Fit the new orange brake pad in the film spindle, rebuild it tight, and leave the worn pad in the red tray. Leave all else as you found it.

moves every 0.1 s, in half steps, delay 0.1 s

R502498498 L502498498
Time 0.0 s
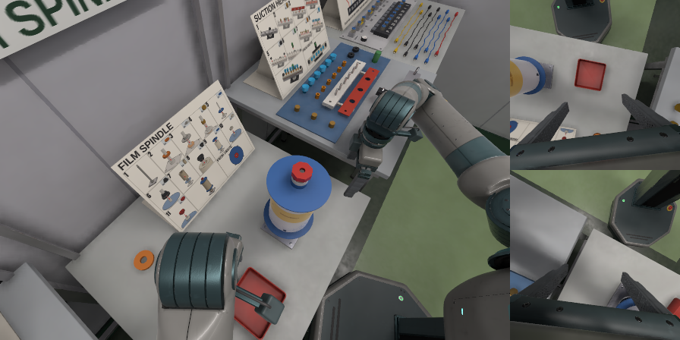C558 R572658344500600500473500404128e628628396 L485633261500600500473500404128e492602184

R500496498 L502496498
R500490498e496496499 L502490498e500494502
R500480498e496486499 L502482498e500484502
R502470498e498474500 L500472498e500474502
R502460498e498464500 L502462496e500464502
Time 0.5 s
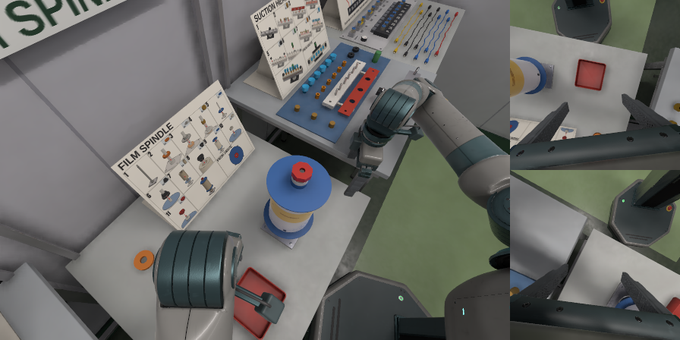C558 R572657344500600500473500404128e628627396 L485632261500600500473500404128e492601184

R502452498e496458499 L502452496e500456502
R501442496e492454499 L502440496e499448504
R501436496e490448499 L500434498e501442504
R501434496e492446499 L500434498e501442504
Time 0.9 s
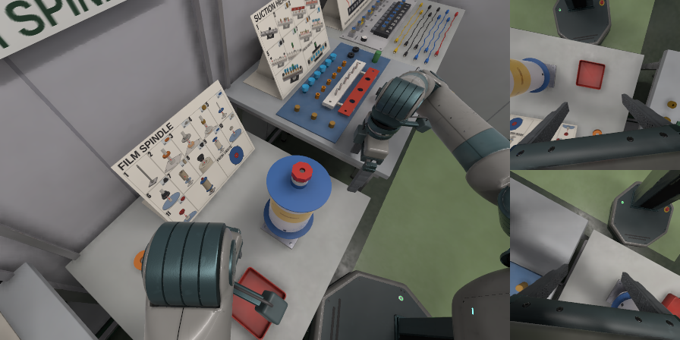C558 R572649344500600500473500404128e628620396 L485624261500600500473500404128e492594184

R502436498e496444499 L500438498e499442504
R502440498e498446500 L502440498e500444502
R502442498e498446500 L502442496e500444502
R502444498e498448500 L502444496e500448502
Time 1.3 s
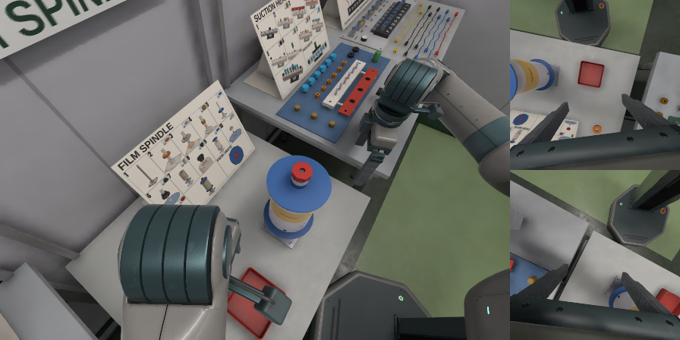C558 R572639344500600500473500404128e627611396 L485615261500600500473500404128e492584184

R501446496e496450499 L502446496e500450502
R501444496e496450499 L500444498e500448502
R501444496e498448500 L500446498e500446502
R502442498e498446500 L502442498e500444502
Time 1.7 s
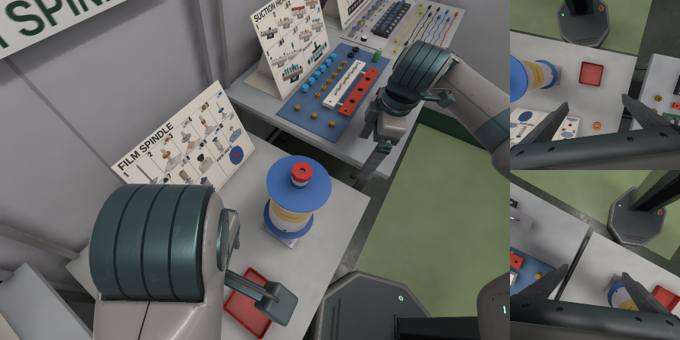C558 R572631344500600500473500404128e627603396 L485606261500600500473500404128e492576184

R502446498e498450500 L502446496e500448502
R502450498e498454500 L502450496e500452502
R500452498e498456500 L502454496e500456502
R500450498e498456500 L500452498e500454502
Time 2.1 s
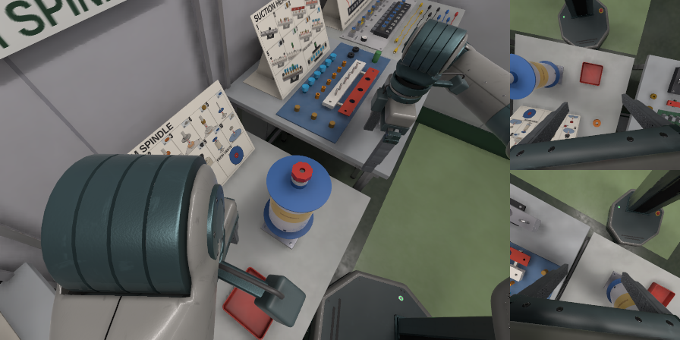C558 R572623344500600500473500404128e627594396 L485598261500600500473500404128e492567184

R501448496e498452500 L500448498e500452502
R502442496e496448499 L502442498e499446504
R502442496e496448499 L502442496e499446504
R502442498e496448499 L502444496e500446502
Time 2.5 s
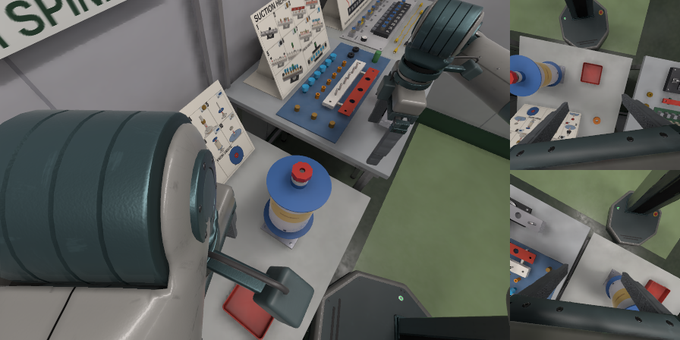C558 R572614344500600500473500404128e627586396 L485590261500600500473500404128e492560184

R502446498e496452499 L502446496e500448502
R500450498e496454499 L502450498e500452502
R501450496e496456499 L502450498e499454504
R501446496e496452499 L502446498e499452504
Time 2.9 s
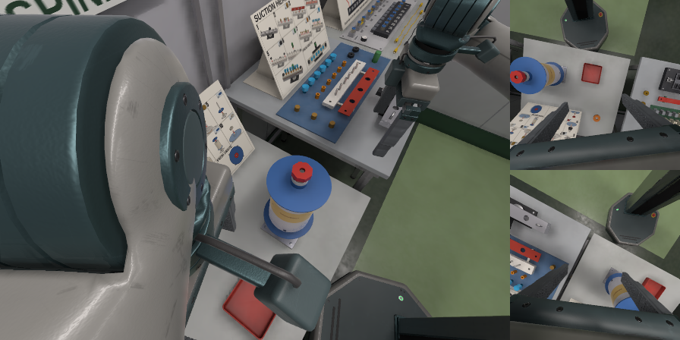C558 R572606344500600500473500404128e627578396 L485582261500600500473500404128e492551184

R502444496e498448500 L502444496e500448502
R502446498e500450500 L502446496e500448502
R502446498e498450500 L501446496e500448502
R502446498e496452499 L501448496e500450502
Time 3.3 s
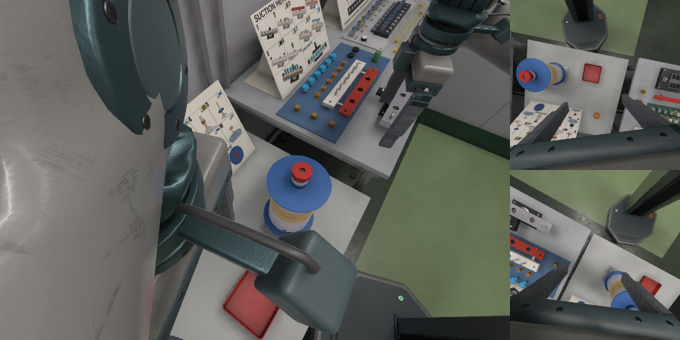C558 R572598344500600500473500404128e627570396 L485573261500600500473500404128e492543184

R502450496e496456499 L500450498e500454502
R502452496e498456500 L502452498e500456502
R501452496e498456500 L502452498e499454504
R500448498e498452500 L502448496e500450502
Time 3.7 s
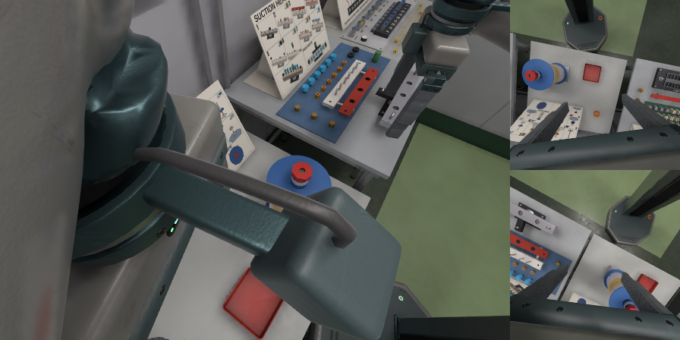C558 R572590344500600500473500404128e627562396 L485566261500600500473500404128e492535184

R502446498e496452499 L502446496e500450502
R502450496e496456499 L502450496e500454502
R502454496e498456500 L502456496e500458502
R501462496e502460498 L502462496e500462502
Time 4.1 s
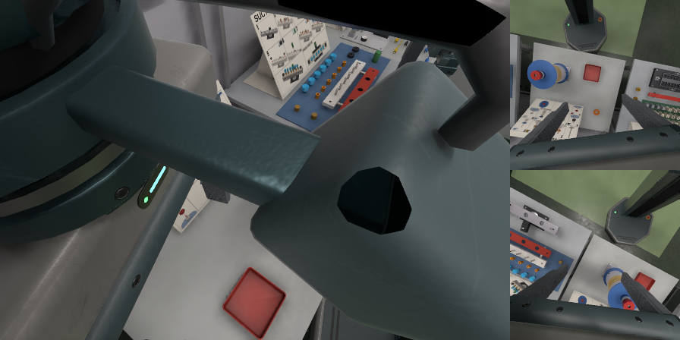C558 R572583344500600500473500404128e627554396 L485558261500600500473500404128e492527184

R500470498e504466499 L502472496e500470500
R502480496e502478498 L502480496
hold
hold
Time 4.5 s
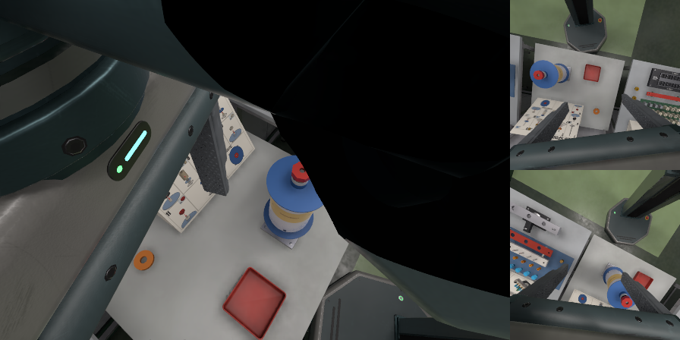C558 R572579344500600500473500404128e628548396 L485554261500600500473500404128e492522184

hold
R500496498
R499498496500508500500e498494502
R495500493500518500497e498484504
R491500491500530500500e498474504
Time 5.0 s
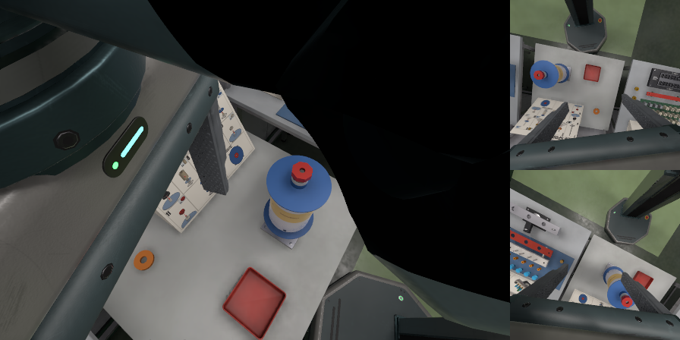C558 R572578344500600500471500404128e628547396 L485554261500600500473500404128e492522184

R489502489500540500500e496468503
R487504488500548500500e494466503 L500498498
R485506488500550500497e490470503
R483504488500552502507e484482500
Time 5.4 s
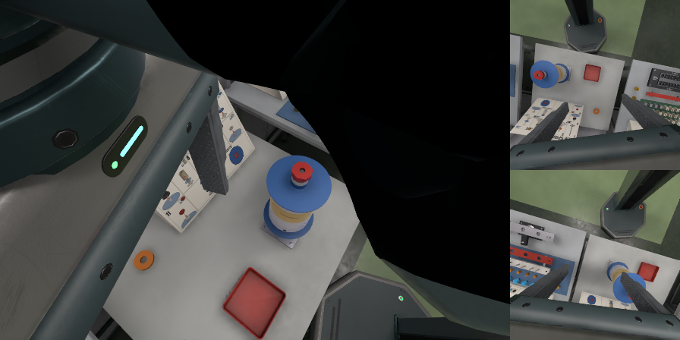C558 R570579343501600500451500413122e628543397 L485554261500600500473500404128e492522184

R481504488500552502500e480494499
R481506488500552502500e476500497
R482506486500552500496e476494499
R484506486500552500500e476494499
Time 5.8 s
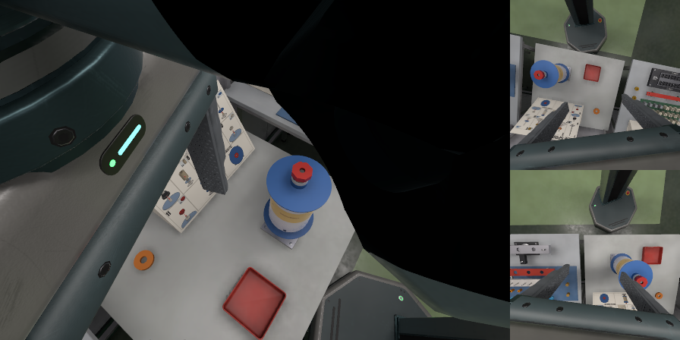C558 R567581341500600500428500430122e625540397 L485553261500600500473500404128e492522184

R486506486500552500500
R486506486500554500500
R486506484500554500496
R484504484500552500500
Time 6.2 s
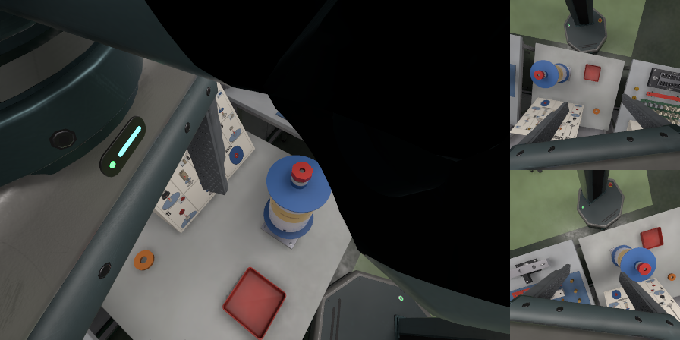C558 R564582339500600500411500454114e622540397 L485554261500600500473500404128e492522184

R484504484500552500500 L502498496
R482504486500552500500e472502496
R482506486502552502497e476492497
R481506488502552502507e478490497
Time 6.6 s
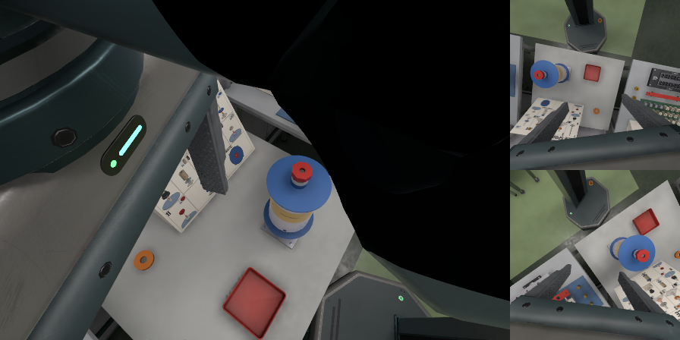C558 R561583337501600500402501482111e617541396 L485554261500600500473500404128e492522184

R482506486500552502500e476496495
R481506488500552500500e474502495
R481506488500552500496
R481506488500552500500
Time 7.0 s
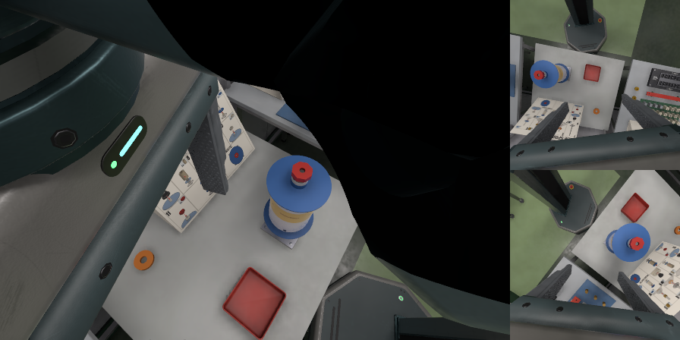C558 R558584336500600500401500511111e614540395 L485553261500600500473500404128e492522184

R481506488500554500500
R482506486500554500500
R482508486500552500497
R484506486500552502507
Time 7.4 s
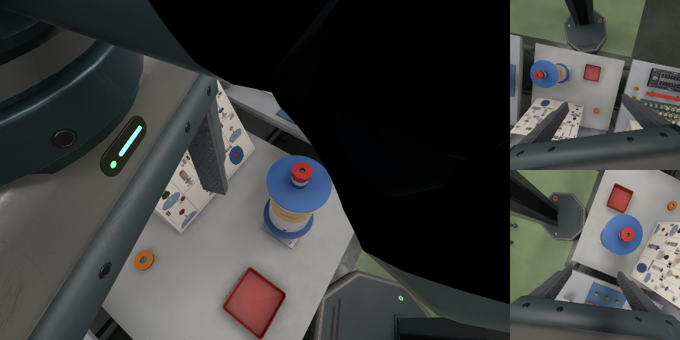C558 R555586334501600500408501539104e610541395 L485554261500600500473500404128e492521184

R483506488500552502500
R483506488500552500500e476500495
R482506486500552500496e476488497
R480506485502552500500e474486497
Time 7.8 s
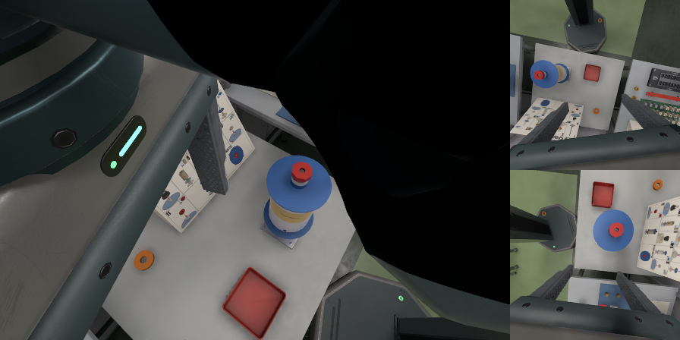C558 R552587332500600500423501564104e607542394 L485554261500600500473500404128e492521184

R480506485502552500500
R483506488500552500500
R485506488500552502496
R485506488500554502500
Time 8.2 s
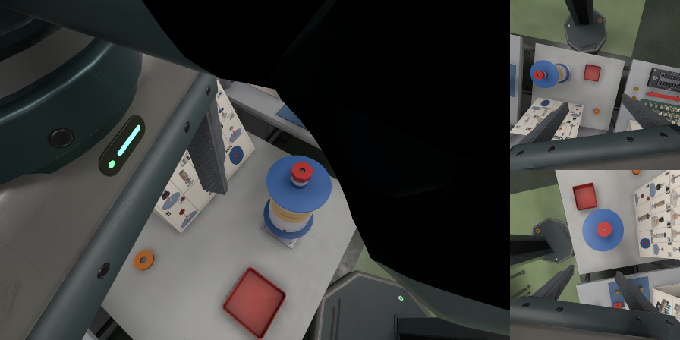C558 R549589331500600500444500583096e603541393 L485553261500600500473500404128e492522184

R483506488500554500500
R484506486500552500500
R482506484500552500497
R482504486500552500500
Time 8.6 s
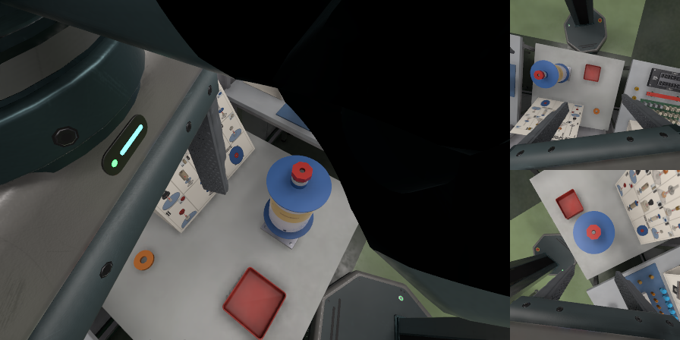C558 R546590329500600500471500596093e600542392 L485553261500600500473500404128e492522184

R482504486500552500500
R484506486502552500500
R484506486502552500496
R484506486502554500500
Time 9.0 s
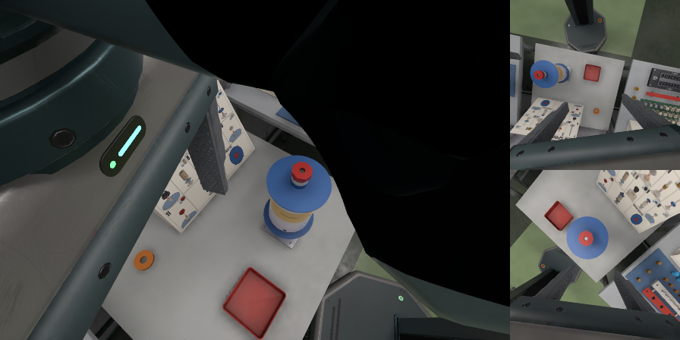C558 R543591327500600500499500600089e596543391 L485554261500600500473500404128e492522184

R484506486500552502500
R484506486500552502500e481502492
R484506486500552500496
R484506486500552500500
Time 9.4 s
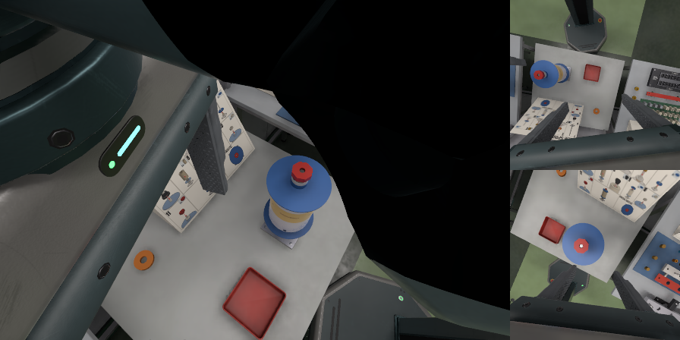C558 R540592326500600500528500596085e593544389 L485553261500600500473500404128e492522184

R482506486500554500500
R481506488500554500500
R481506488500552500497
R483506488500552500500e481498492
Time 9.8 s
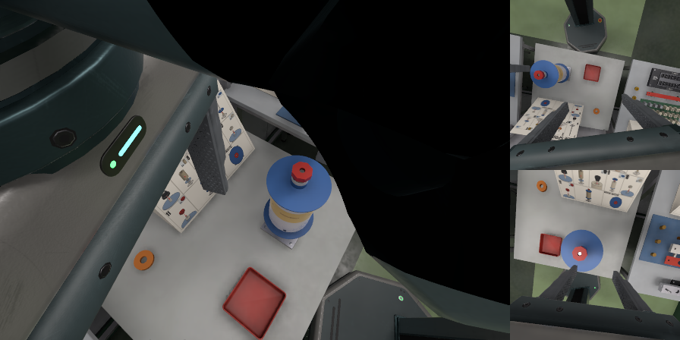C558 R537594324500600500555500584082e590545388 L485554261500600500473500404128e492522184

R484504486500552502500e481484494
R484504486502552502500e481482494
R484506486502552500496e477490491
R481508488500552500500
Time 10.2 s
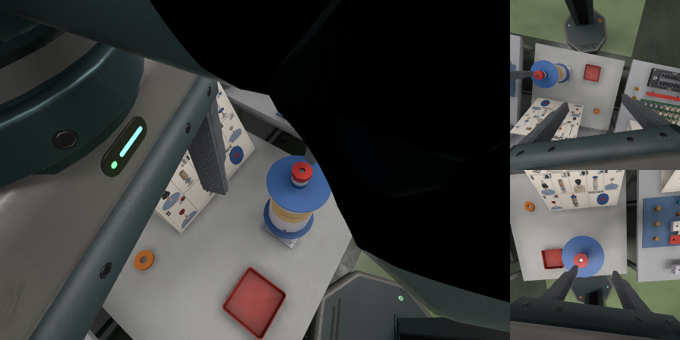C558 R534595322500600500576500564078e587543387 L485553261500600500473500404128e492522184

R481508488500554500500
R481508488500554500500
R484508486500552500496
R484508486500552500500
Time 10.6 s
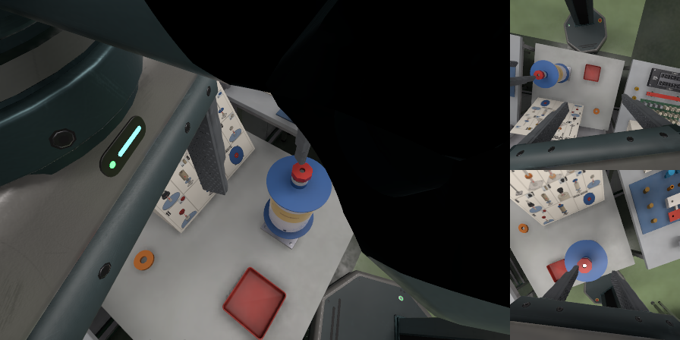C558 R531597320500600500592500539074e584543385 L485554261500600500473500404128e492522184

R484506486500552500500
R484506486500552500500
R482506486502552500497
R482506486502552500500
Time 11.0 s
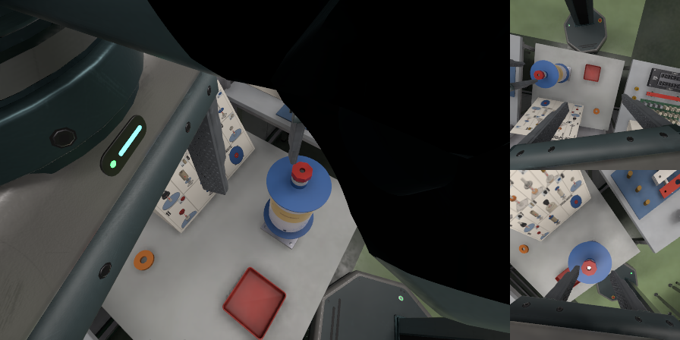C558 R528598319500600500599500512071e581545384 L485553261500600500473500404128e492522184

R484506486500550500500
R487504488500544502500
R491502491500536502500
R495500493
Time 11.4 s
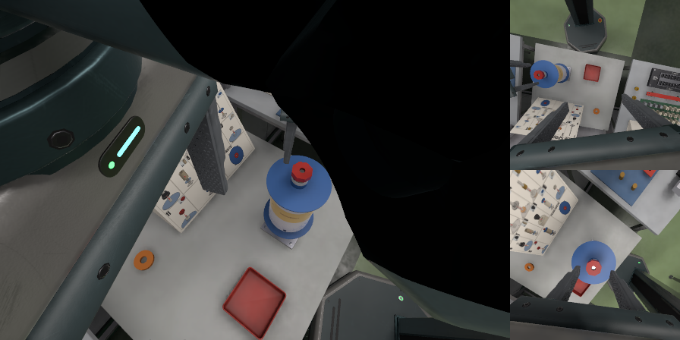C558 R525599317500600500599500485071e578546382 L485554261500600500473500404128e492522184

R497500496500512500503
hold
R500498498500502500496
hold
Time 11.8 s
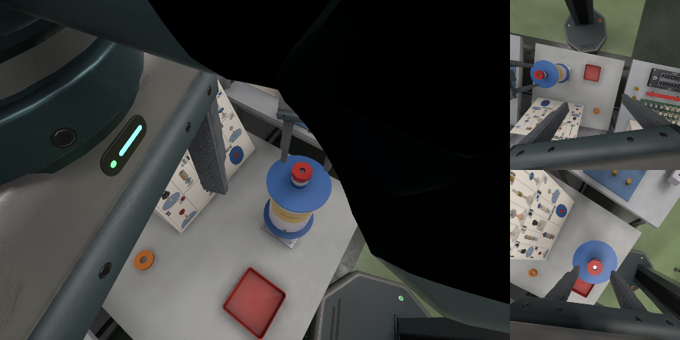C558 R525599317500600500597500478074e577547381 L485553261500600500473500404128e492521184

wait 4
R502498496
R503496494
hold
R503496494
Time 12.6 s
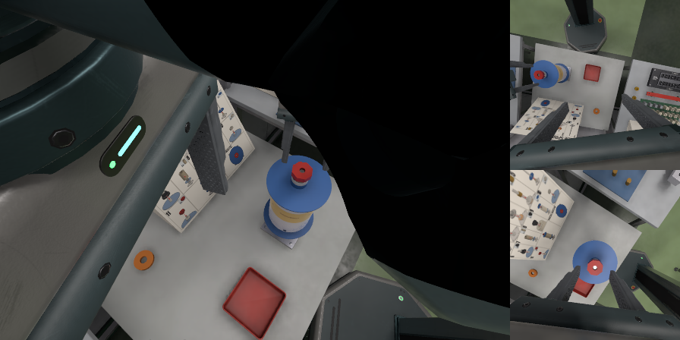C558 R525599317500600500597500478070e578547381 L485553261500600500473500404128e492522184

hold
hold
hold
R502502498500500500503
R502508498500500500497
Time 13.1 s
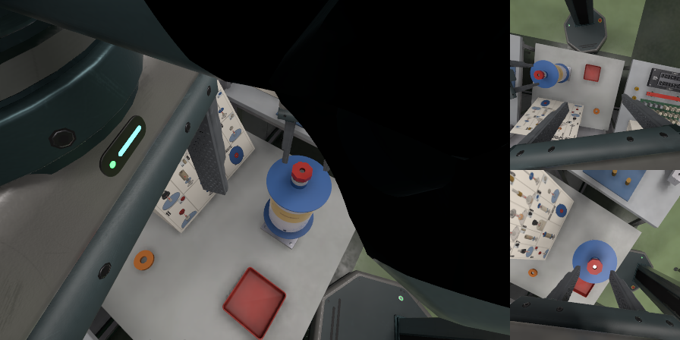C558 R525599316500600500597500478070e577547381 L485553261500600500473500404128e492522184

R500520498
R500528498502500500496
R498534498
R501538496e500514498
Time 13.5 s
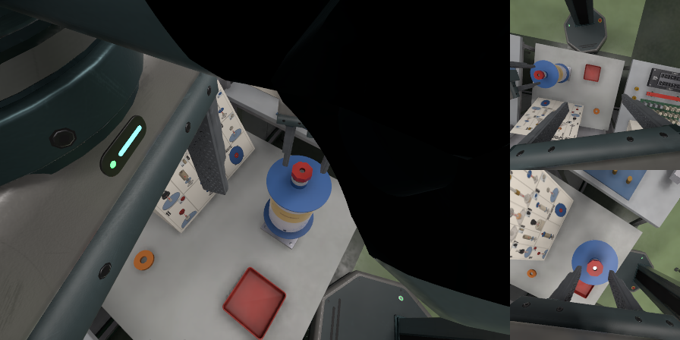C558 R525602316500600500597500478065e578548381 L485553261500600500473500404128e492522184

R501540496500500500500
R502538496500500500497
R504532499
R504526499
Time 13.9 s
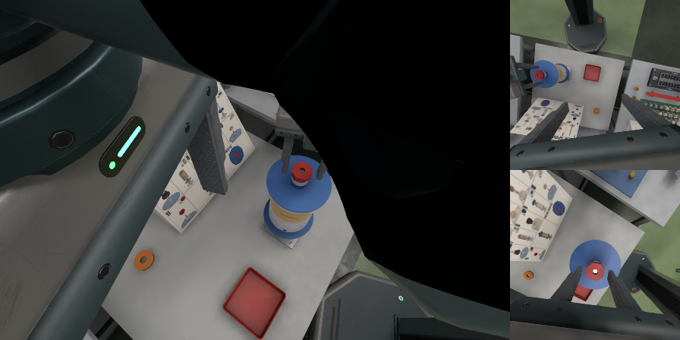C558 R524609316500600500597500478062e578551381 L485554261500600500473500404128e492522184

hold
hold
hold
R502498498500500500460
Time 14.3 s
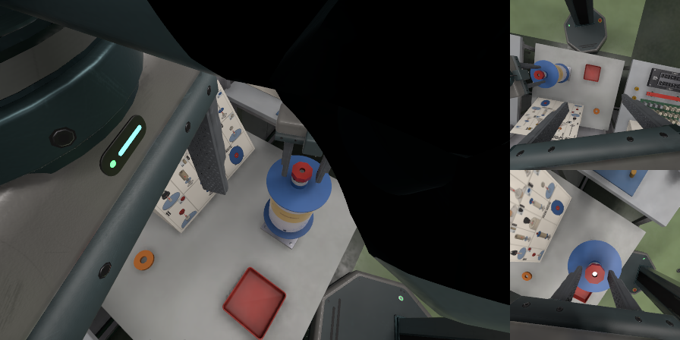C558 R525612316500600500597500478062e579552381 L485553261500600500473500404128e492522184

R502498498500500500460
R502498498500500500460
R502498498500500500490
R502498498500500500490
R502498498500500500490
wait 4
R502498498500496500500
R504498499500492500500
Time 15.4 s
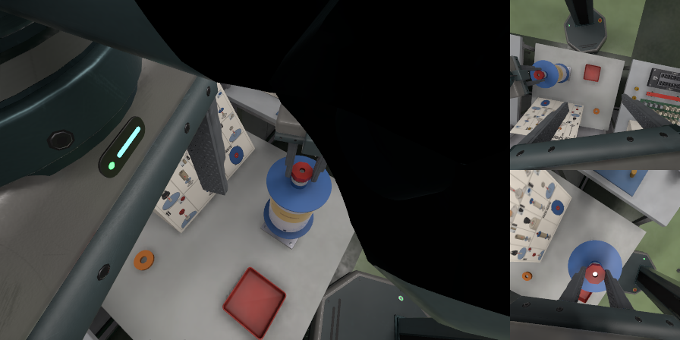C558 R525612316500600500597500478044e579552381 L485553261500600500473500404128e492522184

R504498499500482500500
R504498499500472500500
R504500499500462500500
R504500499500454500500
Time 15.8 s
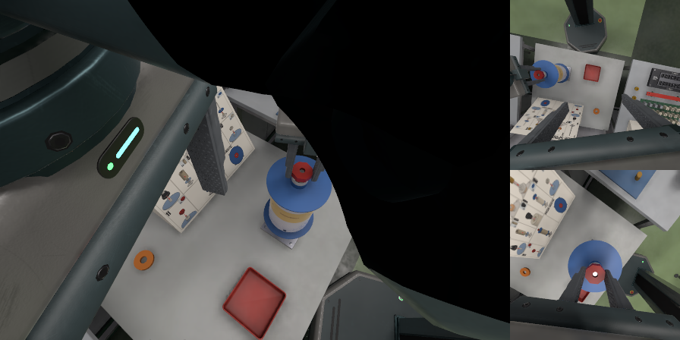C558 R525612316500600500599500486044e579552381 L485554261500600500473500404128e492522184

R504500497500448500500
R504500497500444500500
R502500496500444500500
R502500496500444500500
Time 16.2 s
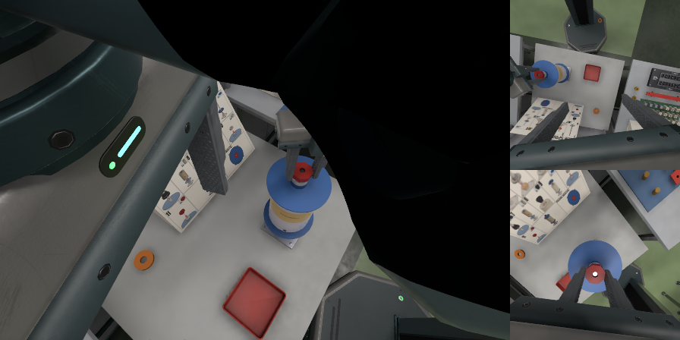C558 R525612316500600500599500513044e579552381 L485553261500600500473500404128e492522184

R502500498500444500500
R502500498500444500500
R502500498500446500500
R502500498500446500500
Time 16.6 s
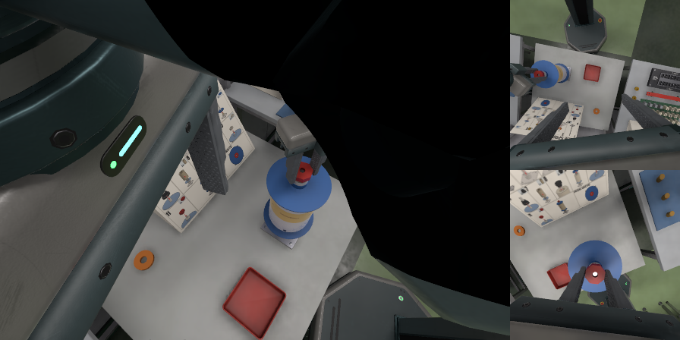C558 R525612316500600500591500542044e579551381 L485553261500600500473500404128e492522184

R500500498500446500500e498490502
R501500496500446500500
R501500496500446500500
R501500496500446500500
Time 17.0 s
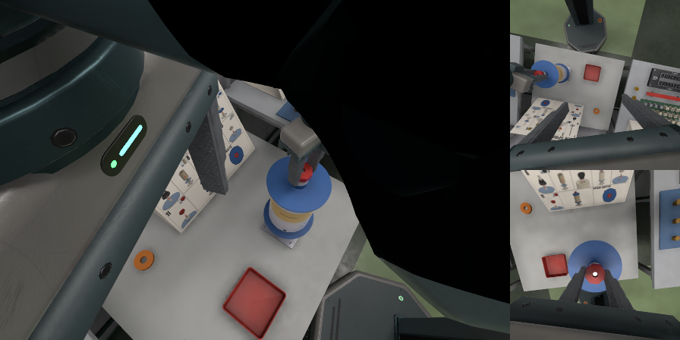C558 R525612317500600500575500566044e579550381 L485553261500600500473500404128e492522184

R499500496500446500500
R499500496500444500500
R499500496500446500500
R499500496500448500500
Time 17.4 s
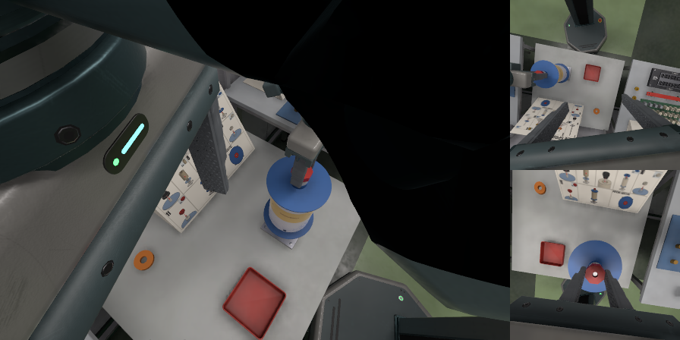C558 R525612317500600500552500585044e579549382 L485553261500600500473500404128e492522184

R499500496500452500500
R499500496500458500500
R499500496500468500500
R499498496500478500500
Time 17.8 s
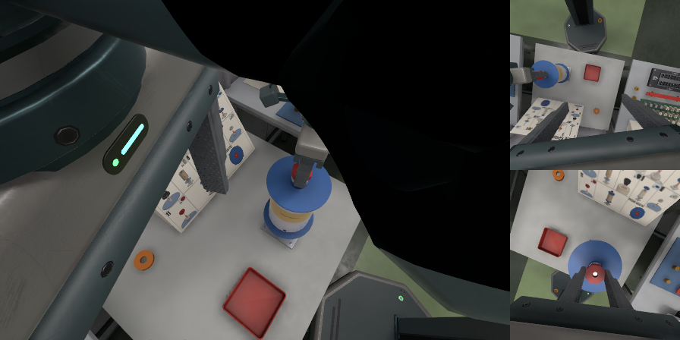C558 R525612317500600500529500596044e579549382 L485553261500600500473500404128e492522184

hold
hold
hold
hold
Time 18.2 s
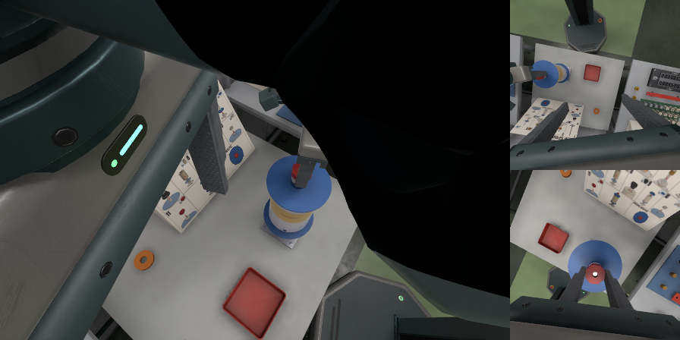C558 R525612317500600500523500597044e579549382 L485553261500600500473500404128e492522184

R499498496500492500500
R499498496500482500500
R499498496500464500500
R499498496500444500500
R499500496500424500500e496490499
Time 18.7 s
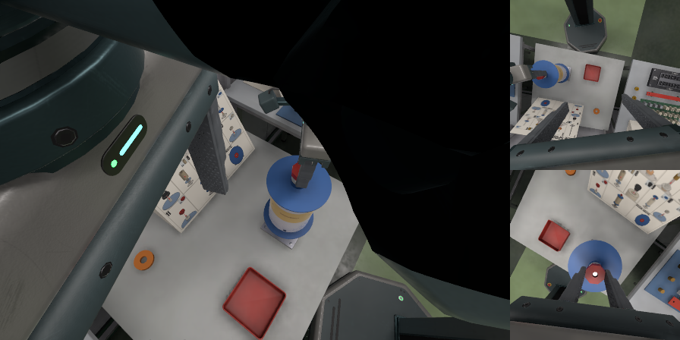C558 R525612317500600500514500599044e579548382 L485553261500600500473500404128e492522184

R499500496500406500500
R499500496500396500500
R499500494500390500500
R499500494500388500500
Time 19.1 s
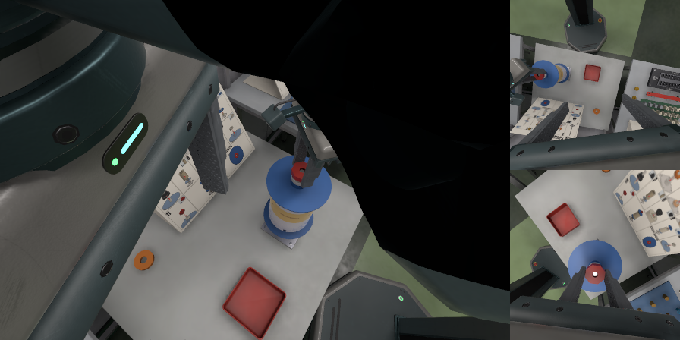C558 R525612317500600500469500595044e579547382 L485553261500600500473500404128e492521184

R499500494498386500500
R499500494498386500500
R499500494498386500500e496490499
R501500492498386500500e496488499
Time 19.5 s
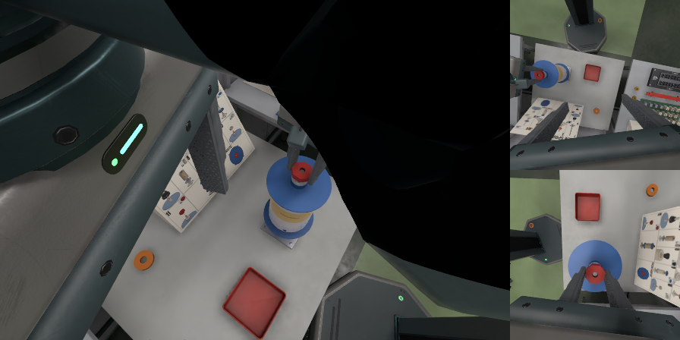C558 R525612317500600500420500560044e579546382 L485554261500600500473500404128e492521184

R501500492498386500500
R503500490500386500500
R503502490500386500500
R503502490498386500500
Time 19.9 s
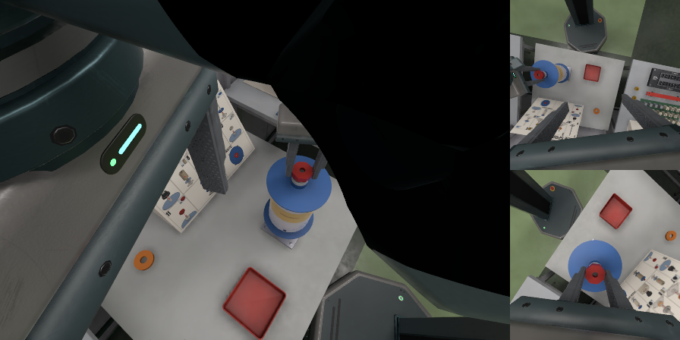C558 R525612317500600500400500503044e579544382 L485553261500600500473500404128e492521184

R505500491498386500500
R505500491500384498500
R505500491500384498500e494490499
R505500491500386498500e492490497
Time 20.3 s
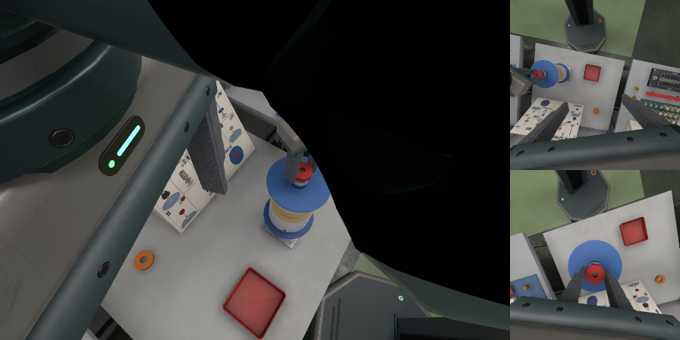C558 R524611317499600500417500445044e579543383 L484554261500600500473500404128e492521184

R505500491500386498500e492490497
R507500493500386498500e492492497
R507500493500386498500
R507500493500386498500
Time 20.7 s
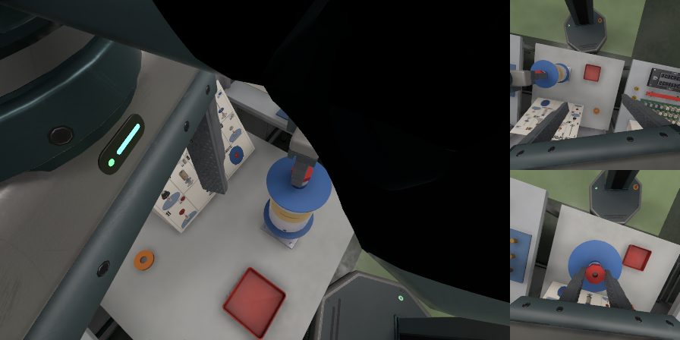C558 R524611317499600500464500407044e578541383 L485554261500600500473500404128e492521184

R507502495500388498500
R507502495500398498500
R507502495500412498500
R507502495500434498500
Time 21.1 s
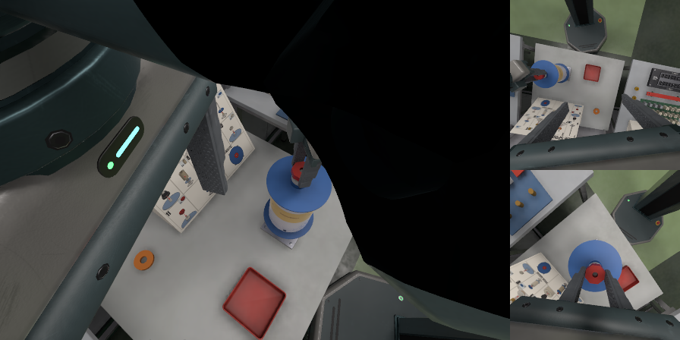C558 R524611317500600500523500403044e578540383 L485553261500600500473500404128e492522184

R506502497500454498500
R506502497500472500500
hold
hold
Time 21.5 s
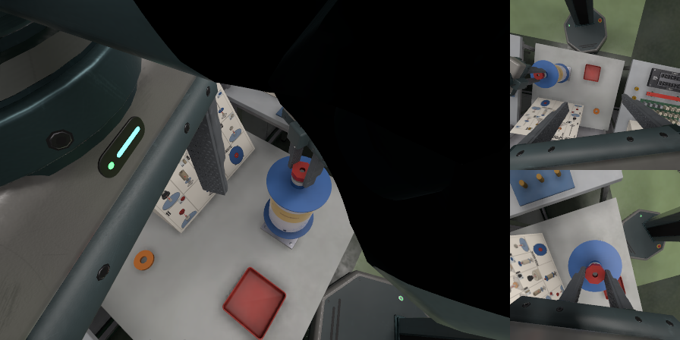C558 R524611317500600500551500414044e578540383 L485554261500600500473500404128e492522184

hold
hold
R506502497502500498518
hold
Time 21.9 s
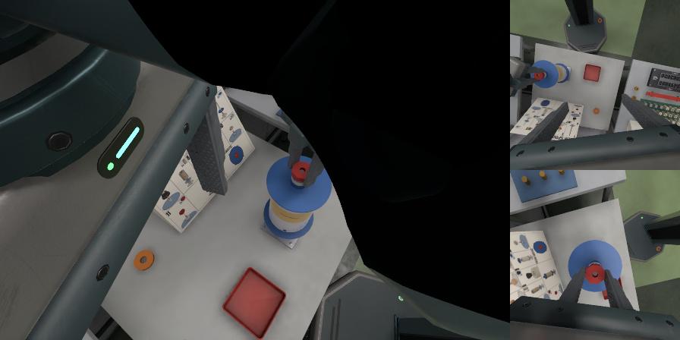C558 R524611317500600499553500415044e578540383 L485554261500600500473500404128e492522184

hold
hold
R501496496500502500500
R501496496500514500500
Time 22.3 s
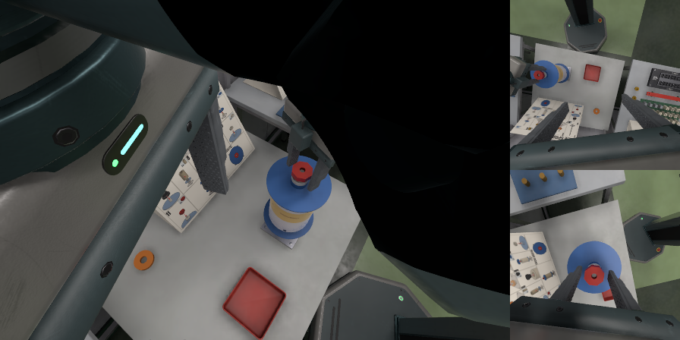C558 R525612317500600500553500415062e578540383 L485553261500600500473500404128e492522184

R501494496500526502500
R502494498500538502500e498496498
R502494498500546500500
R502496498500564500500
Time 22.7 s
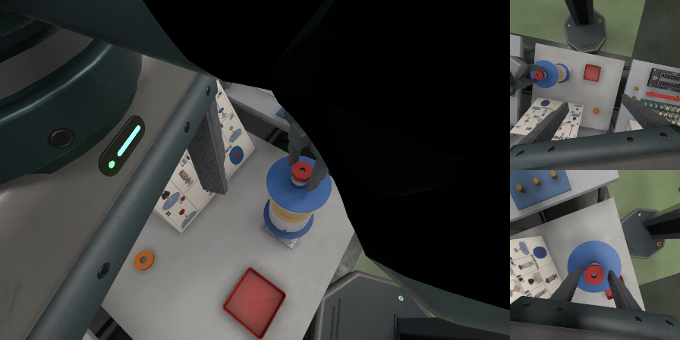C558 R525612316500600500543500410062e578540383 L485553261500600500473500404128e492522184

R502498498500582500500
R501500496500604500500
R501500496500620500500
R502500496500630500500e498508498
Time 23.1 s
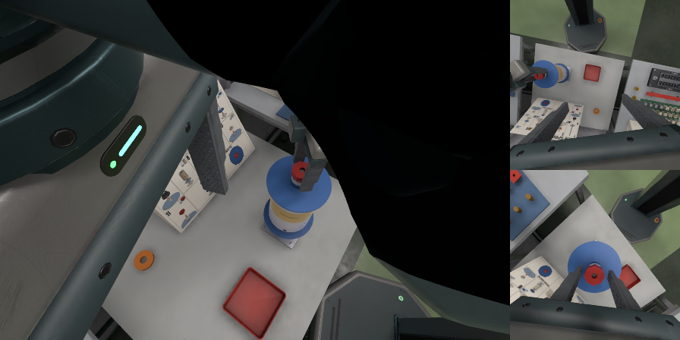C558 R525611317500600500504500400062e578540383 L485553261500600500473500404128e492521184

R502500498500636500500e498508498
R502498498500638500500e498508498
R502498496500638500500e498510498
R502498498500638500500
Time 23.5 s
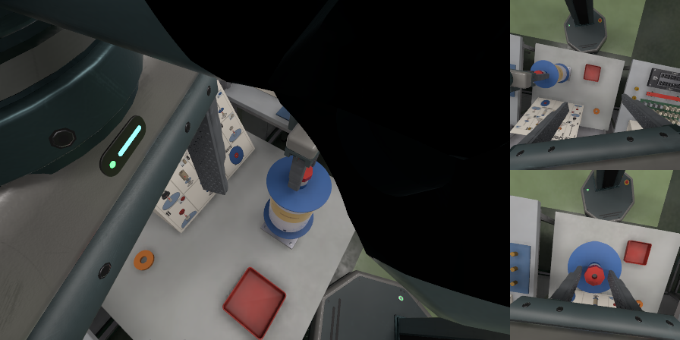C558 R525612317500600500437500423062e578542382 L485554261500600500473500404128e492522184

R502498498500638500500
R502498498500638500500
R502498498500638500500
R500498498500638500500
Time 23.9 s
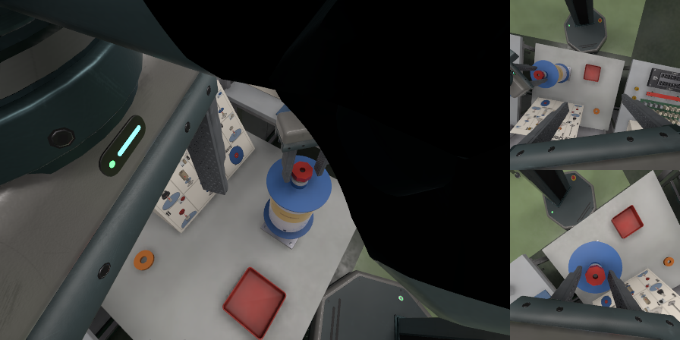C558 R525612317500600500401500487062e579543382 L485553261500600500473500404128e492521184

R500498498502638500500e496508498
R501498496502638500500e494506497
R501498496502638500500
R501498496500638500500
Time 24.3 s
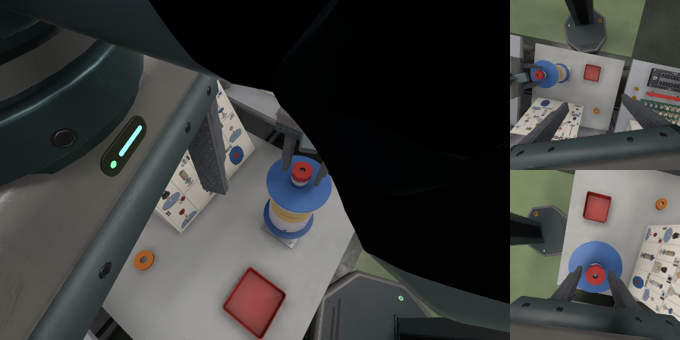C558 R525612317500600500419500559062e579545382 L485554261500600500473500404128e492522184

R501498496500638500500
R500498498500638500500
R502496498500638500500
R502498498500638500500e500510498
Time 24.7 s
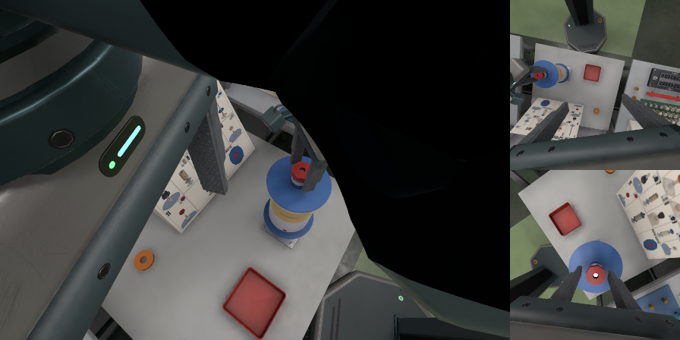C558 R525612316500600500482500598062e578547382 L485553261500600500473500404128e492522184

R502498498500638500500e500508498
R502498498502638500500
R502498496502638500500
R502498496502638500500
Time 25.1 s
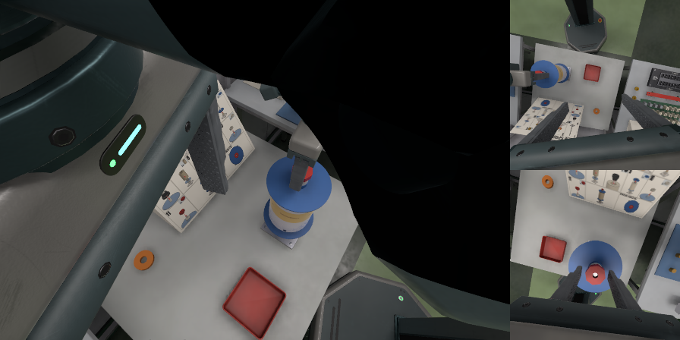C558 R525611317500600500554500584062e579549382 L485553261500600500473500404128e492522184

R502498496500636500500
R502498498500628500500
R502498498500614500500e498508498
R500498498500592500500
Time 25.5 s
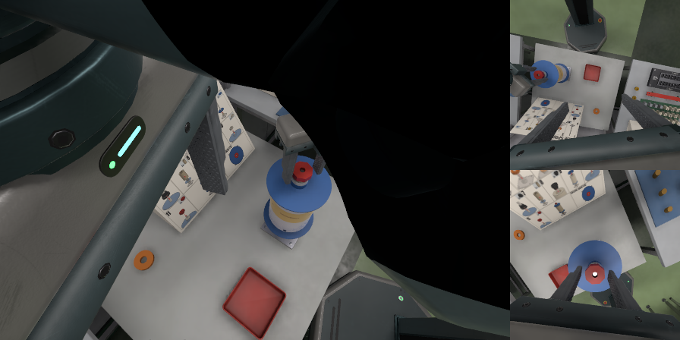C558 R525612317500600500597500525062e579551381 L485554261500600500473500404128e492522184

R500496498500570500500
R500496498500544500500
hold
R502498496
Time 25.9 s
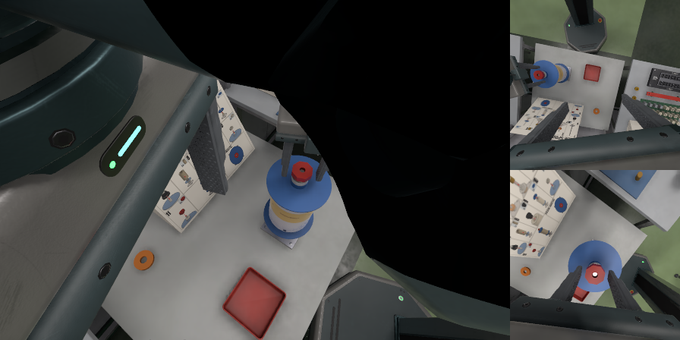C558 R525611317500600500598500482062e579552381 L485554261500600500473500404128e492522184

R502498496502502500460
R502498496502500500460
R502498498500500500460
R502498496500500500490
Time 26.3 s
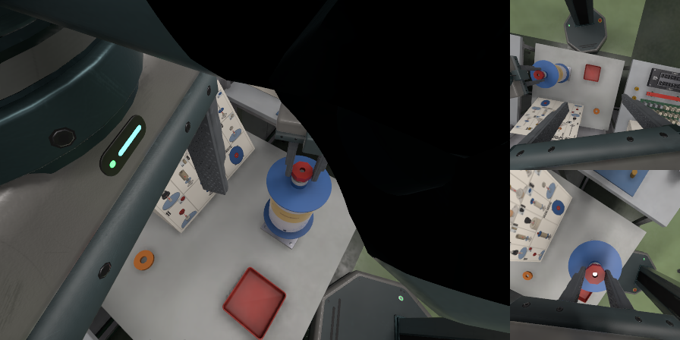C558 R525611317500600500598500478045e579552381 L485553261500600500473500404128e492522184

R502498498500498500490
R504496499500486500490
R504494499500474500500
R502494498500462500500
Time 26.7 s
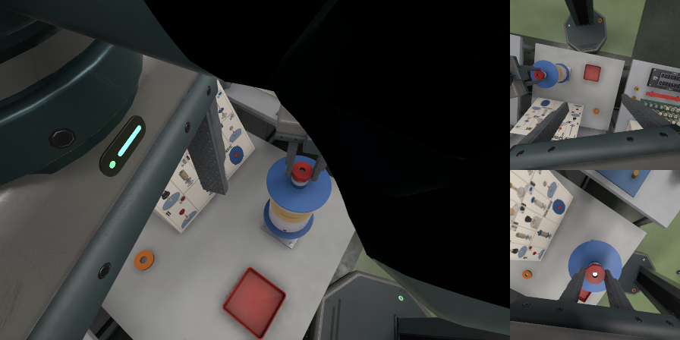C558 R525611317500600500598500481044e579552381 L485554261500600500473500404128e492522184

R502494498500454500500
R502494498500436500500
R502494498500418500500
R502494496500396500500
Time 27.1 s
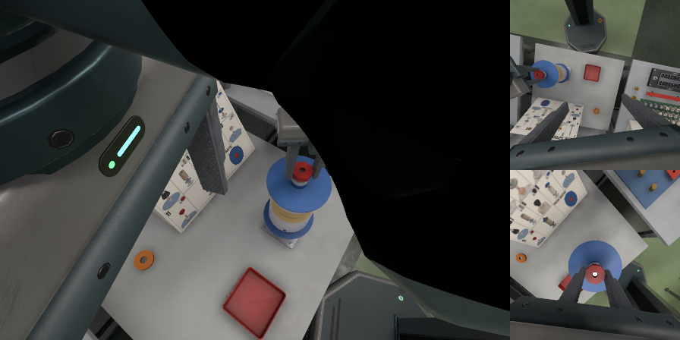C558 R525611317500600500600500509044e579551381 L485553261500600500473500404128e492522184

R502494496500380500500e494484499
R502494496500368500500e494482499
R501494496500364500500e494482499
R501494496500362500500e494486499
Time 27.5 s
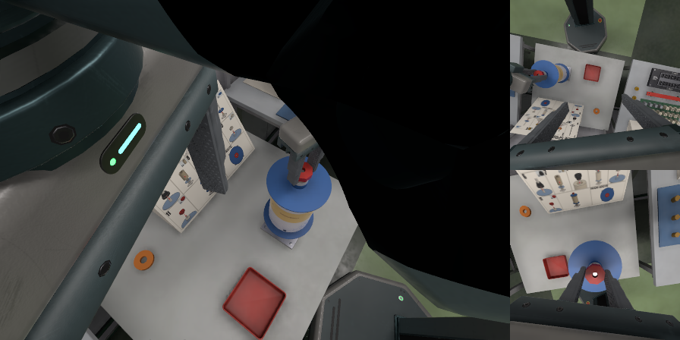C558 R525611317500600500574500568045e579550382 L485553261500600500473500404128e492522184

R501494496500362500500e494486499
R501494496500362500500
R501494494500362500500
R501494494500362500500
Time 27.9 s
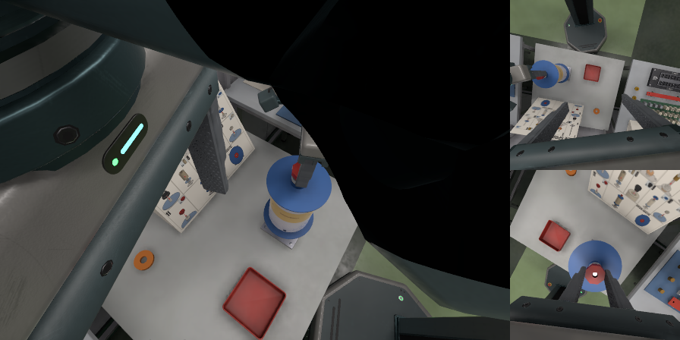C558 R525611317500600500508500600045e579547382 L485553261500600500473500404128e492522184

R501494494500362500500
R501496494500360500500
R501496494500360500500e494486499
R501496492500360500500e496484501
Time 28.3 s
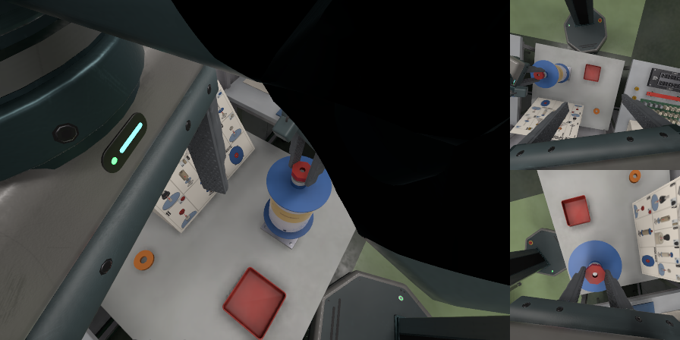C558 R525611317500600500437500578045e579546382 L485554261500600500473500404128e492521184

R501496492500362500500
R501496492500362500500
R501496492500362500500
R501496492500360500500
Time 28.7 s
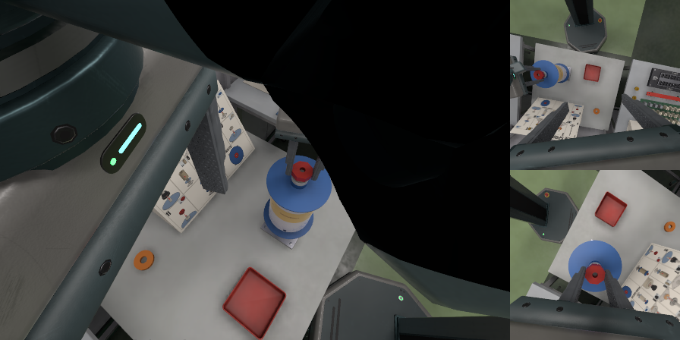C558 R525611317500600500401500513045e578544382 L485554261500600500473500404128e492521184

R503496492500360500500
R503496492500362500500e496488499
R503498492500362500500e496488499
R503498492500362500500e496488499
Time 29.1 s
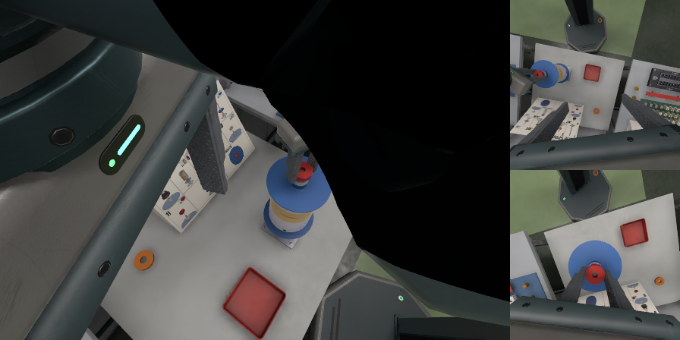C558 R524611317500600500419500442045e578543382 L485554261500600500473500404128e492521184

R505498493500360500500
R505498493500360500500
R505498493500362500500
R505498493500372498500
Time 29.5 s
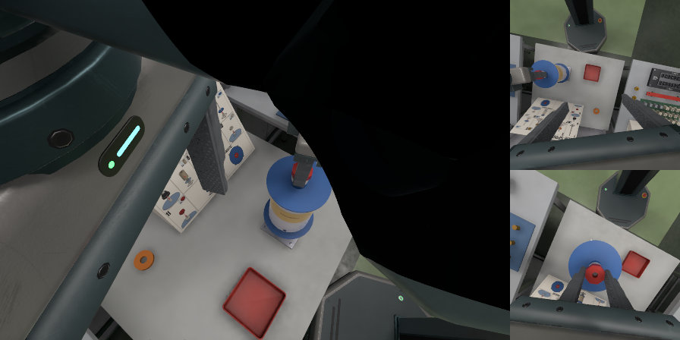C558 R524611317500600500481500402044e578541383 L485554261500600500473500404128e492521184

R505498493500386498500
R503498492500408498500
R503498492500430500500
R503498492500456500500
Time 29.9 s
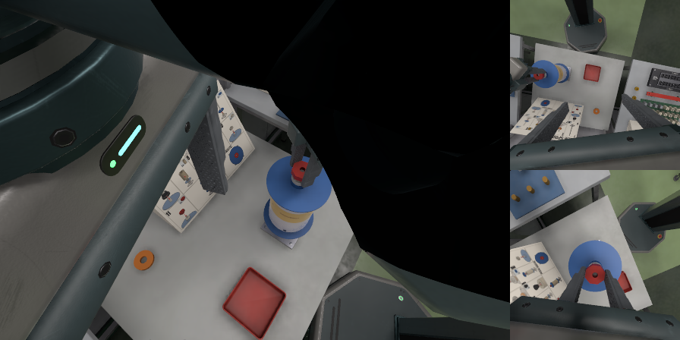C558 R524611317500600500540500408044e578540383 L485554261500600500473500404128e492521184

R503498494500476500500
hold
hold
hold
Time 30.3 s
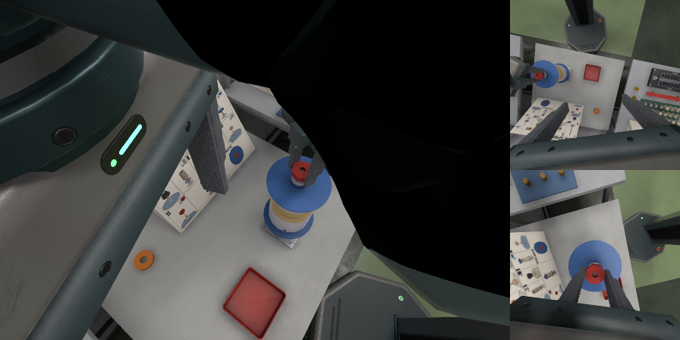C558 R524611317500600500553500415044e578540383 L485554261500600500473500404128e492521184

hold
R503498494500500500517
hold
hold
hold
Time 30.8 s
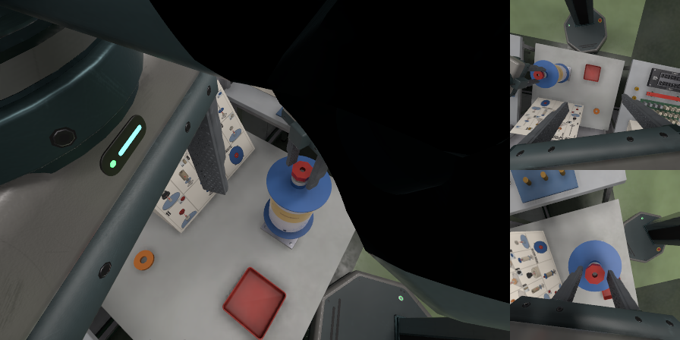C558 R524611316500600500554500416061e578540383 L485553261500600500473500404128e492521184

R502498496500504500500
R502498498500514500500e494494497
R502500498500528500500
R502498498500538500500
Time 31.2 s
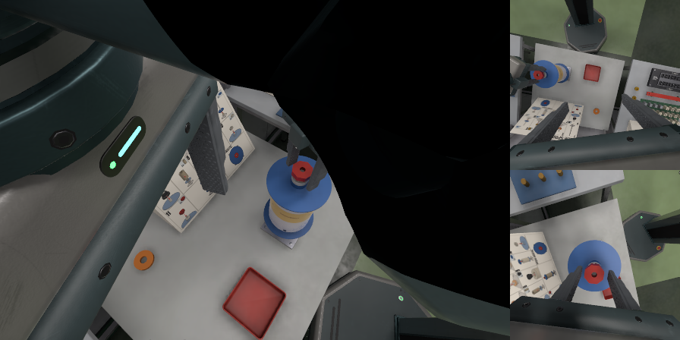C558 R524611316500600500550500414061e578540382 L485554261500600500473500404128e492521184

R502498498500546500500
R502498498500564500500
R502498498500582500500
R502498496500604500500
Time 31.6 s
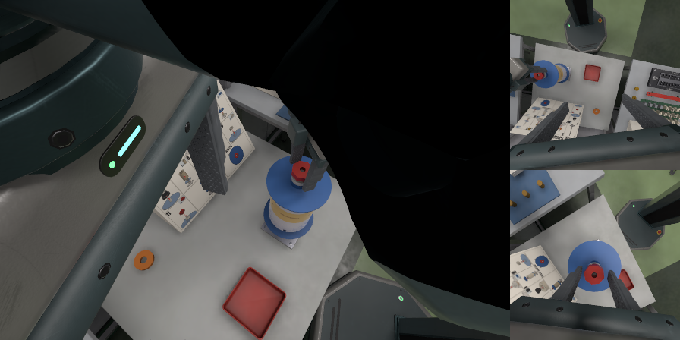C558 R525611316500600500524500403061e578540383 L485553261500600500473500404128e492522184

R502498496500620500500
R502498496500630500500
R502498498500636500500e498508498
R500498498500638500500e498506498
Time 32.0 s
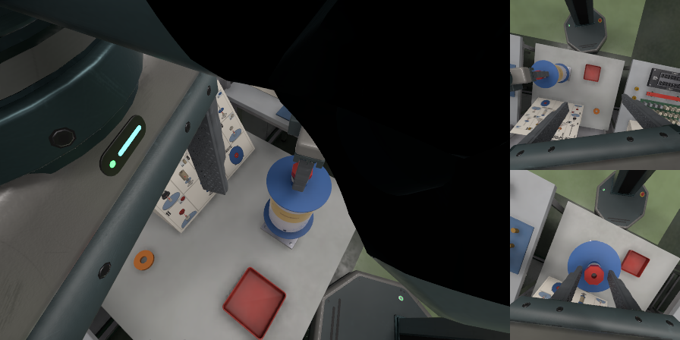C558 R525611316500600500461500408061e578541382 L485553261500600500473500404128e492522184

R500498498500638500500e496506498
R500498498500638500500e498510498
R502498498500638500500e498512498
R502498498500638500500e500510498
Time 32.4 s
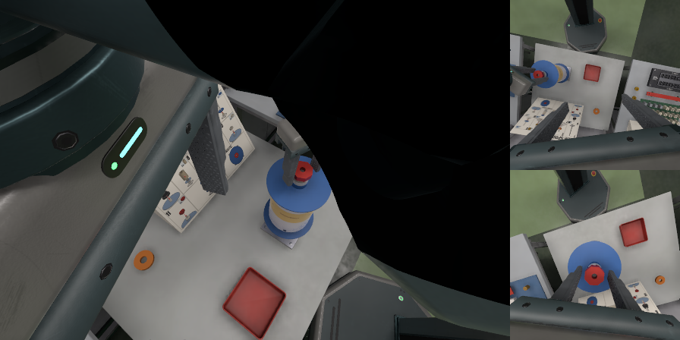C558 R525611317500600500408500460061e578542382 L485554261500600500473500404128e492522184

R502498496500638500500
R502498496500638500500
R502498496500638500500
R502498496500638500500
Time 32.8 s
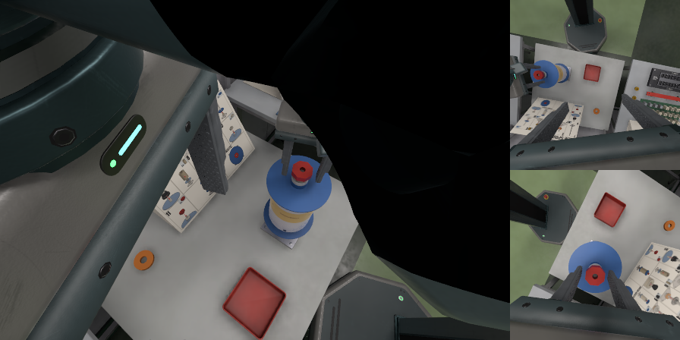C558 R525611316500600500406500534061e578544382 L485553261500600500473500404128e492521184

R502498496500638500500
R502498496500638500500e498510498
R502498496502638500500e496508498
R502498498502638500500e498508498
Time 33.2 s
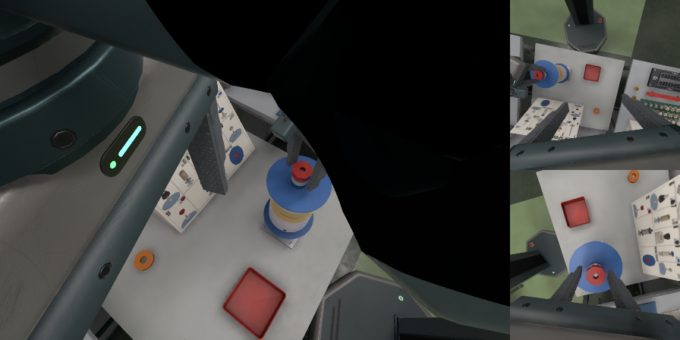C558 R525611316500600500455501589061e579546382 L485554261500600500473500404128e492521184

R502498498502638500500e498510498
R502498498500638500500e500512498
R502498498500638500500e500512498
R502496498500638500500
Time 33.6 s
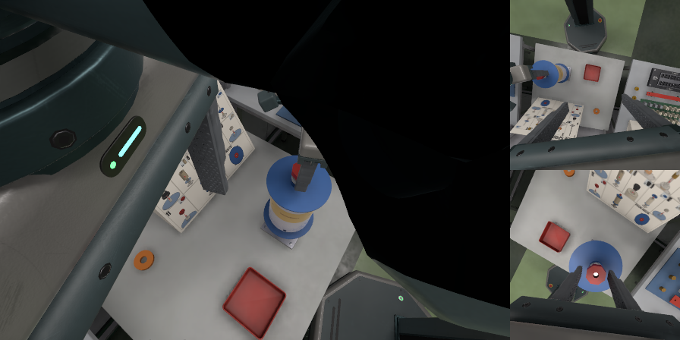C558 R525611316500600500529500596061e579548382 L485554261500600500473500404128e492521184

R500496498500638500500
R500498498502638500500
R500500498502636500500
R502500498502628500500
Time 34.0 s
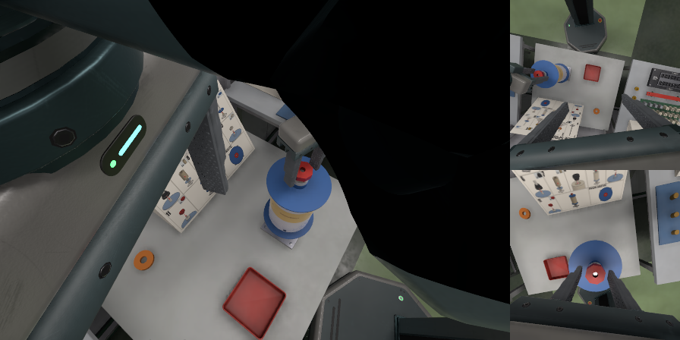C558 R525611317500600500587500550061e579550382 L485553261500600500473500404128e492521184

R502498498500614500500e498508498
R502498498500592500500
R502498498500570500500
R502498498500544500500
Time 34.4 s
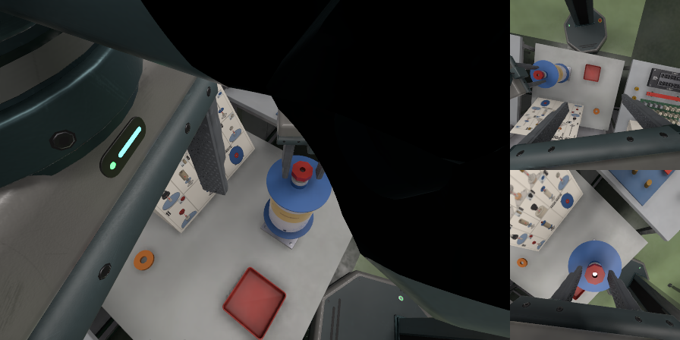C558 R525611317500600500600500492061e579551381 L485554261500600500473500404128e492522184

hold
hold
R502498496500502500460
R502498496500500500460
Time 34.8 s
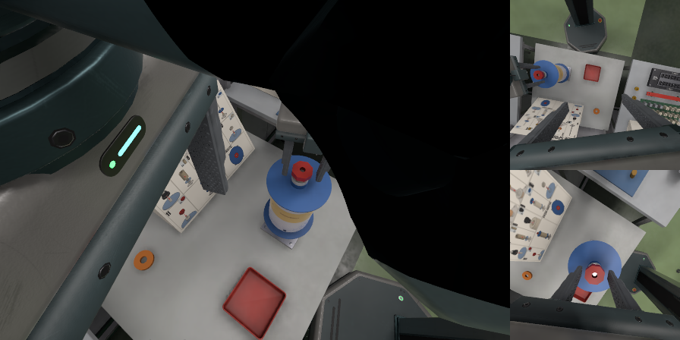C558 R525611317500600500598500478061e579552381 L485553261500600500473500404128e492522184

R502496496500500500460
R504496497500500500490
R504496497500498500490
R504494497500486500490
R505490495500472500500
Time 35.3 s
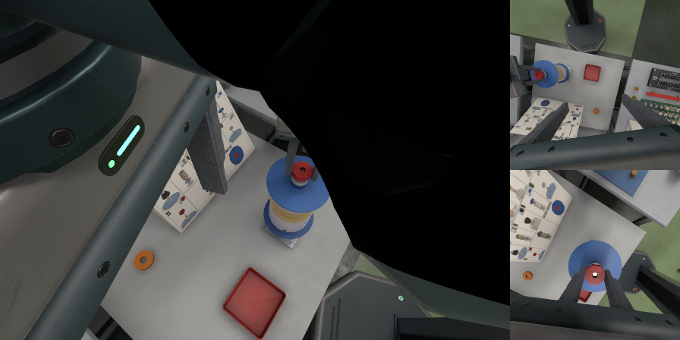C558 R525611317500600500598500478044e579552381 L485554261500600500473500404128e492522184

R505490495500462500500
R503490494500452500500
R503490494500436500500
R503490494500416500500
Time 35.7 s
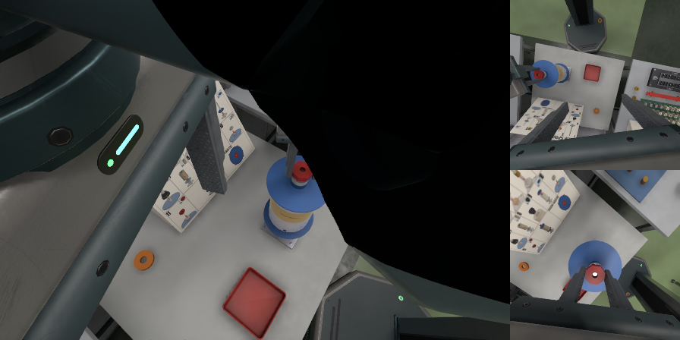C558 R525611317500600500600500495044e579552381 L484554261500600500473500404128e492522184

R503492494500394500500
R503492494500378500500e494484499
R503492494500368500500e494482499
R501492494500362500500e494482501
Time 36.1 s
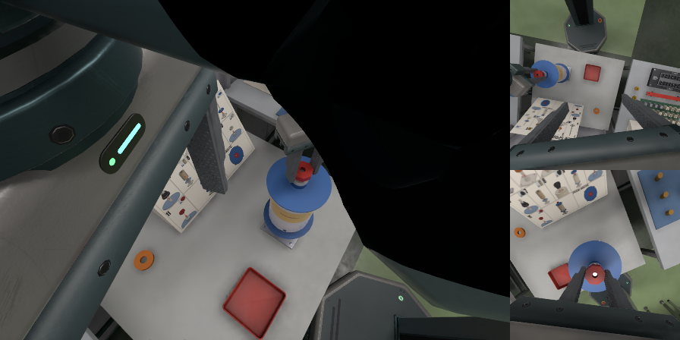C558 R525611317500600500590500544044e579551381 L485553261500600500473500404128e492521184

R501492494500360500500e492484499
R501492494500360500500
R501492494500360500500
R501492494500360500500
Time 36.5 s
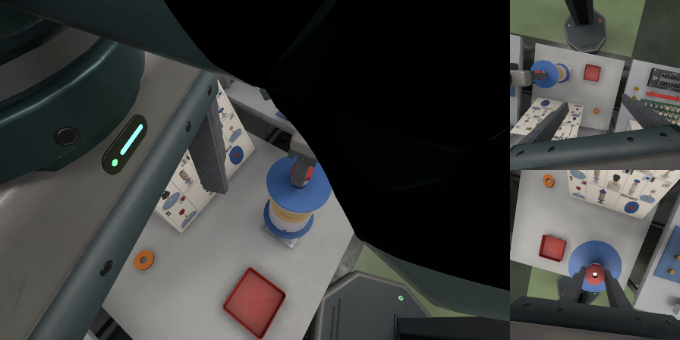C558 R525611317500600500536500593044e579548382 L485554261500600500473500404128e492521184

R501492494500360500500
R501492494500360500500
R501492494500360500500e494484499
R501492492500360500500e492482499
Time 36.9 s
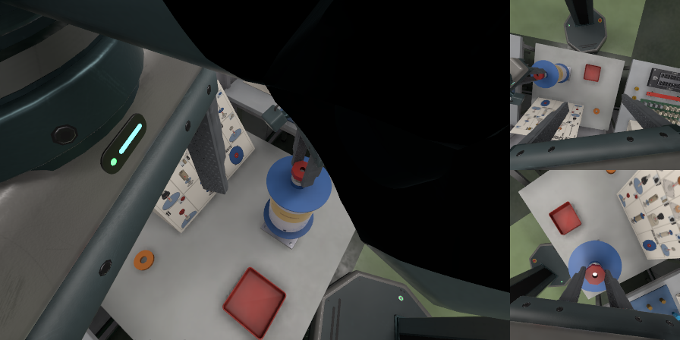C558 R525611317500600500462500593044e579547382 L485554261500600500473500404128e492521184

R501492492500360500500
R501492492500360500500
R501492492498358500500
R501492492498358500500
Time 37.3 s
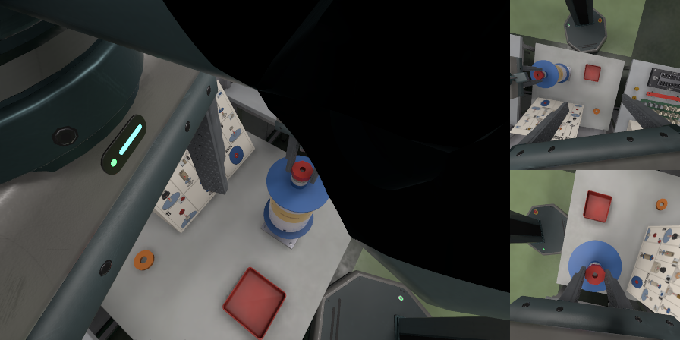C558 R525611317500600501409500541044e578544382 L485554261500600500473500404128e492522184

R501492492498360500500
R501492492498360500500e496486499
R501492492500360500500e494484499
R503492492500360500500e494484499
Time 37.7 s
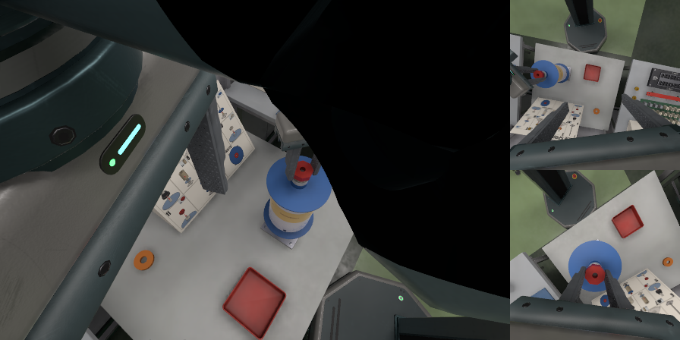C558 R525611317500600500405500467044e578543382 L485553261500600500473500404128e492522184

R503492492500360500500e496488499
R505492493500360500500e498490500
R505492493500358500500e496490498
R505492493500360498500e492490497
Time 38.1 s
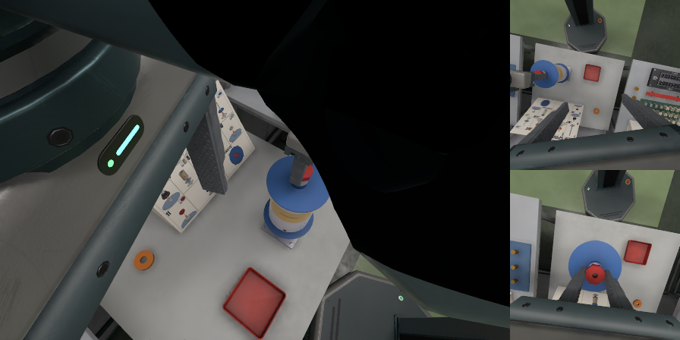C558 R524611317500600500454500411044e578541383 L484553261500600500473500404128e492522184

R503492492500370498500e492490497
R503494492500384498500
R503494492500406500500
R503494492500428500500
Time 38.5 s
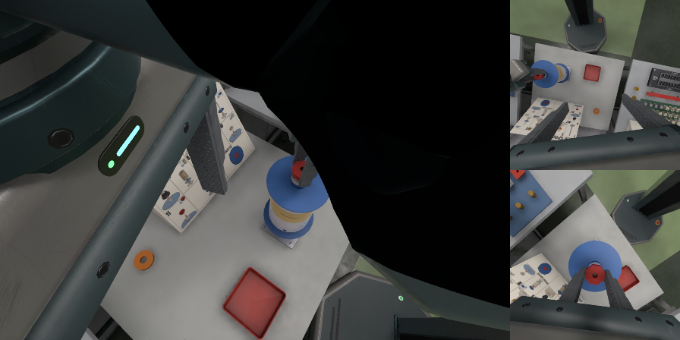C558 R524611317500600500523500403044e578540383 L485553261500600500473500404128e492521184

R503494492500454500500
R503494492500474500500
hold
hold
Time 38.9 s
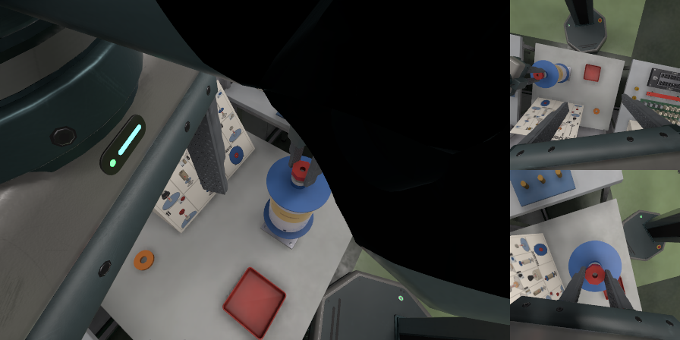C558 R524611317500600500551500414044e578539383 L485554261500600500473500404128e492521184

hold
hold
R503494494500498500518
hold
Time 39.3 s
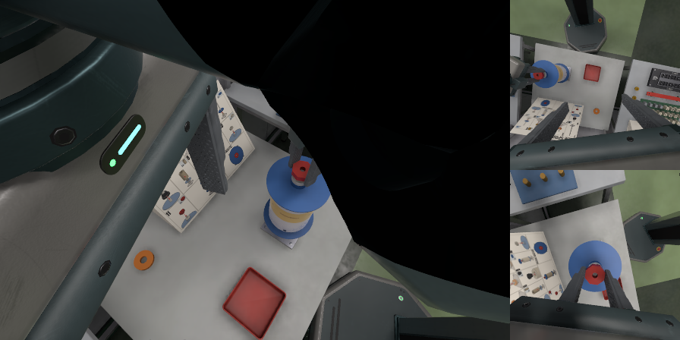C558 R524611317500600500553500415044e578539383 L485554261500600500473500404128e492521184

hold
hold
R500498498500502500500
R500494498500514500500
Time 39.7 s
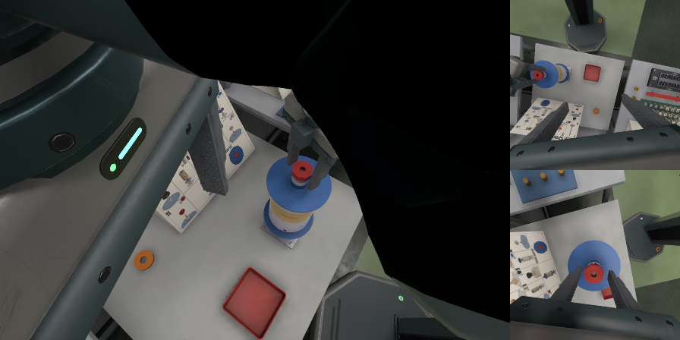C558 R525610316500600500553500416062e578539382 L485553261500600500473500404128e492521184

R502492496500528500500
R502490496500538500500
R502492496500546500500
R502496498500564500500
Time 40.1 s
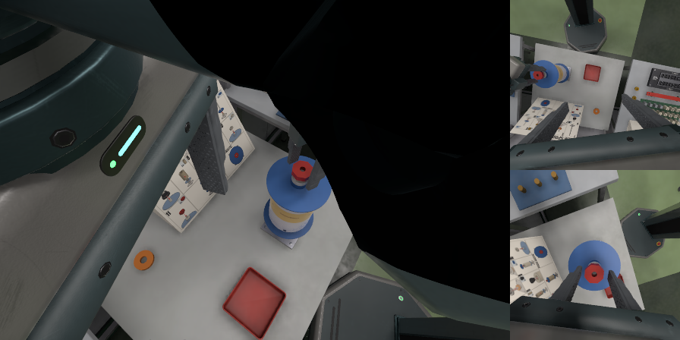C558 R525610316500600500543500410062e578539382 L485554261500600500473500404128e492521184

R502498498500582500500
R502498500500604500500e496504498
R502498498500620500500e496504498
R502498498500630500500e496504498
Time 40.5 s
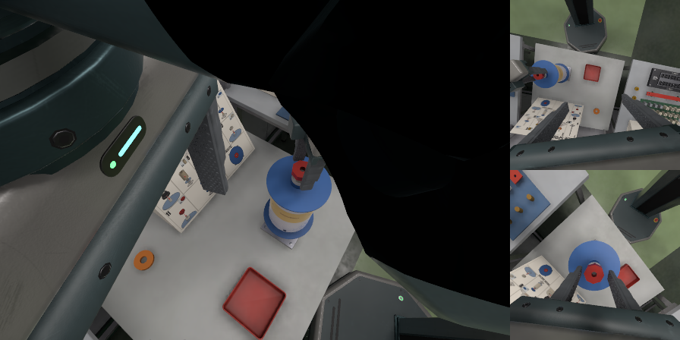C558 R525609316500600500504500400062e578540383 L485554261500600500473500404128e492521184

R502496498500636500500
R502498498500638500500
R502498498500638500500
R502498498500638500500
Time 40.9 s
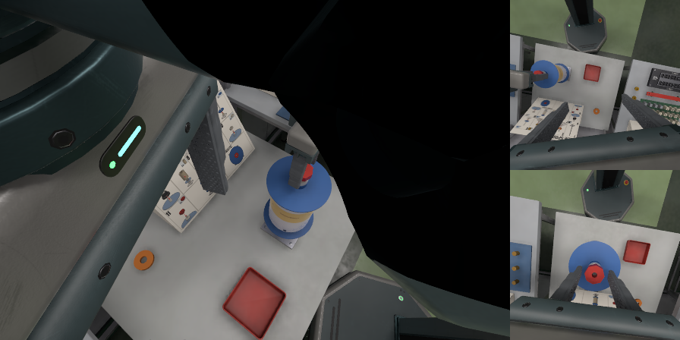C558 R525609317500600500437500423062e578541383 L485553261500600500473500404128e492522184

R502498498500638500500
R502498496500638500500e498506498
R502498496500638500500
R501498496500638500500
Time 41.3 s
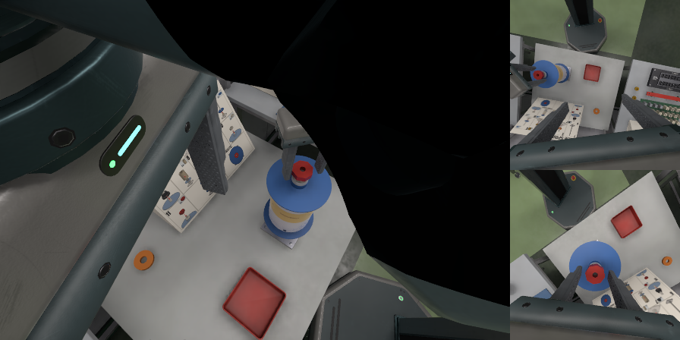C558 R525609317500600500401500487062e578543383 L485553261500600500473500404128e492522184

R501498496500638500500
R502498496500638500500
R502498496500638500500
R502498496500638500500e498508498
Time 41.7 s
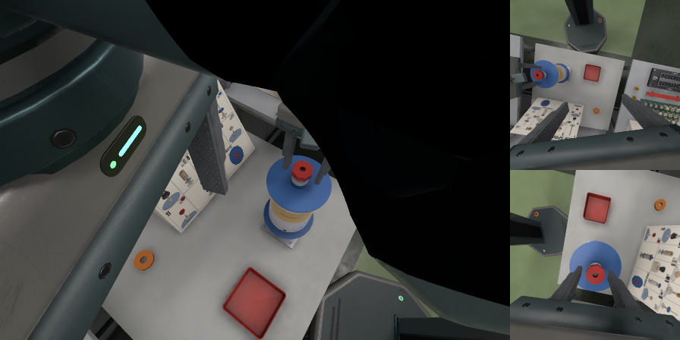C558 R525609317500600500419500559062e578544382 L485554261500600500473500404128e492521184

R500498498500638500500e496506498
R500498498502638500500
R502496498502638500500
R502496496500638500500
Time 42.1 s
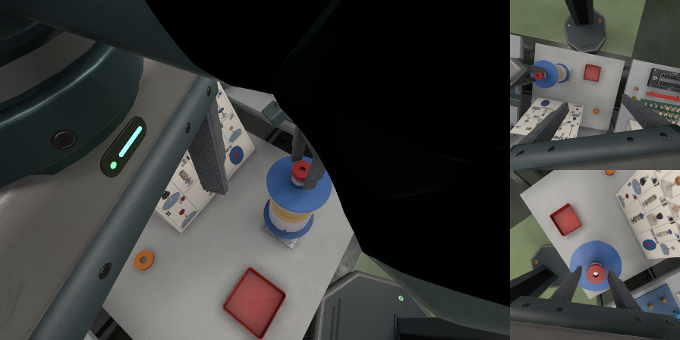C558 R525609317500600500482500598062e578545382 L485554261500600500473500404128e492522184

R502496496500638500500
R500498498500638500500
R500498498500638500500e497508496
R500498498500638500500
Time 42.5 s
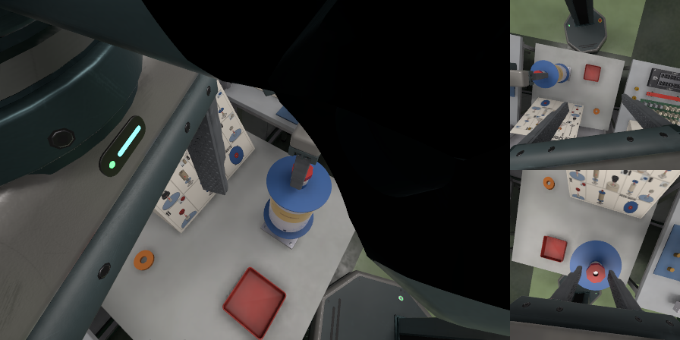C558 R525609316500600500554500584062e579548382 L485553261500600500473500404128e492522184

R501498496502636500500
R502498496502628500500
R502500496500614500500
R502500496500592500500
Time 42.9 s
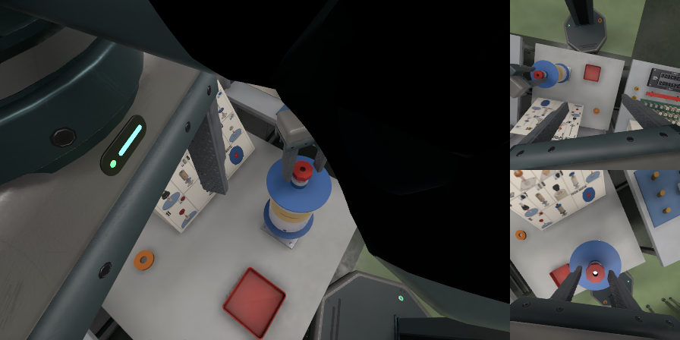C558 R525609316500600500597500525062e578549381 L485553261500600500473500404128e492522184

R502500498500570500500
R502498498500544500500
hold
hold
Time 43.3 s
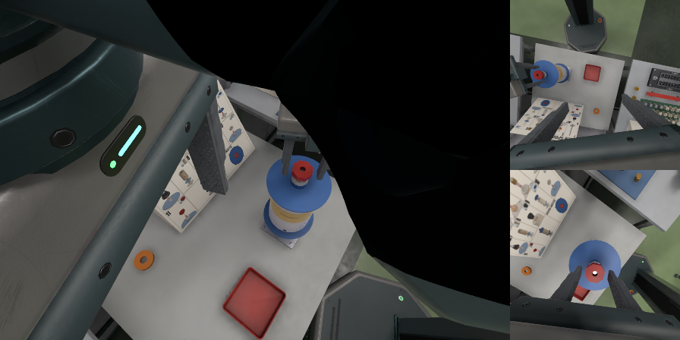C558 R525609316500600500598500482062e579551381 L485553261500600500473500404128e492522184

R502498496500502500460
R502498496500500500460
R502498496500500500460
R504498497500500500490
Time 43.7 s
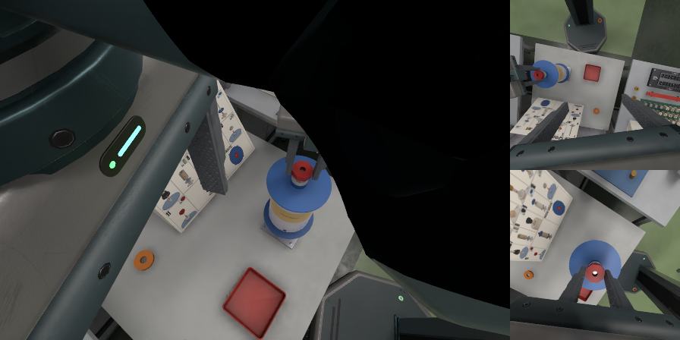C558 R525609316500600500598500478045e579551381 L485554261500600500473500404128e492522184

R504496497500498500490
R504494497500486500490
R504492497500472500500
R504490497500462500500e496488499
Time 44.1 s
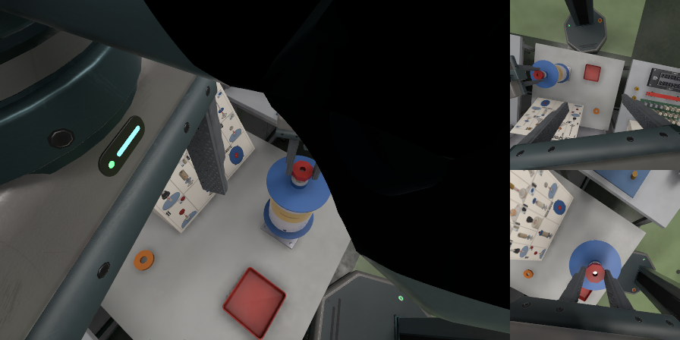C558 R525609316500600500598500481044e579551381 L485554261500600500473500404128e492522184

R502490496500452500500
R504490497500436500500
R504490497500416500500
R502490498502396500500
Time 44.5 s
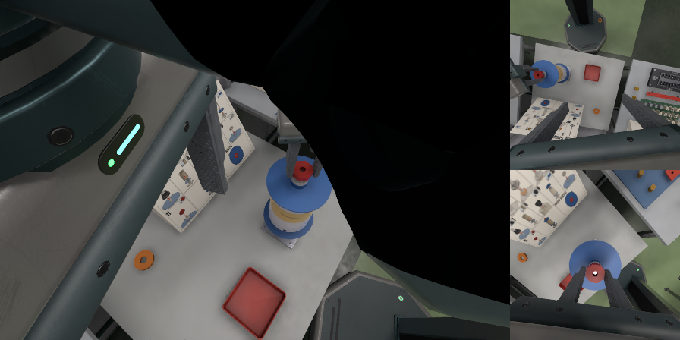C558 R525609316500600500600500509044e579550382 L485554261500600500473500404128e492521184

R502490498502378500500
R502490498500368500500e494484499
R500490498500364500500e494482499
R500490498500362500500e494482499
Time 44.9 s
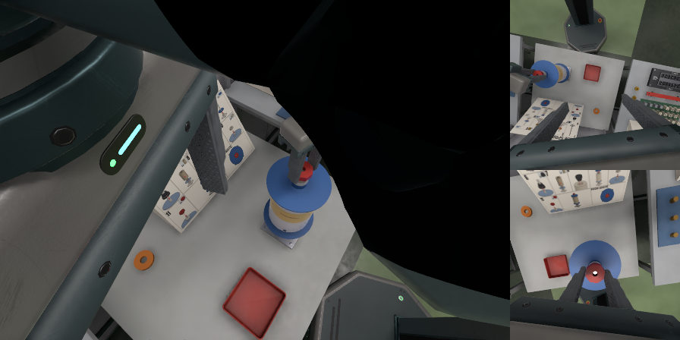C558 R525609317500600500574500568044e579548382 L485553261500600500473500404128e492522184

R498492498500362500500e494486499
R499492496500362500500e494488499
R499492496500362502500e494488499
R499492494500362502500
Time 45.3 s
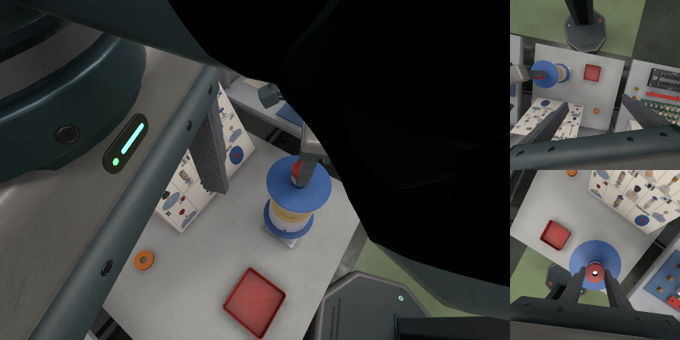C558 R525609317501600500507500600044e579546382 L485553261500600500473500404128e492521184

R499492494500362502500
R499492494500362502500
R499492492500362502500
R499492492500362502500e496486499
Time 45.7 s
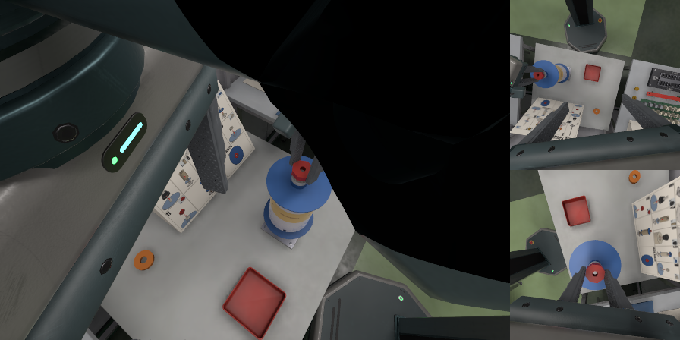C558 R525609317501600500437500578044e578545382 L485554261500600500473500404128e492522184

R499492492500360502500
R501492492498360500500
R501492492498360500500
R501492490498362500500
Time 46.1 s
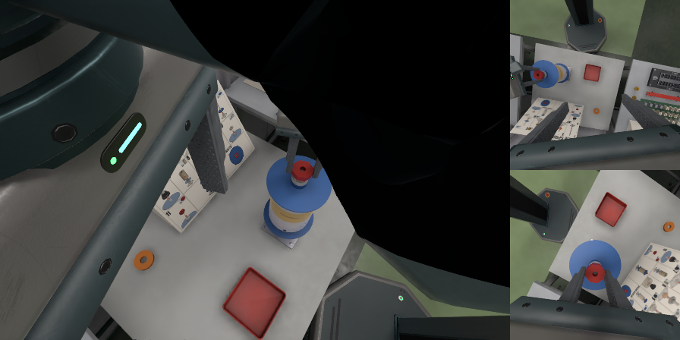C558 R525609317500600501401500513044e578543382 L485554261500600500473500404128e492522184

R503492490498362500500
R503492490498362500500e496488499
R503492490498360500500e496486499
R505492491498360500500e498486500
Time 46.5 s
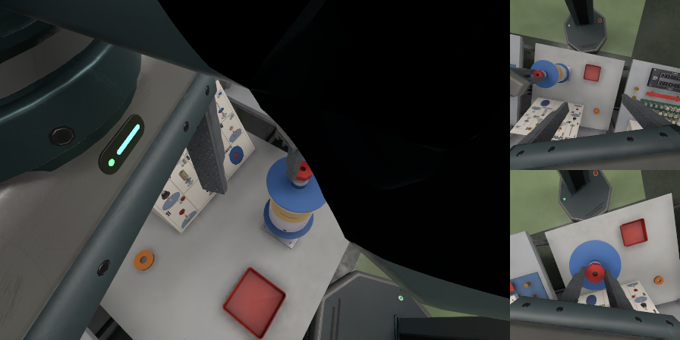C558 R524609317500600501419500442044e578542382 L484554261500600500473500404128e492522184

R505492491498360500500
R505492491500362498500
R505494491500364498500
R505494493500372498500
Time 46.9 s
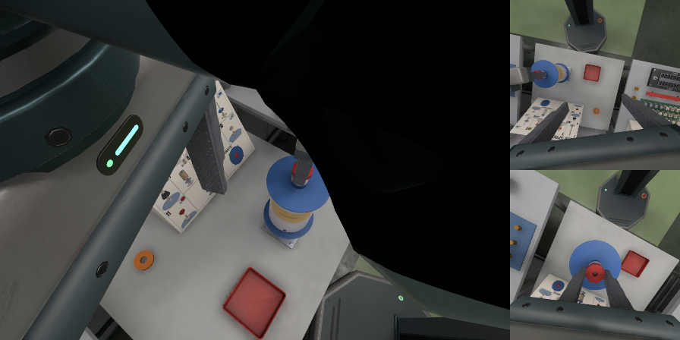C558 R524609317500600500481500402044e578540383 L484554261500600500473500404128e492521184

R505494495500384498500
R507494495500406498500
R506494497500430498500
R506494497500456498500
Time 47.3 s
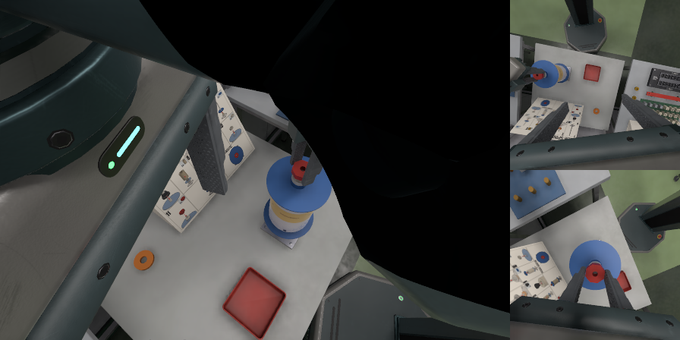C558 R524609317499600500541500409044e578540383 L485554261500600500473500404128e492521184

hold
hold
hold
hold
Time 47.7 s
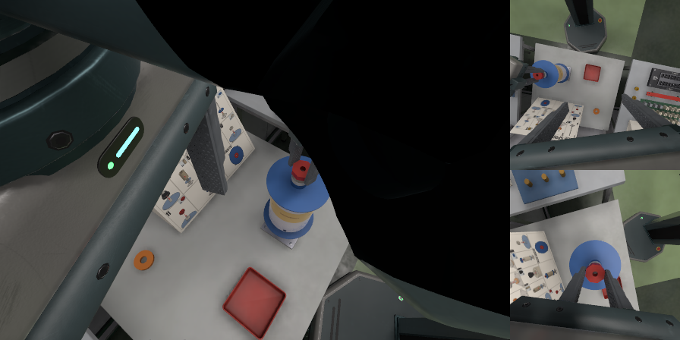C558 R524609317500600500553500415044e578539383 L484554261500600500473500404128e492521184

hold
R506494497500500498518
hold
hold
hold
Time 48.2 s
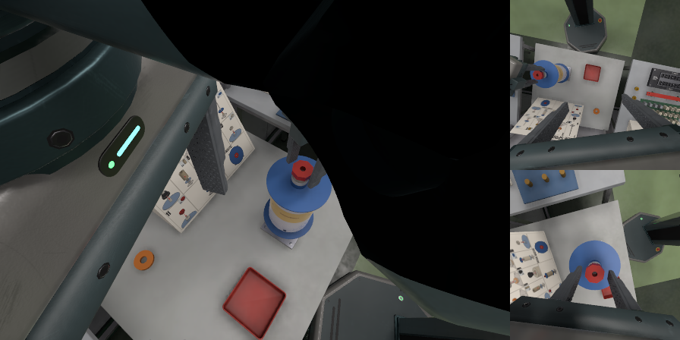C558 R525608317500600500554500416062e578539383 L485553261500600500473500404128e492521184

R501502496500508500500
R501508496500522500500e496502498
R501510496500534500500e496502498
R502508496500542500500
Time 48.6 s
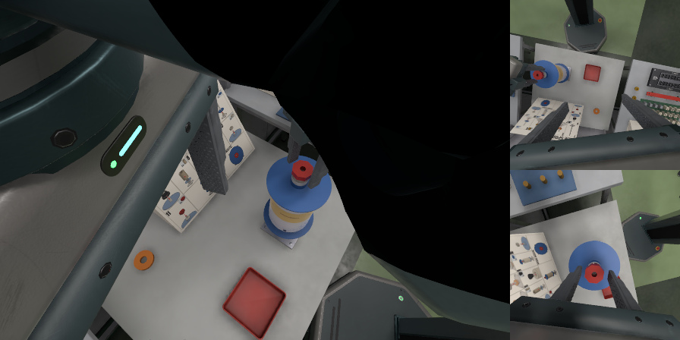C558 R525609317500600500550500414062e578539383 L485554261500600500473500404128e492521184

R502502496500554500500
R502500496500572500500
R500498498500594500500
R500498498500614500500
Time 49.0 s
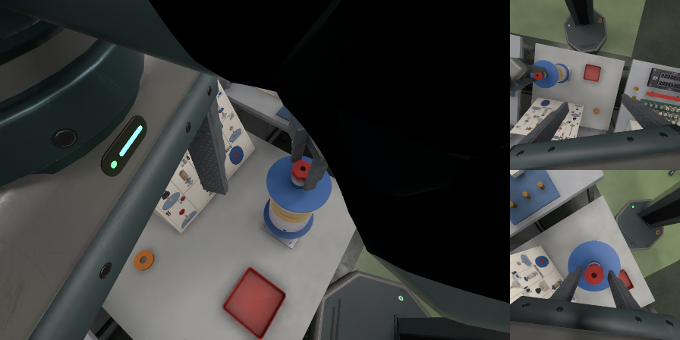C558 R525610316500600500524500403062e578540383 L485554261500600500473500404128e492521184

R500498498500626500500
R502498498502634500500e496508498
R502498496502636500500e494506497
R502498496500638500500e496506498
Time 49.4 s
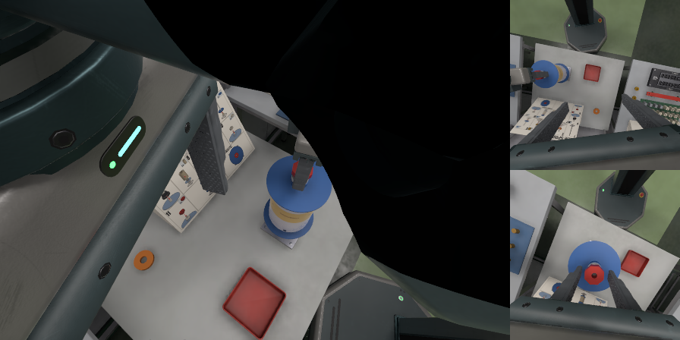C558 R525610317500600500460500408062e578542382 L485554261500600500473500404128e492521184

R502498496500638500500
R500496498500638500500
R500498498500638500500
R502498498500638500500
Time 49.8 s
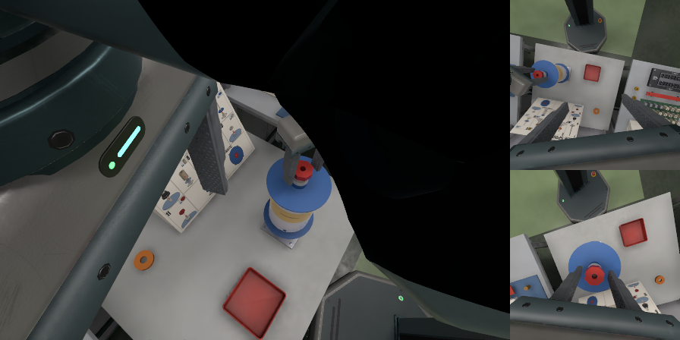C558 R525610316500600500408500460062e578543382 L485554261500600500473500404128e492522184

R502500498500638500500
R502498498500638500500e500508498
R502498496500638500500
R501498496500638500500
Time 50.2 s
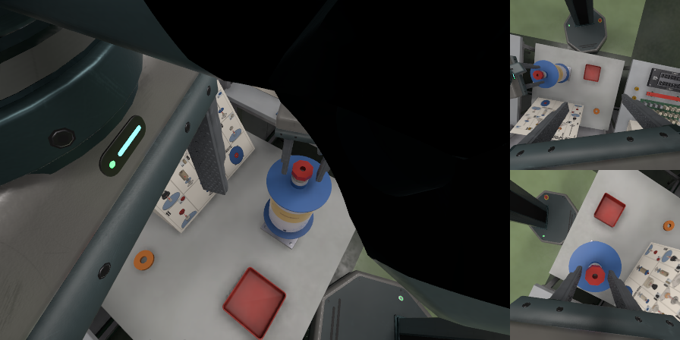C558 R525610317500600500406500534062e578545382 L485553261500600500473500404128e492522184

R502498496502638500500
R502498498502638500500
R502498498502638500500
R502498498500638500500e498508498
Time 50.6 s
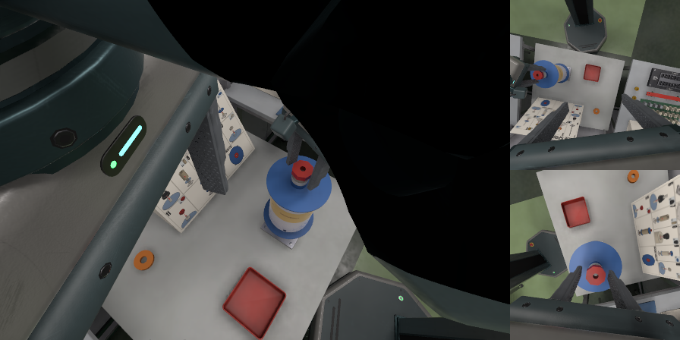C558 R525610316500600500455500589062e578546382 L485554261500600500473500404128e492521184

R502498498500638500500
R502498498500638500500
R502498498500638500500
R502498498502638500500
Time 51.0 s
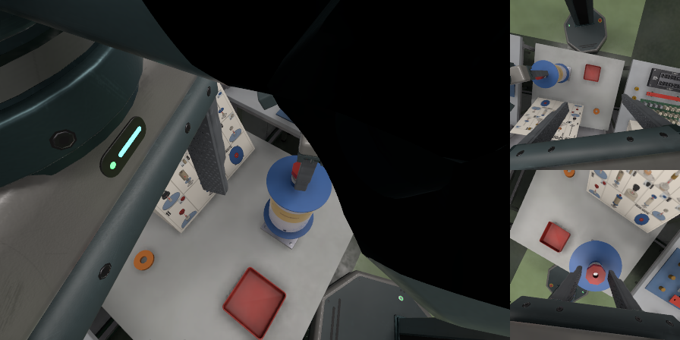C558 R525610317500600500529500596062e579548382 L485554261500600500473500404128e492522184

R500496498502638500500
R501498496502638500500e497510496
R501498496500632500500
R502498496500622500500
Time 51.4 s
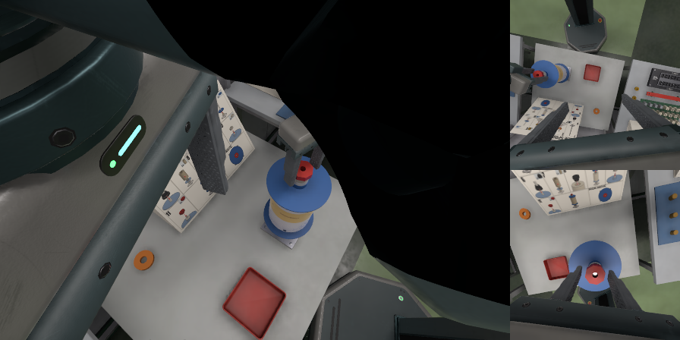C558 R525610317500600500587500550062e579550381 L485553261500600500473500404128e492522184

R502498496500604500500
R502498496500582500500
R502498496500556500500
R501496496500532500500
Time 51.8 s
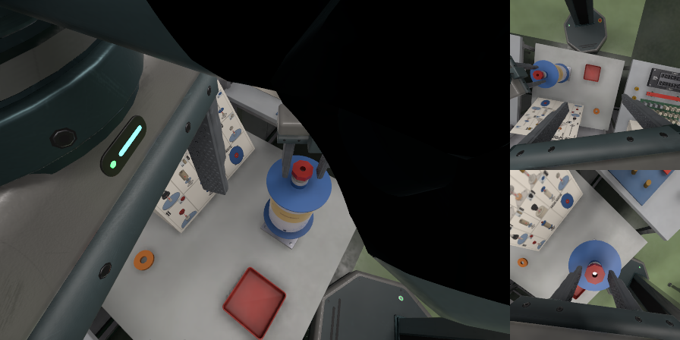C558 R525610316500600500600500492062e579552381 L485553261500600500473500404128e492521184

hold
hold
R502498498502502500460
R502498498502500500460
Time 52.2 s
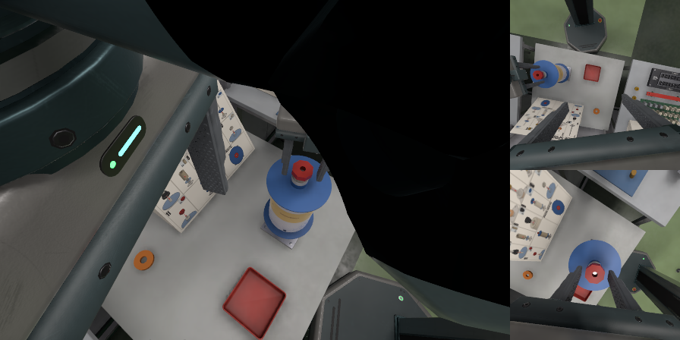C558 R525610316500600500598500478062e579552381 L485554261500600500473500404128e492521184

R502498498500500500460
R504498497500500500490
R504496497500492500490
R504492497500478500490
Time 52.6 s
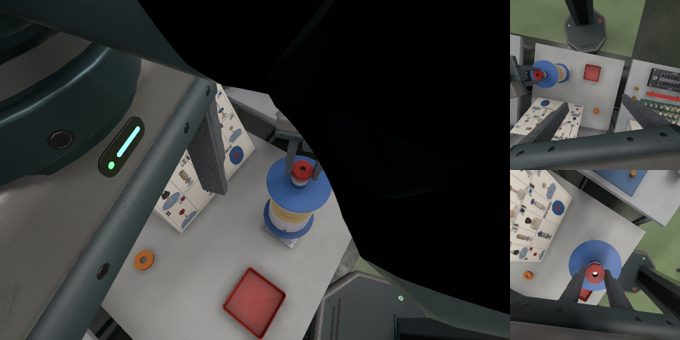C558 R525610316500600500597500478044e579552381 L485554261500600500473500404128e492521184

R504492499500466500500
R504492499500458500500
R504492499500444500500
R502492498500426500500e494486501
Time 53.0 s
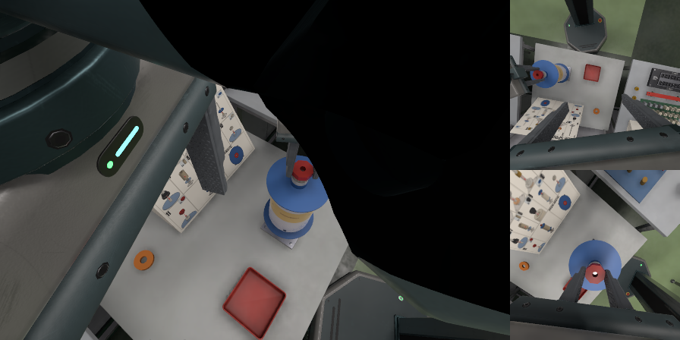C558 R525610316500600500600500495044e579552381 L484554261500600500473500404128e492521184

R502492498500406500500
R502492496500386500500
R502492496500374500500
R501492496500366500500
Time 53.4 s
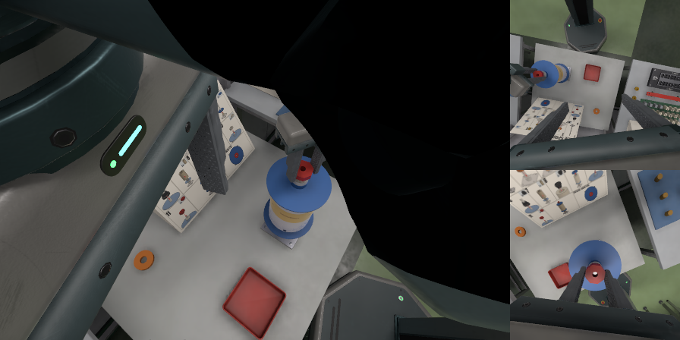C558 R525610316500600500589500545044e579550381 L485553261500600500473500404128e492522184

R500492498500364500500
R500492498500362500500e496482501
R500490498500362500500
R501490496500362500500
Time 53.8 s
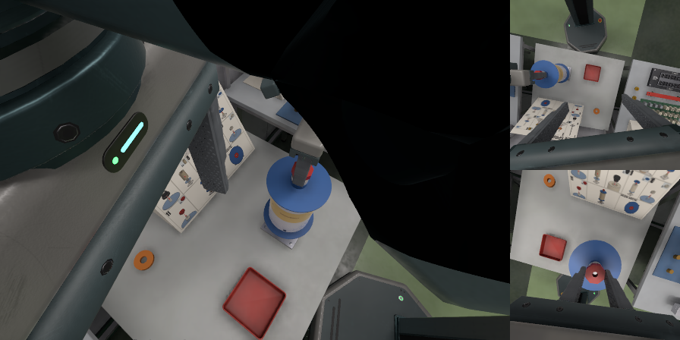C558 R525610317500600500535500594044e579549382 L485553261500600500473500404128e492522184

R501490496500362500500
R501490496500362502500
R501492494500362502500
R501492494500362500500e498484502
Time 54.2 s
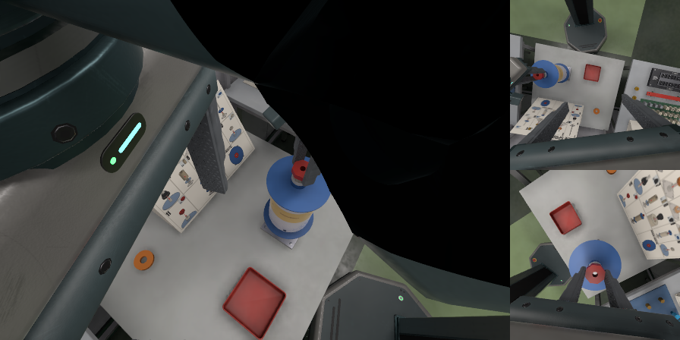C558 R525610317500600500461500592044e579547382 L485554261500600500473500404128e492522184

R499492494498360500500
R499492494498360500500
R499492492498360500500
R499492492498362500500
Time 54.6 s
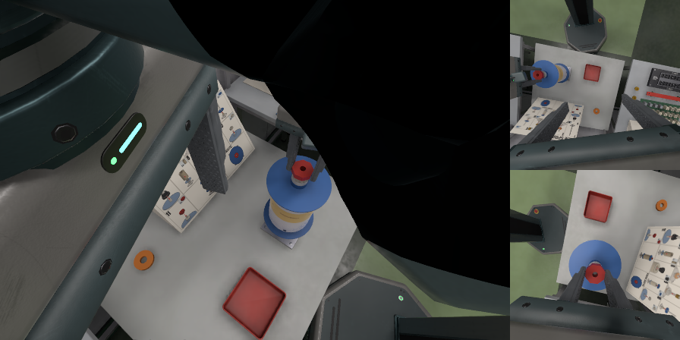C558 R525610317500600500408500540044e579545382 L485553261500600500473500404128e492521184

R499492492498362500500
R501494492500362500500e494488499
R503498492500362500500e494488499
R503498492500362500500e496488499
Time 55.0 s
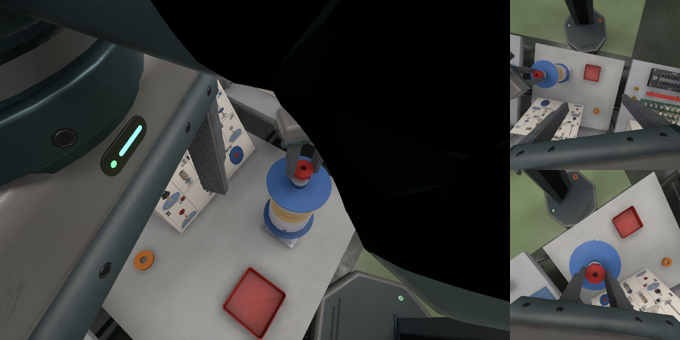C558 R525609317500600501406500467044e578543382 L485554261500600500473500404128e492522184

R503498490498362500500e498490500
R505498493498360498500
R505498493500360498500
R505498493500362498500
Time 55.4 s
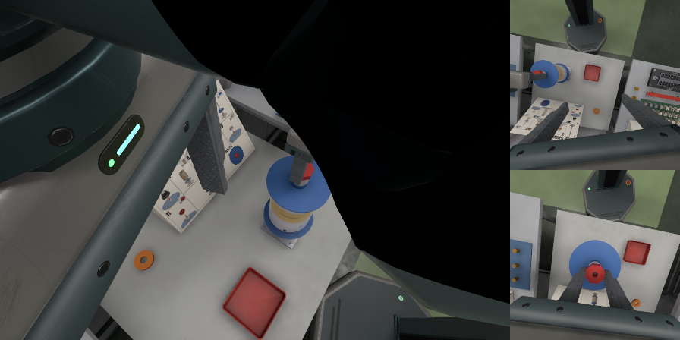C558 R524609317500600500455500411044e578541383 L485554261500600500473500404128e492521184

R505498495500368498500
R505498495500378498500
R504500497500396498500
R504498497500418500500
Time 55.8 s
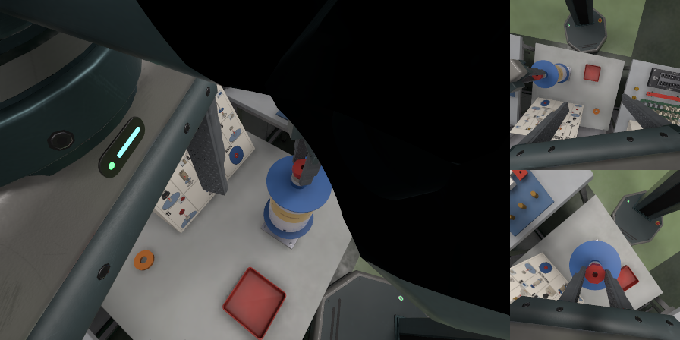C558 R524609317500600500524500403044e578540382 L485554261500600500473500404128e492521184

R504498497500442500500
hold
hold
hold
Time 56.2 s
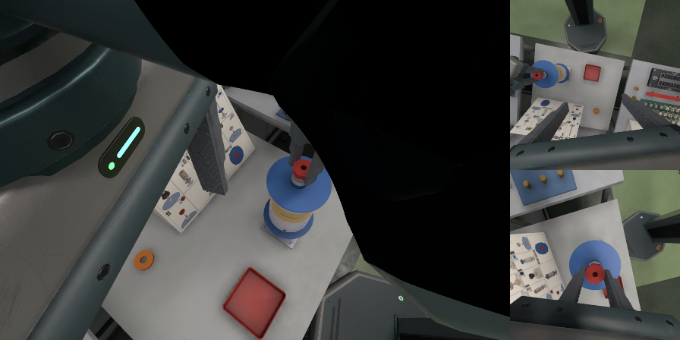C558 R524609317499600500552500415044e578540383 L485554261500600500473500404128e492521184

hold
R504498499500500498500
hold
hold
hold
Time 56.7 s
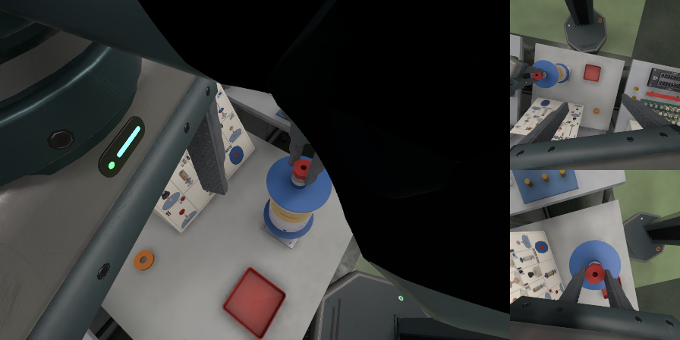C558 R524609317500600500554500416044e578540383 L485554261500600500473500404128e492521184

R504490499
R504482499
R504468497e494480499
R505458495
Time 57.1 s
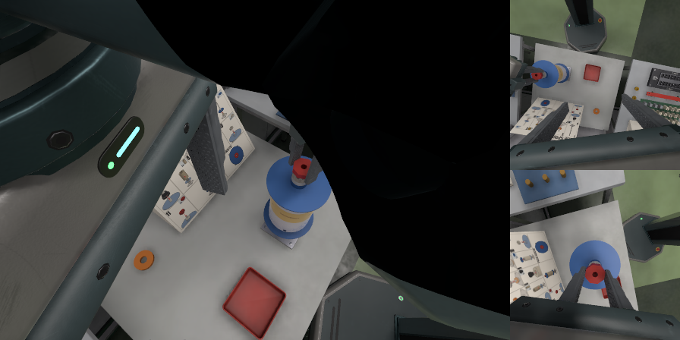C558 R524608317500600500554500416044e578540383 L485554261500600500473500404128e492521184

R506450487500508500500
R509450477500514500500
R513462463500526500500
R516478450500536500500
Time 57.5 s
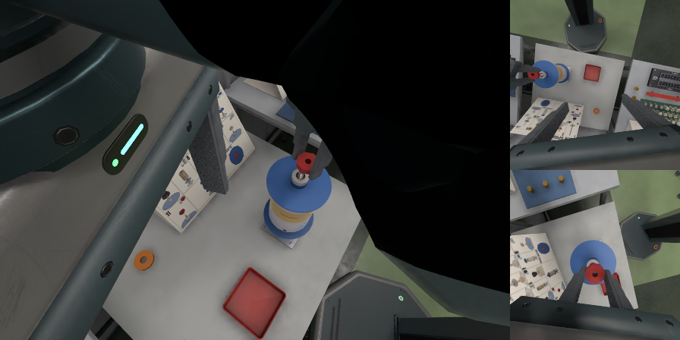C558 R525601315500600500550500413044e577536383 L485553261500600500473500404128e492522184

R520490440500544500500
R522496434500548500500
R525500431500548500500
R525502431500548500500
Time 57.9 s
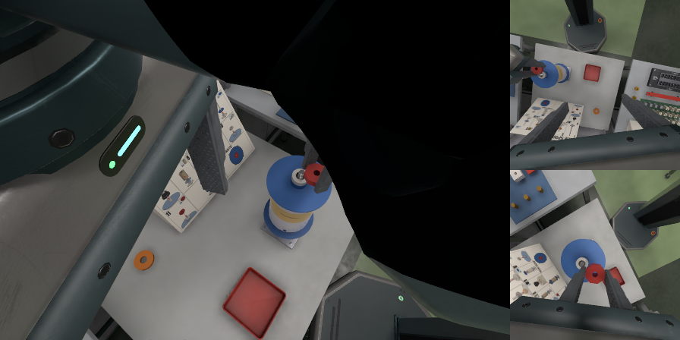C558 R528599306500600500528500404044e572535379 L485554261500600500473500404128e492522184

R525502431500548498500e454504468
R525502433498550498500e454502464
R523502432498550500500
R521502432500550500500
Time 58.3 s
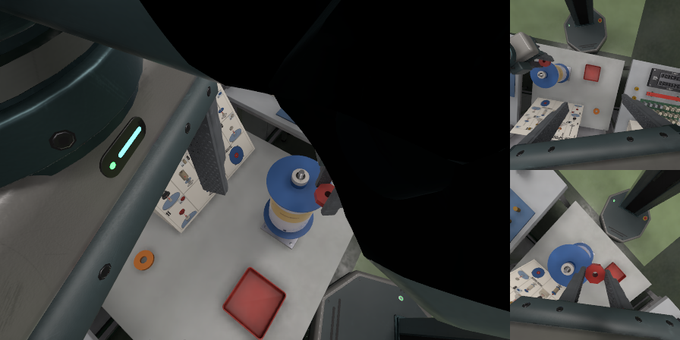C558 R532600296500600500501500400044e565536374 L485554261500600500473500404128e492522184

R523504432500548500500
R523506430500548500500
R523510432500548500500
R523518432498548500500
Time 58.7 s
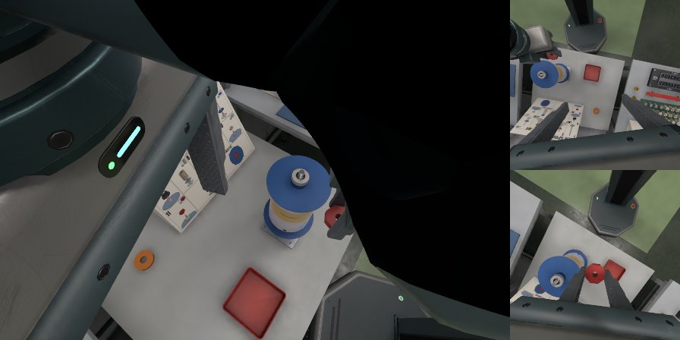C558 R535601285500600500475500403044e557537367 L485553261500600500473500404128e492522184

R523534432498548500500
R520552436498546500500
R517576448500536500500
R513594463500526500500
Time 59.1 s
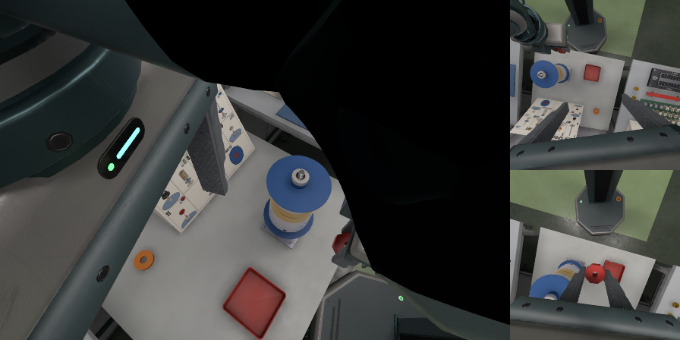C558 R538607275500600500451500413044e550541359 L485553261500600500473500404128e492522184

R507610477
R504616486
R503618492
R504618497500502502500
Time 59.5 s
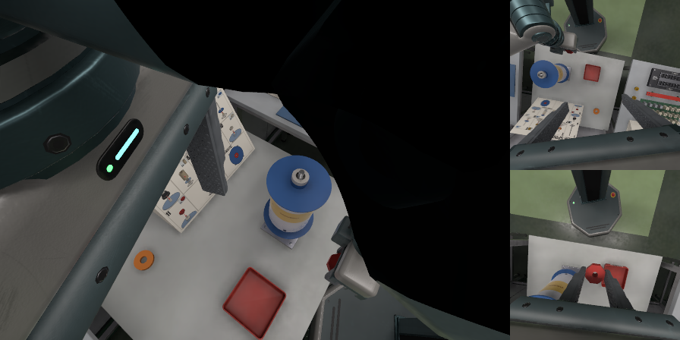C558 R539624271501600500444501417044e549554355 L485554261500600500473500404128e492522184

R504618499e525568495
R502620500
R500618500
R500618500
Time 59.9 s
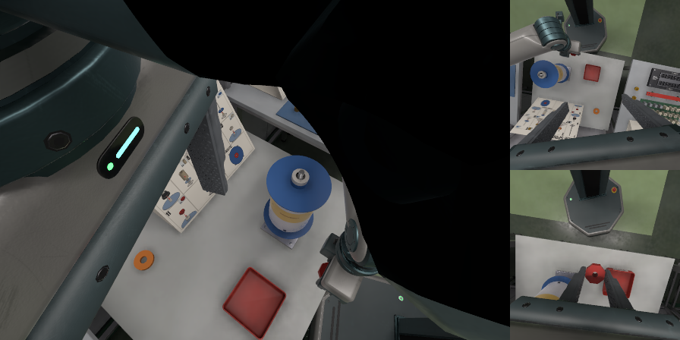C558 R539643271501600500443500418044e553565354 L485553261500600500473500404128e492522184

R502620500
R502624498
R504622499
R504616499
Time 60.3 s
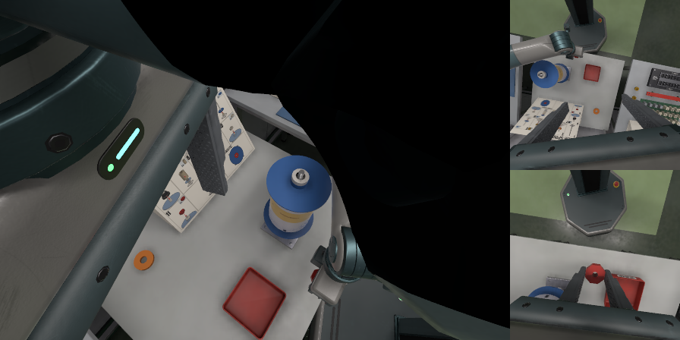C558 R539663271501600500443500418044e557576352 L485554261500600500473500404128e492522184

R502606500
R500594502
R501576504
R504558502
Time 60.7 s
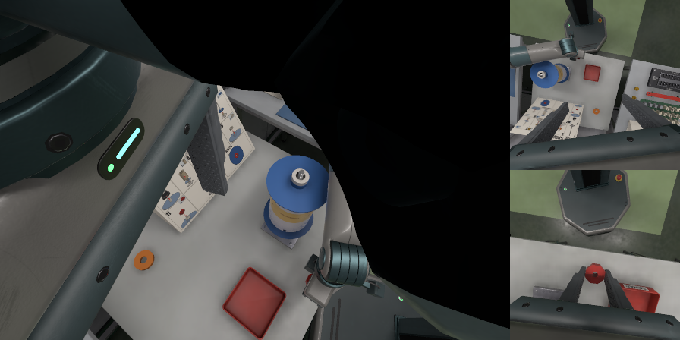C558 R539680271501600500443500418044e561585349 L485553261500600500473500404128e492522184

R504540502
R504530499
R502524498
R502522498
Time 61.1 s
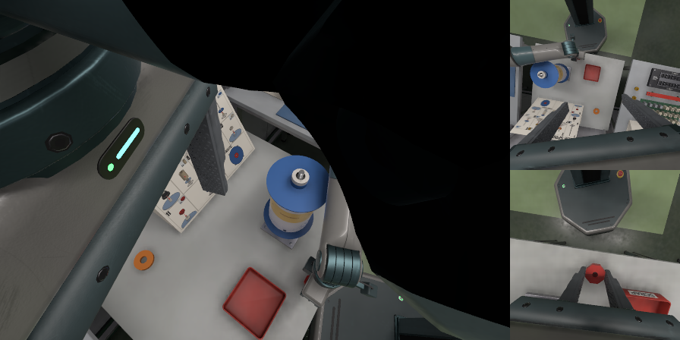C558 R539687271500600500443500418044e563589347 L485553261500600500473500404128e492522184

R500520498
R500518498
hold
hold
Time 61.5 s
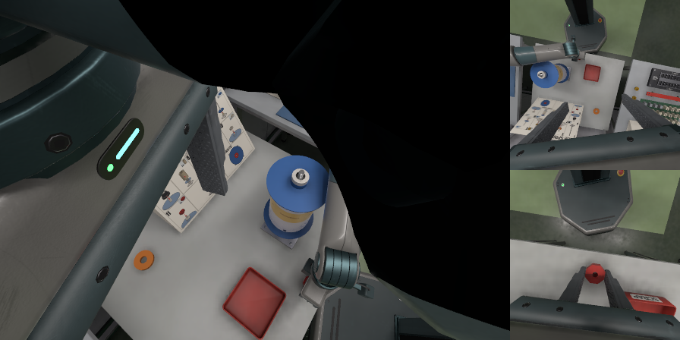C558 R539690271500600500443500418044e563591346 L485554261500600500473500404128e492522184

R502500500
hold
hold
R502498498
R502496498500500500516
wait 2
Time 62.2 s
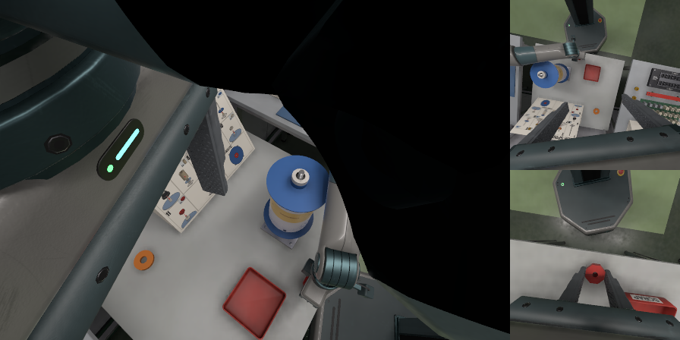C558 R539691271500600500443500418056e563591346 L485554261500600500473500404128e492522184

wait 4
R502498500
hold
hold
R502490500
R502480500
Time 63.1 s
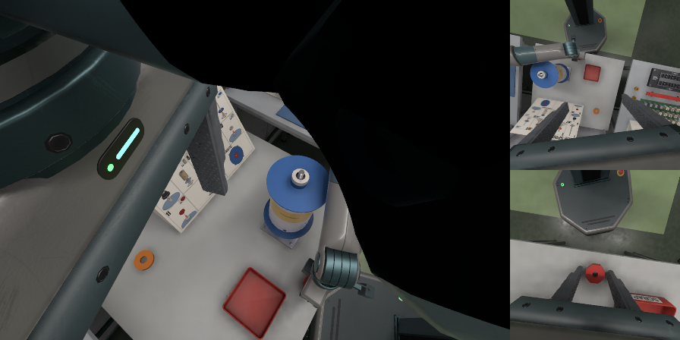C558 R539690271500600500443500418060e563591346 L485553261500600500473500404128e492522184

R500460498
R500438498
R500414498
R502394500
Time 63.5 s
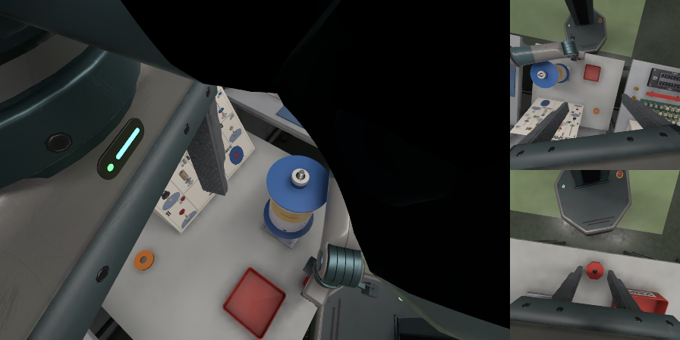C558 R539684271500600499443500418060e562589347 L485554261500600500473500404128e492522184

R504384501
R506380501
R506376501
R504372502
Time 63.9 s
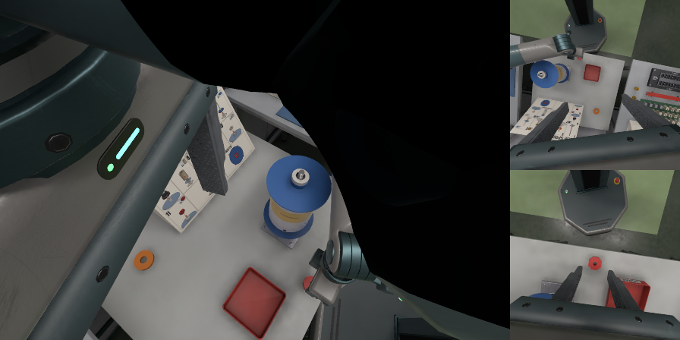C558 R539666271500600499443499418060e559581351 L485554261500600500473500404128e492522184

R501370504
R499372504e468422512
R500374502e468420510
R500374500e471422506
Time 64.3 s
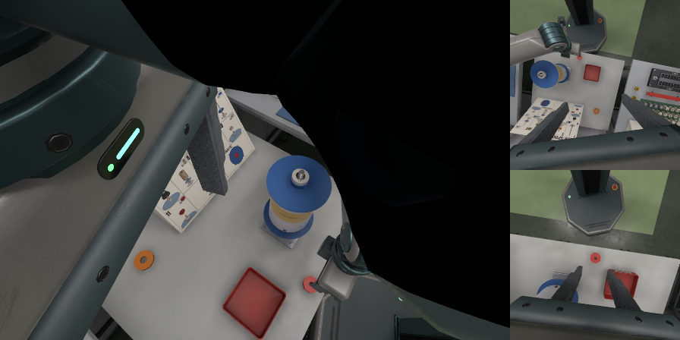C558 R539646272500600499443499418060e556570355 L485554261500600500473500404128e492522184

R504372499e473422505
R504372499
R506372497
R504374499
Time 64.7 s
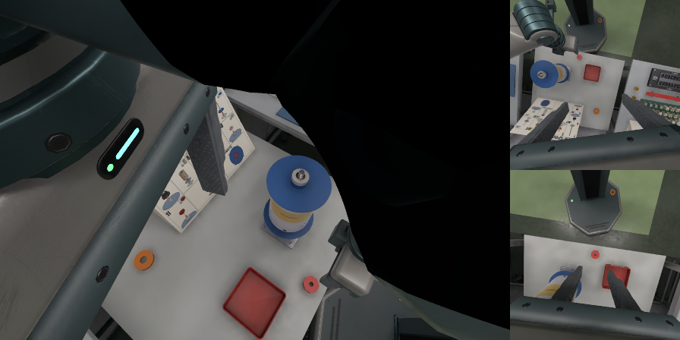C558 R539625272500600499443499418060e551557356 L485554261500600500473500404128e492522184

R499378510
R490386529
R483406556
R478430580
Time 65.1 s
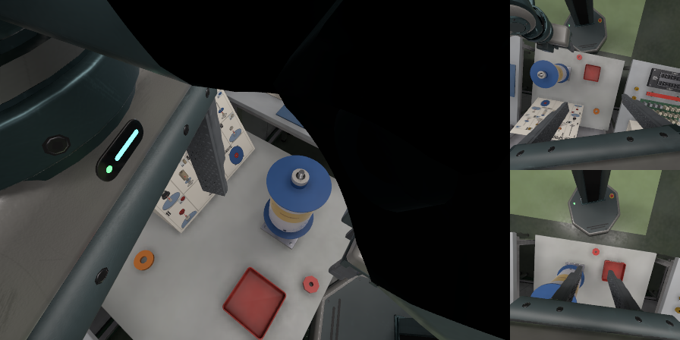C558 R538607274500600499443499418060e549545357 L485554260500600500473500404128e492522184

R471458599
R468480609
R464494612
R463502614e579490564
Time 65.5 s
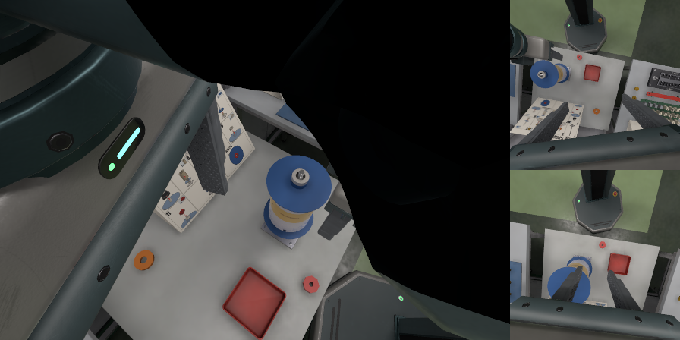C558 R533600290500600499443499418060e558538368 L485553261500600500473500404128e492522184

R461506616
R461510614
R469526599
R480542576
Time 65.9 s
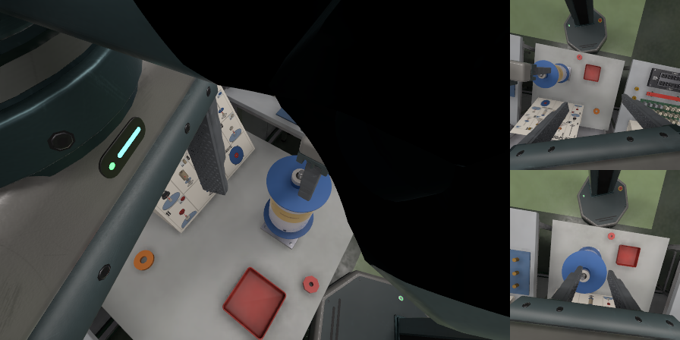C558 R527601308500600499443499418060e571537379 L485554261500600500473500404128e492522184

R490556547
R497558524
R501560508
R502558502
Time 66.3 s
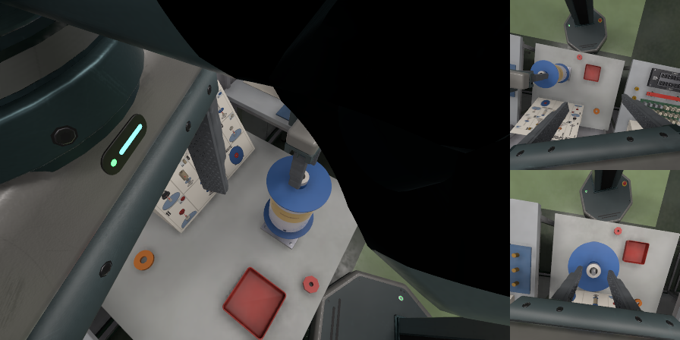C558 R525610316501600499443500418060e578541382 L485553261500600500473500404128e492522184

R502550500
R500538498
R501522496
hold
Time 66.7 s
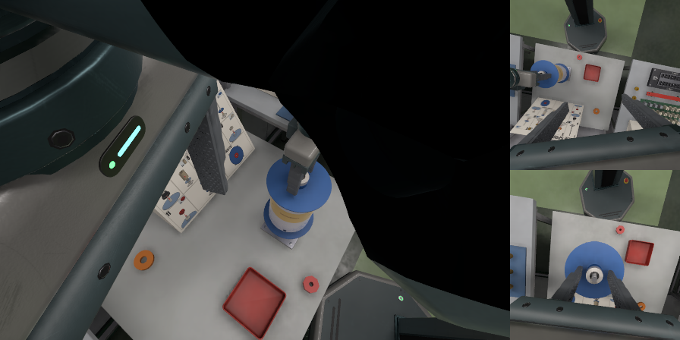C558 R525618316500600499443500418060e578545382 L485553261500600500473500404128e492522184

hold
R502500498
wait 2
R504498499502500500490
R504498501502500500460
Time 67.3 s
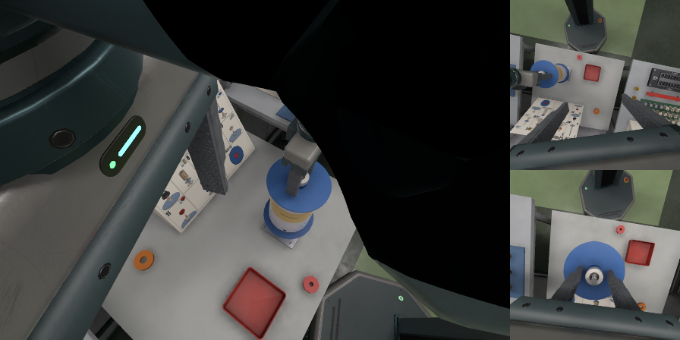C558 R525619316500600500443500418060e578546382 L485553261500600500473500404128e492522184

R504498501500500500460
R504498499500500500490
R502498498500500500490
R502498498500500500490
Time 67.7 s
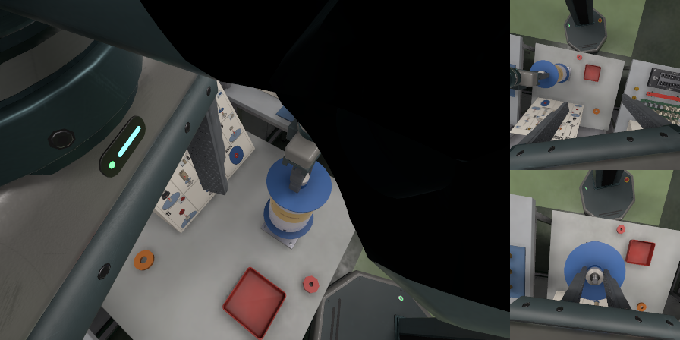C558 R525619317500600500443500418039e579546382 L485553261500600500473500404128e492522184

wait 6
R502498496
hold
hold
R502492496
R504486497
R504476499
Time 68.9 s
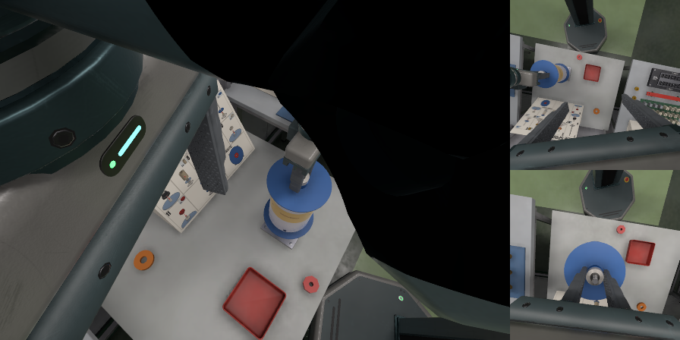C558 R525619317500600500443500418039e579546382 L485554261500600500473500404128e492522184

R504470499
R504464499
R504460499
R504460499e494474499
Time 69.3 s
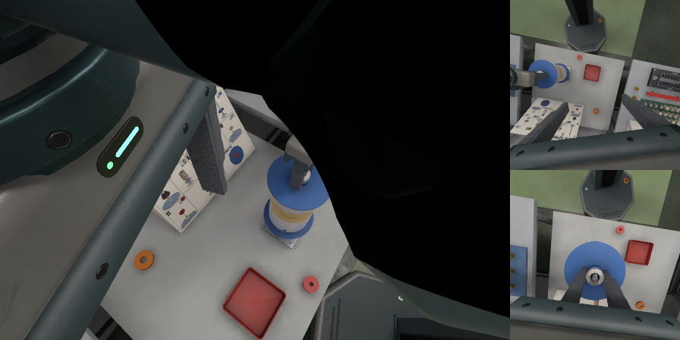C558 R525615317500600500443500418039e579544383 L484554261500600500473500404128e492522184

R504458499
R500458498
R501458496
R499458496
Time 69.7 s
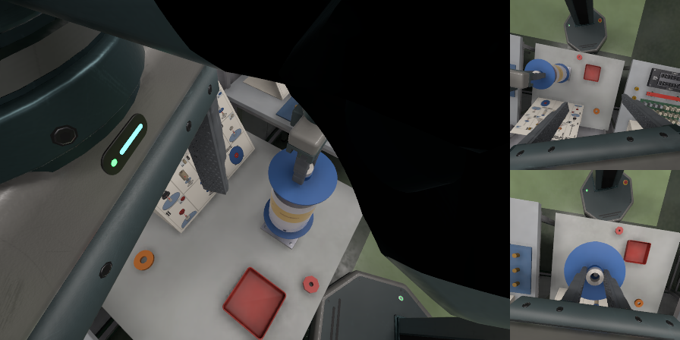C558 R526609317500600500443500418039e579540383 L485553261500600500473500404128e492522184

R501460496
R502466496
R502474498
R502482498
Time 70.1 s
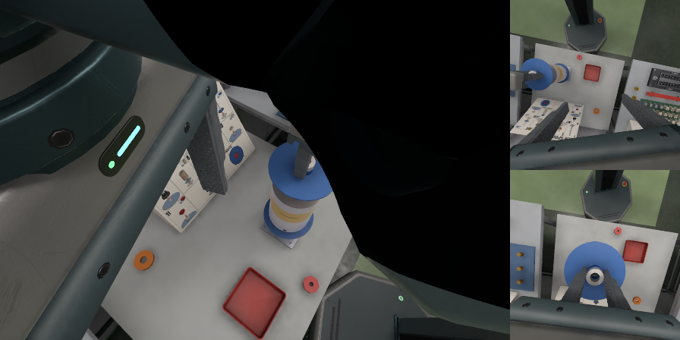C558 R525603317500600500443500418039e578537383 L485554261500600500473500404128e492522184

hold
hold
hold
R508498503
R513498512
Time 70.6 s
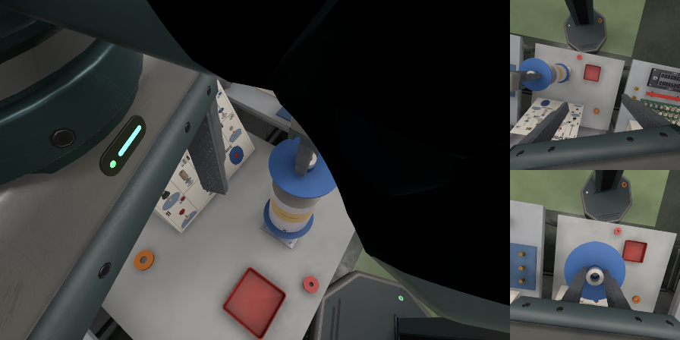C558 R525602317500600500443500418039e578537383 L485554261500600500473500404128e492522184

R527498526
R539498541
R555498559
R567498573
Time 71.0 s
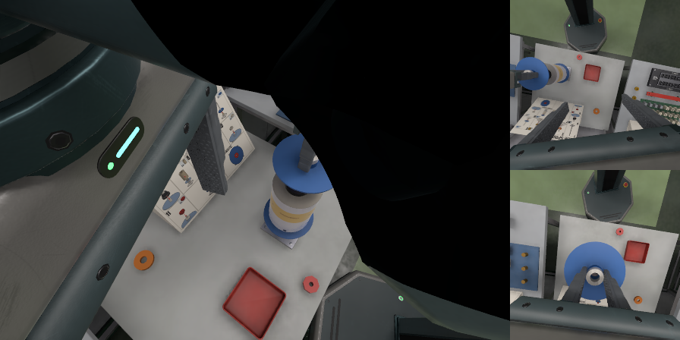C558 R528602320500600500443500418039e583537386 L485554261500600500473500404128e492522184

R576498582
R580498587
R581498589e625486534
R580502587
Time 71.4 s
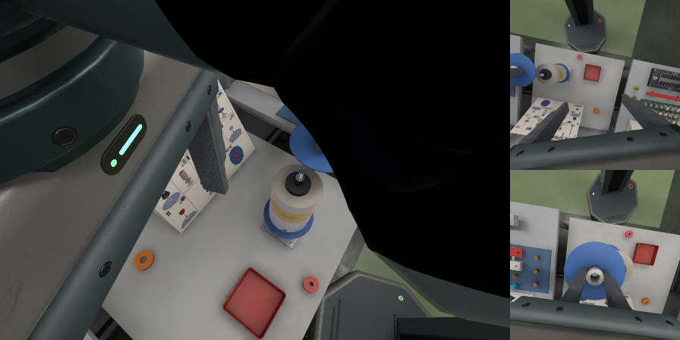C558 R539602333500600499443499418039e600536393 L485553261500600500473500404128e492522184

R572520582
R564544571
R546572548
R531596526
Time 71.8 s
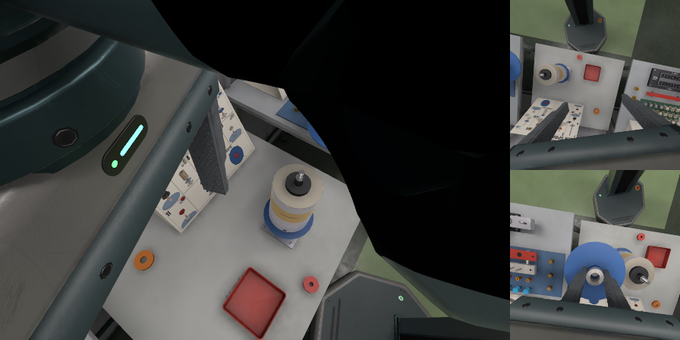C558 R550605347500600499443499418039e620535397 L485553261500600500473500404128e492521184

R517610510
R508616501502500500500
R504616497
R504614497
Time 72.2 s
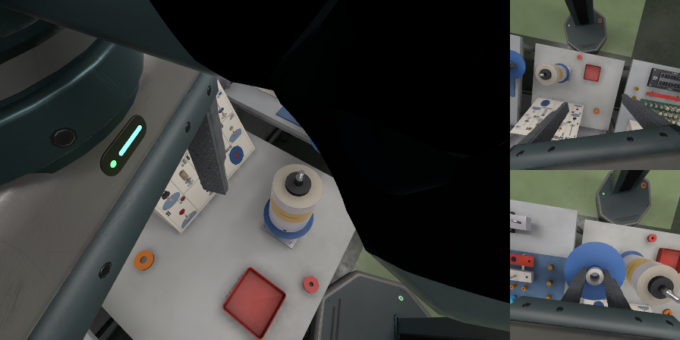C558 R554621350501600500443500418039e624540397 L485554261500600500473500404128e492521184

R504616499e479538493
R504618502
R502618502
R504616499
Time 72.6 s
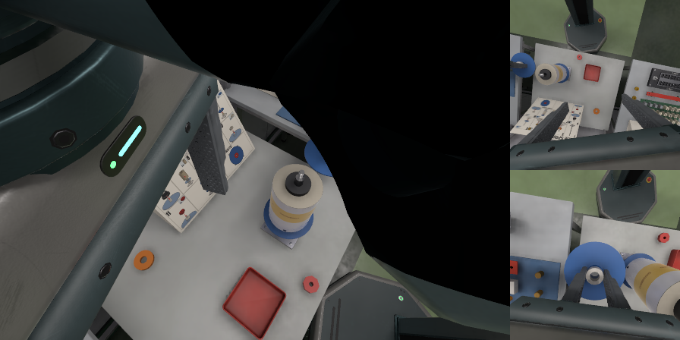C558 R554640351500600500443500418039e621546396 L485553261500600500473500404128e492521184

R504614497
R505616495
R503614494
R501612494
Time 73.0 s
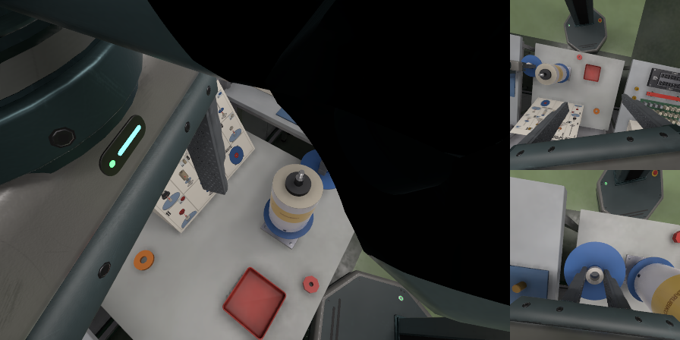C558 R554659351500600500443500418039e617554394 L485553261500600500473500404128e492521184

R499604494e466552480
R499594496e468548480
R501576496e474538483
R502556498
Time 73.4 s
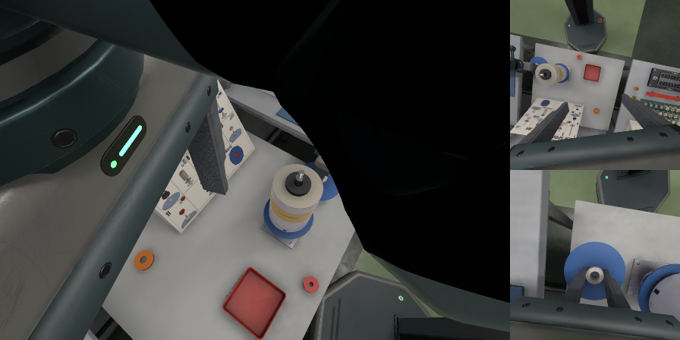C558 R554677350501600500443500418039e613563390 L485554261500600500473500404128e492522184

R504538499
R504526499
R502522498
R502520498
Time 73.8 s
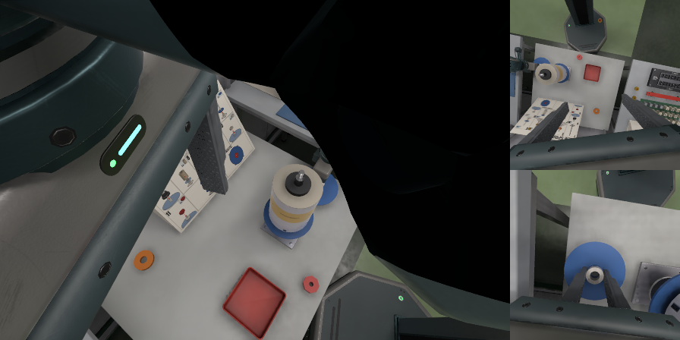C558 R554685350500600500443500418039e611567389 L485553261500600500473500404128e492521184

R502520498
R502516500
hold
hold
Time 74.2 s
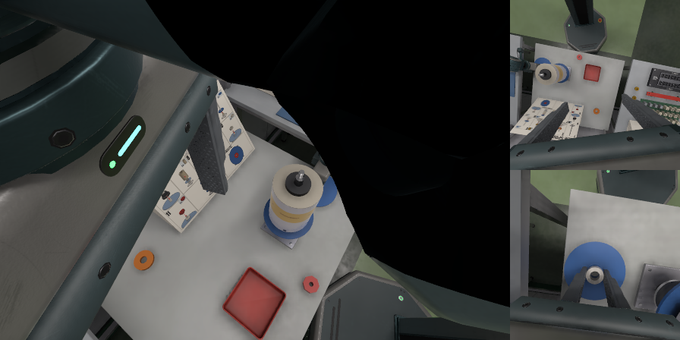C558 R555689350500600500443500418039e610569388 L485554261500600500473500404128e492522184

hold
hold
R502500496
R502502496
hold
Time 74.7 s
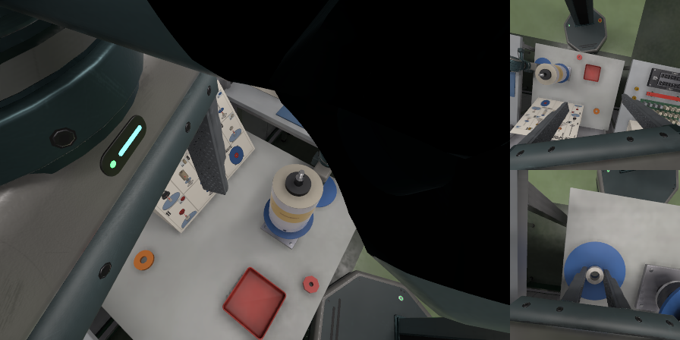C558 R555690350500600500443500418039e610569387 L485553261500600500473500404128e492522184

hold
hold
R502500498
R500502498500500500519
hold
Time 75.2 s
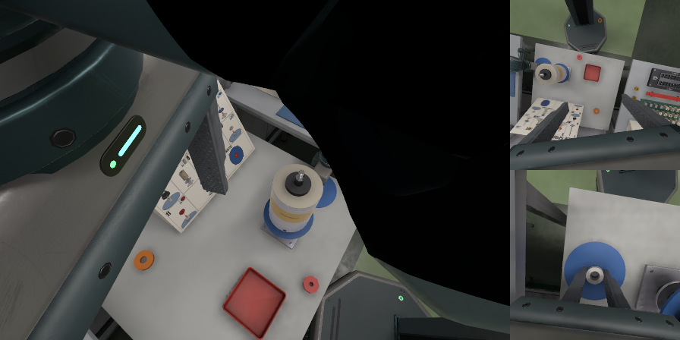C558 R555690350500600500443500418039e610569387 L485553261500600500473500404128e492521184

hold
hold
R502498498
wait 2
R502490498
R500478498
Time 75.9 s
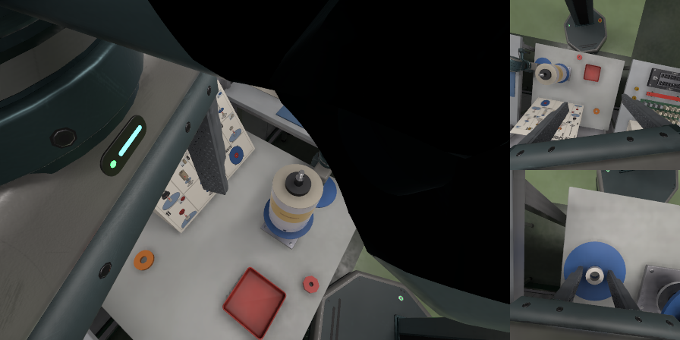C558 R555691350500600500443500418058e610570387 L485553261500600500473500404128e492522184

R500458498
R498440498
R499418496
R499402496500500500508
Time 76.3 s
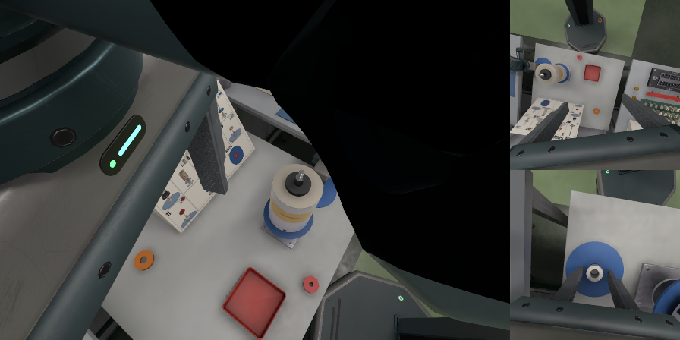C558 R554686350500600500443500418058e611567388 L485554261500600500473500404128e492522184

R501388494
R501380496500500500515
R501376496
R500376498500500498509
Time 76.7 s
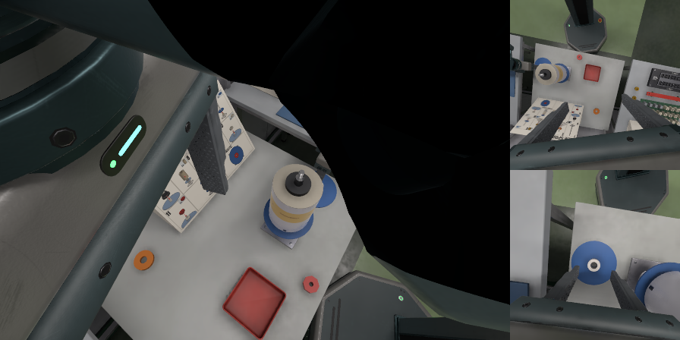C558 R554669350499600500443500418075e615559392 L485553261500600500473500404128e492522184

R498376498e514444516
R501378494500500498509
R501378496
R502380496500500500510
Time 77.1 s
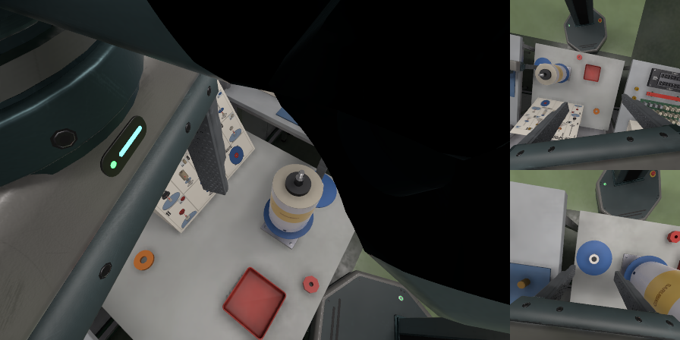C558 R554650350500600500443500418093e619550395 L485554261500600500473500404128e492522184

R502378496
R505380495500500500508
R505378495
R505380495500500498509
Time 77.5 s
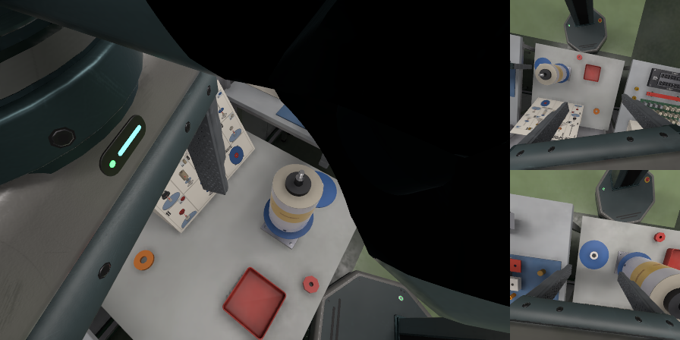C558 R554631349499600500443499418111e622543396 L485553261500600500473500404128e492522184

R501380494
R493382491500500498507e488460502
R479390477
R463406461
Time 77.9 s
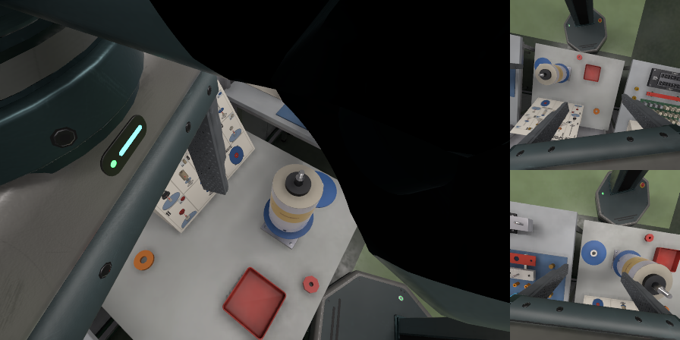C558 R554612349500600500443500418127e624537397 L485553261500600500473500404128e492522184

R445434439
R435460423
R430482413
R429494408
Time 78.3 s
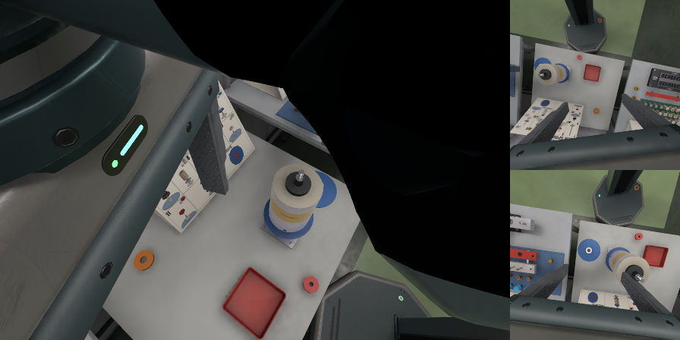C558 R546600341500600500443500418127e612534395 L485553261500600500473500404128e492522184

R427500406e372508460
R427506406e377508454
R432516413
R439526422
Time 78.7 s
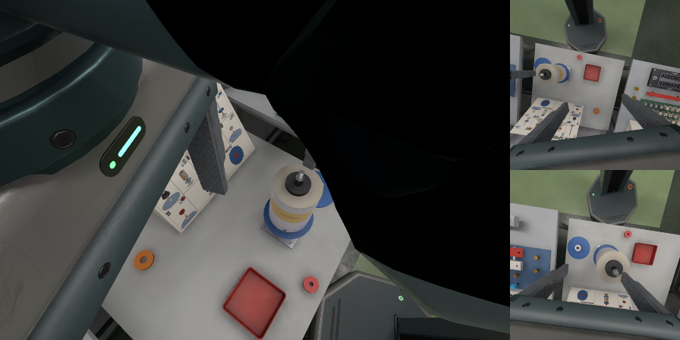C558 R535600327501600500443501418127e592535390 L485554261500600500473500404128e492522184

R455542444
R470550464
R484556482
R495556491
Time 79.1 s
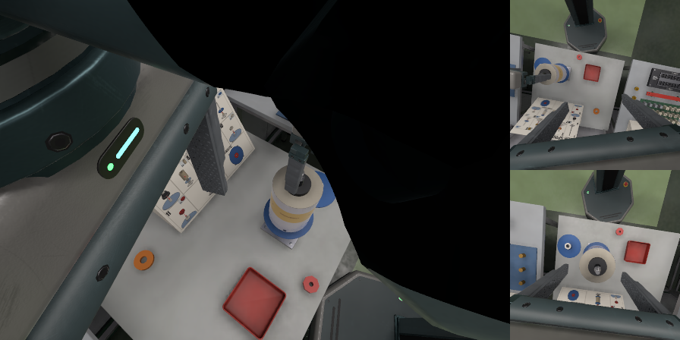C558 R526606317501600500443501418127e579539383 L484554261500600500473500404128e492521184

R498558498
R500556500
R500548500
R500536498
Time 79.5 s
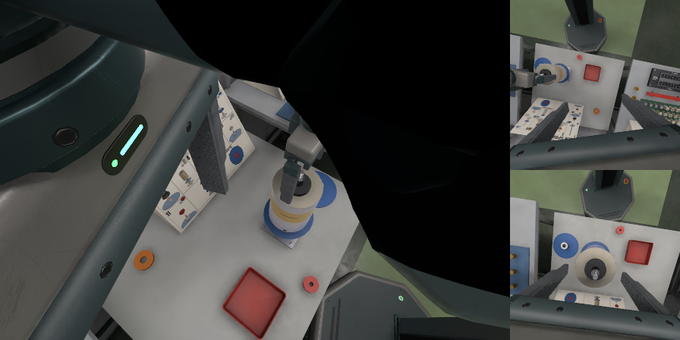C558 R525615317501600500443500418127e579544382 L485553261500600500473500404128e492521184

R502522498
R502510498
hold
hold
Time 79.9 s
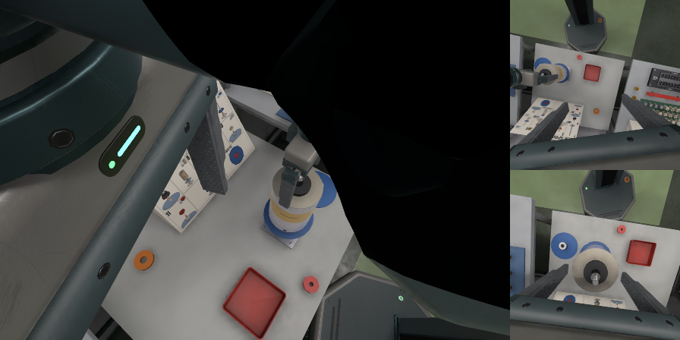C558 R525620317500600500443500418127e579547382 L485554261500600500473500404128e492521184

hold
R500504498
R500512498
R500524498
R501532496
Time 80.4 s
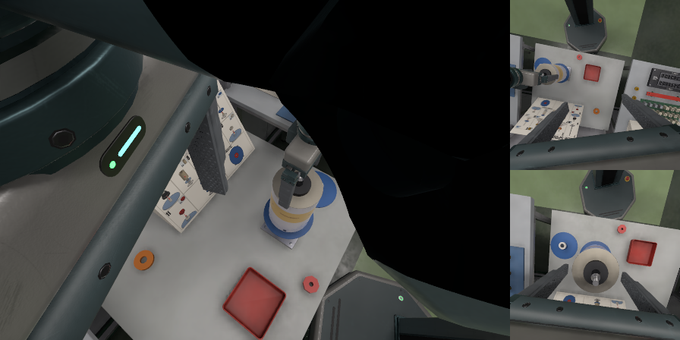C558 R525622317500600500443500418127e579547382 L485553261500600500473500404128e492521184

R502540496
R502542496
R501544496e497518496
R501542496
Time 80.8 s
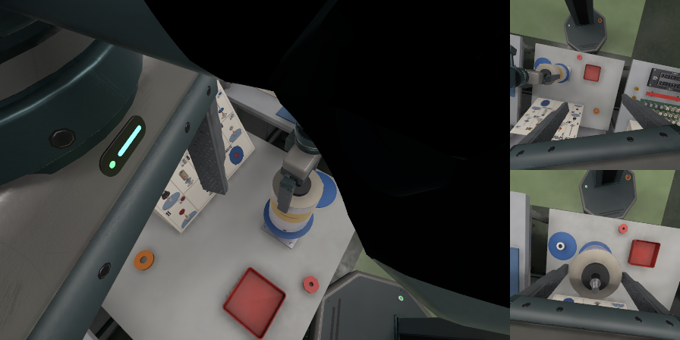C558 R525628317500600500443500418127e579550381 L485554261500600500473500404128e492521184

R499538496
R501530496
R501518496
R501508496
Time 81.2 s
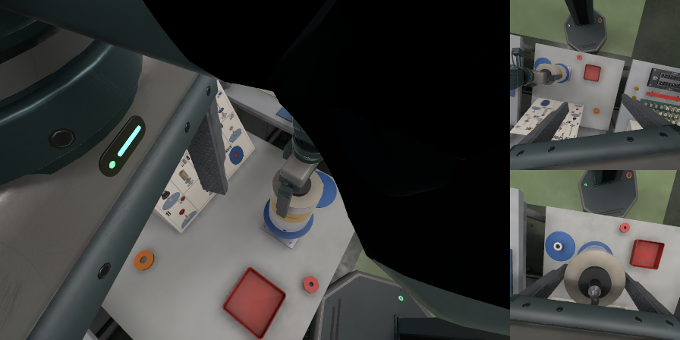C558 R525634317500600500443500418127e579553381 L485553261500600500473500404128e492521184

hold
R502500496500500500460
R502500498500500500460
R502498498500500500460
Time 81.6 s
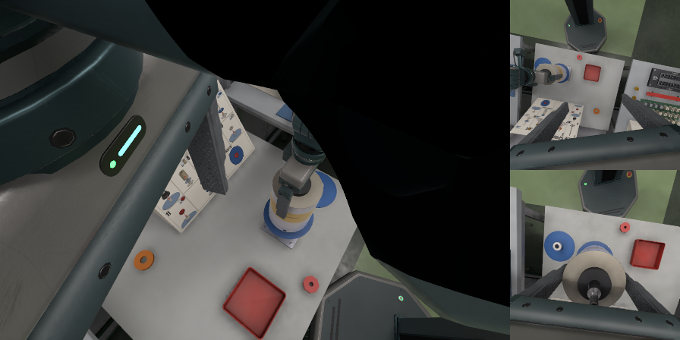C558 R525635317500600500443500418119e579554380 L485553261500600500473500404128e492521184

R501498496500498500490
R501498496500500500490
R501498496500500500490
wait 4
R502496498
R502490498
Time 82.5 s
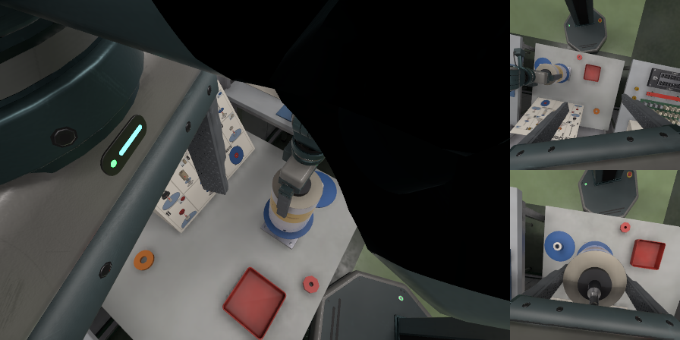C558 R525635317500600500443500418120e579554380 L485553261500600500473500404128e492521184

R502480498
R501468496
R501454496
R499440496
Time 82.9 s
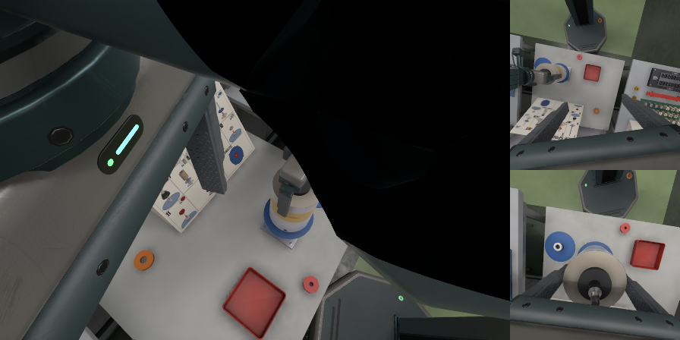C558 R525634317501600500443500418120e579553381 L484554261500600500473500404128e492522184

R500426498
R502422498
R502424500
R504428501
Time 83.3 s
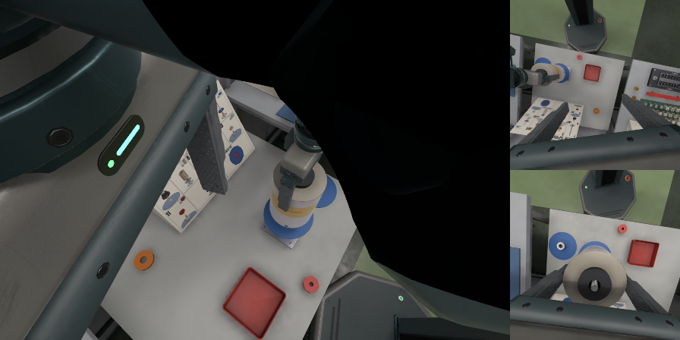C558 R525624317501600500443500418120e579549381 L485553261500600500473500404128e492521184

R504430499
R504428497
R505428495
R501428494
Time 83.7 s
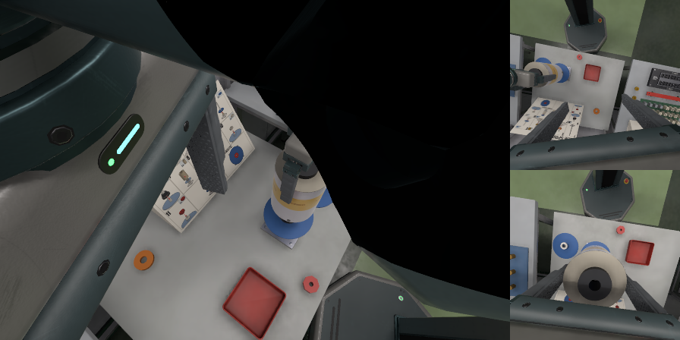C558 R525615317501600500443500418120e579544382 L484554261500600500473500404128e492521184

R501428496
R498428498
R499428496e494464501
R501432496e492466499
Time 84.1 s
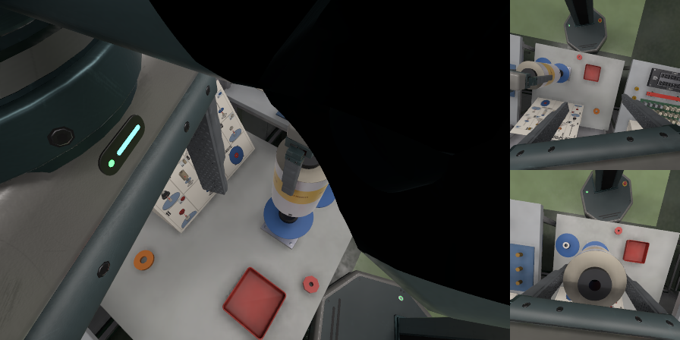C558 R525605317501600500443500418120e578539383 L485554261500600500473500404128e492521184

R502432496e494466499
R504432499e496468499
R502428498e496462499
R501426496e492462497
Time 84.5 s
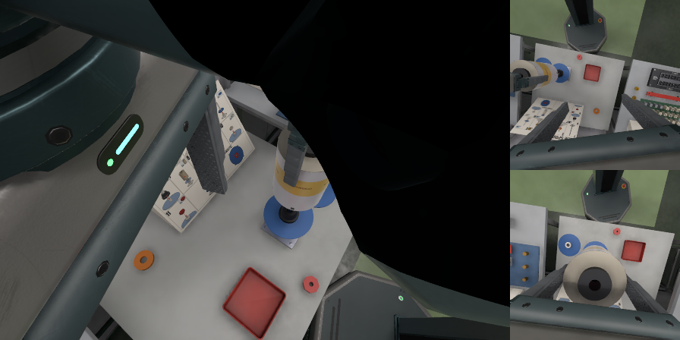C558 R525596317501600500443500418120e578534383 L484553261500600500473500404128e492522184

R501426494e492466497
R501428494e491468495
R501430494e493468495
R501432494e494468497
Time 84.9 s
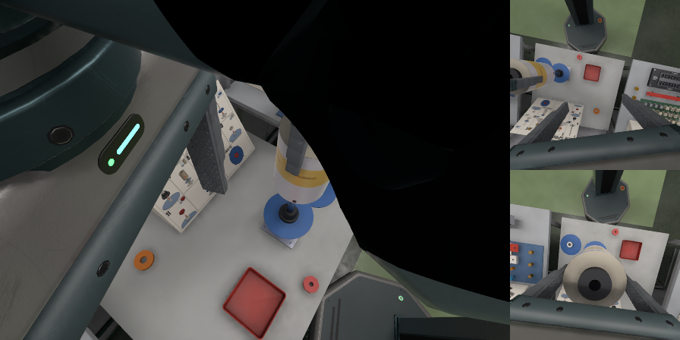C558 R525586317501600500443500418120e577529383 L484553261500600500473500404128e492521184

R502434496e495468495
R502434496e495470495
R502440496e496474498
R501448496e495476495
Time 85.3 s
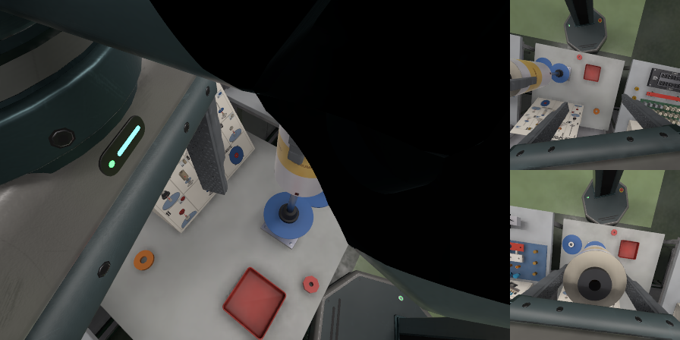C558 R525577317501600500443500418120e576524382 L485554261500600500473500404128e492522184

R501458496e496482498
R502468496e496488498
Re500492498
hold
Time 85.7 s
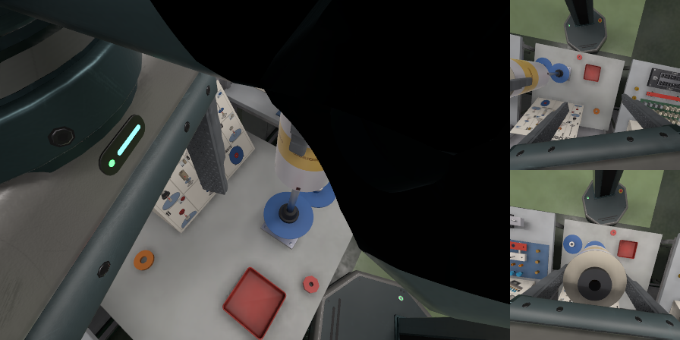C558 R525572317500600500443500418120e576521382 L485554261500600500473500404128e492522184

R502486496
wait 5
R503488494
hold
hold
R504488502
R503488510
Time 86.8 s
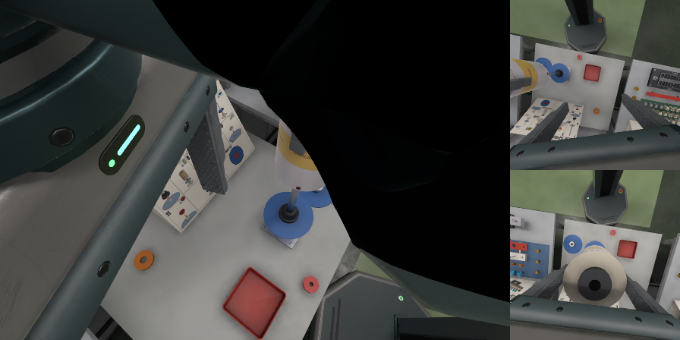C558 R525571317500600500443500418120e576521382 L485554261500600500473500404128e492522184

R501488524
R499490538
R497488556
R495488568e540500521
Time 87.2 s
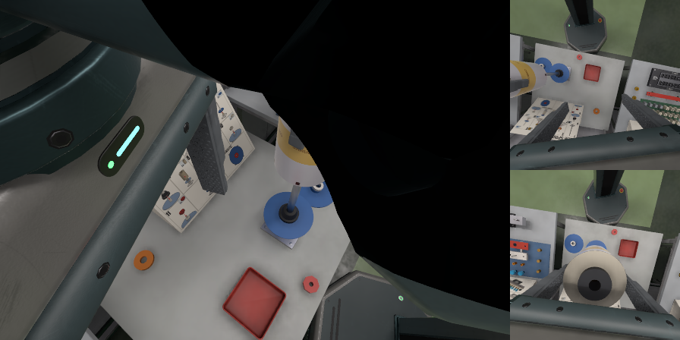C558 R524571320501600500443500418120e578521383 L485554261500600500473500404128e492522184

R494486580e545502524
R493486584e544504522
R493486588e544504522
R493488590e538504517
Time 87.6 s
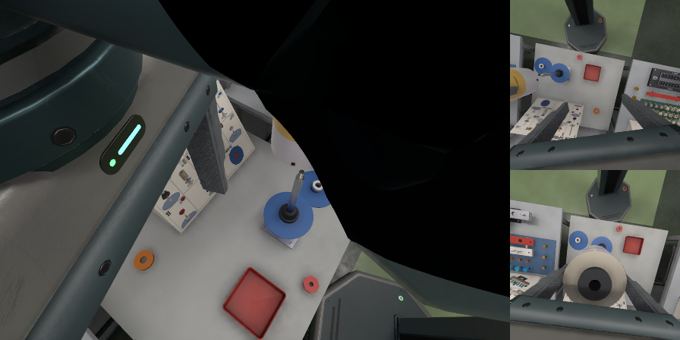C558 R523571332500600499443500418120e585522387 L485554261500600500473500404128e492522184

R493488590e538504517
R493490590e534504514
R493490588e529504512
R493490586e525504509
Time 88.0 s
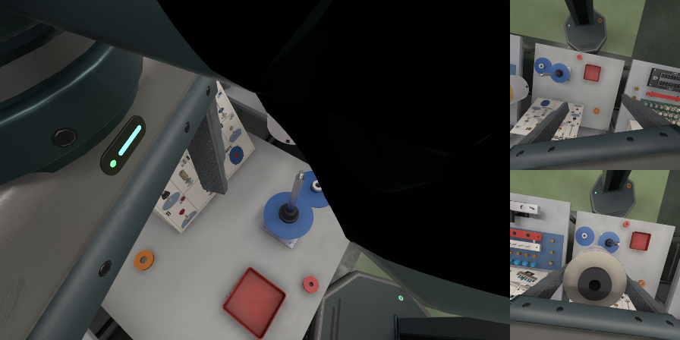C558 R521571347500600500443500418120e592523390 L485554261500600500473500404128e492522184

R495496584e525506509
R495504584e525508509
R496520578e521512507
R499536570e517518506
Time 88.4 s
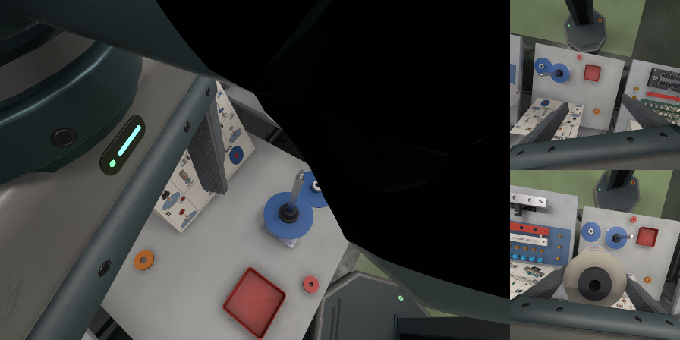C558 R520572361500600500443500418120e597524392 L484554261500600500473500404128e492522184

R501554559e517526506
R503564543e513528506
R503574525e510530503
R505580511e504532501
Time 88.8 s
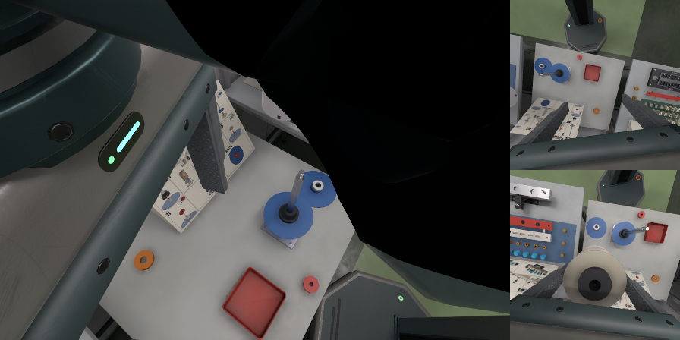C558 R519581372500600500443500418120e601528393 L484553261500600500473500404128e492522184

R502580502e502532500
R502582496e494532497
R503582494e494534497
R503582490e493534495
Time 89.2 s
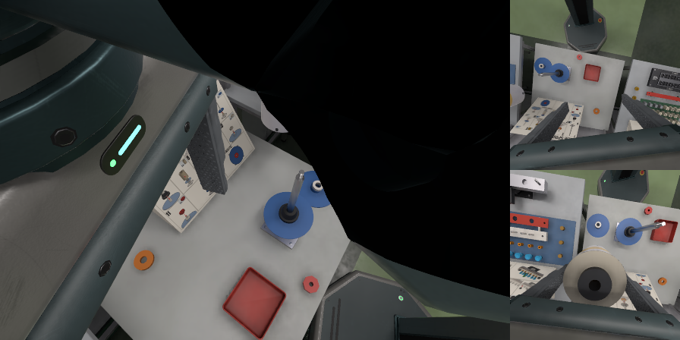C558 R519596374500600500443500418120e602533393 L485554261500600500473500404128e492522184

R503582490e491534495
R503578492e489532495
R502578496e489532495
R502576500e489534493
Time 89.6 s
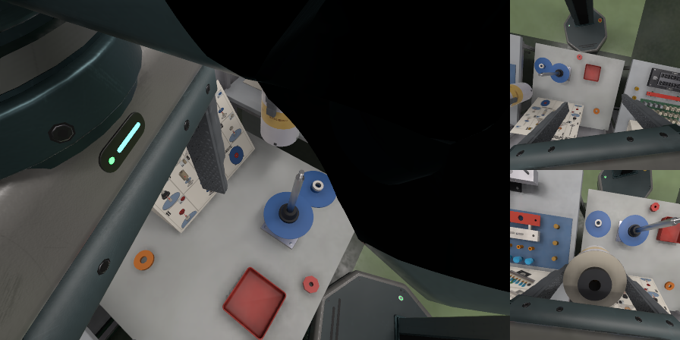C558 R519611373500600500443500418120e602538393 L485554261500600500473500404128e492521183

R504578502e489532493
R506578503e489534493
R506580499e487534492
R504580497e483536490
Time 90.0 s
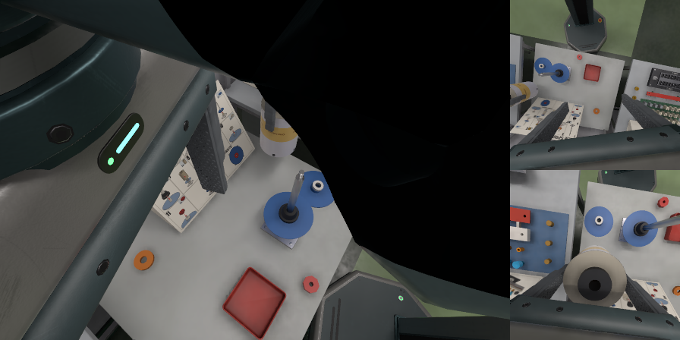C558 R519626374500600500443500418120e602544392 L484554261500600500473500404128e492521184

R501580492e479538487
R501582492e478538485
R503576492e478538485
R505568495e482534486
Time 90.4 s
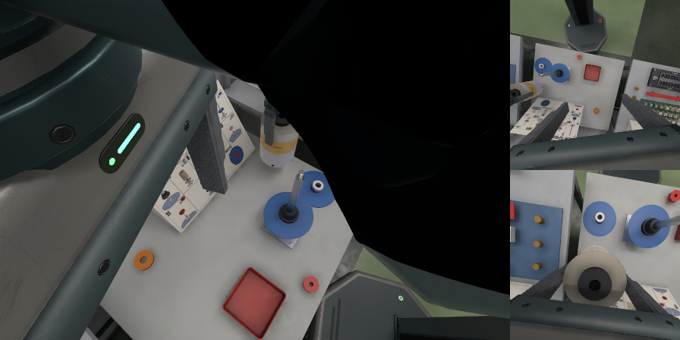C558 R519641374500600500443500418120e600550391 L485554261500600500473500404128e492522184

R505556495e481530488
R504544497e483526488
R501530496e483520490
R501520496e485516490
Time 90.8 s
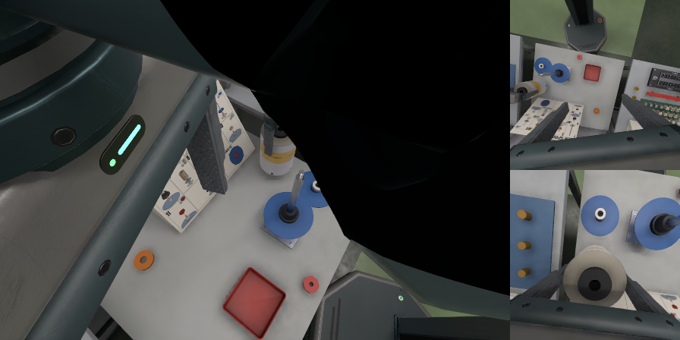C558 R519653374500600500443500418120e598555389 L485554261500600500473500404128e492522184

R499512496e487512492
R500508498e487510492
R502508498e489510495
R502508498e489510495
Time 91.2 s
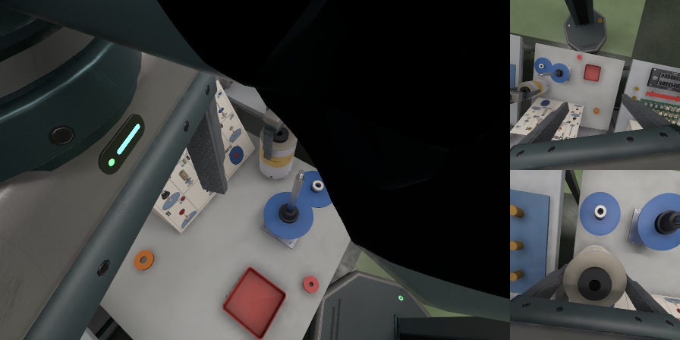C558 R519657373500600500443500418120e597557388 L484554261500600500473500404128e492522184

R502506496e489508495
R501502496e489508495
Re491504495
R502492496
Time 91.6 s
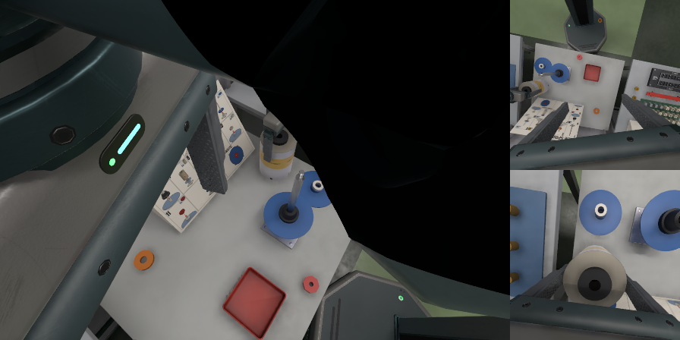C558 R519661373500600500443500418120e596559387 L485554261500600500473500404128e492522184

R502492496
hold
hold
hold
R502498498500500500514
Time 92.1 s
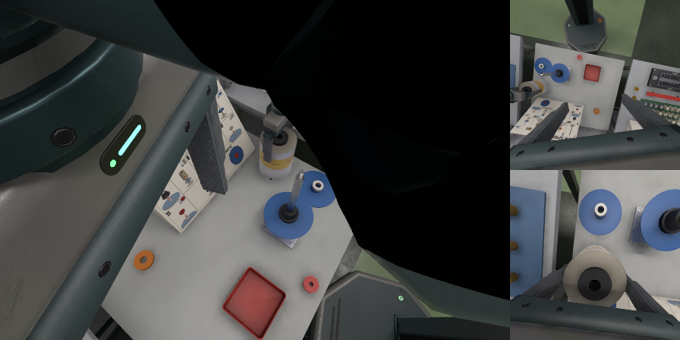C558 R519661373500600500443500418120e596559387 L485554261500600500473500404128e492522184

hold
hold
hold
hold
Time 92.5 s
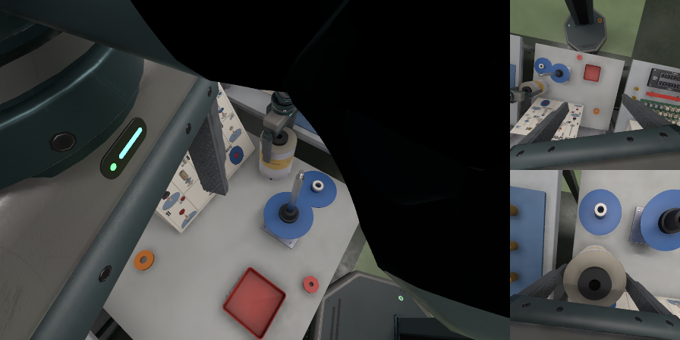C558 R519661373500600500443500418128e596559387 L485553261500600500473500404128e492522184

hold
R502498496
hold
hold
L506504501502508502500
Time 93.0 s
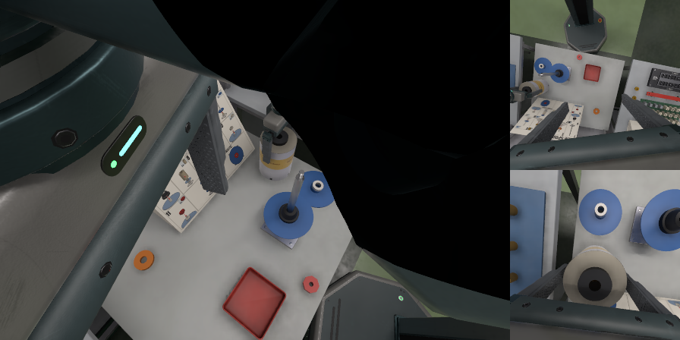C558 R519661373500600500443500418128e596559387 L485554261500600500473500404128e492522184

L509514505501516504500e500496498
L517526510501528506500e501490492
L523532511503538510496e501482490
Re492498499 L525538513502544512500e502474486
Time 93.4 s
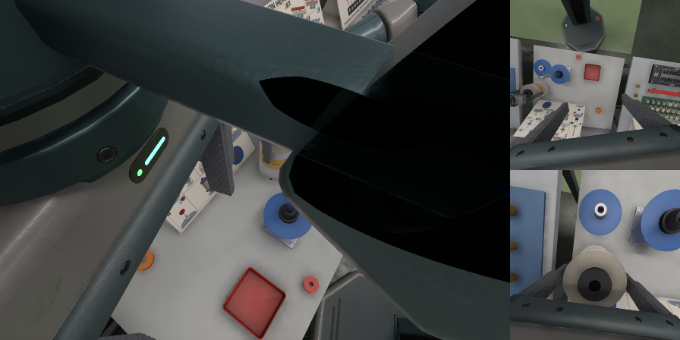C558 R519661373500600500443500418128e596559387 L486556262498600500466500406128e492521183

L524540515502548512500e502464484
L526544515500550512500e503456488
L528546518500550512497e503468494
L528546518500550512507e502490500
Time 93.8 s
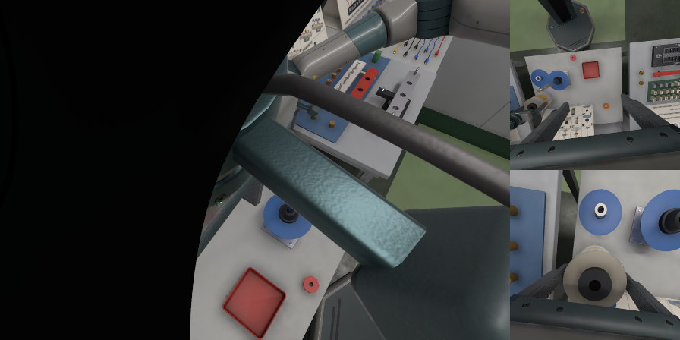C558 R519661373500600500443500418128e596558387 L489562265492600502444497417124e493516181

L528544518500548512500
L528542518500548512500
L528540516498548514496
L529542514498550514500
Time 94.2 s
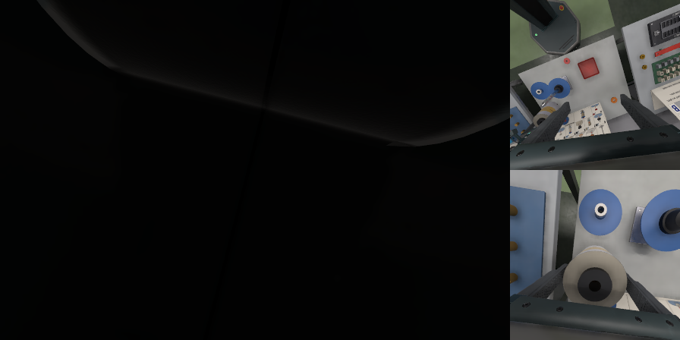C558 R519661373500600500443500418128e596559387 L493570268486599505424492435121e493515181

L529542514496550516496
L528542516496548516500
L528540518496548516500
L528542518496548516500
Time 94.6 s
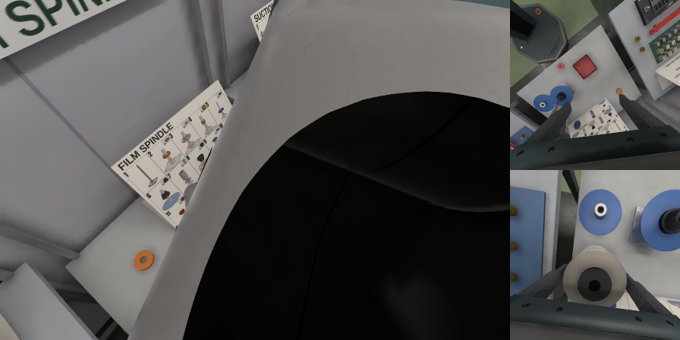C558 R519661373500600500443500418128e596559387 L497577271479598508410484459115e492518183

L528542518496548516497
L528542516494548515500
L528542516494548515500
L528544518494548517500
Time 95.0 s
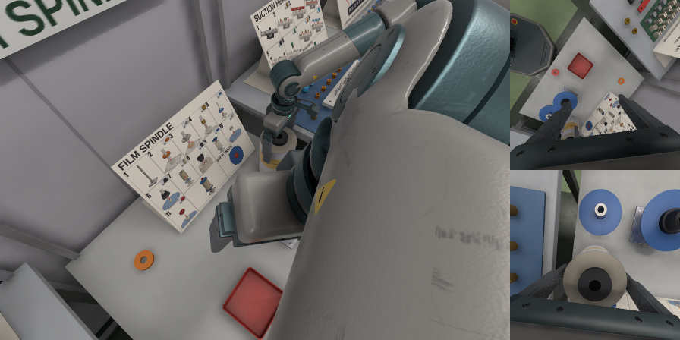C558 R519661373500600500443500418128e596559387 L501584274473596511404475484112e492521186

L530544520494548517497
L530542520492548517507
L530542520492546517500e504508531
L528540522492546519500
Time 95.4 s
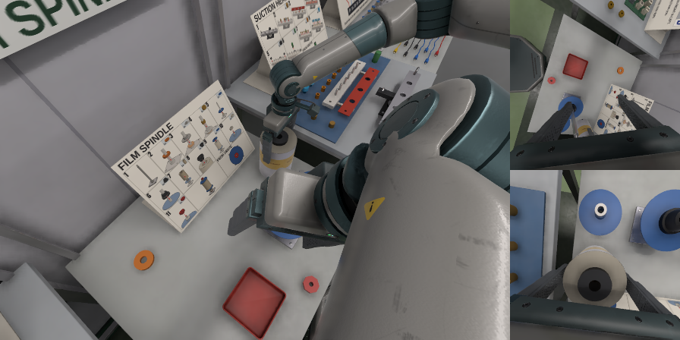C558 R519661373500600500443500418128e596559387 L506591277468594515406466510109e493524190

L528540522492546519496
L530542520492546519500
L530542518490546519500
L530542516489546521500
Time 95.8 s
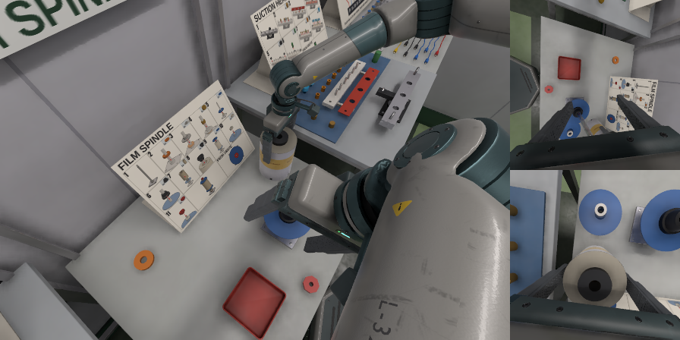C558 R519661373500600500443500418128e596558387 L510598281463591519416458535105e494525195

L530542516489546521497
L532544516489546521500
L532546518487544521500
L530544518487544523500
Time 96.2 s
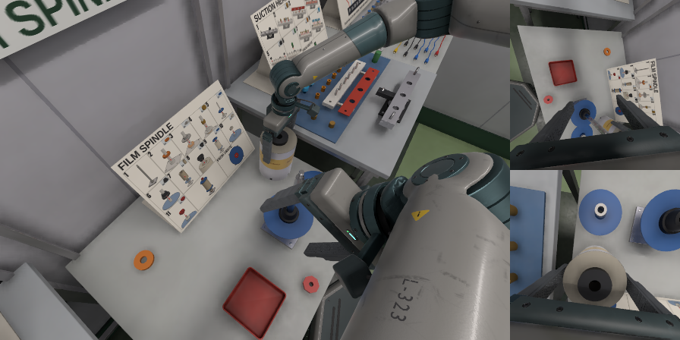C558 R519661373500600500443500418128e596558387 L514605284458588524433453557102e495527201

L530544518487544523497
L528542518487544523507
L526542517487544523500
L526542517487542525500
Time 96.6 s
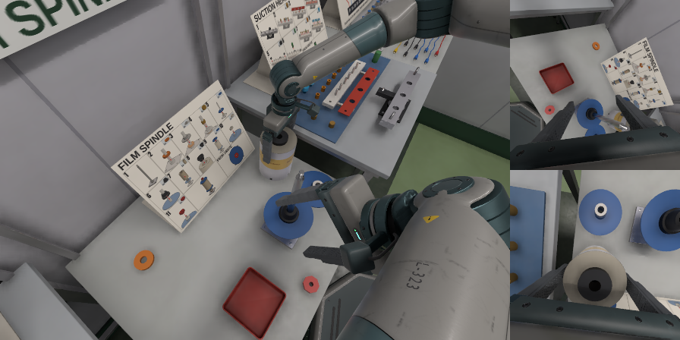C558 R519661373500600500443500418128e596558387 L519612288454584528455451575099e497529208

L524542515487542525496
L528542518487542527500
L528542520485542526500
L530542520485542526500e530506562
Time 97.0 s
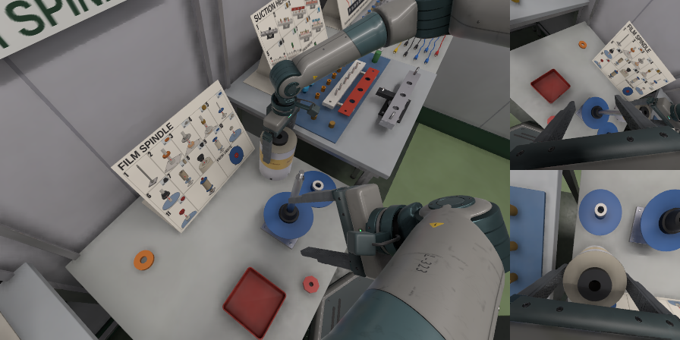C558 R519661373500600500443500418128e596558387 L522619291450580533481453586095e500531216

L530540520485540526497e531508560
L530540520485540526500e524530545
L528540520485540526500e519560527
L528544518484538528500e514582514
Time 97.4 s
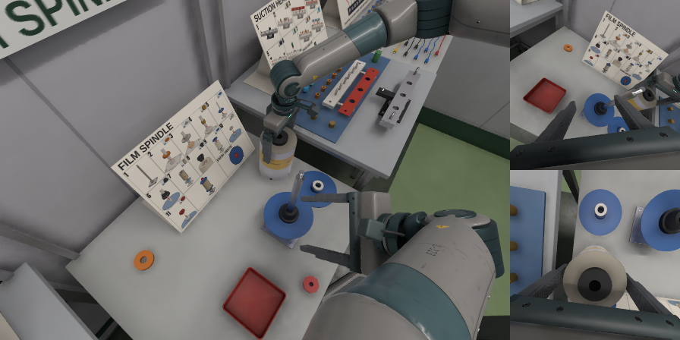C558 R519661373500600500443500418128e595558387 L527626295446576538507460591092e504533225

L530542520484538528497e517592508
L530542520484538530507e519594506
L529542522482538530500e522592505
L531542524482538530500e525584509
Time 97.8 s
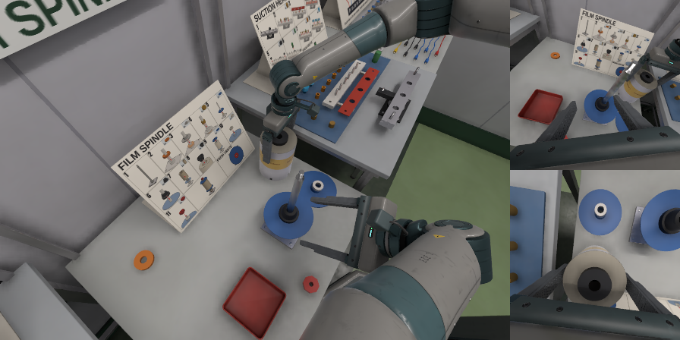C558 R519661373500600500443500418128e595558387 L531633298444571543532471590089e507546228

L529544526484536530496e527574513
L523550529484536530500e530566514
L512554530484532530500e529564510
L500558532487526525500e524564499
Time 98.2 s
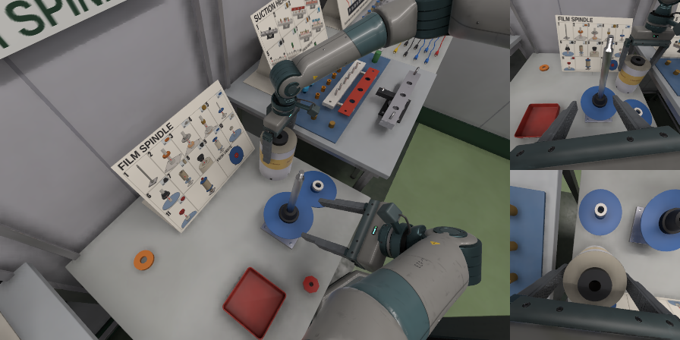C558 R519661373500600500443500418128e596559387 L535641303442566547553487584085e511558230

L490558533492520519500e520566488
L478552531495512511500e513566475
L472548531e510564467
L470542528500504502500e509562463
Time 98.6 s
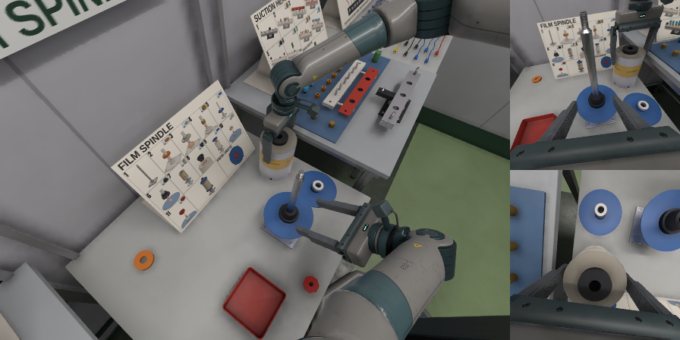C558 R519661373500600500443500418128e595558387 L534650308440562551564499577085e515569229

L468540526e511560463
L468538526e513560463
L468540526e516558468
L469538524e517546480
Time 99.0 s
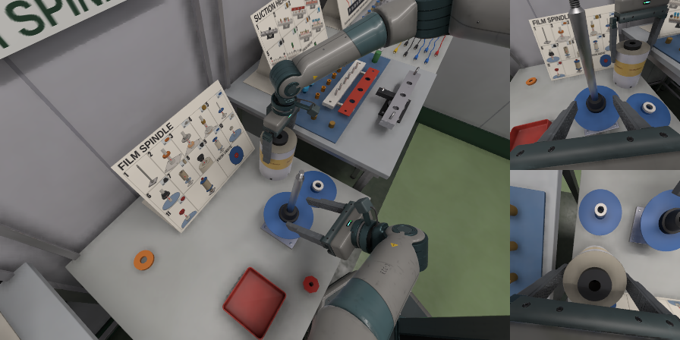C558 R519661373500600500443500418128e596558387 L529657313440562551565500576085e517578223

L471534521
L476526517
L482522512
hold
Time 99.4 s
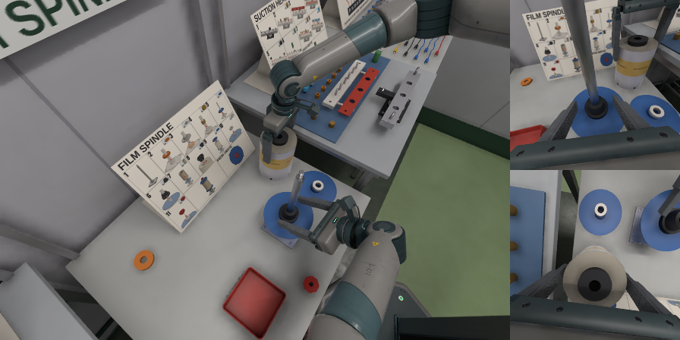C558 R519661373500600500443500418128e596558387 L524663317440562551565500576085e519584221

hold
L498500500
hold
hold
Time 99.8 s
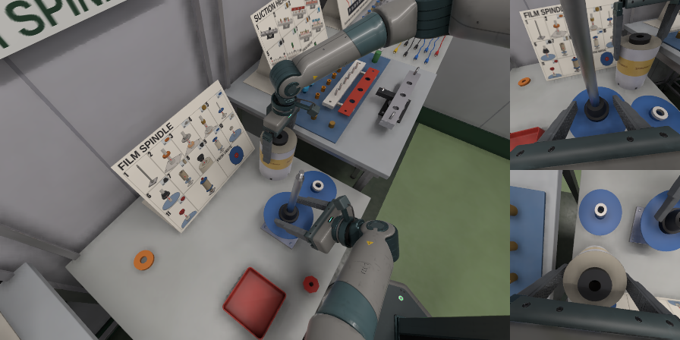C558 R519661373500600500443500418128e596558387 L523664318440562551565500576085e519585221

L502498498
hold
hold
L502496496
L504496497
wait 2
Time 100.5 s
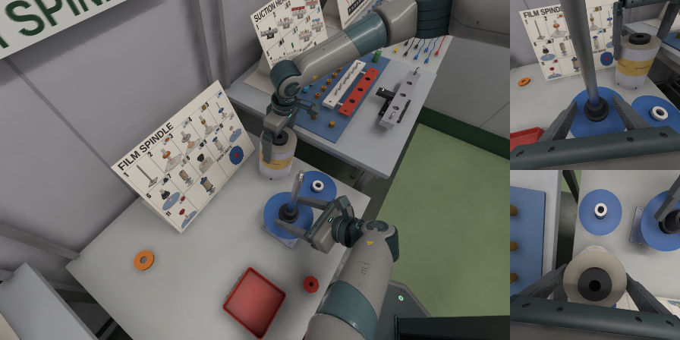C558 R519661373500600500443500418128e596558387 L523664318440562551565500576085e519585221

hold
L502502498500500500493
L502506498500500500487
L502508498
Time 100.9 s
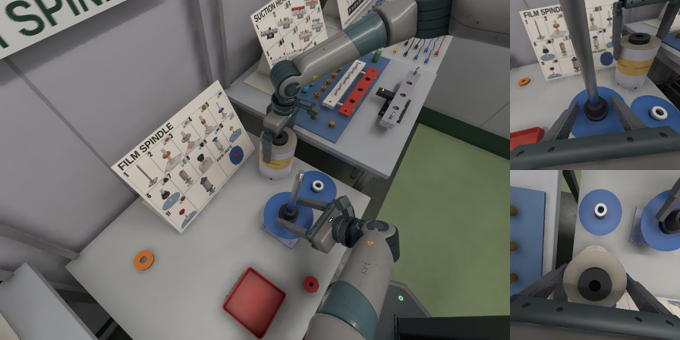C558 R519661373500600500443500418128e596558387 L523665318440562551565500576072e519585221

L502510498
hold
hold
hold
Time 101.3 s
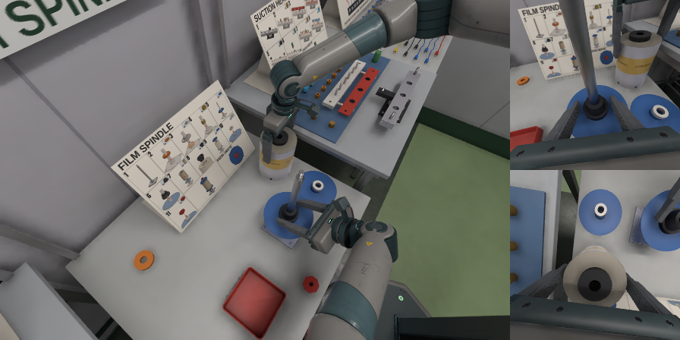C558 R519661373500600500443500418128e596558387 L523666318440562551565500576072e520586221

L502498498500500500460
L502498498500500500460
L502498498500500500460
L500498498500500500490
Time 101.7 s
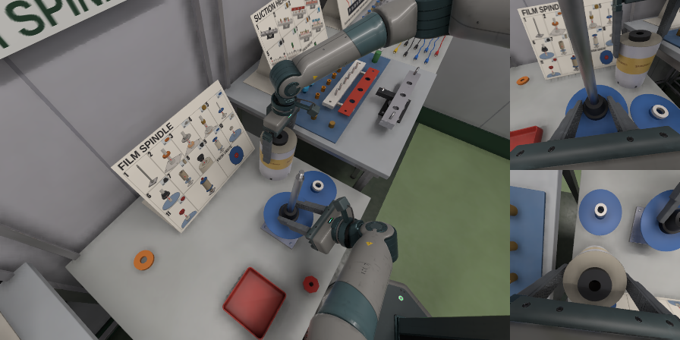C558 R519661373500600500443500418128e596558387 L523666318441562551565500576059e520586221

L500498498500500500490
L500498498500500500490
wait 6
L501498496
hold
hold
L500494498
L502490498
L502480500
L502470498
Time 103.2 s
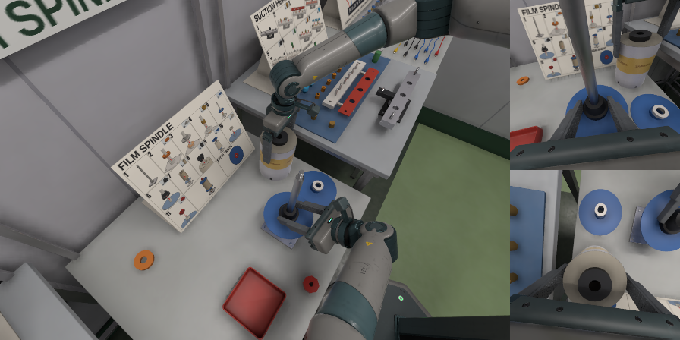C558 R519661373500600500443500418128e596558387 L523666318441562551565500576059e520586221

L500458498
L500448498
L500442498
L502440500
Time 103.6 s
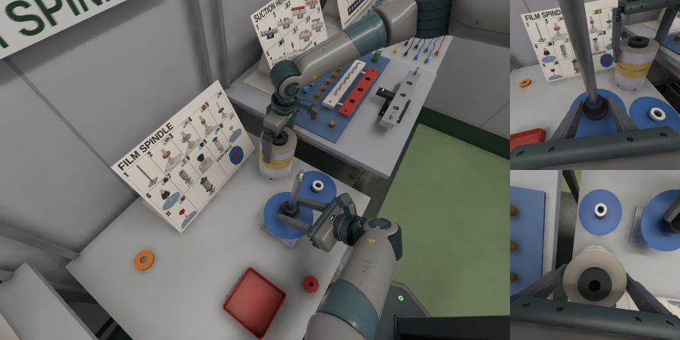C558 R519661373500600500443500418128e595558387 L523661318441562551566500576059e518583221

L502440498
L502440496
L502442496
L500444498
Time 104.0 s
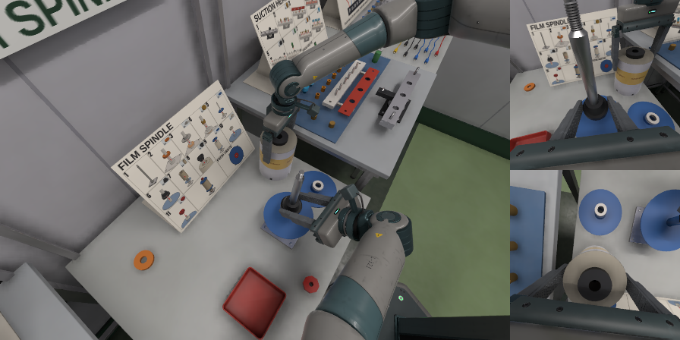C558 R519661373500600500443500418128e596558387 L523652318441562551565500576059e515578221

L502444498
L500442498
L502440498
L502440498
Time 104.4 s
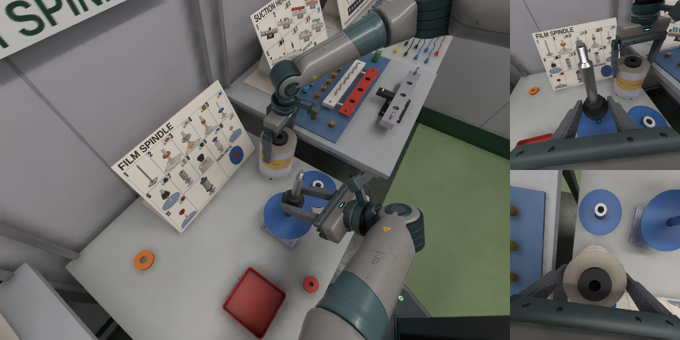C558 R519661373500600500443500418128e596558387 L523643318441562551565500576059e513573221

L502440498
L502442496
L502442496
L502442496
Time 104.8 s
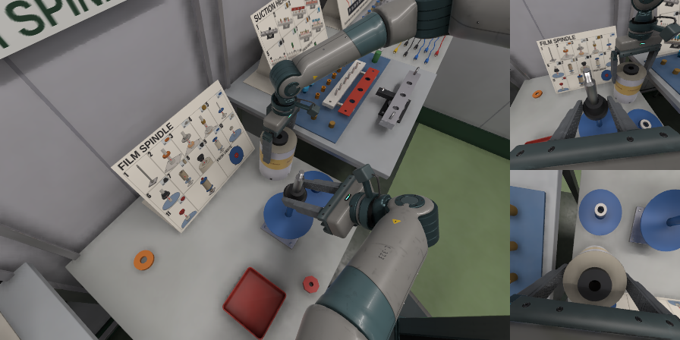C558 R519661373500600500443500418128e596558387 L523634318441562551565500576059e510568222

L504442499
L504440501e491460509
L502440500
L500442498
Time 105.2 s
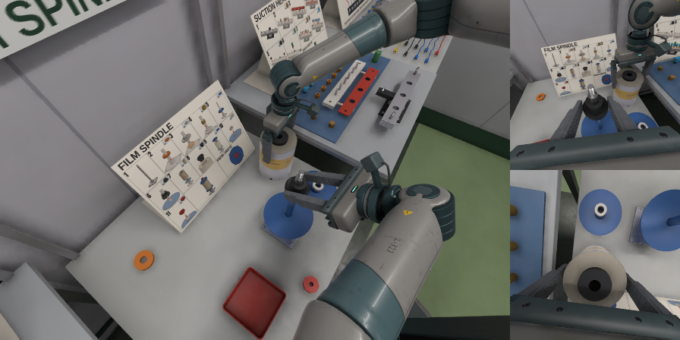C558 R519661373500600500443500418128e596558387 L523625318441562551565500576059e509563222

L500440498
L501440496
L500438498
L502440498
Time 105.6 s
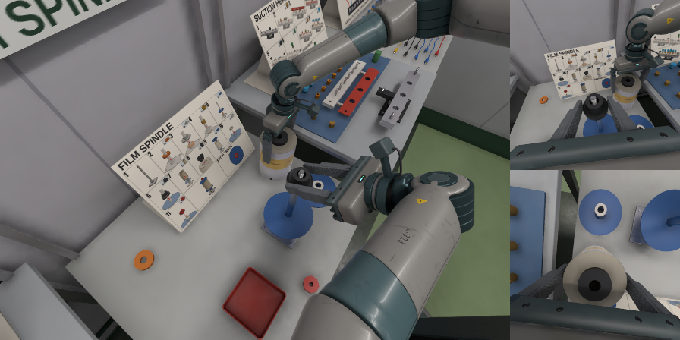C558 R519661373500600500443500418128e595558387 L523616318441562551565500576059e507557223

L502442498
L502444500
L502450498
L502454498
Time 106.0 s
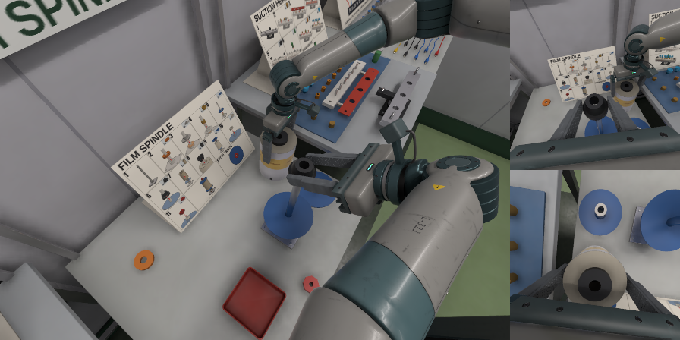C558 R519661373500600500443500418128e595558387 L523607319441562551565500576059e506551223

L502466496
L502474496
hold
hold
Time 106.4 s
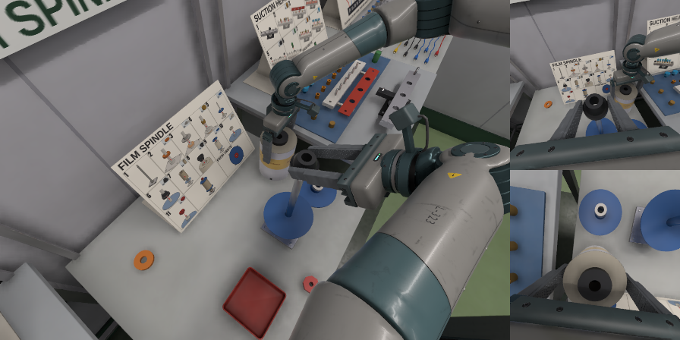C558 R519661373500600500443500418128e595558387 L523601319441562551565500576059e505548224

hold
hold
L495498493
L487500490
L472498480
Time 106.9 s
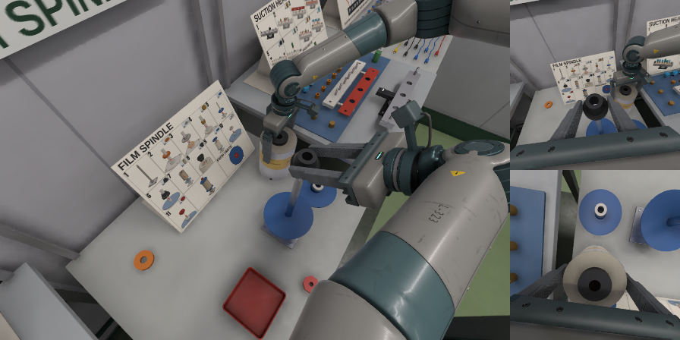C558 R519661373500600500443500418128e595558387 L523601319441562551565500576059e505547224

L459498473
L443498460
L427500453
L412504447
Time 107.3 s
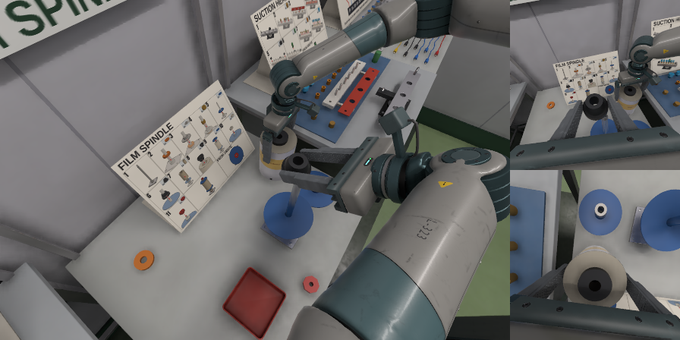C558 R519661373500600500443500418128e595558387 L517601315441562551565500576059e502546218

L402512443
L400524443
L402534443
L408544444
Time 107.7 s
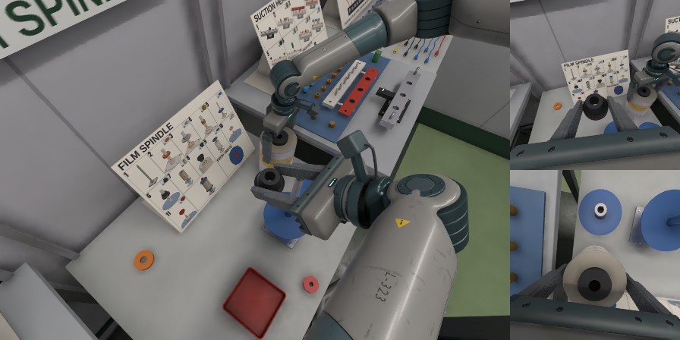C558 R519661373500600500443500418128e596558387 L503603307441562551565500576059e497545203

L413552443
L414564445
L416574447
L420580448
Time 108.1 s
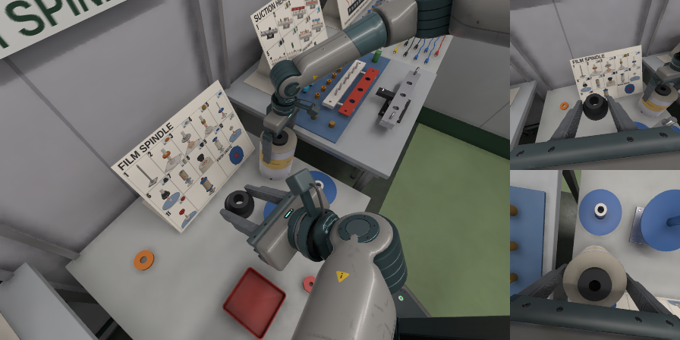C558 R519661373500600500443500418128e596558387 L488611299441562551565500576059e494548189

L424578448
L426578450
L425578454
L425578454
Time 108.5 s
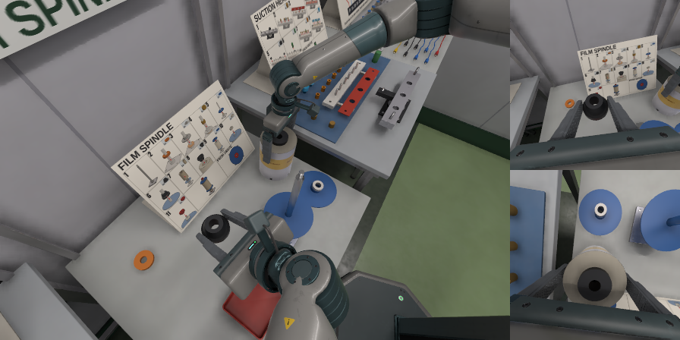C558 R519661373500600500443500418128e596558387 L475624291441562551565500576059e494554179

L425578454
L425576452
L427578453
L427582453
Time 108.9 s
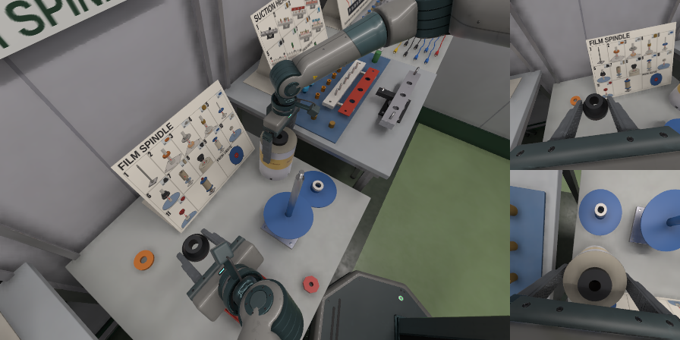C558 R519661373500600500443500418128e596558387 L463637284441562551565500576059e496559172

L431588453
L439596456
L450602461
L468606470
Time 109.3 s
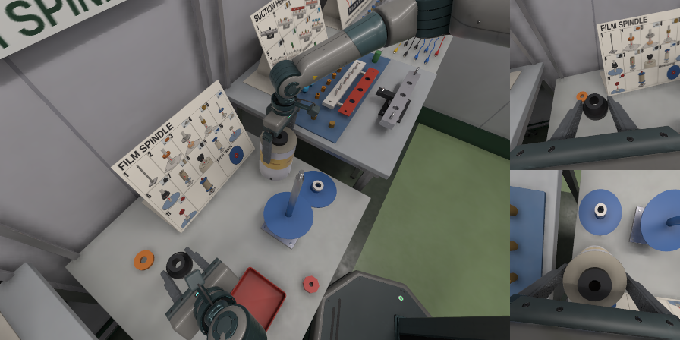C558 R519661373500600500443500418128e596558387 L452651277441562551566500576059e498566169

L480608481
L493606491
L500602498
L502590498
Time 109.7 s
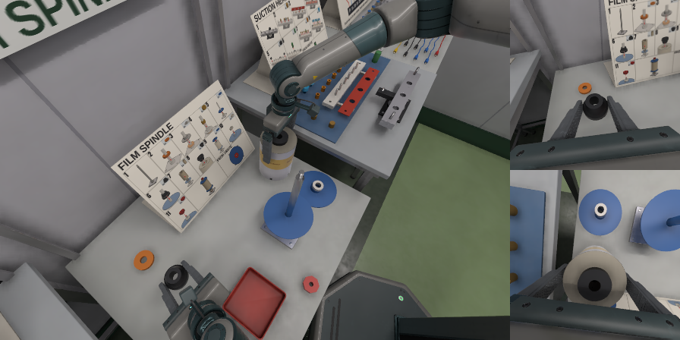C558 R519661373500600500443500418128e596558387 L447668274441562551566500575059e503578171

L502576498
L499556496
L499540496
L499530496
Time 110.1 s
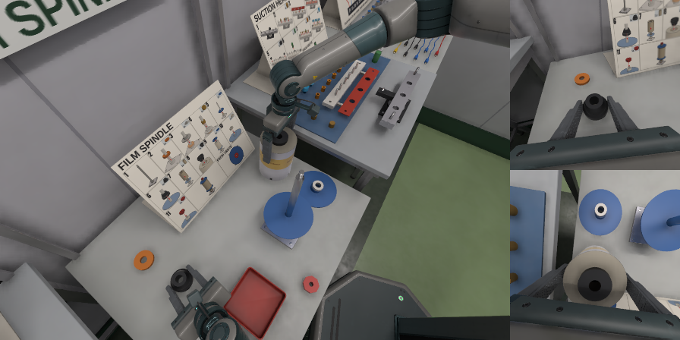C558 R519661373500600500443500418128e596558387 L447681274441562551566500576059e509588175

L501524496
L502520498
L502518500
L502516500
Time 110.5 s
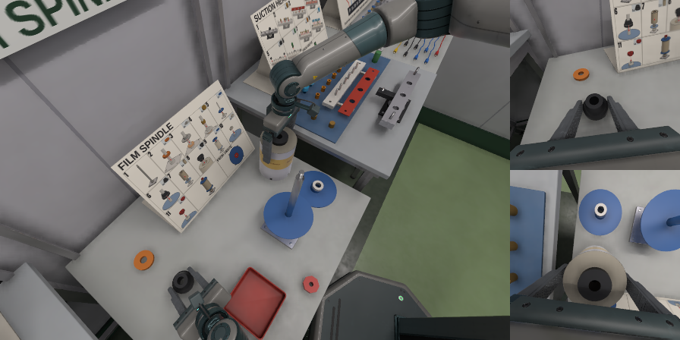C558 R519661373500600500443500418128e596558387 L447686274441562551565500576059e511591177

L502514500
L502510498
hold
hold
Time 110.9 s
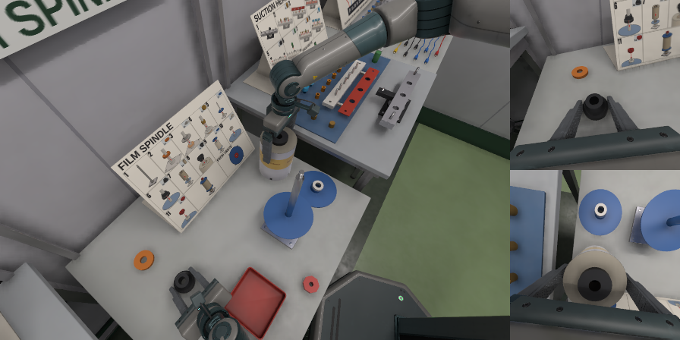C558 R519661373500600500443500418128e596558387 L447689274441562551565500576059e513593178

hold
L500496498
L500496498500500500521
hold
hold
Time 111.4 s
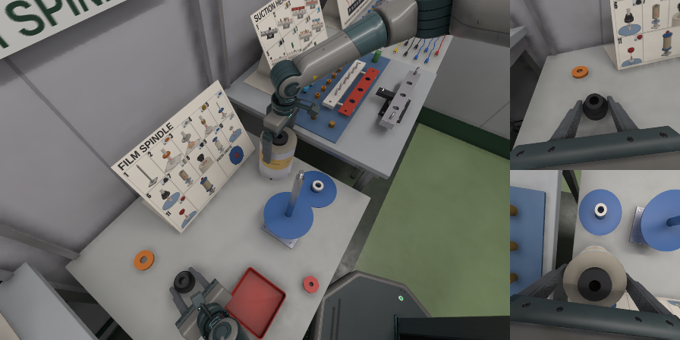C558 R519661373500600500443500418128e596558387 L447689274441562551565500576070e513594178

hold
L502496498
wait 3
R502488498
R500478498
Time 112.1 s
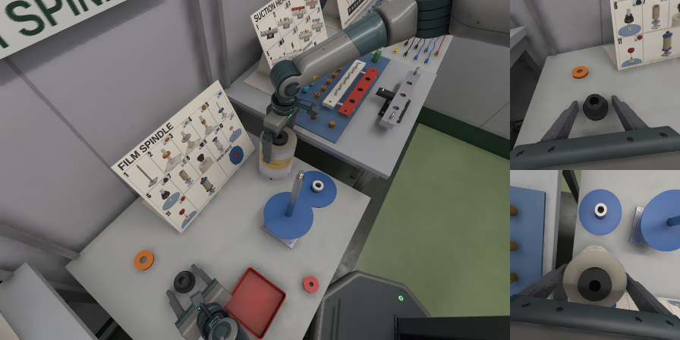C558 R519661373500600500443500418128e596558387 L446689274441562551565500576080e513593178

R502458496
R503442494
R503424494
R502412496
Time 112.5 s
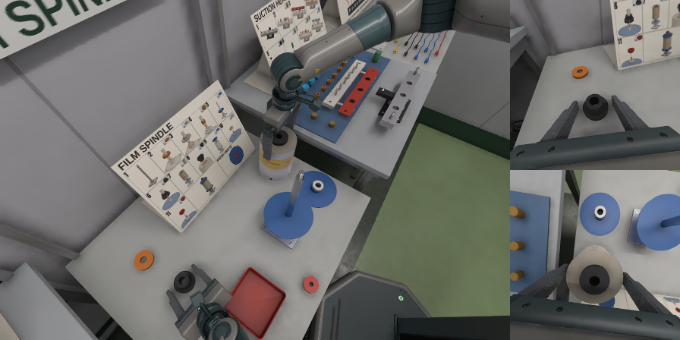C558 R519655373500600500443500418128e597556388 L446689274441562551565500576080e513593178

R502406496
R503408494502504502497
R507424489505514507500
R510444481508526513500
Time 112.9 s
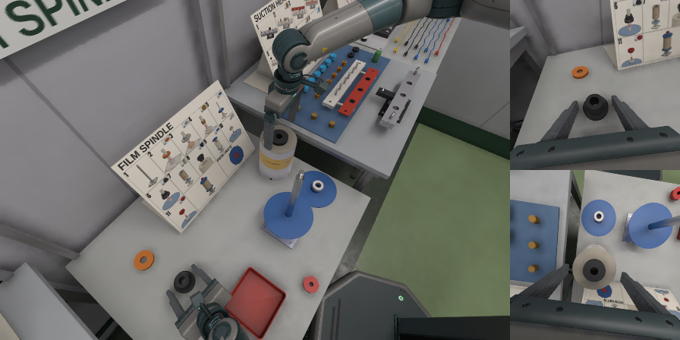C558 R519641373499600500442500419125e599550390 L446689274441562551565500576080e513593178

R515468476508534517500
R515484474507538521495
R516498472507540523500
R518506470507542525497
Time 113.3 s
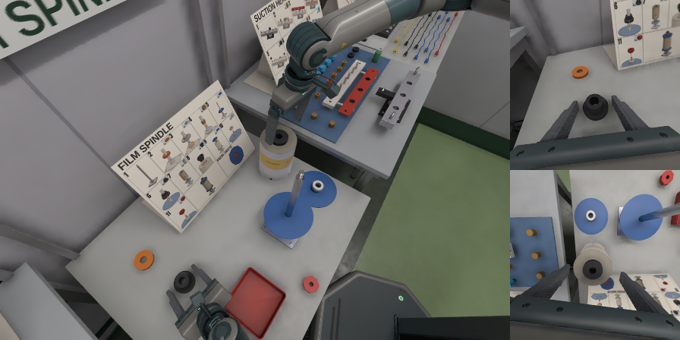C558 R521636370490599506428497430120e605548392 L447689274441562551565500576080e513593178

R518508466505542527500
R518508466502542529497
R517510464500540530500
R516512466498540530500
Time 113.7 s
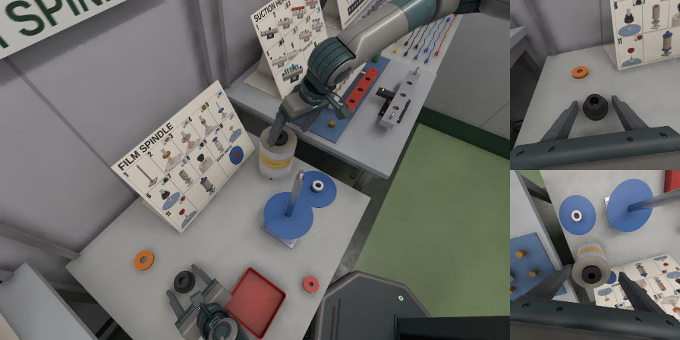C558 R524637365478597513415487449114e611549394 L446689274441562551565500576080e513593178

R516512466496538532500
R518512466492538531495
R519510464490538533500
R519506464490538533497
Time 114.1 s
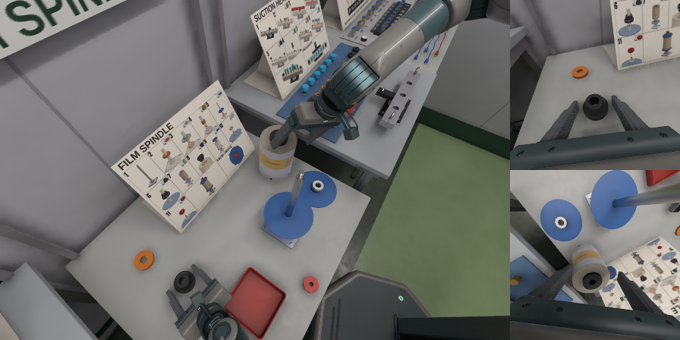C558 R526640360465592516410472468109e617552394 L446689274441562551565500576080e513593179

R519506464488536533500
R519506464486534532500
R518506466484534532500
R516506466484532532500
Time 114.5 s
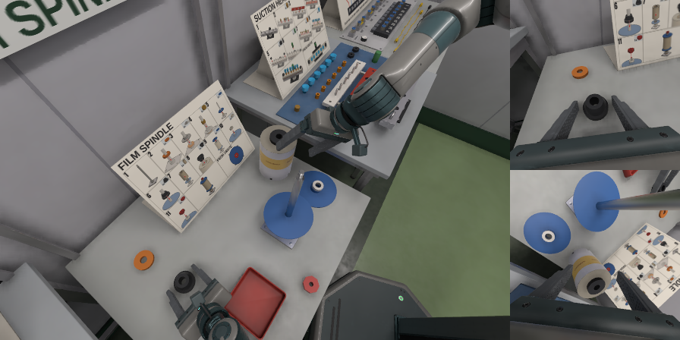C558 R529641355453586518412454489106e622556394 L446689274441562551565500576080e513593179

R511504473487522523500
R508502483492512513503e521530493
Re521534491
R502500496500502502495e524538489
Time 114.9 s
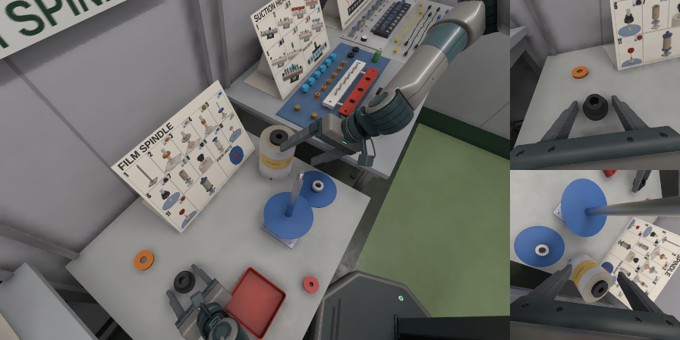C558 R530642351445581519417444503109e627560393 L447689274441562551565500576080e513593179

Re522538487
Re522538487
Re522540487
Re522542485
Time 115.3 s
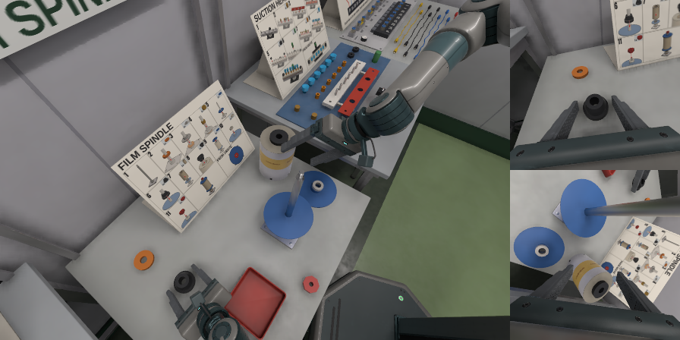C558 R531642351445581519418443503104e631566391 L446689274441562551565500576080e513593179

Re522544483
Re523544481
Re523546479
Re523550475
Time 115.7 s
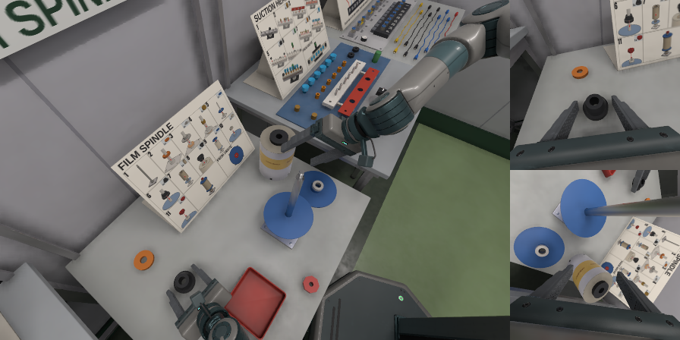C558 R531642351445581519418443503104e634572389 L446689274441562551565500576080e513593178

Re524554473
Re524556471
Re524558467
Re523560463
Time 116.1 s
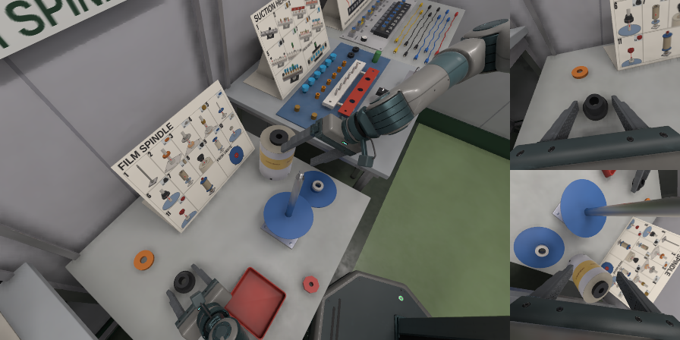C558 R531642351445581519418444503104e638580385 L447689274441562551565500576080e513593179

Re523562459
Re522566454
Re520568450
Re519572444
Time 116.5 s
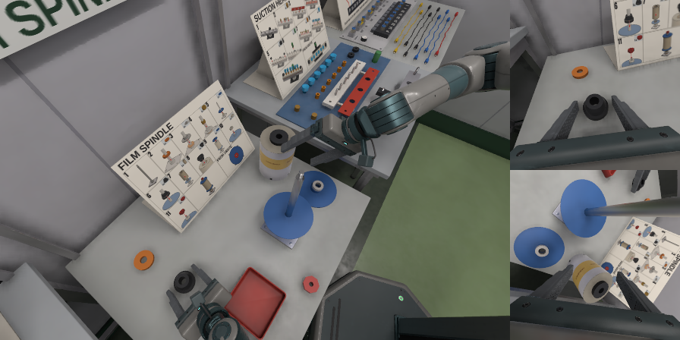C558 R530642351445581519418443503104e642589379 L446689274441562551565500576080e513593179

R502498496499502504497e522570440
R508500487493510511500e536564440
R513502479487518521496e548558438
R513504475485522522500e553562428
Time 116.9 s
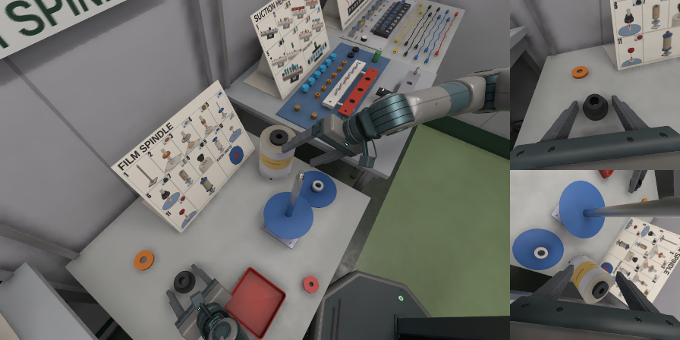C558 R531642350443580518419441506099e647599370 L446689274441562551565500576080e513593179

R513502477487520521500e552572410
R507500479488516519500e543598368
R508500483488514519497e539618321
R512506481485518520500e537618291
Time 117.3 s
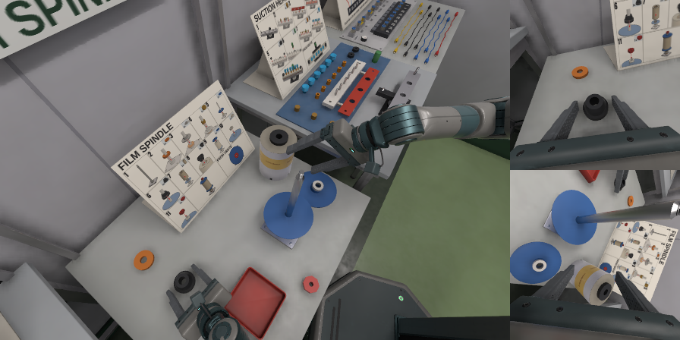C558 R532643347436575518428433519096e655610357 L447689274441562551565500576080e513593179

R519508478481522526500e539592299
R521510474476524529500e546560330
R520508470472526531495e550534363
R520506468470524530500e553516386
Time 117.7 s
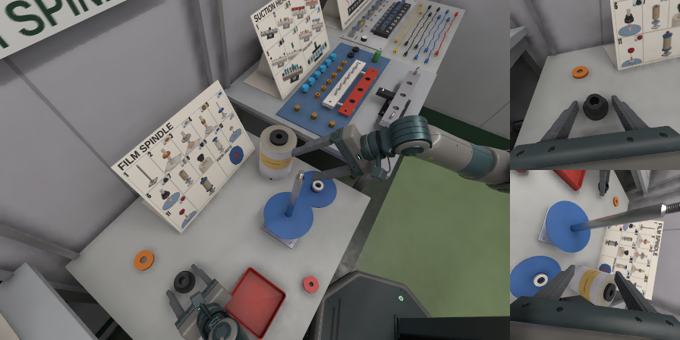C558 R534644343428567517440428535091e662626327 L447689274441562551565500576080e513593179

R520506466468522532497e553506400
R518506466468520532500
R518504466466520532500e545500403
R518504466464518530500e540496410
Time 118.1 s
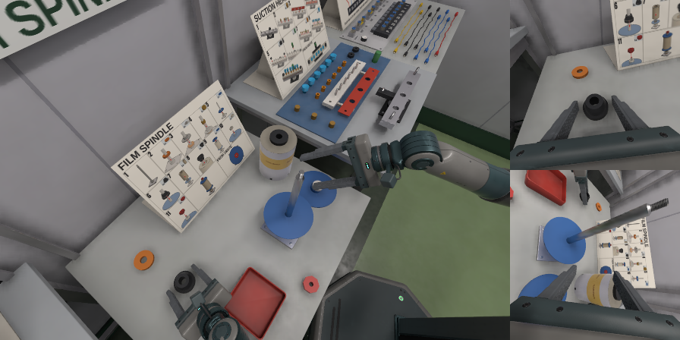C558 R537646338419557515458427554088e671627310 L447689274441562551565500576080e513593179

R518504466464516530495
R518506466462514529500
R518506468462514529500
R520506470460512529500
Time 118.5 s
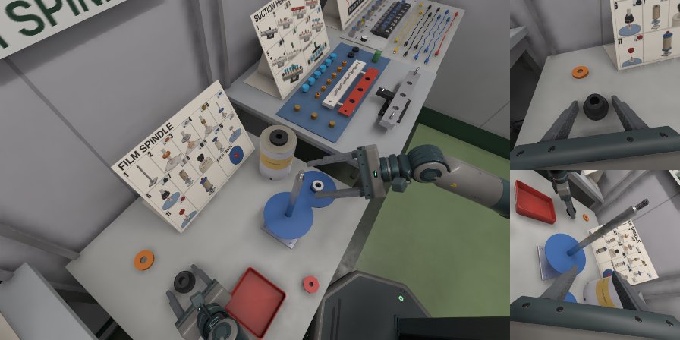C558 R540647333412547511474435571083e678626298 L446689274441562551565500576080e513593179

R520506470460510527496
R520506470458508527500
R520504470458506527497
R522506469457506525500
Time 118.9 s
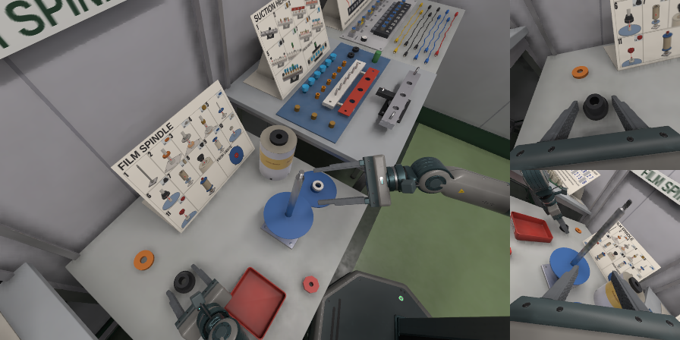C558 R543648328407535507488450585076e685622295 L446689274441562551565500576080e513593179

R520504470457504525500
R520508468457502525500
R518512470457502523496
R518520472457500523500e494434709
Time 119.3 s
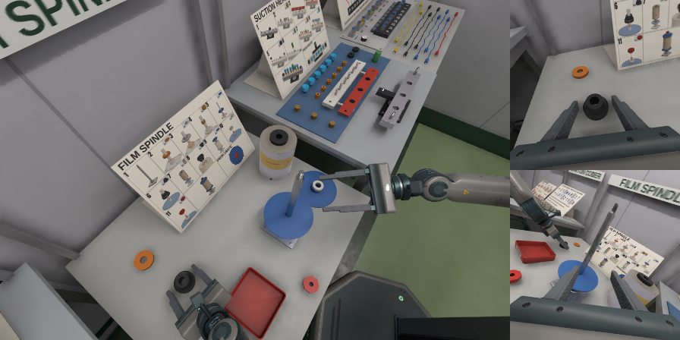C558 R545649323403523502495470595072e692617305 L447689274441562551565500576080e513593179

R519526476459500521500e464440707
R517536478463498522500e441456676
R517544480467496520500e432478622
R510548483476496517500e436498573
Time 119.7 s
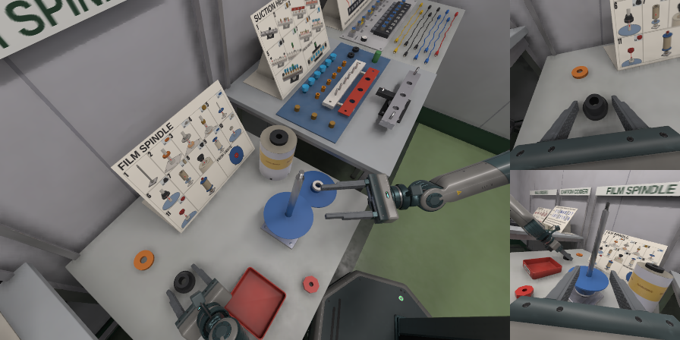C558 R547654319401511499498492600072e689608335 L447689274441562551565500576080e513593179

R503548488486496512503
R499550492495498509500
R494554497497498508497
R494556497499498506500
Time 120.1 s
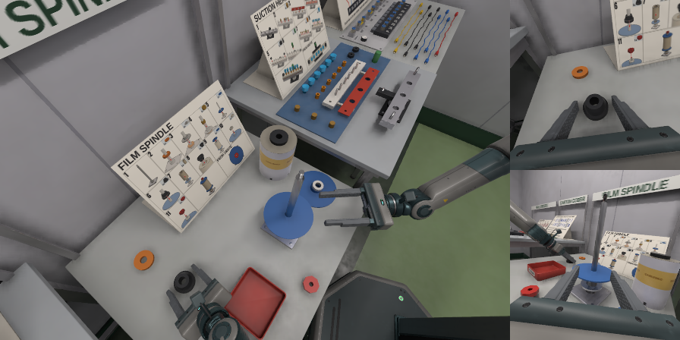C558 R548662318400504496496500600075e680608344 L447689274441562551565500576080e513593179

R494558497499500506500
R495550495
R496540498499500504500
R498524498
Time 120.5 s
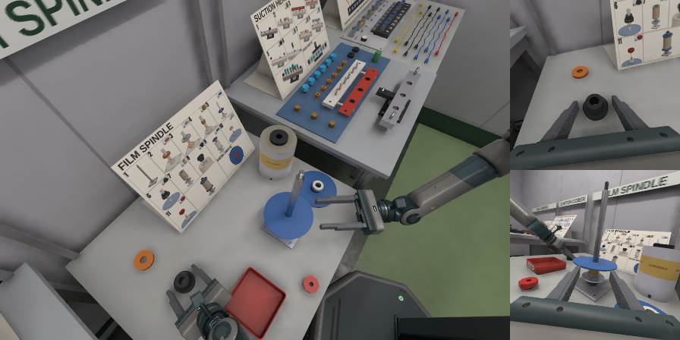C558 R547671318400500496496500600070e674613343 L447689274441562551565500576080e513593179

hold
hold
hold
hold
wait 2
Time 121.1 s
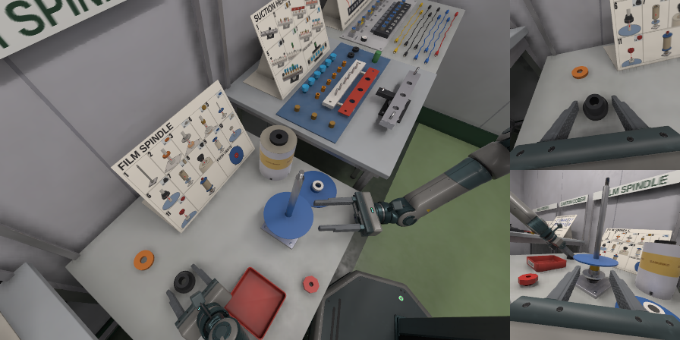C558 R547673318400500496496501600070e671614342 L447689274441562551565500576080e513593179

R500500500
R500500502
hold
R500498500
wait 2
R494498497
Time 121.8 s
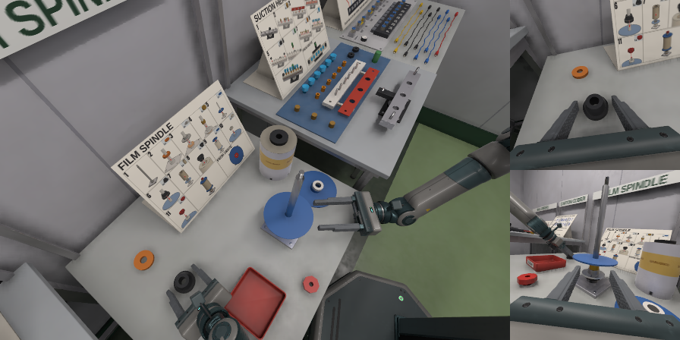C558 R546673318400500496496501600070e671614343 L447689274441562551565500576080e513593179

R486498496502500500503
R474498497
R466498498500500500493
R460498499
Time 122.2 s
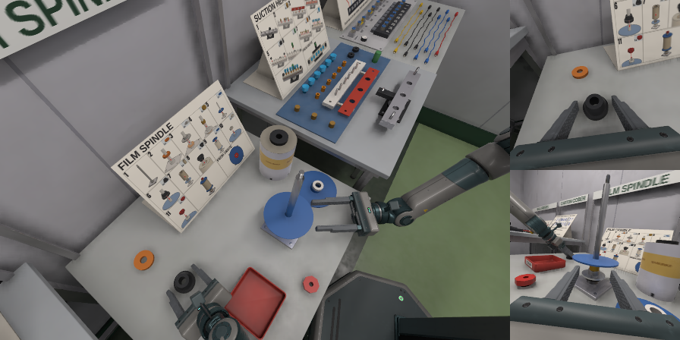C558 R544673318400500496496500600071e670615342 L447689274441562551565500576080e513593179

R458500499
R456500496
R452500496
R452498496
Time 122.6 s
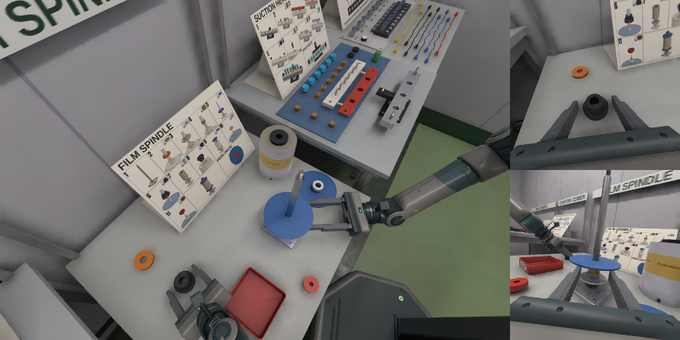C558 R537674318400500496496500600066e665618341 L447689274441562551565500576080e513593179

R452498496502500500496
R454498498
R456500498
R456498498
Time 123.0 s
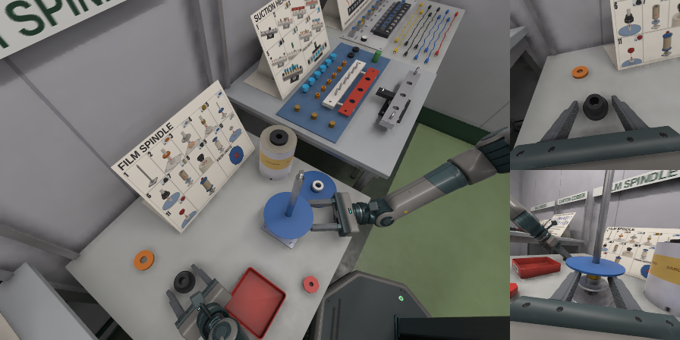C558 R529674317400499496496500600062e660620340 L446689274441562551565500576080e513593179

R458500497
R464498495500500498500
R472498496500500498503
hold
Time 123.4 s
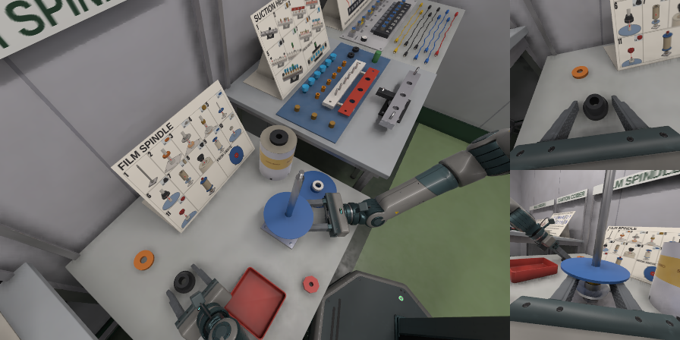C558 R523674317400500496496500600062e655622339 L446689274441562551565500576080e513593179

R492496497500500500495
R498498498
hold
hold
hold
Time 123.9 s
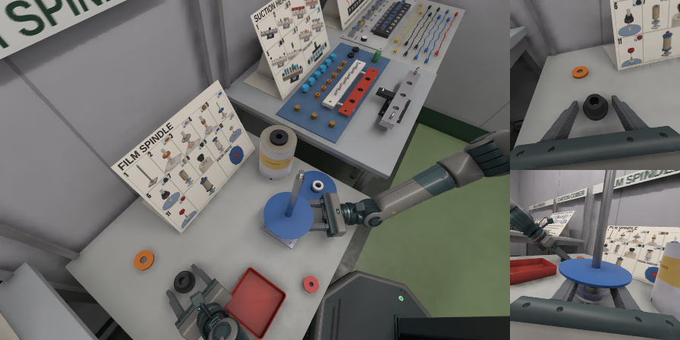C558 R521674317400500496496500600060e654623339 L446689274441562551565500576080e513593179

hold
R502498498500500500490
R502498496
hold
hold
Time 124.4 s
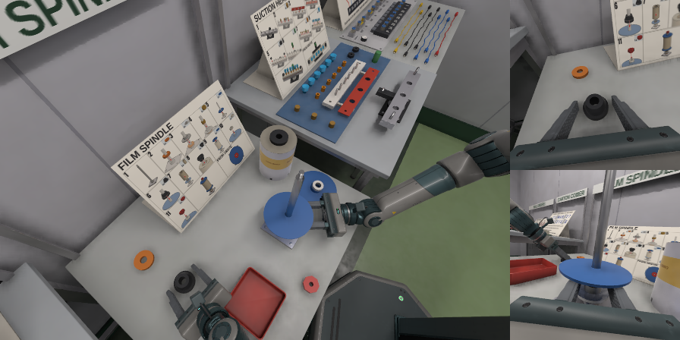C558 R521674317400500496496500600050e654623339 L446689274441562551565500576080e513593179

R502498498500500500460
R502498498500500500460
R502498498500500500490
R500498498500500500490
R500498498500500500490
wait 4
R502492498
R502488498
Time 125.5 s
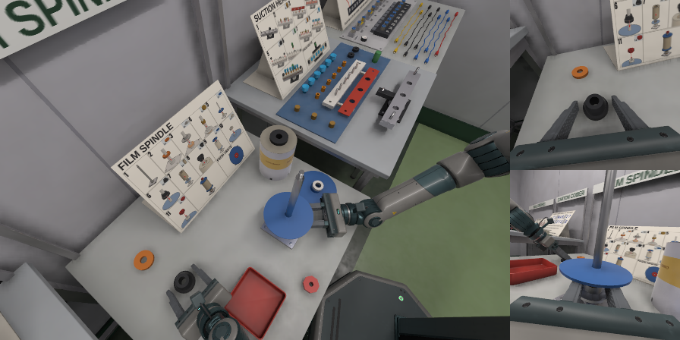C558 R521674317400500496496500600039e654623339 L446689274441562551565500576080e513593179

R502478498
R502470498
R502460498
R502454498
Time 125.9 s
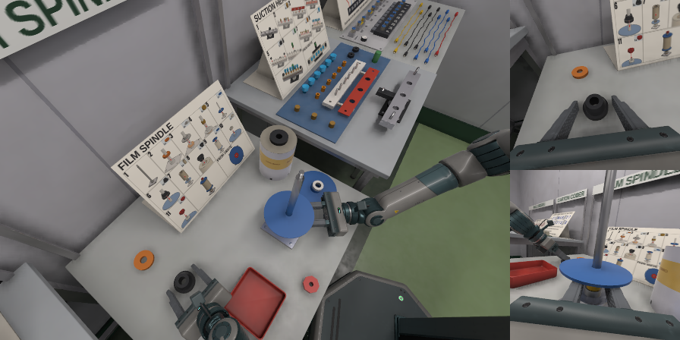C558 R521671317400500496496500600039e655622339 L446689274441562551565500576080e513593179

R502448498e525494495
R502446498e527496495
R502444500
R502444500
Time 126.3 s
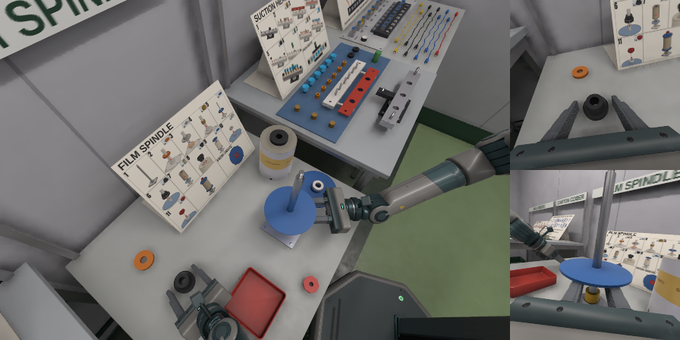C558 R521663317400501496496500600039e659621339 L446689274441562551565500576080e513593179

R500442500
R498442498
R499442496
R498442498500500502500
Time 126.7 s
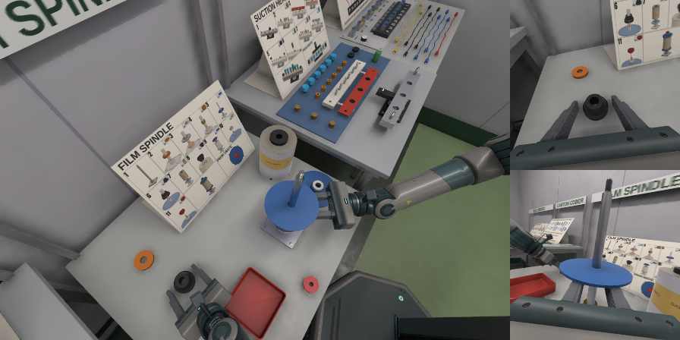C558 R521655317400501496496500600039e664620338 L447689274441562551565500576080e513593179

R500442498
R500442498
R501442496
R499442496
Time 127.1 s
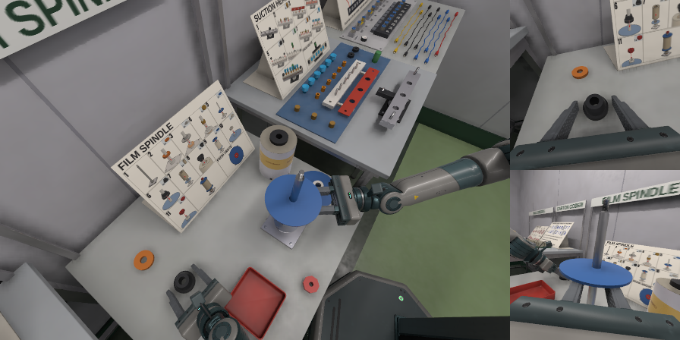C558 R521646317400500496496500600039e667620336 L446689274441562551565500576080e513593179

R499440496
R499440494
R499438494
R501440494
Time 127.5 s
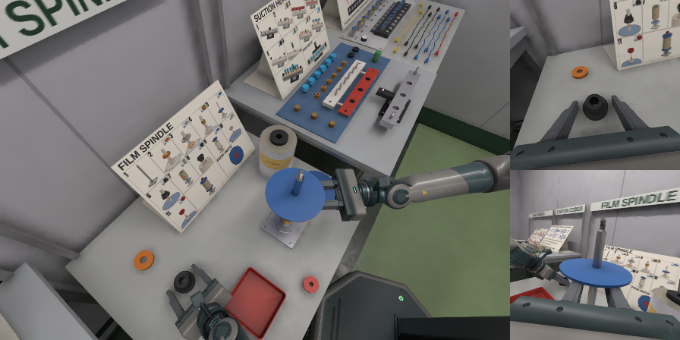C558 R521637317400500496496500600039e671622329 L447689274441562551565500576080e513593179

R501440496
R501442496e499524411
R500442498e492522416
R500442498e487520424
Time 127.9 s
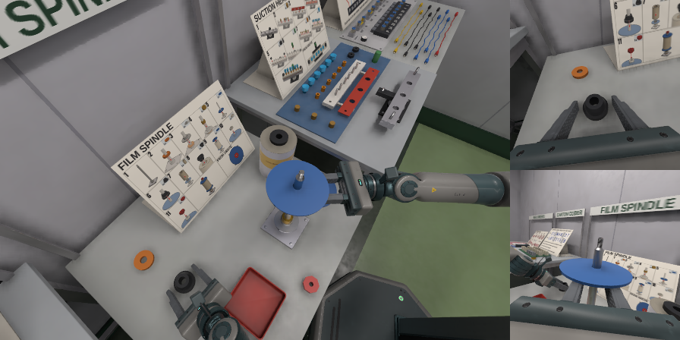C558 R521628317400500496496500600039e673625315 L446689274441562551565500576080e513593179

R500442498e482520431
R500442500e478518439
R500442502e475516444
R500442502e474514452
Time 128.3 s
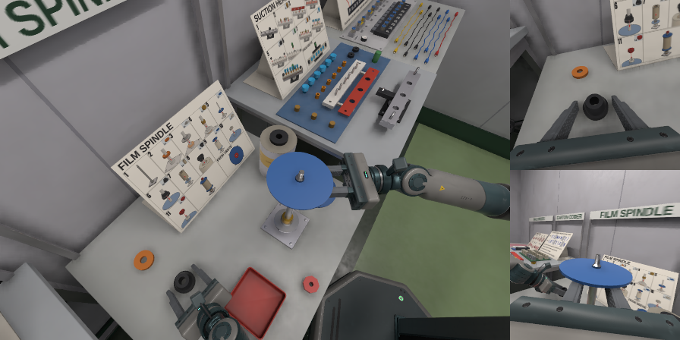C558 R521619317400500496496500600039e672628304 L447689274441562551565500576080e513593179

R500442500e471514458
R500442498e471514462
R500442498e468514466
R500442498e467514472
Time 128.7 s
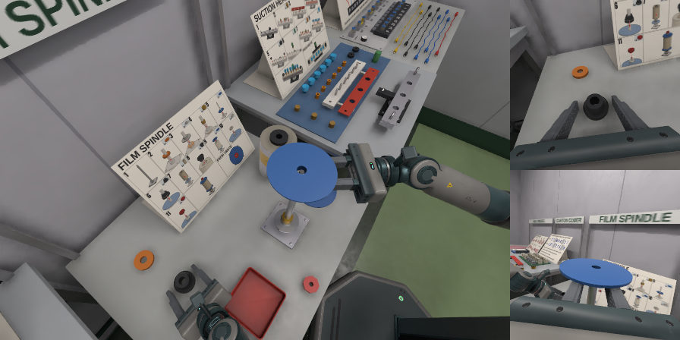C558 R521611317400500496496500600039e668630297 L446689274441562551565500576080e513593179

R502442500e466512480
R505444505e471510488
R518456518e493502511
R532468534e518492535
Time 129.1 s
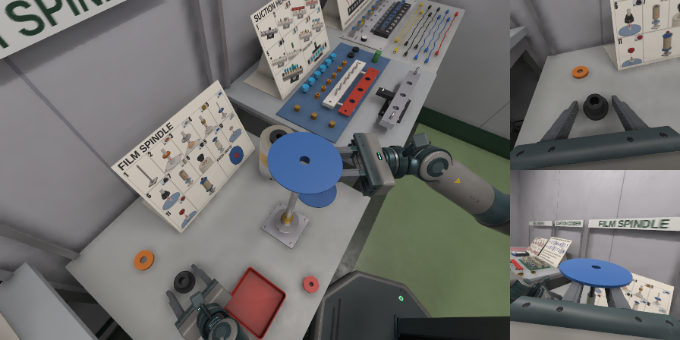C558 R521602317400500496496500600039e663632293 L446689274441562551565500576080e513593179

R544482552e541482560
R552490563e557472574
R556496568e568464581
R558498568e574456582
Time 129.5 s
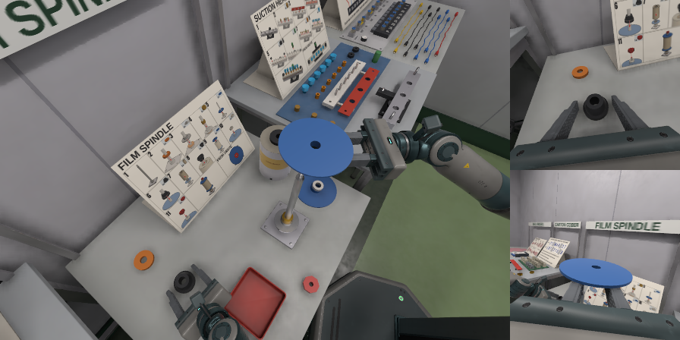C558 R527599325400500496496500600039e669630300 L446689274441562551565500576080e513593179

R558498566e576448582
R558498566e578440582
R560500568e581428589
R563502573e583416595
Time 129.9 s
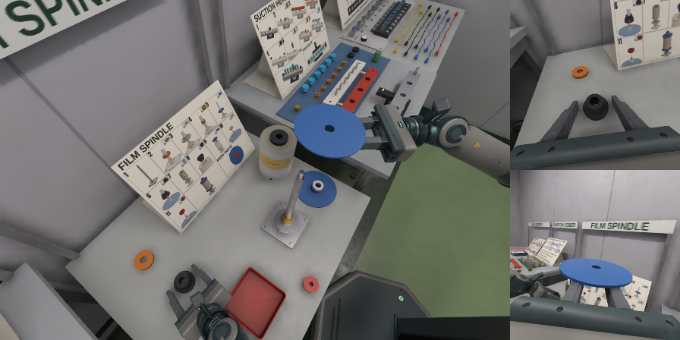C558 R536599336400500496496500600039e681622314 L446689274441562551565500576080e513593179

R563502575e578412588
R561502572e562432554
R558502568e541464509
R557500562e525492477
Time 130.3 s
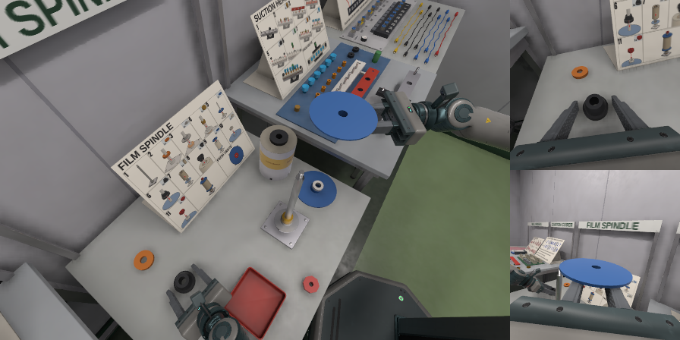C558 R546600348400500495495500600039e694609327 L447689274441562551565500576080e513593179

R554498555e514502468
R548498548e510504471
R539498541e504504480
R532498532e504504486
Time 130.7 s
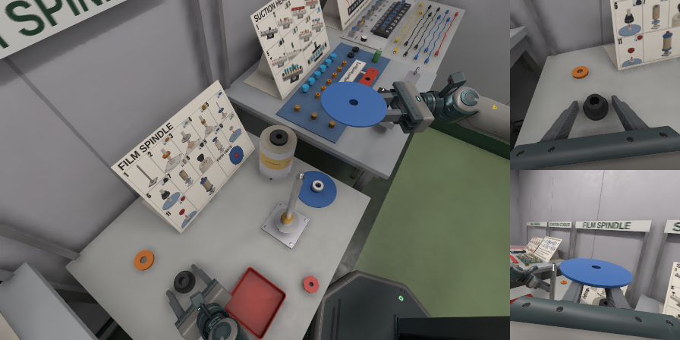C558 R554600357400500496496500600039e697607323 L446689274441562551565500576080e513593179

R521498523e501502492
R514498514e500502498
R509498507
R506498503
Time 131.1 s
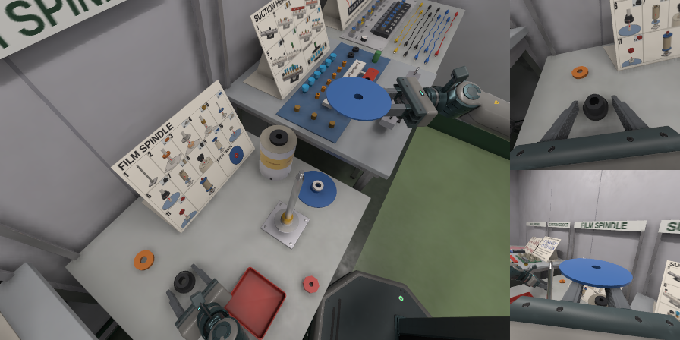C558 R557601361400500496496500600039e698608321 L447689274441562551565500576080e513593179

hold
hold
hold
L502490496
L505478495
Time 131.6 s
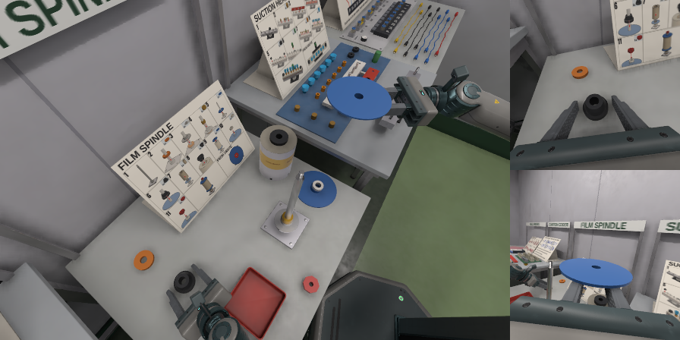C558 R558601362400500496496500600039e698608321 L447689274441562551565500576080e513593179

L507458491
L509438489
L515416490
L525400493502500500503e459430459
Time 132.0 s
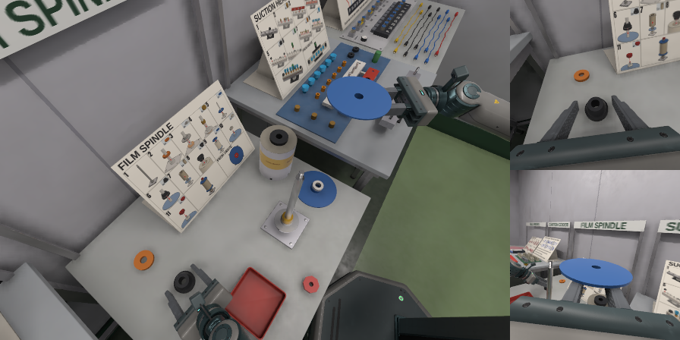C558 R558601362400500496496500600039e698608321 L448682273440562551565500576080e510590175

L548404502e466438465
L575420515500500500494
L597446528
L612468536
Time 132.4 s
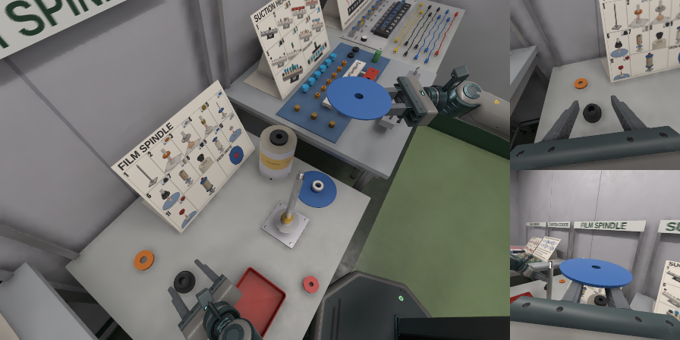C558 R558601362400500496496500600039e698608321 L455668274440562551565500576077e505580169

L616480539
L618486539500500500496
L616488541
L618490543
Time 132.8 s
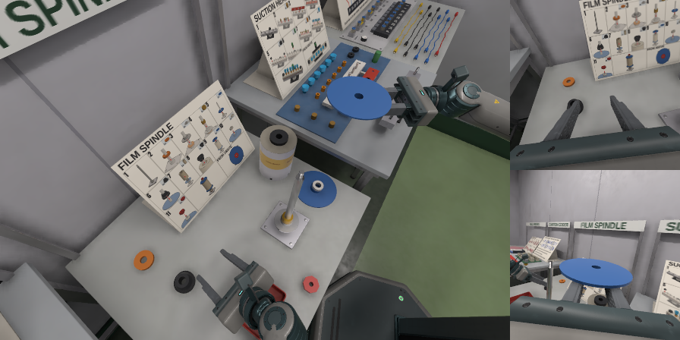C558 R558601362400500496496500600039e698608321 L473665281440562551565500576073e505582171

L616490543
L619494545502500500496
L618494543
L617498545
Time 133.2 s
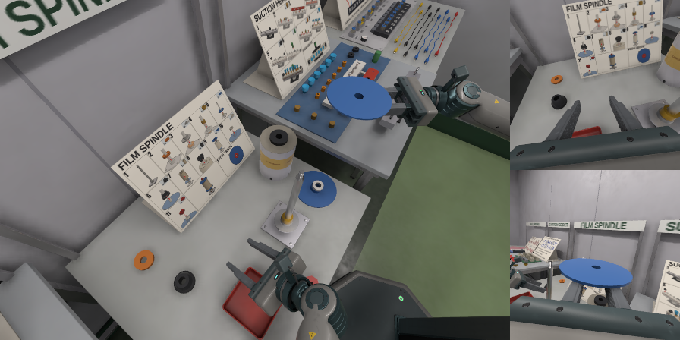C558 R558601362400500496496500600039e698608321 L492664288440562551565500576069e509588178

L615496545500500500500
L617494545500500500496e536536569
L615492545
L615494545
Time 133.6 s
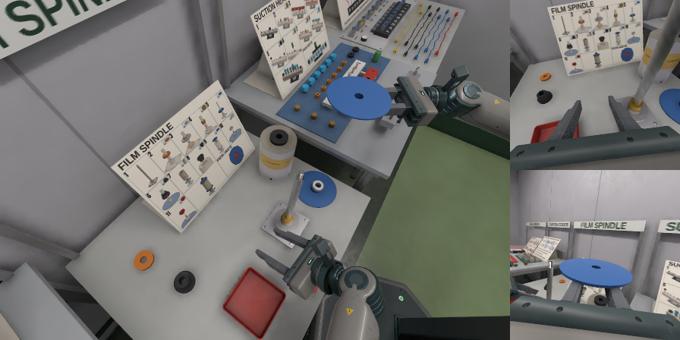C558 R558601362400500496496500600039e698608321 L510664296440562551565500576065e515595187

L613494547
L609498548500500500497
L584506553
L553518557
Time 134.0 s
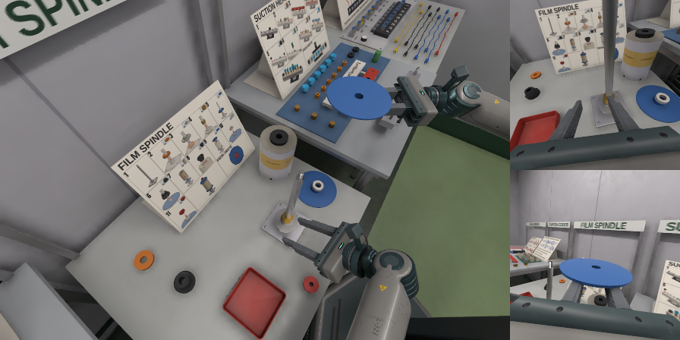C558 R558601362400500496496500600039e698608321 L527663303440562551565500576062e522601198

L515526554
L488530549
L471530541
L467528534
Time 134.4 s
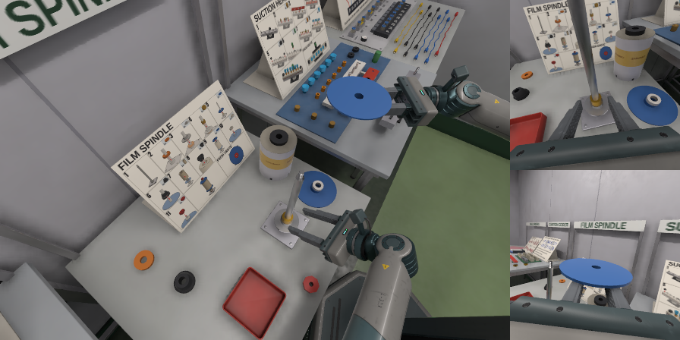C558 R558601362400500496496500600039e698608321 L530668312440562551565500576062e528603207

L466526530
L470524526
L477522519
L484520512
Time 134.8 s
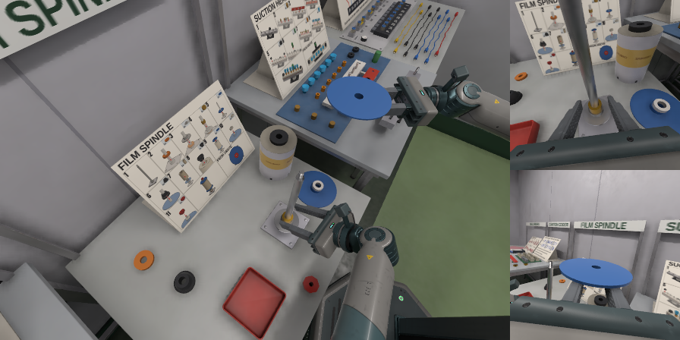C558 R558601362400500496496500600039e698608321 L524672318440562551565500576062e529603210

L491514505
hold
hold
hold
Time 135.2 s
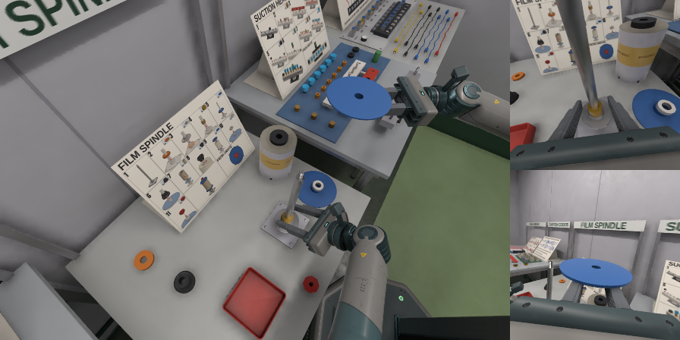C558 R558601362400500496496500600039e698608321 L523675319440562551565500576062e530604212

hold
L501500496500500500484
L501504496500500500460
L501504494500500500460
L501504496500500500490
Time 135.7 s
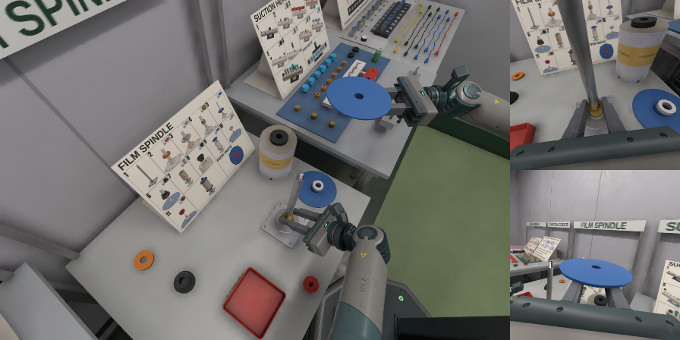C558 R558601362400500496496500600039e698608321 L523675319440562551565500576033e530604211

L501504496500500500490
L501504496500500500490
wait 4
L501498496
L501490496
L501476494
L501460496
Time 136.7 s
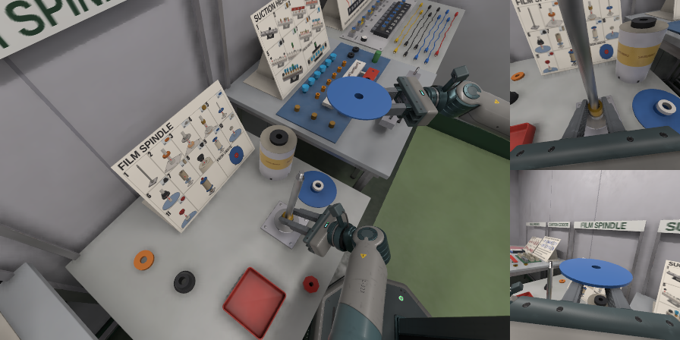C558 R558601362400500496496500600039e698608321 L523675319440561551565500576033e530604211

L501448496
L500442498
L500436498
L498436498
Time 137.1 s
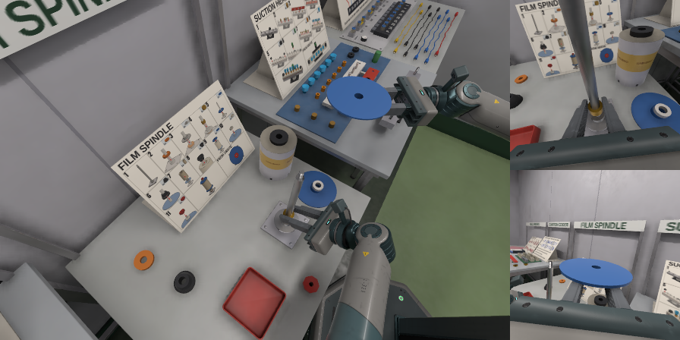C558 R558601362400500496496500600039e698608321 L523668318440562551565500576033e527601211

L498434498
L498432498e473468507
L501432496
L500434498
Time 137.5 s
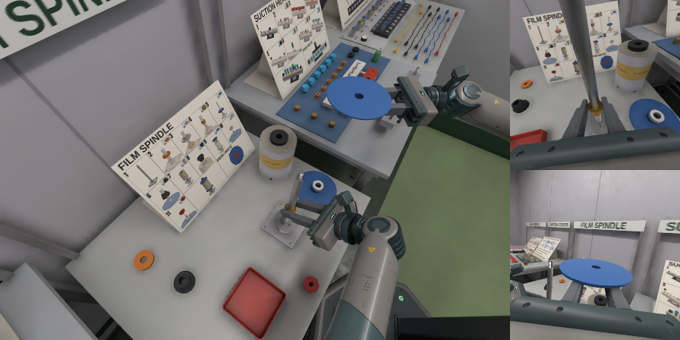C558 R558601362400500496496500600039e698608321 L523658318440562551565500576033e524597211

L499436496
L498434498
L500434498
L500434498
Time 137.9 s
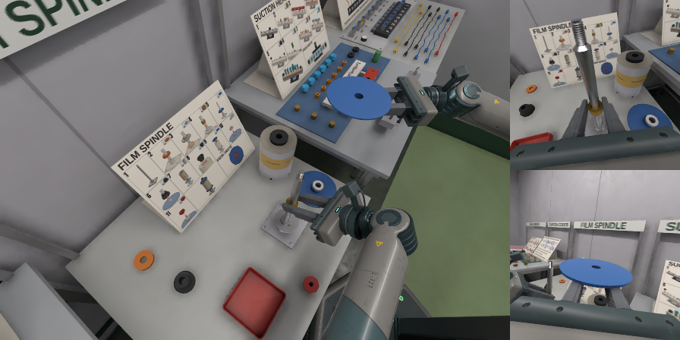C558 R558601362400500496496500600039e698608321 L523648318441562552565500576033e520593211

L500434498
L500434498
L500434498
L500434498
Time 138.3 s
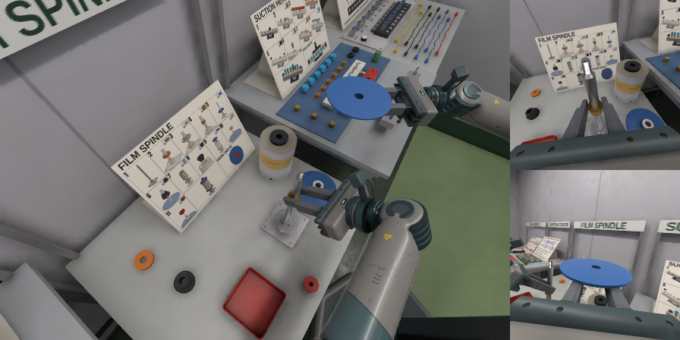C558 R558601362400500496496500600039e698608321 L523638318440562551565500576033e517588212

L500434498
L502434498
L502434496
L503434494
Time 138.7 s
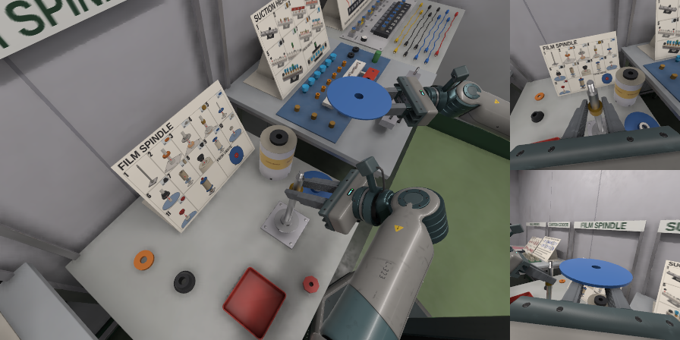C558 R558601362400500496496500600039e698608321 L522628319440562551565500576033e515584214

L503434494
L503434494
L503434494
L501434494
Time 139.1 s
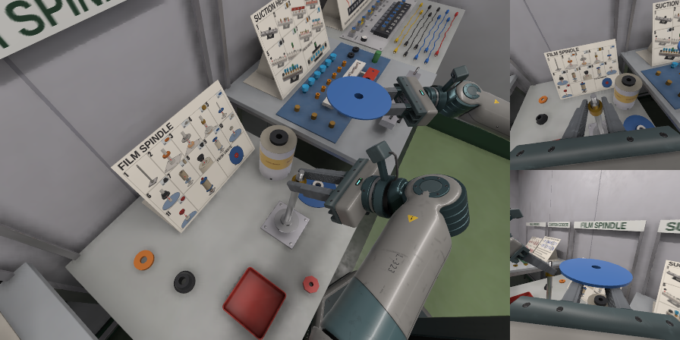C558 R558601362400500496496500600039e698608321 L523618318440562551565500576033e512579215

L501434496
L502432496
L500432498
L498432498
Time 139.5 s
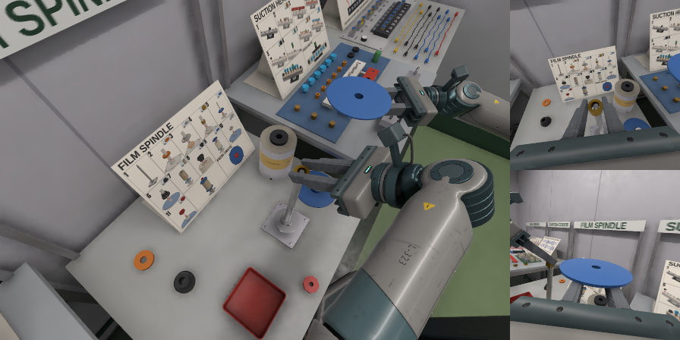C558 R558601362400500496496500600039e698608321 L523608318440562551565500576033e510574217

L485436494
L471442486
L447460475
R501496496 L426482464
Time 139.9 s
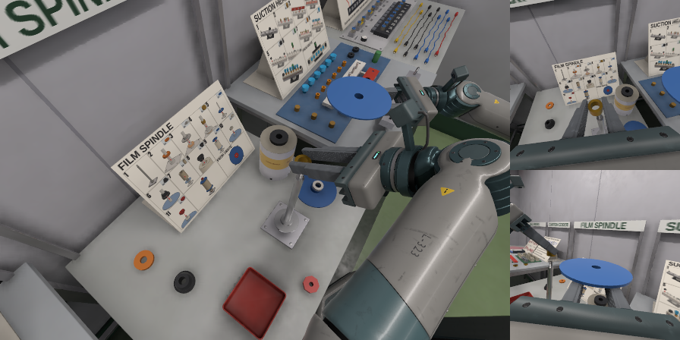C558 R558601362400500496496500600039e698608321 L521598318440562551565500576033e508568218

L407500456
L395510452
L393524452
L395536456e479510411
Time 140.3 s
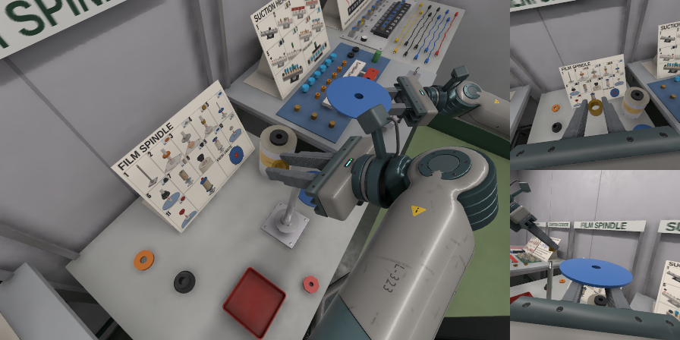C558 R557601362400500496496500600039e698608321 L507597312440562551565500576033e502565206

L402552459e488520418
L410564462
L418578465
L424586466
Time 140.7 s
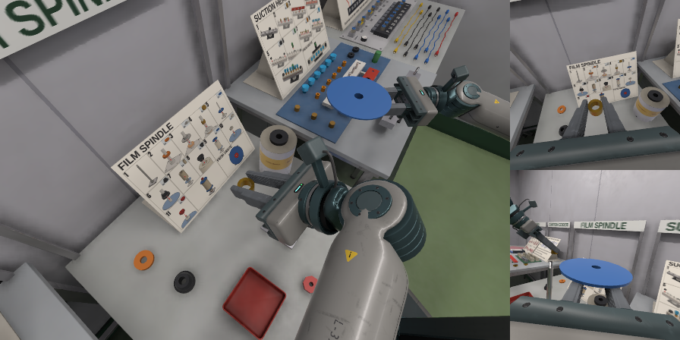C558 R557601362400500496496500600039e698608321 L491604306440562551565500576033e500567193

L429596469
L434600467
L437602470
L439602470
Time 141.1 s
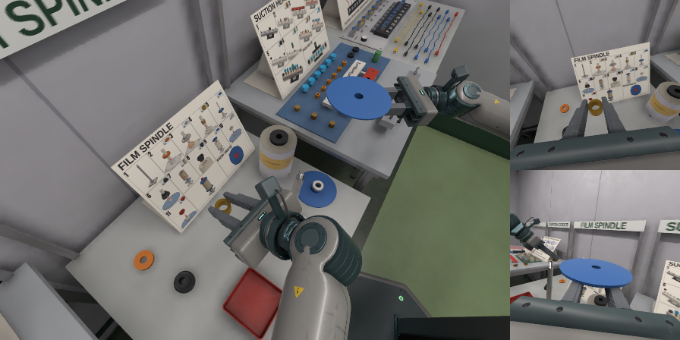C558 R557601362400500496496500600039e698608321 L479619301440562551565500576033e501573184

L441602470
L442604468
L446606467
L451608470
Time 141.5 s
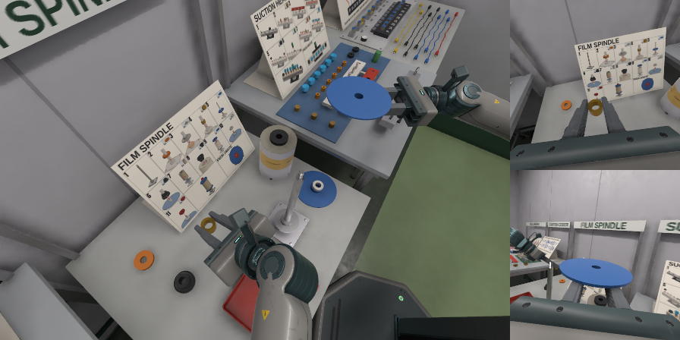C558 R557601362400500496496500600039e698608321 L469636297440562551565500576033e504579179

L461610473
L468610480
L478612485
L485612488
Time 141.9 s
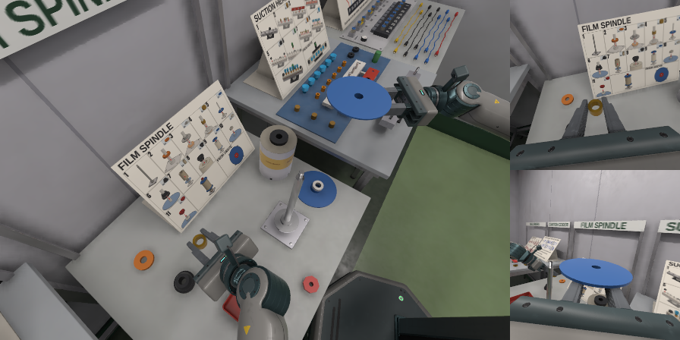C558 R557601362400500496496500600039e698608321 L462654293440562551565500576033e508586177

L491610493
L495604495
L498590500
L500574500
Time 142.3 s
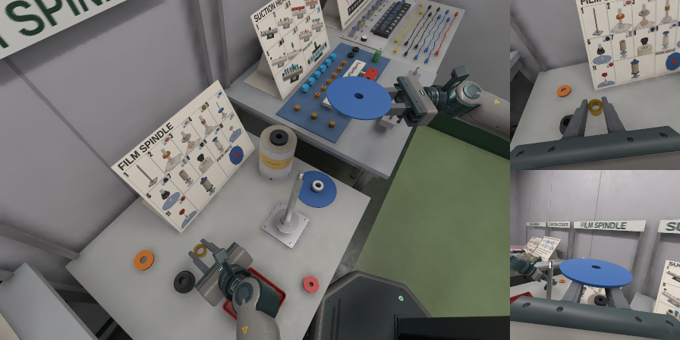C558 R557601362400500496496500600039e698608321 L459672292440561552565500576033e514595181

L500556500
L500544498
L501532496
L501526496
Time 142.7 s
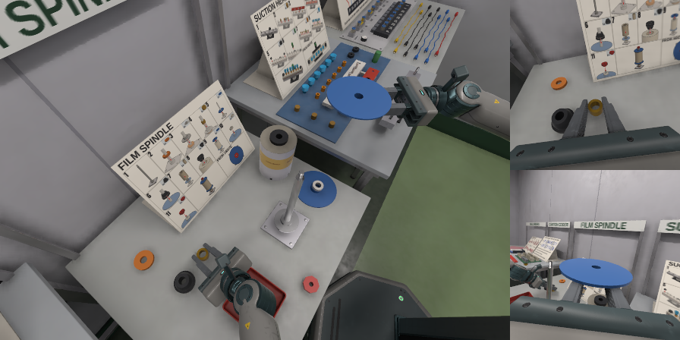C558 R557601362400500496496500600039e698608321 L459682292440561551565500576033e518600185

L501522494
L501520496
L502518496
L502516496
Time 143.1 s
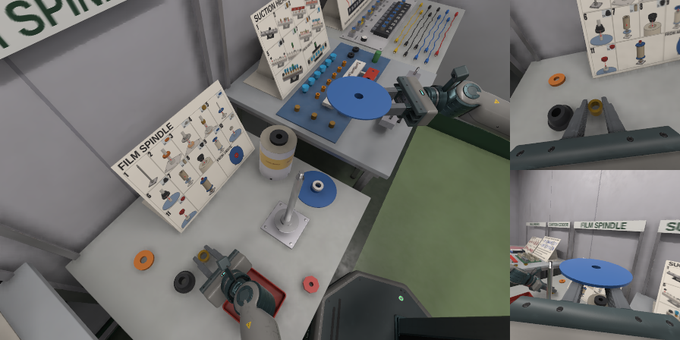C558 R557601362400500496496500600039e698608321 L459687292440562551565500576033e521602187

hold
hold
hold
hold
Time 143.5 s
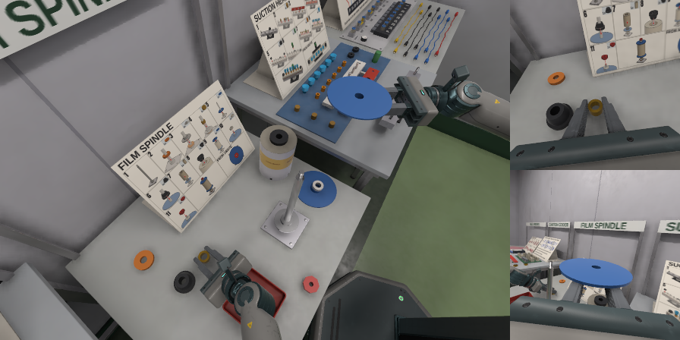C558 R558600362400500496496500600039e698608321 L459688292440561552565500576033e522603188

L502502496
L502500496
L502498498
L502500498498500500523
hold
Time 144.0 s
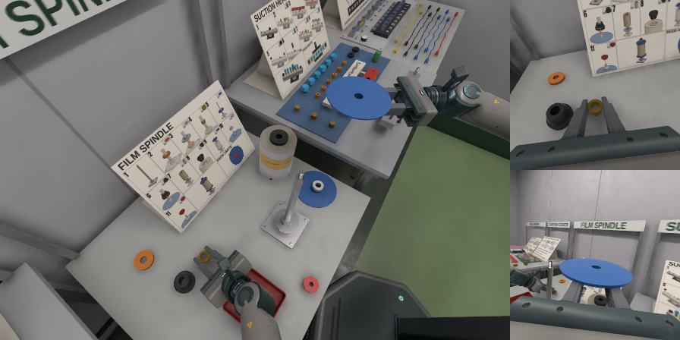C558 R557601362400500496496500600039e698608322 L459688292440561552565500576033e521603187

hold
L500496498
hold
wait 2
L502490496
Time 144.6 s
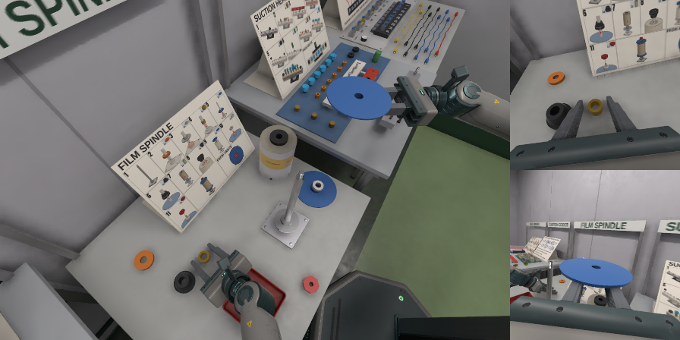C558 R557601362400500496496500600039e698608321 L459688292440562551565501576056e521603188

L504480497
L507462493
L509444491
L522422487
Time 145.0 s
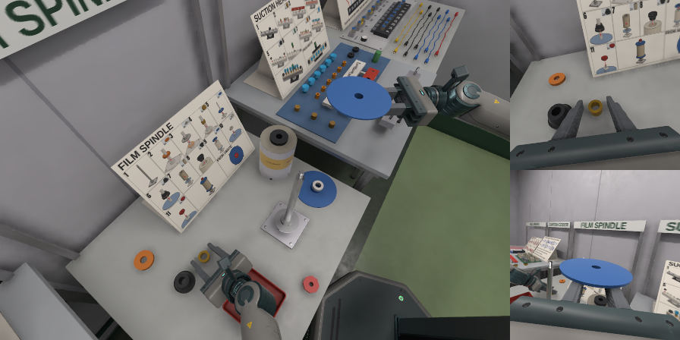C558 R557601362400500496496500600039e698608321 L459686292440562551565501576056e520602186

L540408487502500500504
L566416492
L587432501
L603458513
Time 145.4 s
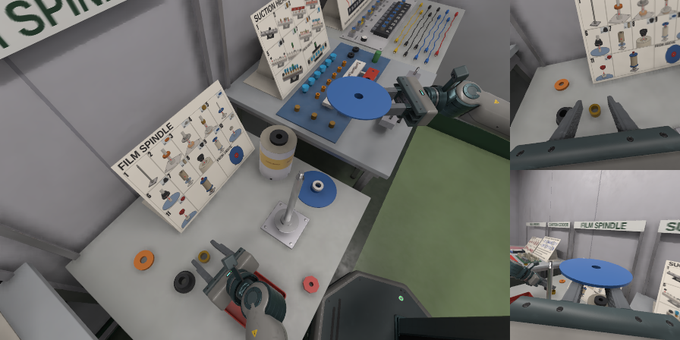C558 R557601362400500496496500600039e698608321 L464674290440561551565500576060e516597178

L610480520
L614490522500500500500
L616492523
L616490523
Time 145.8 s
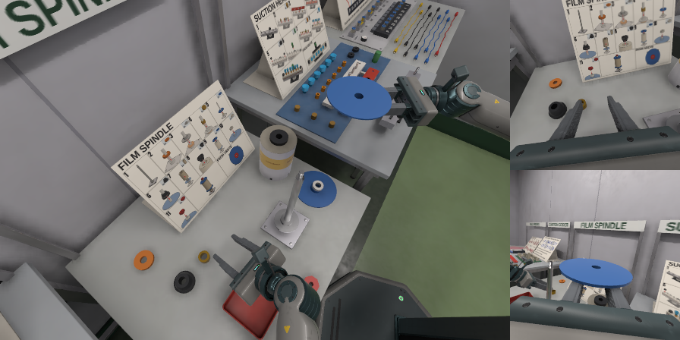C558 R558601362400500496496500600039e698608321 L481669293440561551565500576060e518600177

L614490524500500500504
L614494524
L616494527
L618494527
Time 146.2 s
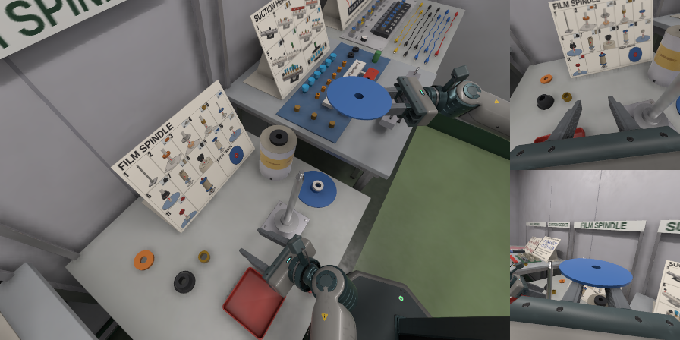C558 R557601362400500496496500600039e698608322 L499668297440562551565500576064e523606181

L620490525
L618490525
L614488526
L599498533
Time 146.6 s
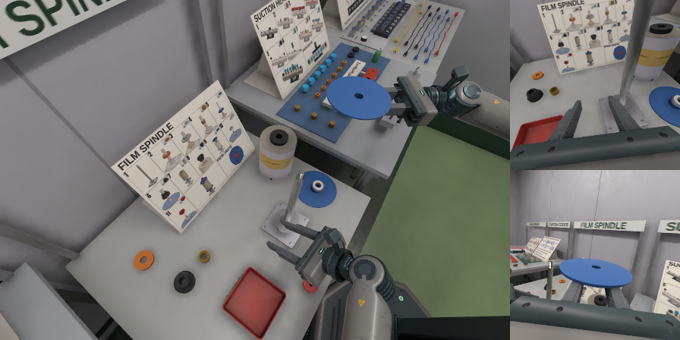C558 R557601362400500496496500600039e698608322 L518667301440562551565500576064e531612187

L579510542
L545520546
L510526546
L483526542
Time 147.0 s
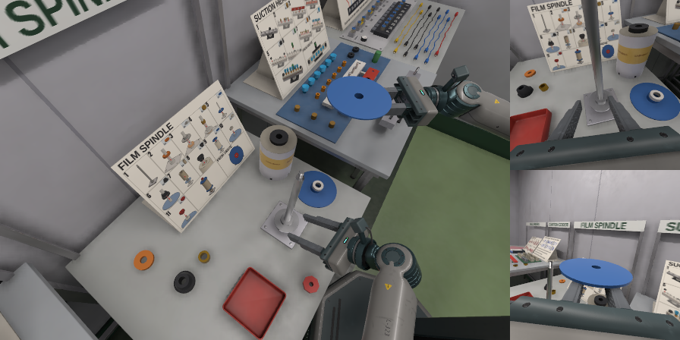C558 R558601362400500496496500600039e698608322 L531668308440562551565500576064e539616195

L471528539
L465528534
L466528530
L471528521
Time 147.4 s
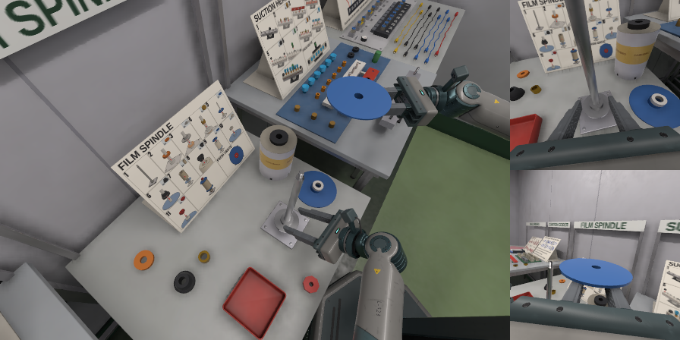C558 R557601362400500496496500600039e698608322 L527673315440562551565500576064e540616201

L480528514
L487524508
L493520505
hold
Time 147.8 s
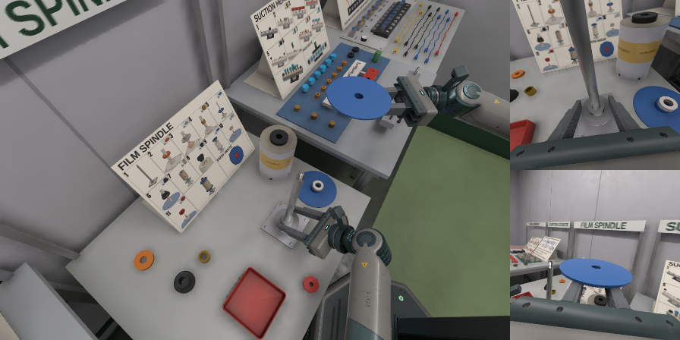C558 R557601362400500496496500600039e698608322 L523677318440562551565500576064e541615204

hold
L500500498
hold
hold
L500500498500500500490
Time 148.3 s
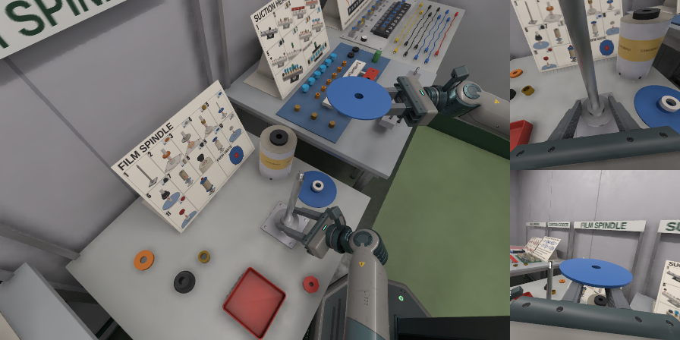C558 R557601362400500496496500600039e698608322 L523679318440562551565500576064e541615204

hold
hold
hold
L502498498500500500460
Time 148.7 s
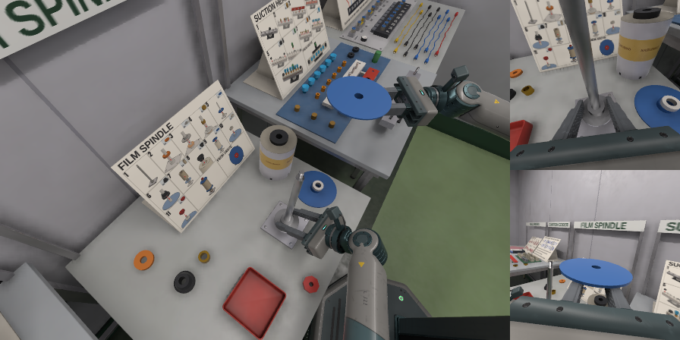C558 R557601362400500496496500600039e698608322 L523679318440562551565500576054e541615204

L502498498500500500460
L500498498500500500490
L500498498500500500490
L500498498500500500490
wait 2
L500492498
L500484498
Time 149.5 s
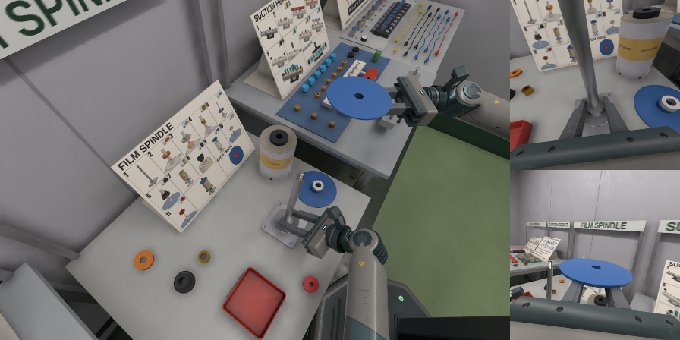C558 R558601362400500496496500600039e698608322 L523679318440562551565500576039e541615205

L502470498
L502456498
L504446499
L504440499
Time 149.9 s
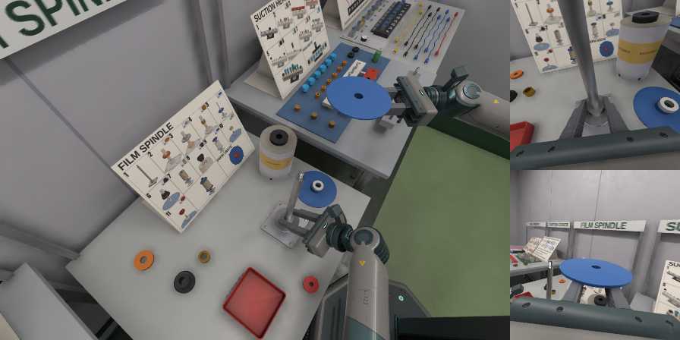C558 R557601362400500496496500600039e698608322 L523676318441562551565500576039e540615204

L502438498
L500436500
L498434500
L496432499
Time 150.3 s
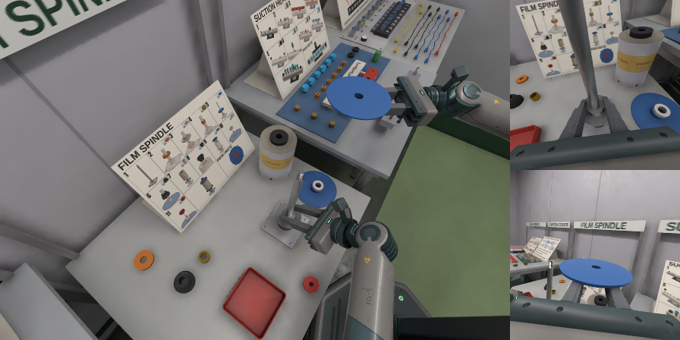C558 R557601362400500496496500600039e698608322 L523667318441562551565500576039e537613204

L498434500
L498436498
L498436498
L499434496
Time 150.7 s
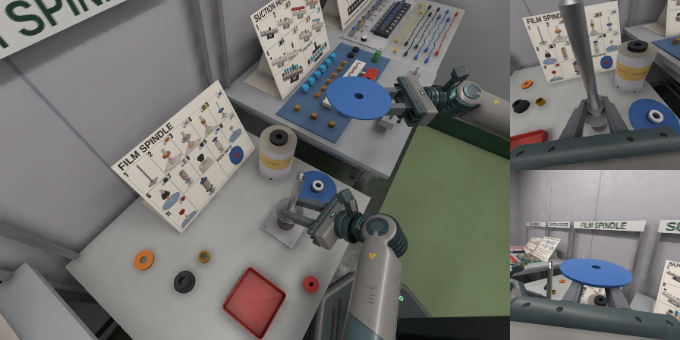C558 R558601362400500496496500600039e698608322 L523657319441563551565500576039e534610204

L501432496502500502500
L501432496
L502434496
L504434499
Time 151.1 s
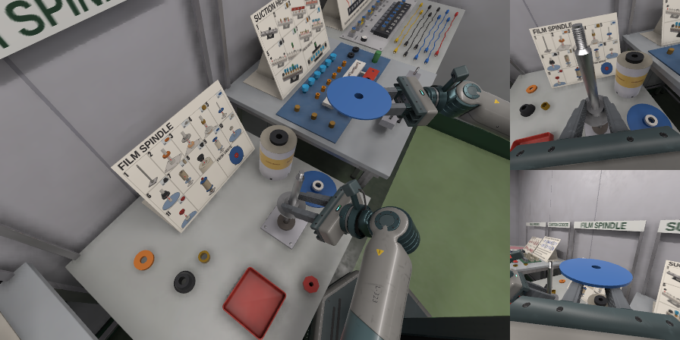C558 R557601362400500496496500600039e698608322 L523647318441562551566500576039e531607205

L504434497
L504434497
L502434498
L500434500
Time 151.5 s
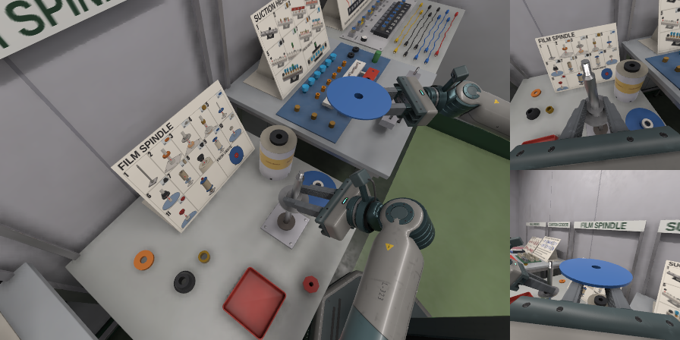C558 R557601362400500496496500600039e698608322 L523637318440562551565500576039e528604207

L500434498
L500434498
L502436496
L501434496
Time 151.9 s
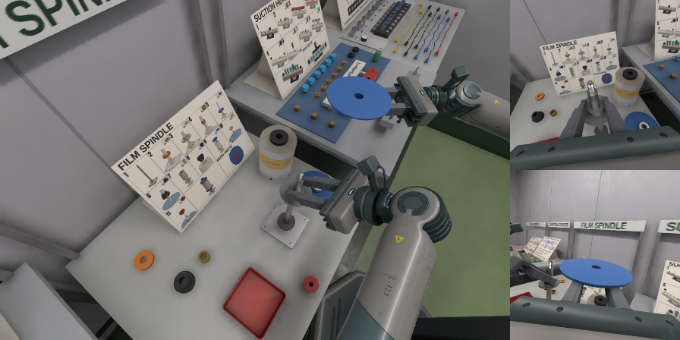C558 R557601362400500496496500600039e698608322 L523628318441562551566500576039e525600209

L502434498
L502434498
L502434498
L502434498
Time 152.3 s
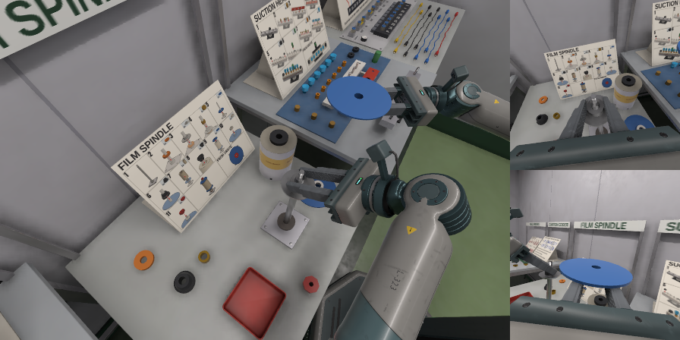C558 R557601362400500496496500600039e698608321 L523618318441562551565500576039e523596212

L502434498
L502436498
L502436498
L501434496
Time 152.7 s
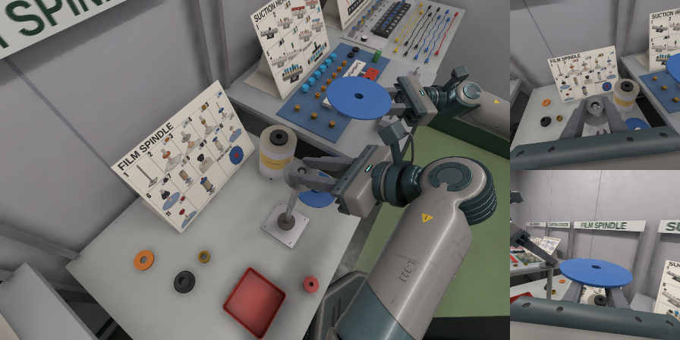C558 R557601362400500496496500600039e698608321 L523608319441562551565500576039e521592215

L491434495
L475438491
L447456487e476478483
L424478482
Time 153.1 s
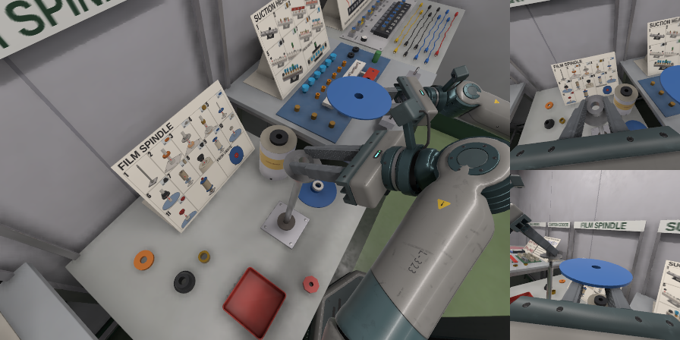C558 R558601362400500496496500600039e698608321 L521598318440562551565500576039e518587217

L404502480
L394520477
L398544479
L407564482
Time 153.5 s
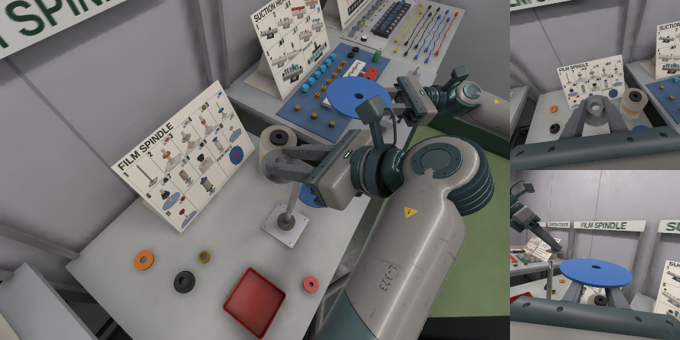C558 R557601362400500496496500600039e698608322 L508597316441562551565500576039e514585210

L421584486
L431598487
L439606488e516540456
L443608489
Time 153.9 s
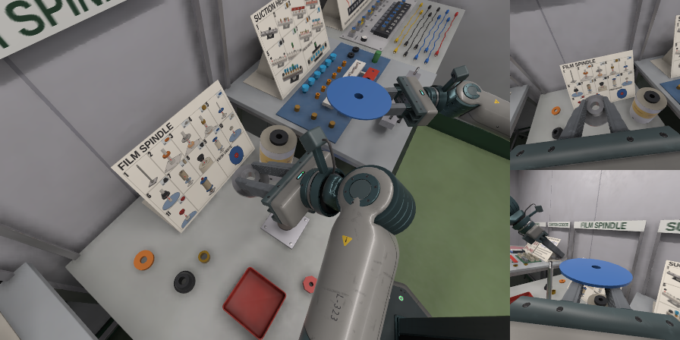C558 R557601362400500496496500600039e698608321 L494609314440562551565500576039e512588200

L447610489
L451610490
L451610488
L451608486
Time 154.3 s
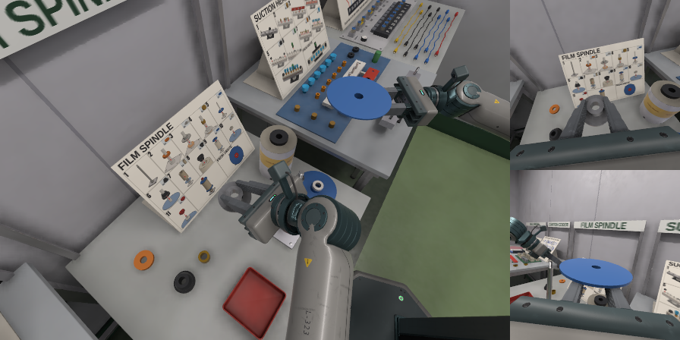C558 R557601362400500496496500600039e698608321 L484627313440562551565500576039e515594194

L451608486
L455610490
L461614493
L469616494
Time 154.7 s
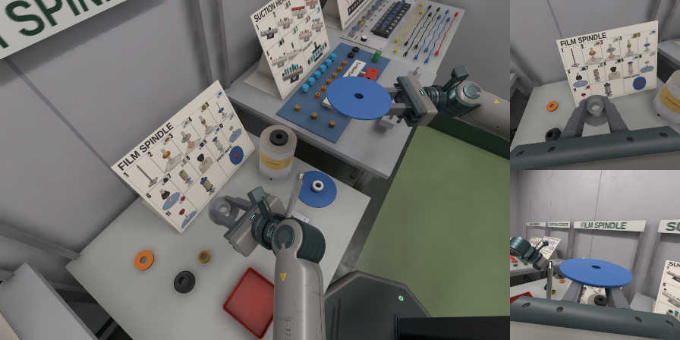C558 R557601362400500496496500600039e698608321 L476645311440562551565500576039e518598192

L479616493
L489616493
L497610494
L502602496
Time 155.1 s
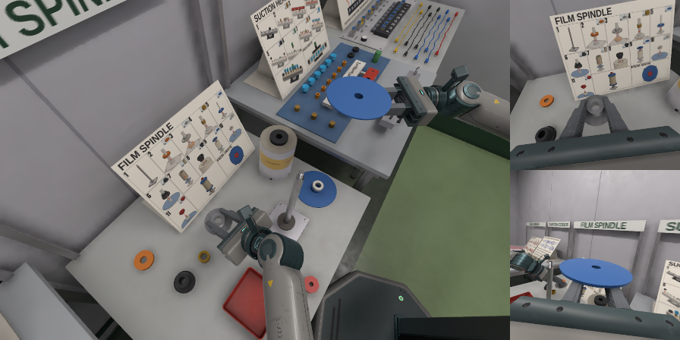C558 R557601362400500496496500600039e698608321 L471663311440562551565500576039e523603194

L506586497
L506570497
L508552497
L506536497
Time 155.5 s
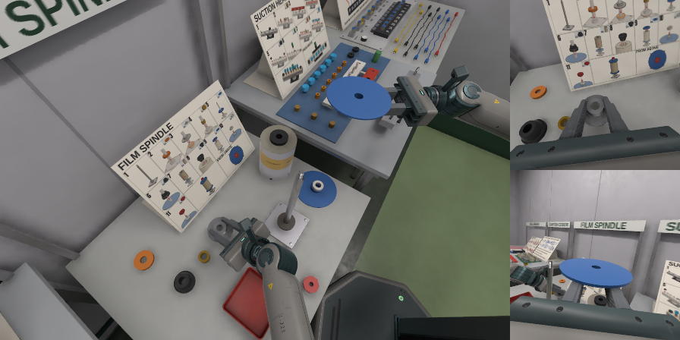C558 R557601362400500496496500600039e698608321 L471678310440562551565500576039e529608197

L504524499
L502520498
L504518499
L502518496
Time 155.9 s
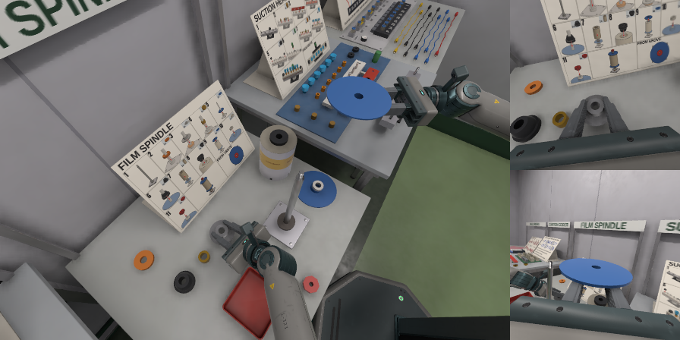C558 R557601362400500496496500600039e698608321 L471684310440562551565500576039e531609200

L502516496
L502514496
hold
hold
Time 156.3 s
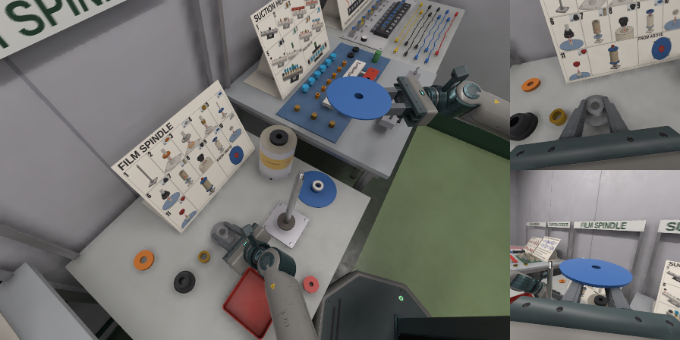C558 R557601362400500496496500600039e698608321 L472687310440562551565500576039e533610201

hold
hold
L500498498500500500519
hold
hold
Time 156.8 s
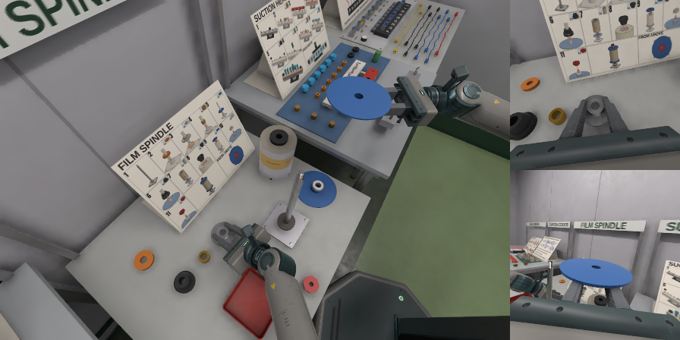C558 R557601362400500496496500600039e698608321 L472688310440562551565500576051e533610201

hold
L502498498
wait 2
L504490497
L507480495
L511462489
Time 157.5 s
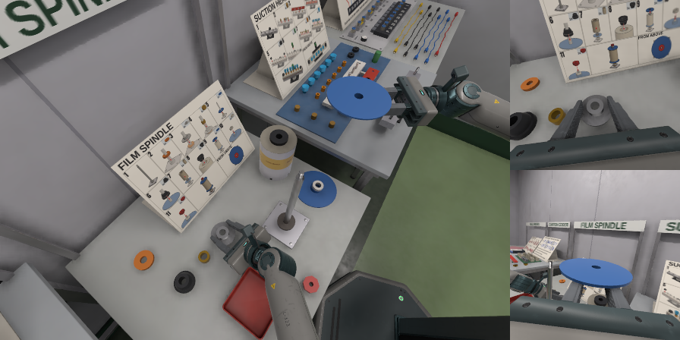C558 R557601362400500496496500600039e698608321 L472687310441562551565500576058e533610201

L518446484
L532436468
L550436456e491508424
L568450438e503518414
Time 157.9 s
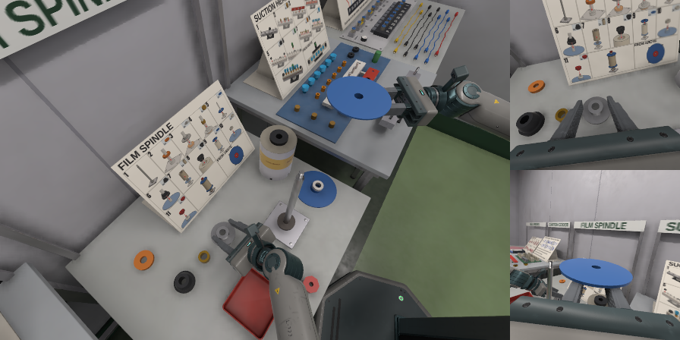C558 R557601362400500496496500600039e698608321 L475680307440562551565500576058e530610195

L582464428
L586474422
L589478421
L591480421
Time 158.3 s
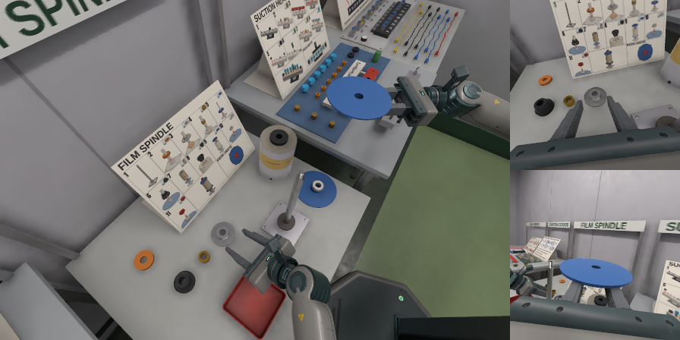C558 R558601362400500496496500600039e698608321 L487674297441562551565500576058e531613181

L593482421502500500505
L598484430
L602482444
L606486475
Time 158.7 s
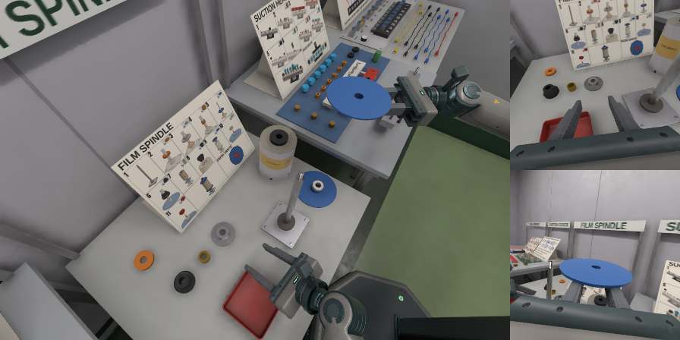C558 R557601362400500496496500600039e698608321 L502671285441562552566500575063e536616168

L606492505500498500508
L600500535
L596508554500500500506
L594510568
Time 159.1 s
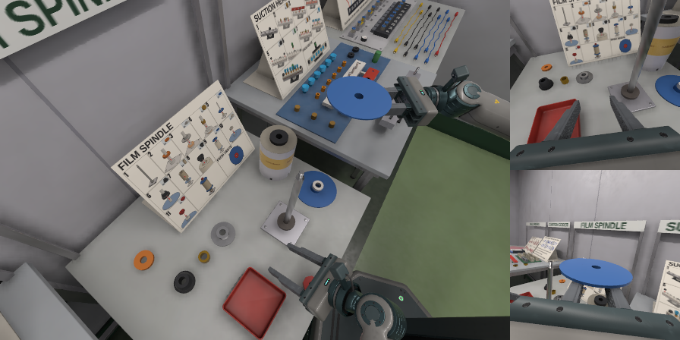C558 R558601362400500496496500600039e698608321 L518670286440562551565500576077e543621167

L591510576500500500505
L581510581
L564512583
L535516577
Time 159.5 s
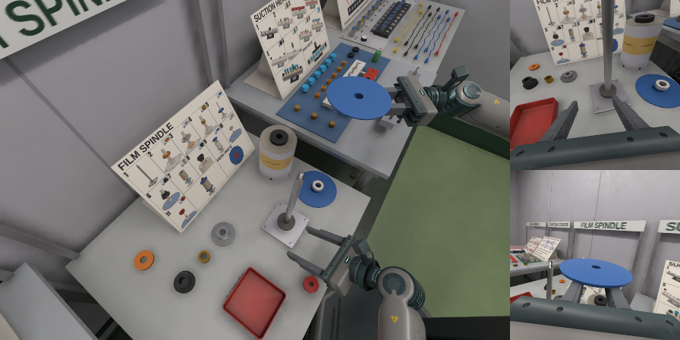C558 R557601362400500496496500600039e698608321 L532672299440562551565500576082e552626180

L506520567
L481520554
L466516544500500500505
L461516537
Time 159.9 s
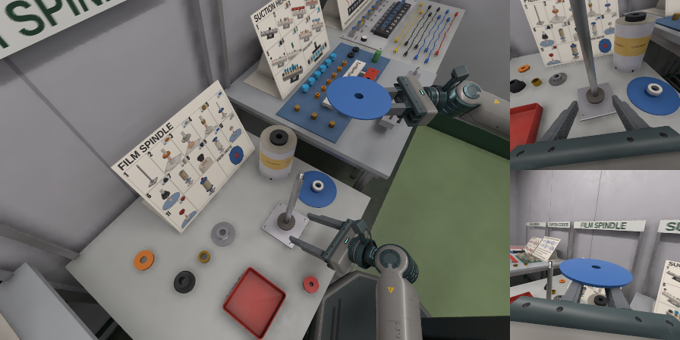C558 R557601362400500496496500600039e698608322 L533676310440562551565500576083e556626191

L459516535500500500497
L460518531
L464518528
L473520519
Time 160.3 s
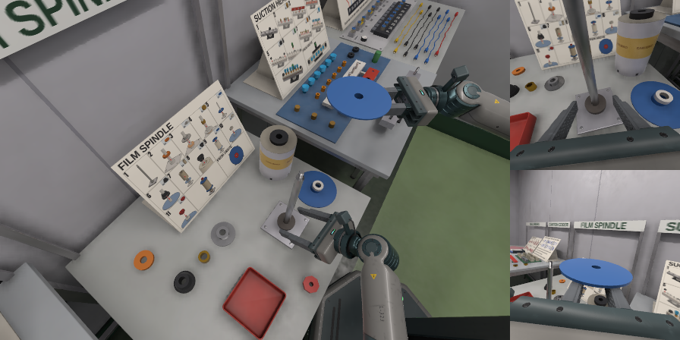C558 R557601362400500496496500600039e698608322 L526679315440562551565500576084e554624197

L482520512
L489518507
L494516503
hold
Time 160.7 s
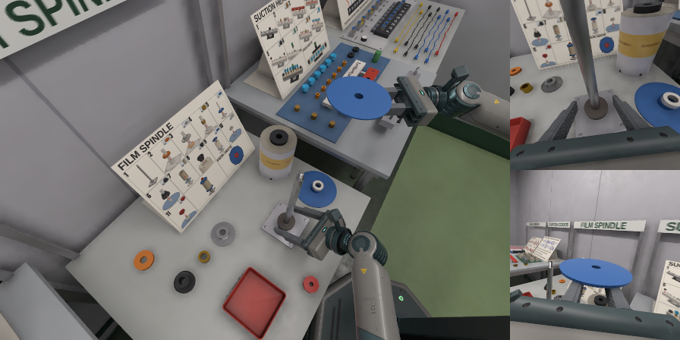C558 R557601362400500496496500600039e698608321 L523682318440562551565500576084e554623200

L500506500
hold
hold
hold
L502498498500500500488
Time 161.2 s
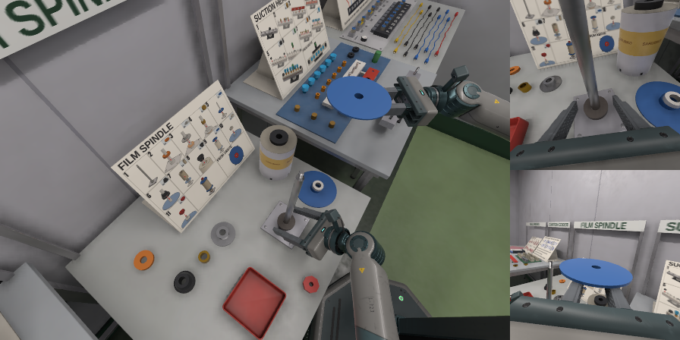C558 R557601362400500496496500600039e698608321 L523683318440562551565500576084e554623201

L502498500
hold
L500498500500500500460
L500498498500500500460
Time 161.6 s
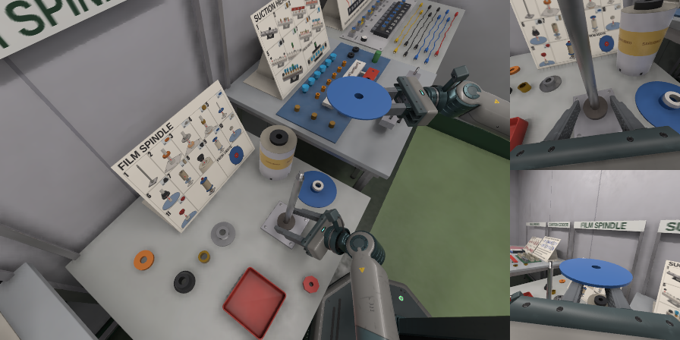C558 R557601362400500496496500600039e698608321 L523683318440562551565500576072e554623201

L500498498502500500490
L500498498502500500490
L502498498500500500490
hold
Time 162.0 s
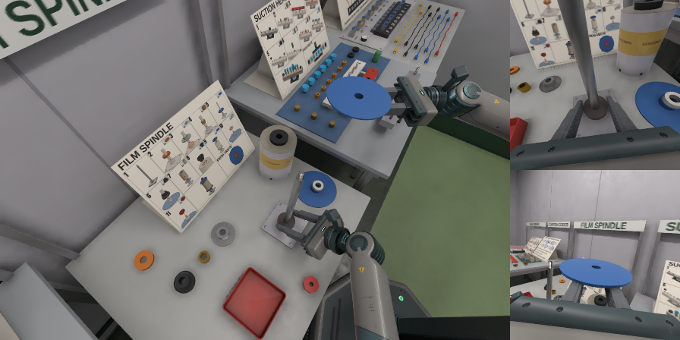C558 R557601362400500496496500600039e698608321 L523683318440562551565500576056e554623201

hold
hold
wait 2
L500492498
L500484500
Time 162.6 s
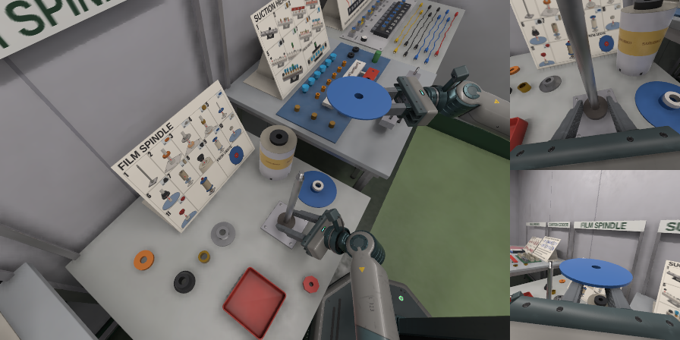C558 R557601362400500496496500600039e698608321 L523683318440562551565500576056e554623201

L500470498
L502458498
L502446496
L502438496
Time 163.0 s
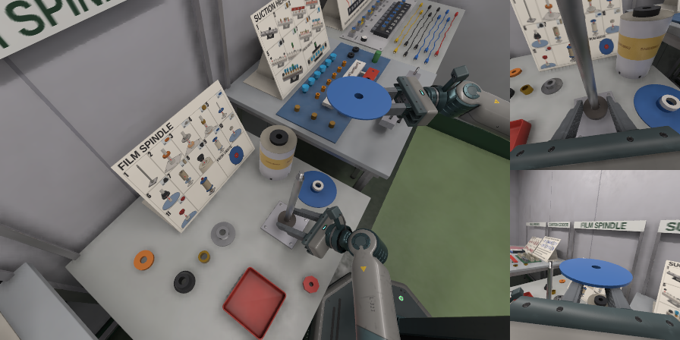C558 R557601362400500496496500600039e698608321 L523679318440562551565500576056e553623201

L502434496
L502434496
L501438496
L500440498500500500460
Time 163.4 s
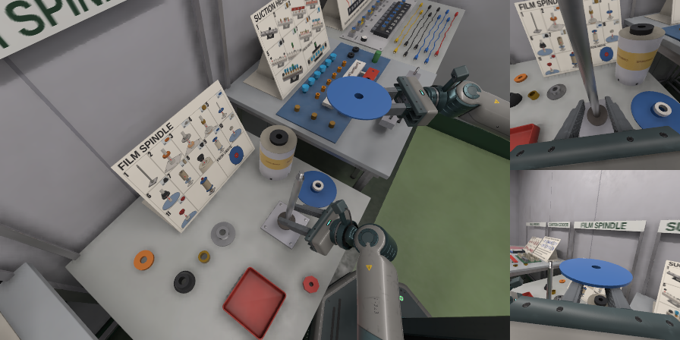C558 R557601362400500496496500600039e698608321 L523669318440562551565500576046e550622200

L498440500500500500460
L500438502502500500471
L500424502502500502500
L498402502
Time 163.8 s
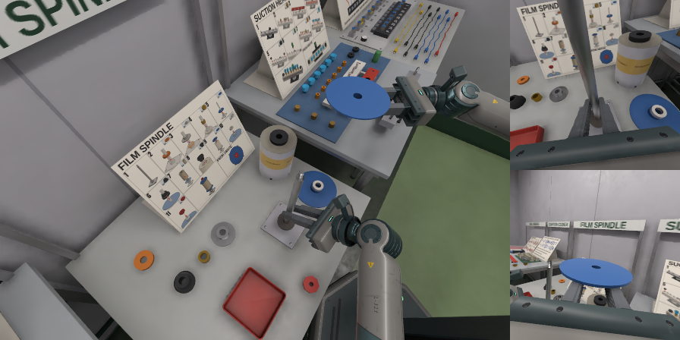C558 R557601363400500496496501600039e698608321 L523665318442564550565500576019e548621200

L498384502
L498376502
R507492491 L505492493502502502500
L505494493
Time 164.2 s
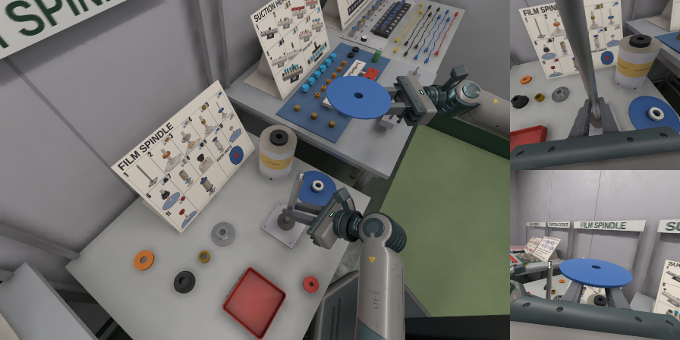C558 R558601362400500496496500600039e699608321 L523661318443566549565500576019e547620201

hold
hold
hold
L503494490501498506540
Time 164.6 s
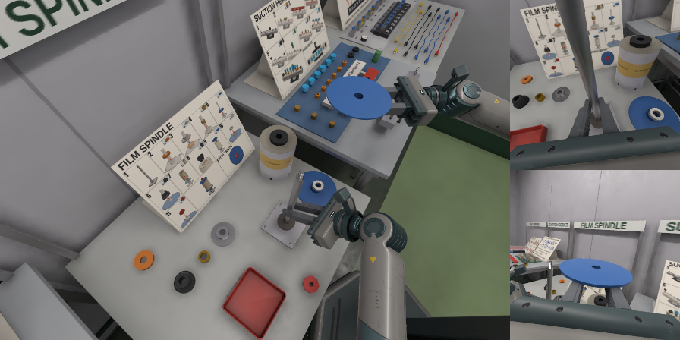C558 R557600362400500496496500600039e698608321 L523661318442566548564500577019e547620202

L503494490501498506540
L503494490499498506540
L502498496499498504530
hold
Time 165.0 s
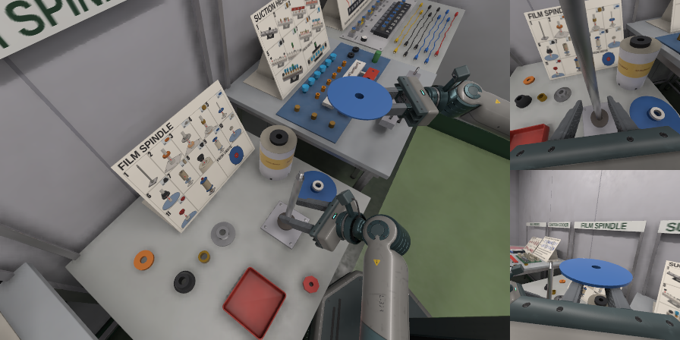C558 R558600361400500496496500600039e698608321 L524660317440564548563501577074e548620201

hold
hold
hold
hold
hold
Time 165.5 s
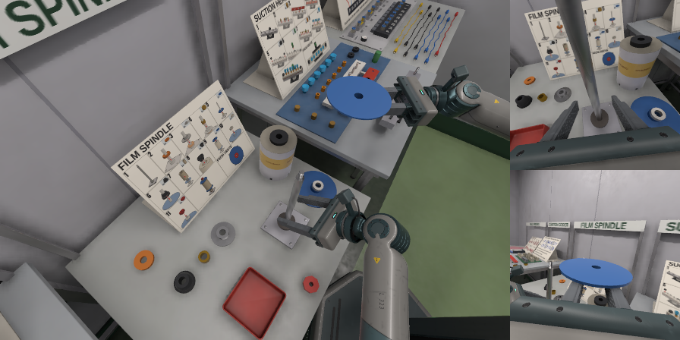C558 R557600362400500496496500600039e698608322 L524661317439564547563502578079e548620202

hold
hold
hold
L502496500
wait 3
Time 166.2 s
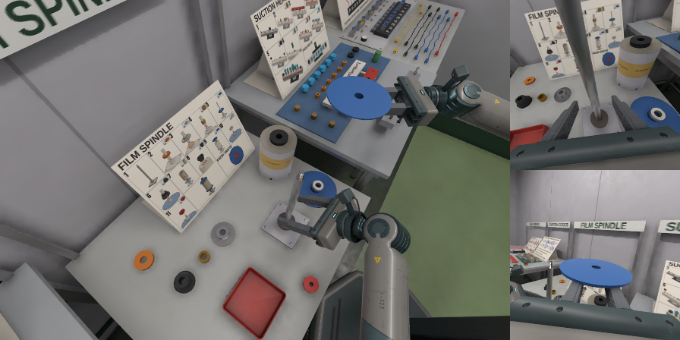C558 R557600362400500496496500600039e698608322 L524660318439564547563502578079e548620202

L500506498
L500516498502502500500
L498532498
L496542499
L496552499502502500500
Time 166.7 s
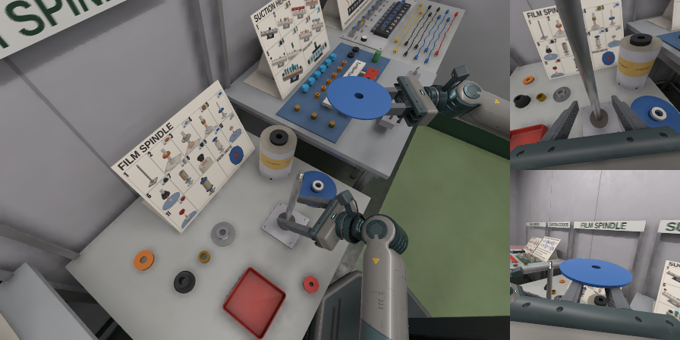C558 R557600362400500496496500600039e698608322 L523663318440564548563502577079e549620202

L498556502504504501500
L498558502
L498556500504504502500
L498552502
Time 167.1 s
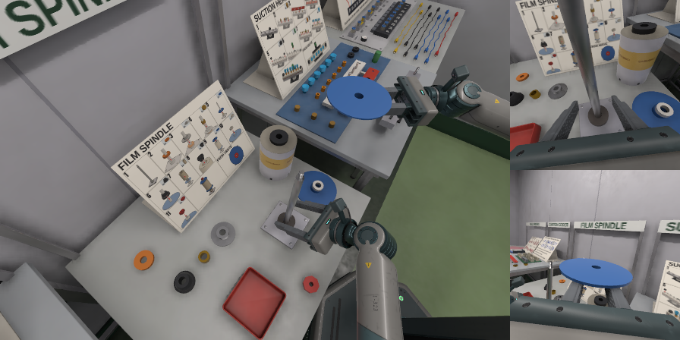C558 R558600362400500496496500600039e698608322 L523672318440563549564501577079e550622201

L500546502
L500538502502502500500
L502530500
L502528498
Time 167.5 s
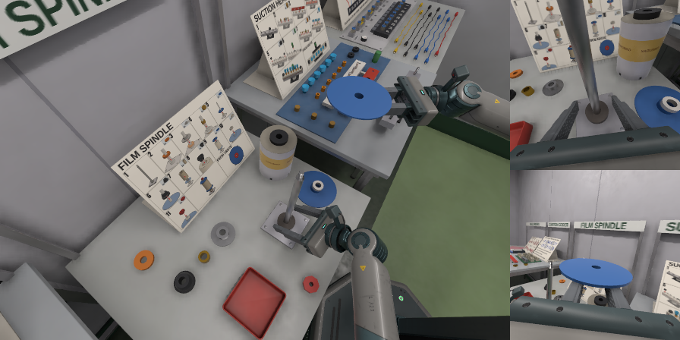C558 R558600362400500496496500600039e698608322 L522680319440562551565500576079e552623201

L502526496
L502524496
L502518496
L502512498
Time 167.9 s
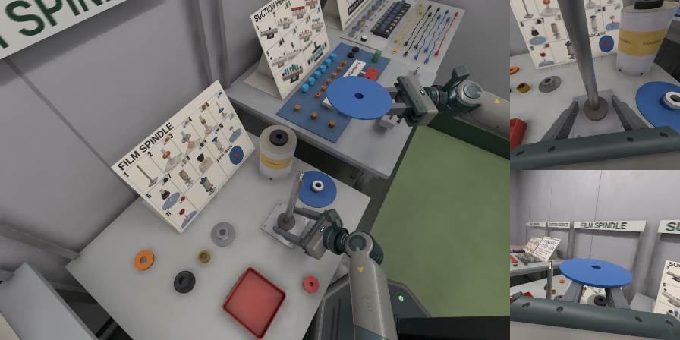C558 R557600362400500496496500600039e698608322 L522684319440562551565500576079e554623202

hold
hold
hold
hold
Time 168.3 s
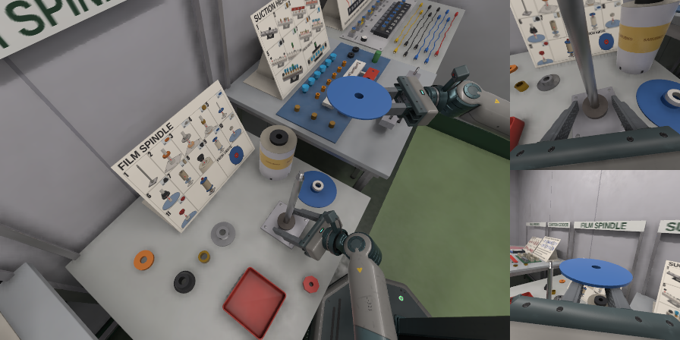C558 R557600362400500496496500600039e698608322 L523686319440562551565500576079e555623202

L502498498500500500490
hold
hold
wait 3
L502498498500500500460
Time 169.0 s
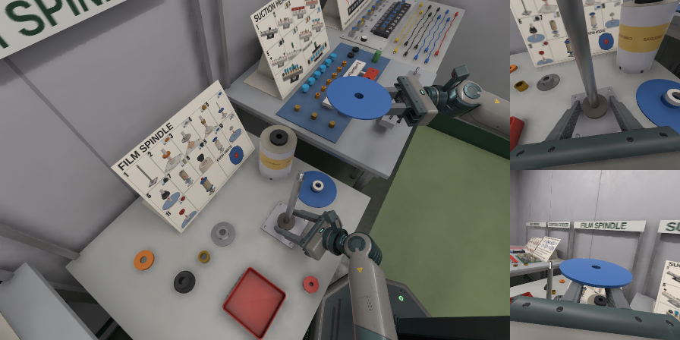C558 R557600362400500496496500600039e698608322 L523686319440562551565500576069e555623202

L502498498500500500460
L502498498500500500460
L500498498500500500490
L500498498500500500490
L500498498500500500490
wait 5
L500494498
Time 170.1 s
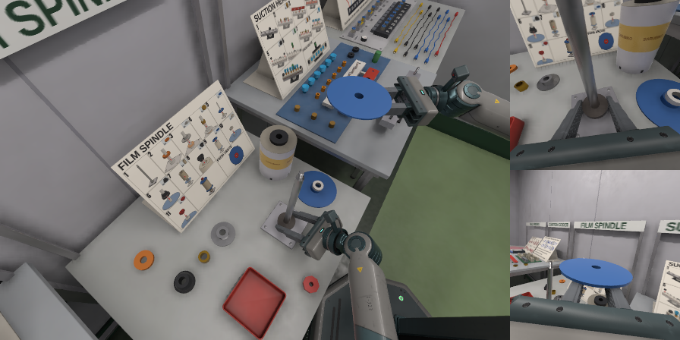C558 R558600362400500496496500600039e698608322 L523686319440562551565500576056e555623202

L500492500
L500488500
L500484500
L500480500
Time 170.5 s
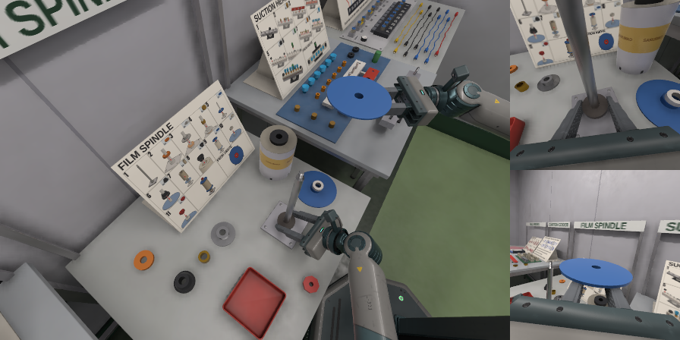C558 R557600362400500496496500600039e698608322 L523685319441562551565500576056e554623202

L500476500
L500474500
L500474500
L500474500
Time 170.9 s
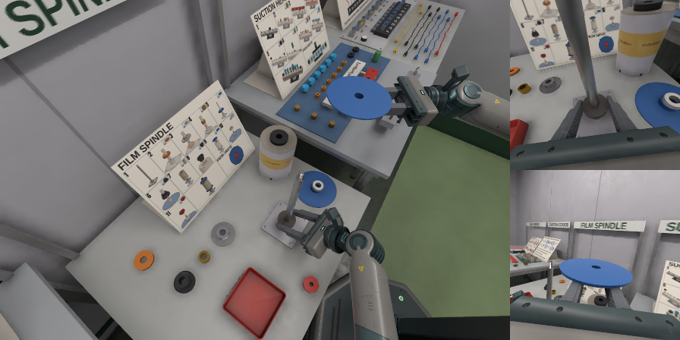C558 R557600362400500496496500600039e698608322 L523682319440562551565501576056e553623202

L500474500
L498476498
L498476498
L500476498
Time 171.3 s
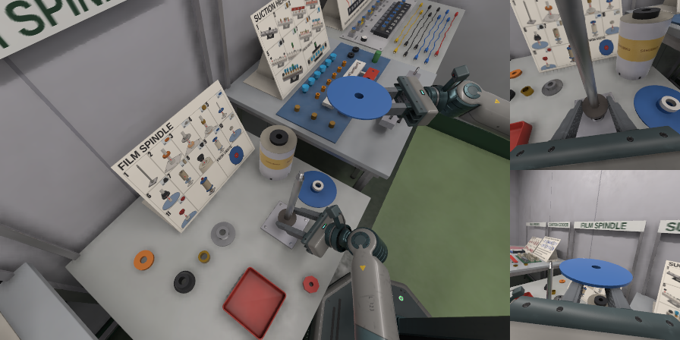C558 R558600362400500496496500600039e698608322 L522679319441562551565501576056e552622201

L500476498
L500478498
L502482498
L502484498
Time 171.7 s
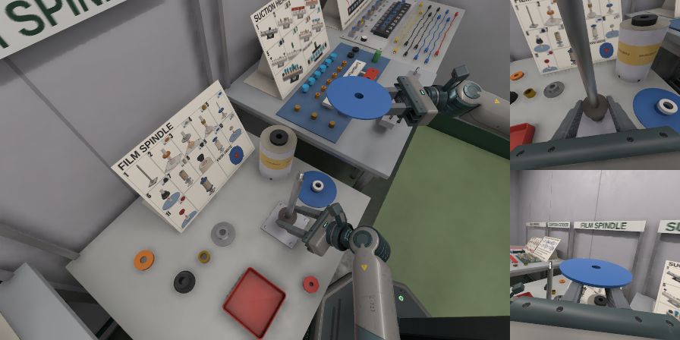C558 R558600362400500496496500600039e698608322 L522675319441562551565500576056e551622201

L502486498
hold
L500492498
hold
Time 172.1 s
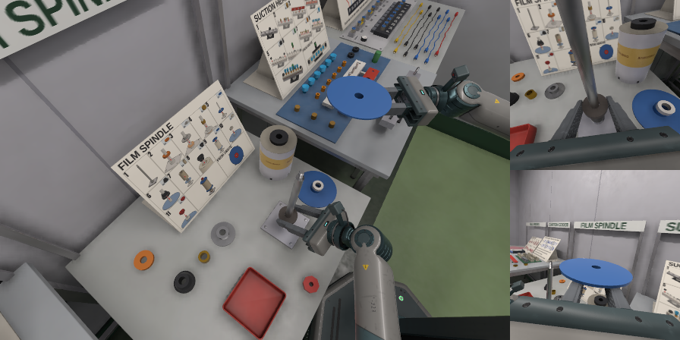C558 R557600362400500496496500600039e698608322 L523674319441562551565500576056e551622201

hold
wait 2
L502494498
L502490498
L500484498
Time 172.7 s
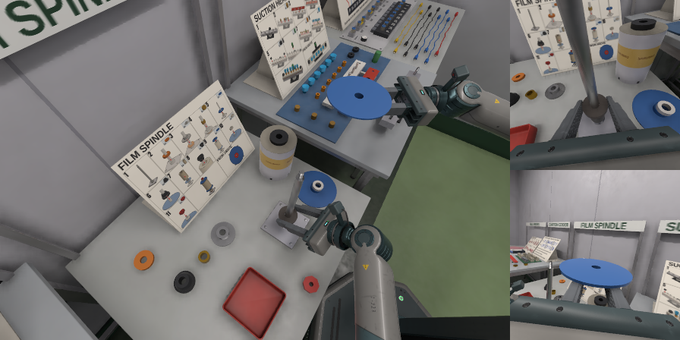C558 R557600362400500496496500600039e698608322 L523673319440562551565500576056e550622201

L500478498
L500472498
L500468498
L499466496
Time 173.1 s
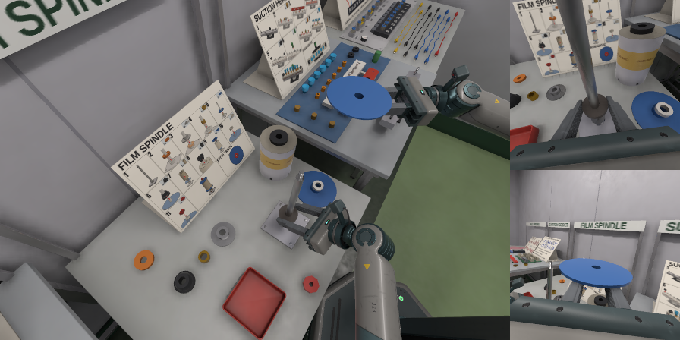C558 R557600362400500496496500600039e698608322 L522671319441562551565500576056e550621200

L498466498
L498468498
L498470500
L498470500
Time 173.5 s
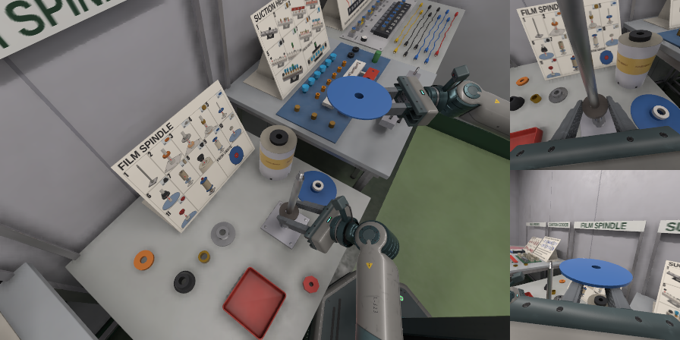C558 R558600362400500496496500600039e698608322 L522666319441562551566500575056e548621200

L498468500
L498466500
L498466498
L498468498
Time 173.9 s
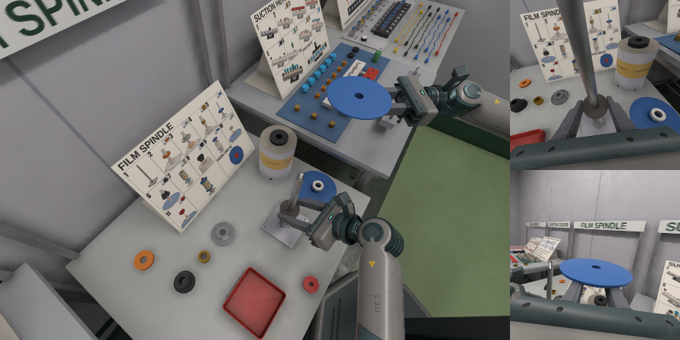C558 R558600362400500496496500600039e698608322 L522661319441562551566500575056e547620201

L498468498
L500468498
L500468498
L500468498
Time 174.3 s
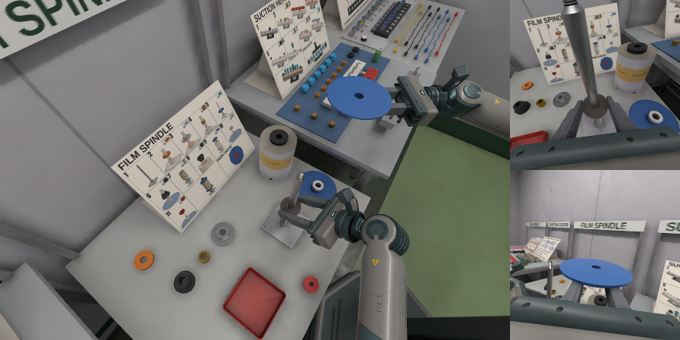C558 R558600362400500496496500600039e698608322 L522657319441562551566500575056e545619201

L500470498
L500470500
L500470500
L498470500
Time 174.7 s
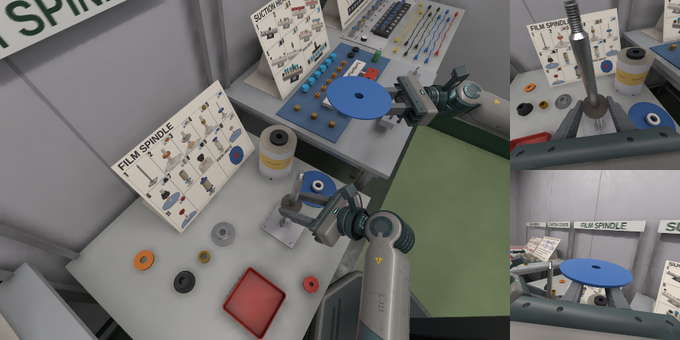C558 R557600362400500496496500600039e698608322 L522652319441562551566500576056e544618201

L498468500
L498466498
L498466500
L498464500
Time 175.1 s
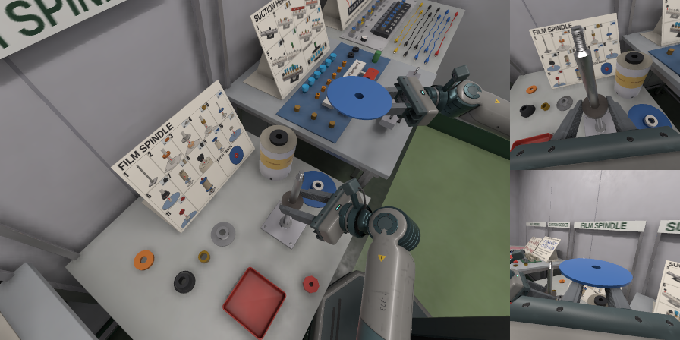C558 R558600362400500496496500600039e698608322 L522648319441562551566500575056e543617202

L498464498
L498466498
L498472498
L498476500
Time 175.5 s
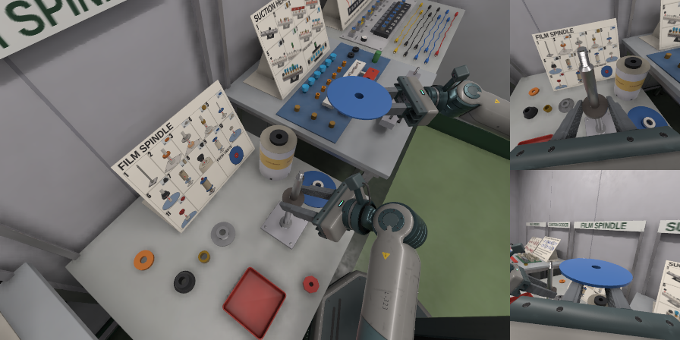C558 R558600362400500496496500600039e698608322 L522643319441562551566500575056e541616203

L500482500
L500484500
hold
hold
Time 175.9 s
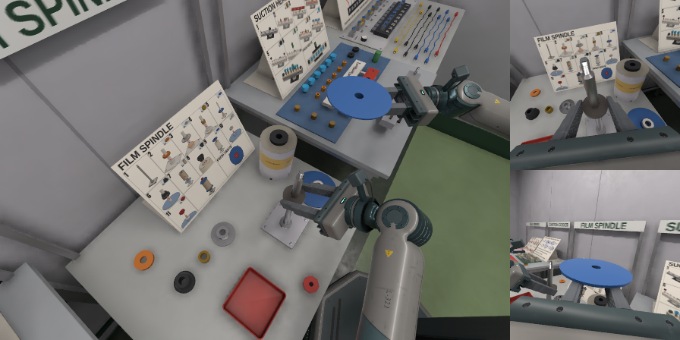C558 R558600362400500496496500600039e698608322 L522640319441562551566500576056e541615204

hold
hold
L498494500
L498490498
L498482498
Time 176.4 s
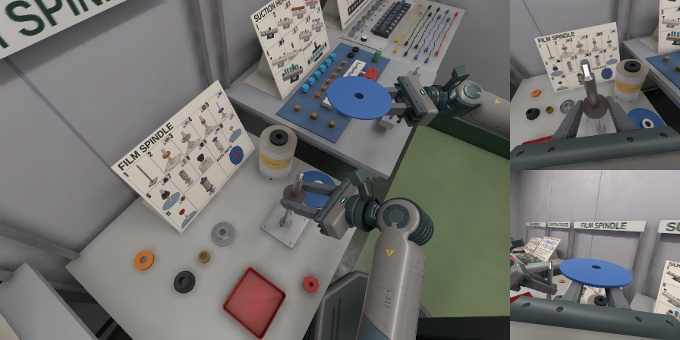C558 R558600362400500496496500600039e698608322 L522639319441562551565500576056e541615204

L498476498
L498470498
L498468498
L496466498
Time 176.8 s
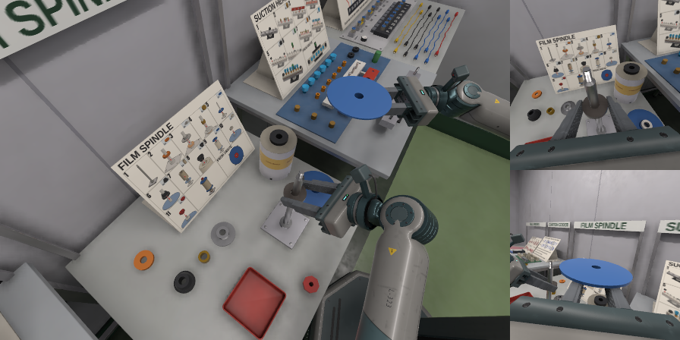C558 R558600362400500496496500600039e698608322 L522636319441562551566500575056e540614205

L496464498
L498464498
L498466498
L496466498
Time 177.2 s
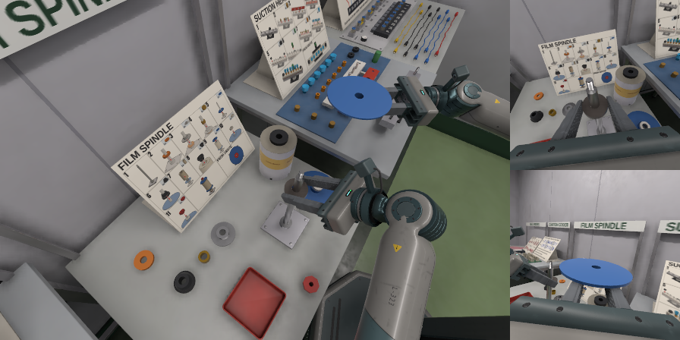C558 R558600362400500496496500600039e698608322 L522630319441562551566500575056e538612206

L496466498
L498466500
L498468500e498496514
L498466500
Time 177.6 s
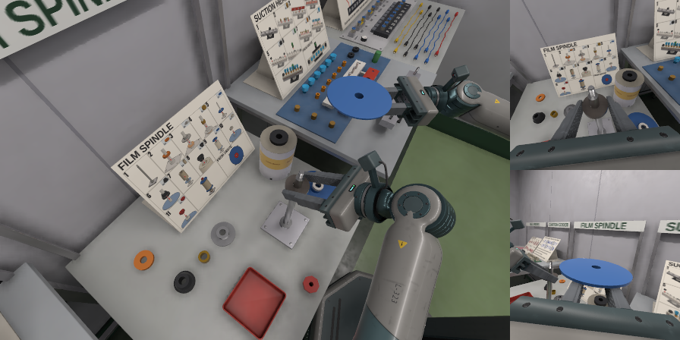C558 R558600362400500496496500600039e698608322 L522626319441562551566500575056e537611207

L498466498
L498466498
L498466498
L498466498
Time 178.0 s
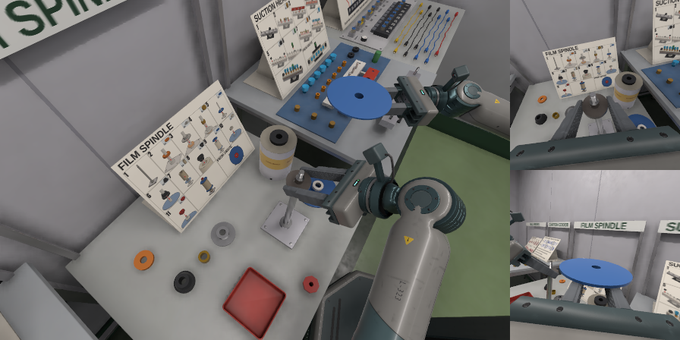C558 R558600362400500496496500600039e698608322 L522621319441562551566500575056e536610209

L498466500
L498464500
L496460499
L496452499
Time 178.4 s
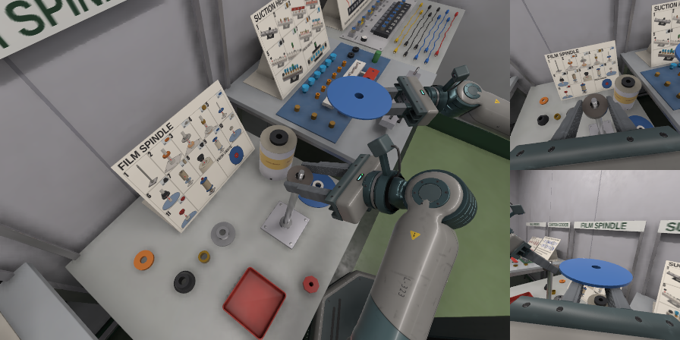C558 R558600362400500496496500600039e698608322 L522616319441562551566500575056e535608211

L496448499
L502446498
L504442499
L504442497
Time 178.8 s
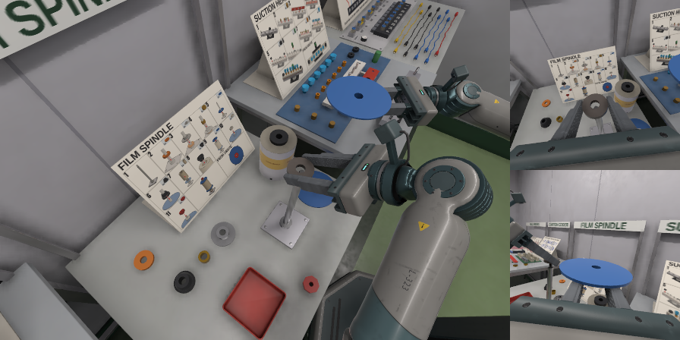C558 R557600362400500496496500600039e698608322 L522608319441562551565500576056e533605214

L501442492e493480521
L493446477
L483454456
L472470432
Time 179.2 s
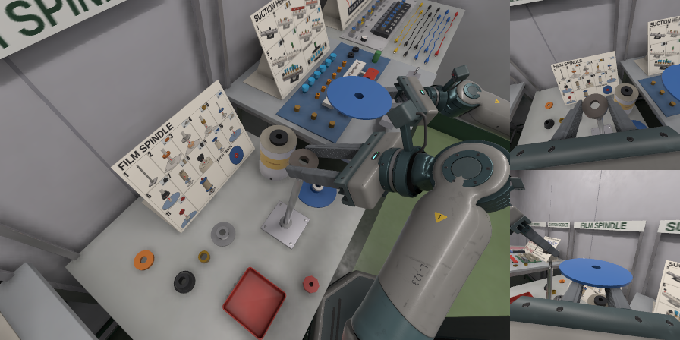C558 R558600362400500496496500600039e698608322 L521599318441562551566500575056e532602217

L463482411
L456494398e469512411
L453502393e473516398
L453516393500498500500e480520389
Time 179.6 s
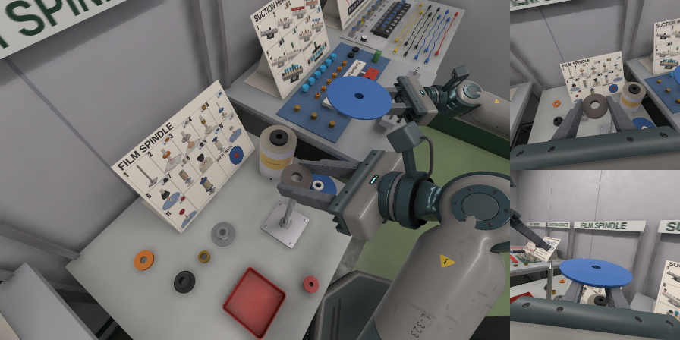C558 R557600362400500496496500600039e698608322 L515597304441562552566500575056e527602207

L453532395e487522381
L458552404500496500500
L462570415
L469586428500494500500
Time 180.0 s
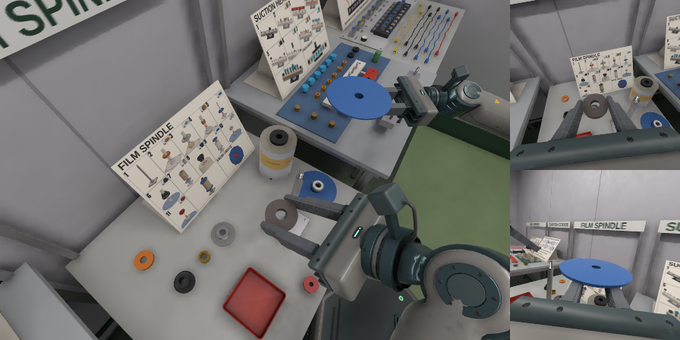C558 R557600362400500496496500600039e698608322 L508603289440562551565500576056e524606189

L474594436500494502500
L477600441500494500500
L481604443500494500500e542532407
L479606443500494500500
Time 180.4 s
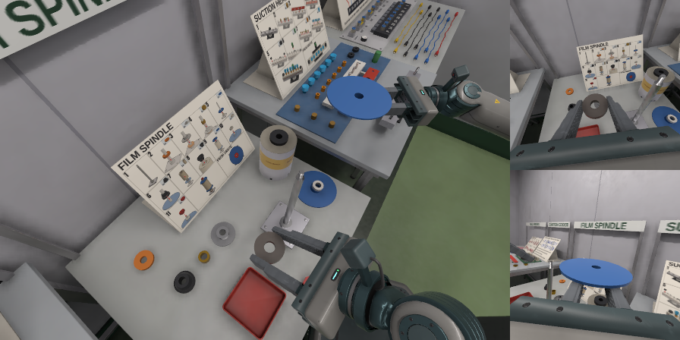C558 R558600362400500496496500600039e698608322 L504618279438562549562500578056e528610172

L477608441500494500500
L475610442500494502500
L475612446500494500500
L480614453
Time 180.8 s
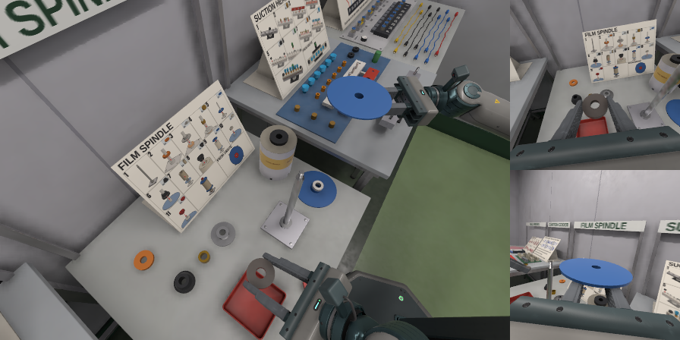C558 R558600362400500496496500600039e698608322 L500635270437562547560500580056e535614158

L485616458502496500500
L490616465
L494614471500498500500
L495610479500498500500
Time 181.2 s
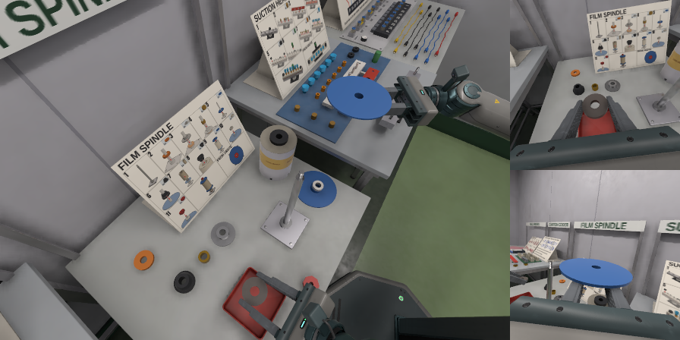C558 R557600362400500496496500600039e698608322 L497654264436562545558500582056e541617149

L496606485
L499598490
L501590494e535522507
L501574494
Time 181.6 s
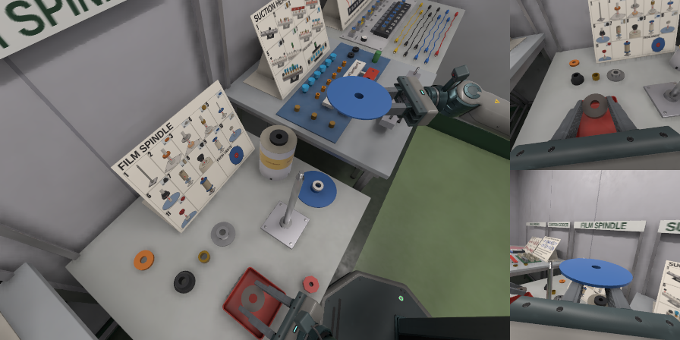C558 R557600362400500496496500600039e698608322 L496671262435562545557500582056e546619148

L503560494
L503544494
L502534496
L502528498
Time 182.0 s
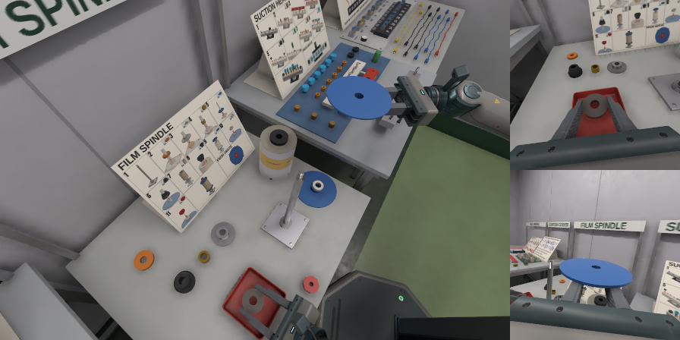C558 R557600362400500496496500600039e698608322 L496680262435562545557500582056e551622149

L500526498
L500524498
L500524498
L501520496
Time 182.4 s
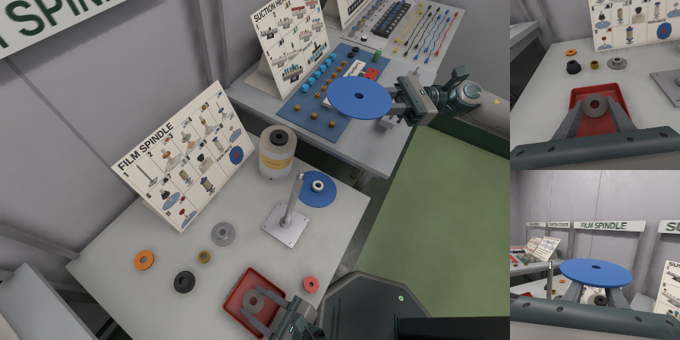C558 R557600362400500496496500600039e698608322 L496685262436562545557500582056e552623150

L502516496
L502510498
hold
hold
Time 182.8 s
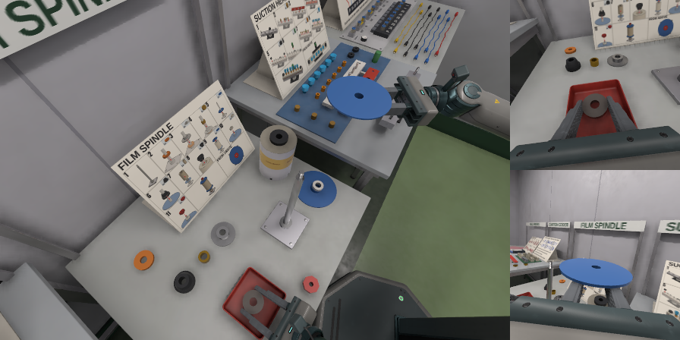C558 R557600362400500496496500600039e698608322 L496688261436562545557500582056e553624150

hold
L502498498500500500520
hold
hold
hold
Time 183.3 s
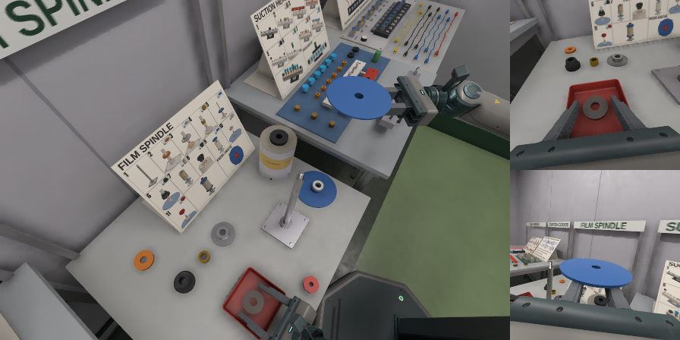C558 R557600362400500496496500600039e698608322 L496688262436562545557500582076e553624150

hold
hold
L500492498
L500482498
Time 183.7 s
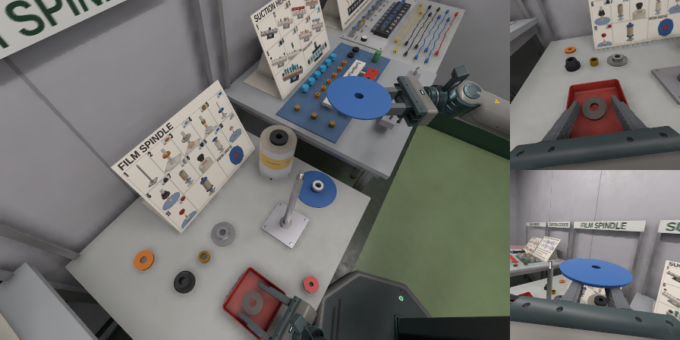C558 R557600362400500496496500600039e698608322 L496688262436562545557500582076e553624150

L500462498
L500442500
L494418499
L486402498
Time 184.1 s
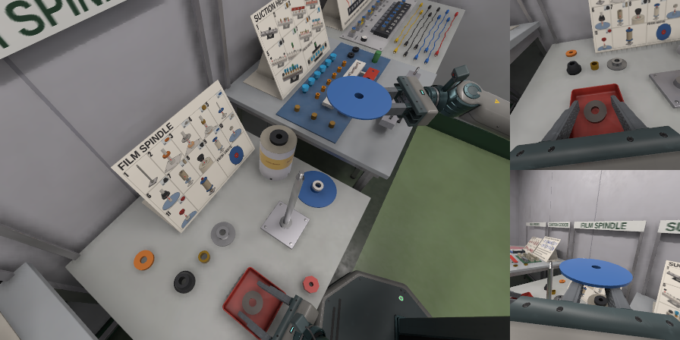C558 R557600362400500496496500600039e698608322 L496682262436562545557500582076e552623149

L465400504500502500500
L444406511500502500504
L423416517500504500500
L413426519
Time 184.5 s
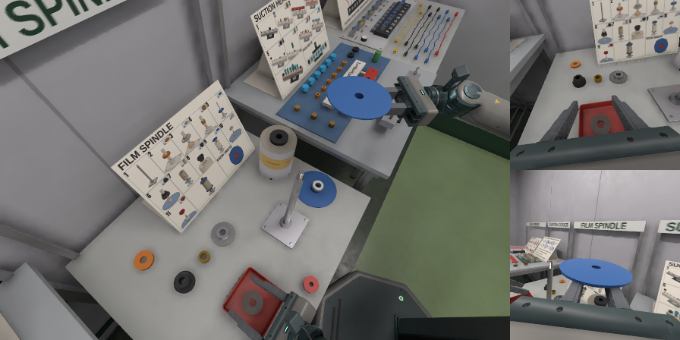C558 R558600362400500496496500600039e698608322 L490667263436562545558500582080e544618148

L407432518500504500500
L407432520500504500500
L404432522500504502500
L404430524502506500500
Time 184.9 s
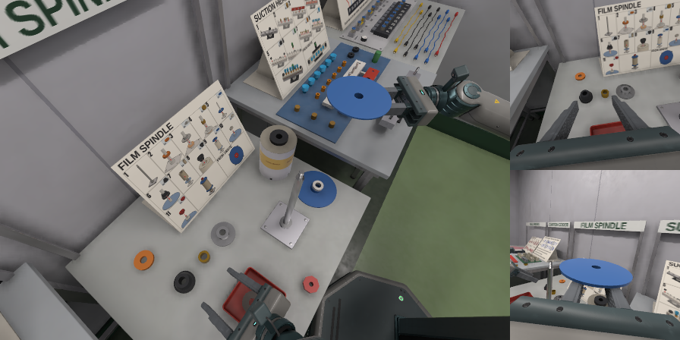C558 R557600362400500496496500600039e698608322 L475656266437562546559500581080e533611150

L404430524
L401430520500504500504
L401430520500504500500e440442527
L399428519500504500500e442440529
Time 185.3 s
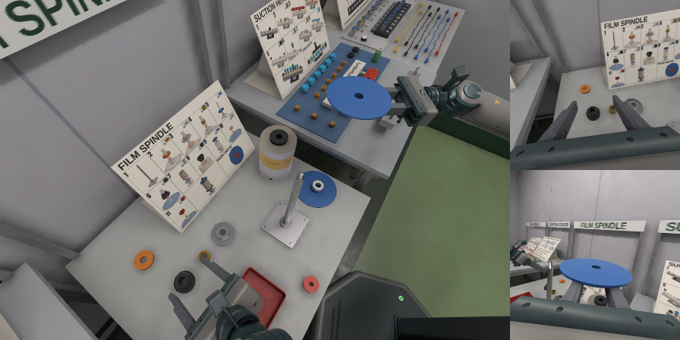C558 R557600362400500496496500600039e698608322 L460646270438562548561500579084e522602154

L399430521500504500500e446438531
L400428522500504500500e445436533
L404428522500504500500
L409428519502504500500
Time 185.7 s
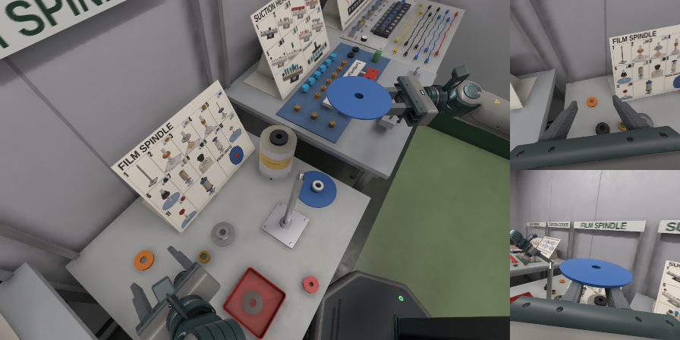C558 R557600362400500496496500600039e698608322 L443635273439562549563500578084e513592159

L419436516502504500500
L432446512
L449460508
L465472506500502502500
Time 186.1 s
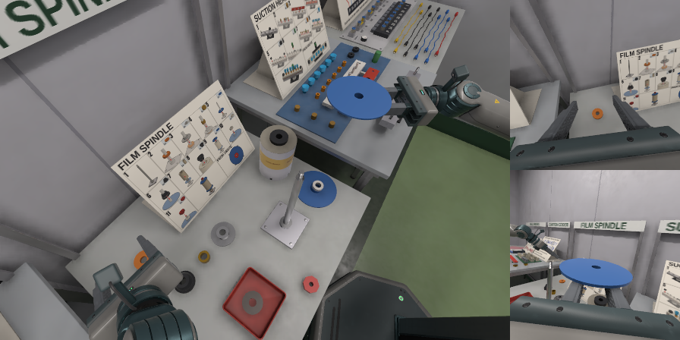C558 R557600362400500496496500600039e698608322 L431626276440562551565500576084e506583164

L479484503
hold
L496496498500500500500
hold
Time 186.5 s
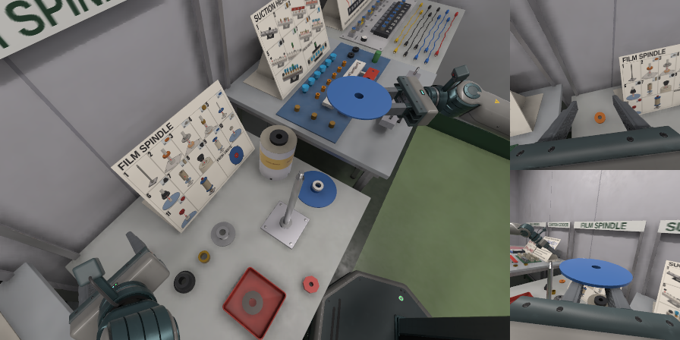C558 R557600362400500496496500600039e698608322 L427623277440562551565500576084e504580166

hold
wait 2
R502504498 L502502496
R502514498e498516504 L502514496e502518502
R502530498e498532504 L502530496e502534502
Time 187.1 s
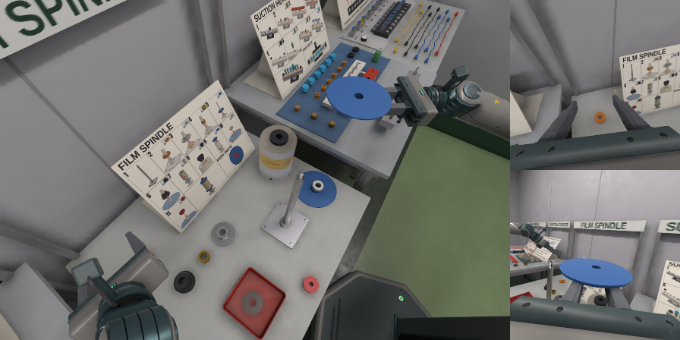C558 R558601362400500496496500600039e698608322 L427624277440562551565500576084e504580166

R500544498e498548504 L500546498e502550502
R500558498e496558499 L500558498e501558504
R501564496e495562495 L500564498e501560504
R502562496e496562498 L502562498e502560502
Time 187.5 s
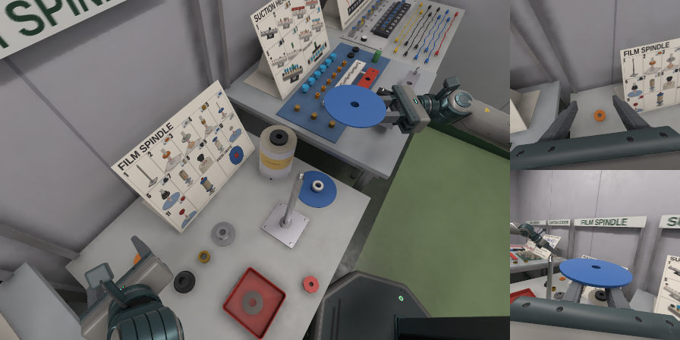C558 R557609362400500496496500600039e698614321 L427631277440562551565500576084e504586166

R502560496e496562499 L502560498e502560502
R502558498e498560502 L502558498e500560502
R502556498e498560502 L502556498e500558502
R500556498e498558504 L500556498e500558502
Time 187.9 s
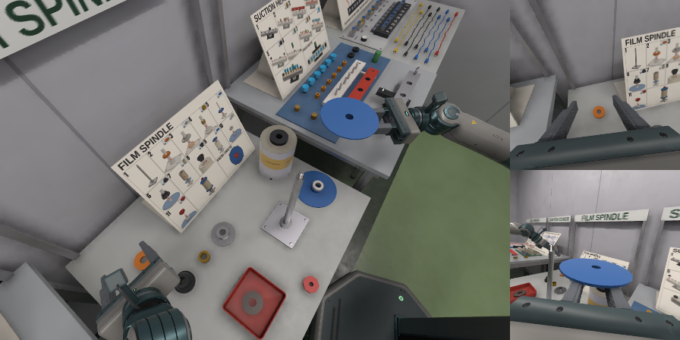C558 R558619362400500496496500600039e697624320 L427642277440562551565500576084e505596166

R500554498e498558504 L500556498e500558502
R502554498e499556504 L500554498e500558502
R502552498e499556504 L502554498e500556502
R502554498e499556504 L502554498e500556502
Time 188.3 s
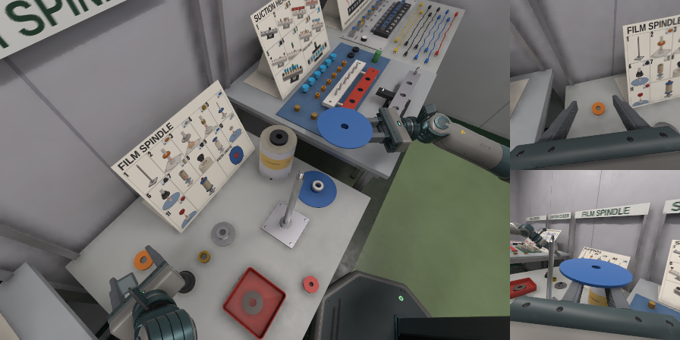C558 R557628362400500496496500600039e697633320 L427651277440562551565500576084e505605166

R502552498e499556504 L502552498e500556500
R500554498e500558502 L501554496e500558500
R500554498e499556504 L501552496e500556500
R501548496e501552506 L502548496e498554500
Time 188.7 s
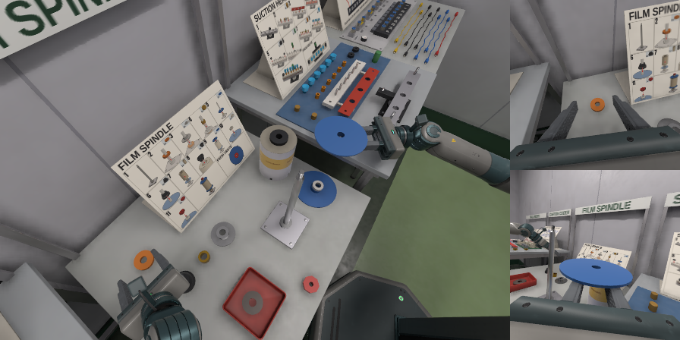C558 R557637362400500496496500600039e697642320 L427660277440562551565500576084e505614166

R502536496e504544513 L502536498e496546499
R502522496 L502522498
R502508498
hold
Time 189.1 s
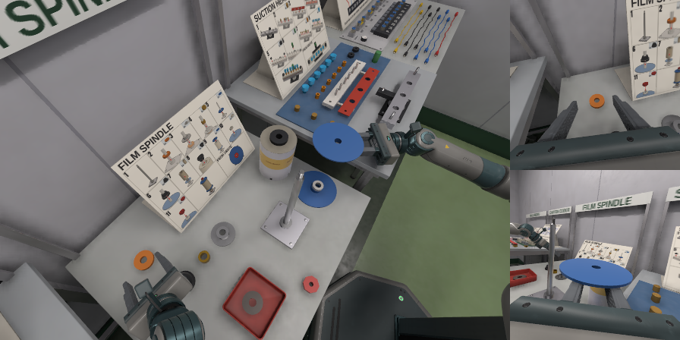C558 R557642362400500496496500600039e698650321 L427665277440562551565500576084e504622166

hold
L498506502
L491512507
L480524518
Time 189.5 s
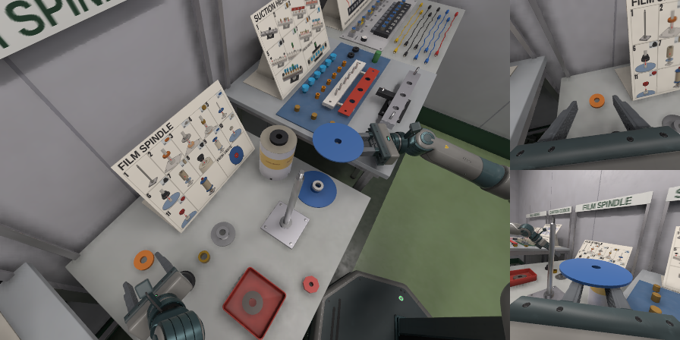C558 R557643362400500496496500600039e698650322 L427666277440562551565500576084e504622166

L468534526
L460544533
L455550537
L459552537
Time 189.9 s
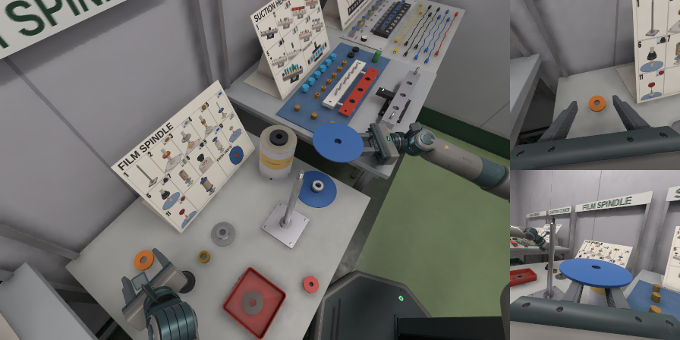C558 R557643362400500496496500600039e698650322 L421672282441562551565500576084e504622172

L463552536
L472548529
L481542520
L489534511
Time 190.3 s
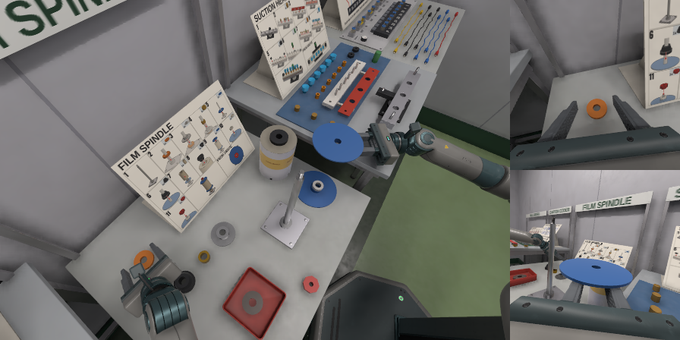C558 R557643362400500496496500600039e698650322 L415680287441562551565500576084e505623184

L493528505
L494526501
L496526503
L498524504
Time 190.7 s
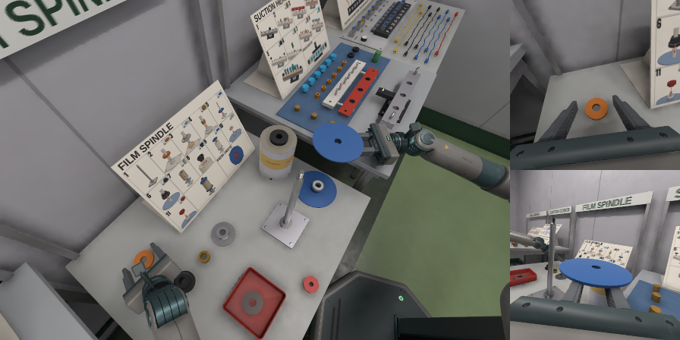C558 R557643362400500496496500600039e698650322 L414685289440562551565500576084e506624189

L498522502
hold
hold
hold
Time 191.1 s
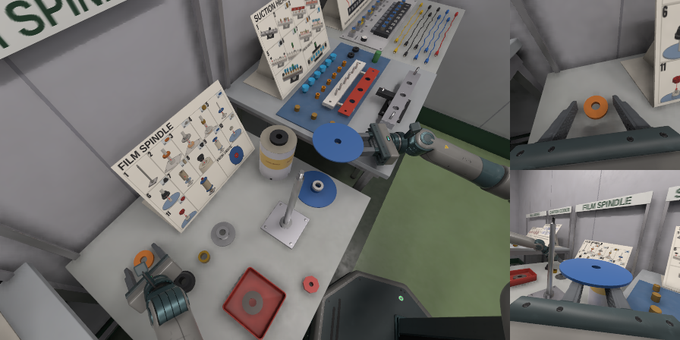C558 R557643362400500496496500600039e698650322 L413689289440562551565500576084e507624192

hold
L500500502500500500488
L498500504
L498500504
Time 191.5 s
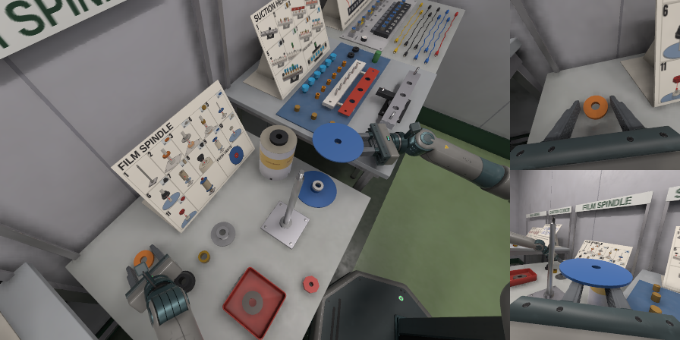C558 R557643362400500496496500600039e698650322 L413689289440562551565500576072e507625192

hold
hold
hold
L502498498500500500460
L502498498500500500460
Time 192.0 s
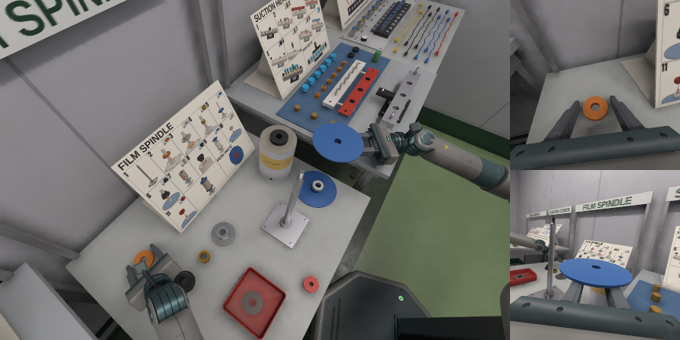C558 R557643362400500496496500600039e698650322 L413689290440562551565500576072e507624194

L502498498500500500460
L500498498500500500490
L500498498500500500490
L500498498500500500490
hold
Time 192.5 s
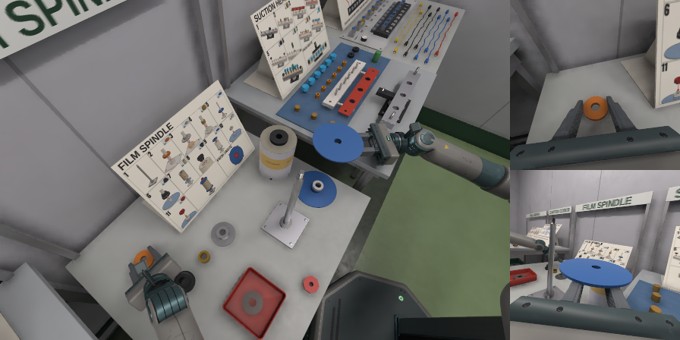C558 R558643362400500496496500600039e698650322 L413689290441562551565500576055e507624194

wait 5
L504498499
hold
hold
hold
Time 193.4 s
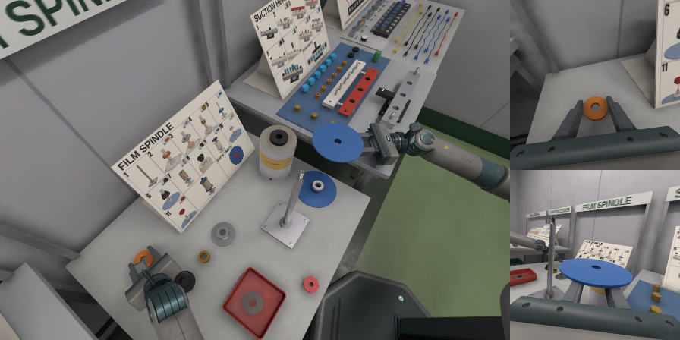C558 R557643362400500496496500600039e698650322 L413689290440562551565500576055e507624194

L502494498
L502486498
L501472496
L501456496
L504440497
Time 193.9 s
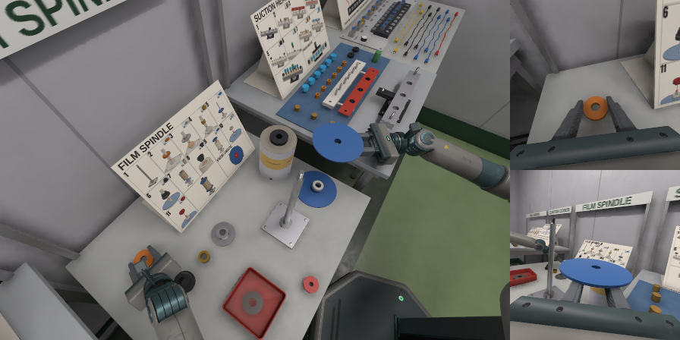C558 R557643362400500496496500600039e698650322 L413688290441562551565500576055e506624193

L512430500
L533426506
L555426509e495502459
L581432516
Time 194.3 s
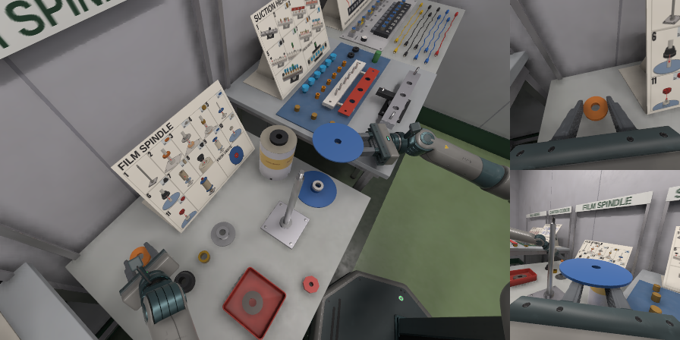C558 R557643362400500496496500600039e698650322 L414679290440562551565500576055e504621188

L596438520
L602442523
L602446523
L602450523
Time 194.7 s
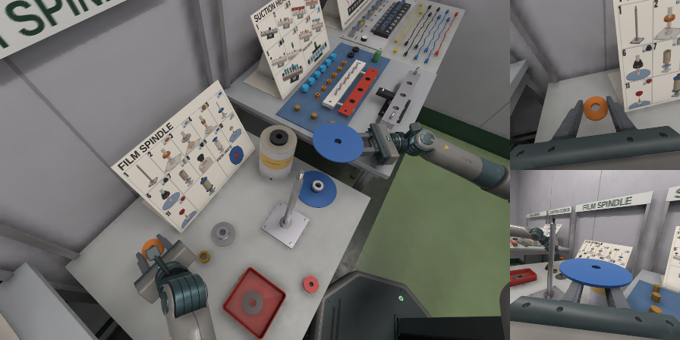C558 R558643362400500496496500600039e698650322 L428669294440562551565500576055e504623182

L604450525
L604450525
L604448525
L602448523
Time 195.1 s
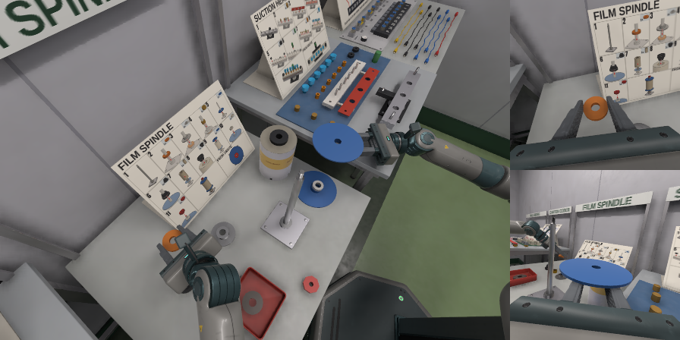C558 R557643362400500496496500600039e698650322 L444661298440562551565500576055e505624181

L602448521e507508521
L602446521
L600446521
L594450522
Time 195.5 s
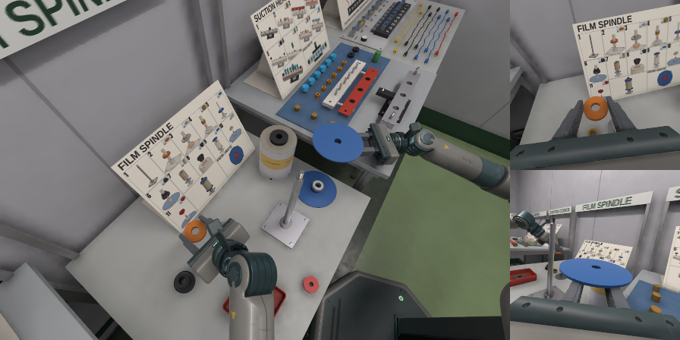C558 R557643362400500496496500600039e698650322 L460653301440562551565500576055e506625183

L584456521
L568464517
L557472511
L541478507
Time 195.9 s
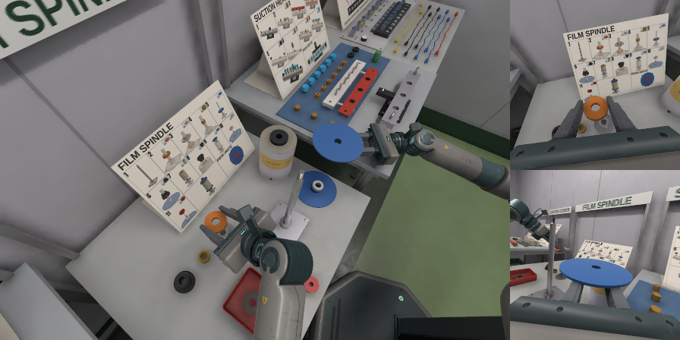C558 R558643362400500496496500600039e698650322 L473646305440562551565500576055e506625188

L530484506
L518490502
hold
hold
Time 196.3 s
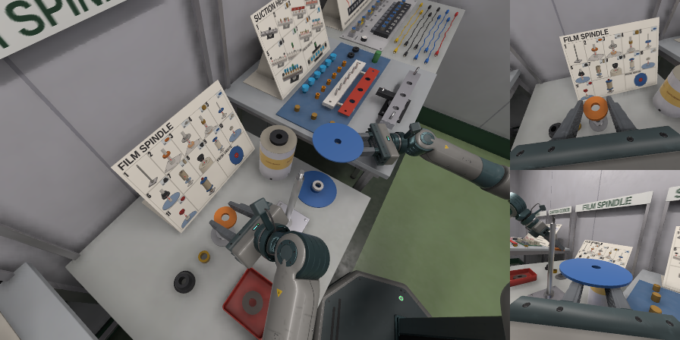C558 R557643362400500496496500600039e698650322 L479643306441562551565500576055e507625191

hold
hold
R502494498 L500494498
R502486498e498490502 L500486498e502494500
R500474498e498476502 L500472498e502480500
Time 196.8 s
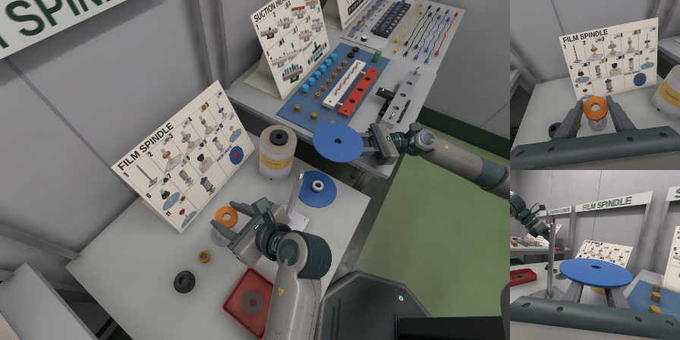C558 R558643362400500496496500600039e698650322 L479643307441562551565500576055e507625191

R501458496e498460500 L502458498e502464500
R501444496e499448504 L502444498e500450502
R502430496e503438510 L502432498e498440504
R502432498e503438508 L502432498e498438502
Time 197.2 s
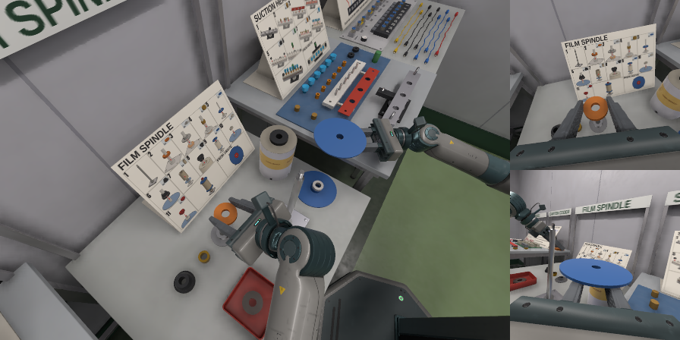C558 R557636362400500496496500600039e698645322 L479637307441562551565500576055e507620192

R502432498e501440506 L500432498e498438502
R500440498e498446502 L501440496e500442500
R500440498e498446502 L501440496e500444500
R500440498e498446502 L502442496e500444500
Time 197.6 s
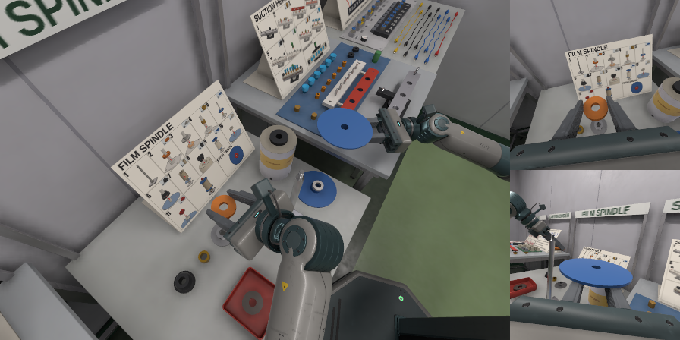C558 R557626362400500496496500600039e699635323 L479626307441562551565500576055e507610192

R502440498e498444502 L502440498e500444500
R502440498e498444502 L502440498e500444500
R502440496e498444502 L502442498e500444500
R502442496e498446500 L501444496e500444500
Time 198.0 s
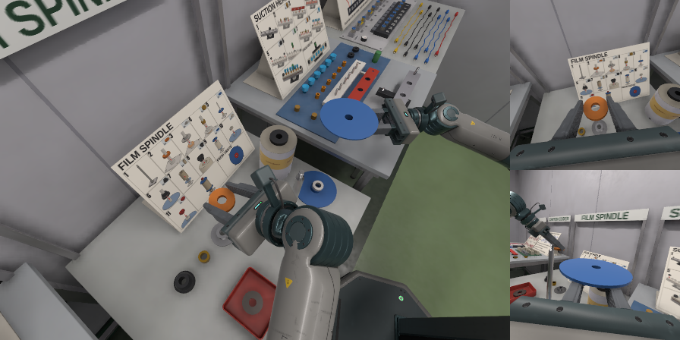C558 R557617362400500496496500600039e699626323 L479617307441562551565500576055e507601192

R501442496e498446502 L501442496e500444500
R500442498e498446500 L501442496e500446500
R500442498e498446502 L502442498e500444500
R502444498e498446500 L502444498e502446500
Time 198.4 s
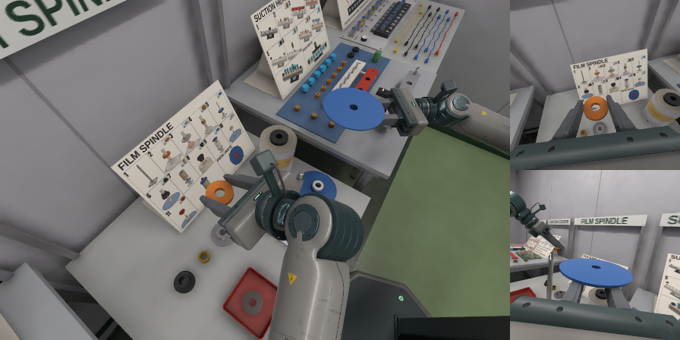C558 R557608362400500496496500600039e699617323 L479609307441562551565500576055e507593192

R502450496e495450495 L502450498e502448498
R502462496e493460491 L502462498e504458499
R502476496e493476493
hold
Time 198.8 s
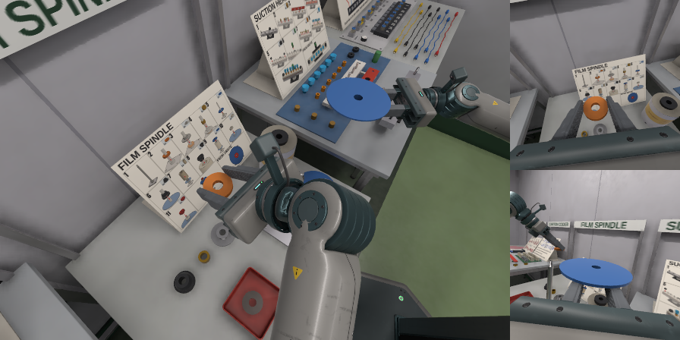C558 R558601362400500496496500600039e698609322 L479602307441562551565500576055e507584192

hold
hold
hold
L506494497
L510494499
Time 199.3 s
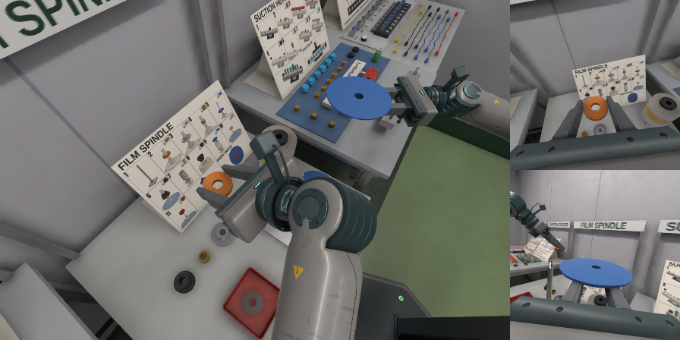C558 R558601362400500496496500600039e698608321 L479601307441562551565500576055e507583192

L522496501
R500496498 L532496504
L547496508
L559494511
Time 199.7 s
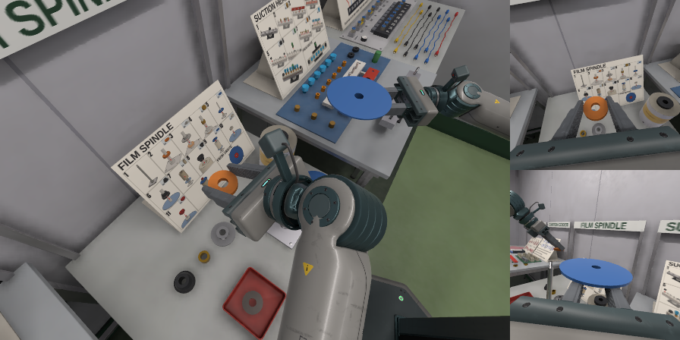C558 R557600362400500496496500600039e698608321 L482601307441562551565500576055e508583193

L572496517
L580498522
L584498521
L586498521
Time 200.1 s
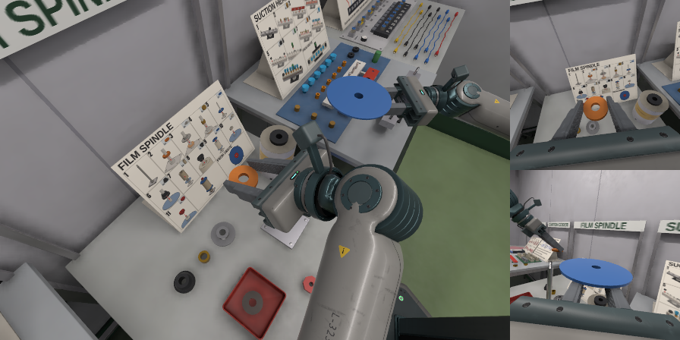C558 R557600362400500496496500600039e698608322 L493601311441562551565500576055e510585198

L587494517e530518550
L589494517
L587494517
L582496518
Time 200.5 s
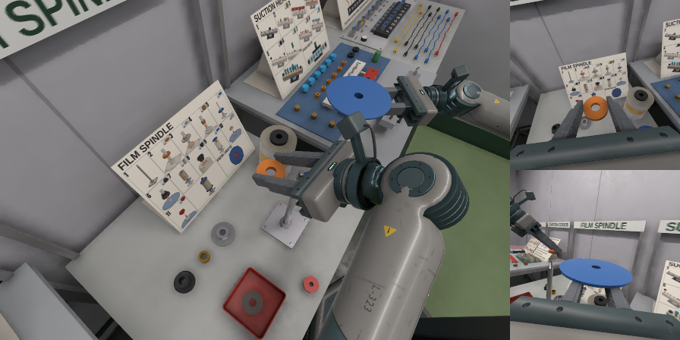C558 R557600362400500496496500600039e698608322 L507600314441562551565500576055e514588206

L576498520
L568498519
L553506513
L537512507
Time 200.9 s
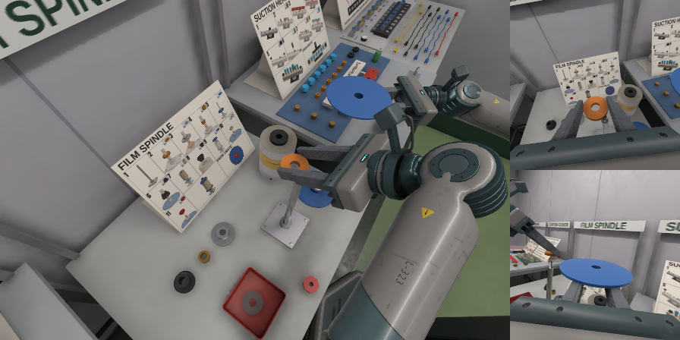C558 R557600362400500496496500600039e698608322 L519600318441562551565500576055e519589214

L522518501
L513520496
L507522495
L502520496
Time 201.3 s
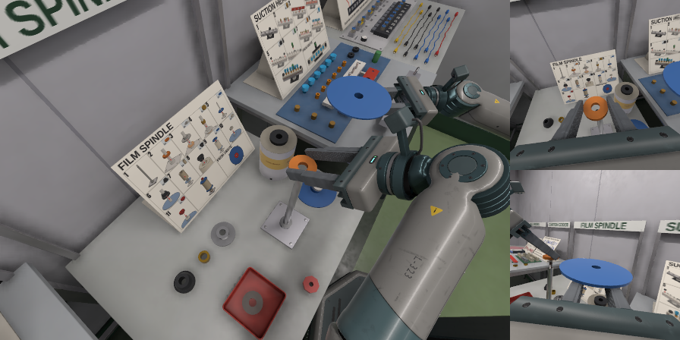C558 R557600362400500496496500600039e698608322 L522603318441562551565500576055e521591216

L502518498
L502518500
L500516498
L500514498
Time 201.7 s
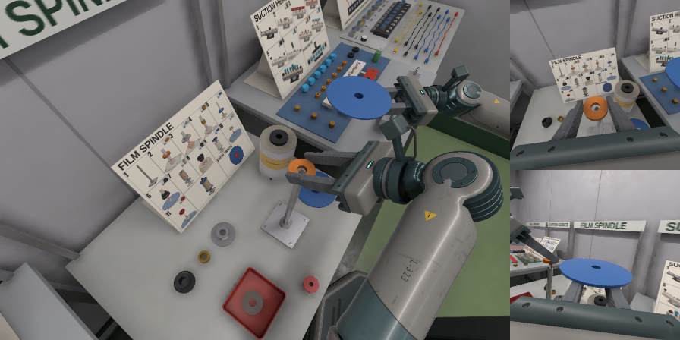C558 R557600362400500496496500600039e698608322 L522607318441562551565500576055e522592215

hold
hold
hold
hold
hold
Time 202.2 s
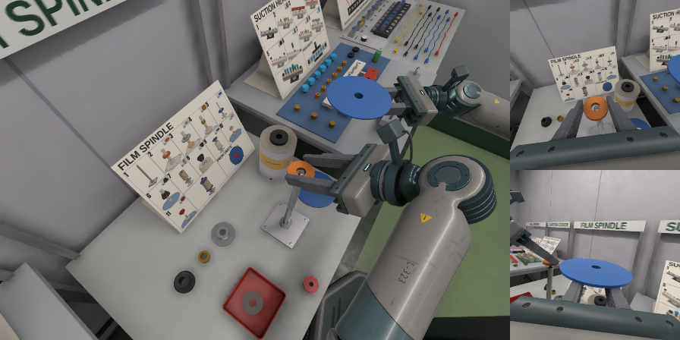C558 R557600362400500496496500600039e698608322 L522608318441562551565500576055e522593214

hold
L501496496
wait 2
L502500496
L504502497
L506506497
L506508497
L506508497
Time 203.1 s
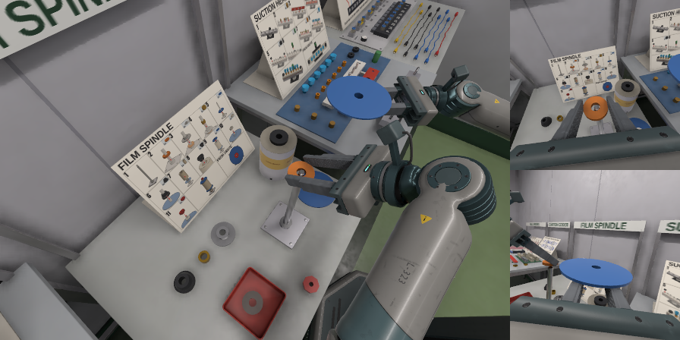C558 R557600362400500496496500600039e698608322 L522609318441562551565500576055e522594214

L506510497
L504510497
L502512496
L500512498
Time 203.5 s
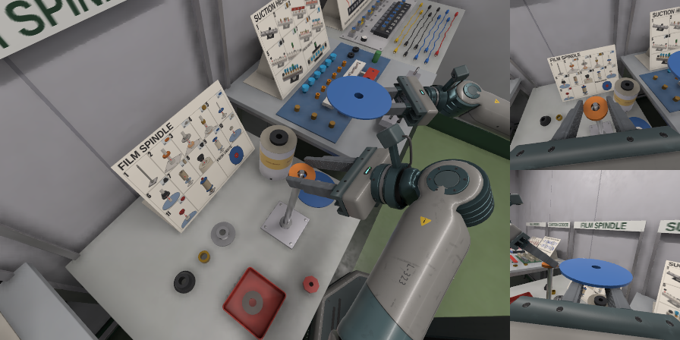C558 R557600362400500496496500600039e698608322 L523611318441562551565500576055e523594214

L500512498e506512497
L502512496
L502512496
L503514494500500500500
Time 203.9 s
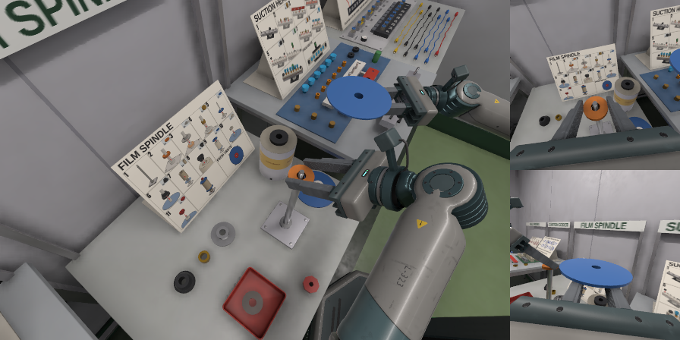C558 R557600362400500496496500600039e698608322 L523612318440562552565500576055e523596213

L503518494
L503514494
L503514494
L503514494
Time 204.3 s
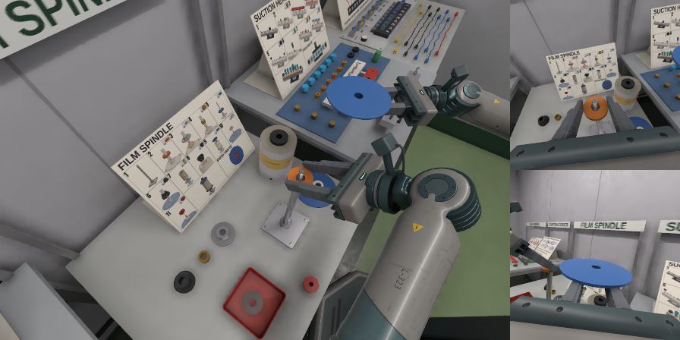C558 R557600362400500496496500600039e698608322 L523615319440561552565500576055e524597212

L502514496
L502514496
L502512496
L502512496
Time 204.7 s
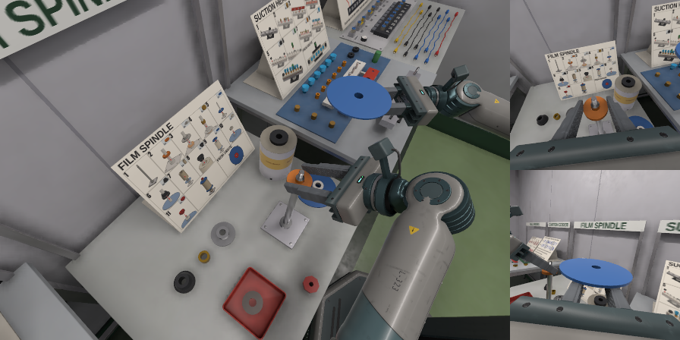C558 R557600362400500496496500600039e698608322 L523618319440561552565500576055e524598211

L502512496
L502512496
L502512496
L504512497
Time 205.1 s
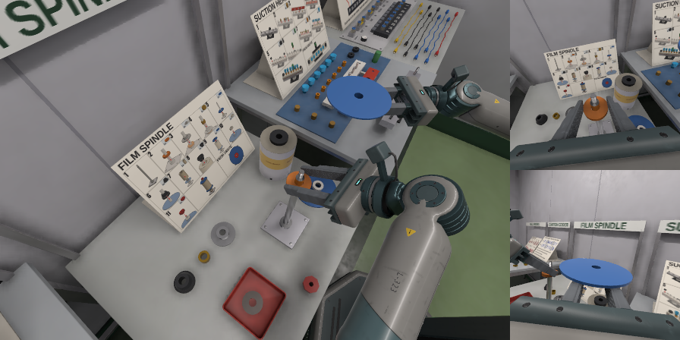C558 R557600362400500496496500600039e698608322 L523620319440561552565500576055e525599211

hold
L505504495
hold
hold
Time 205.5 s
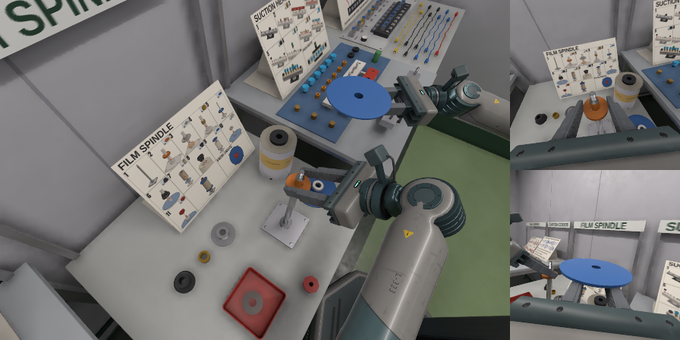C558 R557600362400500496496500600039e698608322 L523622319440561552565500576055e525600210

L503500494
L503502494
L505506495
L504510497
L504516497
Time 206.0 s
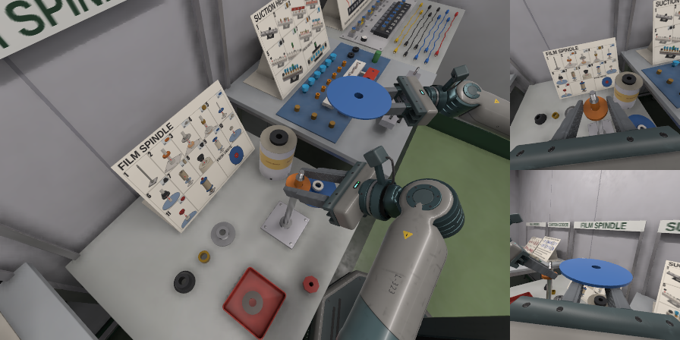C558 R557600362400500496496500600039e698608322 L523622319440561552565500576055e525600210

L502522496
L502526496
L502528496
L502528496
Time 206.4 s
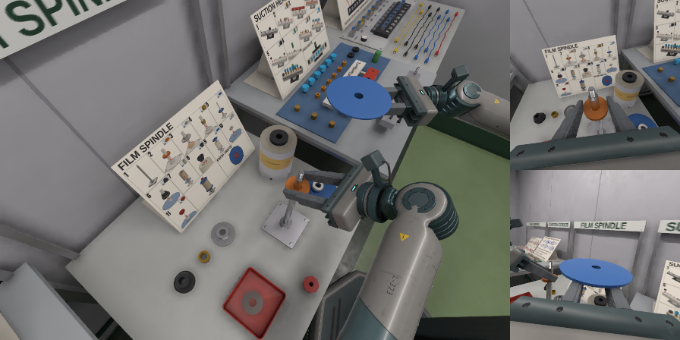C558 R557600362400500496496500600039e698608322 L523626319440561551565500576055e526601209

L502528496
L503530494
L503530494
L503530494
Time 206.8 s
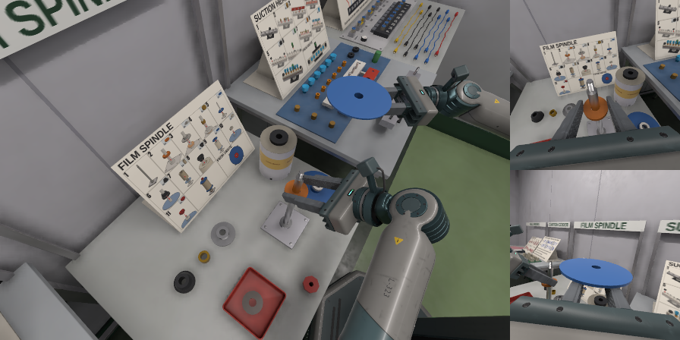C558 R557600362400500496496500600039e698608322 L523630319440561551565500576055e527603208

L502528496
L502528496
L501528496
L501528496
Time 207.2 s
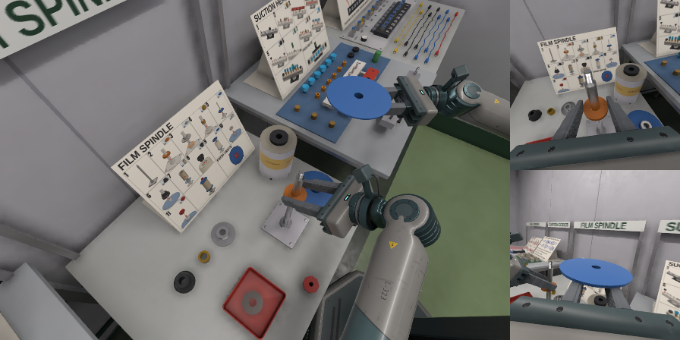C558 R557600362400500496496500600039e698608322 L523635319440561552565500576055e528604207

L501528496
L502530496
L502530496
L502530498
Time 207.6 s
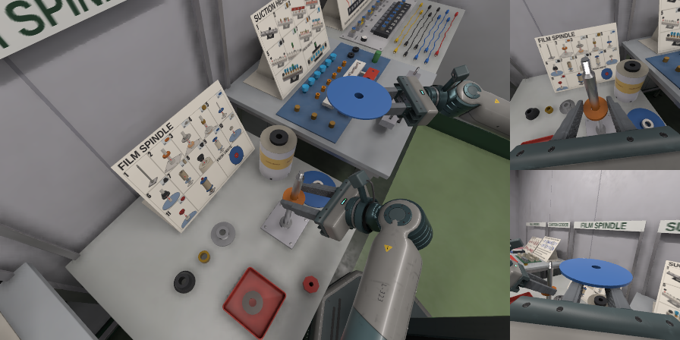C558 R557600362400500496496500600039e698608322 L523640319440562552565500576055e530606206

L502528498
L502528498
L504526499
L502528498
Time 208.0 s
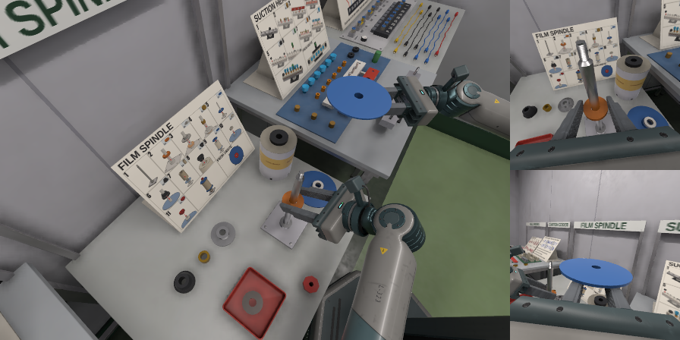C558 R557600362400500496496500600039e698608322 L523645319440562551565500576055e531607205

L502528496
L502524496
L503520494
L503514494
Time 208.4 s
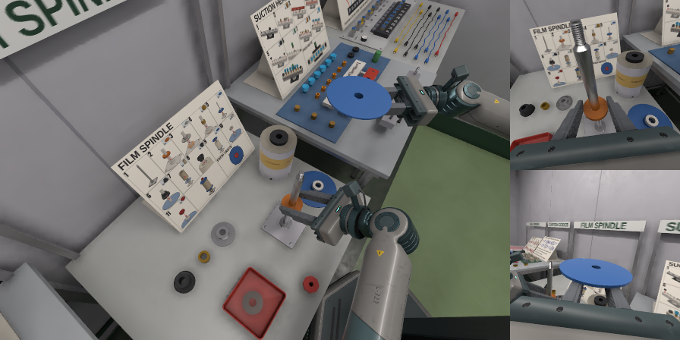C558 R557600362400500496496500600039e698608322 L523650319440561551565500576055e532609205

hold
hold
L502500496
hold
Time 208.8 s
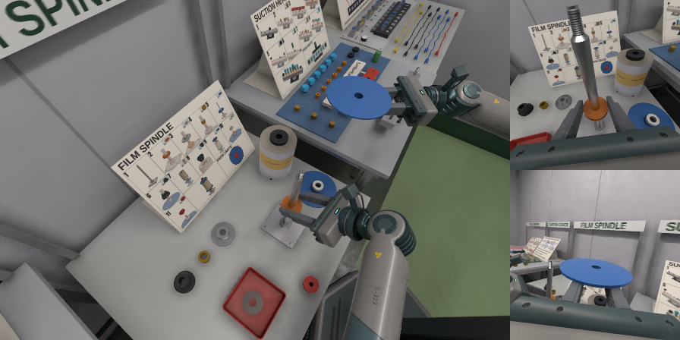C558 R557600362400500496496500600039e698608322 L523652319440561552565500576055e533609204

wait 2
L502500496
hold
L502504496
L502510496
L502516496
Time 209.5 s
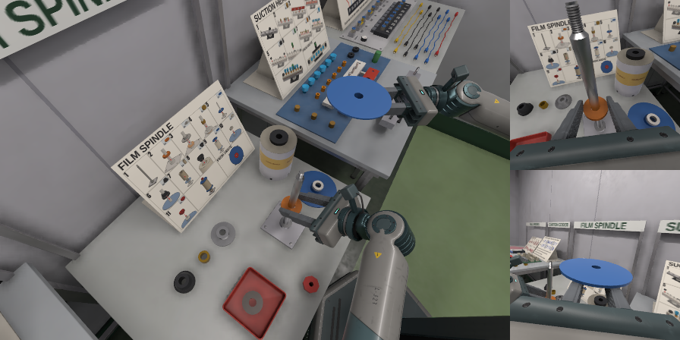C558 R557600362400500496496500600039e698608322 L523653319440561552565500576055e533609204

L501522496
L502526496
L503528494
L503528494
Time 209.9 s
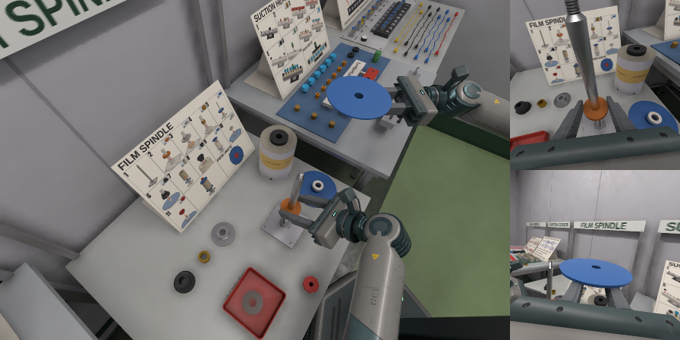C558 R557600362400500496496500600039e698608322 L523656319440561552565500576055e534610204

L503530494
L503530494
L503530494
L503530494
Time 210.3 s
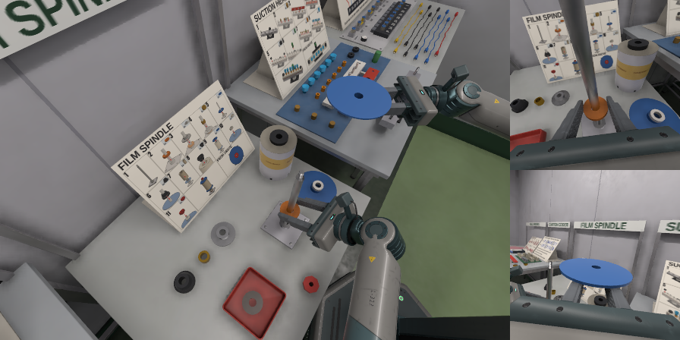C558 R557600362400500496496500600039e698608322 L523661319440561552565500576055e536612203

L501528496
L501528496
L501528496
L501528496
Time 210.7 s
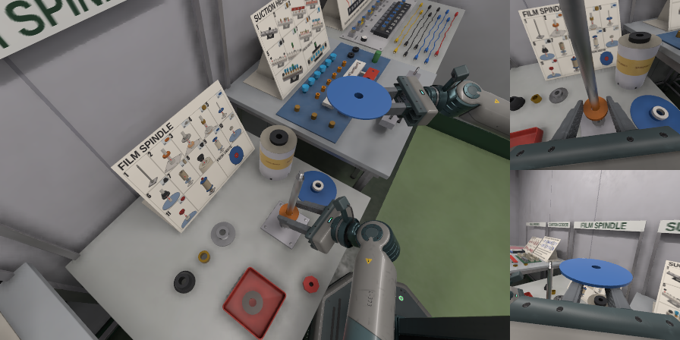C558 R557600362400500496496500600039e698608322 L523666319440561552566500576055e537613203

L501530496
L501530496
L500530498
L500528498
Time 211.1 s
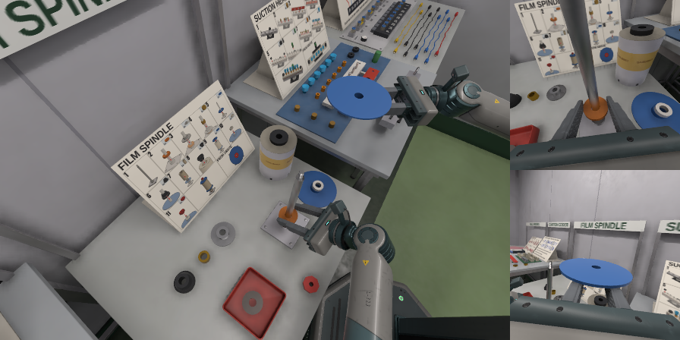C558 R557600362400500496496500600039e698608322 L523671319440562552565500576055e539614203

L501528496
L500528498
L500528498
L498526498
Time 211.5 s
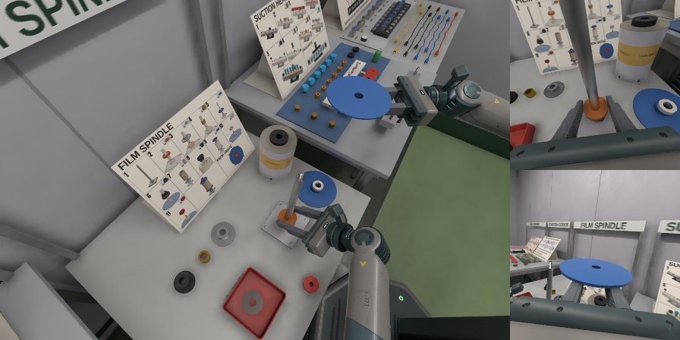C558 R557600362400500496496500600039e698608322 L522676319440562552565500576055e541615204

L498524498
L500522498
L500518498
L501516496
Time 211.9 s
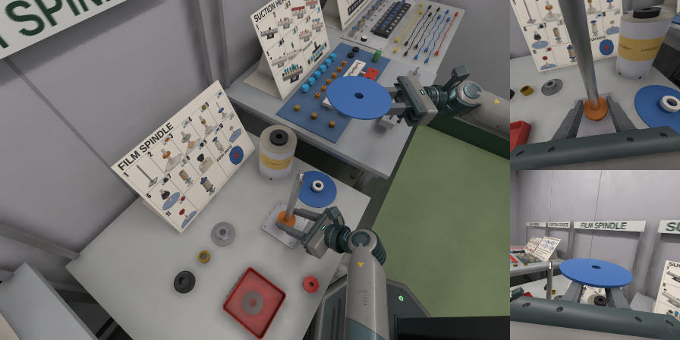C558 R557600362400500496496500600039e698608322 L522680319440562552565500576055e542616204

L502514496
L502512496
L502508498
hold
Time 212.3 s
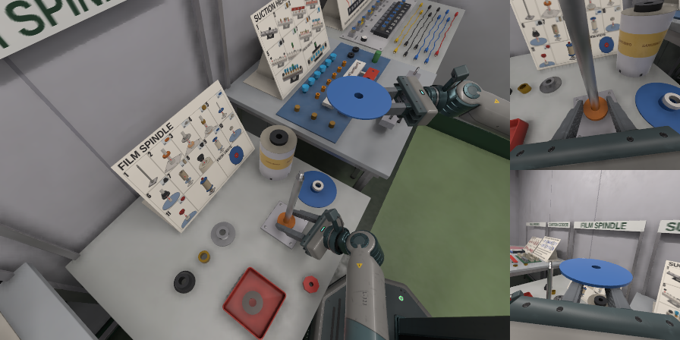C558 R557600362400500496496500600039e698608322 L522683319440562552565500576055e543617204

hold
hold
L502498498500500500525
hold
L502498496
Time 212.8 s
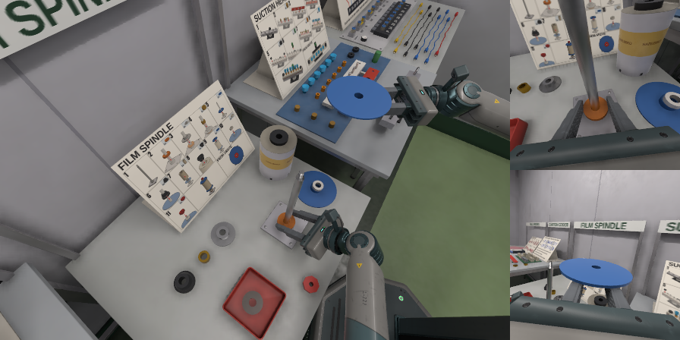C558 R557600362400500496496500600039e698608322 L523683319440562551565500576055e544617205

hold
hold
hold
L502490496
L507484493
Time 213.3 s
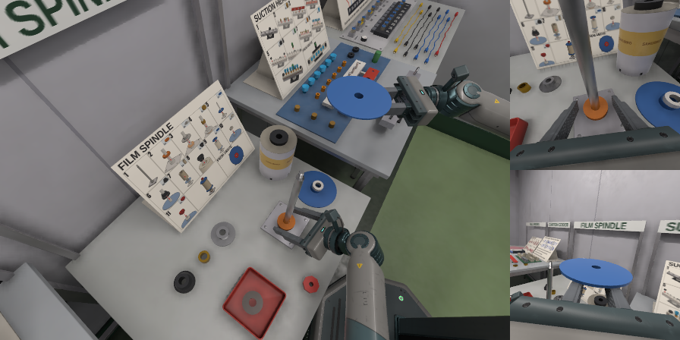C558 R557600362400500496496500600039e698608322 L523683318440562551565500576080e544617204

L514472488
L525464477
L543458463
L559456447500500500503
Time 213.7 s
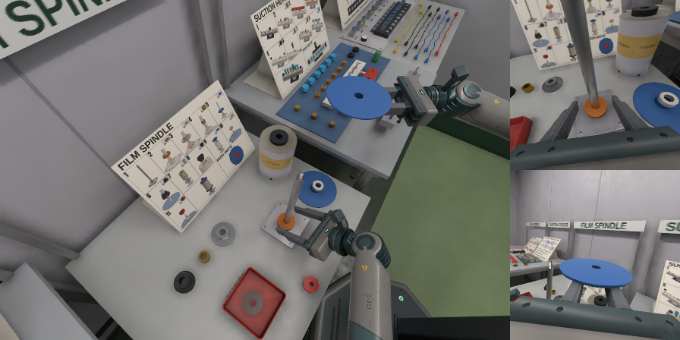C558 R557600362400500496496500600039e698608322 L525679316440562551565500576080e543617203

L565456432
L557458418500500500492
L517466411
L471476410500500500496
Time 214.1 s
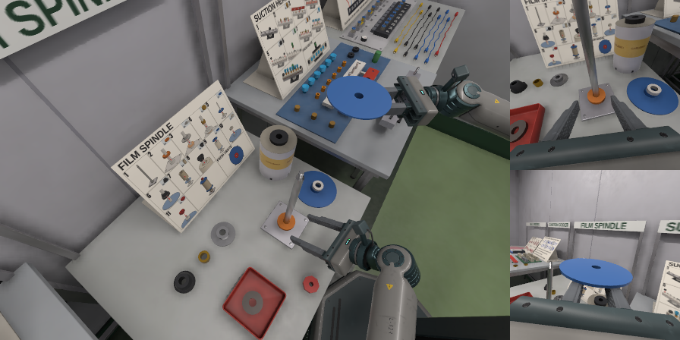C558 R557600362400500496496500600039e698608322 L534673306441562552566500575075e543619195

L433482411
L416486413500498500497
L408490418
L403492425500500502497
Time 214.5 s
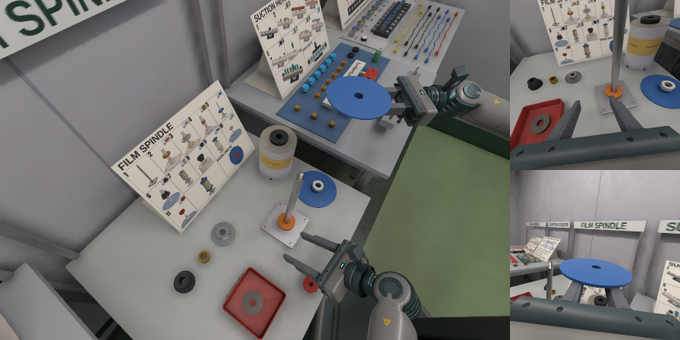C558 R557600362400500496496500600039e698608322 L525670292441562551565500576069e536617181

L394498442
L385502465
L385510502
L389516532
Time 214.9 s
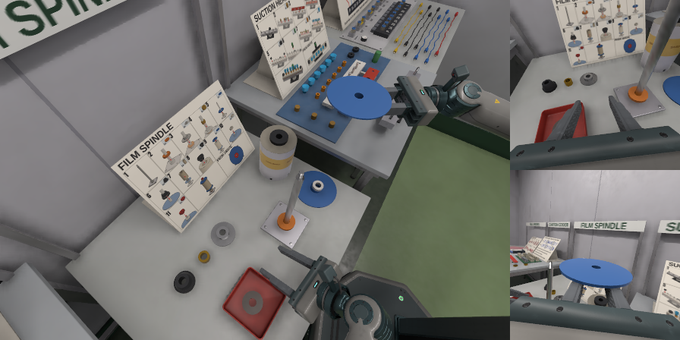C558 R557600362400500496496500600039e698608322 L508670284440562551566501576066e529611169

R502498498 L400520558
L409520569
L412518576
L414518578
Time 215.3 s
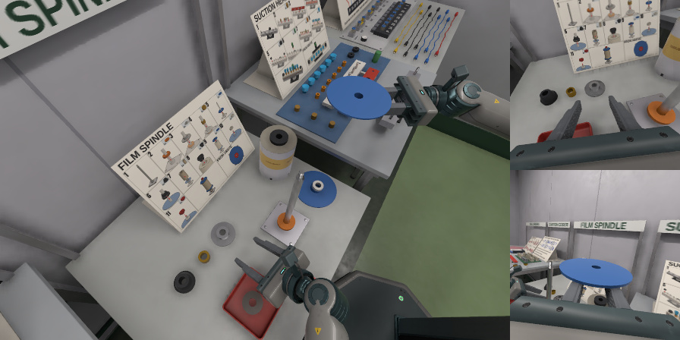C558 R557600362400500496496500600039e698608322 L492674293440562551565501576066e524607176

L418520574
L425524567
L439532551
L455536537
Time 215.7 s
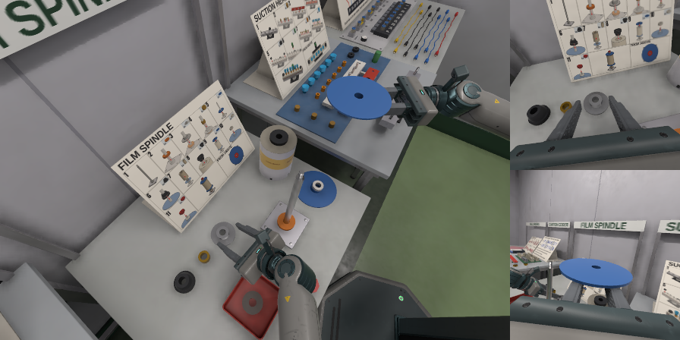C558 R557600362400500496496500600039e698608322 L479678304440562551565501576066e523604190

L471538523
L484534514
L489532509
L491528507
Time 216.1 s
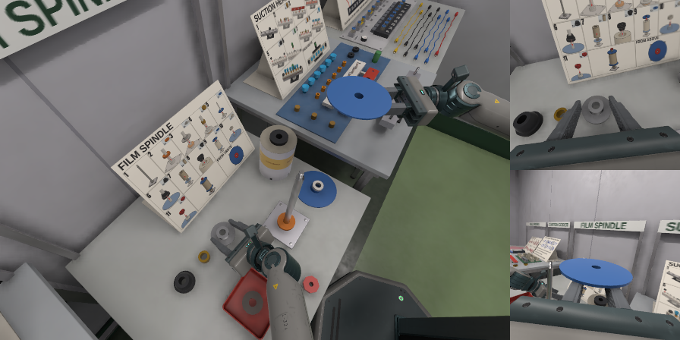C558 R557600362400500496496500600039e698608322 L473684309440562551565501576066e525604198

L493524505
L496518503
L498510502
hold
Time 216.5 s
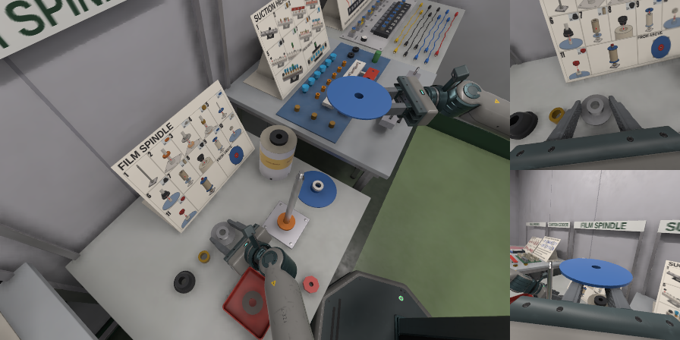C558 R557600362400500496496500600039e698608322 L472688310440562551565501576066e528605202

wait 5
L500500498
hold
hold
hold
L500498500500500500488
L498498502
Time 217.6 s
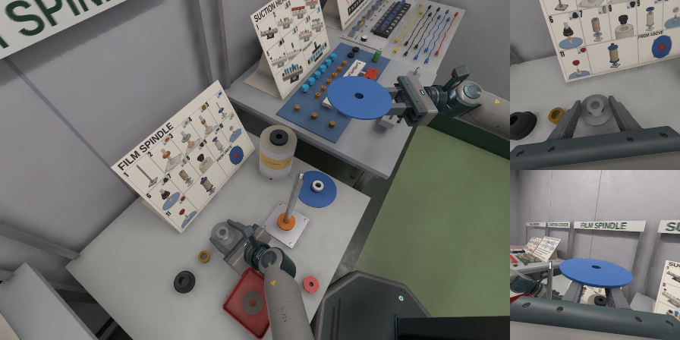C558 R558600362400500496496500600039e698608322 L472688310440562551566500576066e528606202

hold
L498498500
hold
L500498498500500500460
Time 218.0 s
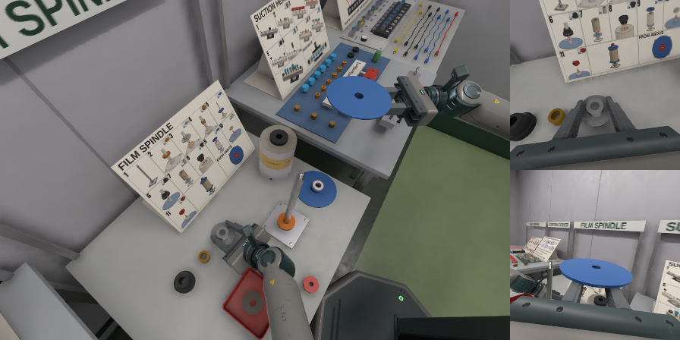C558 R557600362400500496496500600039e698608322 L471688310440562551566500576054e528605203

L500498498500500500460
L500498498500500500490
L500498498500500500490
L500498498500500500490
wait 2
L500492498
L500486498
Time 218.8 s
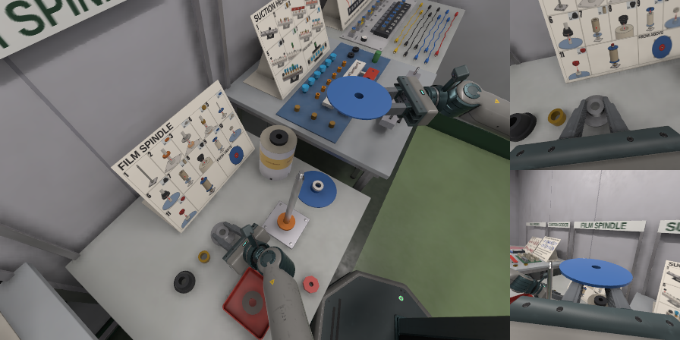C558 R557600362400500496496500600039e698608322 L471688311441562552566500575039e528605203

L502470500
L504454501
L502436498
L501422494
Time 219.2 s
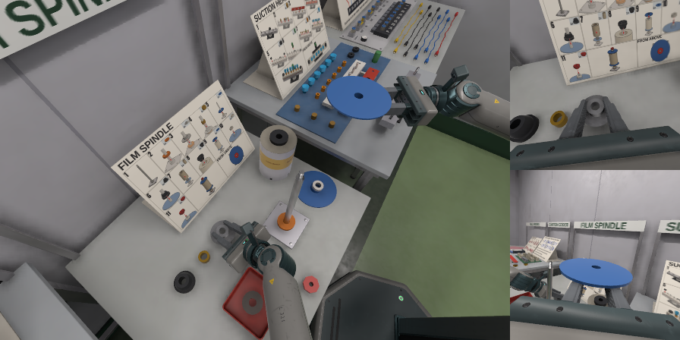C558 R557600362400500496496500600039e698608322 L472684311441562551565500576039e526604202

L501406496
L502394498
L504382501
L508374501
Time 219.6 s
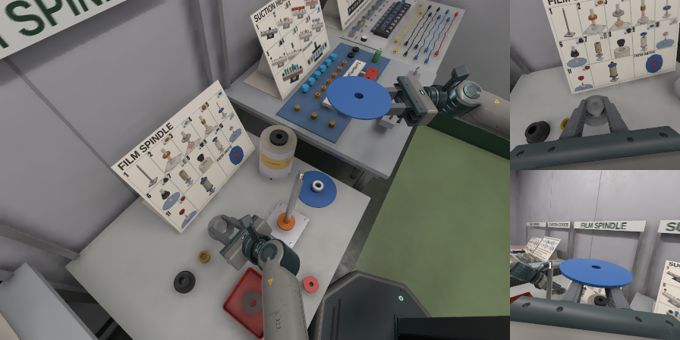C558 R557600362400500496496500600039e698608322 L472670310441562551566500576039e520599197

L518374500
L528376502
L536378503
L542376503
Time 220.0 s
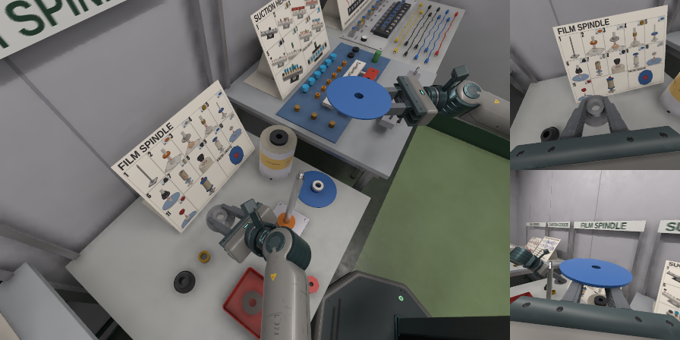C558 R557600362400500496496500600039e698608322 L474651311441562551566500575039e513591193

L548378504
L552380505
L556384507
L554382507
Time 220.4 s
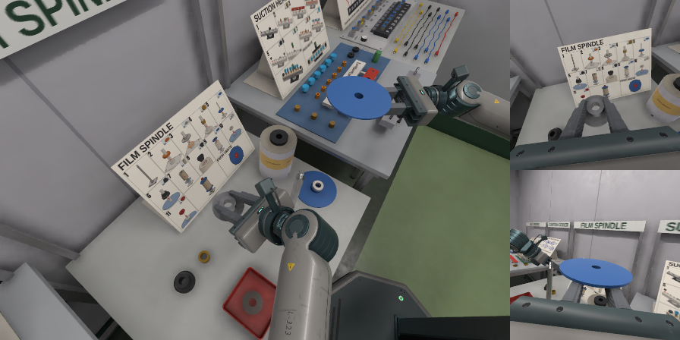C558 R557600362400500496496500600039e698608322 L482632312441562551566500575039e508584193

L554382507
L554382505
L558384505
L560388504
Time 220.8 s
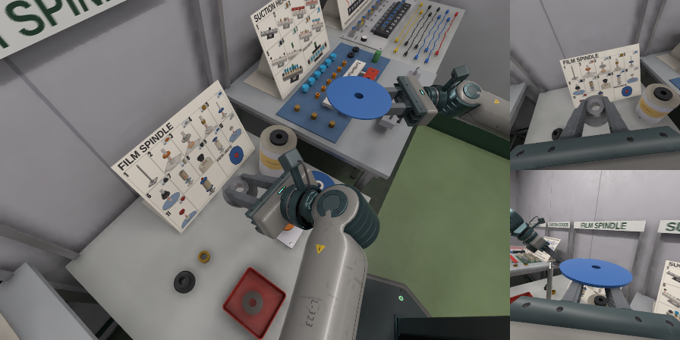C558 R557600362400500496496500600039e698608322 L490615313441562551566500575039e505577196

L566400504
L576418508
L585440511
L593460514
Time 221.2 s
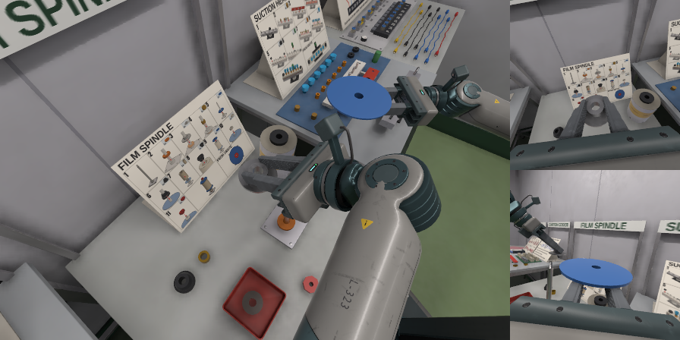C558 R557600362400500496496500600039e698608322 L500600314441562551566500575039e503570203

L595478516
L595492516
L583506513
L569514509
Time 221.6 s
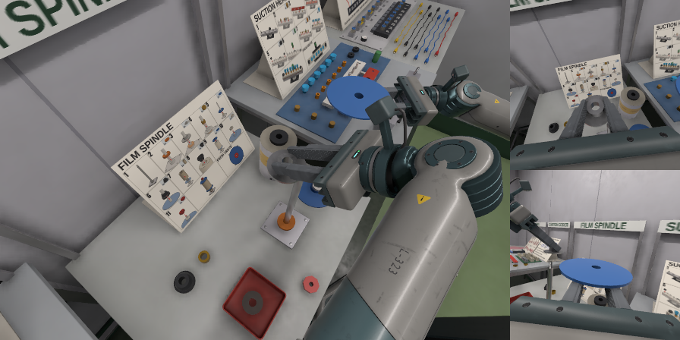C558 R557600362400500496496500600039e698608322 L515597317440562551566501576039e507570212

L548520504
L530524502
L516524500
L508522501
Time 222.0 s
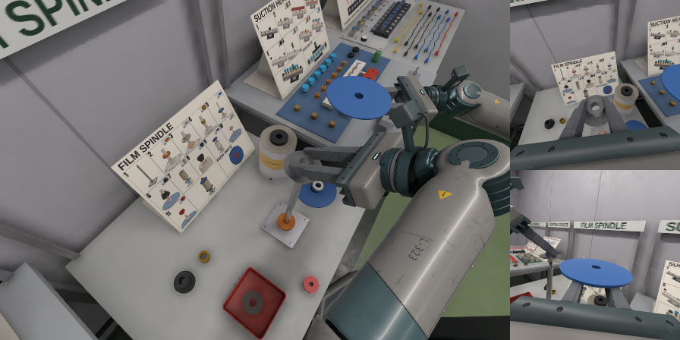C558 R557600362400500496496500600039e698608322 L522601318440562551566500576039e510573218

L504522499
L502520498
L502522496
L502520496
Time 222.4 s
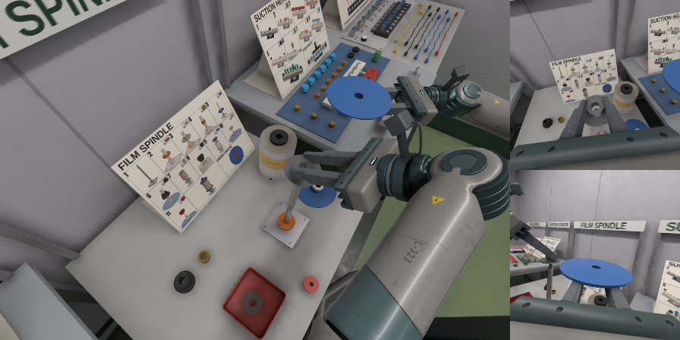C558 R557600362400500496496500600039e698608322 L523605319441562551566500575039e511575218

L501518496
L500514498
L500508498
hold
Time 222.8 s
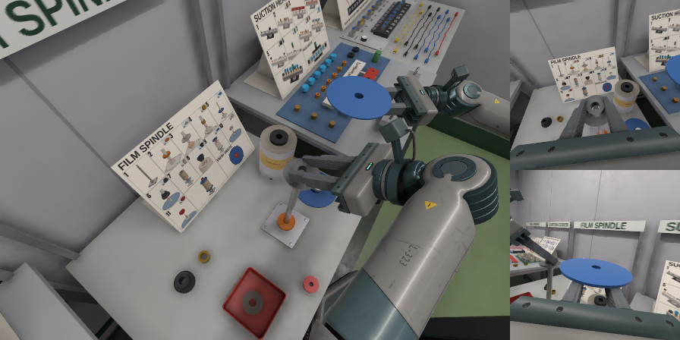C558 R557600362400500496496500600039e698608322 L522608319440562551566500576039e512577217

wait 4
L502496496
hold
hold
L502498496
L504500497
L504506497
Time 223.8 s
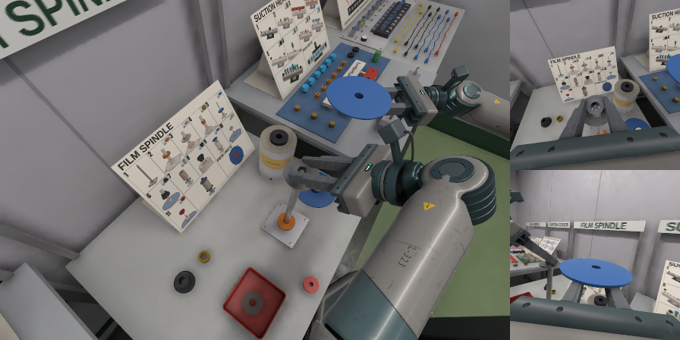C558 R557600362400500496496500600039e698608322 L523609319441562551566500575039e512577217

L506512497
L504516497
L504516497
L502516496
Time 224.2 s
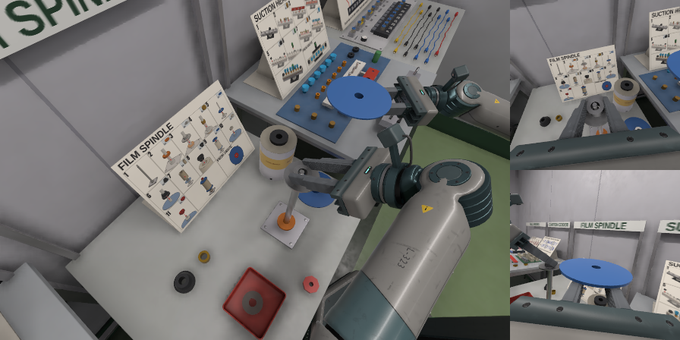C558 R557600362400500496496500600039e698608322 L523611319441562551566500575039e513578216

L502516496
L502520496
L503516494
L503514494
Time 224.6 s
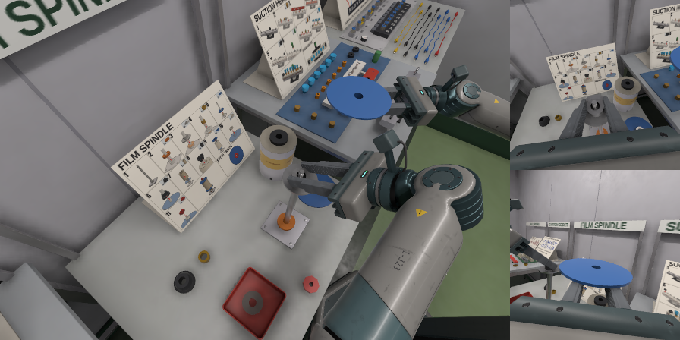C558 R557600362400500496496500600039e698608322 L523614319440562551566500576039e513580216

L503514494
L504514497
L504516497
L504520497
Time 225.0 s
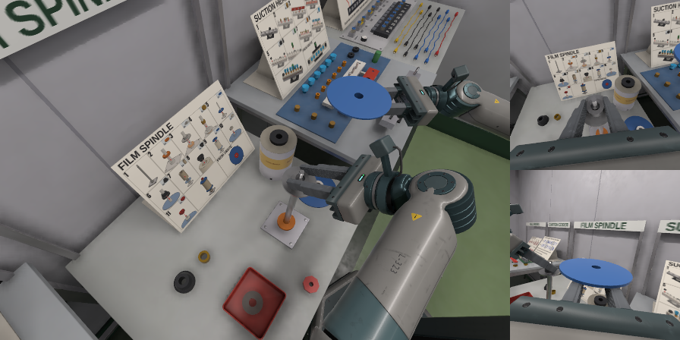C558 R557600362400500496496500600039e698608322 L523617319440562552566500575039e513581215

L504526497
L504534497
L504540497
L502542496
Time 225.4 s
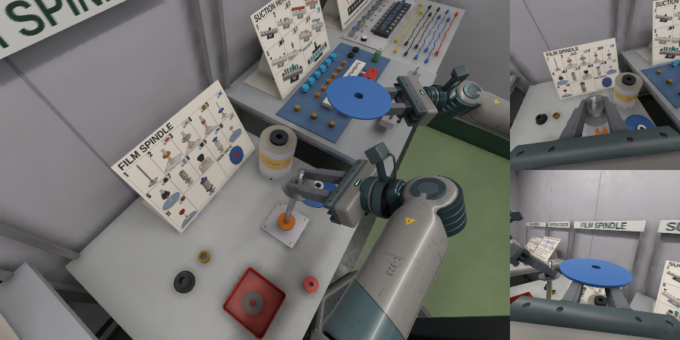C558 R557600362400500496496500600039e698608322 L523621319440562551565500576039e514583214

L502544496
L502544496
L504542497
L504542497
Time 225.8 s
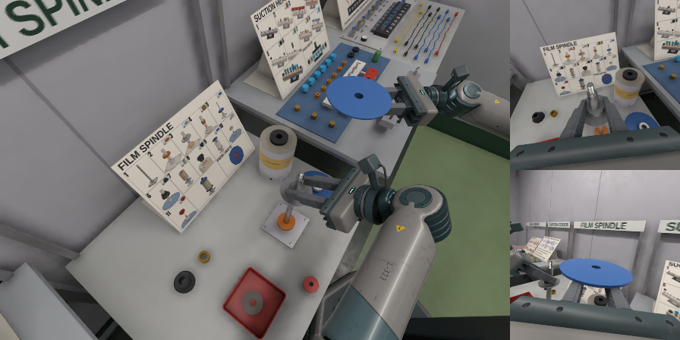C558 R557600362400500496496500600039e698608322 L523629319440562551566500576039e516586213

L504542497
L504542497
L504542497
L505542495
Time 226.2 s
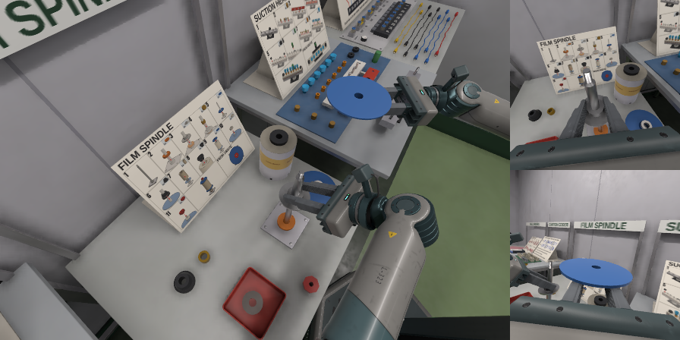C558 R557600362400500496496500600039e698608322 L523636319440562551565500576039e518590212

L507540495
L507540495
L505540495
L504540497
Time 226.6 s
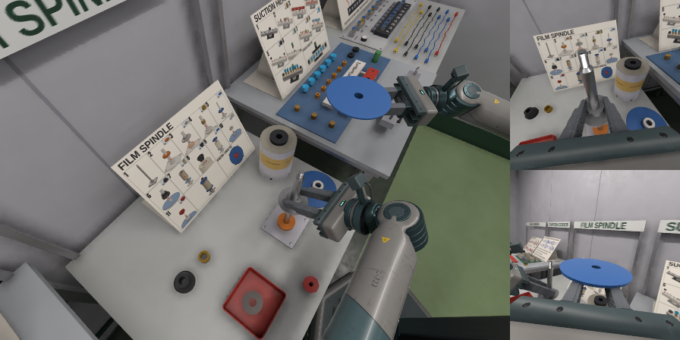C558 R557600362400500496496500600039e698608322 L523643319440562551565500576039e520593211

L504540497
L502540496
L502540496
L502540496
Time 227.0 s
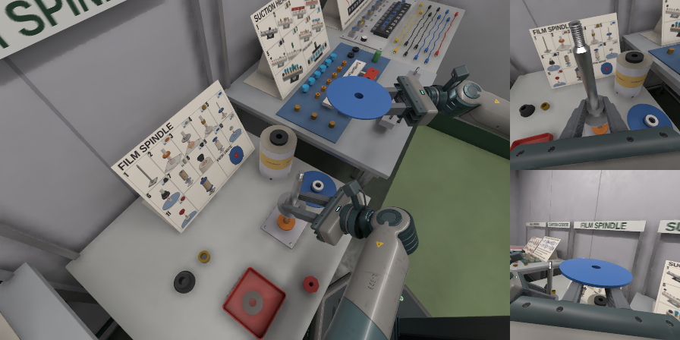C558 R557600362400500496496500600039e698608322 L523650319440562551566500576039e522595211

L501540496
L502540496
L502538496
L502538496
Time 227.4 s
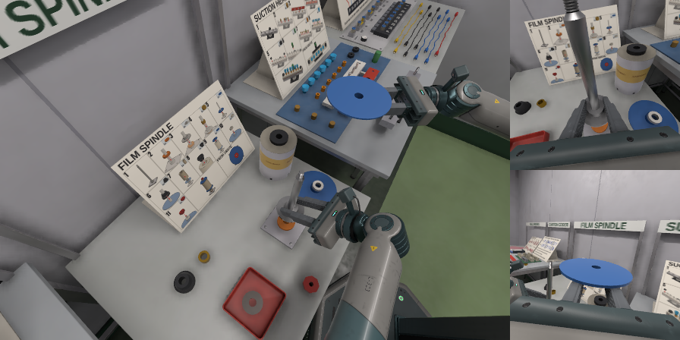C558 R557600362400500496496500600039e698608322 L523657319441562551566500575039e524598210

L502540496
L502540496
L502540496
L502540498
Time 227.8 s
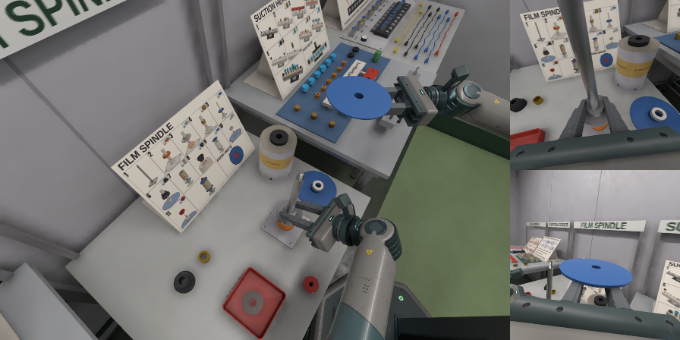C558 R557600362400500496496500600039e698608322 L523664319440562551566500575039e526601210

L500540498
L500540498
L502540498
L502538496
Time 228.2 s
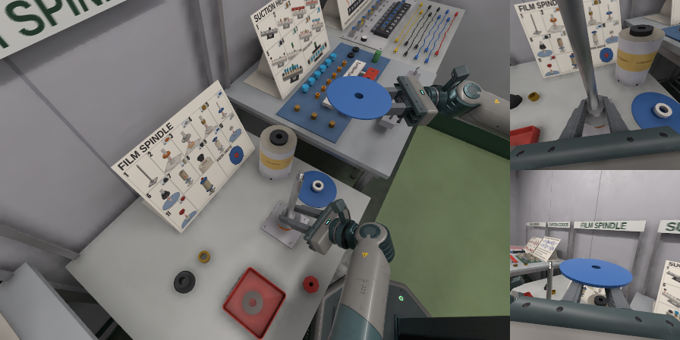C558 R557600362400500496496500600039e698608322 L522671319440562551566500576039e529604210

L502534496
L501526496
L501520496
L502516496
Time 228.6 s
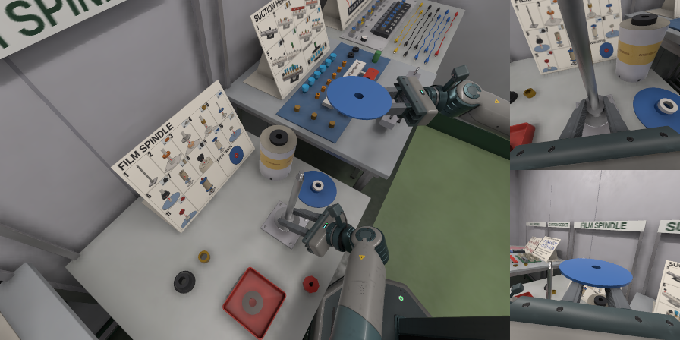C558 R557600362400500496496500600039e698608322 L523677319440562551566500575039e532606210

L502512496
L502510496
L502506496
hold
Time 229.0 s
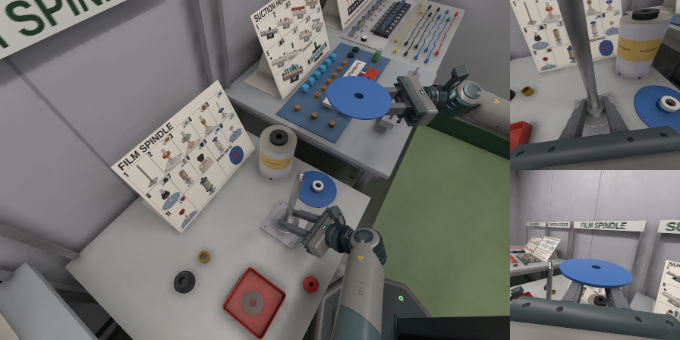C558 R557600362400500496496500600039e698608322 L523679319441562551566500575039e533607210

L502500496
hold
hold
hold
L502498496500500500521
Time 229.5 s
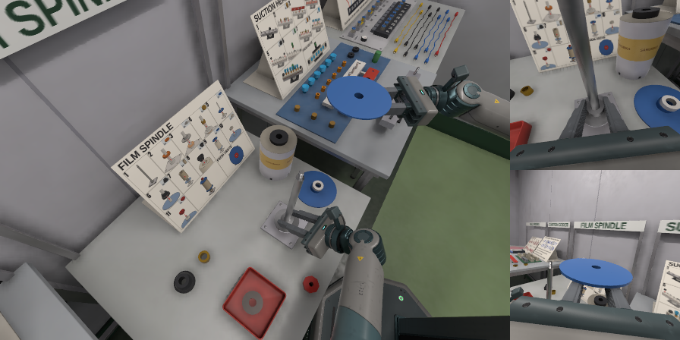C558 R557600362400500496496500600039e698608322 L523680319440562552566500575039e533607210

hold
hold
hold
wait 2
L502492496
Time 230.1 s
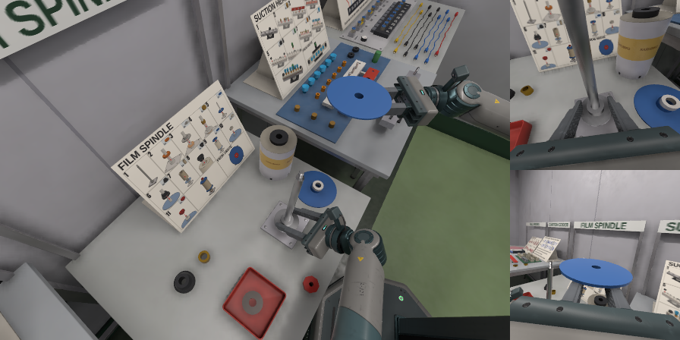C558 R557600362400500496496500600039e698608322 L523680318441562551566500575060e533607210

L505484493
L512474485
L523464479
L541462465
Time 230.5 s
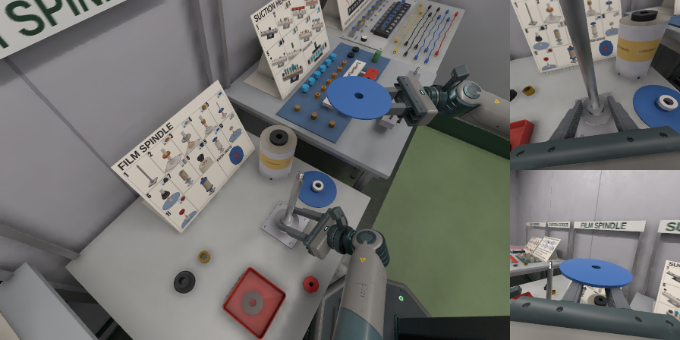C558 R557600362400500496496500600039e698608322 L524677317441562551566500575060e533607209

L557462451
L565464434
L558464421
L523468416
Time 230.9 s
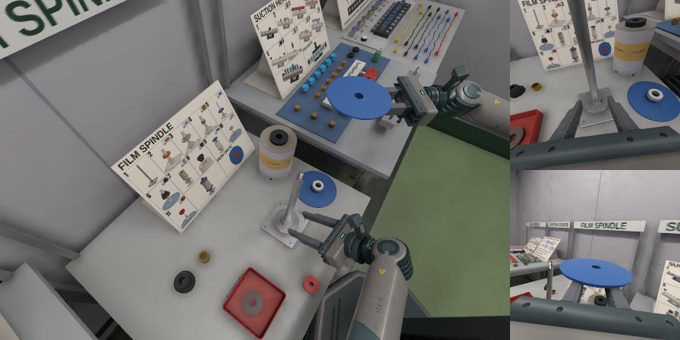C558 R558600362400500496496500600039e698608322 L532672310441562552566500575060e531608205

L479474415
L437480422
L415484427500498500503
L404486427
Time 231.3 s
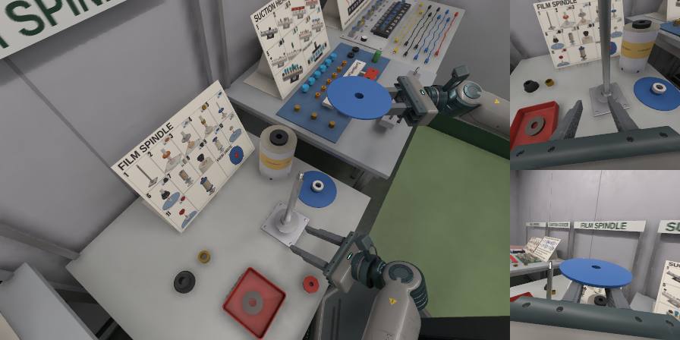C558 R557600362400500496496500600039e698608322 L529668297441562552566500575060e527607193

L400488427500500500496
L402490427
L402492429e453450422
L404494429e459450424
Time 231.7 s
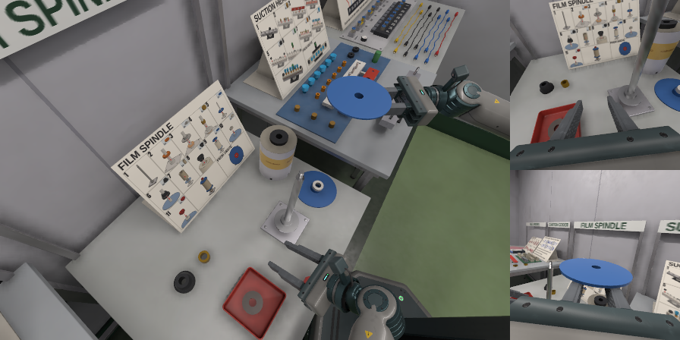C558 R557600362400500496496500600039e698608322 L514666286441562551566500575059e518601180

L404492431e463450425
L401494435e469452430
L398496443502498500503e474454438
L394502462
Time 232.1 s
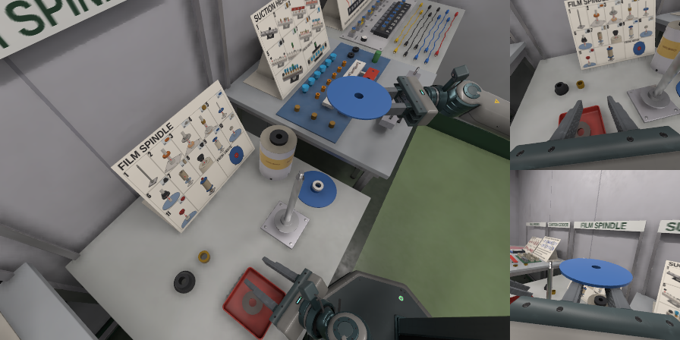C558 R557600362400500496496500600039e698608322 L498666275441562551566500575059e512593168

L393508486500500500496
L397518517
L404526542
L410532559
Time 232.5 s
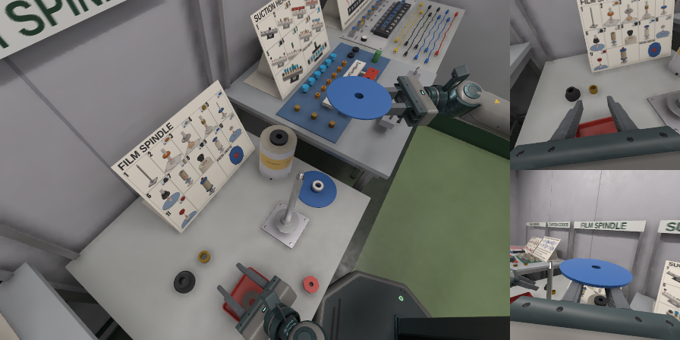C558 R557600362400500496496500600039e698608322 L481668274441562551566500576058e509587164

L411536565
L419538564
L430538560
L447536550
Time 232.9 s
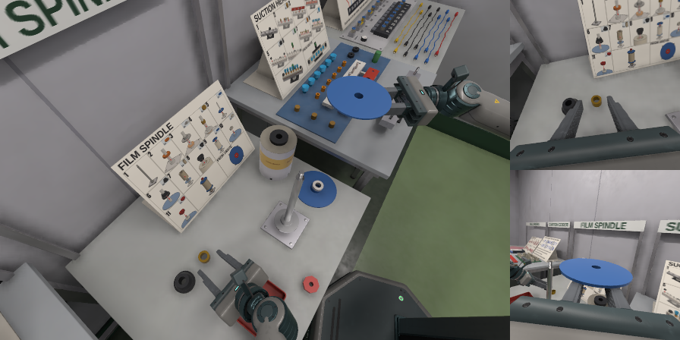C558 R557600362400500496496500600039e698608322 L467674284441562551566500575058e508588175

L461534537
L475534523
L486532514
L493530507
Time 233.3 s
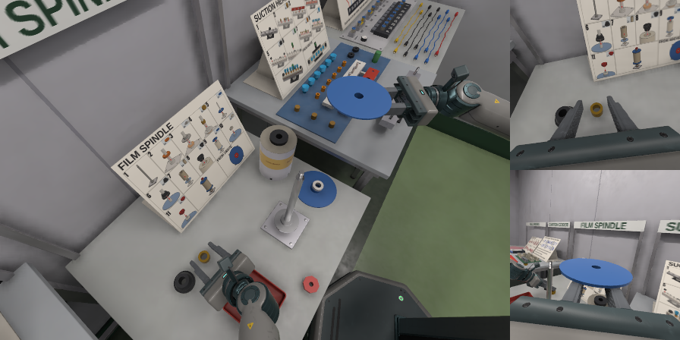C558 R557600362400500496496500600039e698608321 L460680290441562551566500575058e511590185

L498530504
L496528501
L494526501
L496522501
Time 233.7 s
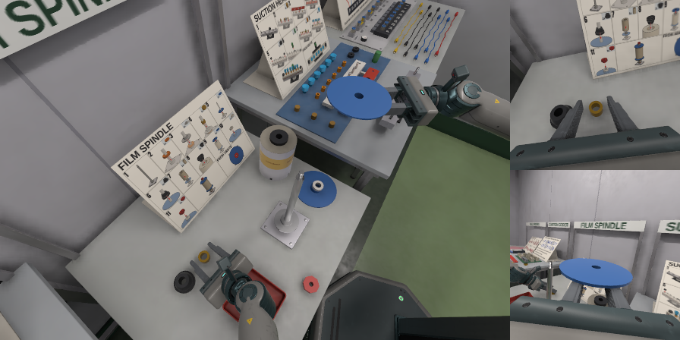C558 R557600362400500496496500600039e698608321 L459685291441562551566500576058e513593188

L498518502
L500512500
hold
hold
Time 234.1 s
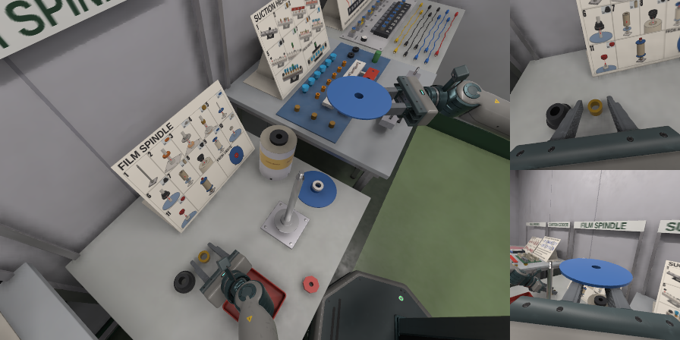C558 R557600362400500496496500600039e698608321 L459688292441562551566500575058e515595191

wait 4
L500496500
hold
hold
L500498498
hold
hold
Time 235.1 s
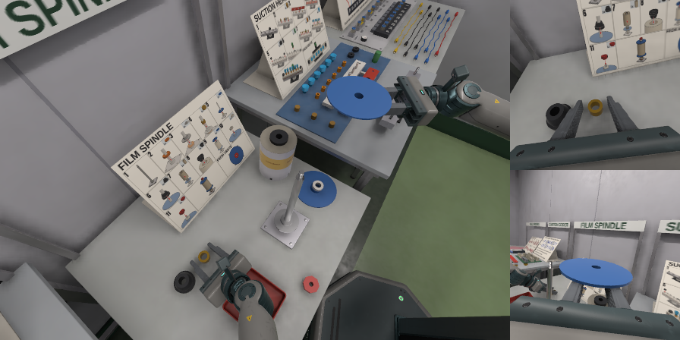C558 R557600362400500496496500600039e698608321 L459688292441562551566500576058e516595191

L502498498500500500460
L502498498500500500460
L502498498500500500460
L500496498502500500490
L500496498502500500490
L500496498500500500490
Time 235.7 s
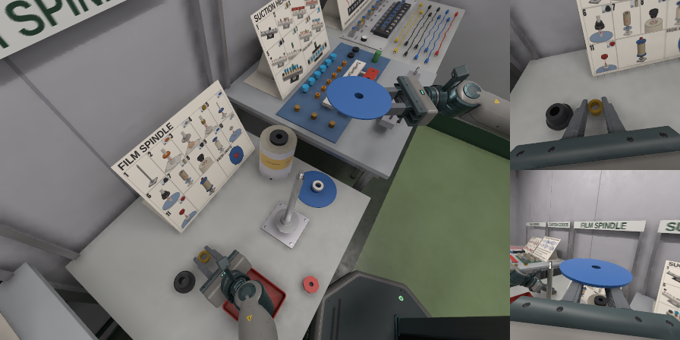C558 R557600362400500496496500600039e698608321 L459688292441562551566500576033e516596191

hold
hold
hold
hold
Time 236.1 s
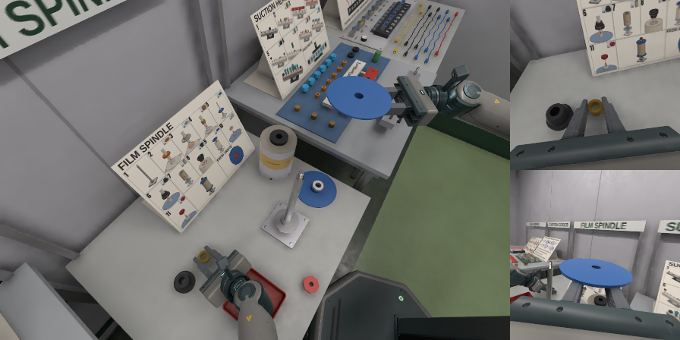C558 R557600362400500496496500600039e698608321 L459688292441562551566500576033e516595191

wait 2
L502492498
L502486498
L502474498
L502460498
L502442498
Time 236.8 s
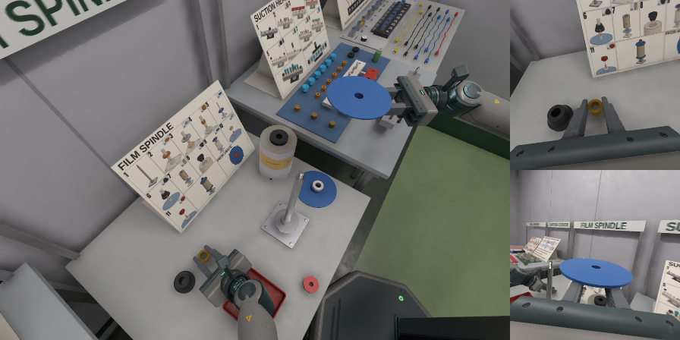C558 R557600362400500496496500600039e698608321 L459686292441562551565500576033e515594191

L501428496
L499410496
L501398496
L502388498
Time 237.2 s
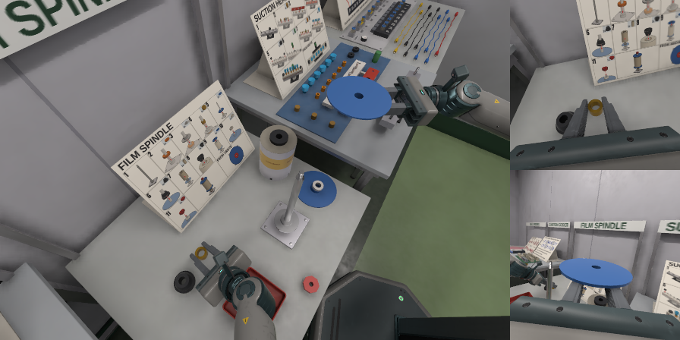C558 R557600362400500496496500600039e698608321 L458675292440562551565500576033e510588187

L506384503e456424482
L515382508e459424487
L525382511e465428493
L536386515e470434498
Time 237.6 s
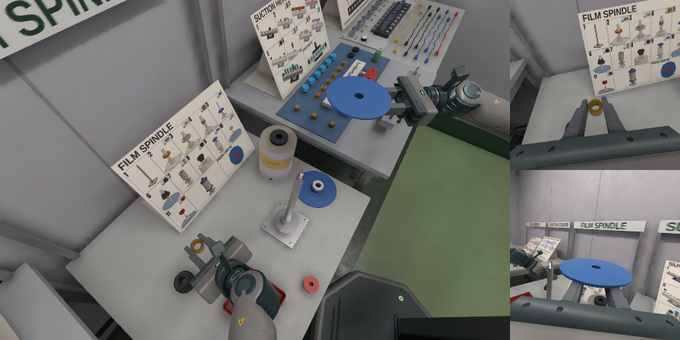C558 R557600362400500496496500600039e698608321 L460657293441562551565500576033e503577183

L546390516e475438503
L554392517e479442507
L560392518e482444512
L564394520e484446518
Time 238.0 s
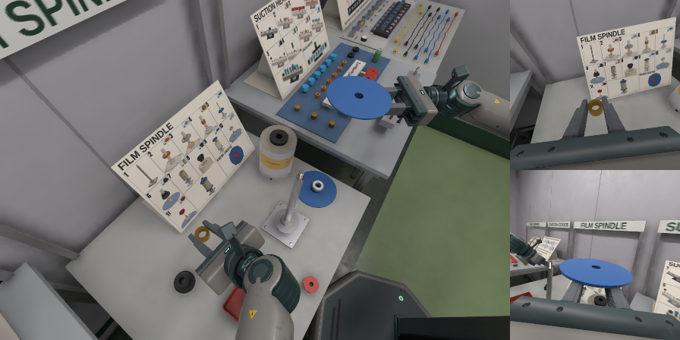C558 R557600362400500496496500600039e698608321 L467640295441562551565500576033e498567182

L566392520e485446524
L570394523e488448531
L571394525e489446537
L569394527
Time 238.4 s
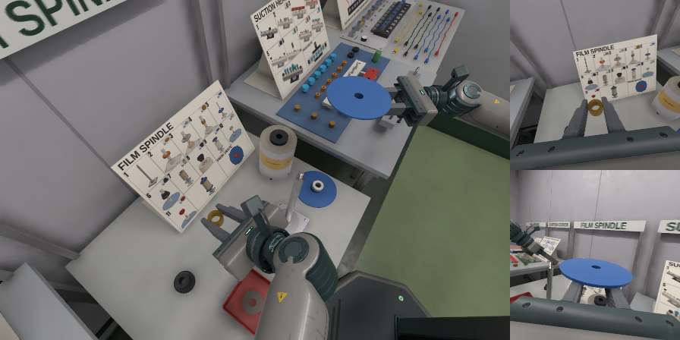C558 R557600362400500496496500600039e698608322 L477623299441562551566500576033e496558185

L567398527
L567402529
L569410527
L575420526
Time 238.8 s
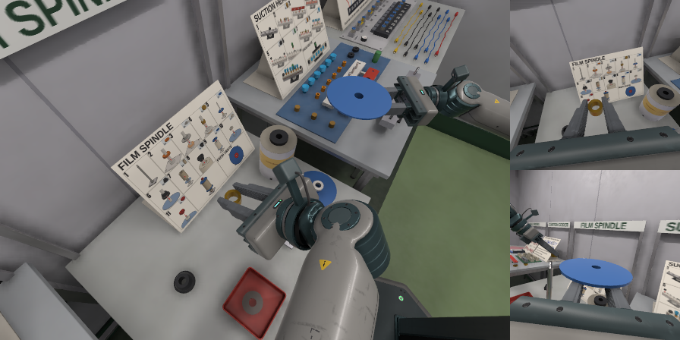C558 R557600362400500496496500600039e698608322 L487607304441562551566500575033e495549192

L582436524
L583454527
L585470529
L585486531
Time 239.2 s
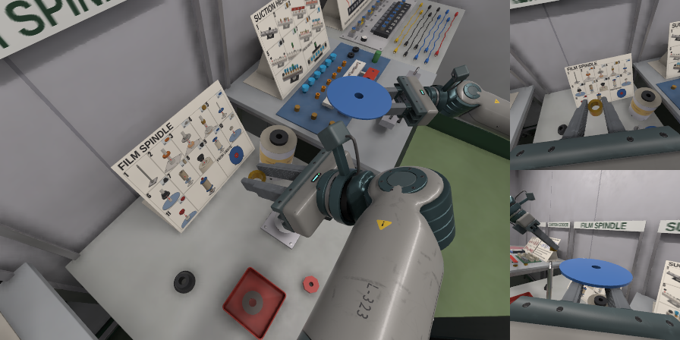C558 R557600362400500496496500600039e698608322 L500598308441562551566500576033e496544201

L585492531
L585498533
L581502530
L571510527
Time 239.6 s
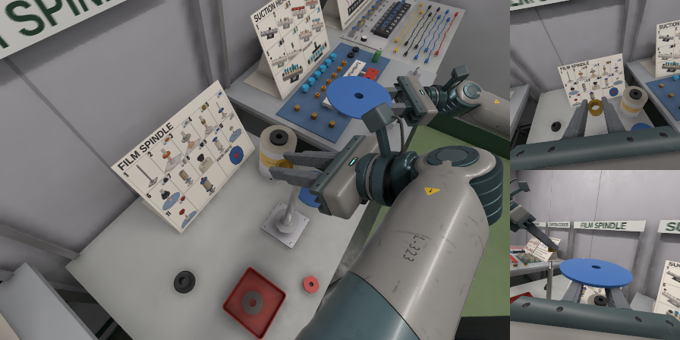C558 R557600362400500496496500600039e698608322 L513597314441562551566500575033e499545212

L560518522
L540522515
L523526507
L512526502
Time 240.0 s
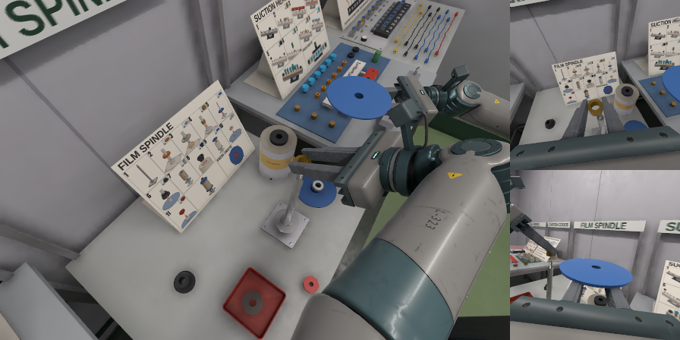C558 R558600362400500496496500600039e698608322 L522600318441562551565500576033e504548221

L506524497
L504522497
L504522497
L504520499
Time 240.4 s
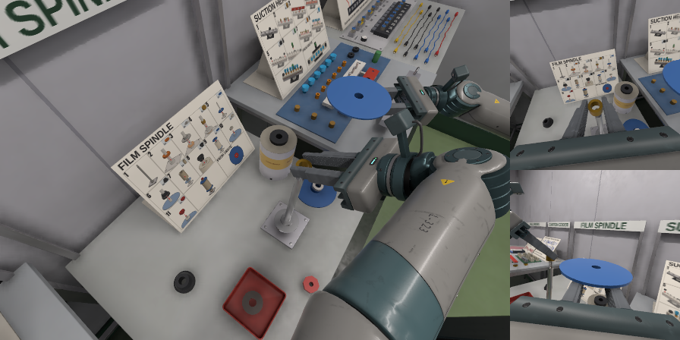C558 R557600362400500496496500600039e698608322 L522604318441562551566500576033e505551222

L504520499
L502518498
L502516496
hold
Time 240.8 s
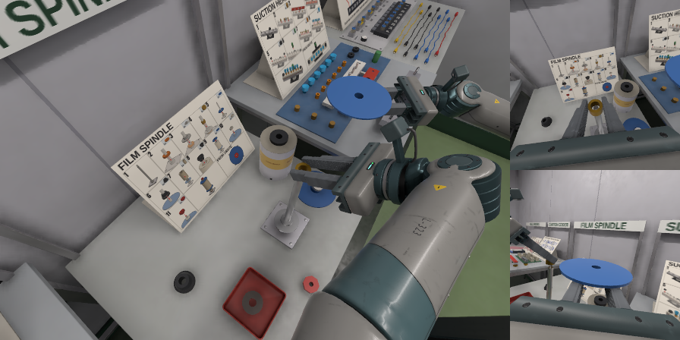C558 R557600362400500496496500600039e698608322 L523608318441562551565500576033e505553223

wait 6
L502498496
hold
hold
L500500498
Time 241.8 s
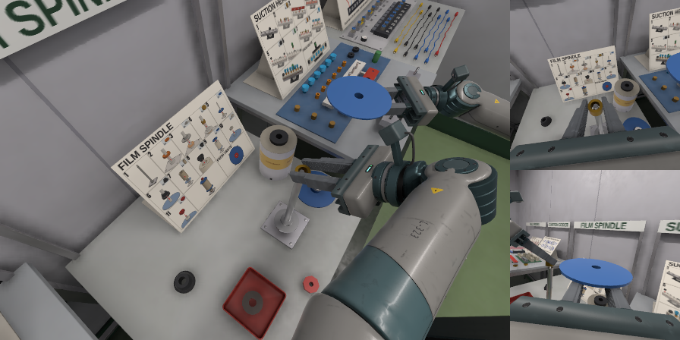C558 R557600362400500496496500600039e698608322 L523609318441562551566500576033e506554222

L500502500
L500506500
L502508500
L502512500
L502514498
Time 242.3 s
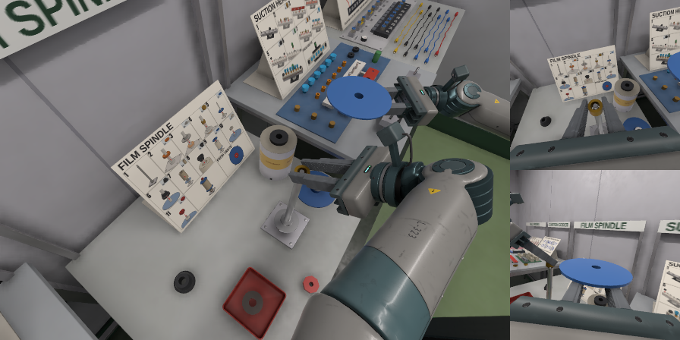C558 R557600362400500496496500600039e698608322 L523610319441562551566500576033e506554222

L502514498
L502514496
L502514498
L502514498
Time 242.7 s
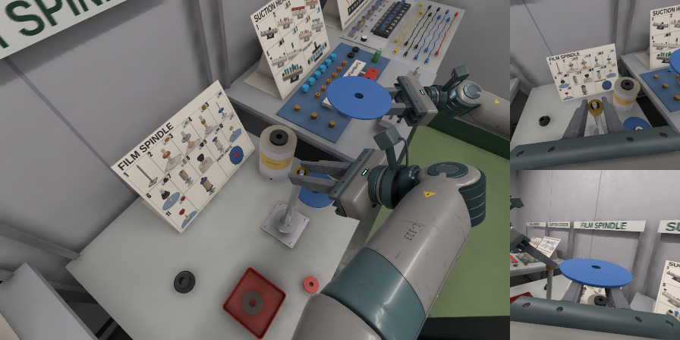C558 R557600362400500496496500600039e698608322 L523613319441562551566500576033e506556223

L502514498
L504516499
L502518496
L502520496
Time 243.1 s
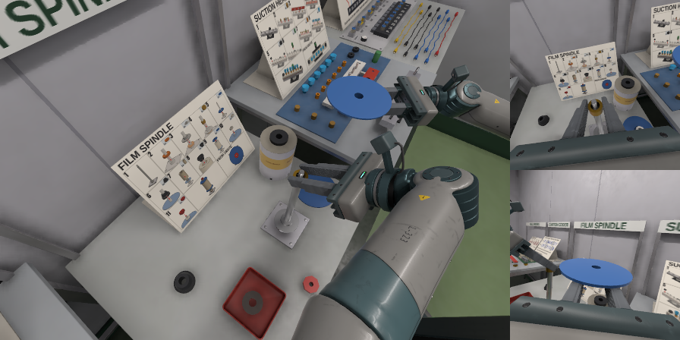C558 R557600362400500496496500600039e698608322 L523615319441562551565500576033e507558223

L502526496
L502530496
L502536498
L502540500
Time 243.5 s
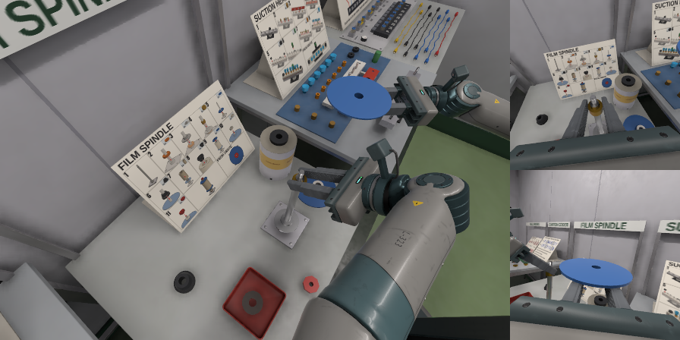C558 R557600362400500496496500600039e698608322 L523619319441562551566500576033e507560222

L502540500
L504540499
L502538498
L502540496
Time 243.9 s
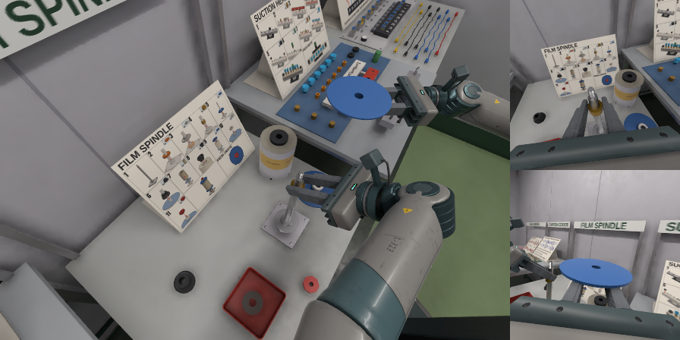C558 R557600362400500496496500600039e698608322 L523626319441562551565500576033e509564222

L502542496
L501542496
L501542496
L501542496
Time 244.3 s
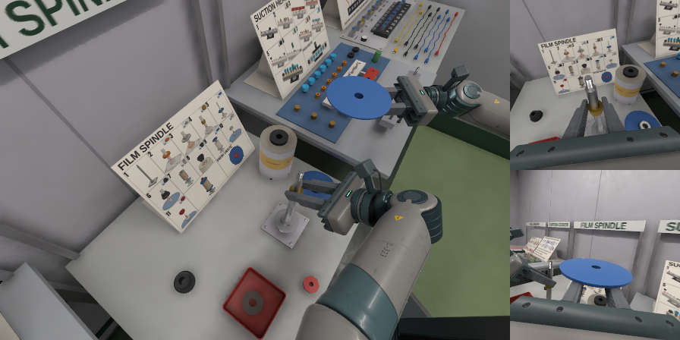C558 R557600362400500496496500600039e698608322 L523633319441562551566500576033e510568222

L499542496
L499540496
L501540496
L502540496
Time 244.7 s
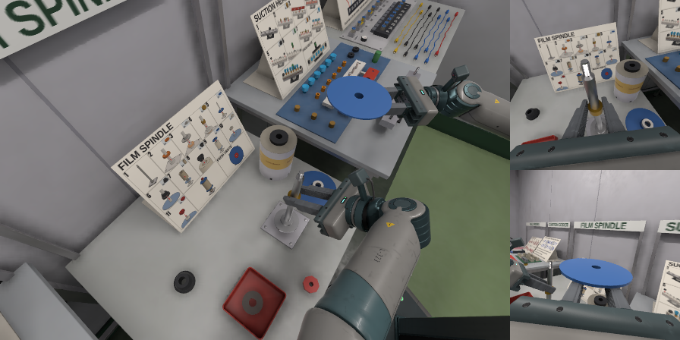C558 R558600362400500496496500600039e698608322 L522640319441562551566500576033e512572221

L504540499
L504540499
L504540497
L501540496
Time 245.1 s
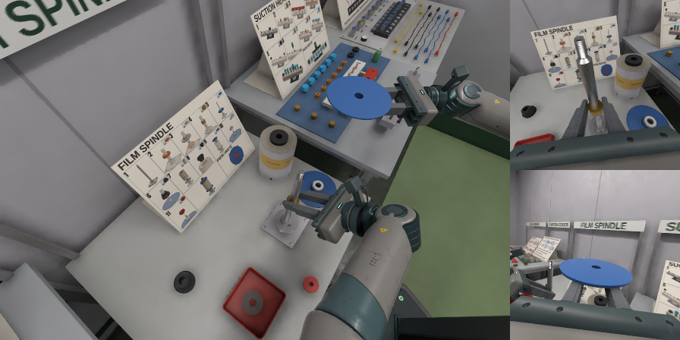C558 R557600362400500496496500600039e698608322 L523647319441562551566500576033e514576221

L501542496
L498542498
L498540498
L500540498
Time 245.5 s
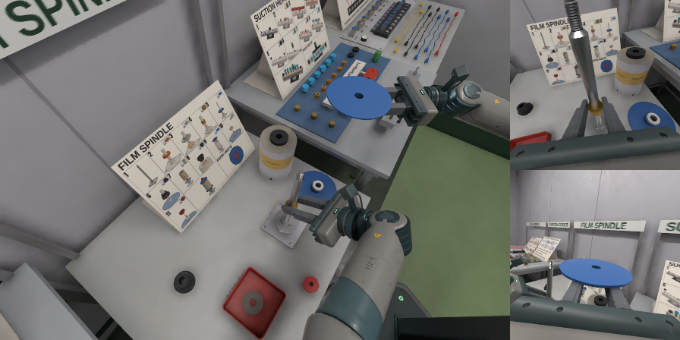C558 R557600362400500496496500600039e698608322 L523654319441562551565500576033e516580221

L502542496
L504542499
L504540499
L504538499
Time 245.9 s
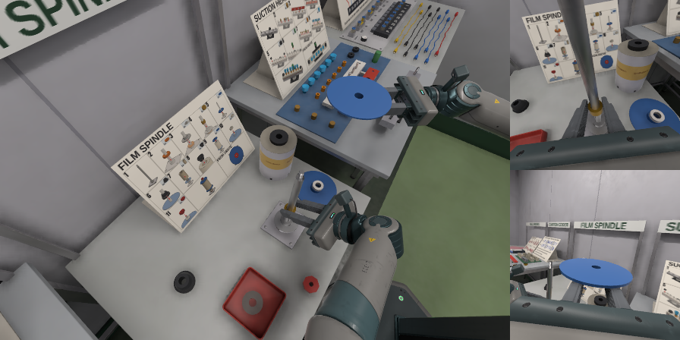C558 R557600362400500496496500600039e698608322 L522661319441562551565500576033e518584220

L500538498
L500538500
L500538500
L500534498
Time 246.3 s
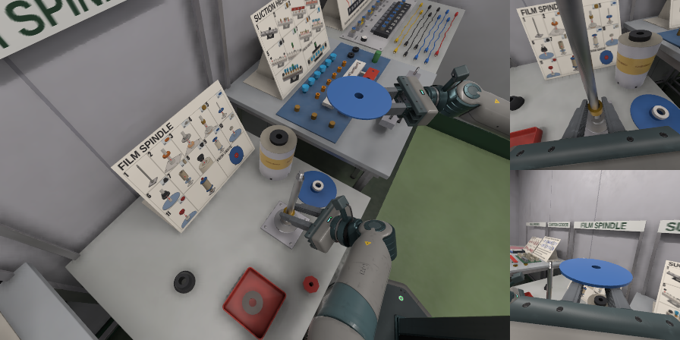C558 R557600362400500496496500600039e698608322 L523667319441562551566500576033e521588220

L500528498
L500522498
L500516498
L502514498e515516494
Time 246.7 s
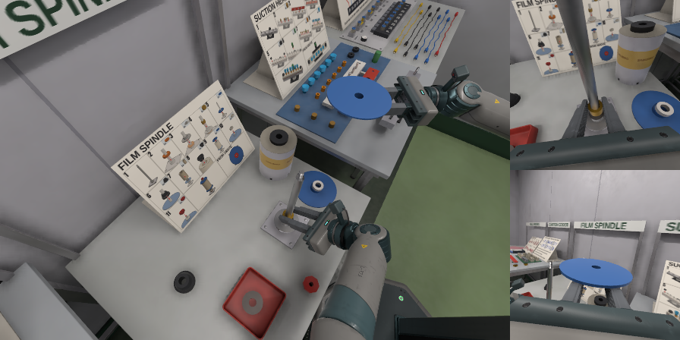C558 R557600362400500496496500600039e698608322 L523673319441562551565500576033e523591220

L502510500e517522490
L502508500e518524488
L502504500
L502502500502500500500
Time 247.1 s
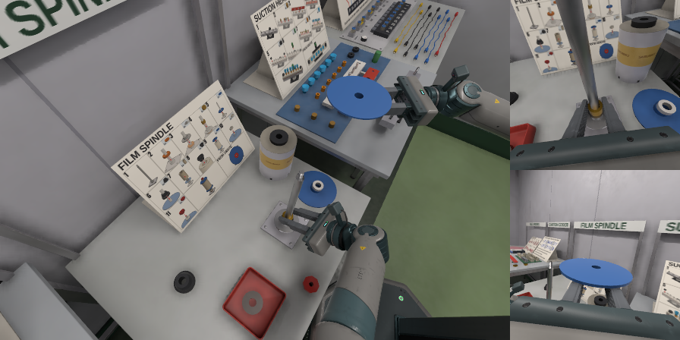C558 R557600362400500496496500600039e698608322 L523675319441562551565500576033e525594219

hold
hold
hold
L502500500500500500523
hold
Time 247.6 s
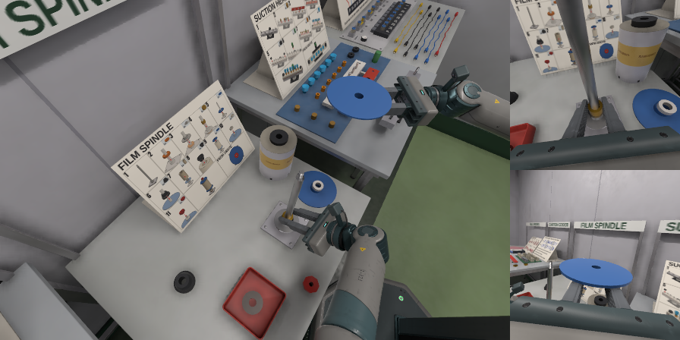C558 R557600362400500496496500600039e698608322 L523675319440562551565500576033e526595218

L502498500
hold
hold
hold
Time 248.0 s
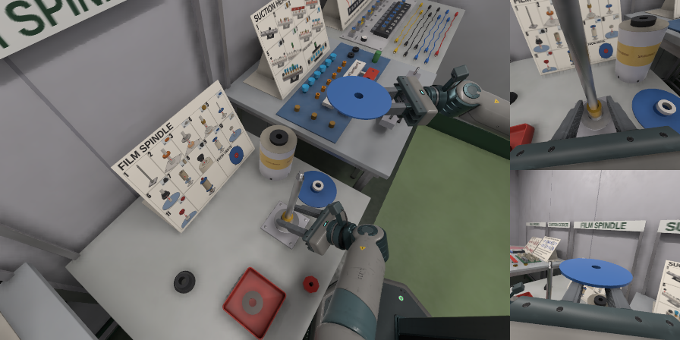C558 R557600362400500496496500600039e698608322 L523675319441562551565500576056e526595219

hold
hold
L502492496
L507486493
L514474486
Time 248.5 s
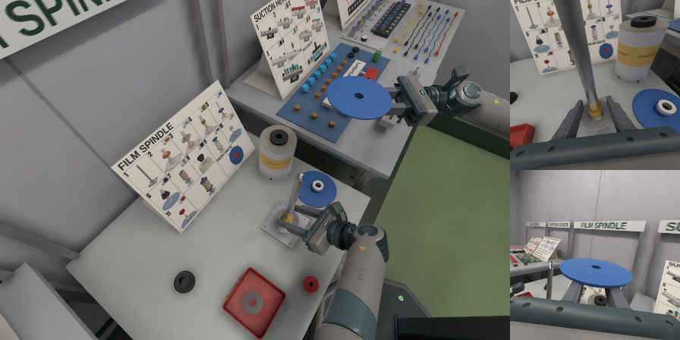C558 R557600362400500496496500600039e698608322 L523675319441562551565500576056e526595218

L523464477
L539460463
L555460448
L565462434
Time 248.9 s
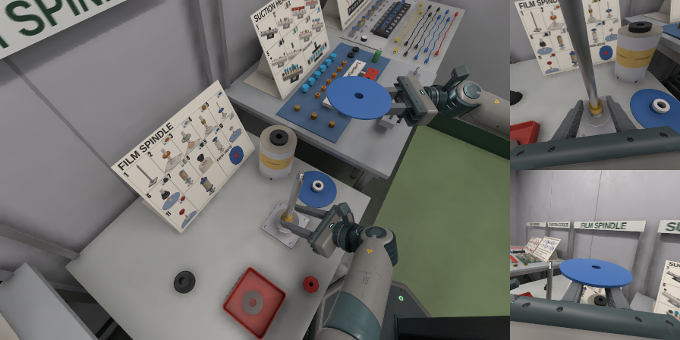C558 R557600362400500496496500600039e698608322 L526670316441562551565500576056e524594217

L563466419502500500503
L527474411
L484482407500500500506
L443492410e449474423
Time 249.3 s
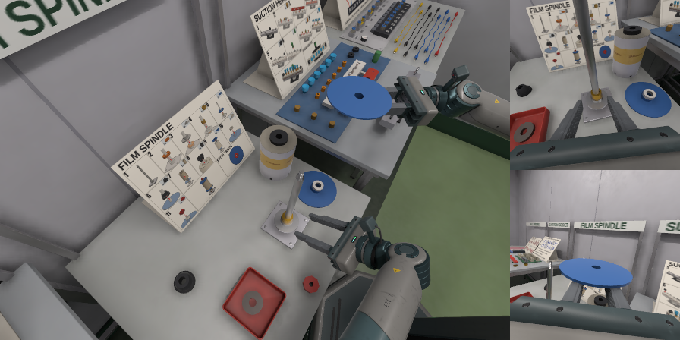C558 R558600362400500496496500600039e698608322 L535665305441562552566500575059e522595210

L422498416500498500503e446466421
L411498422
L407498424500500502503
L405496423
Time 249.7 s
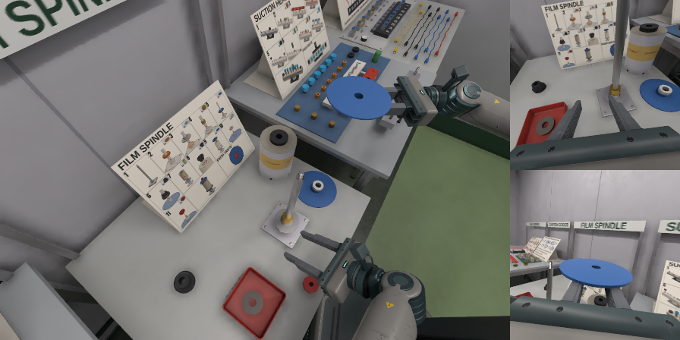C558 R557600362400500496496500600039e698608322 L525665292441562551565500576065e513591197

L405496421500500500503
L407496420
L407496420500500500503
L409498420e471452414
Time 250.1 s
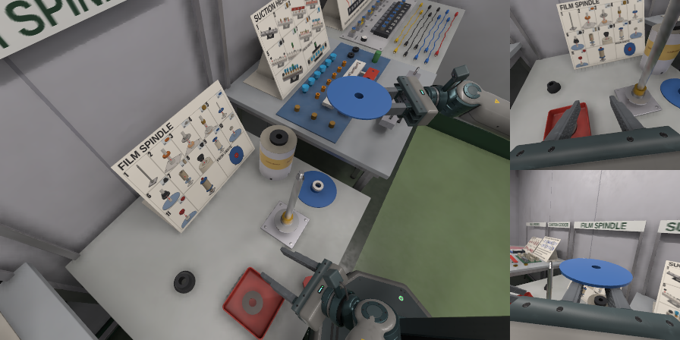C558 R557600362400500496496500600039e698608322 L509664280441562551565500576071e506584183

L409498422500500500503e474452418
L409498422e480452421
L409498422500500500503e484454421
L409500424e492462420
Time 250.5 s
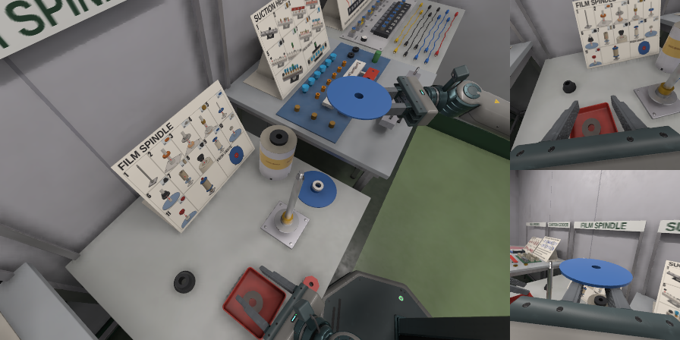C558 R557600362400500496496500600039e698608322 L495664267441562551565500576077e502577169

L406504430e503482416
L400512449e506492436
L396518475e504496470
L398524507e498500512
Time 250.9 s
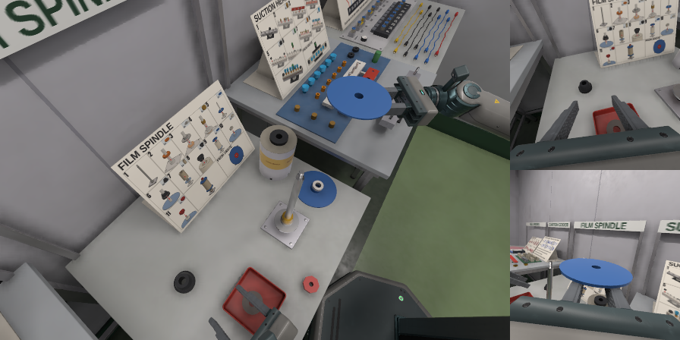C558 R557600362400500496496500600039e698608322 L480665257441562551565500576080e502572157

L403530534500500500505e496506546
L410534555e497514568
L415534564500498500497e500520581
L423536565e504524583
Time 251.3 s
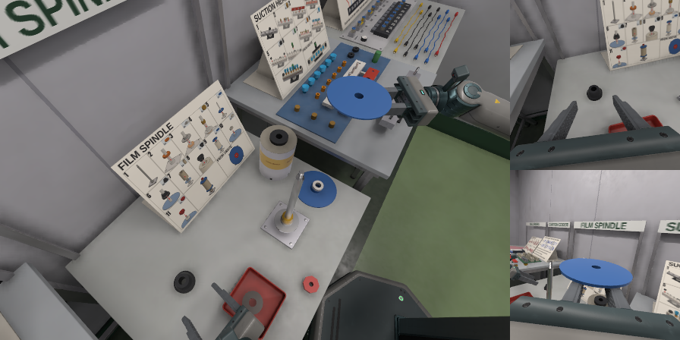C558 R557600362400500496496500600039e698608322 L464670260441562552566500575085e502573161

L432538560e508528582
L446540546e513532570
L461538533e517534557
L475536521e519532541
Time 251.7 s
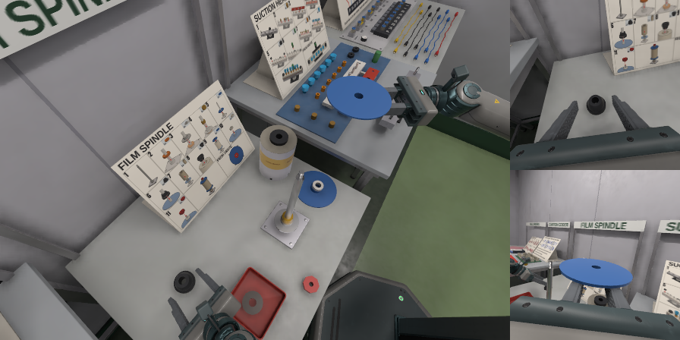C558 R557600362400500496496500600039e698608322 L452676270441562551565500576082e502577173

L486534512e518530531
L489532507e517528524
L495530505e516528520
L494528503e516526520
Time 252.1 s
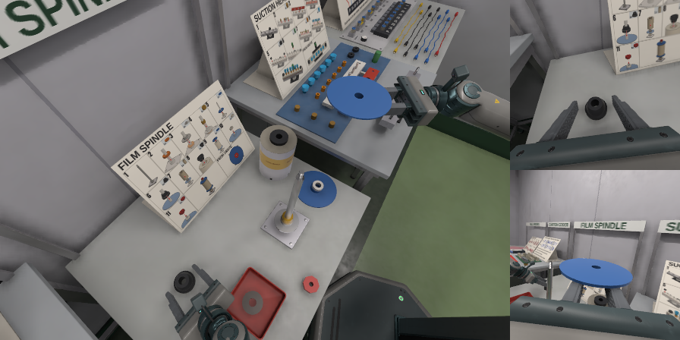C558 R557600362400500496496500600039e698608321 L449683273441562551565500576082e505582179

L496528503
L496524503
L494518503
hold
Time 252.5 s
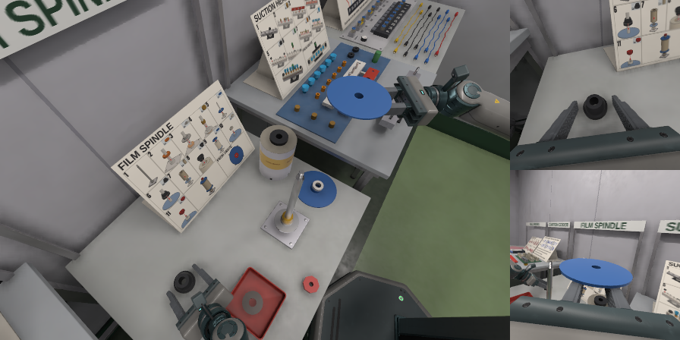C558 R557600362400500496496500600039e698608322 L447687274440562551565500576082e508586182

hold
L500500498
hold
hold
hold
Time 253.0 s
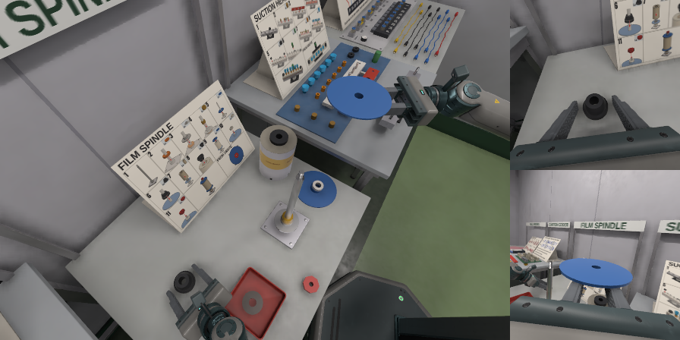C558 R557600362400500496496500600039e698608322 L447689274440562551565500576082e508587183

hold
L500498500
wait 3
R499498494
R493498489
R488496480
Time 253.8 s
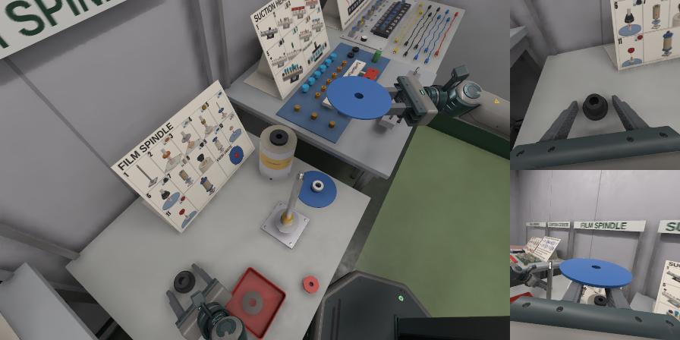C558 R557600362400500496496500600039e698608322 L447689274440562551565500576082e509587183

R481496471
R471496458
R460496447
R451496437
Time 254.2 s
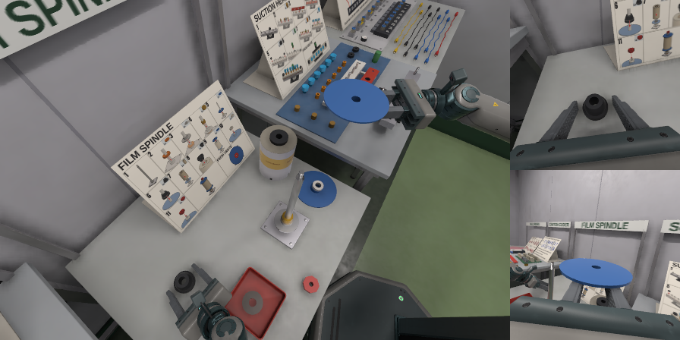C558 R554600358400500496496500600039e698608323 L447689274440562551565500576082e509587183

R446498431e485486555
R445498426e470510528
R445498425e450546484
R445498425
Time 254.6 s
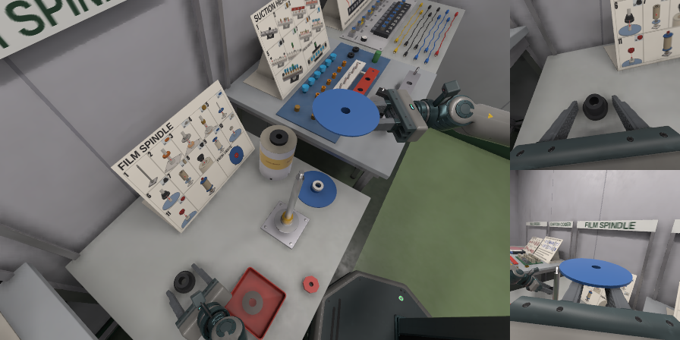C558 R546601348400500496496500600039e696607329 L447689274440562551565500576082e509587183

R445498425
R445498426
R445498426
R447498429
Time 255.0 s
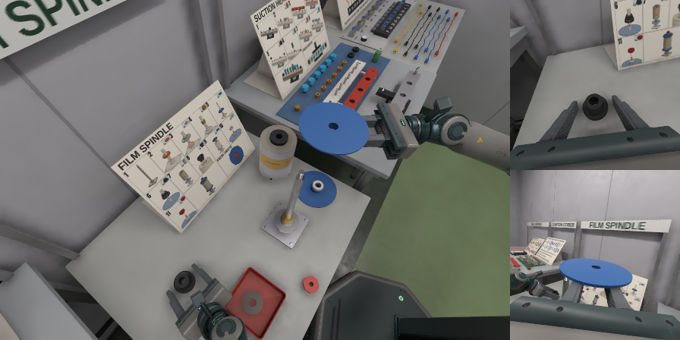C558 R537601337400500496496500600039e685619318 L447689274440562551565500576082e509587183

R447498429
R447496429
R446498431
R453504438
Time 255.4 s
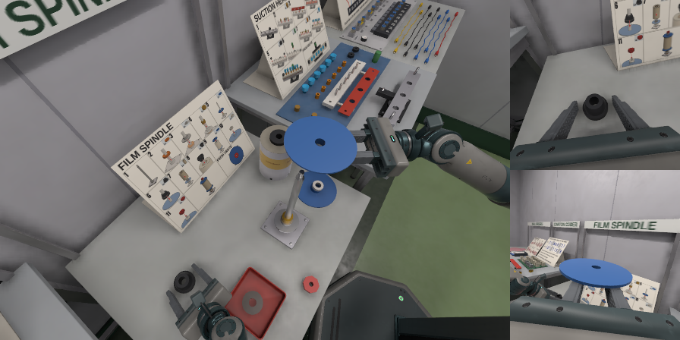C558 R528601326400500496496500600039e673628303 L447689274440562551565500576082e509587183

R464512451
R478520469
R490524483
R497524494
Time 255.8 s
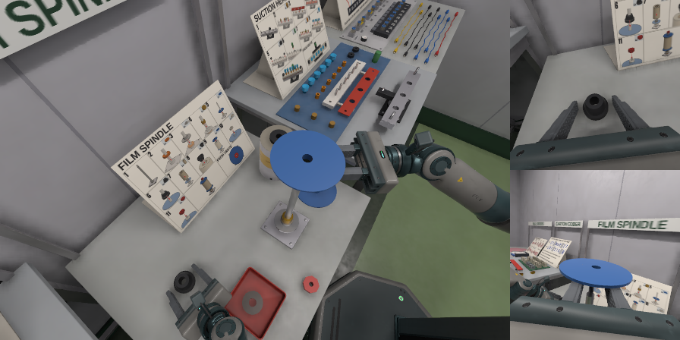C558 R522603317400500496496500600039e665632293 L447689274440562551565500576082e509587183

R500518498
R502510500
hold
hold
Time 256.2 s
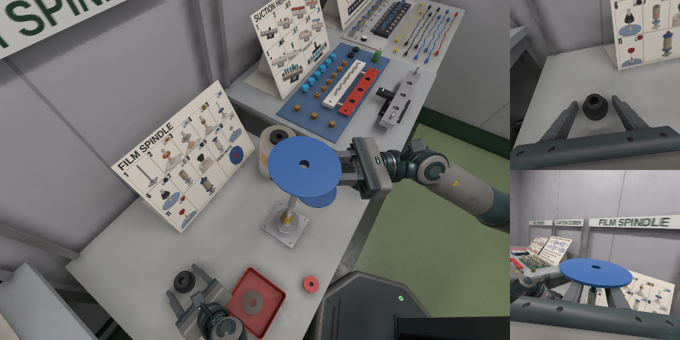C558 R521606317400500496496500600039e666632294 L447689274440562551565500576082e509587183

hold
R502498498
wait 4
R502498500
hold
hold
R502500500
R502502500
R500506500
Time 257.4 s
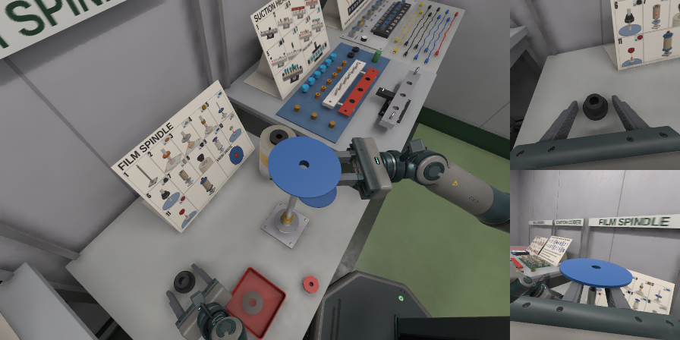C558 R521606317400500496496500600039e666631294 L447689274440562551565500576082e509587183

R500510500
R500514500
R500514498
R500514498
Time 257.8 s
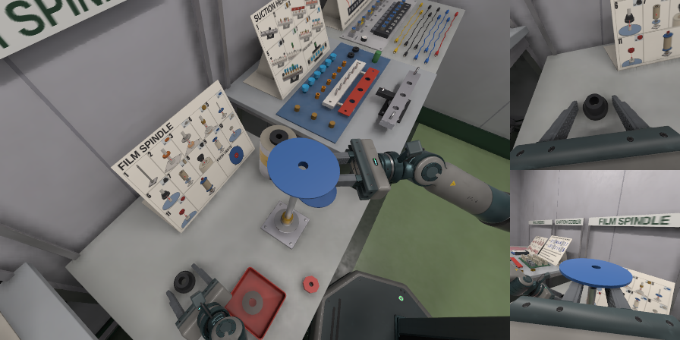C558 R521608317400500496496500600039e667631295 L447689274440562551565500576082e509587183

R502512496
R502514496
R502514496e506496515
R500516498
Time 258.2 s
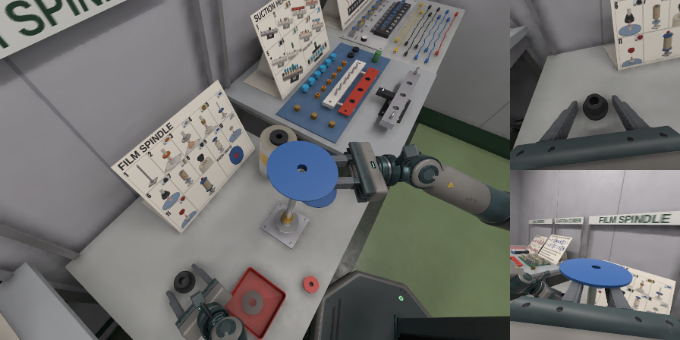C558 R521611317400500496496500600039e668631296 L447689274440562551565500576082e509587183

R500514500
R500512500
R502508500
hold
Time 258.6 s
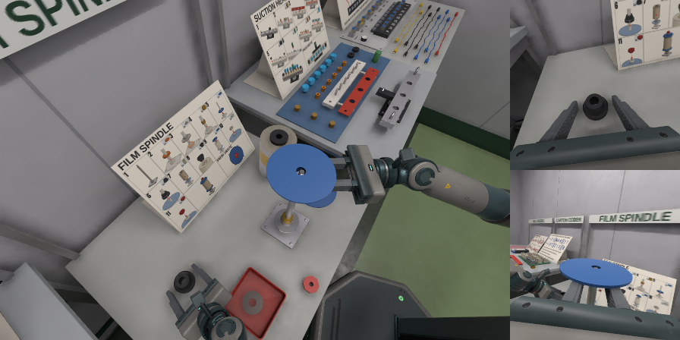C558 R520613317400500496496500600039e669630299 L447689274440562551565500576082e509587183

hold
hold
R504500499
R504502499
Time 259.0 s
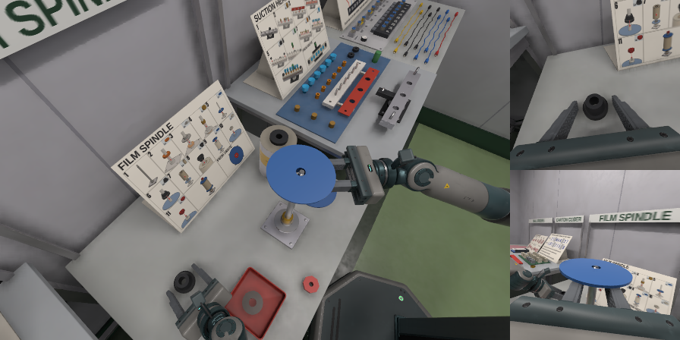C558 R521614317400500496496500600039e669630299 L447689274440562551565500576082e509587183

R504506499
R504508499
R504510499
R504510499
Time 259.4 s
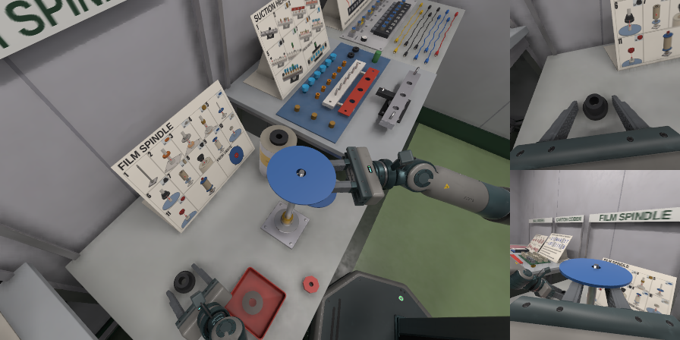C558 R521615317400500496496500600039e670629300 L447689274440562551565500576082e509587183

R504512499
R504512499
R502514498
R502514500
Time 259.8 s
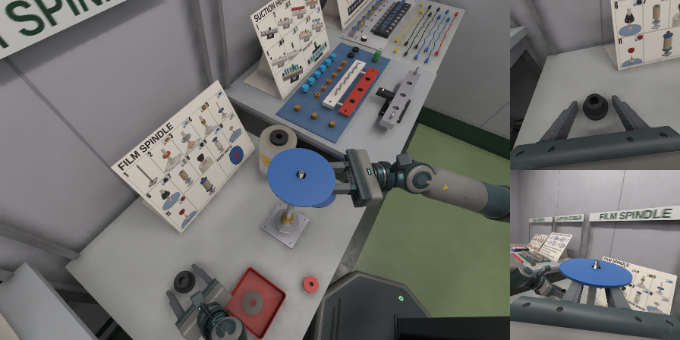C558 R521617317400500496496500600039e671629302 L447689274440562551565500576082e509587183

R502514500
R502512500
R502512500
R502512500
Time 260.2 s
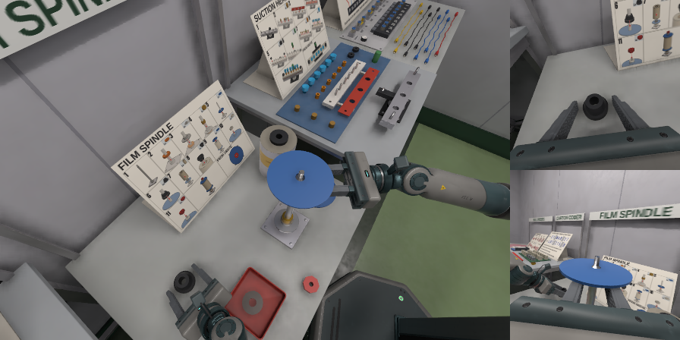C558 R521620317400500496496500600039e672628304 L447689274440562551565500576082e509587183

R502514498
R502514498
R502514498
R502512498
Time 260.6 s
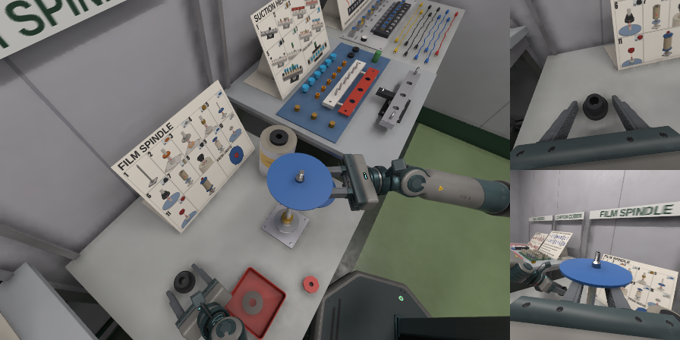C558 R521622317400500496496500600039e673628307 L447689274440562551565500576082e509587183

R502512498
R502510498
R502508498
hold
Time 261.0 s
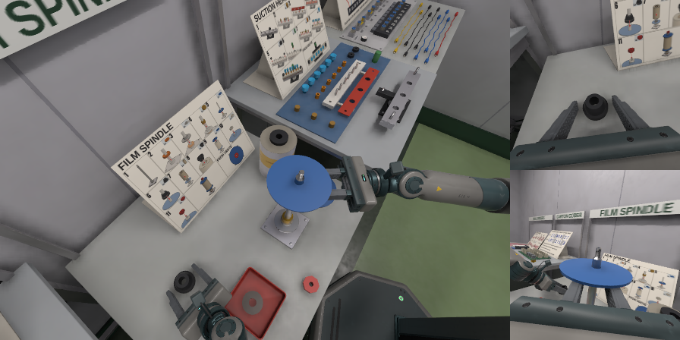C558 R521624317400500496496500600039e673627309 L447689274440562551565500576082e509587183

R502502498
hold
hold
hold
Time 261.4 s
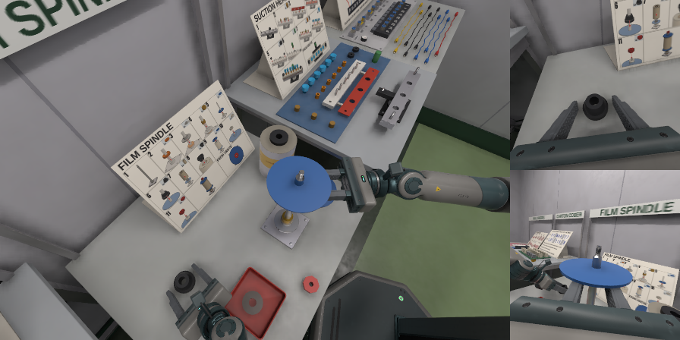C558 R521625317400500496496500600039e673627310 L447689274440562551565500576082e509587183

R500500500
R500502500
R500508498
R500514498
R500520498
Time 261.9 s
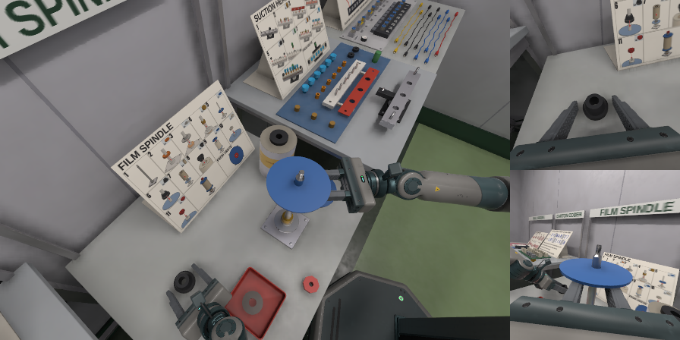C558 R521626317400500496496500600039e673626311 L447689274440562551565500576082e509587183

R502524498
R502528498
R502532498
R502534498
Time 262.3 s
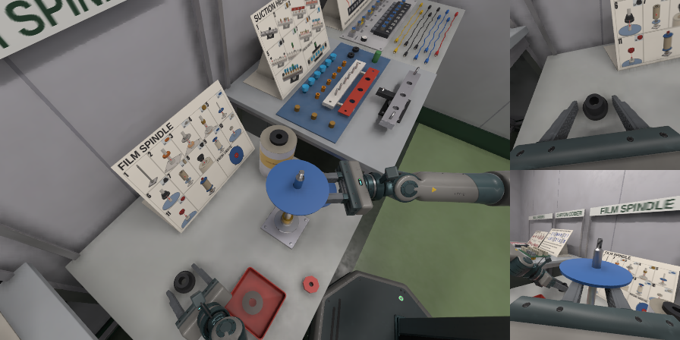C558 R521630317400500496496500600039e673625317 L447689274440562551565500576082e509587183

R502536498
R502538498
R502536498
R502534498
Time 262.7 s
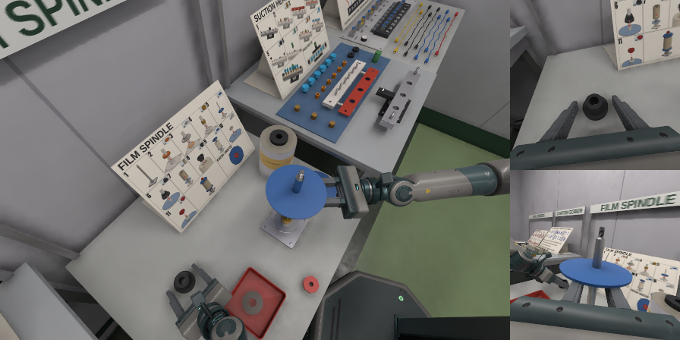C558 R521635317400500496496500600039e672622326 L447689274440562551565500576082e509587183

R502534498
R502534500
R502536502
R502534502
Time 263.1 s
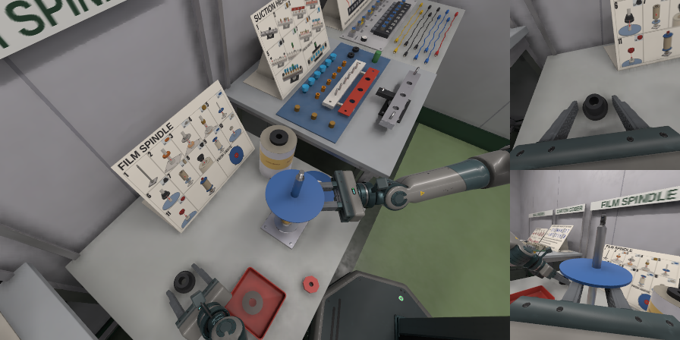C558 R521641317400500496496500600039e670620333 L447689274440562551565500576082e509587183

R502536502
R502534500
R502534500
R502536500
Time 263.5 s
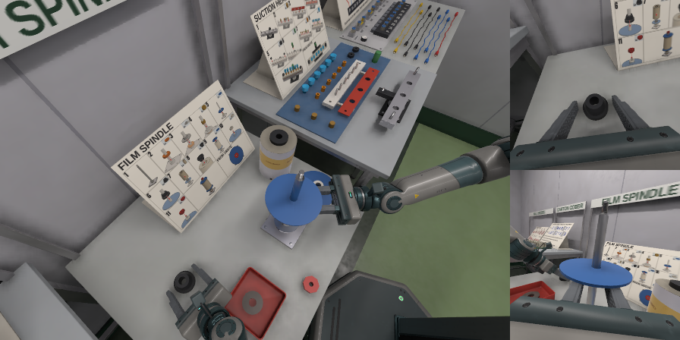C558 R521647317400500496496500600039e667619338 L447689274440562551565500576082e509587183

R500536500
R500534498
R500534498
R500534498
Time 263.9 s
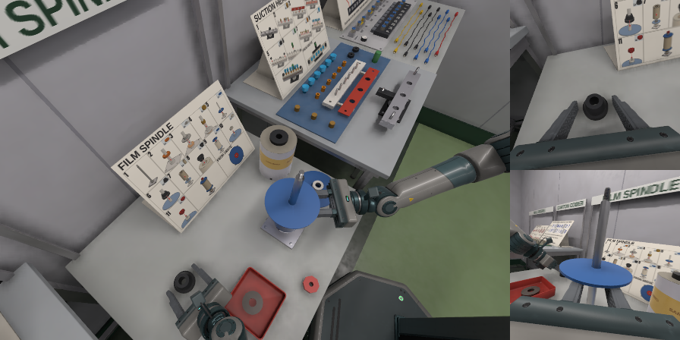C558 R521653317400499496496500600039e664619340 L447689274440562551565500576082e509587183

R498534498
R498534498
R498534498
R498536498
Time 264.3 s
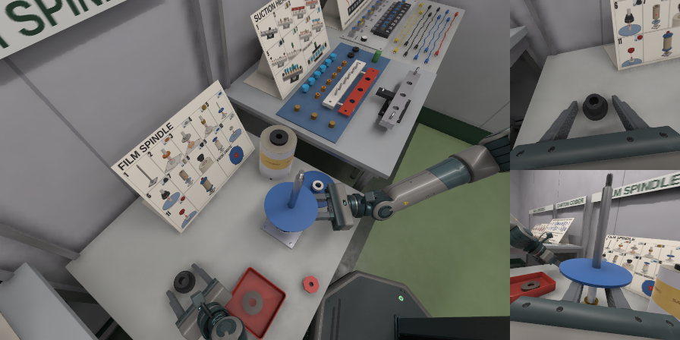C558 R521659317400499496496500600039e661620340 L447689274440562551565500576082e509587183

R500536498
R498536498
R498534498
R498534498
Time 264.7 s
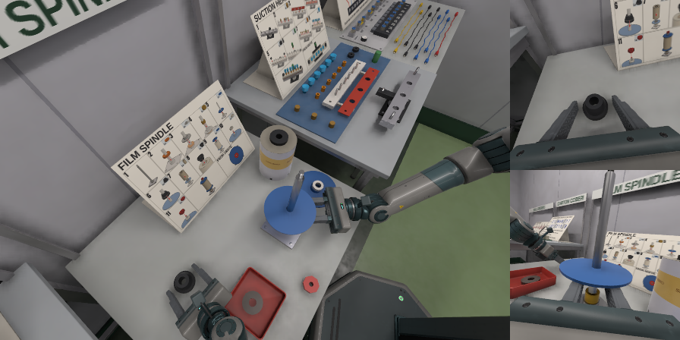C558 R521665317400499496496500600039e658621340 L447689274440562551565500576082e509587183

R499532496
R499528496
R501522496
R500516498
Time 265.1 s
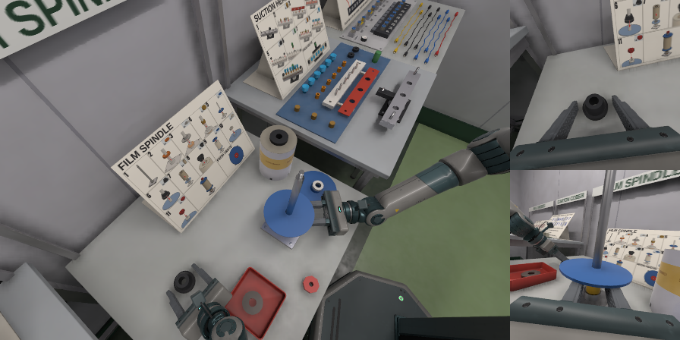C558 R521670317400500496496500600039e655622340 L447689274440562551565500576082e509587183

R500514498
R500510498
R501508496
hold
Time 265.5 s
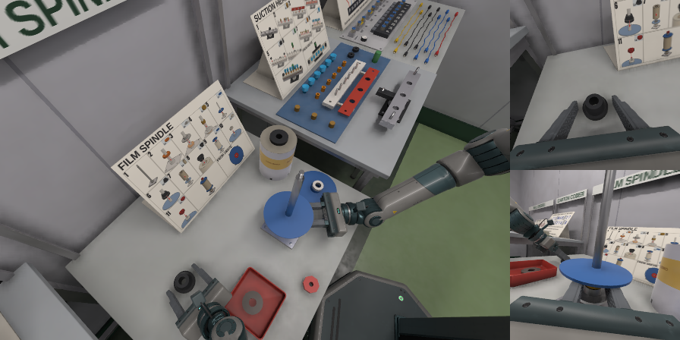C558 R521673317400500496496500600039e654622340 L447689274440562551565500576082e509587183

hold
hold
hold
R500498498500500500526
hold
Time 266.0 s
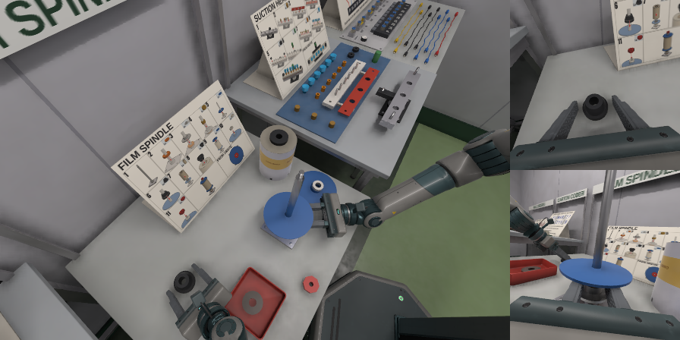C558 R521674317400500496496500600039e653623339 L447689274440562551565500576082e509587183

hold
hold
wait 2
R510498499
R520500501
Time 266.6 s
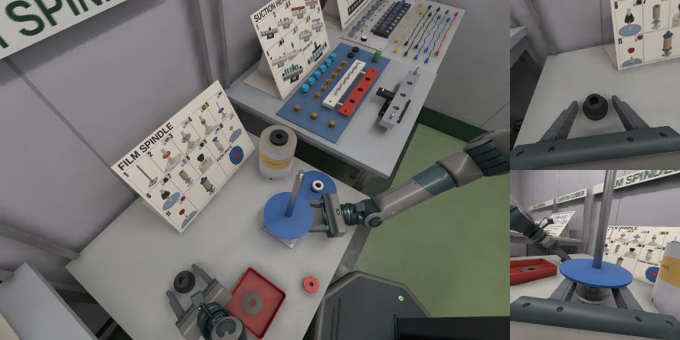C558 R521674317400500496496500600065e653623339 L447689274440562551565500576082e509587183

R536498503
R548498502
R558498503
R562498502
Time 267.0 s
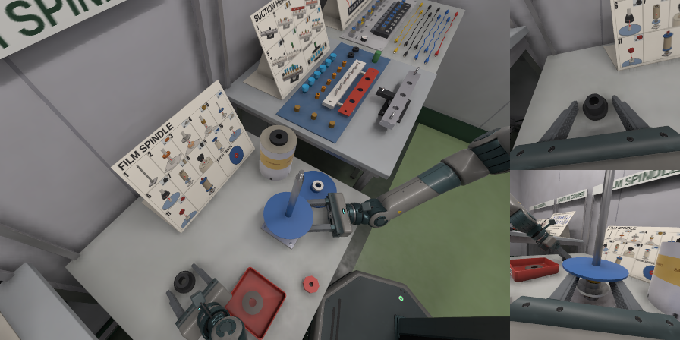C558 R526674317400500496496500600065e656621340 L447689274440562551565500576082e509587183

R564498500
R564496500
R564496500
R563492500500500500504e542480505
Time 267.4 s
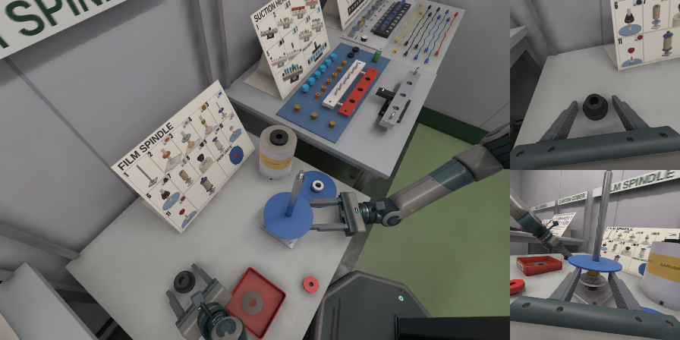C558 R536674318400500496496500600065e663618342 L447689274440562551565500576082e509587183

R559484499e544478506
R555474499500500500505
R543452497500500498500
R531434498501500494509
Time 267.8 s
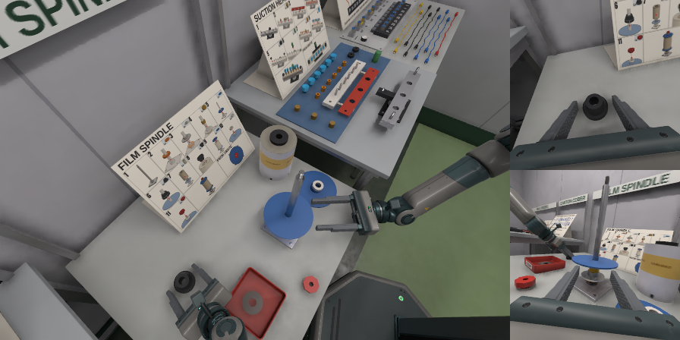C558 R545671318400501496496501600074e670614344 L447689274440562551565500576082e509587183

R518420500503500492500
R510416501505500489506
R501418508514502486500
R496426514524502483503
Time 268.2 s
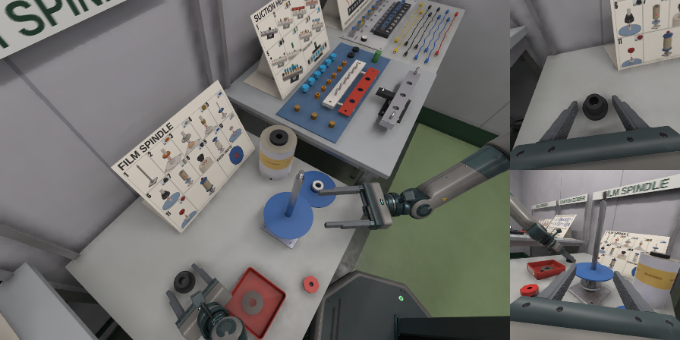C558 R548660319400506497496499600089e679608346 L447689274440562551565500576082e509587183

R494442515528502483500
R490456515530500484500e559526386
R492466515528500485500e550550331
R492472515530500488500e529568286
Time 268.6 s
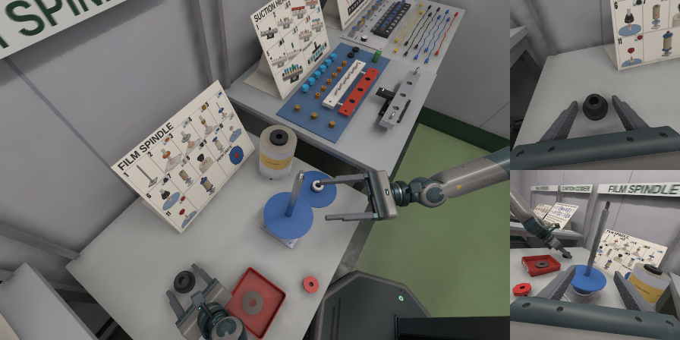C558 R546651321401516499496484599092e689607338 L447689274440562551565500576082e509587183

R496480518530500488500e502568276
R497488520530500486504
R495492524533500482500
R491494525537500478500 L502498500
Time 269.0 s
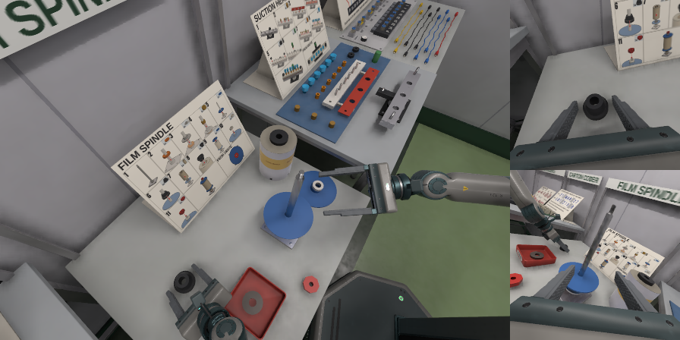C558 R545648324403523501494469595096e693617306 L447689274440562551565500576082e509587183

R488496531539498477500
R486496532541498475503
R486494534542496473500
R484494534542494471500
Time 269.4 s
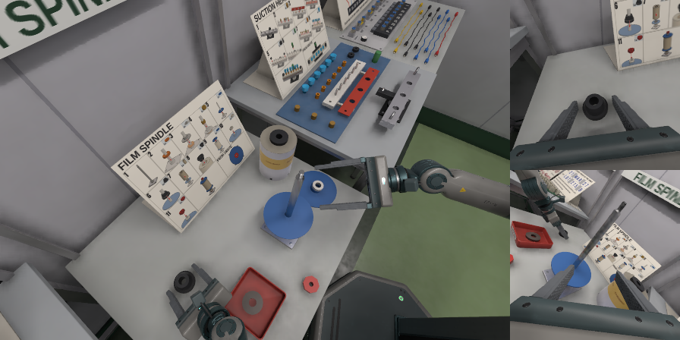C558 R543647328406534506488450586099e685623292 L447689274440562551565500576082e509587183

R484490534542492471500
R484490534542490471504
R486488534542488471500
R486490534540486471500
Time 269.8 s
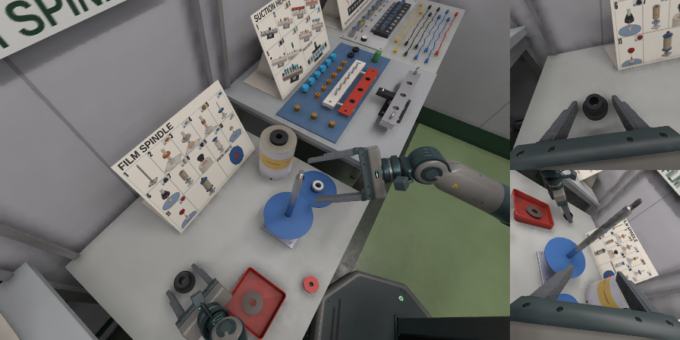C558 R540646334412546511475435571103e677627291 L447689274440562551565500576082e509587183

R484488534538486471500
R484488532536484468503
R484488532536482468500
R484488534536480468500
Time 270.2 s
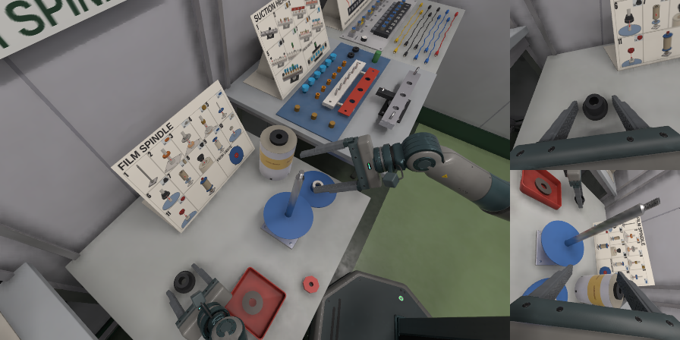C558 R537645339419557515458427554106e669630300 L447689274440562551565500576082e509587183

R486490534534478468500
R486488534532478468504
R488488533531476466500
R486486532531474466500
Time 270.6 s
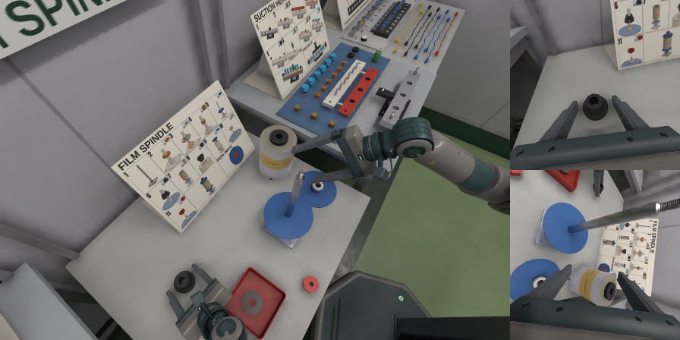C558 R534643344428567517440427534110e661630314 L447689274440562551565500576082e509587183

R486486530529472465500
R486486530526472467503
R486486530524470467500e427470600
R486486530522470467500
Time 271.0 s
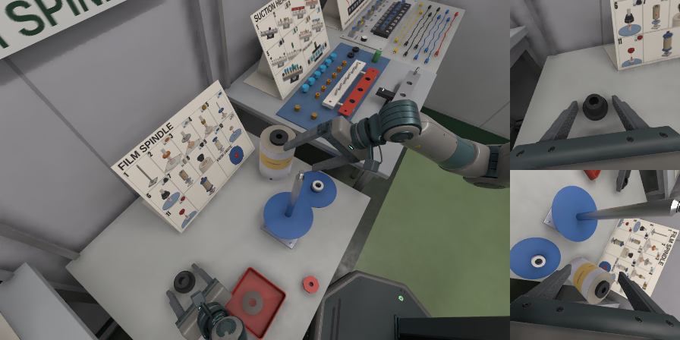C558 R531642350439577519424436512113e651627332 L447689274440562551565500576082e509587183

R486486530520468466500
R486486530518466466504
R486484532516464466500e428436604
R486482532514464466500e432424608
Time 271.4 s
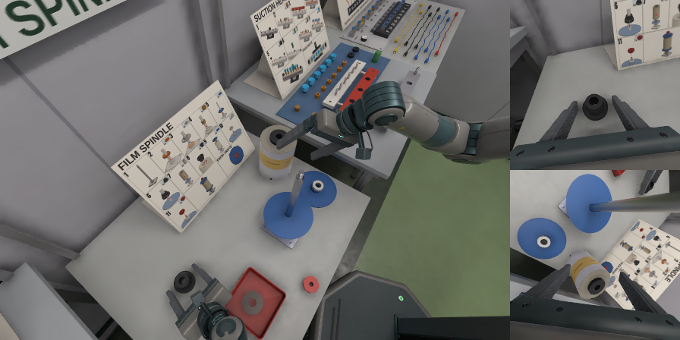C558 R529640355450585518413451491117e640621346 L447689274440562551565500576082e508587183

R486482530512464465500e435410613
R488484529510462467503e439408603
R488484531508462467500e439416585
R488482531506460469500e438414577
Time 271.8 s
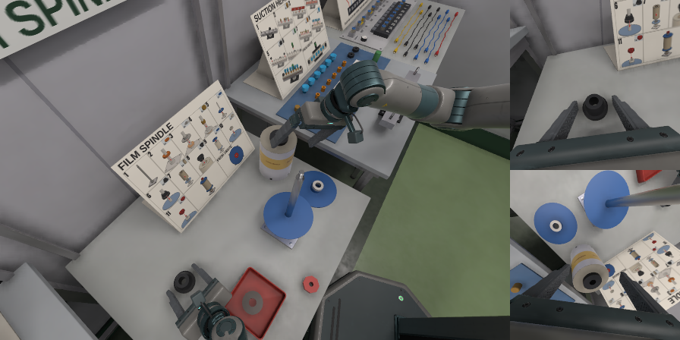C558 R526638360464592516410470470120e629608363 L447689274440562551565500576082e508587183

R486480532504460468500e438420563
R484480532502460470504
R484482530500458472500
R484482528498458471500
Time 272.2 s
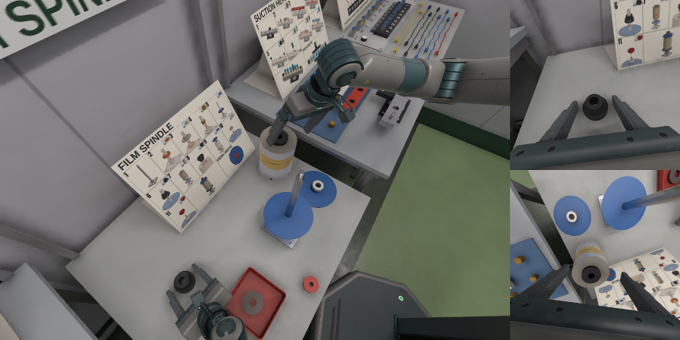C558 R523635365477597512415486450124e620596374 L447689274440562551565500576082e508587183

R484482528495458473500e438450524
R484482530493458475504e440444525
R486490530493458477500e445450519
R486502529491458477500e446454513
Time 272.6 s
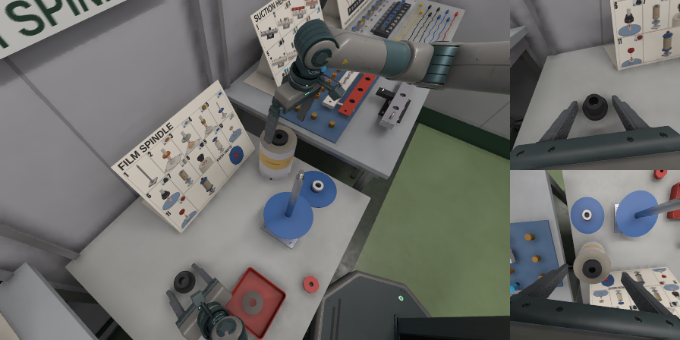C558 R521633370490599506428496431128e611587378 L447689274440562551565500576082e508587183

R489518521492464481500e456462511
R494534513494474487500e469476506
R497544506
R498548502
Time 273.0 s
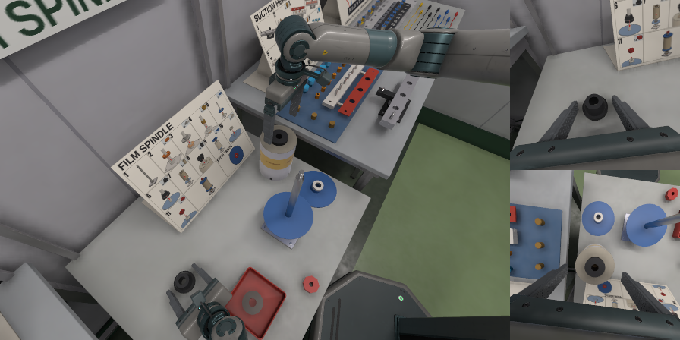C558 R519637374499600500442500419128e604581380 L447689274440562551565500576082e508587183

R498544498
R500538498
R502526498
R502514498
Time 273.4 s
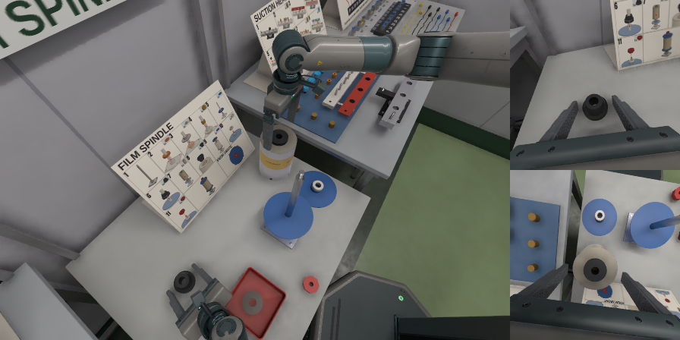C558 R519644374500600500443500418128e604582380 L447689274440562551565500576082e508587183

hold
hold
hold
L500498498500500500490
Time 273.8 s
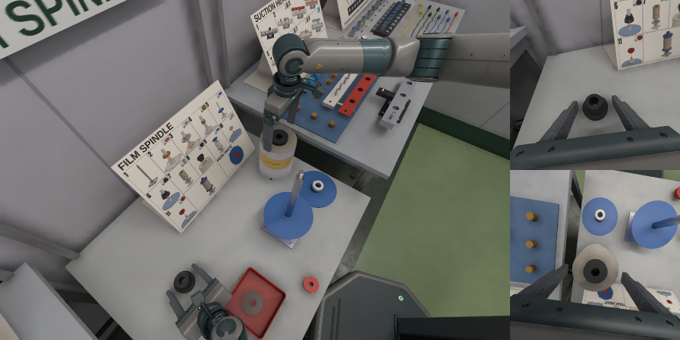C558 R519646374500600500443500418128e604583379 L447689274440562551565500576082e508587183

hold
hold
L500498498
L500498498502500500460
L500498498502500500460
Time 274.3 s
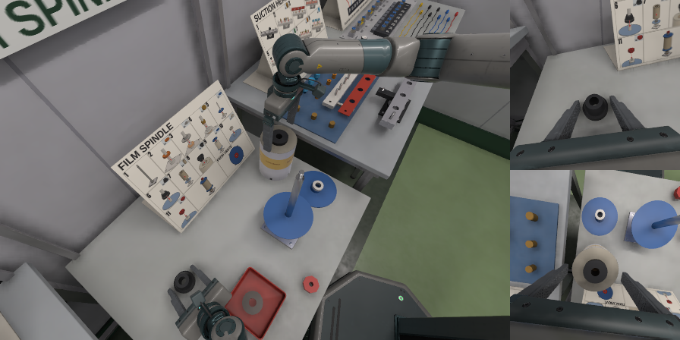C558 R519646374500600500443500418128e604583379 L446689274440562551565500576072e508587183

L502498496500500500490
L502498496500500500490
L502498498500500500490
L500498498
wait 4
L502494498
L502486498
L502472498
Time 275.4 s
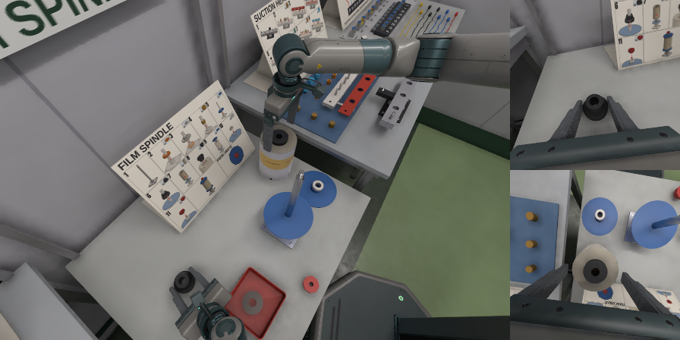C558 R519646374500600500443500418128e604583379 L446689274440562551565500576059e508587183

L501458496
L502444496
L501428496
L502412496
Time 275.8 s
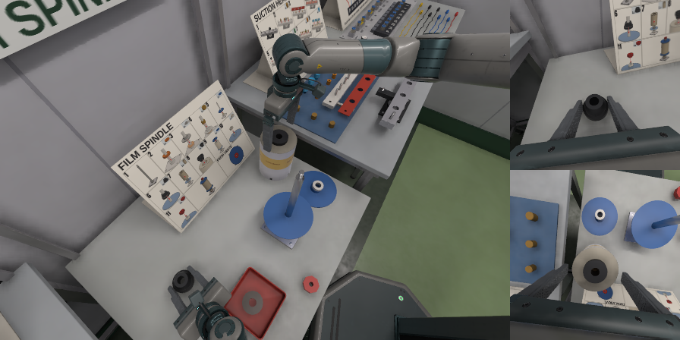C558 R519646374500600500443500418128e604583379 L446684274440562551565500576059e506583181

L504398497
L506390499
L510386501
L515384508e467406492
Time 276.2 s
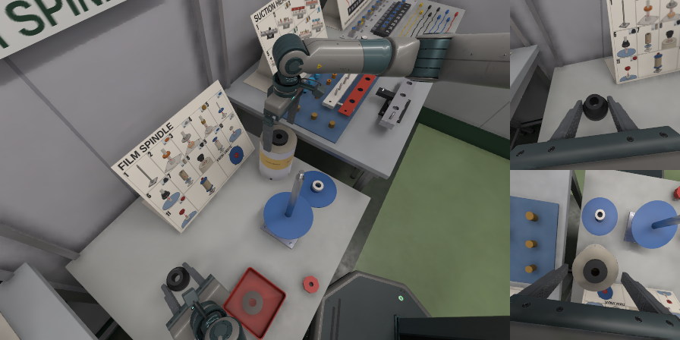C558 R519646374500600500443500418128e604583379 L447669274440562551565500576059e500571176

L524384515e472408498
L538384521e475410505
L549386524e481416510
L558394532e484424518
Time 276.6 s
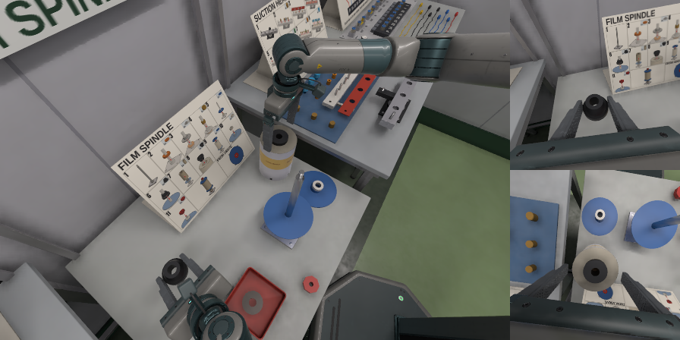C558 R519646374500600500443500418128e604583379 L450651276440562551565500576059e495557175

L566402539
L568406539
L570406537
L570408533
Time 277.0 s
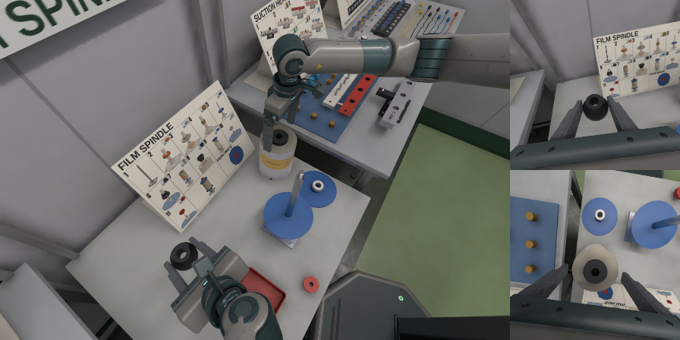C558 R519646374500600500443500418128e604583379 L459635282440562551565500576059e493545177

L574410534
L574410536
L576408540
L573410544
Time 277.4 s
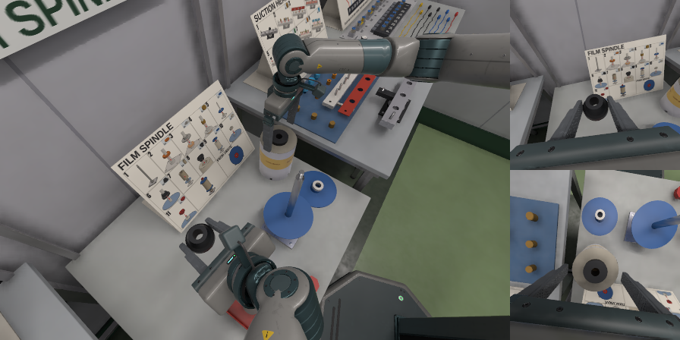C558 R519646374500600500443500418128e604583379 L471621288440562551565500576059e492536182

L573414546
L573420544
L577426542
L581438543
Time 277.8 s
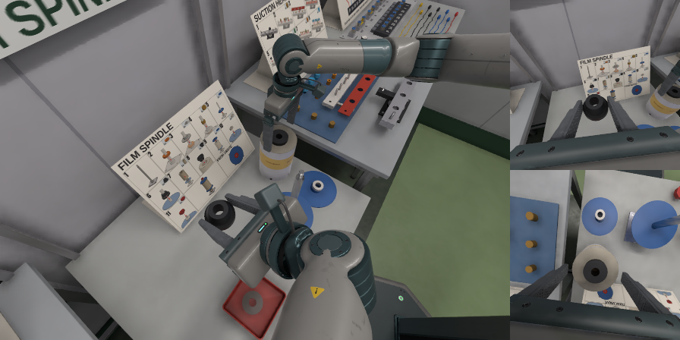C558 R519646374500600500443500418128e604583379 L482608295440562551565500576059e493527191

L583454543
L585470545
L585484547e524496584
L583492545
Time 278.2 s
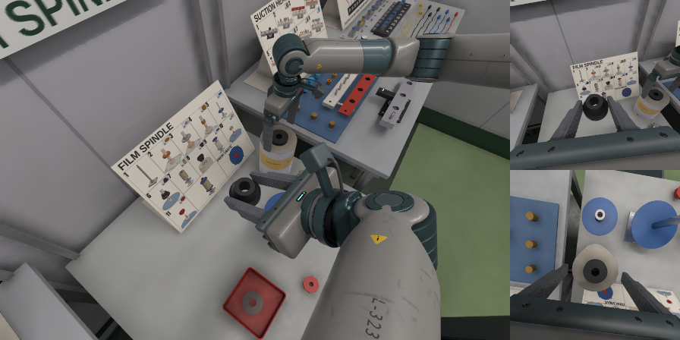C558 R519646374500600500443500418128e604583379 L494599303440562551565500576059e495523202

L579494542
L578498540
L578498540
L578498540
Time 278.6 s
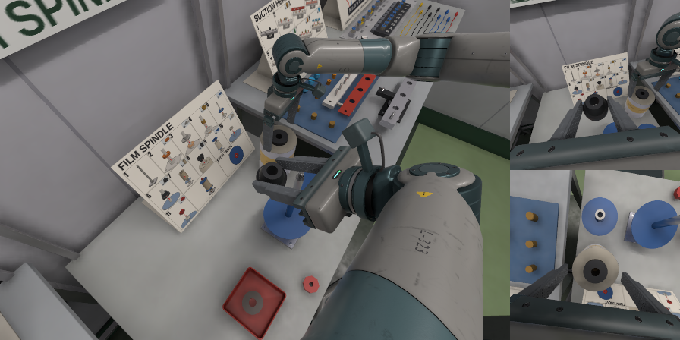C558 R519646374500600500443500418128e604582379 L507599310440562551565500576059e499523214

L576498540
L564506534
L551516527
L534524516
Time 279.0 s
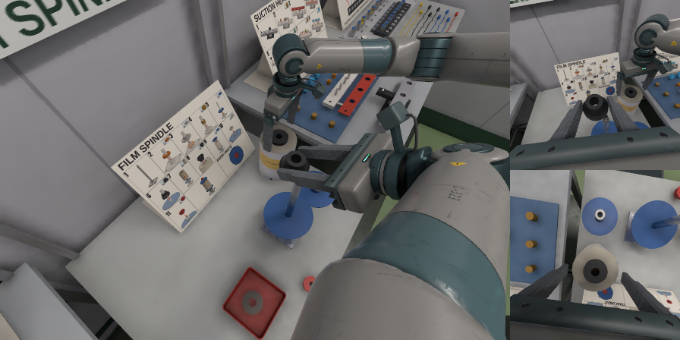C558 R519646374500600500443500418128e604582379 L518599317440562551565500576059e504525226

L519526506
L508524501
L504522499
L502522496
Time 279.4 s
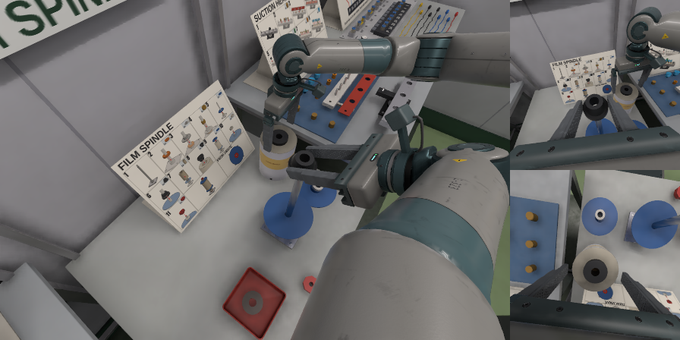C558 R519646374500600500443500418128e604582379 L522603319440562551565500576059e507529230

L503522494
L503522494
L503522494
L503520494
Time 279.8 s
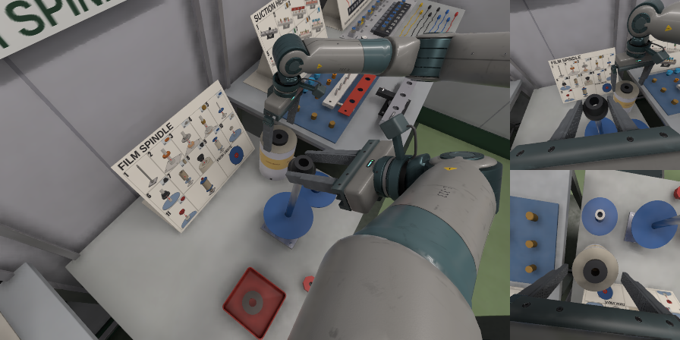C558 R519646374500600500443500418128e604582379 L523607319440562551565500576059e507532230

L501516494
L501510496
hold
hold
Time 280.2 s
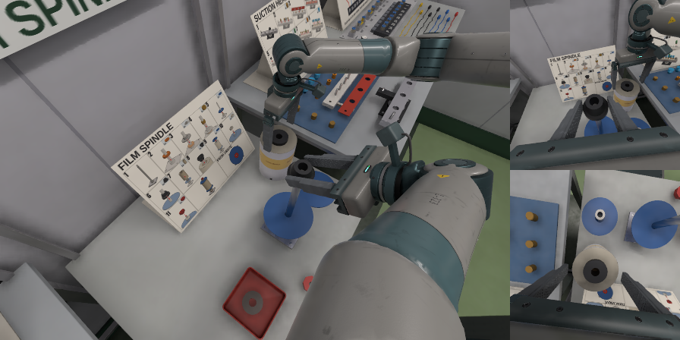C558 R519646374500600500443500418128e604582379 L523610319440562551565500576059e507534230

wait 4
L502498496
hold
hold
L502496496
L502494496
L503496494
L503500494
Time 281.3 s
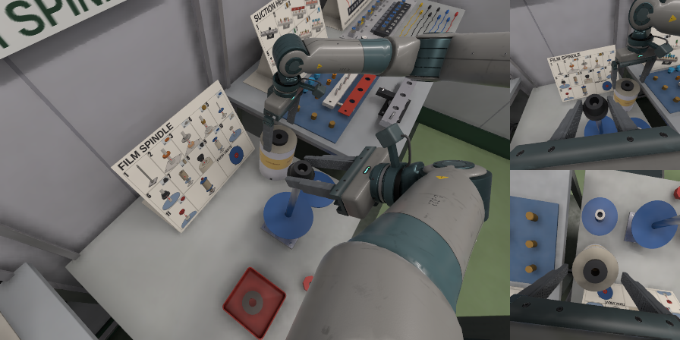C558 R519646374500600500443500418128e604582379 L523611319440562551565500576059e507534230

L501506496
L500510498
L500512498
L502514498
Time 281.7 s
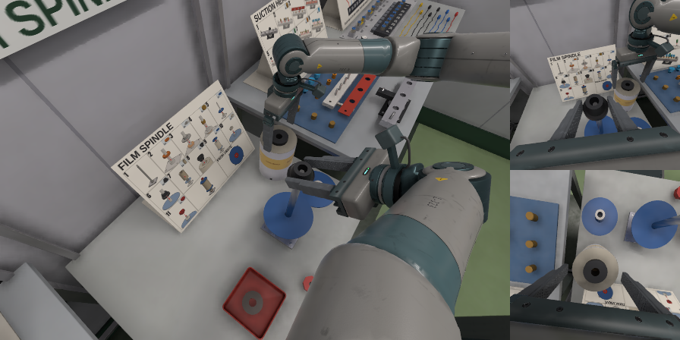C558 R519646374500600500443500418128e604582379 L523611318440562551565500576059e507535230

L502514496
L502516498
L502514498
L502514498
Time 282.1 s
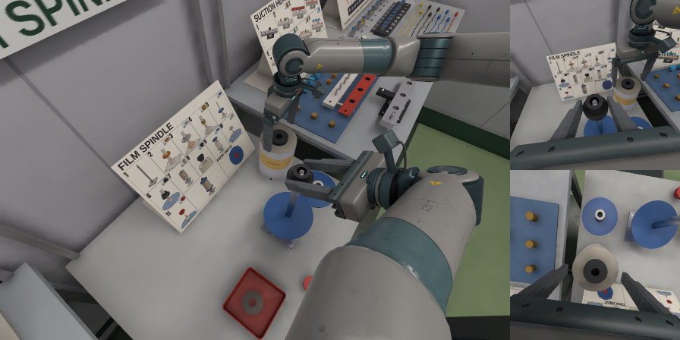C558 R519646374500600500443500418128e604582379 L523614318440562551565500576059e507537231

L502514498
L501516496
L501522496
L501528496
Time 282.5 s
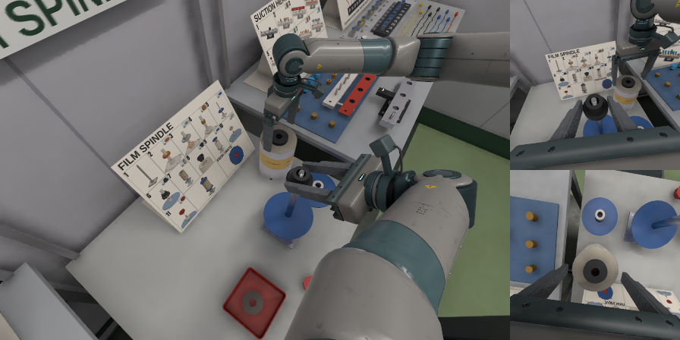C558 R519646374500600500443500418128e604582379 L523617319440562551565500576059e508539231

L502532498
L502536498e503544494
L502538498e502560486
L502540496e502562486
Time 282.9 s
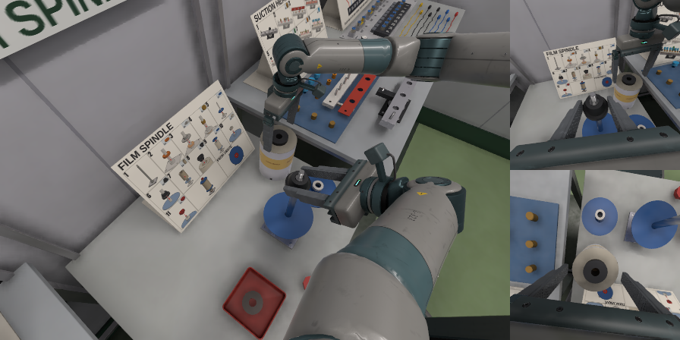C558 R519646374500600500443500418128e604582379 L523622319440562551565500576059e508543231

L502540496
L502540496
L504540499
L504538499e507546491
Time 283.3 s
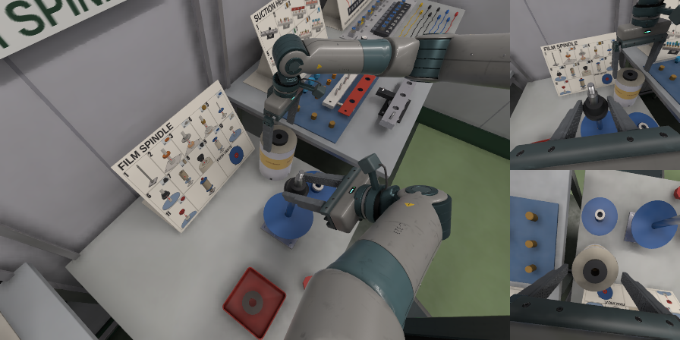C558 R519646374500600500443500418128e604583379 L523629318440562551565500576059e509552229

L502540496e508560481
L501540496e507560479
L501542496
L500540498
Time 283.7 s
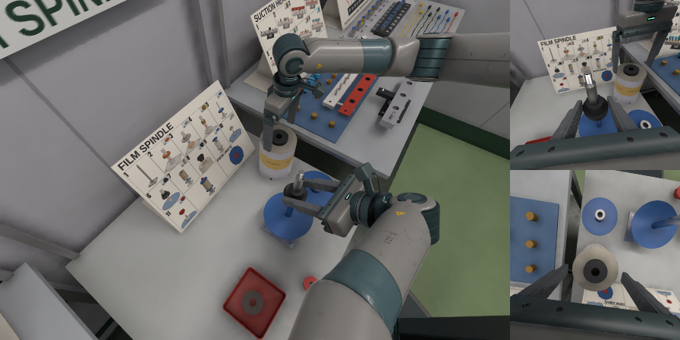C558 R519645374500600500443500418128e604583379 L523635318440562551565500576059e510559227

L500538498
L500538498
L502538498e511542489
L502538498e514556482
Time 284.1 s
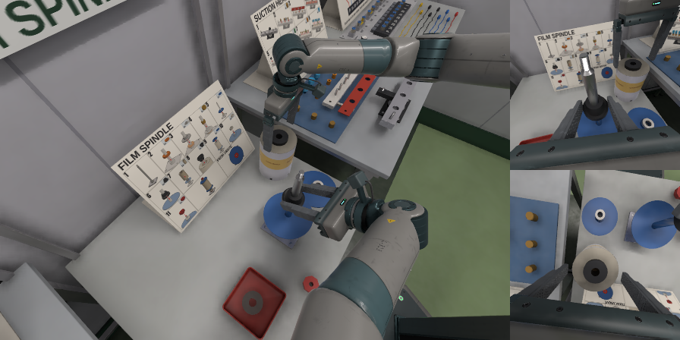C558 R519646374500600500443500418128e604583379 L523642319440562551565500576059e511565226

L502540496e515554480
L502540496
L502540496
L504540497
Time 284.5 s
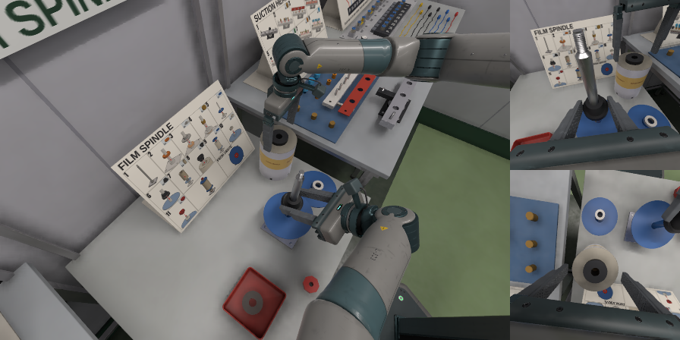C558 R519646374500600500443500418128e604583379 L523648318440562551565500576059e514573224

L504540499
L504540499
L502540498e517540490
L502540496500502500500e519550480
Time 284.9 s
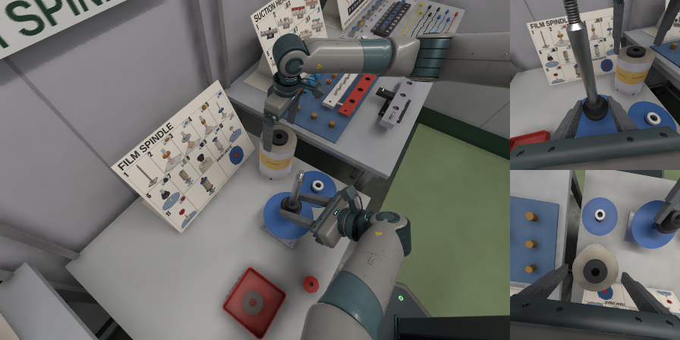C558 R519646374500600500443500418128e604583379 L523655319440562551565500576059e516577224

L501538496e517548480
L501534496
L499526496
L499522496
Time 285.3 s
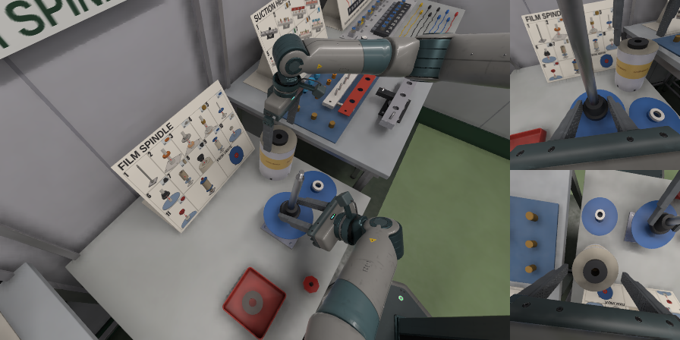C558 R519646374500600500443500418128e604583379 L523662318441562551565500576059e519584221

L501518496
L500516498
L500512498
L500508500
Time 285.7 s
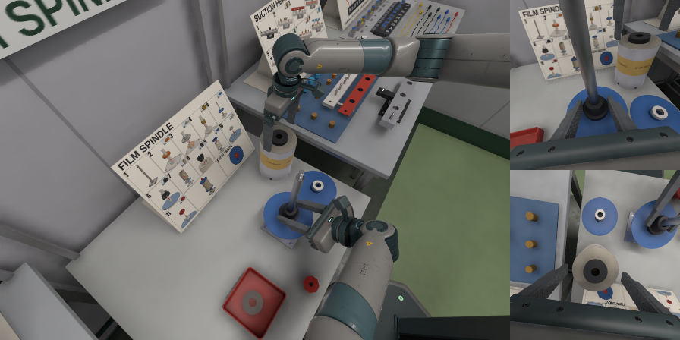C558 R519646374500600500443500418128e604583379 L523665318441562551566500575059e520586220

hold
hold
hold
L500502498500500500523
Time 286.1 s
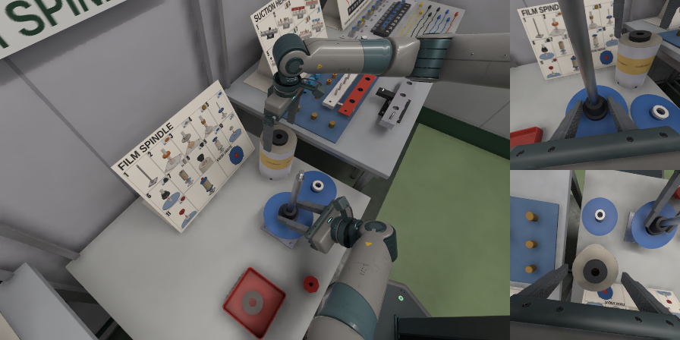C558 R519646374500600500443500418128e604583379 L523666318441562551566500575059e520587220

L500500498
L500496498
hold
hold
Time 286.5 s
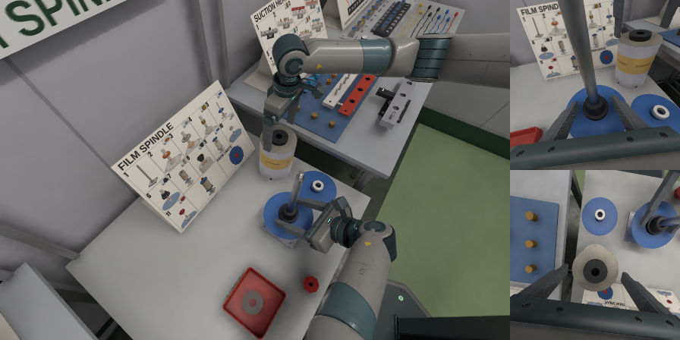C558 R519646374500600500443500418128e604583379 L523666319441562551566500575082e520587221

hold
hold
L504490497
L507482493
L512468487
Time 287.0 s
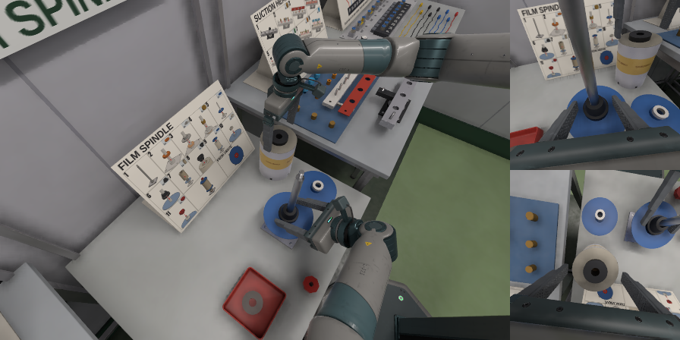C558 R519646374500600500443500418128e604583379 L523666318441562551566500576082e520587220

L521456480
L537450466
L555448450
L567446436
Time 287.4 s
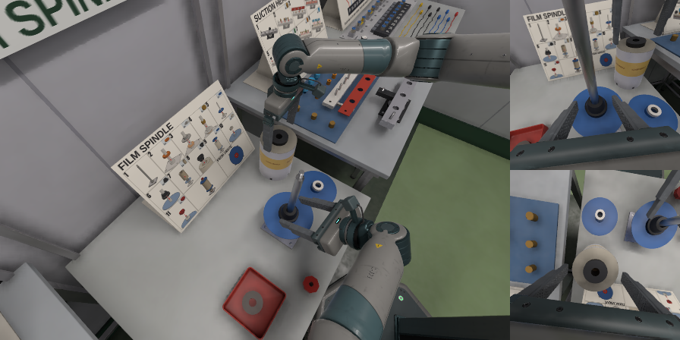C558 R519646374500600500443500418128e604583379 L527659315441562551566500575082e518585219

L568444426
L545436417
L513430411
L479430413
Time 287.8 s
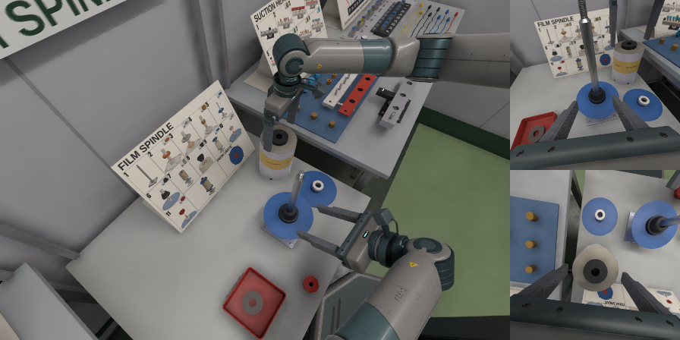C558 R519646374500600500443500418128e604583379 L536650304441562552566500575082e516584216

L456434416e444448434
L444434418e443440426
L440434418e444434420
L437430422
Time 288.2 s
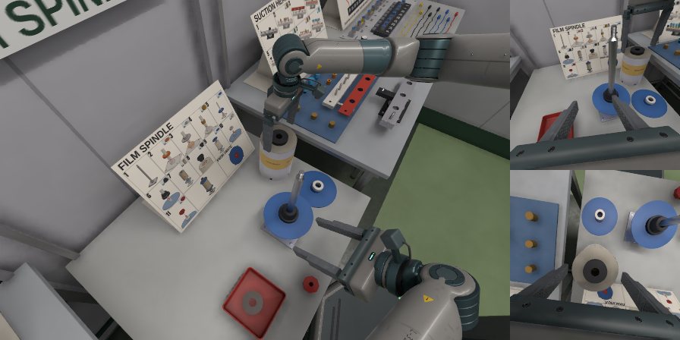C558 R518646374500600500443500418128e604583379 L529640291441562552566500575082e507577205

L435426427
L431420439500502500500
L428416449500506500500
L424412462500508500500
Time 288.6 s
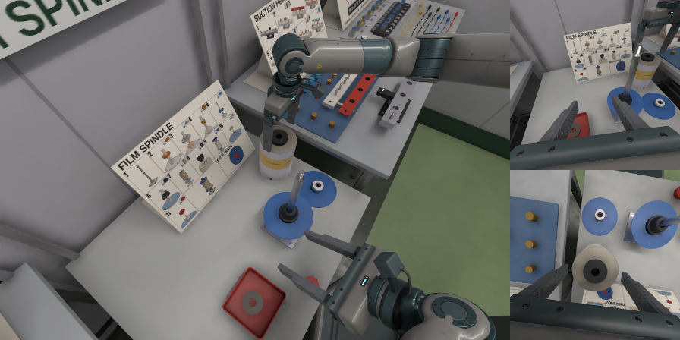C558 R519646374500600500443500418128e604583379 L519628280441562552566500575082e499566192

L423408472500510502500
L425404486502510500500
L428402497502512500500
L427402507500512500500
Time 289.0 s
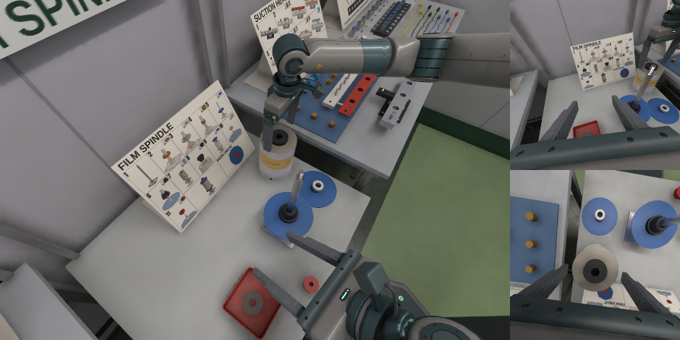C558 R519646374500600500443500418128e604583379 L506614276444562555570500571082e493549178

L424402511500514500500e493382443
L424402513500514500500e499384445
L424400511502514500500e505388446
L426402509502514500500e510398449
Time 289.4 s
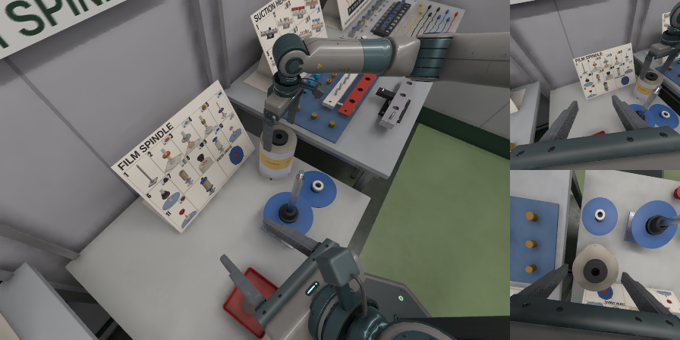C558 R519646374500600500443500418128e604583379 L494599278448562559575500566082e492531169

L427404507500514500500e514404453
L427404507500514500500e517406458
L426400509500514500500
L428402511502512500500
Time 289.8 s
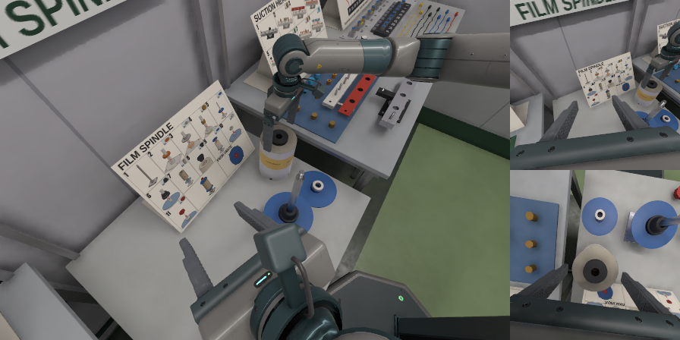C558 R519646374500600500443500418128e604583379 L482585279453562563580500560082e493515161

L430402511502512500500
L430402509502512500500
L433402508500514500500
L439412506500512500500
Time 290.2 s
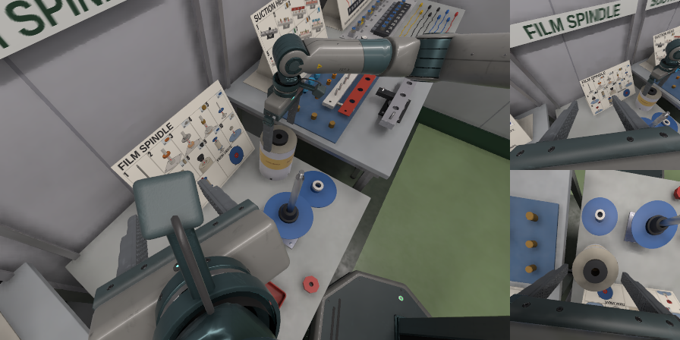C558 R519646374500600500443500418128e604583379 L471570281457562566584500554082e497500157

L447424505500510500500
L459444503502508500500
L472460500
L484476498
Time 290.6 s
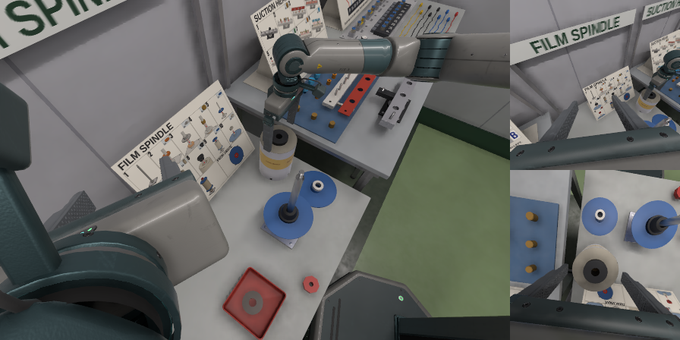C558 R519646374500600500443500418128e604583379 L462559283461562568587500549082e502487158

hold
hold
hold
hold
R502502498
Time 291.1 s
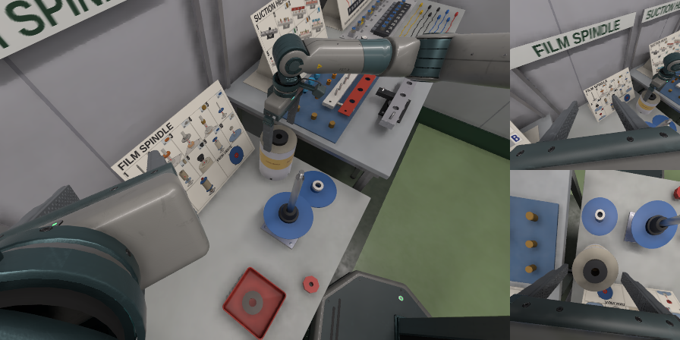C558 R519646374500600500443500418128e604583379 L461557283462562569587500549082e503484158

R500510498
R502518498
R502526496
R502530496
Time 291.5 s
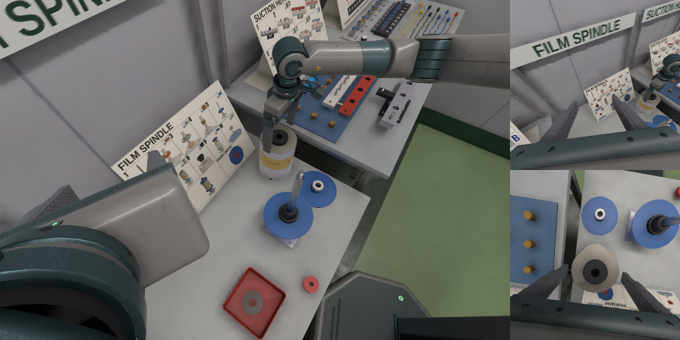C558 R518648374500600500443500418128e604583379 L461557283462562569587500549082e503484158

R502534496
R502536498
R502536498
R502534498
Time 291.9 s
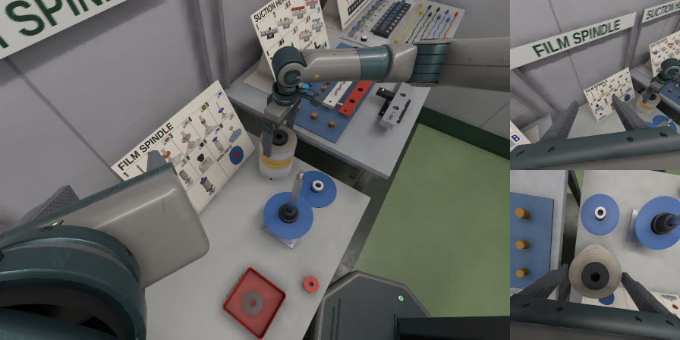C558 R519653374500600500443500418128e604585378 L461557283462562569587500549082e503484158

R502534498
R502530496e494518485
R502526496e494518487
R501516496
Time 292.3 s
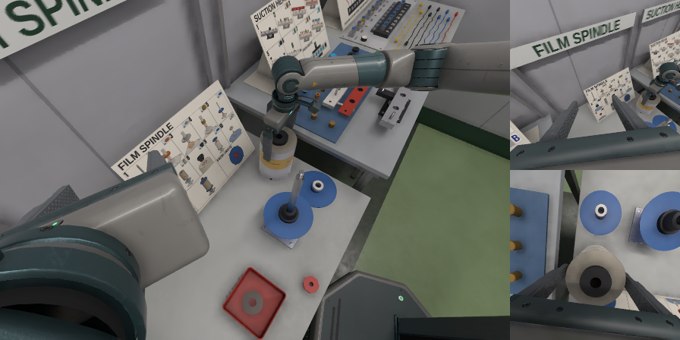C558 R519659374500600500443500418128e604587377 L461557283462562569587500549082e503484158

hold
hold
R502498498
R502498498500500500460
R502498498500500500460
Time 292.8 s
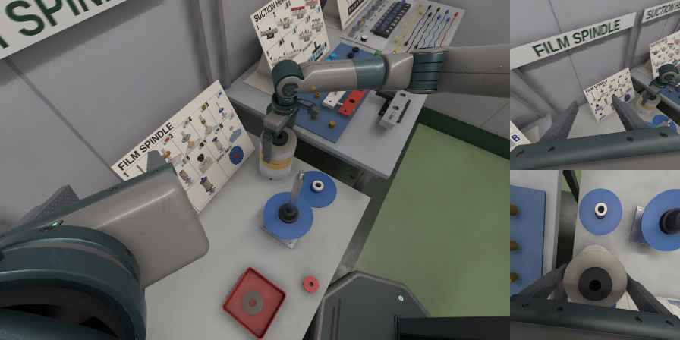C558 R519661374500600500443500418128e604589376 L461557283462562569587500549082e503484158

R502498498500500500460
R502498498500500500490
R502498498500500500490
R502498498500500500490
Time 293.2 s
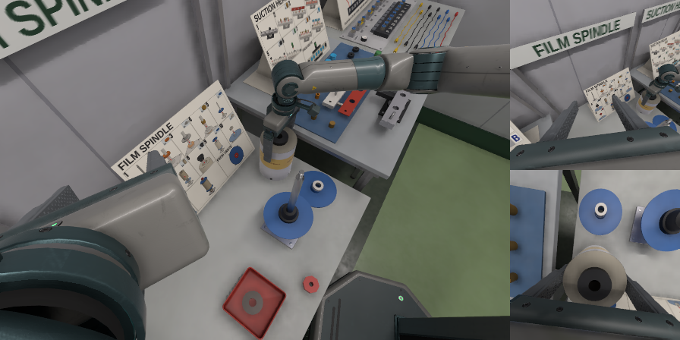C558 R519661374500600500443500418120e604589376 L461557283462562569587500549082e503484158

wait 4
R502492500
R502484500
R502468500
R502448500
R498426498
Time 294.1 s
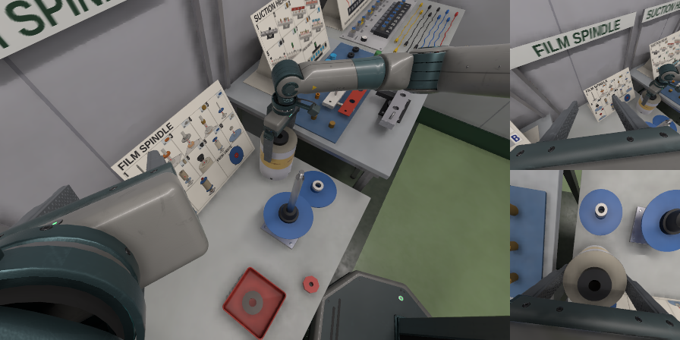C558 R519661374500600500443500418120e605588376 L460557283462562569587500549082e503484158

R499410494
R499394490
R499386492e486470512
R499386496e484470512
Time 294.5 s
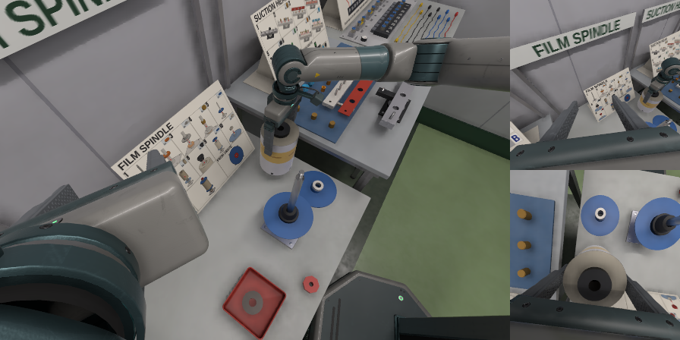C558 R519650373500600500443500418120e604584379 L461557283462562569587500549082e503484158

R501390496e484466514
R502392500e487448525
R504394501e489438527
R504394501e490428531
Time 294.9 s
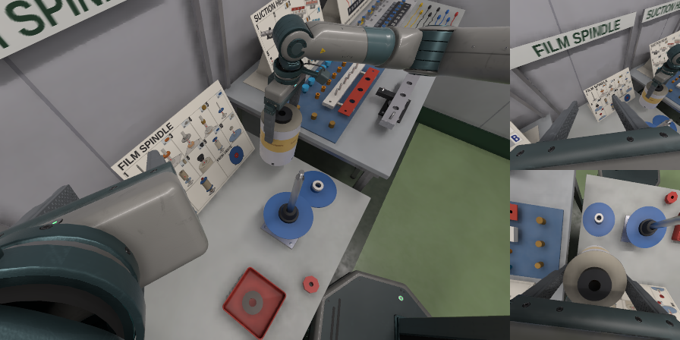C558 R519634373500600500443500418120e603579381 L461557283462562569587500549082e503484158

R504394499e489428527
R504394499e489424527
R502394496e489420527
R502394496e489420525
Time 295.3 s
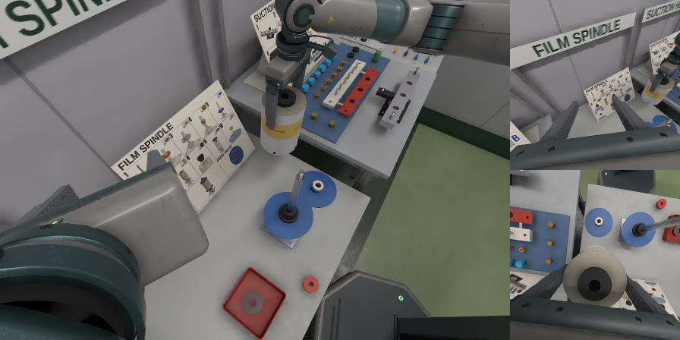C558 R519619374500600500443500418120e602567386 L461557283462562569587500549082e503484158

R503394494e487424521
R502392496e488420517
R502392496e486418514
R501392496e488414513
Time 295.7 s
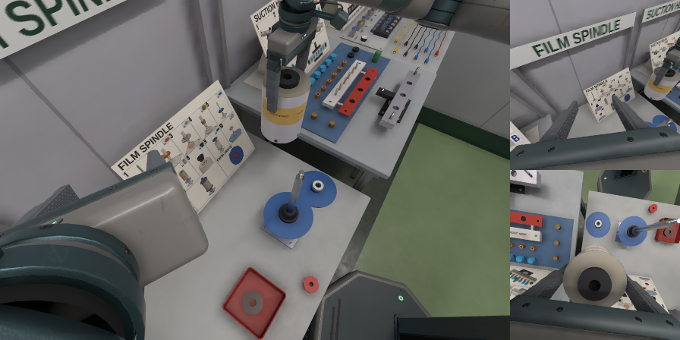C558 R519604373500600500443500418120e601555390 L461557283462562569587500549082e503484158

R501396496e487422508
R501396494e487424506
R503398492e489424505
R506398481e488422502
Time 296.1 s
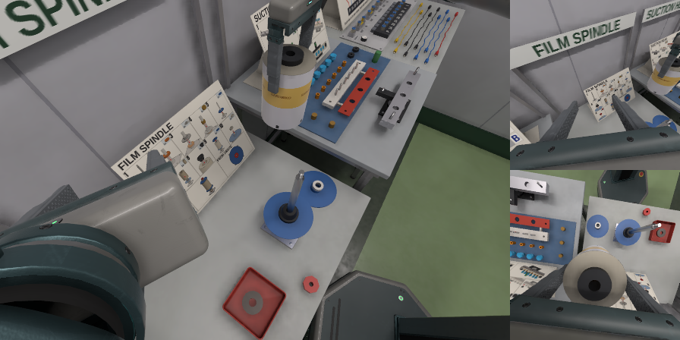C558 R519589373500600500443500418120e600542392 L461557283462562569587500549082e503484158

R508400465e488422500 Le499500508
R509414445e482438496
R509430431e479448493
R509448416e475456491
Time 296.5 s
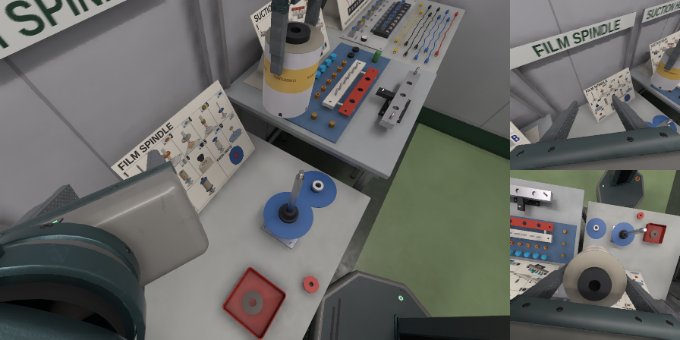C558 R520576370500600500443500418120e599531392 L461557283462562569587500549082e503484158

R509464410e475466491
R512476407e467480488
R512484405e465490488
R512488403e460494485
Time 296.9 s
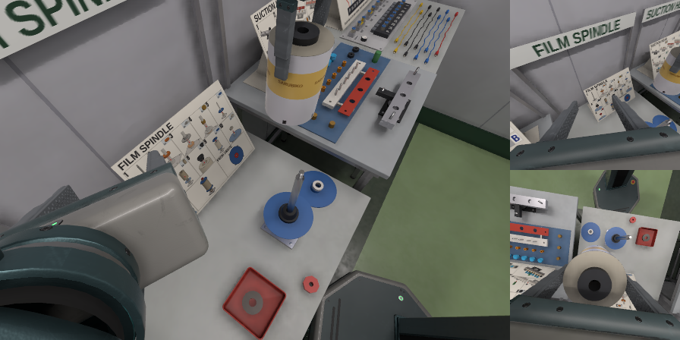C558 R521571357500600500443500418120e596525391 L461557283462562569587500549082e503484158

R512490403e456496482
R510492403e452496480
R510492403e448496477
R510492403e448496477
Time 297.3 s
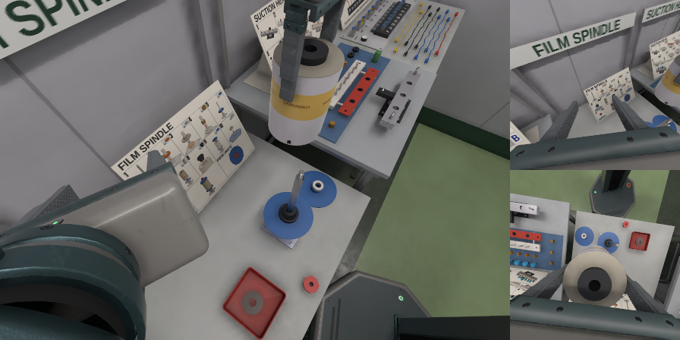C558 R522571342500600500443500418120e590525389 L461557283462562569587500549082e503484158

R512494403e447496475
R512494403e445494473
R514494407e445494471
R514506425e455496474
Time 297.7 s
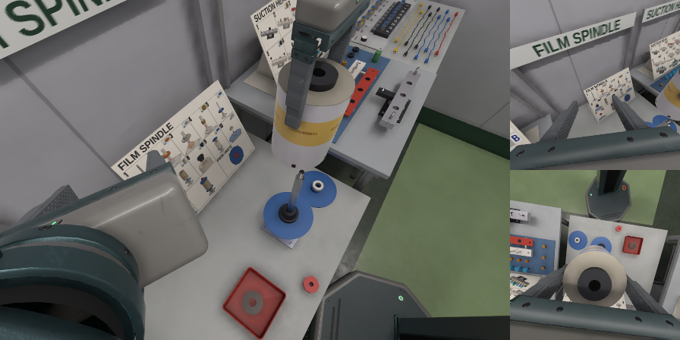C558 R524571327500600500443500418120e582524385 L461557283462562569587500549082e503484158

R513522445
R510538469
R508546485
R505548495
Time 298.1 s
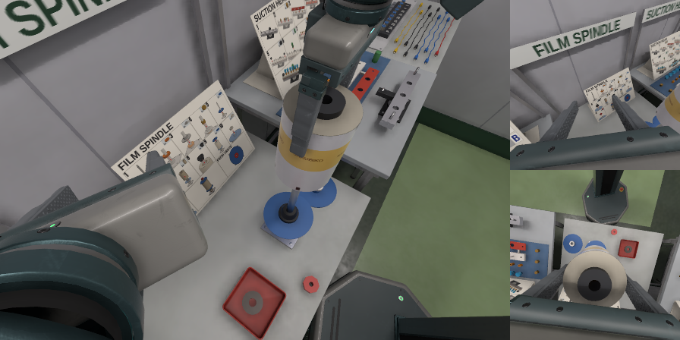C558 R525576317500600500443500418120e577525383 L461557282462562569587500549082e503484158

R504548501
R502550500
R502548498
R502548496
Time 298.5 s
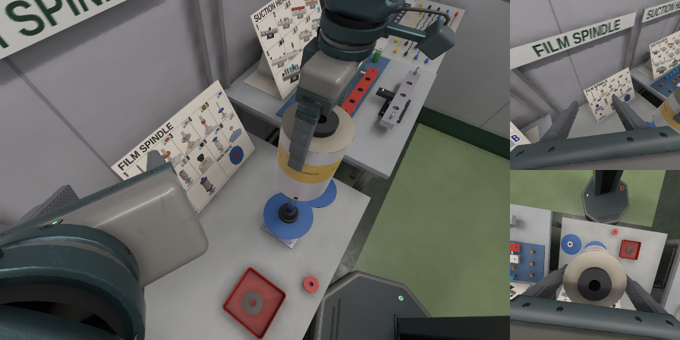C558 R525585317500600500443499418120e578531383 L461557283462562569587500549082e503484158

R503548494
R503548494
R501548496
R499550496
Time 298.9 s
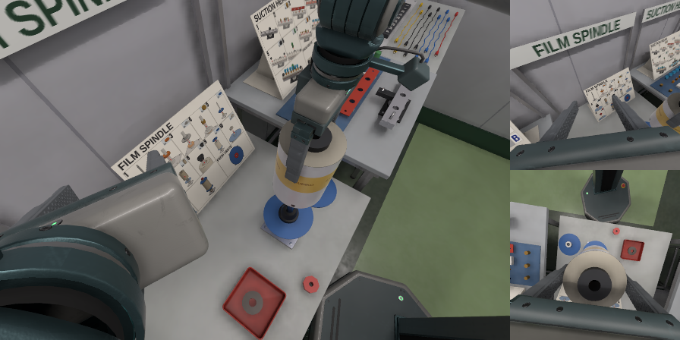C558 R525595317500600500443500418120e578536383 L461557283462562569587500549082e503484158

R499554496
R501554496e499530496
R502548496e499526496
R504536497e499520496
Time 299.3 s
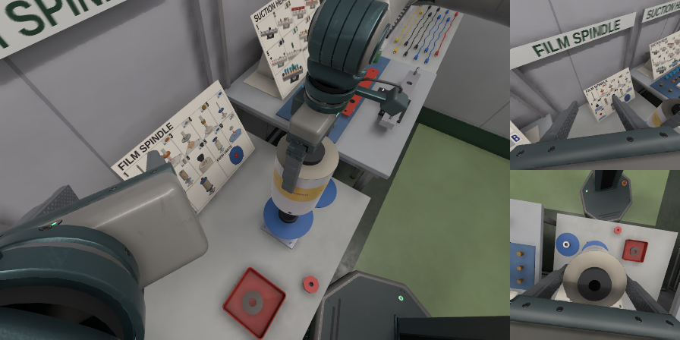C558 R525605317500600500443500418120e579542383 L461557283462562569587500549082e503484158

R504526499e500516498
R504518497e498512498
R502512498e498508498
R502510498e498508498
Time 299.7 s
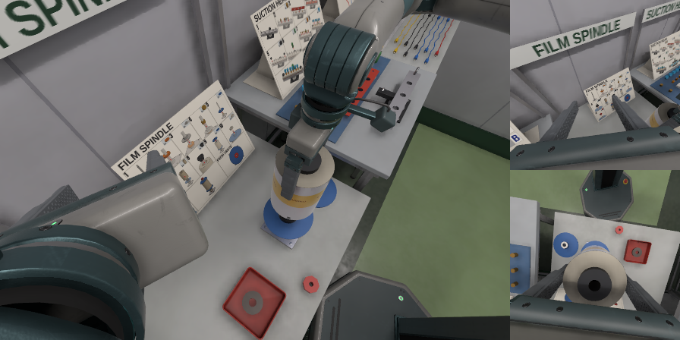C558 R525612317500600500443500418120e579545383 L461557283462562569587500549082e503484158

R502508498e498506498
R502508498e498508498
R502508498e496506498
R502506496e496506498
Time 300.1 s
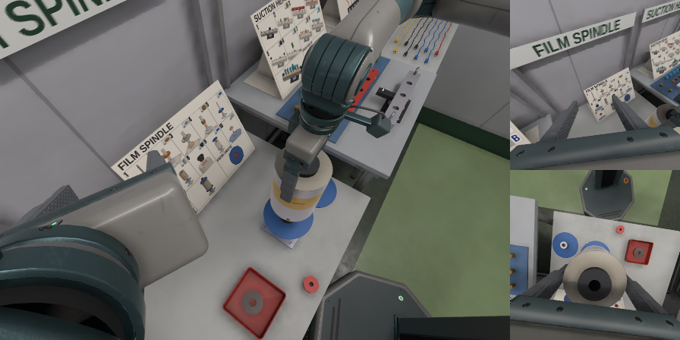C558 R525615317500600500443500418120e580547383 L461557283462562569587500549082e503484158

R502504496e496504498
Re496502498
hold
hold
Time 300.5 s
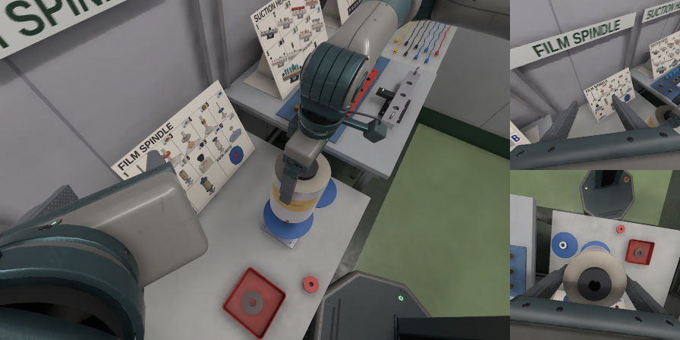C558 R525618317500600500443500418120e580548382 L461557283462562569587500549082e503484158

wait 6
R502490496
R503494494
R503498494
R503502492
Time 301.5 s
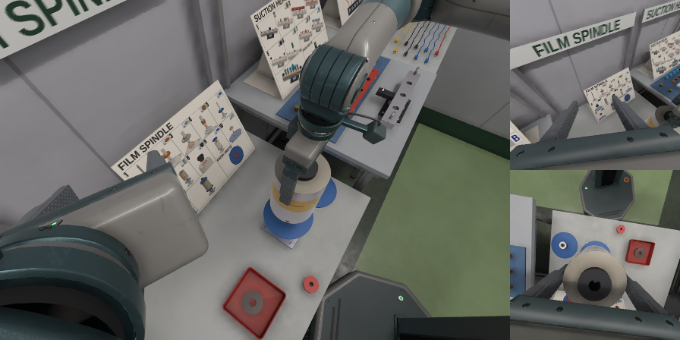C558 R525618317500600500443500418120e580548382 L461557283462562569587500549082e503484158

R503504494
R503504494
R502506496
R502506496
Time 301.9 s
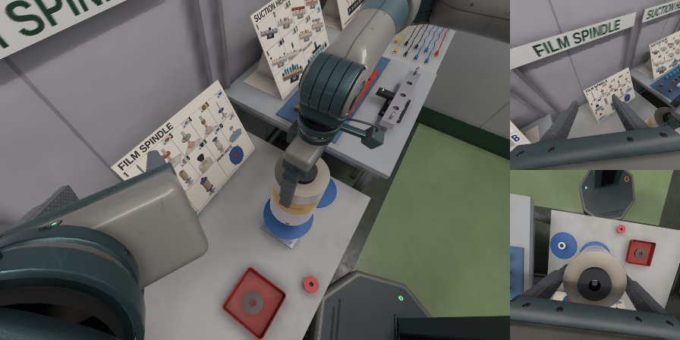C558 R525621317500600500443500418120e579549382 L461557283462562569587500549082e503484158

R504506499
R502506498
R502506498
R502508496
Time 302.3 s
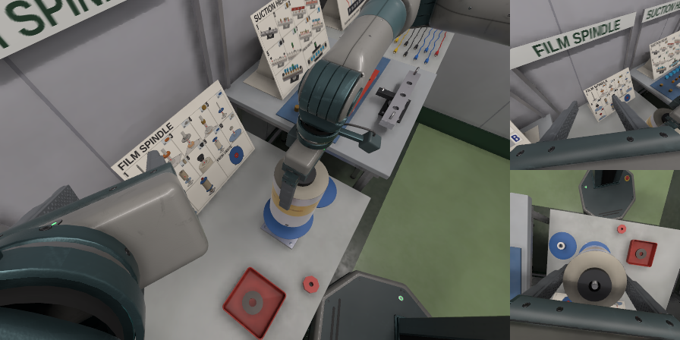C558 R525624317500600500443500418120e580551382 L461557283462562569587500549082e503484158

R502508496
R504508497
R504508497
R502508496
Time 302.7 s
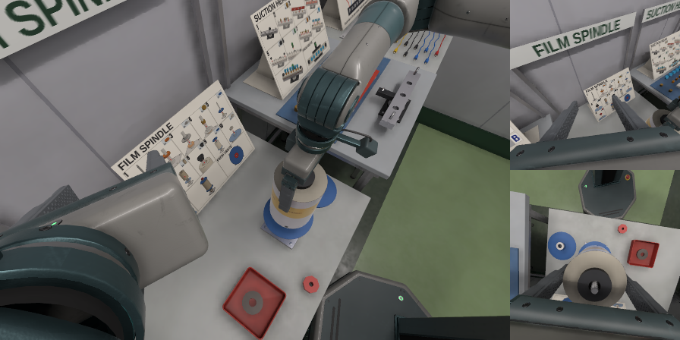C558 R525627316500600500443500418120e580553382 L461557283462562569587500549082e503484158

R502508496
R502508496
R504506497
R502506496
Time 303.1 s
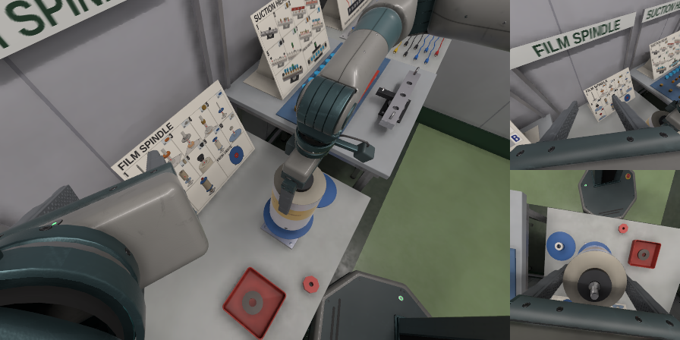C558 R525630316500600500443500418120e580554381 L461557283462562569587500549082e503484158

R502506496
R502506496
R502506496
R501506496
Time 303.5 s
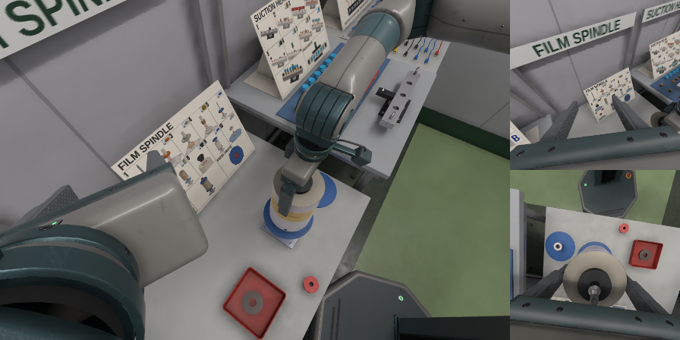C558 R525633316500600500443500418120e580556381 L461557283462562569587500549082e503484158

R500504498
R500502498
hold
R502492498
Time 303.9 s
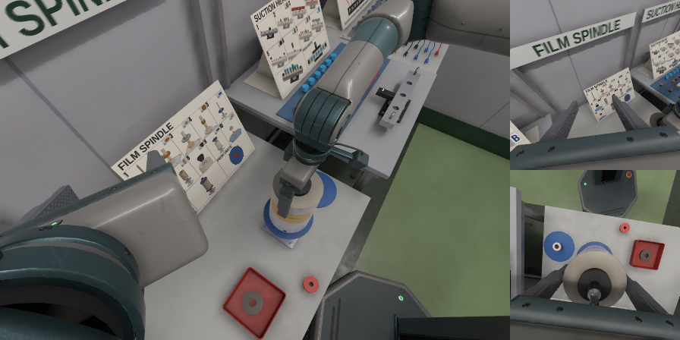C558 R525635316500600500443500418120e580557381 L461557283462562569587500549082e503484158

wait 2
R502488500
hold
R500486502
hold
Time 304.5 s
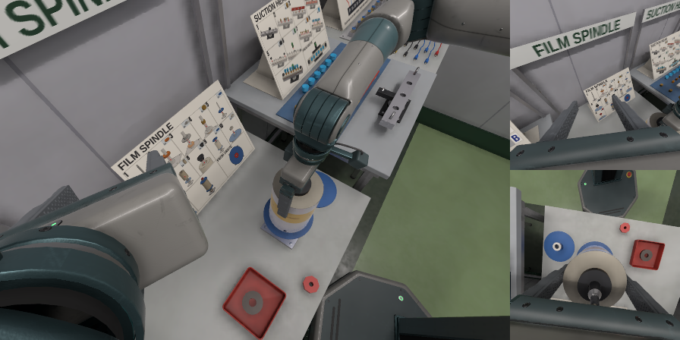C558 R525635317500600500443500418120e580557381 L461557283462562569587500549082e503484158

hold
R502496496500500500515
hold
hold
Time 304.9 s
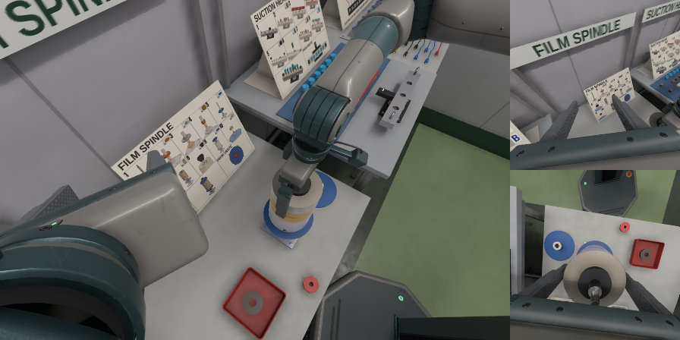C558 R525634317500600500443499418128e580557381 L461557283462562569587500549082e503484158

hold
hold
hold
hold
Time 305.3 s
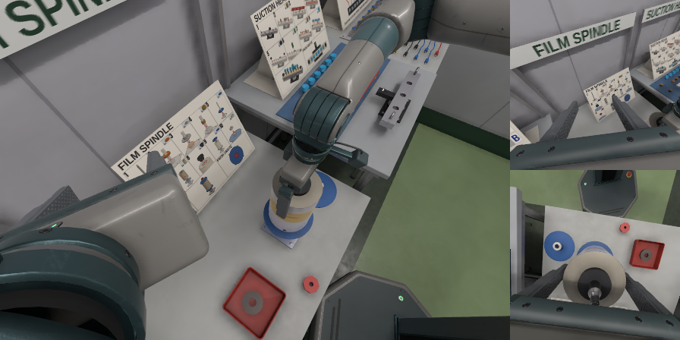C558 R525635317500600500443500418128e580557381 L461557283462562569587500549082e503484158

hold
R502488498e496488499
R502478500
R502460500
R504446501
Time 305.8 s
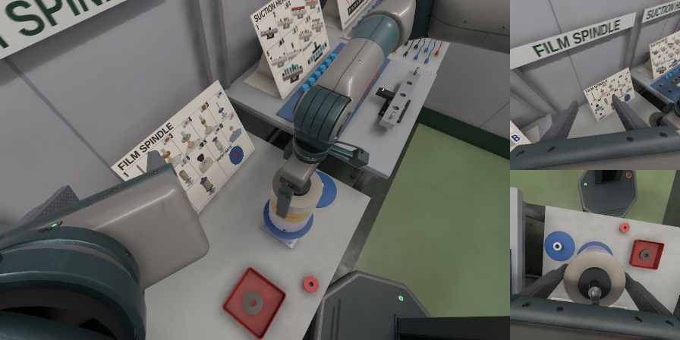C558 R525633317500600500443500418128e580556381 L461557283462562569587500549082e503484158

R502434500
R500426498
R500424498
R501422496
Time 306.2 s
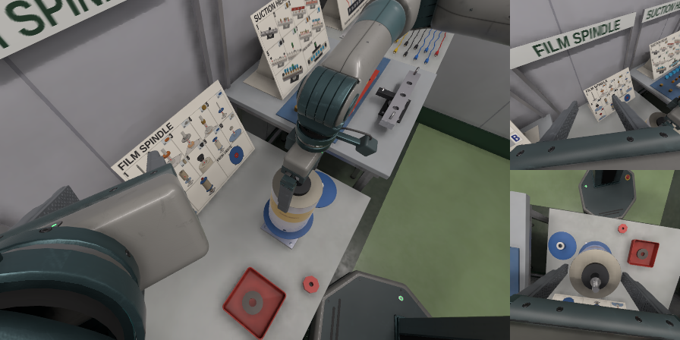C558 R525625317500600500443500418128e580551382 L461557283462562569587500549082e503484158

R504424497
R504424499
R508424503500498500500
R509424509500494500492
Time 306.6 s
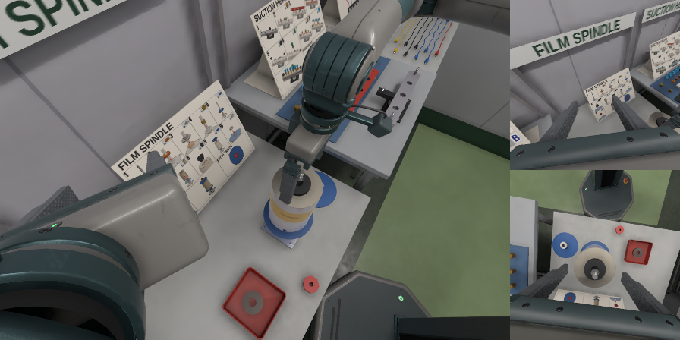C558 R525613317500600500443500418128e579545383 L461557283462562569587500549082e503484158

R528436532500486500500
R550454553500478500489
R569472573500470500500
R578488582502464500492
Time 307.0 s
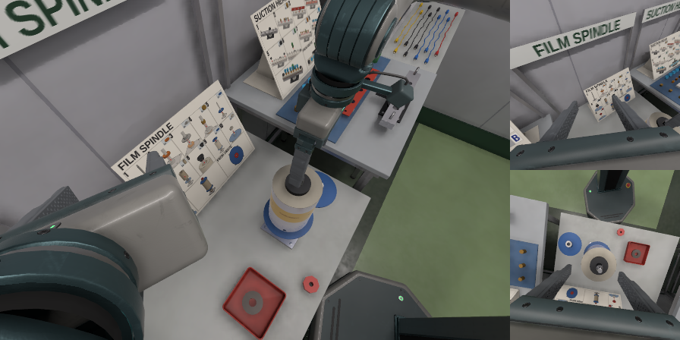C558 R528603321499600499448499415112e584540386 L460557282462562569587500549082e503484158

R581498589502462498500
R581502593502460498491
R579508593500460498500
R579516589500460500492
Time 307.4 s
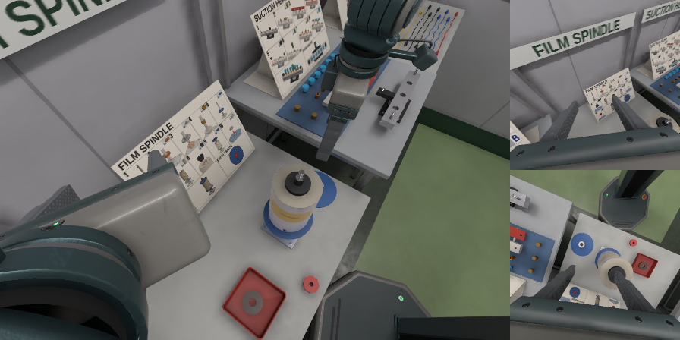C558 R540602335499600500466500406095e602538393 L461557283462562569587500549082e503484158

R573538580500458500500
R562562566502458500495
R545588544502460500500e558512503
R528606522502464500496e528520502
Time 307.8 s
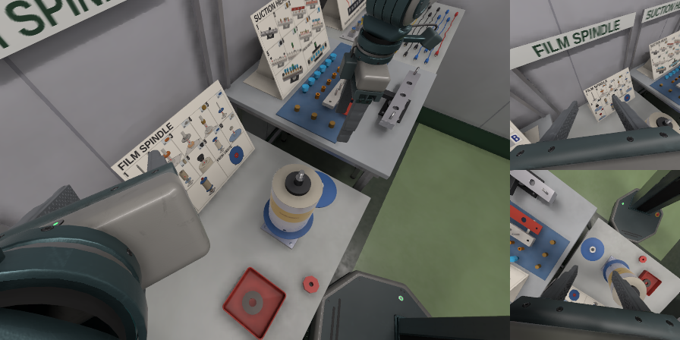C558 R552607348499600499488499401082e622537397 L461557283462562569587500549082e503484158

R513616506500468500500
R506620499500472500495
R504620497500472500500
R502620496502472500496
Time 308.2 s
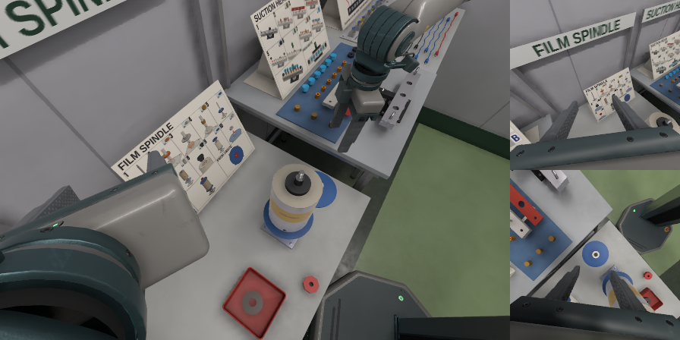C558 R555625351500600499507499400073e625541397 L461557283462562569587500549082e503484158

R501618496502472500500
R499618494502472500495
R499620494500472502500
R503622492500474502500
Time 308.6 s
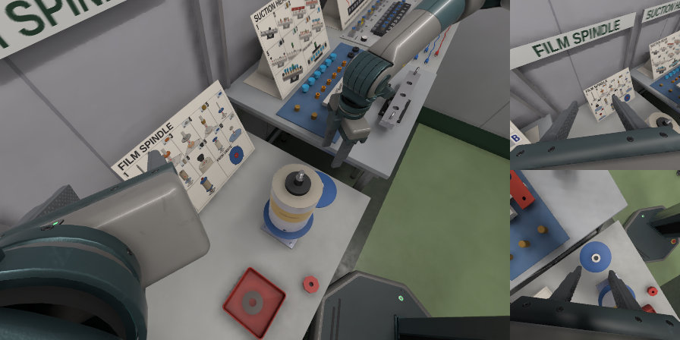C558 R555644351501600500522500403064e621549395 L461557283462562569587500549082e503484158

R505622493500476502500e468550484
R505622493502480502500
R503620494
R502618496502494502503
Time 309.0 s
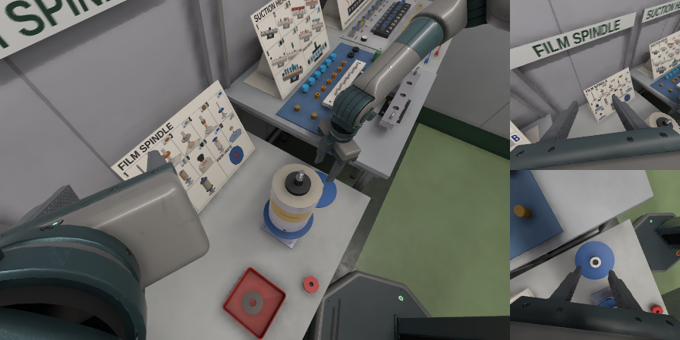C558 R555664350500600499535499406064e617557393 L461557283462562569587500549082e503484158

R502602498
R500584498
R500558500500500500495
R498540500
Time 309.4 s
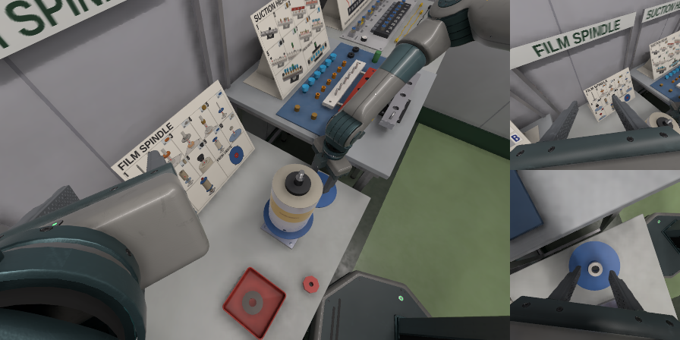C558 R555681350500600500538500407067e613565390 L461557283462562569587500549082e503484158

R500528498
R501524496
R501520496
R502516498
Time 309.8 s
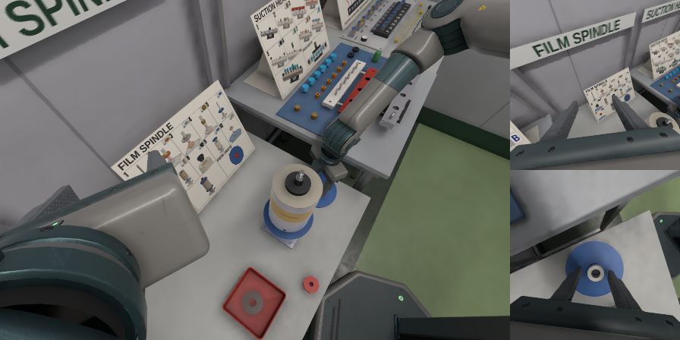C558 R555688350500600500538499407062e611569388 L461557283462562569587500549082e503484158

R502510498
hold
hold
hold
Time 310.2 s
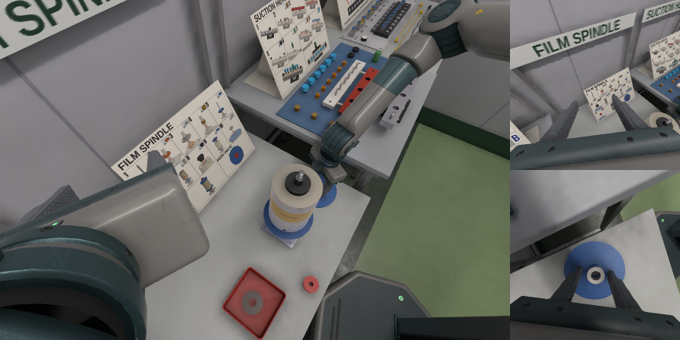C558 R555690350500600500538500407062e610570387 L461557283462562569587500549082e503484158

hold
R502498498500500500492
R502498500500500500488
hold
hold
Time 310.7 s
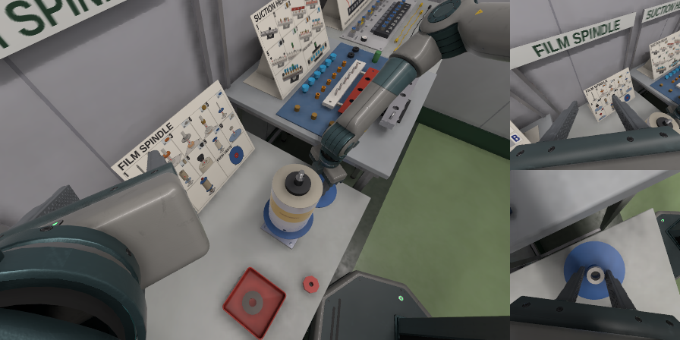C558 R555690350500600500538500407050e610570387 L461557283462562569587500549082e503484158

hold
R500498498500500500496
hold
R500498498500500502496
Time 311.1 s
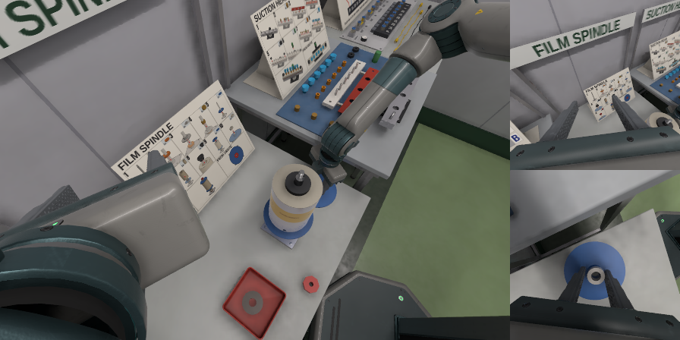C558 R555690350500600500538500407046e611570388 L461557283462562569587500549082e503484158

hold
R502498498502500500496
hold
hold
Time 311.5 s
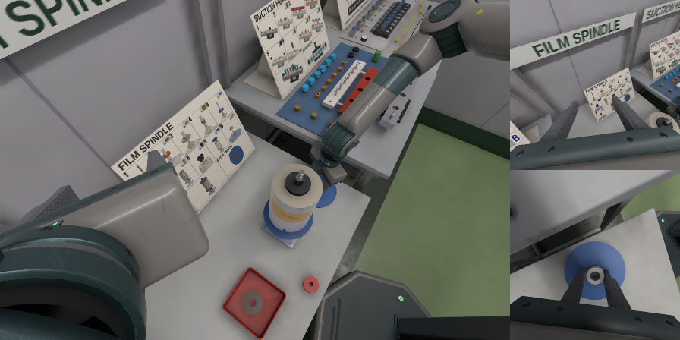C558 R555690350500600500538500407040e611570388 L461557283462562569587500549082e503484158

R502498496500500500500
R502498498500500500490
R502498498500500500490
R500498498500500500490
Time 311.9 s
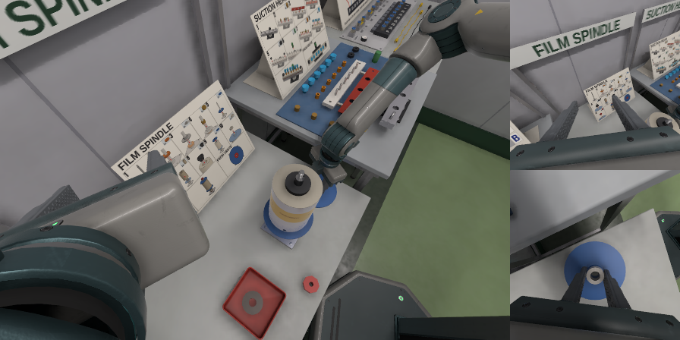C558 R555690350500600500538500407039e611570388 L461557283462562569587500549082e503484158

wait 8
R502496498
R502492500
R502486500
R500480498
R501474496
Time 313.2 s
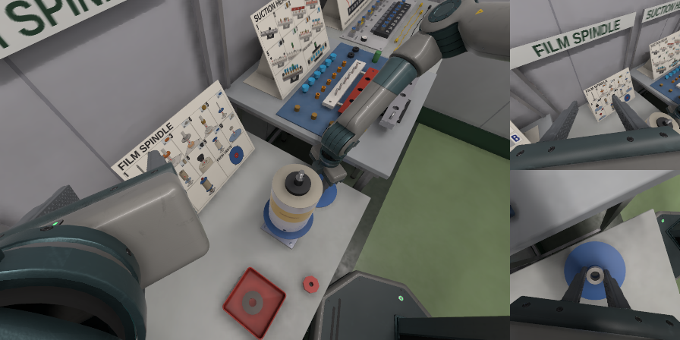C558 R555690351500600500538500407039e611570388 L461557283462562569587500549082e503484158

R501466496
R500456498
R498448498
R498444500
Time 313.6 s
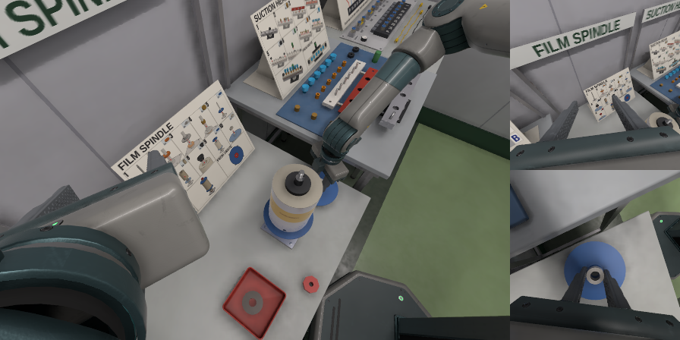C558 R555685350500600500538500407039e612567389 L461557283462562569587500549082e503484158

R500440500
R502434498
R502430496
R501428496
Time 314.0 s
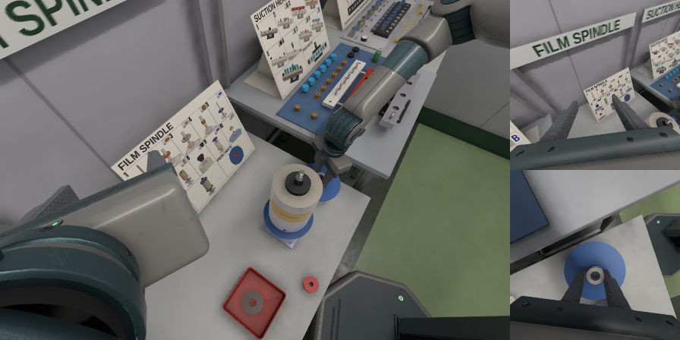C558 R554676351500600500538500407039e614563391 L461557283462562569587500549082e503484158

R498428500
R500430498
R502432496
R504432497
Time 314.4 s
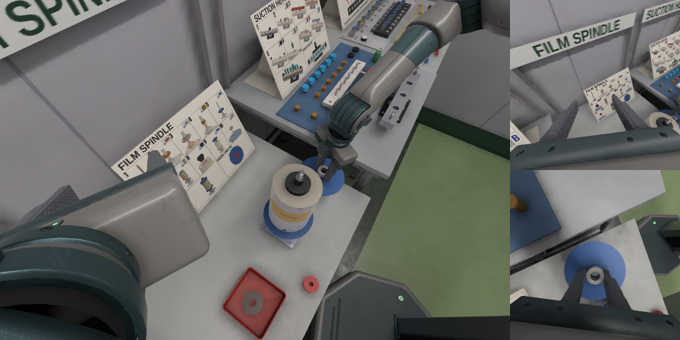C558 R554665350500600500538500407039e616558393 L461557283462562569587500549082e503484158

R502434496
R502432498e507466509
R502432496
R502430496
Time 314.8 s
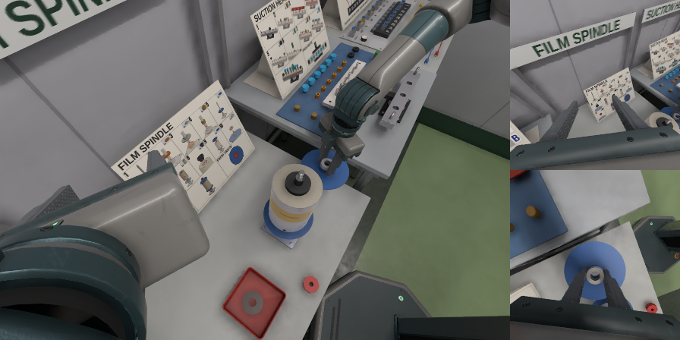C558 R554655350500600500538500407039e619553394 L461557283462562569587500549082e503484158

R502428498
R502428500
R502428498
R502430498
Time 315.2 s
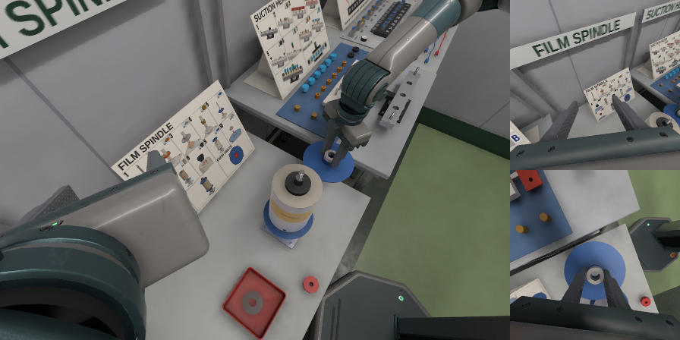C558 R554644350500600500538500407039e621548395 L461557283462562569587500549082e503484158

R500430498
R500430498
R502432500
R502430500
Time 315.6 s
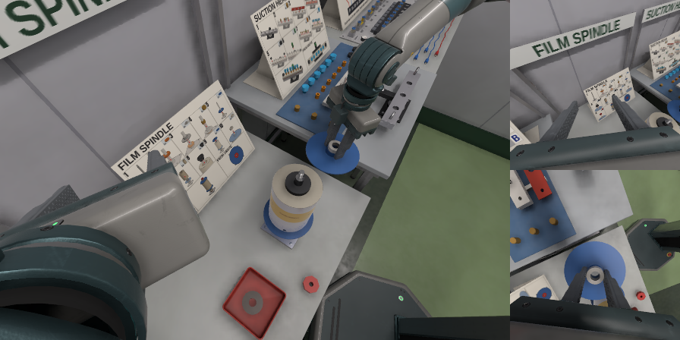C558 R554633351500600500538500407039e623544396 L461557283462562569587500549082e503484158

R502430500
R504430501
R506430497
R506430497
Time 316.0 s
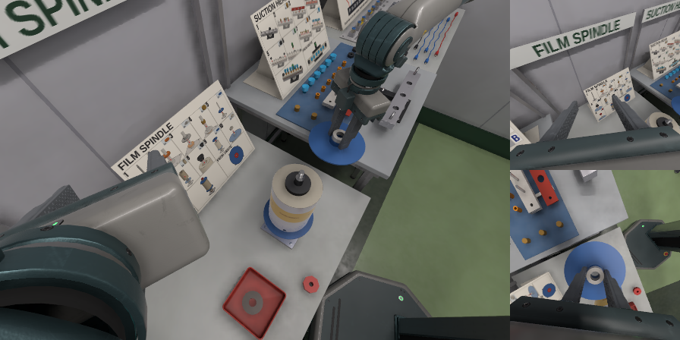C558 R555623351500600500538500407039e625541397 L461557283462562569587500549082e503484158

R502430496
R497432492
R492434487e480478499
R485440478
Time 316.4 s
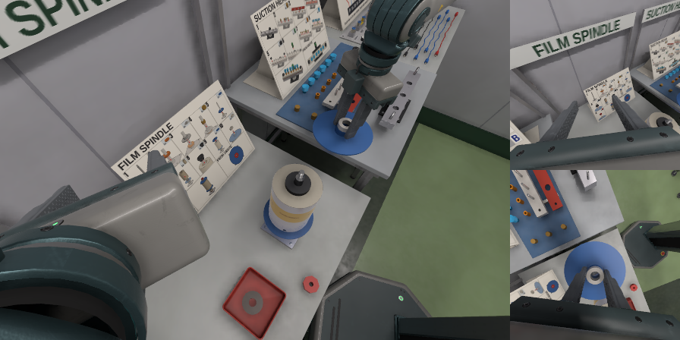C558 R555612351500600500538500407039e626537397 L461557283462562569587500549082e503484158

R479448471
R472458464
R465468459
R461480455
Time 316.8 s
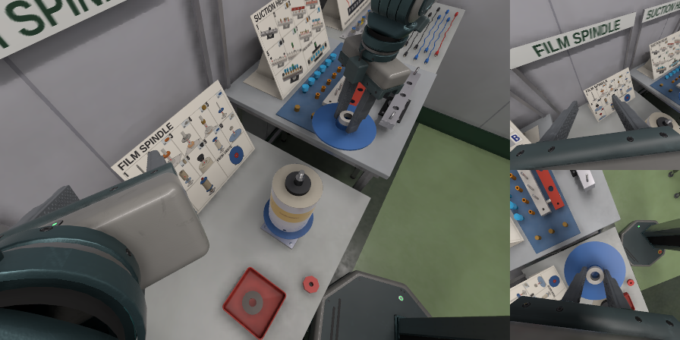C558 R552604347500600500538500407039e621535397 L461557283462562569587500549082e503484158

R460488451
R460494451
R460496453
R459496455
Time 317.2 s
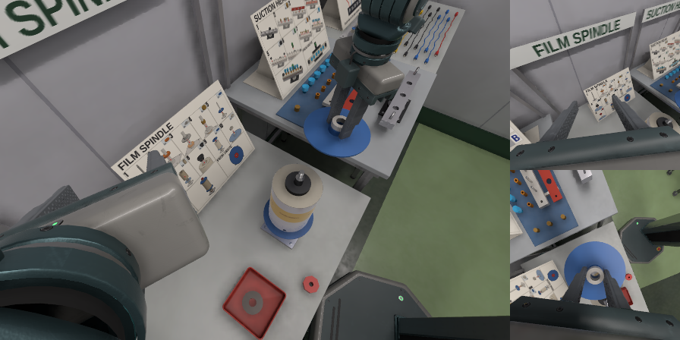C558 R545602340500600500538500407039e610536395 L461557283462562569587500549082e503484158

R459496455500500502500e432500481
R460496453
R460496451
R460496451
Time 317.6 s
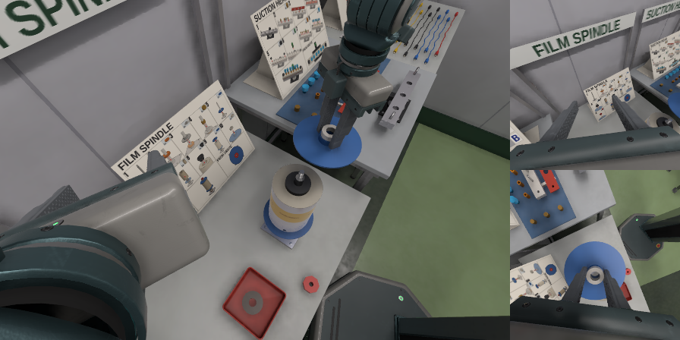C558 R539602333500600500538500407039e600536392 L461557283462562569587500549082e503484158

R462498451
R462498451
R464498451
R464498453
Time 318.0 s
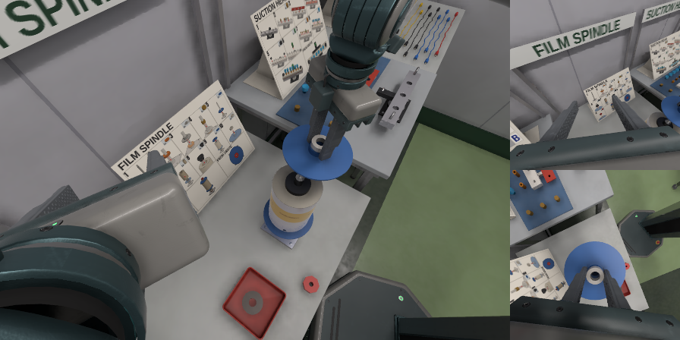C558 R532602326500600500538500407039e590537389 L461557283462562569587500549082e503484158

R465498455
R471504462
R478512467
R487516478
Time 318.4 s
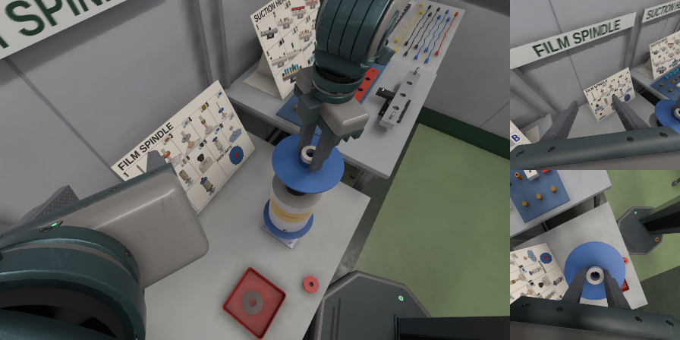C558 R526602319500600500538500407039e581538385 L461557283462562569587500549082e503484158

R496518485
R499514492
R503510494
hold
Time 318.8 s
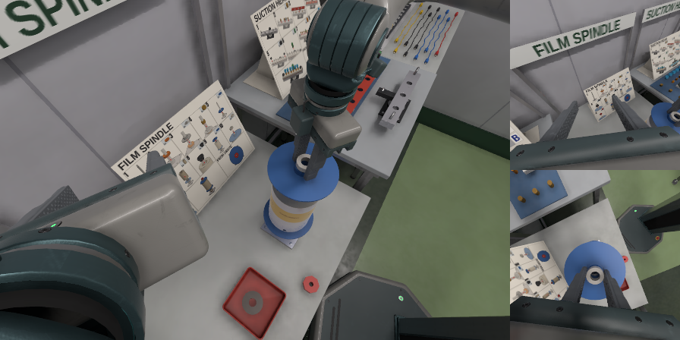C558 R525605317500600500538500407039e578540383 L461557283462562569587500549082e503484158

hold
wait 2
R502498500
R502500502
R502504502
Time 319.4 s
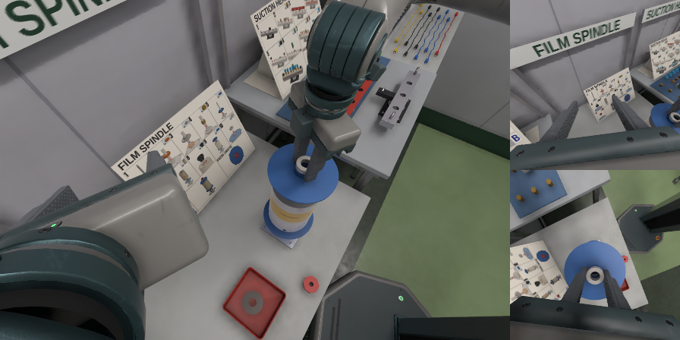C558 R525606316500600500538500407039e578540383 L461557283462562569587500549082e503484158

R502508502
R502510500
R502512498
R502512498
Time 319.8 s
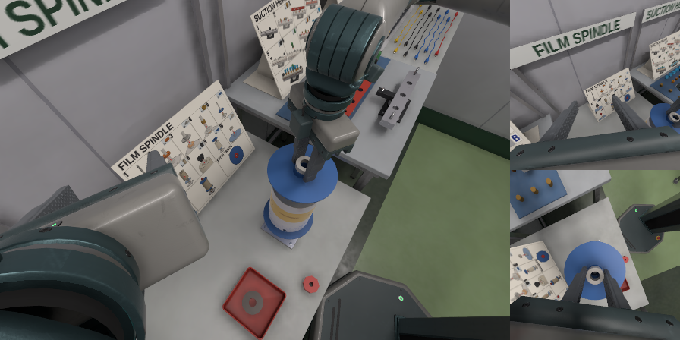C558 R525607317500600500538500407039e579541383 L461557283462562569587500549082e503484158

R502512498
R502512498
R502514498
R502512500
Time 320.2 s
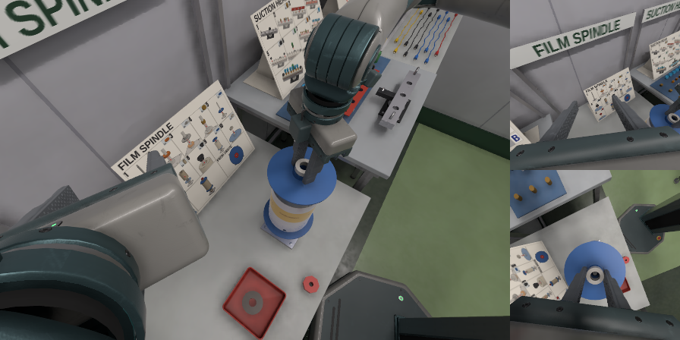C558 R525609317500600500538500407039e579542383 L461557283462562569587500549082e503484158

R502508500
hold
hold
hold
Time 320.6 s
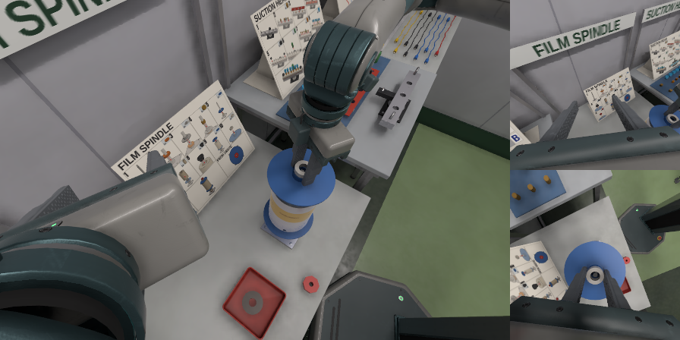C558 R525611317500600500538500407039e579543383 L461557283462562569587500549082e503484158

hold
R502500496
hold
R502504498
R502504498
R502506498
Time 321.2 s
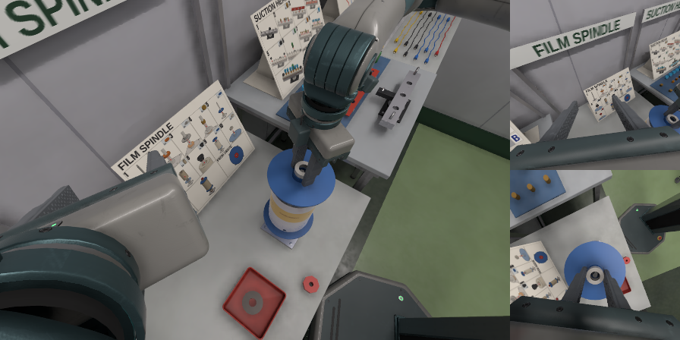C558 R525612317500600500538500407039e579543383 L461557283462562569587500549082e503484158

R502506498
R502506498
R502508496
R502508498
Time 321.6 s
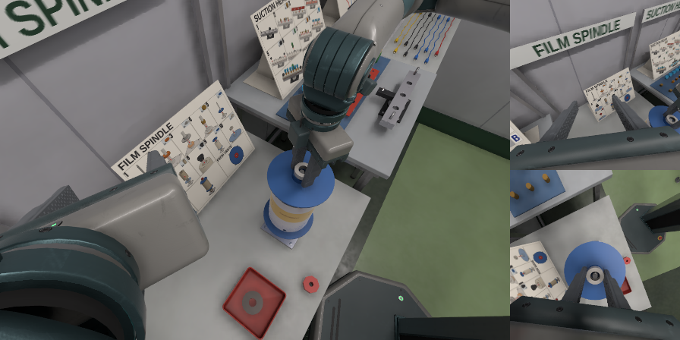C558 R525613317500600500538500407039e579544383 L461557283462562569587500549082e503484158

R502508498
R500508498
R500508498
R500506498
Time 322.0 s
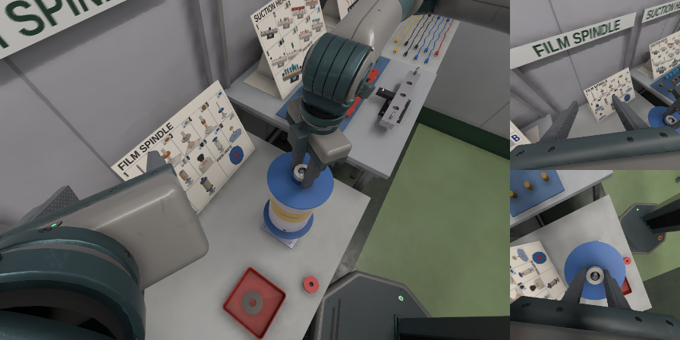C558 R525615317500600500538500407039e579545383 L461557283462562569587500549082e503484158

R502506498
R502508498
R502510498
R502510498
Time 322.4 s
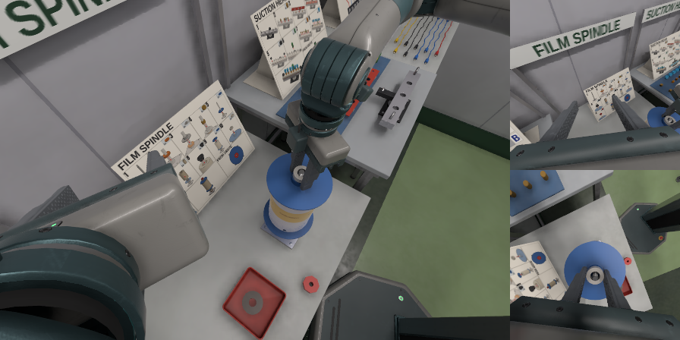C558 R525616317500600500538500407039e579546383 L461557283462562569587500549082e503484158

R504508499
R504506499
R502504496
hold
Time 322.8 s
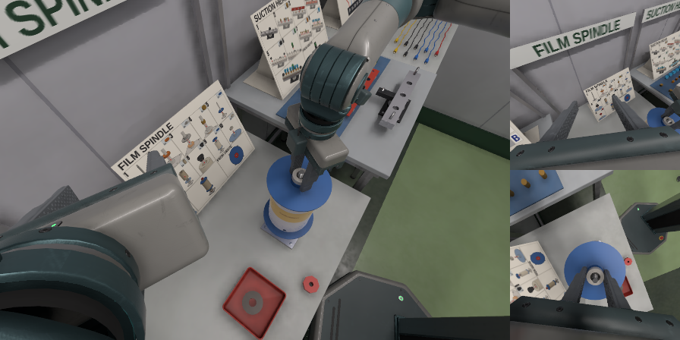C558 R525618317500600500538500407039e580547383 L461557283462562569587500549082e503484158

R502500498
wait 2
R502498498
R502500498500500500521
R502498498
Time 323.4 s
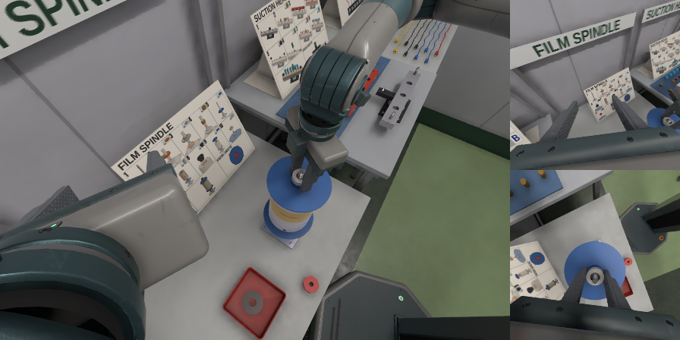C558 R525619317500600500538500407039e580547382 L461557282462562569587500549082e503484158

R502496498
hold
hold
hold
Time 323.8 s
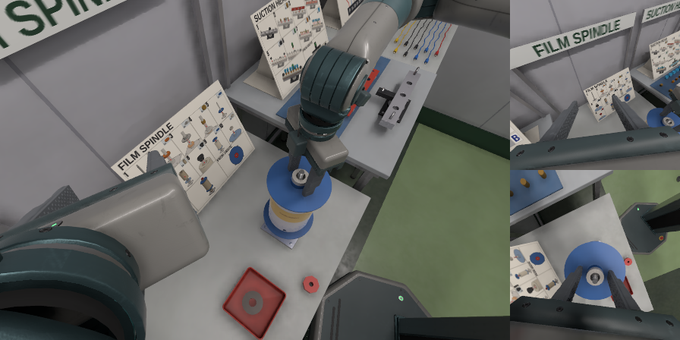C558 R525619317500600500538500407060e580547382 L461557283462562569587500549082e503484158

R500490498e492490497
R500480498
R500462498
R502446498
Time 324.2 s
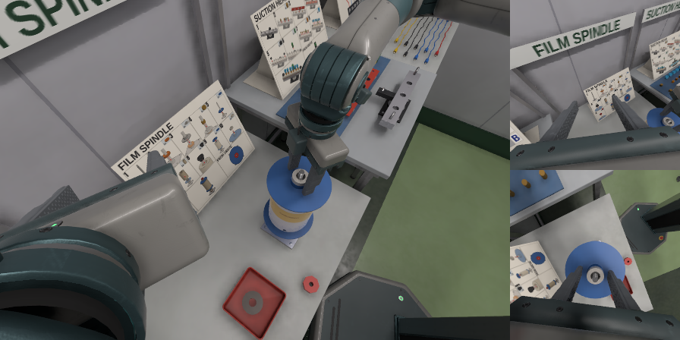C558 R525617317500600500538500407060e579546383 L461557283462562569587500549082e503484158

R502434498
R504430497
R507428489500506500500
R509430477500512500500
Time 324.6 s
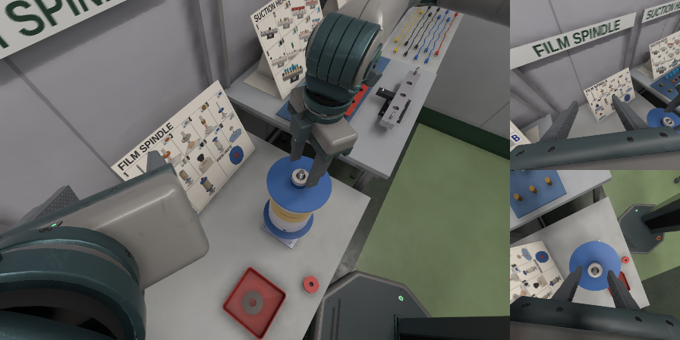C558 R525607317499600500538500407060e579541383 L461557283462562569587500549082e503484158

R515448458500524498500
R520468440500536498500
R523486426500544498500
R524496420500548500505
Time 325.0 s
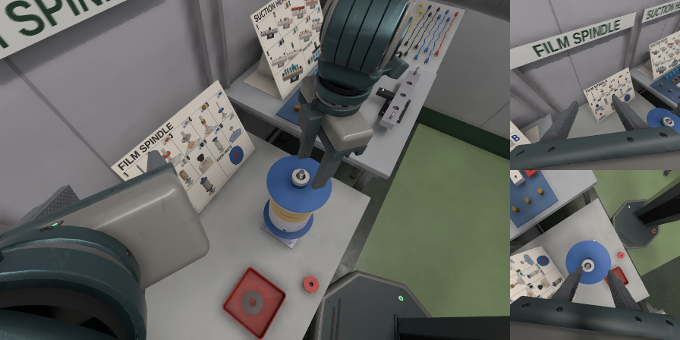C558 R527600311500600500525500403060e576538381 L461557283462562569587500549082e503484158

R524502418500550500500
R526502419500550500497e445504459
R528502419500550500500
R532500419500550500500
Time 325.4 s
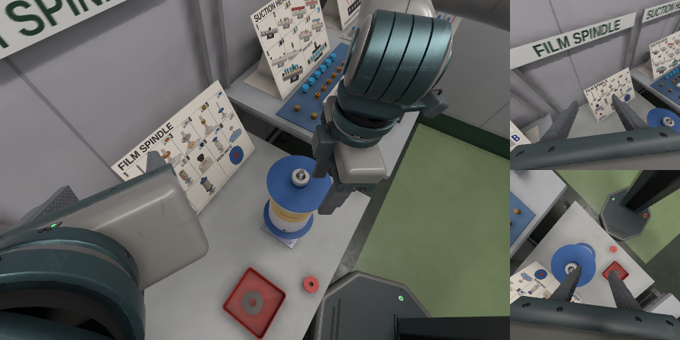C558 R531600298500600500498500400062e567538376 L461557282462562569587500549082e503484158

R532500419500550500500
R532502419498548500500
R530510419498548500500
R530522421498548500500
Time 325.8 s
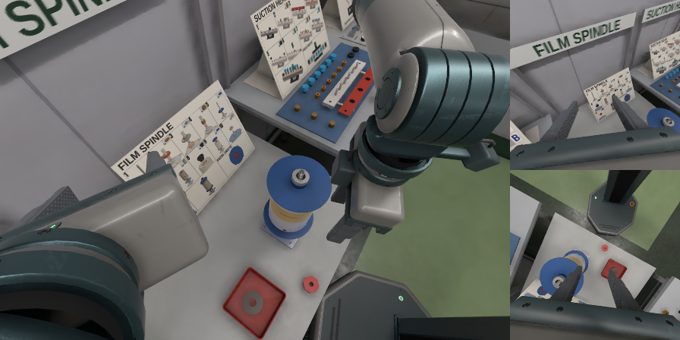C558 R536600286499600500471500404062e558539368 L461557282462562569587500549082e503484158

R528544423500546500504
R523568430500542500500e459554442
R517594448500532500500
R510610467498520500500
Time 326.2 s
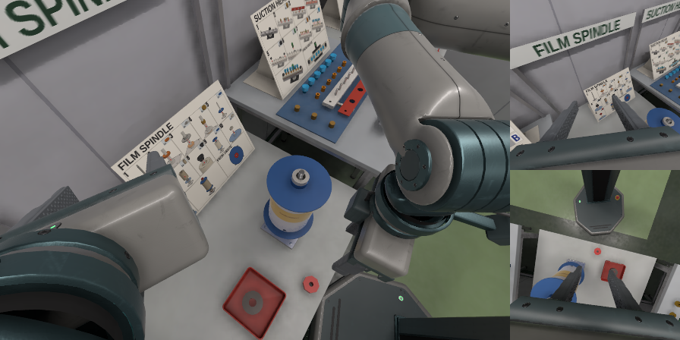C558 R539608274500600500448500414062e550545358 L461557282462562569587500549082e503484158

R504616480
R502618488498504500497
R499618494
R498618498
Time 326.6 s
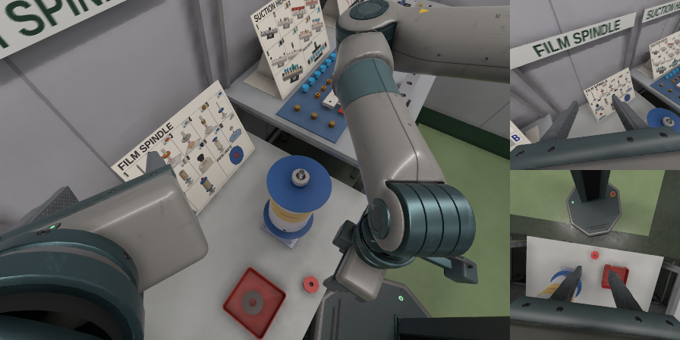C558 R540627270500600500443500418063e550558354 L461557282462562569587500549082e503484158

R498620500
R500622502
R499622504
R500620502
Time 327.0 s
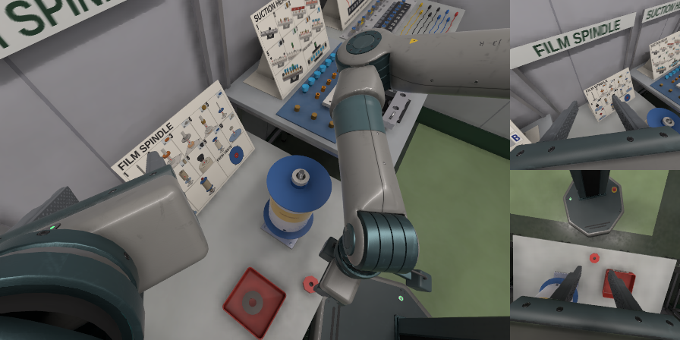C558 R539646270501600500443500418063e554569353 L461557282462562569587500549082e503484158

R502618500
R504614501
R504604501
R506592503
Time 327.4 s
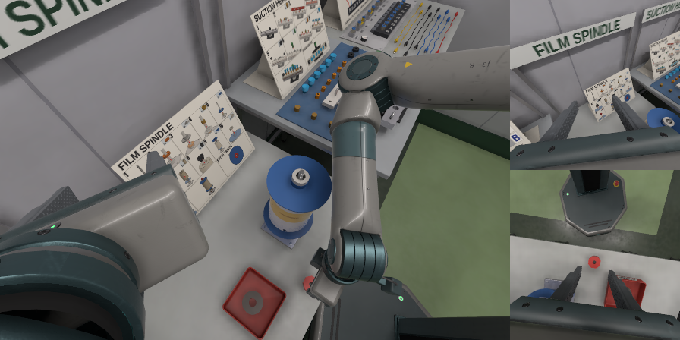C558 R539665271501600500443500418063e559580351 L461557282462562569587500549082e503484158

R506570503
R506548503
R506528501
hold
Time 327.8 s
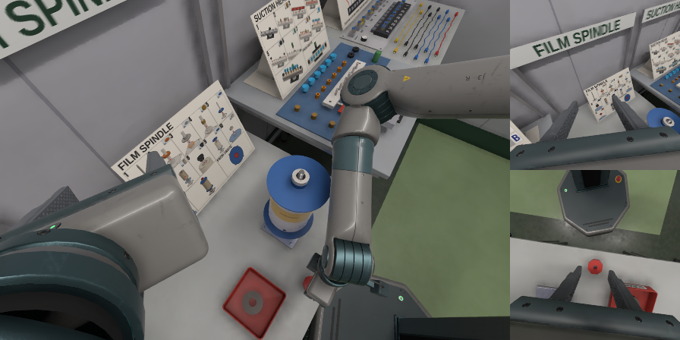C558 R540676271501600500443500418063e562586350 L461557282462562569587500549082e503484158

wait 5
R502498500
hold
R502498502
hold
hold
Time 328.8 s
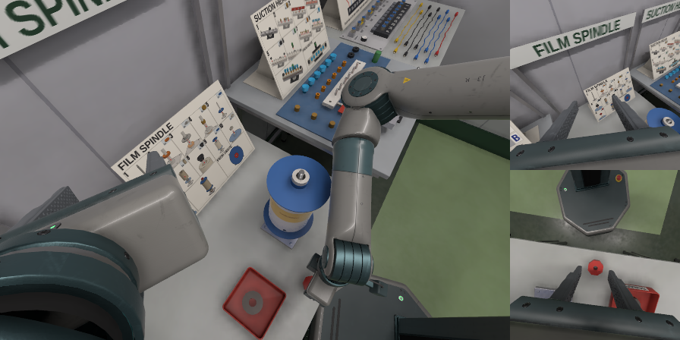C558 R540677271500600500443500418063e563587350 L461557282462562569587500549082e503484158

hold
R502506498
R502514498500500500503
R502524498
R500530500500500500497
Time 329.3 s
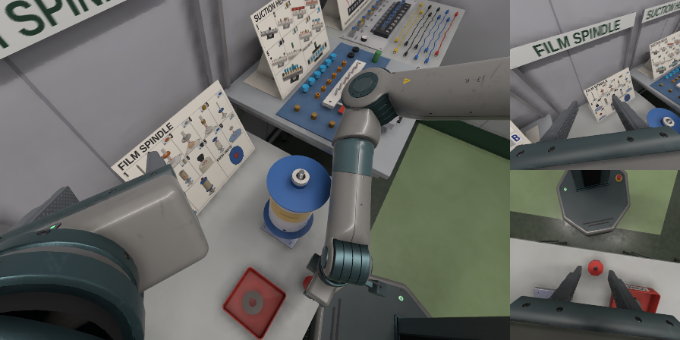C558 R540679271500600500443500418066e563587349 L461557282462562569587500549082e503484158

R500534500
R500536500
R500536500
R500536500
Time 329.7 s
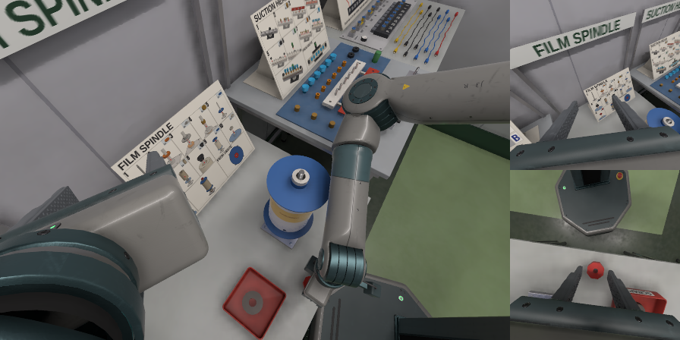C558 R539684271500600500443500418060e564589348 L461557282462562569587500549082e503484158

R500532500
R500526498500500502503
R500516500
R500508500500500502495
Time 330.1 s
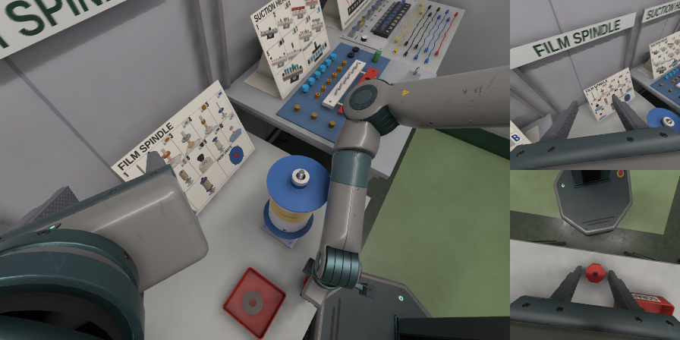C558 R539689271500600500443500418063e565592347 L461557282462562569587500549082e503484158

hold
hold
hold
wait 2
R504498499500500500496
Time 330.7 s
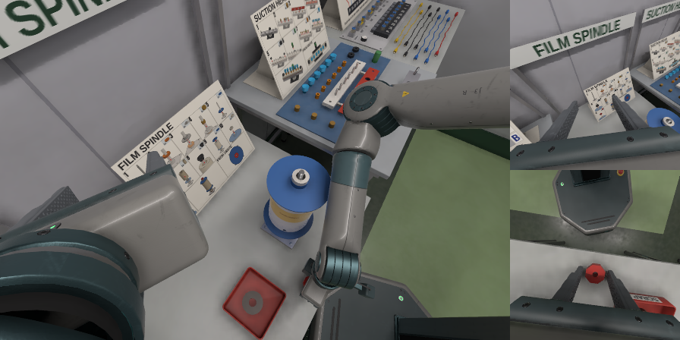C558 R539690271500600499443499418058e565592346 L461557282462562569587500549082e503484158

R506500497
hold
hold
hold
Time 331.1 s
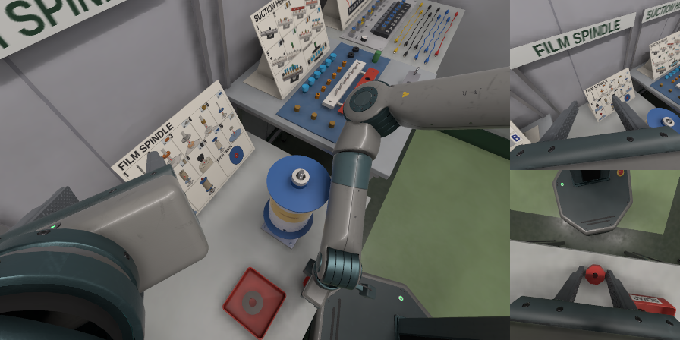C558 R540690271500600499443499418054e565593346 L461557282462562569587500549082e503484158

R502498498500500500460
R502498500500500500460
R502498500502500500490
R502498500502500500490
R500498500500500500490
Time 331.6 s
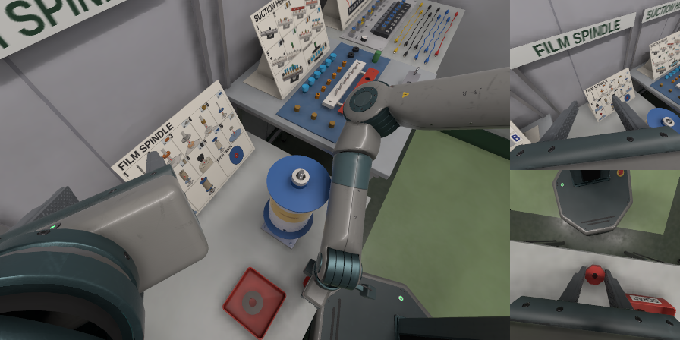C558 R540690271500600500443500418044e565593346 L461557282462562569587500549082e503484158

hold
hold
hold
hold
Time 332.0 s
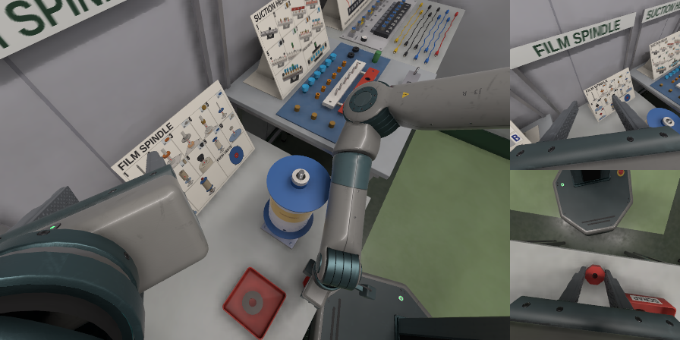C558 R540690271500600500443500418044e565593346 L461557282462562569587500549082e503484158

R502498498
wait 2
R504492501
R504484501
R504468501
R502452502
R502432502
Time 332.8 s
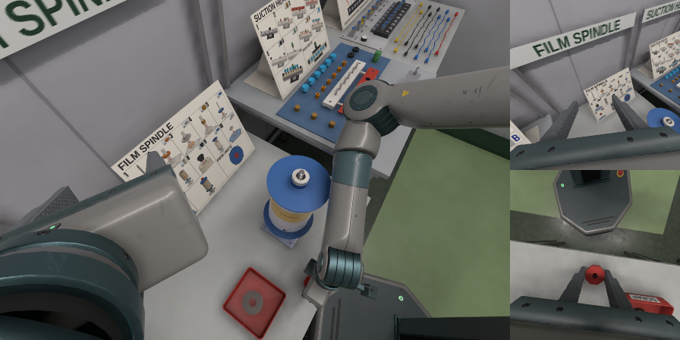C558 R540688271500600499443499418044e565592347 L461557282462562569587500549082e503484158

R502412502
R502396500
R500382498e467440518
R500376498
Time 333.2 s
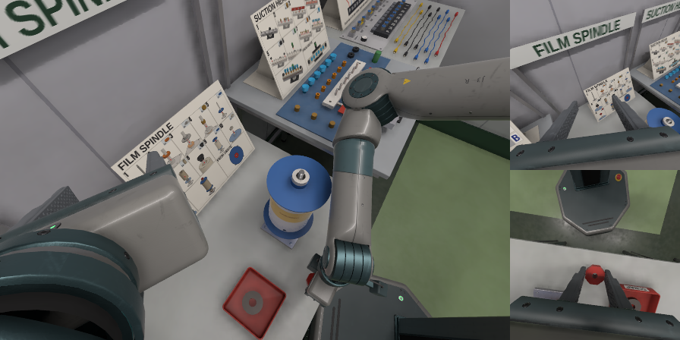C558 R540676271499600499443499418044e563586350 L461557282462562569587500549082e503484158

R500374500
R502372500
R502372500
R502374498
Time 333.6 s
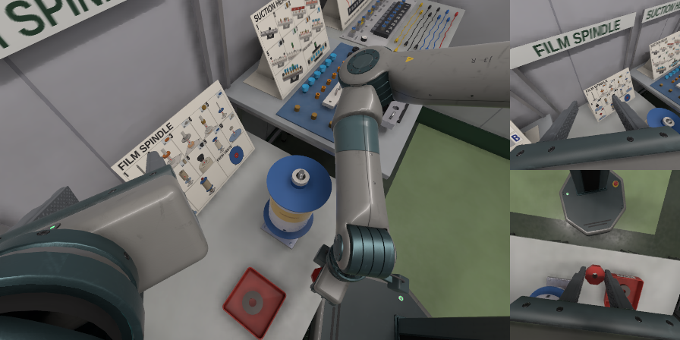C558 R539657271499600499443499418044e558576353 L461557282462562569587500549082e503484158

R502376496
R503376494
R505376495
R506376497
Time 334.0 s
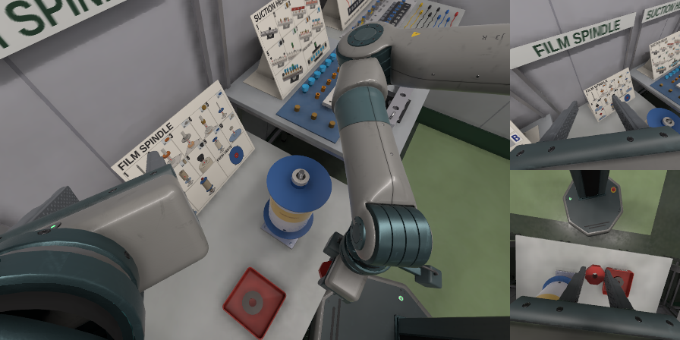C558 R539637271499600499443499418044e553566354 L461557282462562569587500549082e503484158

R506374501
R505374505502496498500
R500378512502492500500
R495392524500480500500
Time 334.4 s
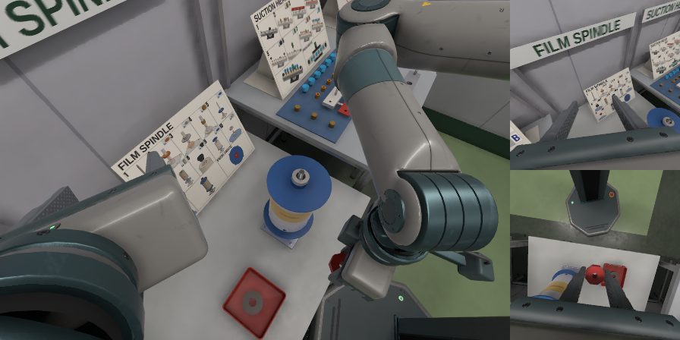C558 R540617271499600500443499418044e549554355 L461557282462562569587500549082e503484158

R489410539500470500500
R485434553500460498500
R480454560500454500500
R480476566500452500500e546472552
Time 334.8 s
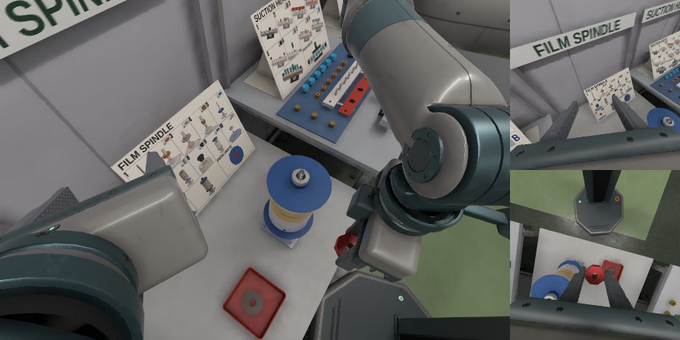C558 R538602276500600500455500411044e550542359 L461557282462561569587500549082e503484158

R479490570500452500500
R481496572502452500500
R483498572502450500500
R483496570502450500500
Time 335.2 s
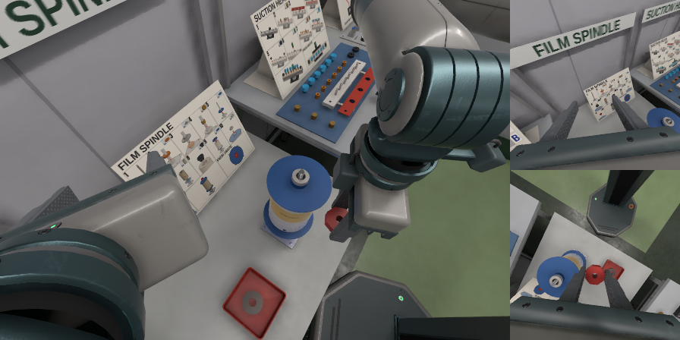C558 R535599286500600499480499402044e558539368 L461557282462562569587500549082e503484158

R481496570502450500500
R479498570502450500500
R479500570500450502500
R477502570500450502500
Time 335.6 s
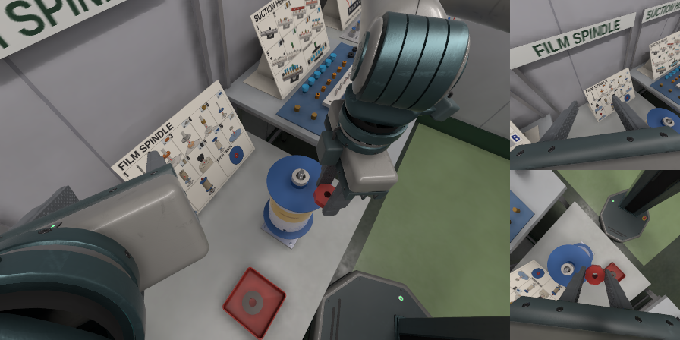C558 R531599298500600500508500400044e566538375 L461557282462562569587500549082e503484158

R479502570500450500500
R479502568502450500500
R480502564502452500500
R483512552502460502500
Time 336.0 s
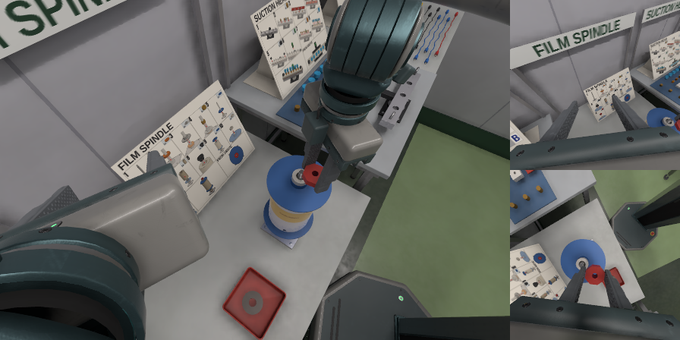C558 R527600309500600500535499406044e573538380 L461557283462562569587500549082e503484158

R489520539500470502500
R495526524500480500500
R501526510
R502522500502496500500
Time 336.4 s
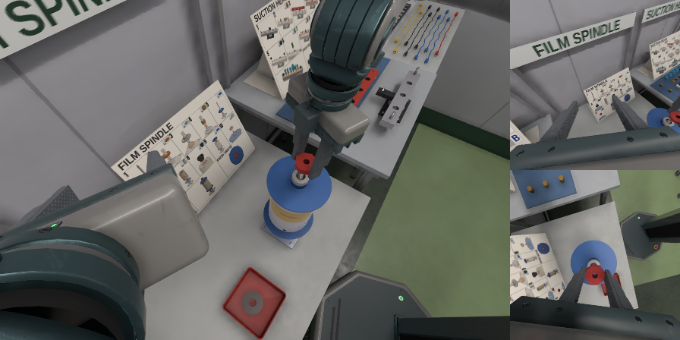C558 R525602316500600500552500414044e578539383 L461557283462562569587500549082e503484158

R502516498
R502510496
hold
hold
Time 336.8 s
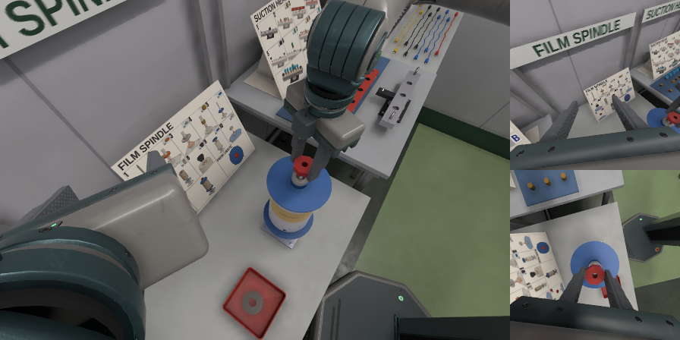C558 R525606317500600500553500415044e578541383 L461557283462562569587500549082e503484158

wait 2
R500500500
R498500500
R498502500
R500502500
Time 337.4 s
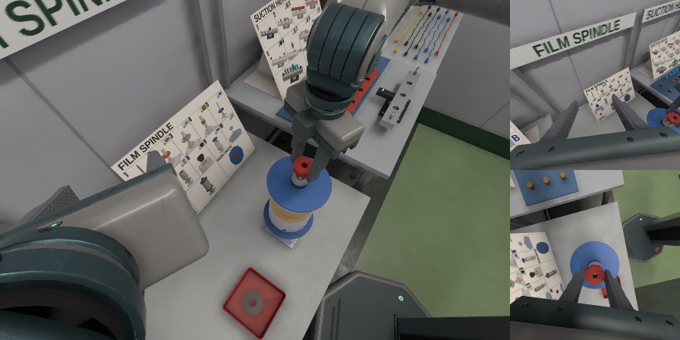C558 R525606317500600500553500415044e578541383 L461557283462562569587500549082e503484158

R500502500
R500502500
R502502498
R502504498
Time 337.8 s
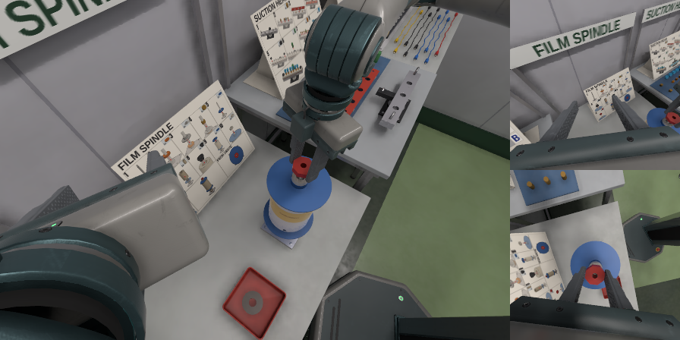C558 R525607317500600500553500415044e578541383 L461557283462562569587500549082e503484158

R502504498
R502504498
R502504498
hold
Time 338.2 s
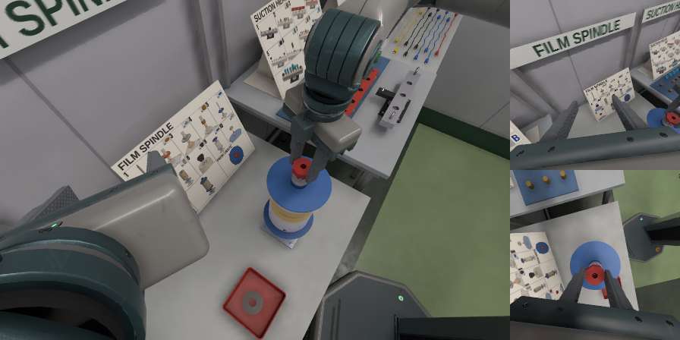C558 R525608317500600500553500415044e578542383 L461557282462562569587500549082e503484158

R502502498
R502502498
hold
hold
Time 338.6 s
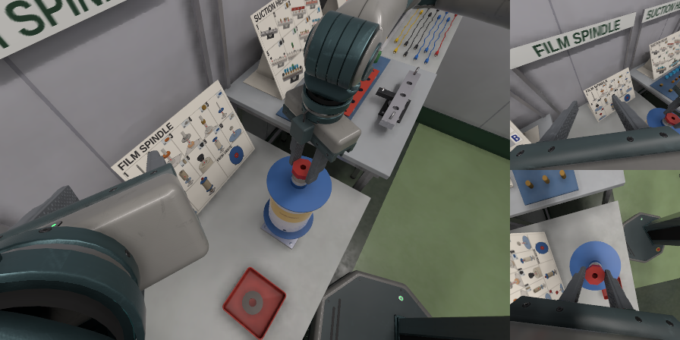C558 R525609317500600500553500415044e579542383 L461557283462562569587500549082e503484158

hold
R502500498e498494500
hold
R502502498
R502502498
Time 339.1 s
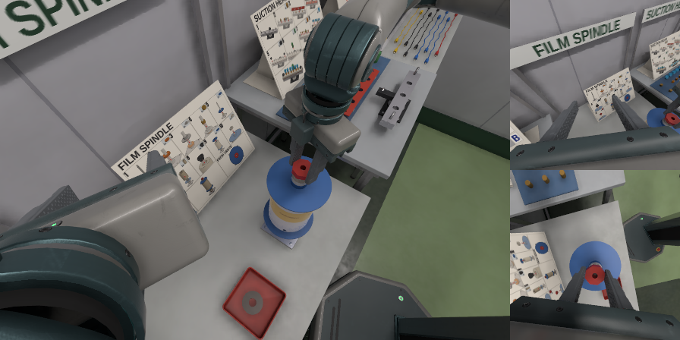C558 R525609317500600500553500415044e579542383 L461557283462562569587500549082e503484158

R502502498
R502502498
R502502498500506500500
R502502498500512500500
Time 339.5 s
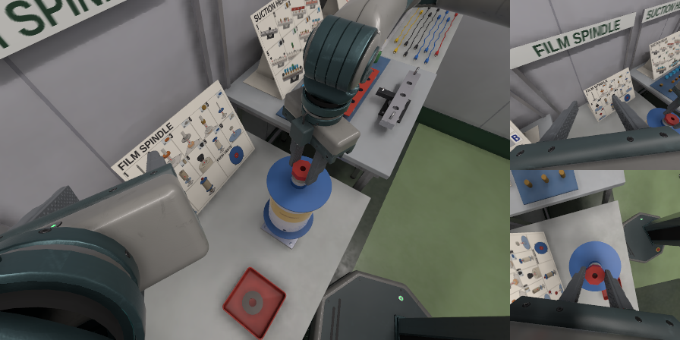C558 R525610317500600500553500415044e579542383 L461557282462562569587500549082e503484158

R500502498500522500500
R500504498500530500500
R500504498500540500500
R500504500500546502500
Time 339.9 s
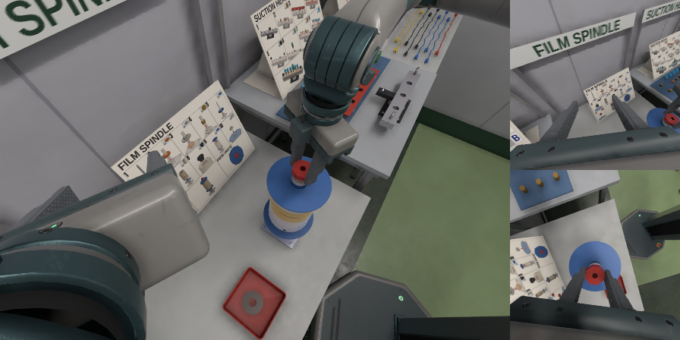C558 R525610317500600500545500411044e579542383 L461557282462562569587500549082e503484158

R502504498500552502500
R502504498500554500500
R502504498500554500500
R502504500500554500500
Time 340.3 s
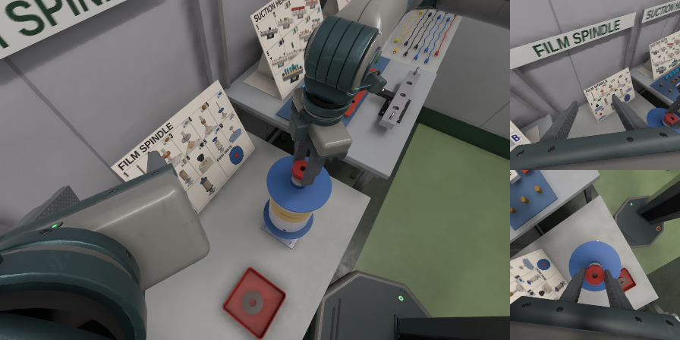C558 R525610317500600500520500402044e579543383 L461557282462562569587500549082e503484158

R500504500500554500500
R500504500500556500500
R500504500500556500500
R500504500500556500500
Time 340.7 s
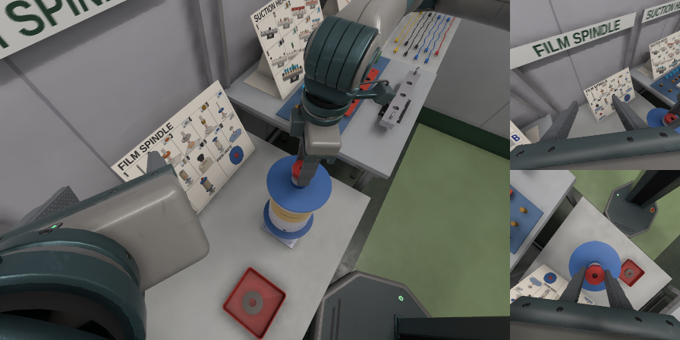C558 R525610317500600500491500400044e579544383 L461557282462562569587500549082e503484158

R500504500500554500500
R500504500500554500500
R500504500500554500500e498502500
R500504500500556500500
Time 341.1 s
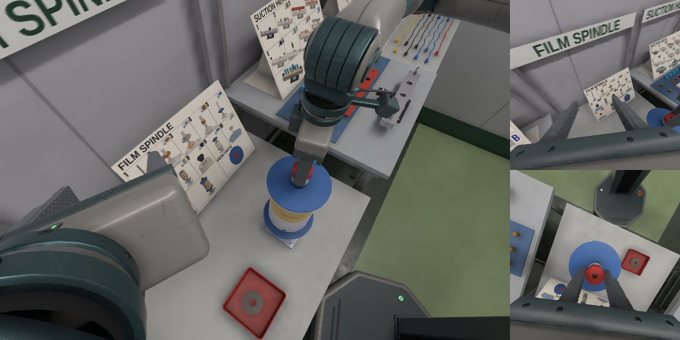C558 R525610317500600500462500407044e579545382 L461557282462562569587500549082e503484158

R502504500500556500500
R502504500500556500500
R502502500500554500500
R502502500500554500500
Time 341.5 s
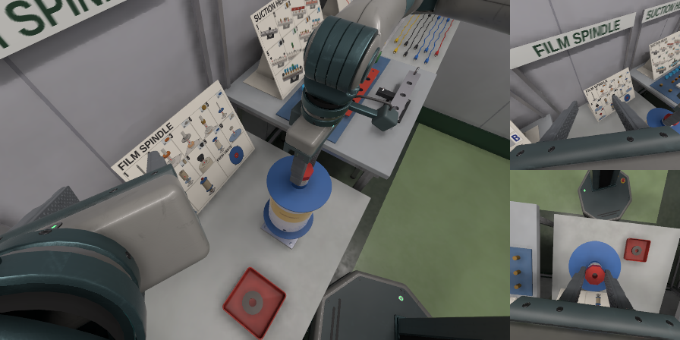C558 R525610317500600500437500423044e579545382 L461557282462562569587500549082e503484158

R502502500500554500500
R502502500500556500500
R502502500500556500500
R502502498500556500500
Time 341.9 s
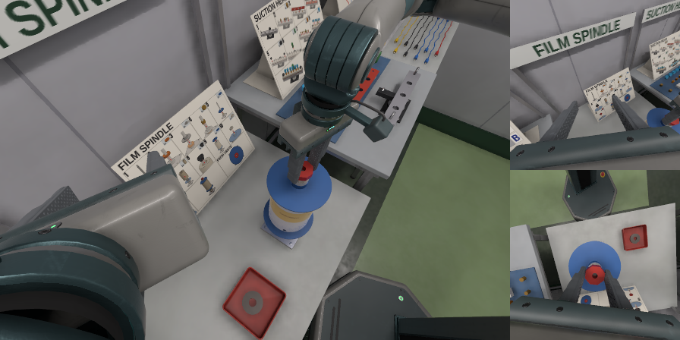C558 R525610317500600500417500444044e579546382 L461557282462562569587500549082e503484158

R502502500500556500500
R502502500500554500500
R502502500500554500500
R502502500500554500500
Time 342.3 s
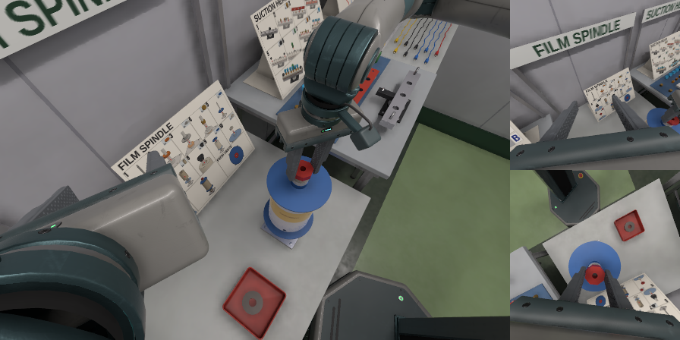C558 R525610317500600500404500471044e579547382 L461557282462562569587500549082e503484158

R502502500500556500500
R502504500500556500500e498502498
R502504500500556500500
R502504500500554500500
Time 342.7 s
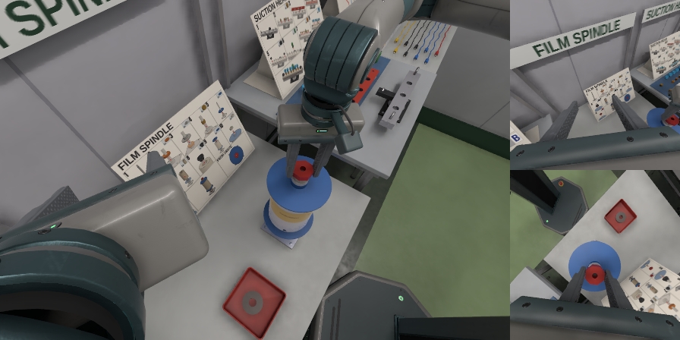C558 R525610317500600500400500500044e579547382 L461557282462562569587500549082e503484158

R502504500500554500500
R502504500500554500500
R502504500500556500500
R502504500500556500500
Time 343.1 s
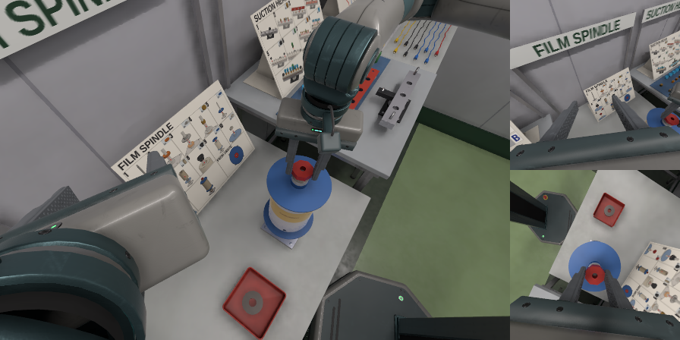C558 R525610317500600500404500529044e579548382 L461557282462562569587500549082e503484158

R502504500500556500500
R502504500500554500500
R502504500500554500500
R502504500500554500500
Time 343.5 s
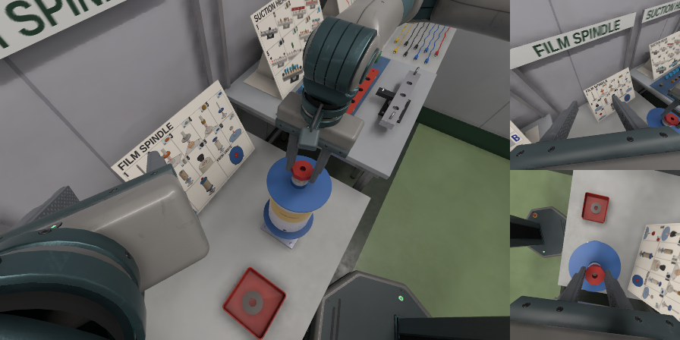C558 R524610317500600500417500556044e579549382 L461557282462562569587500549082e503484158

R502504500500556500500
R502504500500556500500
R504506501500556500500
R504506501500554500500e502504500
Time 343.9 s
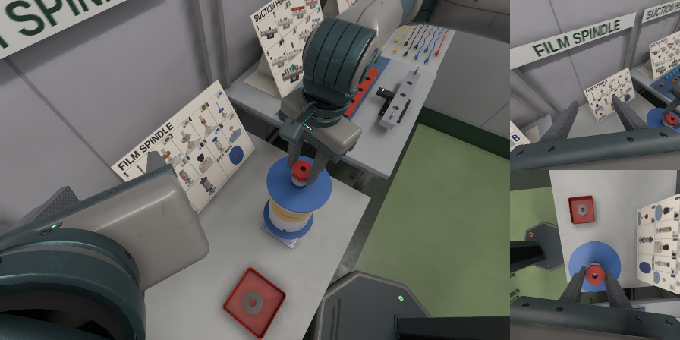C558 R524610317500600500437500578044e579550382 L461557282462562569587500549082e503484158

R504506501500554500500
R504506501500554500500
R504506501500556500500
R504506501500556500500
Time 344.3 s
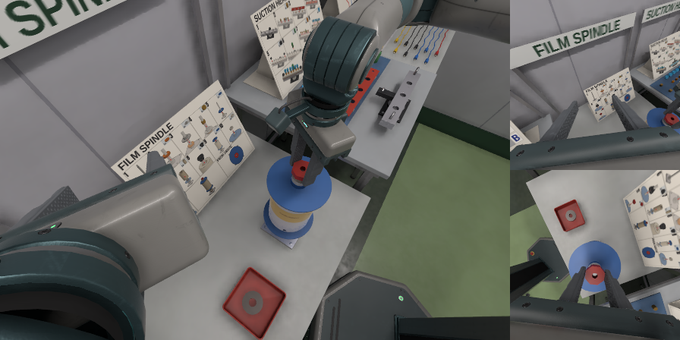C558 R524610317500600500462500593044e579550382 L461557282462562569587500549082e503484158

R504506499500556500500
R502504498500554500500
R502504498500554500500
R502504500500554500500
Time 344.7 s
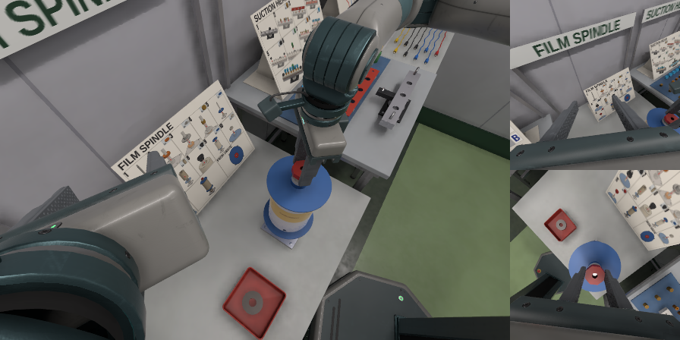C558 R524610317500600500492500600044e579551381 L461557282462562569587500549082e503484158

R502504500500556500500
R502504500500556500500
R502504500500556500500
R502504500500554500500
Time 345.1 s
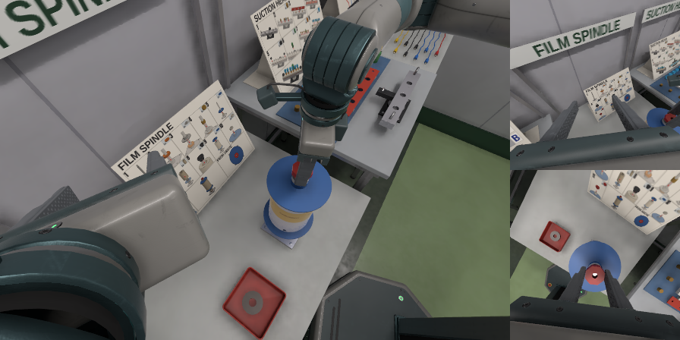C558 R524610317500600500521500598044e579552381 L461557282462562569587500549082e503484158

R502504500500554502500e500504500
R500504500500554502500e500504500
R500504498500556500500e500504500
R500504498500556500500
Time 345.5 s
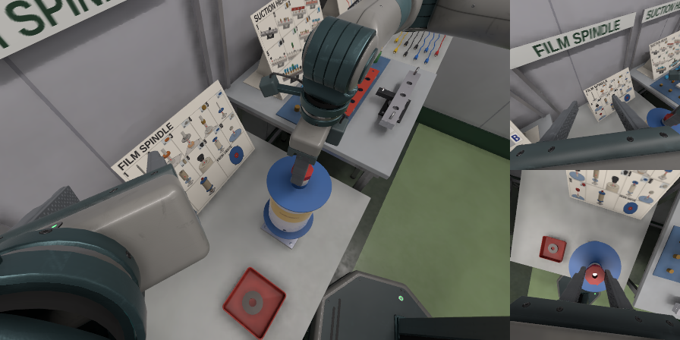C558 R524610317500600500548500587044e579552381 L461557282462562569587500549082e503484158

R500504498500556500500
R500504500500554502500
R500506498500554502500
R500506498500554502500
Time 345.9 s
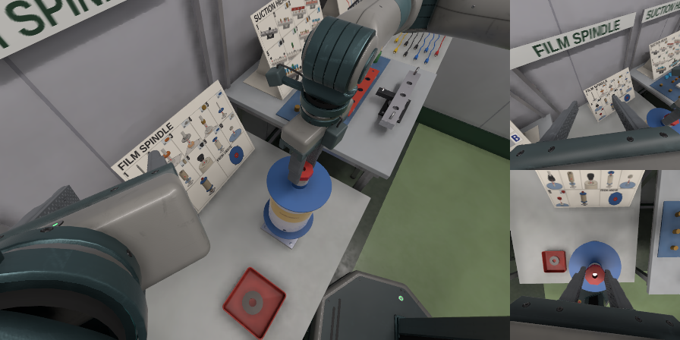C558 R524610317500600500572500569044e579553381 L461557283462562569587500549082e503484158

R500506498500556500500
R500506498500556500500
R500506498500556502500
R500506498500554502500
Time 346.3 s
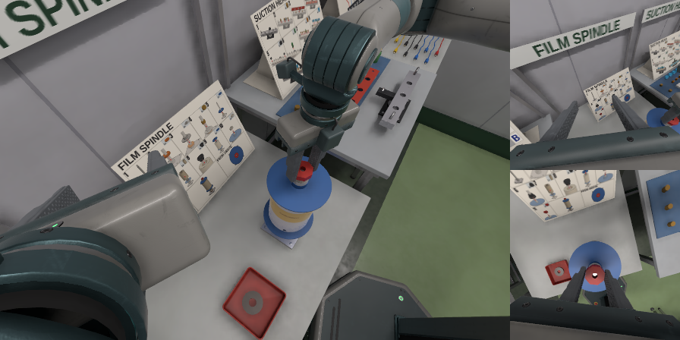C558 R525610317500600500589500545044e579554381 L461557282462562569587500549082e503484158

R501506496500554502500
R502506496500554502500
R502506496500554502500
R502506496500552502500
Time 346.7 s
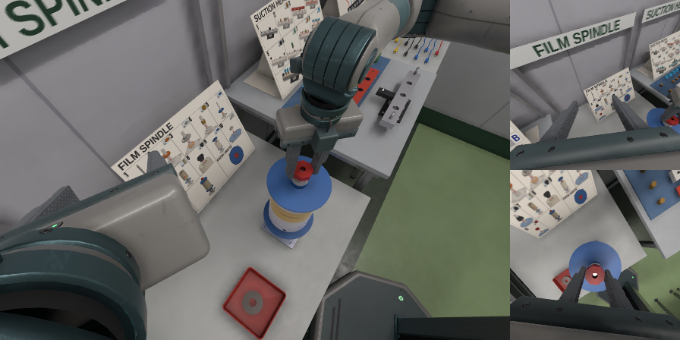C558 R525610317500600500599500517044e579556380 L461557282462562569587500549082e503484158

R501506496500538500500
hold
hold
R501506496500504502500
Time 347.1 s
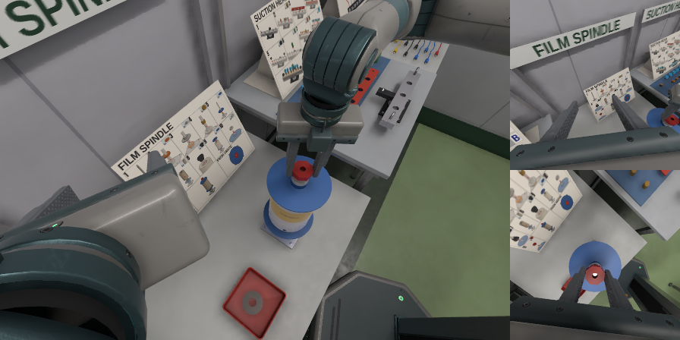C558 R525610317500600500600500495044e579557380 L461557283462562569587500549082e503484158

hold
hold
R501506496500512500500e500498502
R501506496500522500500
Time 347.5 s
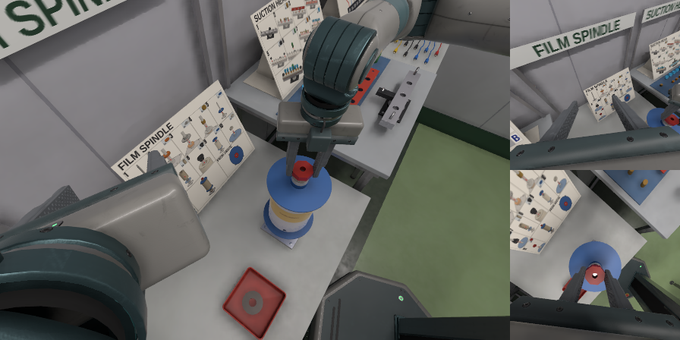C558 R525610317500600500600500493044e579557380 L461557283462562569587500549082e503484158

R500506498500526502500
R500506498500522502500
R500506498500516502500
hold
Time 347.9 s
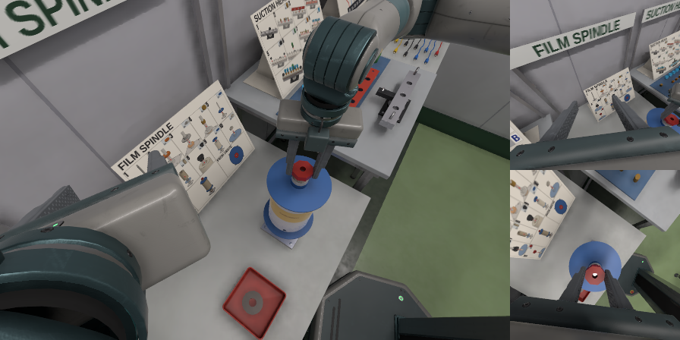C558 R525610317500600500598500482044e579556380 L461557282462562569587500549082e503484158

hold
hold
hold
R500506498500500500518
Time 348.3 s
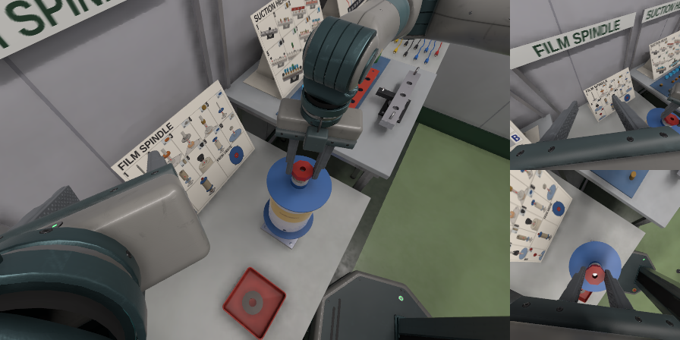C558 R525610317500600500598500478044e579556380 L461557282462562569587500549082e503484158

hold
hold
hold
R504496497500498502500
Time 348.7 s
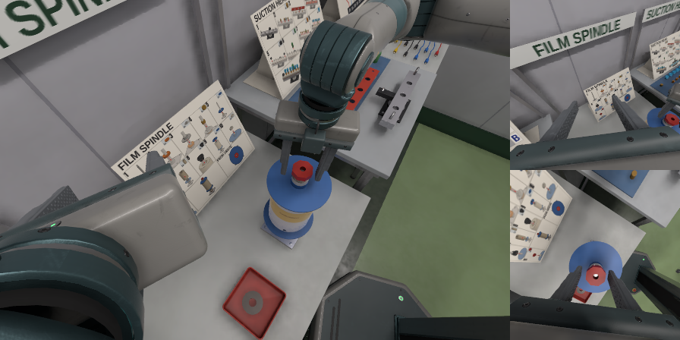C558 R524611317500600500598500478062e579557380 L460557283462562569587500549082e503484158

R504496497500486502500
R504496497500472500500
R502496496500462500500
R502496496500454500500
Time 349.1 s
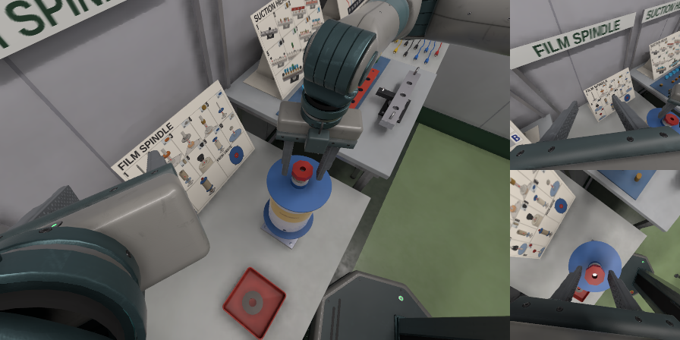C558 R525611317500600500599500487062e580556380 L461557282462562569587500549082e503484158

R502496496500436500500
R502496498500418500500
R502496498500396500500
R500496498500380500500
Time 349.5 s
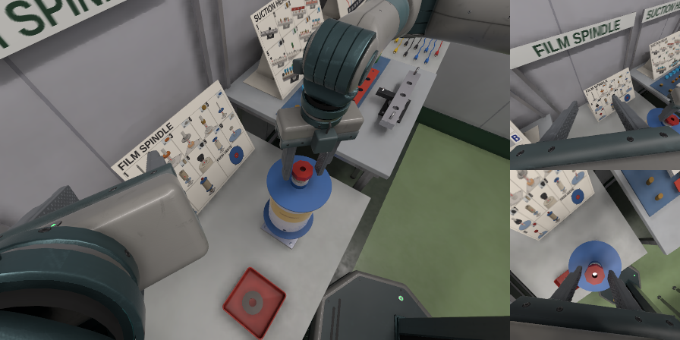C558 R525610317500600500597500523062e580555380 L461557283462562569587500549082e503484158

R500498498500370500500
R502498498500364502500e498482504
R502498498500362502500
R502498498500362502500
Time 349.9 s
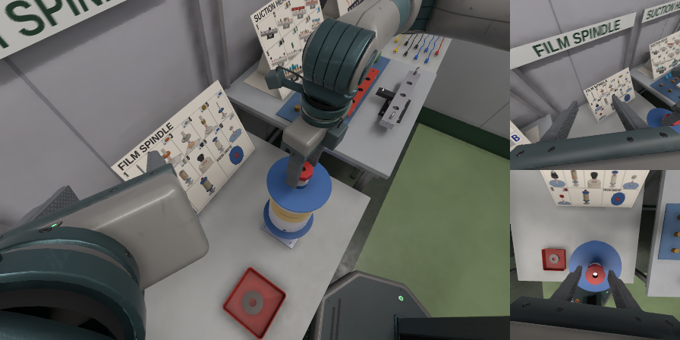C558 R525610317500600500559500580062e579554381 L461557283462562569587500549082e503484158

R502498498500362500500
R502498498500362500500
R502498498500362500500
R502498498500362500500
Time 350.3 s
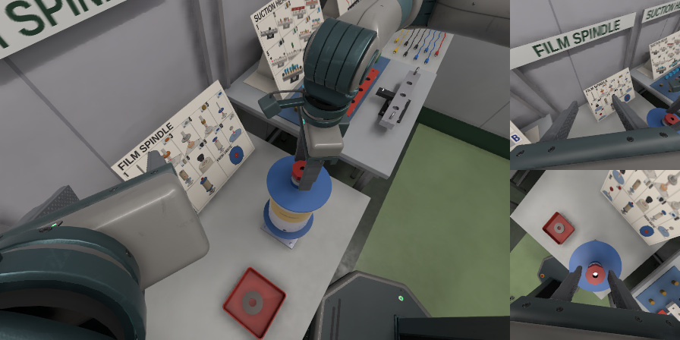C558 R525610317500600500488500599062e579551381 L461557283462562569587500549082e503484158

R502498498500362500500e498484502
R502498500500362500500
R502498500500362500500
R502498498500362500500
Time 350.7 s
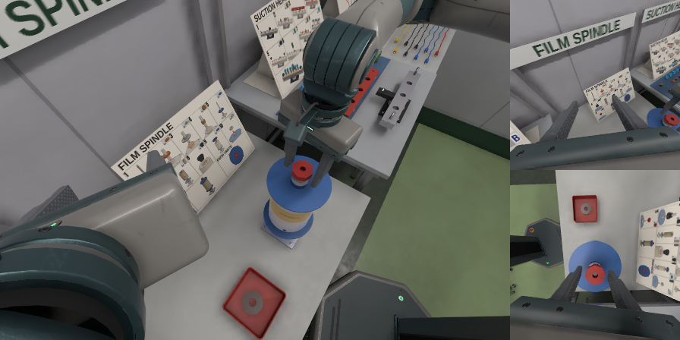C558 R525610317500600500423500564062e579549382 L461557283462562569587500549082e503484158

R502496498500362500500
R502496496500362502500
R502496496500362500500
R502498496500362500500e494486499
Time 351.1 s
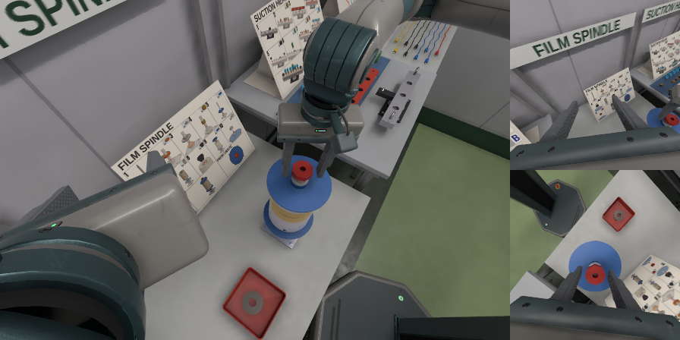C558 R525610317500600500400500494062e579548382 L461557283462562569587500549082e503484158

R500498498500362500500e494484499
R500498498500362500500
R500498500500362500500
R500500498500362500500
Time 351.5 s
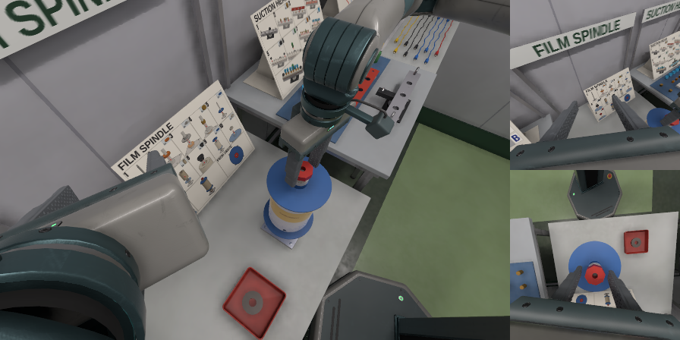C558 R525610317500600500432500427062e579545382 L461557283462562569587500549082e503484158

R502498498500362502500
R502498498500364502500
R504498499502372502500
R504498497502386500500e494488499
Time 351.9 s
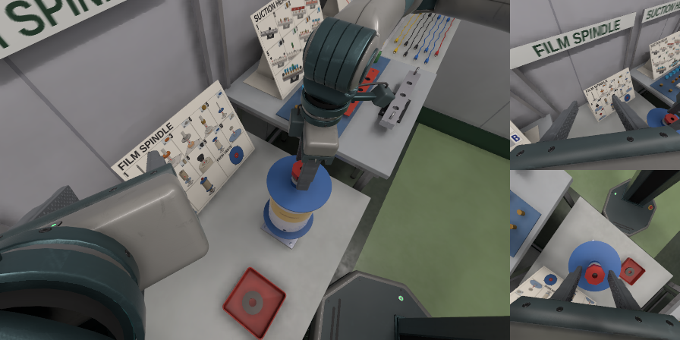C558 R525610317500600499500499400062e579544383 L461557283462562569587500549082e503484158

R502498496502408500500
R502498498500430500500
R502498498500456500500
hold
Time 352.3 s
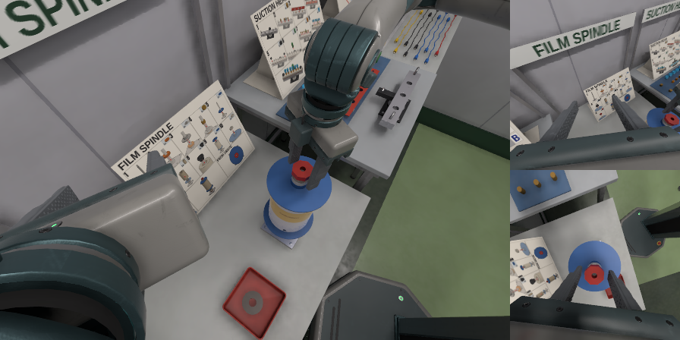C558 R525610317500600500548500412062e579543383 L461557282462562569587500549082e503484158

R502498498
R502498498500498500460
R502498498500500500460
R502498498500500500460
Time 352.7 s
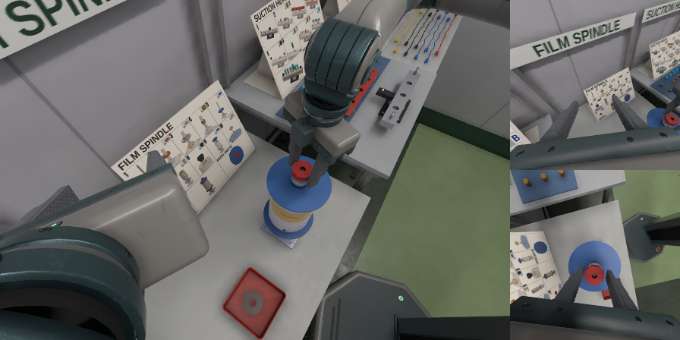C558 R525610317500600500553500416045e579542383 L461557283462562569587500549082e503484158

R502498496500500500490
R502498496500502500490
R502500496500514500490
R502500496500528500500
R502500496500538500500
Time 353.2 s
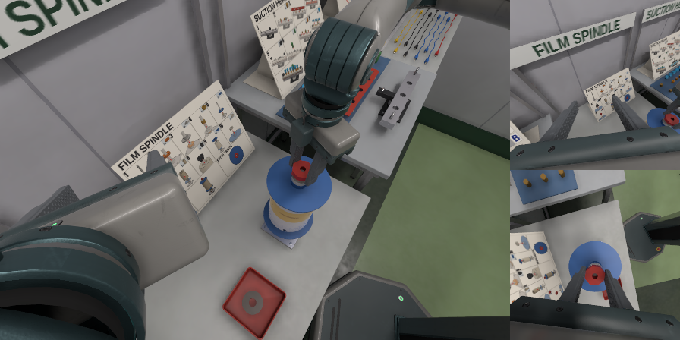C558 R525610317500600500552500415045e579542383 L461557283462562569587500549082e503484158

R502500496500546500500
R501500496500564500500
R501500496500584500500
R501500496500606500500
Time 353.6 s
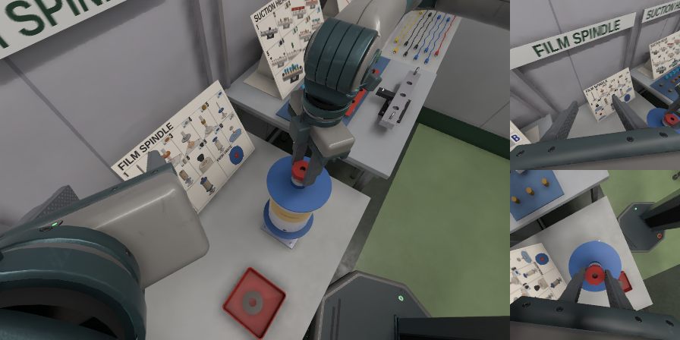C558 R525610317500600500530500405045e579543383 L461557283462562569587500549082e503484158

R500500498500620500500e498508498
R501500496500630500500e498508498
R501500496500636500500e498508498
R502500498500638500500e498510498
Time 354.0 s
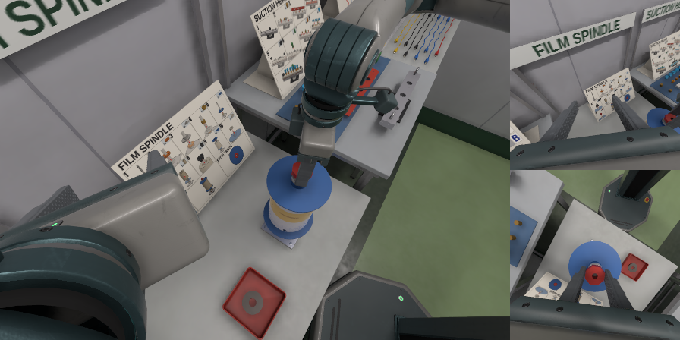C558 R525610317500600500470500405045e579544382 L461557283462562569587500549082e503484158

R502500498500638500500
R502498498500638500500
R502498498500638500500
R502498500500638500500
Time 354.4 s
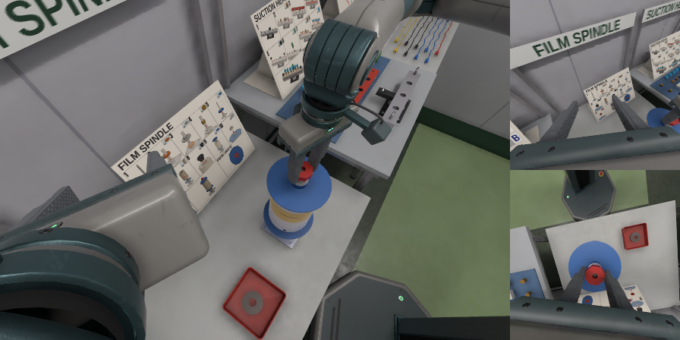C558 R525610317500600500413500451045e579546382 L461557282462562569587500549082e503484158

R504498501500640500500
R504498501500640500500
R504498501500638500500e502508500
R504498501500638500500
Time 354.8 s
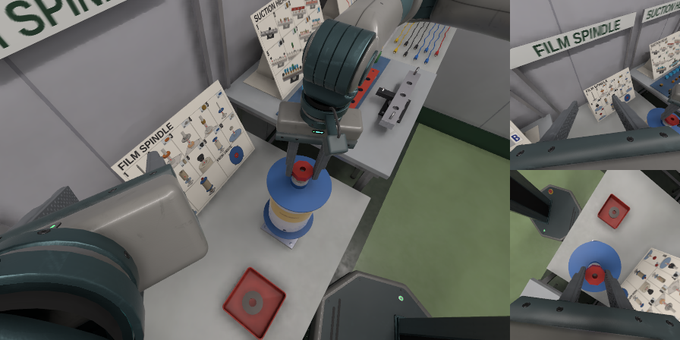C558 R525610317500600500403500525045e579548382 L461557282462562569587500549082e503484158

R504498499500638500500
R504498499500638500500
R504498499500638500500
R504498499500638500500
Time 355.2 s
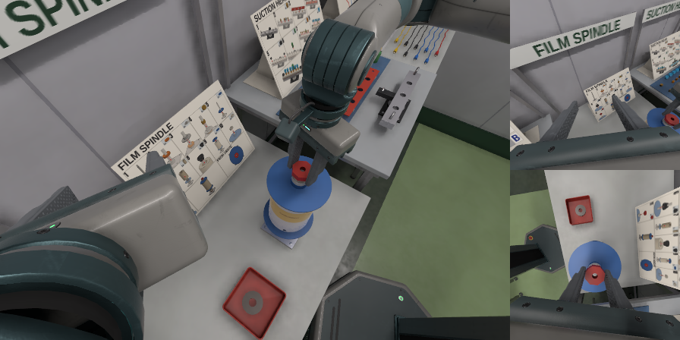C558 R524610317500600500446500584045e579550382 L461557282462562569587500549082e503484158

R504498499500638500500
R504498499500640500500e500510498
R504498499500640500500
R504498499500638500500
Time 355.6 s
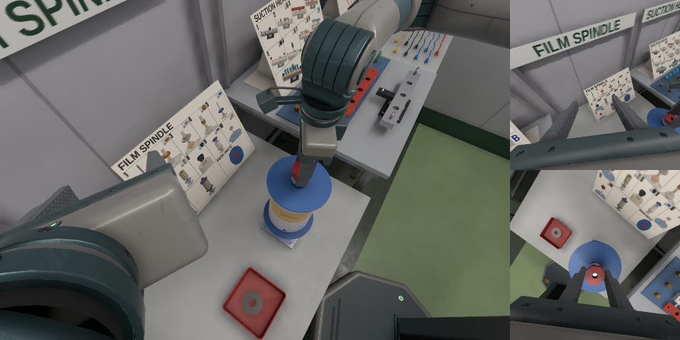C558 R524610317500600500519500598045e579552381 L461557283462562569587500549082e503484158

R504498497500638500500
R504498497500638500500
R504496499500636500500
R504496497500628500500
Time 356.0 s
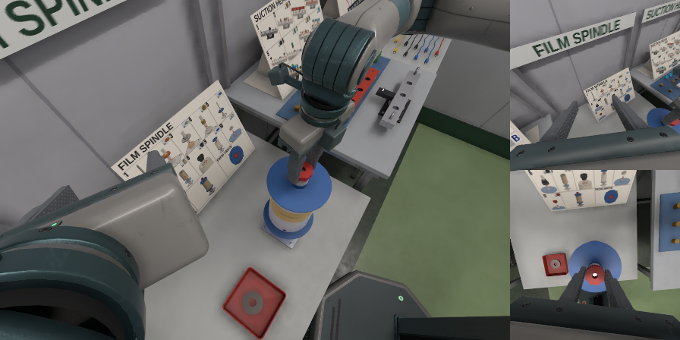C558 R524611317500600500581500558045e580554381 L461557283462562569587500549082e503484158

R504496497500614500500e499508496
R504496497500592500500
R502496496500570500500
R502496496500544500500
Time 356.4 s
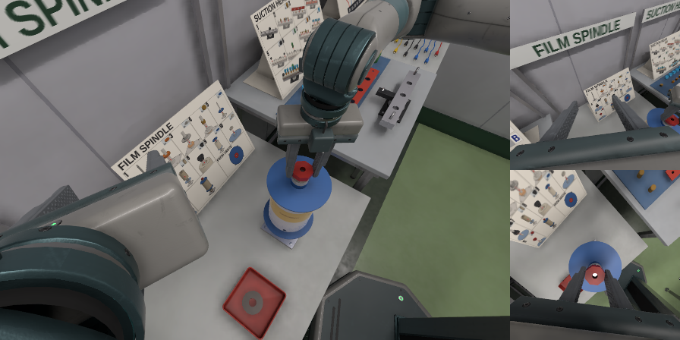C558 R525611317500600500600500497045e580556380 L461557283462562569587500549082e503484158

hold
hold
hold
hold
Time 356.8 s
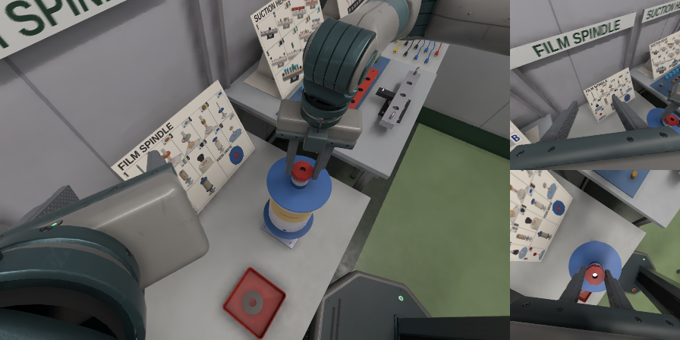C558 R525611317500600500598500478045e580557380 L461557283462562569587500549082e503484158

hold
R502496496500500500517
hold
hold
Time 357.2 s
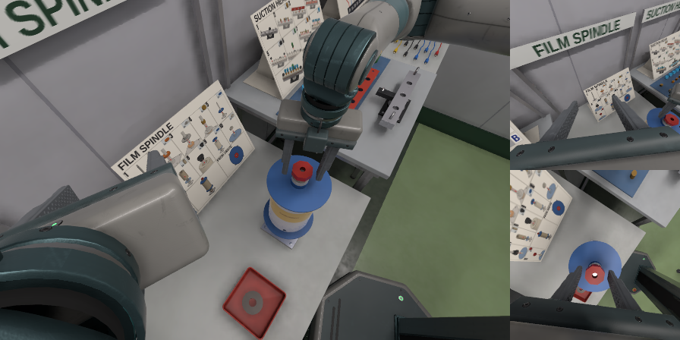C558 R525610317500600500598500478062e580557380 L461557283462562569587500549082e503484158

hold
R502498500500492500500
R502498500500480500500
R502498498500468500500
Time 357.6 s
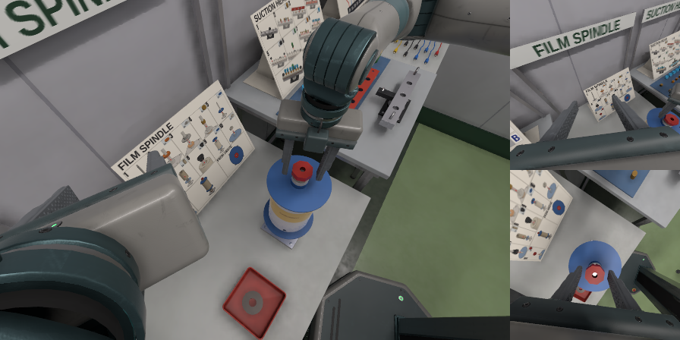C558 R525610317500600500598500480062e580557380 L461557283462562569587500549082e503484158

R500498498500460500500
R500498498500446500500
R500498498500428500500
R502500498500406500500
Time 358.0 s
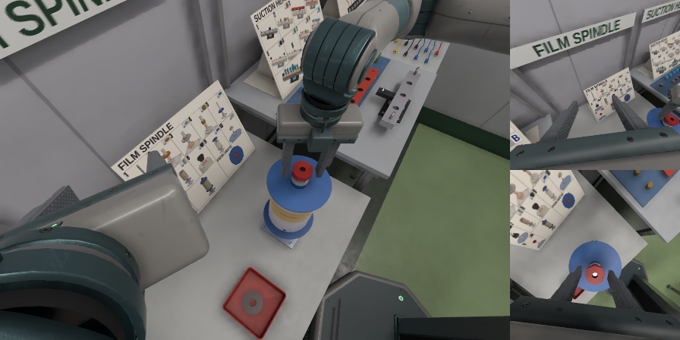C558 R525610317500600500600500504062e580556380 L461557283462562569587500549082e503484158

R502500498500386500500
R502498498500374502500
R502498496500366502500e496482503
R504498497500364502500
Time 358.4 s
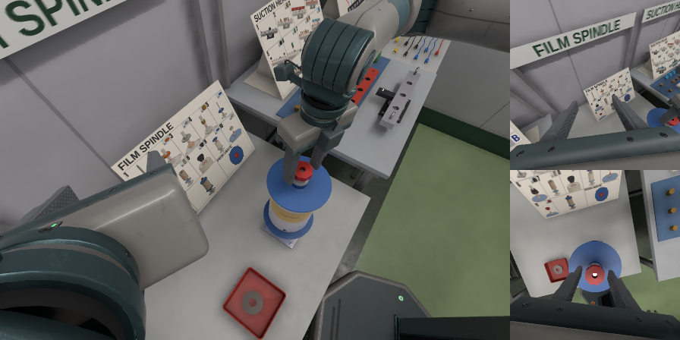C558 R525611317500600500580500561062e580555381 L461557283462562569587500549082e503484158

R504498499502362500500
R504498501500362500500
R502498500500362500500
R502498500500362500500
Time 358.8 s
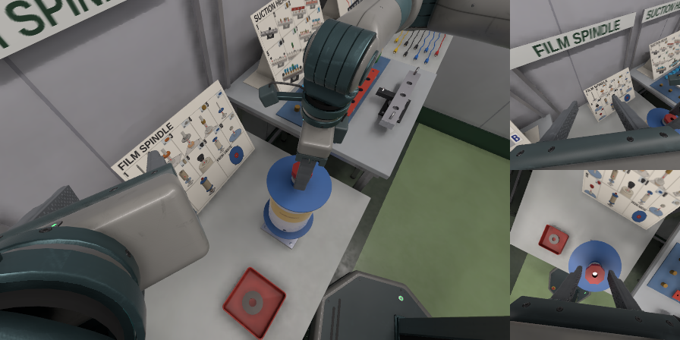C558 R525611317500600500516500599062e579552381 L461557283462562569587500549082e503484158

R502498498500362500500
R502498498500362500500e496484501
R500498498500362500500
R500498498500362502500
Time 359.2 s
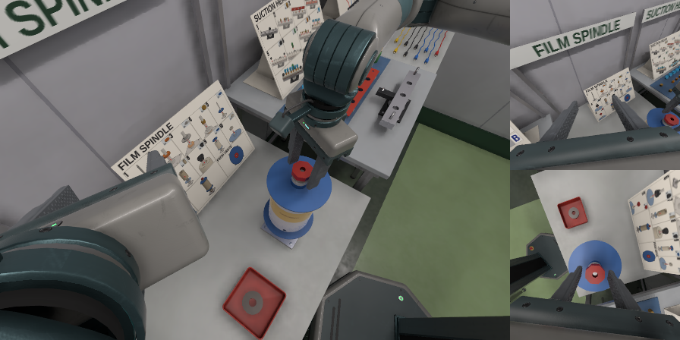C558 R525611317500600500444500583062e579550382 L461557283462562569587500549082e503484158

R500498498500362500500
R502498498500362500500
R502498496500362500500
R502498496500362500500e496486499
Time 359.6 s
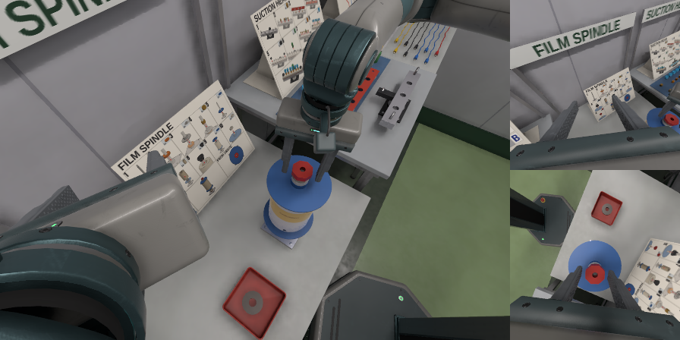C558 R525611317500600500402500522062e579548382 L461557283462562569587500549082e503484158

R501498496500362500500
R500498498500362500500
R500498498500362500500
R502498498500362500500
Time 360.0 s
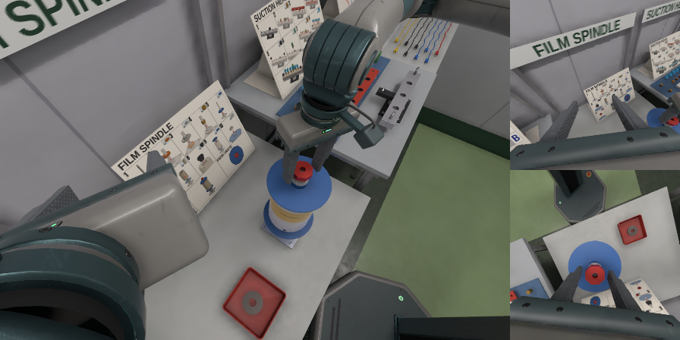C558 R525611317500600500414500449062e579546382 L461557283462562569587500549082e503484158

R502498498500362500500
R502498498500362500500
R502498498500362500500e494486499
R502498498500368502500
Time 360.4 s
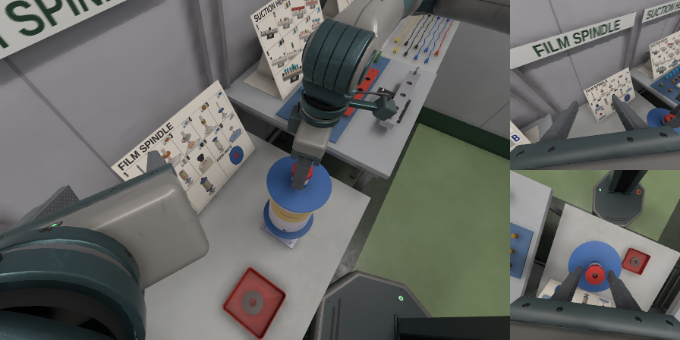C558 R525611317500600500473500404062e579545382 L461557283462562569587500549082e503484158

R500498498500378502500
R500496498502396502500
R502498498502418500500
R504498497502444500500
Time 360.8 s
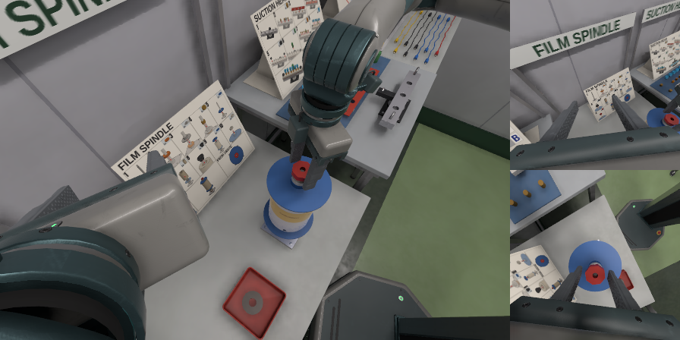C558 R525611317500600500536500407062e579543383 L461557283462562569587500549082e503484158

R502498496500468500500
hold
R502498498
R502498498500498500460
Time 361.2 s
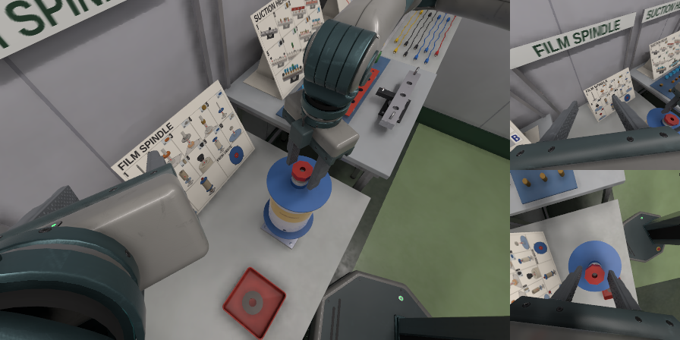C558 R525611317500600500553500415062e579543383 L461557283462562569587500549082e503484158

R502498498500500500460
R502498498500500500460
R502498498500500500490
R502498496500508500490
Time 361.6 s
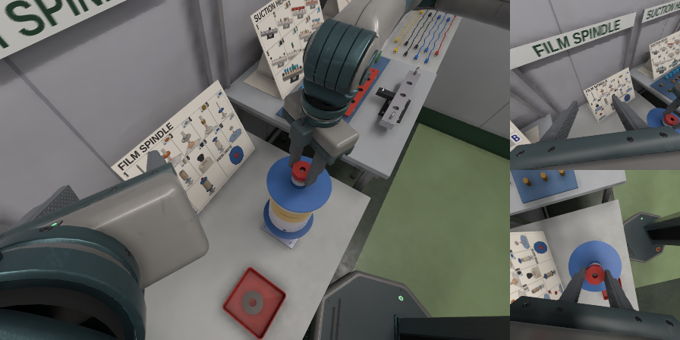C558 R525611317500600500554500416044e579543383 L461557283462562569587500549082e503484158

R502500496500520500490
R502500496500534500500
R502500496500542500500
R502500496500554500500
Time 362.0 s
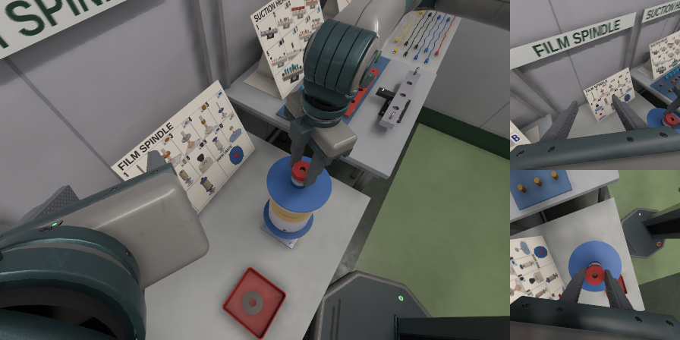C558 R525611317500600500544500410044e579543383 L461557283462562569587500549082e503484158

R502500496500572500500
R502500496500594500500e496504498
R502500498500614500500
R504500499500626500500
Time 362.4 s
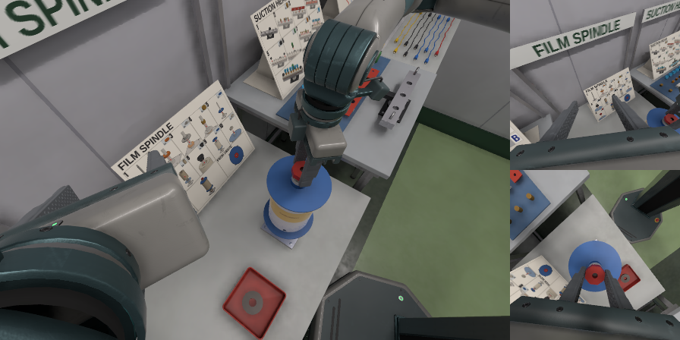C558 R525611317500600500504500400044e579544383 L461557283462562569587500549082e503484158

R504500499500634500500
R504500499500638500500
R504500499500638500500
R502500498498638500500e500510498
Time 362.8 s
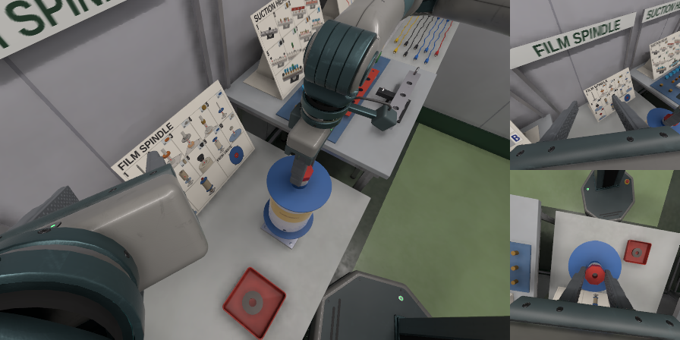C558 R525611317500600500437500422044e579545382 L461557282462562569587500549082e503484158

R502500498498638500500
R502500498498638500500
R502500498500638500500
R502500498500640500500
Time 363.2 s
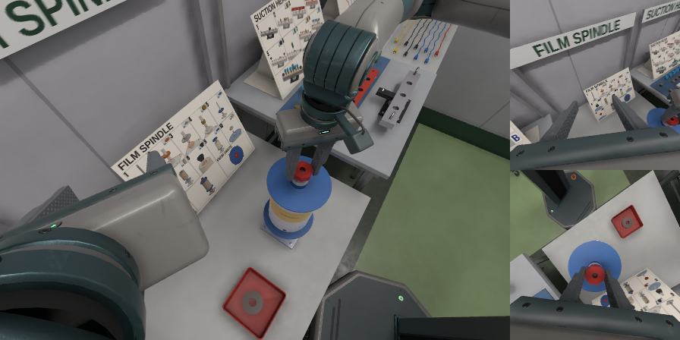C558 R525611317500600500401500487044e579547382 L461557282462562569587500549082e503484158

R502500498500640500500
R502500500500640500500e500512498
R502500500500638500500e502510500
R502500500500638500500e502510500
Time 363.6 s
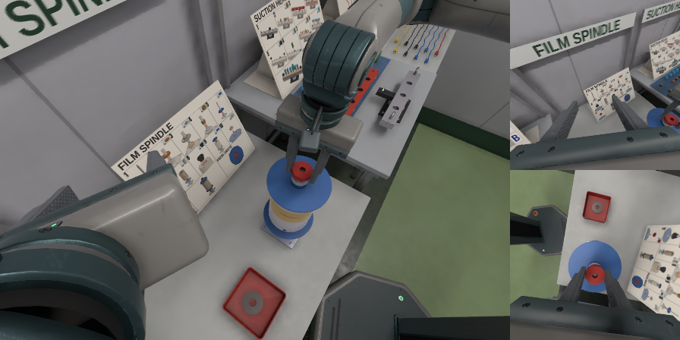C558 R525611317500600500419500559044e579549382 L461557283462562569587500549082e503484158

R502500498500638500500
R502500498500638500500
R502500498500638502500
R502498498500638502500
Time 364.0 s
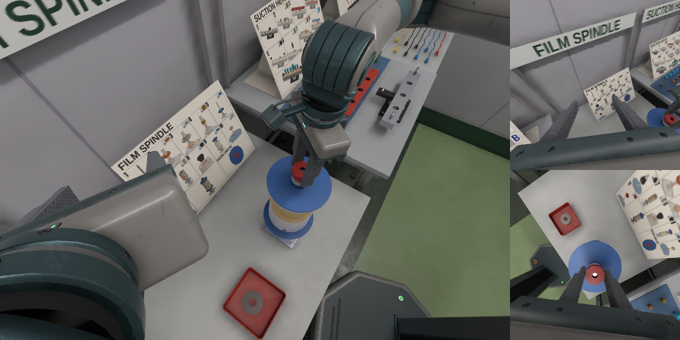C558 R525611317500600500481500598044e579551381 L461557282462562569587500549082e503484158

R502498498500638500500
R502498498500638500500e501512496
R502498498500638500500e500510498
R502498498500640500500
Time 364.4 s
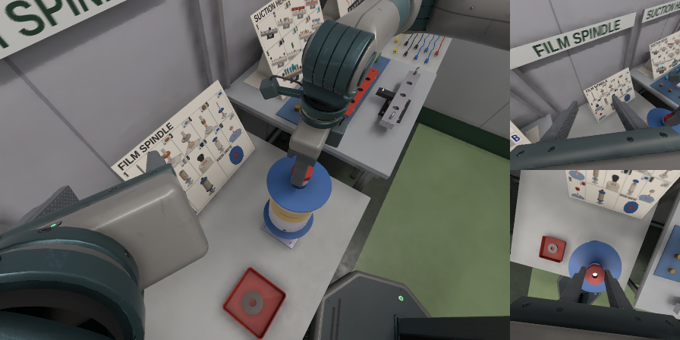C558 R525611317500600500554500584044e579553381 L461557283462562569587500549082e503484158

R502498498500640500500
R502498498500634500500
R502498498500622500500
R502498498500604500500
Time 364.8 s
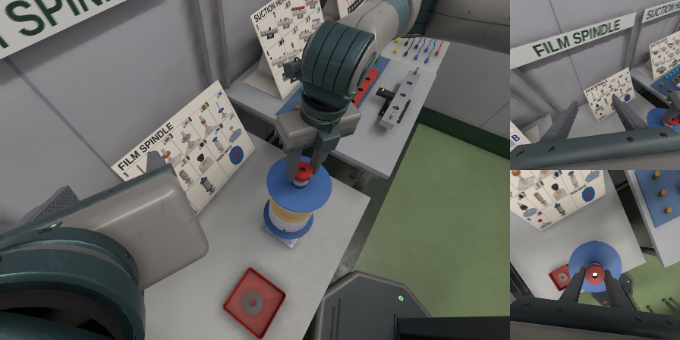C558 R525611317500600500597500525044e580555381 L461557282462562569587500549082e503484158

R502498498500582500500
R502498498500556500500
R502498498500532500500
hold
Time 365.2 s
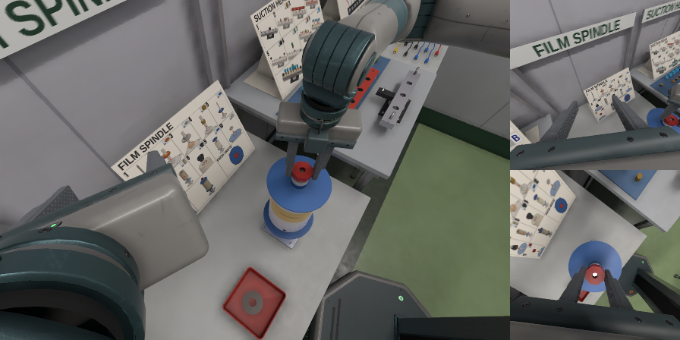C558 R525611317500600500598500482044e580557380 L461557283462562569587500549082e503484158

hold
hold
hold
R502498498500500500518
hold
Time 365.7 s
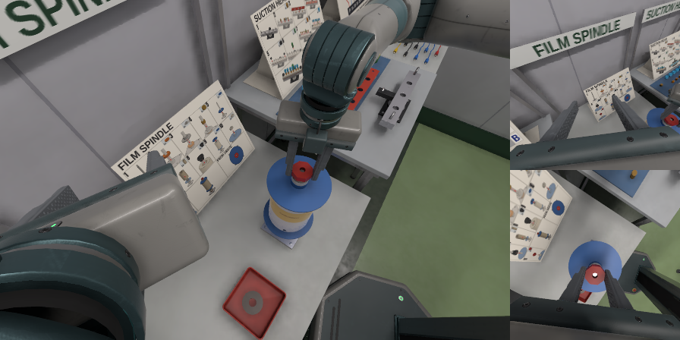C558 R525611317500600500598500478044e580558380 L461557283462562569587500549082e503484158

hold
hold
R502498498500498500500
R502498498500488500500
R502498498500474500500
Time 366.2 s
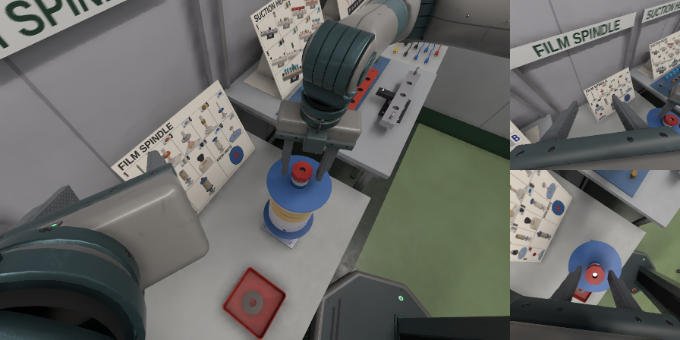C558 R525611317500600500598500479062e580558380 L461557283462562569587500549082e503484158

R502498498500462500500
R502498498500452502500
R502498498500436502500e498488502
R502498498500418502500e496484501
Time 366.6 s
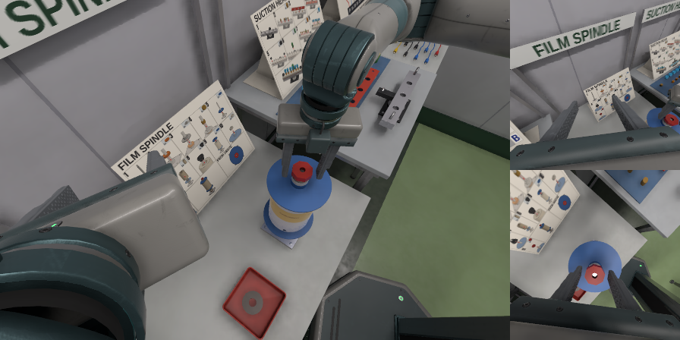C558 R525611317500600500600500496062e580557380 L461557283462562569587500549082e503484158

R502498498502396500500
R502498498500380500500
R502498498500370500500
R502498498500364500500
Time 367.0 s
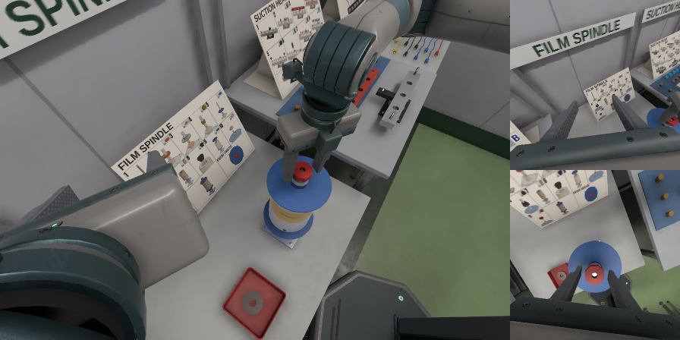C558 R525611317500600500589500546062e580555381 L461557283462562569587500549082e503484158

R502498498500362500500
R502498498500362500500
R502498498500362500500e496482501
R502498498500362502500
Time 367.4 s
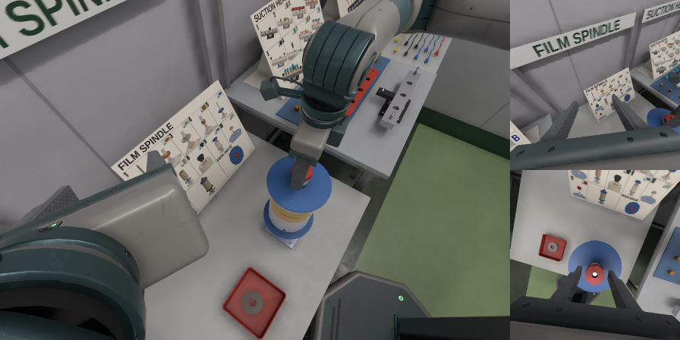C558 R525611317500600500534500594062e580553381 L461557283462562569587500549082e503484158

R500496498500362502500
R502498498500362500500
R502498498500362500500
R500498498500362500500
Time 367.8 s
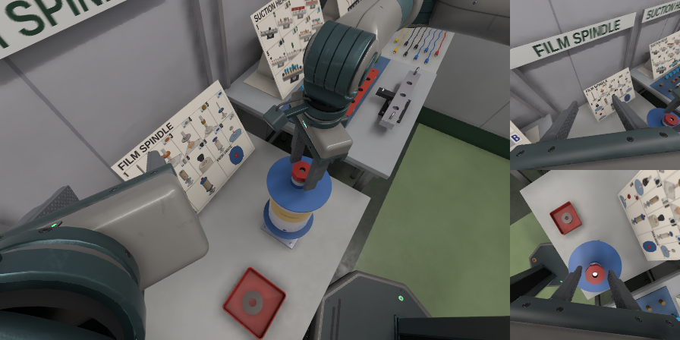C558 R525611317500600500460500592062e580551382 L461557283462562569587500549082e503484158

R500498498500362500500
R500498498500362500500e496486501
R500498498500362500500e496484501
R500498498500362500500e496484501
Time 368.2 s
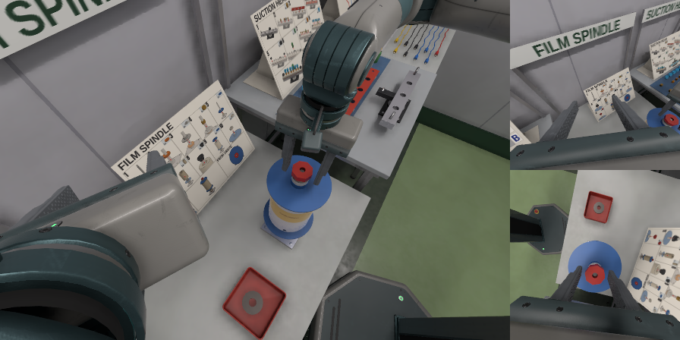C558 R525611317500600500408500540062e579549382 L461557283462562569587500549082e503484158

R502498498500362500500
R502498496500362500500
R504498499500362500500
R504498499500362500500
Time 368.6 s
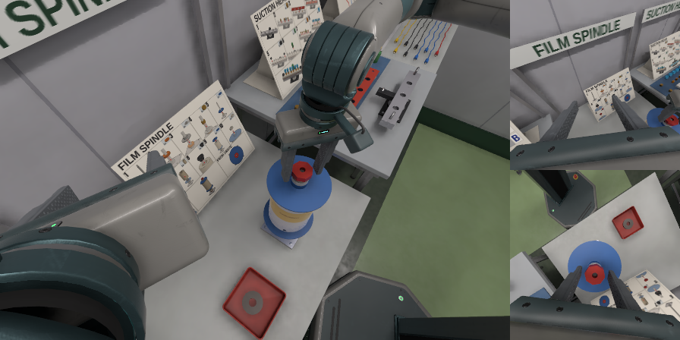C558 R525611317500600500406500466062e579547382 L461557283462562569587500549082e503484158

R502498498500362502500
R502496498500362502500
R500498498500362500500e494486499
R500498498502364500500e492484499
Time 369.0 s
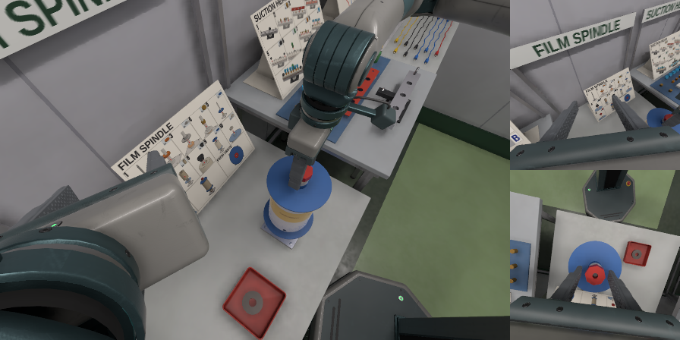C558 R525611317500600499455499411062e579545383 L461557283462562569587500549082e503484158

R500498498502374500500
R500498498502386500500
R502498498500408500500
R504498499500430500500
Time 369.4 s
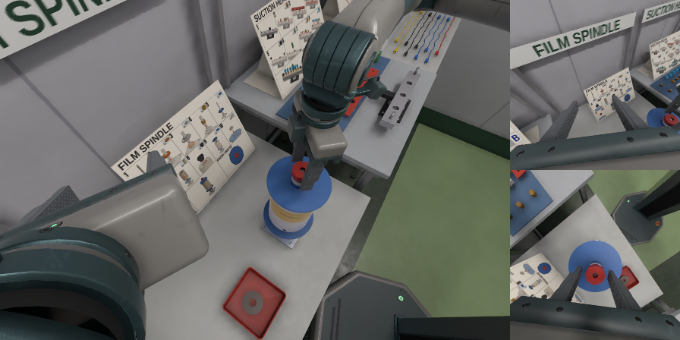C558 R525611317500600500524500403062e579543383 L461557283462562569587500549082e503484158

R504498499500456500500
hold
hold
R500498498500498500460
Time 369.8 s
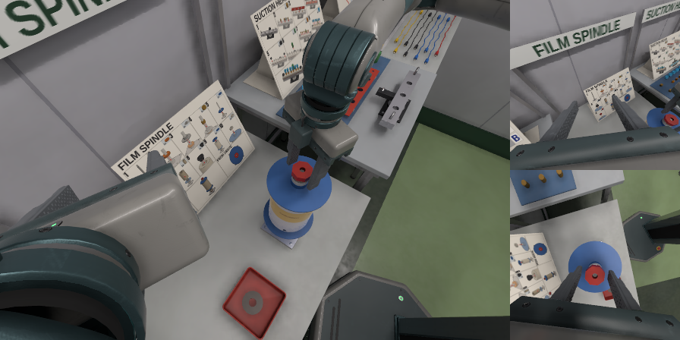C558 R525611317500600500552500415062e579543383 L461557283462562569587500549082e503484158

R500498498500500500460
R502496498500500500460
R502496498500500500490
R502498498500502500490
R502498498500514500490
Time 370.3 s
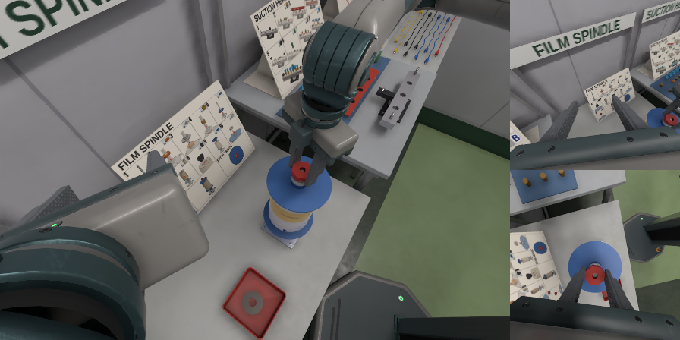C558 R525611317500600500553500416045e579543383 L461557283462562569587500549082e503484158

R502498498500526500500
R502498498500538500500
R502498498500548500500
R502498496500564500500
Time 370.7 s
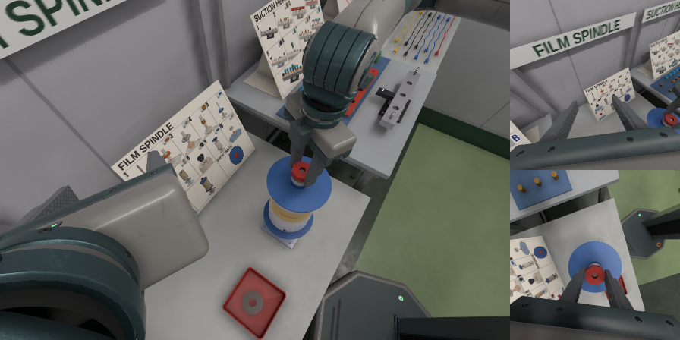C558 R525611317500600500544500410045e579543383 L461557283462562569587500549082e503484158

R502498496500582500500
R502500496500604500500
R502500498500620500500e498506498
R502500498500630500500
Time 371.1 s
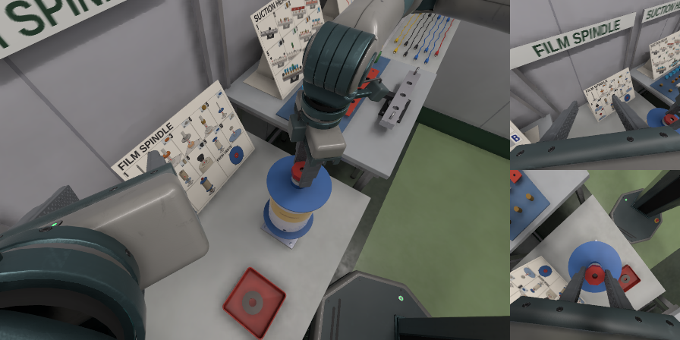C558 R525611317500600500504500400045e579544383 L461557283462562569587500549082e503484158

R502500498500636500500
R502500498500638500500
R502500498500638500500
R502500500500638500500
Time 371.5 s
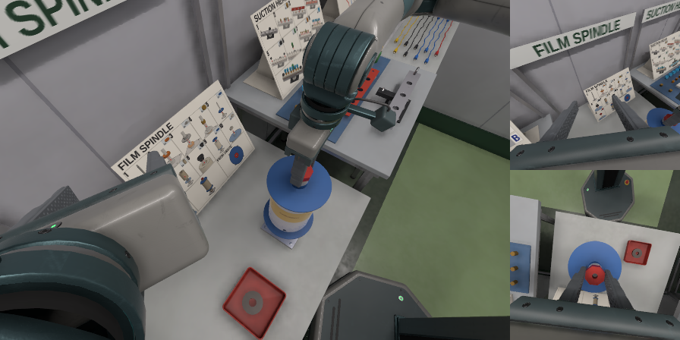C558 R525611317500600500437500422045e579546382 L461557282462562569587500549082e503484158

R502498500500638500500
R502498500500638500500e498508498
R502498500500638500500
R502498500500640500500
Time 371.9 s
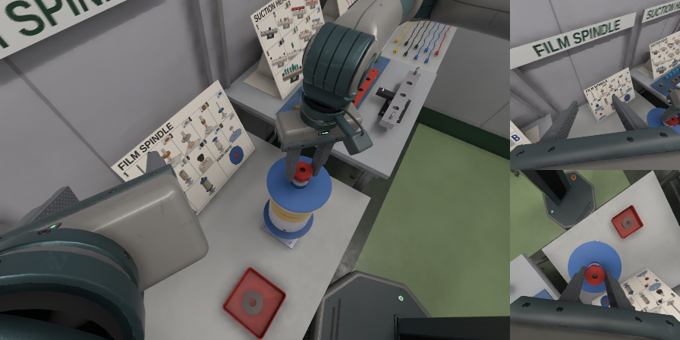C558 R525611317500600500401500487045e579548382 L461557282462562569587500549082e503484158

R504498501500640500500
R504498501500638500500
R504498501500638500500
R504498499500638500500
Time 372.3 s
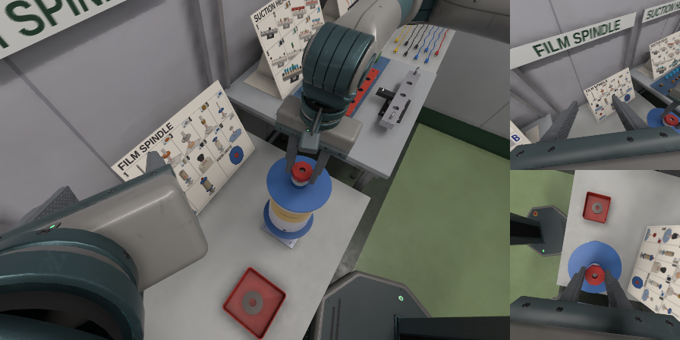C558 R524611317500600500419500559045e579550382 L461557282462562569587500549082e503484158

R504498499500638500500e499510496
R504498499500638500500e500508498
R506496499500638500500
R506498499500638500500
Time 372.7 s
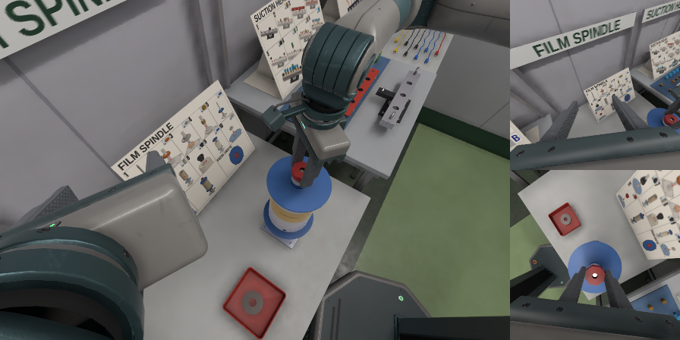C558 R524611317500600500481500598045e579551381 L461557283462562569587500549082e503484158

R506498499500638500500
R506498499500638500500
R504498499500638500500
R504498497500640500500
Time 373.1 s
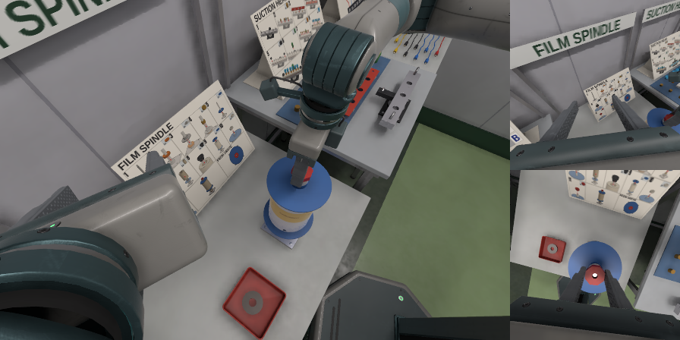C558 R524612317500600500554500584045e580554381 L460557283462562569587500549082e503484158

R504496497500638500500e499512496
R504496497500628500500e499510496
R504496497500614500500e498508498
R504496497500592500500
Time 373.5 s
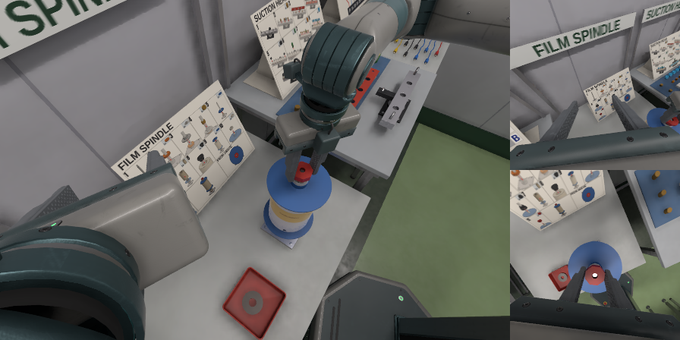C558 R525612317500600500597500525045e580556380 L461557283462562569587500549082e503484158

R502496496500570500500
R502496496500544500500
hold
hold
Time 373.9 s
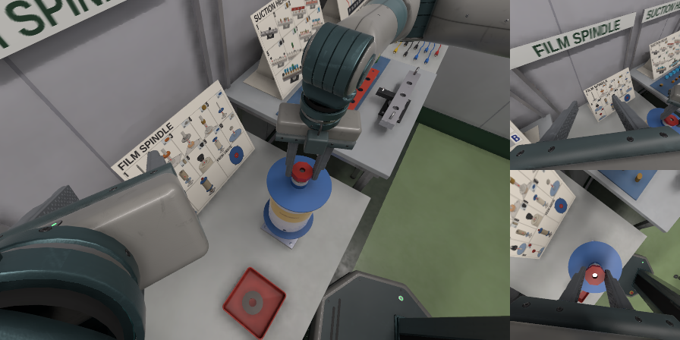C558 R525612317500600500598500482045e580557380 L461557283462562569587500549082e503484158

hold
hold
hold
R502496496500500502517
hold
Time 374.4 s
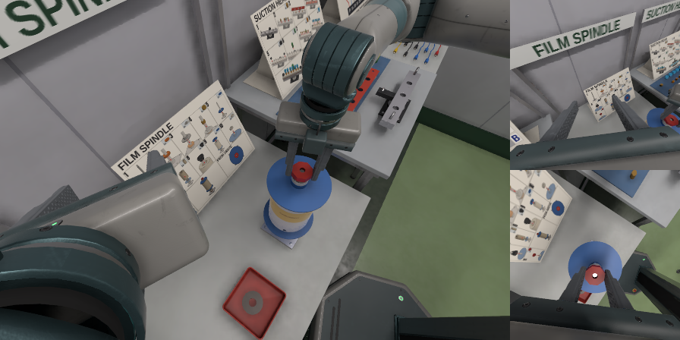C558 R525612317500600500598500478045e580557380 L461557283462562569587500549082e503484158

hold
hold
R502498498500494500500
R502498498500480500500
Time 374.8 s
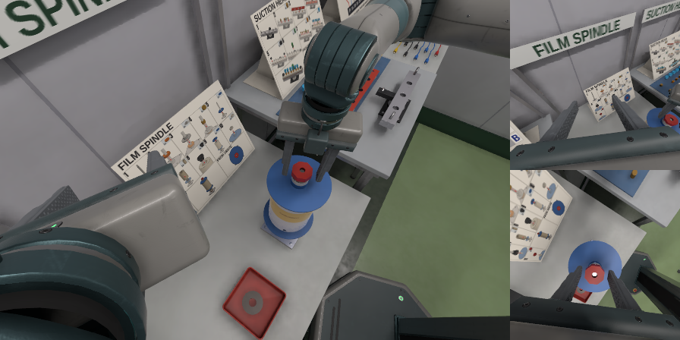C558 R525611317499600500598501478062e580557380 L461557282462562569587500549082e503484158

R502498498500468500500
R502498498500458500500
R502498498500444500500
R502498498500428500500
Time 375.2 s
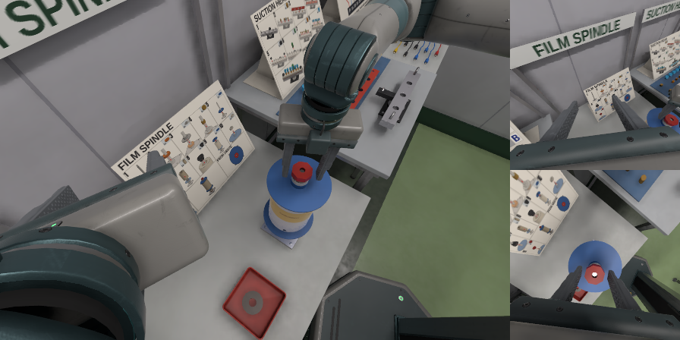C558 R525611317499600500600501492062e580557380 L461557283462562569587500549082e503484158

R500498498500406500500
R500498498500388500500
R502498498500374500500
R502496498500366500500e496482503
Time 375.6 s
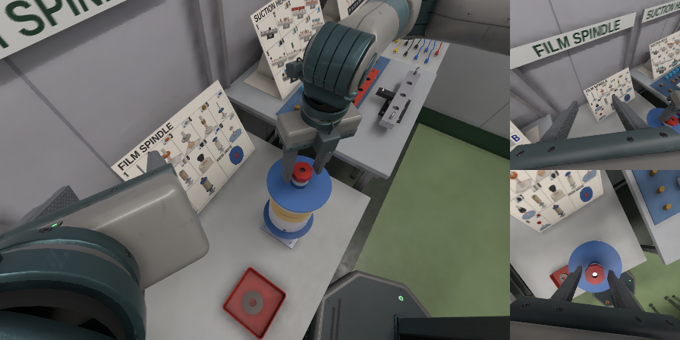C558 R525611317500600500593500538062e580556381 L461557283462562569587500549082e503484158

R504496499500364500500e496480503
R504498499502362500500e498480504
R502498498500362500500
R502500498500362502500
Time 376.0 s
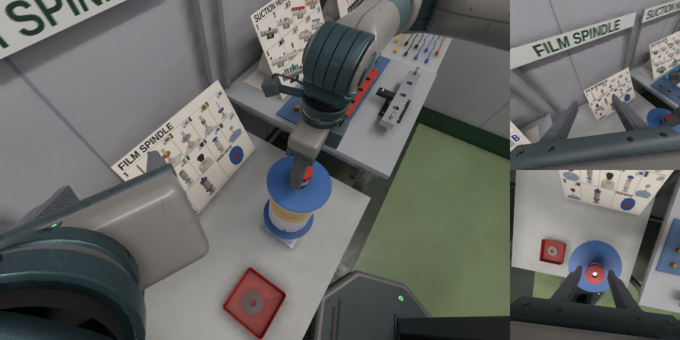C558 R525611317500600500543500590062e579553381 L461557283462562569587500549082e503484158

R502498500500362500500
R502498500500362500500
R502498498500362500500
R502498498500362500500
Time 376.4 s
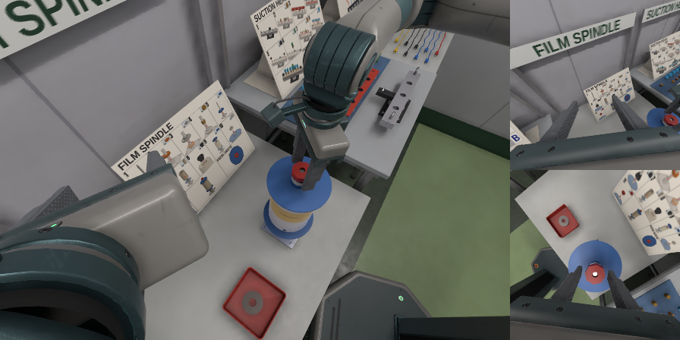C558 R525611317500600500470500595062e580551382 L461557283462562569587500549082e503484158

R500498498500362502500
R501498496500362500500e496484501
R502498498500362500500
R502498498500362500500
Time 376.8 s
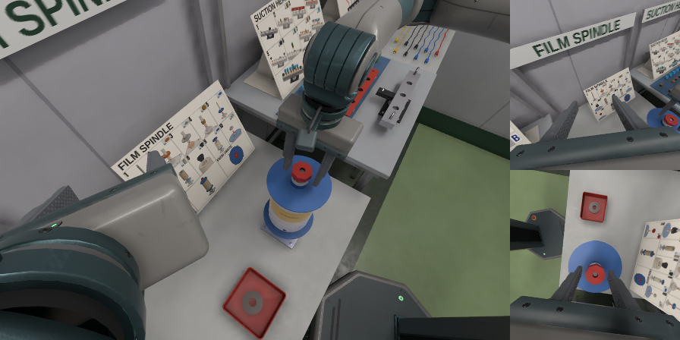C558 R525611317500600500412500548062e580549382 L461557283462562569587500549082e503484158

R502498498500362500500
R500498498500362500500
R500496498500362500500
R502496496500362500500
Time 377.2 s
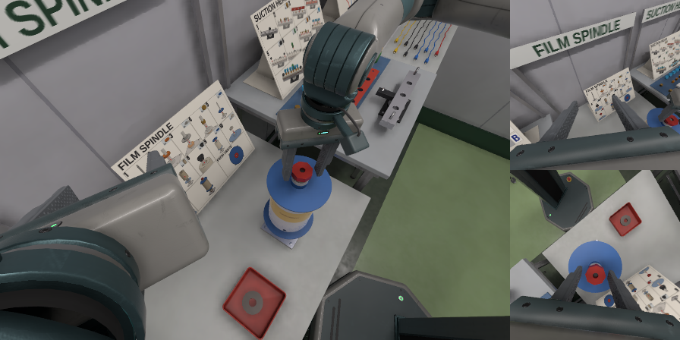C558 R525611317500600500403500475062e579547382 L461557283462562569587500549082e503484158

R502498496500362500500e494486499
R502498496500362500500e494486499
R500498498500362500500e494486499
R500498498500362500500e494488499
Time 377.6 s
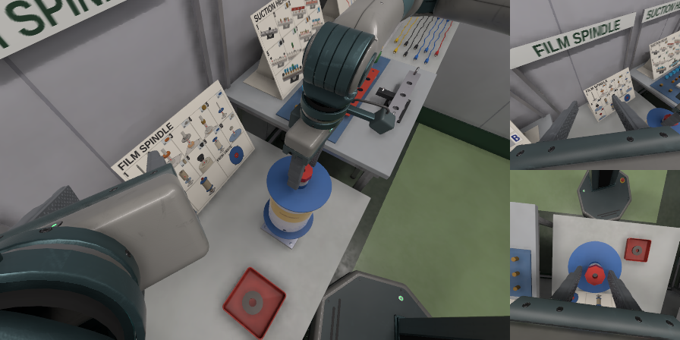C558 R525611317500600500447500415062e579545382 L461557283462562569587500549082e503484158

R502500498502368500500
R502498498500378502500
R502498498500396502500
R502498498500418500500
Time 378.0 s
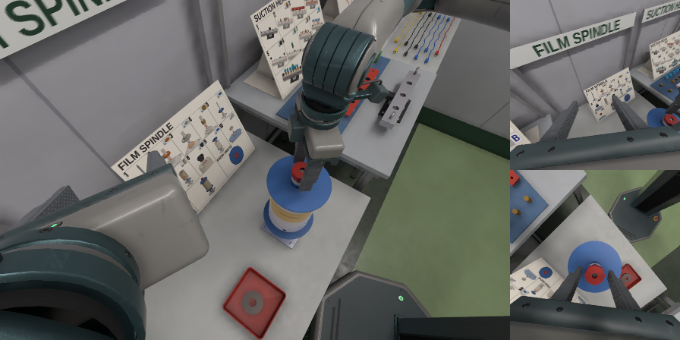C558 R525611317500600500517500401062e579544382 L461557283462562569587500549082e503484158

R502498498500444500500
R502498498500468500500
hold
hold
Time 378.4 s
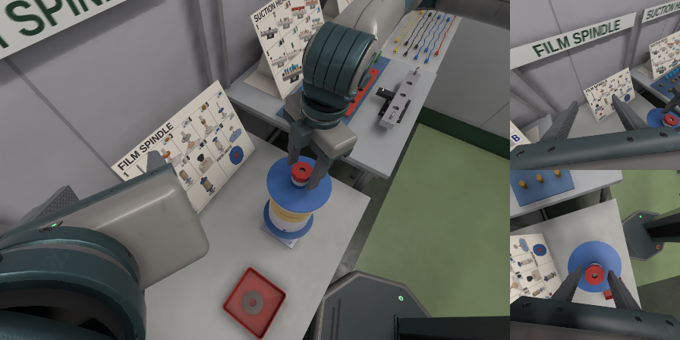C558 R525611317500600500551500414062e579543383 L461557283462562569587500549082e503484158

R502498498502498500460
R502498498502500500460
R502498496500500500460
R502498496500500500490
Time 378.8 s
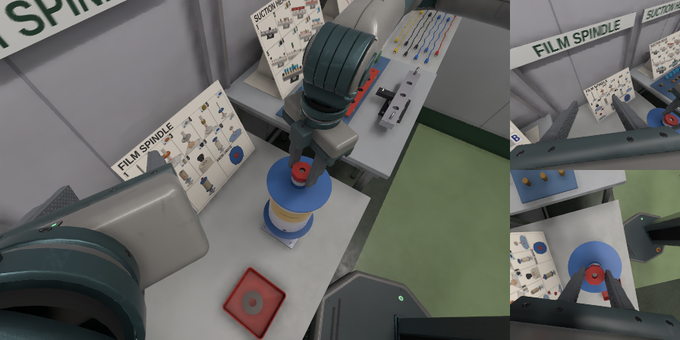C558 R525611317500600500554500416044e579543383 L461557283462562569587500549082e503484158

R502498496500508500490
R502500496500520500490
R502500496500532500500
R501500496500536500500
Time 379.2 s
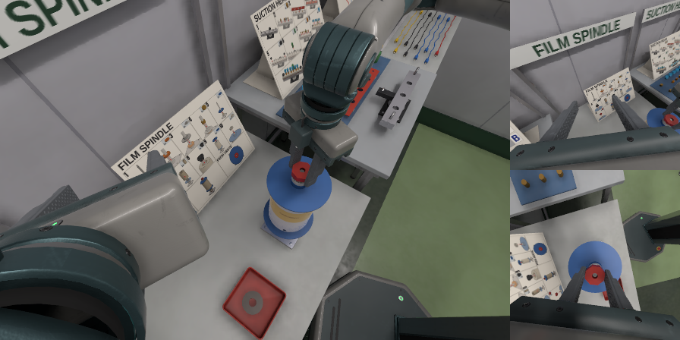C558 R525611317500600500551500414044e579543383 L461557283462562569587500549082e503484158

R501500496500544500500
R501500496500556500500
R502500496500570500500
R502500496500584500500e498504500
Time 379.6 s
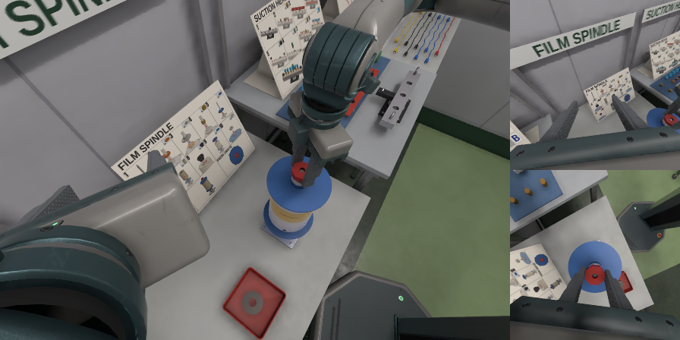C558 R525611317500600500529500404044e579544382 L461557283462562569587500549082e503484158

R500498498500594500500
R500498498500600500500
R500498500500602500500
R500498500500604500500
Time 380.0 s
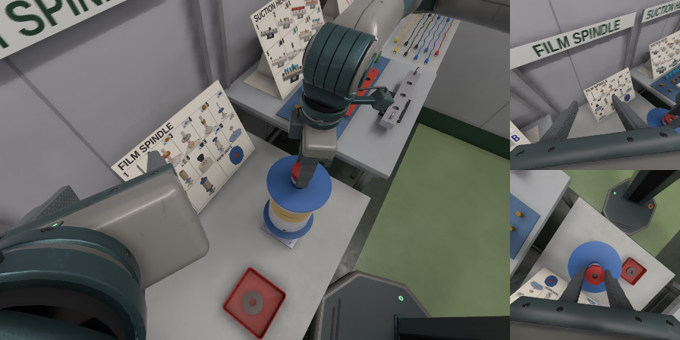C558 R525611317500600500482500402044e579544383 L461557283462562569587500549082e503484158

R500498500500602500500
R500498500500602500500
R500498500500602500500
R500498500500604500500
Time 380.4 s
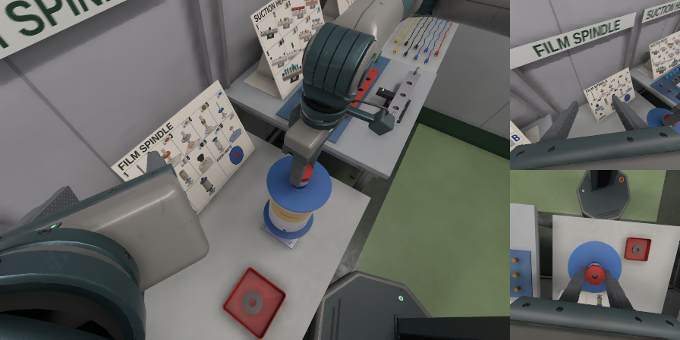C558 R525612317500600500433500426044e579546382 L461557282462562569587500549082e503484158

R502498500500604500500e498504498
R502498498500602500500
R502498498500602500500
R502498498500602500500
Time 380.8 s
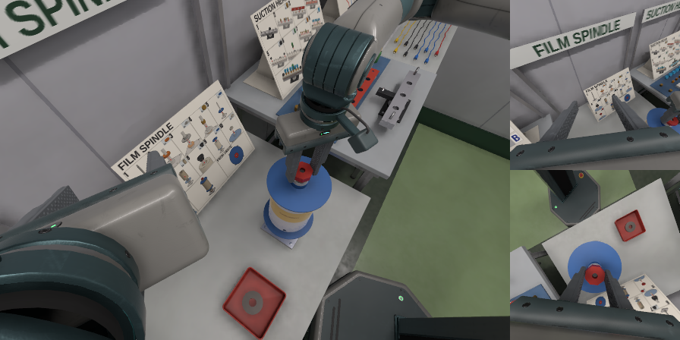C558 R525612317500600500403500474044e579547382 L461557282462562569587500549082e503484158

R502498498500598500500
R502498498500592500500
R502498498500578500500
R502498498500562500500
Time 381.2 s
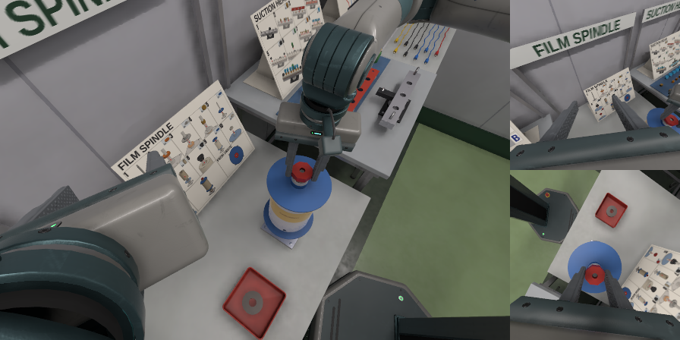C558 R525612317500600500404500527044e579549382 L461557282462562569587500549082e503484158

R502498498500542500500
hold
hold
hold
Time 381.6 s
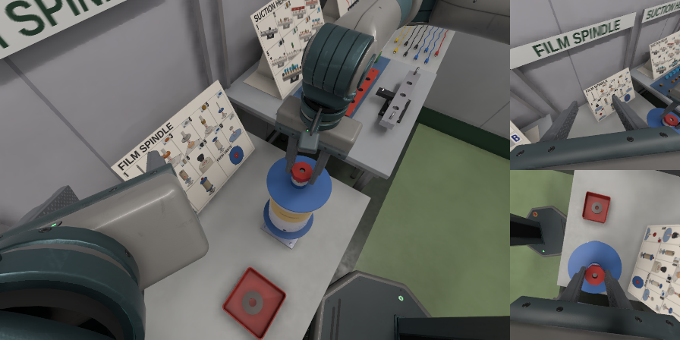C558 R524612317500600500415500553044e579550382 L461557283462562569587500549082e503484158

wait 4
R504498497
hold
hold
R504498499500508500500
R504496499500516500500
R504496499500522500500
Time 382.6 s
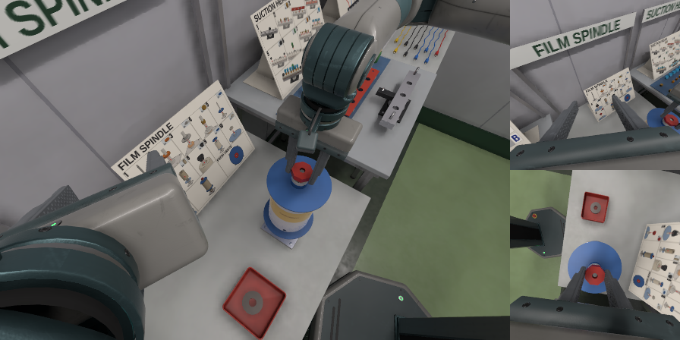C558 R524612317500600500416500554044e579550382 L461557283462562569587500549082e503484158

R504496499500524500500
R504496499500518500500
hold
hold
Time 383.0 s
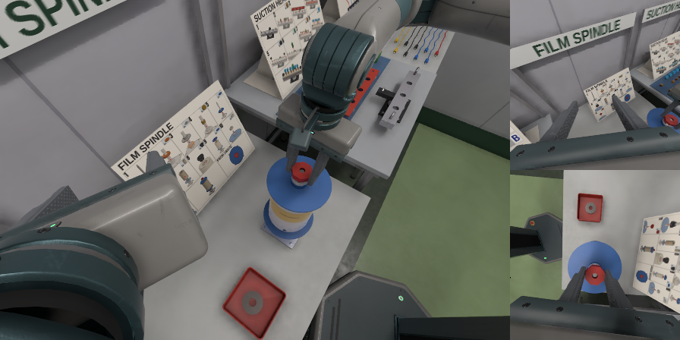C558 R524612317500600500423500564044e579550382 L461557282462562569587500549082e503484158

hold
hold
R504496499500508500500
R506496499500516500500
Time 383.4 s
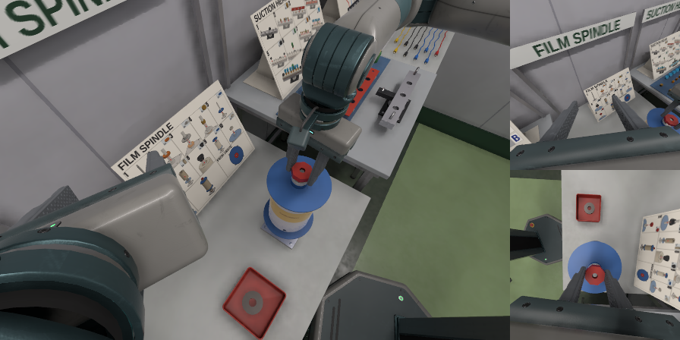C558 R524612317500600500424500565044e579550382 L461557282462562569587500549082e503484158

R506496499500522500500
R506496499500524500500
hold
R506496499500510500500
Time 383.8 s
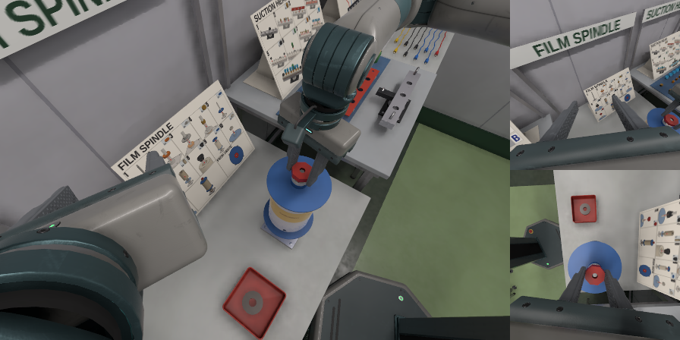C558 R524612317500600500432500573044e579551382 L460557282462562569587500549082e503484158

hold
hold
hold
R506496499500508500500
R504496499500516500500
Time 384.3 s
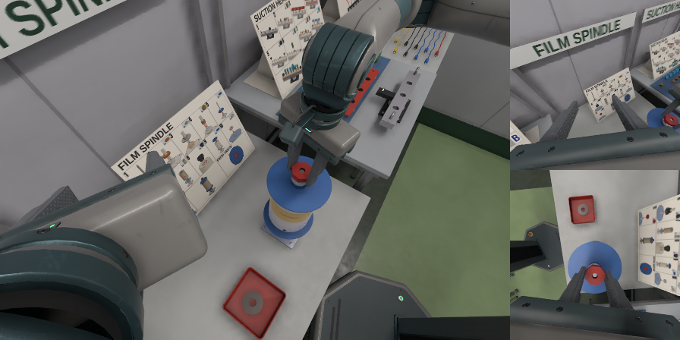C558 R524612317500600500434500575044e579551382 L460557282462562569587500549082e503484158

R504496499500522500500
R504496497500524500500e496496498
R504496497500518500500
hold
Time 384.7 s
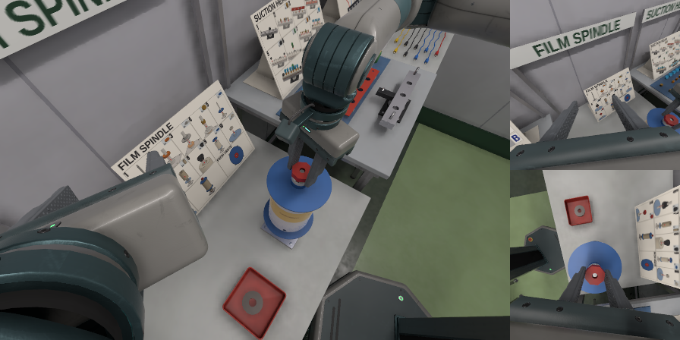C558 R524612317500600500441500581044e579551382 L461557283462562569587500549082e503484158

hold
hold
hold
R504496499500510498500
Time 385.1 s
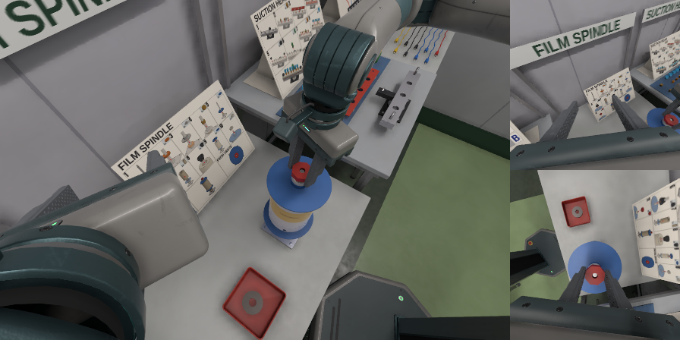C558 R524612317499600500444500583044e580550382 L461557283462562569587500549082e503484158

R506496499500518498500
R506496499500524500500
R504496497500524500500
R504496497500518500500
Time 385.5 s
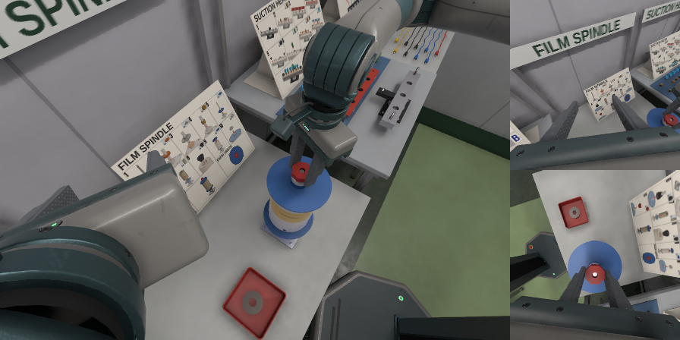C558 R525612317500600500451500587044e580550382 L461557283462562569587500549082e503484158

R504496497500512500500
hold
hold
hold
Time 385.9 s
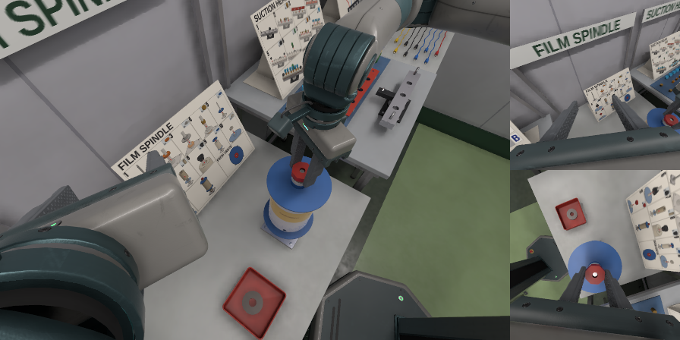C558 R525612317500600500456500590044e580551382 L461557283462562569587500549082e503484158

R504496497500510500500
R504496497500518500500
R502496496500524500500
R502496496500526500500
R501496496500524500500
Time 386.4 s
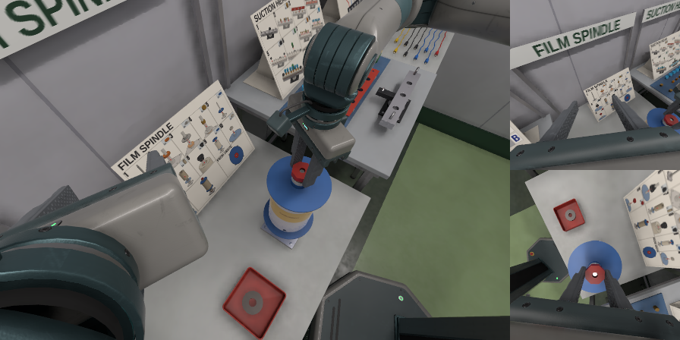C558 R525612317500600500461500592044e580551382 L461557283462562569587500549082e503484158

hold
R501496496
hold
hold
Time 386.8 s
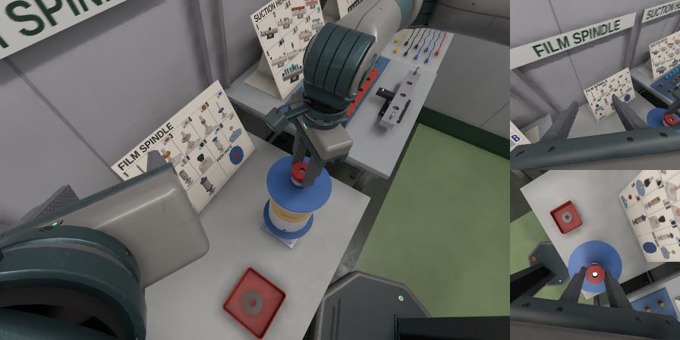C558 R525612317500600500468500595044e580551382 L461557283462562569587500549082e503484158

hold
R502496496500512500500
R502498496500516500500
R502496496500522500500
R504496497500522500500
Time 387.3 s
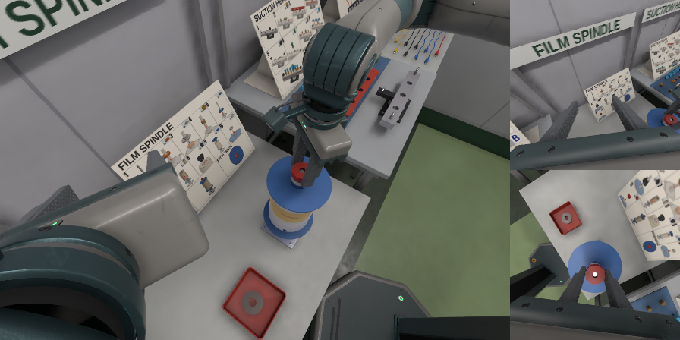C558 R525612317500600500470500595044e579551382 L461557283462562569587500549082e503484158

R504496497500518500500
hold
hold
hold
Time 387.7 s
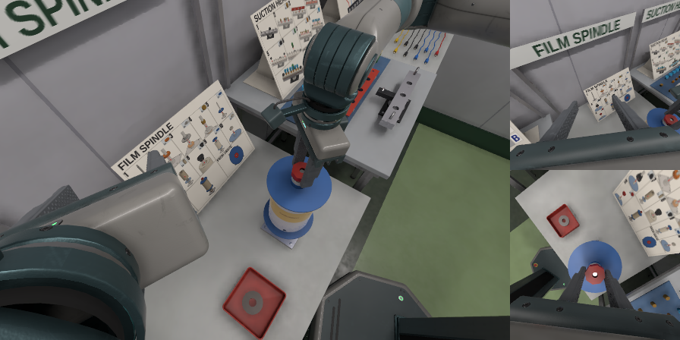C558 R525612317500600500478500597045e580552381 L461557283462562569587500549082e503484158

hold
R502496496500506500525
hold
R502498498500504500500
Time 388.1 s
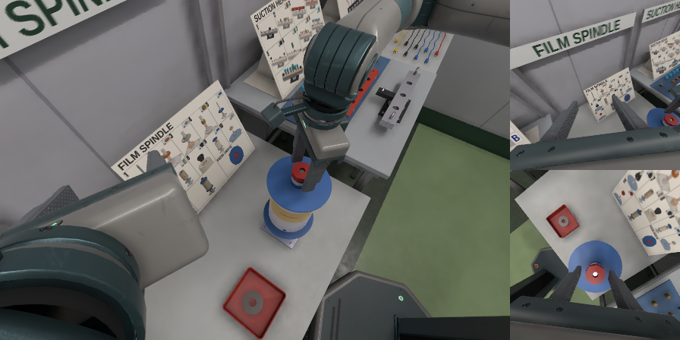C558 R525611317500600500479500598070e580552381 L461557283462562569587500549082e503484158

hold
R502496500500500500503
R500488500
R502474500500500500508
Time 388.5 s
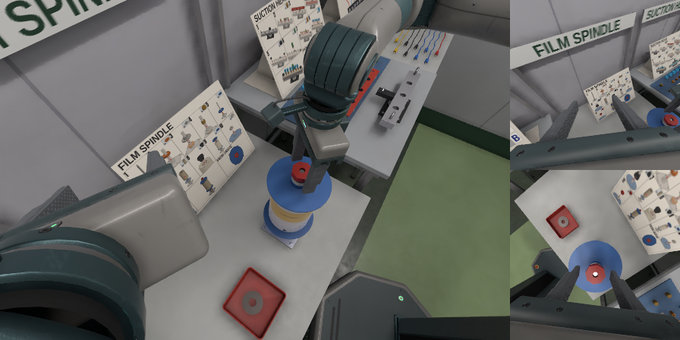C558 R525611317500600500480500598073e580552381 L461557283462562569587500549082e503484158

R502460498
R504446499500500500509
R504434499
R510428503500500500510
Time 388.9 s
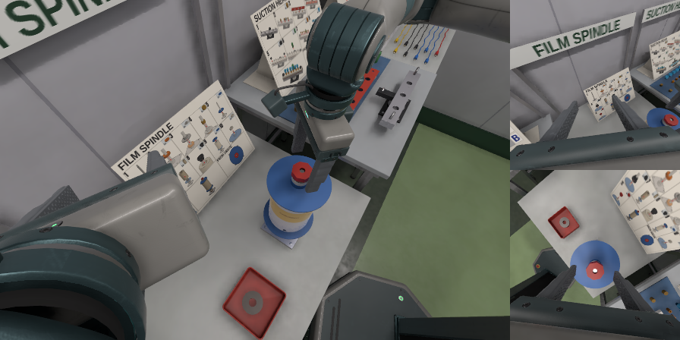C558 R525605317500600500480500598090e579549382 L461557283462562569587500549082e503484158

R519424510
R535428523500500500507
R554436537
R572448549500500500506
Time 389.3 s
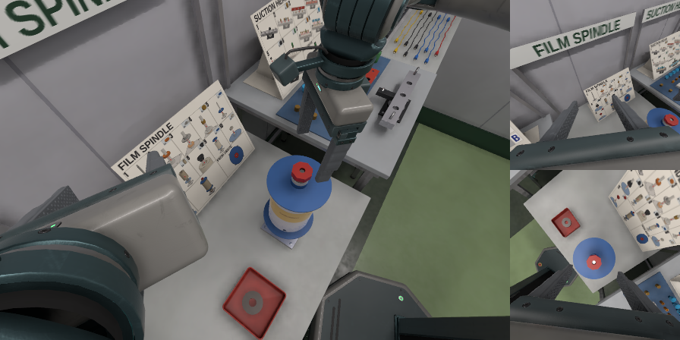C558 R528594319499600500480500598107e580543383 L461557282462562569587500549082e503484158

R584458557
R589466560500500498505e599470543
R591470558
R591470558500500498506
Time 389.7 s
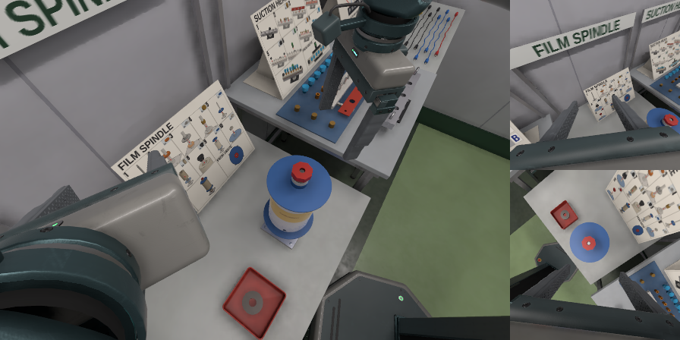C558 R541587329499600500480500598118e594539390 L461557283462562569587500549082e503484158

R589468558
R584468555500500498503
R574472550
R559476540
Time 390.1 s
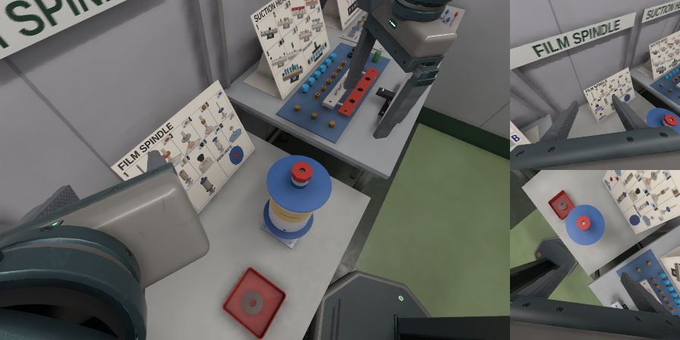C558 R554583338499600499480500598127e612534396 L461557283462562569587500549082e503484158

R541482527
R526488515
R513492506
hold
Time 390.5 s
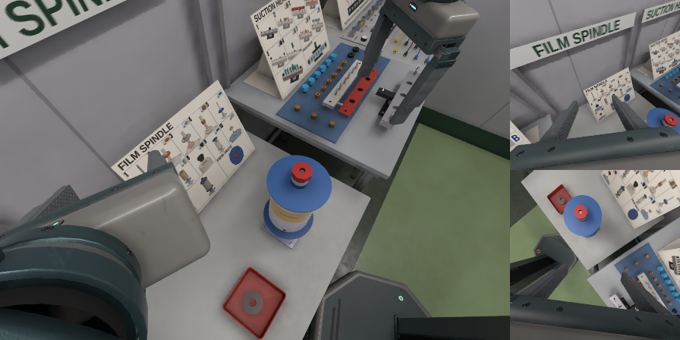C558 R561580343500600499480501598127e623532397 L461557283462562569587500549082e503484158

hold
hold
hold
hold
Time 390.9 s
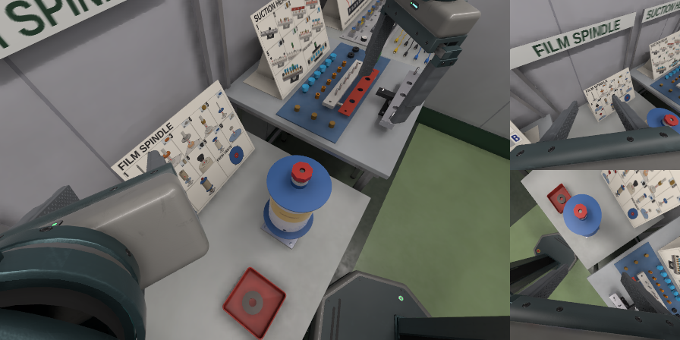C558 R561580343500600500480500598127e623532397 L461557283462562569587500549082e503484158

hold
hold
hold
hold
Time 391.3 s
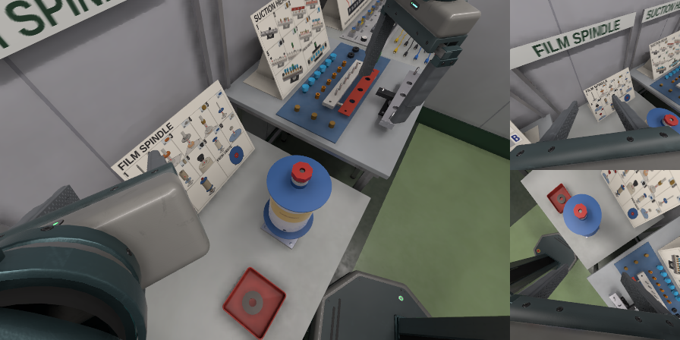C558 R561580343500600500480500598127e623532397 L461557283462562569587500549082e503484158

done
